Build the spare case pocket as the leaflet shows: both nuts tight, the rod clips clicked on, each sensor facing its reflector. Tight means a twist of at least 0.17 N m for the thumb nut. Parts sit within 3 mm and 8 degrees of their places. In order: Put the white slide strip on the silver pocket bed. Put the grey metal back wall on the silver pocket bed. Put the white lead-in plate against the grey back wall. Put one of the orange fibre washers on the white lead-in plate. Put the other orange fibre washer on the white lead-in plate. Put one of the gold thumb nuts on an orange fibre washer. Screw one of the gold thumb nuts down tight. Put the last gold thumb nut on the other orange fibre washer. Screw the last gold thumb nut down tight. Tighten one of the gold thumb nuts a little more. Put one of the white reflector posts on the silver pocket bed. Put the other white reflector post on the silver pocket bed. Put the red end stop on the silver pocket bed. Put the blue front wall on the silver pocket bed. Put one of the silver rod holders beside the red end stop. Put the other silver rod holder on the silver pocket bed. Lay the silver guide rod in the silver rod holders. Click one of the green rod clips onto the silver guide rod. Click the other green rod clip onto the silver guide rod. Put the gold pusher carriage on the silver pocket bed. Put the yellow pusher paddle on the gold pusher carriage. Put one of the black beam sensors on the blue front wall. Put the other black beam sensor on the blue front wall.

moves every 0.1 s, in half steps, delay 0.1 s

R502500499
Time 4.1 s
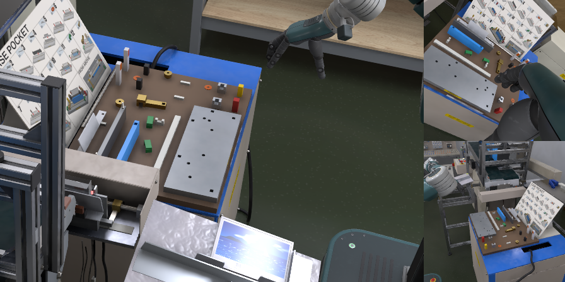C542 R563731574499600500404499527096t515488623i521606624m504606625r487607622l472604602e594679650

R502496499
R502488499e500488500
R502474496e499474498
R502462496e499464498
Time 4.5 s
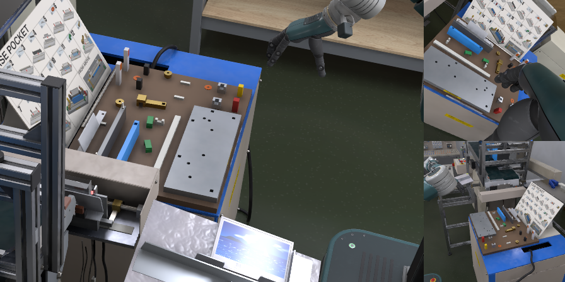C542 R563729574499600500404499527096t515488623i521606624m504606625r487607622l472604602e595678650

R502454496e500460500
R502448499e501456502
R502450499e501454502
R502454499e500456500
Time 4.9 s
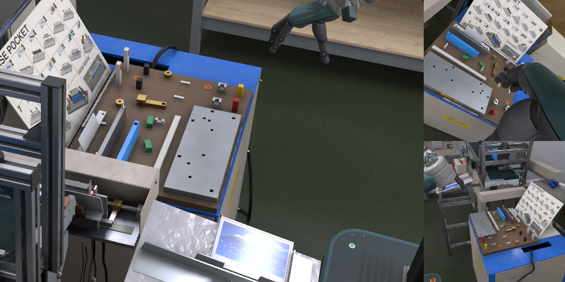C542 R563719574499600500404499527096t515488623i521606624m504606625r487607622l472604602e595669650

R500454497e500458500
R502458496e500460500
R503460497e500460500
R502460499e498460501
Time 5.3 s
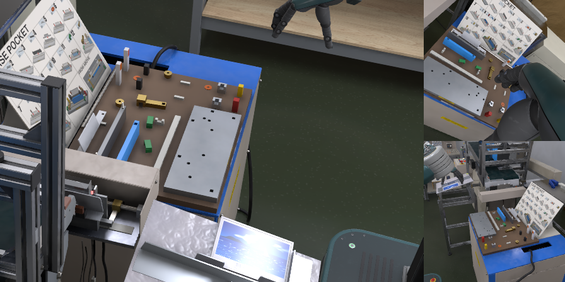C542 R563710574499600500404499527096t515488623i521606624m504606625r487607622l472604602e595660650

R500456497e498458501
R500458497e500458500
R503458497e500460500
R503460497e498462501
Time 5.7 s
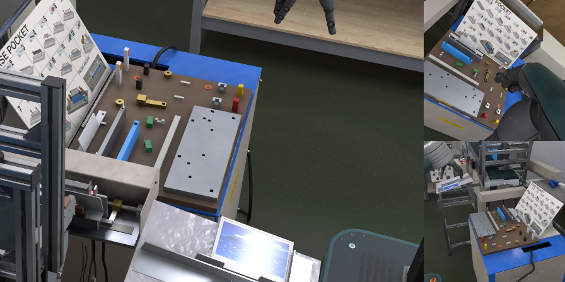C542 R563700574499600500404499527096t515488623i521606624m504606625r487607622l472604602e595650650

R503458497e498460501
R500460497e498460501
R500466497e497462500
R502478496e497472500
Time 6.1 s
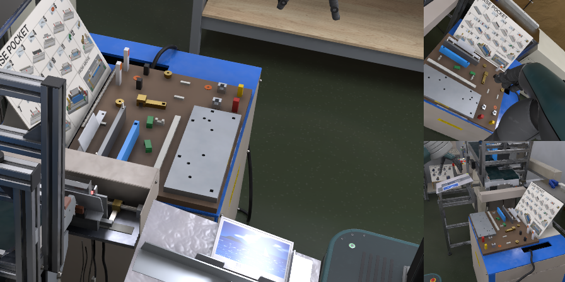C542 R563692574499600500404499527096t515488623i521606624m504606625r487607622l472604602e595642650

hold
hold
R502500499
hold
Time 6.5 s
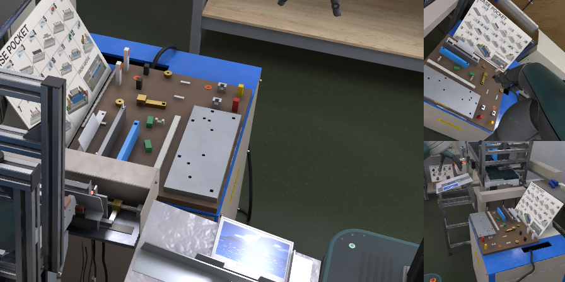C542 R563690574499600500404499527096t515488623i521606624m504606625r487607622l472604602e594638650

hold
hold
B505504503
B512512507
B522521512
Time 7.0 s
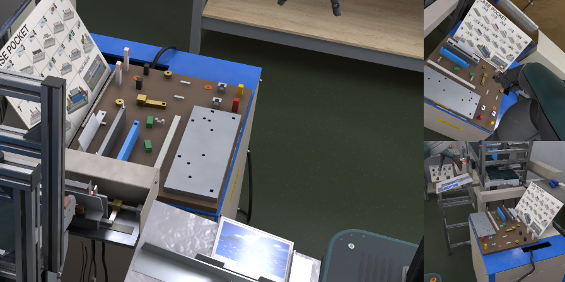C542 R562690573499600499404499527096t515488623i521606624m504606625r487607622l472604602e594638649

B530529517
B537536522
B541541525
B544545526
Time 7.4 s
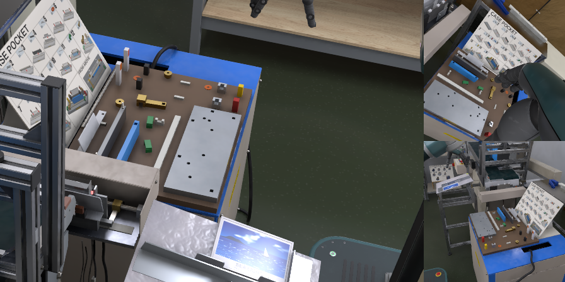C542 R545690557499600500402499521096t515488623i521606624m504606625r487607622l472604602e576638637

B545546527
B545546527
B544544526
B541540524
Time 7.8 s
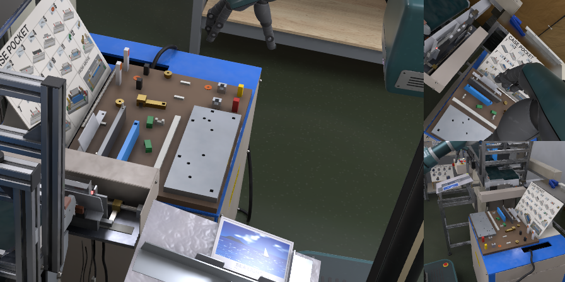C542 R523690534499600500401499514096t515488623i521606624m504606625r487607622l472604602e547638616

B535535521
B528528517
B521520512
B513512508
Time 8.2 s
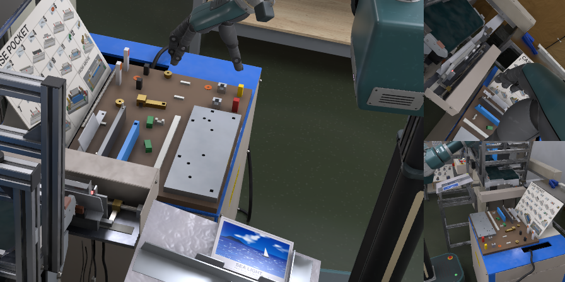C542 R508690515500600500400500508096t515488623i521606624m504606625r487607622l472604602e526638597

hold
hold
hold
hold
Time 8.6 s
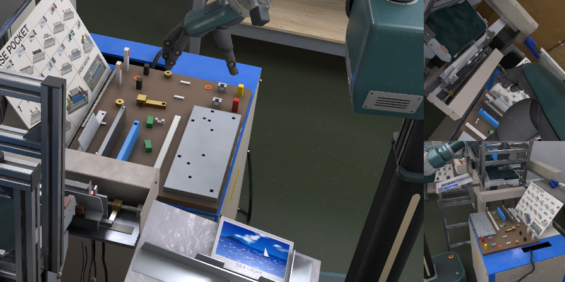C542 R507690513499600500400499507096t515488623i521606624m504606625r487607622l472604602e522638593

hold
hold
hold
hold
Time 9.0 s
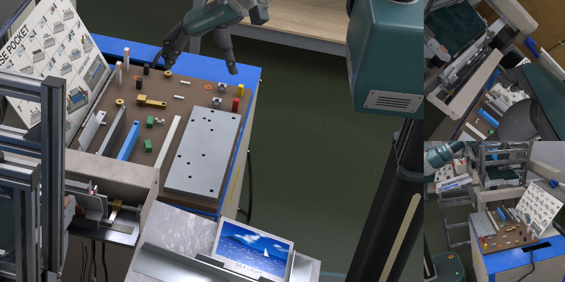C542 R506690513499600499400500507096t515488623i521606624m504606625r487607622l472604602e522638594

hold
hold
Ri501500500r500487501l500497502
Ri502500500m501500500r500460494l502476507
Ri502500500m502500500r502439468l506444494
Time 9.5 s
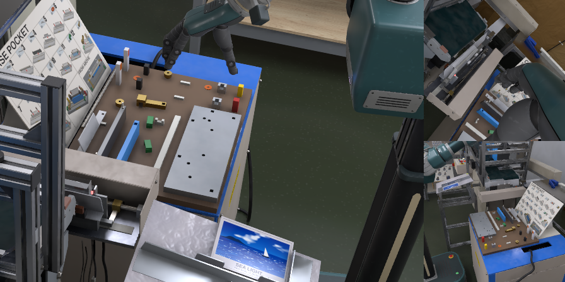C542 R506690513499600500400499507096t515488623i522605624m504606625r487598622l472602603e522638594

Rm502500500r503449451l507439465
Rr502476453l504462454
Rr501496474l501491465
Rl500500488
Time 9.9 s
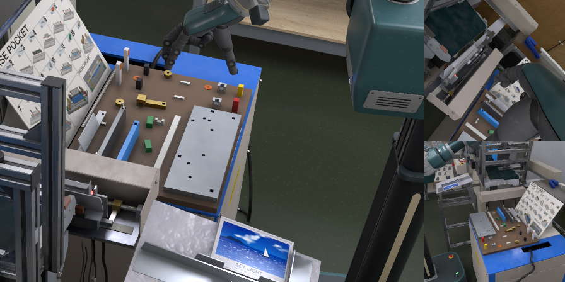C542 R506690513499600500400499507096t515488623i523606624m506606625r490540571l478537569e522638594

Rt500501500i501497501m500499500l501501495
R501502502t500506501i501490501m500493500
R501508507t500511501i500485501m500488500
R498520517t500515501i500488500m500488500
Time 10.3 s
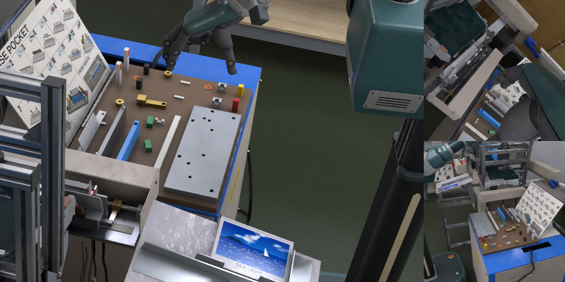C542 R506690513499600500400499507094t515492624i524598626m506602625r490540566l479539560e522638594

R494536528500502500500t500513500i500489500m500488500
R493554539t500512500i500489500m500488500
R491566549500502500500t500513500i500489500m500488500
R491574556501504502500t500513500i500489500m500488500
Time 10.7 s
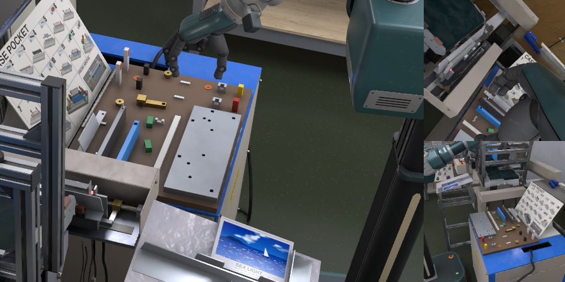C542 R505699520500600499400500508061t515508624i524583626m506586625r490540566l479539560e521642600

R491578559t500511500i500488500m500488500e502542553
R490582560500504500500t500509500i500488500m500488500e506544555
R490582560500504500500t500509500i500494500m500488500
R490582560500504503500t500509500i500495500m500495500
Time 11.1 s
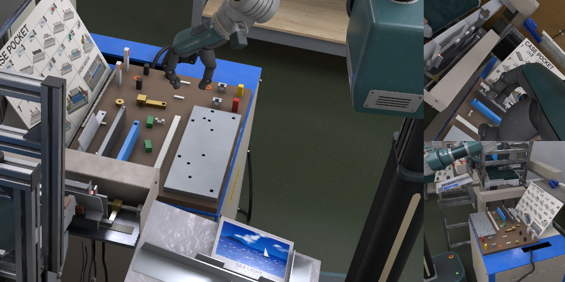C542 R502717534499600500401499510033t515522624i524568626m506571625r490540566l479539560e521652611

R490582560500504503500t500503500m500496500
R490582560501504502500i500499500m500499500e519548554
R490582560501504502500t500504499i500496499m500496499r500500499l500500499e522548549
R490582560501504502500t500501500i500499500m500499500r500500499e525548549
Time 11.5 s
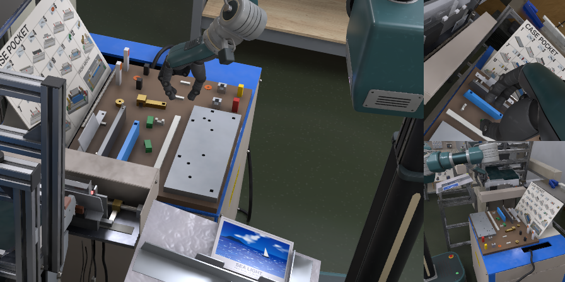C542 R499735547498600500401498513024t515527624i524565626m506566625r490540566l479539560e524663623

R490582560501506502500t500504499i500497499m500498499e525550544
R490582557t500500501i500501500m500501500r500500501e527546543
R490584557501504502500r500500501e528546537
R489586556501504502500t500499500
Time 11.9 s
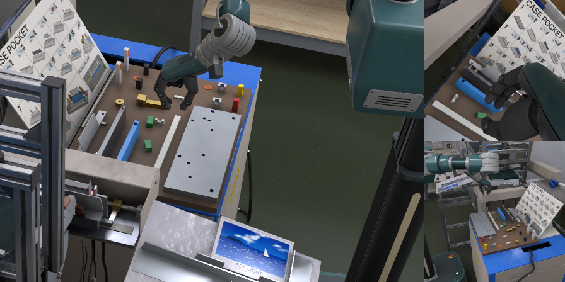C542 R496753560497600500401498516020t515530624i524563625m506564625r490540566l479539559e529673632

R490586554498504501500e527544527
R490586552498504501500e523538522
R494588549501504502500
R494588543501504502500e527562517
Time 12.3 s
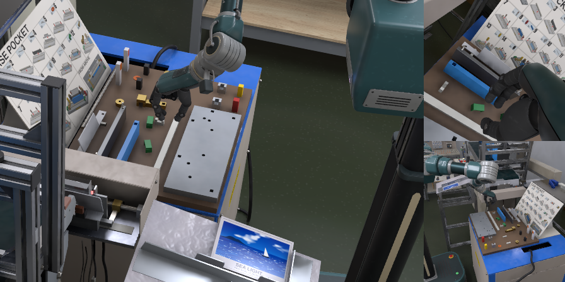C542 R493772572497600500402497519021t515529624i524564625m506565625r490540566l479539559e534683638

R493586536e527564514
R496576529e518552503
R498562517500502503500e506538495
R499548506
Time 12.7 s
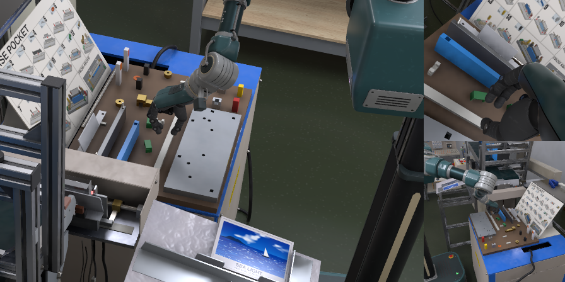C542 R492789580497600500402497521021t515529624i524564625m506565625r490540566l479539559e539695640

R501536502
R500518500
hold
hold
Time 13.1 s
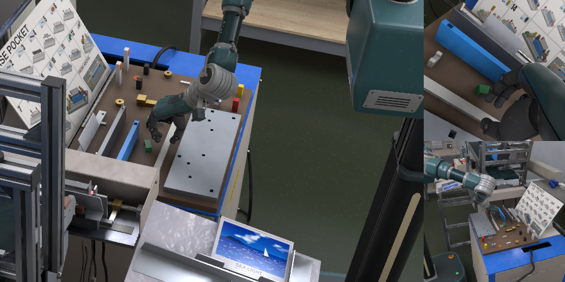C542 R491796581496600500402496521021t515529624i524564625m506565625r490540566l479539559e539699639

R502498499
hold
hold
R503498497
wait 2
R502508496
R501518494499502498500
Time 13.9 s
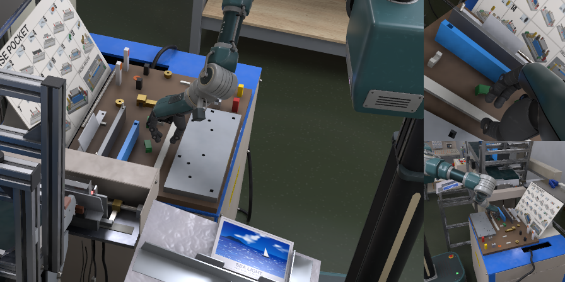C542 R491796581496600500402496521021t515529624i524564625m506565625r490540566l479539559e539700639

R502526496
R503530497
R502526499
R502518499e495506491
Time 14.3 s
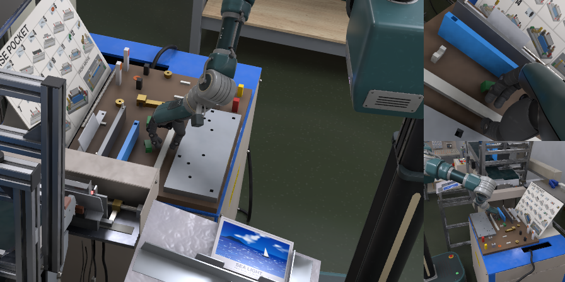C542 R491801580497600500403497522021t515529624i524564625m506565625r490540566l479539559e539703637

hold
hold
Rt500500501
hold
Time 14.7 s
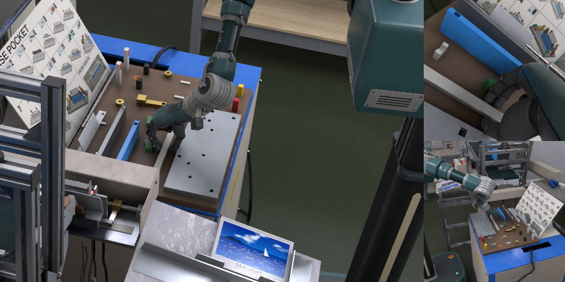C542 R491802580497600499403497522021t515529624i524564625m506565625r490540566l479539559e538703636

Rt500502500i500498500m500498500
Rt500505500i500496500m500496500
Ri500496500m500496500
Ri500495500m500496500
Rt501506500i500501500m500498500
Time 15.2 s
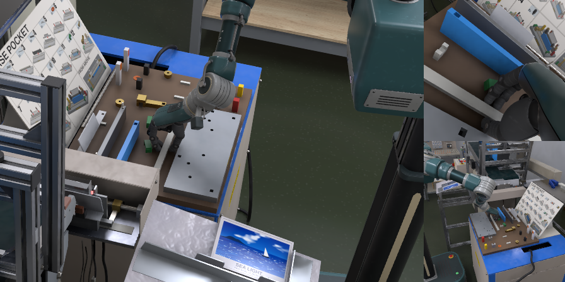C542 R492802580497600499403497522017t514530625i524562625m506562625r490540566l479539559e538703636

Rt501507500i500501500m500501500
Rt501508499
Rt501510499
Rt501510499
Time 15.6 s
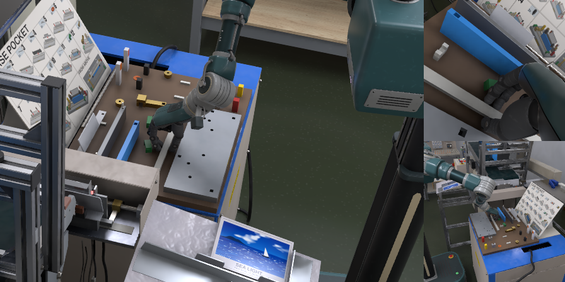C542 R492802580497600499402497522017t514531626i524562626m506562625r490540566l479539559e538703636

hold
Rt501507497i499497499m500498499r500500499
Rt502511496i499494498m500495498r500500497l500501498
Rl501500497
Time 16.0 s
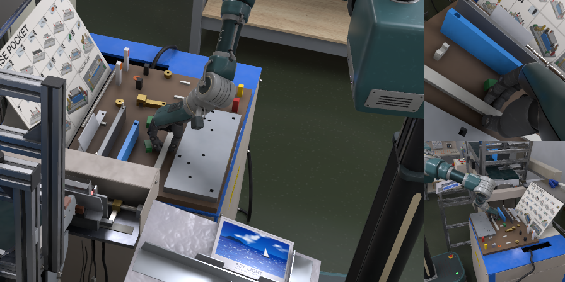C542 R492802580497600499402498522014t514534626i524562626m506563625r490540566l479539559e538703636

Rr500500497l501501497
Rt501511497i499496499m500497499r500500497l501501498
Rr500500497l500500498
Rr500500497l500500498
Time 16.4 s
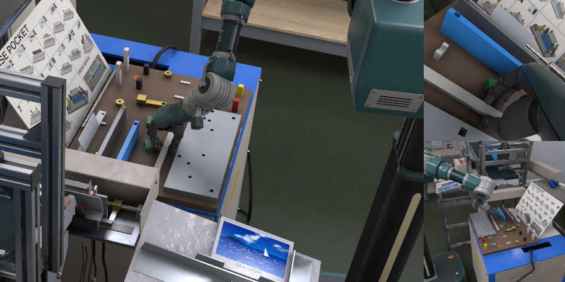C542 R492802580497600499402497522013t515534625i524561625m506561625r490540562l479540556e538703636

hold
R500502500r500501497l500501498
R500498500
R500492500
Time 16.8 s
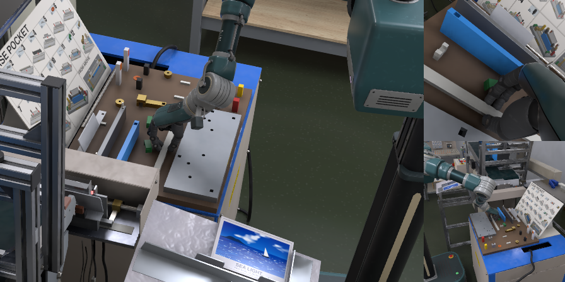C542 R491802580497600499403497522012t514534625i523561625m506561625r490541559l479540553e538703636

R502486499r499501499l500501499
R502480499
R503478497
R502480499
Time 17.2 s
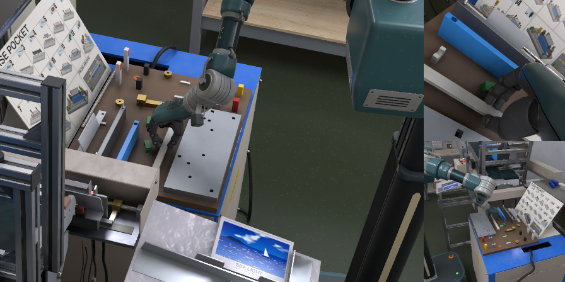C542 R491799580497600500403497522012t514535625i523561625m506562625r490542557l478541552e538702637

R502482499
Rr500501499
hold
hold
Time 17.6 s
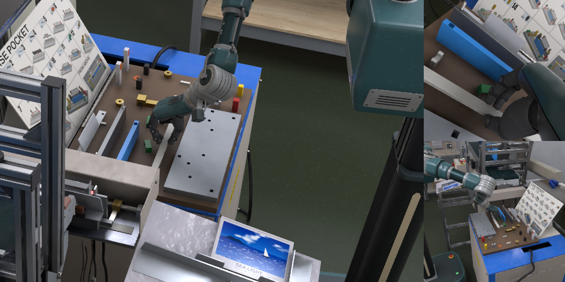C542 R491797580497600500403497522012t514535625i523561625m506562625r490542557l478541552e539700638

hold
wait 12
R504490499
R512478498
R526472500e509484514
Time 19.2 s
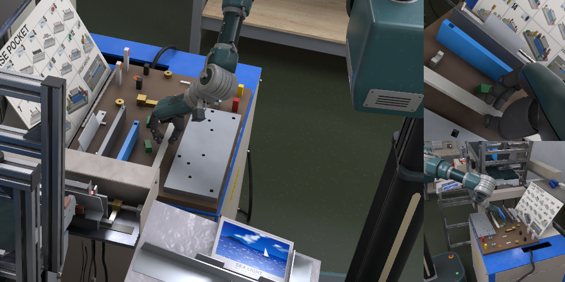C542 R492795580497600500403497522012t514535625i523561625m506562625r490542557l478541552e539700638

R544474500e514486517
R562482501e523496522
R574490502e537512527
R574498502e544524526
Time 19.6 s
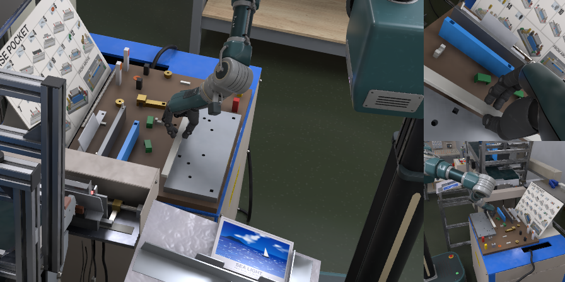C542 R502791580497600500403497522012t514535625i523561625m506562625r490542557l478541552e542698642

R561502502500502500500e538524518
R541510500e522518508
R523514499e508510501
hold
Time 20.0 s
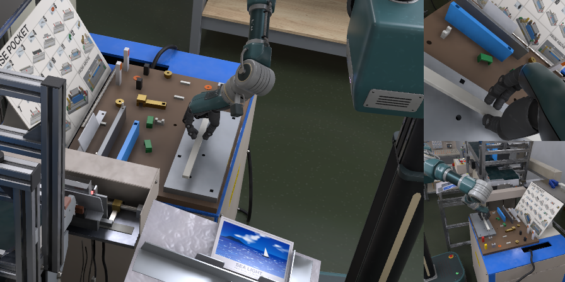C542 R513792581496600500403496523012t514535625i523561625m506562625r490542557l478541552e549702646

R503502497
hold
hold
R502502499
R502506499500498500500
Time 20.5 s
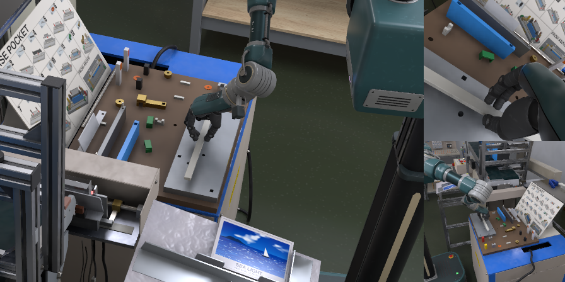C542 R514793581497600500403497523012t514535625i523561625m506562625r490542557l478541552e549703646

R502506499
R502504499
R502502499
R502502499
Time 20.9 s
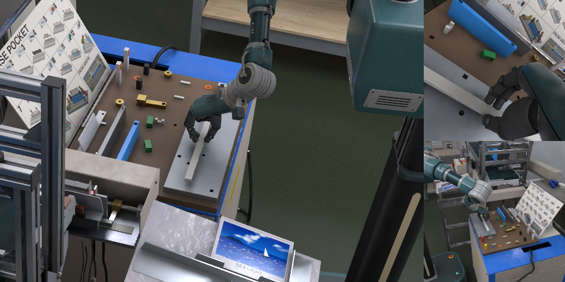C542 R514794581497600499403497522012t514535625i523561625m506562625r490542557l478541552e549703646

R502504499
R502504499
R500506497
R502506499
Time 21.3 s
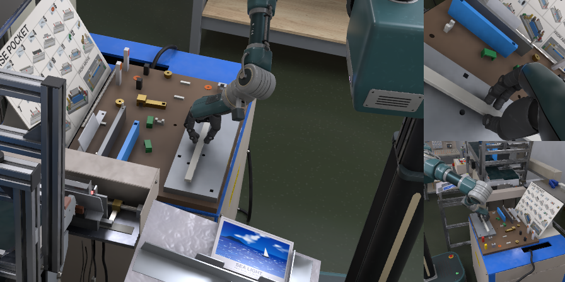C542 R514795581497600499403497522012t514535625i523561625m506562625r490542557l478541552e549704646

R502504499
hold
hold
hold
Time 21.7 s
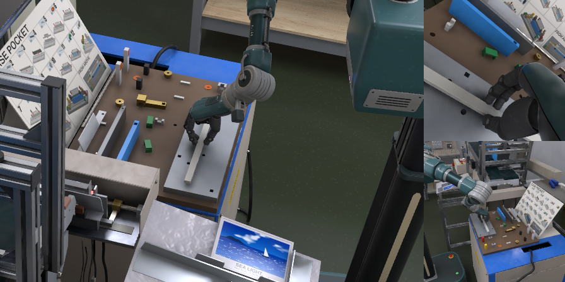C542 R514796581497600499403497522012t514535625i523561625m506562625r490542557l478541552e549704645

R502504499
R502510499
hold
R500502497
hold
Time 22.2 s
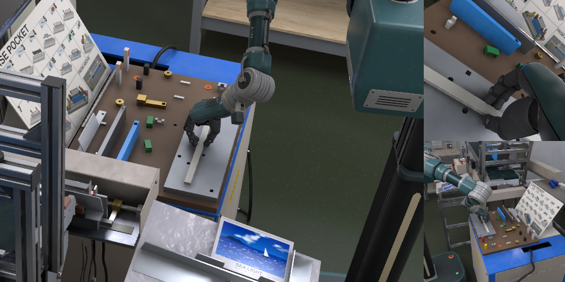C542 R514798581497600499403497522012t514535625i524561625m506562625r490542557l478541552e549705645

hold
Rt501506499i499497499m500497499l500499500
Rt500502500i500499500m500499500l500499500
Rt500499500i500501500m500501500l500501500
Rt500499500i500501500l500501500
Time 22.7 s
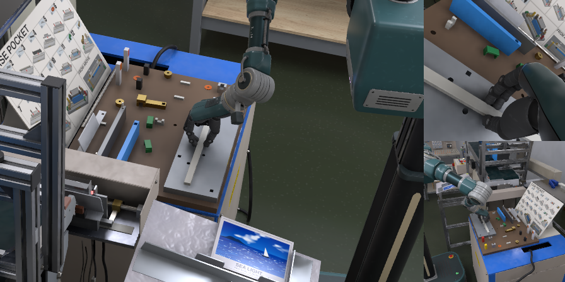C542 R514798581497600499403497522013t514534625i523562626m506562625r490543557l478541552e549705645

Rt500498500i500502500m500502500
Rt500497500i500503500m500503500
Rt500495500i500504500m500504500
Ri500501500m500502500
Rt500496500m500499500
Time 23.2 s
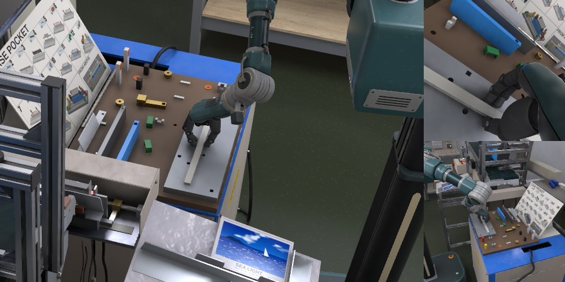C542 R514798581497600499403497522020t514531625i523565626m506566625r490543557l478542552e549705645

hold
R502498499t500498499
R502490499
R502482499t501498500r500499502l501500501
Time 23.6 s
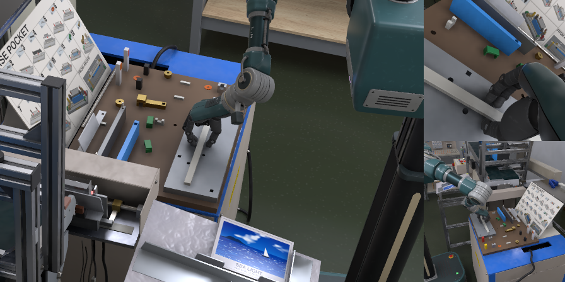C542 R514798581497600499403497522023t514528625i523565626m506565625r490543557l478542552e549705645

R502478499t501500500l501497503
R502480499r500498506l501499503
R503488497m500501500r500500504l501497504
Rt500501500r500499503
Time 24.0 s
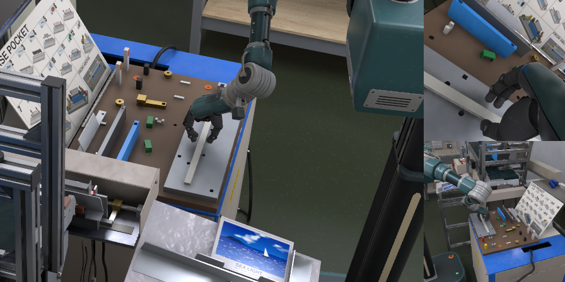C542 R514794581497600499403497522023t515527624i523565626m506565625r490541559l478540554e550703646

Rr500500502l501499503
Rr500500502
R500498497i500501500r500500502
R496490498r500500502l500500501
R489482499l500500501
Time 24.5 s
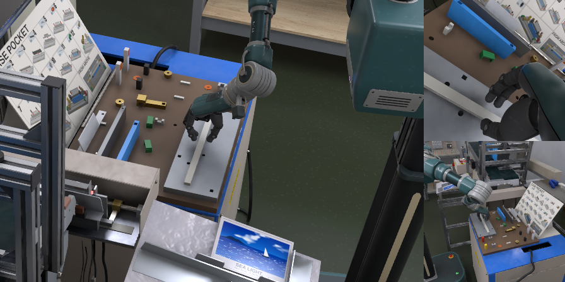C542 R514793581497600499403497522023t515528624i523565626m506566625r490541564l479539558e550703646

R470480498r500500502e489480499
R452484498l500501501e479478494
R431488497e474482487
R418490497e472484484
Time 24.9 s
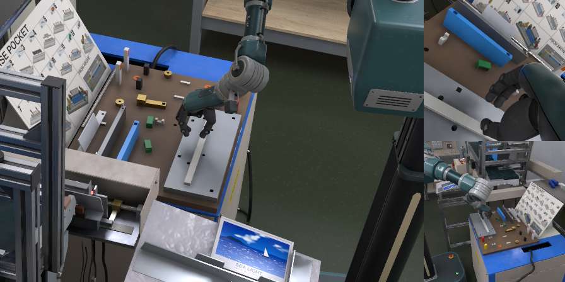C542 R508790581497600499403497522023t515528624i523566626m506566625r490541566l479539559e548700646

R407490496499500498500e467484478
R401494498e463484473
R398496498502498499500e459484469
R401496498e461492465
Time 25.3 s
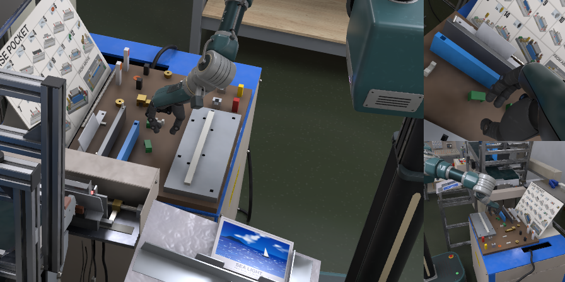C542 R488788581498600499403498522023t515528624i523566626m506566625r490541566l478539560e540696641

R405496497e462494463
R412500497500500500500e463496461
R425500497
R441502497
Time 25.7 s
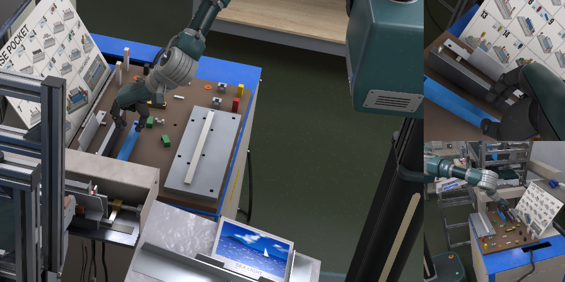C542 R467788581499600500402499521023t515528624i523566626m506566625r490541566l478539560e532695633

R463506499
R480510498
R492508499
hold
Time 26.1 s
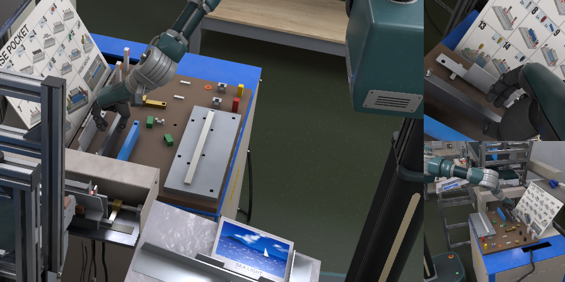C542 R458790581499600500402499521023t515528624i523566626m506566625r490541566l478539560e528696628

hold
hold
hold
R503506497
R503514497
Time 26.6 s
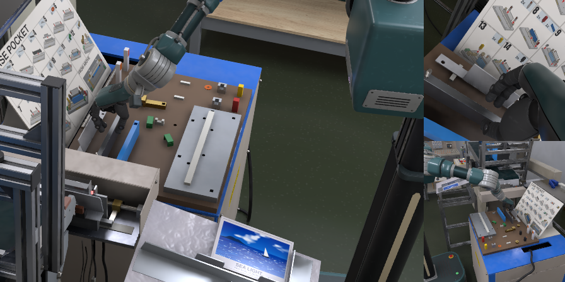C542 R457790581499600500402499521023t515528624i523566626m506566625r490541566l478539560e528696628

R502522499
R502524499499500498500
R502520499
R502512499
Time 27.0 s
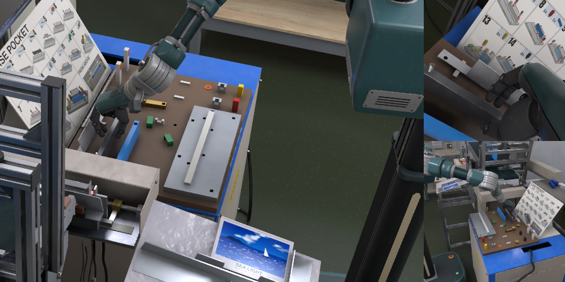C542 R457795581499600499402500521023t515528624i523566626m506566625r490541566l478539560e528699626

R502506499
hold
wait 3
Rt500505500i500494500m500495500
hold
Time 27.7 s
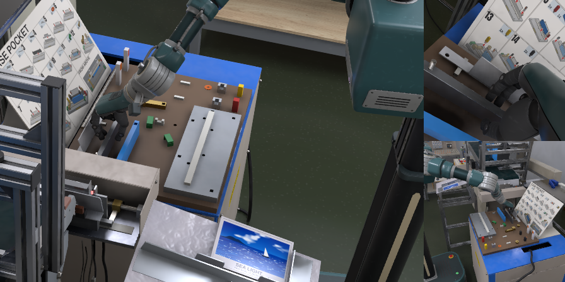C542 R457797581500600499402500521023t515528624i523566626m506566625r490541566l478539560e528701626

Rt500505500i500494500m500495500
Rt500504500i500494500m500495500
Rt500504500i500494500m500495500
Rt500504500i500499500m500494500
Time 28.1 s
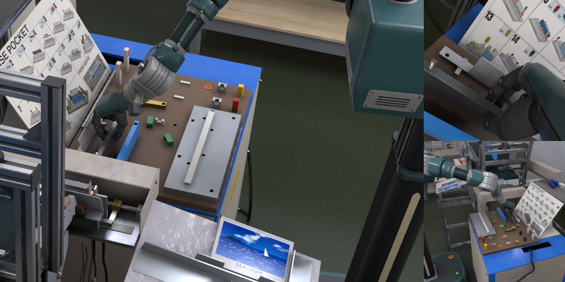C542 R457797581500600499402500521012t515533624i524560626m506560626r490541566l478539560e528701626

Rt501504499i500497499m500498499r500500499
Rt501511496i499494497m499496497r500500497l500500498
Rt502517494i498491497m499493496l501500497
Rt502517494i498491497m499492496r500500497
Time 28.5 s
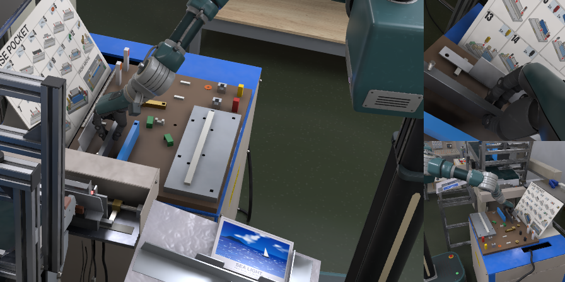C542 R457797581500600499402500521008t515535624i524558626m506558625r490541565l478539559e528701626

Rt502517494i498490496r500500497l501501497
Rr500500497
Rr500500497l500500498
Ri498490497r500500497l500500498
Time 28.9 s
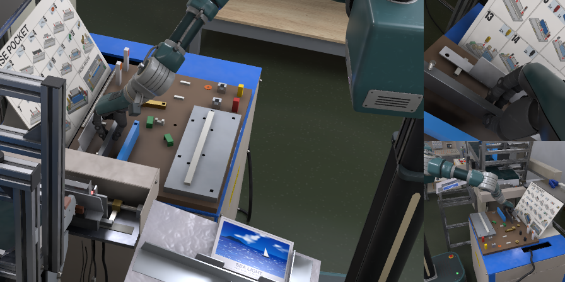C542 R457797581500600499402500521007t515535624i524557625m506558625r490541561l479540555e528701626

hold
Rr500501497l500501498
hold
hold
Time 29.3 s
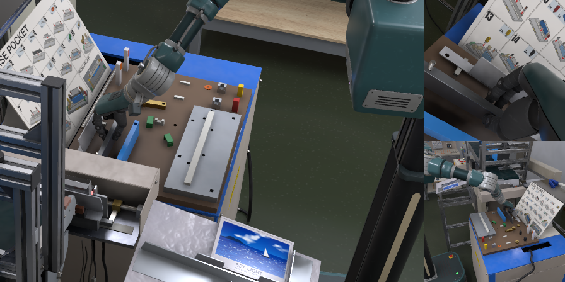C542 R457797581500600499402500521007t515535624i524557626m506558625r490541557l478541552e528701626

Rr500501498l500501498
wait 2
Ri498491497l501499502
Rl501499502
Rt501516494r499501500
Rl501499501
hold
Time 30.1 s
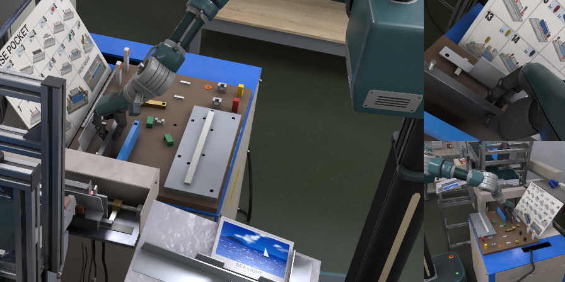C542 R457797581500600499402500521007t515536624i523558626m506558625r490543556l479540553e528701626

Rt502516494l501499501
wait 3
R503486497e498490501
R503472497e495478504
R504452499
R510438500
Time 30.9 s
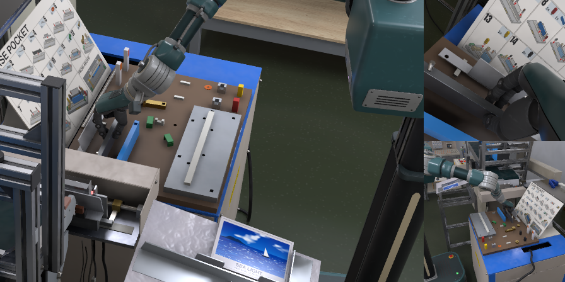C542 R457794580499600499402500521007t515536624i523558626m506558625r490543556l479540553e528698626

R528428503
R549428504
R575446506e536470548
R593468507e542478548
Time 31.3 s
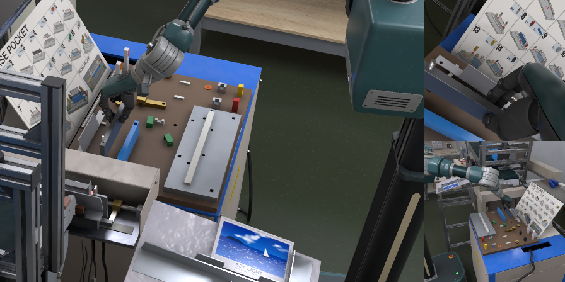C542 R463781581499600499402499521007t515536624i523558626m506558625r490543556l479540553e532691634

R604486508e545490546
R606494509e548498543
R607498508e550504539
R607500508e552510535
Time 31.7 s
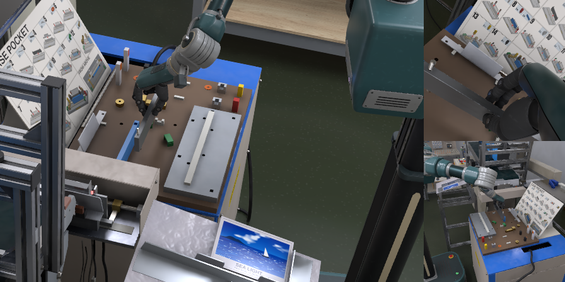C542 R484777584499600499402499521007t515536624i523558626m506558625r490543556l479540553e542688644

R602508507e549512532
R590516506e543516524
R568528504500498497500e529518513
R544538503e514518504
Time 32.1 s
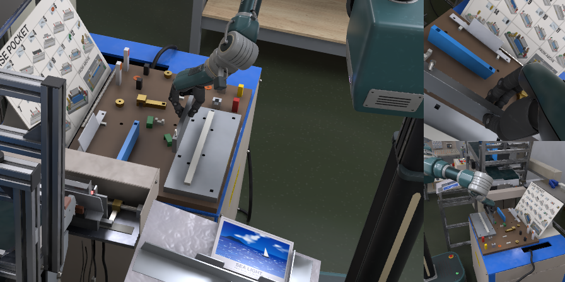C542 R505779586499600499402499521007t515536624i523558626m506558625r490543556l479540553e552691651

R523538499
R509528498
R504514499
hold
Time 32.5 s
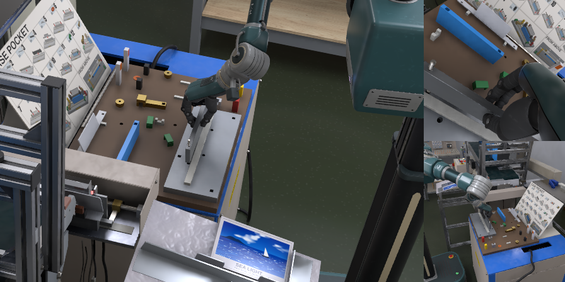C542 R511787586500600499402500521007t515536624i523558626m506558625r490543556l479540553e553695650

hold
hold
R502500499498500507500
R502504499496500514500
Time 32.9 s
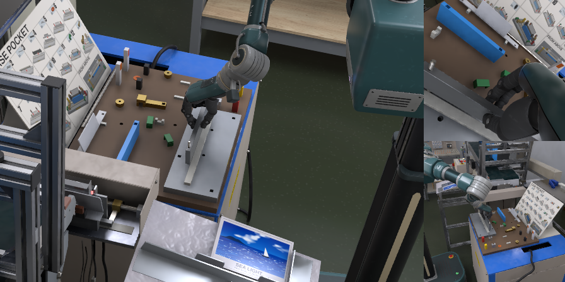C542 R511787587500600499402500521007t515536624i523558626m506558625r490543556l479540553e553696650

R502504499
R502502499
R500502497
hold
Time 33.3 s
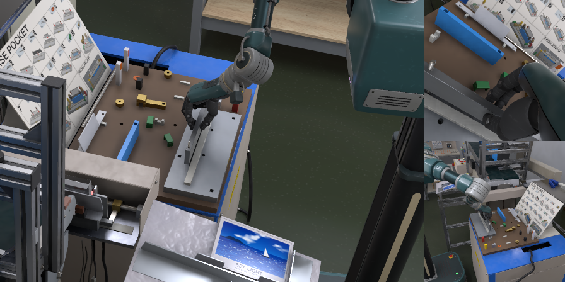C542 R511788587494600497402495521007t515536624i523558626m506558625r490543556l479540553e555697651

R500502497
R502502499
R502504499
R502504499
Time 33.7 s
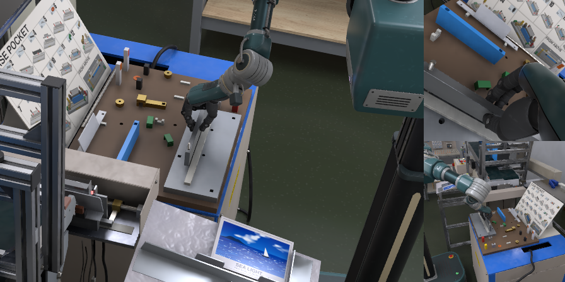C542 R511789586494600497402495521007t515536624i523558626m506558625r490543556l479540553e554698651

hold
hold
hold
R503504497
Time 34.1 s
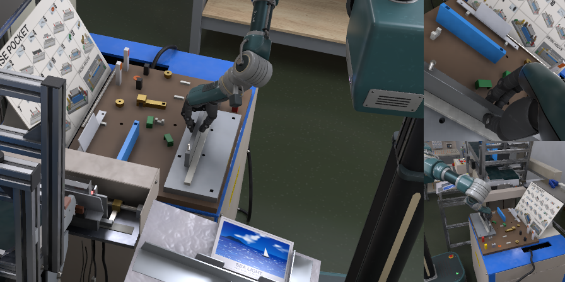C542 R511790587494600497402495521007t515536624i523558626m506558625r490543556l479540553e554699650

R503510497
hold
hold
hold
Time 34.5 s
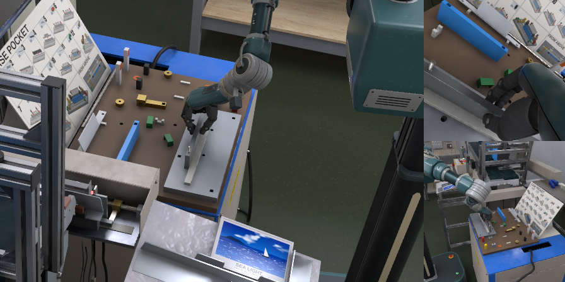C542 R511792586494600497402495521007t515536624i523558626m506558625r490543556l479540553e554700650

R502500499t501512496i499493498m500494498l500499501
Rt500504499i500498499m500498499
R500498497t500499500i500501500m500501500l500501500
Rt500499500l500501500
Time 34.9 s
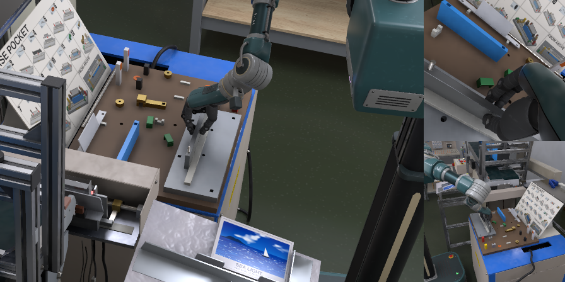C542 R511792587494600497402495521009t515535624i524558626m506558626r489543556l478539554e554700650

Rt500498500i499502500m500502500
Rt500498500i500503500m500503500l501500500
Rt500496500i500506500m500504500r500499501l501500501
Rr500500503l501499502
Rt501498500i500502499m500502500r500499504l501499504
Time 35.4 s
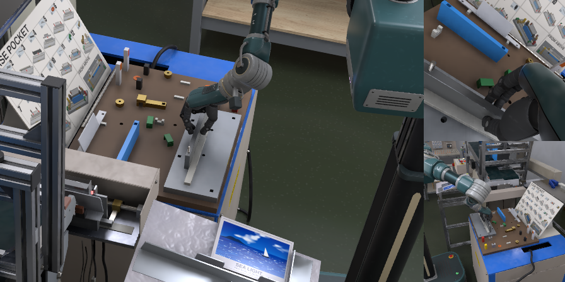C542 R511792586494600497402495521016t514531624i523562626m506562626r489543556l478540553e554700650

hold
R502498499r501497504l500500503
R502490499r501498504
R502482499l500500502e502486506
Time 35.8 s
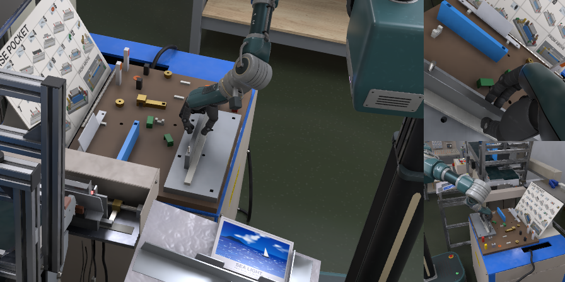C542 R511792586494600497402495521019t515530624i523564625m506564626r490541561l478539557e554700650

R502478499r500500502e502484506
R502480499r500500502e504484507
R502488499
hold
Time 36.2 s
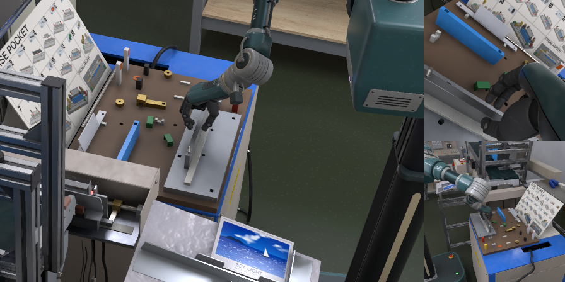C542 R511788586494600497402495521020t515529624i523564625m506564626r491540565l478539559e554697651

R503498497
hold
R502498499t500502500i500498500m500499500
R496488498t500504499m500497499
R490478498t500501500m500499500
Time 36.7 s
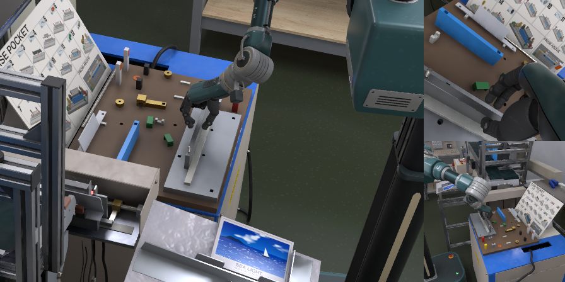C542 R511787587494600497402495521018t515530624i523563625m506563626r491540565l478539559e554697651

R472474497499498496500
R451478496499500493500
R427480495500500490500e465472485
R411486495499500486500e451468475
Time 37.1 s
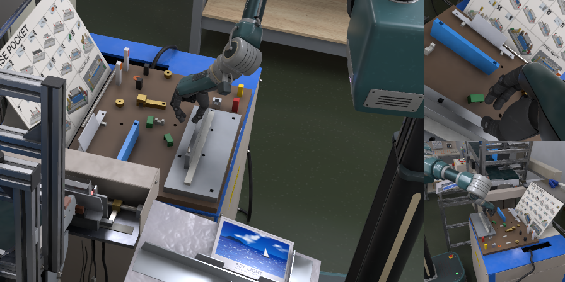C542 R503783586498600497402499520016t515531624i523562625m506562626r491540565l478539559e553693651

R400488494497500484500e445468467
R395492495499500483500
R394494496498500481500
R394498496498500481500
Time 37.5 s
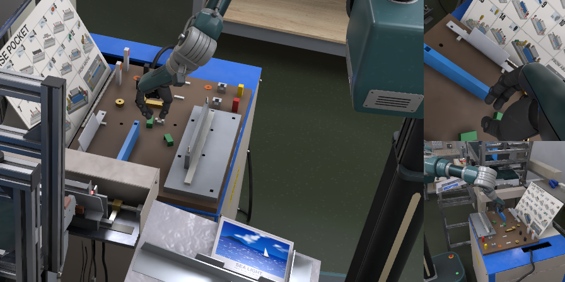C542 R481781585511599496403512520016t515531624i523562625m506562626r491540565l478539559e541687644

R392498495498502481500e436488434
R394502493498502481500
R397504497497500484500
R408510498499500486500
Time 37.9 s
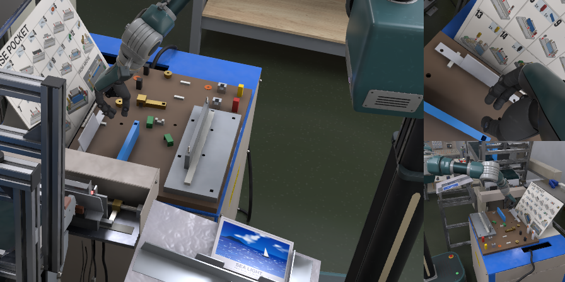C542 R459781584526596493406526520017t515531624i523562625m506562626r491540565l478539559e528685630

R423514498500502490500
R441520497501502494500
R466524499500500497500
R487524500
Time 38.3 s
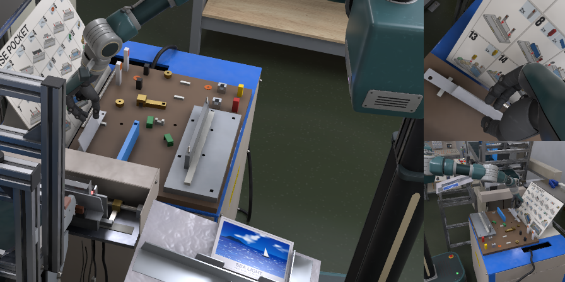C542 R443785584533594492408534520017t515531624i523562625m506562626r491540565l478539559e520693614

R498514501
hold
hold
hold
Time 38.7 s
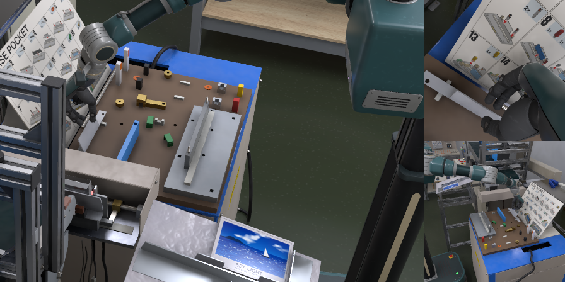C542 R442787584533594492408534520017t515531624i523562625m506562626r491540565l478539559e519697611

R503508497
R503518497
R505526496499500498500
R503528497
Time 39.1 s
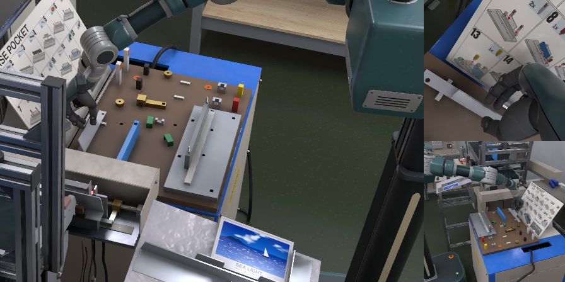C542 R442790584533594492408534520017t515531624i523562625m506562626r491540565l478539559e519698610

R503524497
R503516497
hold
hold
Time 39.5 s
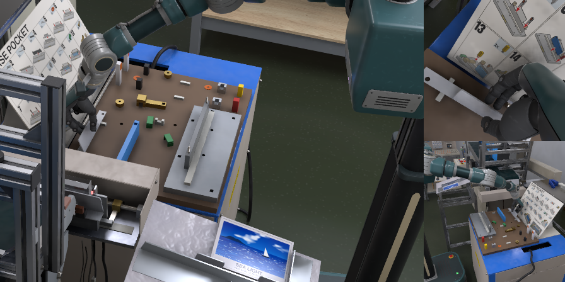C542 R442795584534594492408535520017t515531624i523562625m506562626r491540565l478539559e519702607

hold
Rt500504500i500496500m500495500
hold
Rt500504500i500495500m500494500
Rt500504500i500495500m500494500
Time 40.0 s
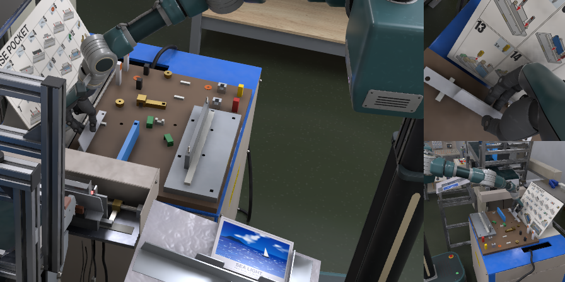C542 R442795584534594492408535520011t515534624i523559625m506559626r491540565l478539559e519703607

Rt500504500i500495500m500494500
Rt500504500i500495500m500495499
Rt500504500i500495500m500499499
Rt500503499i500499499m500498499
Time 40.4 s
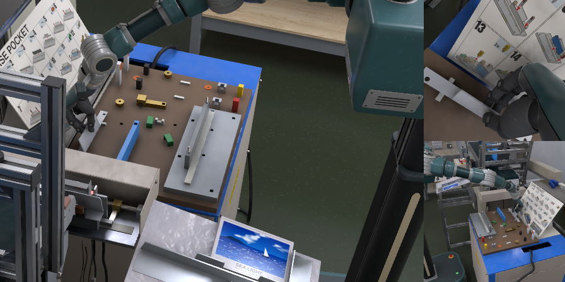C542 R442795584534594492408535520002t515537625i524554626m506553626r491540565l478539559e519703607

Rt500508497i499497498m500496498r499501499l501501499
Rt501512495i498495497m500493497r500500497l501501497
hold
Rt501512496i499494498r500500497
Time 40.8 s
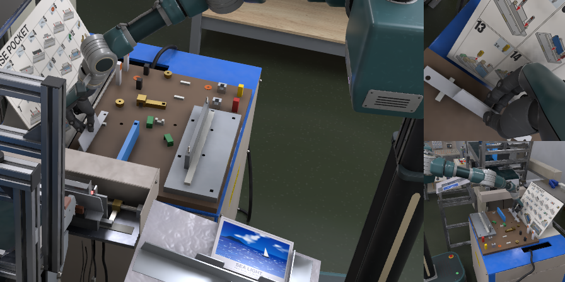C542 R442795584534594492408535520000t515539624i523553625m506552625r490540563l479540558e519703607

Rr500500497l500500498
Rl500500498
Rr500500497l500500498
Rl502498499
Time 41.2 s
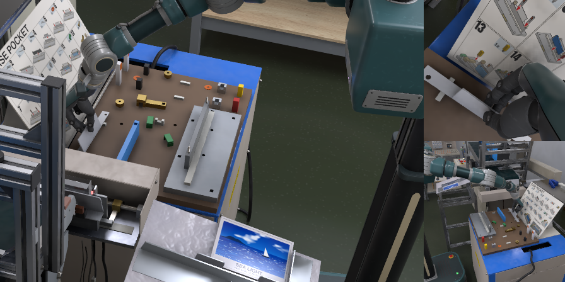C542 R442795584534594492408535520000t515539624i524553625m507552625r490540561l479540555e519703607

hold
hold
hold
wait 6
R502488499e496490495
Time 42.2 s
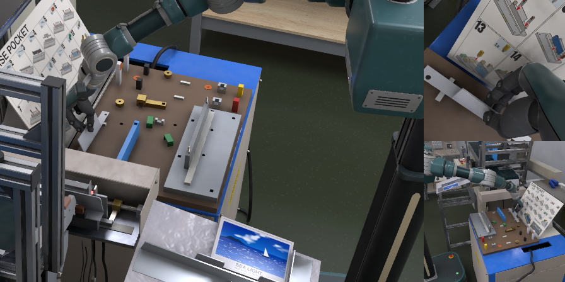C542 R442795584534594492408535520000t515539624i524553625m507552625r491540559l480538554e519703607

R504474499
R506458498
R514448499
R531438500
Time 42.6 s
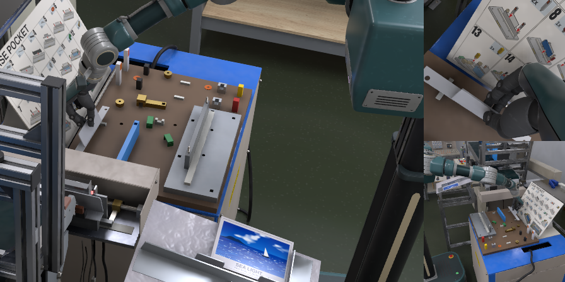C542 R443789584533594492408534520000t515539624i524553625m507552625r491540559l480538554e519698609

R552436501
R577446502e527442568
R591458501
R599470502
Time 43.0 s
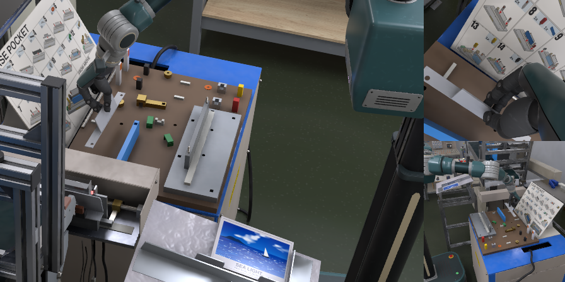C542 R455777585533594492408534520000t515539624i524553625m507552625r491540559l480538554e523686623

R601478500
R602484502
R602490502e545484549
R605496502e544486544
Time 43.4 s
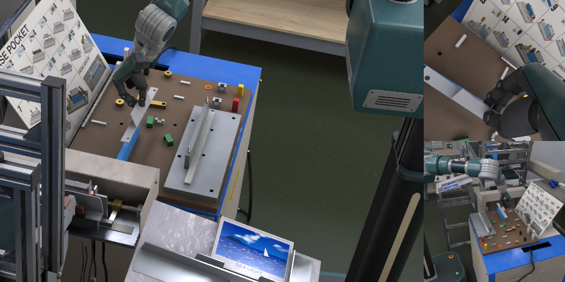C542 R476773586532594492408533520000t515539624i524553625m507552625r491540559l480538554e533680637

R604496501
R598498500
R589500502
R575502501
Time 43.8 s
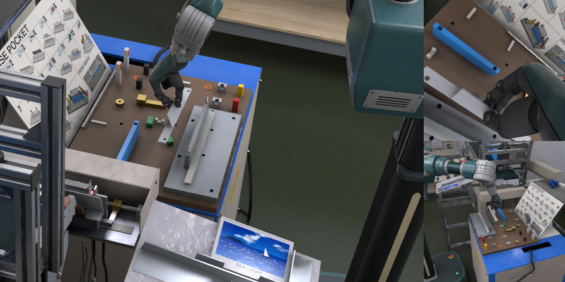C542 R498772586533594492408534520000t515539624i524553625m507552625r491540559l480538554e543678646

R561504499
R542508497
R524512498
R512508498500498497500
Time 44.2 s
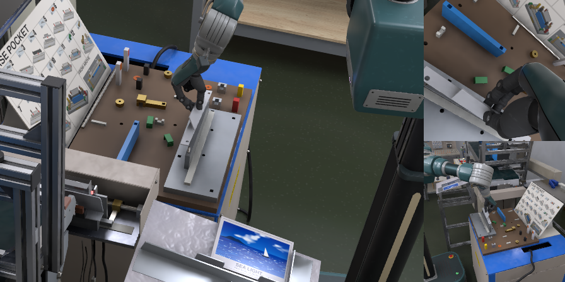C542 R509774587533594492408534520000t515539624i524553625m507552625r491540559l480538554e550680651

R504502499
R502500499500500500500
hold
hold
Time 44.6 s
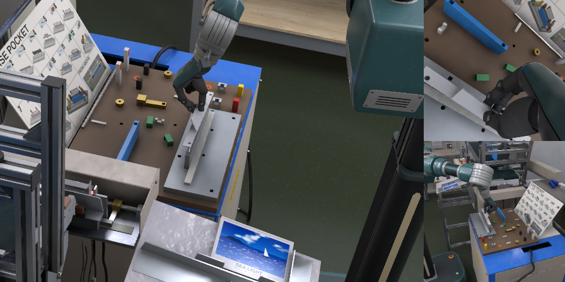C542 R510775587534594492408535520000t515539624i524553625m507552625r491540559l480538554e550681651

R500498497501498504500
R500500497504494507500
R500502497504494507500
R500502497502496506500
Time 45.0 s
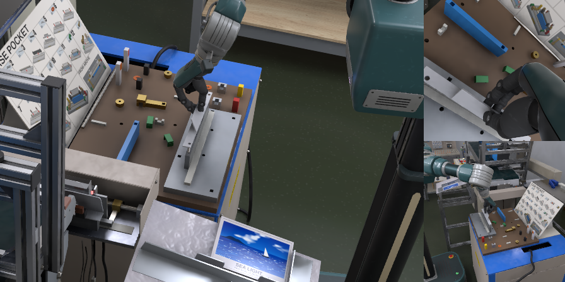C542 R509775587531595494407531518000t515539624i524553625m507552625r491540559l480538554e550681651

R502500499501498504500
hold
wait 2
R502500496
R502502496
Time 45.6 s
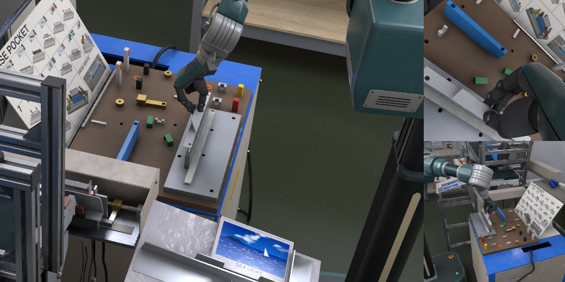C542 R509775587528596495406529516000t515539624i524553625m507552625r491540559l480538554e551682651

R502504499
R502504499
R502504499
R502504499
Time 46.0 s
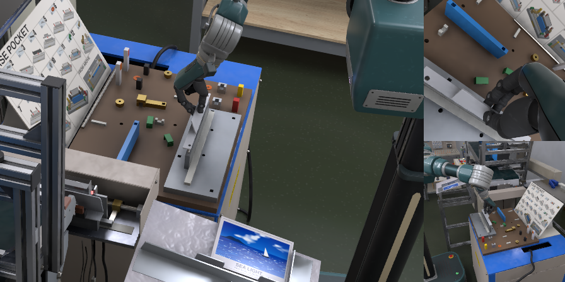C542 R509776587529596495406529517000t515539624i524553625m507552625r491540559l480538554e550682651

R502506499
R502506499
hold
R502500496
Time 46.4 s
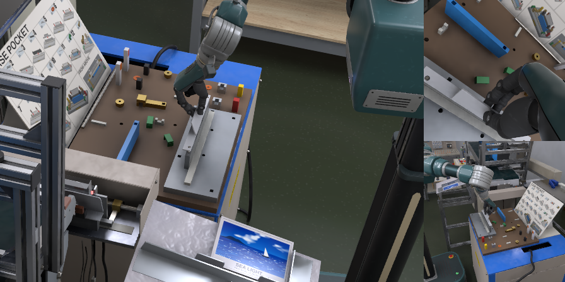C542 R509778587529596495406529517000t515539624i524553625m507552625r491540559l480538554e550683651

hold
hold
R502506499
R502514499
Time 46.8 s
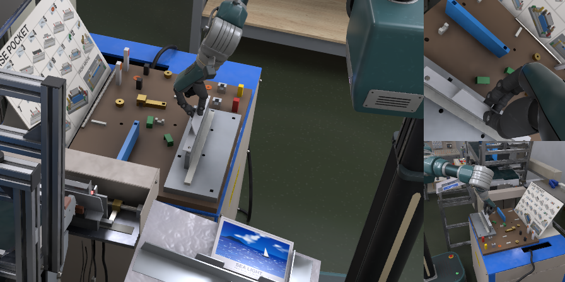C542 R509778587529596495406529517000t515539624i524553625m507552625r491540559l480538554e550683651

R502516499
R502514499
hold
hold
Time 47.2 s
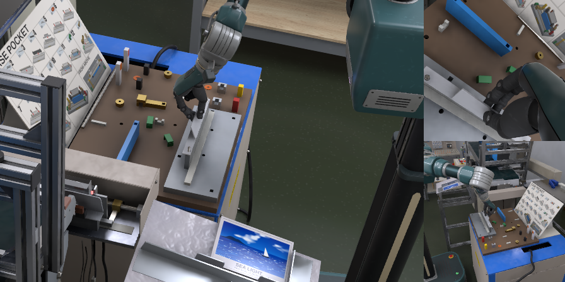C542 R509781587529596495406529517000t515539624i524553625m507552625r491540559l480538554e549685650

hold
Rt500506498i499497499m500497499l499500500
Rt499500500i500499500m500499500l500500501
Rt500499500i500501500m500501500l501500500
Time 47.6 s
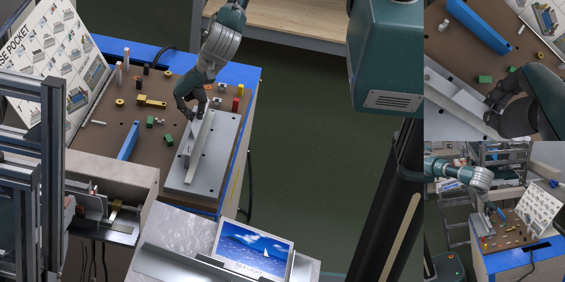C542 R509781587529596495406529517000t515538624i524553625m507552626r491540559l479538554e549685650

Rt500499500i500502500m500502500l501500500
Rt500498500i500503500m500503500
Rt500498500i500503500m500503500
Rt500495500i500505500m500506500r500500502l500500501
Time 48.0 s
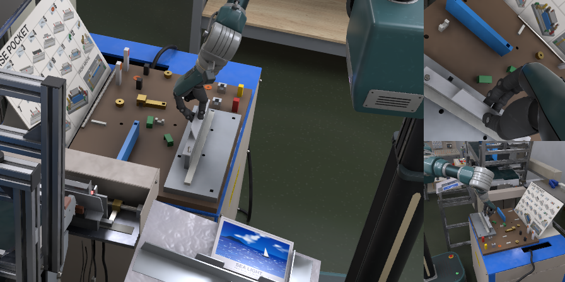C542 R509781587529596495406529517004t515536624i524555625m507555626r491540559l480538554e549685650

Rt500497500r500500504l500500502
Rt500499500m499504500r500499503l500501504
Rr500500502
R500496497r500500502l500501503
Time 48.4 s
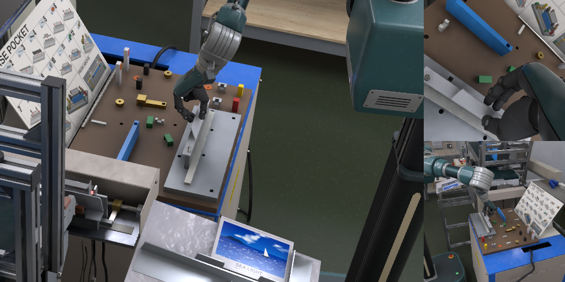C542 R509781587529596495406529517012t515533624i524560625m506560626r491539562l479538557e549685650

R499490498
R494480499r499500502
R490474500
R490474500r500500502
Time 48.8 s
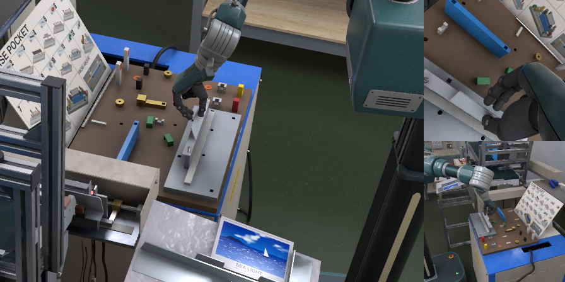C542 R508779587528596495406529517012t515533624i524560625m506561626r490539564l479539559e549684650

R494478499r500501501
R497484500r500501501
hold
hold
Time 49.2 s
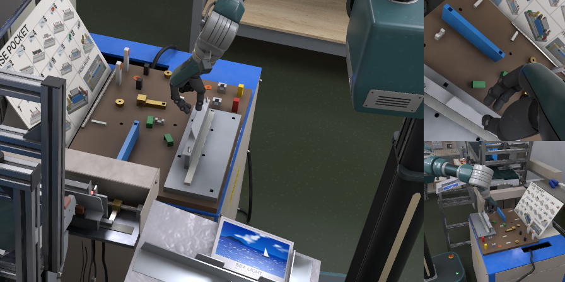C542 R507775587528596495406529516012t515533624i524560625m506561626r490540566l479539559e550682651

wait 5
Rt500498500i500503500m500499499
Rt499489502i499514503m499492492
Rt499473502i496530502m499482475
Rt500464500i493537499m500483460
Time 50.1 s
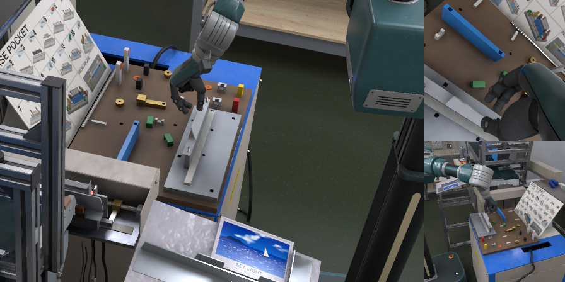C542 R507775587529596495406529517020t515527626i524569628m505555620r490540566l479539559e550682651

Rt501467497i494531495m501493461
Rt501478496i495517495m501500478
Rm501500492
Rm500501496
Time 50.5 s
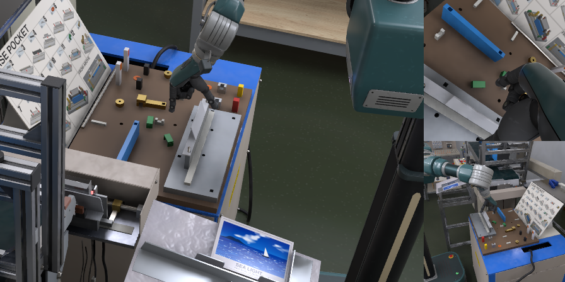C542 R507775587529596495406529517067t515490624i516602625m506543578r490540566l479539559e550682651

hold
hold
hold
R504494505501502502500t500509501i500497500
R505490516500504503500t500514501i500492500
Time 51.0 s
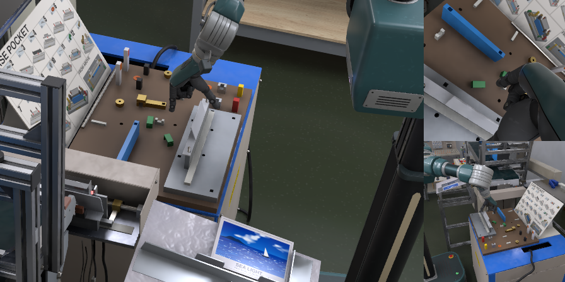C542 R507775587529596495406529516070t515488623i515602625m506544574r490540566l479539559e550682651

R509490534501510504500t500515500i500490500e534492519
R514492548501516504500t500513494
R516494561502522506500t500513486i499492491e568508532
R518498573504526507500t500511484i500489483
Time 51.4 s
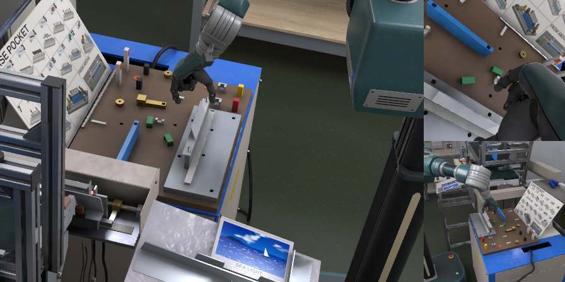C542 R508773594526596493406526523048t516505623i516590626m506544574r490540566l479539559e557681655

R520500579505530509500t501509488i501490483
R518502576505532509500t501510494i501491490
R520504572505534509500t500504499i499501500
R518506570505534509500t500503499i500497499m500500499r500500499l500500499
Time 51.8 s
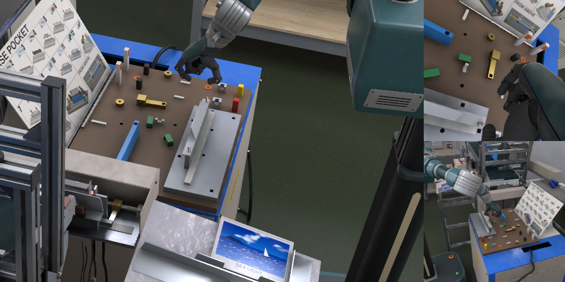C542 R511773611518598491412520544027t516518607i516577608m506544574r490540566l479539559e572682661

R519510567506534508500t500499500i501497499m500499500r500500501l500500501
R519514567506534508500t501502500i501497499r500500501l500500501
R517518566506532508500i500496500r500500501
R516522564508532506500t500503500i500496500
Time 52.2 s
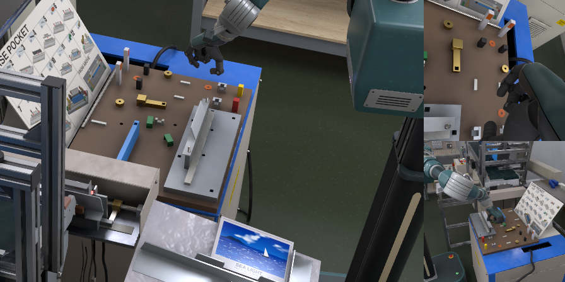C542 R515776626509599491425513565023t517521606i517574608m506543574r490540566l479539560e582683663

R516530564511534507500m500501500l500500499
R515538560511534507500t500500499i501497499r500500499
R515550553508532506500t500503499i501495498m500500498r500500497l500500498
R513558544507528505500t500499500i500499500m501500500r500500499l501500500
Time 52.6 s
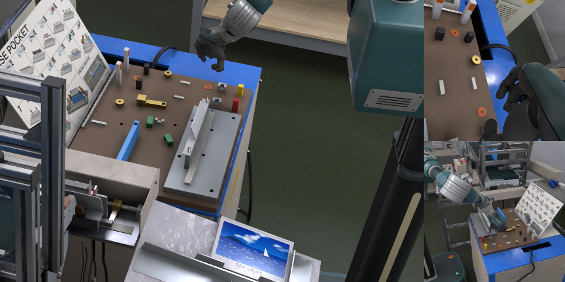C542 R517782641502600495443505582019t517523606i517570607m506544574r490540566l478539560e584684663

R508560529507524502500t500500501i499502501m500500501r500500501
R506554513507518502500m500500501
R504542505504512502500
R503528500
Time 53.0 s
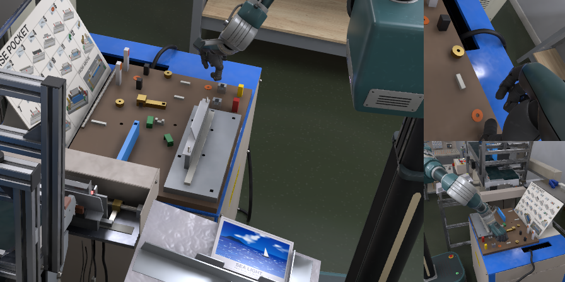C542 R519795648499600499459500591018t517524607i517570608m506543575r490540566l479539559e577689661

R502514499
R502504499500502500500
hold
hold
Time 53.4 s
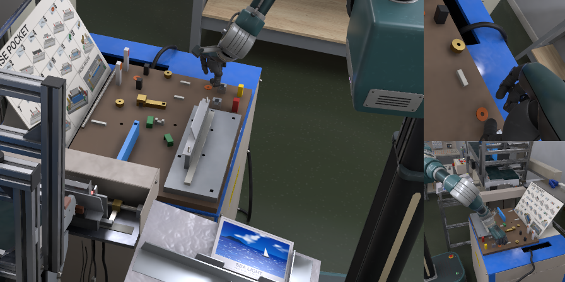C542 R519799648499600499462500592018t517524607i517570608m506543574r490540566l479539560e575691660

hold
hold
R502496499
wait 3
R500510497503500500500
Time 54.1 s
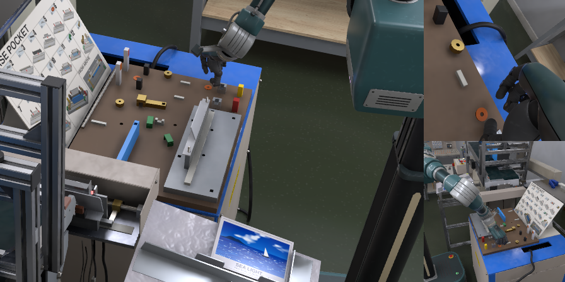C542 R519799648499600499462500593018t517524607i517570608m506543574r490540566l479539560e575691660

R500520497
R502530496
R503534497
R503528497
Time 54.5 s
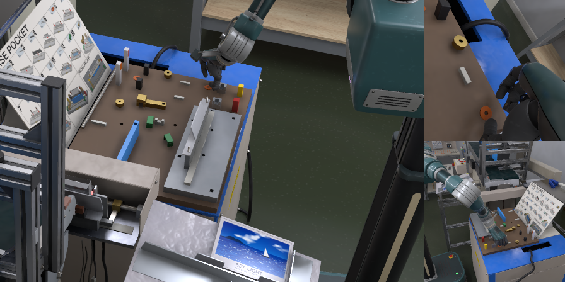C542 R519803648499600500462499593018t517524607i517570608m506543574r490540566l479539560e572694659

R502518499
R502508499
hold
hold
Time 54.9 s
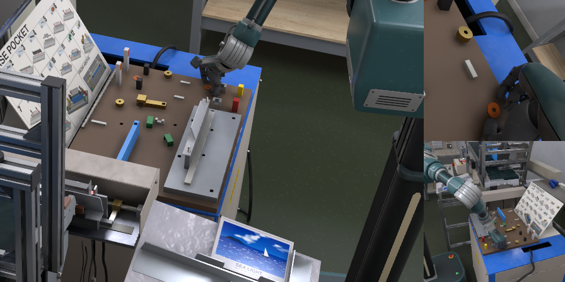C542 R519807648499600500462499593018t517524607i517570607m506543574r490540566l479539560e570696658

Rt501505500i501495501
hold
hold
Ri500495500
Rt500501500i500495500
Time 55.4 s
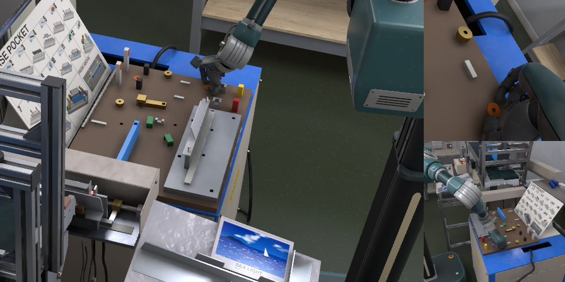C542 R519807648499600501462499593010t518529607i518564608m506543574r490540566l479539560e570696658

Rt500502500i500495500
Rt500503500i500501500
Rt500504500i500501500
Rt500504500
hold
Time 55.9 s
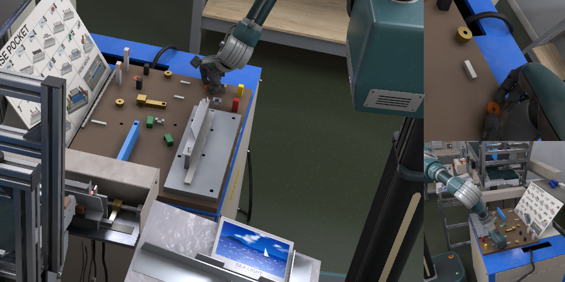C542 R519807648499600501462499593007t518532607i518564608m506543574r490540566l479539560e570696658

Rt500503500
Rt500498500i500499500
Rt500500499i500497499m500500498r500500498l500500499
Rt500501498i500496498m500500497r500500497l500500497
Rm500500497
R502500496t500503499m500500497r500500497l501500497
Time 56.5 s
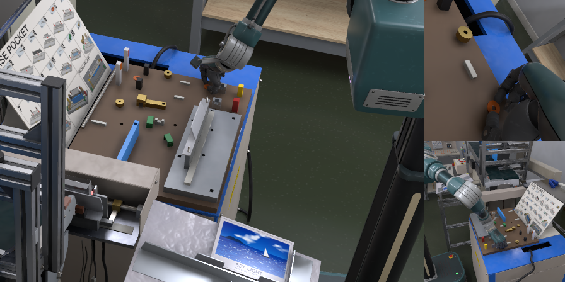C542 R519807648499600500462499593006t518533606i518563607m506543573r490540565l479539558e570696658

Rm500500497r500500497e490496498
Rm500500497l500500498
Rm500500497r500500497l500500498
hold
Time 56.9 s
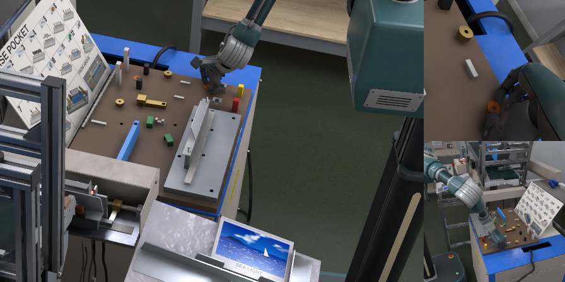C542 R519808648499600500462499592006t517533606i518563607m506543569r490540561l479539555e569696658

Rm500500497r500501498l500501498
R502498499
R502494499
R502490499m500501499r499501499l500501499
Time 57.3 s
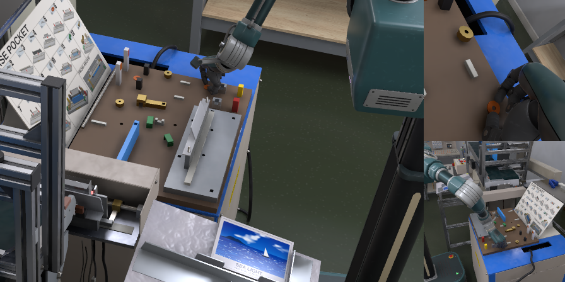C542 R519807648499600500462499592006t517533606i518563607m506543565r490541559l479540553e569696658

R502484499
R502480499
R502480499
R502480499
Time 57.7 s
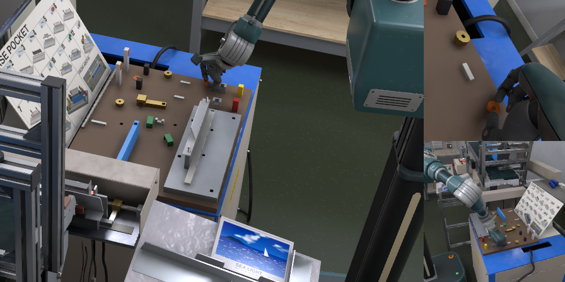C542 R519804648499600500462499593006t517533606i518563607m506544564r490541558l478541552e571694659

R500486497
R500492497
hold
hold
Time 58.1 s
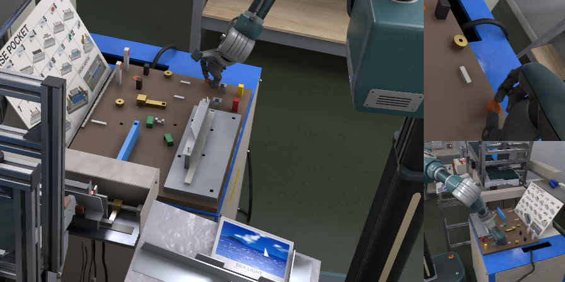C542 R519802648499600500462499593006t517533606i518563607m506544564r490541558l478541552e572693659

hold
R502488499
R500474497
R501458494
R501444489
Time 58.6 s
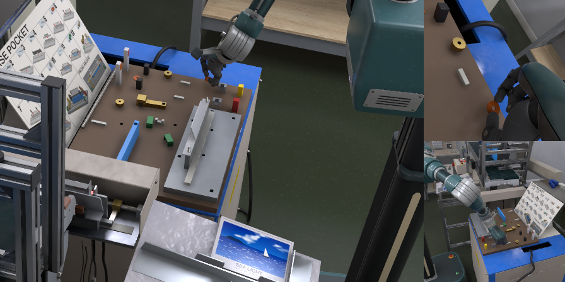C542 R519799648499600500462499593006t517533606i518563607m506544564r490541558l478541552e574692660

R499430477
R495422463
R492432439500498500500
R490448418e465496492
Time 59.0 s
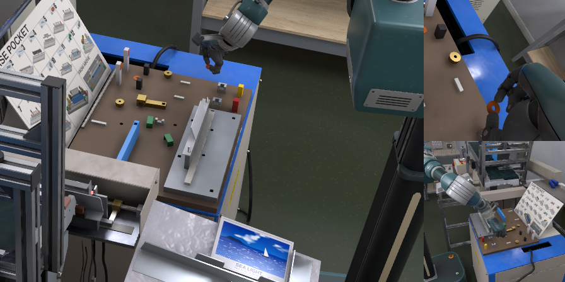C542 R518785644499600500462499593006t517533606i518563607m506544564r490541558l478541552e579687662

R486470403
R485486396
R485498393
R488500394
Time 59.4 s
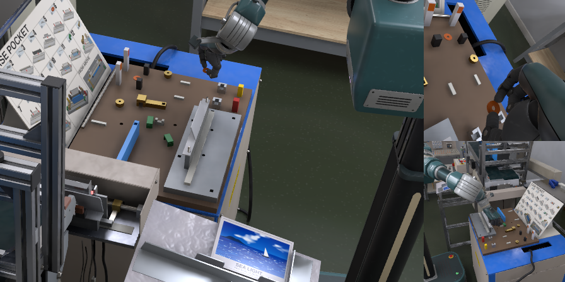C542 R515778625498600501461499592006t517533606i518563607m506544564r490541558l478541552e568689659

R487500395e413528450
R487500395e415528443
R484500395e419530439
R487500395e426534431
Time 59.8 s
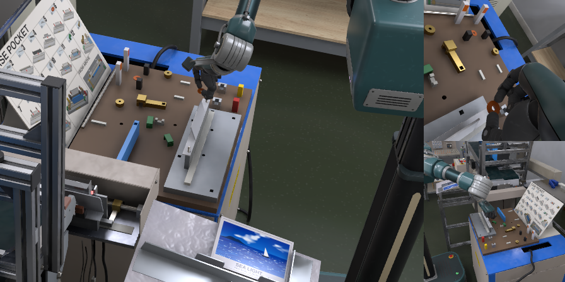C542 R512778602498600501461499592006t517533606i518563607m506544564r490541558l478541552e549696648

R487498395e432534426
R488500396e438530424
R488502399e445528423
R488506406t501503498i500497500r500501499e456528427
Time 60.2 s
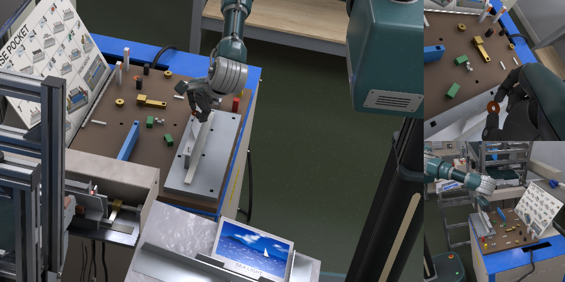C542 R509778580499600500461499592006t517533606i518563607m506544564r490541558l478541552e533703631

R491516425e469526437
R494526448
R497528471
R500526487
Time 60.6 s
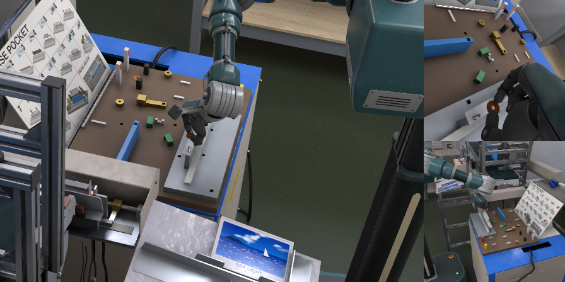C542 R507781564499600501461499592006t518533606i518563608m506544564r490542557l478541552e526709617

R502516496
hold
hold
R502502499
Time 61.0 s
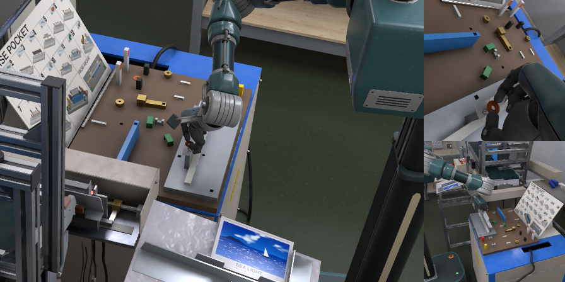C542 R507785562499600500461499592006t518533606i518563608m506544564r490542557l478541552e526711615

R500506497498498501500
R502506499t500503499i501496498
R502504499500500500500
R502506499
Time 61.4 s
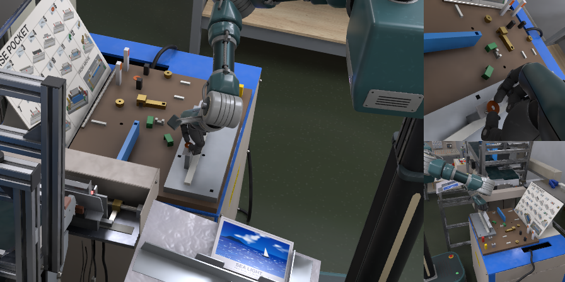C542 R507786562498600500461500592006t518533606i518563608m506544564r490542557l478541552e526712615

R502506499
R502506499
R502506499
hold
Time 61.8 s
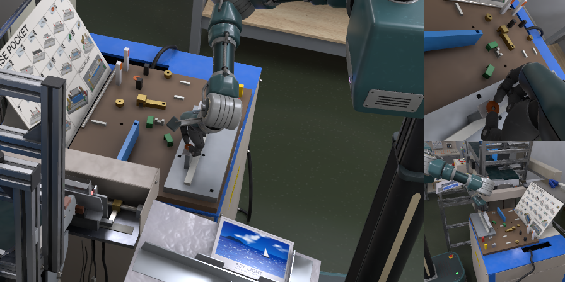C542 R506787562499600500461500592006t518533606i518563608m506544564r490542557l478541552e527712615

hold
hold
R502504499
R502508499
R503508497
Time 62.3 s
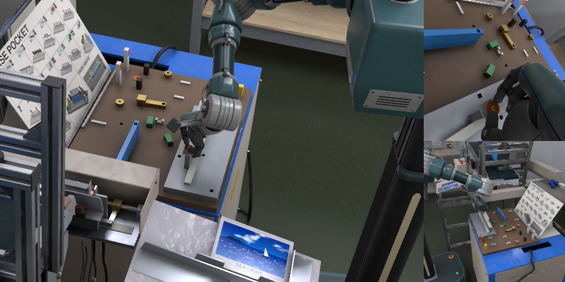C542 R506789562499600500461500592006t518533606i518563608m506544564r490542557l478541552e527713615

R500506497
R500504497
hold
hold
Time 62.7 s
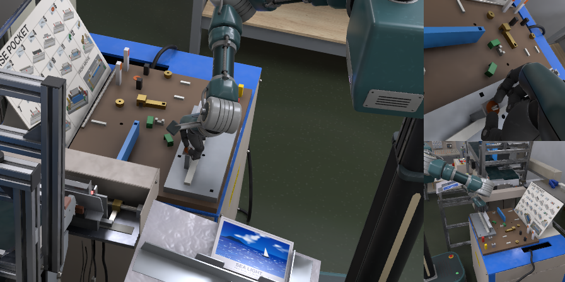C542 R506790562499600500461500592006t518533606i518563608m506544564r490542557l478541552e527714614

Rt500503499i500497499
Rt500501500i500499500
Rt500499500i500501500
Rt500498500i500502500
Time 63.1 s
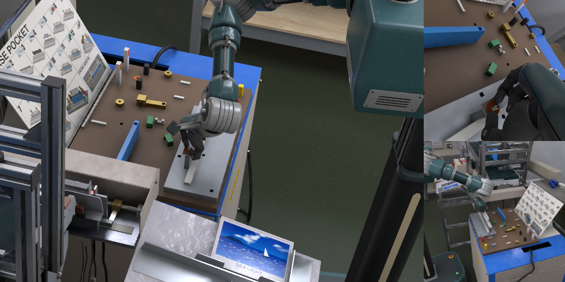C542 R506790562499600500461500592006t518533606i518563608m506544564r490542557l478541552e527714614

Rt500497501i500503500
Rt499494500i499504500m500499504r500499502l500499502
Rm500500506r500499504l500499504
Rm500500506l500499503
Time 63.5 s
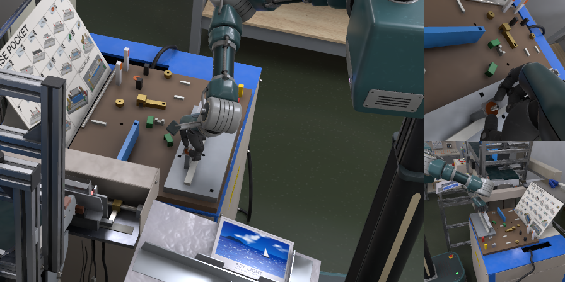C542 R506790562499600500461500592012t518528607i517566608m506544566r490541558l478540553e527714614

R502498499i500501500m500500505r500498504
R502490499m500500504r500498503l500500502
R502478499r500499503
R502462499r500500502l501500502e492478506
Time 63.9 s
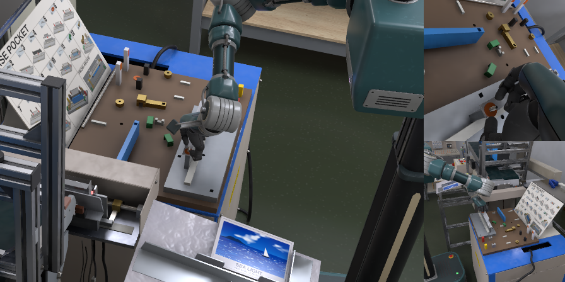C542 R506788562498600500461500592015t517526606i517568608m506544573r490539563l478540556e527713614

R503452497m500500501l501500502
R503448497r500501502
R503450497
R502460499l500499501
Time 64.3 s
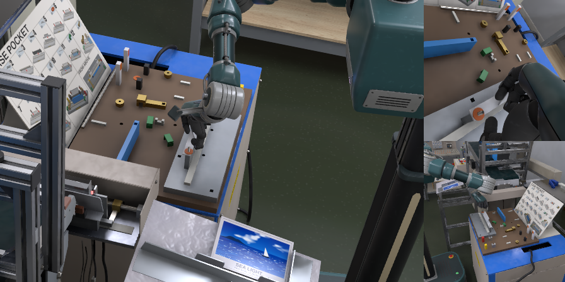C542 R507778562498600499461500592015t517526606i517568608m506544574r490540565l479540558e526709616

R502472499
R502486499
hold
hold
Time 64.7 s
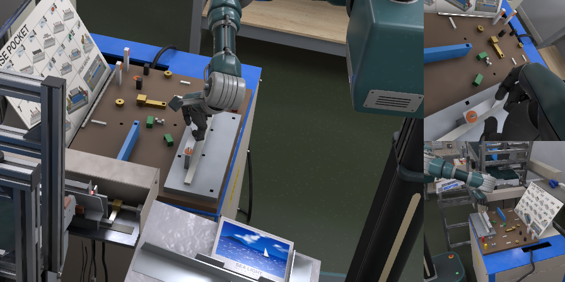C542 R507773562499600500461500592015t517526606i517568608m506544574r490540566l478539559e525706617

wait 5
Rt504501501i500503502m500500501
Rt525514503i499517509m499499515r500499505l501500501
Rt543533496i501544508m497529545r498509534l500499513
Rt544550482i506563492m497581544r494551554l492522540
Rt522557469i510554481m499602514r493595531l482564537
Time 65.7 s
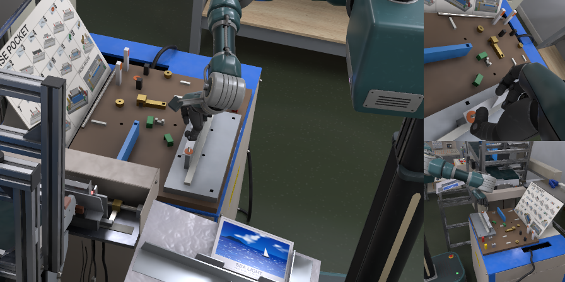C542 R507773562499600500461500592013t542538610i516588618m505545595r490539577l479538563e525706617

Rt495550468m501576486r493589501l479578513
Rt488530479i505510491r499551482l487559489
Rt492511492i500499501m500506494l497520490
Rt498494505i494478519m499478513r501494504l500504497
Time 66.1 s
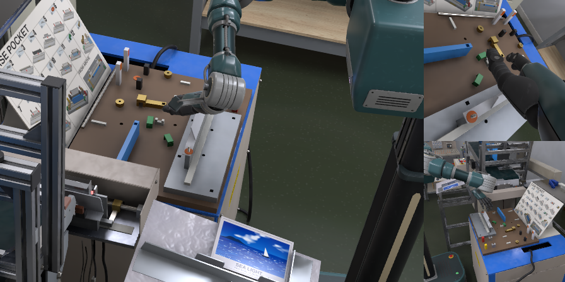C542 R507773562499600500461500592028t561601575i526641599m504646609r482636606l459613594e525706617

Rt496478513i490444529m499431515r503451516l503480511
Rt484464514i493419522m501404481r506411494l512441507
Rt471456503i497429507m503425454r506418461l517426479
Rt471463494m502466455r504454447l513446461
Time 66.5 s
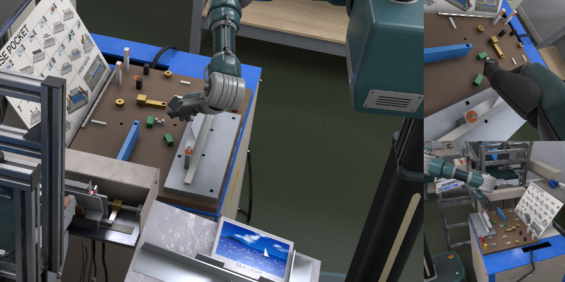C542 R507774562499600500461500592000t552583587i517587628m504577621r486586620l464592603e525706617

Rt480476493i501489497l509481463
Rt492490497i500497499m500499493l503498482
Rt495498498m500500497
R501496502t497499499i500499500r500500499
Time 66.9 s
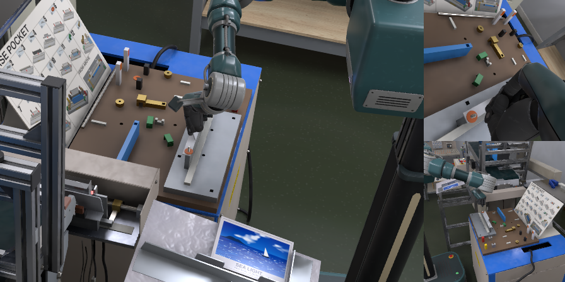C542 R507773562499600500461500592000t524545581i517549625m506543576r490540567l478538562e525706617

R498490510
R492488525e506480523
R484492541500502500500e512474537
R477496560
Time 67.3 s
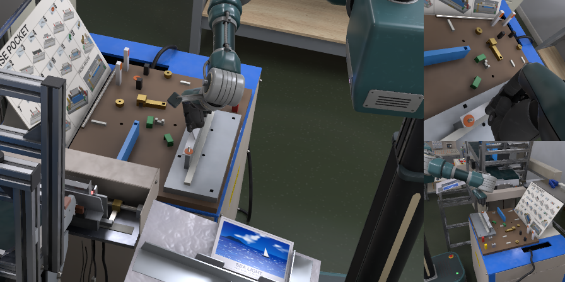C542 R506772565498600500461500592000t521545580i517548625m506544574r490540566l478538560e526704620

R469498576
R464498589500502500500
R463498594e542468561
R462496596500504500500e541468554
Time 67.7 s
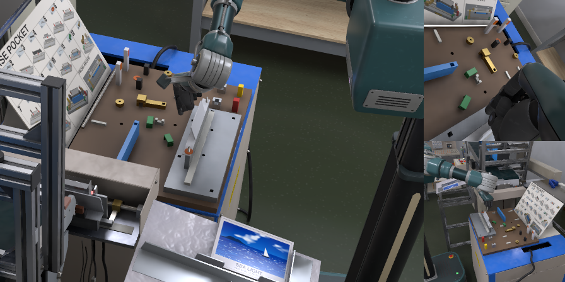C542 R499772581499600499462500593000t521544580i517548625m506544574r490540566l478538560e532699632

R462498596e543472550
R460500597501502502500e543480543
R460500597501504502500e538480537
R460502597
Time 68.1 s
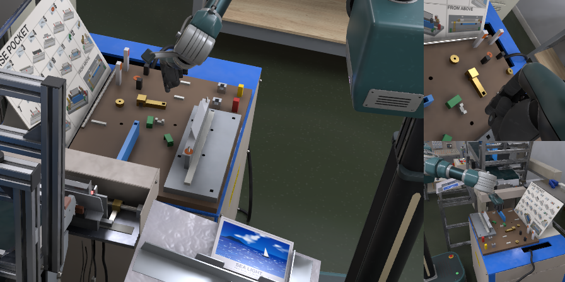C542 R490772602499600500464500593000t521544580i517548625m506544574r490540566l478538560e541693643

R460506597501504502500
R462510596
R462514596500502500500
R463522594500502500500e511498507
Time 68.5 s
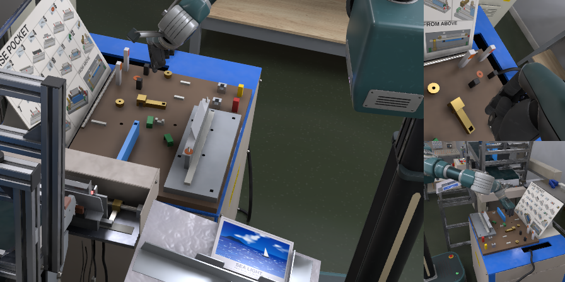C542 R481773623499600500466500594000t521544580i517548625m506544574r490540566l478538560e548691648

R464530592501504502500e503504500
R467540583e495514494
R471554572501502502500
R477558555501502502500
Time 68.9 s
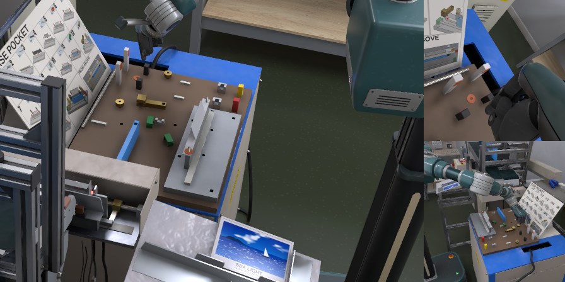C542 R473780644499600500468500595000t521544580i517548625m506544574r490540566l478538560e549692649

R487560531
R496550514501502502500
R500538503
R502522499
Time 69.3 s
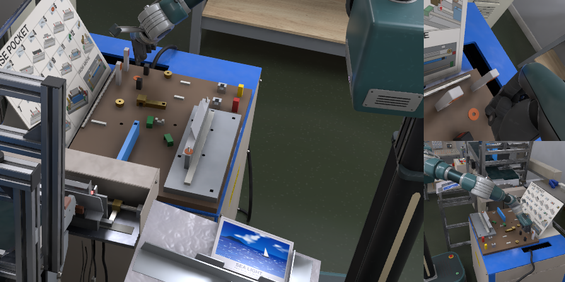C542 R469792652499600500469500595000t521544580i517548625m506544574r490540566l478538560e546698645

R500510497
hold
hold
hold
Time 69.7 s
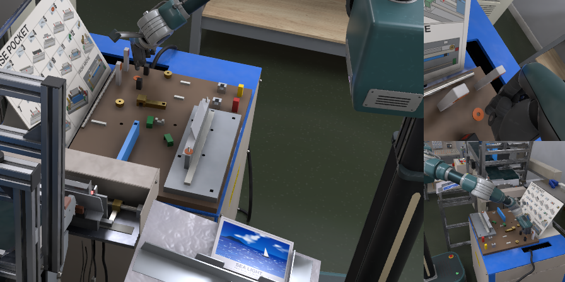C542 R469796653499600500470500595000t521544580i517548625m506544574r490540566l478538560e545700644

R503508497
R503516497
R502524496
R500526497e487514484
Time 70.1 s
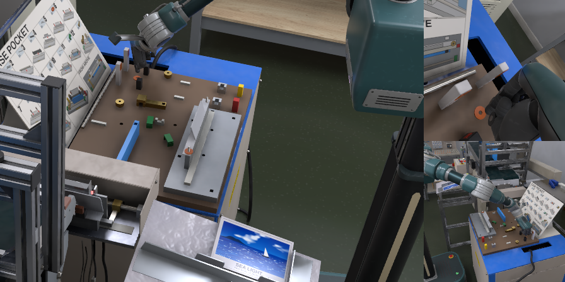C542 R469798653499600500470500595000t521544580i517548625m506544574r490540566l478538560e545702643

R500522497
R502514499
hold
hold
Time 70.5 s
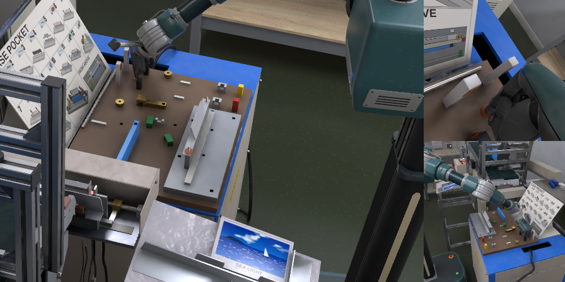C542 R469802653499600500470499595000t521544580i517547624m506544574r490540566l478538560e543704641

R506502492
R508502488
R512502483
R514502479
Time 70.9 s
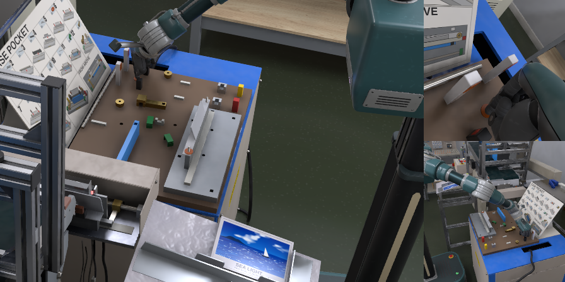C542 R469802651499600500470499595000t521544580i517548625m506544574r490540566l478538560e543704641

R512502480
R509502485
R507502489
hold
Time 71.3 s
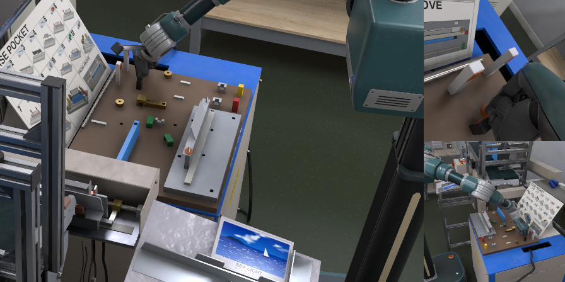C542 R471802649499600500470499595000t521545580i517548625m506544574r490540566l478538560e544704641

hold
Rt500498501
R502500496
R502490496
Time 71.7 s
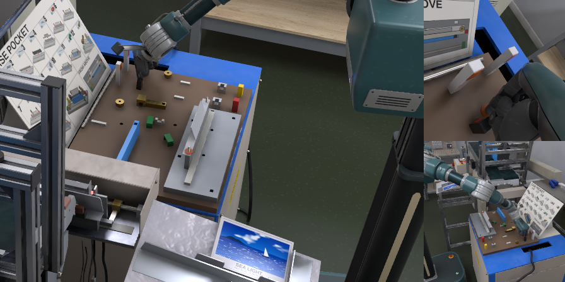C542 R471802648499600500470500595000t521545580i517548625m506544574r490540566l478538560e544704642

R503474495
R503452497
R503436500e508464519
R502430499t500501500
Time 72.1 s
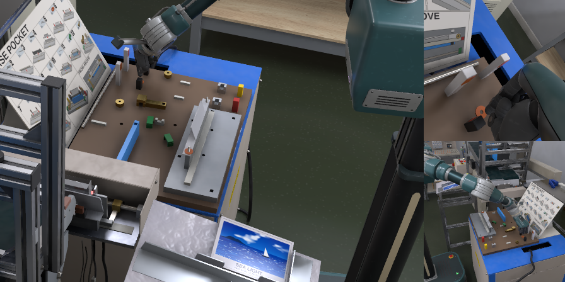C542 R471795648499600500470499595000t521543581i517548625m506544574r490540566l478538560e545701644

R502434499
R502448499
R502464499
R503480497
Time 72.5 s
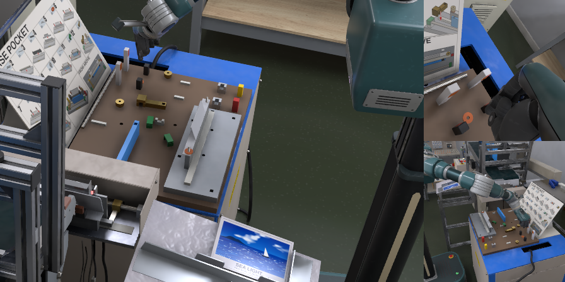C542 R471782648499600500470499595000t521544581i517548625m506544574r490540566l478538560e549693648

hold
R500498497
hold
hold
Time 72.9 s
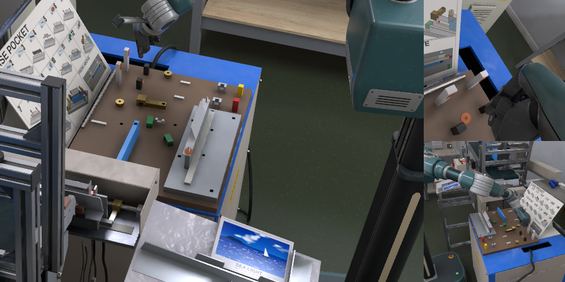C542 R471782648499600500470500595000t521544581i517548625m506544574r490540566l478538560e549693648

Rt500500507i499508502
Rt498491529i497527504
Rt496467542i498544502
Rt495449534i499542499l501501500
Rt496455515i500532495
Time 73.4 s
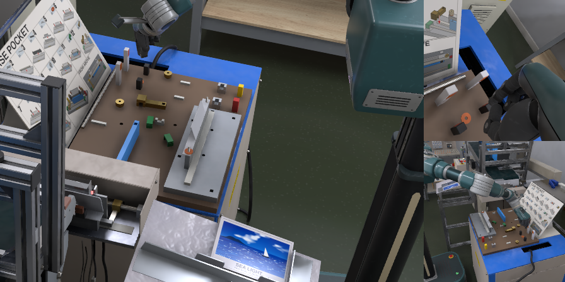C542 R471782648499600500470500595022t518527618i515582629m506544574r490540566l478538560e549693648

Rt498473500
Rt499489497
hold
hold
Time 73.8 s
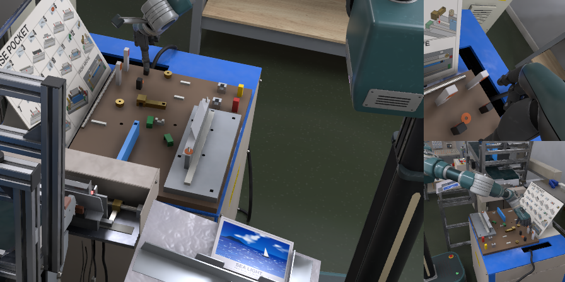C542 R471782648499600500470500595069t515490624i515605624m506544574r490540566l478539560e549693648

Rt500499500
hold
hold
R503488497500498500500t500508502i500497501
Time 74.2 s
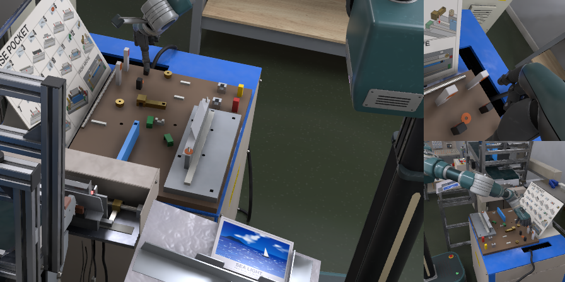C542 R471782648499600500470500595072t515487623i515605624m506544574r490540566l478539560e549693648

R503476497500492500500t500512502i500492502
R503460500500484500500t500511501i500489501
R503450500500474500500t500509499i500488499
R502438499500464500500t500508495i500489494
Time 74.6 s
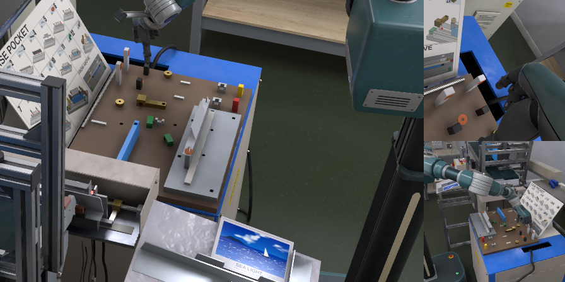C542 R471776648499600500462500592055t515499625i515595626m506544574r490540566l478539560e551691650

R503430497500454500500t500511488i500488486e547464529
R502422499500446500500t500512483i501488484e552458530
R502426499500440500500t501509487i502490489
R499456498500436500500t501511492i502490495
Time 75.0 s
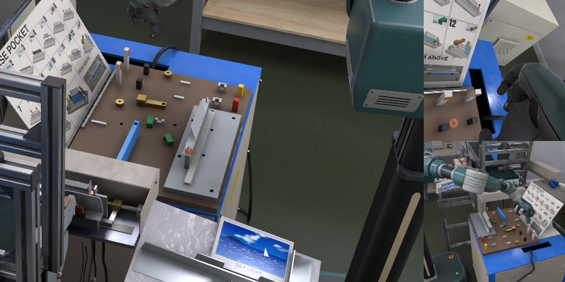C542 R472761648499600500432499573032t516514611i516578610m506544574r490540566l478539560e561683657

R496492501500436500500t500501500i500501501l501500499
R496534501500436500500t500505499i500497499m500500497r500500497l501500497
R499560498500436500500i500497499m501500500r500500499l501500500
R502566499498440501500t501504499m500500501r500500501l500500501
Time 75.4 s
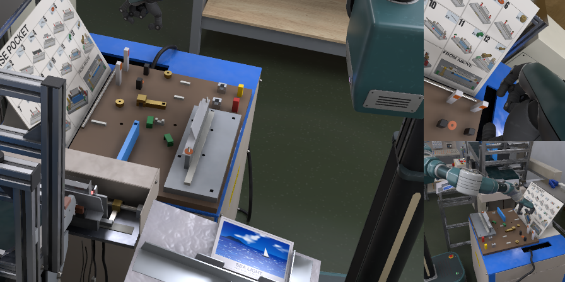C542 R471762648500600500406500533024t516520607i516573608m506544573r490540565l479539558e569682660

R502562499498446501500i500498500e478504492
R504558499500452500500t500499500i500499500r500500501
R502548499501458502500t500501499i501496499m500500498r500500498l500500498
R502548499501462502500t500499500i500499500m500500499r500500499l501500500
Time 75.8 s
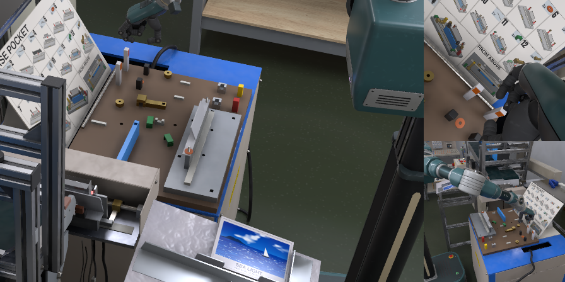C542 R471775649500600500400500495020t517522607i517570607m506544574r490540566l479539560e565683658

R502548499501464502500t500503500i500498500m500500499r500500499l500500499e494560489
R502556496500460500500t500501500i499502501m500500501r500500501l500500501e495582484
R505564496500456500500t500501500
R503560495501458502500
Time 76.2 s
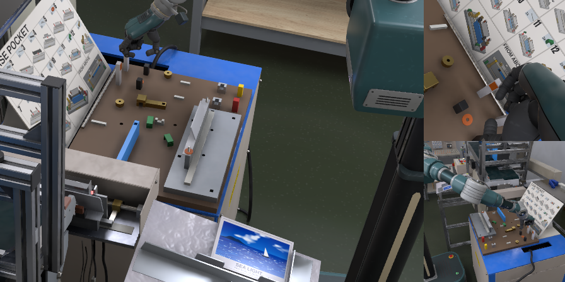C542 R470787649500600500406500467017t517524606i517569608m506544574r490540565l478539559e563694656

R502552496501466502500i500501500
R503540497500478500500
R503528497500488500500
R503512497
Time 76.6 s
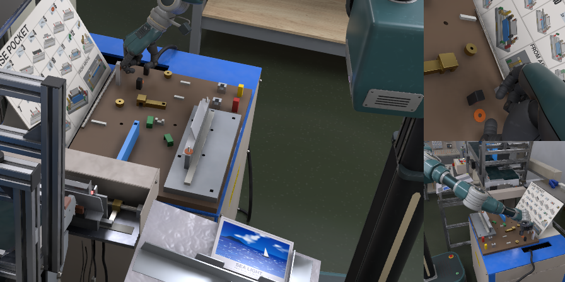C542 R470797649500600500415500448018t517524606i517570608m506544574r490540566l478539560e559707650

hold
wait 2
R500498497
R500502497
R500512497
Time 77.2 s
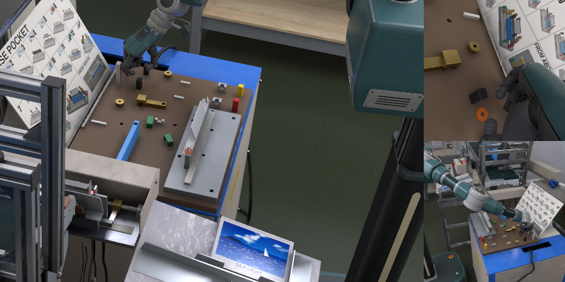C542 R470799649500600500415500447018t517524606i517570608m506544574r490540566l478539560e558709649

R503524497
R504532499
R503532497
R502524499
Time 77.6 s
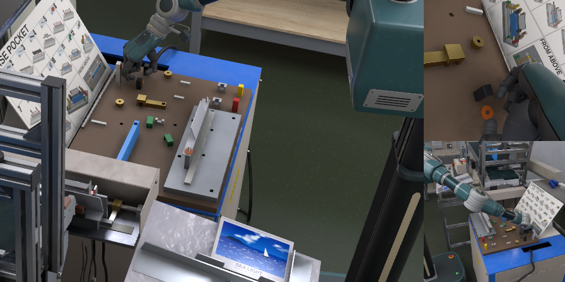C542 R470804649500600500415500447018t517524606i517570608m506544574r490540566l478539560e557712646

R500514497
hold
R503500497
hold
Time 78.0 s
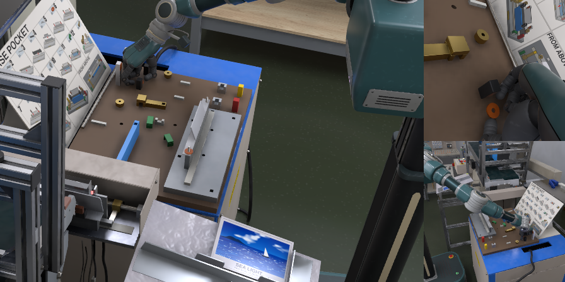C542 R470807649500600500415500447018t517524606i517569607m506544574r490540566l478539560e555715644

hold
Rt501505500i501496501
hold
Ri500496501
Rt500502500i500495500
hold
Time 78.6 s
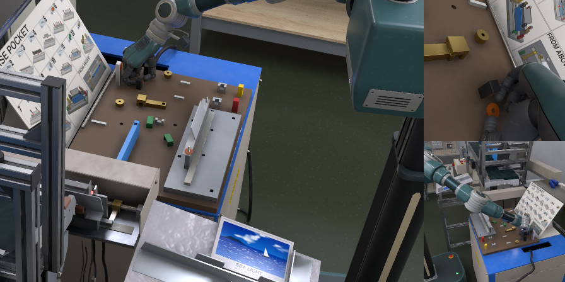C542 R470807649499600500415500447012t518528606i518566607m506544574r490540566l478539560e555715644

Rt500502500i500495500
Rt500503500i500496501
Ri500496501
Ri500498500
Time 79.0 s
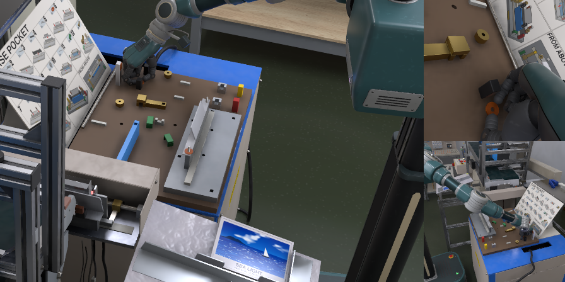C542 R470807649500600500415500447007t517531606i518561607m506544574r490540566l478539560e555715644

Rt500501499l500500499
Rt501503498i501497498m500500497r500500497l501500497
hold
Rt500504498i501495498m500500497r500500497
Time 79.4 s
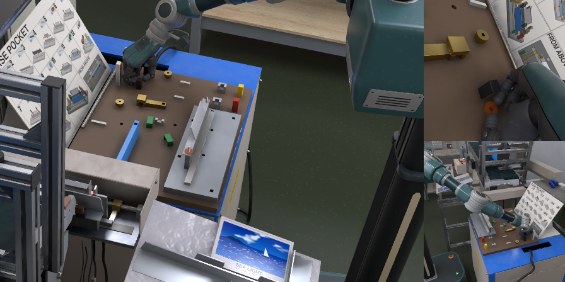C542 R470807649500600500415500447006t518531607i518561608m506544572r490540564l479539558e555715644

Rm500500497r500500497l500500498
Rm500500497l500500498
hold
Rm500500497r500500497l501501498
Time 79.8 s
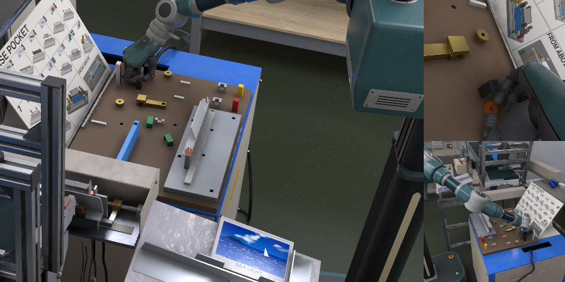C542 R470807649500600500415500447006t518531607i518561608m506544568r490540561l479539555e555715644

hold
R503498497
R503494497m500501498r500501499l500501499
R503490497
R503484497
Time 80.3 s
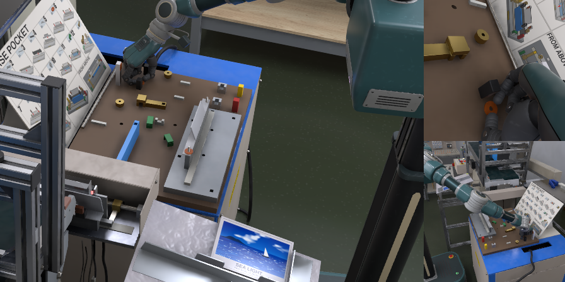C542 R470807649500600500415500447006t518531607i518561608m506544566r490540559l479541553e555715644

R503478497r499501499l500500499
R500476497
R500478497
R503484497
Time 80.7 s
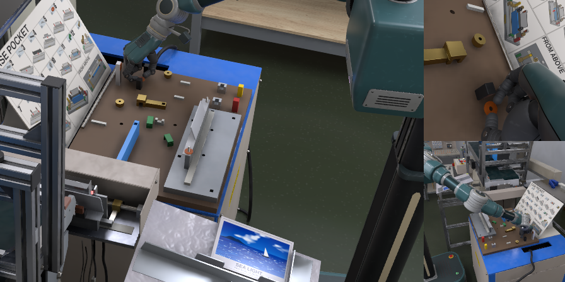C542 R470803649500600500415500447007t518531607i518561608m506545565r490541558l479541552e557712646

R503492497498500501500
hold
hold
hold
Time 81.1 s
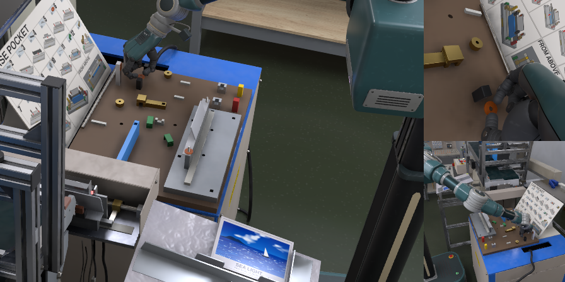C542 R470802649499600500415499447007t518531607i518561608m506545565r490541558l478541552e558712647

hold
hold
R503496497
hold
R502496499
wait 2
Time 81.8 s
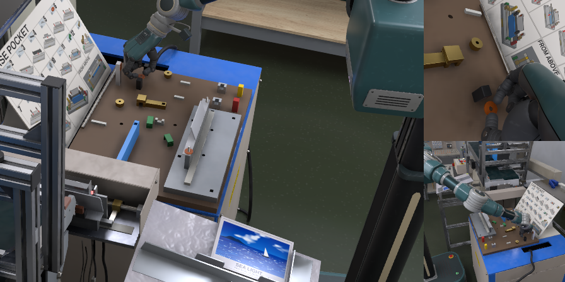C542 R470802649499600500415499447007t518531607i518561608m506545565r490541558l478541552e558711647

R503486497
R505474496500502500500e504478512
R509460492501506502500
R517450486501510502500
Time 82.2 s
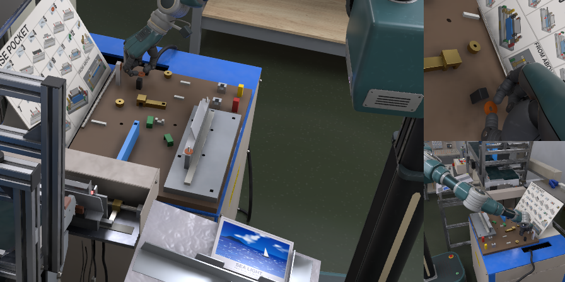C542 R471797648499600500414499448007t518531607i518561608m506545565r490541558l478541552e560707651

R533446473502512499500
R548446461502516499500
R556456455500518500500
R559468452497520500500e540446524
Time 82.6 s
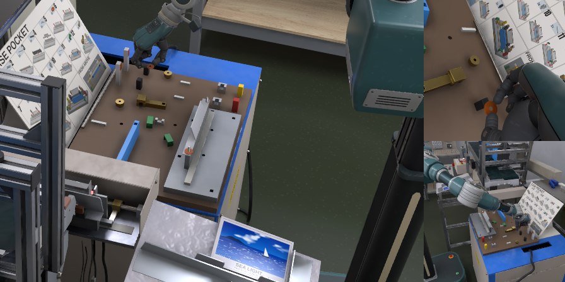C542 R478787643499600501410499457007t518531607i518561608m506545565r490541558l478541552e567697657

R558478450499520498500
R555484453499518498500
R553490454499516498500
R555494453499518498500e545508507
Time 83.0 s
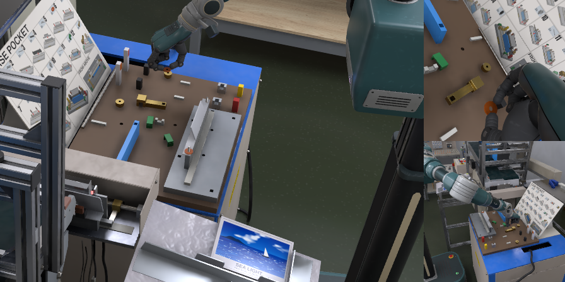C542 R490783634499600500405499469007t518531607i518561608m506545565r490541558l478541552e576687661

R562494447500520500500
R570496443500522500500
R568496442500522500500
R564500445500520500500
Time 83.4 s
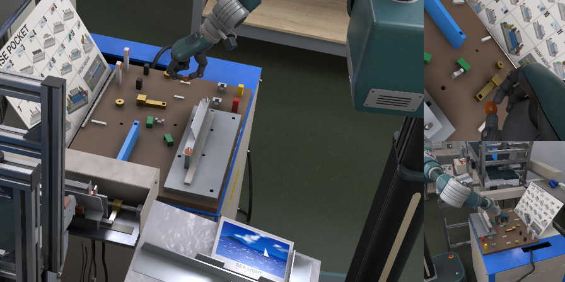C542 R503782623499600500401499484007t518531607i518561608m506545565r490541558l478541552e585688663

R556502452500514500500
R547504462500510500500
R531508475500508500500
R519512485
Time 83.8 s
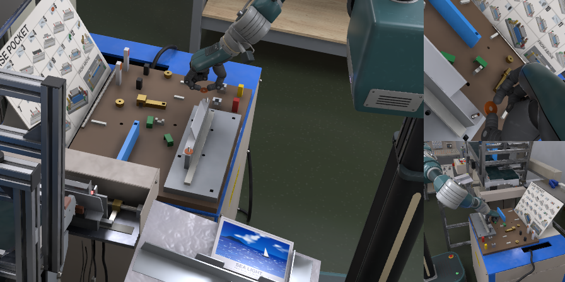C542 R514783614499600500400499494007t518531607i518561608m506545565r490541558l478541552e589689663

R508508491
R505502496
hold
hold
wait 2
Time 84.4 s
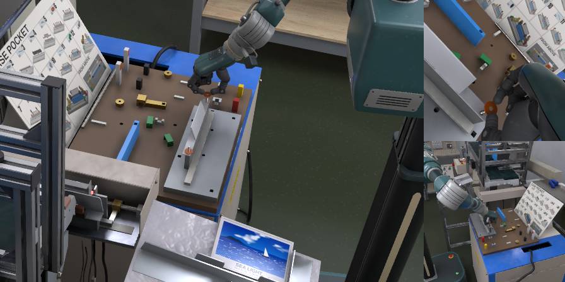C542 R516784612499600500400499495007t518531607i518561608m506545565r490541558l478541552e589690663

hold
R500500500
hold
R500500497
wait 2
R503504497
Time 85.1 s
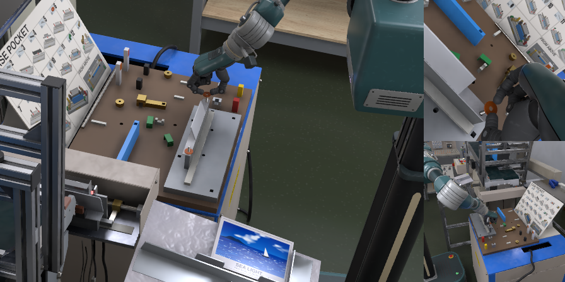C542 R516785613499600500400499495007t518531607i518561608m506545565r490541558l478541552e589690663

R503506497
R503506497
hold
R502502499
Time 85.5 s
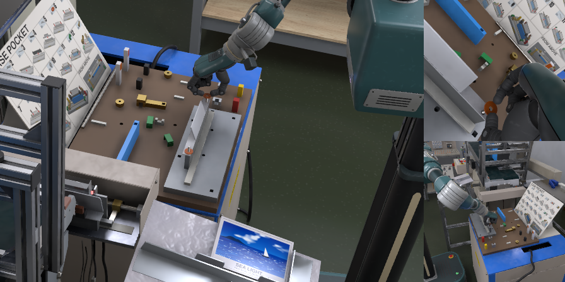C542 R516786612499600500400499495007t518531607i518561608m506545565r490541558l478541552e588690663

R502504499500502500500
R500504497
R500504497
R502506499
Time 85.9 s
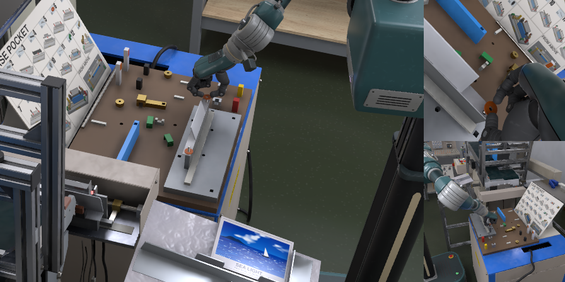C542 R516787612499600500400499495007t518531607i518561608m506545565r490541558l478541552e588691663

R502506499
R502506499
hold
hold
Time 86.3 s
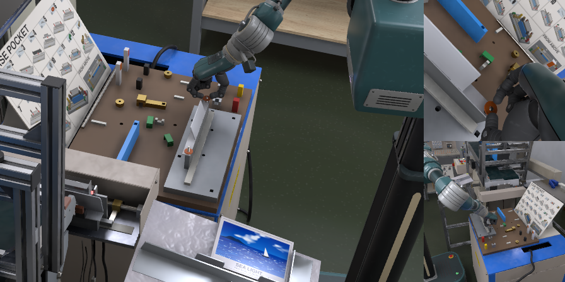C542 R516788613499600500400499496007t518531607i518561608m506545565r490541558l478541552e588692663

hold
R503504497
R502508499
R500508497
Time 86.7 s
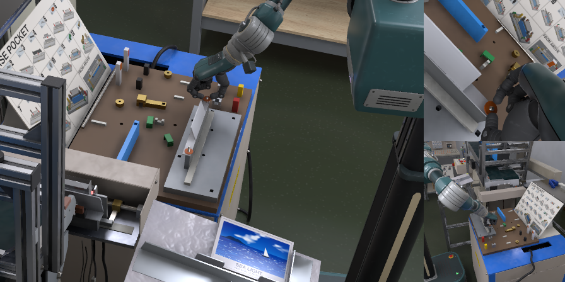C542 R516789612499600500400499495007t518531607i518561608m506545565r490541558l478541552e587692663

R500506497
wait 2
R502500499
hold
Rt500502499i501496498r500501500
Rt500501499i500498499r500501500
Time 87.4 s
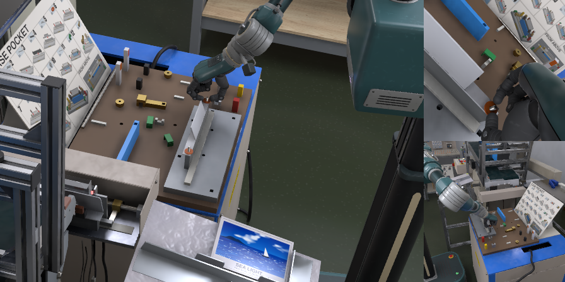C542 R516790613499600500400499495007t518531607i518561608m506545565r490541558l478541552e587693662

Rt500499500i500501500r500499500
Rt500498500i500502500r500499500
Rt500497500i500503500
Rt500494500i499506500m500499503r500500502l500499502
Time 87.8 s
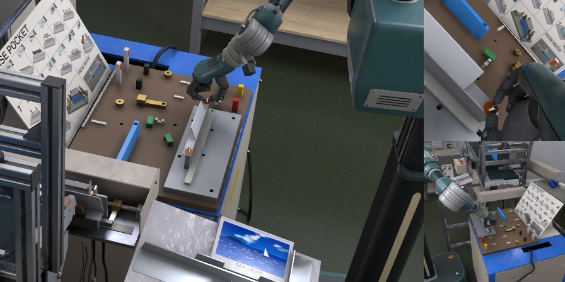C542 R516790613499600500400499495008t518531607i518561608m506545565r490541558l478541552e587693662

Rt500496500i499506500m500499506r500499504l500499503
Rm500500506
Rm500500506l501498503
R500490497r500500502l501498503
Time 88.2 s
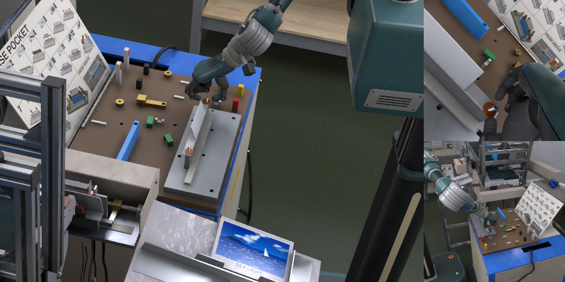C542 R516790613499600500400499495016t518526607i517568608m506544570r490540561l478540555e587693662

R500482497r500500502
R502476499m500500501r500500502
R503478497m500500501r500500502l500500501
R502486499r500500502
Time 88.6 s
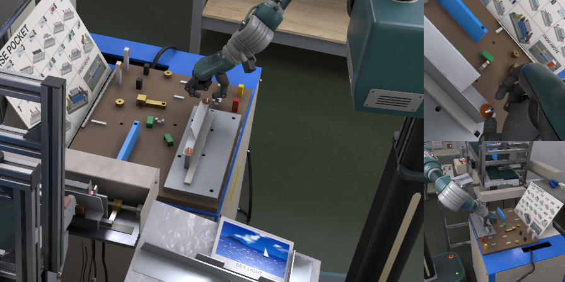C542 R516787612499600500400499496016t518525607i517568608m506544573r490540563l479538557e588691663

Rr500500502l500501501
hold
Rl500501501
hold
Rt500498504i499503506
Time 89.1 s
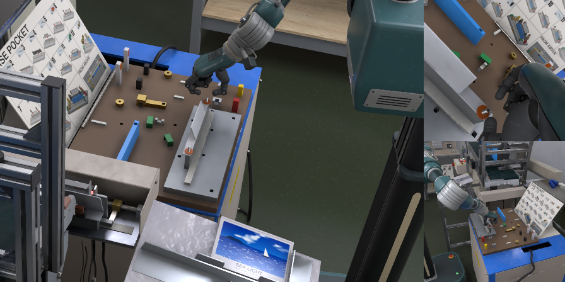C542 R516785613499600500400499496016t518525607i517568608m506544574r490540566l478539559e588690663

Rt500488513i497515514
Rt500477517i498528516
Rt500468512i499531508
Rt498475504i501520501
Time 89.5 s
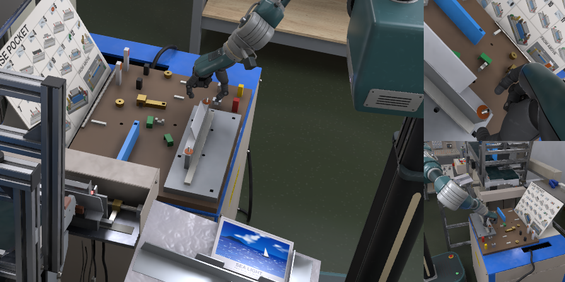C542 R516785613499600500400499496044t518508623i514592625m506544574r490540566l478539559e588690663

Ri501509499
Rt498495498
Rt499498499
Rt499505501i500498501
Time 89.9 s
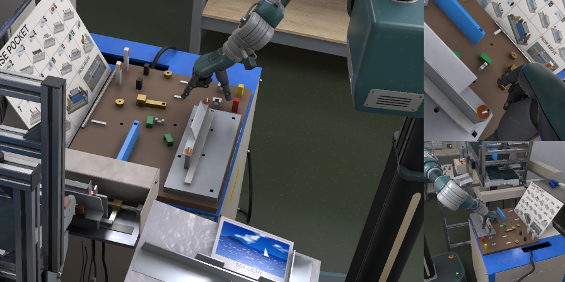C542 R516785613499600500400499495070t516489623i515605624m506544574r490540566l478539559e588690663

R496494498501498502500t500511501i500494501
R487488500501494502500t500516501i500489501
R471490503500490500500t500513500i500487500
R458494506500486500500t499512500i499488500
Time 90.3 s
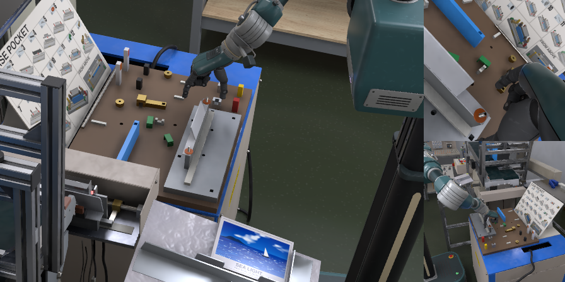C542 R514784613499600500400499492053t516502624i515595626m506544574r490540566l478539559e588690663

R448496506500480500500t500513500i500488500
R442496508500476500500t500514500i500487500
R439496508500472500500t500512500i500488500e459498494
R437498508500468500500t500499500i500496500
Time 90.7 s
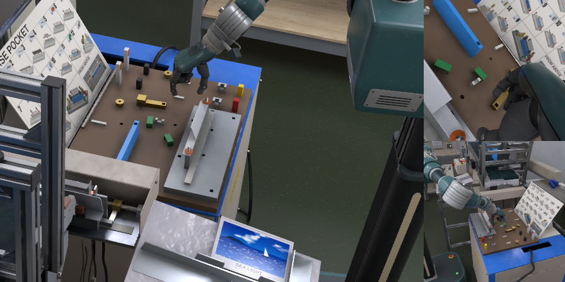C542 R502784615500600500403500477029t515517624i515579625m506544574r490540566l478539559e583691662

R437498508501468502500t500502499i500496499m500500499r500500499l501500499
R439500508501468502500t500499500i500498500m499500500r500501500l501500500
R445500509501470502500t500503500i500496500m500500501
R445500509501470502500t500503500m500500501r500500501l500500501e456506484
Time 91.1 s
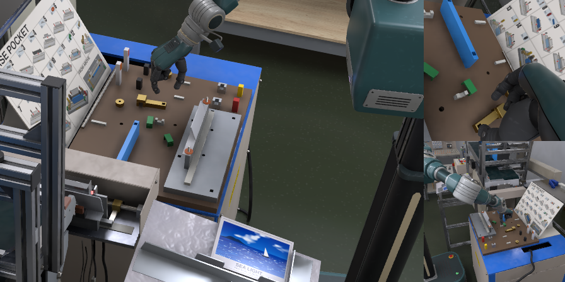C542 R488784617499600500411500455025t515519624i515574625m506544574r490540566l479539559e572690660

R445502506500470500500i500497500m501500500r500499500e458526480
R444504504500468500500t500500501i500499500
R441506504500466500500t500501500i500498500
R440510505500466500500t500506499i500494499m500500498r500501498l500500498
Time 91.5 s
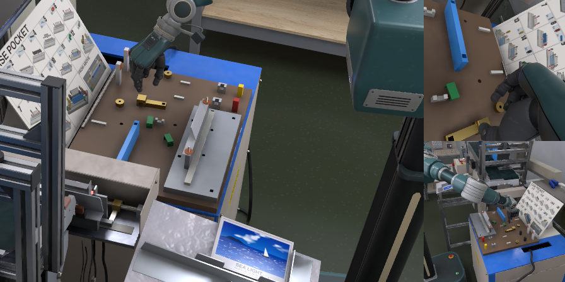C542 R476785619499600501423500436021t515521625i515571625m507543574r490540566l479539560e562694656

R441516504498470501500t500502500i499500500m499500500r500501500l501500500
R445520506500472503500i500501500l500500501
R455526505501476502500r500500501l500500501
R466532502501482502500t500499500
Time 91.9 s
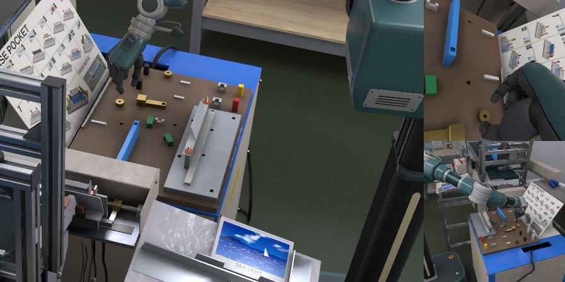C542 R463789620499600500439499421019t515523625i515570625m506543574r490541566l479539560e550704646

R482530500501488502500
R494524499
R500514500503498500500
R503504500502498499500
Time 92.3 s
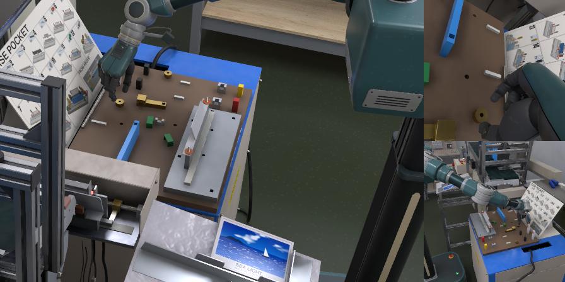C542 R459795621499600500445499416019t515523624i516570625m506543574r490540566l479539560e543710638

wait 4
R503498497
hold
hold
R503506497
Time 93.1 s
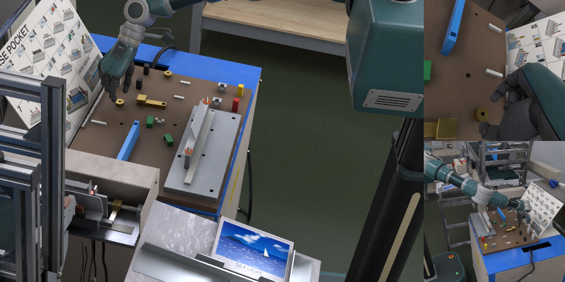C542 R459795621499600500446500416019t515523624i516570625m506543574r490540566l479539560e542711637

R503514497
R503520497
R503522497
R503520497
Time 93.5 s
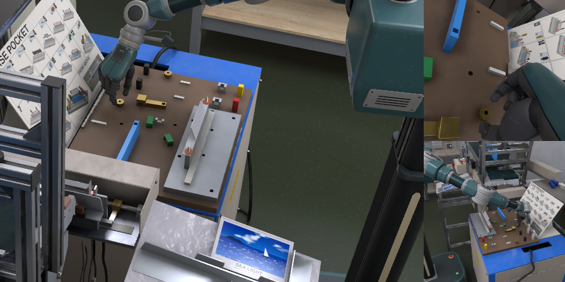C542 R459798621499600500446500416019t515523624i516570625m506543574r490540566l479539560e542713635

R503514497
hold
hold
hold
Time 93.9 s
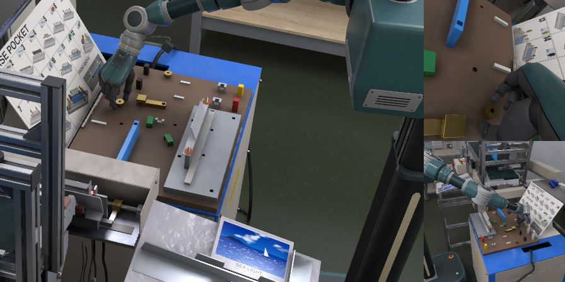C542 R459802621499600500446500416019t515523624i516570625m506543574r490540566l479539560e541715633

Rt500505500i499496500
hold
Rt500505500i500496500
Rt500505500i500495500
Rt500504500
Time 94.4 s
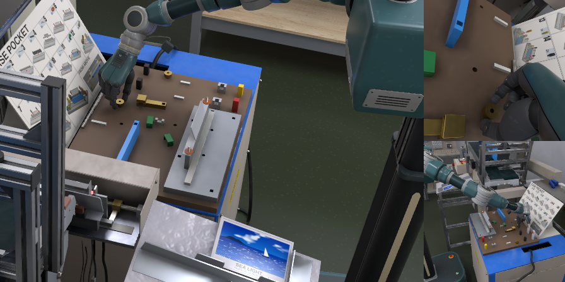C542 R459802621499600500446500416013t515528624i515567625m506543574r490540566l479539560e541715633

Rt500504500i500495500
Rt500500499i500499500
Rt500505499i501495499
Rt501510497i502490497m500500497r500500497l500500497
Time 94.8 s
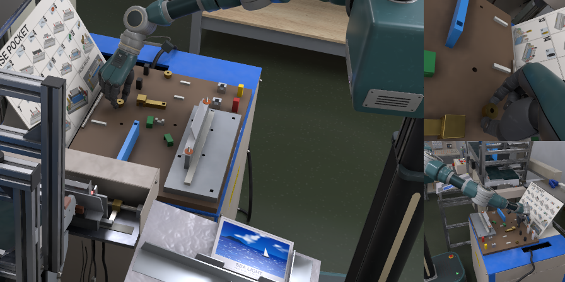C542 R459802621499600500446500416009t515530625i515564626m506543574r490540566l479539560e541715633

Rt501513496i502487496l501500497
Rm500500497r500500497
Rt501512497i501487496m500500497r500500497l501501497
Rm500500497
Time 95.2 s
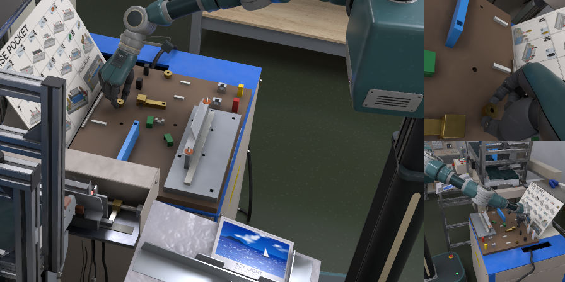C542 R459802621499600500446500416007t515532624i516563625m506543571r490540563l479539557e541715633

Rm500500497r500500497
Rt501513496i502488496m500500497r500500497l500500498
R503492497
R503480497500498500500m500500497r500501497l500500498e498486507
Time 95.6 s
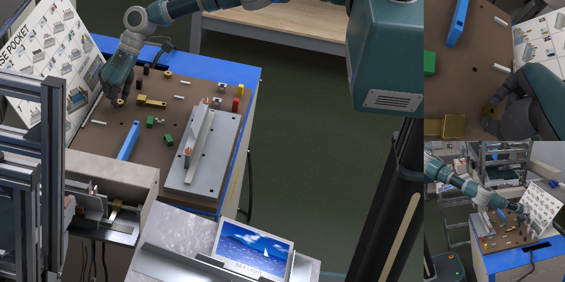C542 R459802621499600500446500416007t515531624i515562625m506544568r490540560l479540554e541715633

R506462495500492500500e500476516
R510446490500482500500m500500497l500501498e502470519
R519438476500468500500e505468519
R534434457500456500500m500501498r499501499l500501499e505466522
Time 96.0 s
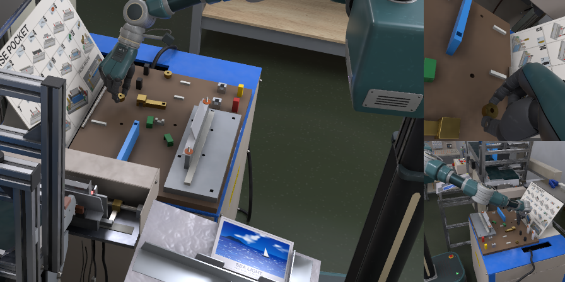C542 R460795620499600500452500412007t515532624i515563625m506544564r490541557l479540552e542710637

R549438437500444500500e505470519
R560446425500434500500e502474512
R565460418500428500500e493482501
R565472416500426500500e482490491
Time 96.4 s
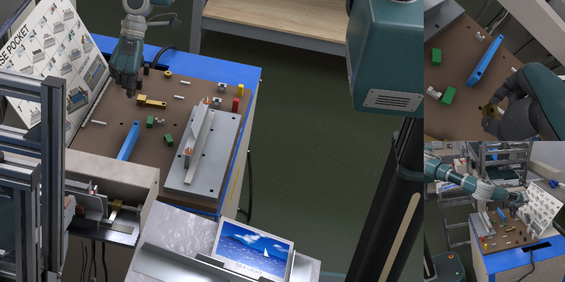C542 R469782608498600500489500401007t515532624i515563625m506545562r490542556l478541551e544703642

R565482416500426497500e478496482
R565486416500426497500e473500476
R567490412499426498500e470500473
R569494410499426498500
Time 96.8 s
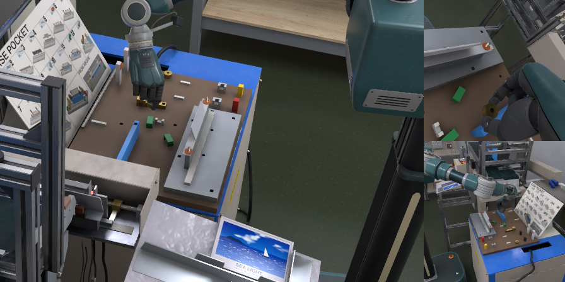C542 R483778591498600500543501410007t515532624i515563625m506545562r490542556l478541551e540701639

R569496413502432499500
R567498414502438499500
R560502425500448500500
R549504437500462500500e475504466
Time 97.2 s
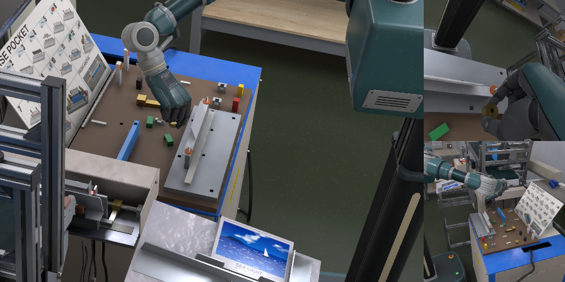C542 R497777573498600500581501442007t515532624i515563625m506545562r490542556l478541551e534702632

R537506454499474498500
R524510470499484498500
R516510485
R506504492500498500500
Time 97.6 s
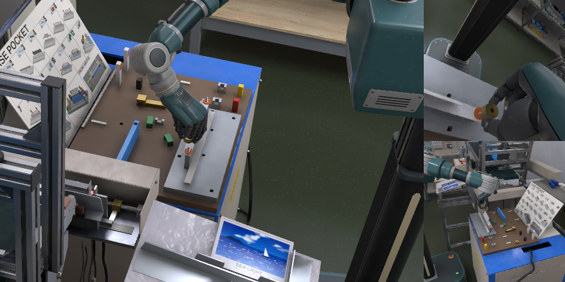C542 R506779562499600500592501462007t515532624i515563625m506545562r490542556l478541551e530703626

hold
hold
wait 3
R500500500
hold
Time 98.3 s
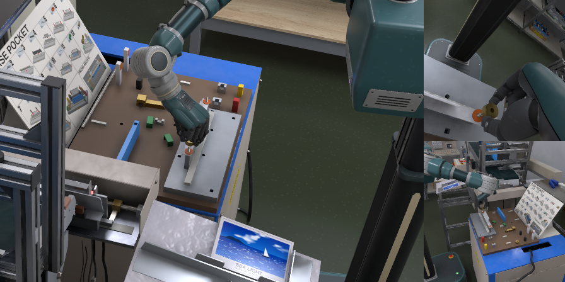C542 R506779562499600500592501462007t515532624i515563625m506545562r490542556l478541551e530703626

hold
hold
R503504497502500499500
R503508497
R502508499
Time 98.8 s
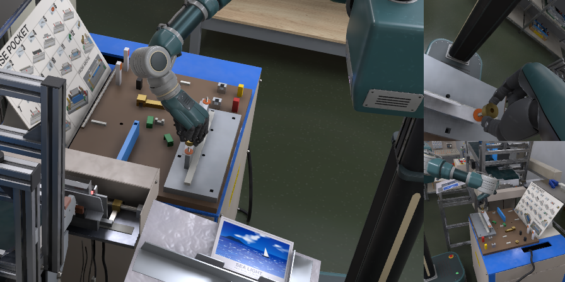C542 R506780562499600500592501462007t515532624i515563625m506545562r490542556l478541551e530704626

R500506497
R500506497
R502506499
R503504497
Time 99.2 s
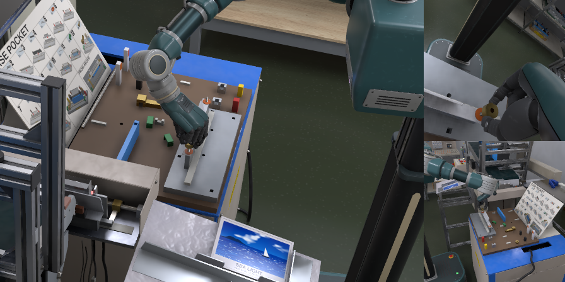C542 R506782562499600500592501462007t515532624i515563625m506545562r490542556l478541551e529705625

R503504497
hold
R502502499
hold
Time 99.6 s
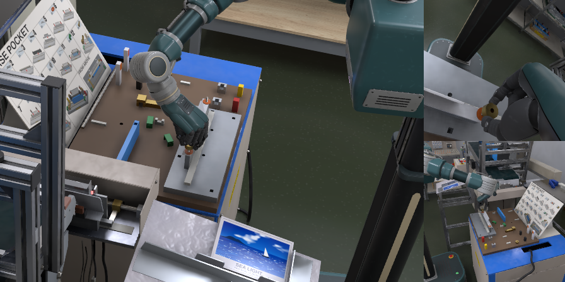C542 R506783562499600500592501462007t515532624i515563625m506545562r490542556l478541551e530705625

hold
R502502499
R502508499
hold
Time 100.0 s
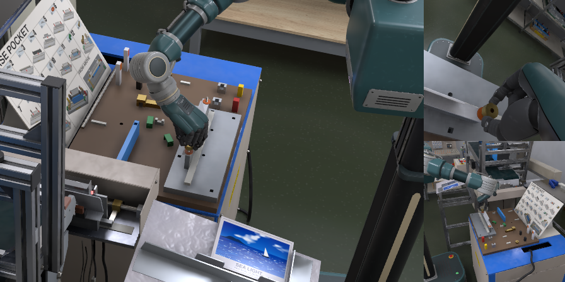C542 R506783562499600500592501462007t515532624i515563625m506545562r490542556l478541551e530705625

R502502496500504500500
R502498496501514502500
R503498497501526502500
R502500499500556500500e529500538
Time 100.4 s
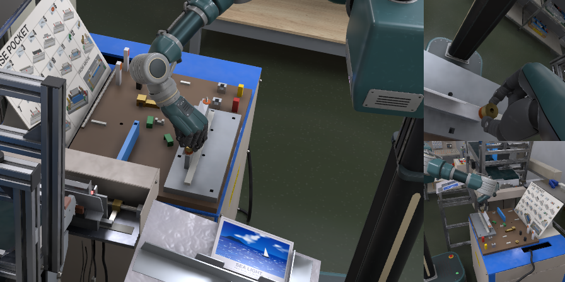C542 R506784562499600500591501458008t515531624i515562625m506545562r490542556l478541551e530706626

R502500499500586500500
R502500499498600501500t502513497r500501500
R502500499498602501500e562492563
R502500499500598500500
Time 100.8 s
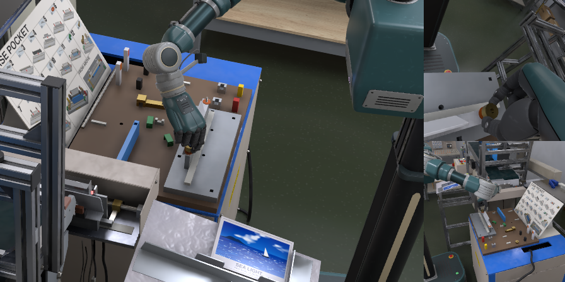C542 R506784562499600501555501416008t515531624i516562625m506545562r490542556l478541551e539706636

R502500499501592502500
R502500499501584502500
R503500497498576501500e543504527
R503500497498572501500e555534520
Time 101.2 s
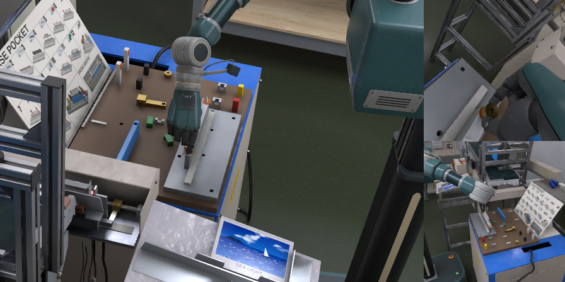C542 R506784562500600501490501401007t515531625i516562625m506545562r490543556l478541551e549703646

R505500496500574500500e569564511
R505500496500578500500e573580497
R503502497501582502500t504513496
R500502497501592502500
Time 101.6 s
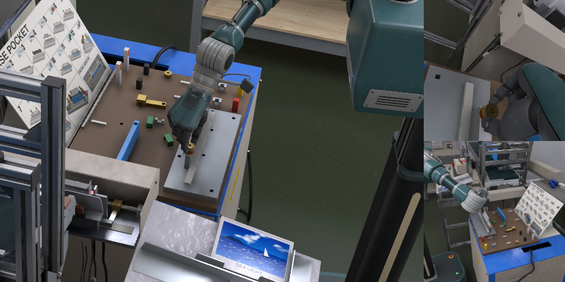C542 R506784562500600500439500421008t514531625i515562625m506545562r490543556l478541551e563714648

R499500498501602502500
R500500497501606502500
R500502497501604502500
R502502496503604500500
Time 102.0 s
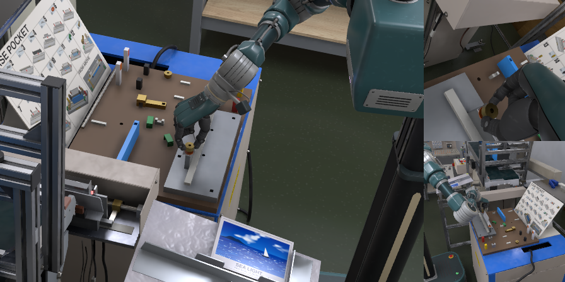C542 R506784562499600500402499480008t516531624i515562625m506545562r490543556l478541551e570731640

R502500496502604499500e489578398
R502500496502606499500
R502500496502592499500
R503500495503554497500
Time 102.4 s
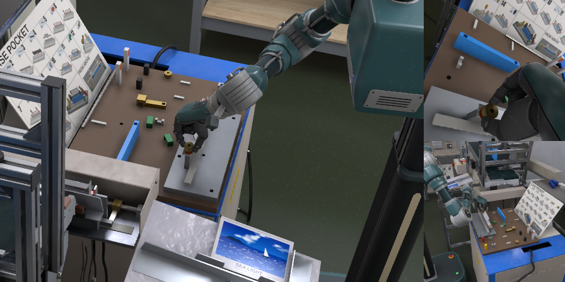C542 R506784562498600499416499554008t515531624i515562625m506545562r490543556l478541551e570748620

hold
hold
Rt503511497i502489497
Rt501505499i501495499
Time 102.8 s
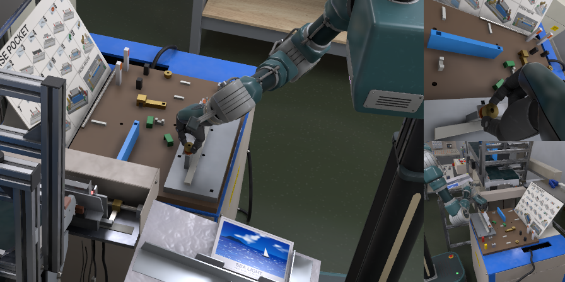C542 R506784562499600500431499572007t515532624i515563625m506545562r490543556l478541551e569751612

Rt499500500i500501500
R503500497t500499500
Rt500498500i500501500
Rt501497500i500501500
Rt500496500i500503500
Ri500504500
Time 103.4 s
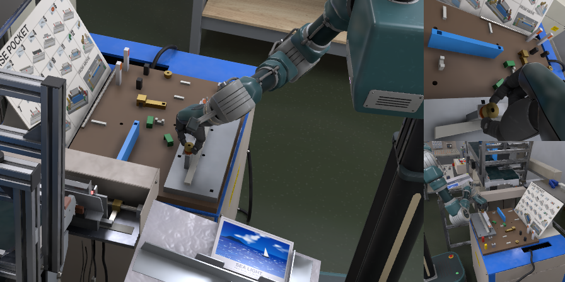C542 R506784562499600500430500572012t515529624i515566626m506545562r490543556l478541551e569751612

Rt500497500i500502500m500500501
R502500499m500499505r500498504l501498503
Rm500498507r500499504l500498505
R502500499500492500500t500499500m500498508r500500505l500499504e496492514
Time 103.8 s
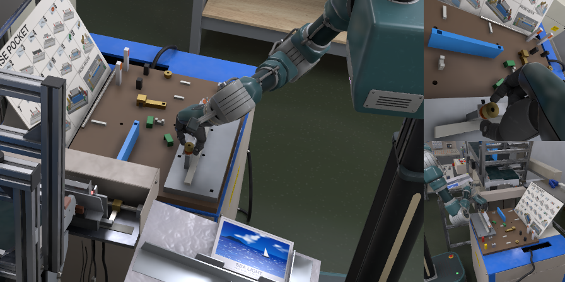C542 R506784562500600500430500572016t515526624i515569625m506544565r490541558l479540553e569752612

R502500499501480502500m500500505r500499505l500500502
R500498500501450502500m500501504r500499505l501500502
R503498500500418500500m500500502r500499503
R503498500499398498500m500500502r500500502l500500502e510428608
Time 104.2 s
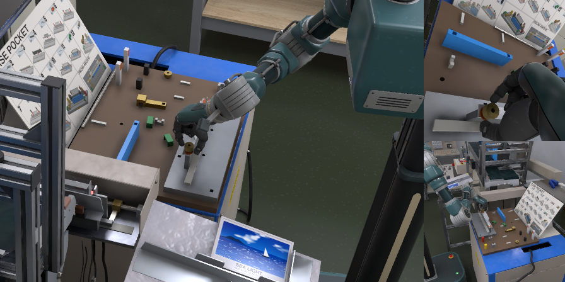C542 R506784562499600501414499551016t515525624i515569626m506543572r490540564l479539556e569749618

R502498499499392498500m500501502l500500502
R500498497500392500500
R502498496497392500500e492408579
R502498499497396500500l501500501
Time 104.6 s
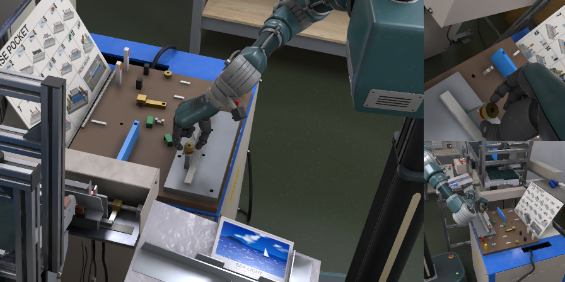C542 R506784562500600502403500475017t515525624i515569626m506544574r490540566l478539559e570733639

R500498500497404500500
R502498499497412500500
R500496497497418500500e449432513
R499496498497422500500e433424503
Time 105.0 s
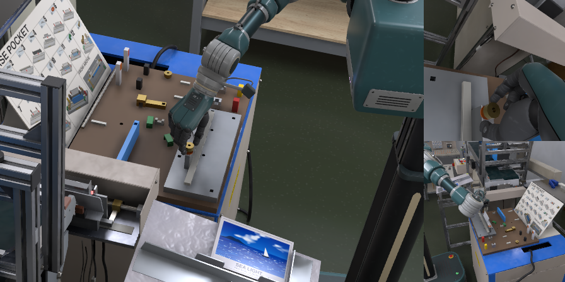C542 R506785562499600501448501415017t515525624i515569626m506544574r490540566l479539559e561713648

R497498500499424498500
R497498500500426500500e449470482
R502498496499424498500
R500498497499416498500
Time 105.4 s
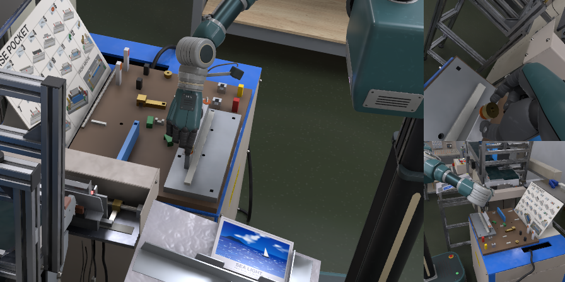C542 R506784563499600501494501400017t515525624i515569626m506544574r490540566l479539559e552706646

R502498496499404498500
R502498496500396500500
R502498496500392500500e430504430
R500498497502392499500
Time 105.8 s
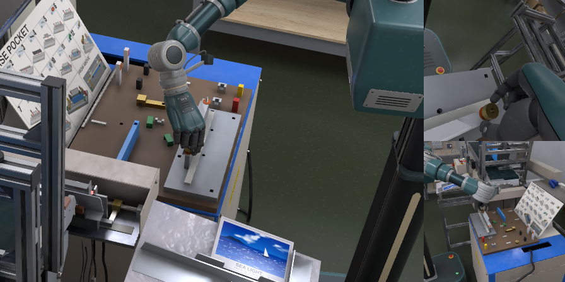C542 R506784562499600500561501420017t515525624i515569626m506544574r490540566l479539559e541708637

R500498497502392499500
R503500497503392500500e442492426
R502500499503392500500
R501500502503392500500
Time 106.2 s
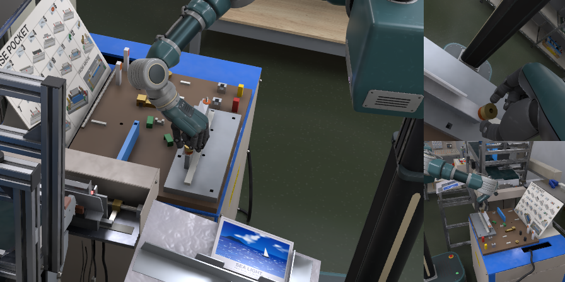C542 R506784562499600499599501488017t515525624i515569626m506544574r490540566l479539559e528707622

R503500500503392500500e465482441
R502498499503418500500
R499498498503462500500
R502500499501490502500
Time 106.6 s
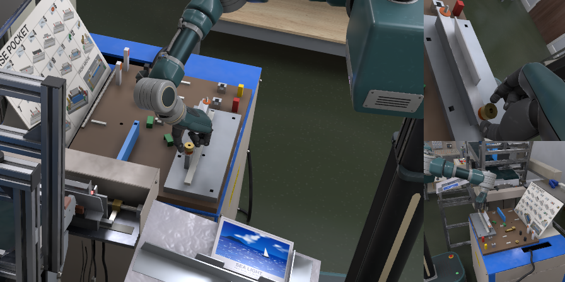C542 R506784562500600500586500551017t515525624i515569626m506544574r490540566l479539559e521704610

hold
R502500499t500501500
Rt500505500i500495500
hold
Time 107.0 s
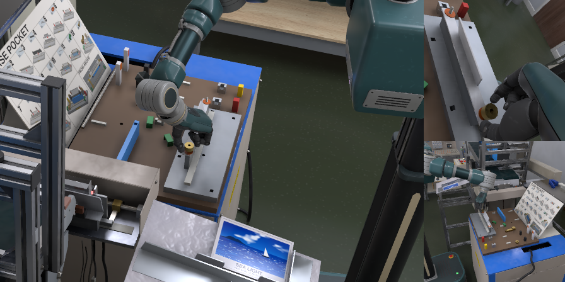C542 R506784562499600500585500552016t515525624i515569626m506544574r490540566l479539559e521704610

Rt500505500i500495500
Rt500504500i500494500
Rt500501500i500498500
Rt501505498i501494498m500500499
Rt501510497i501490496m500500497r500500497l500500498
Rt502513496i502487496
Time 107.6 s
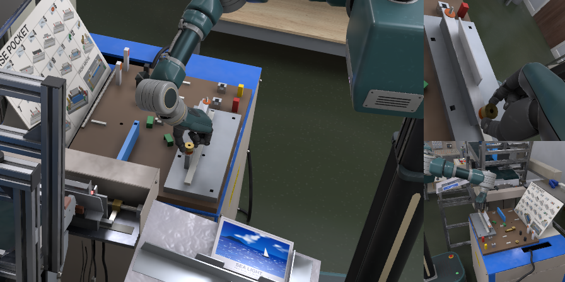C542 R506784562499600500585500552009t515530624i516563626m506544574r490540566l479539559e521704610

R502500499500502500500t501513496m500500497r500500497l501500497
R502498499500504500500m500500497r500500497
R502498499500510500500m500500497l501501498
R502500499500518500500m500500497r500500497l500500498
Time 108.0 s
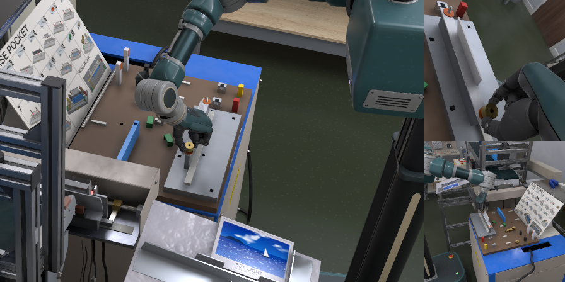C542 R506784562499600500586500550008t515530624i516562625m506544570r490540562l479539556e521704610

R502498499501544502500
R502498499501578502500t502512497m500500497r500500497l500500498
R502500499498600501500e531510554
R502500499498606501500m500500497r500501498l500501498
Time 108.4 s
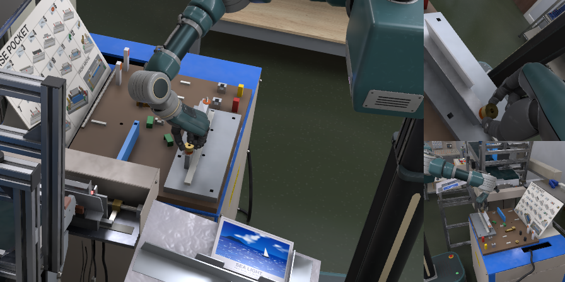C542 R506784562499600501599501510008t514530624i516562625m507544567r490540559l479540554e524706614

R502498499498608501500
R502498499498608501500m500500497r500501498l500501498
R502500499498608501500e561502572
R502500499498606501500
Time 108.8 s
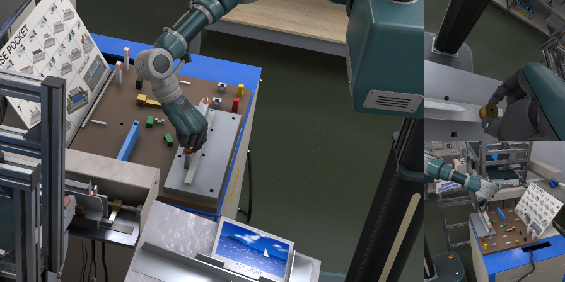C542 R506784562499600501577501436008t514530624i516562625m507544564r490541557l478541551e534708629

R502498499498608501500t503512497m500501499r499502499l500501500
R502500499498608501500e565486561
R503500500500600503500
R503498500500586503500
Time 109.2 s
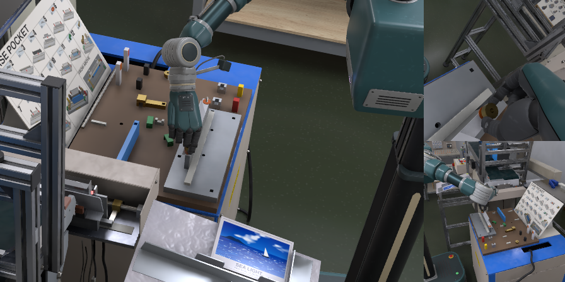C542 R506784562499600501509501400008t515531624i516563626m507545562r490543556l478542551e547707643

R505500496498578501500e554520525
R505500496498578501500e567554515
R505498496498578501500e574574502
R505500496501580502500e571578492
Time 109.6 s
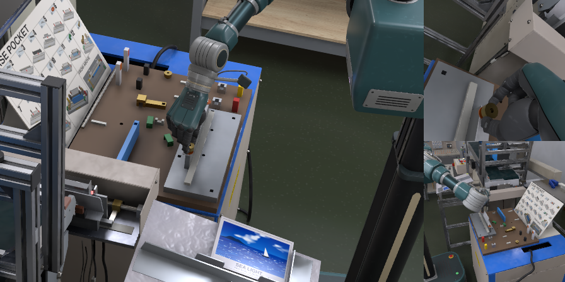C542 R506784562500600500451500413009t515531624i516562626m507545562r490543556l478542551e558710648

R502500496501588502500
R500500497501596502500
R500500497503602503500
R502498496503606503500
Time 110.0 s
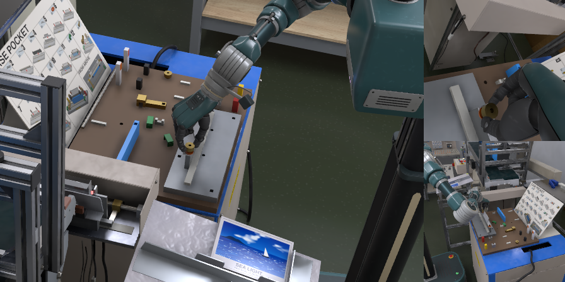C542 R506784563500600500408500461008t515531624i516562626m507545562r490543556l478542551e571726644

R502498496501608502500
R502500496501608502500
R502500496501608502500e490574387
R503498495503604500500
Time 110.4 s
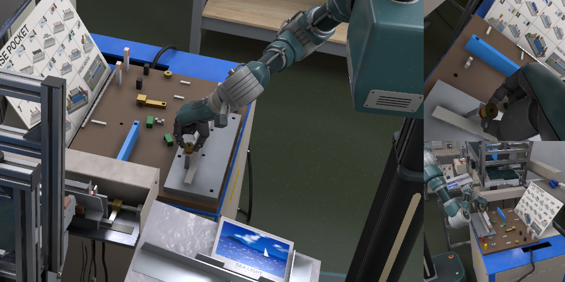C542 R506784563499600499408499538009t515531624i516562626m507545562r490543556l478542551e574745627

R503498495503570500500
hold
hold
hold
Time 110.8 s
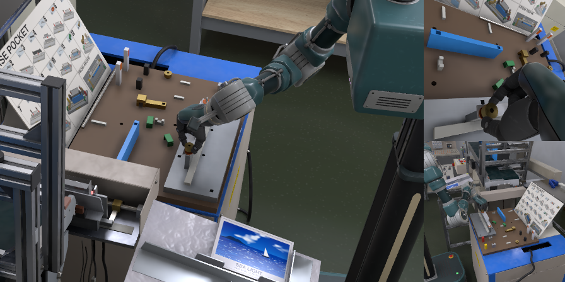C542 R506784563499600500431499572008t515531624i516563626m507545562r490543556l478542551e572753611

hold
R501498494
hold
hold
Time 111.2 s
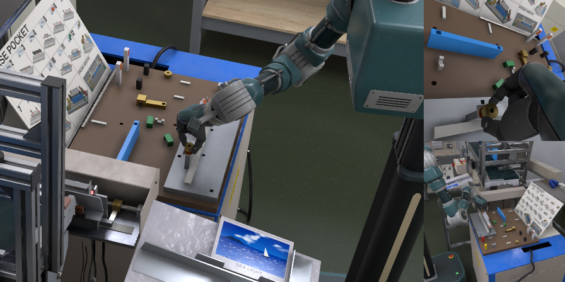C542 R506784562499600500430499572008t515531624i516563626m507545562r490543556l478542551e572753610

Rt502509498i501490497
Rt500504499i500496499
Rt500499500i500501500
Rt500499500
Rt500498500i500501500
Rt500497500i500501500
Rt500495500i500504500m500500501r500500501l500500501
Ri500504499m500499505r500498504l501498503
Ri500502499m500499506r500499503l501497504
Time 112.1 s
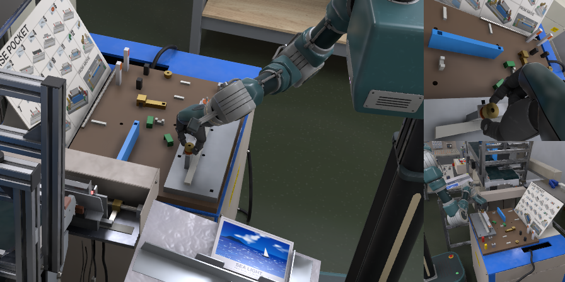C542 R506784562499600500430499572014t514527624i515567626m507545562r490543556l478542551e572753610

Rm500500506r500498506l500499504
Rm500500506l500500503
R502502499500490500500m500499505r500500504l500500503
R502502499500476500500r500500502
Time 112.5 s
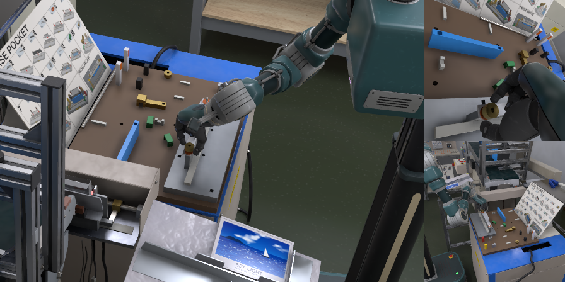C542 R506784562499600500430499572017t514525624i515569625m507544570r490540562l478540556e572753610

R502500499502444499500r500500502l500500502e505468566
R500498500502412499500m499500502r500500502
R501500502500396500500r500500502l501500501
R503500500500392500500e503416608
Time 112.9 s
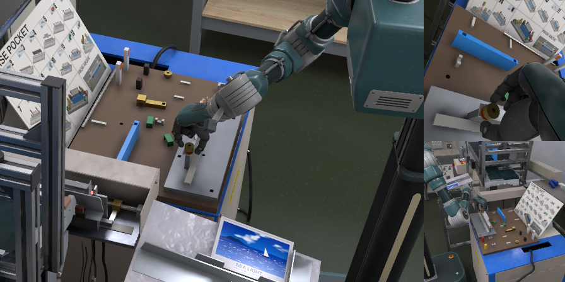C542 R506785562499600501408499539017t514525624i515569625m506543573r490540565l478540559e573747622

R502496499500392500500
R500496497497394500500l500499501
R500498497497398500500
R502498499497406500500
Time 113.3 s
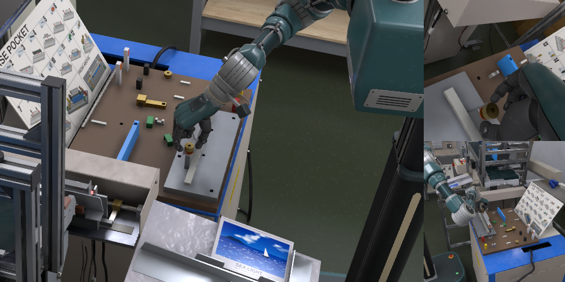C542 R506785562499600502408500462017t514525624i515569625m506543574r490540566l479539559e572730642

R500496500499412498500
R499496498499416498500e440428515
R499498498497420500500e429426504
R498498501500422500500
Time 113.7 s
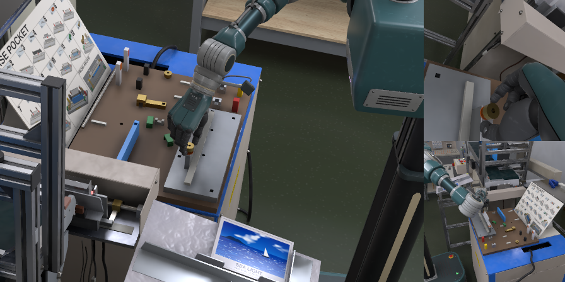C542 R506785562499600502451501413017t514525624i515569625m506543574r490540566l478539560e562715648

R500498500500422500500
R502498496499420498500
R500496497499410498500e446504459
R499498496500400497500
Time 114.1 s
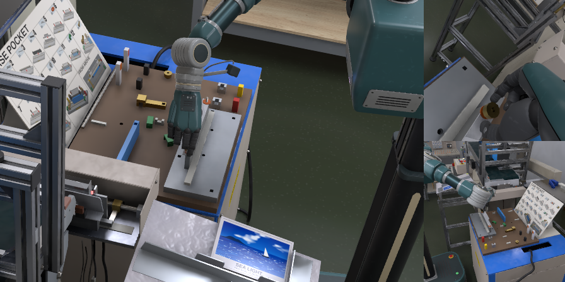C542 R506785562498600501507501400017t514525624i515569625m506543574r490540566l478539560e551709644

R501498494502394499500
R502498496502392499500e430502430
R502498499502392499500
R502500499502392499500
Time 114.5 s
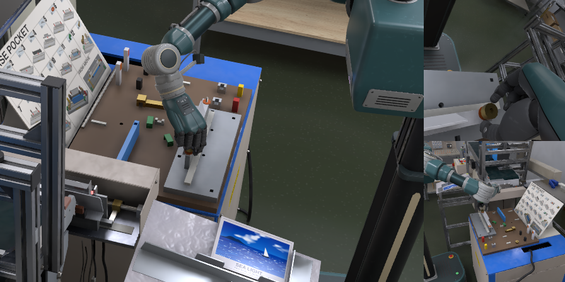C542 R506785562498600500574501433017t514525624i515569625m506543574r490540566l478539560e537710632

R502500499503390500500e445490426
R502498499503390500500
R500498500503392500500
R501500502503400500500e465480448
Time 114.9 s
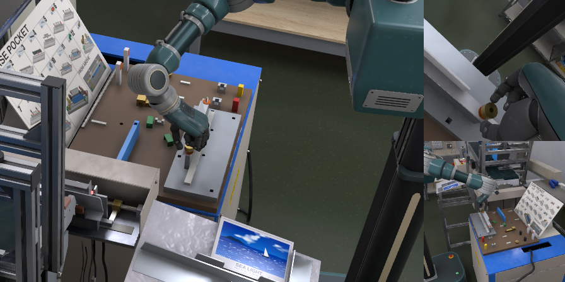C542 R506784562499600499600501506017t514525624i515569625m506543574r490540566l478539560e526708617

R500500500504436502500
hold
hold
hold
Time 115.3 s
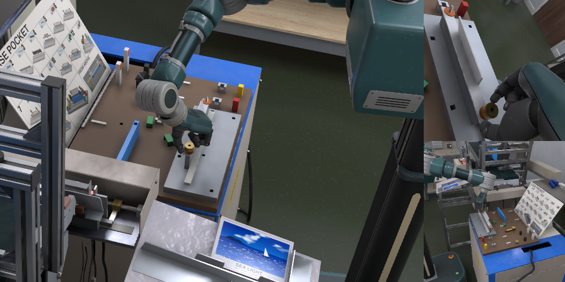C542 R506785562499600500586501552017t514525624i515569625m506543574r490540566l478539560e521705610

R502498499500500500500
Rt501502500i500499500
Rt501505500i500497500
hold
Rt500504500i500497500
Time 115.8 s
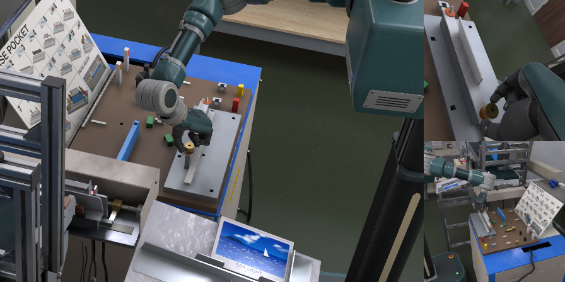C542 R506784562499600500586501552013t515528624i516568625m506543574r490540566l478539560e521705610

Rt500504500i500496500
Rt500499500
Ri500496500
Rt500504499i500498499l501500499
Rt500509498i500493498m500500498r500500498l501501498
Rt501514496i501489496m501500497r500500497l501500497
Rr500500497l501500497
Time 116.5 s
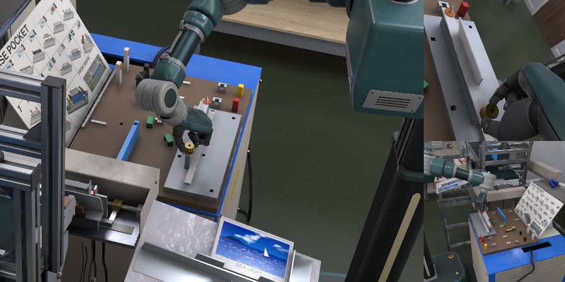C542 R506785562499600500586501552009t515530624i515564625m506543573r490540565l479539559e521705610

Rt501512497i502488497m500500497r500500497l501500497
R503500497500504500500m500500497r500500497
R503500497500512500500m500500497r500500497l500500498
R502500499500526500500m500500497r500500497l500500498
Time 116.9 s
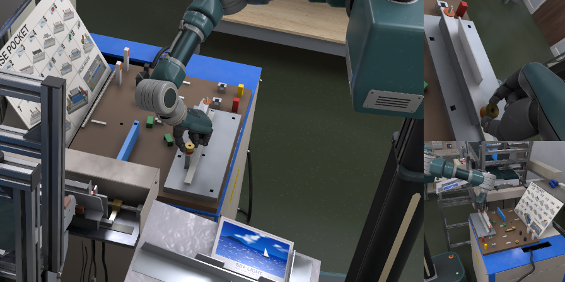C542 R506785562499600500587501550008t515531624i516564625m507543570r490540561l479539555e522705610

R503500497500558500500
R503500497500590500500m500500497r500501497l500501498
R502500499500604500500
R502500499500606500500t502510497i501492497m500500497l500501498e543510563
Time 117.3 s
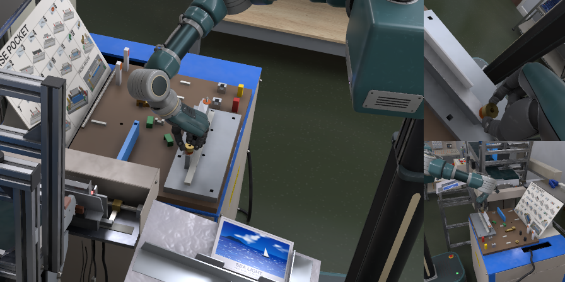C542 R506785562499600501600501492007t514531624i516563625m507544566r490541558l479540553e527709619

R503500497500606500500t503511497i501490497r500501498l500501499
R503500497500606503500t503512497m500501498l500501499
R503498497500608503500r500501499l500501499e565500573
R502500499498608501500m500501499r499502499
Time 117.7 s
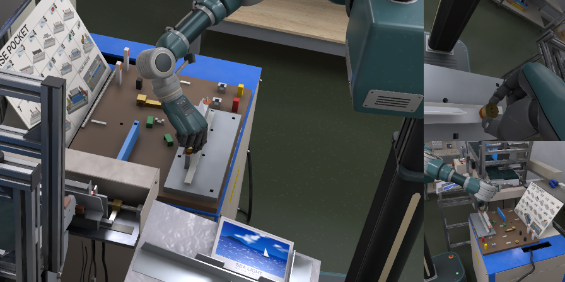C542 R506785562499600501572502430008t514531624i516563625m507544564r490542556l478541551e536710630

R502500499498606501500
R503498497498604501500e563488555
R503500497500596503500
R502500496500586503500e551502531
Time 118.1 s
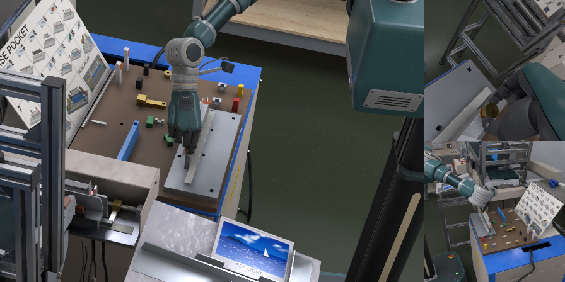C542 R506785562500600501502501400008t514532624i516563625m507545563r490543556l478542551e549709644

R503500495498580501500e559534519
R503500495498580501500e572562506
R503500495500580500500e576578492
R503500495501586502500t504512496
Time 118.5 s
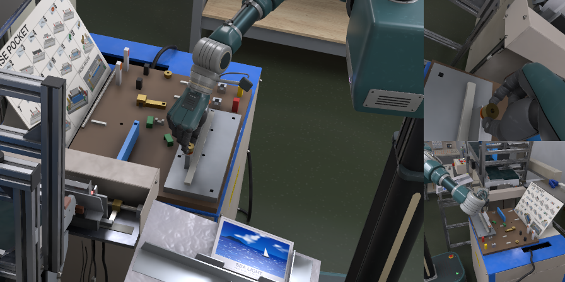C542 R506785562500600500445500417008t513531624i516563625m507545563r490543556l478542551e562715648

R502500496501594502500
R499500496501600502500
R499500496501604502500
R501500494501608502500
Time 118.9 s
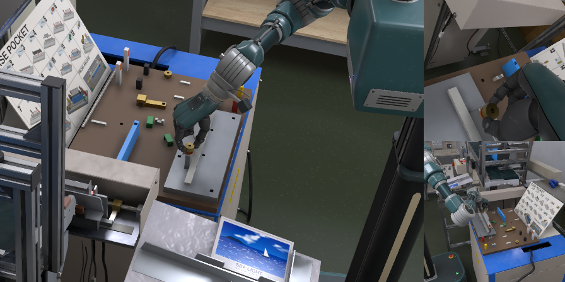C542 R506785562500600499404500472008t514531624i516563625m507545563r490543556l478542551e573731641

R501498494503608500500
R502498496503608500500t505512497e495578386
R502500496503608500500
R502500496503584500500
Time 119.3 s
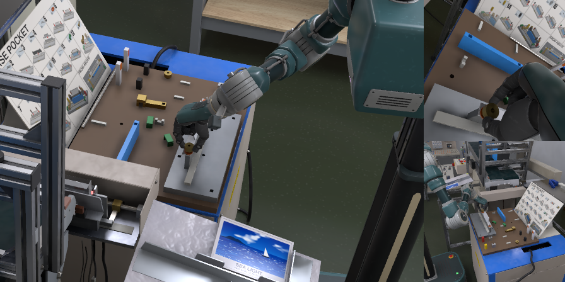C542 R506785562499600498413500549008t514531624i516563625m507545563r490543556l478542551e576749621

R503498495503542497500
R503498495503512497500
hold
Rt503507498i501493498
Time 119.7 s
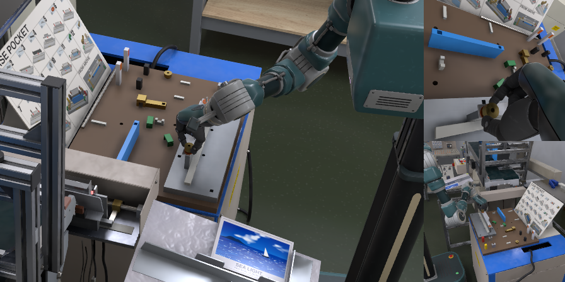C542 R506785562499600500431500572007t515532624i515563625m507545563r490543556l478542551e575755608

Rt501503499i500497499
Rt500501500i500499500
Rt500499500i500501500
Rt500498500
Rt500497500i500501500
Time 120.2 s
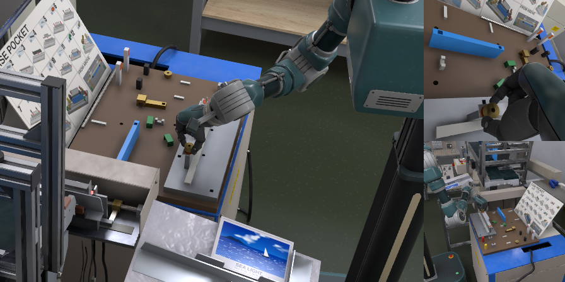C542 R506784562499600500430500572010t515531624i515566625m507545563r490543556l478542551e574755608

R502500499t500497500i500502500
Rt500497500i500502500
hold
Rt500498500m500499505r500499502l500499501
Rt500498500m500500506r500498506l501498505
R502500499501494502500m500500506r500498504l500499504
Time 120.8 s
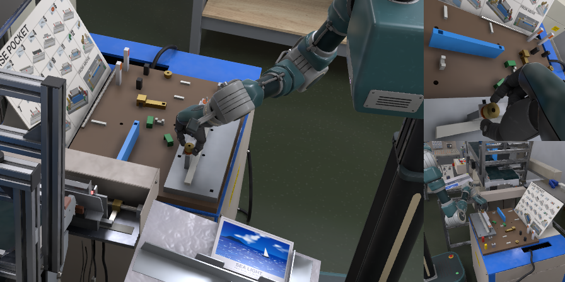C542 R506785562499600500430500572015t515527624i515568625m507544566r490542557l478541551e574755608

R503500500501484502500m500500504r501497504l501499506
R503500500500458500500r500499505e503478554
R503500500500424500500m500500502l501499504
R501498502500400500500m499500502r500501503l500500502
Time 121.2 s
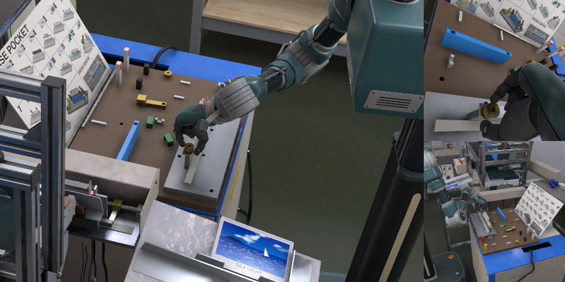C542 R506785562499600500416499554016t515526624i515569625m507544571r490540563l479539558e575753613

R502498499500392500500m499500502r500500502l500500501e501420615
R500496497500392500500m500500502r500500501
R500498497499392498500m500500502
R502498499497396500500
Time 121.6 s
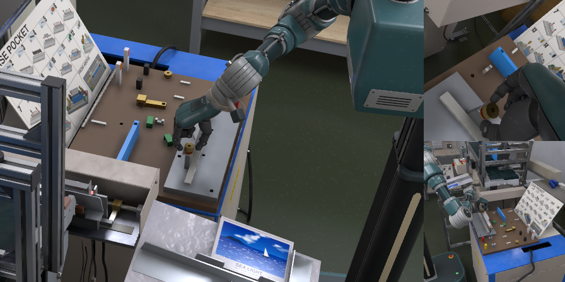C542 R506785562499600502402500479016t515526624i515569626m506544573r490540566l478539559e575738635

R502496499497402500500
R500496500497408500500
R499496498497414500500e445430521
R499498498497416500500e431426510
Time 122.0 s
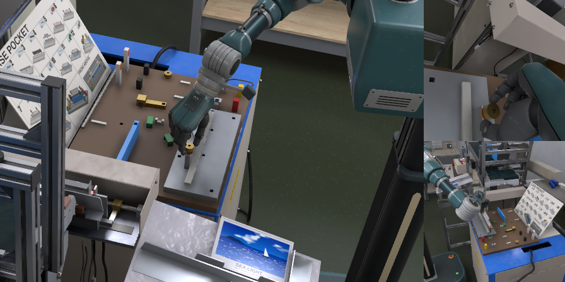C542 R506785562499600502440501420016t515526624i515569626m506544574r490540566l478539559e568722646

R497498500500418500500e431438497
R497498500500420500500
R500496497499420498500
R503496497499410498500
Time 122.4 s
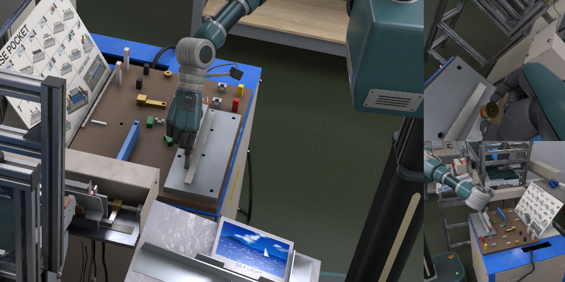C542 R506785562499600501496501400016t515526624i515569626m506544574r490540566l478539559e555710646

R502498496499400498500
R501498494500394500500e428506437
R500498497502392499500
R502498499502392499500
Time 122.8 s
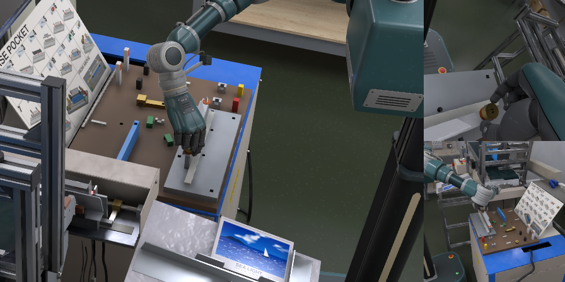C542 R506785562498600500564501423016t515526624i515569626m506544574r490540566l478539559e543712636

R503500497502392499500e437494425
R502500499503392500500
R500498500503392500500
R500500500503392500500e457486437
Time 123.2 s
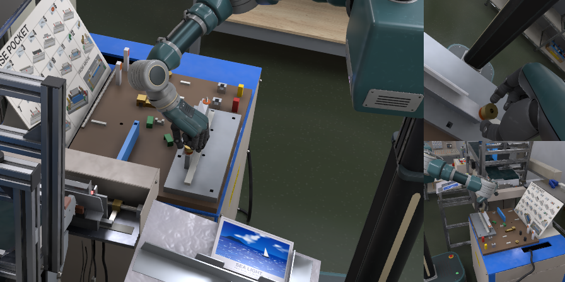C542 R506785562499600499600501492016t515526624i515569626m506544574r490540566l478539559e530711621

R502500499503394500500
R502498499504426502500
hold
R500500500503494500500
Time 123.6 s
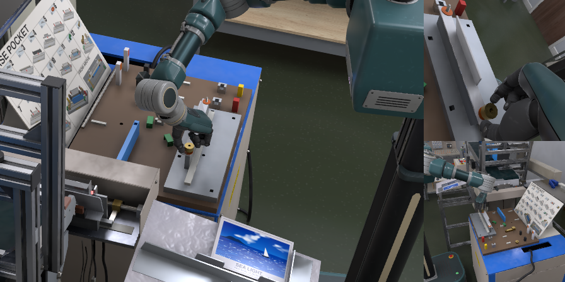C542 R506785562499600500586501552016t515526624i515569626m506544574r490540566l478539559e523708611

hold
R500500497
Ri500498500
Rt500504501i500495500
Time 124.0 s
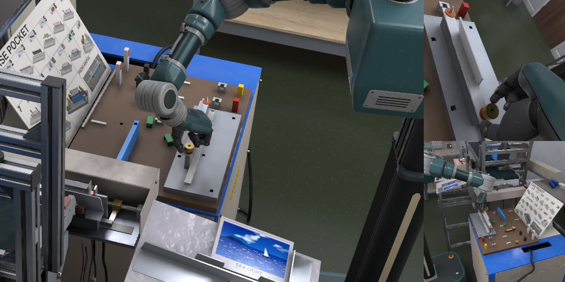C542 R506785562500600501585500552016t515526624i515569626m506544574r490540566l478539559e523708610

Ri500495500
Rt500504500i500494500
Rt500505500i500494500
Rt500506500i500499500
Rt500504499i500495499
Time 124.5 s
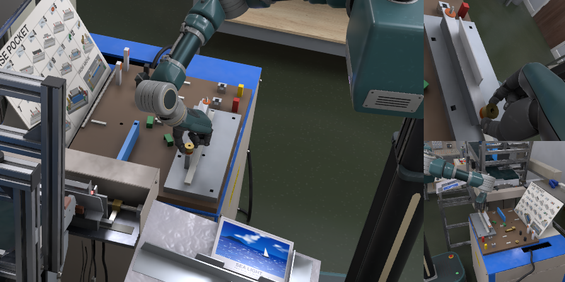C542 R506785562499600501585500552009t515530625i515563626m506544574r490540566l478539559e523708610

Rt501508497i502490497m500500498r500501498l500500499
Rt501512496i502485495m500500497r500500497l501500497
R503500497500502500500t501513496m500500497r500500497
R502498499498504501500t501514496i502486495m500500497r500500497
R502498499498510501500m500500497r500500497l501500498
R500498497500520500500m500500497l501500498
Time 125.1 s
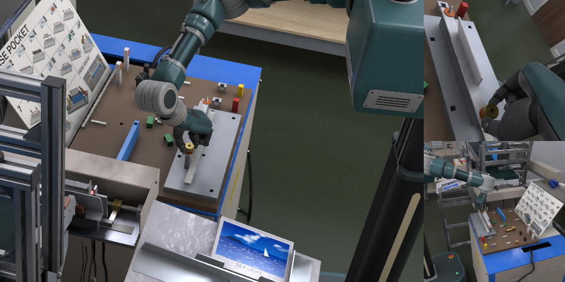C542 R506785562499600500586500551008t515530624i515562625m506544571r490540562l479539557e523708611

R502498496500552500500i502487496m500500497r500500497l500500498e510504518
R503498497500584500500t502514496m500500497l500500498
R502498499500602500500
R503500497500606500500i502486496m500500497r500501498l500501498
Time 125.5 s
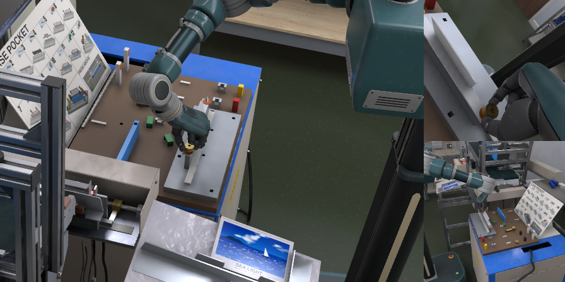C542 R506785562499600501599501517008t515531624i515562626m506544567r490540559l479539554e525710615

R503498497498608501500e550508568
R503498497498608501500
R503498497500606500500m500501498r500501499l500501499
R503498497500606500500
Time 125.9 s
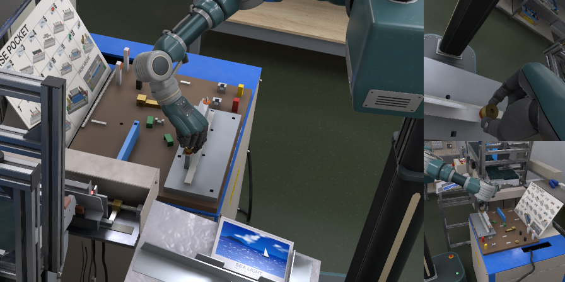C542 R506785562499600500581501441008t515530624i515562626m506544564r490541558l479540552e536712629

R500500497500608503500e569492565
R500500497500606503500r499501499l500501499
R503498497498600501500e564496546
R503500497498592501500e569522531
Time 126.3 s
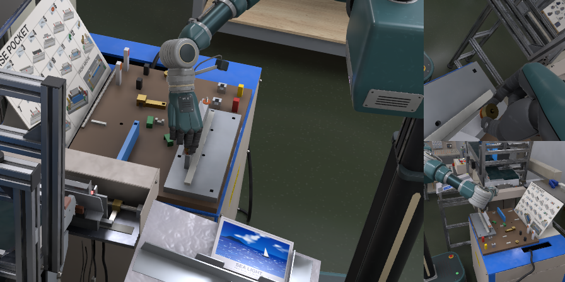C542 R506785562499600501514501401008t515530624i515562626m506545563r490542557l478541551e550711643

R503498495498586501500e577548515
R503498495501586502500e584570499
R503500495501588502500e581582483
R502500496501594502500
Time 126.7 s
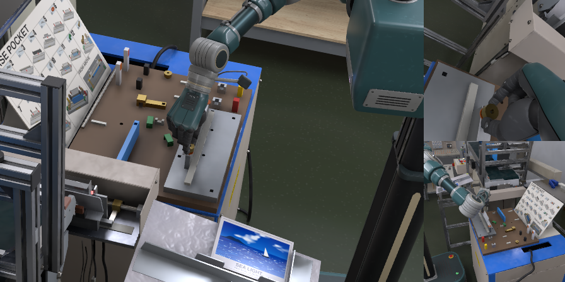C542 R506785562500600500450500413008t515530625i515561626m506545563r490542556l478542551e566720647

R500498497501600502500
R497498497503604503500
R497500497503608503500
R500500497503610500500
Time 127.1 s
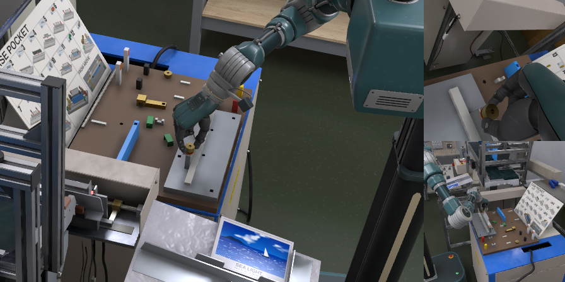C542 R506785562500600499405499468008t514530624i515561626m506545563r490542556l478542551e578737638

R502498496503608500500
R502498496503608500500
R502498496503606500500
R503498495504574499500
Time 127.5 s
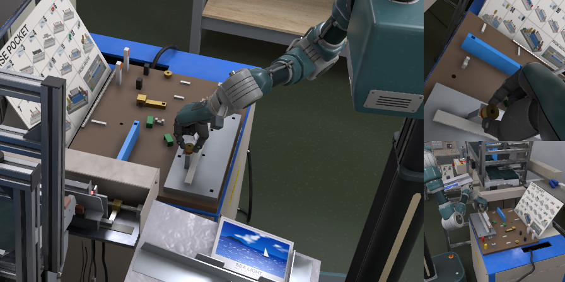C542 R506785562498600498411499545008t514530624i515561626m506545563r490542556l478542551e582754614

hold
R502498496502506499500t505514496r500501500
Re494498502
hold
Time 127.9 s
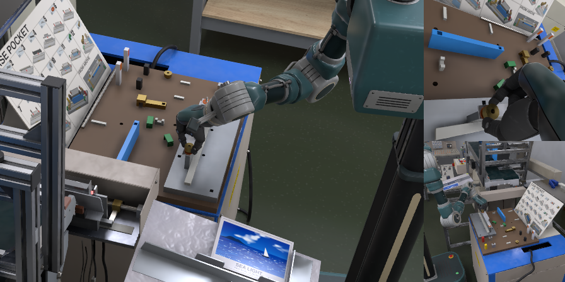C542 R506785562498600500430499572008t514531624i515562626m506545563r490542556l478542551e581758602

hold
Rt503512497i502488496
Rt501505499i501495499
Rt500499500i500501500
hold
Rt501498500i500501500
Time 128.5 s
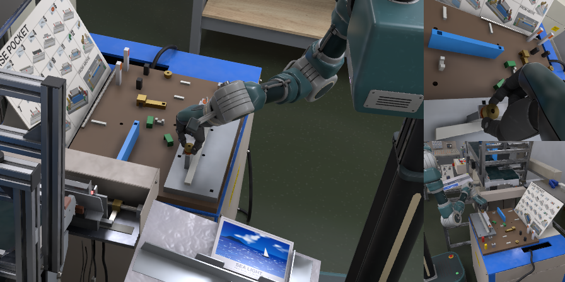C542 R506785562499600500430499572009t514530625i515563626m506545563r490543556l478542551e580758602

Rt501498500i500501500
Rt500495500i499504499m500500501
Rt500496500i500506499m500501504r500500503l500499501
Ri500504499m500500505r500499504l501498505
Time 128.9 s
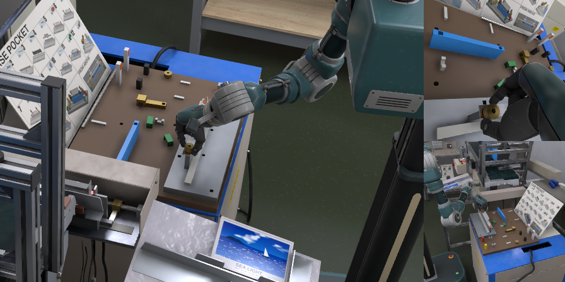C542 R506785562499600500430499572014t515527625i515566626m506545563r490543556l478542551e580758602

Rm500498507r500496505l500498504
Ri500499500m500499504r500498506l501498506
R503500500500492500500r500500504
R504500499502478499500m500500502r500501503l501500504
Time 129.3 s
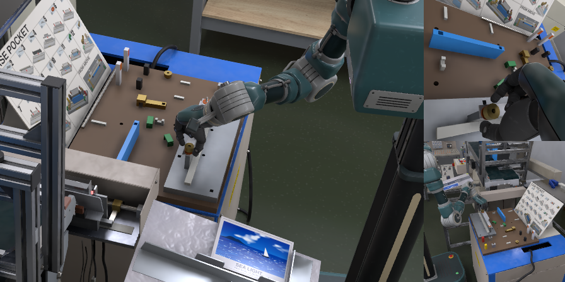C542 R506785562499600500430499572017t515525624i515570625m506544570r490540562l478540556e580758602

R503500500502446499500m500500502r500500502l500500502
R502500499500414500500m500500502e509456606
R503500500500398500500m500500502
R503498500500392500500
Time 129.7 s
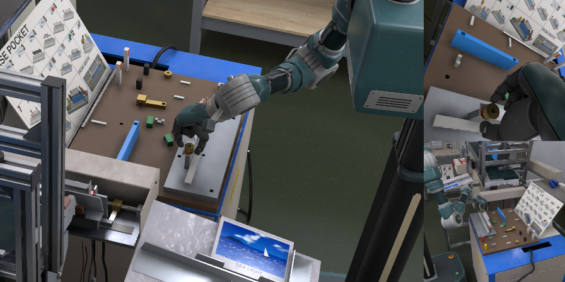C542 R506785562500600501409499541017t515525624i515569625m507544572r490540565l478539559e581753615

R502498499498392501500m500500502
R500496497497392500500e471406601
R502498499497396500500
R500498500497402500500
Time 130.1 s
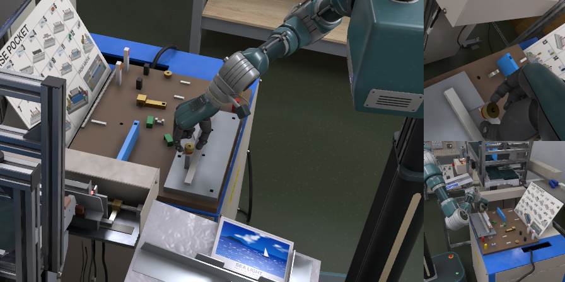C542 R506785562499600502407500463017t515525624i515569625m507544574r490540566l478539559e578737638

R500496500497408500500
R499496498497412500500
R499498498500414500500
R499498498500410500500
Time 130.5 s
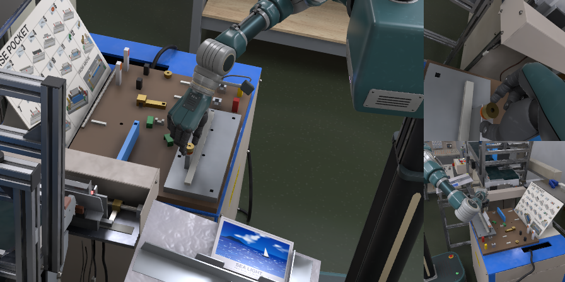C542 R506785562499600501452501412017t515525624i515569625m507544574r490540566l478539559e567722646

R500498497499406498500
R502498496499402498500
R502498496499396498500
R500496497499392498500e422498442
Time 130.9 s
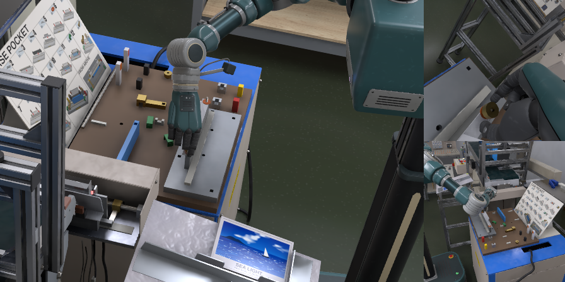C542 R506785563498600501518501402017t515525624i515569625m507544574r490540566l478539559e555720641

R502498496500392497500
R502498496502392499500
R503498497503392500500e425480430
R502498499503392500500
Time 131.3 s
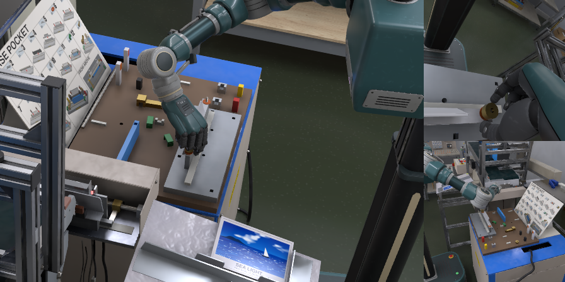C542 R506785562499600500583501444017t515525624i515569625m507544574r490540566l478539559e540720628

R500498500503392500500
R502500499502390499500e451476440
R502498499504392499500e447456445
R500498497504424499500e460456463
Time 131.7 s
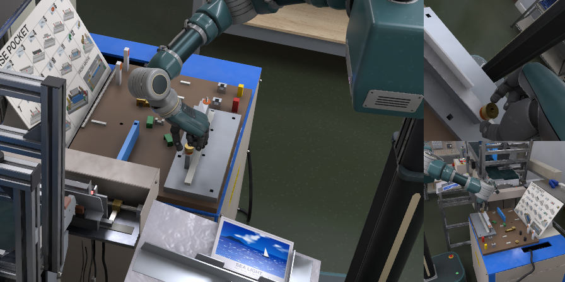C542 R506785562499600499598501520017t515525624i515569625m507544574r490540566l478539559e528715615

R502498499503466500500
hold
hold
hold
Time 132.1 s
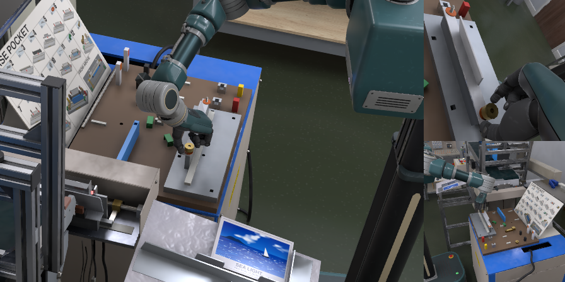C542 R506785562499600500585501553017t515525624i515569625m507544574r490540566l478539559e523709611

hold
Rt500504500i500496500
Rt500506500i500495500
Ri500495500
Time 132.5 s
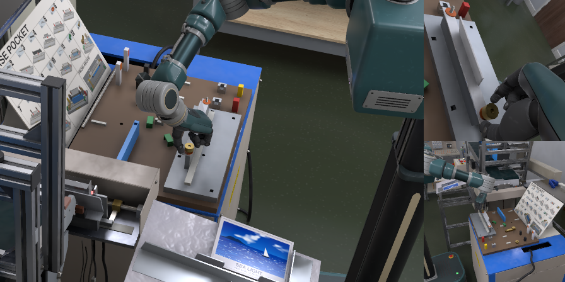C542 R506785562499600501585501552016t515525625i515568625m507544574r490540566l478539559e523709611

Rt500505500i500495500
Rt500499500i500495500
Rt501504499i501496499
Rt501510497i501492497m500500498r500500498l501501498
Rt501515496i502488496m500500497r500500497
Rl501501497
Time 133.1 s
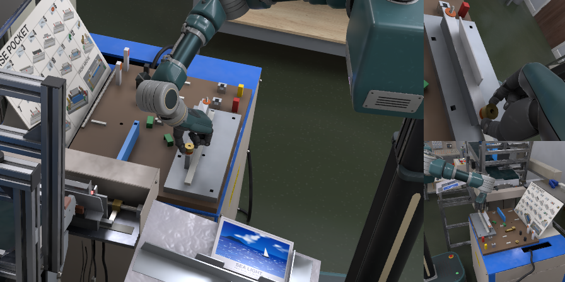C542 R506785562499600500585501552010t515529625i515563625m507544574r490540565l478539559e523709611

R502498499500502500500i502488496m500500497r500500497
R502498499500508500500m500500497r500500497l500500498
R502498499500516500500t502513496m500500497l500500498
R502498499500530500500m500500497r500500497l500500498
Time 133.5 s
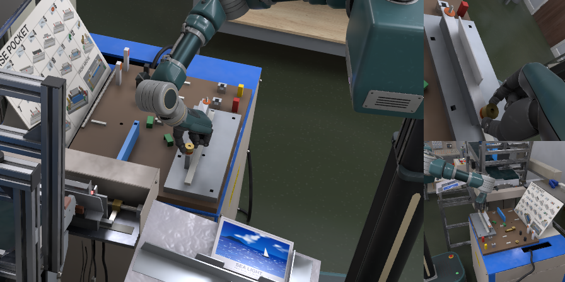C542 R506785562499600500586501550009t514530624i515563625m507544570r490540561l479540556e523709611

R503500497500564500500
R503498497500594500500m500500497r500501497l500501498e530512543
R502498499500606500500
R502500499500606500500m500500497r500501498l500501498
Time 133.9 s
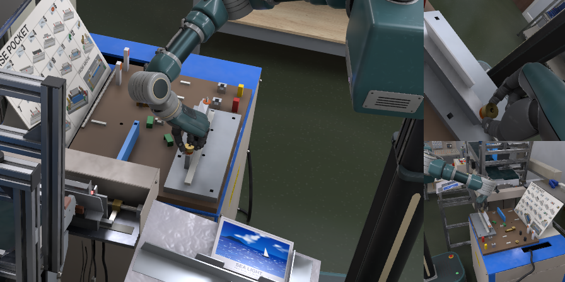C542 R506785562499600501600501509008t514530624i516563625m507544567r490541559l478540554e527711616

R503498497498608501500e554510569
R503498497498608501500
R502498496498608501500t504513497m500501499r500501499l500501499
R502498496500608500500e570498567
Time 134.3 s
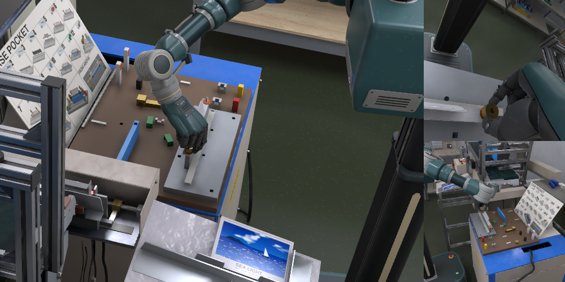C542 R506785562500600501569501428008t513531624i516562625m507544564r490541557l478541552e542714634

R503498497500608500500
R503500497500604503500
R503498497500596503500
R503498495498590501500e560512529
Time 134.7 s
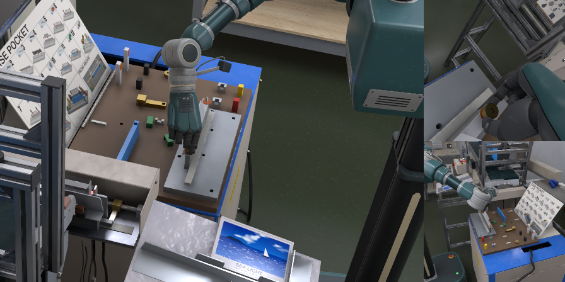C542 R506785562500600501507501400009t514531624i516562625m507545563r490542556l478542551e552713643

R503498495498588501500e573546513
R502498493500588503500e583574494
R502500493500590503500e579582480
R501498494500596503500
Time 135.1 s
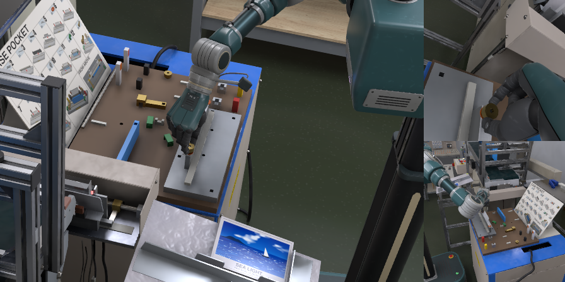C542 R506785562501600500445501417009t514530625i516562625m507545563r490542556l478542551e567721646

R499498496501602502500t505514496i501490497r499501500
R499498496501606502500
R501498494501608502500
R501498494503608503500
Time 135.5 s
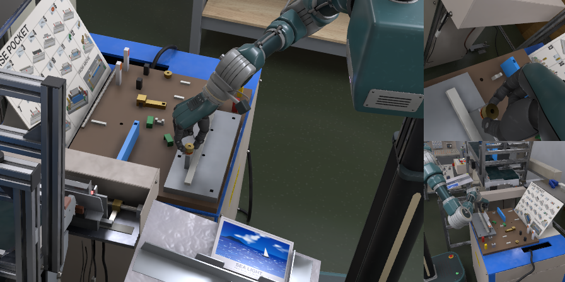C542 R506785562501600499403500476009t514530624i515562625m507545563r490543556l478542551e578738636

R501498494504608502500
R502498496503608500500e493564374
R502498496503596500500
R502498496503556500500
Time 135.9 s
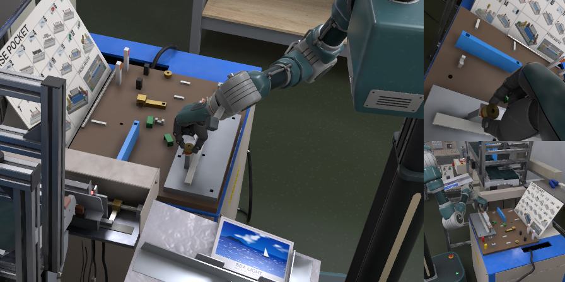C542 R506785562499600499415500553008t514531624i515562625m507545563r489543556l478542551e580755612

hold
hold
R502498496500500500500
Rt502508498i501492498
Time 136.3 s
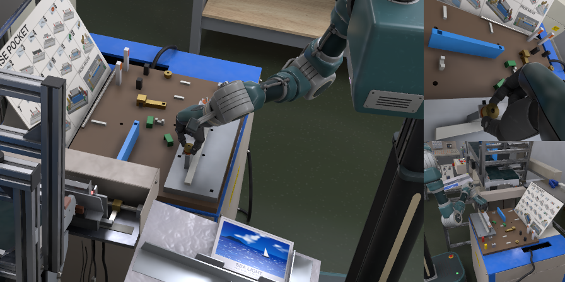C542 R506785562499600500430499572008t515531624i515563625m507545563r489543556l478542551e579758604

Rt500502500i500498500
Rt500499500i500501500
Rt500499500i500501500
Rt500498500i500502500
Rt500497500i500502500
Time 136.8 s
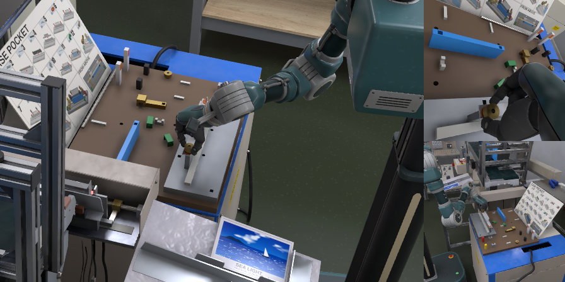C542 R506785562499600499430500572011t515530624i515565625m507545563r489543556l478542551e579758603

Rt500496500i500503500
Rt500496500m500499502r500499502l500499501
Rm500499505r501497503l500499502
Rm499500506r500498506l501498505
R502500499500496500500m499500506r500500504l501499503
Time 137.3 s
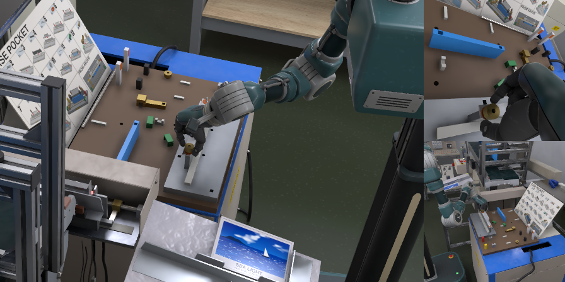C542 R506785562499600499430500572016t515525624i515568625m507544565r490542558l478541552e579758603

R504500499502486499500m499501504r500500503l501498505
R504500499503468500500m500500502r500500502
R501500502501434502500m500500502r500500502e506468583
R500500500500406500500m500500502r500500502l500500502
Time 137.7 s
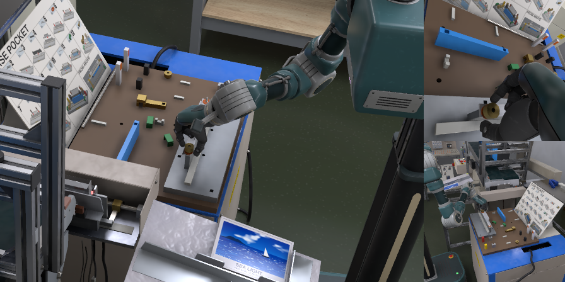C542 R506785562499600500422499563017t515525624i515569626m506545571r490541563l479539557e580757607

R501498502500394500500m500500502r500500502
R502498499500392500500m500500502r500500502e492416617
R503496497497392500500
R502496499497394500500
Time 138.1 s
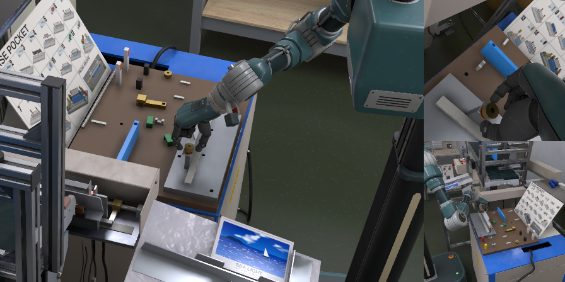C542 R506785562499600502400499494017t515525624i515569626m506544573r490541565l478539559e579743631

R502498499497400500500m500500501
R499498498497404500500
R499496498497410500500
R497496500497416500500e443442516
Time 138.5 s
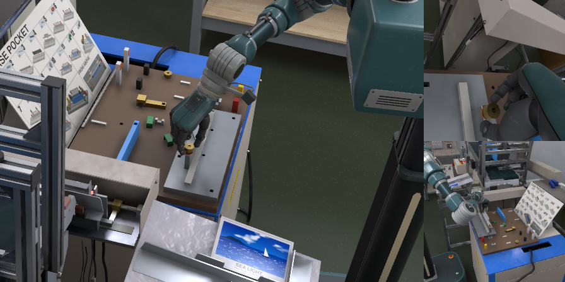C542 R506785562499600501431501428017t515525624i515569626m506544574r490541566l478539559e571726645

R500498500499416498500
R500498500500414500500
R500498497499410498500
R502498496499404498500
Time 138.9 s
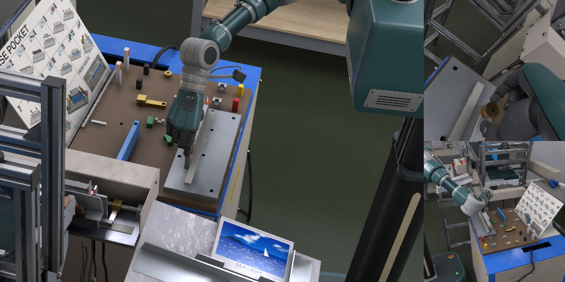C542 R506785563499600501487501401017t515525624i515569626m506544574r490541566l478539559e559718645

R502498496499396498500
R502498496500392500500
R502498496502392499500
R502498496502392499500e426492429
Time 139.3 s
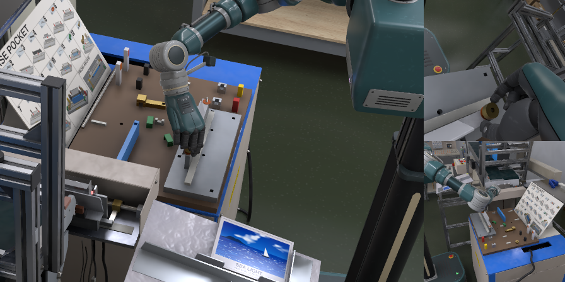C542 R506785562498600500558501418017t515525624i515569626m506544574r490541566l478539559e546719635

R500498497502392499500e426478431
R500498500502392499500
R500498500503390500500
R502498499503390500500e454478440
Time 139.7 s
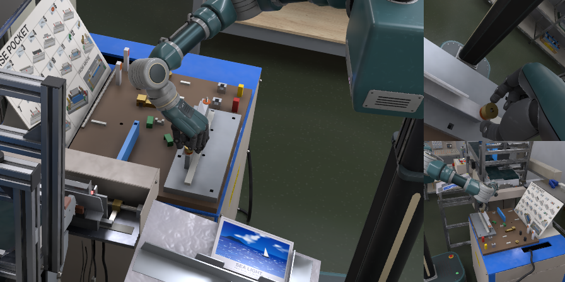C542 R506785562499600499599501484017t515525624i515569626m506544574r490541566l478539559e532716621

R502498496503396500500e453458448
R500498497503432500500
R500498500503474500500
hold
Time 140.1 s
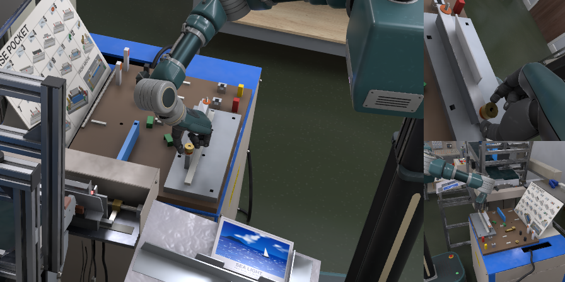C542 R506785562499600500586501551017t515525624i515569626m506544574r490541566l478539559e524710611

hold
hold
hold
Rt500505500i500494500
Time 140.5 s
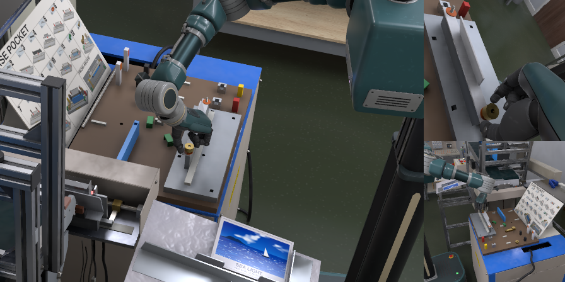C542 R506785562499600500585501552017t515525624i515569626m506544574r490541566l478539559e524710611

hold
Rt500505500i500494500
Rt500505500i500494500
Rt500502500i500499500
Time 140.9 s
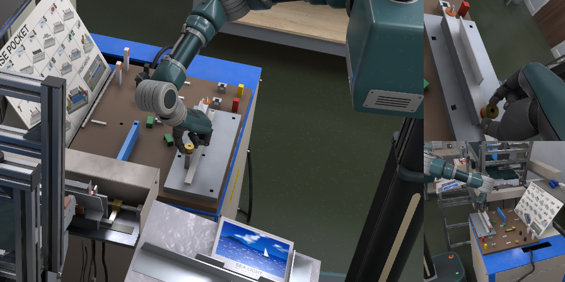C542 R506785562499600500585501552009t515530625i515564626m506544574r490541566l478539559e524710611

Rt501504499i501494498m500500499
Rt501509497i502489496m500500497r500500498l501500498
Rt501513496i502486495r500500497
Ri502487496m500500497l501501497
R503500497500502500500t501513496i502487496m500500497r500500497
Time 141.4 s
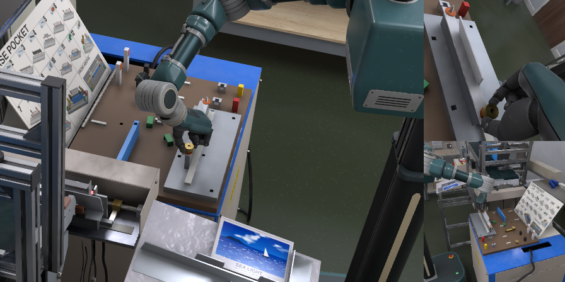C542 R506785562499600500585501552008t515531624i515562625m506544572r490541563l479539558e524710611

R503498497500508500500m500500497r500500497l501500498
R500498497500516500500m500500497l500500498
R500500497500538500500m500500497r500500497l500500498
R503500497500572500500e518508529
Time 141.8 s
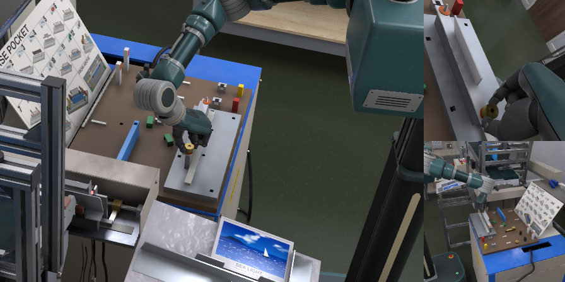C542 R506785562499600500590500544008t515531624i516562625m506544568r490541560l479540555e524710611

R503498497501596502500i502486496m500500497r500501497l500501498
R503498497500606500500
R503498497498608501500m500500497r500501498l500501498
R503500497498606501500e555506571
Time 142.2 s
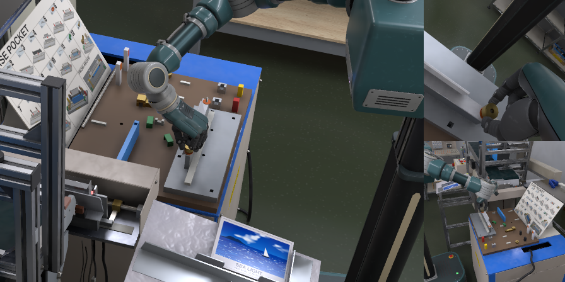C542 R506785562499600501597501475008t515531624i516562626m507545565r490541558l478541553e530713620

R503500497500606500500
R502498499500606500500m500501499r499501499l500501499
R502498499500608500500
R502500499501608502500e571490561
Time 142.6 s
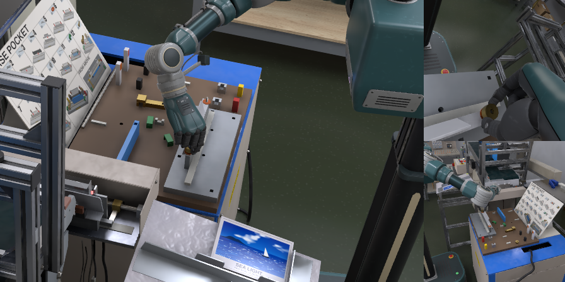C542 R506785562500600501550501413008t514530624i516561626m507545563r490542556l478542551e543714635

R503500497500602503500
R503500497500594503500t503514496r500501500e562502538
R503500495498588501500e570532523
R503498495498588501500e581562504
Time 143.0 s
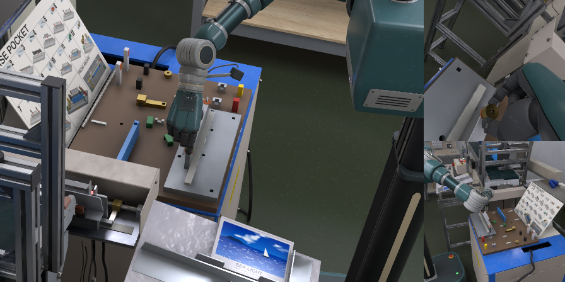C542 R506785562500600501478501402008t514530624i516561626m507545563r490543556l478542551e557713646

R503500495501590502500e582576487
R502500496503594500500
R499500496501600502500
R497500497503604503500
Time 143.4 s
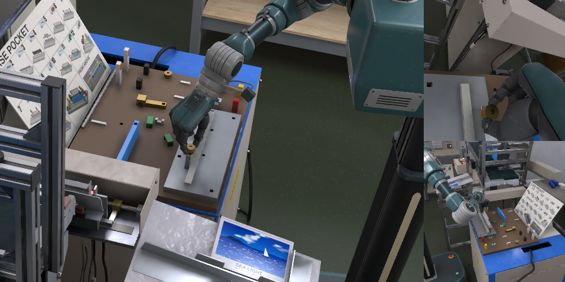C542 R506785562500600499416500445009t514530624i516561625m507545563r490543556l478542551e575731642

R499498496504608502500t504514496i501489496
R499500496503608500500
R500500497503608500500
R502498496503610500500
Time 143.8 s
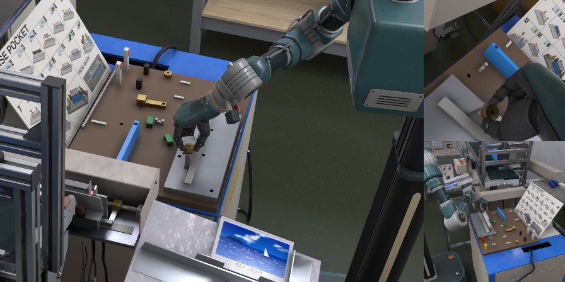C542 R506785562500600499401500511009t514530624i515561625m507545563r490543556l478542551e581745629

R502498496503610500500e489560370
R503498495503584500500
R503498495504542499500
hold
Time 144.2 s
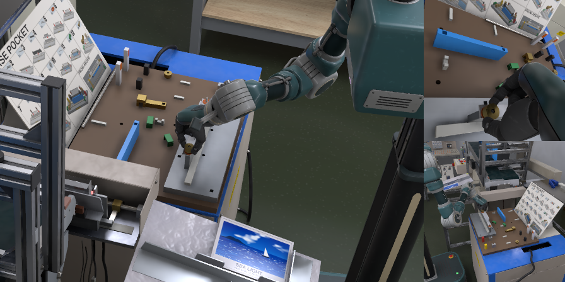C542 R506785562498600499429500571008t513531624i515563625m507545563r490543556l478542551e581757605

hold
Rt504509498i502490497
Rt501503499i500496499
Rt500499500i500501500
Rt500499500i500501500
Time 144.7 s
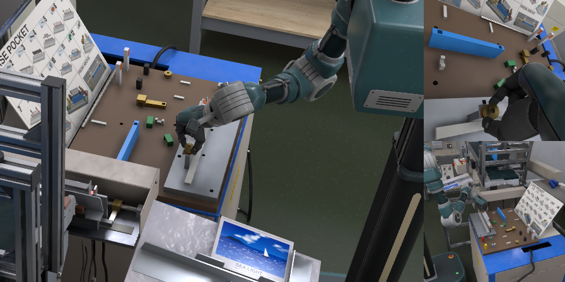C542 R506785562499600500430499572009t514531624i515563626m507545563r490543556l478542551e580758602

Rt500498500i500501500
Rt500497500i500501500
Rt500494500i500505499m500500502r500499501l500499501
Rt501494500i500507499m500501504r500500503l500500503
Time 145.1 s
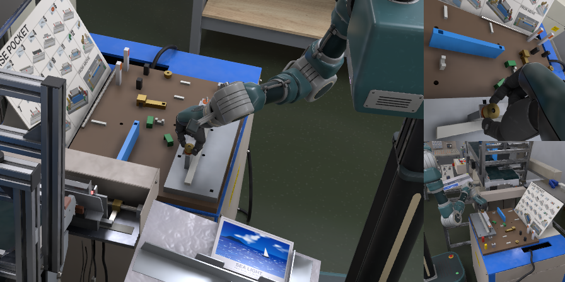C542 R506785562499600500430499572013t513528624i515566626m507545563r490543556l478542551e580758602

Ri500505499m500499505r500499504l500499504
Ri500502500m500500506r500499503l501498506
R500498500m500499505r500497504
R497486503501500502500i500499501m500499505r500498504l501500502
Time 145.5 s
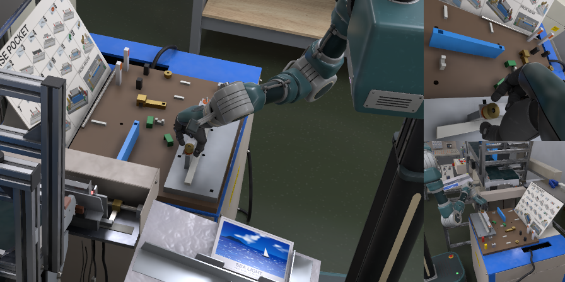C542 R506785562499600500430499572021t514523624i515572625m507545568r490542560l478541555e580758602

R495472507m500500502r500498503l500500502
R494460518500498503500i500499500m500500502r500500502
R495454535501496502500m500500502r500500502
R492458560500492500500m500499501
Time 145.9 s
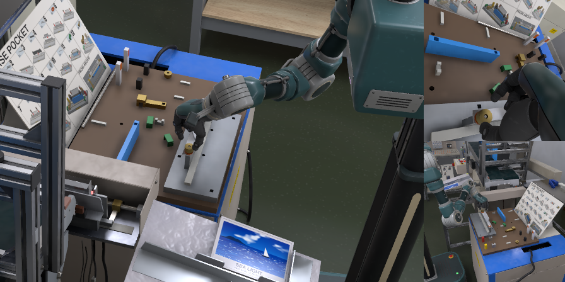C542 R505780564498600500430498571020t514523624i515571626m507545572r490539564l478540559e578757603

R489468584500488500500m500499501l501499501e511472576
R487480598500484500500r500501501e521462592
R487488604500484500500e532456593
R485494605500482500500e539450589
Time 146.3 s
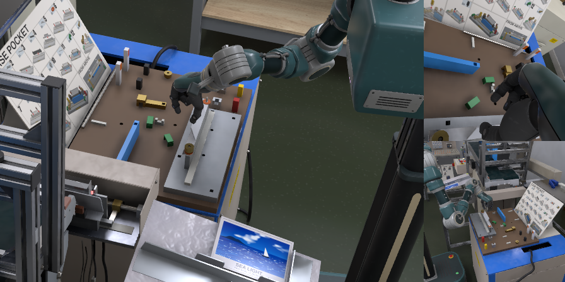C542 R502773581498600500424498565020t514523624i515571625m507543574r490540566l479539560e580752618

R485498605500482500500e541444585
R486498607500482500500e541438582
R485498608501480502500e540432578
R483500606501480502500e538428569
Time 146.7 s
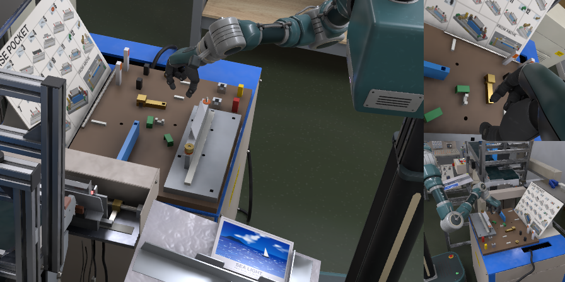C542 R499772604499600500416499554020t514523624i515571625m507543574r490540566l479539560e588740636

R485502605500480500500
R486508607500480500500
R486514607500482500500
R487522604501482502500
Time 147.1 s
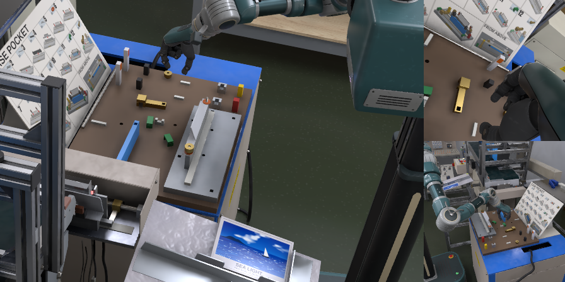C542 R495773627499600500409499541020t514523624i515571625m507543574r490540566l479539560e595725650

R486532599501482502500
R487546588500484500500
R490558573500488500500
R495562548501490502500
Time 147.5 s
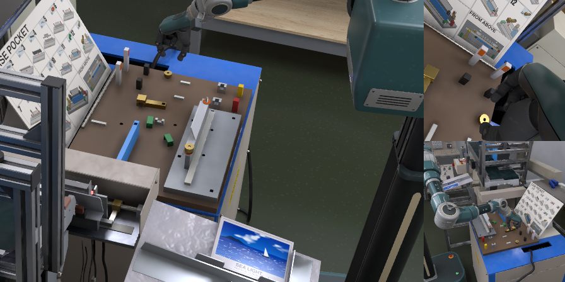C542 R491781649500600500404500528020t514523624i515571625m507543574r490540566l479539560e596717654

R499560527501492502500
R500548510
R501534502500498500500
R502516496
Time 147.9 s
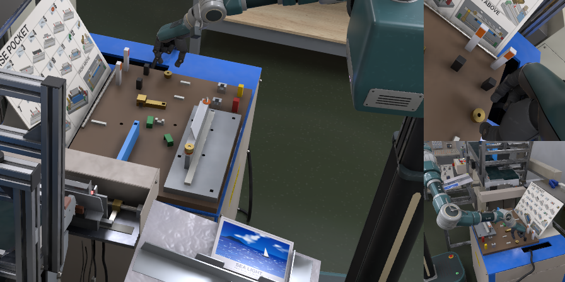C542 R490793657499600500403499523020t514523624i515571625m507543574r490540566l479539560e594721652

hold
R502500496501500502500
R502498499
R502498499
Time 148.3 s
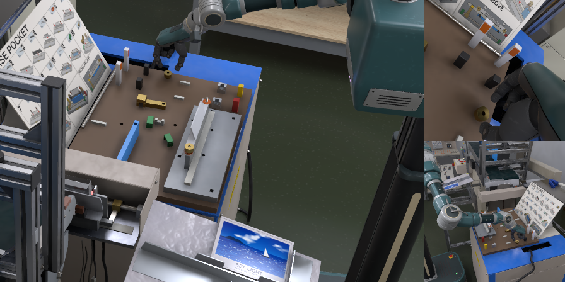C542 R490795657499600500402499522020t514523624i515571625m507543574r490540566l479539560e593722651

hold
hold
R500512497
R500526497
R502530499
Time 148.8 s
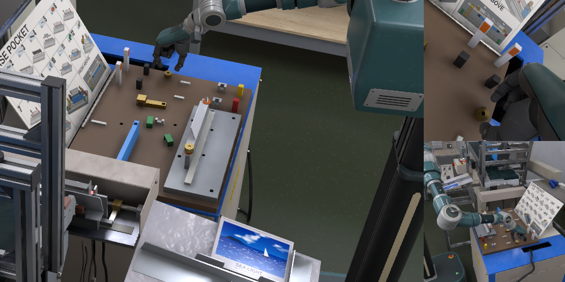C542 R490796657499600501402499522020t514523624i515571625m507543574r490540566l479539560e593723651

R502524499
R503514497
hold
hold
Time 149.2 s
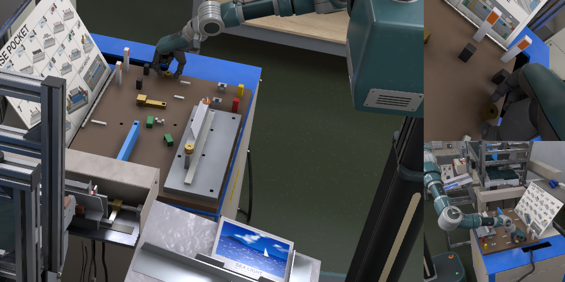C542 R490802657499600500402499522020t514523624i515571625m507543574r490540566l479539560e592726649

hold
hold
hold
R503498500
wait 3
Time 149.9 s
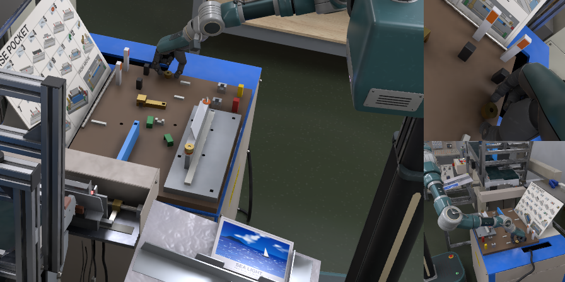C542 R490802657499600501402499522020t514523624i515571625m507543574r490540566l479539560e592726649

Rt501504500i500495500
hold
Ri500495500
Rt500503500i500495500
Ri500495500
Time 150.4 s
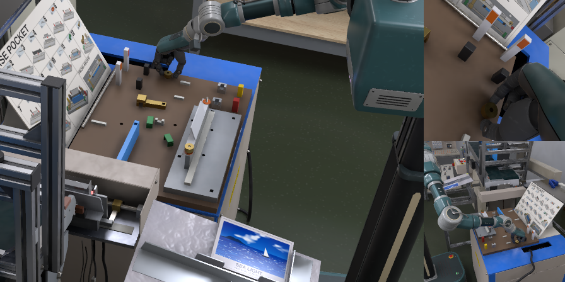C542 R490802657499600501402499522013t515527624i515566625m507543574r490540566l479539560e592726649

Rt500503500i500495500
Rt500500501i500499500
Rt500503500i500496499r500500499l500500499
R500498497t501507498i502492497m500500497r500500497l500500497
Rt501509497i502491497l501500497
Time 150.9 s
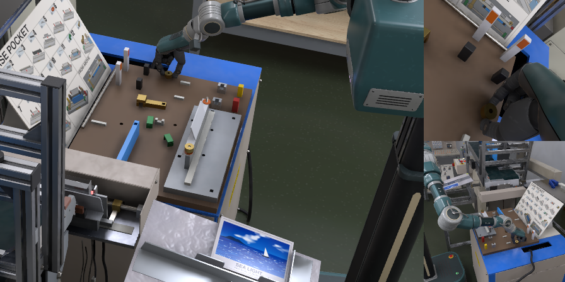C542 R490802657499600501402499522011t515527625i515563626m507543574r490540566l479539560e592726649

Rt501511497i502490497m500500497r500500497
Ri501491498m500500497r500500497l501501497
Rt500506499i500495499m500500497
Ri500494499m500500497r500500497l500500498
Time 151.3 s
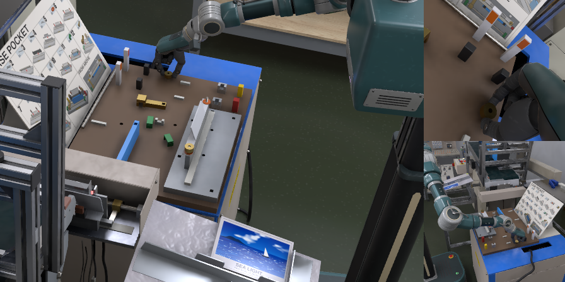C542 R490802657499600501402499522009t515529624i516561625m507544570r490540562l479539556e592726649

Rm500500497r500501498l500501498
R502492499500498500500
R503480497500496500500
R503468497500488500500
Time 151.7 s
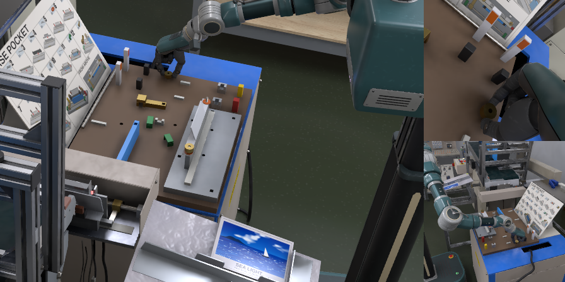C542 R490801657499600500402499522009t515529624i515561626m507544567r490541559l479540554e592725649

R503462495500474500500
R505456491500460500500
R510452484500448500500t501507499r500501499
R514450479500438500500t501508498i501492497m500501499
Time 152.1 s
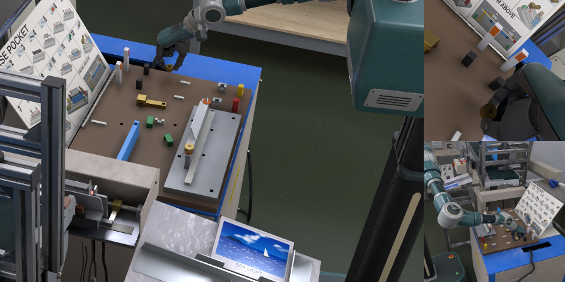C542 R490794656499600501400499504009t515529624i515561626m507544567r490541559l479541553e592717654

R517454470500430500500t501509498i501491497m500501498r500501498l500501499
R519458464500428500500t501511497i502490497m500501498l500501498
R520466461497426500500t501512497i502489497m500500498r499501498
R521474460497426500500t501513496i502488496
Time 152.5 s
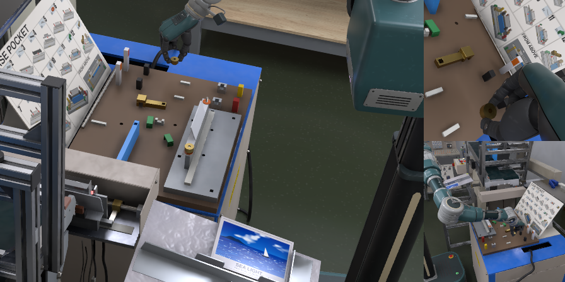C542 R494785651499600502410500456009t515529624i515561625m507545565r490542558l478541552e592710658

R523478458497426500500m500500498
R523480458499428498500t502513497i502487496
R523484458499428498500r500501499
R526488459500426500500
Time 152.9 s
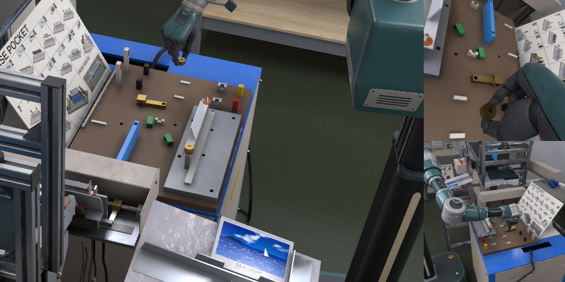C542 R498780643499600501445500416009t515530624i516561625m507545563r490543557l478542551e588713656

R524490457500426500500
R524492457500426497500
R524494457500428497500
R524494457502428499500
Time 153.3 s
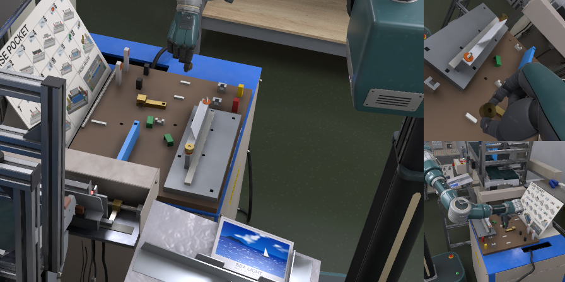C542 R503778635499600500496500400009t516530624i516561626m507545562r490543556l478542551e580716653

R526494456500426500500
R526496453499426498500
R528498452500428497500
R528500452502432499500e470504488
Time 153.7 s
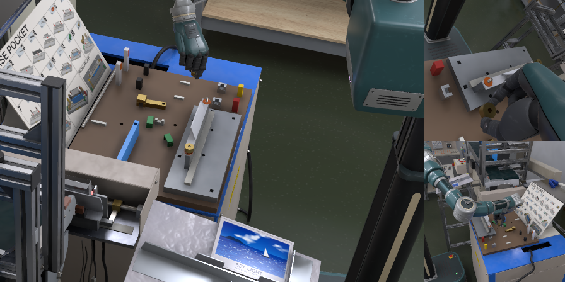C542 R508777626499600500549501413009t516530624i516561626m507545562r490543556l478542551e573718650

R528500452500436500500e471492496
R527500454500444500500e473486499
R524500460502452499500e475486497
R519504469502464499500e482492497
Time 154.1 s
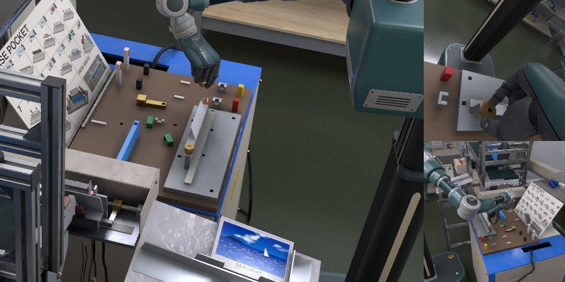C542 R514778616499600500583501445009t516530624i516561626m507545562r490543556l478542551e567717649

R514510479500478500500e487496497
R508510488499490498500t500511497i501488497e493498498
R503504495t500507498i501492498
R502500496500500500500t500506498i501494498m499500501r500499501
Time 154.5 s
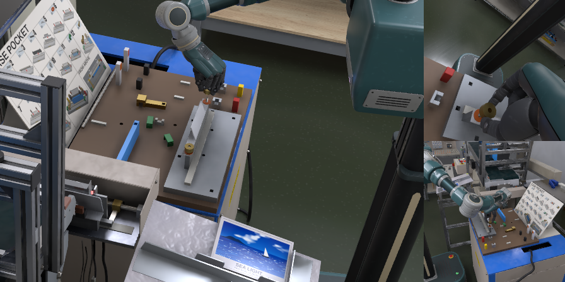C542 R517779611499600501592501462009t516530624i516561626m507545562r490543556l478542551e564716648

Ri501493498m499500502l500499501
Rm500500503r500499502
R502500499l501499501
R502504496
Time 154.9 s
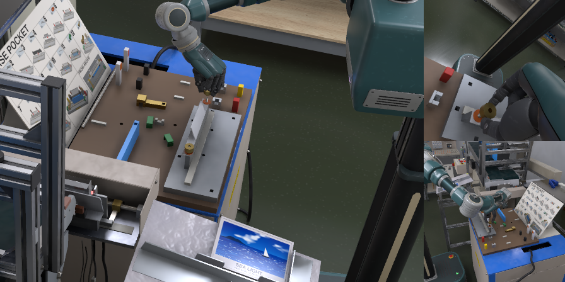C542 R517780611499600500592501462009t515529624i515562626m506545564r490542557l478541552e564716648

R502506493
R501504494
R500502497
R502502499
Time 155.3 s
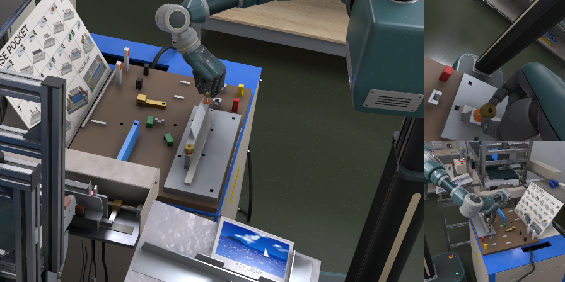C542 R517781610500600500592501462009t515529624i515562626m507545565r490542558l479540552e564717648

R503504497
R503504497
R502504499
R502506499
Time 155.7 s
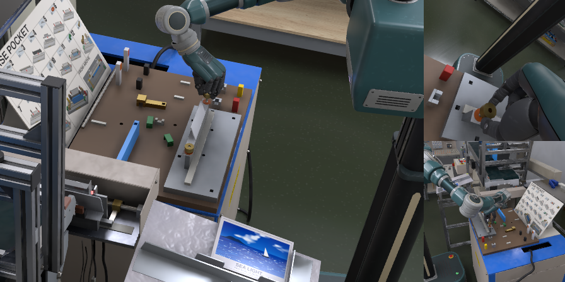C542 R517782610500600500592501462009t515529624i515562626m507545565r490542558l479540552e564717648

hold
hold
hold
R500504497
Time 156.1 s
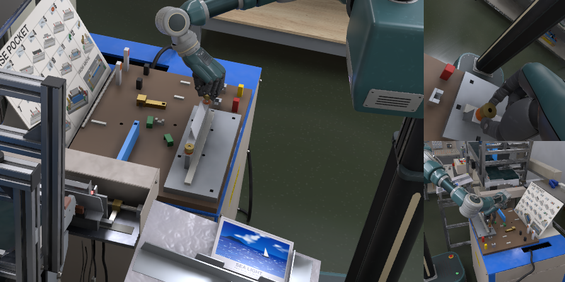C542 R517783611500600500592501462009t515529624i515562626m507545565r490542558l479540552e564717647

R502508499
R503506497500502500500
R502502499500504500500
R502500499501512502500i501492498l500500501
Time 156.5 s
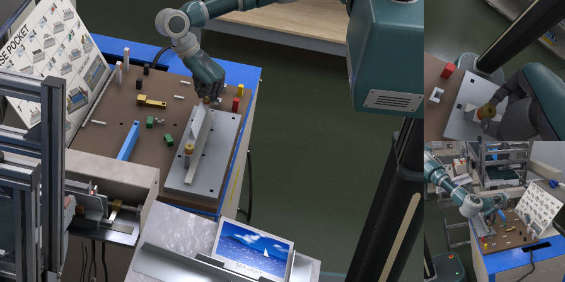C542 R517784610500600500592500461009t515529624i515561626m507545565r490542558l479540552e564718647

R502498499501526502500t500506499i501493498
R500498500498558501500
R500500500498590501500
R500498500500606500500t502508498i501493498
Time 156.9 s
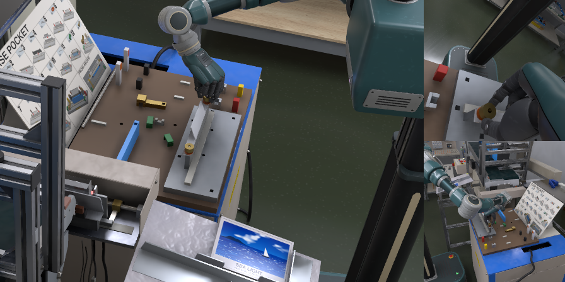C542 R516784610499600500581501442009t514529624i515561626m507545565r490542558l478540553e567718649

R500498500500608500500t503509498i501491497m500500499r500500499l500501499
R498500501500608500500t504511498i502490497r500501498
R500498503500608503500t504512497i502489496m500500498l500501498e573442536
R501498502500610503500t503513497i502488496
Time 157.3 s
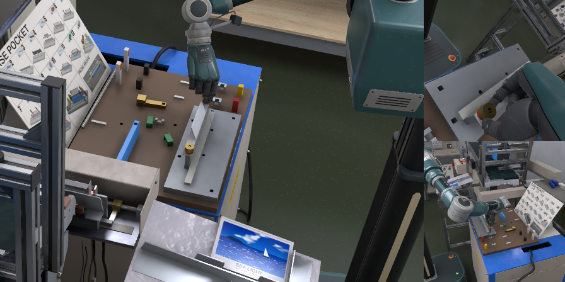C542 R516784611500600501516501401008t514530624i515560626m507545565r490542558l478541552e582712656

R503500500500606503500i502487496
R503498500498586501500r500500499
R503498500498564501500
R502500499500554500500
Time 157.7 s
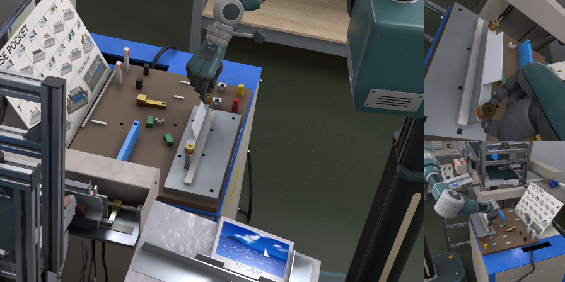C542 R516784612499600501446500416008t515530624i516560626m507545563r490543556l478542551e593699661

R503500497501550502500t502511497i501489496
R505500496500550500500t502509498i501490497e517494502
R505498496500550500500t503510497i502489497e526512497
R503500495500552500500t503512496i502488496e534534491
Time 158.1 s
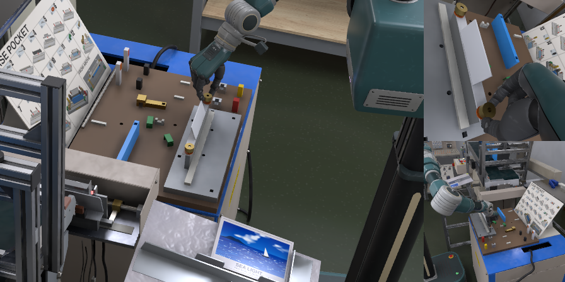C542 R516784612499600501418500443008t515530624i515560625m507545563r490543556l478542551e596695662

R502500496498552501500t503513496e540546486
R502500496500566500500
R503500497500590500500t504514496
R503498497501606502500
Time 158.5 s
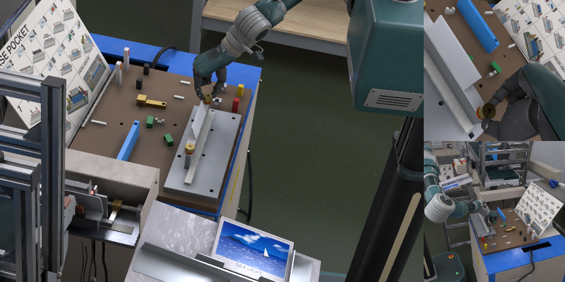C542 R516784612499600500402499480008t514529624i516560625m507545563r490543556l478542551e604705659

R505498496500610500500
R503500495502610499500
R503500495502610499500e471628382
R502500493502582499500
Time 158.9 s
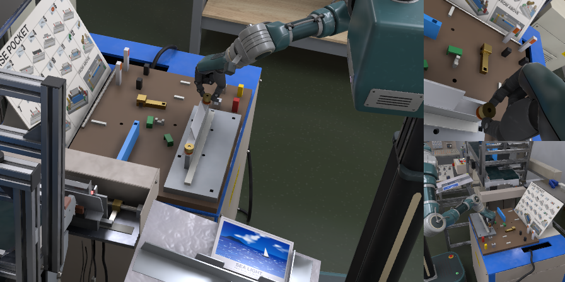C542 R517784612498600500417499556008t515530624i516560625m507545563r490543556l478542551e611736639

R501500494500538497500
hold
hold
Rt503510498i502489497
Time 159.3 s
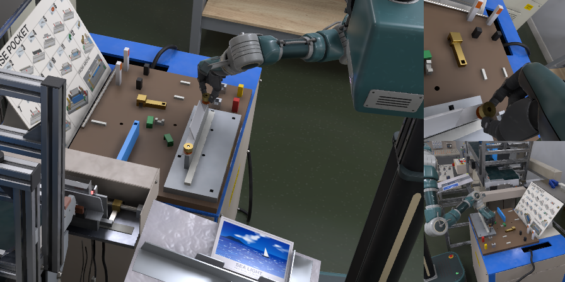C542 R517784612499600500443499582007t515531624i515561625m507545563r490543556l478542551e607747628

Rt501504499i501495499
R502498496500500500500t500499500i500499500
R502500496i500500499
R502500496t500498500i500501500
Rt501498500i500502500
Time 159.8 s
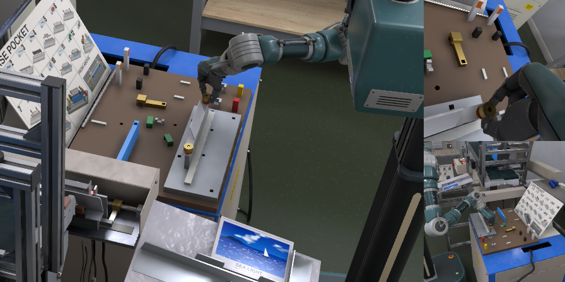C542 R517784612499600500443499582010t515529624i515563626m507545563r490543556l478542551e607747628

Rt501497500i500503500
Rt500495500i499506499m500499504r500498503l500500502
Rt500497500i500504499r500498507l500499503
Rm500498505r500500505l501498506
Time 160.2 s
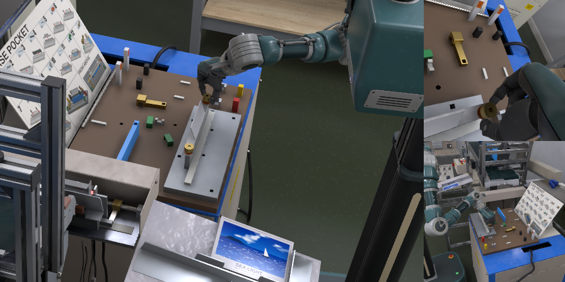C542 R517784612499600500443499582015t516526624i515566626m507544564r490542557l478542551e607747628

Rm499500506r500500503
R500500497500492500500m499500506r500500502l500500503
R499500496500482500500m499501504l500500502
R500498497501454502500m500500502r500500502l500500502
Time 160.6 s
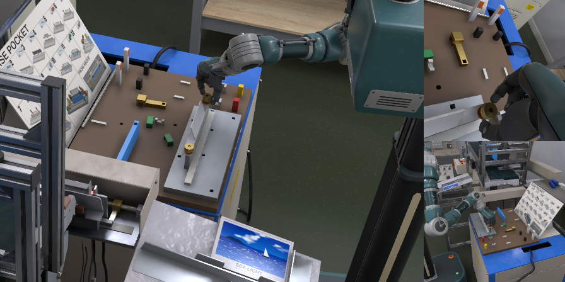C542 R517784612499600500441499581017t515524624i515569625m506543571r490541562l478540557e607746628

R502498499501420502500m500500502r500500502
R502498499500400500500e523374613
R502498499500394500500r500499501l501499501
R500498497498394501500r500499501
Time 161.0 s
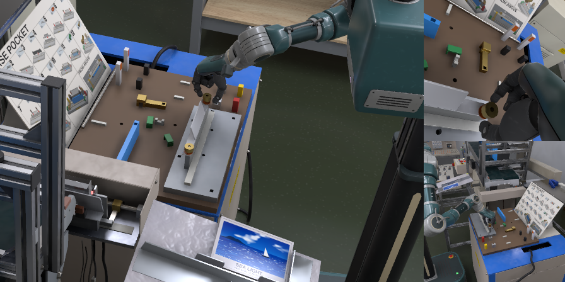C542 R517784612499600501409499541017t515524624i515569625m506543574r490541565l478540559e611730644

R499496493497398500500
R499496496497410500500
R498496501498430501500
R500496503498444501500
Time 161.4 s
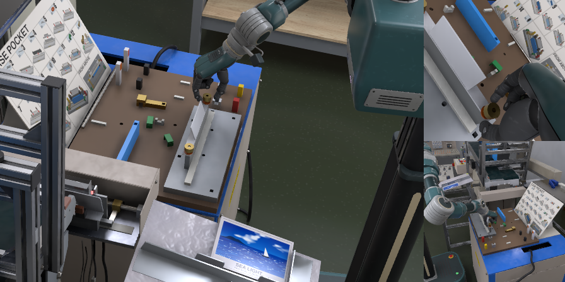C542 R517785611500600501405500469017t515524624i515569625m506543574r490540566l479539560e602703660

R501498502498450501500
R501498502501450502500
R500498500500446500500
R499498496500444500500
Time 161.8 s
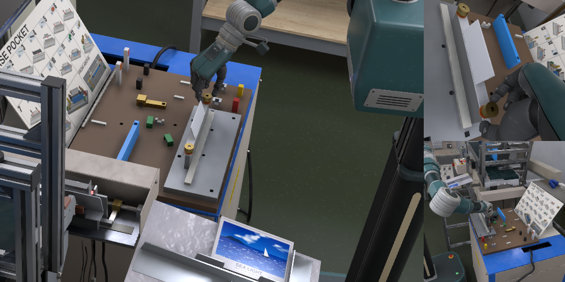C542 R517784612499600501424500435017t515524624i515569625m506543574r490540566l479539560e597696662

R501498494498442501500
R502498496500430500500
R502498496500412500500
R501500494500398500500
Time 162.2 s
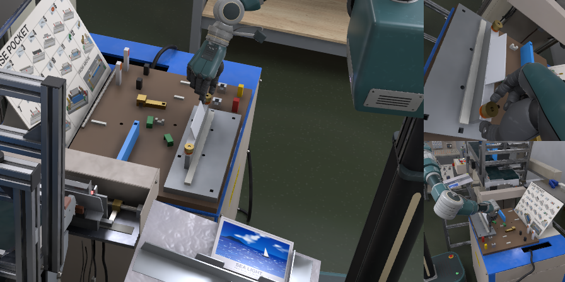C542 R517784612499600501460501408017t515524624i515569625m506543574r490540566l479539560e593703660

R500500497500394500500
R502498499502392499500e421546466
R503498497502392499500
R502500499502392499500e419520468
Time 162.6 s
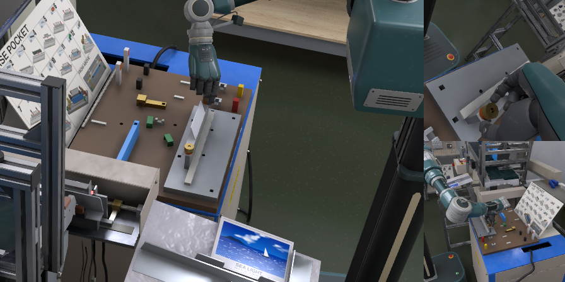C542 R516784611498600500535500406017t515524624i515569625m506543574r490540566l479539560e580715654

R502500499503394497500
R502498499504394499500
R503500497503392500500e438484481
R502500499503392500500e434454492
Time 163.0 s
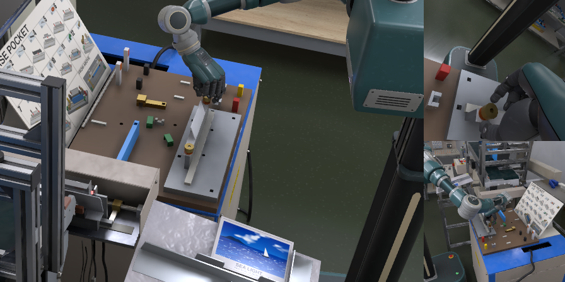C542 R516784611499600499591501459017t515524624i515569625m506543574r490540566l479539560e565719647

R501498502503394500500e435438496
R503498500503418500500e453450497
R503498500503460500500
hold
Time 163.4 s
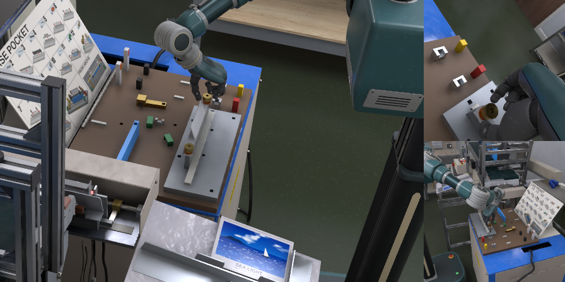C542 R516784611499600500595501530017t515524624i515569625m506543574r490540566l479539560e553708646

hold
R503500497500500500500
hold
hold
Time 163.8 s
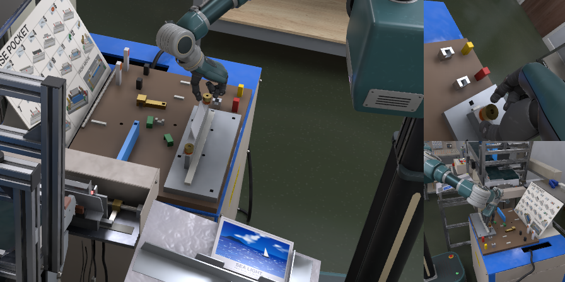C542 R517784611499600500594501535017t515524624i515569625m506543574r490540566l479539560e552707646

Rt500504500i500497500
hold
Ri500497500
Rt499503500i499497500
Rt500503500i500497500
Rt500499500i500496500
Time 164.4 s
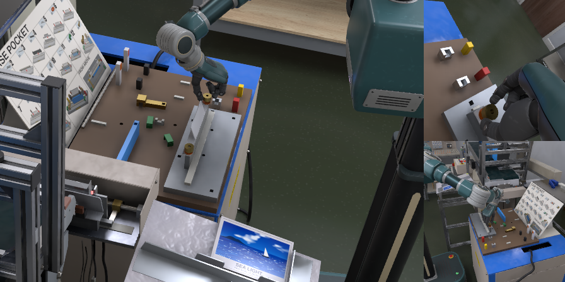C542 R517784611499600501594501535012t515528624i515566625m506543574r490540566l479539560e552707646

Rt500498500i500496500
Ri500496500
Ri500496500
Rt500503499i500498499
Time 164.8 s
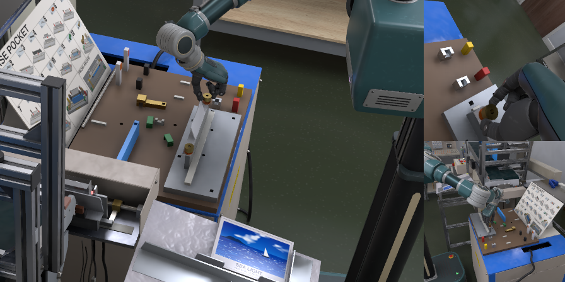C542 R517784611499600501594501535011t515527624i515562625m506543574r490540566l479539560e552707646

Rt501508499i501494498m500500498r500500498l500501498
Rt501513497i502489496m500500497r500500497l501500497
R500498497500502500500
Rt501512497i502488496m500500497r500500497l501500497
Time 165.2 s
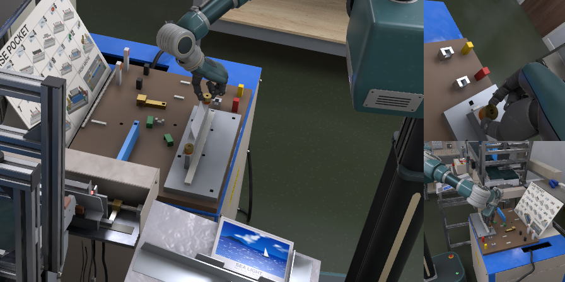C542 R517784611499600500594501535008t515529624i516561625m506543572r490540563l479539558e552707646

R502500499500508500500m500500497r500500497
R502498499500516500500m500500497l500500497
R502498499500540500500m500500497r500500497l500500498
R502500496500574500500
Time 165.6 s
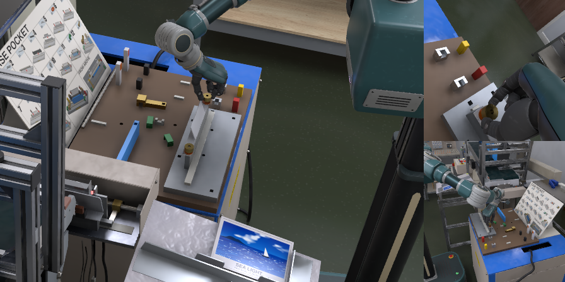C542 R517784611499600500597501525008t515530624i516561625m506543569r490540560l479539555e553708646

R502500496500598500500m500500497r500501497l500501498e532496520
R503498497500606500500
R502498499500606500500m500500497
R502500499500606500500
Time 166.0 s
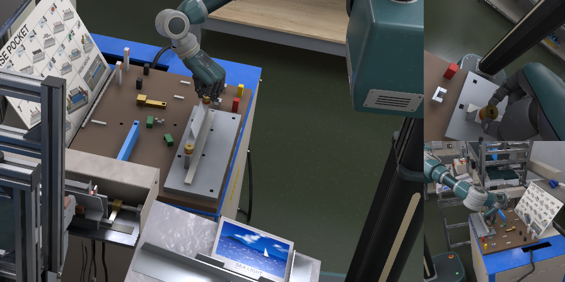C542 R517784611500600501590501455008t514529624i516561625m506544566r491541557l479540552e559707650

R502500499501606502500m500501498r499501499l500501499
R503498497500606503500e570468536
R503498497500606503500
R502498499500606503500t503512497m500501499r500502499l500501499
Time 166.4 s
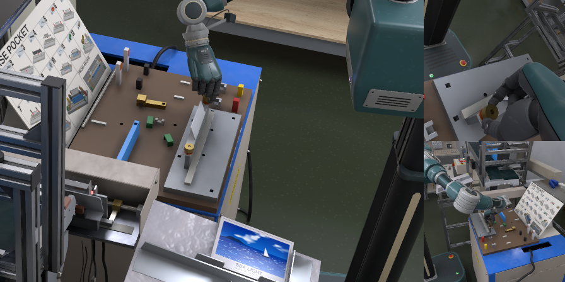C542 R517784611500600501531501405008t514530624i516561625m506544564r490541556l478541551e572703657

R502498499498602501500
R502498499500596500500
R502500499501586502500
R502500499501566502500
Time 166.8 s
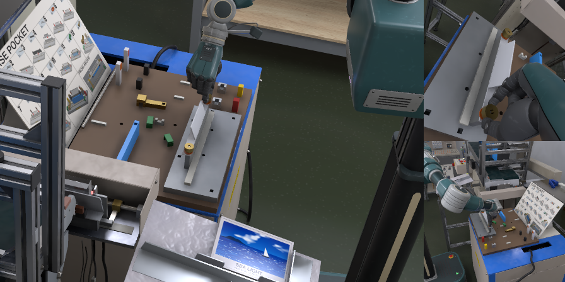C542 R516784611501600500459501409009t514530624i516561625m506545563r490543556l478542551e586695662

R503498497501550502500
R503500497501544502500
R503500497501542502500
R503498497500542500500
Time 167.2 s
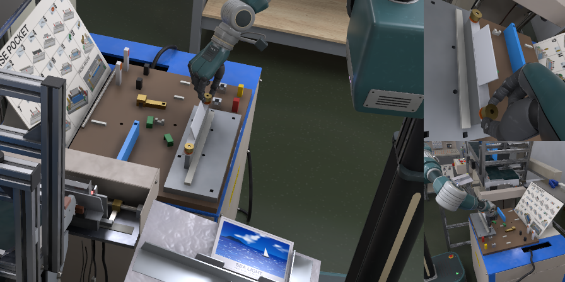C542 R516784611500600500428501431009t515530624i516561625m506545563r490543556l478542551e590691663

R503498495500542500500t503511497i501489497
R502500496500544500500
R502500496500544500500e514514499
R502498496500544500500
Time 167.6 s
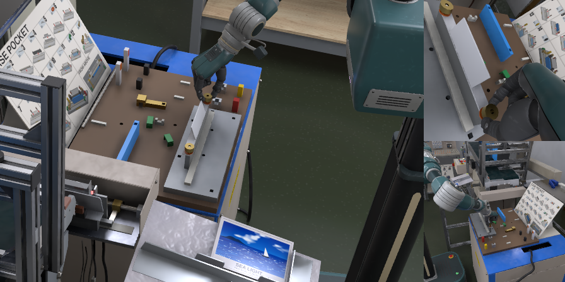C542 R516784611500600500410500457009t515530624i515561625m506545563r490543556l478542551e592690663

R502500496500550500500e516528495
R500500497501570502500
R500500497501590502500
R499498498501602502500
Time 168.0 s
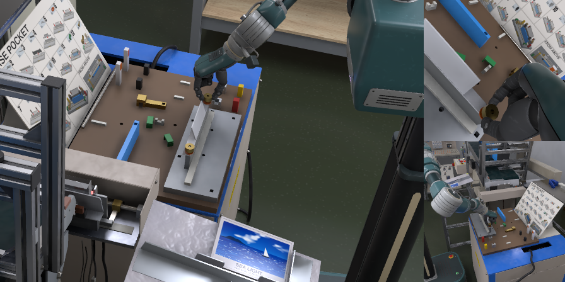C542 R516784611500600500400500500009t515530624i515561625m506545563r490543556l478542551e595697662

R500500497500606500500
R500500497502606499500
R502500496502600499500
R502500496502564499500
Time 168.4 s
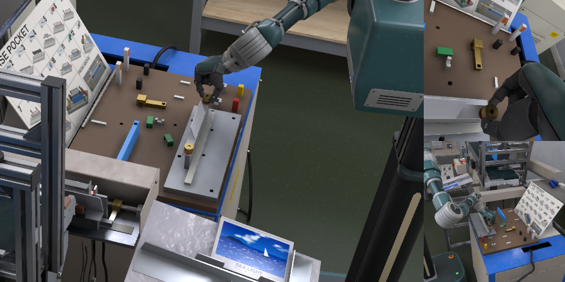C542 R516784611498600499428500569009t515530624i515561625m506545563r490543556l478542551e594718654

hold
R502500496500504497500
hold
hold
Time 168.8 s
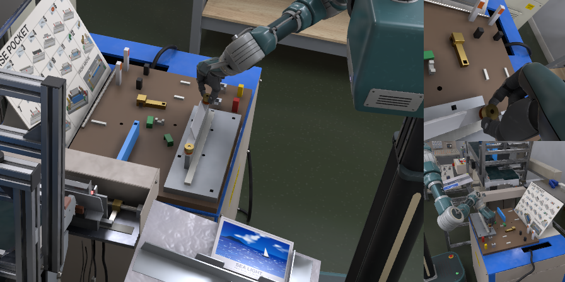C542 R516784611499600499443500582009t515530624i515561625m506545563r490543556l478542551e591727648

hold
Rt502508498i501491497
Rt501502499i501497499
Rt500499500i500501500
Rt500498500i500501500
Rt500498500i499501500
Rt500497500i499502500
Rt500497500i500504500
hold
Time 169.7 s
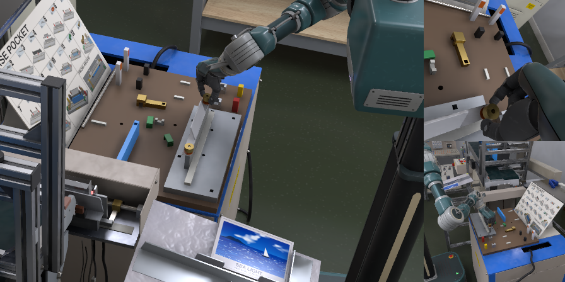C542 R516784611499600499443500582014t514526624i515566626m506545563r490543556l478542551e591727648

Ri500503500m500499503r500498502l500499502
Rm500498507r500499504l500499503
R503498500501498502500m500498507r500497505l501498506
R504498499503488500500m500500505r500499506l501499503
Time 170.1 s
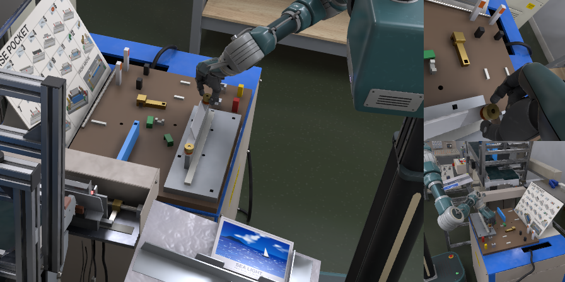C542 R516784611499600500442500582016t514525624i515569626m506543569r490541559l478540554e591727648

R504500499502470499500m500501504e509462526
R503500500500436500500m500501503r500500504l500500502
R502498499500408500500r500500502
R503498497500396500500m500500502r500500502
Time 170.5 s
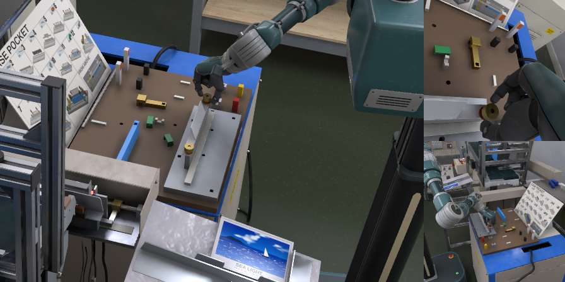C542 R516785611500600501419499558016t514525624i515569626m507544572r490540564l478540557e593719653

R500498497498396501500l500500502
R500496497498408501500r500500501
R502496499497420500500
R502498499497428500500
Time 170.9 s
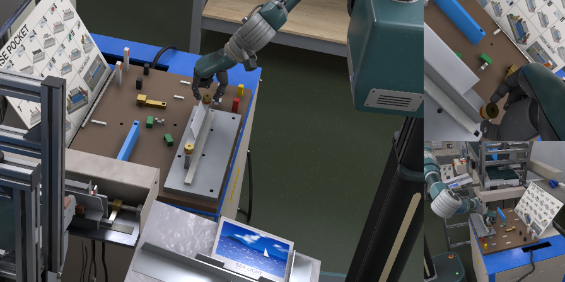C542 R517784611500600501400500490016t514525624i515569626m507544574r490540566l478540559e596699661

R500498500498440501500l501499501
R499498498498452501500
R500498497498458501500
R502498499498458501500
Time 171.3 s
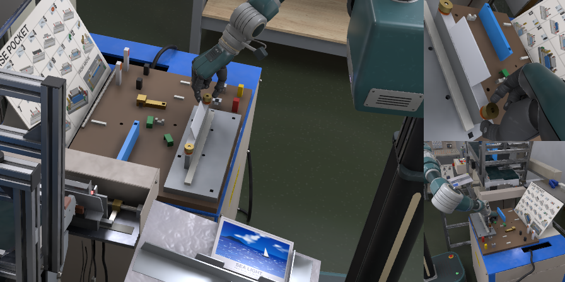C542 R516785611500600500413500451016t514525624i515569626m507544574r490540566l479539560e594692663

R502498499501458502500
R500498497501454502500
R502500496500450500500
R502500496499450498500
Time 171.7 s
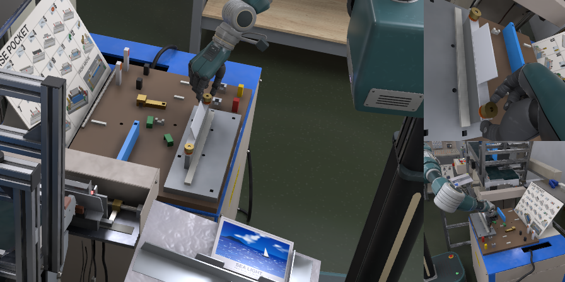C542 R516785612499600501434500425016t514525624i515569626m507544574r490540566l479539560e592692663

R501498494500448500500
R502498496500428500500e467530491
R502498496500406500500
R499498496500396500500
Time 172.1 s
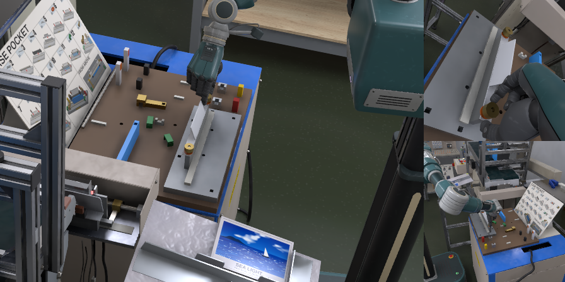C542 R517785611499600501475501403016t514525624i515569626m507544574r490540566l479539560e588697662

R502500496500394500500
R502500499500392500500
R502500499502392499500e423534465
R502498499503392497500
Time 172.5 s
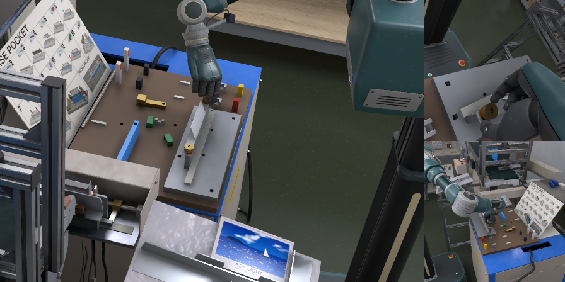C542 R516785611498600499551500414016t514525624i515569626m507544574r490540566l479539560e574707656

R502498499504392499500e429510467
R502500499503394500500
R503500500503394500500
R503500500503392500500e457500476
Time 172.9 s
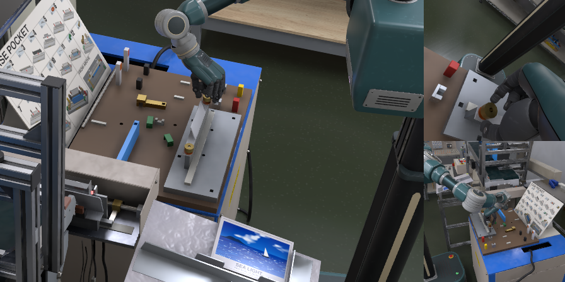C542 R516784611499600499597501476016t514525624i515569626m507544574r490540566l479539560e560710649

R502500499503398500500e455474485
R502500499503432500500
hold
hold
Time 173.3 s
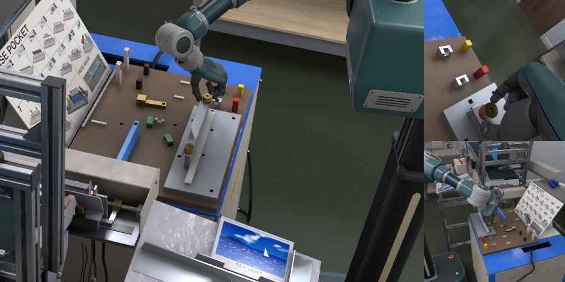C542 R517784611499600500594501535016t514525624i515569626m507544574r490540566l479539560e552708646

hold
hold
hold
Rt500504501i500494500
hold
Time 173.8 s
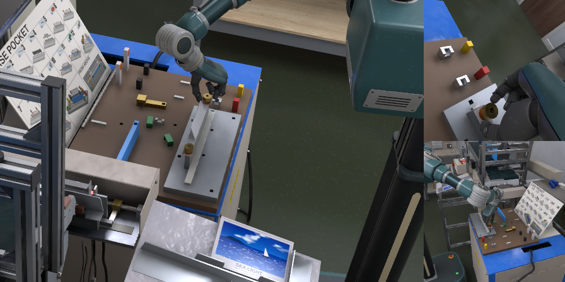C542 R517785611499600500594501535016t514525624i515569626m507544574r490540566l479539560e552708646

Rt500504500i500494499
R502498499t501506500i501493500
Ri500498500
Rt501504499i501495499l500500499
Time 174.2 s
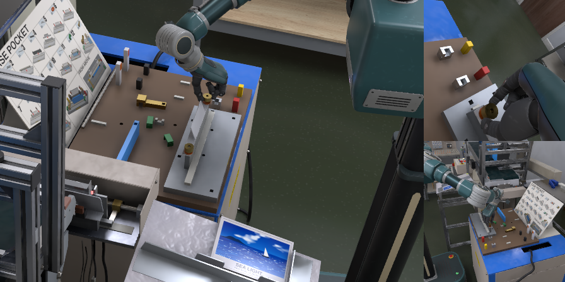C542 R517785611499600500594501535010t515529625i515563626m507544574r490540566l479539560e552708646

Rt501509497i502490496m500500498r500500498l500500498
Rt501513496i502486495m500500497r500500497l501500497
Rm500500497r500500497
R502498499500502500500t502514496i502487496m500500497r500500497l501501497
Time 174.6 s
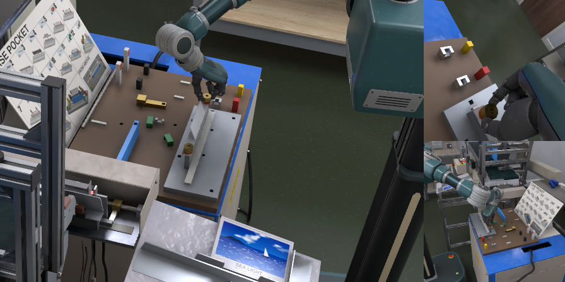C542 R517785611499600500594501535008t514530625i515562625m507544572r490540564l479539557e552708646

R500498497500508500500m500500497r500500497
R500498497500516500500m500500497r500500497l500500498
R502498499500536500500m500500497r500500497l500500498
R502498499501570502500
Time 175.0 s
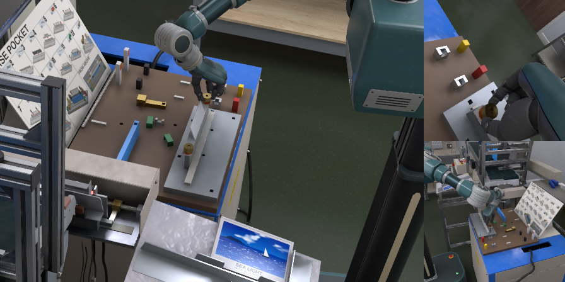C542 R517785611500600500597500526008t515530624i516562625m507544568r490540560l479539555e552708646

R502498499501596502500m500500497r500501497l500501498e528496518
R502498499500606500500
R502498499500608500500m500500497l500501498
R502498499498606501500m500501498r499501499
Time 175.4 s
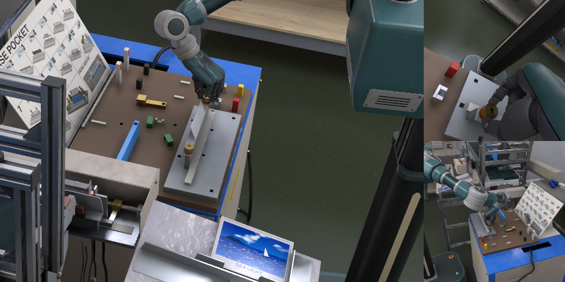C542 R516785611500600501586501449008t515530624i516562625m507544565r491541557l479540552e561707651

R502498499498606501500
R502498499501608502500e570468536
R502498499501608502500m500500499r500502499l500501499
R502498499500606503500
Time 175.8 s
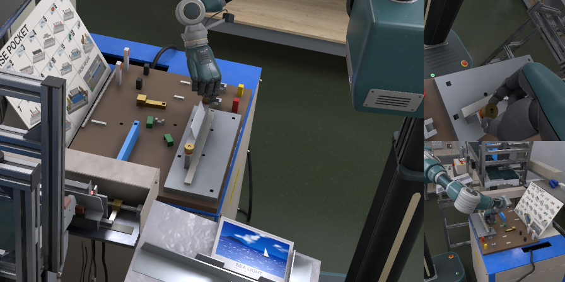C542 R516785611500600501533501406009t514530624i516562625m507545563r490542557l478541551e572704656

R502498499500602503500
R502498499500596503500
R502498499500590503500
R503498497500572503500
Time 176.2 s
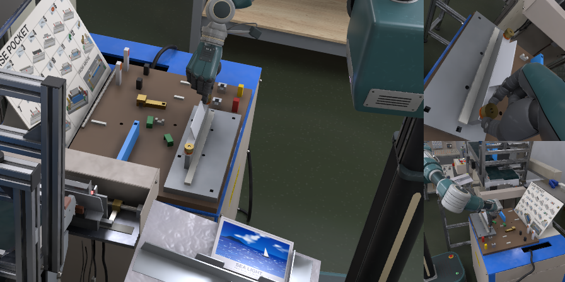C542 R516785611500600501462501408008t515531624i516562625m507545562r490543556l478542550e585695662

R503498497500552500500
R503498497500544500500
R503498497501542502500
R505498496501542502500
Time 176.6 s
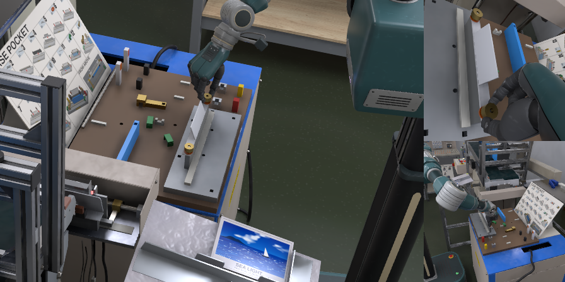C542 R516785611500600501428501430008t515531624i516562625m507545562r490543556l478542550e590691663

R503498495500542500500
R502498496500544500500
R502498496500544500500e517514499
R502498496500544500500t503513496
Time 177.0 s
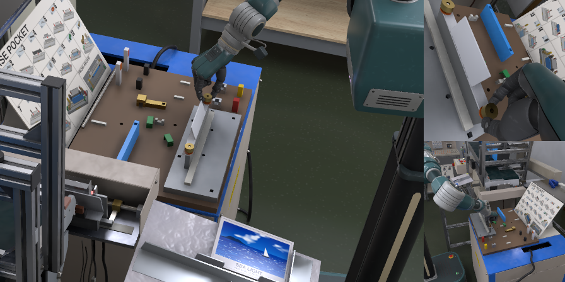C542 R516785611500600501410500456008t514531624i516562625m507545562r490543556l478542550e592690663

R502500496500550500500
R500498497501568502500e511540491
R500498497501588502500
R502498496501600502500
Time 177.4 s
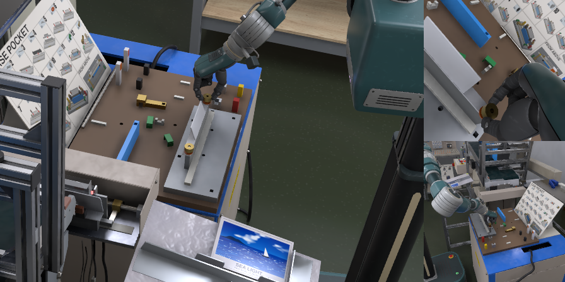C542 R516785611500600500400500498008t515531624i516562625m507545562r490543556l478542550e595696662

R500498497501606502500
R500498497500608500500
R502500496502602499500
R502500496502566499500
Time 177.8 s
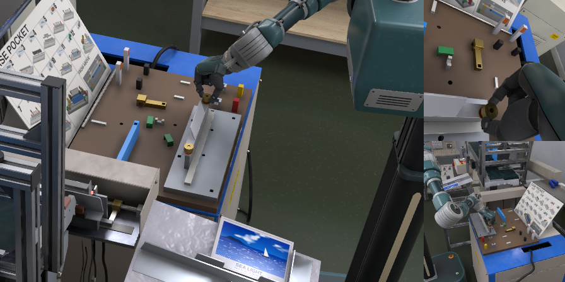C542 R516785611499600500427499568008t515531624i516562625m507545562r490543556l478542550e594717654

R503498495502526499500
hold
hold
Rt503510498i501489497
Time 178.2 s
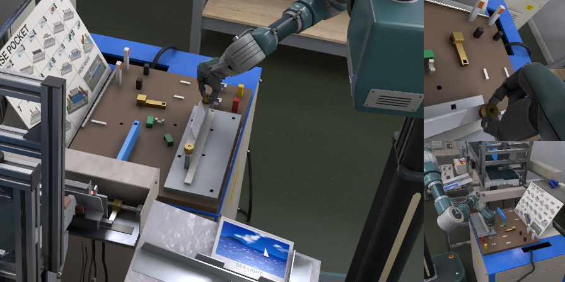C542 R517785611499600500442499582008t515531624i516563626m507545562r490543556l478542550e591727648

Rt501504499i500496499
Rt500499500i500501500
Rt500499500
Rt500498500i500501500
Rt500498500i500502500
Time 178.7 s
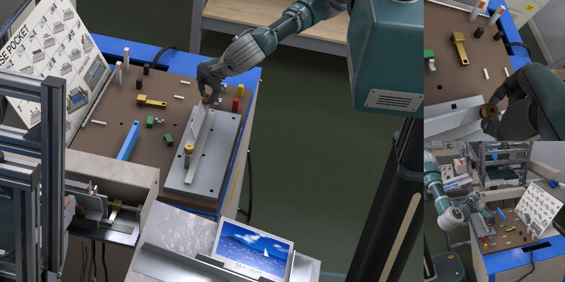C542 R516784611499600500442499582012t515529624i515565626m507545562r490543556l478542550e591727648

Rt500496500i500504500m500500501r500499501l500500501
Rm500499505r500498504l500498503
Rm500499506r500499503l501497504
Rm499500506r500499506l500499504
Rm499500506l500500503
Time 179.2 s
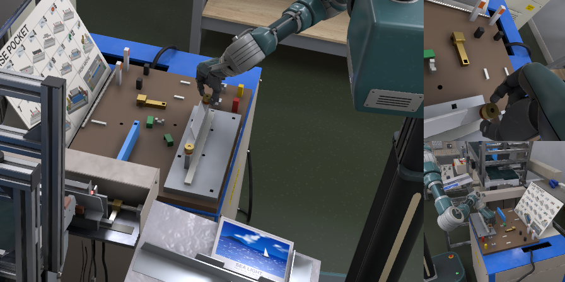C542 R516784611499600500442499582016t515525624i515569626m507544567r490542559l478539554e591727648

R502500499500490500500m500500505l500500502
R502500499500476500500m500499504r500500502l501500502e506468523
R502500499500444500500m500500502r500500502
R502498499500412500500r500500502l500500502
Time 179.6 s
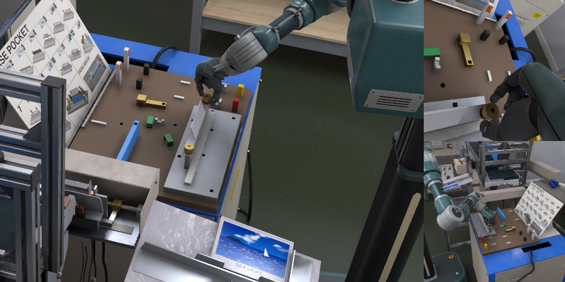C542 R516785611499600500432499573016t515525624i516569626m506543573r490541564l478540557e592724650

R502498499500396500500l500500502
R503498497500394500500r500499501
R502496499498406501500r500499501
R502496499497418500500l501499501
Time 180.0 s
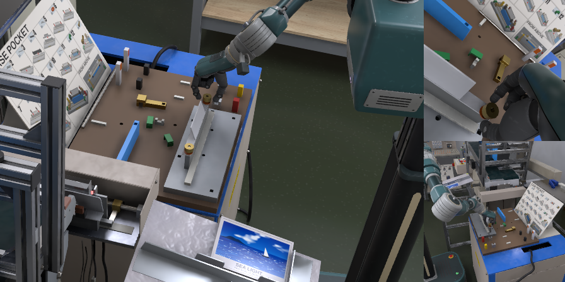C542 R517785611500600502400500508016t515525624i516569626m506544574r490540566l478540559e596704660

R500498497497426500500
R500498497498438501500
R500498500498450501500
R500498500498456501500
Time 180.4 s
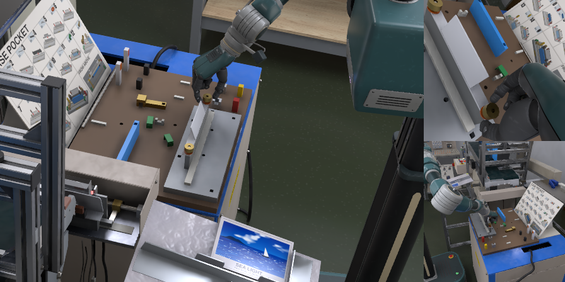C542 R517785611500600501409500459016t515525624i516569626m506544574r490540566l479539560e595693663

R500498500500458500500
R502498499500456500500
R502498496500454500500
R502498496500452500500
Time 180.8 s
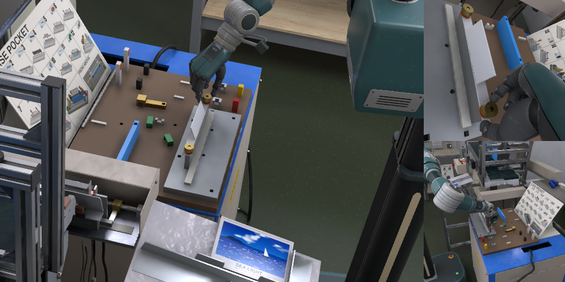C542 R516785612500600501427500432016t515525624i516569626m506544574r490540566l479539560e593692663

R501500494500450500500
R501498494498448501500e478516495
R502498496500430500500
R502498496500408500500
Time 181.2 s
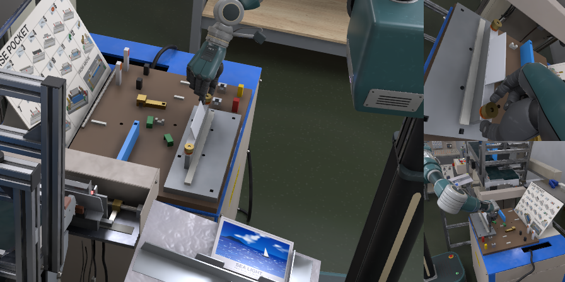C542 R516785612499600501457500410016t515525624i516569626m506544574r490540566l479539560e589695662

R502500496499396498500
R500500497500394500500
R502500499500392500500
R503498497502392499500e424534467
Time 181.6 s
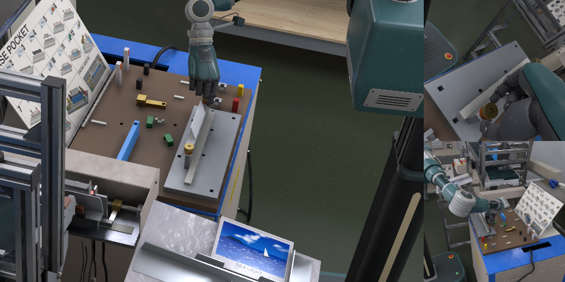C542 R516785611498600500531500405016t515525624i516569626m506544574r490540566l479539560e578705658

R503498497502392499500
R502500499503392500500e428512466
R502500499504394499500
R501500502504394499500
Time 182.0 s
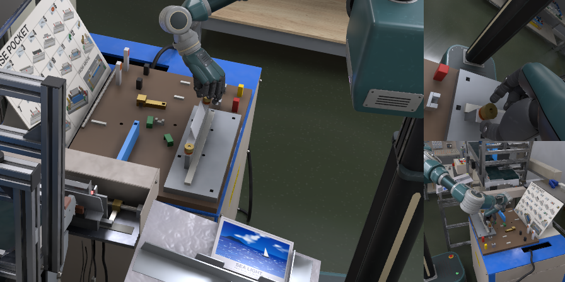C542 R516785611499600499590501456016t515525624i516569626m506544574r490540566l479539560e563710651

R503500500503392500500
R502500499503394500500e456480484
R502500499503428500500e462470492
R500498500503472500500
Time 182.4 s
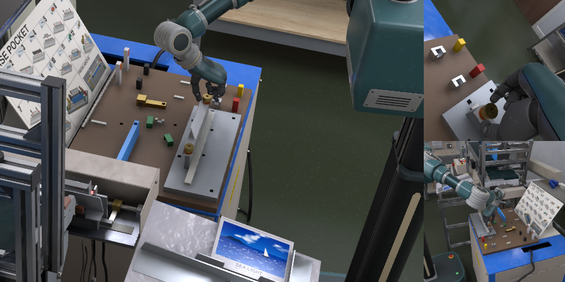C542 R516785611499600500594501533016t515525624i516569626m506544574r490540566l479539560e552707646

R502500499502494499500
hold
hold
Rt500502500i499496499
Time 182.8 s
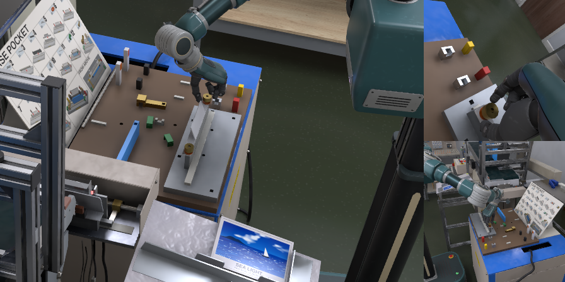C542 R516785611500600500593500536016t515525624i516569626m506544574r490540566l479539560e551707645

Rt500505500i500493499
hold
Rt500505500i500495500
Rt500501500i500499500
Rt501505499i501495499r500500499l500501499
Rt501510497i502490497m500500497r500500497l500500498
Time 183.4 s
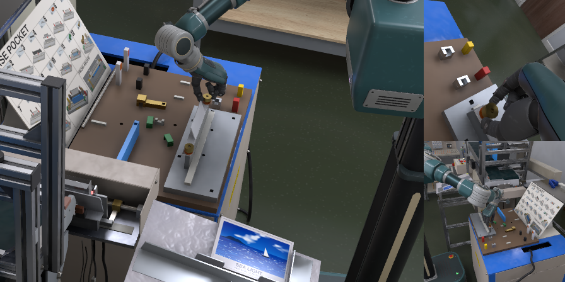C542 R516785611500600500594500535010t515529625i515564626m506544574r490540566l479539560e551707645

Rt501512496i502487496l501500497
Rm500500497r500500497l501500497
R502498499500502500500t501512497i502487496m500500497r500500497
R502498499501504502500m500500497r500500497l500500497
R502498499501512502500m500500497r500500497
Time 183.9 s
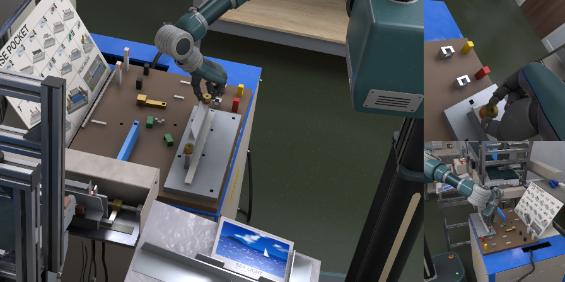C542 R516785611500600500594500535008t515531624i516563625m506544570r490540562l479539556e551707645

R502498499500520500500m500500497r500500497l500500498
R503498500500550500500m500500497r500501497l500501498
R504500499500584500500
R503500497498602501500m500500497l500501498
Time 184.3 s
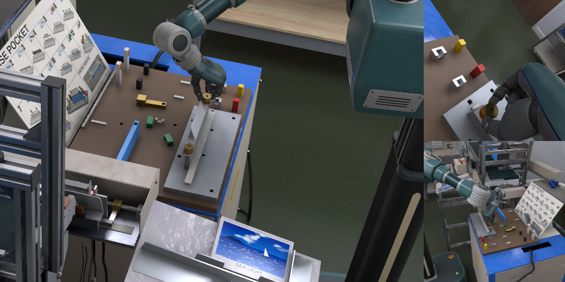C542 R516785611500600501599500516008t514531624i516563625m506544566r491540559l479539553e553708646

R502498499498606501500t504513496r499501499e547490529
R502498499500606500500
R502498499500608500500m500501499r499501499l500501499
R503498497500608503500
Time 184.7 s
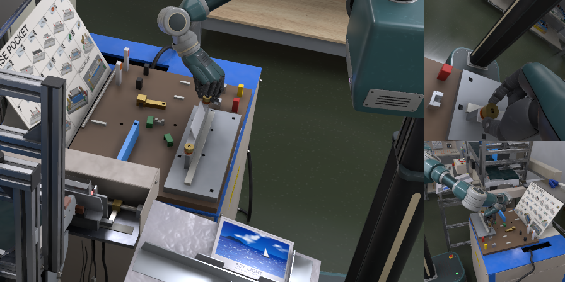C542 R516785611500600501582500443008t513531624i516562625m506544563r490541557l479540551e562706652

R503498497500606503500
R503498497498606501500t505512497r500502499
R502498499498606501500e570454528
R502498499501602502500
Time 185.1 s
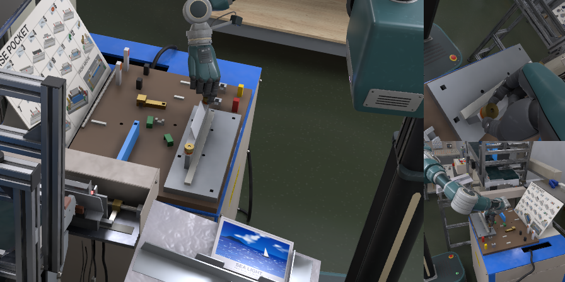C542 R517785611500600501517501401008t514531624i516562625m506545563r490542556l478541551e577701659

R502498499501596502500
R503498497500582503500
R503498497500562503500
R502498496500546503500
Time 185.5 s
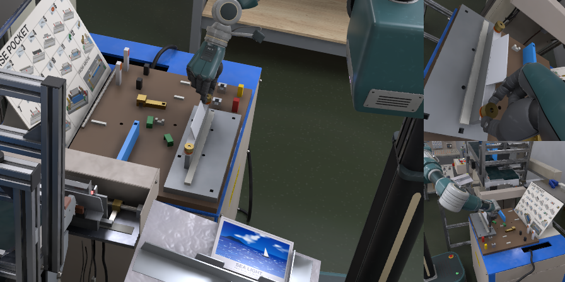C542 R516785611500600501450501414008t516531624i516563625m506545563r490543556l478541551e588693663

R502498496500540500500
R502498496500540500500
R503498495500542500500
R503498495500542500500
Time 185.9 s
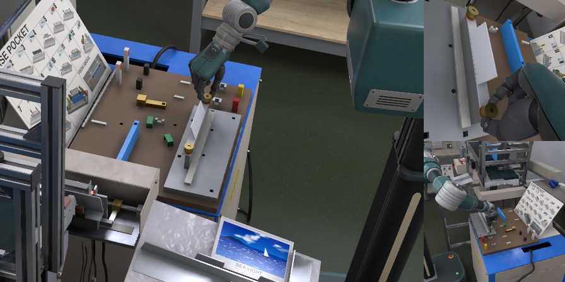C542 R516785611500600501425500434008t516531624i516563625m506545563r490543556l478541551e591690663

R502498496500542500500
R502498496501544502500e516516497
R502498496501544502500
R502500496500550500500e517528496
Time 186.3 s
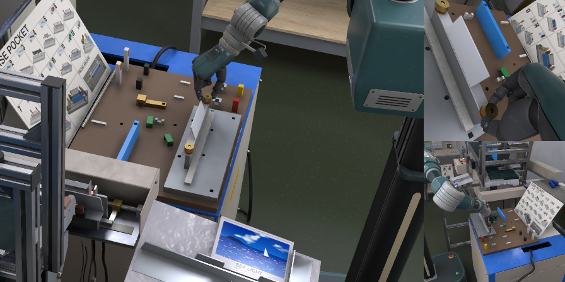C542 R516785611500600501408500460008t516531624i516563625m506545563r490543556l478541551e593691663

R500500497500570500500
R502500496501590502500
R500498497501600502500
R500498497501606502500
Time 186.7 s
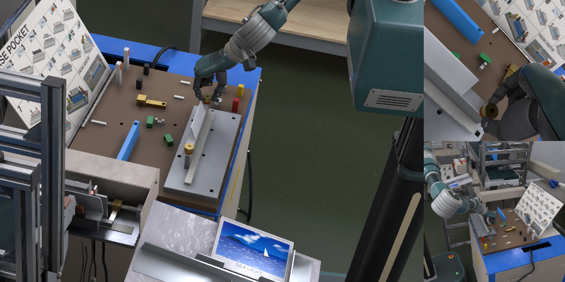C542 R516785611499600501400499509008t515531624i516563625m506545563r490543556l478541551e595701661

R500500497500608500500
R502500496502600499500
R503498495502562499500
R503498495502524499500
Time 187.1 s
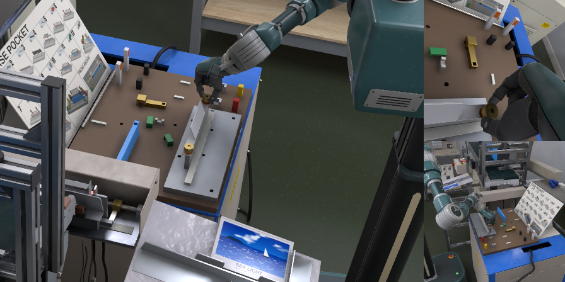C542 R516785611498600500435499576008t516531624i516562625m506545563r490543556l478541551e592724650

R503500497
hold
hold
hold
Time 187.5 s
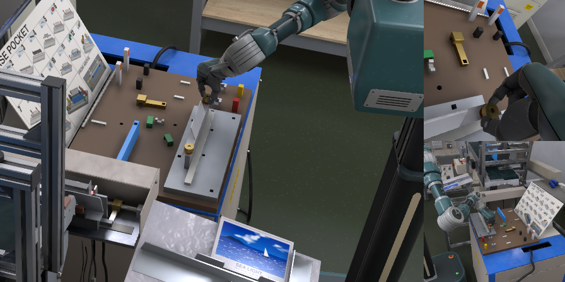C542 R516785611499600501443499582008t516531624i516563625m506545563r490543556l478541551e591728648

hold
R500500497
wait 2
Rt502509497i500491497
Rt501503499i500497499
Rt500499500i500501500
Rt500499500i501501500
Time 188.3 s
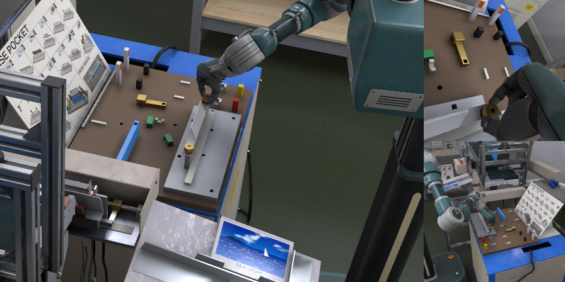C542 R516785611499600501443499582008t516531624i515563625m506545563r490543556l478541551e591728648

Rt500498500i500502500
Rt500498500i500502500
Rt500496500i500503500
Rm500499502r500499502l500499501
Rt500497500m500499506r500498504l500499503
Ri499501500r500497505l501498506
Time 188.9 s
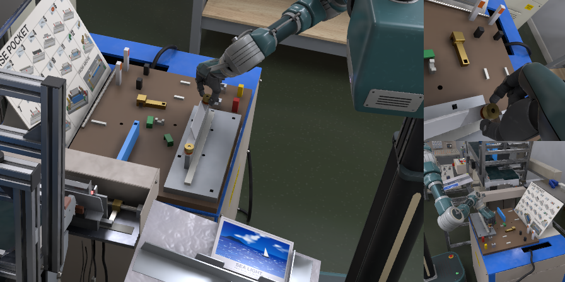C542 R516785611499600501443499582015t515526624i516567625m506545563r490543556l478541551e591728648

R502498499500498500500m500500506r500499506
R502500499500488500500m500500503
R502500499500472500500m500500502r500500504l500500502
R502500499500440500500m500500502r500500502l500500502
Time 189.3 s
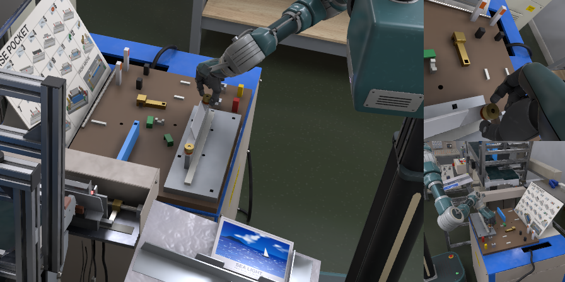C542 R516785611499600501440499580016t515525624i515569625m507544570r490541563l479539557e591727648

R503498500500410500500m500500502r500500502e521394558
R504498499500396500500m500500502l500500502
R503496497500396500500m500500502
R500496497498404501500m500500502
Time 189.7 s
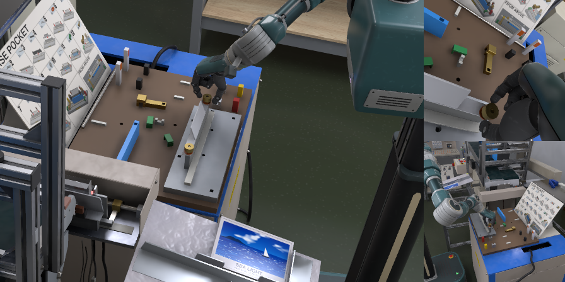C542 R516785611499600501406499534016t515525624i515569625m507543572r490541565l478539559e595709658

R500498497497412500500
R502498499497424500500e486444511
R499496498498440501500
R498496501498454501500
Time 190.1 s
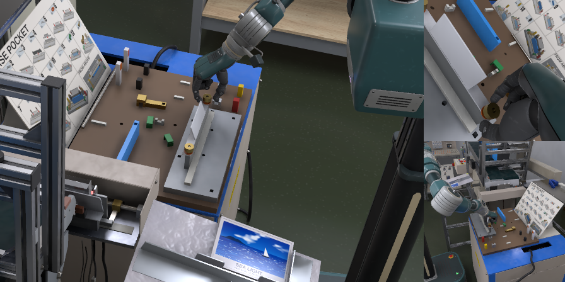C542 R517785611500600501405500469016t515525624i515569625m507543574r490541566l478539560e594694663

R502500499500460500500e487484503
R502498499500460500500
R500498497500458500500
R502500496500456500500
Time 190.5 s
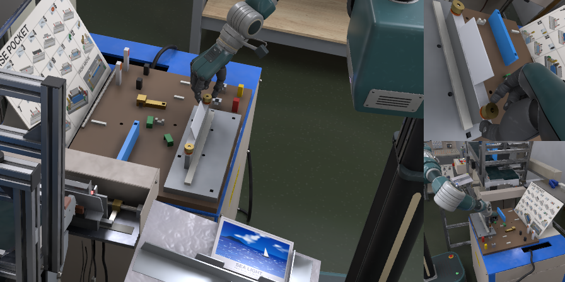C542 R516785611500600501419500441016t515525624i515569625m507543574r490541566l478539560e591690663

R502498496500454500500
R502498496500454500500
R501498494498452501500
R502498496500438500500
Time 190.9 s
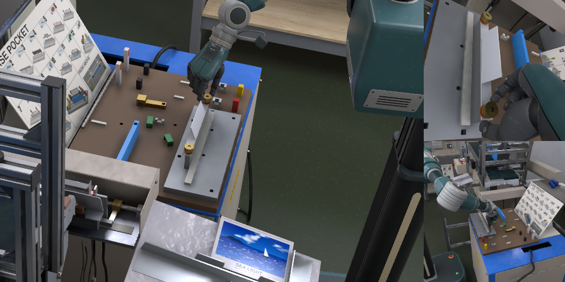C542 R516785611499600501443501418016t515525624i515569625m507543574r490541566l478539560e589692663

R502498499500414500500
R500500497500398500500
R501500494499394498500e427544474
R502498496502392499500
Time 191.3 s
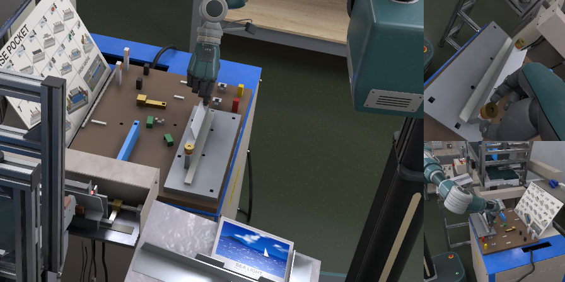C542 R516785611499600500498500400016t515525624i515569625m507543574r490541566l478539560e581699660

R502498499502392499500
R502500499502392499500
R502500499503392500500e430518464
R503500500503394500500
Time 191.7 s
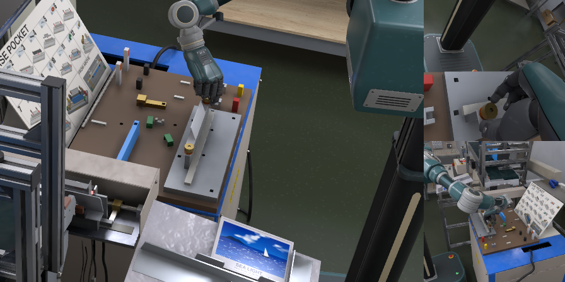C542 R516785611499600499570500429016t515525624i515569625m507543574r490541566l478539560e566706653

R501500502504394499500
R502500499504392499500
R502498499503392500500e460494479
R502500499503420500500
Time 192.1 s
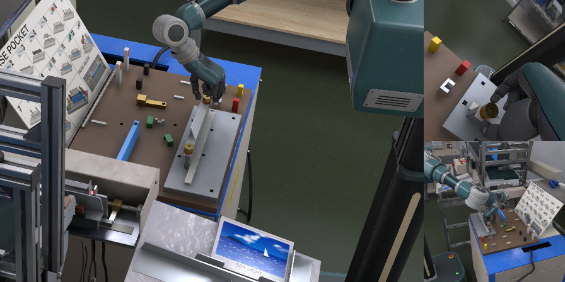C542 R516785611499600499600501499016t515525624i515569625m507543574r490541566l478539560e555708647

R500500500503464500500
R502500499
hold
hold
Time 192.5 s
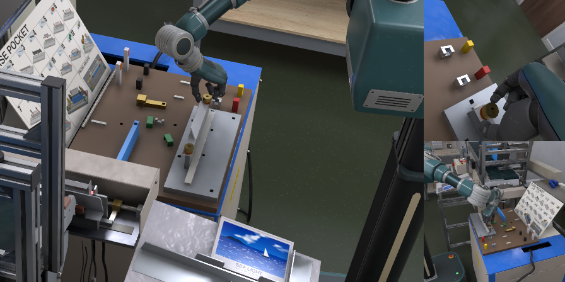C542 R516785611500600500594500535016t515525624i515569625m507543574r490541566l478539560e551707645

Rt500504500i500496500
hold
Rt500504500i500496500
Rt499504500i500495500
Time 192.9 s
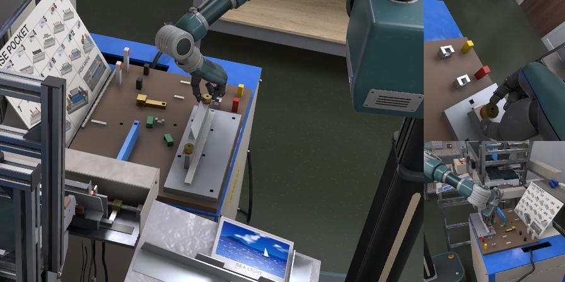C542 R516785611499600501594500534012t515528624i515565625m507543574r490541566l478539560e551707645

hold
Rt500504500i499500500
Rt501502499i501496499
Rt501507498i502491497m500500498r500500498l501500498
R502498499500498500500t501511497i502486496m500500497r500500497
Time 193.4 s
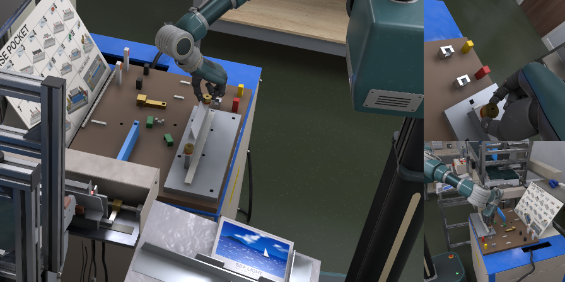C542 R516785611499600501594500534009t515530624i515564626m507543574r490541566l478539560e551707645

Rt501512497m500500497l501501497
R502498499500502500500m500500497r500500497
R502498499500504500500t501512496m500500497r500500497l501500498
R500498497500510500500m500500497l500500498
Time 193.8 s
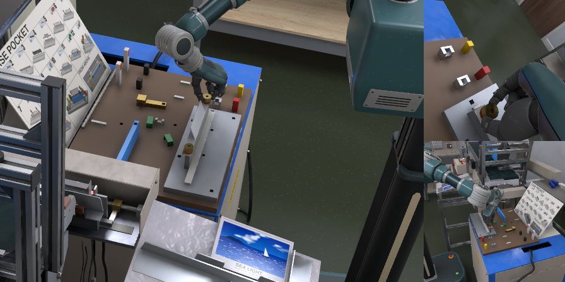C542 R516785611500600500594500534008t515531624i515562625m507544570r490541562l479540556e551707645

R500498497500518500500m500500497r500500497l500500498
R502500499501542502500
R503500497501576502500m500500497r500501497l500501498
R503498497500600500500
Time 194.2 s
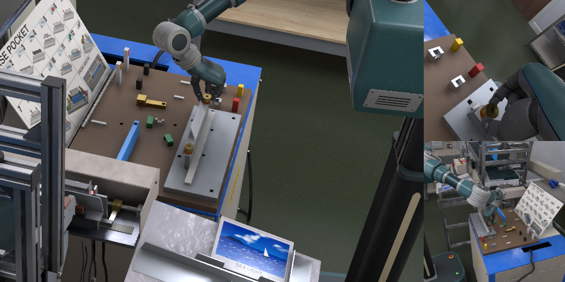C542 R516785611499600501599501511007t515531624i515562625m507544567r490541559l479540554e552708646

R502498499498606501500m500500497r500501498l500501498
R502498499500606503500
R502498499500606503500e559482534
R502498499498606501500t502512497m500501499r500501499l500501499
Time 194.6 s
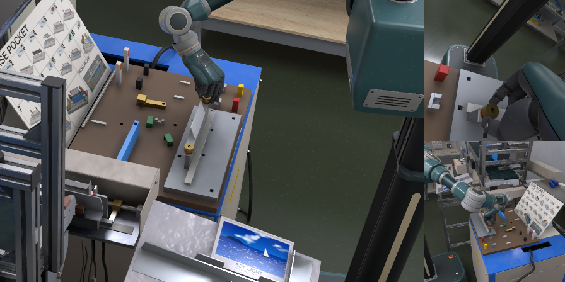C542 R516785611499600501578501437007t515531624i515562625m507544564r490542557l478541552e562708651

R502498499498606501500
R503498497500606503500
R503498497500606503500
R502498499500602503500
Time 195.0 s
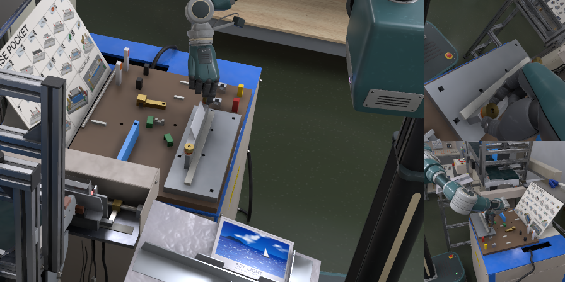C542 R516785611500600501510501401008t515531624i515562625m507545563r490542556l478542551e576702658

R502498499500596503500
R503500497501584502500
R503498497501564502500
R503498497500548503500
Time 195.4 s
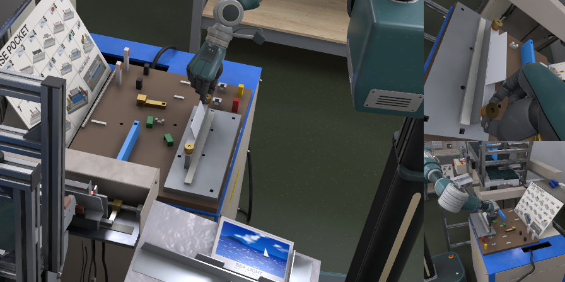C542 R516785611500600501447501415008t515531624i515562625m507545563r490542556l478542551e588694662

R503500497498544501500
R502498496500542500500
R503498495500542500500
R503498495500542500500
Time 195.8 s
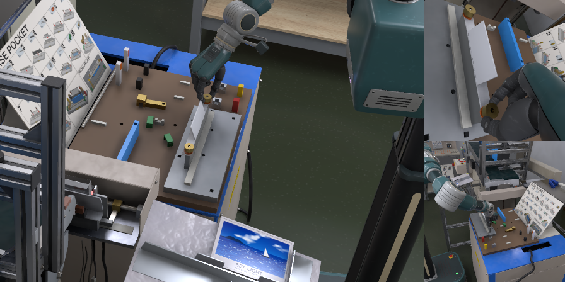C542 R516785611500600501423500437008t515531624i515562625m507545563r490542556l478542551e591691663

R503498495500542500500
R502498496500542500500e514512499
R502498496500544500500
R502500496501548502500e513528494
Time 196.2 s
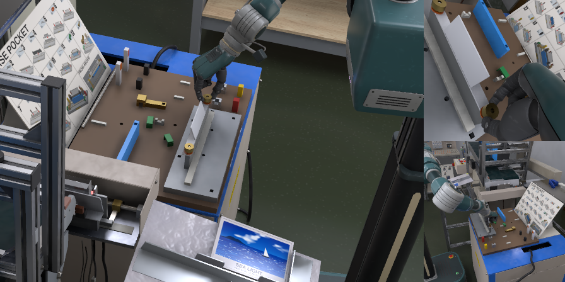C542 R517785611500600500407500463008t515531624i515562625m507545563r490542556l478542551e593692663

R500500497501568502500
R500500497500588500500
R500498497500600500500
R500498497501606502500
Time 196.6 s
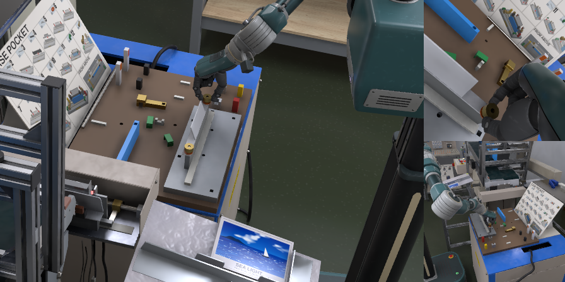C542 R516785611499600500401499516008t514531624i515562625m507545563r490542556l478542551e595700661

R500500497503608500500
R502500496502602499500
R503500495502568499500
hold
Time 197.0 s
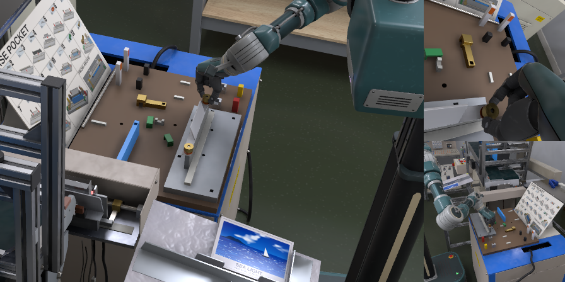C542 R516785611498600500438499579008t514531624i515563625m507545563r490542556l478542551e592724651

R503498497t504512497r499501500
R503498497500500497500
hold
hold
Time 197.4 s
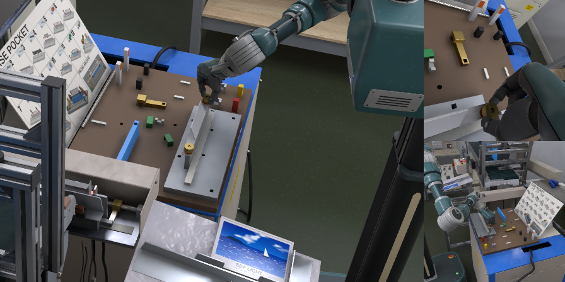C542 R517785611499600501443499582008t516531624i515563625m507545563r490543556l478542551e591728648

Rt502509497i502490497
Rt501504499i501496499
Rt500499500i500501500
Rt500499500
R500500497t500498500i499501500
Rt500498500i500502500
Rt500496500i500504500m500500501r500499501l500500501
Rt500496500m500500504r500498503l501498503
Rm499500506r500499503l501497504
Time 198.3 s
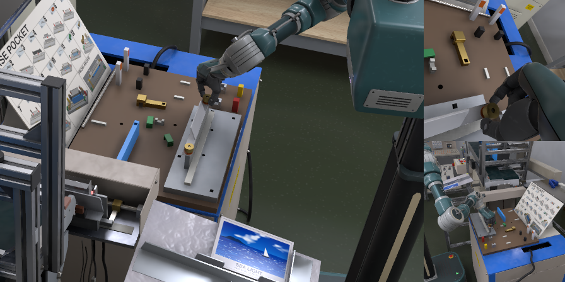C542 R516785611499600501442499582013t515528624i515567626m507545563r490543556l478542551e591728648

R502498499m499500506r500499506l500499504
Rl500500503
R502498499500490500500m500500502l500500503
R502500499500474500500m500500502r500500502
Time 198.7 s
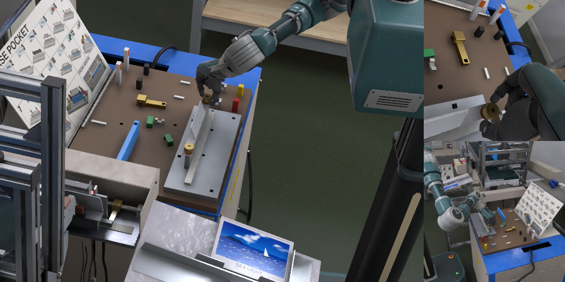C542 R516785611499600501443499582017t515525624i515569626m506544570r490541562l478540556e591728648

R503500500500444500500m500500502r500500502
R503498500500414500500m500500502l501500501
R502498499500396500500m500500502r500500502l501500501
R500498497498394501500m500500502r500499501
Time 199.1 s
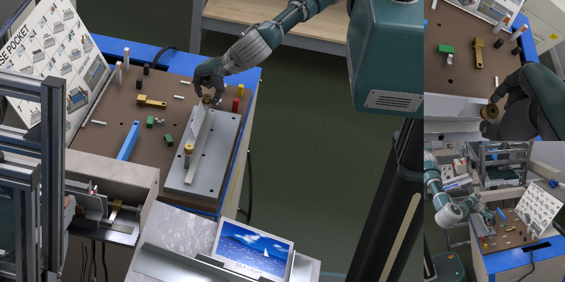C542 R516785611500600501416499553017t515525624i515569626m506544572r490541565l478540558e594716655

R503498497498406501500l500499501
R503496497498418501500m500500501
R503498497499426498500
R500498500499438498500
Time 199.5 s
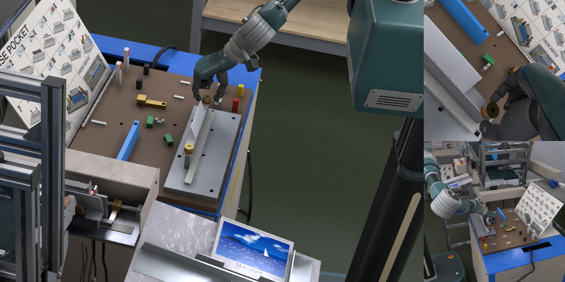C542 R517785611499600501401500486017t515525624i515569626m506544573r490540566l478539559e596697662

R497496500498450501500m500500501
R499498498498456501500
R502498499498458501500
R502498499500458500500
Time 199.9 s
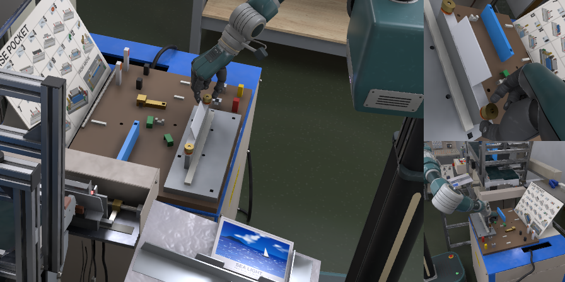C542 R516785611500600501414500448017t515525624i515569626m506544574r490540566l478539559e594693663

R502498499500456500500
R502500496500452500500
R502500496500450500500
R501498494500448500500
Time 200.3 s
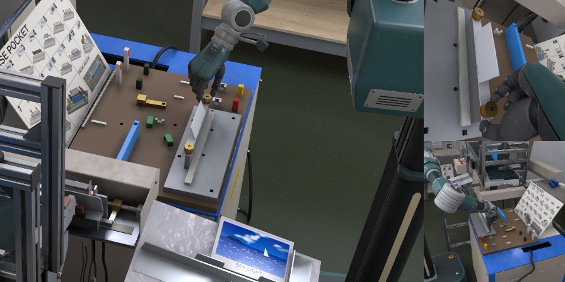C542 R516785612499600501436500424017t515525624i515569626m506544574r490540566l478539559e592693663

R502498496500432500500e470528491
R502498496500410500500
R499498496500398500500
R500500497500394500500
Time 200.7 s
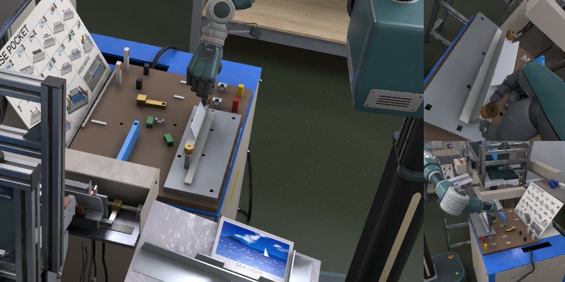C542 R516785611499600501481501402017t515525624i515569626m506544574r490540566l478539559e585699661

R503500497502392499500e425542468
R503500497502392499500
R502498499502392499500
R503500500503392497500e428516466
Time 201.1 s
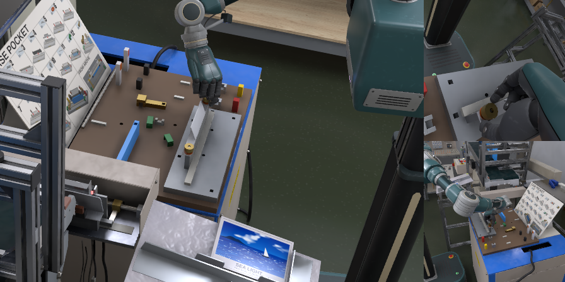C542 R516785611498600500556501417017t515525624i515569626m506544574r490540566l478539559e571709654

R502500499504392499500
R500500500503394500500
R503500500503394500500e454498475
R503500500503394500500e455480483
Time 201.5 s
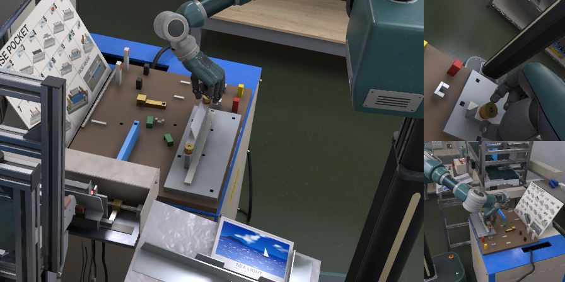C542 R516785611499600499598501482017t515525624i515569626m506544574r490540566l478539559e558711648

R502498499503424500500e464474491
R502498499503466500500
R500500500
hold
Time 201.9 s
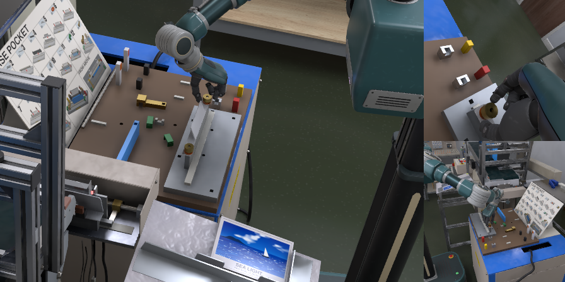C542 R516785611499600500594501535017t515525624i515569626m506544574r490540566l478539559e552707646

Ri500497499
Rt500504500i500493499
Ri500494500
Rt500504500
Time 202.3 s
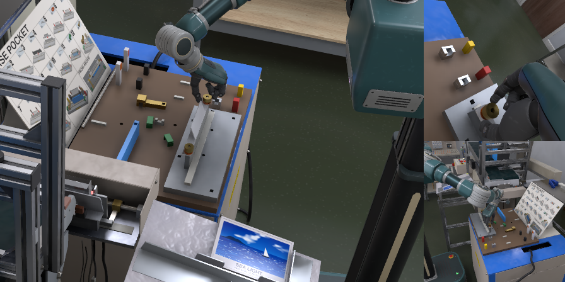C542 R516785611499600500594500535015t515526624i515567625m506544574r490540566l478539559e551708645

Rt500504500i500502500
Rt500504500
Rt500502500i501494499
Rt500506498i501489498m500500498r500501498l501501498
Rt501511496i502485496m500500497r500500497
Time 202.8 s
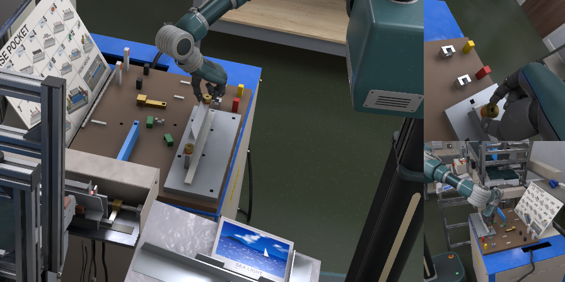C542 R516785611499600500594501535010t515530625i515566625m506544574r490540566l478539559e551708645

R503500497500502500500t501512496m500500497l501501497
R503498497500504500500m500500497r500500497
R500498497500510500500t501508498i501492498m500500497r500500497l501500498
R500498497500518500500t500505499i500494499m500500497l500500498
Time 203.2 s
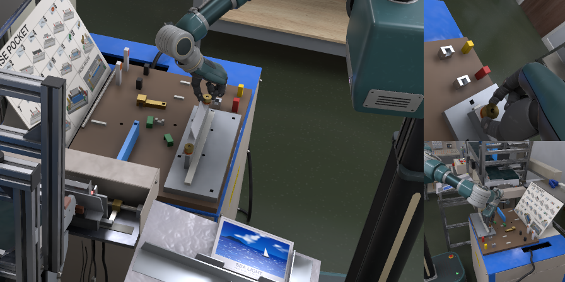C542 R517785611499600500594500534009t515530624i516563625m506544571r490540563l479540556e552708646

R500498497500546500500m500500497r500500497l500500498
R503500497501582502500m500500497r500501498l500501498
R502500499501602502500t501506499i501493498
R502498499500606500500i501493498e543490527
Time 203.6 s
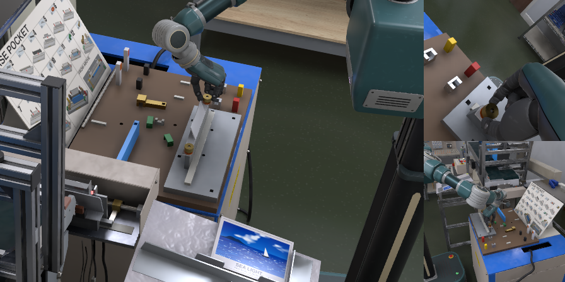C542 R516785611499600501600501500009t515530624i515563626m507544567r490540560l479540554e554708647

R502498499498606501500t502508498i501492498m500500498r500501499
R502498499500606503500t502510498i501492498r500501498l500501499
R502498499500606503500t503511497i502491497m500501498l500501498
R502498499498606501500t503512497i502489497m500501498r500501498
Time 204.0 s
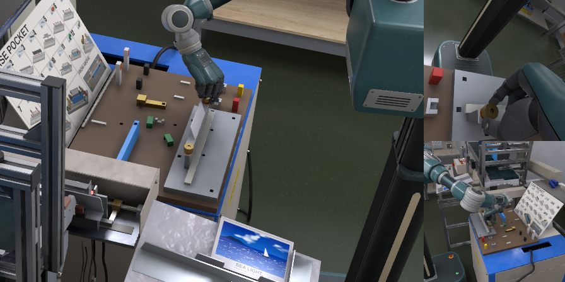C542 R516785611500600501570501429008t514530624i515562626m507544565r490541558l478541553e565706653

R502498499498606501500t503512496i502488496
R502498499501606502500e571452530
R503498497501602502500r499501499
R503498497500596503500
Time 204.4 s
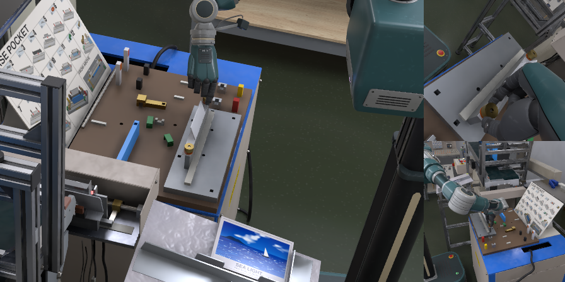C542 R516785611500600501499501400008t515531624i516562625m507545563r490542557l478542551e580699660

R503498500500584503500
R503498497500564503500
R503498497501548502500
R503498497501542502500
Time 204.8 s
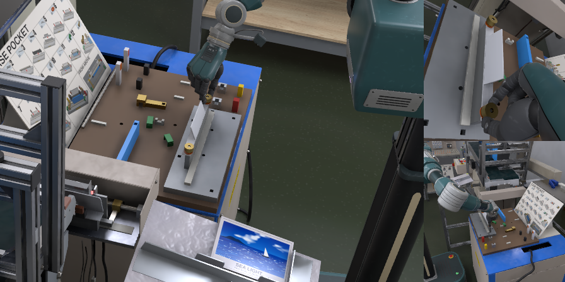C542 R516785611500600501442500419008t515531624i516562625m507545563r490543556l478542551e589692663

R502498496500540500500
R503498495500540500500
R503498495500542500500
R502498496500544500500e514510499
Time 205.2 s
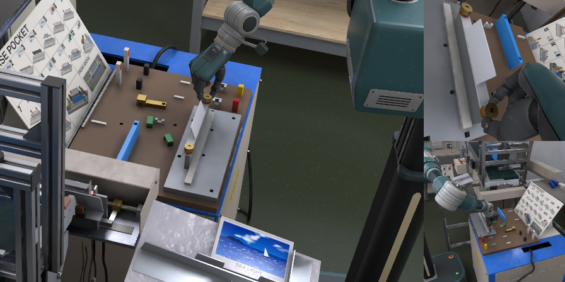C542 R516785611500600501420500440008t515531624i516562625m507545563r489543556l478542551e591690663

R502498496500544500500t504512497
R502498496501544502500e516520497
R502498496501552502500
R502498496500574500500e512546490
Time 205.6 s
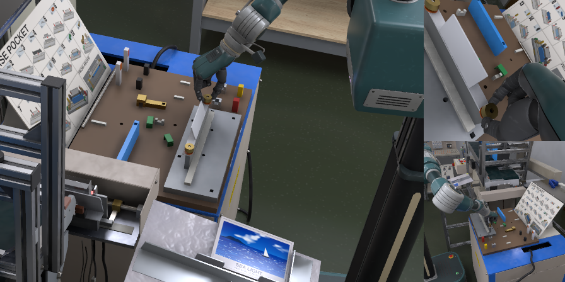C542 R516785611500600501405500468009t515530624i516562625m507545563r489543556l478542551e594693663

R500498497500592500500
R502498496501602502500
R502498496501606502500
R502498496500608500500
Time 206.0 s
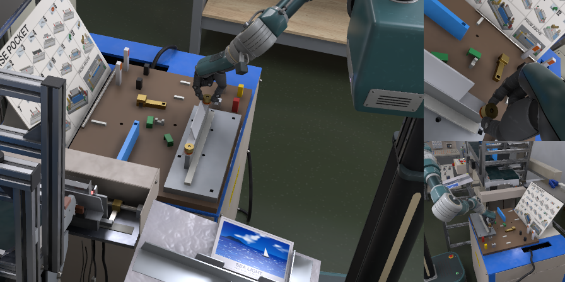C542 R516785611499600500404499529008t515530624i516562625m507545563r489543556l478542551e595707659

R502500496502598499500
R502500496503560497500
hold
hold
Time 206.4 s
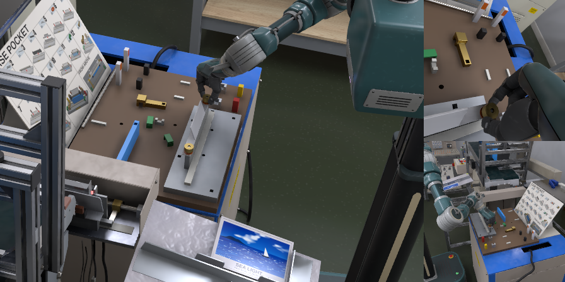C542 R516785611498600500442499581008t515531624i516562625m507545563r489543556l478542551e592727648

Rt505511497
R502498496t502505499i500494499
Rt499500500i500501500
Rt499499500
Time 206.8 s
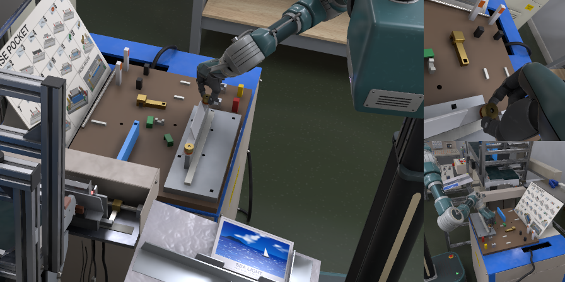C542 R516785611499600501442499582008t515531624i516562625m507545563r489543556l478542551e591728648

Rt500498500i500501500
Rt500498500i500501500
Rt500497500i500503500
Ri500503499
Rm500500501r500500501l500500501
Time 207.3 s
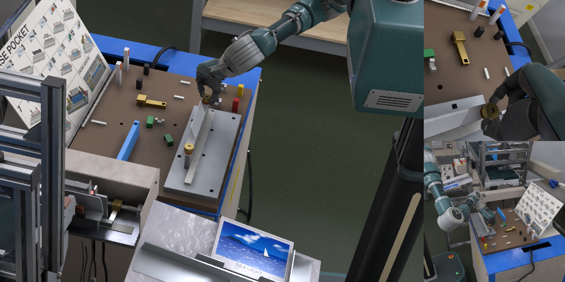C542 R516785611499600501442499582014t514527624i516566626m507545563r489543556l478542551e591728647

Rt501498500i500502500m500499505r500498503l501498503
Rm500500506r500498506l500499503
R500498500501498502500i499501500m500500506r500500504l501498505
R495496504501496502500m500500505r500500502l500500503
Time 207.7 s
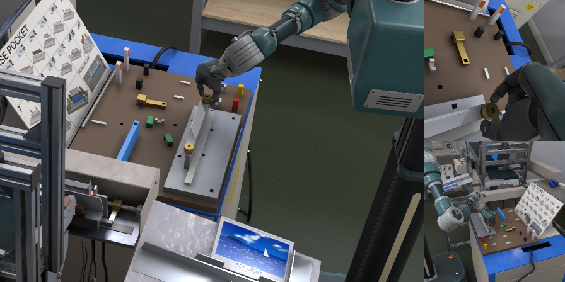C542 R516785611499600501442499582017t515525624i516569625m507545568r490541560l478540554e591728647

R495492504501490502500m500499504r500500502l500500503
R498490501501484502500m499499504r500500502l500500502
R502490499501480502500m499500502r500500502
R502488499500476500500m500500501r500500502
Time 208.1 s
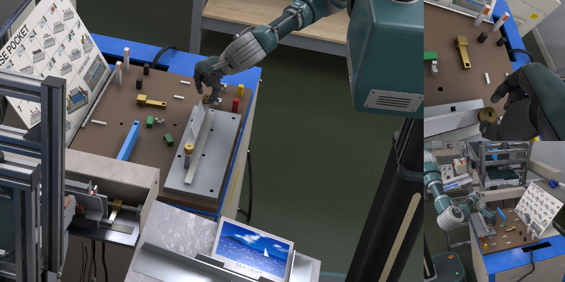C542 R515784612498600502435498576017t515525624i515569625m506544573r490541563l478540558e592726649

R502486499500472500500l501500501
R502486499498470501500
R503488497498474501500r500499501l501499501
R502488496500478500500
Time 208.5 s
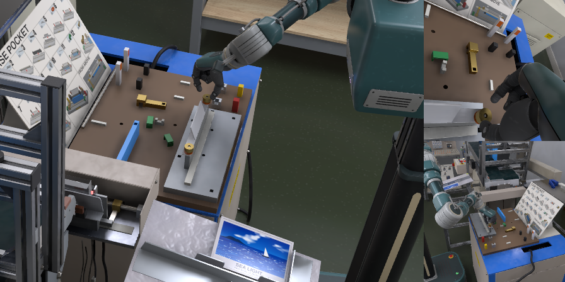C542 R515781612498600501421498561017t515525624i515569625m507544574r490541565l479540559e594718654

R500490497500484500500r500499501
R502494499500488500500
R502496499500492500500
hold
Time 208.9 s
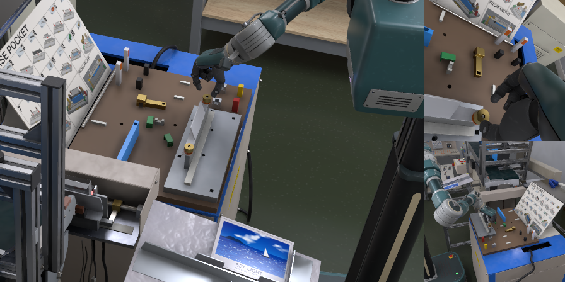C542 R515780612498600501415498552017t515525624i515569625m507544574r490540566l479539560e595713657

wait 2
Rt500499501i500502501m500500502
Rt500490502i500512502m499501514
Rt500477502i503524502m498511534
Rt500470499i507530499m498544546
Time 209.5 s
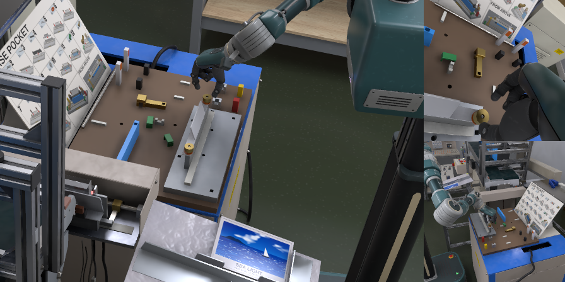C542 R515779612498600501414498551026t515519626i515577627m506543583r490540566l479539560e595712657

Rt500473497i506522497m499554536
Ri506513497m502544516
Rm502524501
Rm501512499
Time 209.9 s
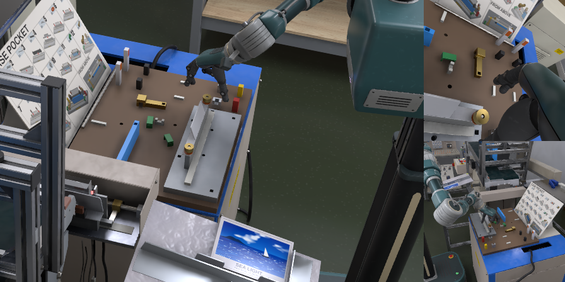C542 R515779612498600501414498551096t515489623i522603625m505597626r490540566l479539560e595712657

hold
Rm500503500
hold
R500498500t500509501i500495501m500495500
R496494501501500502500t500514501i500490501m500489500
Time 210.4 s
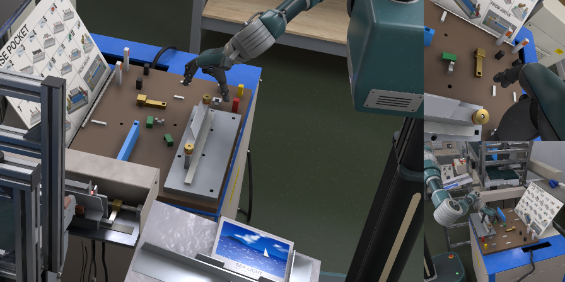C542 R515779612498600501414498551096t515488623i524605624m506606625r490540566l479539560e595712657

R494490502503498503500t500515501i500488500m500487500
R497492500501492502500t500512500m500488500
R502494499500488500500t500513500i500492499m500488500
R503496497500486500500t500514500i500489500m500488500
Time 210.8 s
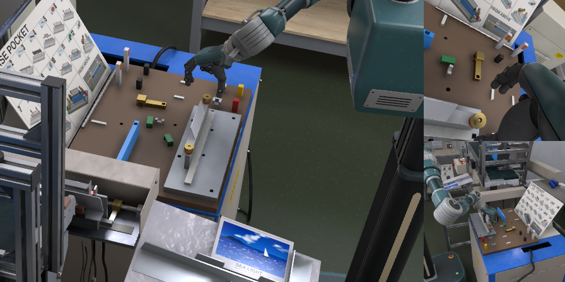C542 R514778613497600502412496548071t515506624i523592625m506591625r490540566l479539560e595711657

R503496497500484500500t500514500i500487500m500488500
R503496497500480500500t500511500i500488500m500488500
R503496497500478500500t500509500i500488500m500488500
R505498496499476498500t500499500i500499500m500499500
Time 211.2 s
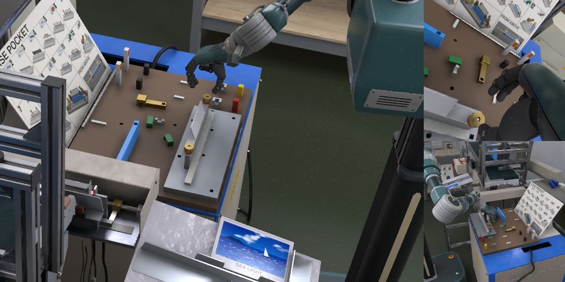C542 R515777613497600501407496536040t515522624i523577625m506575625r490540566l479539560e595706659

R505498496499474498500t500504499i500497500m500498500r500500499l500500499
R505496496500472500500t500501500i500497500m500497500r500500501l500501500
R505498493500468500500t500503500
R506498495500468500500t500499500i501500500m501500500r500500501
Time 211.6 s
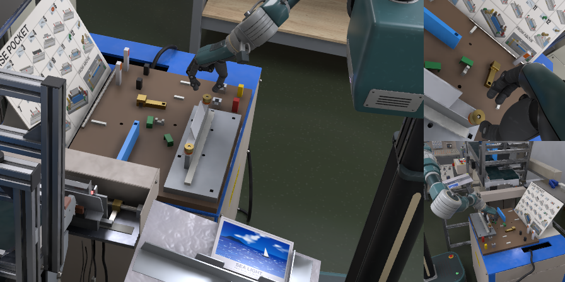C542 R515777612498600501401497517032t515525624i523571625m506571625r490540566l479539559e596699661

R505500496500470500500t500505499i500498499m500498499r500500499l500500499
R505500496499472498500t500499500i500499500m500499500r500500499l500499500
R503500497500472497500t500504500i499497500m500497500l500500499
R503500497502476499500t501508498i499496499m500496499r500500497l501500498
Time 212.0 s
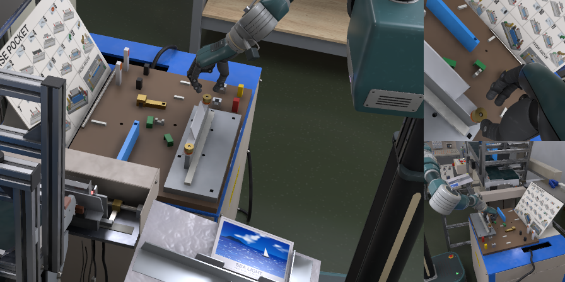C542 R516777611499600500400499494028t515526624i524570625m506569625r490540566l478539559e597693663

R503502497500480500500t500499500i500500501m500500501r500500501l501500500
R502504496500482500500i501500501m500501501r500500501
R502502496500484500500m500502501l500500502
R503502497500486500500
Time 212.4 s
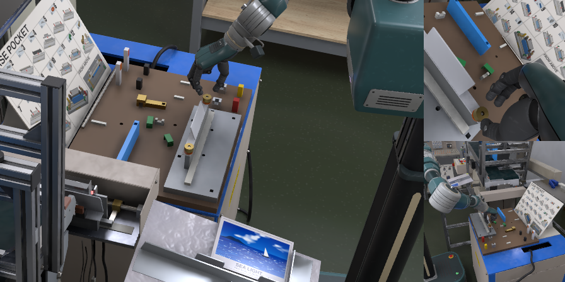C542 R516778611499600501402499479027t515527624i524568626m506568626r490540566l479539559e597691663

R502502499500490500500
R502506499
R503506497500498500500
R503504497
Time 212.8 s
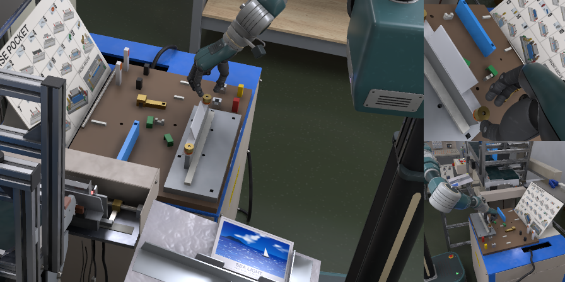C542 R517779611499600501404499473028t515525624i524568626m506568626r490540566l479539560e596691663

hold
hold
R500510497
R500522497
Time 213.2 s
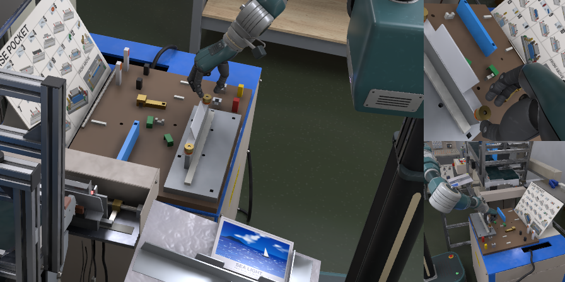C542 R517780611499600501404499473028t515525624i524568626m506568626r490540566l479539560e596691663

R500526497
R502520499
R502512499
hold
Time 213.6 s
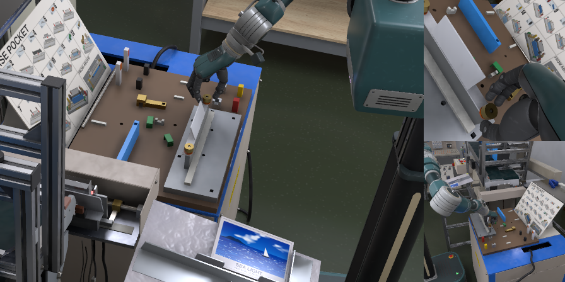C542 R516785611499600501404499473028t515525624i524568626m506568626r490540566l479539560e596695662

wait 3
Rt500502501i500495500m500497500
Rt500504501i500493500m500494500
Rt500505500i500493499
Rt500506500i500493500m500494500
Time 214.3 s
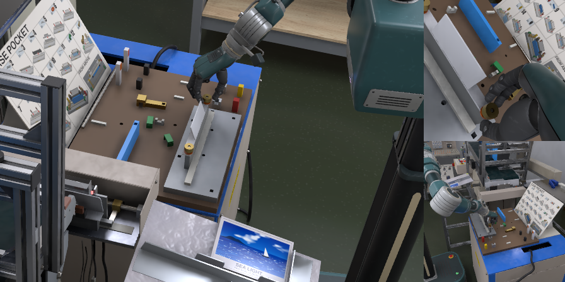C542 R516785611499600501404499473023t515527625i524564626m506566626r490540566l479539560e596696662

Rt500506500i499498500m500494500
Rt500501500m500494500
Rt501512496i498493497m500495497r500500499l500500499
Rt502522492i498487496m499491495r500500497l500500497
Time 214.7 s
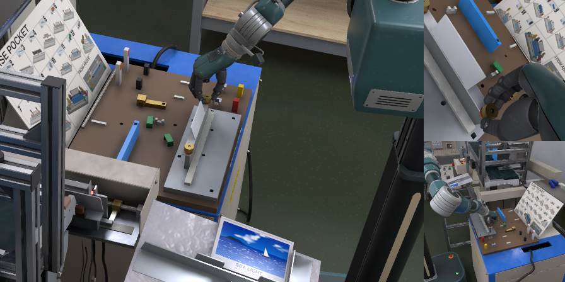C542 R516785611499600501404499473017t515529625i524561626m506560627r490540566l479539560e596696662

Rt502523492i498488496m499491495l501500497
Rt503523492i498487495m500490495r500500497
Rr500500497l501501498
R500498497500510500500i498487496l501500498
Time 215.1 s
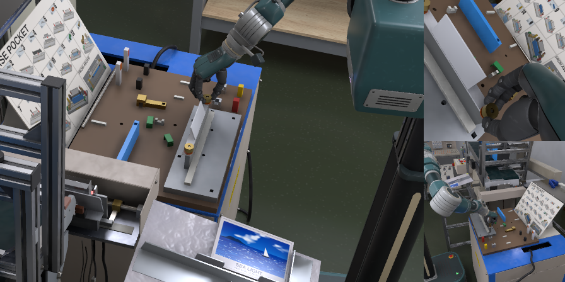C542 R516785611499600501404499473014t514531624i524560626m506560625r490540563l479539557e596696662

R502498496500522500500r500500497l500500498
R503498497500546500500i498488496r500500497l500500498
R502498496500568500500t505524491i497487495l500500498e501542489
R502498496500578500500t505526490i497486495m498488495r500501498l500501498
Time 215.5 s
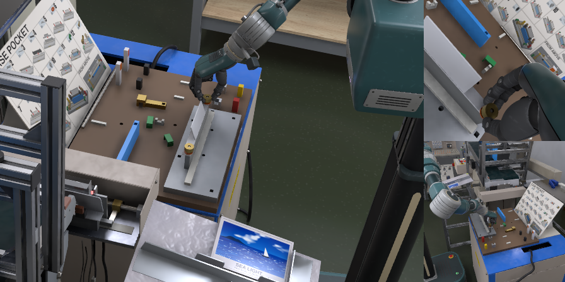C542 R517785611499600500400499497014t513531624i525559626m507560625r490540559l479540554e597699662

R500498497500580500500t506529488i497485494m498486493r500501498l500501498
R500498497500580500500t507530488m499485493
R500498497502576499500i497484494r500501499l500501499
R502498496502548499500t508530487i496485494l500501499
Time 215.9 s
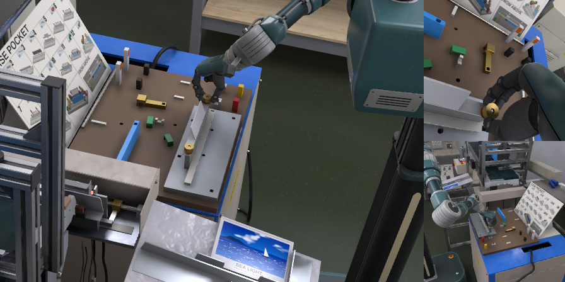C542 R516785611499600499415499553014t512531624i525558625m507561626r490540557l478541552e596714656

R503498497502518499500i496487495m498483492r500501499
hold
Rt509530488i497488495r499502499
Rt507523492i498491496m498487494r500501500
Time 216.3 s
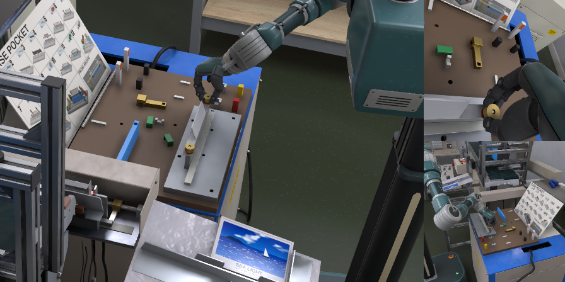C542 R516785611499600500423500564013t513532624i524557625m507562626r490542556l478542551e595721652

Rt502508498i499497499m500495498
Rt499500500i500501500m501500500r500499500
Rt499499500m501501500r500499500
Rt499499500i500501500m500502500
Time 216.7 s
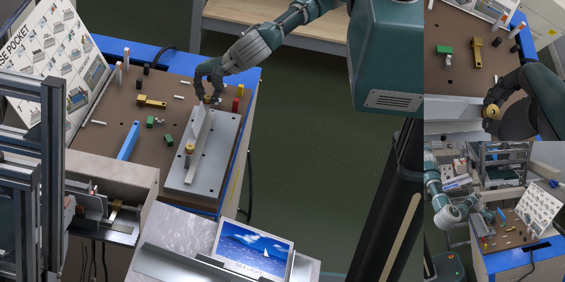C542 R516785611499600500423500564016t513530625i524559626m507563626r490542556l478542551e595721652

Rt500498500i500502500m500502500
Rt500495499i500507499m500505499r500500502l500499501
Rt501495499i500509499
Rt502498500i499509500m499502500r500499505l501498505
Ri499503500m499500500l501499504
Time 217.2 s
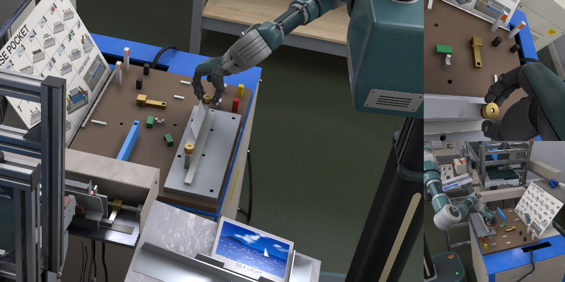C542 R517785611500600500423500564026t513526624i524565625m507567625r490541558l478541552e595721652

R500498497501498502500l501498504
R500498497501488502500t501501500i500498500r500500502l501499503
R502500499500474500500r500500502
R503500500500452500500l500500502
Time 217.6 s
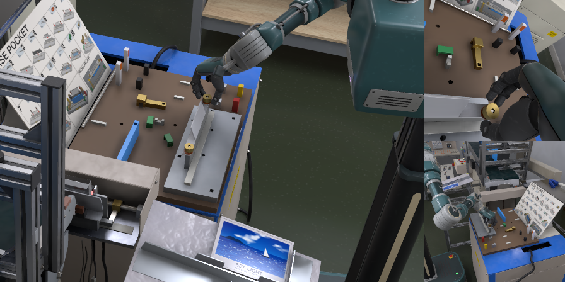C542 R516785611499600500421499562028t514526624i523568625m506568625r490540562l479539557e595721653

R502498499500434500500r500500502
R502498499500424500500r500500502l500500501
R502498499498422501500l500500501
R502498499498420501500r500500502
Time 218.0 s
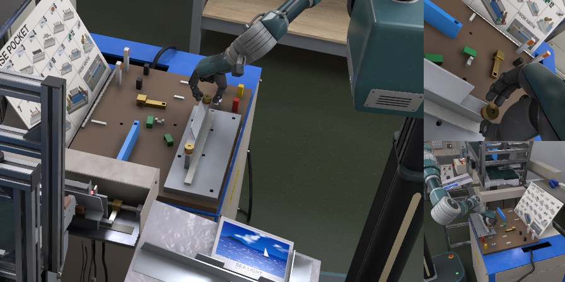C542 R516785611500600501402500522027t515526624i524567625m506568625r491540564l479539559e597707659

R502498499498426501500
R500496500498454501500
hold
hold
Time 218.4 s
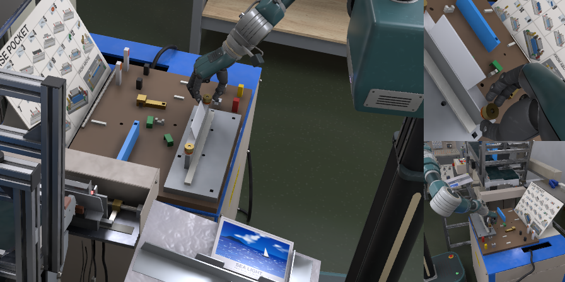C542 R517785611499600500404499474027t515526624i524567625m506568625r491540566l479539559e596695662

R502500499500500500500
hold
hold
R502498496t500502500i500498500m500497500
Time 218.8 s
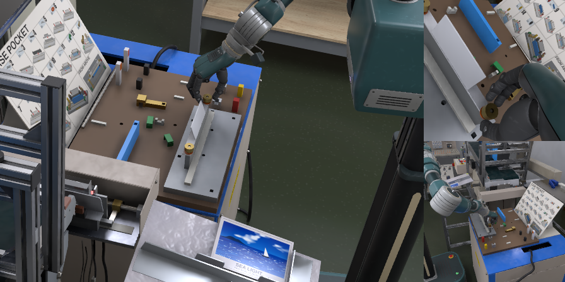C542 R516785611499600500404499473027t515526624i524567625m506568625r491540566l479539559e596695662

Rt500505500i500496500m500495500
Ri500496500m500495500
R502500499t500504500i500496500m500495500
Rt500499500i500496500m500495500
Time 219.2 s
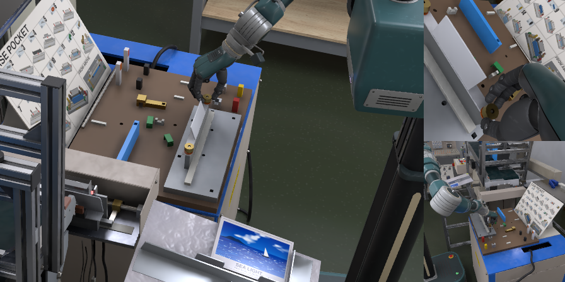C542 R517785611499600500404499473019t515529624i524564625m506563625r491540566l479539559e596695662

Ri500496500m500499500
Ri500496500m500500499
Ri500495500
Rt500507498i499498499m500495498r500500499
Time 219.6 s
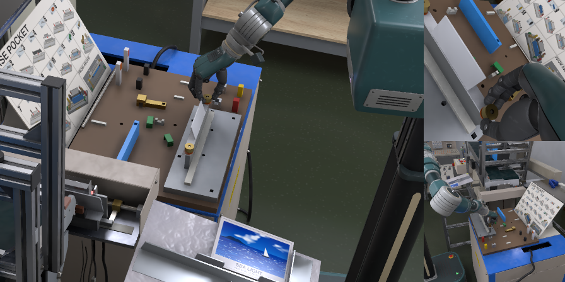C542 R516785611499600500404499473018t515528624i524560626m506562625r491540566l479539559e596695662

Rt501516495i499494497m499491497r500500497l500501498
Rt501518495i498494497m499491497l501500497
Rt502519494i498491497m499490496r500500497l501501497
Rt502520494r500500497l501501497
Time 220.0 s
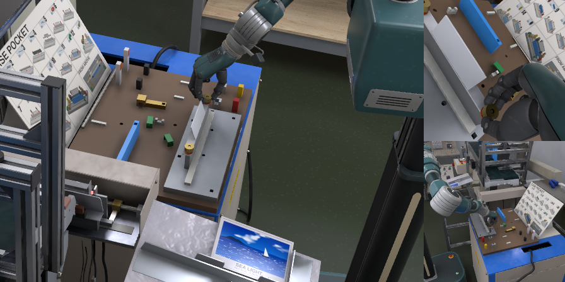C542 R516785611499600500404499473015t515531624i524559625m506560625r491540564l479539557e596695662

R502498499500510500500t501519494m500489496
R502500499500522500500r499500497l500500498
R503500497500546500500i499490496m500489495r499500497l500500498
R503500497500568500500
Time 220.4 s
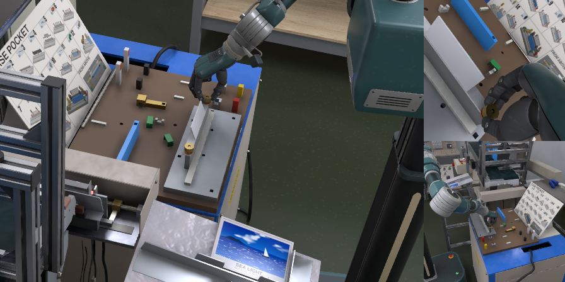C542 R516785611499600500401499484014t514531624i523559625m506561626r490540560l479540554e596696662

R502500499500578500500t504520493m499487494r500501497l500501498e502564480
R500498497502580499500t506523492i497490496m499486493
R500498497502580499500t508519493i497492497m499487494l500501498
R502498499502576499500t509522492i497491496m500486493r500501499l500501499
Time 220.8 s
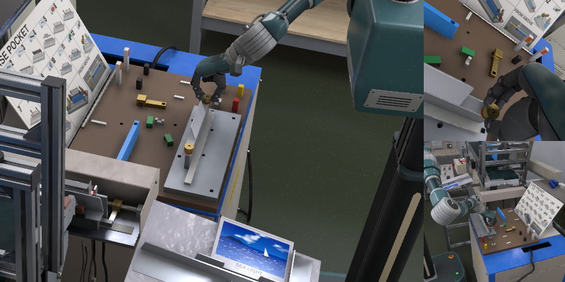C542 R516785611499600499408499540012t510532623i524558624m505561625r490541557l479541552e597710658

R504498499502548499500t510525491i498489496m500484493
Rt510526490i498488496m500484492r500501499
Rt511526490m499483492r500501499
hold
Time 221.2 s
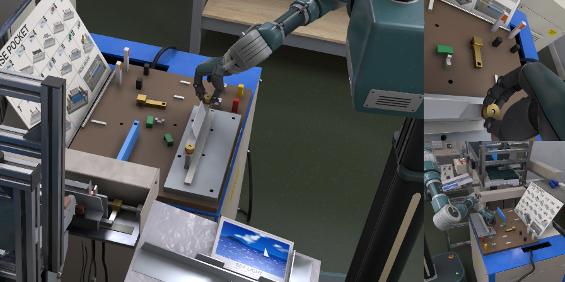C542 R517785611499600500423500564012t510532623i525557625m506561625r490542556l478542551e596722652

Rt509520493i497492497m499487494
Rt503507498i499497499m501496498
Rt500499500i500501500m501501500
Rt500499500i500501500m501502500
Rt501498500i500502500m500502500
Rt501498500i500502500m500502500
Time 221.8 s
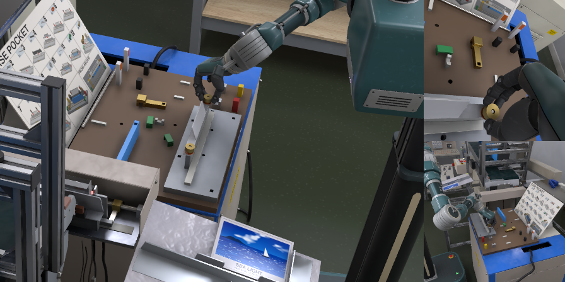C542 R517785611499600500423500564016t509530624i525559625m506563626r490542556l478542551e596722652

Rt501495500i500507500m500505500r500499502l500499501
Rt503496501i500508500m500504500l500500503
Rt504498501i499507500m500502500r500498506l500499503
Rl501498506
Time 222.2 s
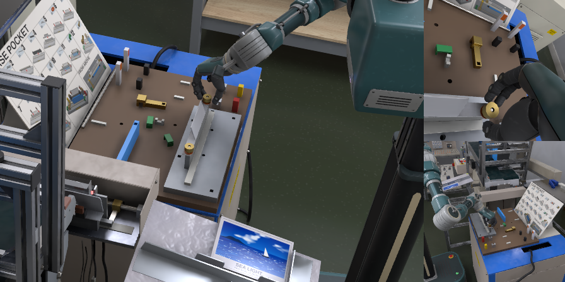C542 R517785611500600500423500564027t512526624i525566625m506568626r490541558l478541553e596722652

Rt502501500i499500500
R500498497501490502500r500500502l500500503e499480511
R500500497501474502500r500500502l500500502
R500500500500452500500r500500502
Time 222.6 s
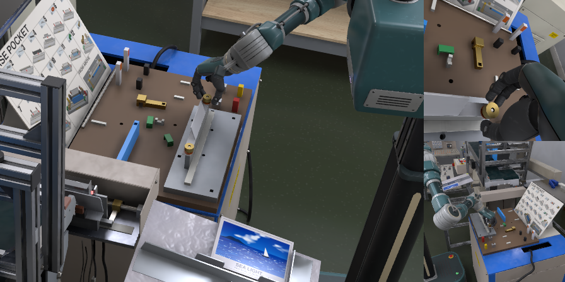C542 R517785611499600500420499560026t514526624i524567625m506567626r490540563l478540558e596721653

R503500500500432500500r500500502
R502498499498424501500r500500502
R503498497498422501500
R502498499500420500500
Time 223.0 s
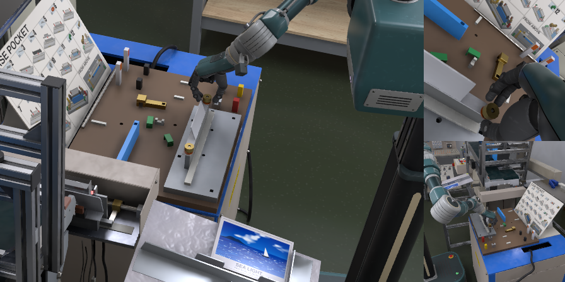C542 R517785611499600500400499508026t514526624i524567625m506567626r490540566l479539559e597702660

R502498499500426500500
R500496500498454501500
hold
hold
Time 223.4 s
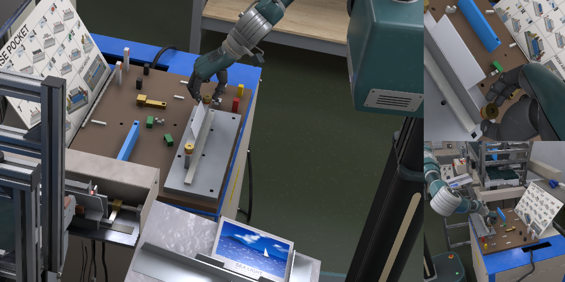C542 R516785611499600501404499473026t514526624i524567625m506567626r490540566l479539559e596695662

hold
Rt501505500i500496500m500494499
hold
Rm500495500
Rt500499500i500496500m500496500
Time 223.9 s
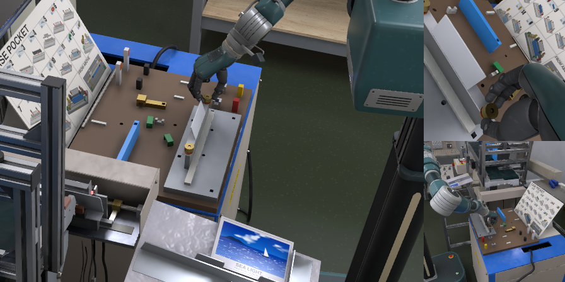C542 R517785611499600500404499473019t515530624i524564625m506563625r490540566l479539559e596695662

Rm500501500
Ri500496500
Rt500507499i499499500m500497499
Rt502518495i498494498m499491497r500500498l500500498
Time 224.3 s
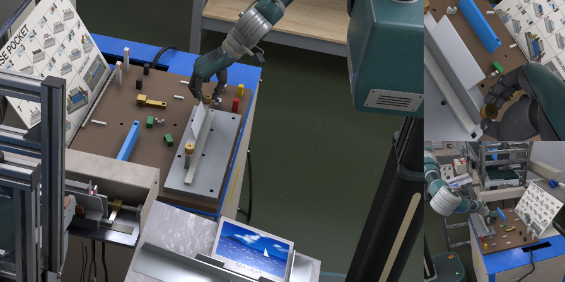C542 R516785611499600500404499473019t515528624i524561625m506563625r490540566l479539559e596695662

Rt502518494i498493497r500500497l501500497
Rt502518494i499491497m499491497
Rt502519494i499491497m500490496r500500497l501501498
Rt503521492i498489496m500489495r500500497l500500498
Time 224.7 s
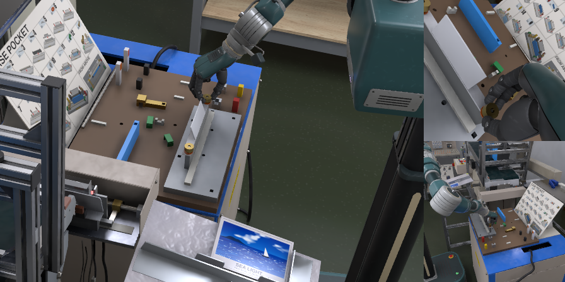C542 R517785611499600500404499473014t515532624i524561625m506561625r490540563l479539556e596695662

R502498496500504500500i498490496l500500498
R502498496500514500500t502518494i498491497m500491496r500500497l500500498
R502500496500534500500l500501498
R502500496500558500500
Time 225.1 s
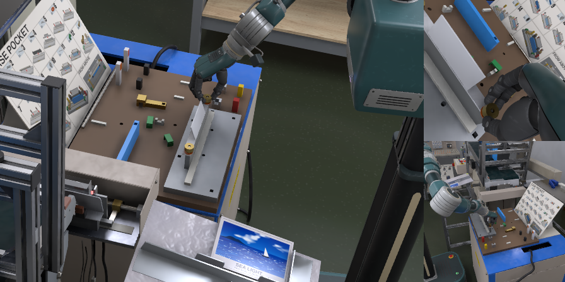C542 R517785611499600500402499480014t514532624i524561625m506561625r491540560l479540554e596696662

R502498496500574500500t505521492i498491496m499489495r500501498l500501498
R502500499500580500500t507524491i498489496m499486494
R500500497500580500500t510527490i498489496m499485493e493580469
R500498497502582499500m499484492r499501499l500501499
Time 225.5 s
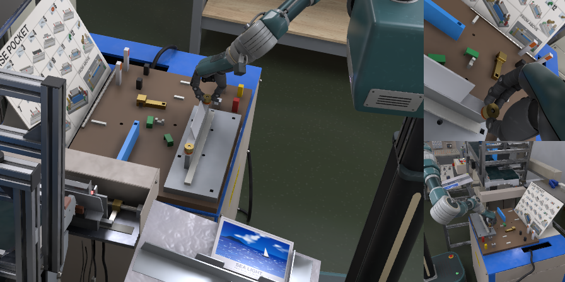C542 R516785611499600499406499533013t508533623i524559624m507562625r491541557l478541552e598707659

R502498496502564499500t514526489
R502498496502532499500t516525490i497488496m499486493r499501499
hold
hold
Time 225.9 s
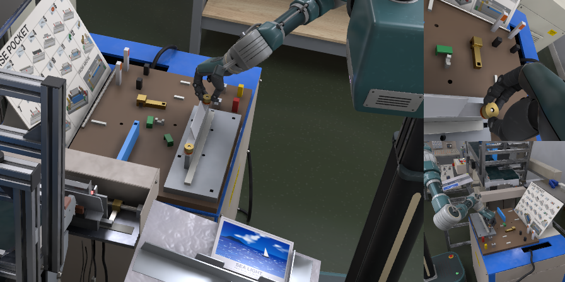C542 R517785611499600500423499564011t507535623i525560625m506560625r490542556l478542551e596721652

Rt518525490i496488495m499485493r500502499
Rt509513496i498494498m499492497r500501500
Rt499500500i500499500m500499500r500499500
Rt499500500i500501500m500501500
Rt500499500i500502500m501501500r500499500
Rt501499500i500503500m500502500
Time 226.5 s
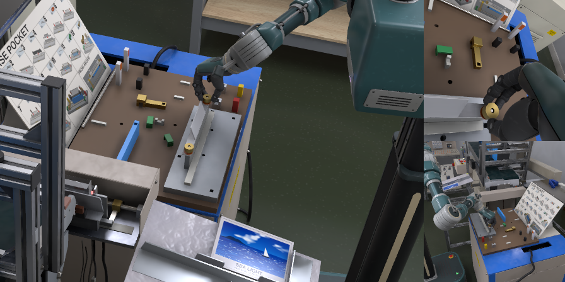C542 R516785611499600500423499564014t506532623i525560625m506562626r490541556l478542551e595721652

Rt501498500i500503500m500502500
Rt504493500i500507500m500507499r500499502l500499503
Rt506494500i499506500r500499506
Rt506496501i499504500m500503500r500500505l501498506
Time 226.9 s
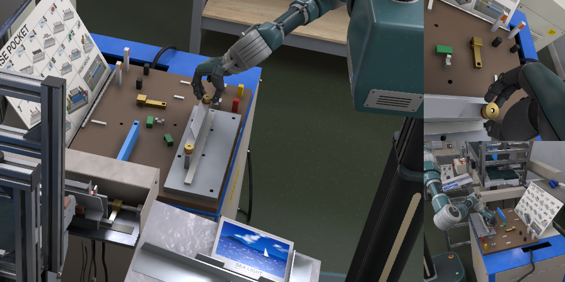C542 R517785611499600500423499564024t509528623i525566625m506567625r490541557l478541552e595721652

Rt504499501r500500503l500499503
R500492497t503500501r500500502l500500503
R499482496498500501500r500500502l500500502
R498468488498496501500r500500502
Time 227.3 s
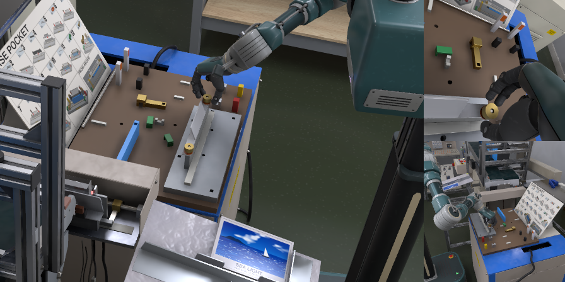C542 R516784611499600500423499564029t514525624i524569625m506568625r490540562l478540557e595721652

R499458480500488500500r500500502
R495456465500478500500r500500502l501500501
R490464449500472500500i499500500r500500502
R486476439500468500500
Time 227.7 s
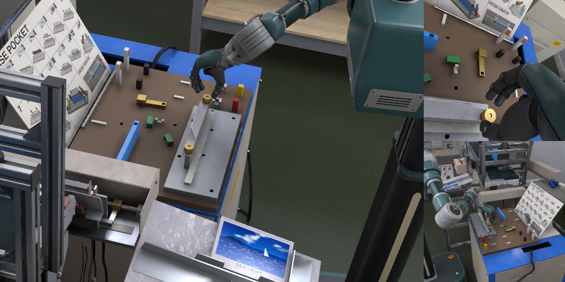C542 R515776606499600499417500555029t515525625i524569625m506568625r490540565l479540559e594719653

R487484436500464500500l500499501
R488490435500464500500
R489494436500464500500
R489496439501464502500e475508492
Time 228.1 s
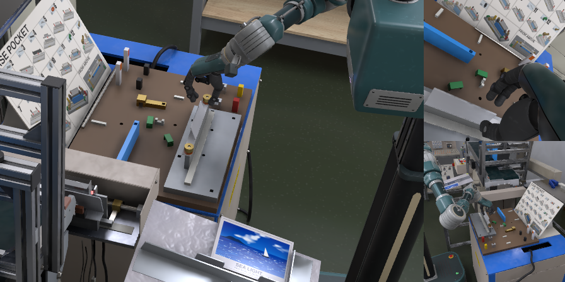C542 R512773592500600499405500532029t515525625i523569625m506568625r490540566l479539560e589724650

R489498439500462503500e475506492
R488500440498464501500
R488500438500464500500
R489502436500464500500
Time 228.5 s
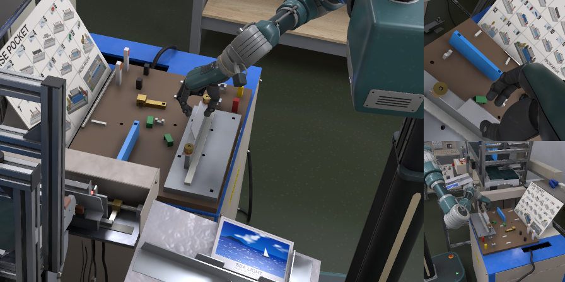C542 R510773579499600500400499505029t515525625i523569625m506568625r490540566l478539560e583727647

R488506435500466500500
R489512439500470500500
R490518446500474500500
R494524461500480500500
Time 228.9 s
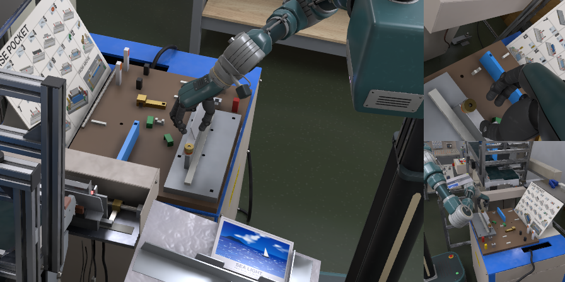C542 R507775566499600500402499481029t515525625i523569625m506568625r490540566l478539560e577732642

R498526478498488501500
R501518492498494501500
R502508496
hold
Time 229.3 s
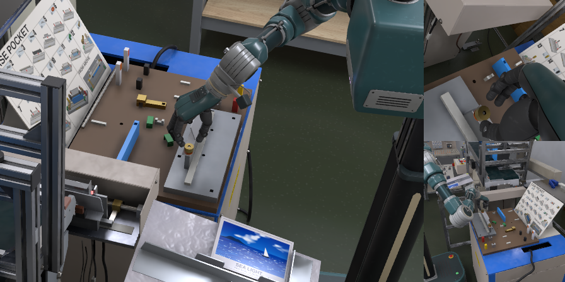C542 R506779562499600500404499473029t515525625i523569625m506568625r490540566l478539560e575734639

hold
R502500499
R502506499
R502518499
R502524499
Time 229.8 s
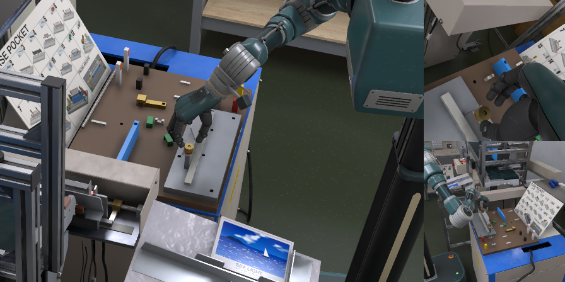C542 R506780562499600500404499473029t515525625i523569625m506568625r490540566l478539560e575734639

R502524499
R503518497
hold
hold
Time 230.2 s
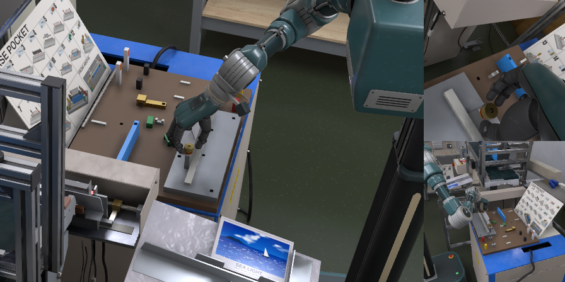C542 R506785562499600500404499473029t515525625i523569625m506568625r490540566l478539560e576736638

hold
hold
hold
R500498500
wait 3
Rt500506500i500496500m500495500
hold
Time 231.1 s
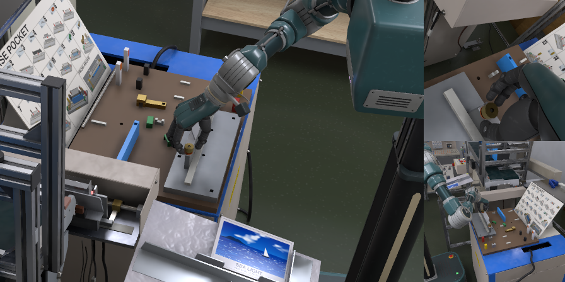C542 R506785563499600500404499473028t515525625i523569625m506568625r490540566l478539560e577736639

Ri500496500m500495500
Rt500505500i500496500m500495500
Rt500500499i500496500m500495500
Ri500496500m500500499
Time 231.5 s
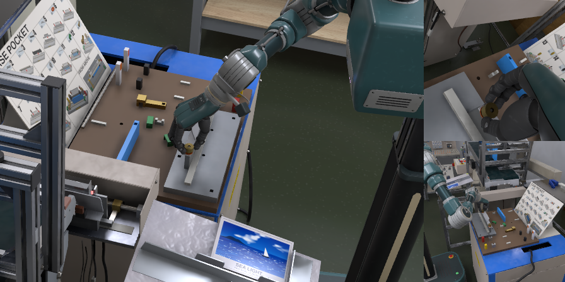C542 R506785563499600500404499473018t515531625i523563625m506563626r490540566l478539560e577736639

Rt501507498i500499499m500497498
Rt502520495i499495498m500493497r500500498l500500498
Rt502524492i499492497m500490496r500500497l501500497
Rt502522493i499491497m500490496
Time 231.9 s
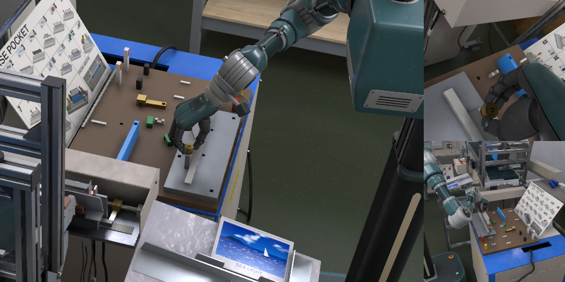C542 R506785563499600500404499473015t515533624i524563625m506562625r490540565l478539559e577736639

Rt501520493m499489496r500500497l501501497
Rr500500497
R500498497500504500500t502523491i498489497m499488495l501500498
R500498497500514500500t502520493i498491497m500490496r500500497l500500498
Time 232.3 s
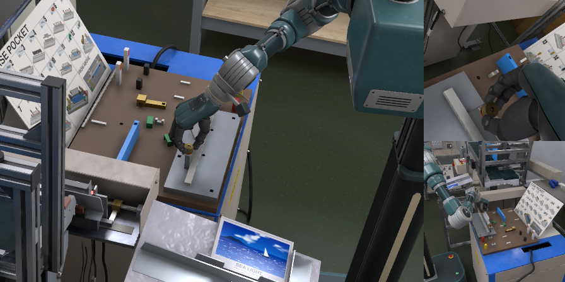C542 R506785563499600500404499473013t515533624i524562625m505561625r490540561l479540555e577736639

R502500496500534500500l500500498e503524475
R502500496500558500500t502521492i498490496m500490495r500501497l500500498
R502500496502574499500i498491497l500501498
R502500496503580500500t504524490i498489496m500488494
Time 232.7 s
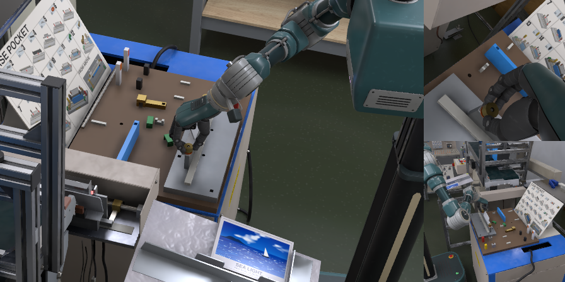C542 R506785562499600499400499504013t513533624i524561625m506561625r490541558l479540553e577741633

R502500499503582500500t506527489i498488496m500487494r500501499e496552413
R502498499500582500500t507528488i498487495m500485493l500501499
R502498499500564500500r499501499
R503500497503532500500r499501499
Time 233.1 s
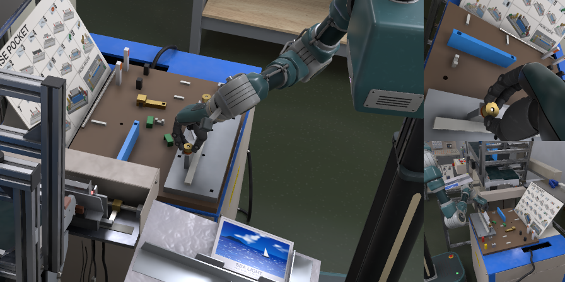C542 R506785562499600499419500559012t512534624i525561624m506562625r490542557l478541551e577753615

hold
R502498499t509527489r500501499
hold
Rt505515495i498494498m499492497
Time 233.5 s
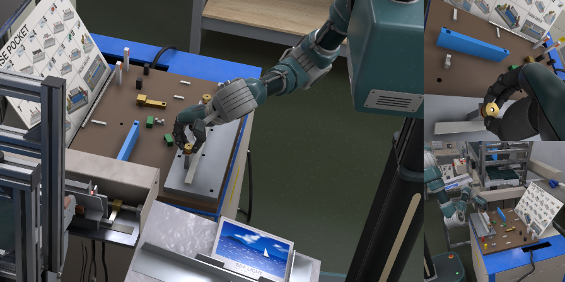C542 R506785562499600500424499565012t512534624i525561624m507562625r490543556l478542551e577755610

Rt499500500i500499500m500500501r500499500
Rt499499500i500501500m500501500
Rt500499500i500502500m500502500
Rt501499499i500503499m500502499
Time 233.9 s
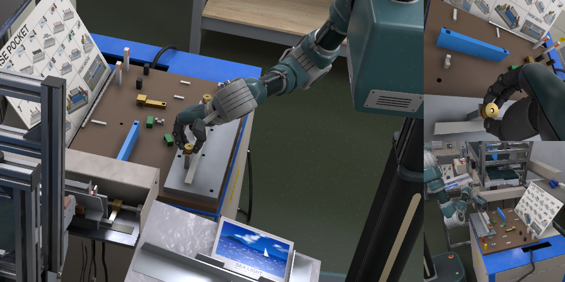C542 R506785562499600500424499565016t511531624i525562625m506563626r490542556l478542551e577755610

Rt501499500i500503500m500503500
Rt502495500i500505501m500504500r500499502l500499503
Rt503495500i499504501m500503500r500499506
Ri499501501r500499505l501498506
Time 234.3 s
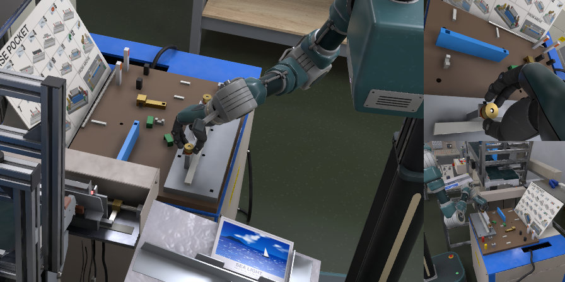C542 R506785562499600500424499565024t512528624i525566625m506567626r490541557l478541552e577755610

Rt502499500i499500500
R502500499500494500500r500500502l500500503
R502500499500482500500r500500502l500500502
R502500499500464500500r500500502l500500502
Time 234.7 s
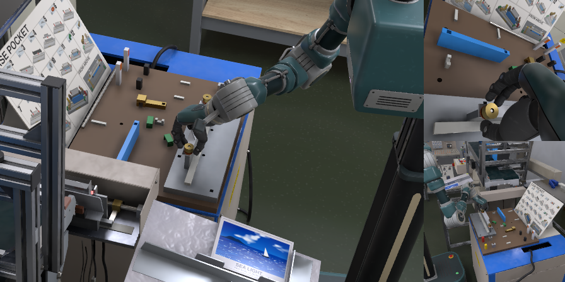C542 R506785562499600500422499562027t515526624i524567625m506568625r490540562l478540557e577754610

R502500499500442500500r500500502e503466573
R502498499500426500500r500500502
R503498500500422500500r500500502
R502498499497422500500
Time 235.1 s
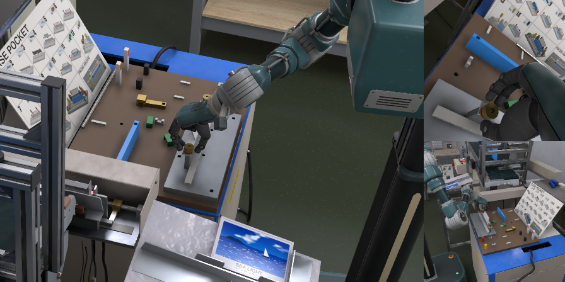C542 R506785562499600501402499522027t515526624i524567625m506568625r490540565l478539559e577748623

R502498499497420500500
R502498499498438501500
R502498499498470501500
hold
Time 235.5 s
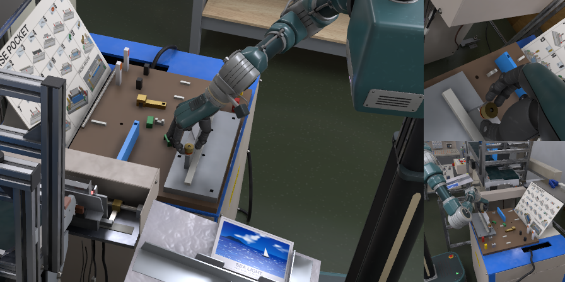C542 R506785563499600501404499474027t515526624i524567625m506568625r490540566l478539559e577736637

hold
hold
Rt500504500i500496500m500495500
hold
Ri500496500m500495500
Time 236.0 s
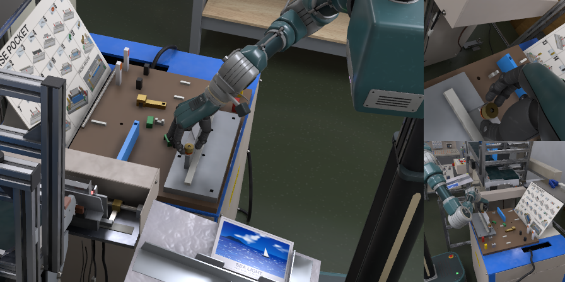C542 R506785562499600500404499473025t515527624i524566625m506567625r490540566l478539559e577736638

Rt500503500i500496500m500495500
Rt500503500i500496500m500499499
Rt500499500i499500500m500499499
Rt501510497i499496498m500495497r500500499
Rt502520493i498491497m499489496r500500497l501500497
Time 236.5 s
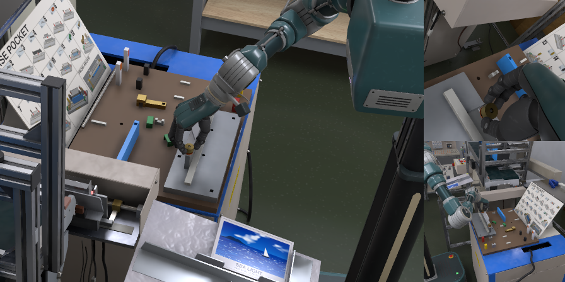C542 R506785562499600500404499473018t515530624i524562625m506562625r490540566l478539559e577736638

hold
Ri498490497r500500497
Rr500500497l501500498
Rl500500498
R500498497500506500500r500500497l500500498
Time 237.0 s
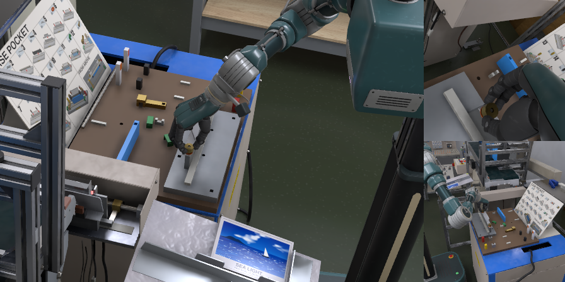C542 R506785562499600500404499473014t515532623i524561625m506560625r490540562l479539556e577736638

R500498497500514500500l500500498e498506494
R500498497500534500500r500501497l500501498
R500500497500558500500
R503500497502574499500t504519494m500490496l500501498
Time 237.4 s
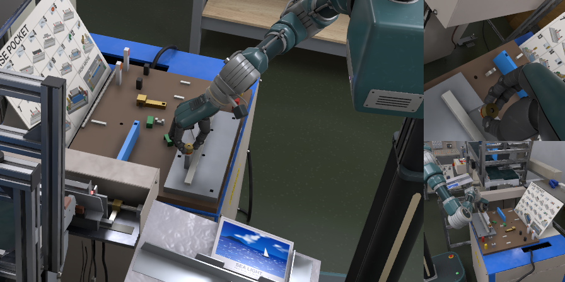C542 R506785562499600500401499485014t513532623i524561625m506561625r490540559l479540553e577738636

R503498497502580499500t506522492i498489496m500488495r500501498
R502500499503582500500t508525491i498488496m500487494l500501499e495552414
R502500499503582500500t510526489i498488495m499486493r499501499
R503498497502564499500r499502499
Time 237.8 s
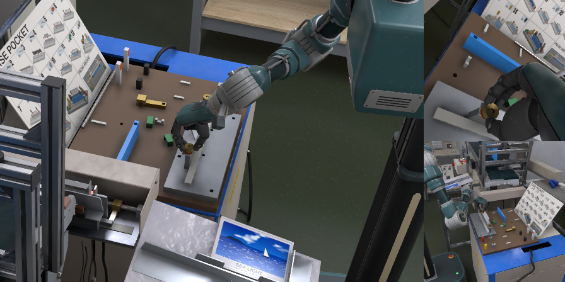C542 R506785562499600499409499540013t509533623i524559625m507561625r490542556l478541551e578750620

R503498497502532499500t513526489
hold
hold
Rt512524491i496485495
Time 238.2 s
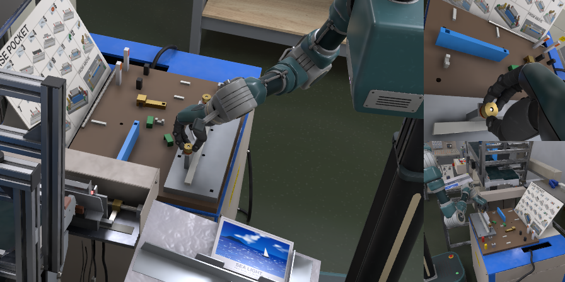C542 R506785563499600500424499565011t510535622i525561625m505559624r490543556l478542551e577755610

hold
Rt510518494i497488496m500491496
Rt503506498i499496498m500497499
Rt500500499i500500499m500501500
Rt500499500i500501500m500501500
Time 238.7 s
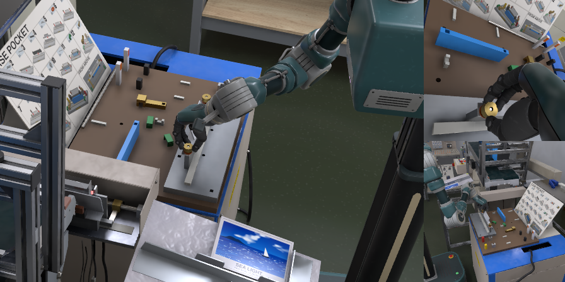C542 R506785563499600500424499565013t509534623i525562625m505560625r490543556l478542551e577755610

Rt501498500i500502500m500501500
Rt501498500i500502500m500502499
Rt501496500i500504500m500503500
Rm500503499
R502500499500498500500t500498500i500501500m500503500
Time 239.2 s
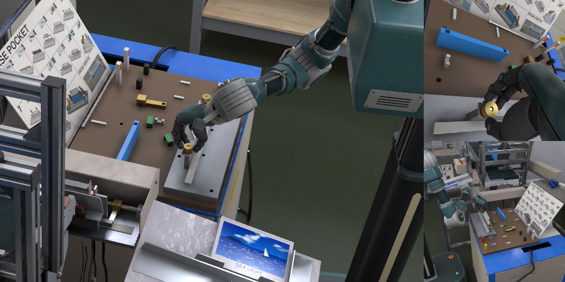C542 R506785562499600500424500565019t510531623i525565625m505563625r490543556l478542551e577755610

R502500499500488500500r500500501
R502500499500474500500t502499501i499499500r500499502l500499501
R502500499500452500500t503498501i499500500m501501500r501497503l500500503
R501500502498434501500t504498501r500497504l500499503e504458581
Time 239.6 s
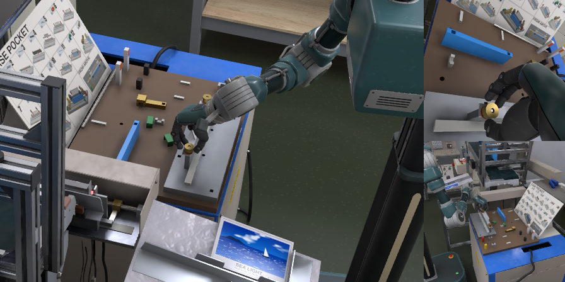C542 R506785562500600500418500557023t510529623i525566625m505566624r490543557l478541551e577754613

R503498500498424501500i499501500m501501501r500499506l501498506
R502498499500422500500t502499501r500500505
R500498497500422500500r500500504l500500503
R502498499498426501500l500500502
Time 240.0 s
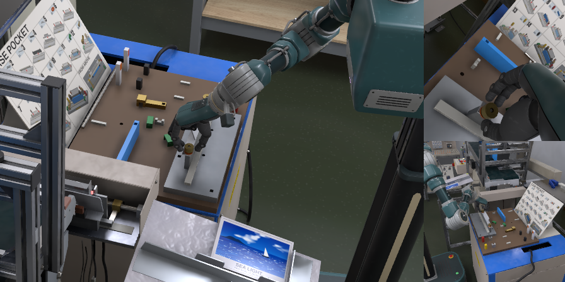C542 R506785563500600501400500508026t514527624i524567625m506567625r490540563l478539557e577744629

R502498499498454501500r500500502e492454548
R502498499498482501500
hold
hold
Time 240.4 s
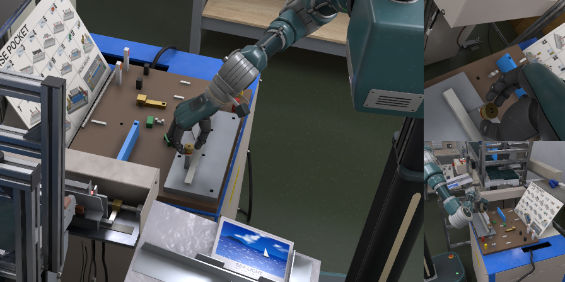C542 R506785562499600500404499473026t515526624i524567625m506567625r490540566l478539559e576735639

hold
hold
R502500499
R502502499
hold
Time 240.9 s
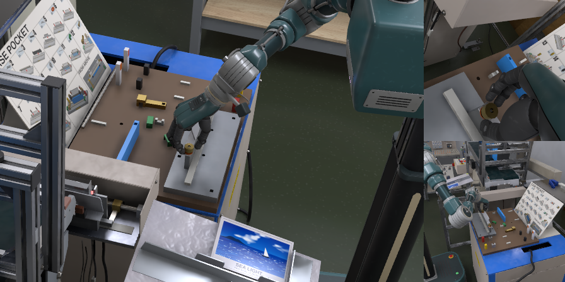C542 R506785562499600500404499473026t515526624i524567625m506567625r490540566l478539559e576735639

R503500497
hold
hold
Rt500505500i500496500m500495500
hold
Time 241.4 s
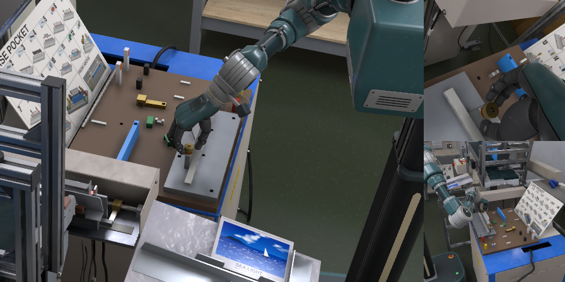C542 R506785562499600500404499473026t515526624i524567625m506567625r490540566l478539559e576735639

Rt500505500i500496500m500494500
Ri500496500m500494500
Rt500500499i500496500m500499499
Ri500498500m500500499
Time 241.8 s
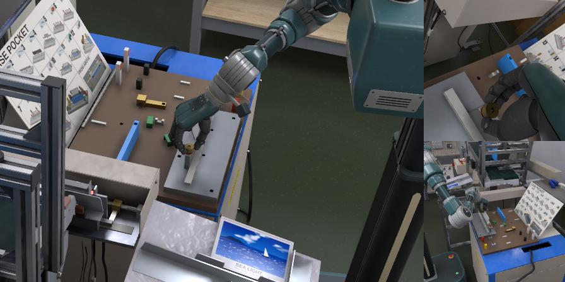C542 R506785562499600500404499473018t515530625i524562625m506562626r490540566l478539559e576735639

Rt501513496i499497498m500493497r500500499l501500499
Rt502524493i498492497m499488496r500500497l501500497
hold
Ri499491497m499488495r500500497
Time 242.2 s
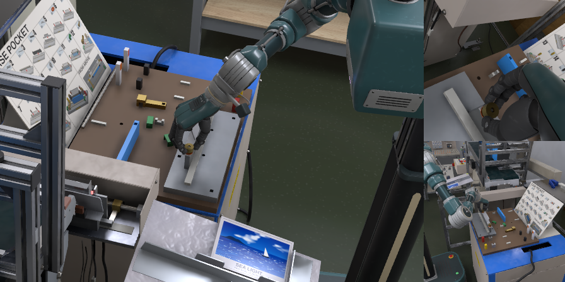C542 R506785562499600500404499473015t515532624i523562625m506562626r490540564l479539557e576735639

Rt502520493r500500497l501500498
Rl501501498
R502498499500506500500r500500497l500501498
R502498499500516500500l500500498
R500498497500534500500r500501497l500500498
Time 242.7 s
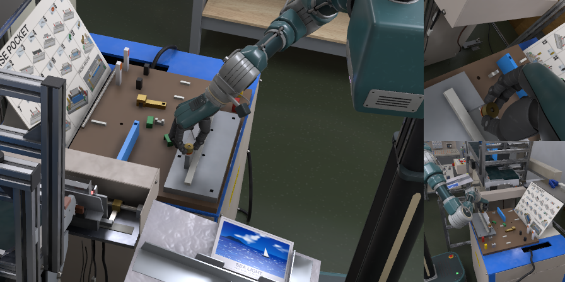C542 R506785562499600500403499474015t515532624i524561625m506562626r490540560l479540555e576735638

R500498497500558500500
R502500496500574500500t503522492m499487494l500501498
R502500496502580499500t505524491i498490497m499485493r499501498
R500498497502580499500t508526489i497489496m500484492e492552414
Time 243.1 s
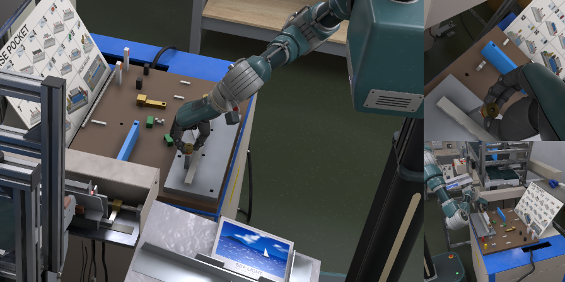C542 R506785562499600499401499512013t511533624i524560624m506562626r490541558l479540552e578745628

R500498500502580499500t510527489i497489496m500483492r500501499l500501499
R503498500503564500500t513527489r500502499
R503498500503532500500m499482491
Rt516527488
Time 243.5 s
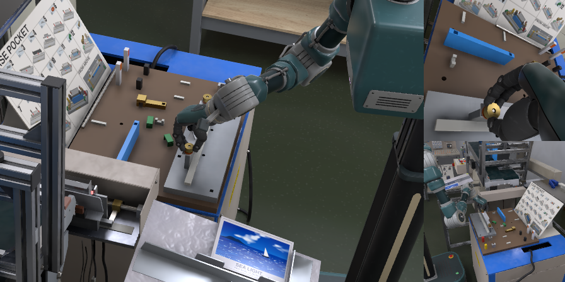C542 R506785562499600499421500562011t507534623i524558624m506562626r490542556l478542551e577754611

hold
hold
Rt509514496i498496498m498490496
Rt499500500i499500500m500499500
Rt500499500i500501500m500501500
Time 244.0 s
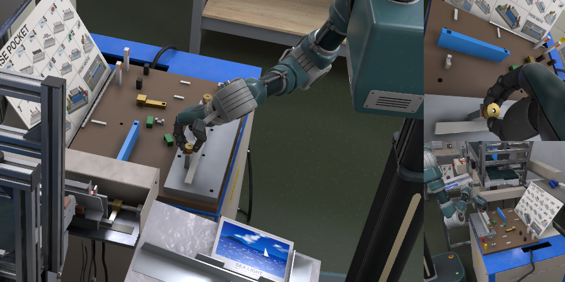C542 R506785562499600500423499564011t507534623i525558624m508563626r490543556l478542551e577755610

Rt501499500i500502500m501501500
Rt501499500i500501500m500503500
Rt500498500i500502500m500503500
R502500496500500500500t504494500i500506500m499504499r500498504l500499503
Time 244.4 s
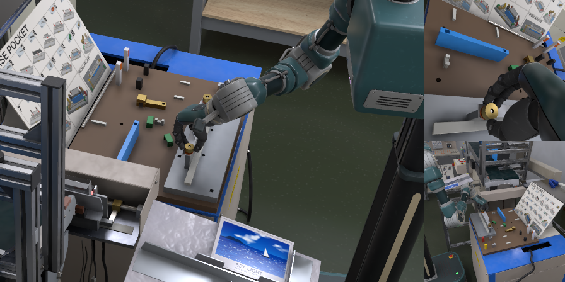C542 R506785563499600500424499565017t507531623i525561624m508564626r490543556l478542551e577755610

Rt506495501i500508501
Rt506497501i499505501r500498507l501498506
Rt504499501i499501501m499500500l500499504
R500498497500498500500i499499500l500500503
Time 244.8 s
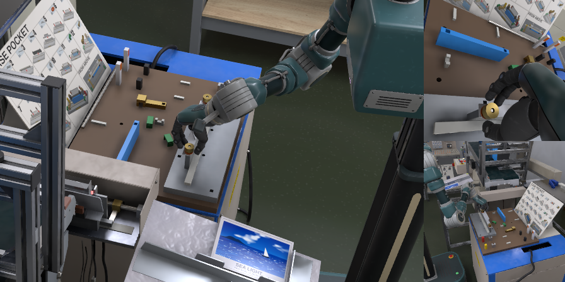C542 R506785562499600500424499565027t512526624i525568625m507568625r490541560l478540554e577755610

R499496496498496501500t502500500r500500502l500500502
R499494496498490501500r500500502
R500494497500484500500r500500502
R502492499500480500500r500500502l501500501
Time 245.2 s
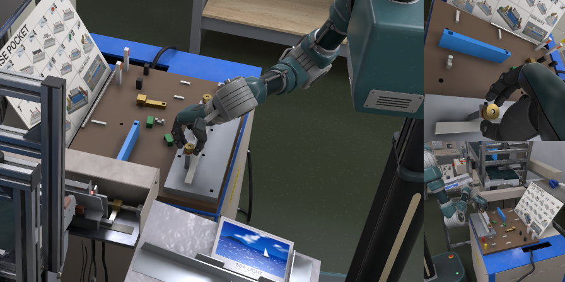C542 R506784562499600499421500562027t515526624i524567625m506567625r490541564l478540558e577754611

R502488499500476500500
R502486499500472500500e496482537
R502486499500472500500e496478539
R500486497498474501500
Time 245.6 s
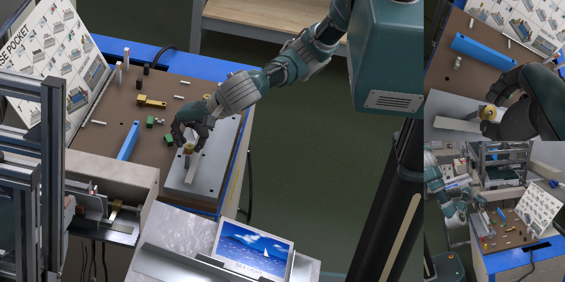C542 R506782562499600500412500547027t515526624i524567625m506567625r490541566l479540559e577752616

R502490496498478501500
R502492499500482500500
R502494499500488500500
R502496499500492500500
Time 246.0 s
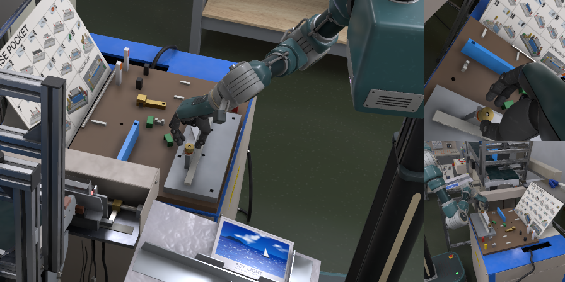C542 R506780562499600499405500532027t515526624i524567625m506567625r490541566l479540559e576748622

hold
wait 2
Rt500499500i500502500m500499500
Rt500491502i499511503m499493496
Rt500478502i497525502m499481478
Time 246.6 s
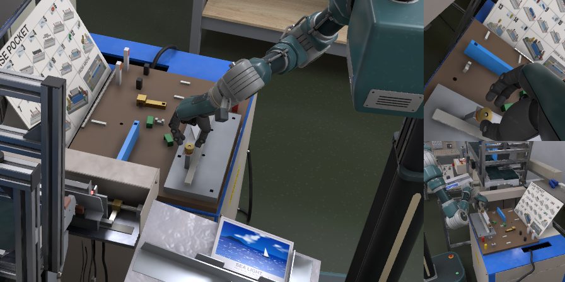C542 R506780562499600499404500528027t515526624i524568625m506567625r490541566l479540559e576748623

Rt500470500i495531499m500479462
Rt500471497i495526496m501487460
Ri494514496m501495473
Rm501499488
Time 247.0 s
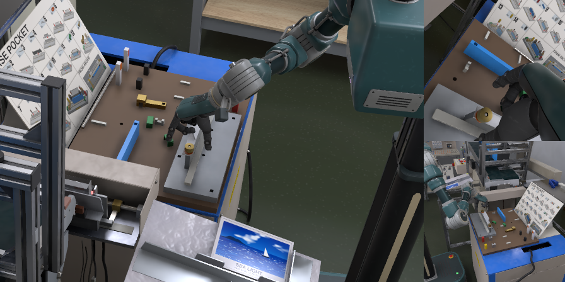C542 R506780562499600499404500528061t515496625i519600626m506545588r490541566l479540559e576748623

Rm500499495
hold
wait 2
R502498499t500503501i500498501
R498490501t500510502i500489502
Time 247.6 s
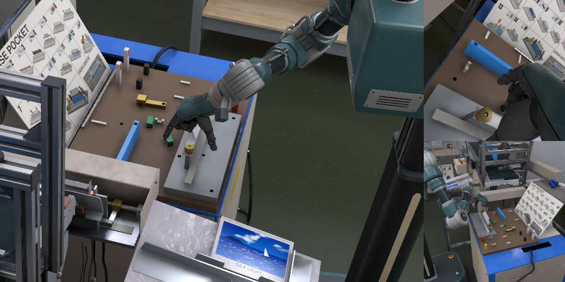C542 R506780562499600499404500528072t515488623i515605624m506544575r490541566l479540559e576748623

R494480505t500516501i500483501
R485476520
R478478539t500509499i500490499
R469482557t500509500i500489500
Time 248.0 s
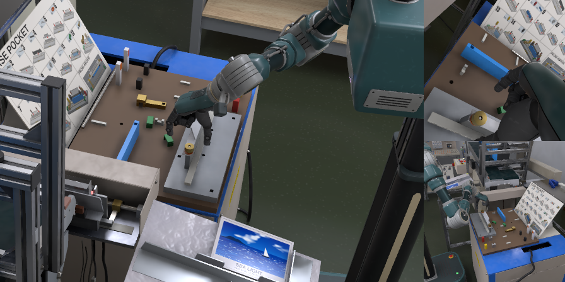C542 R504776564499600499404500528049t515503625i515589625m506543575r490541566l479540559e575747624

R460486568500498500500t500513500i500486500
R454490579t500513500i500487500e502458553
R452492583t500510500i500488500e503454554
R451494586500498500500t500509500i500494500
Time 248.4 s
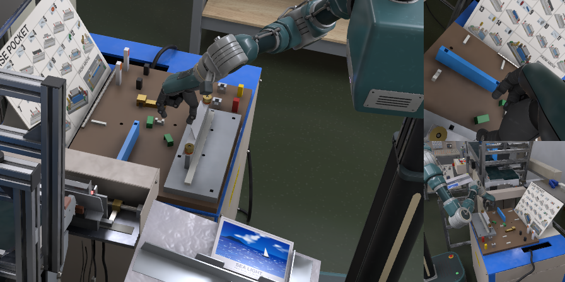C542 R495774578500600499404500527029t515516624i515575625m506543575r490541566l479540559e575740634

R450496587501496502500t500509500i500496500
R450498587t500501500i500497500
R451498586t501509498i501487497m500500498r500500498l500500499
R451498586500498500500t500503500i500498500m500500499r500499500l500499501
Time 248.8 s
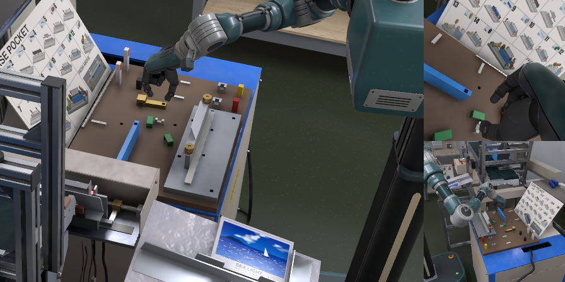C542 R484773598500600500403500525016t515525624i515568625m506543575r490541566l479540559e575731642

R451500586t501509499i501495499m500500499r500500499l500499500
R450500584501498502500t499498501i499505502m500500501r500500501l500500501
R451500586501496502500t500498501i499503501
R450502587
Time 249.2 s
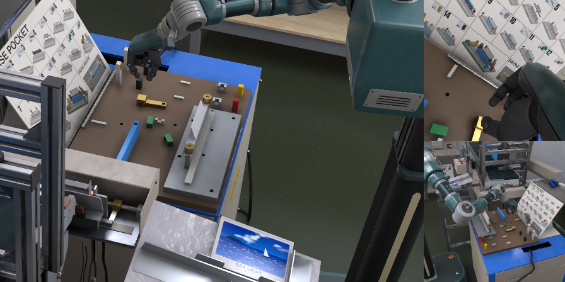C542 R473773616500600500403500524007t515531624i516562625m506543573r490540565l479539559e573726646

R450506584t500499500
R455512578501498502500
R460516571
R467522558
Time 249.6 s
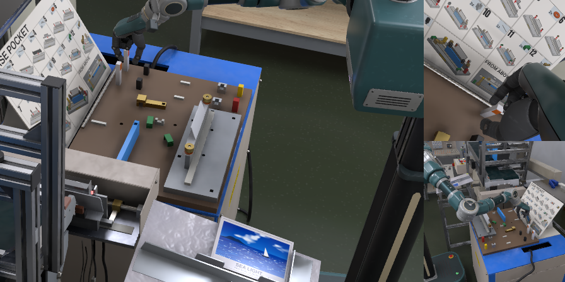C542 R462775635500600500402500522012t515528625i515565626m506543574r490540566l479539560e568723645

R477526542
R488528523
R495522509
R500514500
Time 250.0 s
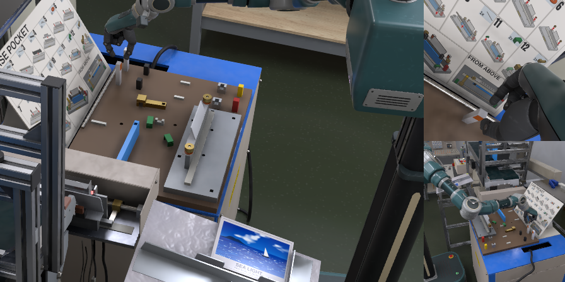C542 R456780645500600500402500521012t515528624i515566626m506543574r490540566l479539560e563723643

hold
hold
hold
hold
hold
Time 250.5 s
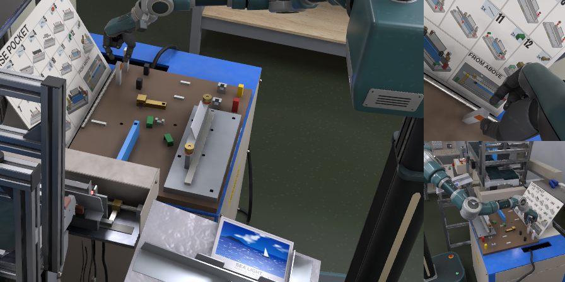C542 R456782645500600500402500522012t515528624i515566626m506543574r490540566l479539560e563724642

R503496497
hold
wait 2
R500506497
R500514497501498502500
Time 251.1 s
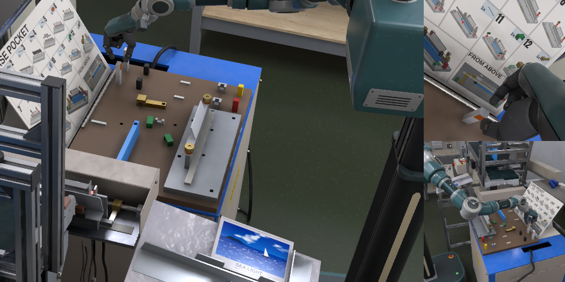C542 R456782645500600500402500522012t515528624i515566626m506543574r490540566l479539560e563724642

R500522497
R503524497
R503520497
R502512499
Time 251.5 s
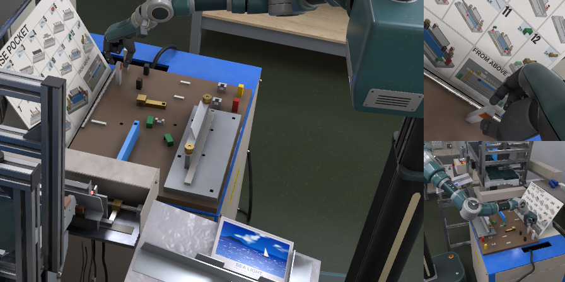C542 R456787645499600500402499521012t515528624i515566626m506543574r490540566l479539560e563726641

hold
R502500496
hold
hold
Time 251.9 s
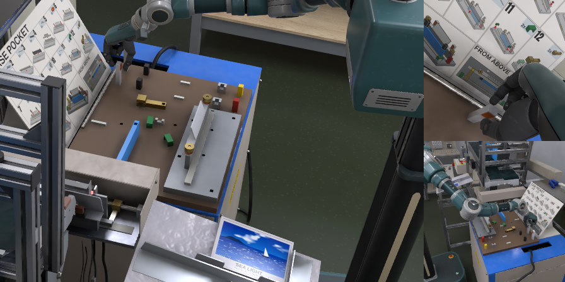C542 R456789645499600501402499521012t515528624i515566626m506543574r490540566l479539560e562726640

Rt500503500i500497500
R502498499t500505500i501495500
Rt500505500i501495500
Rt500505500i501494500
Rt500505500i500495500
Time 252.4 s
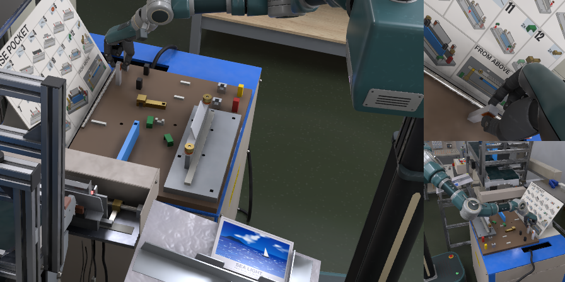C542 R456789645499600501402499521005t515532624i516561626m506543574r490540566l479539560e562726640

Rt500504500i500495500
Rt500502499i500497499
Rt500507497i501492497m500500498r500500498l500500499
Rt501513495i502487494m500500497r500500497l501500497
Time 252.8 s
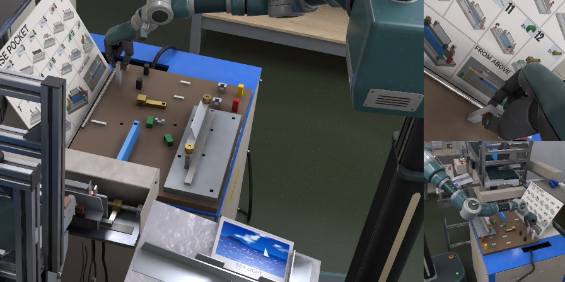C542 R456789645499600501402499521002t515534625i516558626m506543574r490540566l479539560e562726640

Rt501515495i502486495m500500497
Rm500500497r500500497l501501497
Rm500500497r500500497
Rm500500497l500500498
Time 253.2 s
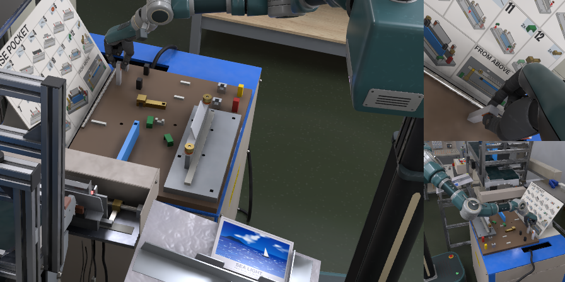C542 R456789645499600501402499521000t515535624i516557625m506544570r490540562l479540556e562726640

Rt502514495m500500497r500500497l500500498
hold
R502496499m500500497r500501497l500501498
R502486499
R503474497m500500497r500501498l500501498
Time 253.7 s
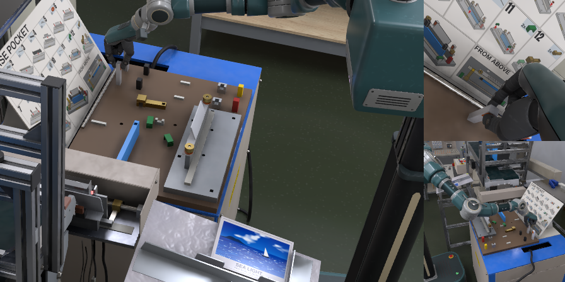C542 R456788645499600501402499521000t515535624i516557625m506544566r490541558l479541553e562726640

R508460488e505484516
R514454476499500498500
R526458453m500501498r499501499l500501499
R537468431499500496500
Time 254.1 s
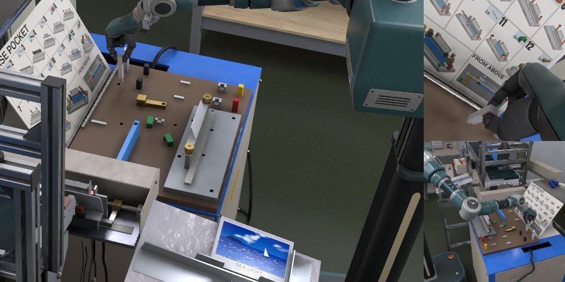C542 R458780642499600500402499521000t515535624i516557625m507544564r490541557l478541552e564724643

R545476419
R549482411499500496500
R552488409498500494500
R550492410498500494500
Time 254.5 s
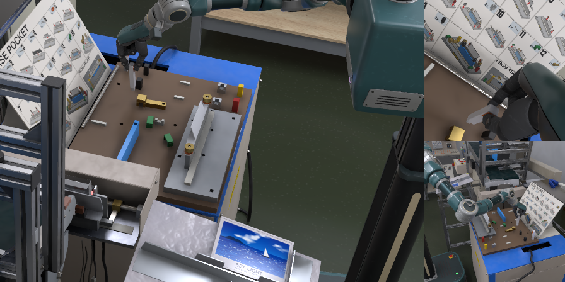C542 R468776625502600500402502521001t515535624i516557625m507545563r490542556l478542551e570724645

R549496408499500493500
R551498407499500493500
R551498407498498494500e500518487
R552500409498498494500e497518484
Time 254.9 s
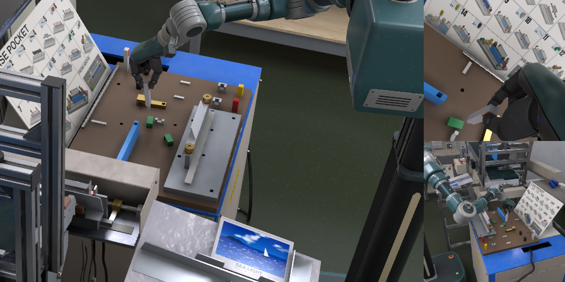C542 R478775605506600499402506521001t515535624i516557626m507545563r490542556l478542551e572728643

R551500407499500496500
R549500408499500496500
R547504412501500494500
R545506419501500494500
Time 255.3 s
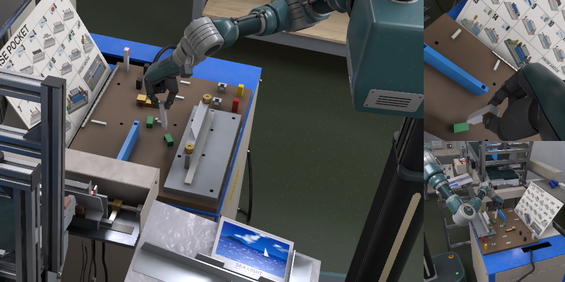C542 R489775586509600498403509521001t515535624i516557626m507545563r490542556l478542551e571733638

R538508433499500496500
R531510446
R521516465
R512518480
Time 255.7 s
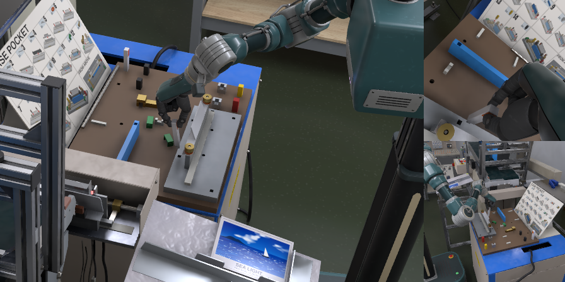C542 R497778573511599498403512521001t515535624i516557626m507545563r490542556l478542551e570740631

R505512491
hold
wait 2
R502502499
R502506499500502503500
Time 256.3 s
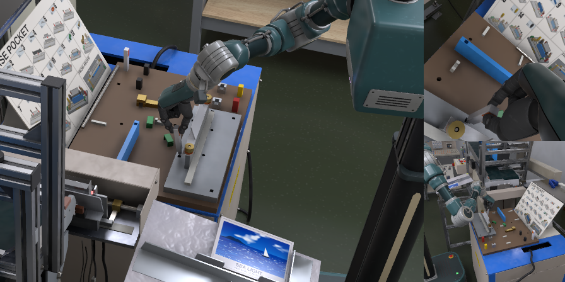C542 R498780571512599498403512521001t515535624i516557626m507545563r490542556l478542551e571741630

R502506499
R503504497
R502504499
R502504499
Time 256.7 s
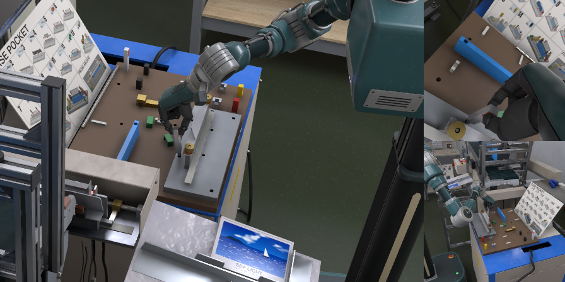C542 R498781572510599497403511522001t515535624i516557626m507545563r490542556l478542551e572742630

R506504498501500504500
R510504497502500509500
R516504495504500517500
R519504495505500522500e529500513
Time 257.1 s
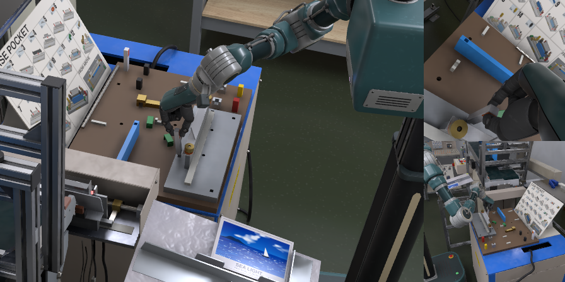C542 R498782571508600498403508522001t515535624i516557626m507545563r490542556l478542551e573742630

R515502496504500515500
hold
R502500496t503513496r500501499
hold
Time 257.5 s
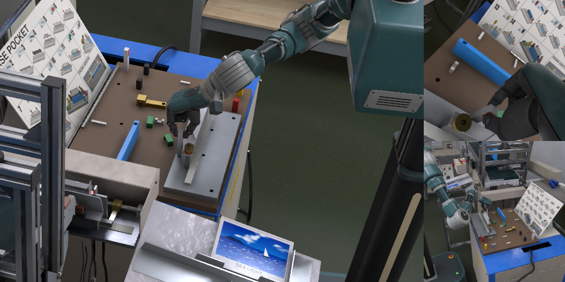C542 R500783571497600500402497522001t515535624i516557626m507545563r490542556l478542551e577742631

hold
hold
R502506499
R502512499
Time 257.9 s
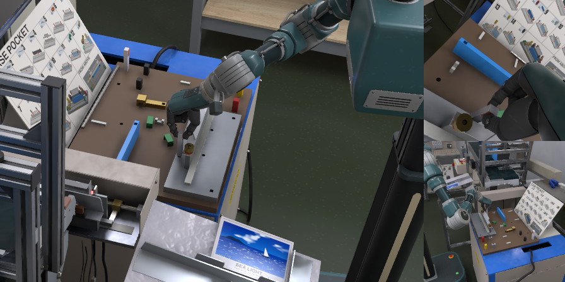C542 R500783571497600500402497522001t516535624i516557625m507545563r490543556l478542551e577742631

R502510499
hold
hold
Rt501510497i502490496
Rt500503499i500496499
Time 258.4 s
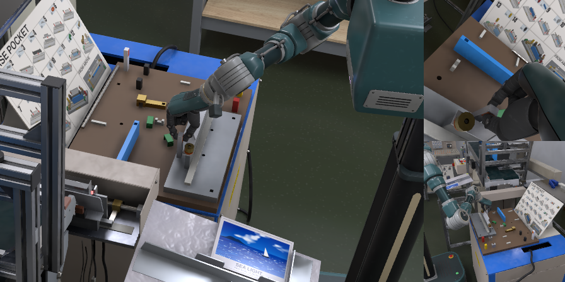C542 R500785571497600500402497522001t516535624i516557625m507545563r490543556l478542551e578743631

Rt500499500i500501500
Rt500499500i500501500
Rt501498500i500502500
Ri500502500
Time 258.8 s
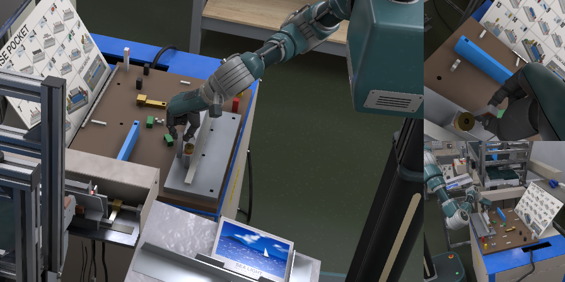C542 R500785571497600500402497522004t515533624i516559626m507545562r490543556l478542551e578743631

Rt500494500i499507500m500500502r500499501l500499501
Rr500499502l500500503
Rt499497500m500499507r500498506l500499504
Rm500499504r500499504l501498506
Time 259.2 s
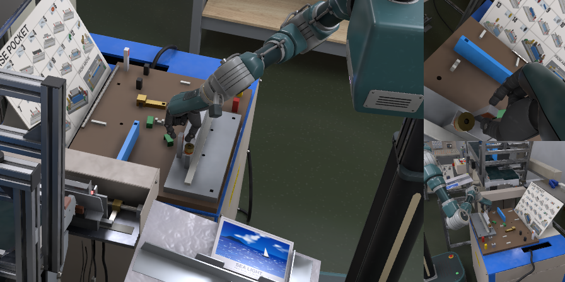C542 R500785571497600500402497522012t515528624i515565626m507545564r490542557l478542553e578743631

R502498499m500499507
R502488499m500500505r500498503l500499502
R502474499m500500505r500498503l500500502
R498460501r500499503
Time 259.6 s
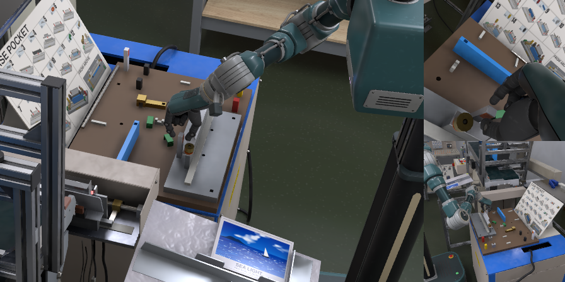C542 R500783571497600500402497522012t515528624i515566626m507543572r490540562l478540557e577742631

R496450511
R487454534r500501501
R474466560r500501501l501499501
R465482580r500501501
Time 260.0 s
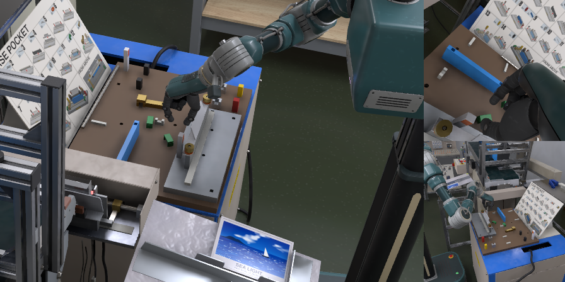C542 R498774576497600500402497522012t515528624i515566626m507543574r490540565l478540559e576739634

R462494590e513448551
R461498594500502500500r500500501e512448547
R459498593e512454540
R459498593500502500500
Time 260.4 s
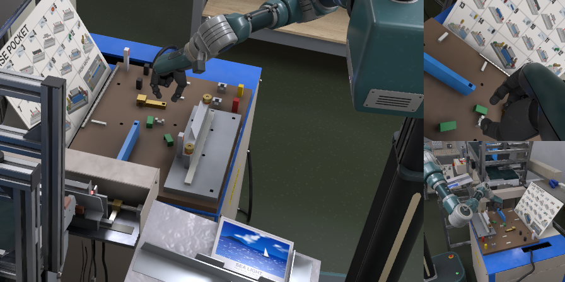C542 R489772596498600500403498522012t515528624i515566626m507543574r490540566l479539560e578729644

R459498593
R459498593
R462498593500502500500
R462498593
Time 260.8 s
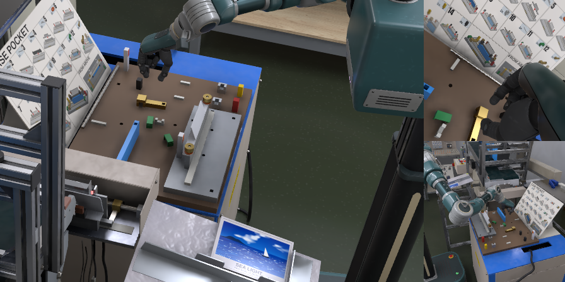C542 R480772616498600500403498523012t515528624i515566626m507543574r490540566l479539560e579722650

R461498591
R459498593
R461498594500502500500
R461498594
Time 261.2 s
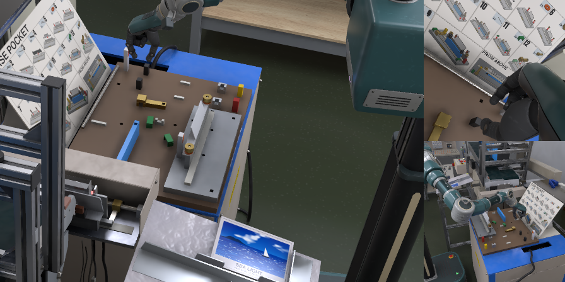C542 R471772637499600500403499524012t515528624i515566626m507543574r490540566l479539560e577718652

R461498591
R464504586
R467510576502502499500
R478528552
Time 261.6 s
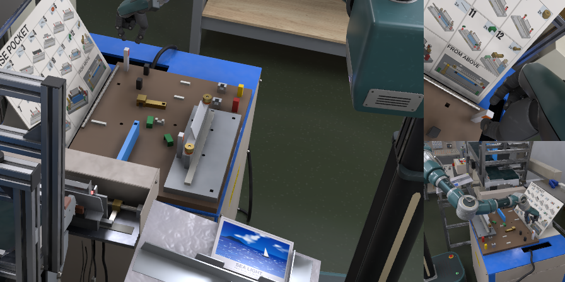C542 R463773657500600499403500524012t515528624i515566626m507543574r490540566l479539560e570716650

R489540527
R498540510
R501530502
R503516497
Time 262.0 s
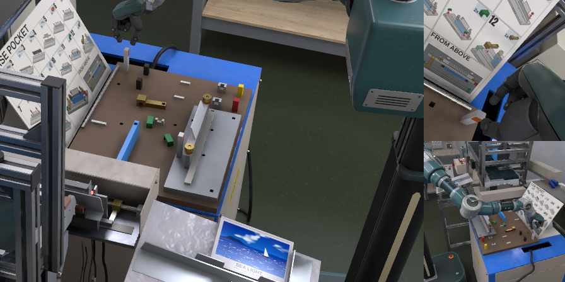C542 R460781663500600500403500525012t515528624i515566626m507543574r490540566l479539560e565719647

hold
hold
R503506497501500502500
R503514497
R503522497
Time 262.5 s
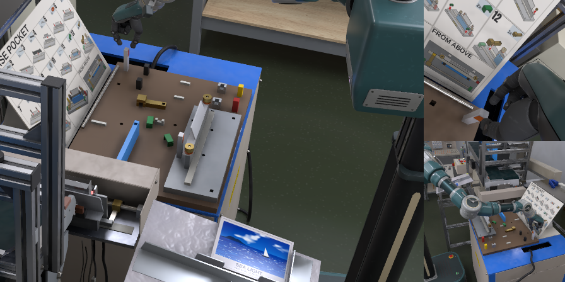C542 R460783663500600500403500525012t515528624i515566626m507543574r490540566l479539560e565720646

R503524497
R502520496
R500512497
hold
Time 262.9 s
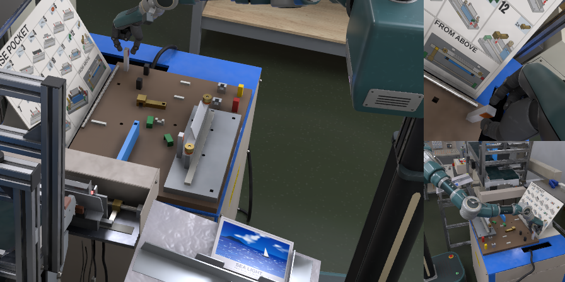C542 R460788663500600500403499525012t515528624i515566626m507543574r490540566l479539560e564722644

R503500497
hold
hold
Rt500502500i500496500
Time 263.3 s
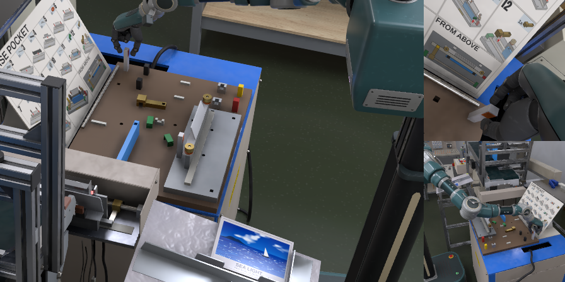C542 R460789662499600500403499525012t515528624i515566626m507543574r490540566l479539560e564722644

Rt500504500i501494500
Rt500504500i501494500
Rt500504500i501493500
Rt500504500i501494500
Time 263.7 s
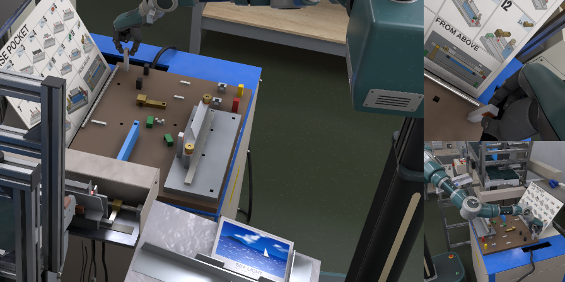C542 R460789662499600500403499525005t515532624i516560626m507544574r490540566l479539560e564722644

Rt500504500i501494500
Rt500501500i500496499
Rt501507498i501491497m500500499r500501499l500500498
Rt501512495i502487494m500500497r500500497
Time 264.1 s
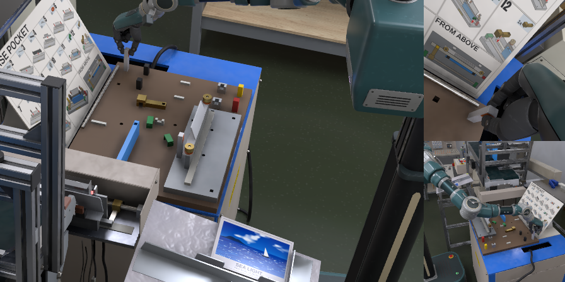C542 R460789663499600500403499525003t515532625i516556626m507544574r490540566l479539560e564722644

Rt501515495i502486494l501500497
Rt501516495i502485495m500500497r500500497
Rm500500497r500500497l501501497
Rt502515496m500500497r500500497
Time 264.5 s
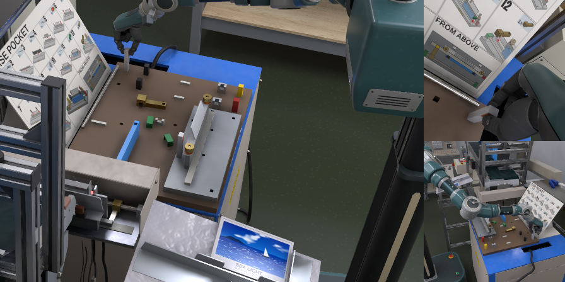C542 R460789662499600500403499525001t515534624i516556626m507544570r490540563l479539557e564722644

Ri503485494m500500497r500500497l500500498
Rm500500497r500500497l500500498
R502496499
R502486499m500500497r500501498l500501498
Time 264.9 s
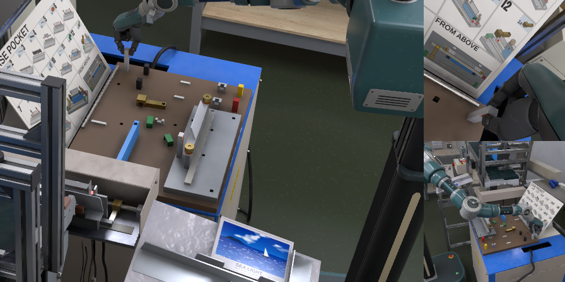C542 R460789662499600500403499525001t515534624i517555626m507544566r490540559l479540554e564722644

R503472497e503486510
R508458491e510480518
R515450480t502515495m500501498r499501499l500501499
R529450463499500498500
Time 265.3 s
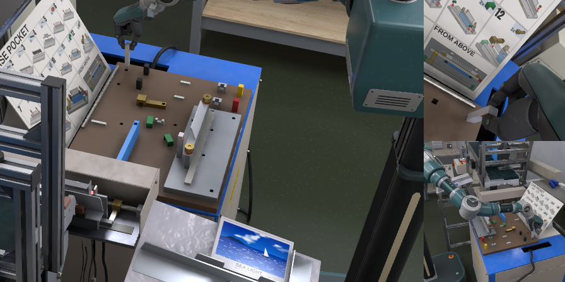C542 R461783662499600501403499525001t515534624i517555626m507544564r490541558l479540552e565720647

R544454443499498496500
R557466428498498494500r500501499l500501499
R564476420498498494500
R567486417498498494500
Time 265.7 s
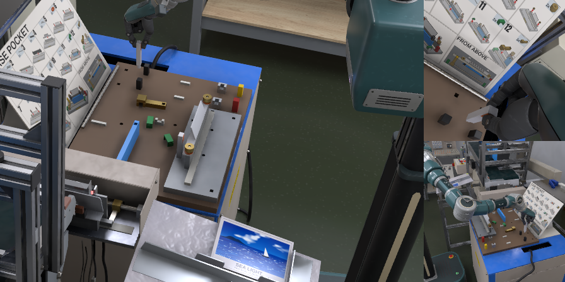C542 R471774649502600500403502524001t515534624i517555626m507545562r490542557l478542551e574715652

R567490417498498494500
R567494417498498494500
R565498416499498493500
R565502416498498491500
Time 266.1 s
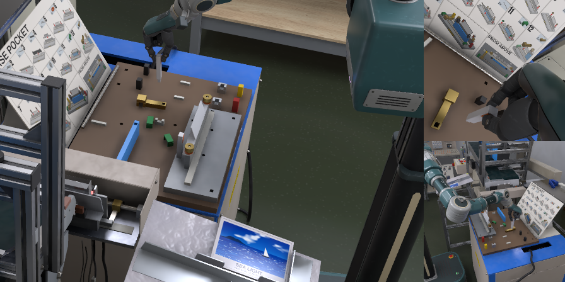C542 R485773632505600499403505523001t515534624i517555626m507545562r490542556l478542551e583712656

R565504418
R563506423498498494500
R559510426498498494500
R548516438
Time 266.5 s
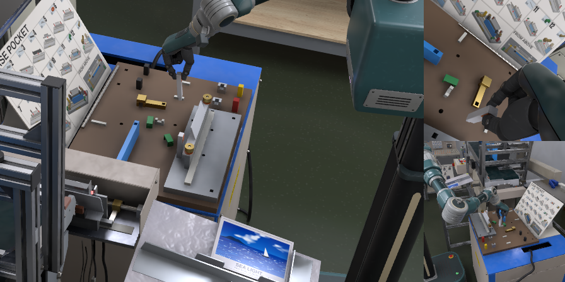C542 R498774615510600498403510522001t515534624i517555626m507545562r490542556l478542551e587712656

R538522451t503514495r500501499
R523524471500498497500
R511522486
R503514495
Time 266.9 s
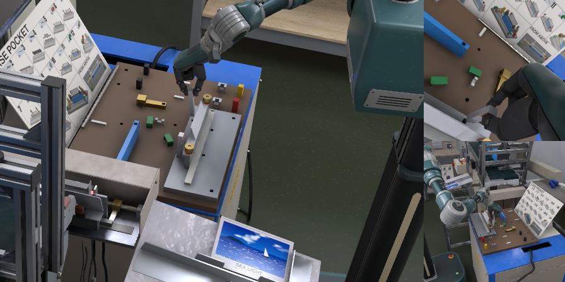C542 R505778607511599498403512521002t516534624i517555626m507545562r490543556l478542551e589716654

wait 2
R503498497
R502498499500502500500
R500502500500506497500
R500504500502508496500
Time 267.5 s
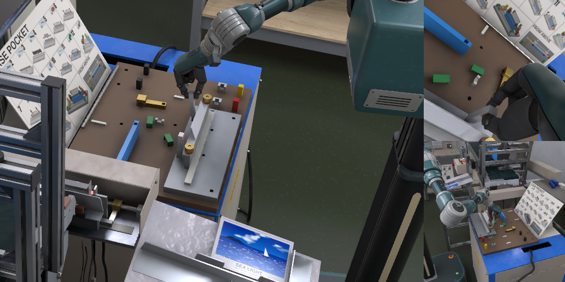C542 R505780607512599498403512521002t516534624i517555626m507545562r490543555l478542551e589718654

R500504497502506499500
R502502499
R502502499
R502504499
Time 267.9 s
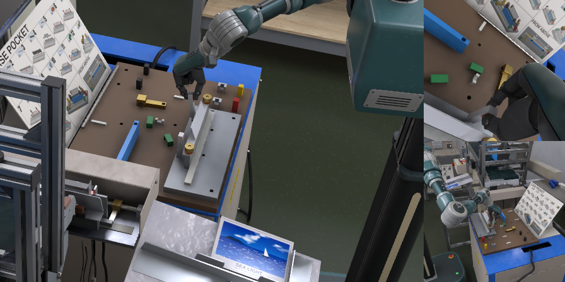C542 R505781607513599498404513525002t516534624i517555626m507545562r490543555l478542551e588719653

R503504497503500503500e503494503
R507504496504500507500
R515504496504500517500
R523504494505500522500
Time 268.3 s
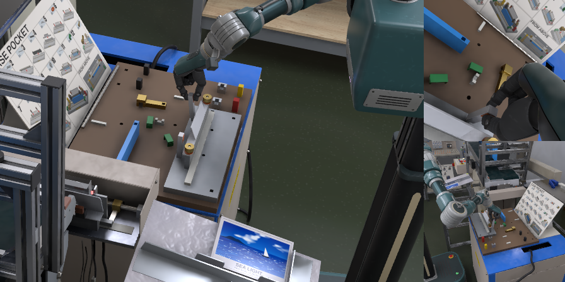C542 R505782607511599499404510525002t516534624i517555626m507545562r490543555l478542551e588719653

R517500496503500516500
Rt503515495i501486495
R500500497
hold
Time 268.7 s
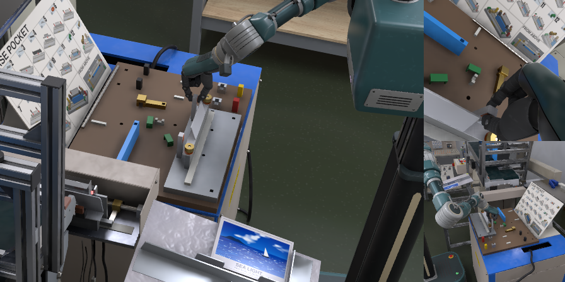C542 R508782606500600501403499526002t516534624i517555626m507545562r490543555l478542551e593717654

hold
hold
R502504499
R502508499
R503508497
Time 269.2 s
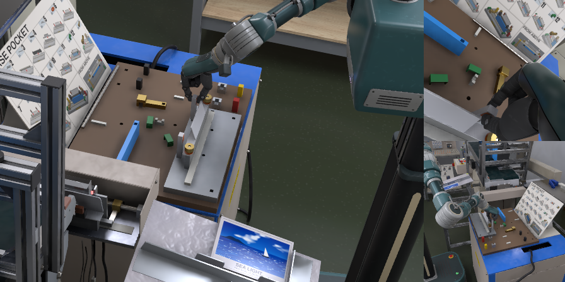C542 R508783606500600501403499526002t516534624i516556626m507545562r490543555l478542551e593718654

R502506496
R500504497
hold
hold
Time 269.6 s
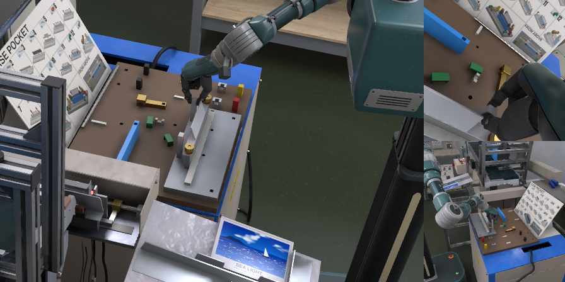C542 R508784606500600501403500526002t516534624i516556626m507545562r490543555l478542551e593719653

hold
Rt501508498i501493498
Rt501500500i500499500
Rt500499500i500501500
Rt500498500i500501500
Rt500498500i500502500
Rt500498500i499503500
Rt500493500i499510499m500499504r500499504l500498503
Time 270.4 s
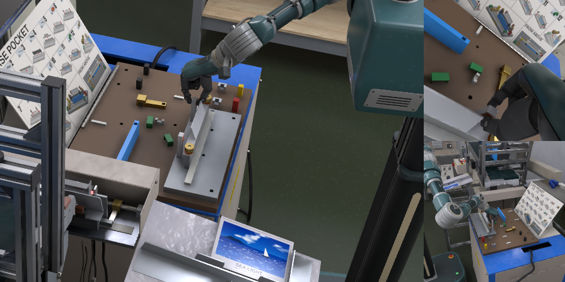C542 R508784606500600501403500526005t516531624i516558626m507545562r490543555l478542551e593719653

Rt499494500l500499503
Rt499497500m500499508r500498507l501498506
Rm499500505r500499503l501499504
Rr500500502l500500503
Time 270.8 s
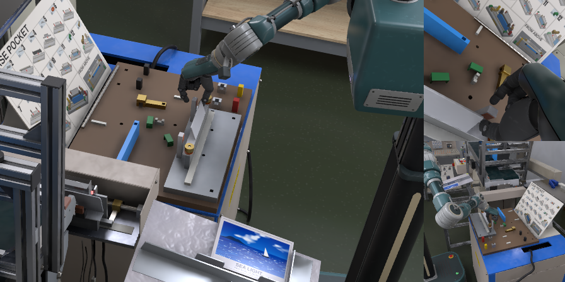C542 R508784606500600501403500526015t516525625i515567625m507543567r490541560l478541554e593719653

Rm500500502r500500502l500500502
R502492499i500499500m500500502
R503482497m500500502r500500502
R508470501m500500502r500500502l501500501
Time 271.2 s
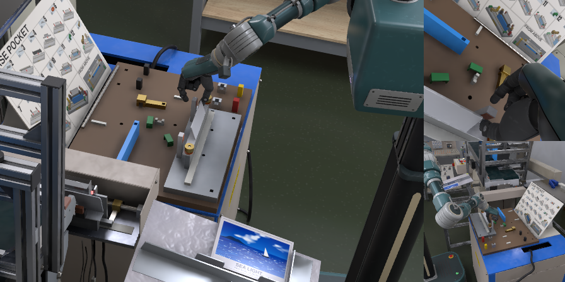C542 R508783606500600501403500526015t515526625i515568626m506543572r490541564l478540558e593718654

R519462510m500500502
R539464522500498500500m500500502
R560476536r500499501l500499501
R575488545501496502500
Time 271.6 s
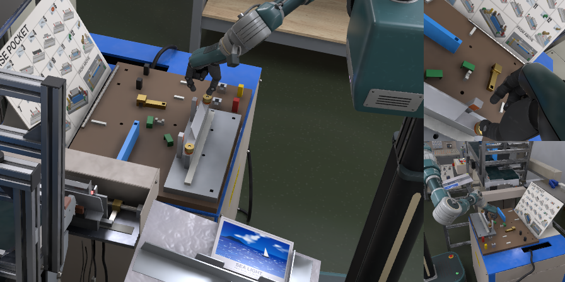C542 R514777610500600501403499525015t515526625i515568626m506543574r490541565l479540559e596710658

R583500548500496503500
R581516545498496501500
R574534540499494498500
R557546531
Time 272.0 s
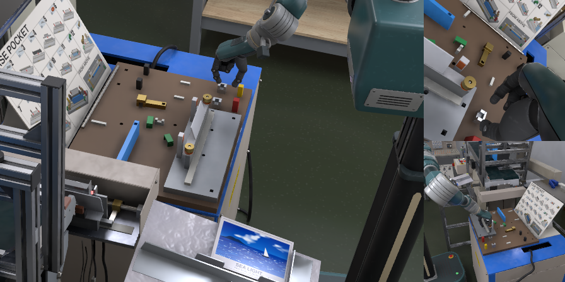C542 R530778620498600501402498522015t515526625i515567626m506543574r490540566l479539560e598681664

R538552521500498500500
R520548509
R507536502
R502522499500500500500
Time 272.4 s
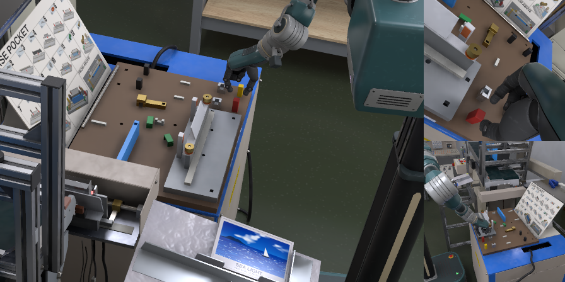C542 R537789624498600500402498520015t515526625i515567626m506543574r490540566l479539560e598680664

hold
hold
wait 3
R499500498
hold
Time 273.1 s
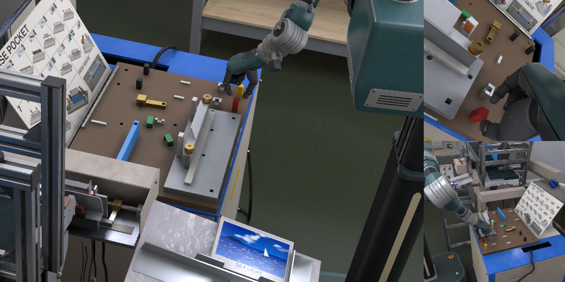C542 R537791624498600500402498520015t515526625i515567626m506543574r490540566l479539560e600684664

R499500498
hold
hold
R500512497
R500526497
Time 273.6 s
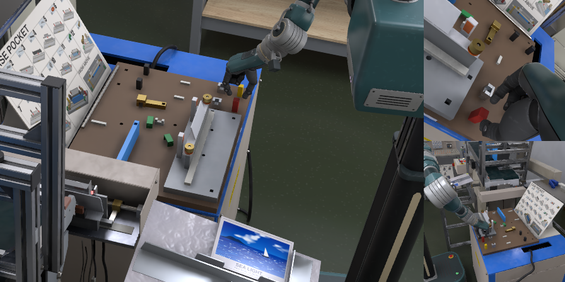C542 R537791625498600500402498520015t515526625i515567626m506543574r490540566l479539560e600684664

R500530497
R500526497500498500500
hold
R502504499
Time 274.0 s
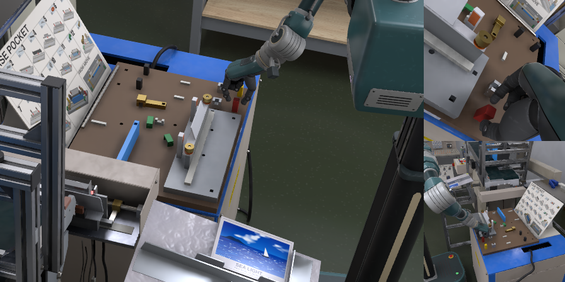C542 R537797624498600500402499519015t515526625i515567626m506543574r490540566l479539560e602690663

R502500499
hold
Rt500503500i500497500
Rt500505500i500494500
Rt500505500
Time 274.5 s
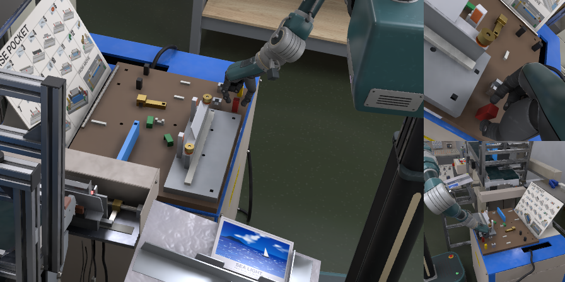C542 R537797624499600500402499519014t515527625i515567626m506543574r490540566l479539560e602691663

Rt500505500i501494500
Rt500505500i501494500
Rt500505500i501494500
Rt500503499i500496499
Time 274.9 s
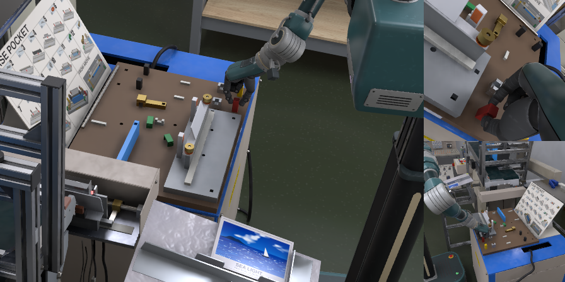C542 R537797624499600500402499519005t515532625i516561626m506543574r490540566l479539560e602691663

Rt500509497i501491496m500500498r500501498l500501498
Rt501514495i502486494m500500497r500500497l501500497
Rt501515495m500500497r500500497l501500497
Rt501515495i502486495m500500497r500500497l501501497
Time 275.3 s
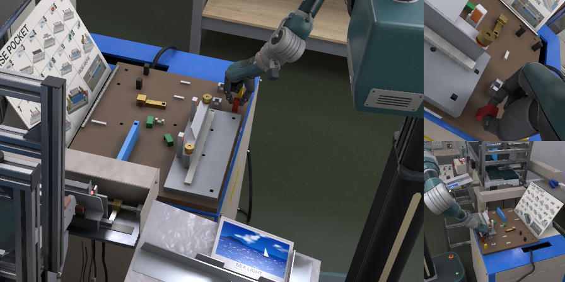C542 R537797624499600500402499519004t515533624i516559625m506543573r490540564l479539558e602691663

Rm500500497r500500497l501500497
Rm500500497r500500497l500500498
Rt502514495m500500497r500500497l500500498
hold
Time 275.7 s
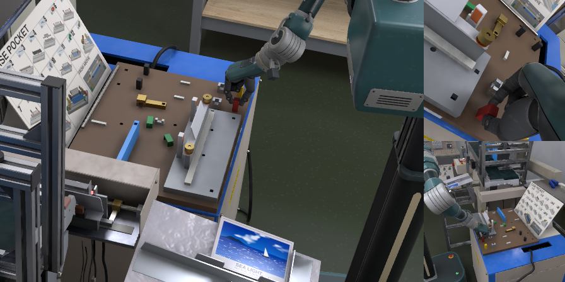C542 R537797624499600500402499519003t515533624i516559625m507544569r490540561l479539555e602691663

R500496497m500500497r500501497l500501498
R500488497
R499476498m500500497l500501498
R495462497r499501499
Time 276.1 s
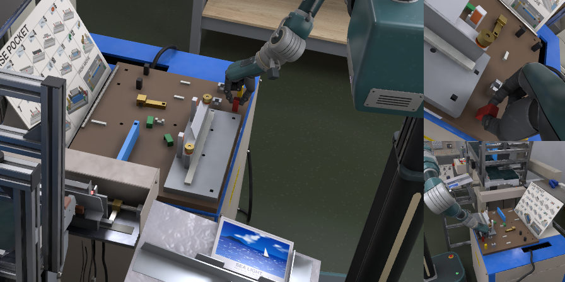C542 R537796624498600500402498519003t515533624i516559625m507544566r490541557l479540552e602690663

R487452490
R464456478501502502500m500501498r499501499l500501499
R445468470500502503500
R441486468
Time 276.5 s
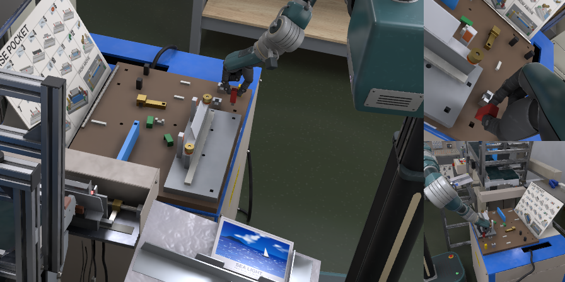C542 R533787622498600501402498520003t515533624i516559625m507544564r490542556l478541551e600685664

R447498473
R464508481501502502500
R481512487
R494508492
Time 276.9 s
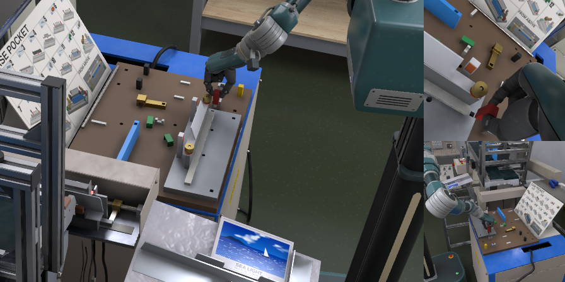C542 R522786617497600500402497521004t515533624i516559625m507545562r490542556l478542551e600698662

hold
R502500499
hold
hold
hold
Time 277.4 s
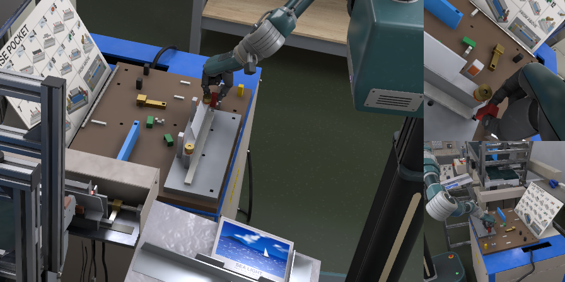C542 R521788617497600500402497521004t515533624i516559625m507545562r490542556l478542551e601700661

R502502499498498501500
R503506500498496501500
R503508500
R502506499
R500504497
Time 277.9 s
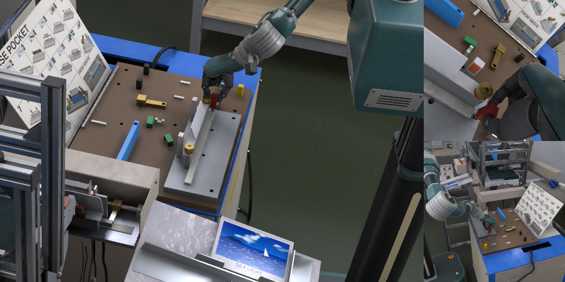C542 R521789617496600500402497519004t515533624i516559625m507545562r490542556l478542551e601700661

R500504497
R500506497
R502506499
hold
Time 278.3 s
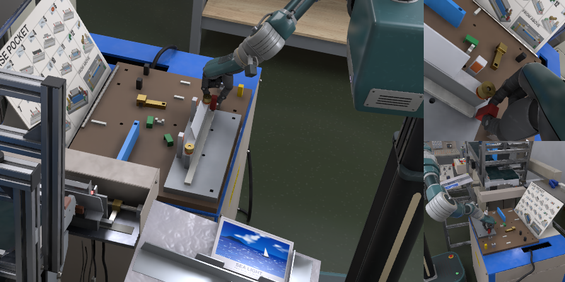C542 R521790617496600500402497519004t515533624i516559625m507545562r490542556l478542551e601702660

hold
hold
hold
R500504497
R500508497e496500501
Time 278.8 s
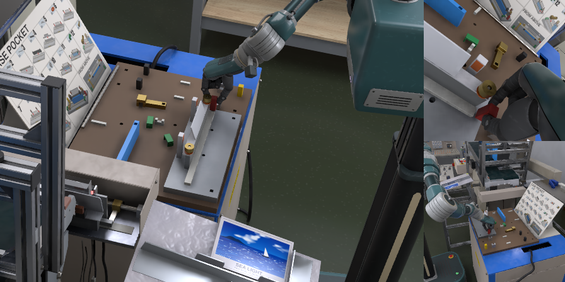C542 R521791617496600500402497519004t515533624i516559625m507545562r490542556l478542551e601702660

R500508497
R502506499
hold
R502500499
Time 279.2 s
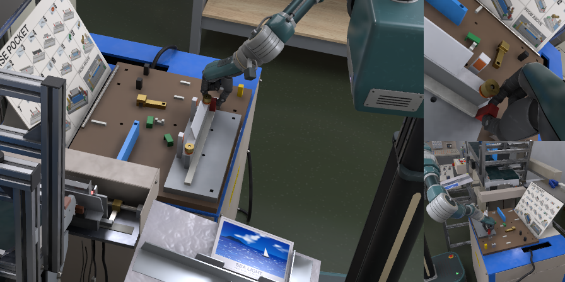C542 R521793617496600499402497519004t515533624i516559625m507545562r490542556l478542551e601703660

hold
hold
Rt501507498i501493498r500501500
Rt501500500i500499500r500500499
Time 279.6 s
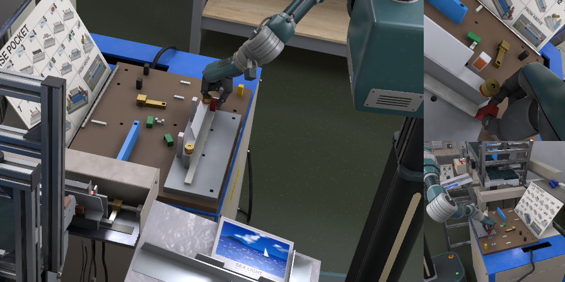C542 R521793617496600499402497519004t515533624i516559625m507545562r490542556l478542551e601703660

Rt500499500i500501500r500499500
Rt500499500i500502500r500499500
Rt500498500i500502500
Rt500498500i500502500r500501500
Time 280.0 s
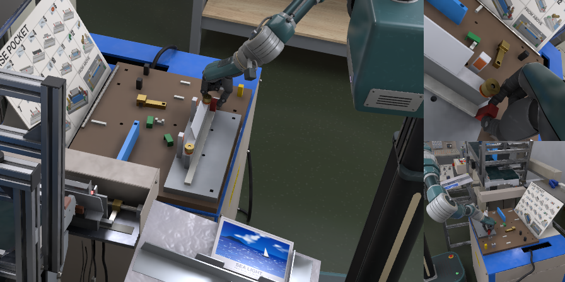C542 R521793617496600499402497519007t516531624i516561626m507545562r490541556l478542551e601703660

Rt500497500i500502500
Rt500498500i500503500m500500502r500498502l500500503
Rm500499507r500499506l500499503
Rm500499505r500499505l501498506
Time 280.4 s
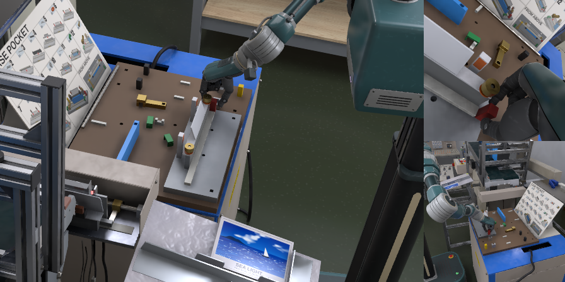C542 R521793617496600500402497519011t515528624i516564626m507545563r490541557l478542552e601703660

R502492499m499499507l500499503
R502482499m499500505r500500502l501498504
R500464497m500500505r500500502l501499503
R502448496500500503500r500500502
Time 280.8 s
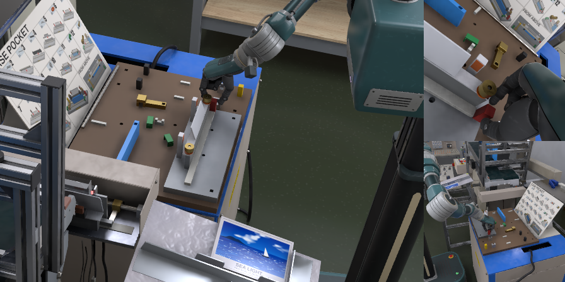C542 R521790617496600500402497519011t515528624i516565626m506543572r490540562l478539557e600701661

R499430496m500500502r500500502l500500502
R495414494501500504500r500500502
R480412482501500504500r500500502
R464422465501500504500
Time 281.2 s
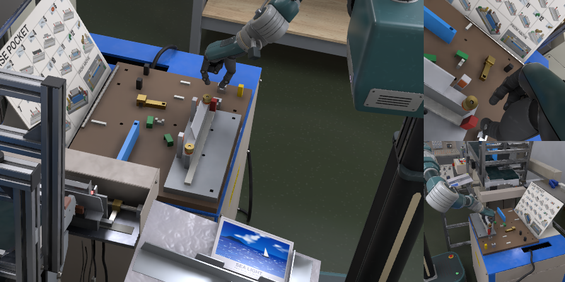C542 R520774616494600500402494519011t515528624i516565626m506543574r490540565l478539559e599689663

R445446452502500506500r500500501
R428476440502502506500
R419496432502502506500
R416500429502500509500
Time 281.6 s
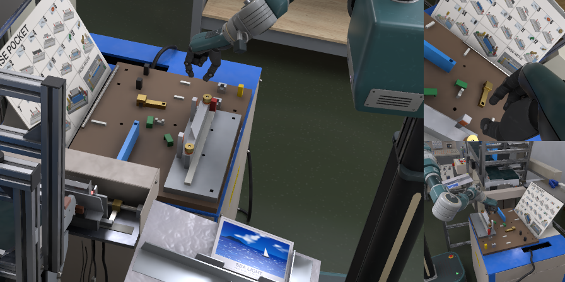C542 R507765605490599501403490520011t515528624i516565626m506543574r490540566l478539560e596703660

R418500428502500509500
R419500429504500507500e421584435
R419498429504500507500e419566432
R418498430502502509500e422552430
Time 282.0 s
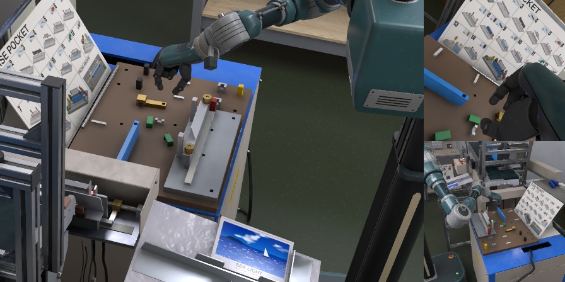C542 R489765590485599503403484520011t515528624i516565626m506543574r490540566l478539560e580728646

R422506432501502507500
R427516436501500507500
R441540447501500507500
R466570468501502507500
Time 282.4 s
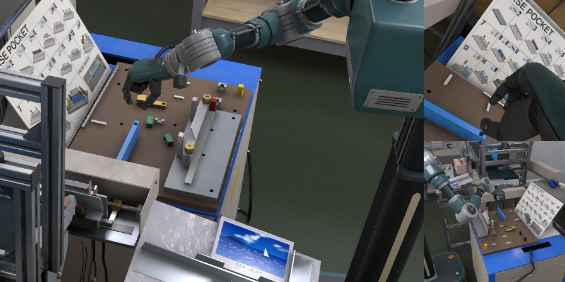C542 R472767576480598503404480521011t515528624i516565626m506543574r490540566l478539560e565738630

R486584486502502506500
R498576494501500504500e514518486
R502560499e512512493
R503544500500500503500e511508494
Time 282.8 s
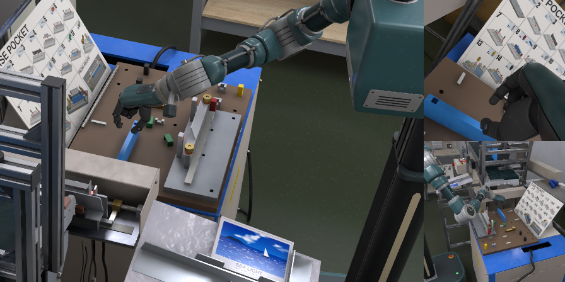C542 R468784573478597505405477521011t515528624i516565626m506543574r490540566l478539560e564743623

R502526499
hold
hold
hold
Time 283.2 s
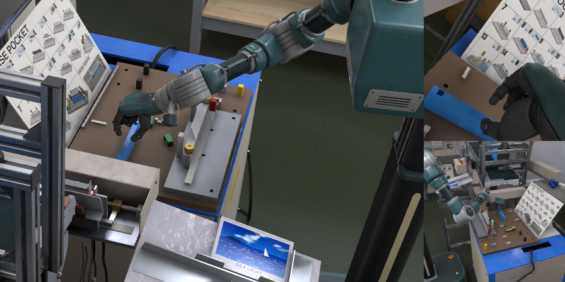C542 R468788574477597504405476521011t515528624i516565626m506543574r490540566l478539560e566745622

hold
hold
R504500499
hold
R503498497
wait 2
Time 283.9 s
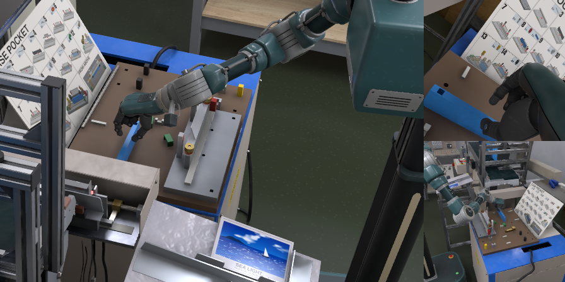C542 R468788574477597504405476521011t515528624i516565626m506543574r490540566l478539560e566745622

R500508497
R500516497
R500524497
R500524500
R502520499
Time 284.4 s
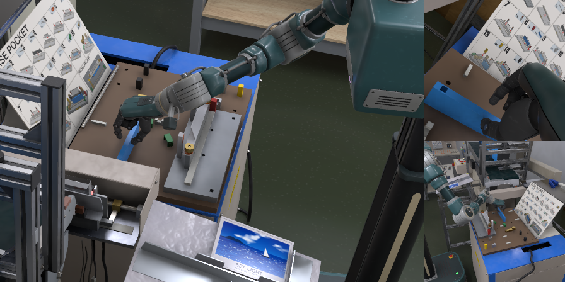C542 R468792574477597504405476521011t515528624i516565626m506543574r490540566l478539560e566746621

R502514499
hold
R502502499
R502500499
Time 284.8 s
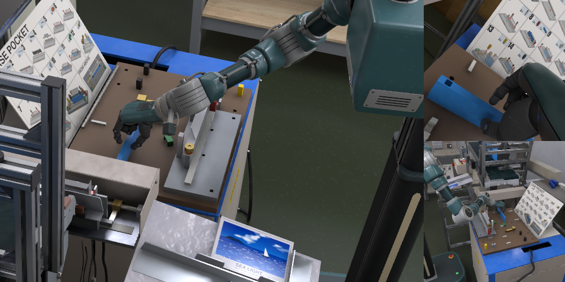C542 R468795574477597504405476521011t515528624i516565626m506543574r490540566l478539560e567746620

hold
Rt500502500i500496500
Rt500505500i500494500
Ri500494500
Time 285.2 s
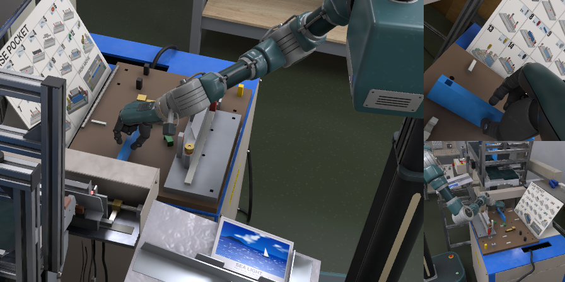C542 R468795574477597504405476521009t515529624i516563626m506543574r490540566l478539560e567746620

Rt499504500i500494500
Rt500504500i501494500
Rt500499500i501493500
Rt500504499i501495498
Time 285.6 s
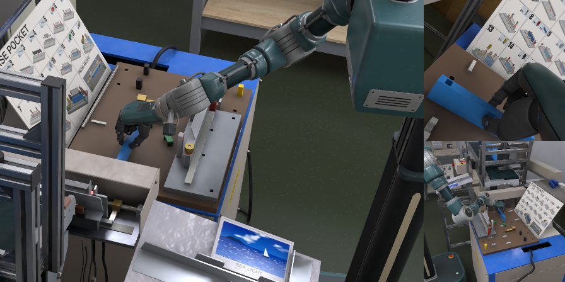C542 R468795574477597504405476521003t515533625i516558627m506543574r490540566l478539560e567746620

Rt501511496i502489495m500500498r500500498l501500498
Rt502519494i503485493m500500497r500500497
Ri503485493m500500497l501500497
R500498497501500502500i502484493m500500497r500500497l501500497
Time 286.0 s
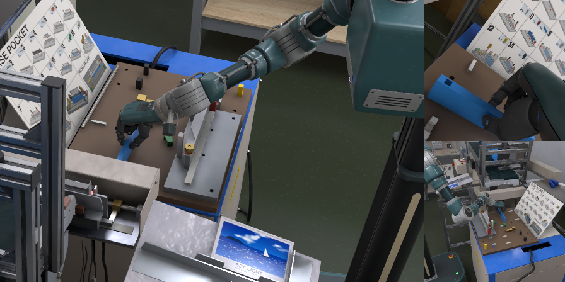C542 R468795574477597504405476521001t516534624i517556626m506543572r490540564l479539558e567746620

Rt501517494m500500497r500500497
Rm500500497r500500497l500500498
R502498499m500500497r500500497l500500498
hold
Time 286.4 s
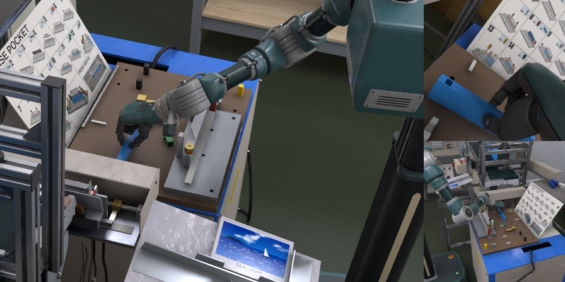C542 R468795573476597505405476521000t515534624i516556625m506544568r490540560l479539555e567747620

Rm500500497r500501498l501499500
hold
hold
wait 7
R502486499
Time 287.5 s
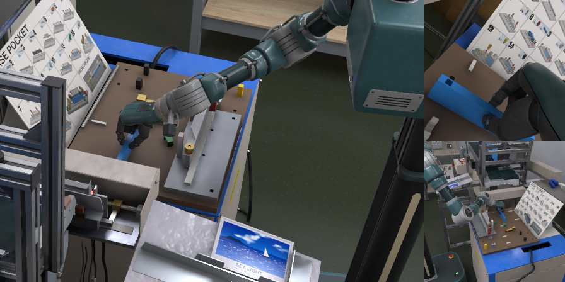C542 R468795573476597505405476521000t515534624i516556625m506544565r490541558l479538554e567747620

R502472499
R502456499
R503442497e488486517
R507424496e486480521
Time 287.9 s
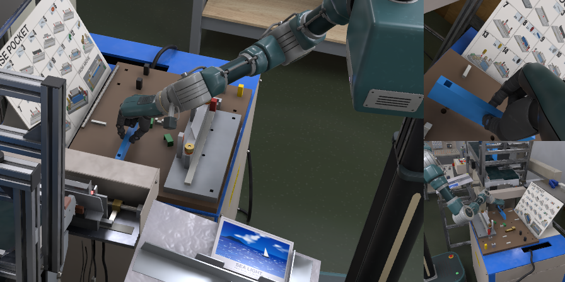C542 R468789574476597505405476521000t515534624i516556625m506544565r490541558l479538554e567746621

R513412500e489478524
R527408504e494478528
R540410508
R564428512
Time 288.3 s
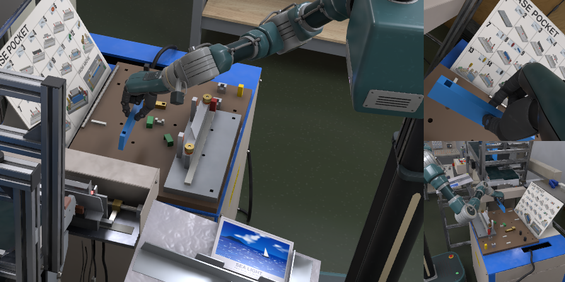C542 R472770574476597505405475521000t515534624i516556625m506544565r490541558l479538554e565741626

R582450515
R596474520
R600492522e569474552
R603500522
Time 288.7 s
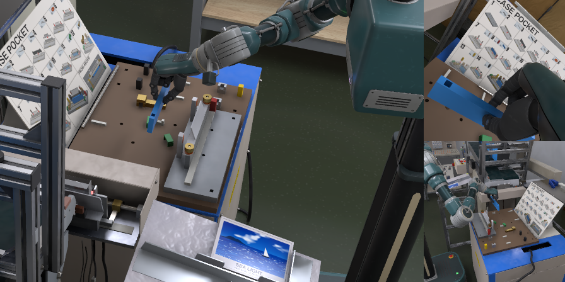C542 R490761579476597505405475521000t515534624i516556625m506544565r490541558l479538554e573738635

R603504522502500499500
R598520518
R588540516
R564562512e559472524
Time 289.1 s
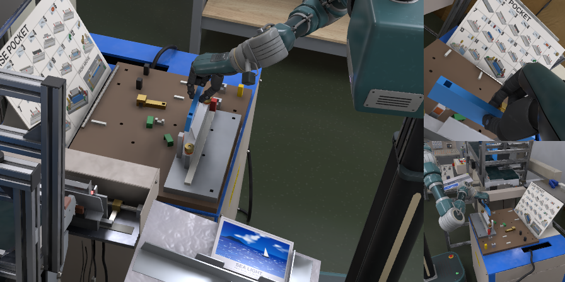C542 R511764584476597505405475521000t515534624i516556625m506544565r490541558l479538554e589731645

R542576507e540486511
R523574502
R510562500
R504546499
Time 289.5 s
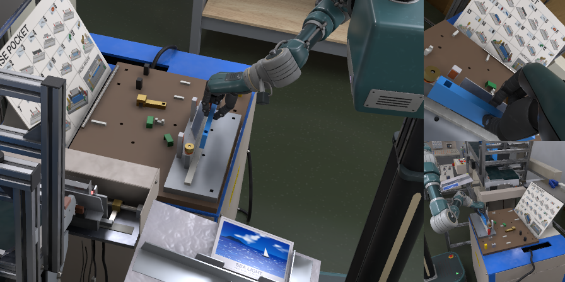C542 R518779585476597505405475521000t515534624i516556625m506544565r490541558l479538554e599729647

R503530497
R502516499
R502504499
hold
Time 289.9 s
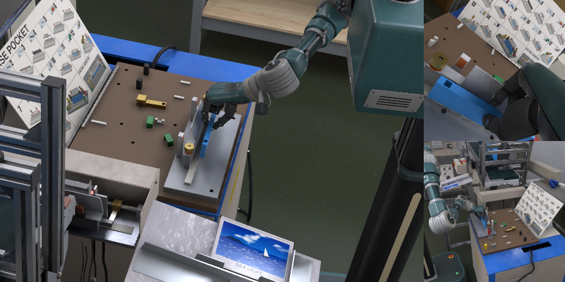C542 R519785585476597505405475521000t515534624i516556625m506544565r490541558l479538554e601731646

hold
R499504498496502495500
R497510500495504491500
R499510498496504493500
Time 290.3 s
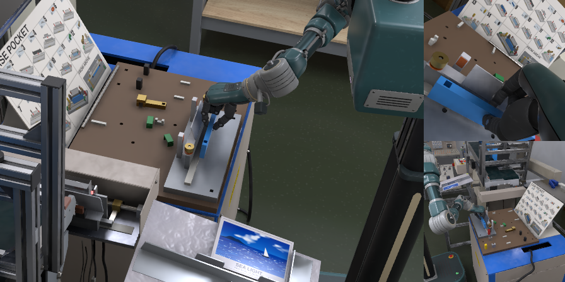C542 R519786585478598504405478522000t515534624i516556625m506544565r490541558l479538554e600731646

hold
R502502499
R502502499
R502504499
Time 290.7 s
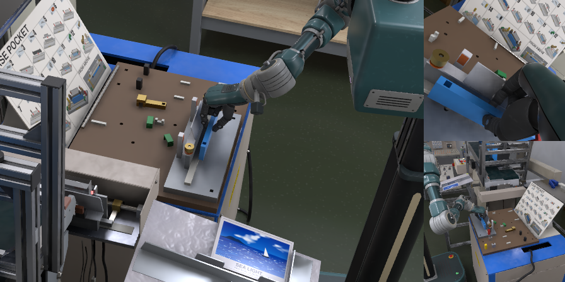C542 R518788586481598503405481524000t515534624i516556625m506544565r490541558l479538554e600731645

R500504497
R502506499
R502506499
hold
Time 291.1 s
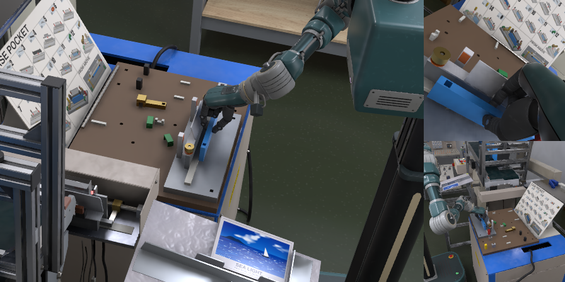C542 R518789586481598503405481523000t515534624i516556625m506544565r490541558l479538554e600732645

hold
hold
R502502499
R502506499
R500508497
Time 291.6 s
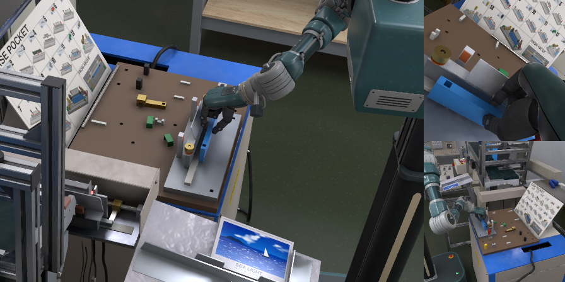C542 R518789586481598503405481523000t515534624i516556625m506544565r490541558l479538554e600732645

R500506497
R502504499
hold
hold
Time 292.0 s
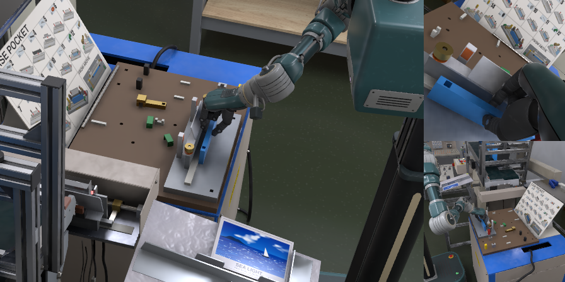C542 R518791586481598503405481523000t515534624i516556625m506544565r490541558l479538554e600732644

R502500499t501513496i502488495
Rt501504499i501496499
Rt500499500i500501500
Rt500499500i500501500
Rt500498500i500501500
Rt500498500i500502500
hold
Ri499502500
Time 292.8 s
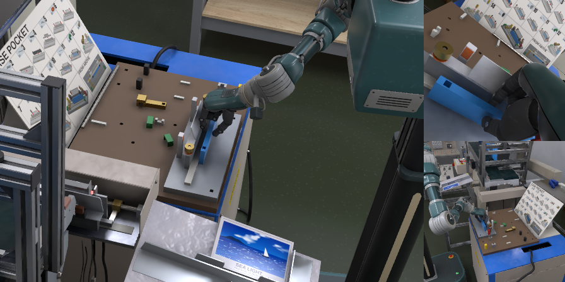C542 R519791586481598503405481524005t515531624i516558625m506544565r490541558l479538554e600732644

R500498497t500501500
R503490497
R503480497
R505468496
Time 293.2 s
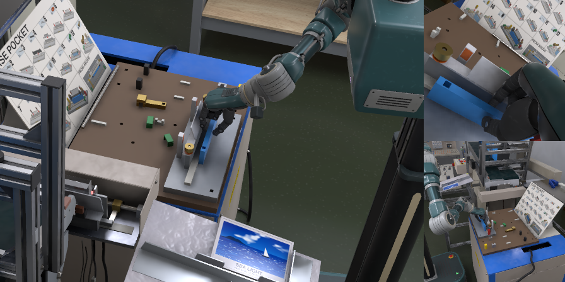C542 R519790586481598503405480523005t515532624i516559625m506544565r490541558l479538554e600732644

R505460496e491482515
R505456496i500502500m500500502r500500502l500500501
R503456497m500498504r500499504l500500503
R502464499m500500507
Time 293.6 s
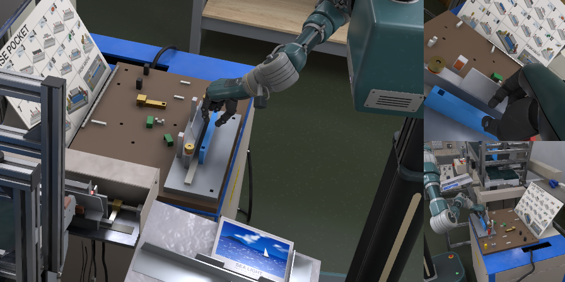C542 R520781585481598503405481524005t515532624i516560625m506543566r491541560l479538555e599729647

R502474499r500500504
R502486499r499501503l500500501
Rm500500502r500500502l500500501
Rm500500502r500500502l500500501
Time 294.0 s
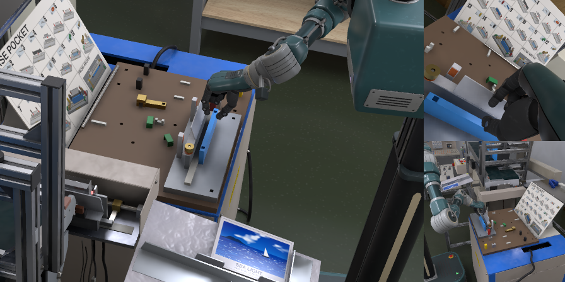C542 R520777585481598503405481524006t515532624i516561625m506543573r490540564l479538558e598728648

hold
Rl500501501
hold
R500500497l500501501
hold
R500500497
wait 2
R502492506t500494500i499506500
R504488517t500491500i499509500
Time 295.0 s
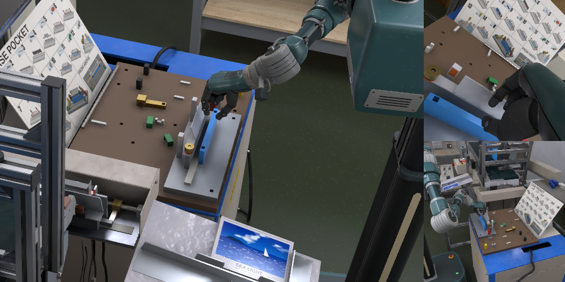C542 R520777585481598503405481524006t515532624i516561625m506543574r490540566l479539559e598728648

R506490536500500497500
R509494555498500494500
R508498576498498491500
R511502592500498490500
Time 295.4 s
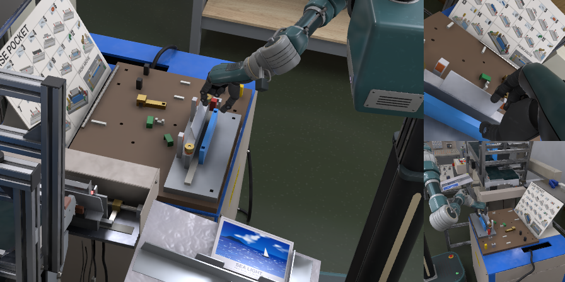C542 R521775593483598503404483523019t515523624i515570625m506543574r490540566l479539559e600718654

R511510599498498488500
R511520599498498488500
R511536592498498488500
R509548578498500488500
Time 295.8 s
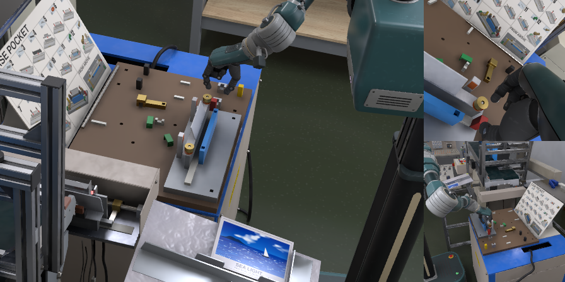C542 R523778614491600501403491522019t515523624i515570626m506543574r490540566l479539559e600692663

R506556555498500491500
R504556530501500494500
R504546512
R501532502502500499500
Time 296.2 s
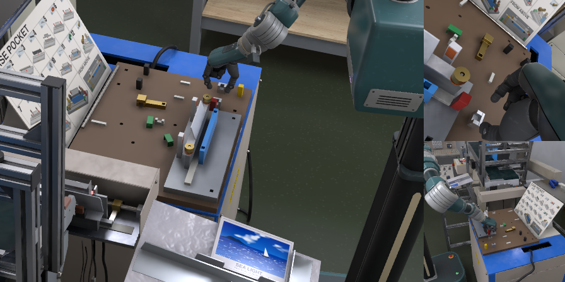C542 R524789627498600500402498521019t515523624i515570626m506543574r490540566l479539559e600691663

R502518499
hold
hold
R500498497
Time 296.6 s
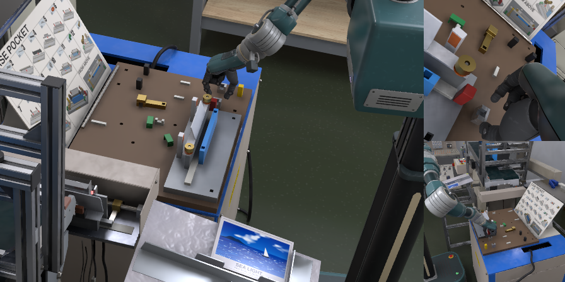C542 R524794627498600501402498521019t515523624i515570626m506543574r490540566l479539559e601695662

R500500497
R500512497499500498500
R502526499
R500528500
R500524497
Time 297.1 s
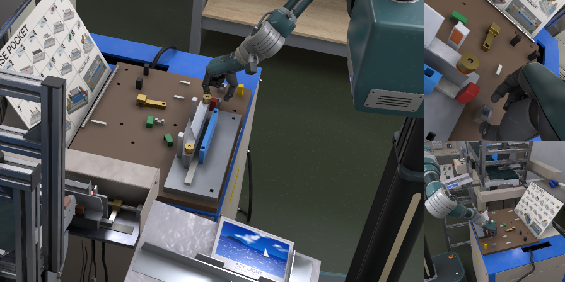C542 R524797627499600500402499522019t515523624i515570626m506543574r490540566l479539559e601698662

R500514497
hold
hold
hold
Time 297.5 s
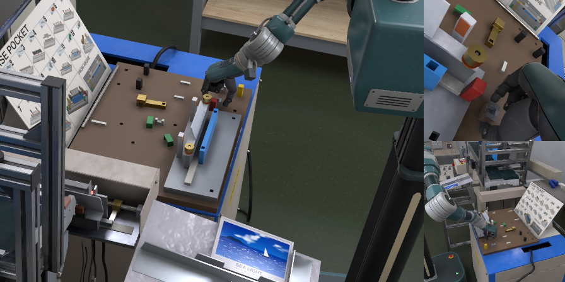C542 R524800627499600500402499521019t515523624i515570626m506543574r490540566l479539559e602701661

hold
R503498500
R501498502
hold
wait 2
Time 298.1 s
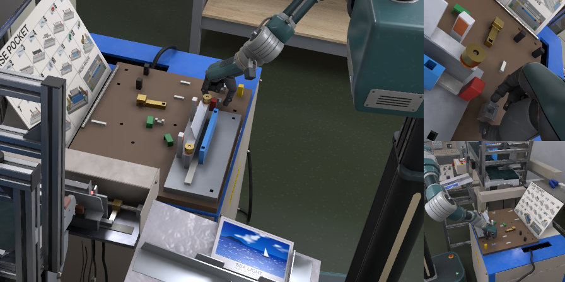C542 R524800627499600500402499521019t515523624i515570626m506543574r490540566l479539559e602701661

Rt500505500i500494500
hold
Rt500505500i500494500
Rt500504500i500494500
Rt500504500i501494500
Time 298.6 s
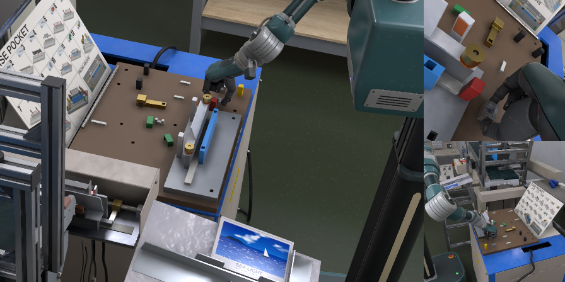C542 R524800627499600500402499521012t515528624i515565626m506543574r490540566l479539559e601701661

Rt501504499i501494498
Rt501509497i502490496m500500497r500500497l500500498
Rt501515496i502486495l501500497
Rt501515496i502487496m500500497r500500497
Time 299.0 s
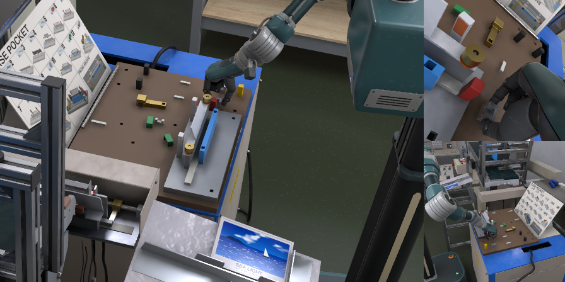C542 R524800627499600500402499521010t515528624i516562625m506544573r490540564l478539558e601701661

Rm500500497r500500497l501501497
Rm500500497
Rm500500497r500500497l500500498
Rm500500497r500500497l500500498
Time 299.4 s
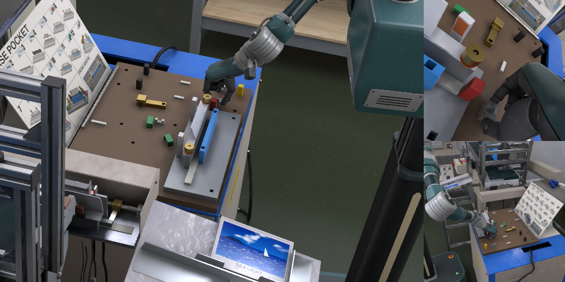C542 R524800627499600500402499521010t515529624i516563625m507544569r491540561l479540555e602701661

R500492497
R500480497t502514496m500500497r500501498l500501498
R503464497
R503448495m500500497r499501498l500501498
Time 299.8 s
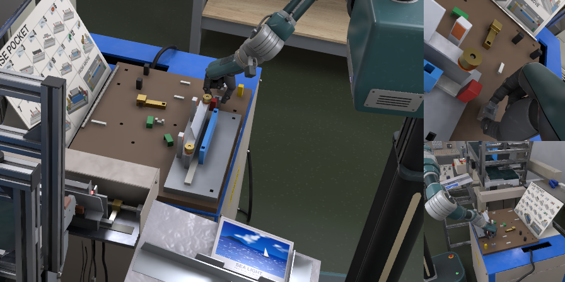C542 R524798627499600500402499521010t515529624i516563625m507544566r491541558l479540553e601699661

R509436485
R518426472
R533440452m500501499r500502499l500501499
R544470433
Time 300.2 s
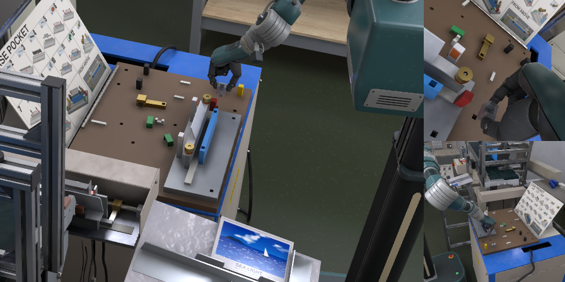C542 R527784623499600500402499521010t515529624i516563625m507544563r490541556l478541551e599687664

R544506433
R532534453
R517544473500498500500
R507538487
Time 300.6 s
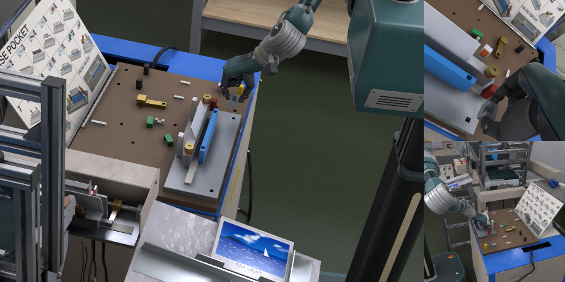C542 R535786612499600500402499521010t515529624i516563625m507545563r490543556l478542551e601691663

R503524495e500516497
hold
hold
hold
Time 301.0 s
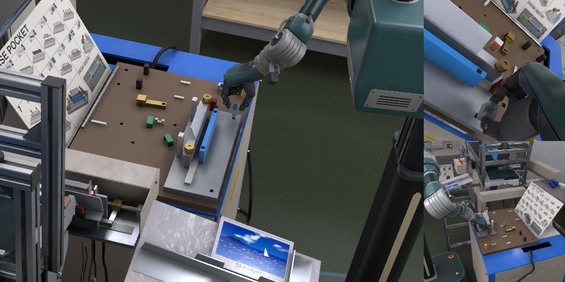C542 R535791611499600500402499521010t515529624i516563625m507545563r490543556l478542551e602697662

R500504497499502498500
R499510498
R500508500500502500500
R502506499
R502506499
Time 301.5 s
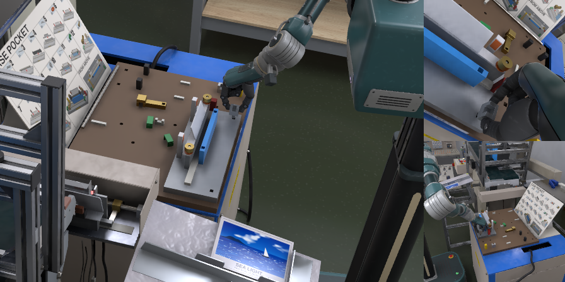C542 R535792611500600499402500522010t515529624i516563625m507545563r490543556l478542551e602699661

R502506499
R502504499
R500504497
R500504497
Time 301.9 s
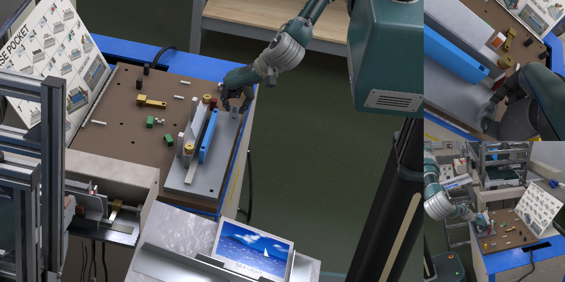C542 R535793611500600499402500522010t515529624i516563625m507545563r490543556l478542551e602700661

hold
hold
hold
R500506497
R500512497
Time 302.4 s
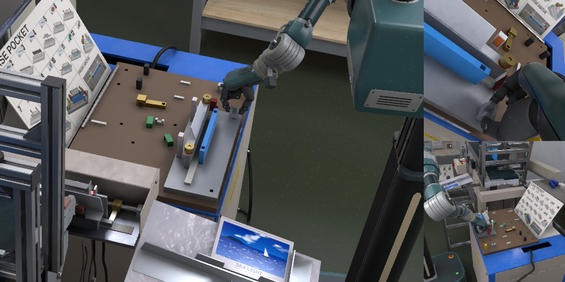C542 R535794611499600500402500522010t515529624i516563625m507545563r490543556l478542551e603700661

hold
hold
R502500499
hold
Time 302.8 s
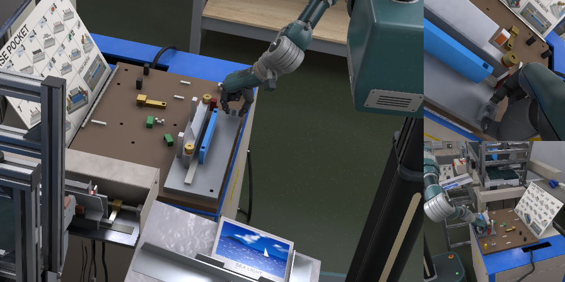C542 R535796611499600499402500522010t515529624i516563625m507545563r490543556l478542551e603702660

hold
hold
Rt501507498i501493498
Rt499500500i500499500
Rt500499500i500501500
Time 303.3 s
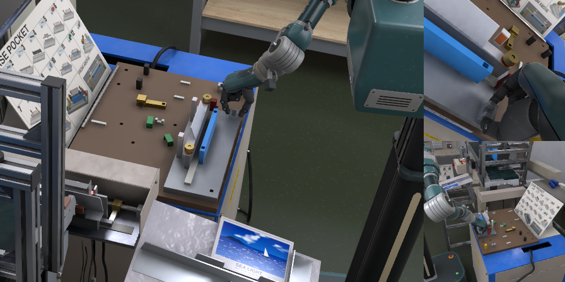C542 R535796611499600500402500522011t515528624i515563625m507545563r490543556l478542551e603702660

Rt500499500i500502500
Rt500498500i500502500
Rt500498500i500503500
Rt500495500i500505500m500499504r500499504l500498503
Rt500497500m500499506l500499503
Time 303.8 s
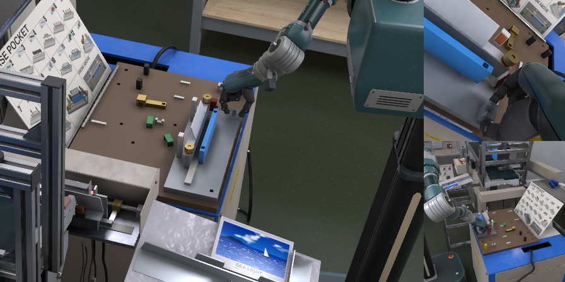C542 R535796611499600499402500522015t515526624i515567626m507545563r490543556l478542551e603702660

Rm500500506r500498507l501498506
Rm500500506l501499503
R500492500m499500506r500500503
R500480500m499500502r500500502l500500502
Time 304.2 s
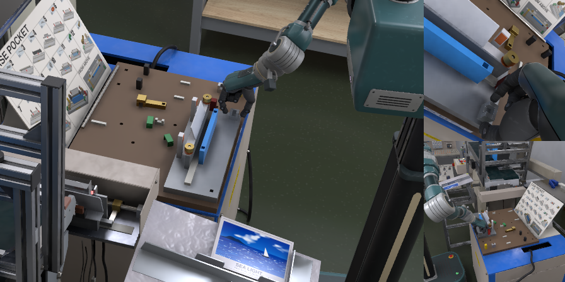C542 R535796611500600499402500522019t515523624i515570626m507544571r490541563l479540556e603702660

R499470508m500500502r500500502
R495462525
R489464550m500500502r500500502l500500502
R485476577
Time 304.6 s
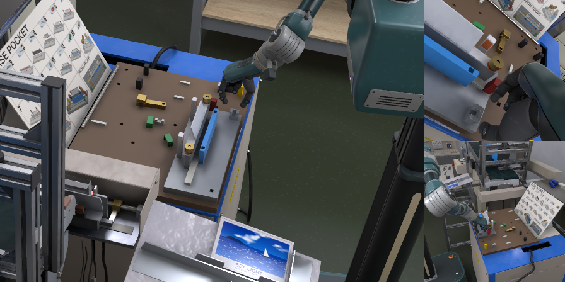C542 R534789616499600500402500522019t515523624i516570626m506544573r490541565l478540558e601694662

R481490593
R479500597
R481508588l501499500
R486518571501498502500
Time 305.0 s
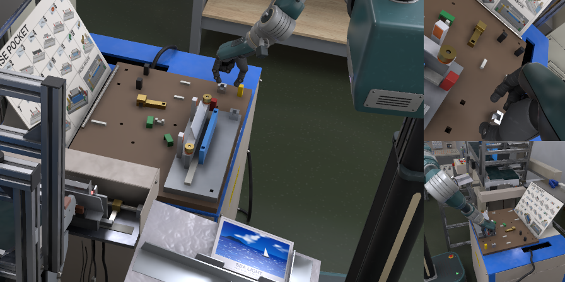C542 R530788635500600499402500522020t515523624i516570626m506544574r490541566l478540559e598679664

R492526548
R498528523
R499522506
hold
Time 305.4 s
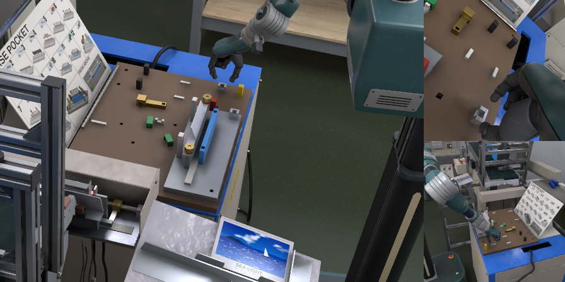C542 R528793644499600499402499521020t515523624i516570626m506544574r490541566l479539559e598680664

hold
hold
hold
R502508499
R502516499
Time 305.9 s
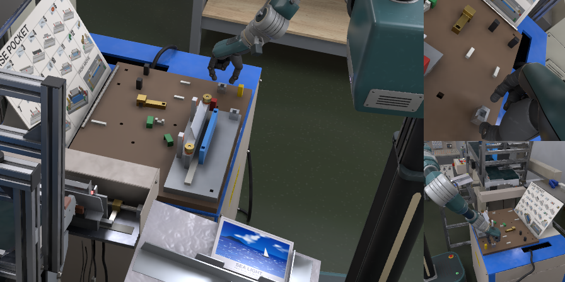C542 R528794644499600500402499521020t515523624i516570626m506544574r490541566l479539559e599682664

R502522499
R500524500
R500522497
R500514497
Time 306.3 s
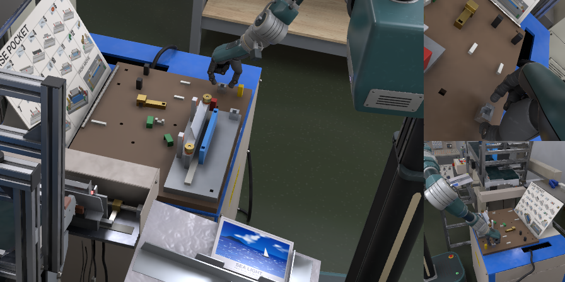C542 R528798644499600500402499521020t515523624i516570626m506544574r490541566l479539559e600687664

hold
R502500499
hold
hold
Rt500503500i499497500
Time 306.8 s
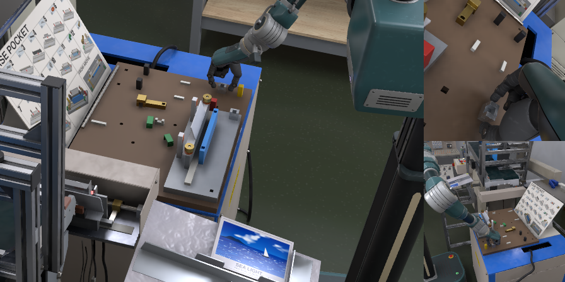C542 R528800644499600500402499521020t515523624i516570626m506544574r490541566l479539559e600689663

Rt500505500i499494500
Ri500494500
Rt500504500i500494500
Rt500504500i501494500
Rt500499500i500498499
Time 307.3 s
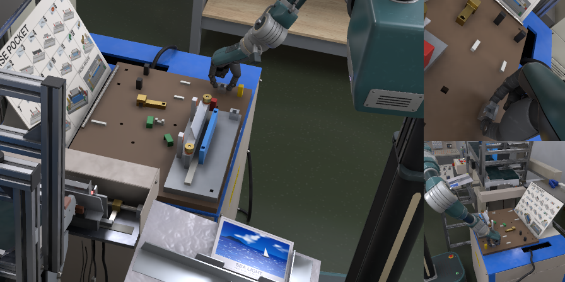C542 R528800644499600500402499521012t515527624i515565626m506544574r490541566l479539559e600689663

Rt501505499i501493498m500500499r500500499
Rt501511497i502489496m500500497r500500497l500500498
Rt501515496i502486496
Rm500500497r500500497l501500497
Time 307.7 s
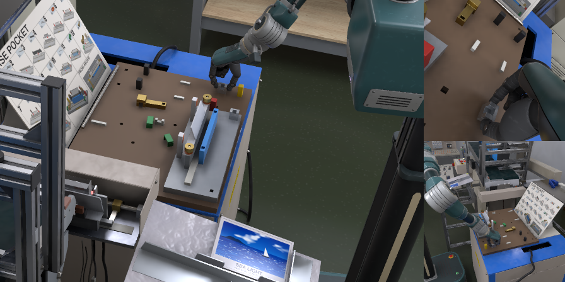C542 R528800644499600500402499521011t515528624i516563625m506544573r490541565l479539559e600689663

Rt501515496m500500497r500500497
Rm500500497l501501497
Rm500500497r500500497
hold
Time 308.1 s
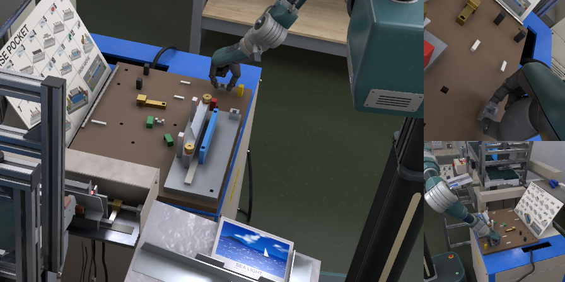C542 R528800644499600500402499521010t515529624i515562625m506544569r490541561l480539555e600689663

Ri502486495m500500497r500500497l500500498
Re512508498
hold
Rm500500497r499501498l500501499e517514496
Re523520494
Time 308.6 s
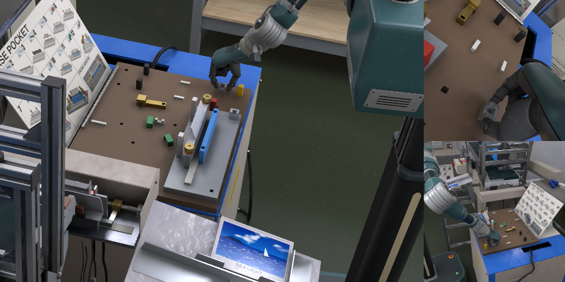C542 R528800644499600500402499521010t515529624i515563625m506544566r491540558l479540553e602690663

Re526518494
Ri502486496m500501499r500501499l500501499e525522493
Re528526490
Re531530488
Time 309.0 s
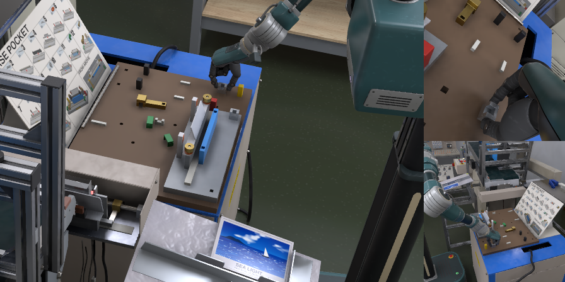C542 R528800644499600500402499521010t515529624i515562625m506544563r490541557l479541552e607694662

Rt502514496r500501499e533530486
Re531532485
Re532534482
Re535536479
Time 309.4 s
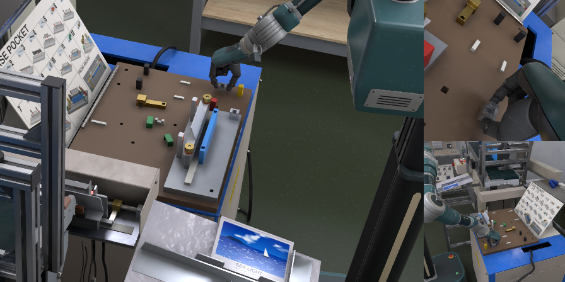C542 R528800644499600500402499521010t515529624i515563626m506545563r490542556l478541551e614700659

Re535538477
R500500497e531540475
Re530540473
Re529544469
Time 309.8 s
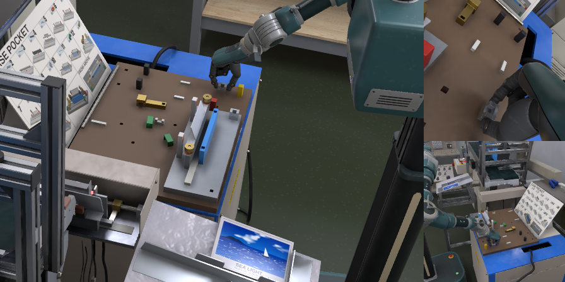C542 R528800644499600500402499521010t515529624i515563626m506545563r490543556l478541551e621708654

Re529544466
Re527546463
Re524548460
Re520552455
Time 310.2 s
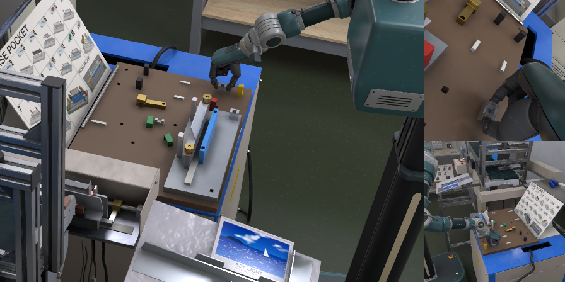C542 R528800644499600500402499521010t515529624i515563626m506545563r490543556l478541551e628718647

Re518552449
R499498496e513554446
Re509556441
Re505556439
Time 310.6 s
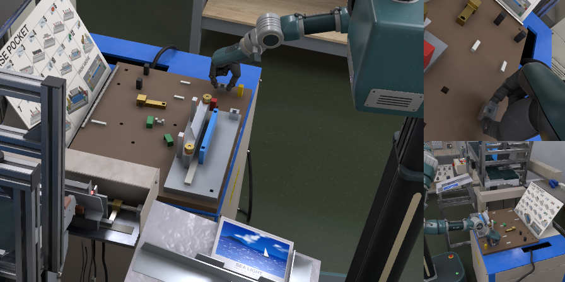C542 R528800644499600500402499521010t515529624i515563626m506545563r490543556l478541551e632730636

R499496498e500546446
R499486498e500522472
R500470497500496500500e503496503
R501454492500486500500e507472531
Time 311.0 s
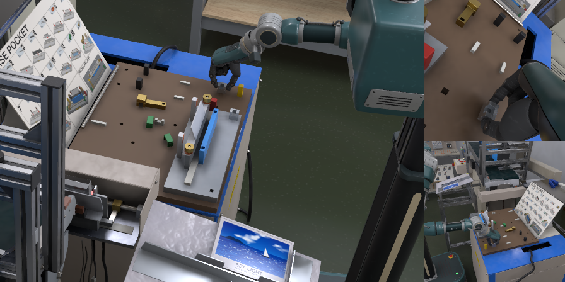C542 R528799644499600500402499521010t515529624i515563626m506545563r490543556l478541551e633739625

R500442482500474500500
R497436461500458500500
R495438440500444500500
R494450420500434500500
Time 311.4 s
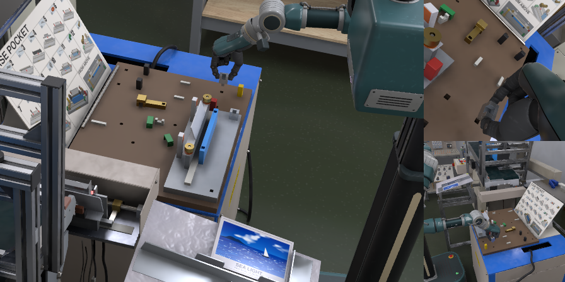C542 R528788640499600500400499502010t515529624i515563626m506545563r490543556l478541551e634730634

R492464411499428498500
R492476411499428498500
R492484414498428501500e441466545
R495490414498428501500e431480536
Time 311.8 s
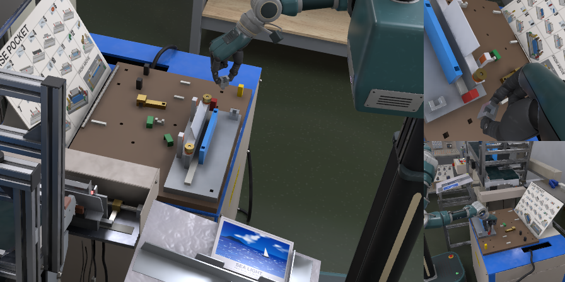C542 R526779623500600501412500453010t515529624i515563626m506545563r490543556l478541551e627717648

R494494417500428500500e424490531
R494496420499428498500e421508518
R492498421497428500500
R492500421498428501500
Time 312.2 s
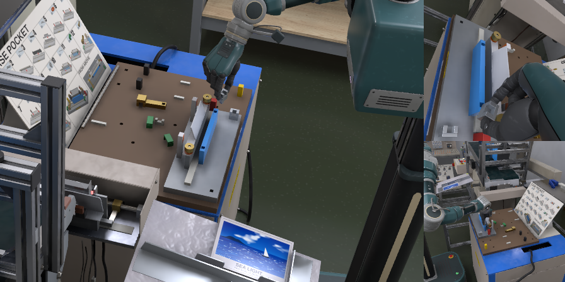C542 R525778605500600501448501415010t515529624i515563626m506545563r490543556l478541551e611715654

R494500420498428501500
R494498420499428498500t500514496
R494498420500428500500
R494498420500428500500
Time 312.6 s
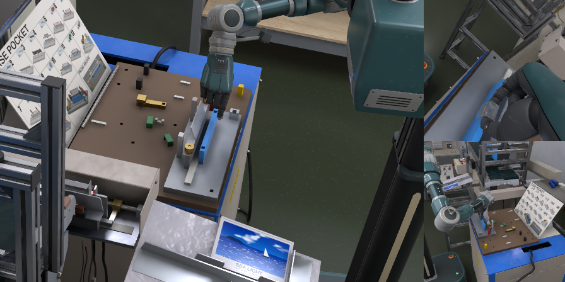C542 R524778589500600500499500400010t515529624i515563626m506545563r490543556l478541551e593726649

R496500419500428500500
R494500417500428500500
R495502414500428500500
R495506411500428500500
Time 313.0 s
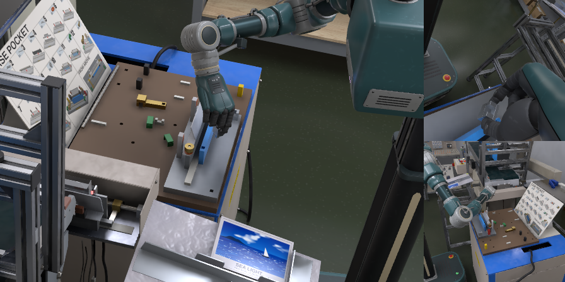C542 R523778572499600500551501414010t514529624i515563626m506545563r490543556l478541551e573736636

R495510409500430500500e398500428
R495518411500436500500e397482434
R495528421500444500500e410478437
R498538437500454500500e435486439
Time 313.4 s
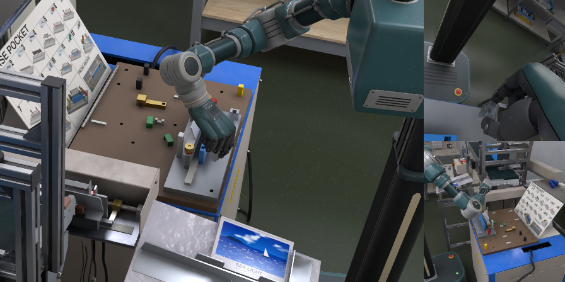C542 R521781553499600500587501451010t514529624i515563626m506545563r490543556l478541551e551737621

R499542457500464500500e461496449
R501536476500478500500
R502526490500488500500
hold
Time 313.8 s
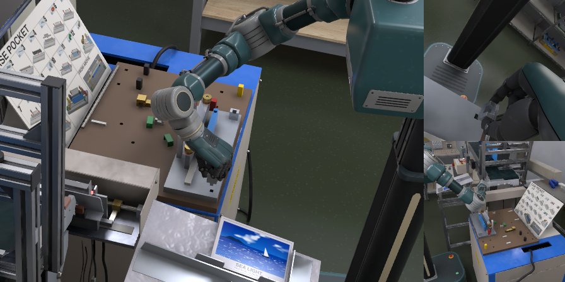C542 R520789543500600501597500477010t514529624i515563626m506545563r490543556l478541551e542736610

R502504499
R502500499498500501500
hold
hold
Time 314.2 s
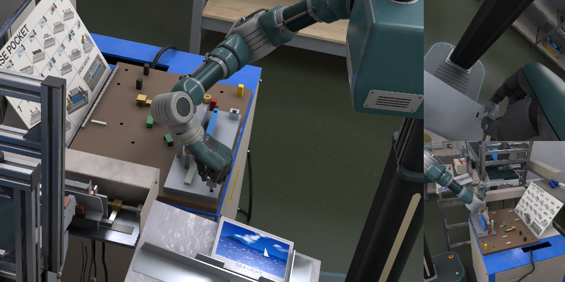C542 R520791543500600500598500479010t514529624i515563626m506545563r490543556l478541551e542736609

R502502496502504499500t502514496
R502506496500508497500
R502506496
R502504499
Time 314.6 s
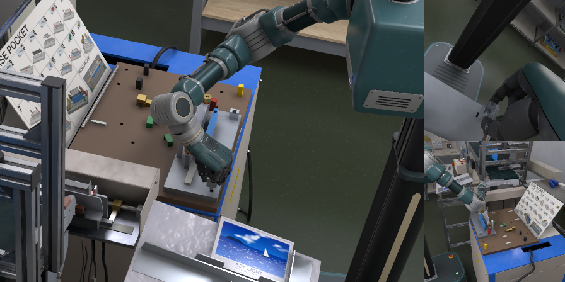C542 R521792542500600500597500476010t515529624i515563626m506545563r490543556l478541551e542737609

R502504499
R502504499
R502504499
R502504499
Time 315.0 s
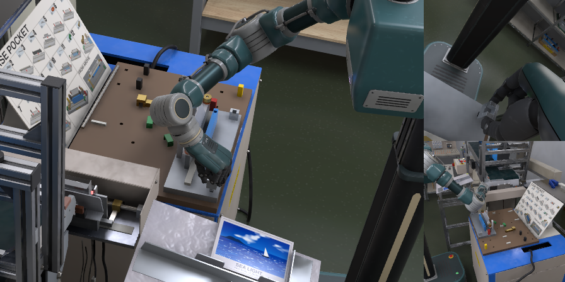C542 R520793542501600500597499476010t515529624i515563626m506545563r490543556l478541551e542737609

R502506499
R502506499
R502504499
hold
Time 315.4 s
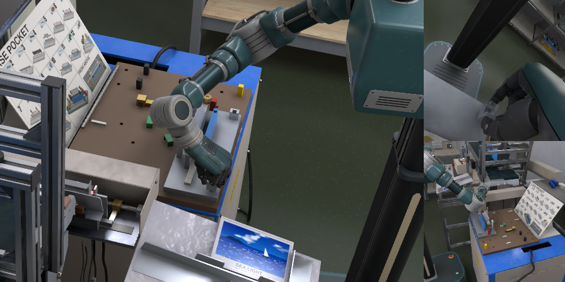C542 R521794543501600500597499476010t515529624i515563626m506545563r490543556l478541551e543737608

hold
R502506499
R502512499
R502510499
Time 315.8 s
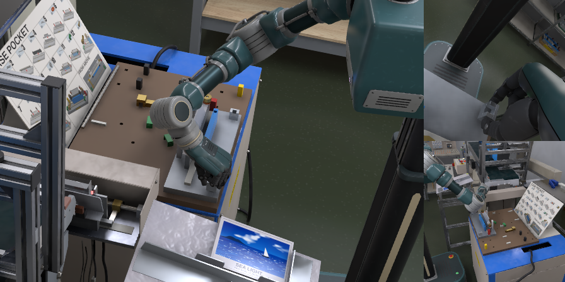C542 R521795543501600500597499476010t515529624i515563626m506545563r490543556l478541551e543738608

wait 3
Rt501507498i501493498
Rt500501500i500499500
Rt500499500i500501500
Rt500498500i500501500
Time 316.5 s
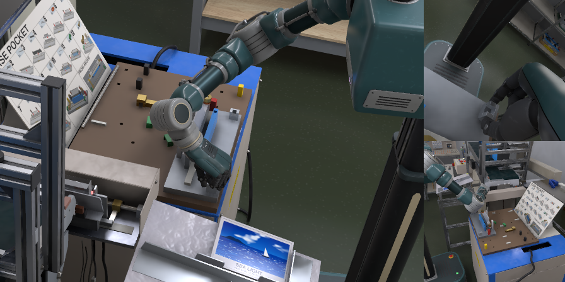C542 R521796543501600500597499476011t515529624i515564626m506545563r490543556l478541551e543738608

Rt500498500i500502500
Rt500497500i500502500
Rt500497500i500504500
Rt500498500m500500502r500499502l500499501
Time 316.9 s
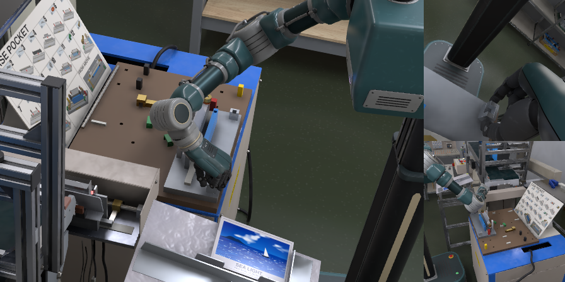C542 R521796543501600500597499476015t514526624i515566626m506545563r490543556l478541551e543738608

Rm500499506r500497503l501497503
Rr500498506l500498505
R502494496t501500500r500499504
R502482496m500500502r500500503l500500502
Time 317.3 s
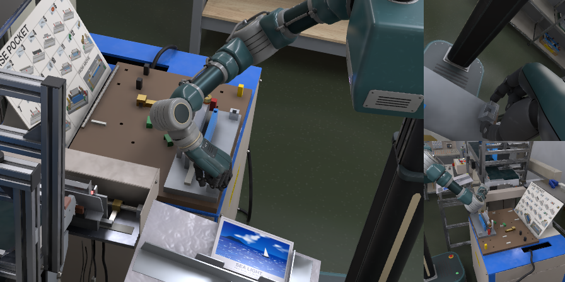C542 R521796543501600500597499476018t514524624i515570626m507544568r490540559l479539554e543738608

R498464501501508502500m500500502r500500502l501500502
R495448507501518502500m500500502r500500502
R485438520500532500500m500500502r500500502
R469434538500544500500m500500502r500500502l500500502
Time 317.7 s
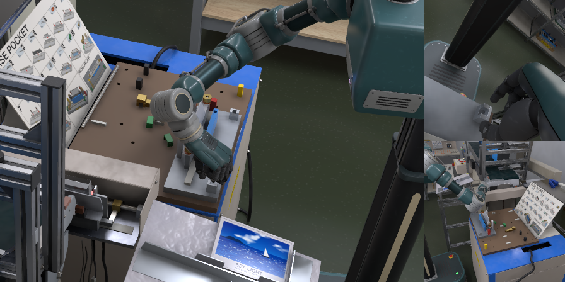C542 R520789543500600500595500470018t515524624i515570626m507544570r490540563l479539557e543736611

R454442558500556500500m500500502r500500502
R441456574500564500500m500500502r500500502
R435470582500570500500m500500502l500500501
R434482580500574500500
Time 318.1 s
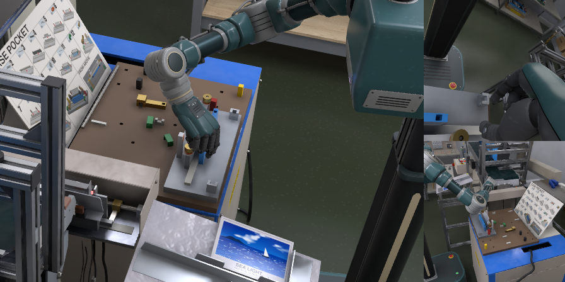C542 R510777555500600500576500435018t515524624i515570626m507544572r490540565l479539559e547732623

R435490576500574500500m500500501
R439496573501572502500
R441498574501572502500
R443500572501572502500
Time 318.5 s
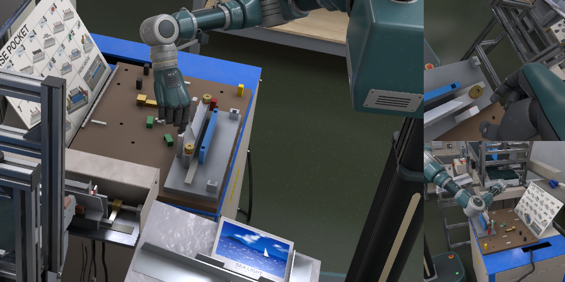C542 R496774572500600500531500405018t515524624i515570626m507544574r490540566l478539559e555728634

R442500571501572502500
R443500570501574502500
R443500570501574502500
R443500570501572502500e518488519
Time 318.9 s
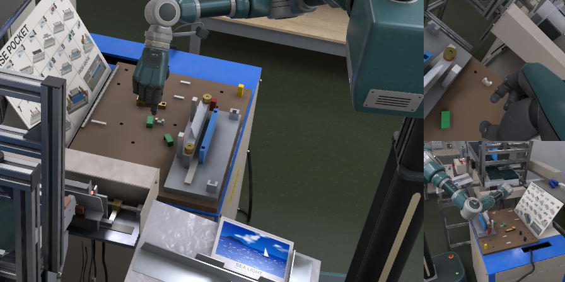C542 R483774588500600500477500403018t515524624i515570626m507544574r490540566l478539559e562726640

R442498568501572502500
R440500569501572502500
R440504572501574502500
R439506573503574500500
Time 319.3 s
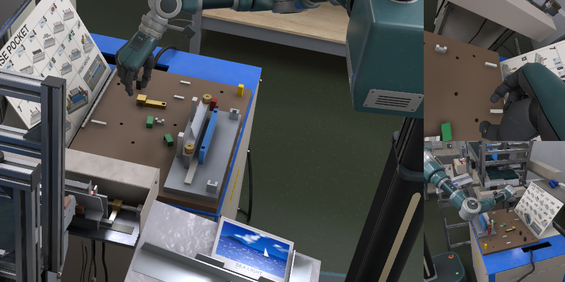C542 R470774604500600500430500429018t515524624i515570626m507544574r490540566l478539559e564725643

R437512575503572500500
R434522577501572502500
R437538572501570502500
R445554563503562500500
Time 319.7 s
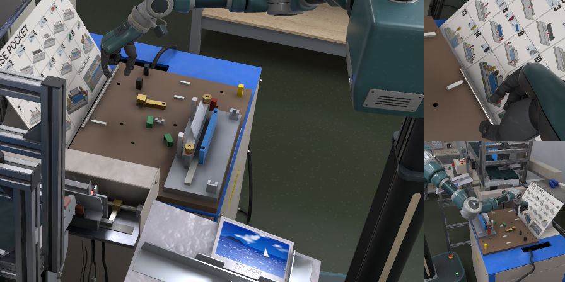C542 R456777621500600499403500475018t515524624i515570626m507544574r490540566l478539559e561726640

R460562546503552500500
R476564527503540500500
R489554512504526502500
R496542501504516502500
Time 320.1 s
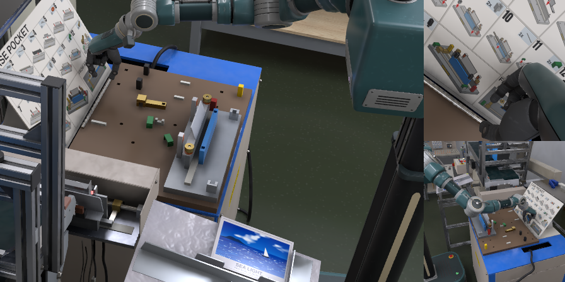C542 R447789632500600499401500515018t515524624i515570626m507544574r490540566l478539559e553730631

R502526496503508500500
R502510496
hold
hold
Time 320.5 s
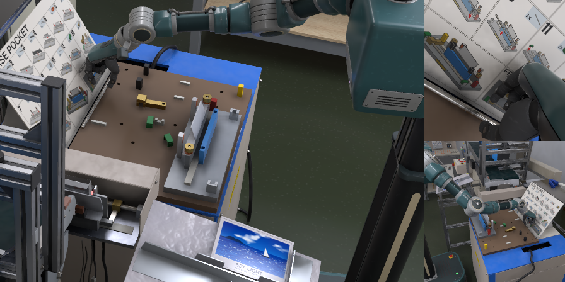C542 R446796633499600500403499523018t515524624i515570626m507544574r490540566l478539559e552732628

R502498496
hold
R502498496
R503498495
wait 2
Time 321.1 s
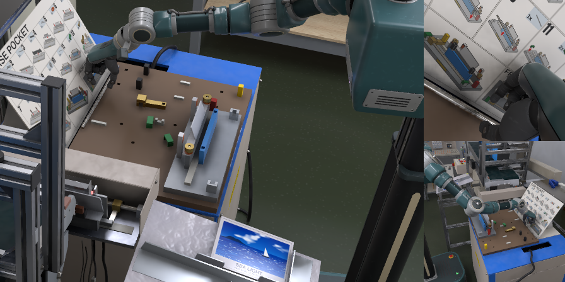C542 R446796632499600500403499522018t515524624i515570626m507544574r490540566l478539559e552732628

hold
R502502499t500504500i500493499
R502506499
R502510499t500504500i500493499
R500514500t500504500i500497500
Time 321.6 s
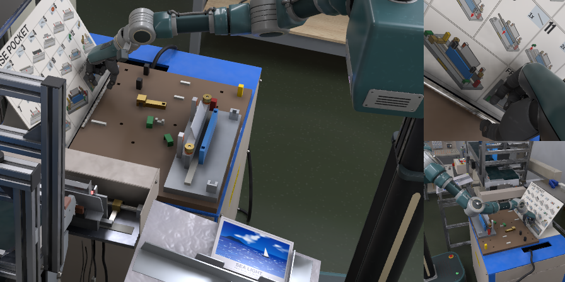C542 R446796632499600500403499522012t515527624i515565625m507544574r490540566l478539559e552732627

R500516500
R502516499t500501500i500499500
R503514497t500506498i501493498m500500499r500500498l501500499
R503512497t499500500i500499500m499500501r499500500l501500500
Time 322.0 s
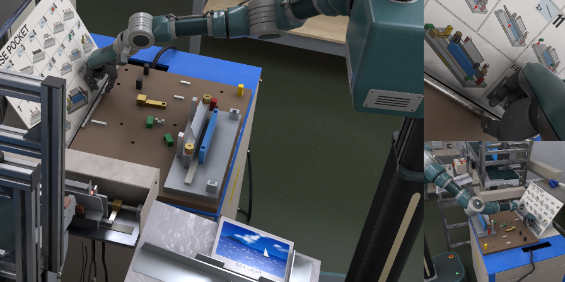C542 R446800633499600500403499522008t515530624i515562625m507544574r490540566l478539559e551733626

R503508497t500504499i501496499m500500499r500500499l500500499
R502504499t501506498i501494498m500500497r500500497l500500498
R502502499t500499501i499503501m500500501r500500501l500500501
Rm500500502
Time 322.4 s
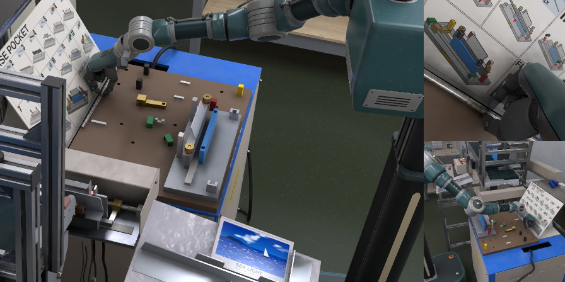C542 R446802633500600500403499522000t515534623i516556624m506544572r490540564l479539558e551734625

Ri499507502r500500502
R503500497t500497501i500502500
Rt500501501i501497500
Rt500504500i501494500
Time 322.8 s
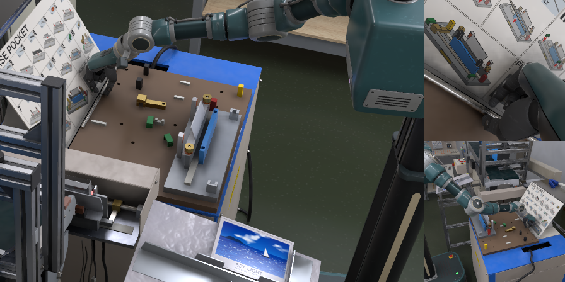C542 R445802633499600500403499522005t515533624i515562626m506544574r490540566l479539560e550733625

Rt500505500i500495500
Rt500506500i500494500
Rt500501500i500494500
Rt500503499i500497499
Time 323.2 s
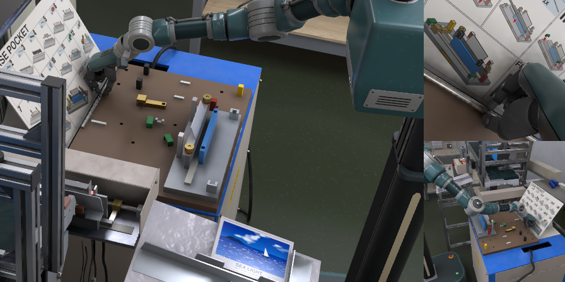C542 R446802633499600500403499522000t515535625i516557626m506544574r490540566l479539560e550733625

Rt500507497i501494497m500500498r500501498l500501498
Rm500500497r500500497l501500497
Rt501509498i501494498m500500497r500500497l501500497
R504500505m500500497r500500497l501500497
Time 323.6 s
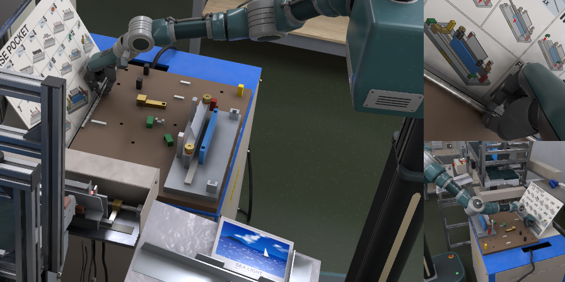C542 R446802633499600500403499522000t515535624i516555625m507544573r490540564l479539558e550733625

R506500511
R506500521t500508498m500500497r500500497l500501498
R509500526
R511500532i501493498m500500497r500501498l500501499
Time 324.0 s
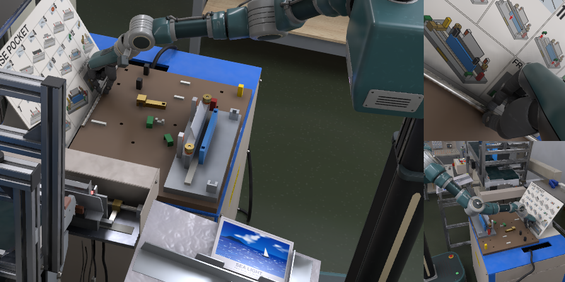C542 R446802635499600500403499522000t515537625i516556626m507544570r490540561l479540555e551733625

R514500533
R516500529
R519500520
R526500507
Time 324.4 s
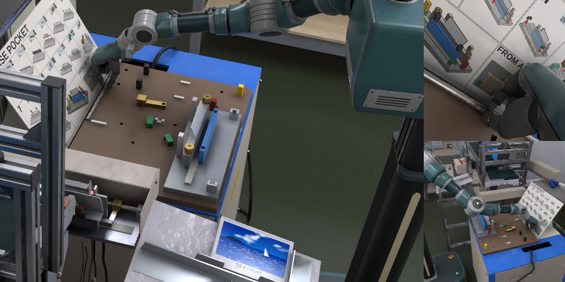C542 R448802642499600500403499522000t515537625i516556626m507544567r490541559l479541554e552732628

R534500498
R536500491
R534500491
R524502491
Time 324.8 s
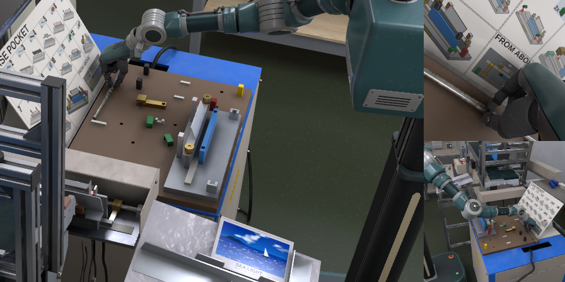C542 R454802642499600500403499522000t515537625i516556626m507544567r490541559l479541554e559733632

R518500493
hold
hold
hold
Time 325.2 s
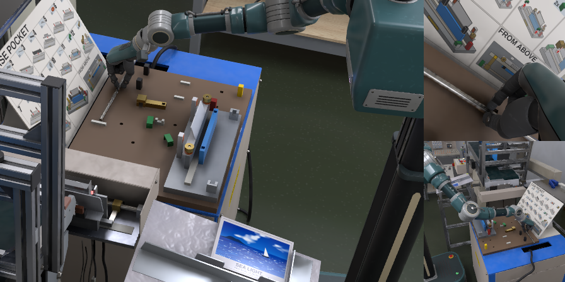C542 R457802641499600500403499522000t515537625i516556626m507544567r490541559l479541554e562734634

Rt500503499i500496499
Rt500501500i500501500
Rt500499500
Rt500498500i500502500
Rt500498500i500502500
Rt500497500i499503500
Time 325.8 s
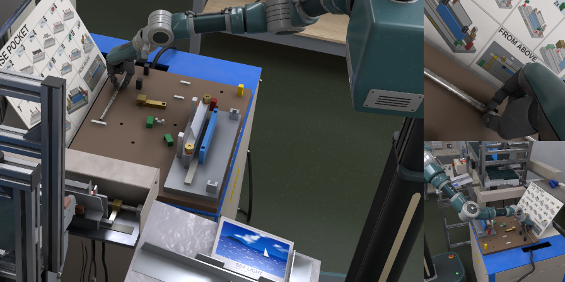C542 R457802641499600500403499522000t515535625i516557626m507544567r490541559l479541554e562734634

Rt500495500i499507500m500500502r500500502l500500502
Rt500497500i499507500m500501503r500500503l500499504
Ri499506500m500501504r500500504
Rl500499503
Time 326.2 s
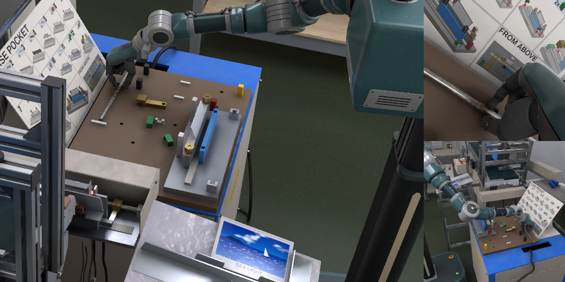C542 R457802641499600500403499522007t515532625i515562626m507544569r490541562l479540557e562734633

R503494497i500503499m500500502r500500502
R505486496t501500499m500500502r500500502
R507472496i500499500
R509462498i500498501e509484521
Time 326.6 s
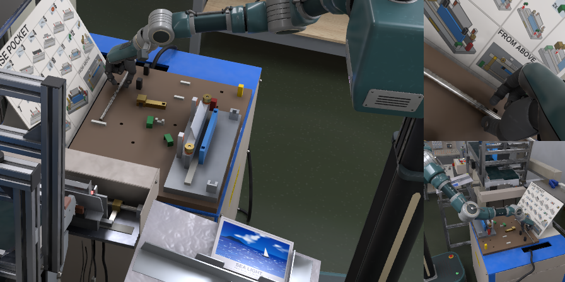C542 R458800641499600500403499522008t515532624i515565625m507545572r490541565l478539559e563734634

R507460499i500497501m499499501r500499501l501500501
R506466498t499500501
R503478495m500499501
hold
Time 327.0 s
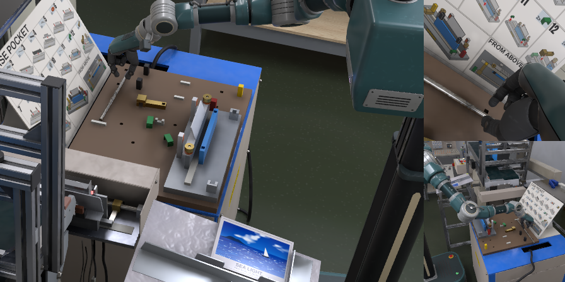C542 R459793641499600500403499522007t515532624i515562626m506544573r490540566l479539560e565731638

R502496499m500500501
hold
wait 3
Rt500495501i499506501
Rt500482502i499521502
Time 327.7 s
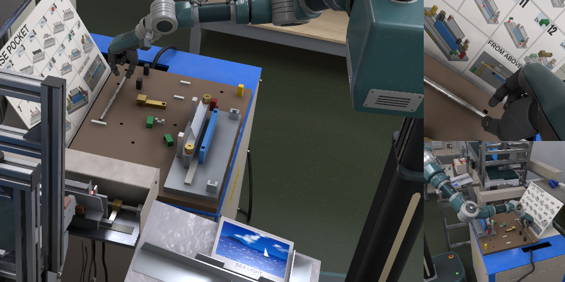C542 R459793641499600500403499522006t515532625i515562626m506544574r490540566l479539560e565731638

Rt500467501i499534500
Rt501465498i500533498
Rt501473496i501523496
hold
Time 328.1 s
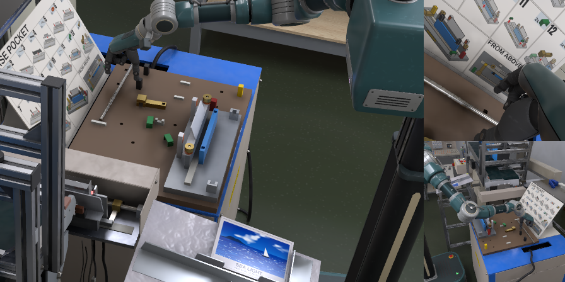C542 R459793641499600500403499522052t515502626i514594627m506544574r490540566l479539560e565731638

hold
hold
Ri500501500
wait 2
R502496499t500503501i500497501
R502494499t500509501i500492501
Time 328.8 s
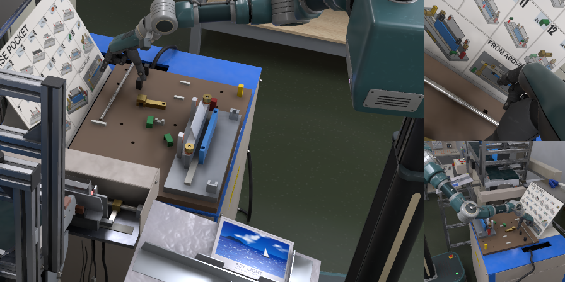C542 R459793641499600500403499522071t515488623i515604624m506544574r490540566l479539560e565731638

R500492497t500511501i500488501
R500492497500502500500t500512500i500490500
R500492497t500510496
R498492494t500511490i500493490
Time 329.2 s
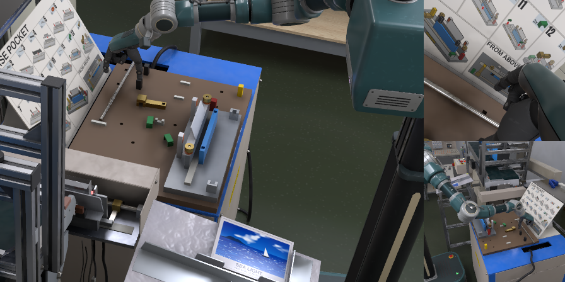C542 R459792641499600500403499523053t516500624i515591626m506544574r490540566l479539560e565730639

R496494493t500512483i500489483
R495498491t500509486i500490483
R495502491t500511491i501491490
R495506491t501511497i502490497
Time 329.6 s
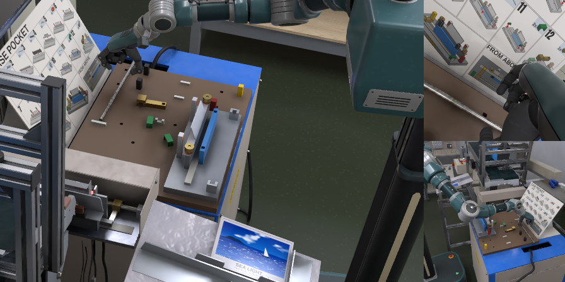C542 R458791640499600500403499523032t516515609i516579610m506544574r490540566l479539560e564731638

R495510491t501511499i501489500
R496512493t500500499i500499500m500500499l500500499
R499514496t500500499i500500499m500500497r500500497l500500498
R500514497t500497500i500497500m500499500r499500500l499500500
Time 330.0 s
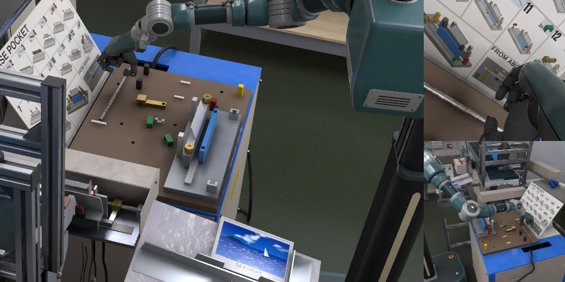C542 R456793639500600500403499523016t517526606i517568608m506544574r490540566l479539560e563732636

R500514497500502500500t501502500m500500501l500500501
R502514496t500504501
R502512496t500504500
R502510499t500499500
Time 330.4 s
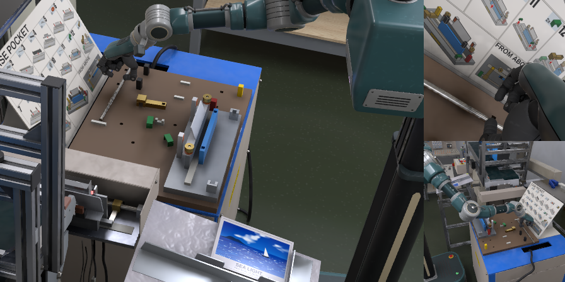C542 R456796638500600500403500524015t517525606i517566608m506543574r490540566l479539560e562733635

R502508499t500501499i500496499m500500498r500501498l500500498
R502506499t500499500i500499500m500500501r501500500l501500500
R503506497t500502500i500498499m500500499r500500499l500500499
R503506497i500502500m500500501r500500501l500500501
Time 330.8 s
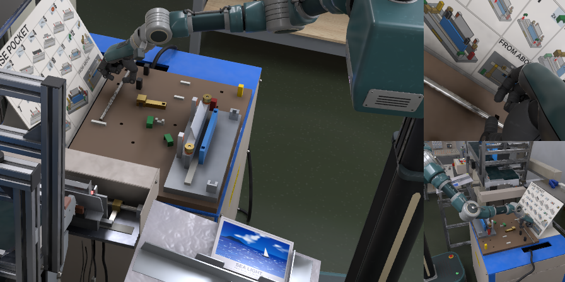C542 R456799638500600500403500524012t517527606i518564607m506544573r490540565l479539559e562733634

R502504499
R502502499
R500500497
hold
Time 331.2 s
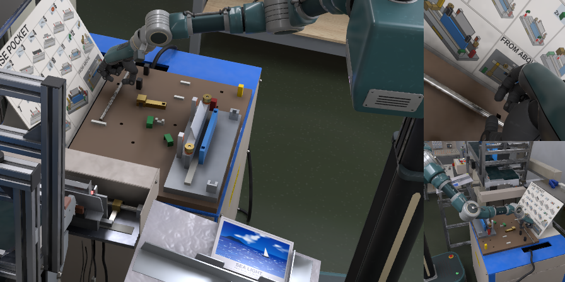C542 R456800638500600500403500524012t517528606i518566607m506543574r490540566l478539560e561734633

hold
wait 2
R503506497
R503516497
R503524497
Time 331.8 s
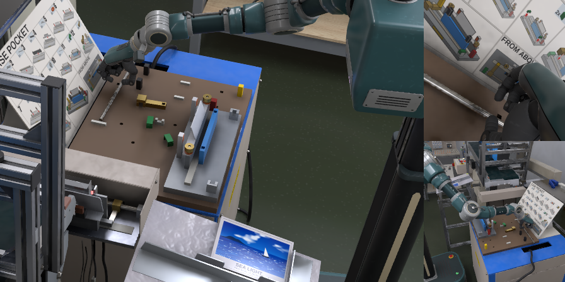C542 R456801638500600500403500524012t517528606i518566607m506543574r490540566l478539560e561734633

R502526499
R502522499
R502514499
hold
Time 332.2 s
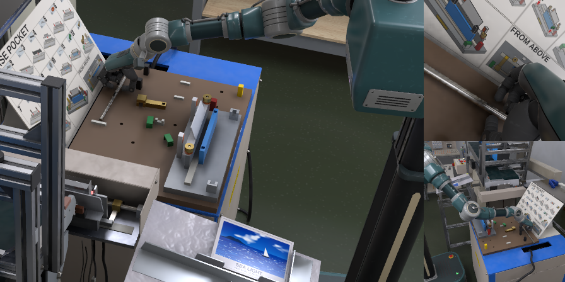C542 R456806638500600500403500524012t517528606i518566607m506543574r490540566l478539560e560735631

R503500497
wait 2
Rt500505501i500496501
hold
Ri500496501
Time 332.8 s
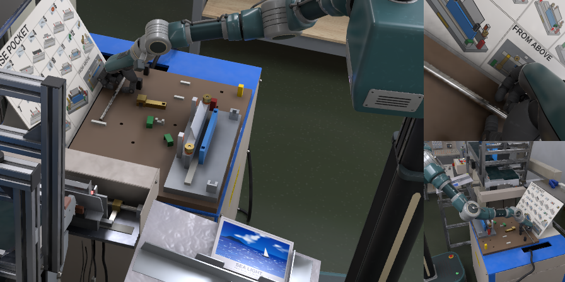C542 R456807638499600500403499524011t517529606i518565607m506543574r490540566l478539560e560736630

Ri501495500
Rt501501499i501495500
Rt501502499i501495500
Rt500503499i500495500
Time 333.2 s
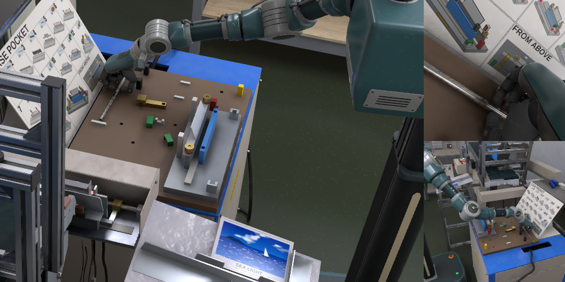C542 R456807638499600500403499524004t517533607i519559608m506543574r490540566l478539560e560736630

Rt500498500
Rt500499500i499500500
Rt500502499i500498499m500500499r500500499l501500499
Rt501507497i501495497m500500497r500500497l501500497
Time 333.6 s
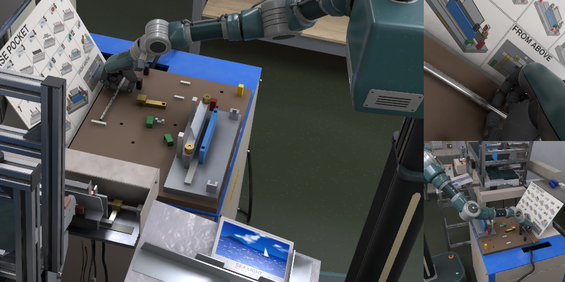C542 R456807638499600500403499524002t517533606i519556608m506543574r490540566l478539560e560736630

Rt501508496i501493496
R502500499i501494497m500500497r500500497l501500497
Rt501507497i502493497m500500497r500500497l501500498
Ri501493497m500500497l501500498
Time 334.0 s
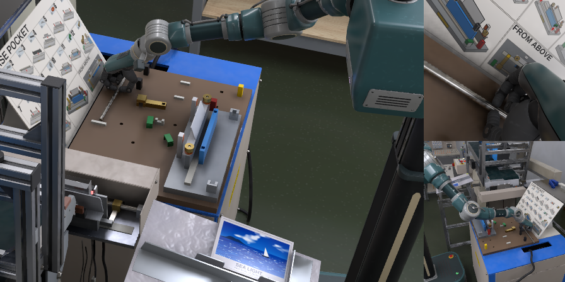C542 R456807638500600500403500524000t518535605i519555607m506544571r490540563l479539557e560736630

Rm500500497r500500497l500500498
Rm500500497l500500498
Ri501495497l501499500
Rr500501499
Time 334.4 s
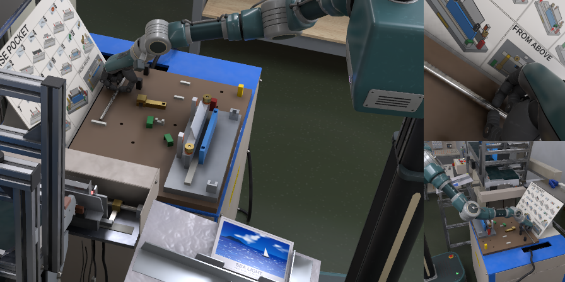C542 R456807638499600500403499524000t518536605i519555607m506544567r490540560l479539554e560736630

hold
hold
hold
Ri501494497
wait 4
R502498499
R502496499
R502492499
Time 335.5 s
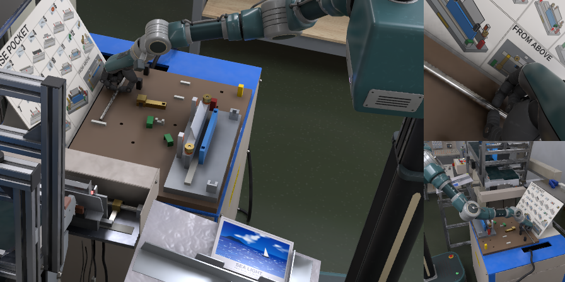C542 R456807638500600500403500524000t518536605i519555607m506544566r490541559l480539555e560736630

R502486499
R502480499l500499500
R503476497
R502476496i501494497
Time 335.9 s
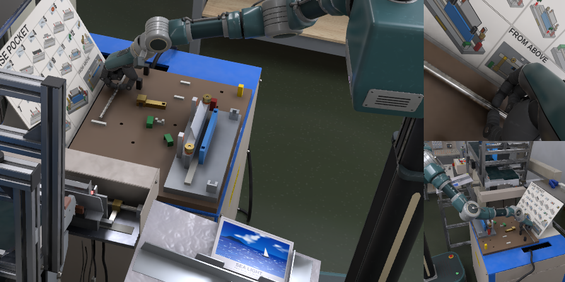C542 R456805638500600500403500524000t518536605i519555608m506544566r490541559l479538555e561735631

R500478497
hold
hold
hold
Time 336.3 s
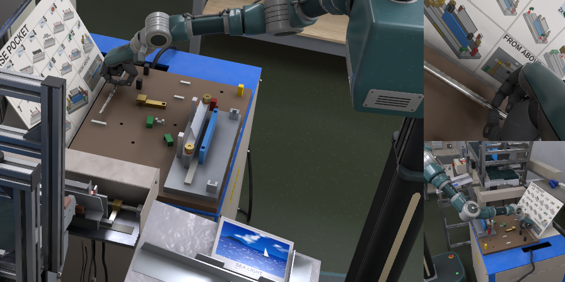C542 R456802638500600500403500524000t518536605i519555608m506544566r490541559l479538555e561734633

hold
R503484497
R503468497501500502500
R506452495503500503500
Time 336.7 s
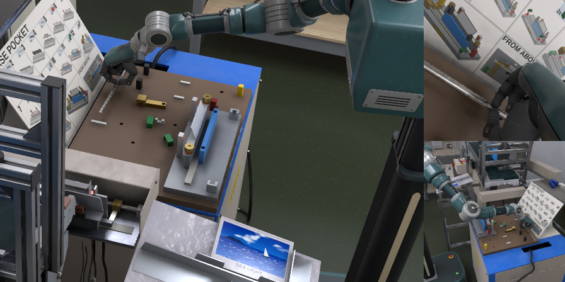C542 R456800638499600500403499524000t518536606i519555608m506544566r490541559l479538555e562734633

R511438491501500504500
R522422482502498506500
R533416471501498507500
R548420458502500509500
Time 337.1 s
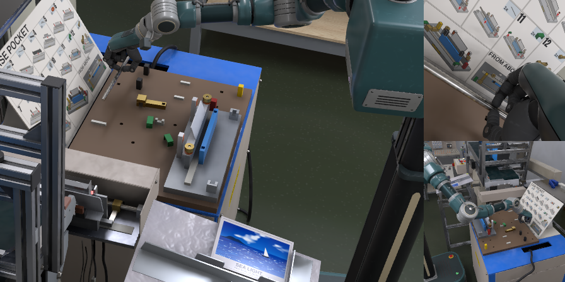C542 R459786636495600502403495523000t518536606i519555608m506544566r490541559l479538555e567732638

R562428447502500509500e557482536
R573444435500498510500
R578460428502498512500
R581476426503498510500
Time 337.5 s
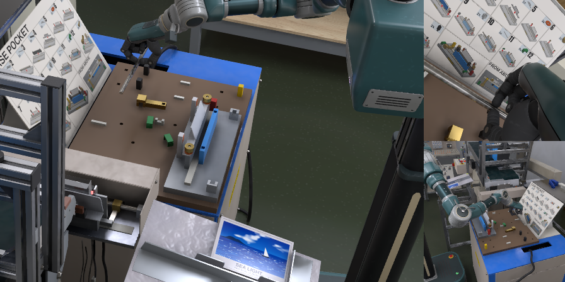C542 R473772624487599503403487523000t518536606i519555608m506544566r490541559l479538555e579728645

R583486425503498510500
R586494425502500512500
R587500424502500512500
R586502425502498512500
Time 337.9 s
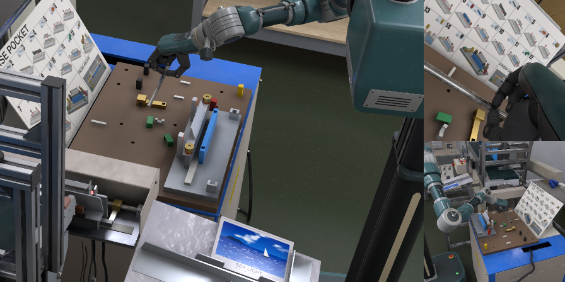C542 R490769609478597505405478522000t518536606i519555608m506544566r490541559l479538555e593730646

R584502426502498512500
R584506426503498510500e563520472
R584512426503500510500e565522465
R581524426502500512500e571524457
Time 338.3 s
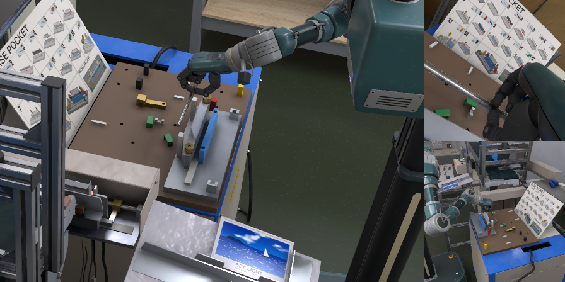C542 R508770594470595507407469520000t518536606i519555608m506544566r490541559l479538555e607735641

R578536431503498510500e576522451
R568554442502498509500e570516450
R555566453502500509500e559512455
R536570468502500506500e539508466
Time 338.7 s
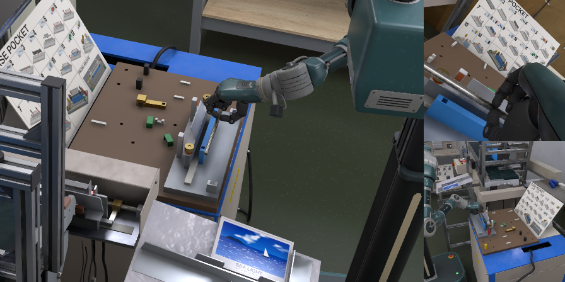C542 R523780580463592508410462519000t518536606i519555608m506544566r490541559l479538555e622740631

R519564482501498504500
R506550492
R502532496501500502500
R500516497
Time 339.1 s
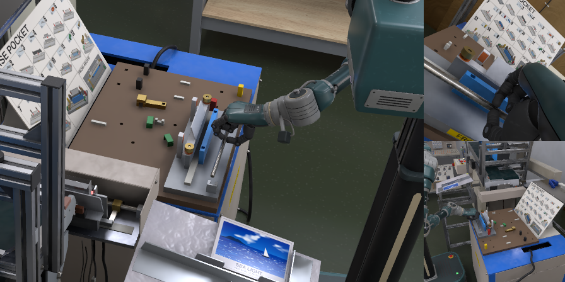C542 R527792577460591508411459518000t518536606i519555608m506544566r490541559l479538555e628742625

R500504497500500500500
hold
R500498500
hold
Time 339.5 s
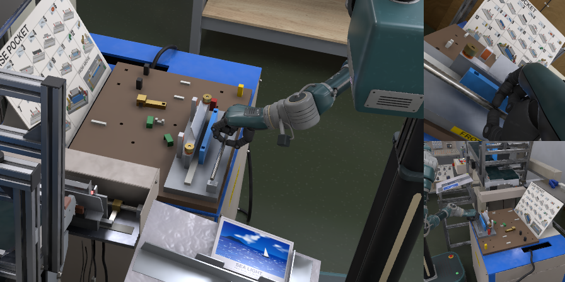C542 R527793577459591508411459518000t518536606i519555608m506544566r490541559l479538555e629742623

hold
R500500500
R498500501
hold
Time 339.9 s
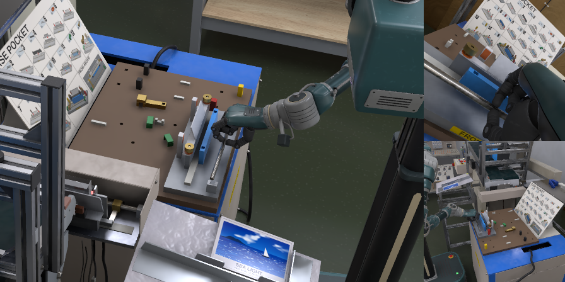C542 R527794577459591508411459518000t518536606i519555608m506544566r490541559l479538555e629742624

R499500498
hold
hold
R502502496
R502506496500498500500
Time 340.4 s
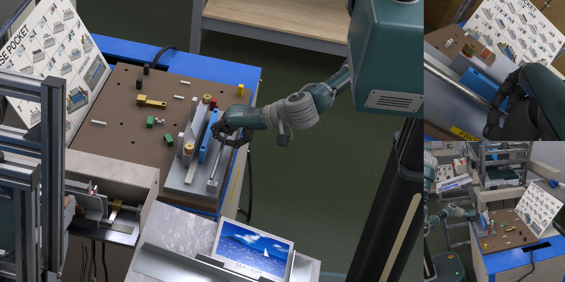C542 R526794577460591508411459518000t518536606i519555608m506544566r490541559l479538555e629742624

R502506496
R500504497
R500504497
R502506499
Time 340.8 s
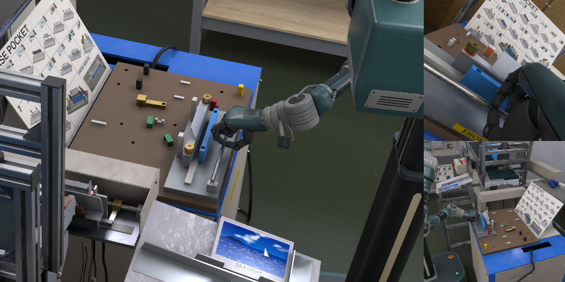C542 R527795577459591508411459518000t518536606i519555608m506544566r490541559l479538555e629742623

R502506499
R499506498
R499506498
R500506497
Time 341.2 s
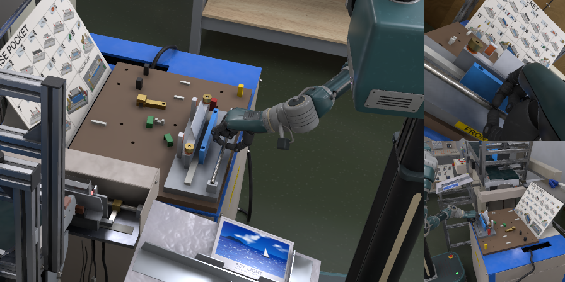C542 R527797577459591508411459518000t518536606i519555608m506544566r490541559l479538555e629743623

R502506499
R502506499
hold
hold
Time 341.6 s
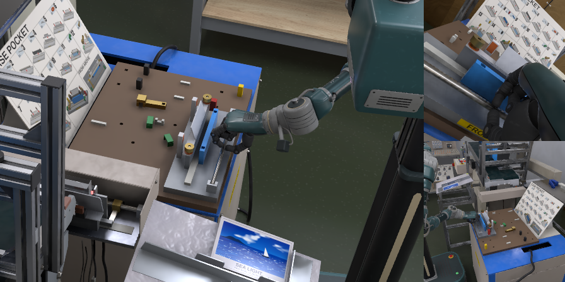C542 R527798577459591508411459518000t518536606i519555608m506544566r490541559l479538555e629743623

hold
R499502498
R499504498
hold
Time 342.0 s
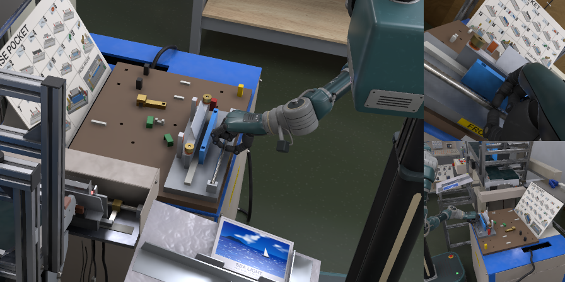C542 R527799577459591508411459518000t518536606i519555608m506544566r490541559l479538555e629743622

hold
Rt500503498i500497498
Rt500499500i500499500
Ri500501500
Rt500498500i500502500
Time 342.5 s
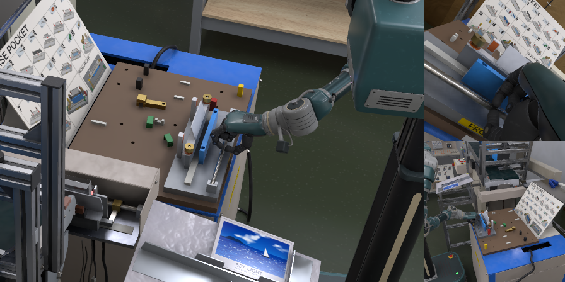C542 R527799577459591508411459518000t518535605i519555608m506544566r490541559l479538555e629743622

Rt500498500i500503500
Rt500497500i499503500
Rt500495501i499506500m500500503r500500502l500500501
Rt500497501m500500506r500499504l500500502
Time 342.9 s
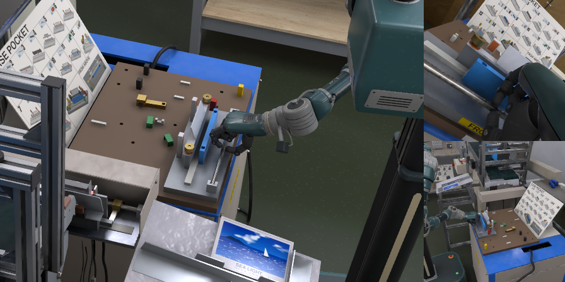C542 R527799577459591508411459518004t518533605i518559608m506544566r490541559l479538555e629743622

Rt500499501m500500506l500501504
Rm500500505r500500504
R502496499r500501503
R505486496r500500502
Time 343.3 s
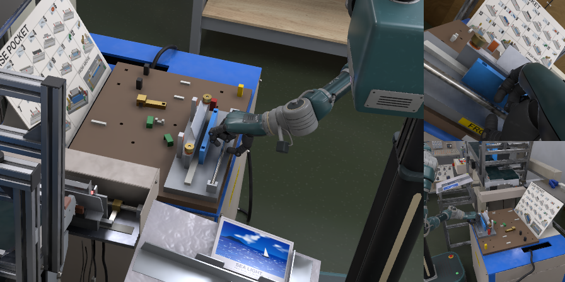C542 R527799577459591508411459518009t518530607i518564608m506543572r490540563l479538558e629743622

R506474498m500500501r500500502l500501501
R506464498e501488517
R506462498
R503468497
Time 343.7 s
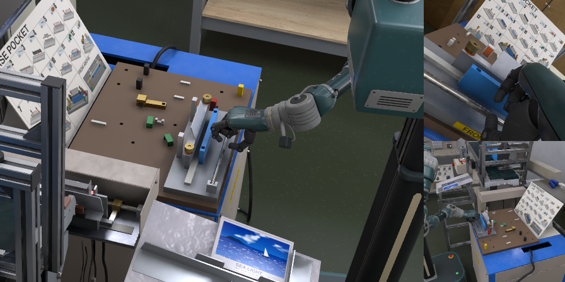C542 R528794577459591508411459518009t518530607i518564608m506543574r491540566l479539559e629742624

R500480497
hold
hold
hold
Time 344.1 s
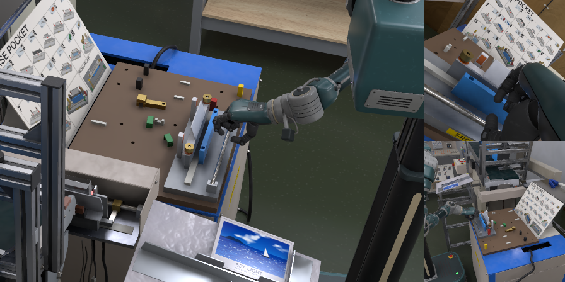C542 R528789577459591508411459518009t518530607i518564608m506543574r490540566l479539560e630741625

Rt500499501i500501502
Rt500494508i498509510
Rt501479517i497525517
Rt500466516i498534513
Rt498468508i500527505
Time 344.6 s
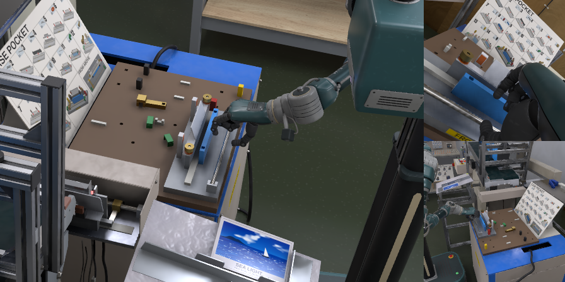C542 R528789577459591508411459518031t518517620i515582624m506543574r490540566l479539560e629741625

Rt497478500
Ri500507499
hold
hold
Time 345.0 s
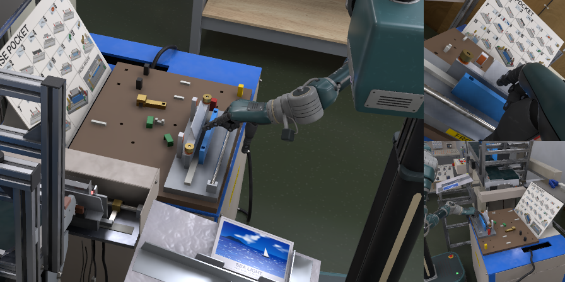C542 R528789577459591508411459518070t516489623i515604624m506543574r490540566l479539560e629741625

hold
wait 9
R499488498500500497500t499508501i500496501
R497474500499500493500t499514501i500491501
R490458500497500484500t500515501i500488501
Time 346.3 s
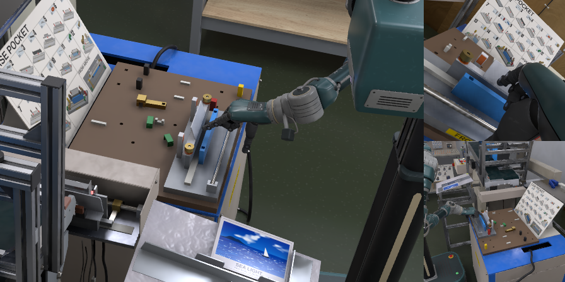C542 R528788577460591508410459518068t515490624i515602625m506543574r490540566l479539560e629741625

R478448502494500477500t500512500
R460442504494500471500t500512500i500497498e421516523
R438444509495502468500t500513500i500495499e392526513
R413462517492512465500t500512500i500491500e371542484
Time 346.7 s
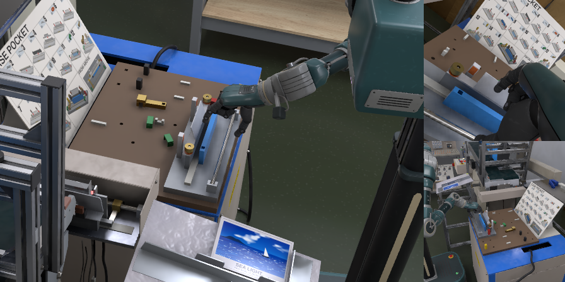C542 R524778577475597505405474519044t515507624i515590626m506543574r490540566l479539560e619742629

R398484521489526465500t500503500i500489500e362550455
R392494523491544476500t500502500i500489500e373546433
R398500527496558488500t500501500i500496500e391536424
R419512527500566497500t500502500i500496500e417526423
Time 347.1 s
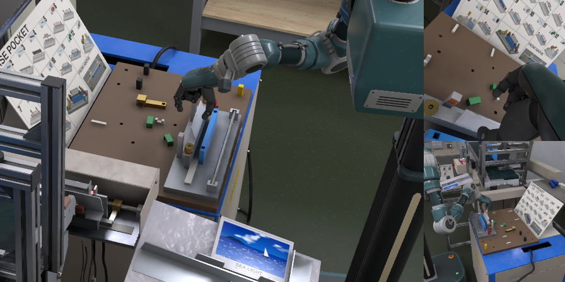C542 R504773582497600500408498538030t515516624i515578626m506543574r490540566l479539560e592752621

R445530524500568500500t500500499i500497500
R477554516501564502500t501505499i501491499m500500499r500500499l500500499
R505574509503558500500t500501500i500498500m500501500r499500500l501500500
R515574503504548502500i500502500
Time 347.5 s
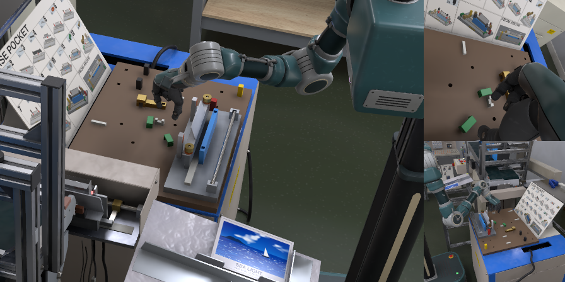C542 R491780587500600499436501577025t515519624i515573626m506543574r490540566l479539559e579757605

R514562499503538503500m500500501l500500501
R509546498501526502500
R504530499500516500500
R502514499
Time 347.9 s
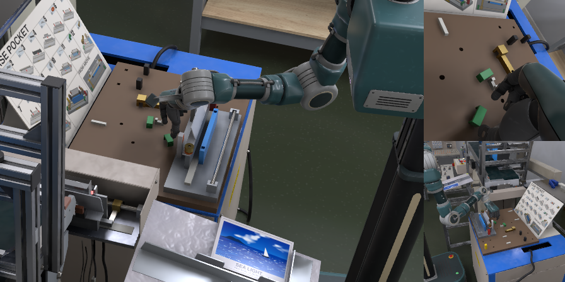C542 R493793588499600500460500592025t515519624i515574626m506544574r490540566l478539560e581760595

R502504499
hold
hold
R502508499503502500500e498498507
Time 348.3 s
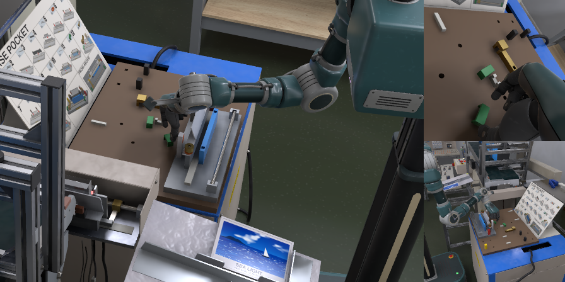C542 R493795588499600500463500593025t515519624i515575626m506543574r490540566l478539560e581760594

R502516499e498500504
R502522499
R502524499
R503520500
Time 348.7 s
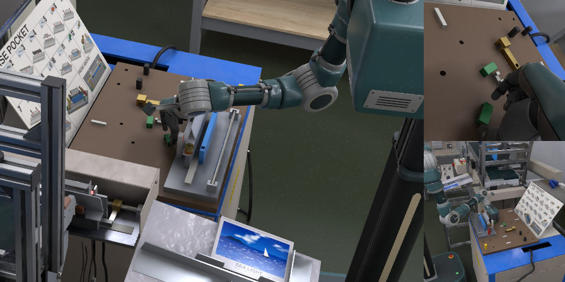C542 R493800588499600501464499593025t515519624i515575626m506543574r490540566l478539560e581760594

R502514499
hold
hold
hold
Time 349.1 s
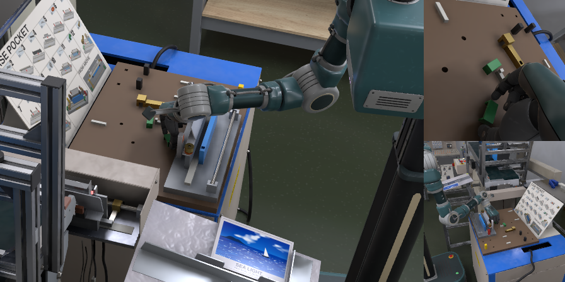C542 R493802588499600501464499593025t515519624i515575626m506543574r490540566l478539560e581760594

hold
R503500497
hold
R503498497
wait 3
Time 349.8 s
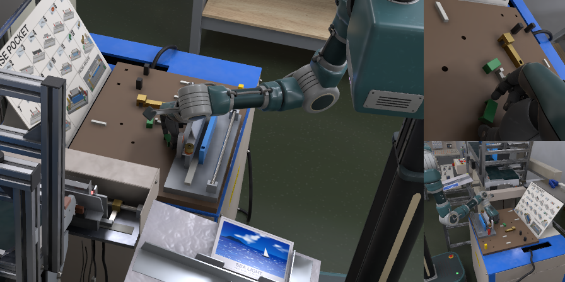C542 R494801588499600501464499593025t515519624i515575626m506543574r490540566l478539560e581760594

Rt500506500i500494500
hold
Ri500494500
Rt500504500i500494500
Rt500504500i500494500
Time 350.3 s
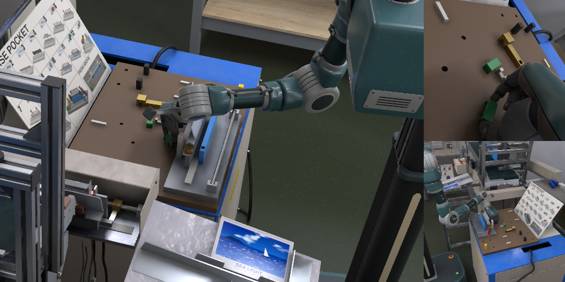C542 R494801588499600501464499593017t515524624i515568626m506543574r490540566l478539560e581760594

Rt500502499i500497499
Rt501507499i501493498m500500498r500500498l501500498
Rt501512497i502489496m500500497r500500497
Rt501513497i501488497m500500497l501500497
Rt501514497i501487497m500500497r500500497
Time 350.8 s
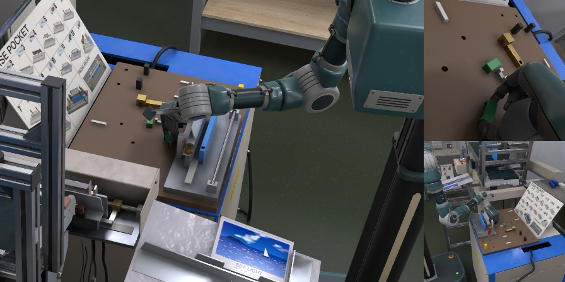C542 R494801588499600501464499593015t515525624i516567625m506543573r490540565l479539558e581760594

Rm500500497r500500497l501500497
Rm500500497
Rm500500497r500500497l500500498
R502492499m500500497l500500498
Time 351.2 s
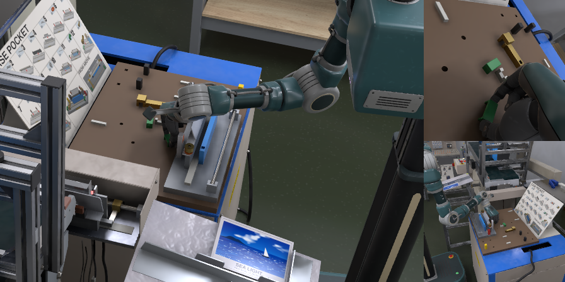C542 R494801588499600501464499593015t515526624i515567626m507544569r490540561l479540555e581760594

R502482499m500500497r500501497l500500498
R500466500500496500500
R500452500500490500500m500500497r500501498l500501498
R498436504500482500500
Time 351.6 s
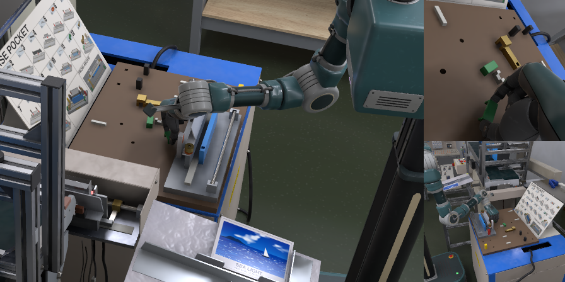C542 R494798588499600501463499593015t515526624i515567626m507544565r490540558l479540553e581760595

R498422510500476500500e492488540
R501416517500470500500t500513497m500501499r500501499l500501499e495484553
R509420526500466500500
R522432534500466500500
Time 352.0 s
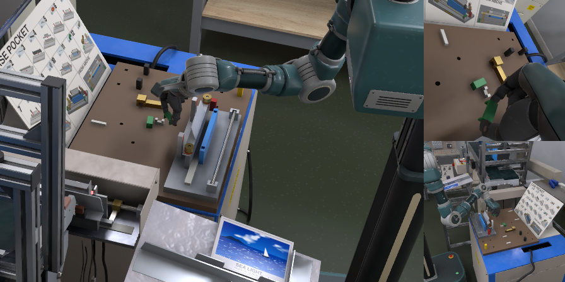C542 R493782590499600501448499585015t515526624i515567626m507544563r490541557l478541551e580758603

R536448535500466500500m500501500r500502499
R550462536500464500500
R563476536500464500500
R576488536500466500500
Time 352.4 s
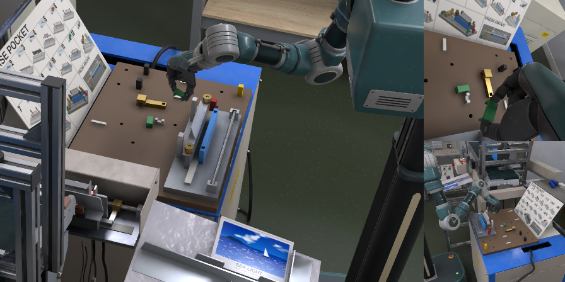C542 R500771598499600501427499569015t515526624i515567626m507545563r490543556l478541551e588754617

R585498534500466500500e613440581
R591508532500466500500
R594520529500466500500
R589534523500468500500
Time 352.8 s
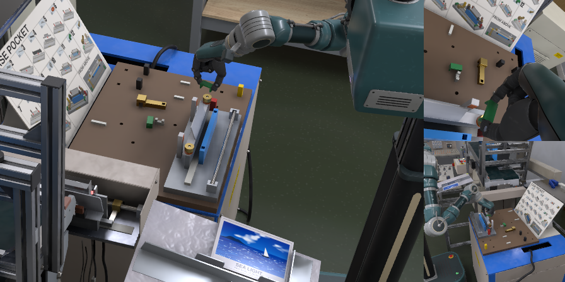C542 R520771607499600501411498545015t514526624i515567626m507545563r490543556l478541551e619736636

R575550516500472500500
R556560511500476500500
R535560508500480500500
R517550505500486500500
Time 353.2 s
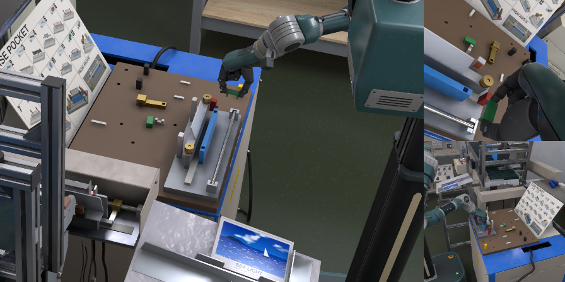C542 R534780610498600500404498527015t514526624i515567626m507545563r490543556l478541551e633725640

R506538501
R503524497502498499500e500500500
R500510497
R499502498500498500500
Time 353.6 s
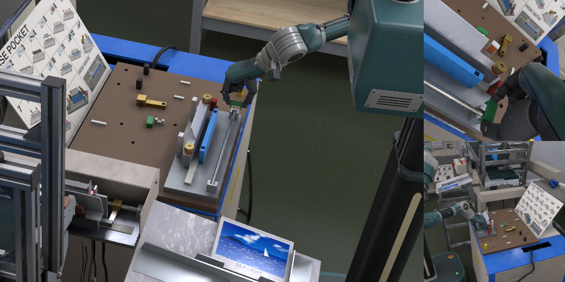C542 R536788611499600501402499521015t514526624i515567626m507545563r490543556l478541551e635723639

R499500498
hold
hold
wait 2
R499500498
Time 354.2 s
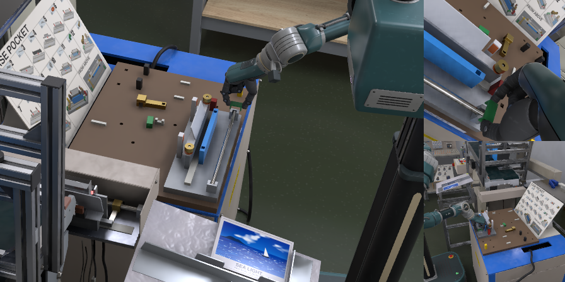C542 R536789611499600501402499520015t514526624i515567626m507545563r490543556l478541551e635723640

hold
R499500498
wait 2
R499502498500502500500
R497506497499504498500
R499506498
R499504498
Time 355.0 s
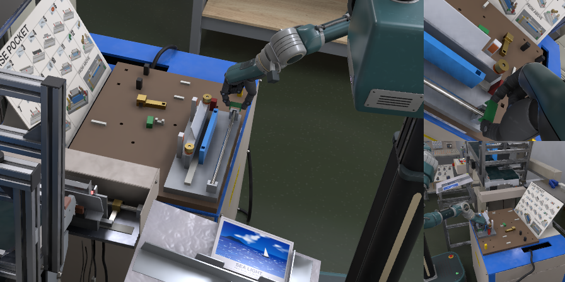C542 R535789611499600500402499521015t514526624i515567626m507545563r490543556l478541551e634724639

hold
R499504498
R502506499
R502506499
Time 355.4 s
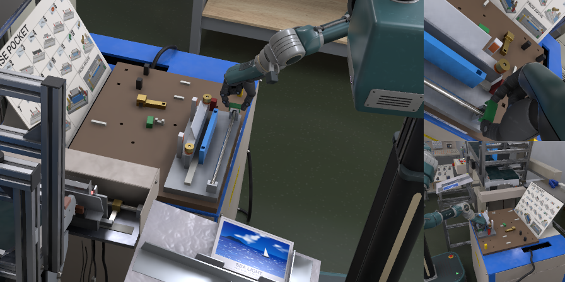C542 R535790611499600500402499522015t514526624i515567626m507545563r490543556l478541551e634724639

R500506497
R499506498
hold
R500500497
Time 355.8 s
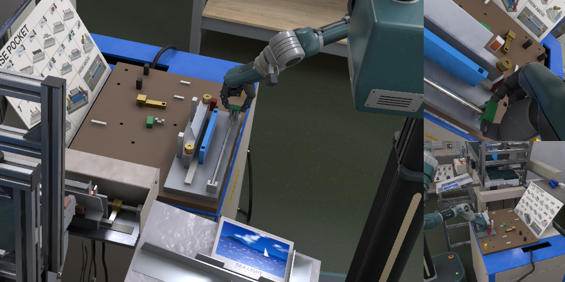C542 R535792611499600500402499522015t514526624i515567626m507545563r490543556l478541551e634725638

hold
hold
R499502498t501515496i503484495
R499506498498500501500t502520494i504480493
R502508499i504479493
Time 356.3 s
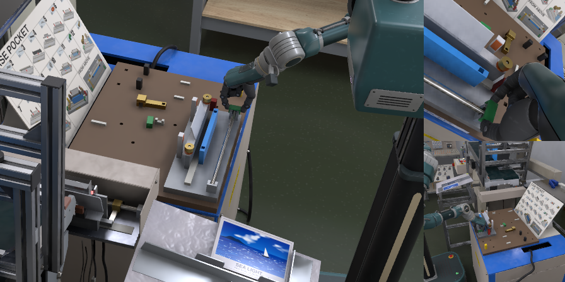C542 R535792611499600500402499522015t514526624i515567626m507545563r490543556l478541551e634725638

R502508499t502522493i503479493
R500508497
R500510497
R500512497t503521494
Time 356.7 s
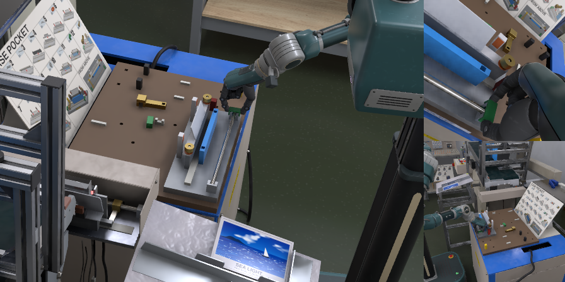C542 R535794611499600499402499522015t514526624i516566625m507545563r490543556l478541551e635726637

R502514499
R502518499
R502520499
hold
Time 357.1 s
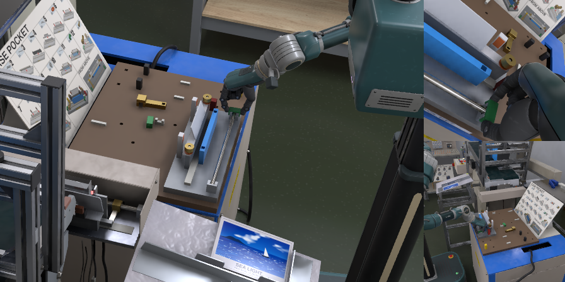C542 R535794611498600499402498522015t513526624i516566625m507545563r490543556l478541551e635726637

R502516499
R502510499
R502504499
R500498497
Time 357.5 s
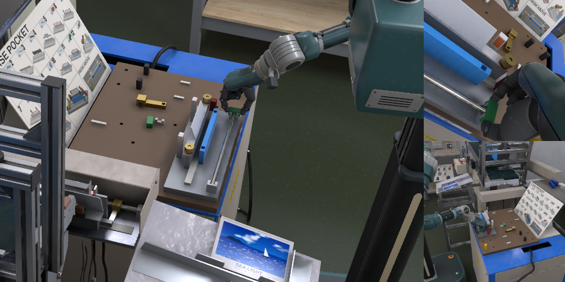C542 R535794611498600499402498522015t514526624i516566625m507545563r490543556l478541551e635726637

R500494497
R500490497
R500488497
hold
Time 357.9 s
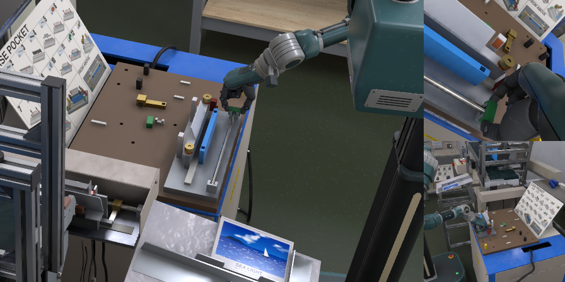C542 R535793611499600499402499522015t514526624i516566625m507545563r490543556l478541551e635726638

hold
hold
R502502499
R502504499500500503500
R502504499
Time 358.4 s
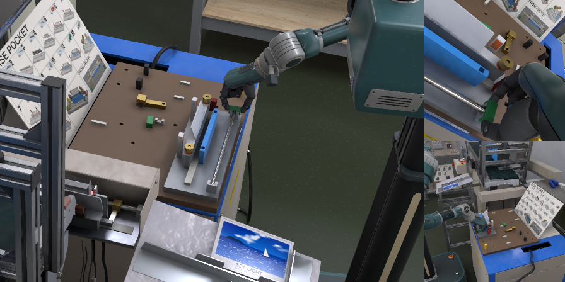C542 R535792611499600499402499522015t514526624i516566625m507545563r490543556l478541551e635725638

R502504499498502501500
hold
hold
hold
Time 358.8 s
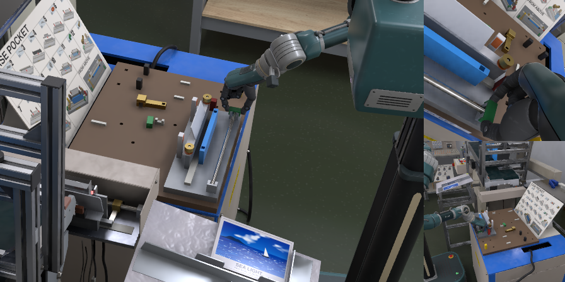C542 R535793611497600498403498523015t514526624i516566625m507545563r490543556l478541551e636726637

Rt501511497i501489497
Rt499500500i500499500
Rt500499500i500501500
R499500498t500498500i500501500
Rt500498500i500502500
Rt500498500i500502500
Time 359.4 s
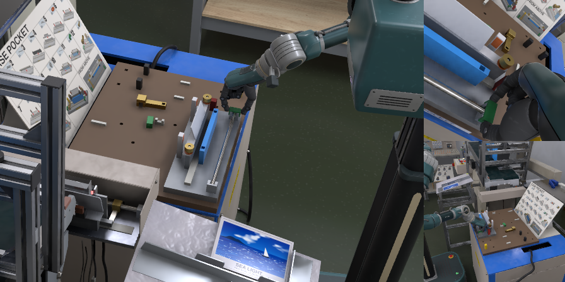C542 R535793611497600498403498523018t514524624i516568626m507545563r490543556l478541551e636726637

Rt501495500i500506500m500499504r500498504l500499503
Rt501496500i500505500m500498507r500499503
Rm500498507r500498507l501498506
Ri499501500m499500506r500500504
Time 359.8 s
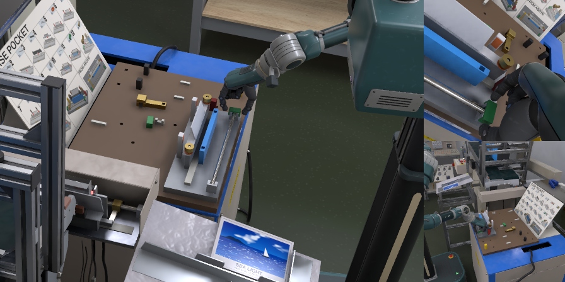C542 R535793611497600498403498523024t514520624i516573626m507544566r490542559l478541553e636726637

R500494497m499500505r500500504l500500503
R500482497r500500502l500500502
R496466498501492502500m500500502r500500502
R492452499501480502500
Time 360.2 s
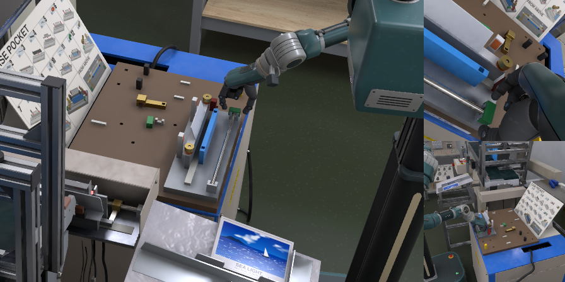C542 R535792611497600498403498523025t515519624i515575626m506543573r490541564l478540558e636725637

R473444496502466499500r500499501l501500501
R450442492500452497500r500499501e403406597
R434454489500446500500e381398592
R433472490500448500500r500500501e388420563
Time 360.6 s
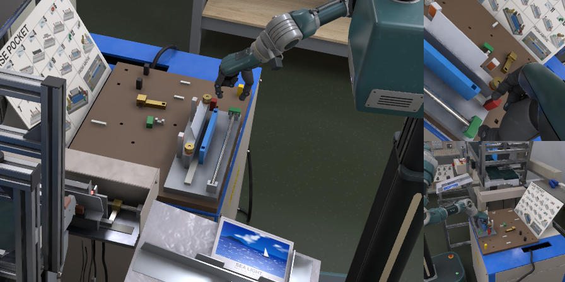C542 R528779610498600499400498493026t515519624i515575626m506543574r490541565l479539559e618706656

R436482491500450500500e410452535
R437486492500452500500e430490513
R438492494500452500500e446526497
R438496491500450500500e451550488
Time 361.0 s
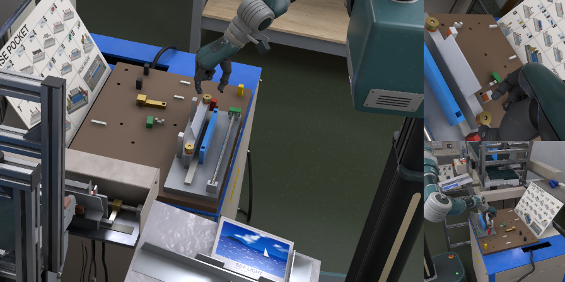C542 R516776609499600499408499462026t515519624i515575626m506543574r490541566l479539559e605701660

R431502489500442500500e440568477
R422506486501434502500e420578465
R416512486501428502500e400580453
R415520484501426502500
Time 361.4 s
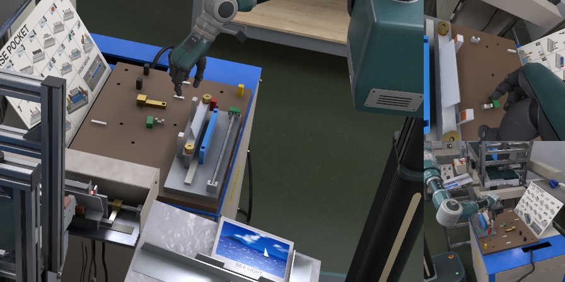C542 R501776607500600500431500427026t515519624i515575626m506543574r490541566l479539559e591715655

R423534485500430503500
R435548486500438503500
R454556491501450502500
R475556495501460502500
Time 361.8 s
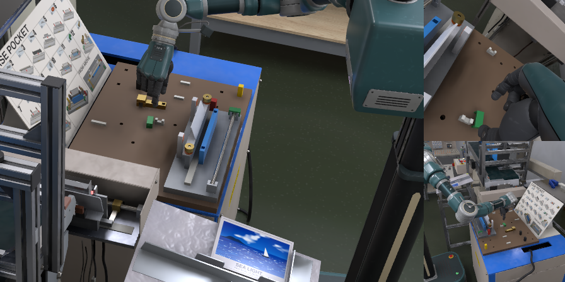C542 R484784605500600500475499403026t515519624i515575626m506543574r490541566l479539559e567728642

R490546498501474502500
R497534500501486502500
R500518500503494500500
R502506499
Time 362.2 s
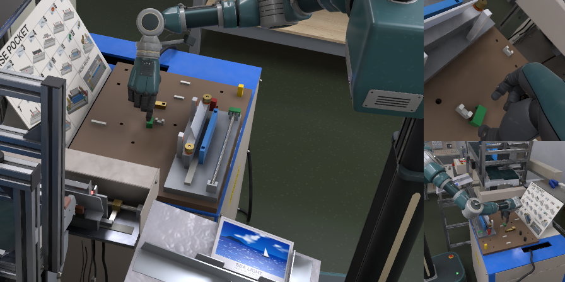C542 R480794604499600500497499400026t515519624i515575626m506543574r490541566l479539559e557730634

hold
hold
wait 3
R503498500
hold
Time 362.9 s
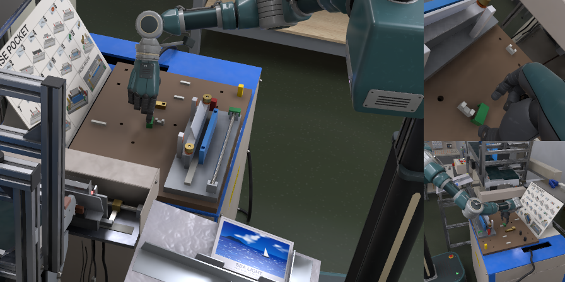C542 R480795604500600500497500400026t515519624i515575626m506543574r490541566l479539559e557731633

hold
hold
R502506496
R503514495500502500500
R503522495
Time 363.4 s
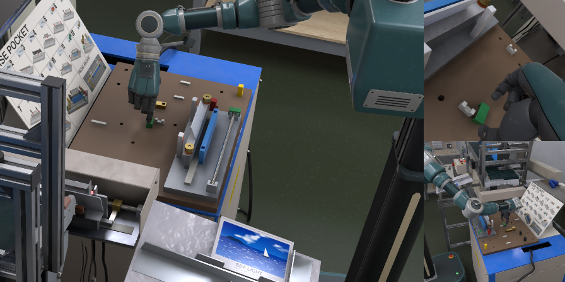C542 R480796604500600500497500400026t515519624i515575626m506543574r490541566l479539559e557731633

R500524497
R500520497
R502512499
R503506497
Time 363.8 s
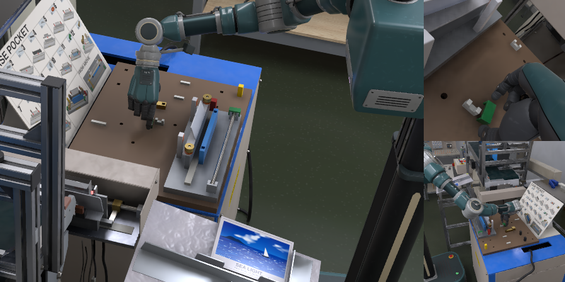C542 R480801604500600500496500400026t515519624i515575626m506543574r490541566l479539559e556732631

hold
hold
R502498499
Rt500503500i500496500
Rt500505500i500494500
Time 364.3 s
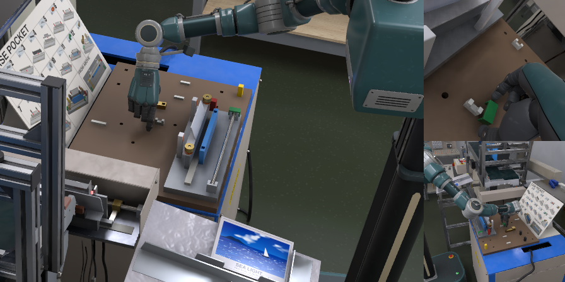C542 R480802604500600500497500400025t515519624i515575626m506543574r490541566l479539559e556733631

Ri500494500
Rt500504500i500493500
Rt500504500i500493500
Rt500504500i500493499
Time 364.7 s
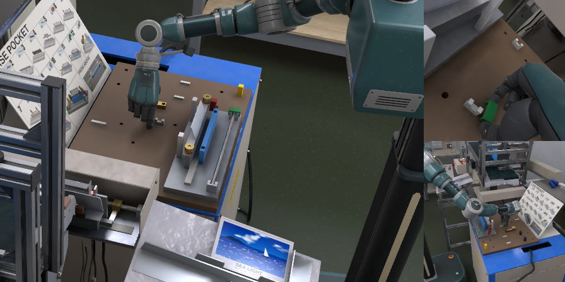C542 R480801604500600500496500400017t515524624i515568626m506543574r490541566l479539559e556733631

Ri500495498
Rt501508498i501491497m500500498r500500498l500500498
Rt501514496i502487496m500500497r500500497
Rm500500497l501500497
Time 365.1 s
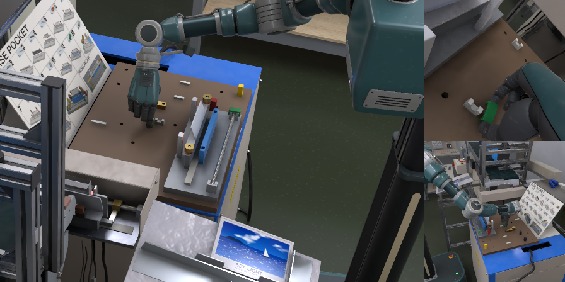C542 R480801604500600500496500400016t515524625i515565625m506543573r490541565l479539558e556733631

Rt501514497i502487497m500500497r500500497
Rm500500497r500500497l501500498
Rm500500497l500500498
Rm500500497r500500497l500500498
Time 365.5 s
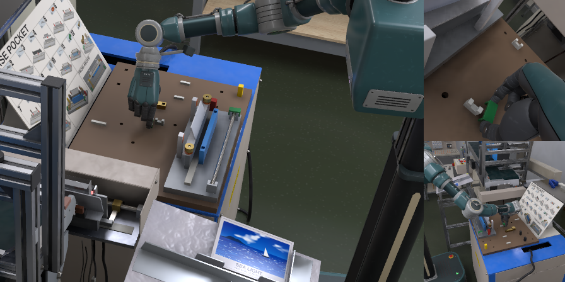C542 R480801604500600500496500400015t515525624i515566626m506544569r491540561l480539555e556733631

hold
R502496499m500500497r499500497l500501498
R502486499500502500500
R503474497498504501500m500500497r500501498l500501498
R503460495500510500500
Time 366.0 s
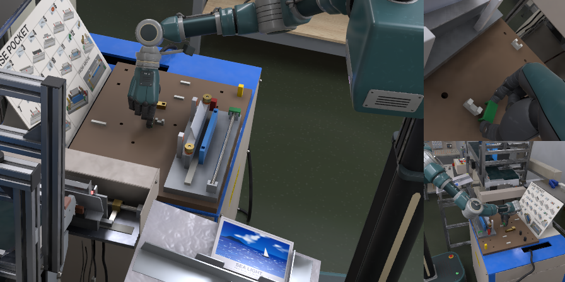C542 R480800604500600500496500400015t515525624i515566626m506544565r490540558l479540553e556732631

R505446491500518500500
R513432481500530500500m500501499r499501499l500501499
R523424468500538500500
R535426448500548500500e559480544
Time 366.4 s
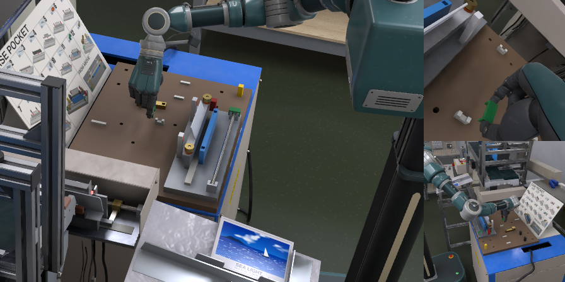C542 R481790602499600500482500402015t515525624i515566626m506544563r490541557l479541551e562730637

R546436429500558500500r500502499e563482539
R555450416500564500500e560492526
R560464409500566500500e552508510
R561478404497568500500e543532486
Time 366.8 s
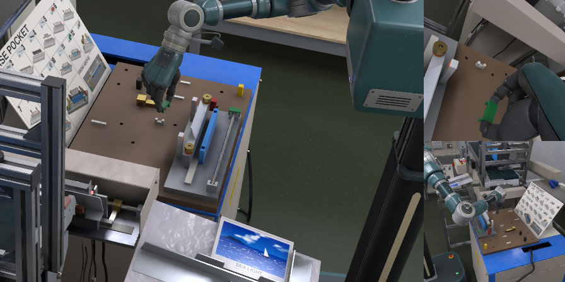C542 R490776589499600501445501417016t515525624i515566626m506545563r490543556l478542551e575727645

R561486404497568500500e538560458
R561494404500568500500
R561500404500570500500
R559510405500568500500
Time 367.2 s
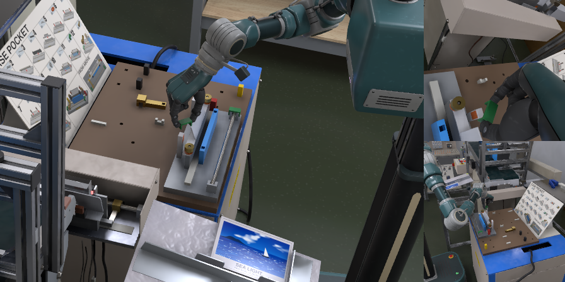C542 R504773569499600500412500453016t515525624i515566626m506545563r490543556l478542551e584739637

R558518409502564499500
R552530419502554499500
R547542431503546500500
R533550452503534500500
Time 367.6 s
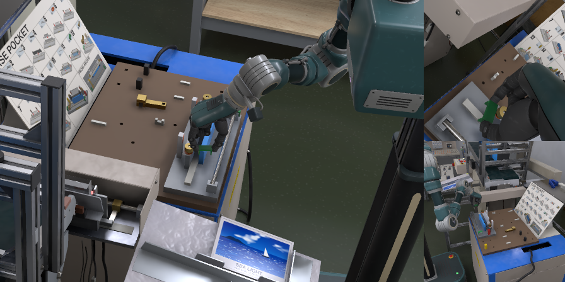C542 R516776550499600499400499498016t515525624i515566626m506545563r490543556l478542551e591756611

R520550471502524499500
R509542485502516499500
R505532493500508500500
R503518497
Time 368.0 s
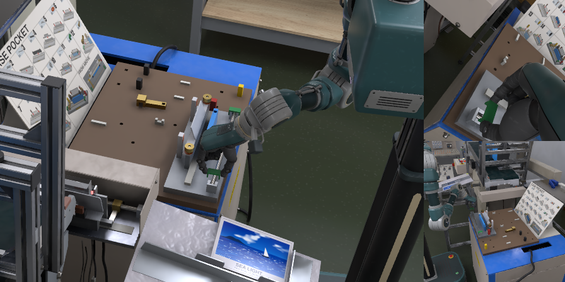C542 R520786543499600500402499518016t515525624i515566626m506545563r490543556l478542551e598760600

hold
hold
hold
R500504497502502499500
R497506497500504497500
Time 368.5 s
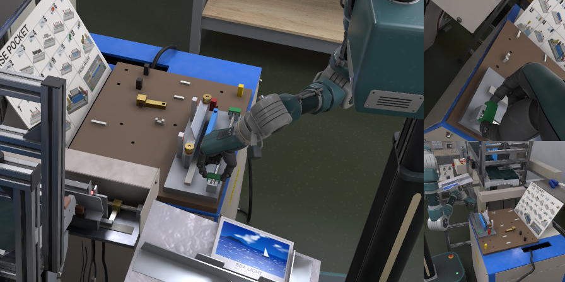C542 R521789543499600500402499519016t515525624i515566626m506545563r490543556l478542551e599760600

R497506497
R500504497500502500500
R502504499
hold
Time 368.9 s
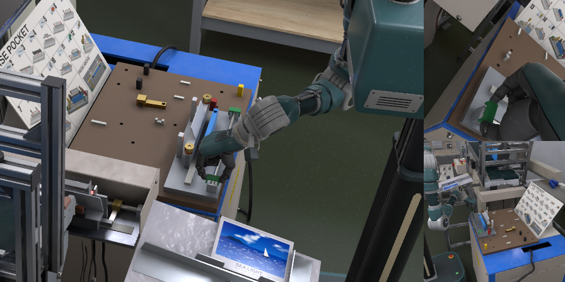C542 R520790543500600500402500521016t515525624i515566626m506545563r490543556l478542551e599760599

R502504499e496498508
R502506499
R502506499
R502506499
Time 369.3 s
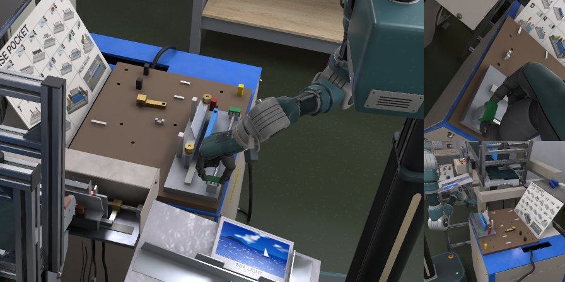C542 R520791543500600500402500521016t515525624i515566626m506545563r490543556l478542551e598760599

hold
hold
hold
hold
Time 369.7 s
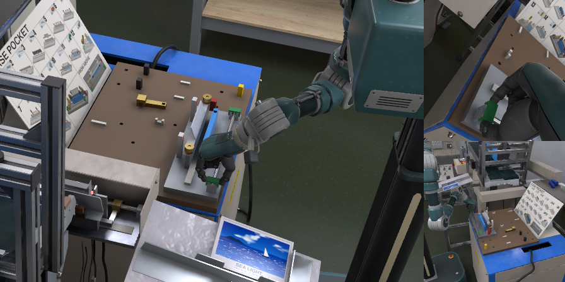C542 R520792543500600500402500521016t515525624i515566626m506545563r490543556l478542551e599760599

R502502499
R502506499498498501500t501519495i503481494
R502508499t501520494i503479493
R502508499t502522494i504478493
R500508497
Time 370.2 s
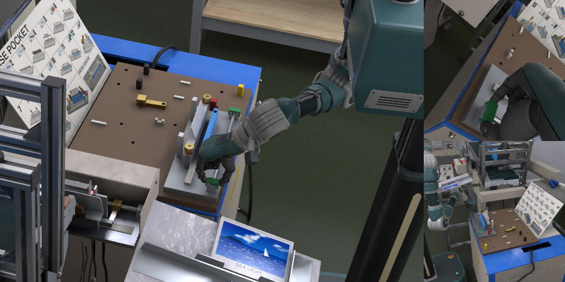C542 R520793543500600499402500520015t514525624i515566626m506545563r490543556l478542551e599760600

R500510497i504478492
R503510497
R503514497
R502518499
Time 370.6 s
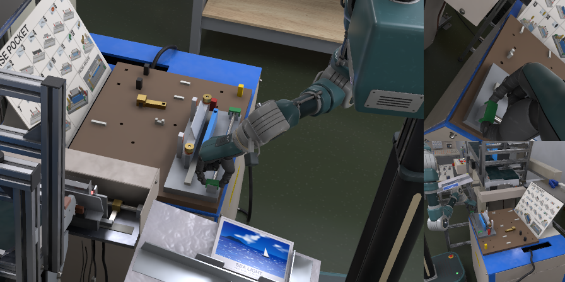C542 R520794543499600499402499520015t514525624i516565626m506545563r490543556l478542551e599760600

R502520499
hold
R503514497
R503510497
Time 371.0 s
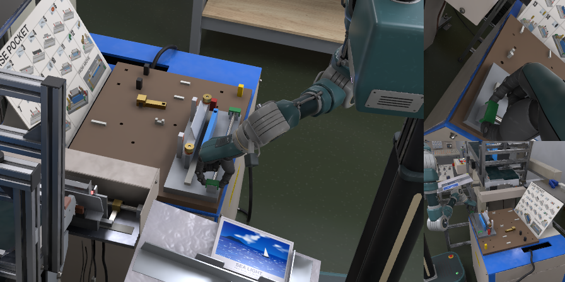C542 R520794543499600499402499521015t513525624i516565625m506545563r490543556l478542551e599760600

R503504497
R503498497
R503492497
R502490496
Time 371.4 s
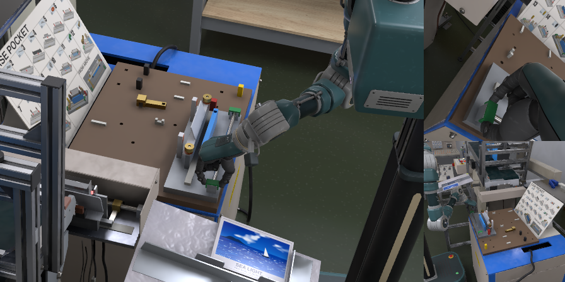C542 R520794543500600499402500520015t514525624i516565625m506545563r490543556l478542551e600760600

R500488497
hold
R502496499
hold
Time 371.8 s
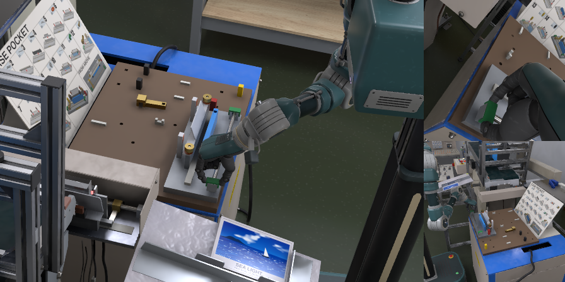C542 R520792543500600499402500520015t514525624i516565625m506545563r490543556l478542551e599760600

hold
R502502499501504502500
R503504497500506503500
R503504497500506503500
R502504499500506503500
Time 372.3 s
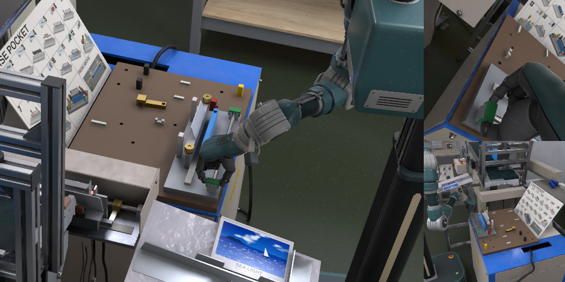C542 R520793543498600499403499523015t514525624i516565625m506545563r490543556l478542551e600760599

hold
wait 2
Rt502518495i502481494
Rt501508498i501492498
Rt500499500i500501500
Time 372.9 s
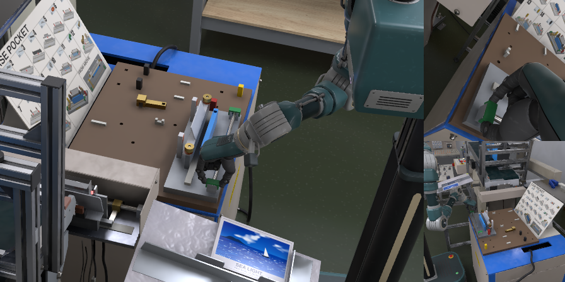C542 R520793543498600499403498525015t514525624i516565625m506545563r490543556l478542551e601760599

Rt500499500
Rt500498500i500501500
Rt500498500i500502500
Rt500496500i500505500m500500501
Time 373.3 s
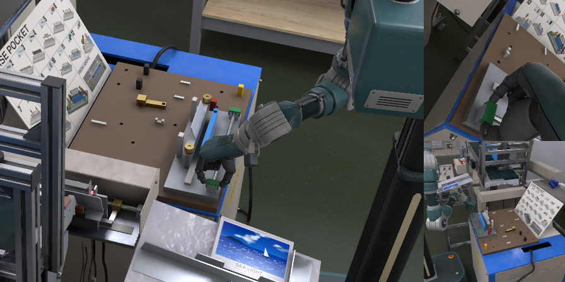C542 R520793543498600499403498525019t513523624i516567626m506545563r490543556l478542551e601760599

Rt501492500i500511500m500499505r500499502l500499501
Rt501487500i499515500m500500506r500498506l500498505
Rt501484500i499517500m500500506r500498504
Rt501483500i499517500m500500506r500498506
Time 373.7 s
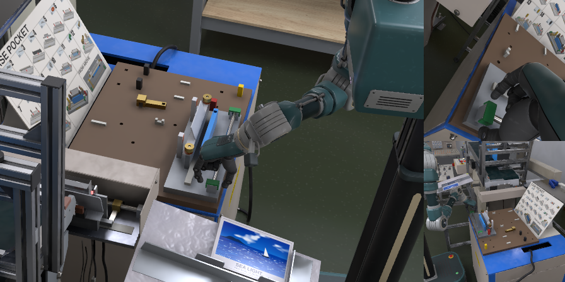C542 R520793543498600499403498525031t514515624i516578626m506544567r490542558l478540552e601760599

Rt501485500i500515500m500499505r500499505l501499503
Rr500499505l501499503
Ri500504499m500500502r500500502
Rr500500501l500500502
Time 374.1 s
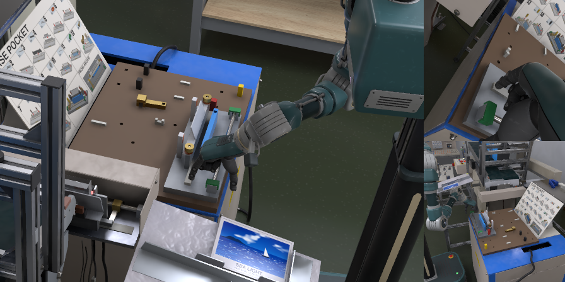C542 R520793543498600499403498525060t515496624i515598626m506543573r490540565l479539558e601760599

R502490499
R502478499
R500460503
R495444509500498500500e479500506
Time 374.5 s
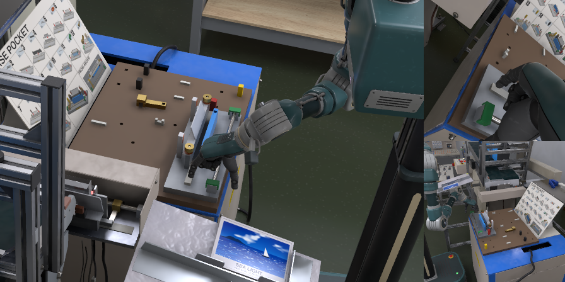C542 R520791543498600499403498525062t515494624i515599625m506544574r490540566l478539559e601760598

R486436530e472496520
R473434553500498500500
R464444573501496502500
R457460587
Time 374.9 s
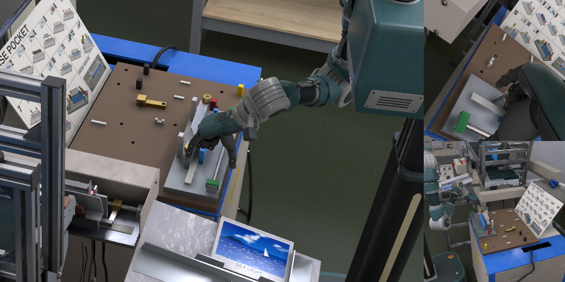C542 R517778549497600498403498524062t515494624i515599625m506544574r490540566l478539559e596760602

R455476593501496502500
R453484595
R455492596501496502500e493464573
R453496598503496503500e495460573
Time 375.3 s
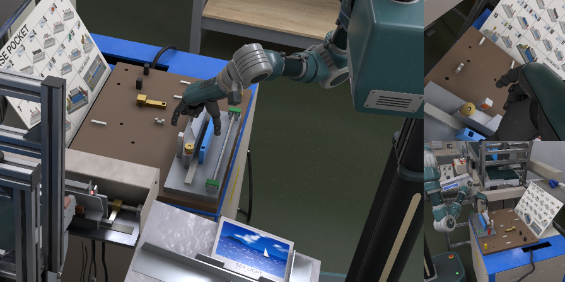C542 R507772569497600499402497521062t515494624i515599625m506544574r490540566l478539559e592755615

R453498598e499460565
R455500596501498502500
R453504595501496502500
R453508598501496502500
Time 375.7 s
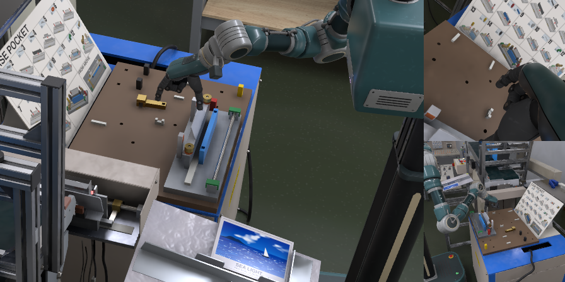C542 R497772591496600500402496519062t515494624i515599625m506544574r490540566l478539559e591746629

R455516596503496503500
R456528592
R460544581500498503500
R466558569500498503500
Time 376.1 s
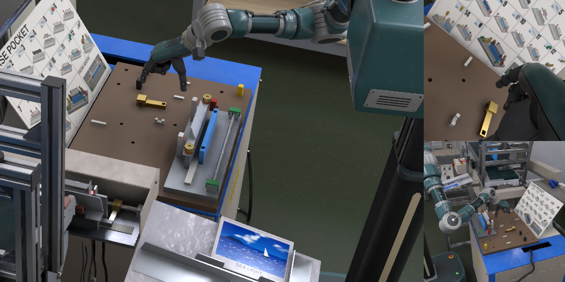C542 R486775611495600501401495516062t515494624i515599625m506544574r490540566l478539559e590739637

R478564549503498503500
R489564527
R498552510501498502500
R501538502
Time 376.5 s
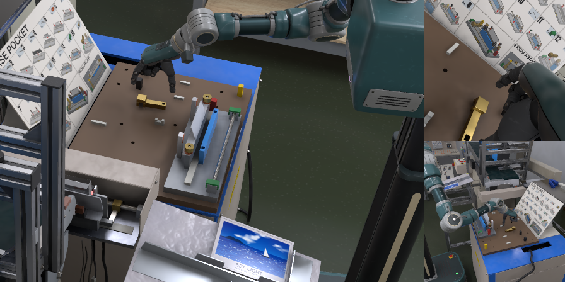C542 R480788623494600501401494514062t515494624i515599625m506544574r490540566l478539559e589739637

R502520496
R502508496
hold
hold
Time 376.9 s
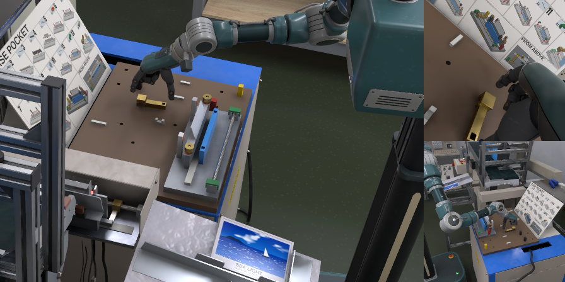C542 R480794624493600501401493513062t515494624i515599625m506544574r490540566l478539559e589741636

R502508499
R502518499
R502526499
R502528499
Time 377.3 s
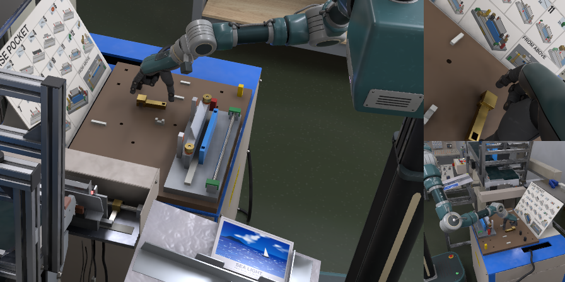C542 R480797624494600501401493513062t515494624i515599625m506544574r490540566l478539559e589742635

R502522499
R502514499
R502506499
R502502499
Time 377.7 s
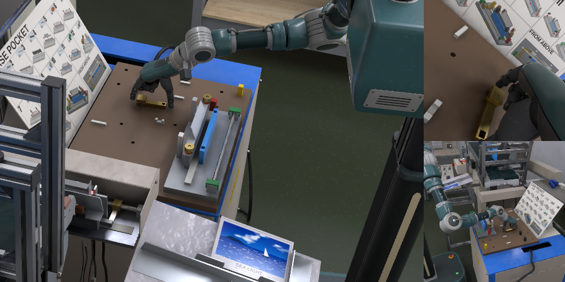C542 R480801624493600501401493513062t515494624i515599625m506544574r490540566l478539559e589743633

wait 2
Rt500503500i500496500
Rt500505500i500494500
Ri500494500
Rt500504500i500494500
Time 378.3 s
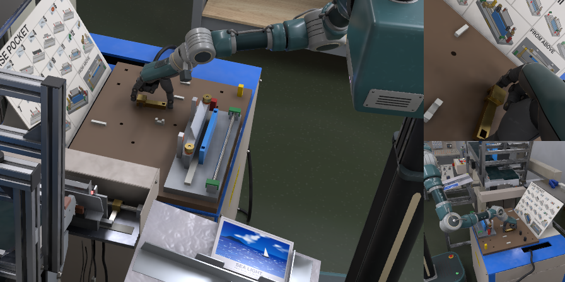C542 R480801624493600501401493513057t515497625i515595625m506544574r490540566l478539559e589743633

Rt500504500i500494500
Rt500505500i500499500
Rt500506501i500493501m500500499
Rt500513501i500486501m500500497r500500497l501501498
Rt500518501i501480500
Rm500500497r500500497l501501497
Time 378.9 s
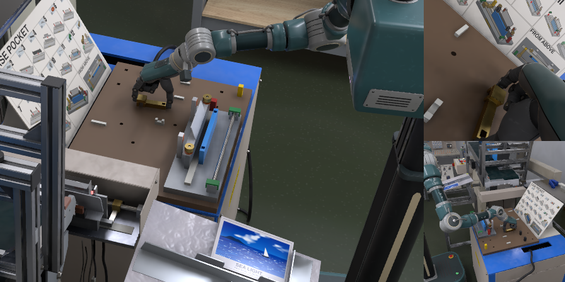C542 R480801624493600501401493513052t515501625i515591625m506544573r490540565l479539559e589743633

Rm500500497r500500497
Rm500500497l500500498
Rm500500497r500500497l500500498
R502496499
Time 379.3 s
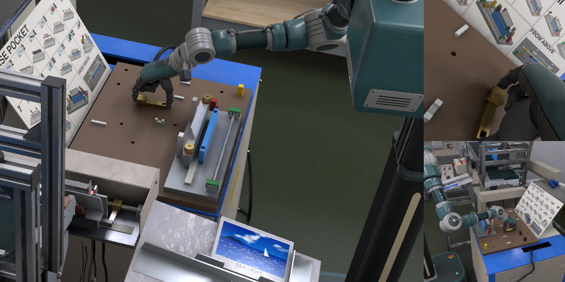C542 R480801624494600501401493513051t515501625i515590625m506544569r490540561l479540556e589743633

R502486499m500500497r500501497l500501498
R502474499500496500500
R502454499500486500500t501518500m500500497r500501498l500501498
R500436497500474500500
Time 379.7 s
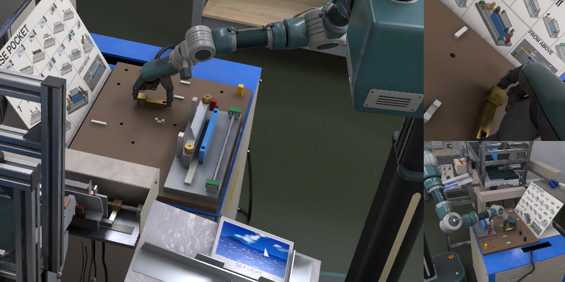C542 R480799624494600501401494512051t515501625i515590625m506544566r490541558l478541553e589742634

R502420496500462500500m500501498r500501498l500501498
R505408493500450500500
R506396488500440500500
R511396478498432501500r499501499
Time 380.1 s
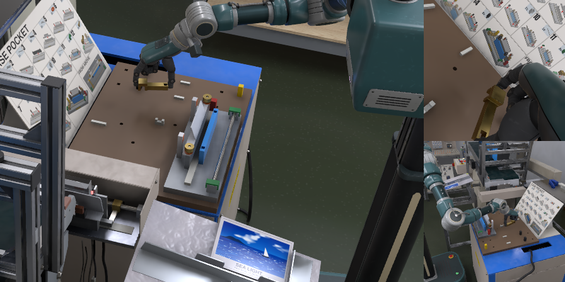C542 R481783623494600500401494486051t515501625i515590625m506545563r490542556l478542551e588729646

R520418461498428501500
R529446440499428498500
R536472424499428498500
R538488417497428500500
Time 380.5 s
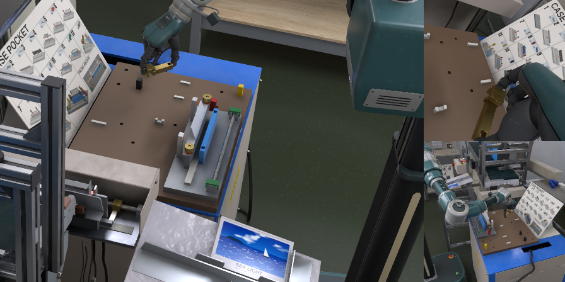C542 R485767616495600498421495439051t515501625i515590625m506545563r490542556l478542551e584717653

R540496416497428500500
R538498417500428500500
R538500417500428500500
R540498419499428498500
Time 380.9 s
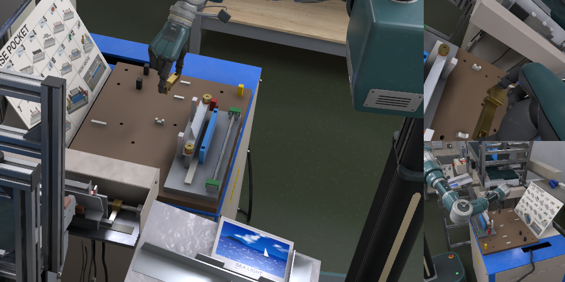C542 R493766599497600496463495407051t515501625i515590625m506545563r490542556l478542551e577721650

R540498419499428498500
R538498417499428498500
R538498417500428500500
R538498417500428500500
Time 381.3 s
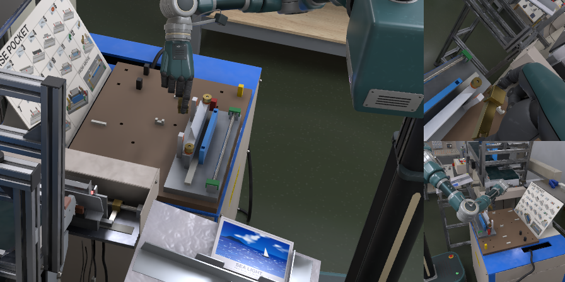C542 R501766582500600495515495401051t515501625i515590625m506545563r490542556l478542551e566726643

R541498415500428500500
R543502413500430497500
R541514415500430497500
R538530420500430500500e437500438
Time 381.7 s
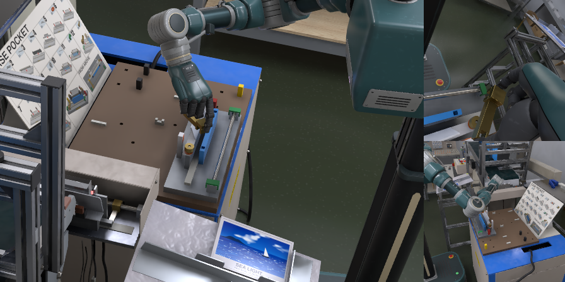C542 R510766564503600496563495423051t515501625i515590625m506545563r490542556l478542551e553730631

R527554444500436500500e442486454
R513576471500444500500e456488461
R507578489500456500500e474502462
R503564495500468500500
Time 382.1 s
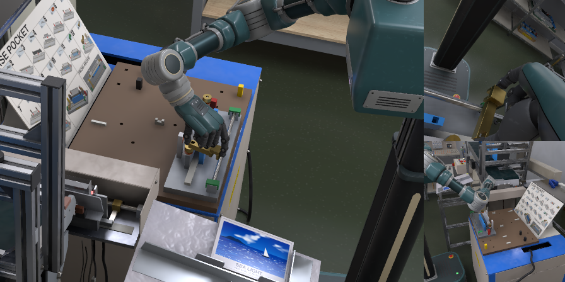C542 R515778552505600498592495461051t515501625i515590625m506545563r490542556l478542551e541730619

R503546497500480500500
R503530497500488500500
R503514497
R502504499
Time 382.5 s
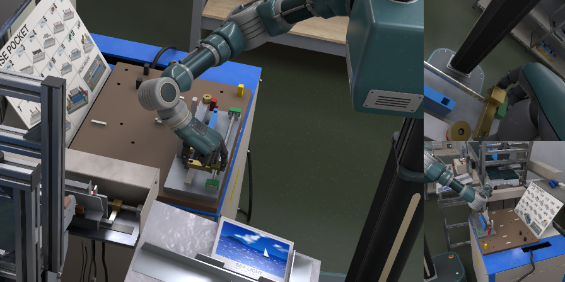C542 R515789551505600499597495478051t515501625i515590625m506545563r490542556l478542551e540732614

hold
hold
R500500497501498502500
R502504496503498500500
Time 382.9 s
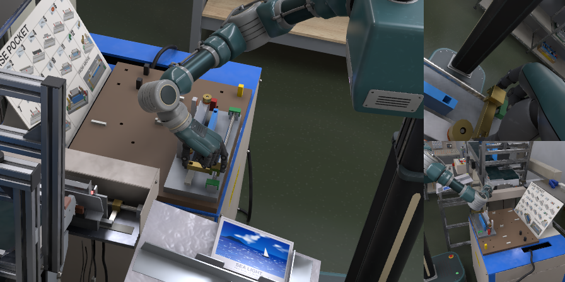C542 R515790552505600499598495478051t515501625i515590625m506545563r490542556l478542551e540732613

R502504496
R503502497
R502502499
R502502499
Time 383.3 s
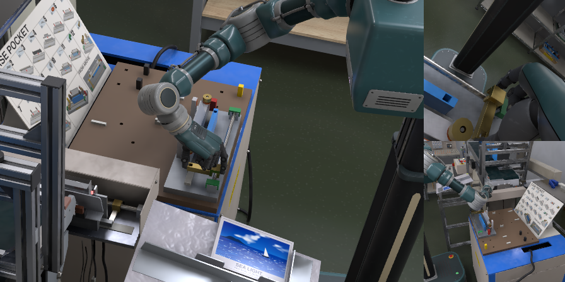C542 R516791551505600500598495479051t515501625i515590625m506545563r490542556l478542551e539732612

R503504497
R503504497
R502504499
R502504499
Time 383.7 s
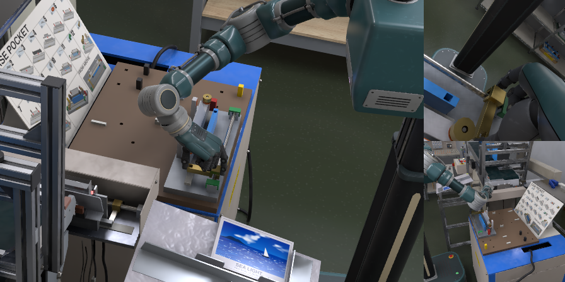C542 R516792551505600500598495479051t515501625i515590625m506545563r490542556l478542551e540732612

hold
hold
R500500497
hold
hold
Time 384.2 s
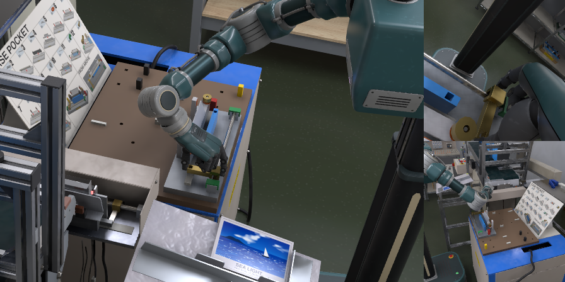C542 R516793551505600500598495479051t515501625i515590625m506545563r490542556l478542551e540733612

R502504499
R502508499
R502510499
R502508499
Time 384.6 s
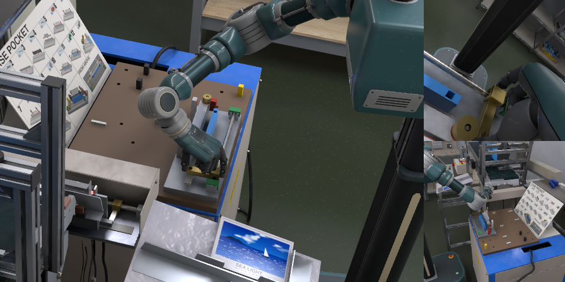C542 R515794551505600500598495479051t515501625i515590625m506545563r490542556l478542551e540733612

hold
R502500499
hold
hold
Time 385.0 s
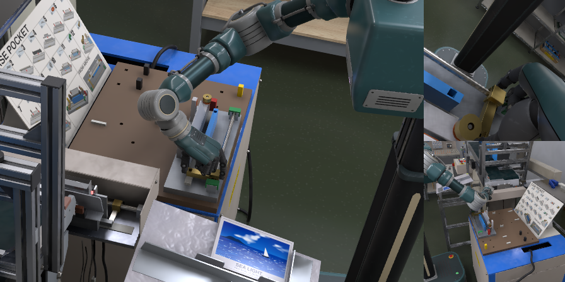C542 R515795551505600500598495479051t515501625i515590625m506545563r490542556l478542551e540733611

R502500499t500509500i500491500
Rt501500500i500499500
Rt500499500i500501500
Rt500499500i500501500
Rt500498500i500502500
Rt500498500i500503500
Rt500497500i500503500
Rt500499500i500504500m500499504r500498502l500499501
Rm500499507r500498506l500500503
Rm500499507r500499505l500499504
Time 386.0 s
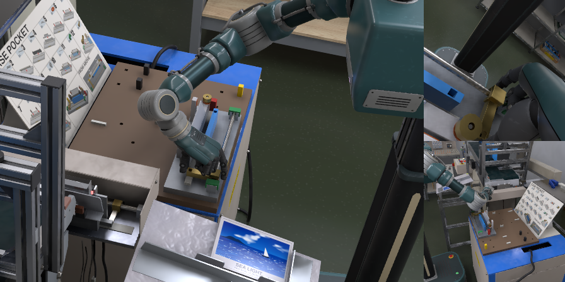C542 R515795551505600500598495479059t515496624i515595625m506544564r490542556l478542551e540733611

R503494497m500500506r500500503l501498506
R503488497m500500504r500500502
R502480499m500500503r500500502l500500502
R502472499r500500502l500500502
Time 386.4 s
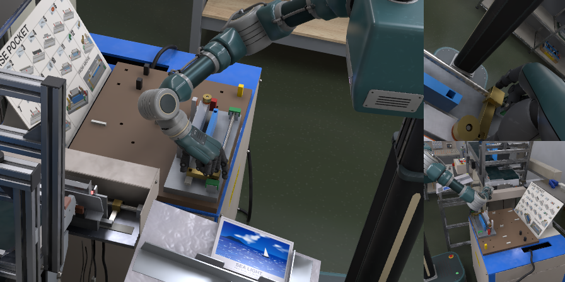C542 R516794551505600500598495479059t515497624i515597625m506543573r490541561l478539557e540733612

R502470499r500500502
R502474499r500500502
R502484499r500500502
Rr500500502
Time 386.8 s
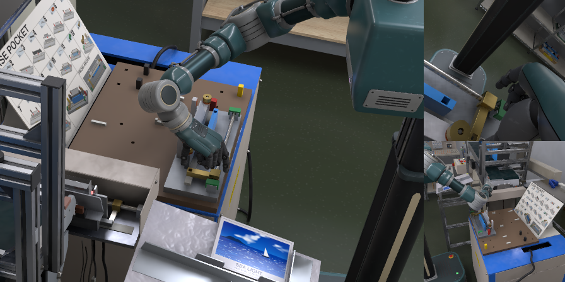C542 R516788551505600500598495479059t515497624i515597625m506543574r490541564l478539559e539732613

hold
Rl501500500
hold
R500492497501502502500t500506500i500494500
R502482499501506502500t500511500i500488500e493486511
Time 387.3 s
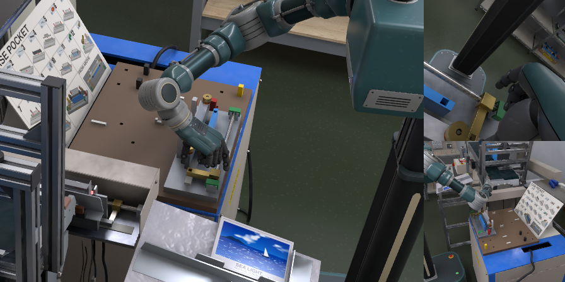C542 R516788551505600500598495479059t515497624i515597625m506543574r490540566l479539559e539731613

R503466503500514500500t500512500i500488500e492472528
R505452506500524500500t500511500i500488500e500472538
R509450521500538500500t500511500i500488500e523480556
R517458546500550500500t500510500i500488500
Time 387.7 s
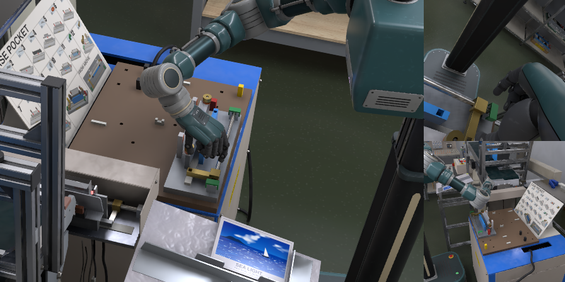C542 R516780552504600500594496466037t515511625i515581625m506543574r490540566l479539559e539727618

R523472569500558500500t500509500i500488500
R526488582500564500500t500509500i500495500
R527498584500570500500t500509500i500495500e609478592
R524500581501570502500t500501499i500495499
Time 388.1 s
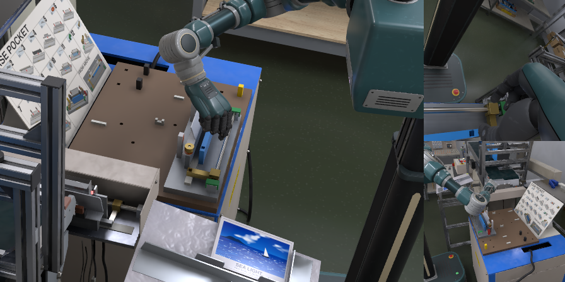C542 R520775568503600498570496428020t515522625i515570626m506543574r490540566l479539559e553723637

R524500576501570502500t500506499i501488498m500500498r500500498l500500499
R524500573501570502500t500499500i500499500m500500501r500499500l500499500
R524500573501570502500t500506499i500497499m500500499r500500499l500500499
R523498572501570502500t500500501i500504501m500500501r500500501l500500501
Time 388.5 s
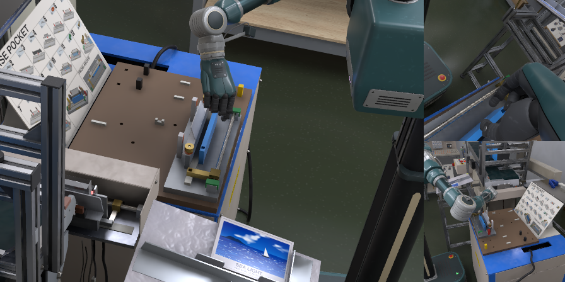C542 R525775585501600497524497403012t515526624i515563625m506543574r490540565l479539559e576713654

R521498570501570502500t500502500i500499500
R523500569501570502500t501506499i501495499m500500498r500500499l500500499
R523500569501570502500t500499500i500502500m500500501r500500501l501500500
R521500570501570502500i499504501
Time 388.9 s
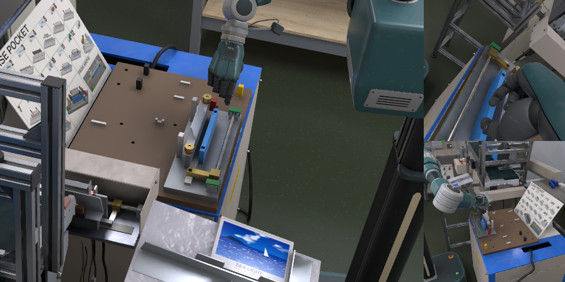C542 R530775601499600498472498404007t516531624i516561624m507543573r490540565l478539559e594692663

R521500570501570502500t499496501r500500501
R523500572501570502500
R520500566503564500500
R516500551502552499500
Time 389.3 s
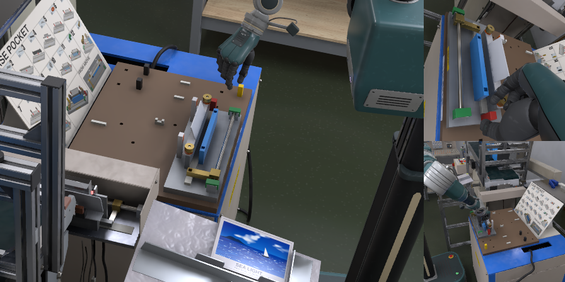C542 R534775617498600499428498431013t515527625i515566626m507543575r490540566l479539559e599670664

R512498540500540500500
R510500541501540502500
R517502556503550500500
R521504570502562499500
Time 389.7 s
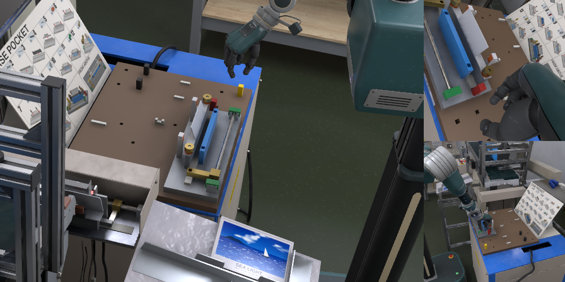C542 R537775627498600499409498458013t515527625i515566626m507543575r490540566l479539559e595658662

R519524567502564499500
R516550551502560499500
R511564530502550499500
R506562511502538499500
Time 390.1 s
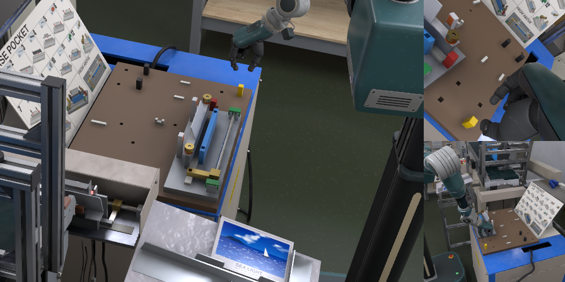C542 R541782641499600500400499502013t515527625i515566626m507543575r490540566l479539559e592658662

R503548500500524500500
R500532497501514502500
R500516497
R500506497
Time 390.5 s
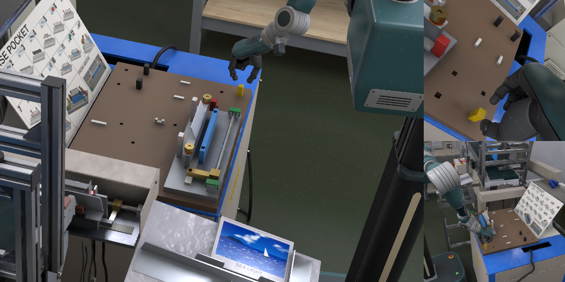C542 R541791642499600500402499519013t515527625i515566626m507543575r490540566l479539559e595671664

R500500497500500500500
hold
R500500497
R500506497
R499514496
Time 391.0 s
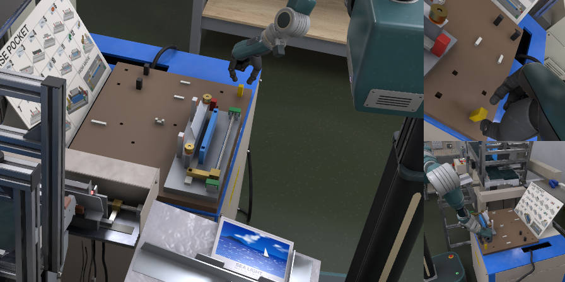C542 R541792642499600500402499519013t515527625i515566626m507543575r490540566l479539559e595672664

R499522496
R500526497
R500522497
R500514497
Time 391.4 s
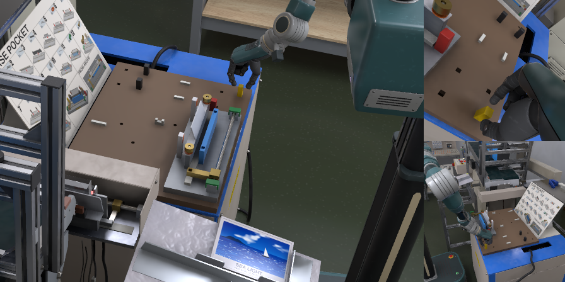C542 R541796641499600500402499519013t515527625i515566626m507543575r490540566l479539559e597677664

R500506497
hold
hold
Rt500504500i500497500
Rt500506500i500494500
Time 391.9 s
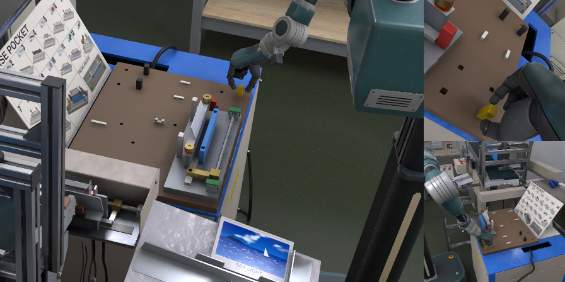C542 R541798641499600500402499519013t515527625i515566626m507543575r490540566l479539559e598680664

Rt500506500i501494500
Rt500505500i501494500
Rt500505500i501494500
Rt500501500i500497500
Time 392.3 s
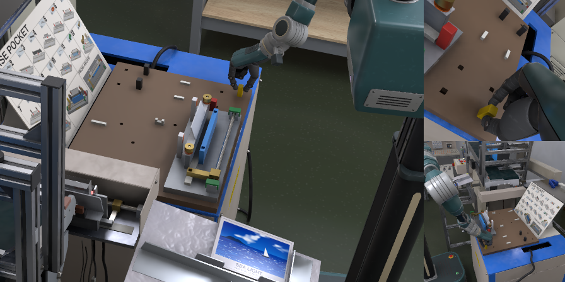C542 R541798641499600500402499519004t515533625i516560626m507543575r490540566l479539559e598680664

Rt501506498i501494498m500500499r500500499
Rt501511496i502489495m500500497r500500497l500500498
Rt501515494i502486494
Rm500500497r500500497l501500497
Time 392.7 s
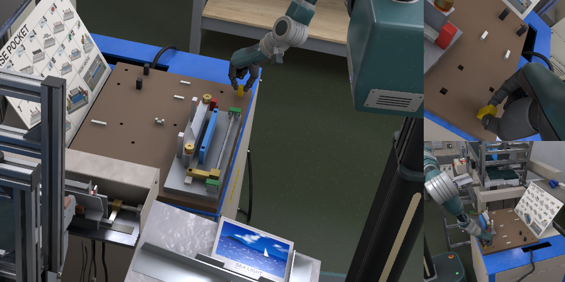C542 R541798641499600500402499519002t515534624i516558626m507543574r490540565l479539559e598680664

Rt501515495i502486495m500500497r500500497
Rt502514496m500500497r500500497l501500498
Rm500500497r500500497l500500498
hold
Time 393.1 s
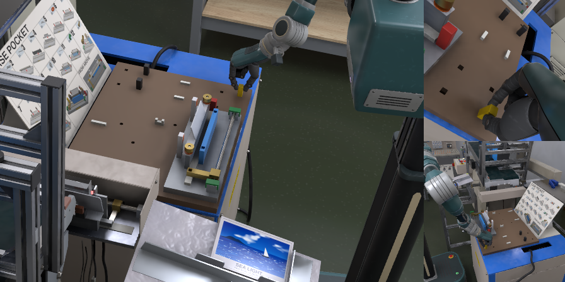C542 R541798641499600500402499519002t515534624i516558625m507544569r490540561l479539555e598680664

R500488497m500500497r500501497l500500498
R500474497
R500458497m500500497r500501498l500501498
R500442497
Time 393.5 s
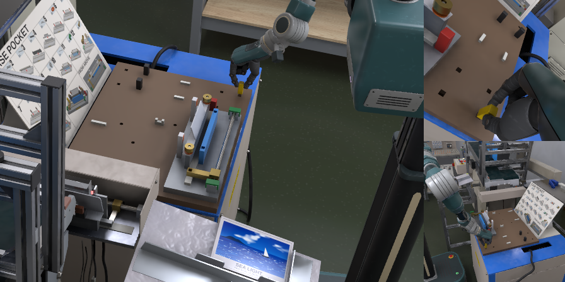C542 R541795641499600500402499519002t515534624i516558625m507544566r490541558l479539553e597677664

R500426497m500500497r500501498
R502416499
R500418500m500501498r499501499l500501499
R500430497
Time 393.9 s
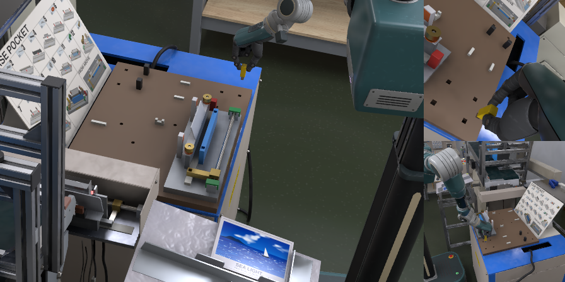C542 R541779641499600500402499519002t515534624i516558625m507544563r490541557l479540552e590659662

R502448496499500498500
R502466499r500501499l500501499e506464488
R502482499
hold
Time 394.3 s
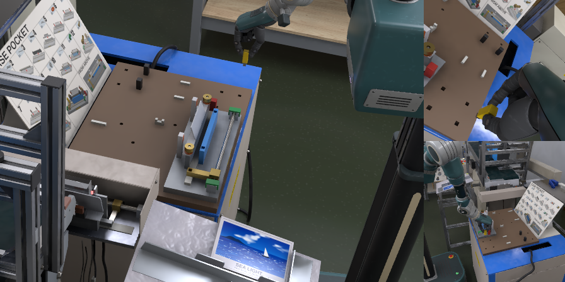C542 R541769641499600500402499519002t515534624i516558625m507545563r490542556l478542551e589645658

R500498497
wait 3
R500500497
R499500496
hold
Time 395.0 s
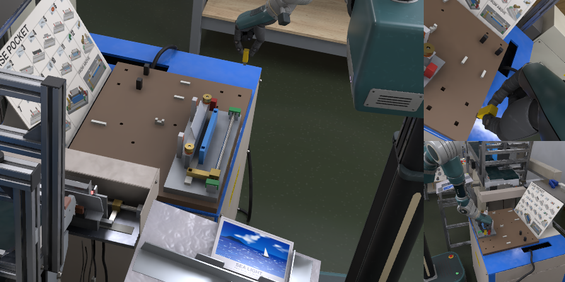C542 R541769641500600500402500519002t515534624i516558625m507545563r490543555l478542551e589645657

hold
hold
Re510504502
Re522508505
Re531512506
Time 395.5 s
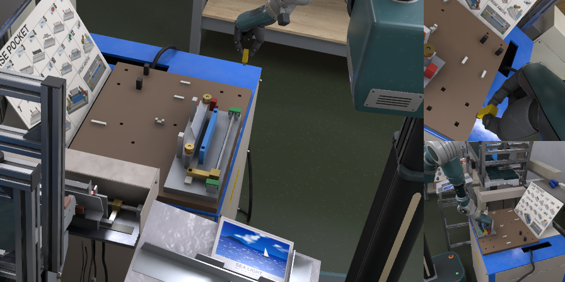C542 R541769641500600500402500519002t515534624i516558625m507545563r490543555l478542551e589645657

Re533514506
Re533514506
R502498496500496500500
R501498494500488500500
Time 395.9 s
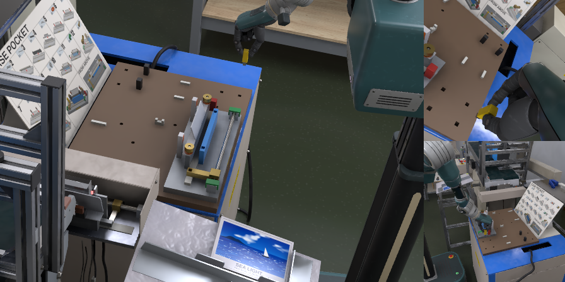C542 R541769641499600500402499519002t515534624i516558625m507545563r490543555l478542551e596647659

R499496493500480500500
R500494490500470500500
R497494487501458502500
R495496484501448502500e548524505
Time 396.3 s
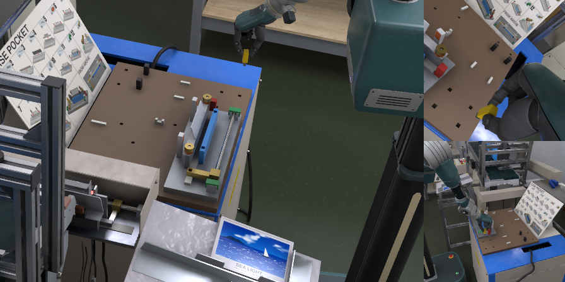C542 R541768639500600500400500500002t515534624i516558625m507545563r490543555l478542551e598647658

R495496481500448500500
R495498484500452500500
R496500485500458500500e565560507
R493500482500458500500e546558506
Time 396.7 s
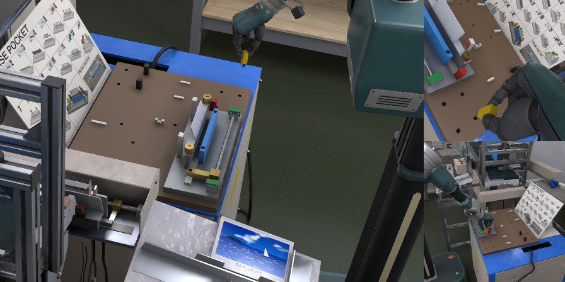C542 R540767637499600500407499464002t515534624i516558625m507545563r490543555l478542551e609653659

R491496476498446501500e521554506
R489496473498434501500e502552509
R488498469498430501500
R489498470500430500500
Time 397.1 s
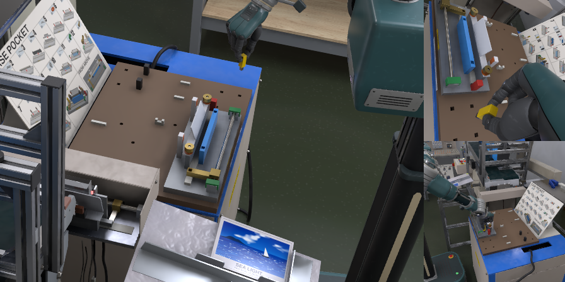C542 R538767633499600500430499429002t515534624i516558625m507545563r490543555l478542551e614664661

R489498470500428500500
R489498470499428498500
R486498467499430498500
R488500466500430500500
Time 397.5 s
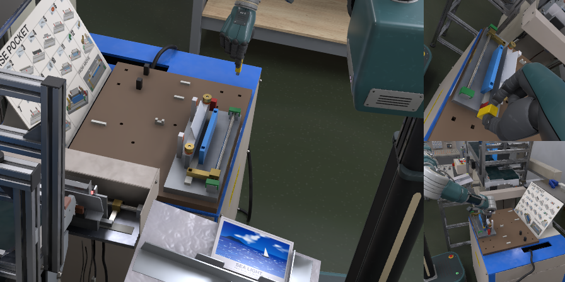C542 R536767627499600499476499403002t515534624i516558625m507545563r490543555l478542551e606673663

R488500463500430500500
R487498459500430500500
R485498456500428500500
R484500451500428497500
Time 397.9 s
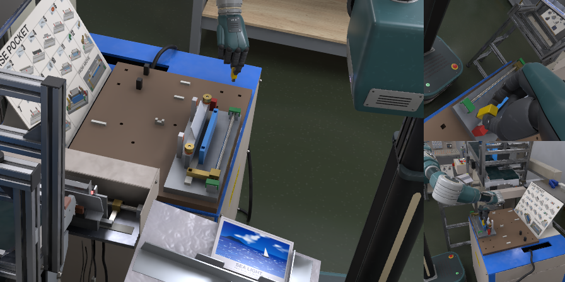C542 R533767619499600498528499404002t515534624i516558625m507545563r490543555l478542551e593683664

R481500446500430497500
R478498438500430500500
R473498426500430500500
R469498414500432500500e391546452
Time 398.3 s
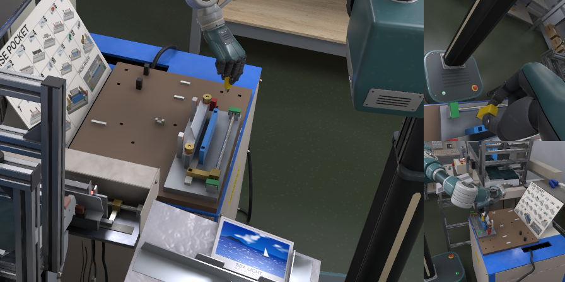C542 R528767607501600498573498432002t515534624i516558625m507545563r490543555l478542551e576694660

R464500403502440499500e385534441
R462500394502450499500e388530432
R461498389500464500500e400530424
R460500391500476500500e413528421
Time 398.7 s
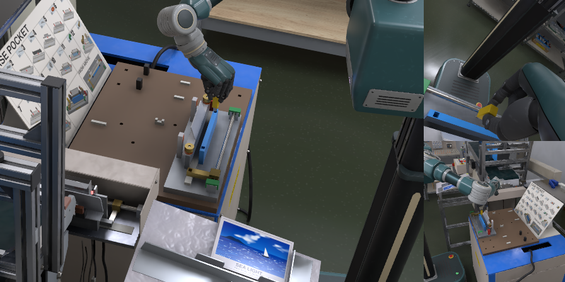C542 R520767586502600500595498468002t515534624i516558625m507545563r490543555l478542551e552702648

R461504392500486500500e420522418
R462510394500492500500
R467524406498496501500
R472542422
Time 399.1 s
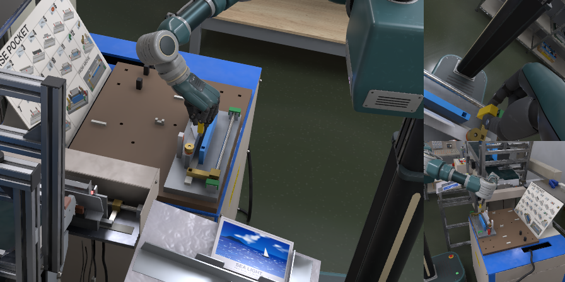C542 R511769563503600500597497477002t515534624i516558625m507545563r490543555l478542551e534707630

R483552447
R490552469
R497544487
R499532496
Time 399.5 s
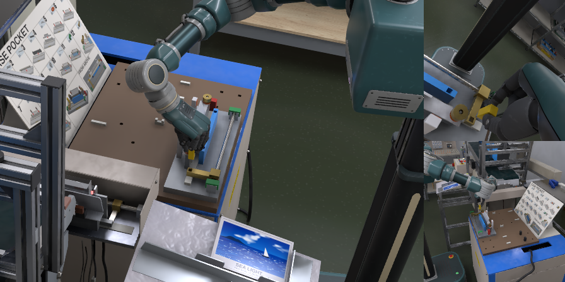C542 R507780553503600499597497478002t515534624i516558625m507545563r490543555l478542551e529714617

R502518499501500502500
hold
hold
hold
R502502499498498501500
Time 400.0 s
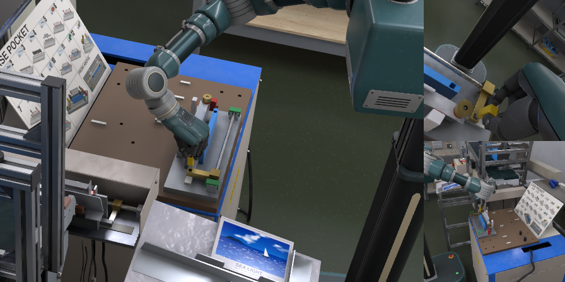C542 R507783553502600500597498478002t515534624i516558625m507545563r490543555l478542551e529716616

R503504497498496501500
R503504497
R503504497t503515495
R502504499
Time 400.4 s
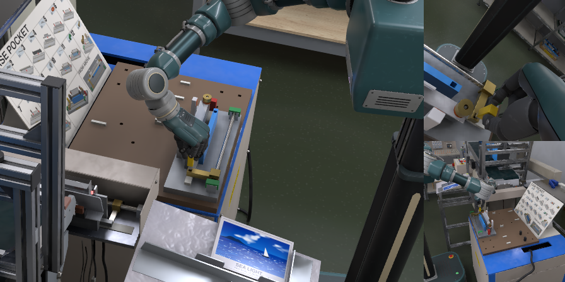C542 R507784553502600499598498479002t515534624i516558625m507545563r490543555l478542551e529716616

R502504499
R502504499
R502504499
R503504497
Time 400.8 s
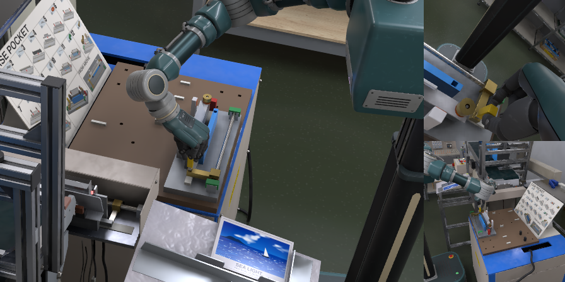C542 R507785553502600499598498479002t516534624i516558625m507545563r490543555l478542551e529717615

R503506497
hold
hold
hold
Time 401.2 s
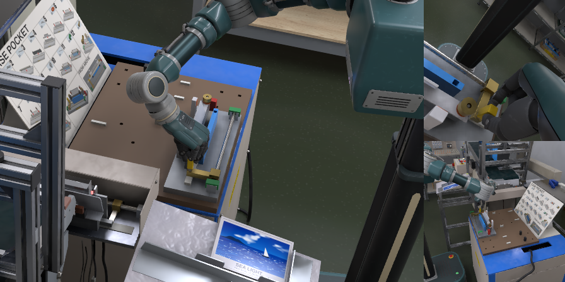C542 R507786553502600499598498479002t516534624i516558625m507545563r490543555l478542551e529717615

hold
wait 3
R503504497
R503510497
R502512499
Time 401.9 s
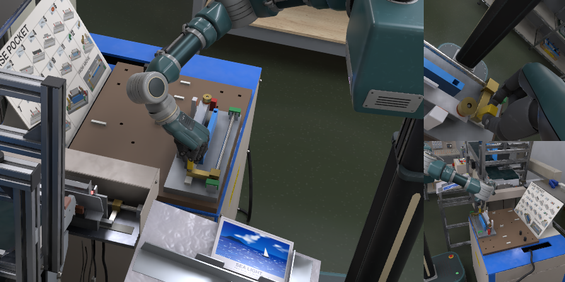C542 R507787553502600499598498479002t516534624i516558625m507545563r490543555l478542551e529717615

R502508499
R502504499
hold
hold
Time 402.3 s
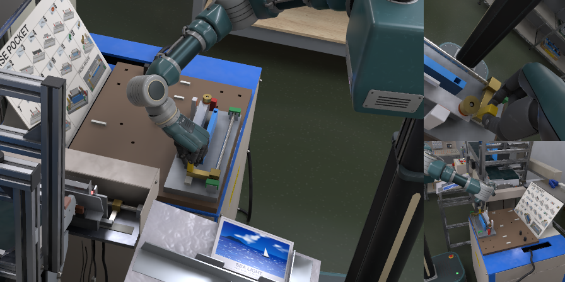C542 R507788553502600499598498479002t516535624i516558625m507545563r490543555l478542551e530718614

Rt501507498i501493498
Rt500499500i500499500
Ri500501500
Rt500498500i500501500
Rt500498500i500502500
Rt500497500i499503500
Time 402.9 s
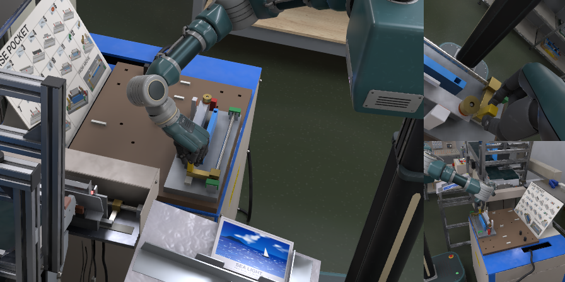C542 R507788553502600499598498479005t515533624i516560626m507545563r490543555l478542551e530718614

Rt500495500i499506500m500499504r500500503l501498503
Rt500496500r500499504l500499503
Rm499499508r500498507l501498506
Rr500499504l500499503
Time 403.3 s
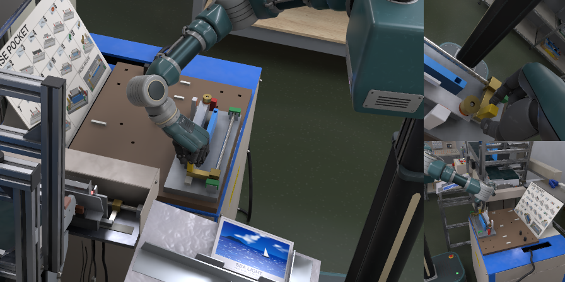C542 R507788553502600499598498479012t515528624i515565626m507544566r490542558l478541553e530718614

R502494499
R502482499m500500502r500500502l500500502
R500466503500508500500m500500502e498480517
R497452513500522500500m500500502r500500502
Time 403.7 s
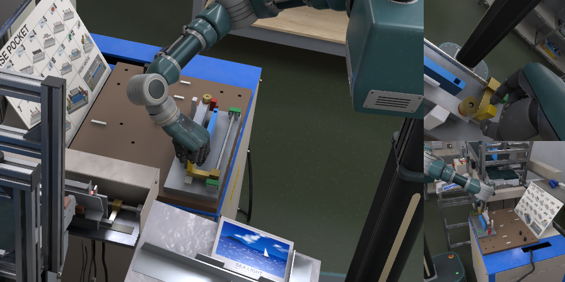C542 R507787553501600499598498479013t515527624i515567626m506543571r490541562l478540556e530718615

R490452532500538500500m500500502r500500502l501500502
R480462555500550500500m500501502
R473478571500560500500
R469490579500566500500r500499501
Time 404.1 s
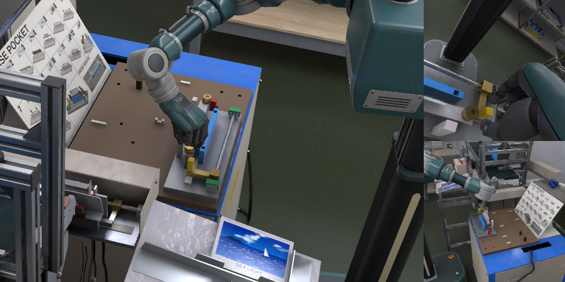C542 R505778560501600499589499455013t515527624i515567626m506543573r490541565l479539559e534713626

R469496579500570500500e556484565
R471498575501572502500e555480561
R472500570501572502500
R473500568500570500500
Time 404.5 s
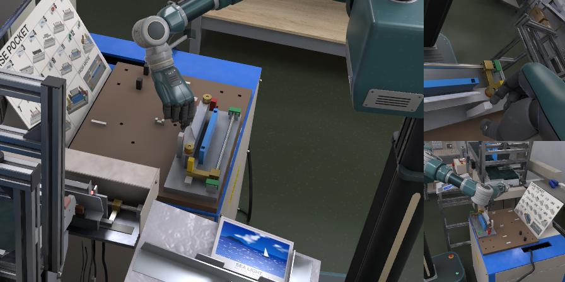C542 R498776577500600498556499417013t515527624i515567626m506544574r490540566l479540559e546709640

R473500568500570500500
R475498567501572502500
R476498566501572502500
R475498564502570499500
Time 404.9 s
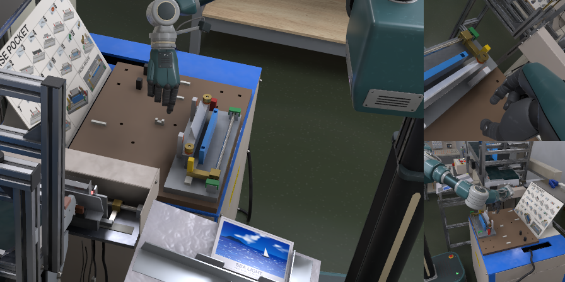C542 R491776592499600498505498400013t515527624i515567626m506544574r490540566l479540559e558707650

R474498563500570500500e539476525
R475500564501572502500
R475500567501572502500
R476500566502570499500
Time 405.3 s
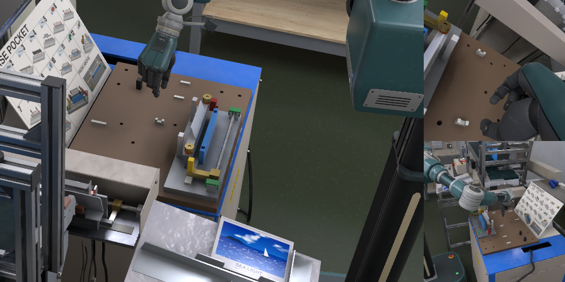C542 R485776607499600499454499411013t515527624i515567626m506544574r490540566l479540559e567702655

R475498567502570499500
R472498567501572502500
R471500572501572502500
R471506575503572500500
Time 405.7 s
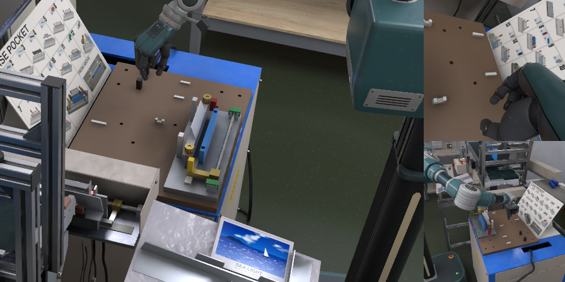C542 R479776622499600499415499447013t515527624i515567626m506544574r490540566l479540559e572698658

R471518572502570499500
R474536563500564500500
R481550549503556500500
R488556530503546500500
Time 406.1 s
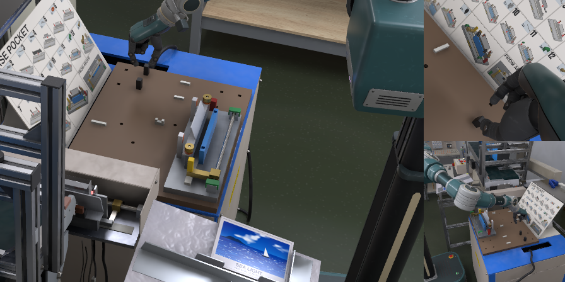C542 R473780637499600499400499495013t515527624i515567626m506544574r490540566l479540559e571700658

R494550512502534499500
R500540503502522499500e486526486
R502526499e491512492
R503510497501504502500
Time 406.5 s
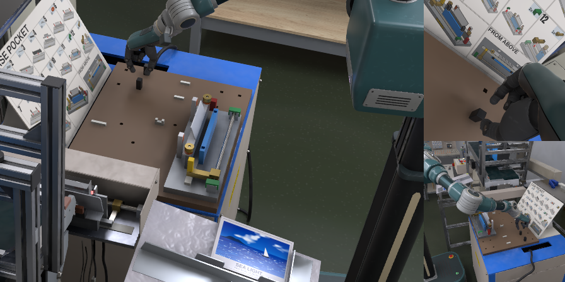C542 R471791642500600499402500521013t515527624i515567626m506544574r490540566l479540559e568707654

hold
hold
hold
R500508497
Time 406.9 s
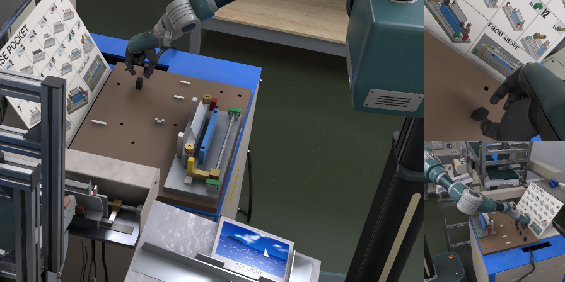C542 R471792642499600500403499523013t515527624i515567626m506544574r490540566l479540559e568707654

R500516497502500499500
R500522497
R500524497
R502522499
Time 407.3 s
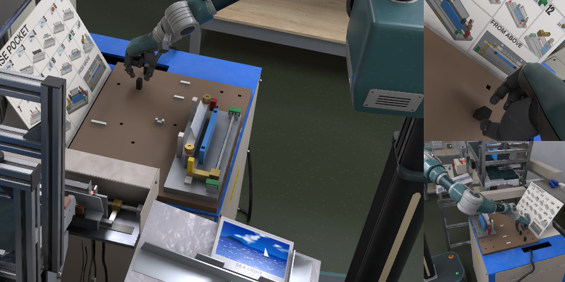C542 R471795642500600500403500523013t515527624i515567626m506544574r490540566l479540559e567709653

R502514499
hold
R502500499
hold
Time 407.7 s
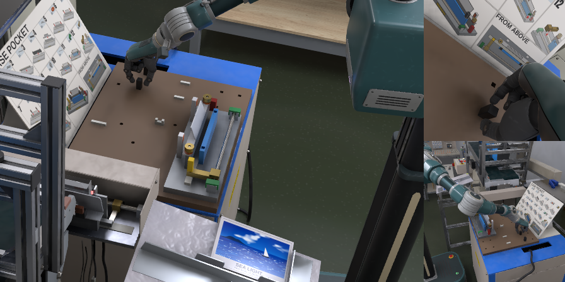C542 R470799642500600500403500523013t515527624i515567626m506544574r490540566l479540559e566711652

hold
Rt500502500i500496500
Rt500505500i501493500
R502498496
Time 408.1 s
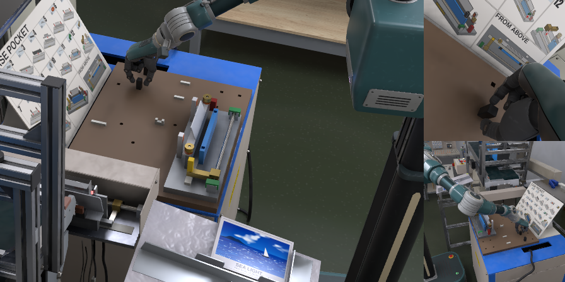C542 R470799642500600500403500523012t515528624i515565626m506544574r490540566l479540559e566711652

Rt500504500i501493500
Rt500504500i501494500
Rt500504500i501493500
Rt500503499i500495498
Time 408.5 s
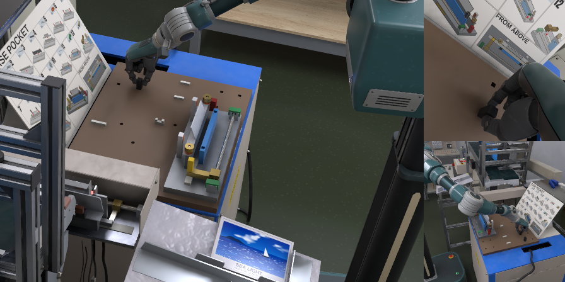C542 R470799642500600500403500523004t515532625i516559627m506544574r490540566l479540559e566711652

Rt501508497i501490496m500500498r500501498l500500498
Rt501514495i502486493m500500497r500500497
Rm500500497r500500497l501500497
Rt501515496i502486495m500500497r500500497
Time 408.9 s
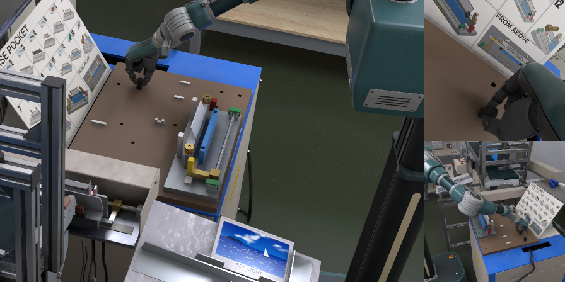C542 R470799642500600500403500523003t515533624i516557625m506544572r490540564l479540558e566711652

Rm500500497r500500497l501501498
R502498499m500500497r500500497l500500498
Ri503485495m500500497r500500497l500500498
hold
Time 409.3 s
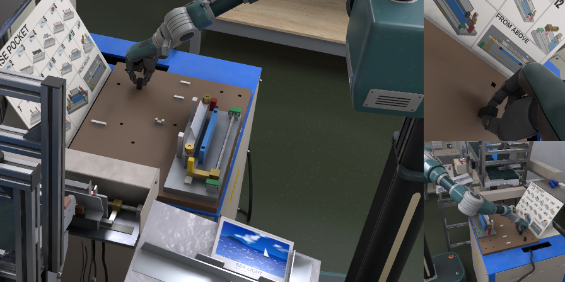C542 R470799642500600500403500523003t515533624i516557626m506544569r490540560l479540555e566711652

Rt502514495m500500497r500501497l500501498
hold
R503496497m500500497l500501498
R503492497
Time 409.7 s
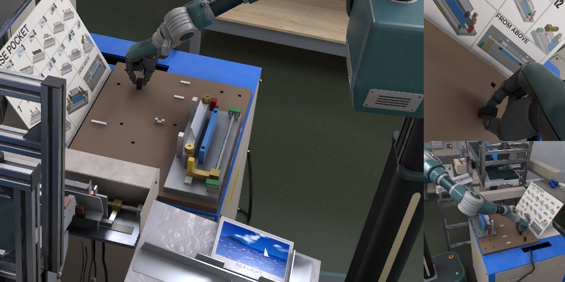C542 R470799642500600500403500523002t515534624i517557626m506544565r490541558l479541553e566711652

R502486499m500501498r500501499
R502482499
R503478497
R503480497t503513496i501485494m500500499r499501499l500501499
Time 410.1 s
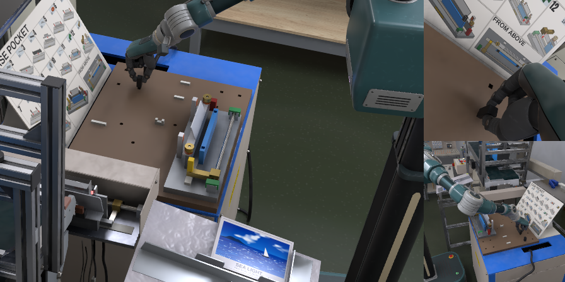C542 R470796642500600500403500523003t515534624i517557626m506545563r490542557l478541552e567710652

R502482499
R500488497
hold
hold
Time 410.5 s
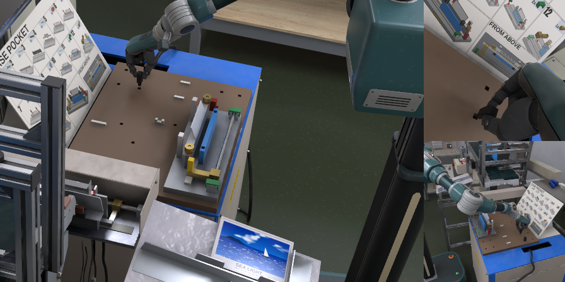C542 R470793642500600500403500523003t516533624i516557626m506545563r490542556l478542551e567708653

hold
R503486497
R503472497
R503452495
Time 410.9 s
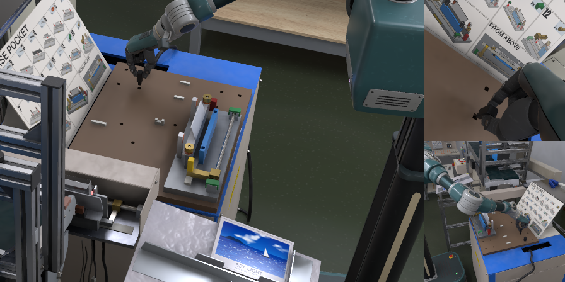C542 R470792642500600500403500523003t516533624i516557626m506545563r490542556l478542551e568708654

R505436491
R510420484500498500500
R518412472
R528416452e522460518
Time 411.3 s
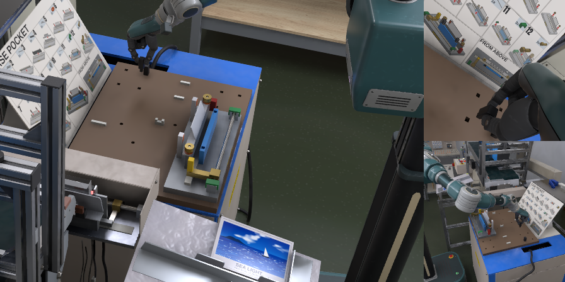C542 R472777640499600501403499522003t516533624i516557626m506545563r490542556l478542551e571702657

R540432432
R550458416
R555484406
R557498402
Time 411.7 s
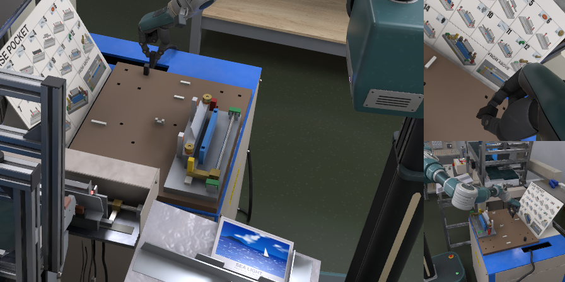C542 R481765625499600501403499522003t516533624i516557626m506545563r490542556l478542551e575696660

R557500402498498501500
R557500402
R557500402
R557500402
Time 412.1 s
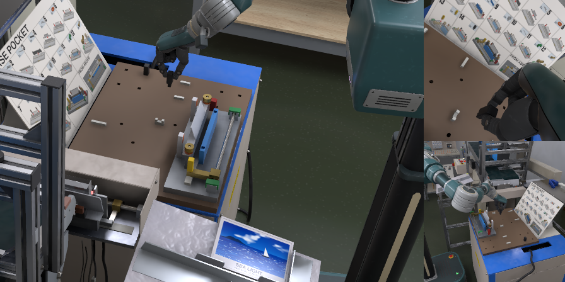C542 R493765604498600500402498522003t516533624i516557626m506545563r490542556l478542551e575700659

R557500402e470534478
R557500402e463538473
R555502403500498500500
R553514407
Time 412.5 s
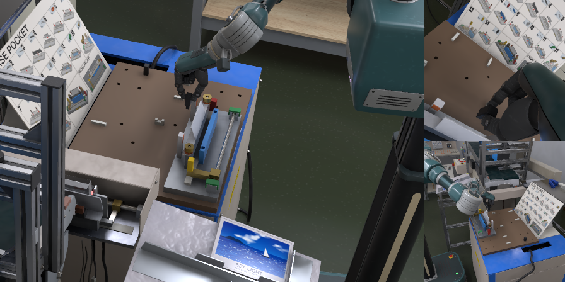C542 R505765584498600500402498522003t516533624i516557626m506545563r490542556l478542551e568708654

R548526420
R536542443
R521552465
R510546484
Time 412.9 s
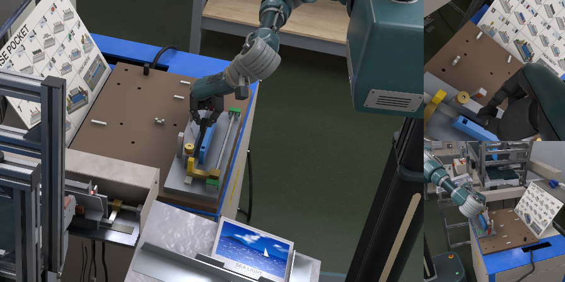C542 R514772569498600500402498521003t516533624i516557626m506545563r490542556l478542551e562721645

R503532495e503506497
R502518499
hold
hold
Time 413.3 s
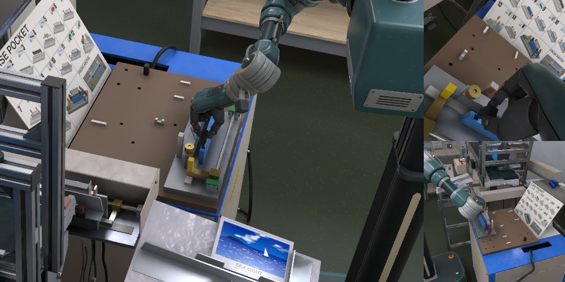C542 R514779568498600500402498521003t516533624i516557626m506545563r490542556l478542551e563724643

hold
R503502497500498500500
R503504497499496498500
R502504499t501514496r500501500
R502502499
R502502499
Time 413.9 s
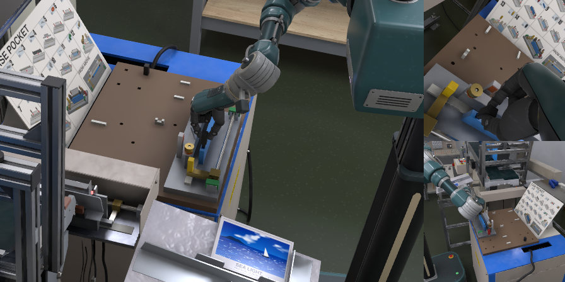C542 R514779568499600499402499519003t516533624i516557626m506545563r490542556l478542551e563723643

R502504499
R500506497
R502506496
R503504497
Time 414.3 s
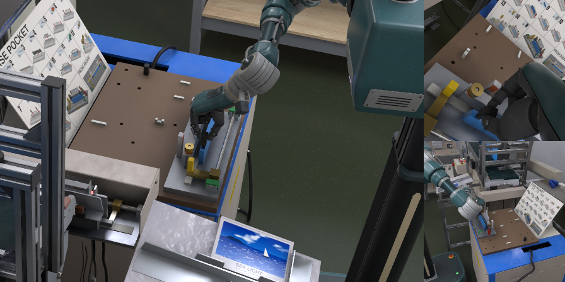C542 R514780568499600499402499519003t515533624i516557626m506545563r490543556l478542551e564724643

R502504499
R502504499
hold
hold
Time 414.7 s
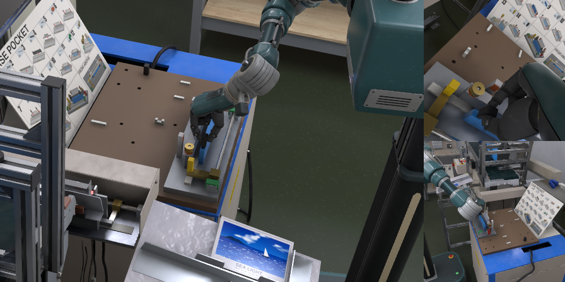C542 R514781568499600499402499519003t515533624i516557626m506545563r490543556l478542551e564724643

hold
R502506499
R502512499
R502510499
hold
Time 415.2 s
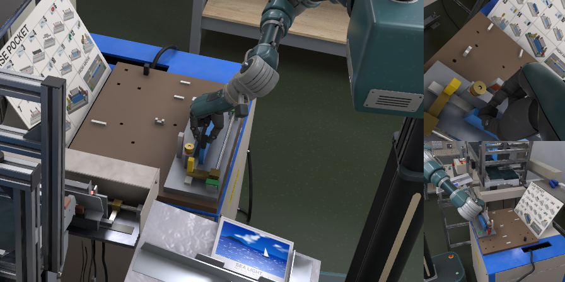C542 R514783568499600499402499519003t515533624i516557626m506545563r490543556l478542551e564724643

hold
hold
Rt500508498i501493498
Rt499500500i500499500
Rt500499500i500501500
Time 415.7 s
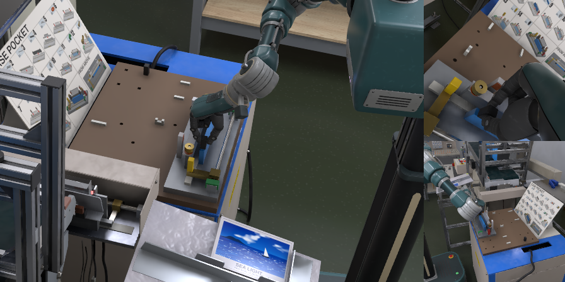C542 R514783568499600499402499519004t515533624i516557626m506545563r490543556l478542551e564725643

Rt501498500i500501500
Rt501498500i500502500
Rt500498500i499503500
Rt500495499i499508499m500499504r500499504l500498503
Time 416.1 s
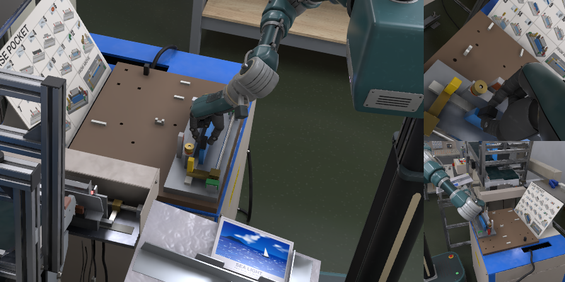C542 R514783568499600499402499519008t515530625i516559626m506545563r490543556l478542551e564725643

Rt500497500l500499503
Rm500499508r500498507l501498506
Rm500500505l501499503
R502494496m500501504r500501503l500500503
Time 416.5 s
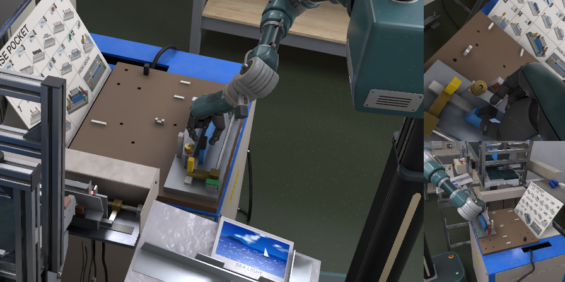C542 R514783568499600499402499519014t515527624i515567625m507544569r490541562l478540556e564725643

R502482496t500501500i500499500m500500502r500500502l500500502
R500466503m500500502r500500502
R494452512m500500502
R487452531m500500502l501500501
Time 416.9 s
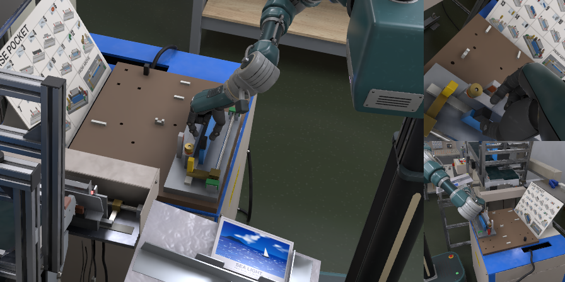C542 R514778569499600499402499519013t515527625i515567625m507544572r490541565l478540558e564724643

R477462557r500499501e517442543
R466476579m500500502e532432552
R461488591l500499501e544434547
R459496595e546438540
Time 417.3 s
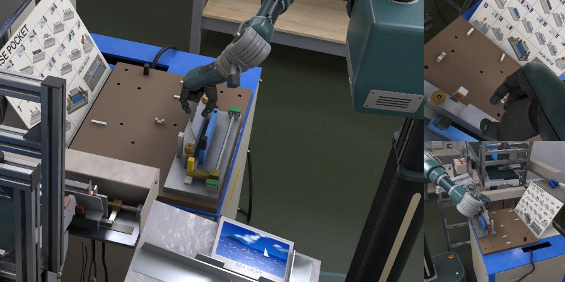C542 R508771582499600499402499519013t515527625i515566625m507544574r490540566l479540559e567713651

R460498597501500502500e542442533
R460498597
R459498595
R459498595
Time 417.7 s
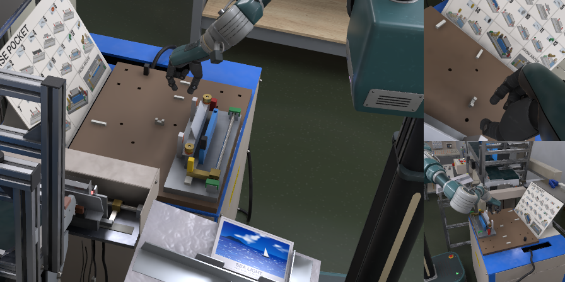C542 R499771604499600500402499519013t515527625i515566625m507544574r490540566l479539560e576701659

R460498597
R460498597
R459498595
R460498597
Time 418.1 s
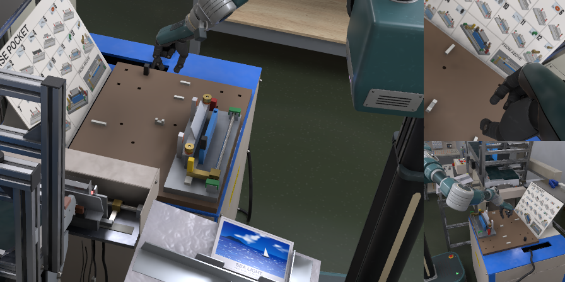C542 R490771625499600499402499519013t515527625i515566625m507544574r490540566l479539560e581695661

R459498595
R459504595
R459516593
R466534582
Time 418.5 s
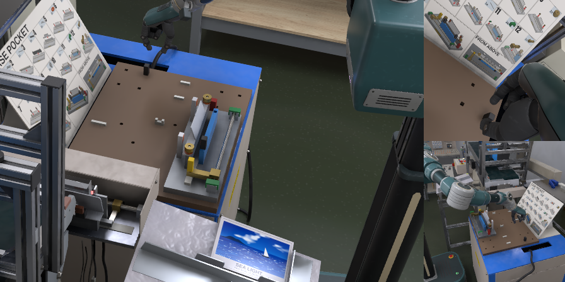C542 R480772646499600499402499519013t515527625i515566625m507544574r490540566l479539560e580693661

R474556563e464520488
R486570540e465528485
R492566519
R501556507503500500500
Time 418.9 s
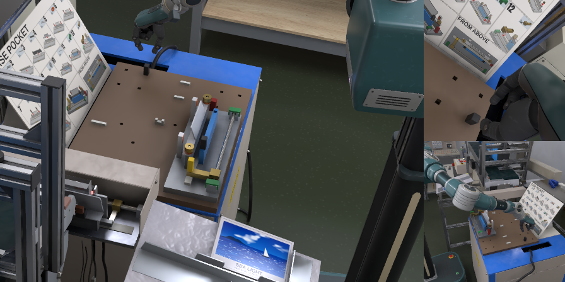C542 R475784658499600499402500519013t515527625i515566625m507544574r490540566l479539560e574698659

R503540500
R502524499
hold
hold
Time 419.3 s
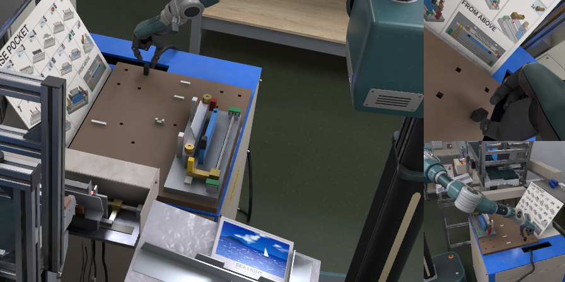C542 R474792659499600500402499519013t515527625i515566625m507544574r490540566l479539560e571703657

hold
hold
R503506497
R502516496
R503522495
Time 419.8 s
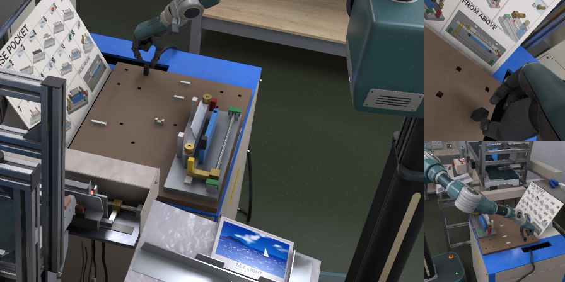C542 R474793659499600500402499519013t515527625i515566625m507544574r490540566l479539560e571703656

R502522496
R503520497
R503514497
R503506497
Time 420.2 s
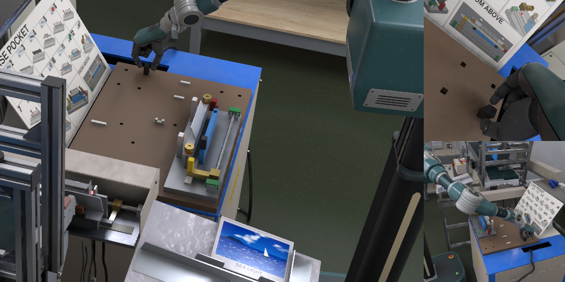C542 R474798659499600500402499519013t515527625i515566625m507544574r490540566l479539560e569706655

hold
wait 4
R502496496
hold
R502496496
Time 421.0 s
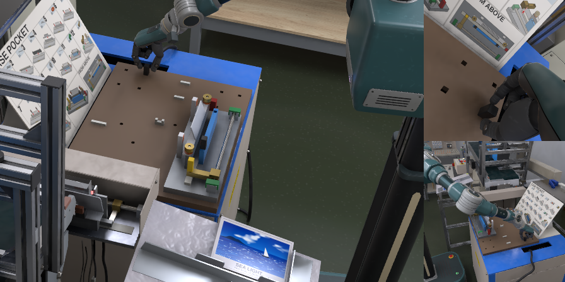C542 R474799659499600500402499519013t515527625i515566625m507544574r490540566l479539560e569706655

R502498496
hold
Rt500503500i500498500
Rt500505500i501496500
Rt500505500
Rt499505500i500496500
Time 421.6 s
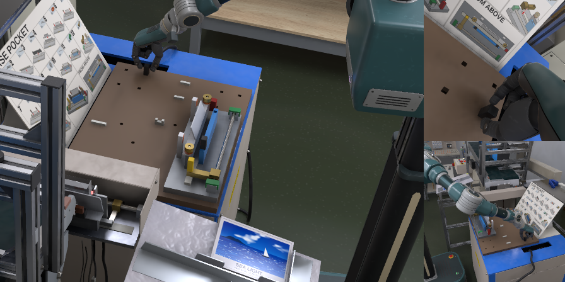C542 R474799659499600500402499519010t515530625i515565625m507544574r490540566l479539560e569706655

Rt500505500i500496500
Rt500505500i500496500
Rt500501500i500499500
Rt501506498i501495498m500500499r500500499l500500499
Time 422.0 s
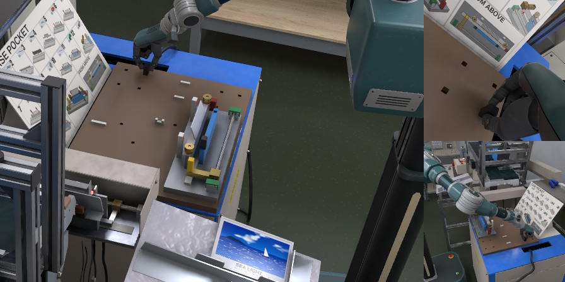C542 R474799659499600500402499519003t515534625i516561626m507544575r490540566l479539560e569706655

Rt501511496i502490496m500500497r500500497l501500498
Rt501515494i502486495l501500497
Rt501514495m500500497r500500497
Rm500500497r500500497l501501497
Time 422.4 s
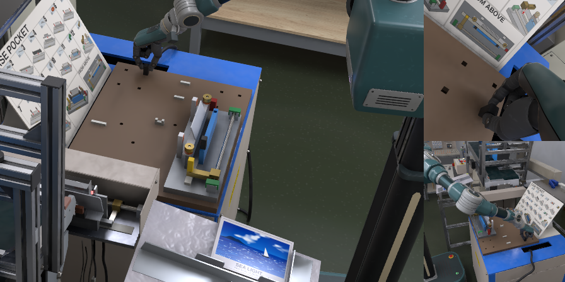C542 R474799659499600500402499519001t515536624i516560625m507544572r490540564l479539558e569706655

Rm500500497r500500497
Rm500500497r500500497l500500498
Rm500500497r500500497l500500498
hold
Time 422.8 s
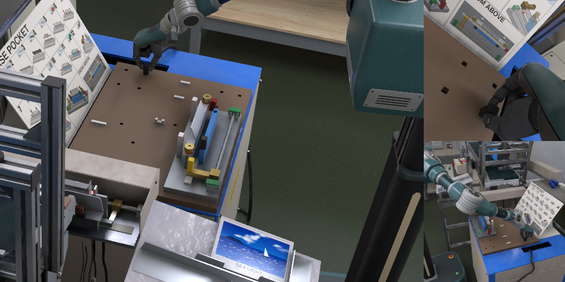C542 R474799659499600500402499519001t515536624i516560625m507544569r490540560l479540555e569706655

Rm500500497r500501498l500501498
R503494497
R503490497m500500497r500501498
R503486497
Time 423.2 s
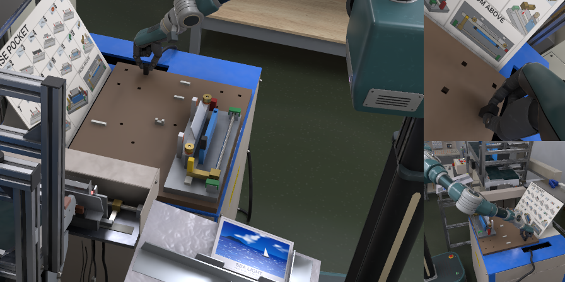C542 R474798659499600500402499519001t515536624i516560625m507544565r490541558l479540552e569706655

R503482497m500501498r500501499l500501499
R502478496
R502480496
R503482497r499502499
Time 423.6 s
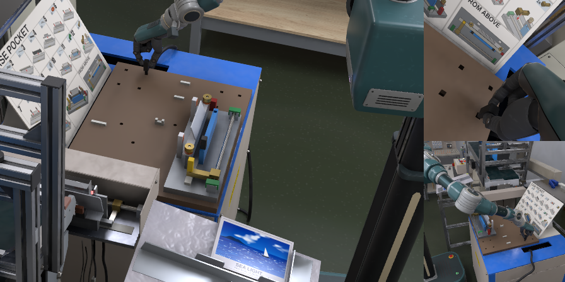C542 R474795659499600500402499519002t515536624i516560625m507545563r490541557l478541551e570705656

hold
hold
hold
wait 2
R502486496
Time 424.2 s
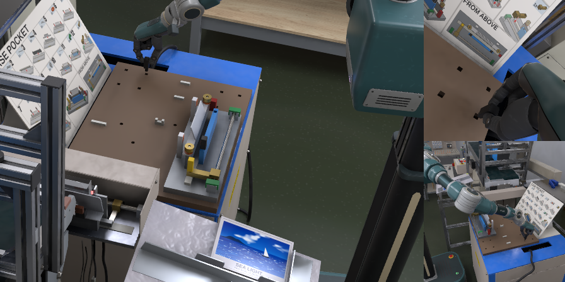C542 R475793659499600500402499519002t515536624i516560625m507545563r490543556l478541551e571704656

R502474496
R503458495
R508446488
R518432480
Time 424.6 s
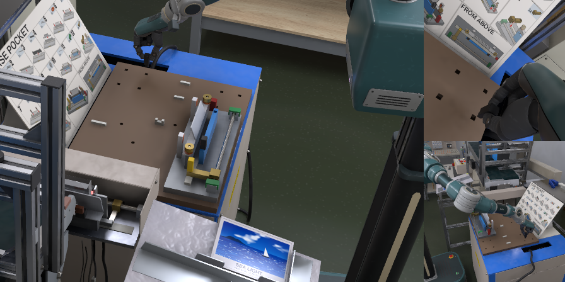C542 R475788658499600500402499519002t515536624i516560625m507545563r490543556l478541551e572701657

R527428467
R542438450500502500500
R554454433
R562476424498500501500
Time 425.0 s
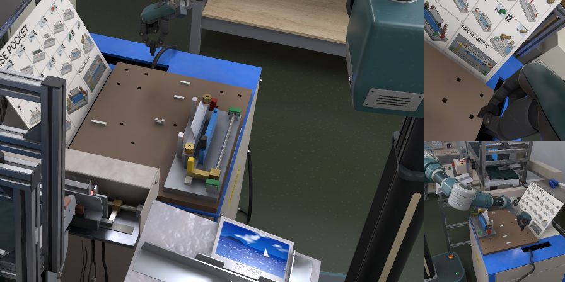C542 R480774652499600501402498520002t515536624i516560625m507545563r490543556l478541551e580694661

R566490420
R569498420500500500500
R566500420
R566500420500502500500
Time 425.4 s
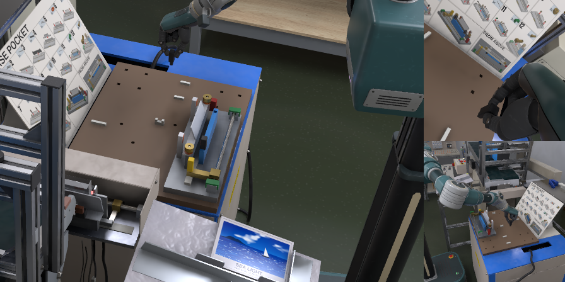C542 R494771636497600501402497520002t515536624i516560625m507545563r490543556l478541551e588689663

R566500420
R566500420500500500500
R566500420
R565502424500500500500
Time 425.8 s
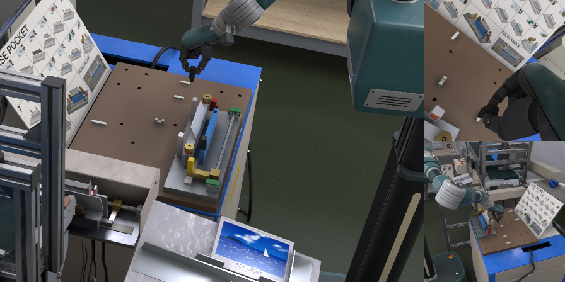C542 R508771619497600501402497521002t515536624i516560625m507545563r490543556l478541551e591689663

R557508430
R545518445500500500500e486520496
R532526461
R518528478
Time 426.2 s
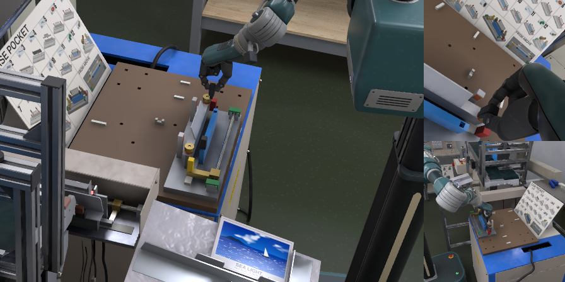C542 R520773605496600501402496521002t515536624i516560625m507545563r490543556l478541551e589693663

R511528488
R505516496
hold
hold
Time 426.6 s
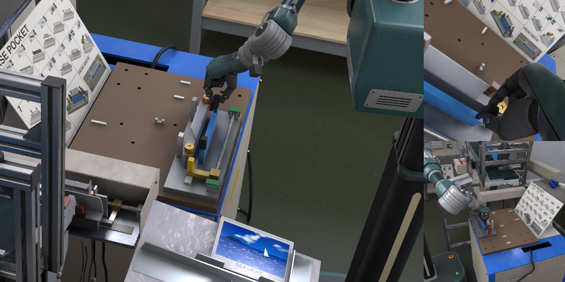C542 R522779602496600501402496521002t515536624i516560625m507545563r490543556l478541551e587697662

R500498497
hold
R500502500501498502500
R500506500501496502500
R503506500
R502504499
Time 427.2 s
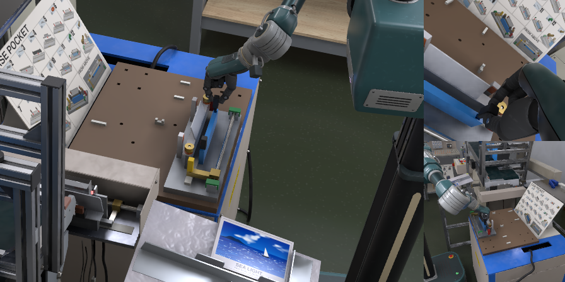C542 R522779602496600501402496520002t515536624i516560625m507545563r490543556l478541551e588697662

R502502499
R500502497
R502504499
R503506497t502513496
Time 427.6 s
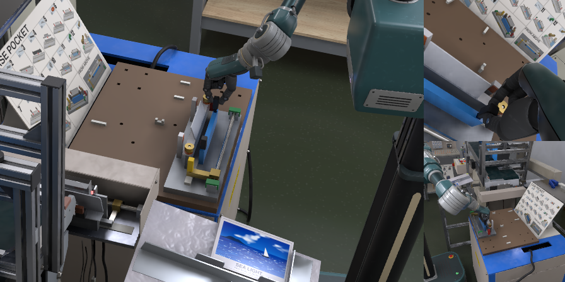C542 R522780603496600501402496519002t515536624i516560625m507545563r490543556l478541551e588697662

R502506496
R500506497
hold
hold
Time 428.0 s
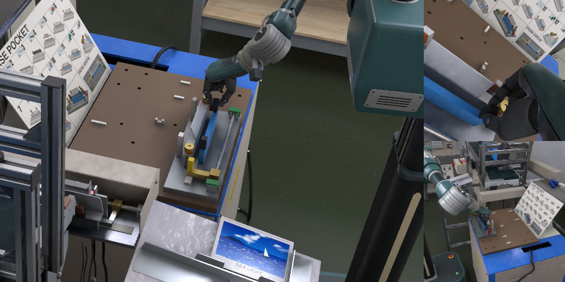C542 R522782602496600501402496519002t515536624i516560625m507545563r490543556l478541551e587698661

hold
hold
hold
R503500500
hold
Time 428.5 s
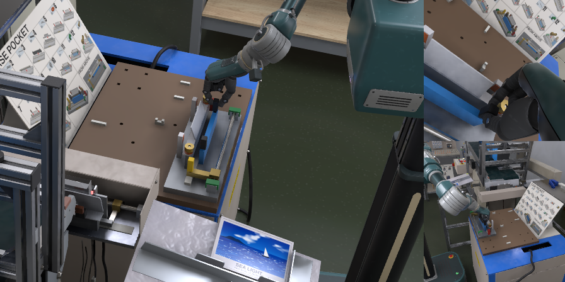C542 R522782602496600501402496519002t515536624i516560625m507545563r490543556l478541551e587698661

hold
hold
R500506497
R500510497
R502508499
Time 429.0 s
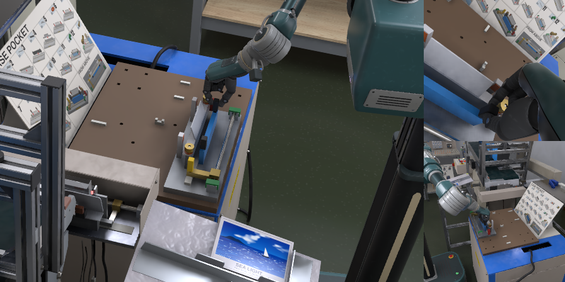C542 R522782603496600501402496519002t515536624i516560625m507545563r490543556l478541551e587698661

hold
hold
Rt502510497i502490497
Rt501503499i501497499
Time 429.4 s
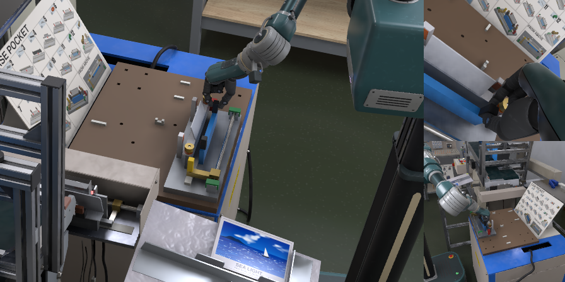C542 R522783603496600501402496519002t515536624i516560625m507545563r490543556l478541551e587699661

Rt500499500i500501500
Rt500499500
Rt500498500i500502500
Rt500498500i500502500
Rt500498500i500502500
Rt500497500i499501500m500500502r500499502l500499502
Rt500497500m500498504r500498504
R502490499m499498508r500499503l501498505
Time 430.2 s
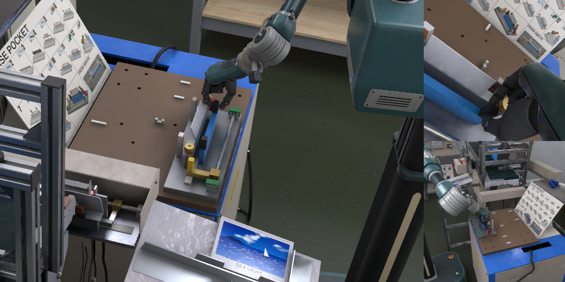C542 R522783603496600501402496519008t515531624i515564625m507545564r490542557l478541552e587699661

R502478499m499499504r500499506l501499503
R501466502
R502460509m500500502r500500504l500500502
R500456528m500500502r500500502
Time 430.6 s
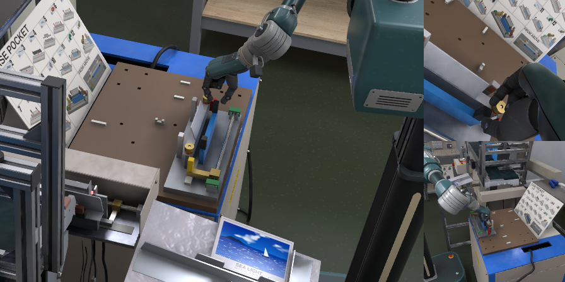C542 R522778603496600501402496519009t515530624i515564625m506544569r490541563l479539556e588696662

R499454550m500500502r500500502l500500502
R500454560m500500502l500500502
R500456557m500500502
R501462548m500500502
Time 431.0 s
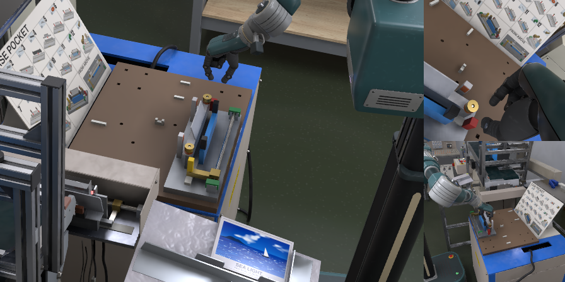C542 R522769614496600501402496519009t515530624i515564625m506543571r490541565l478539558e595684664

R500468541m500500502r500499501l501500501
R500476531
R501484520
R501490507m500501501
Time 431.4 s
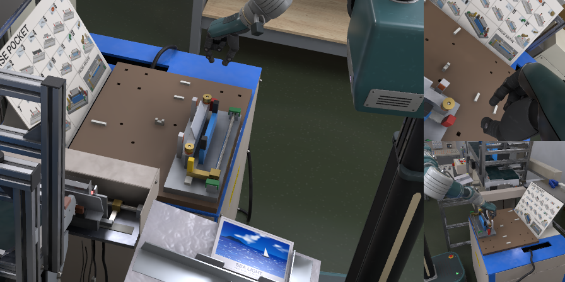C542 R522763622496600501402496519009t515530624i515564625m506543573r490540566l479539559e602674664

R501496502
hold
hold
hold
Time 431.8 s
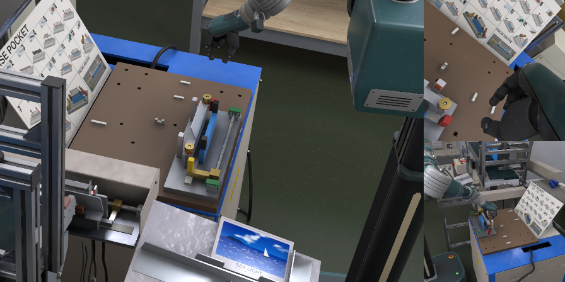C542 R522762623496600501402496519009t515530624i515564625m506544574r490540566l479539560e603673664

hold
hold
hold
hold
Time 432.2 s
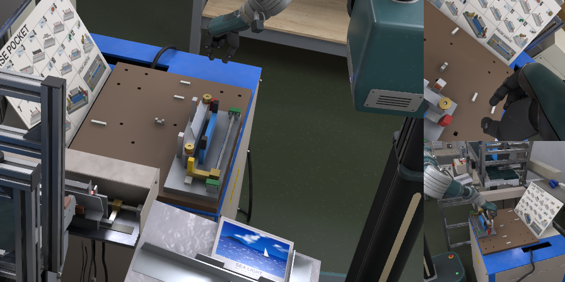C542 R522762623496600501402496519009t515530624i515564625m506544574r490540566l479539560e603673664

hold
hold
hold
hold
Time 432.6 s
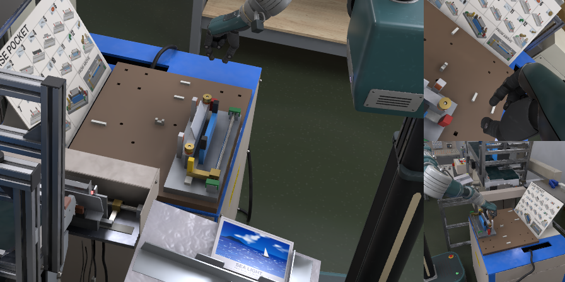C542 R522762623496600501402496519009t515530624i515564625m506544574r490540566l479539560e603673664

done
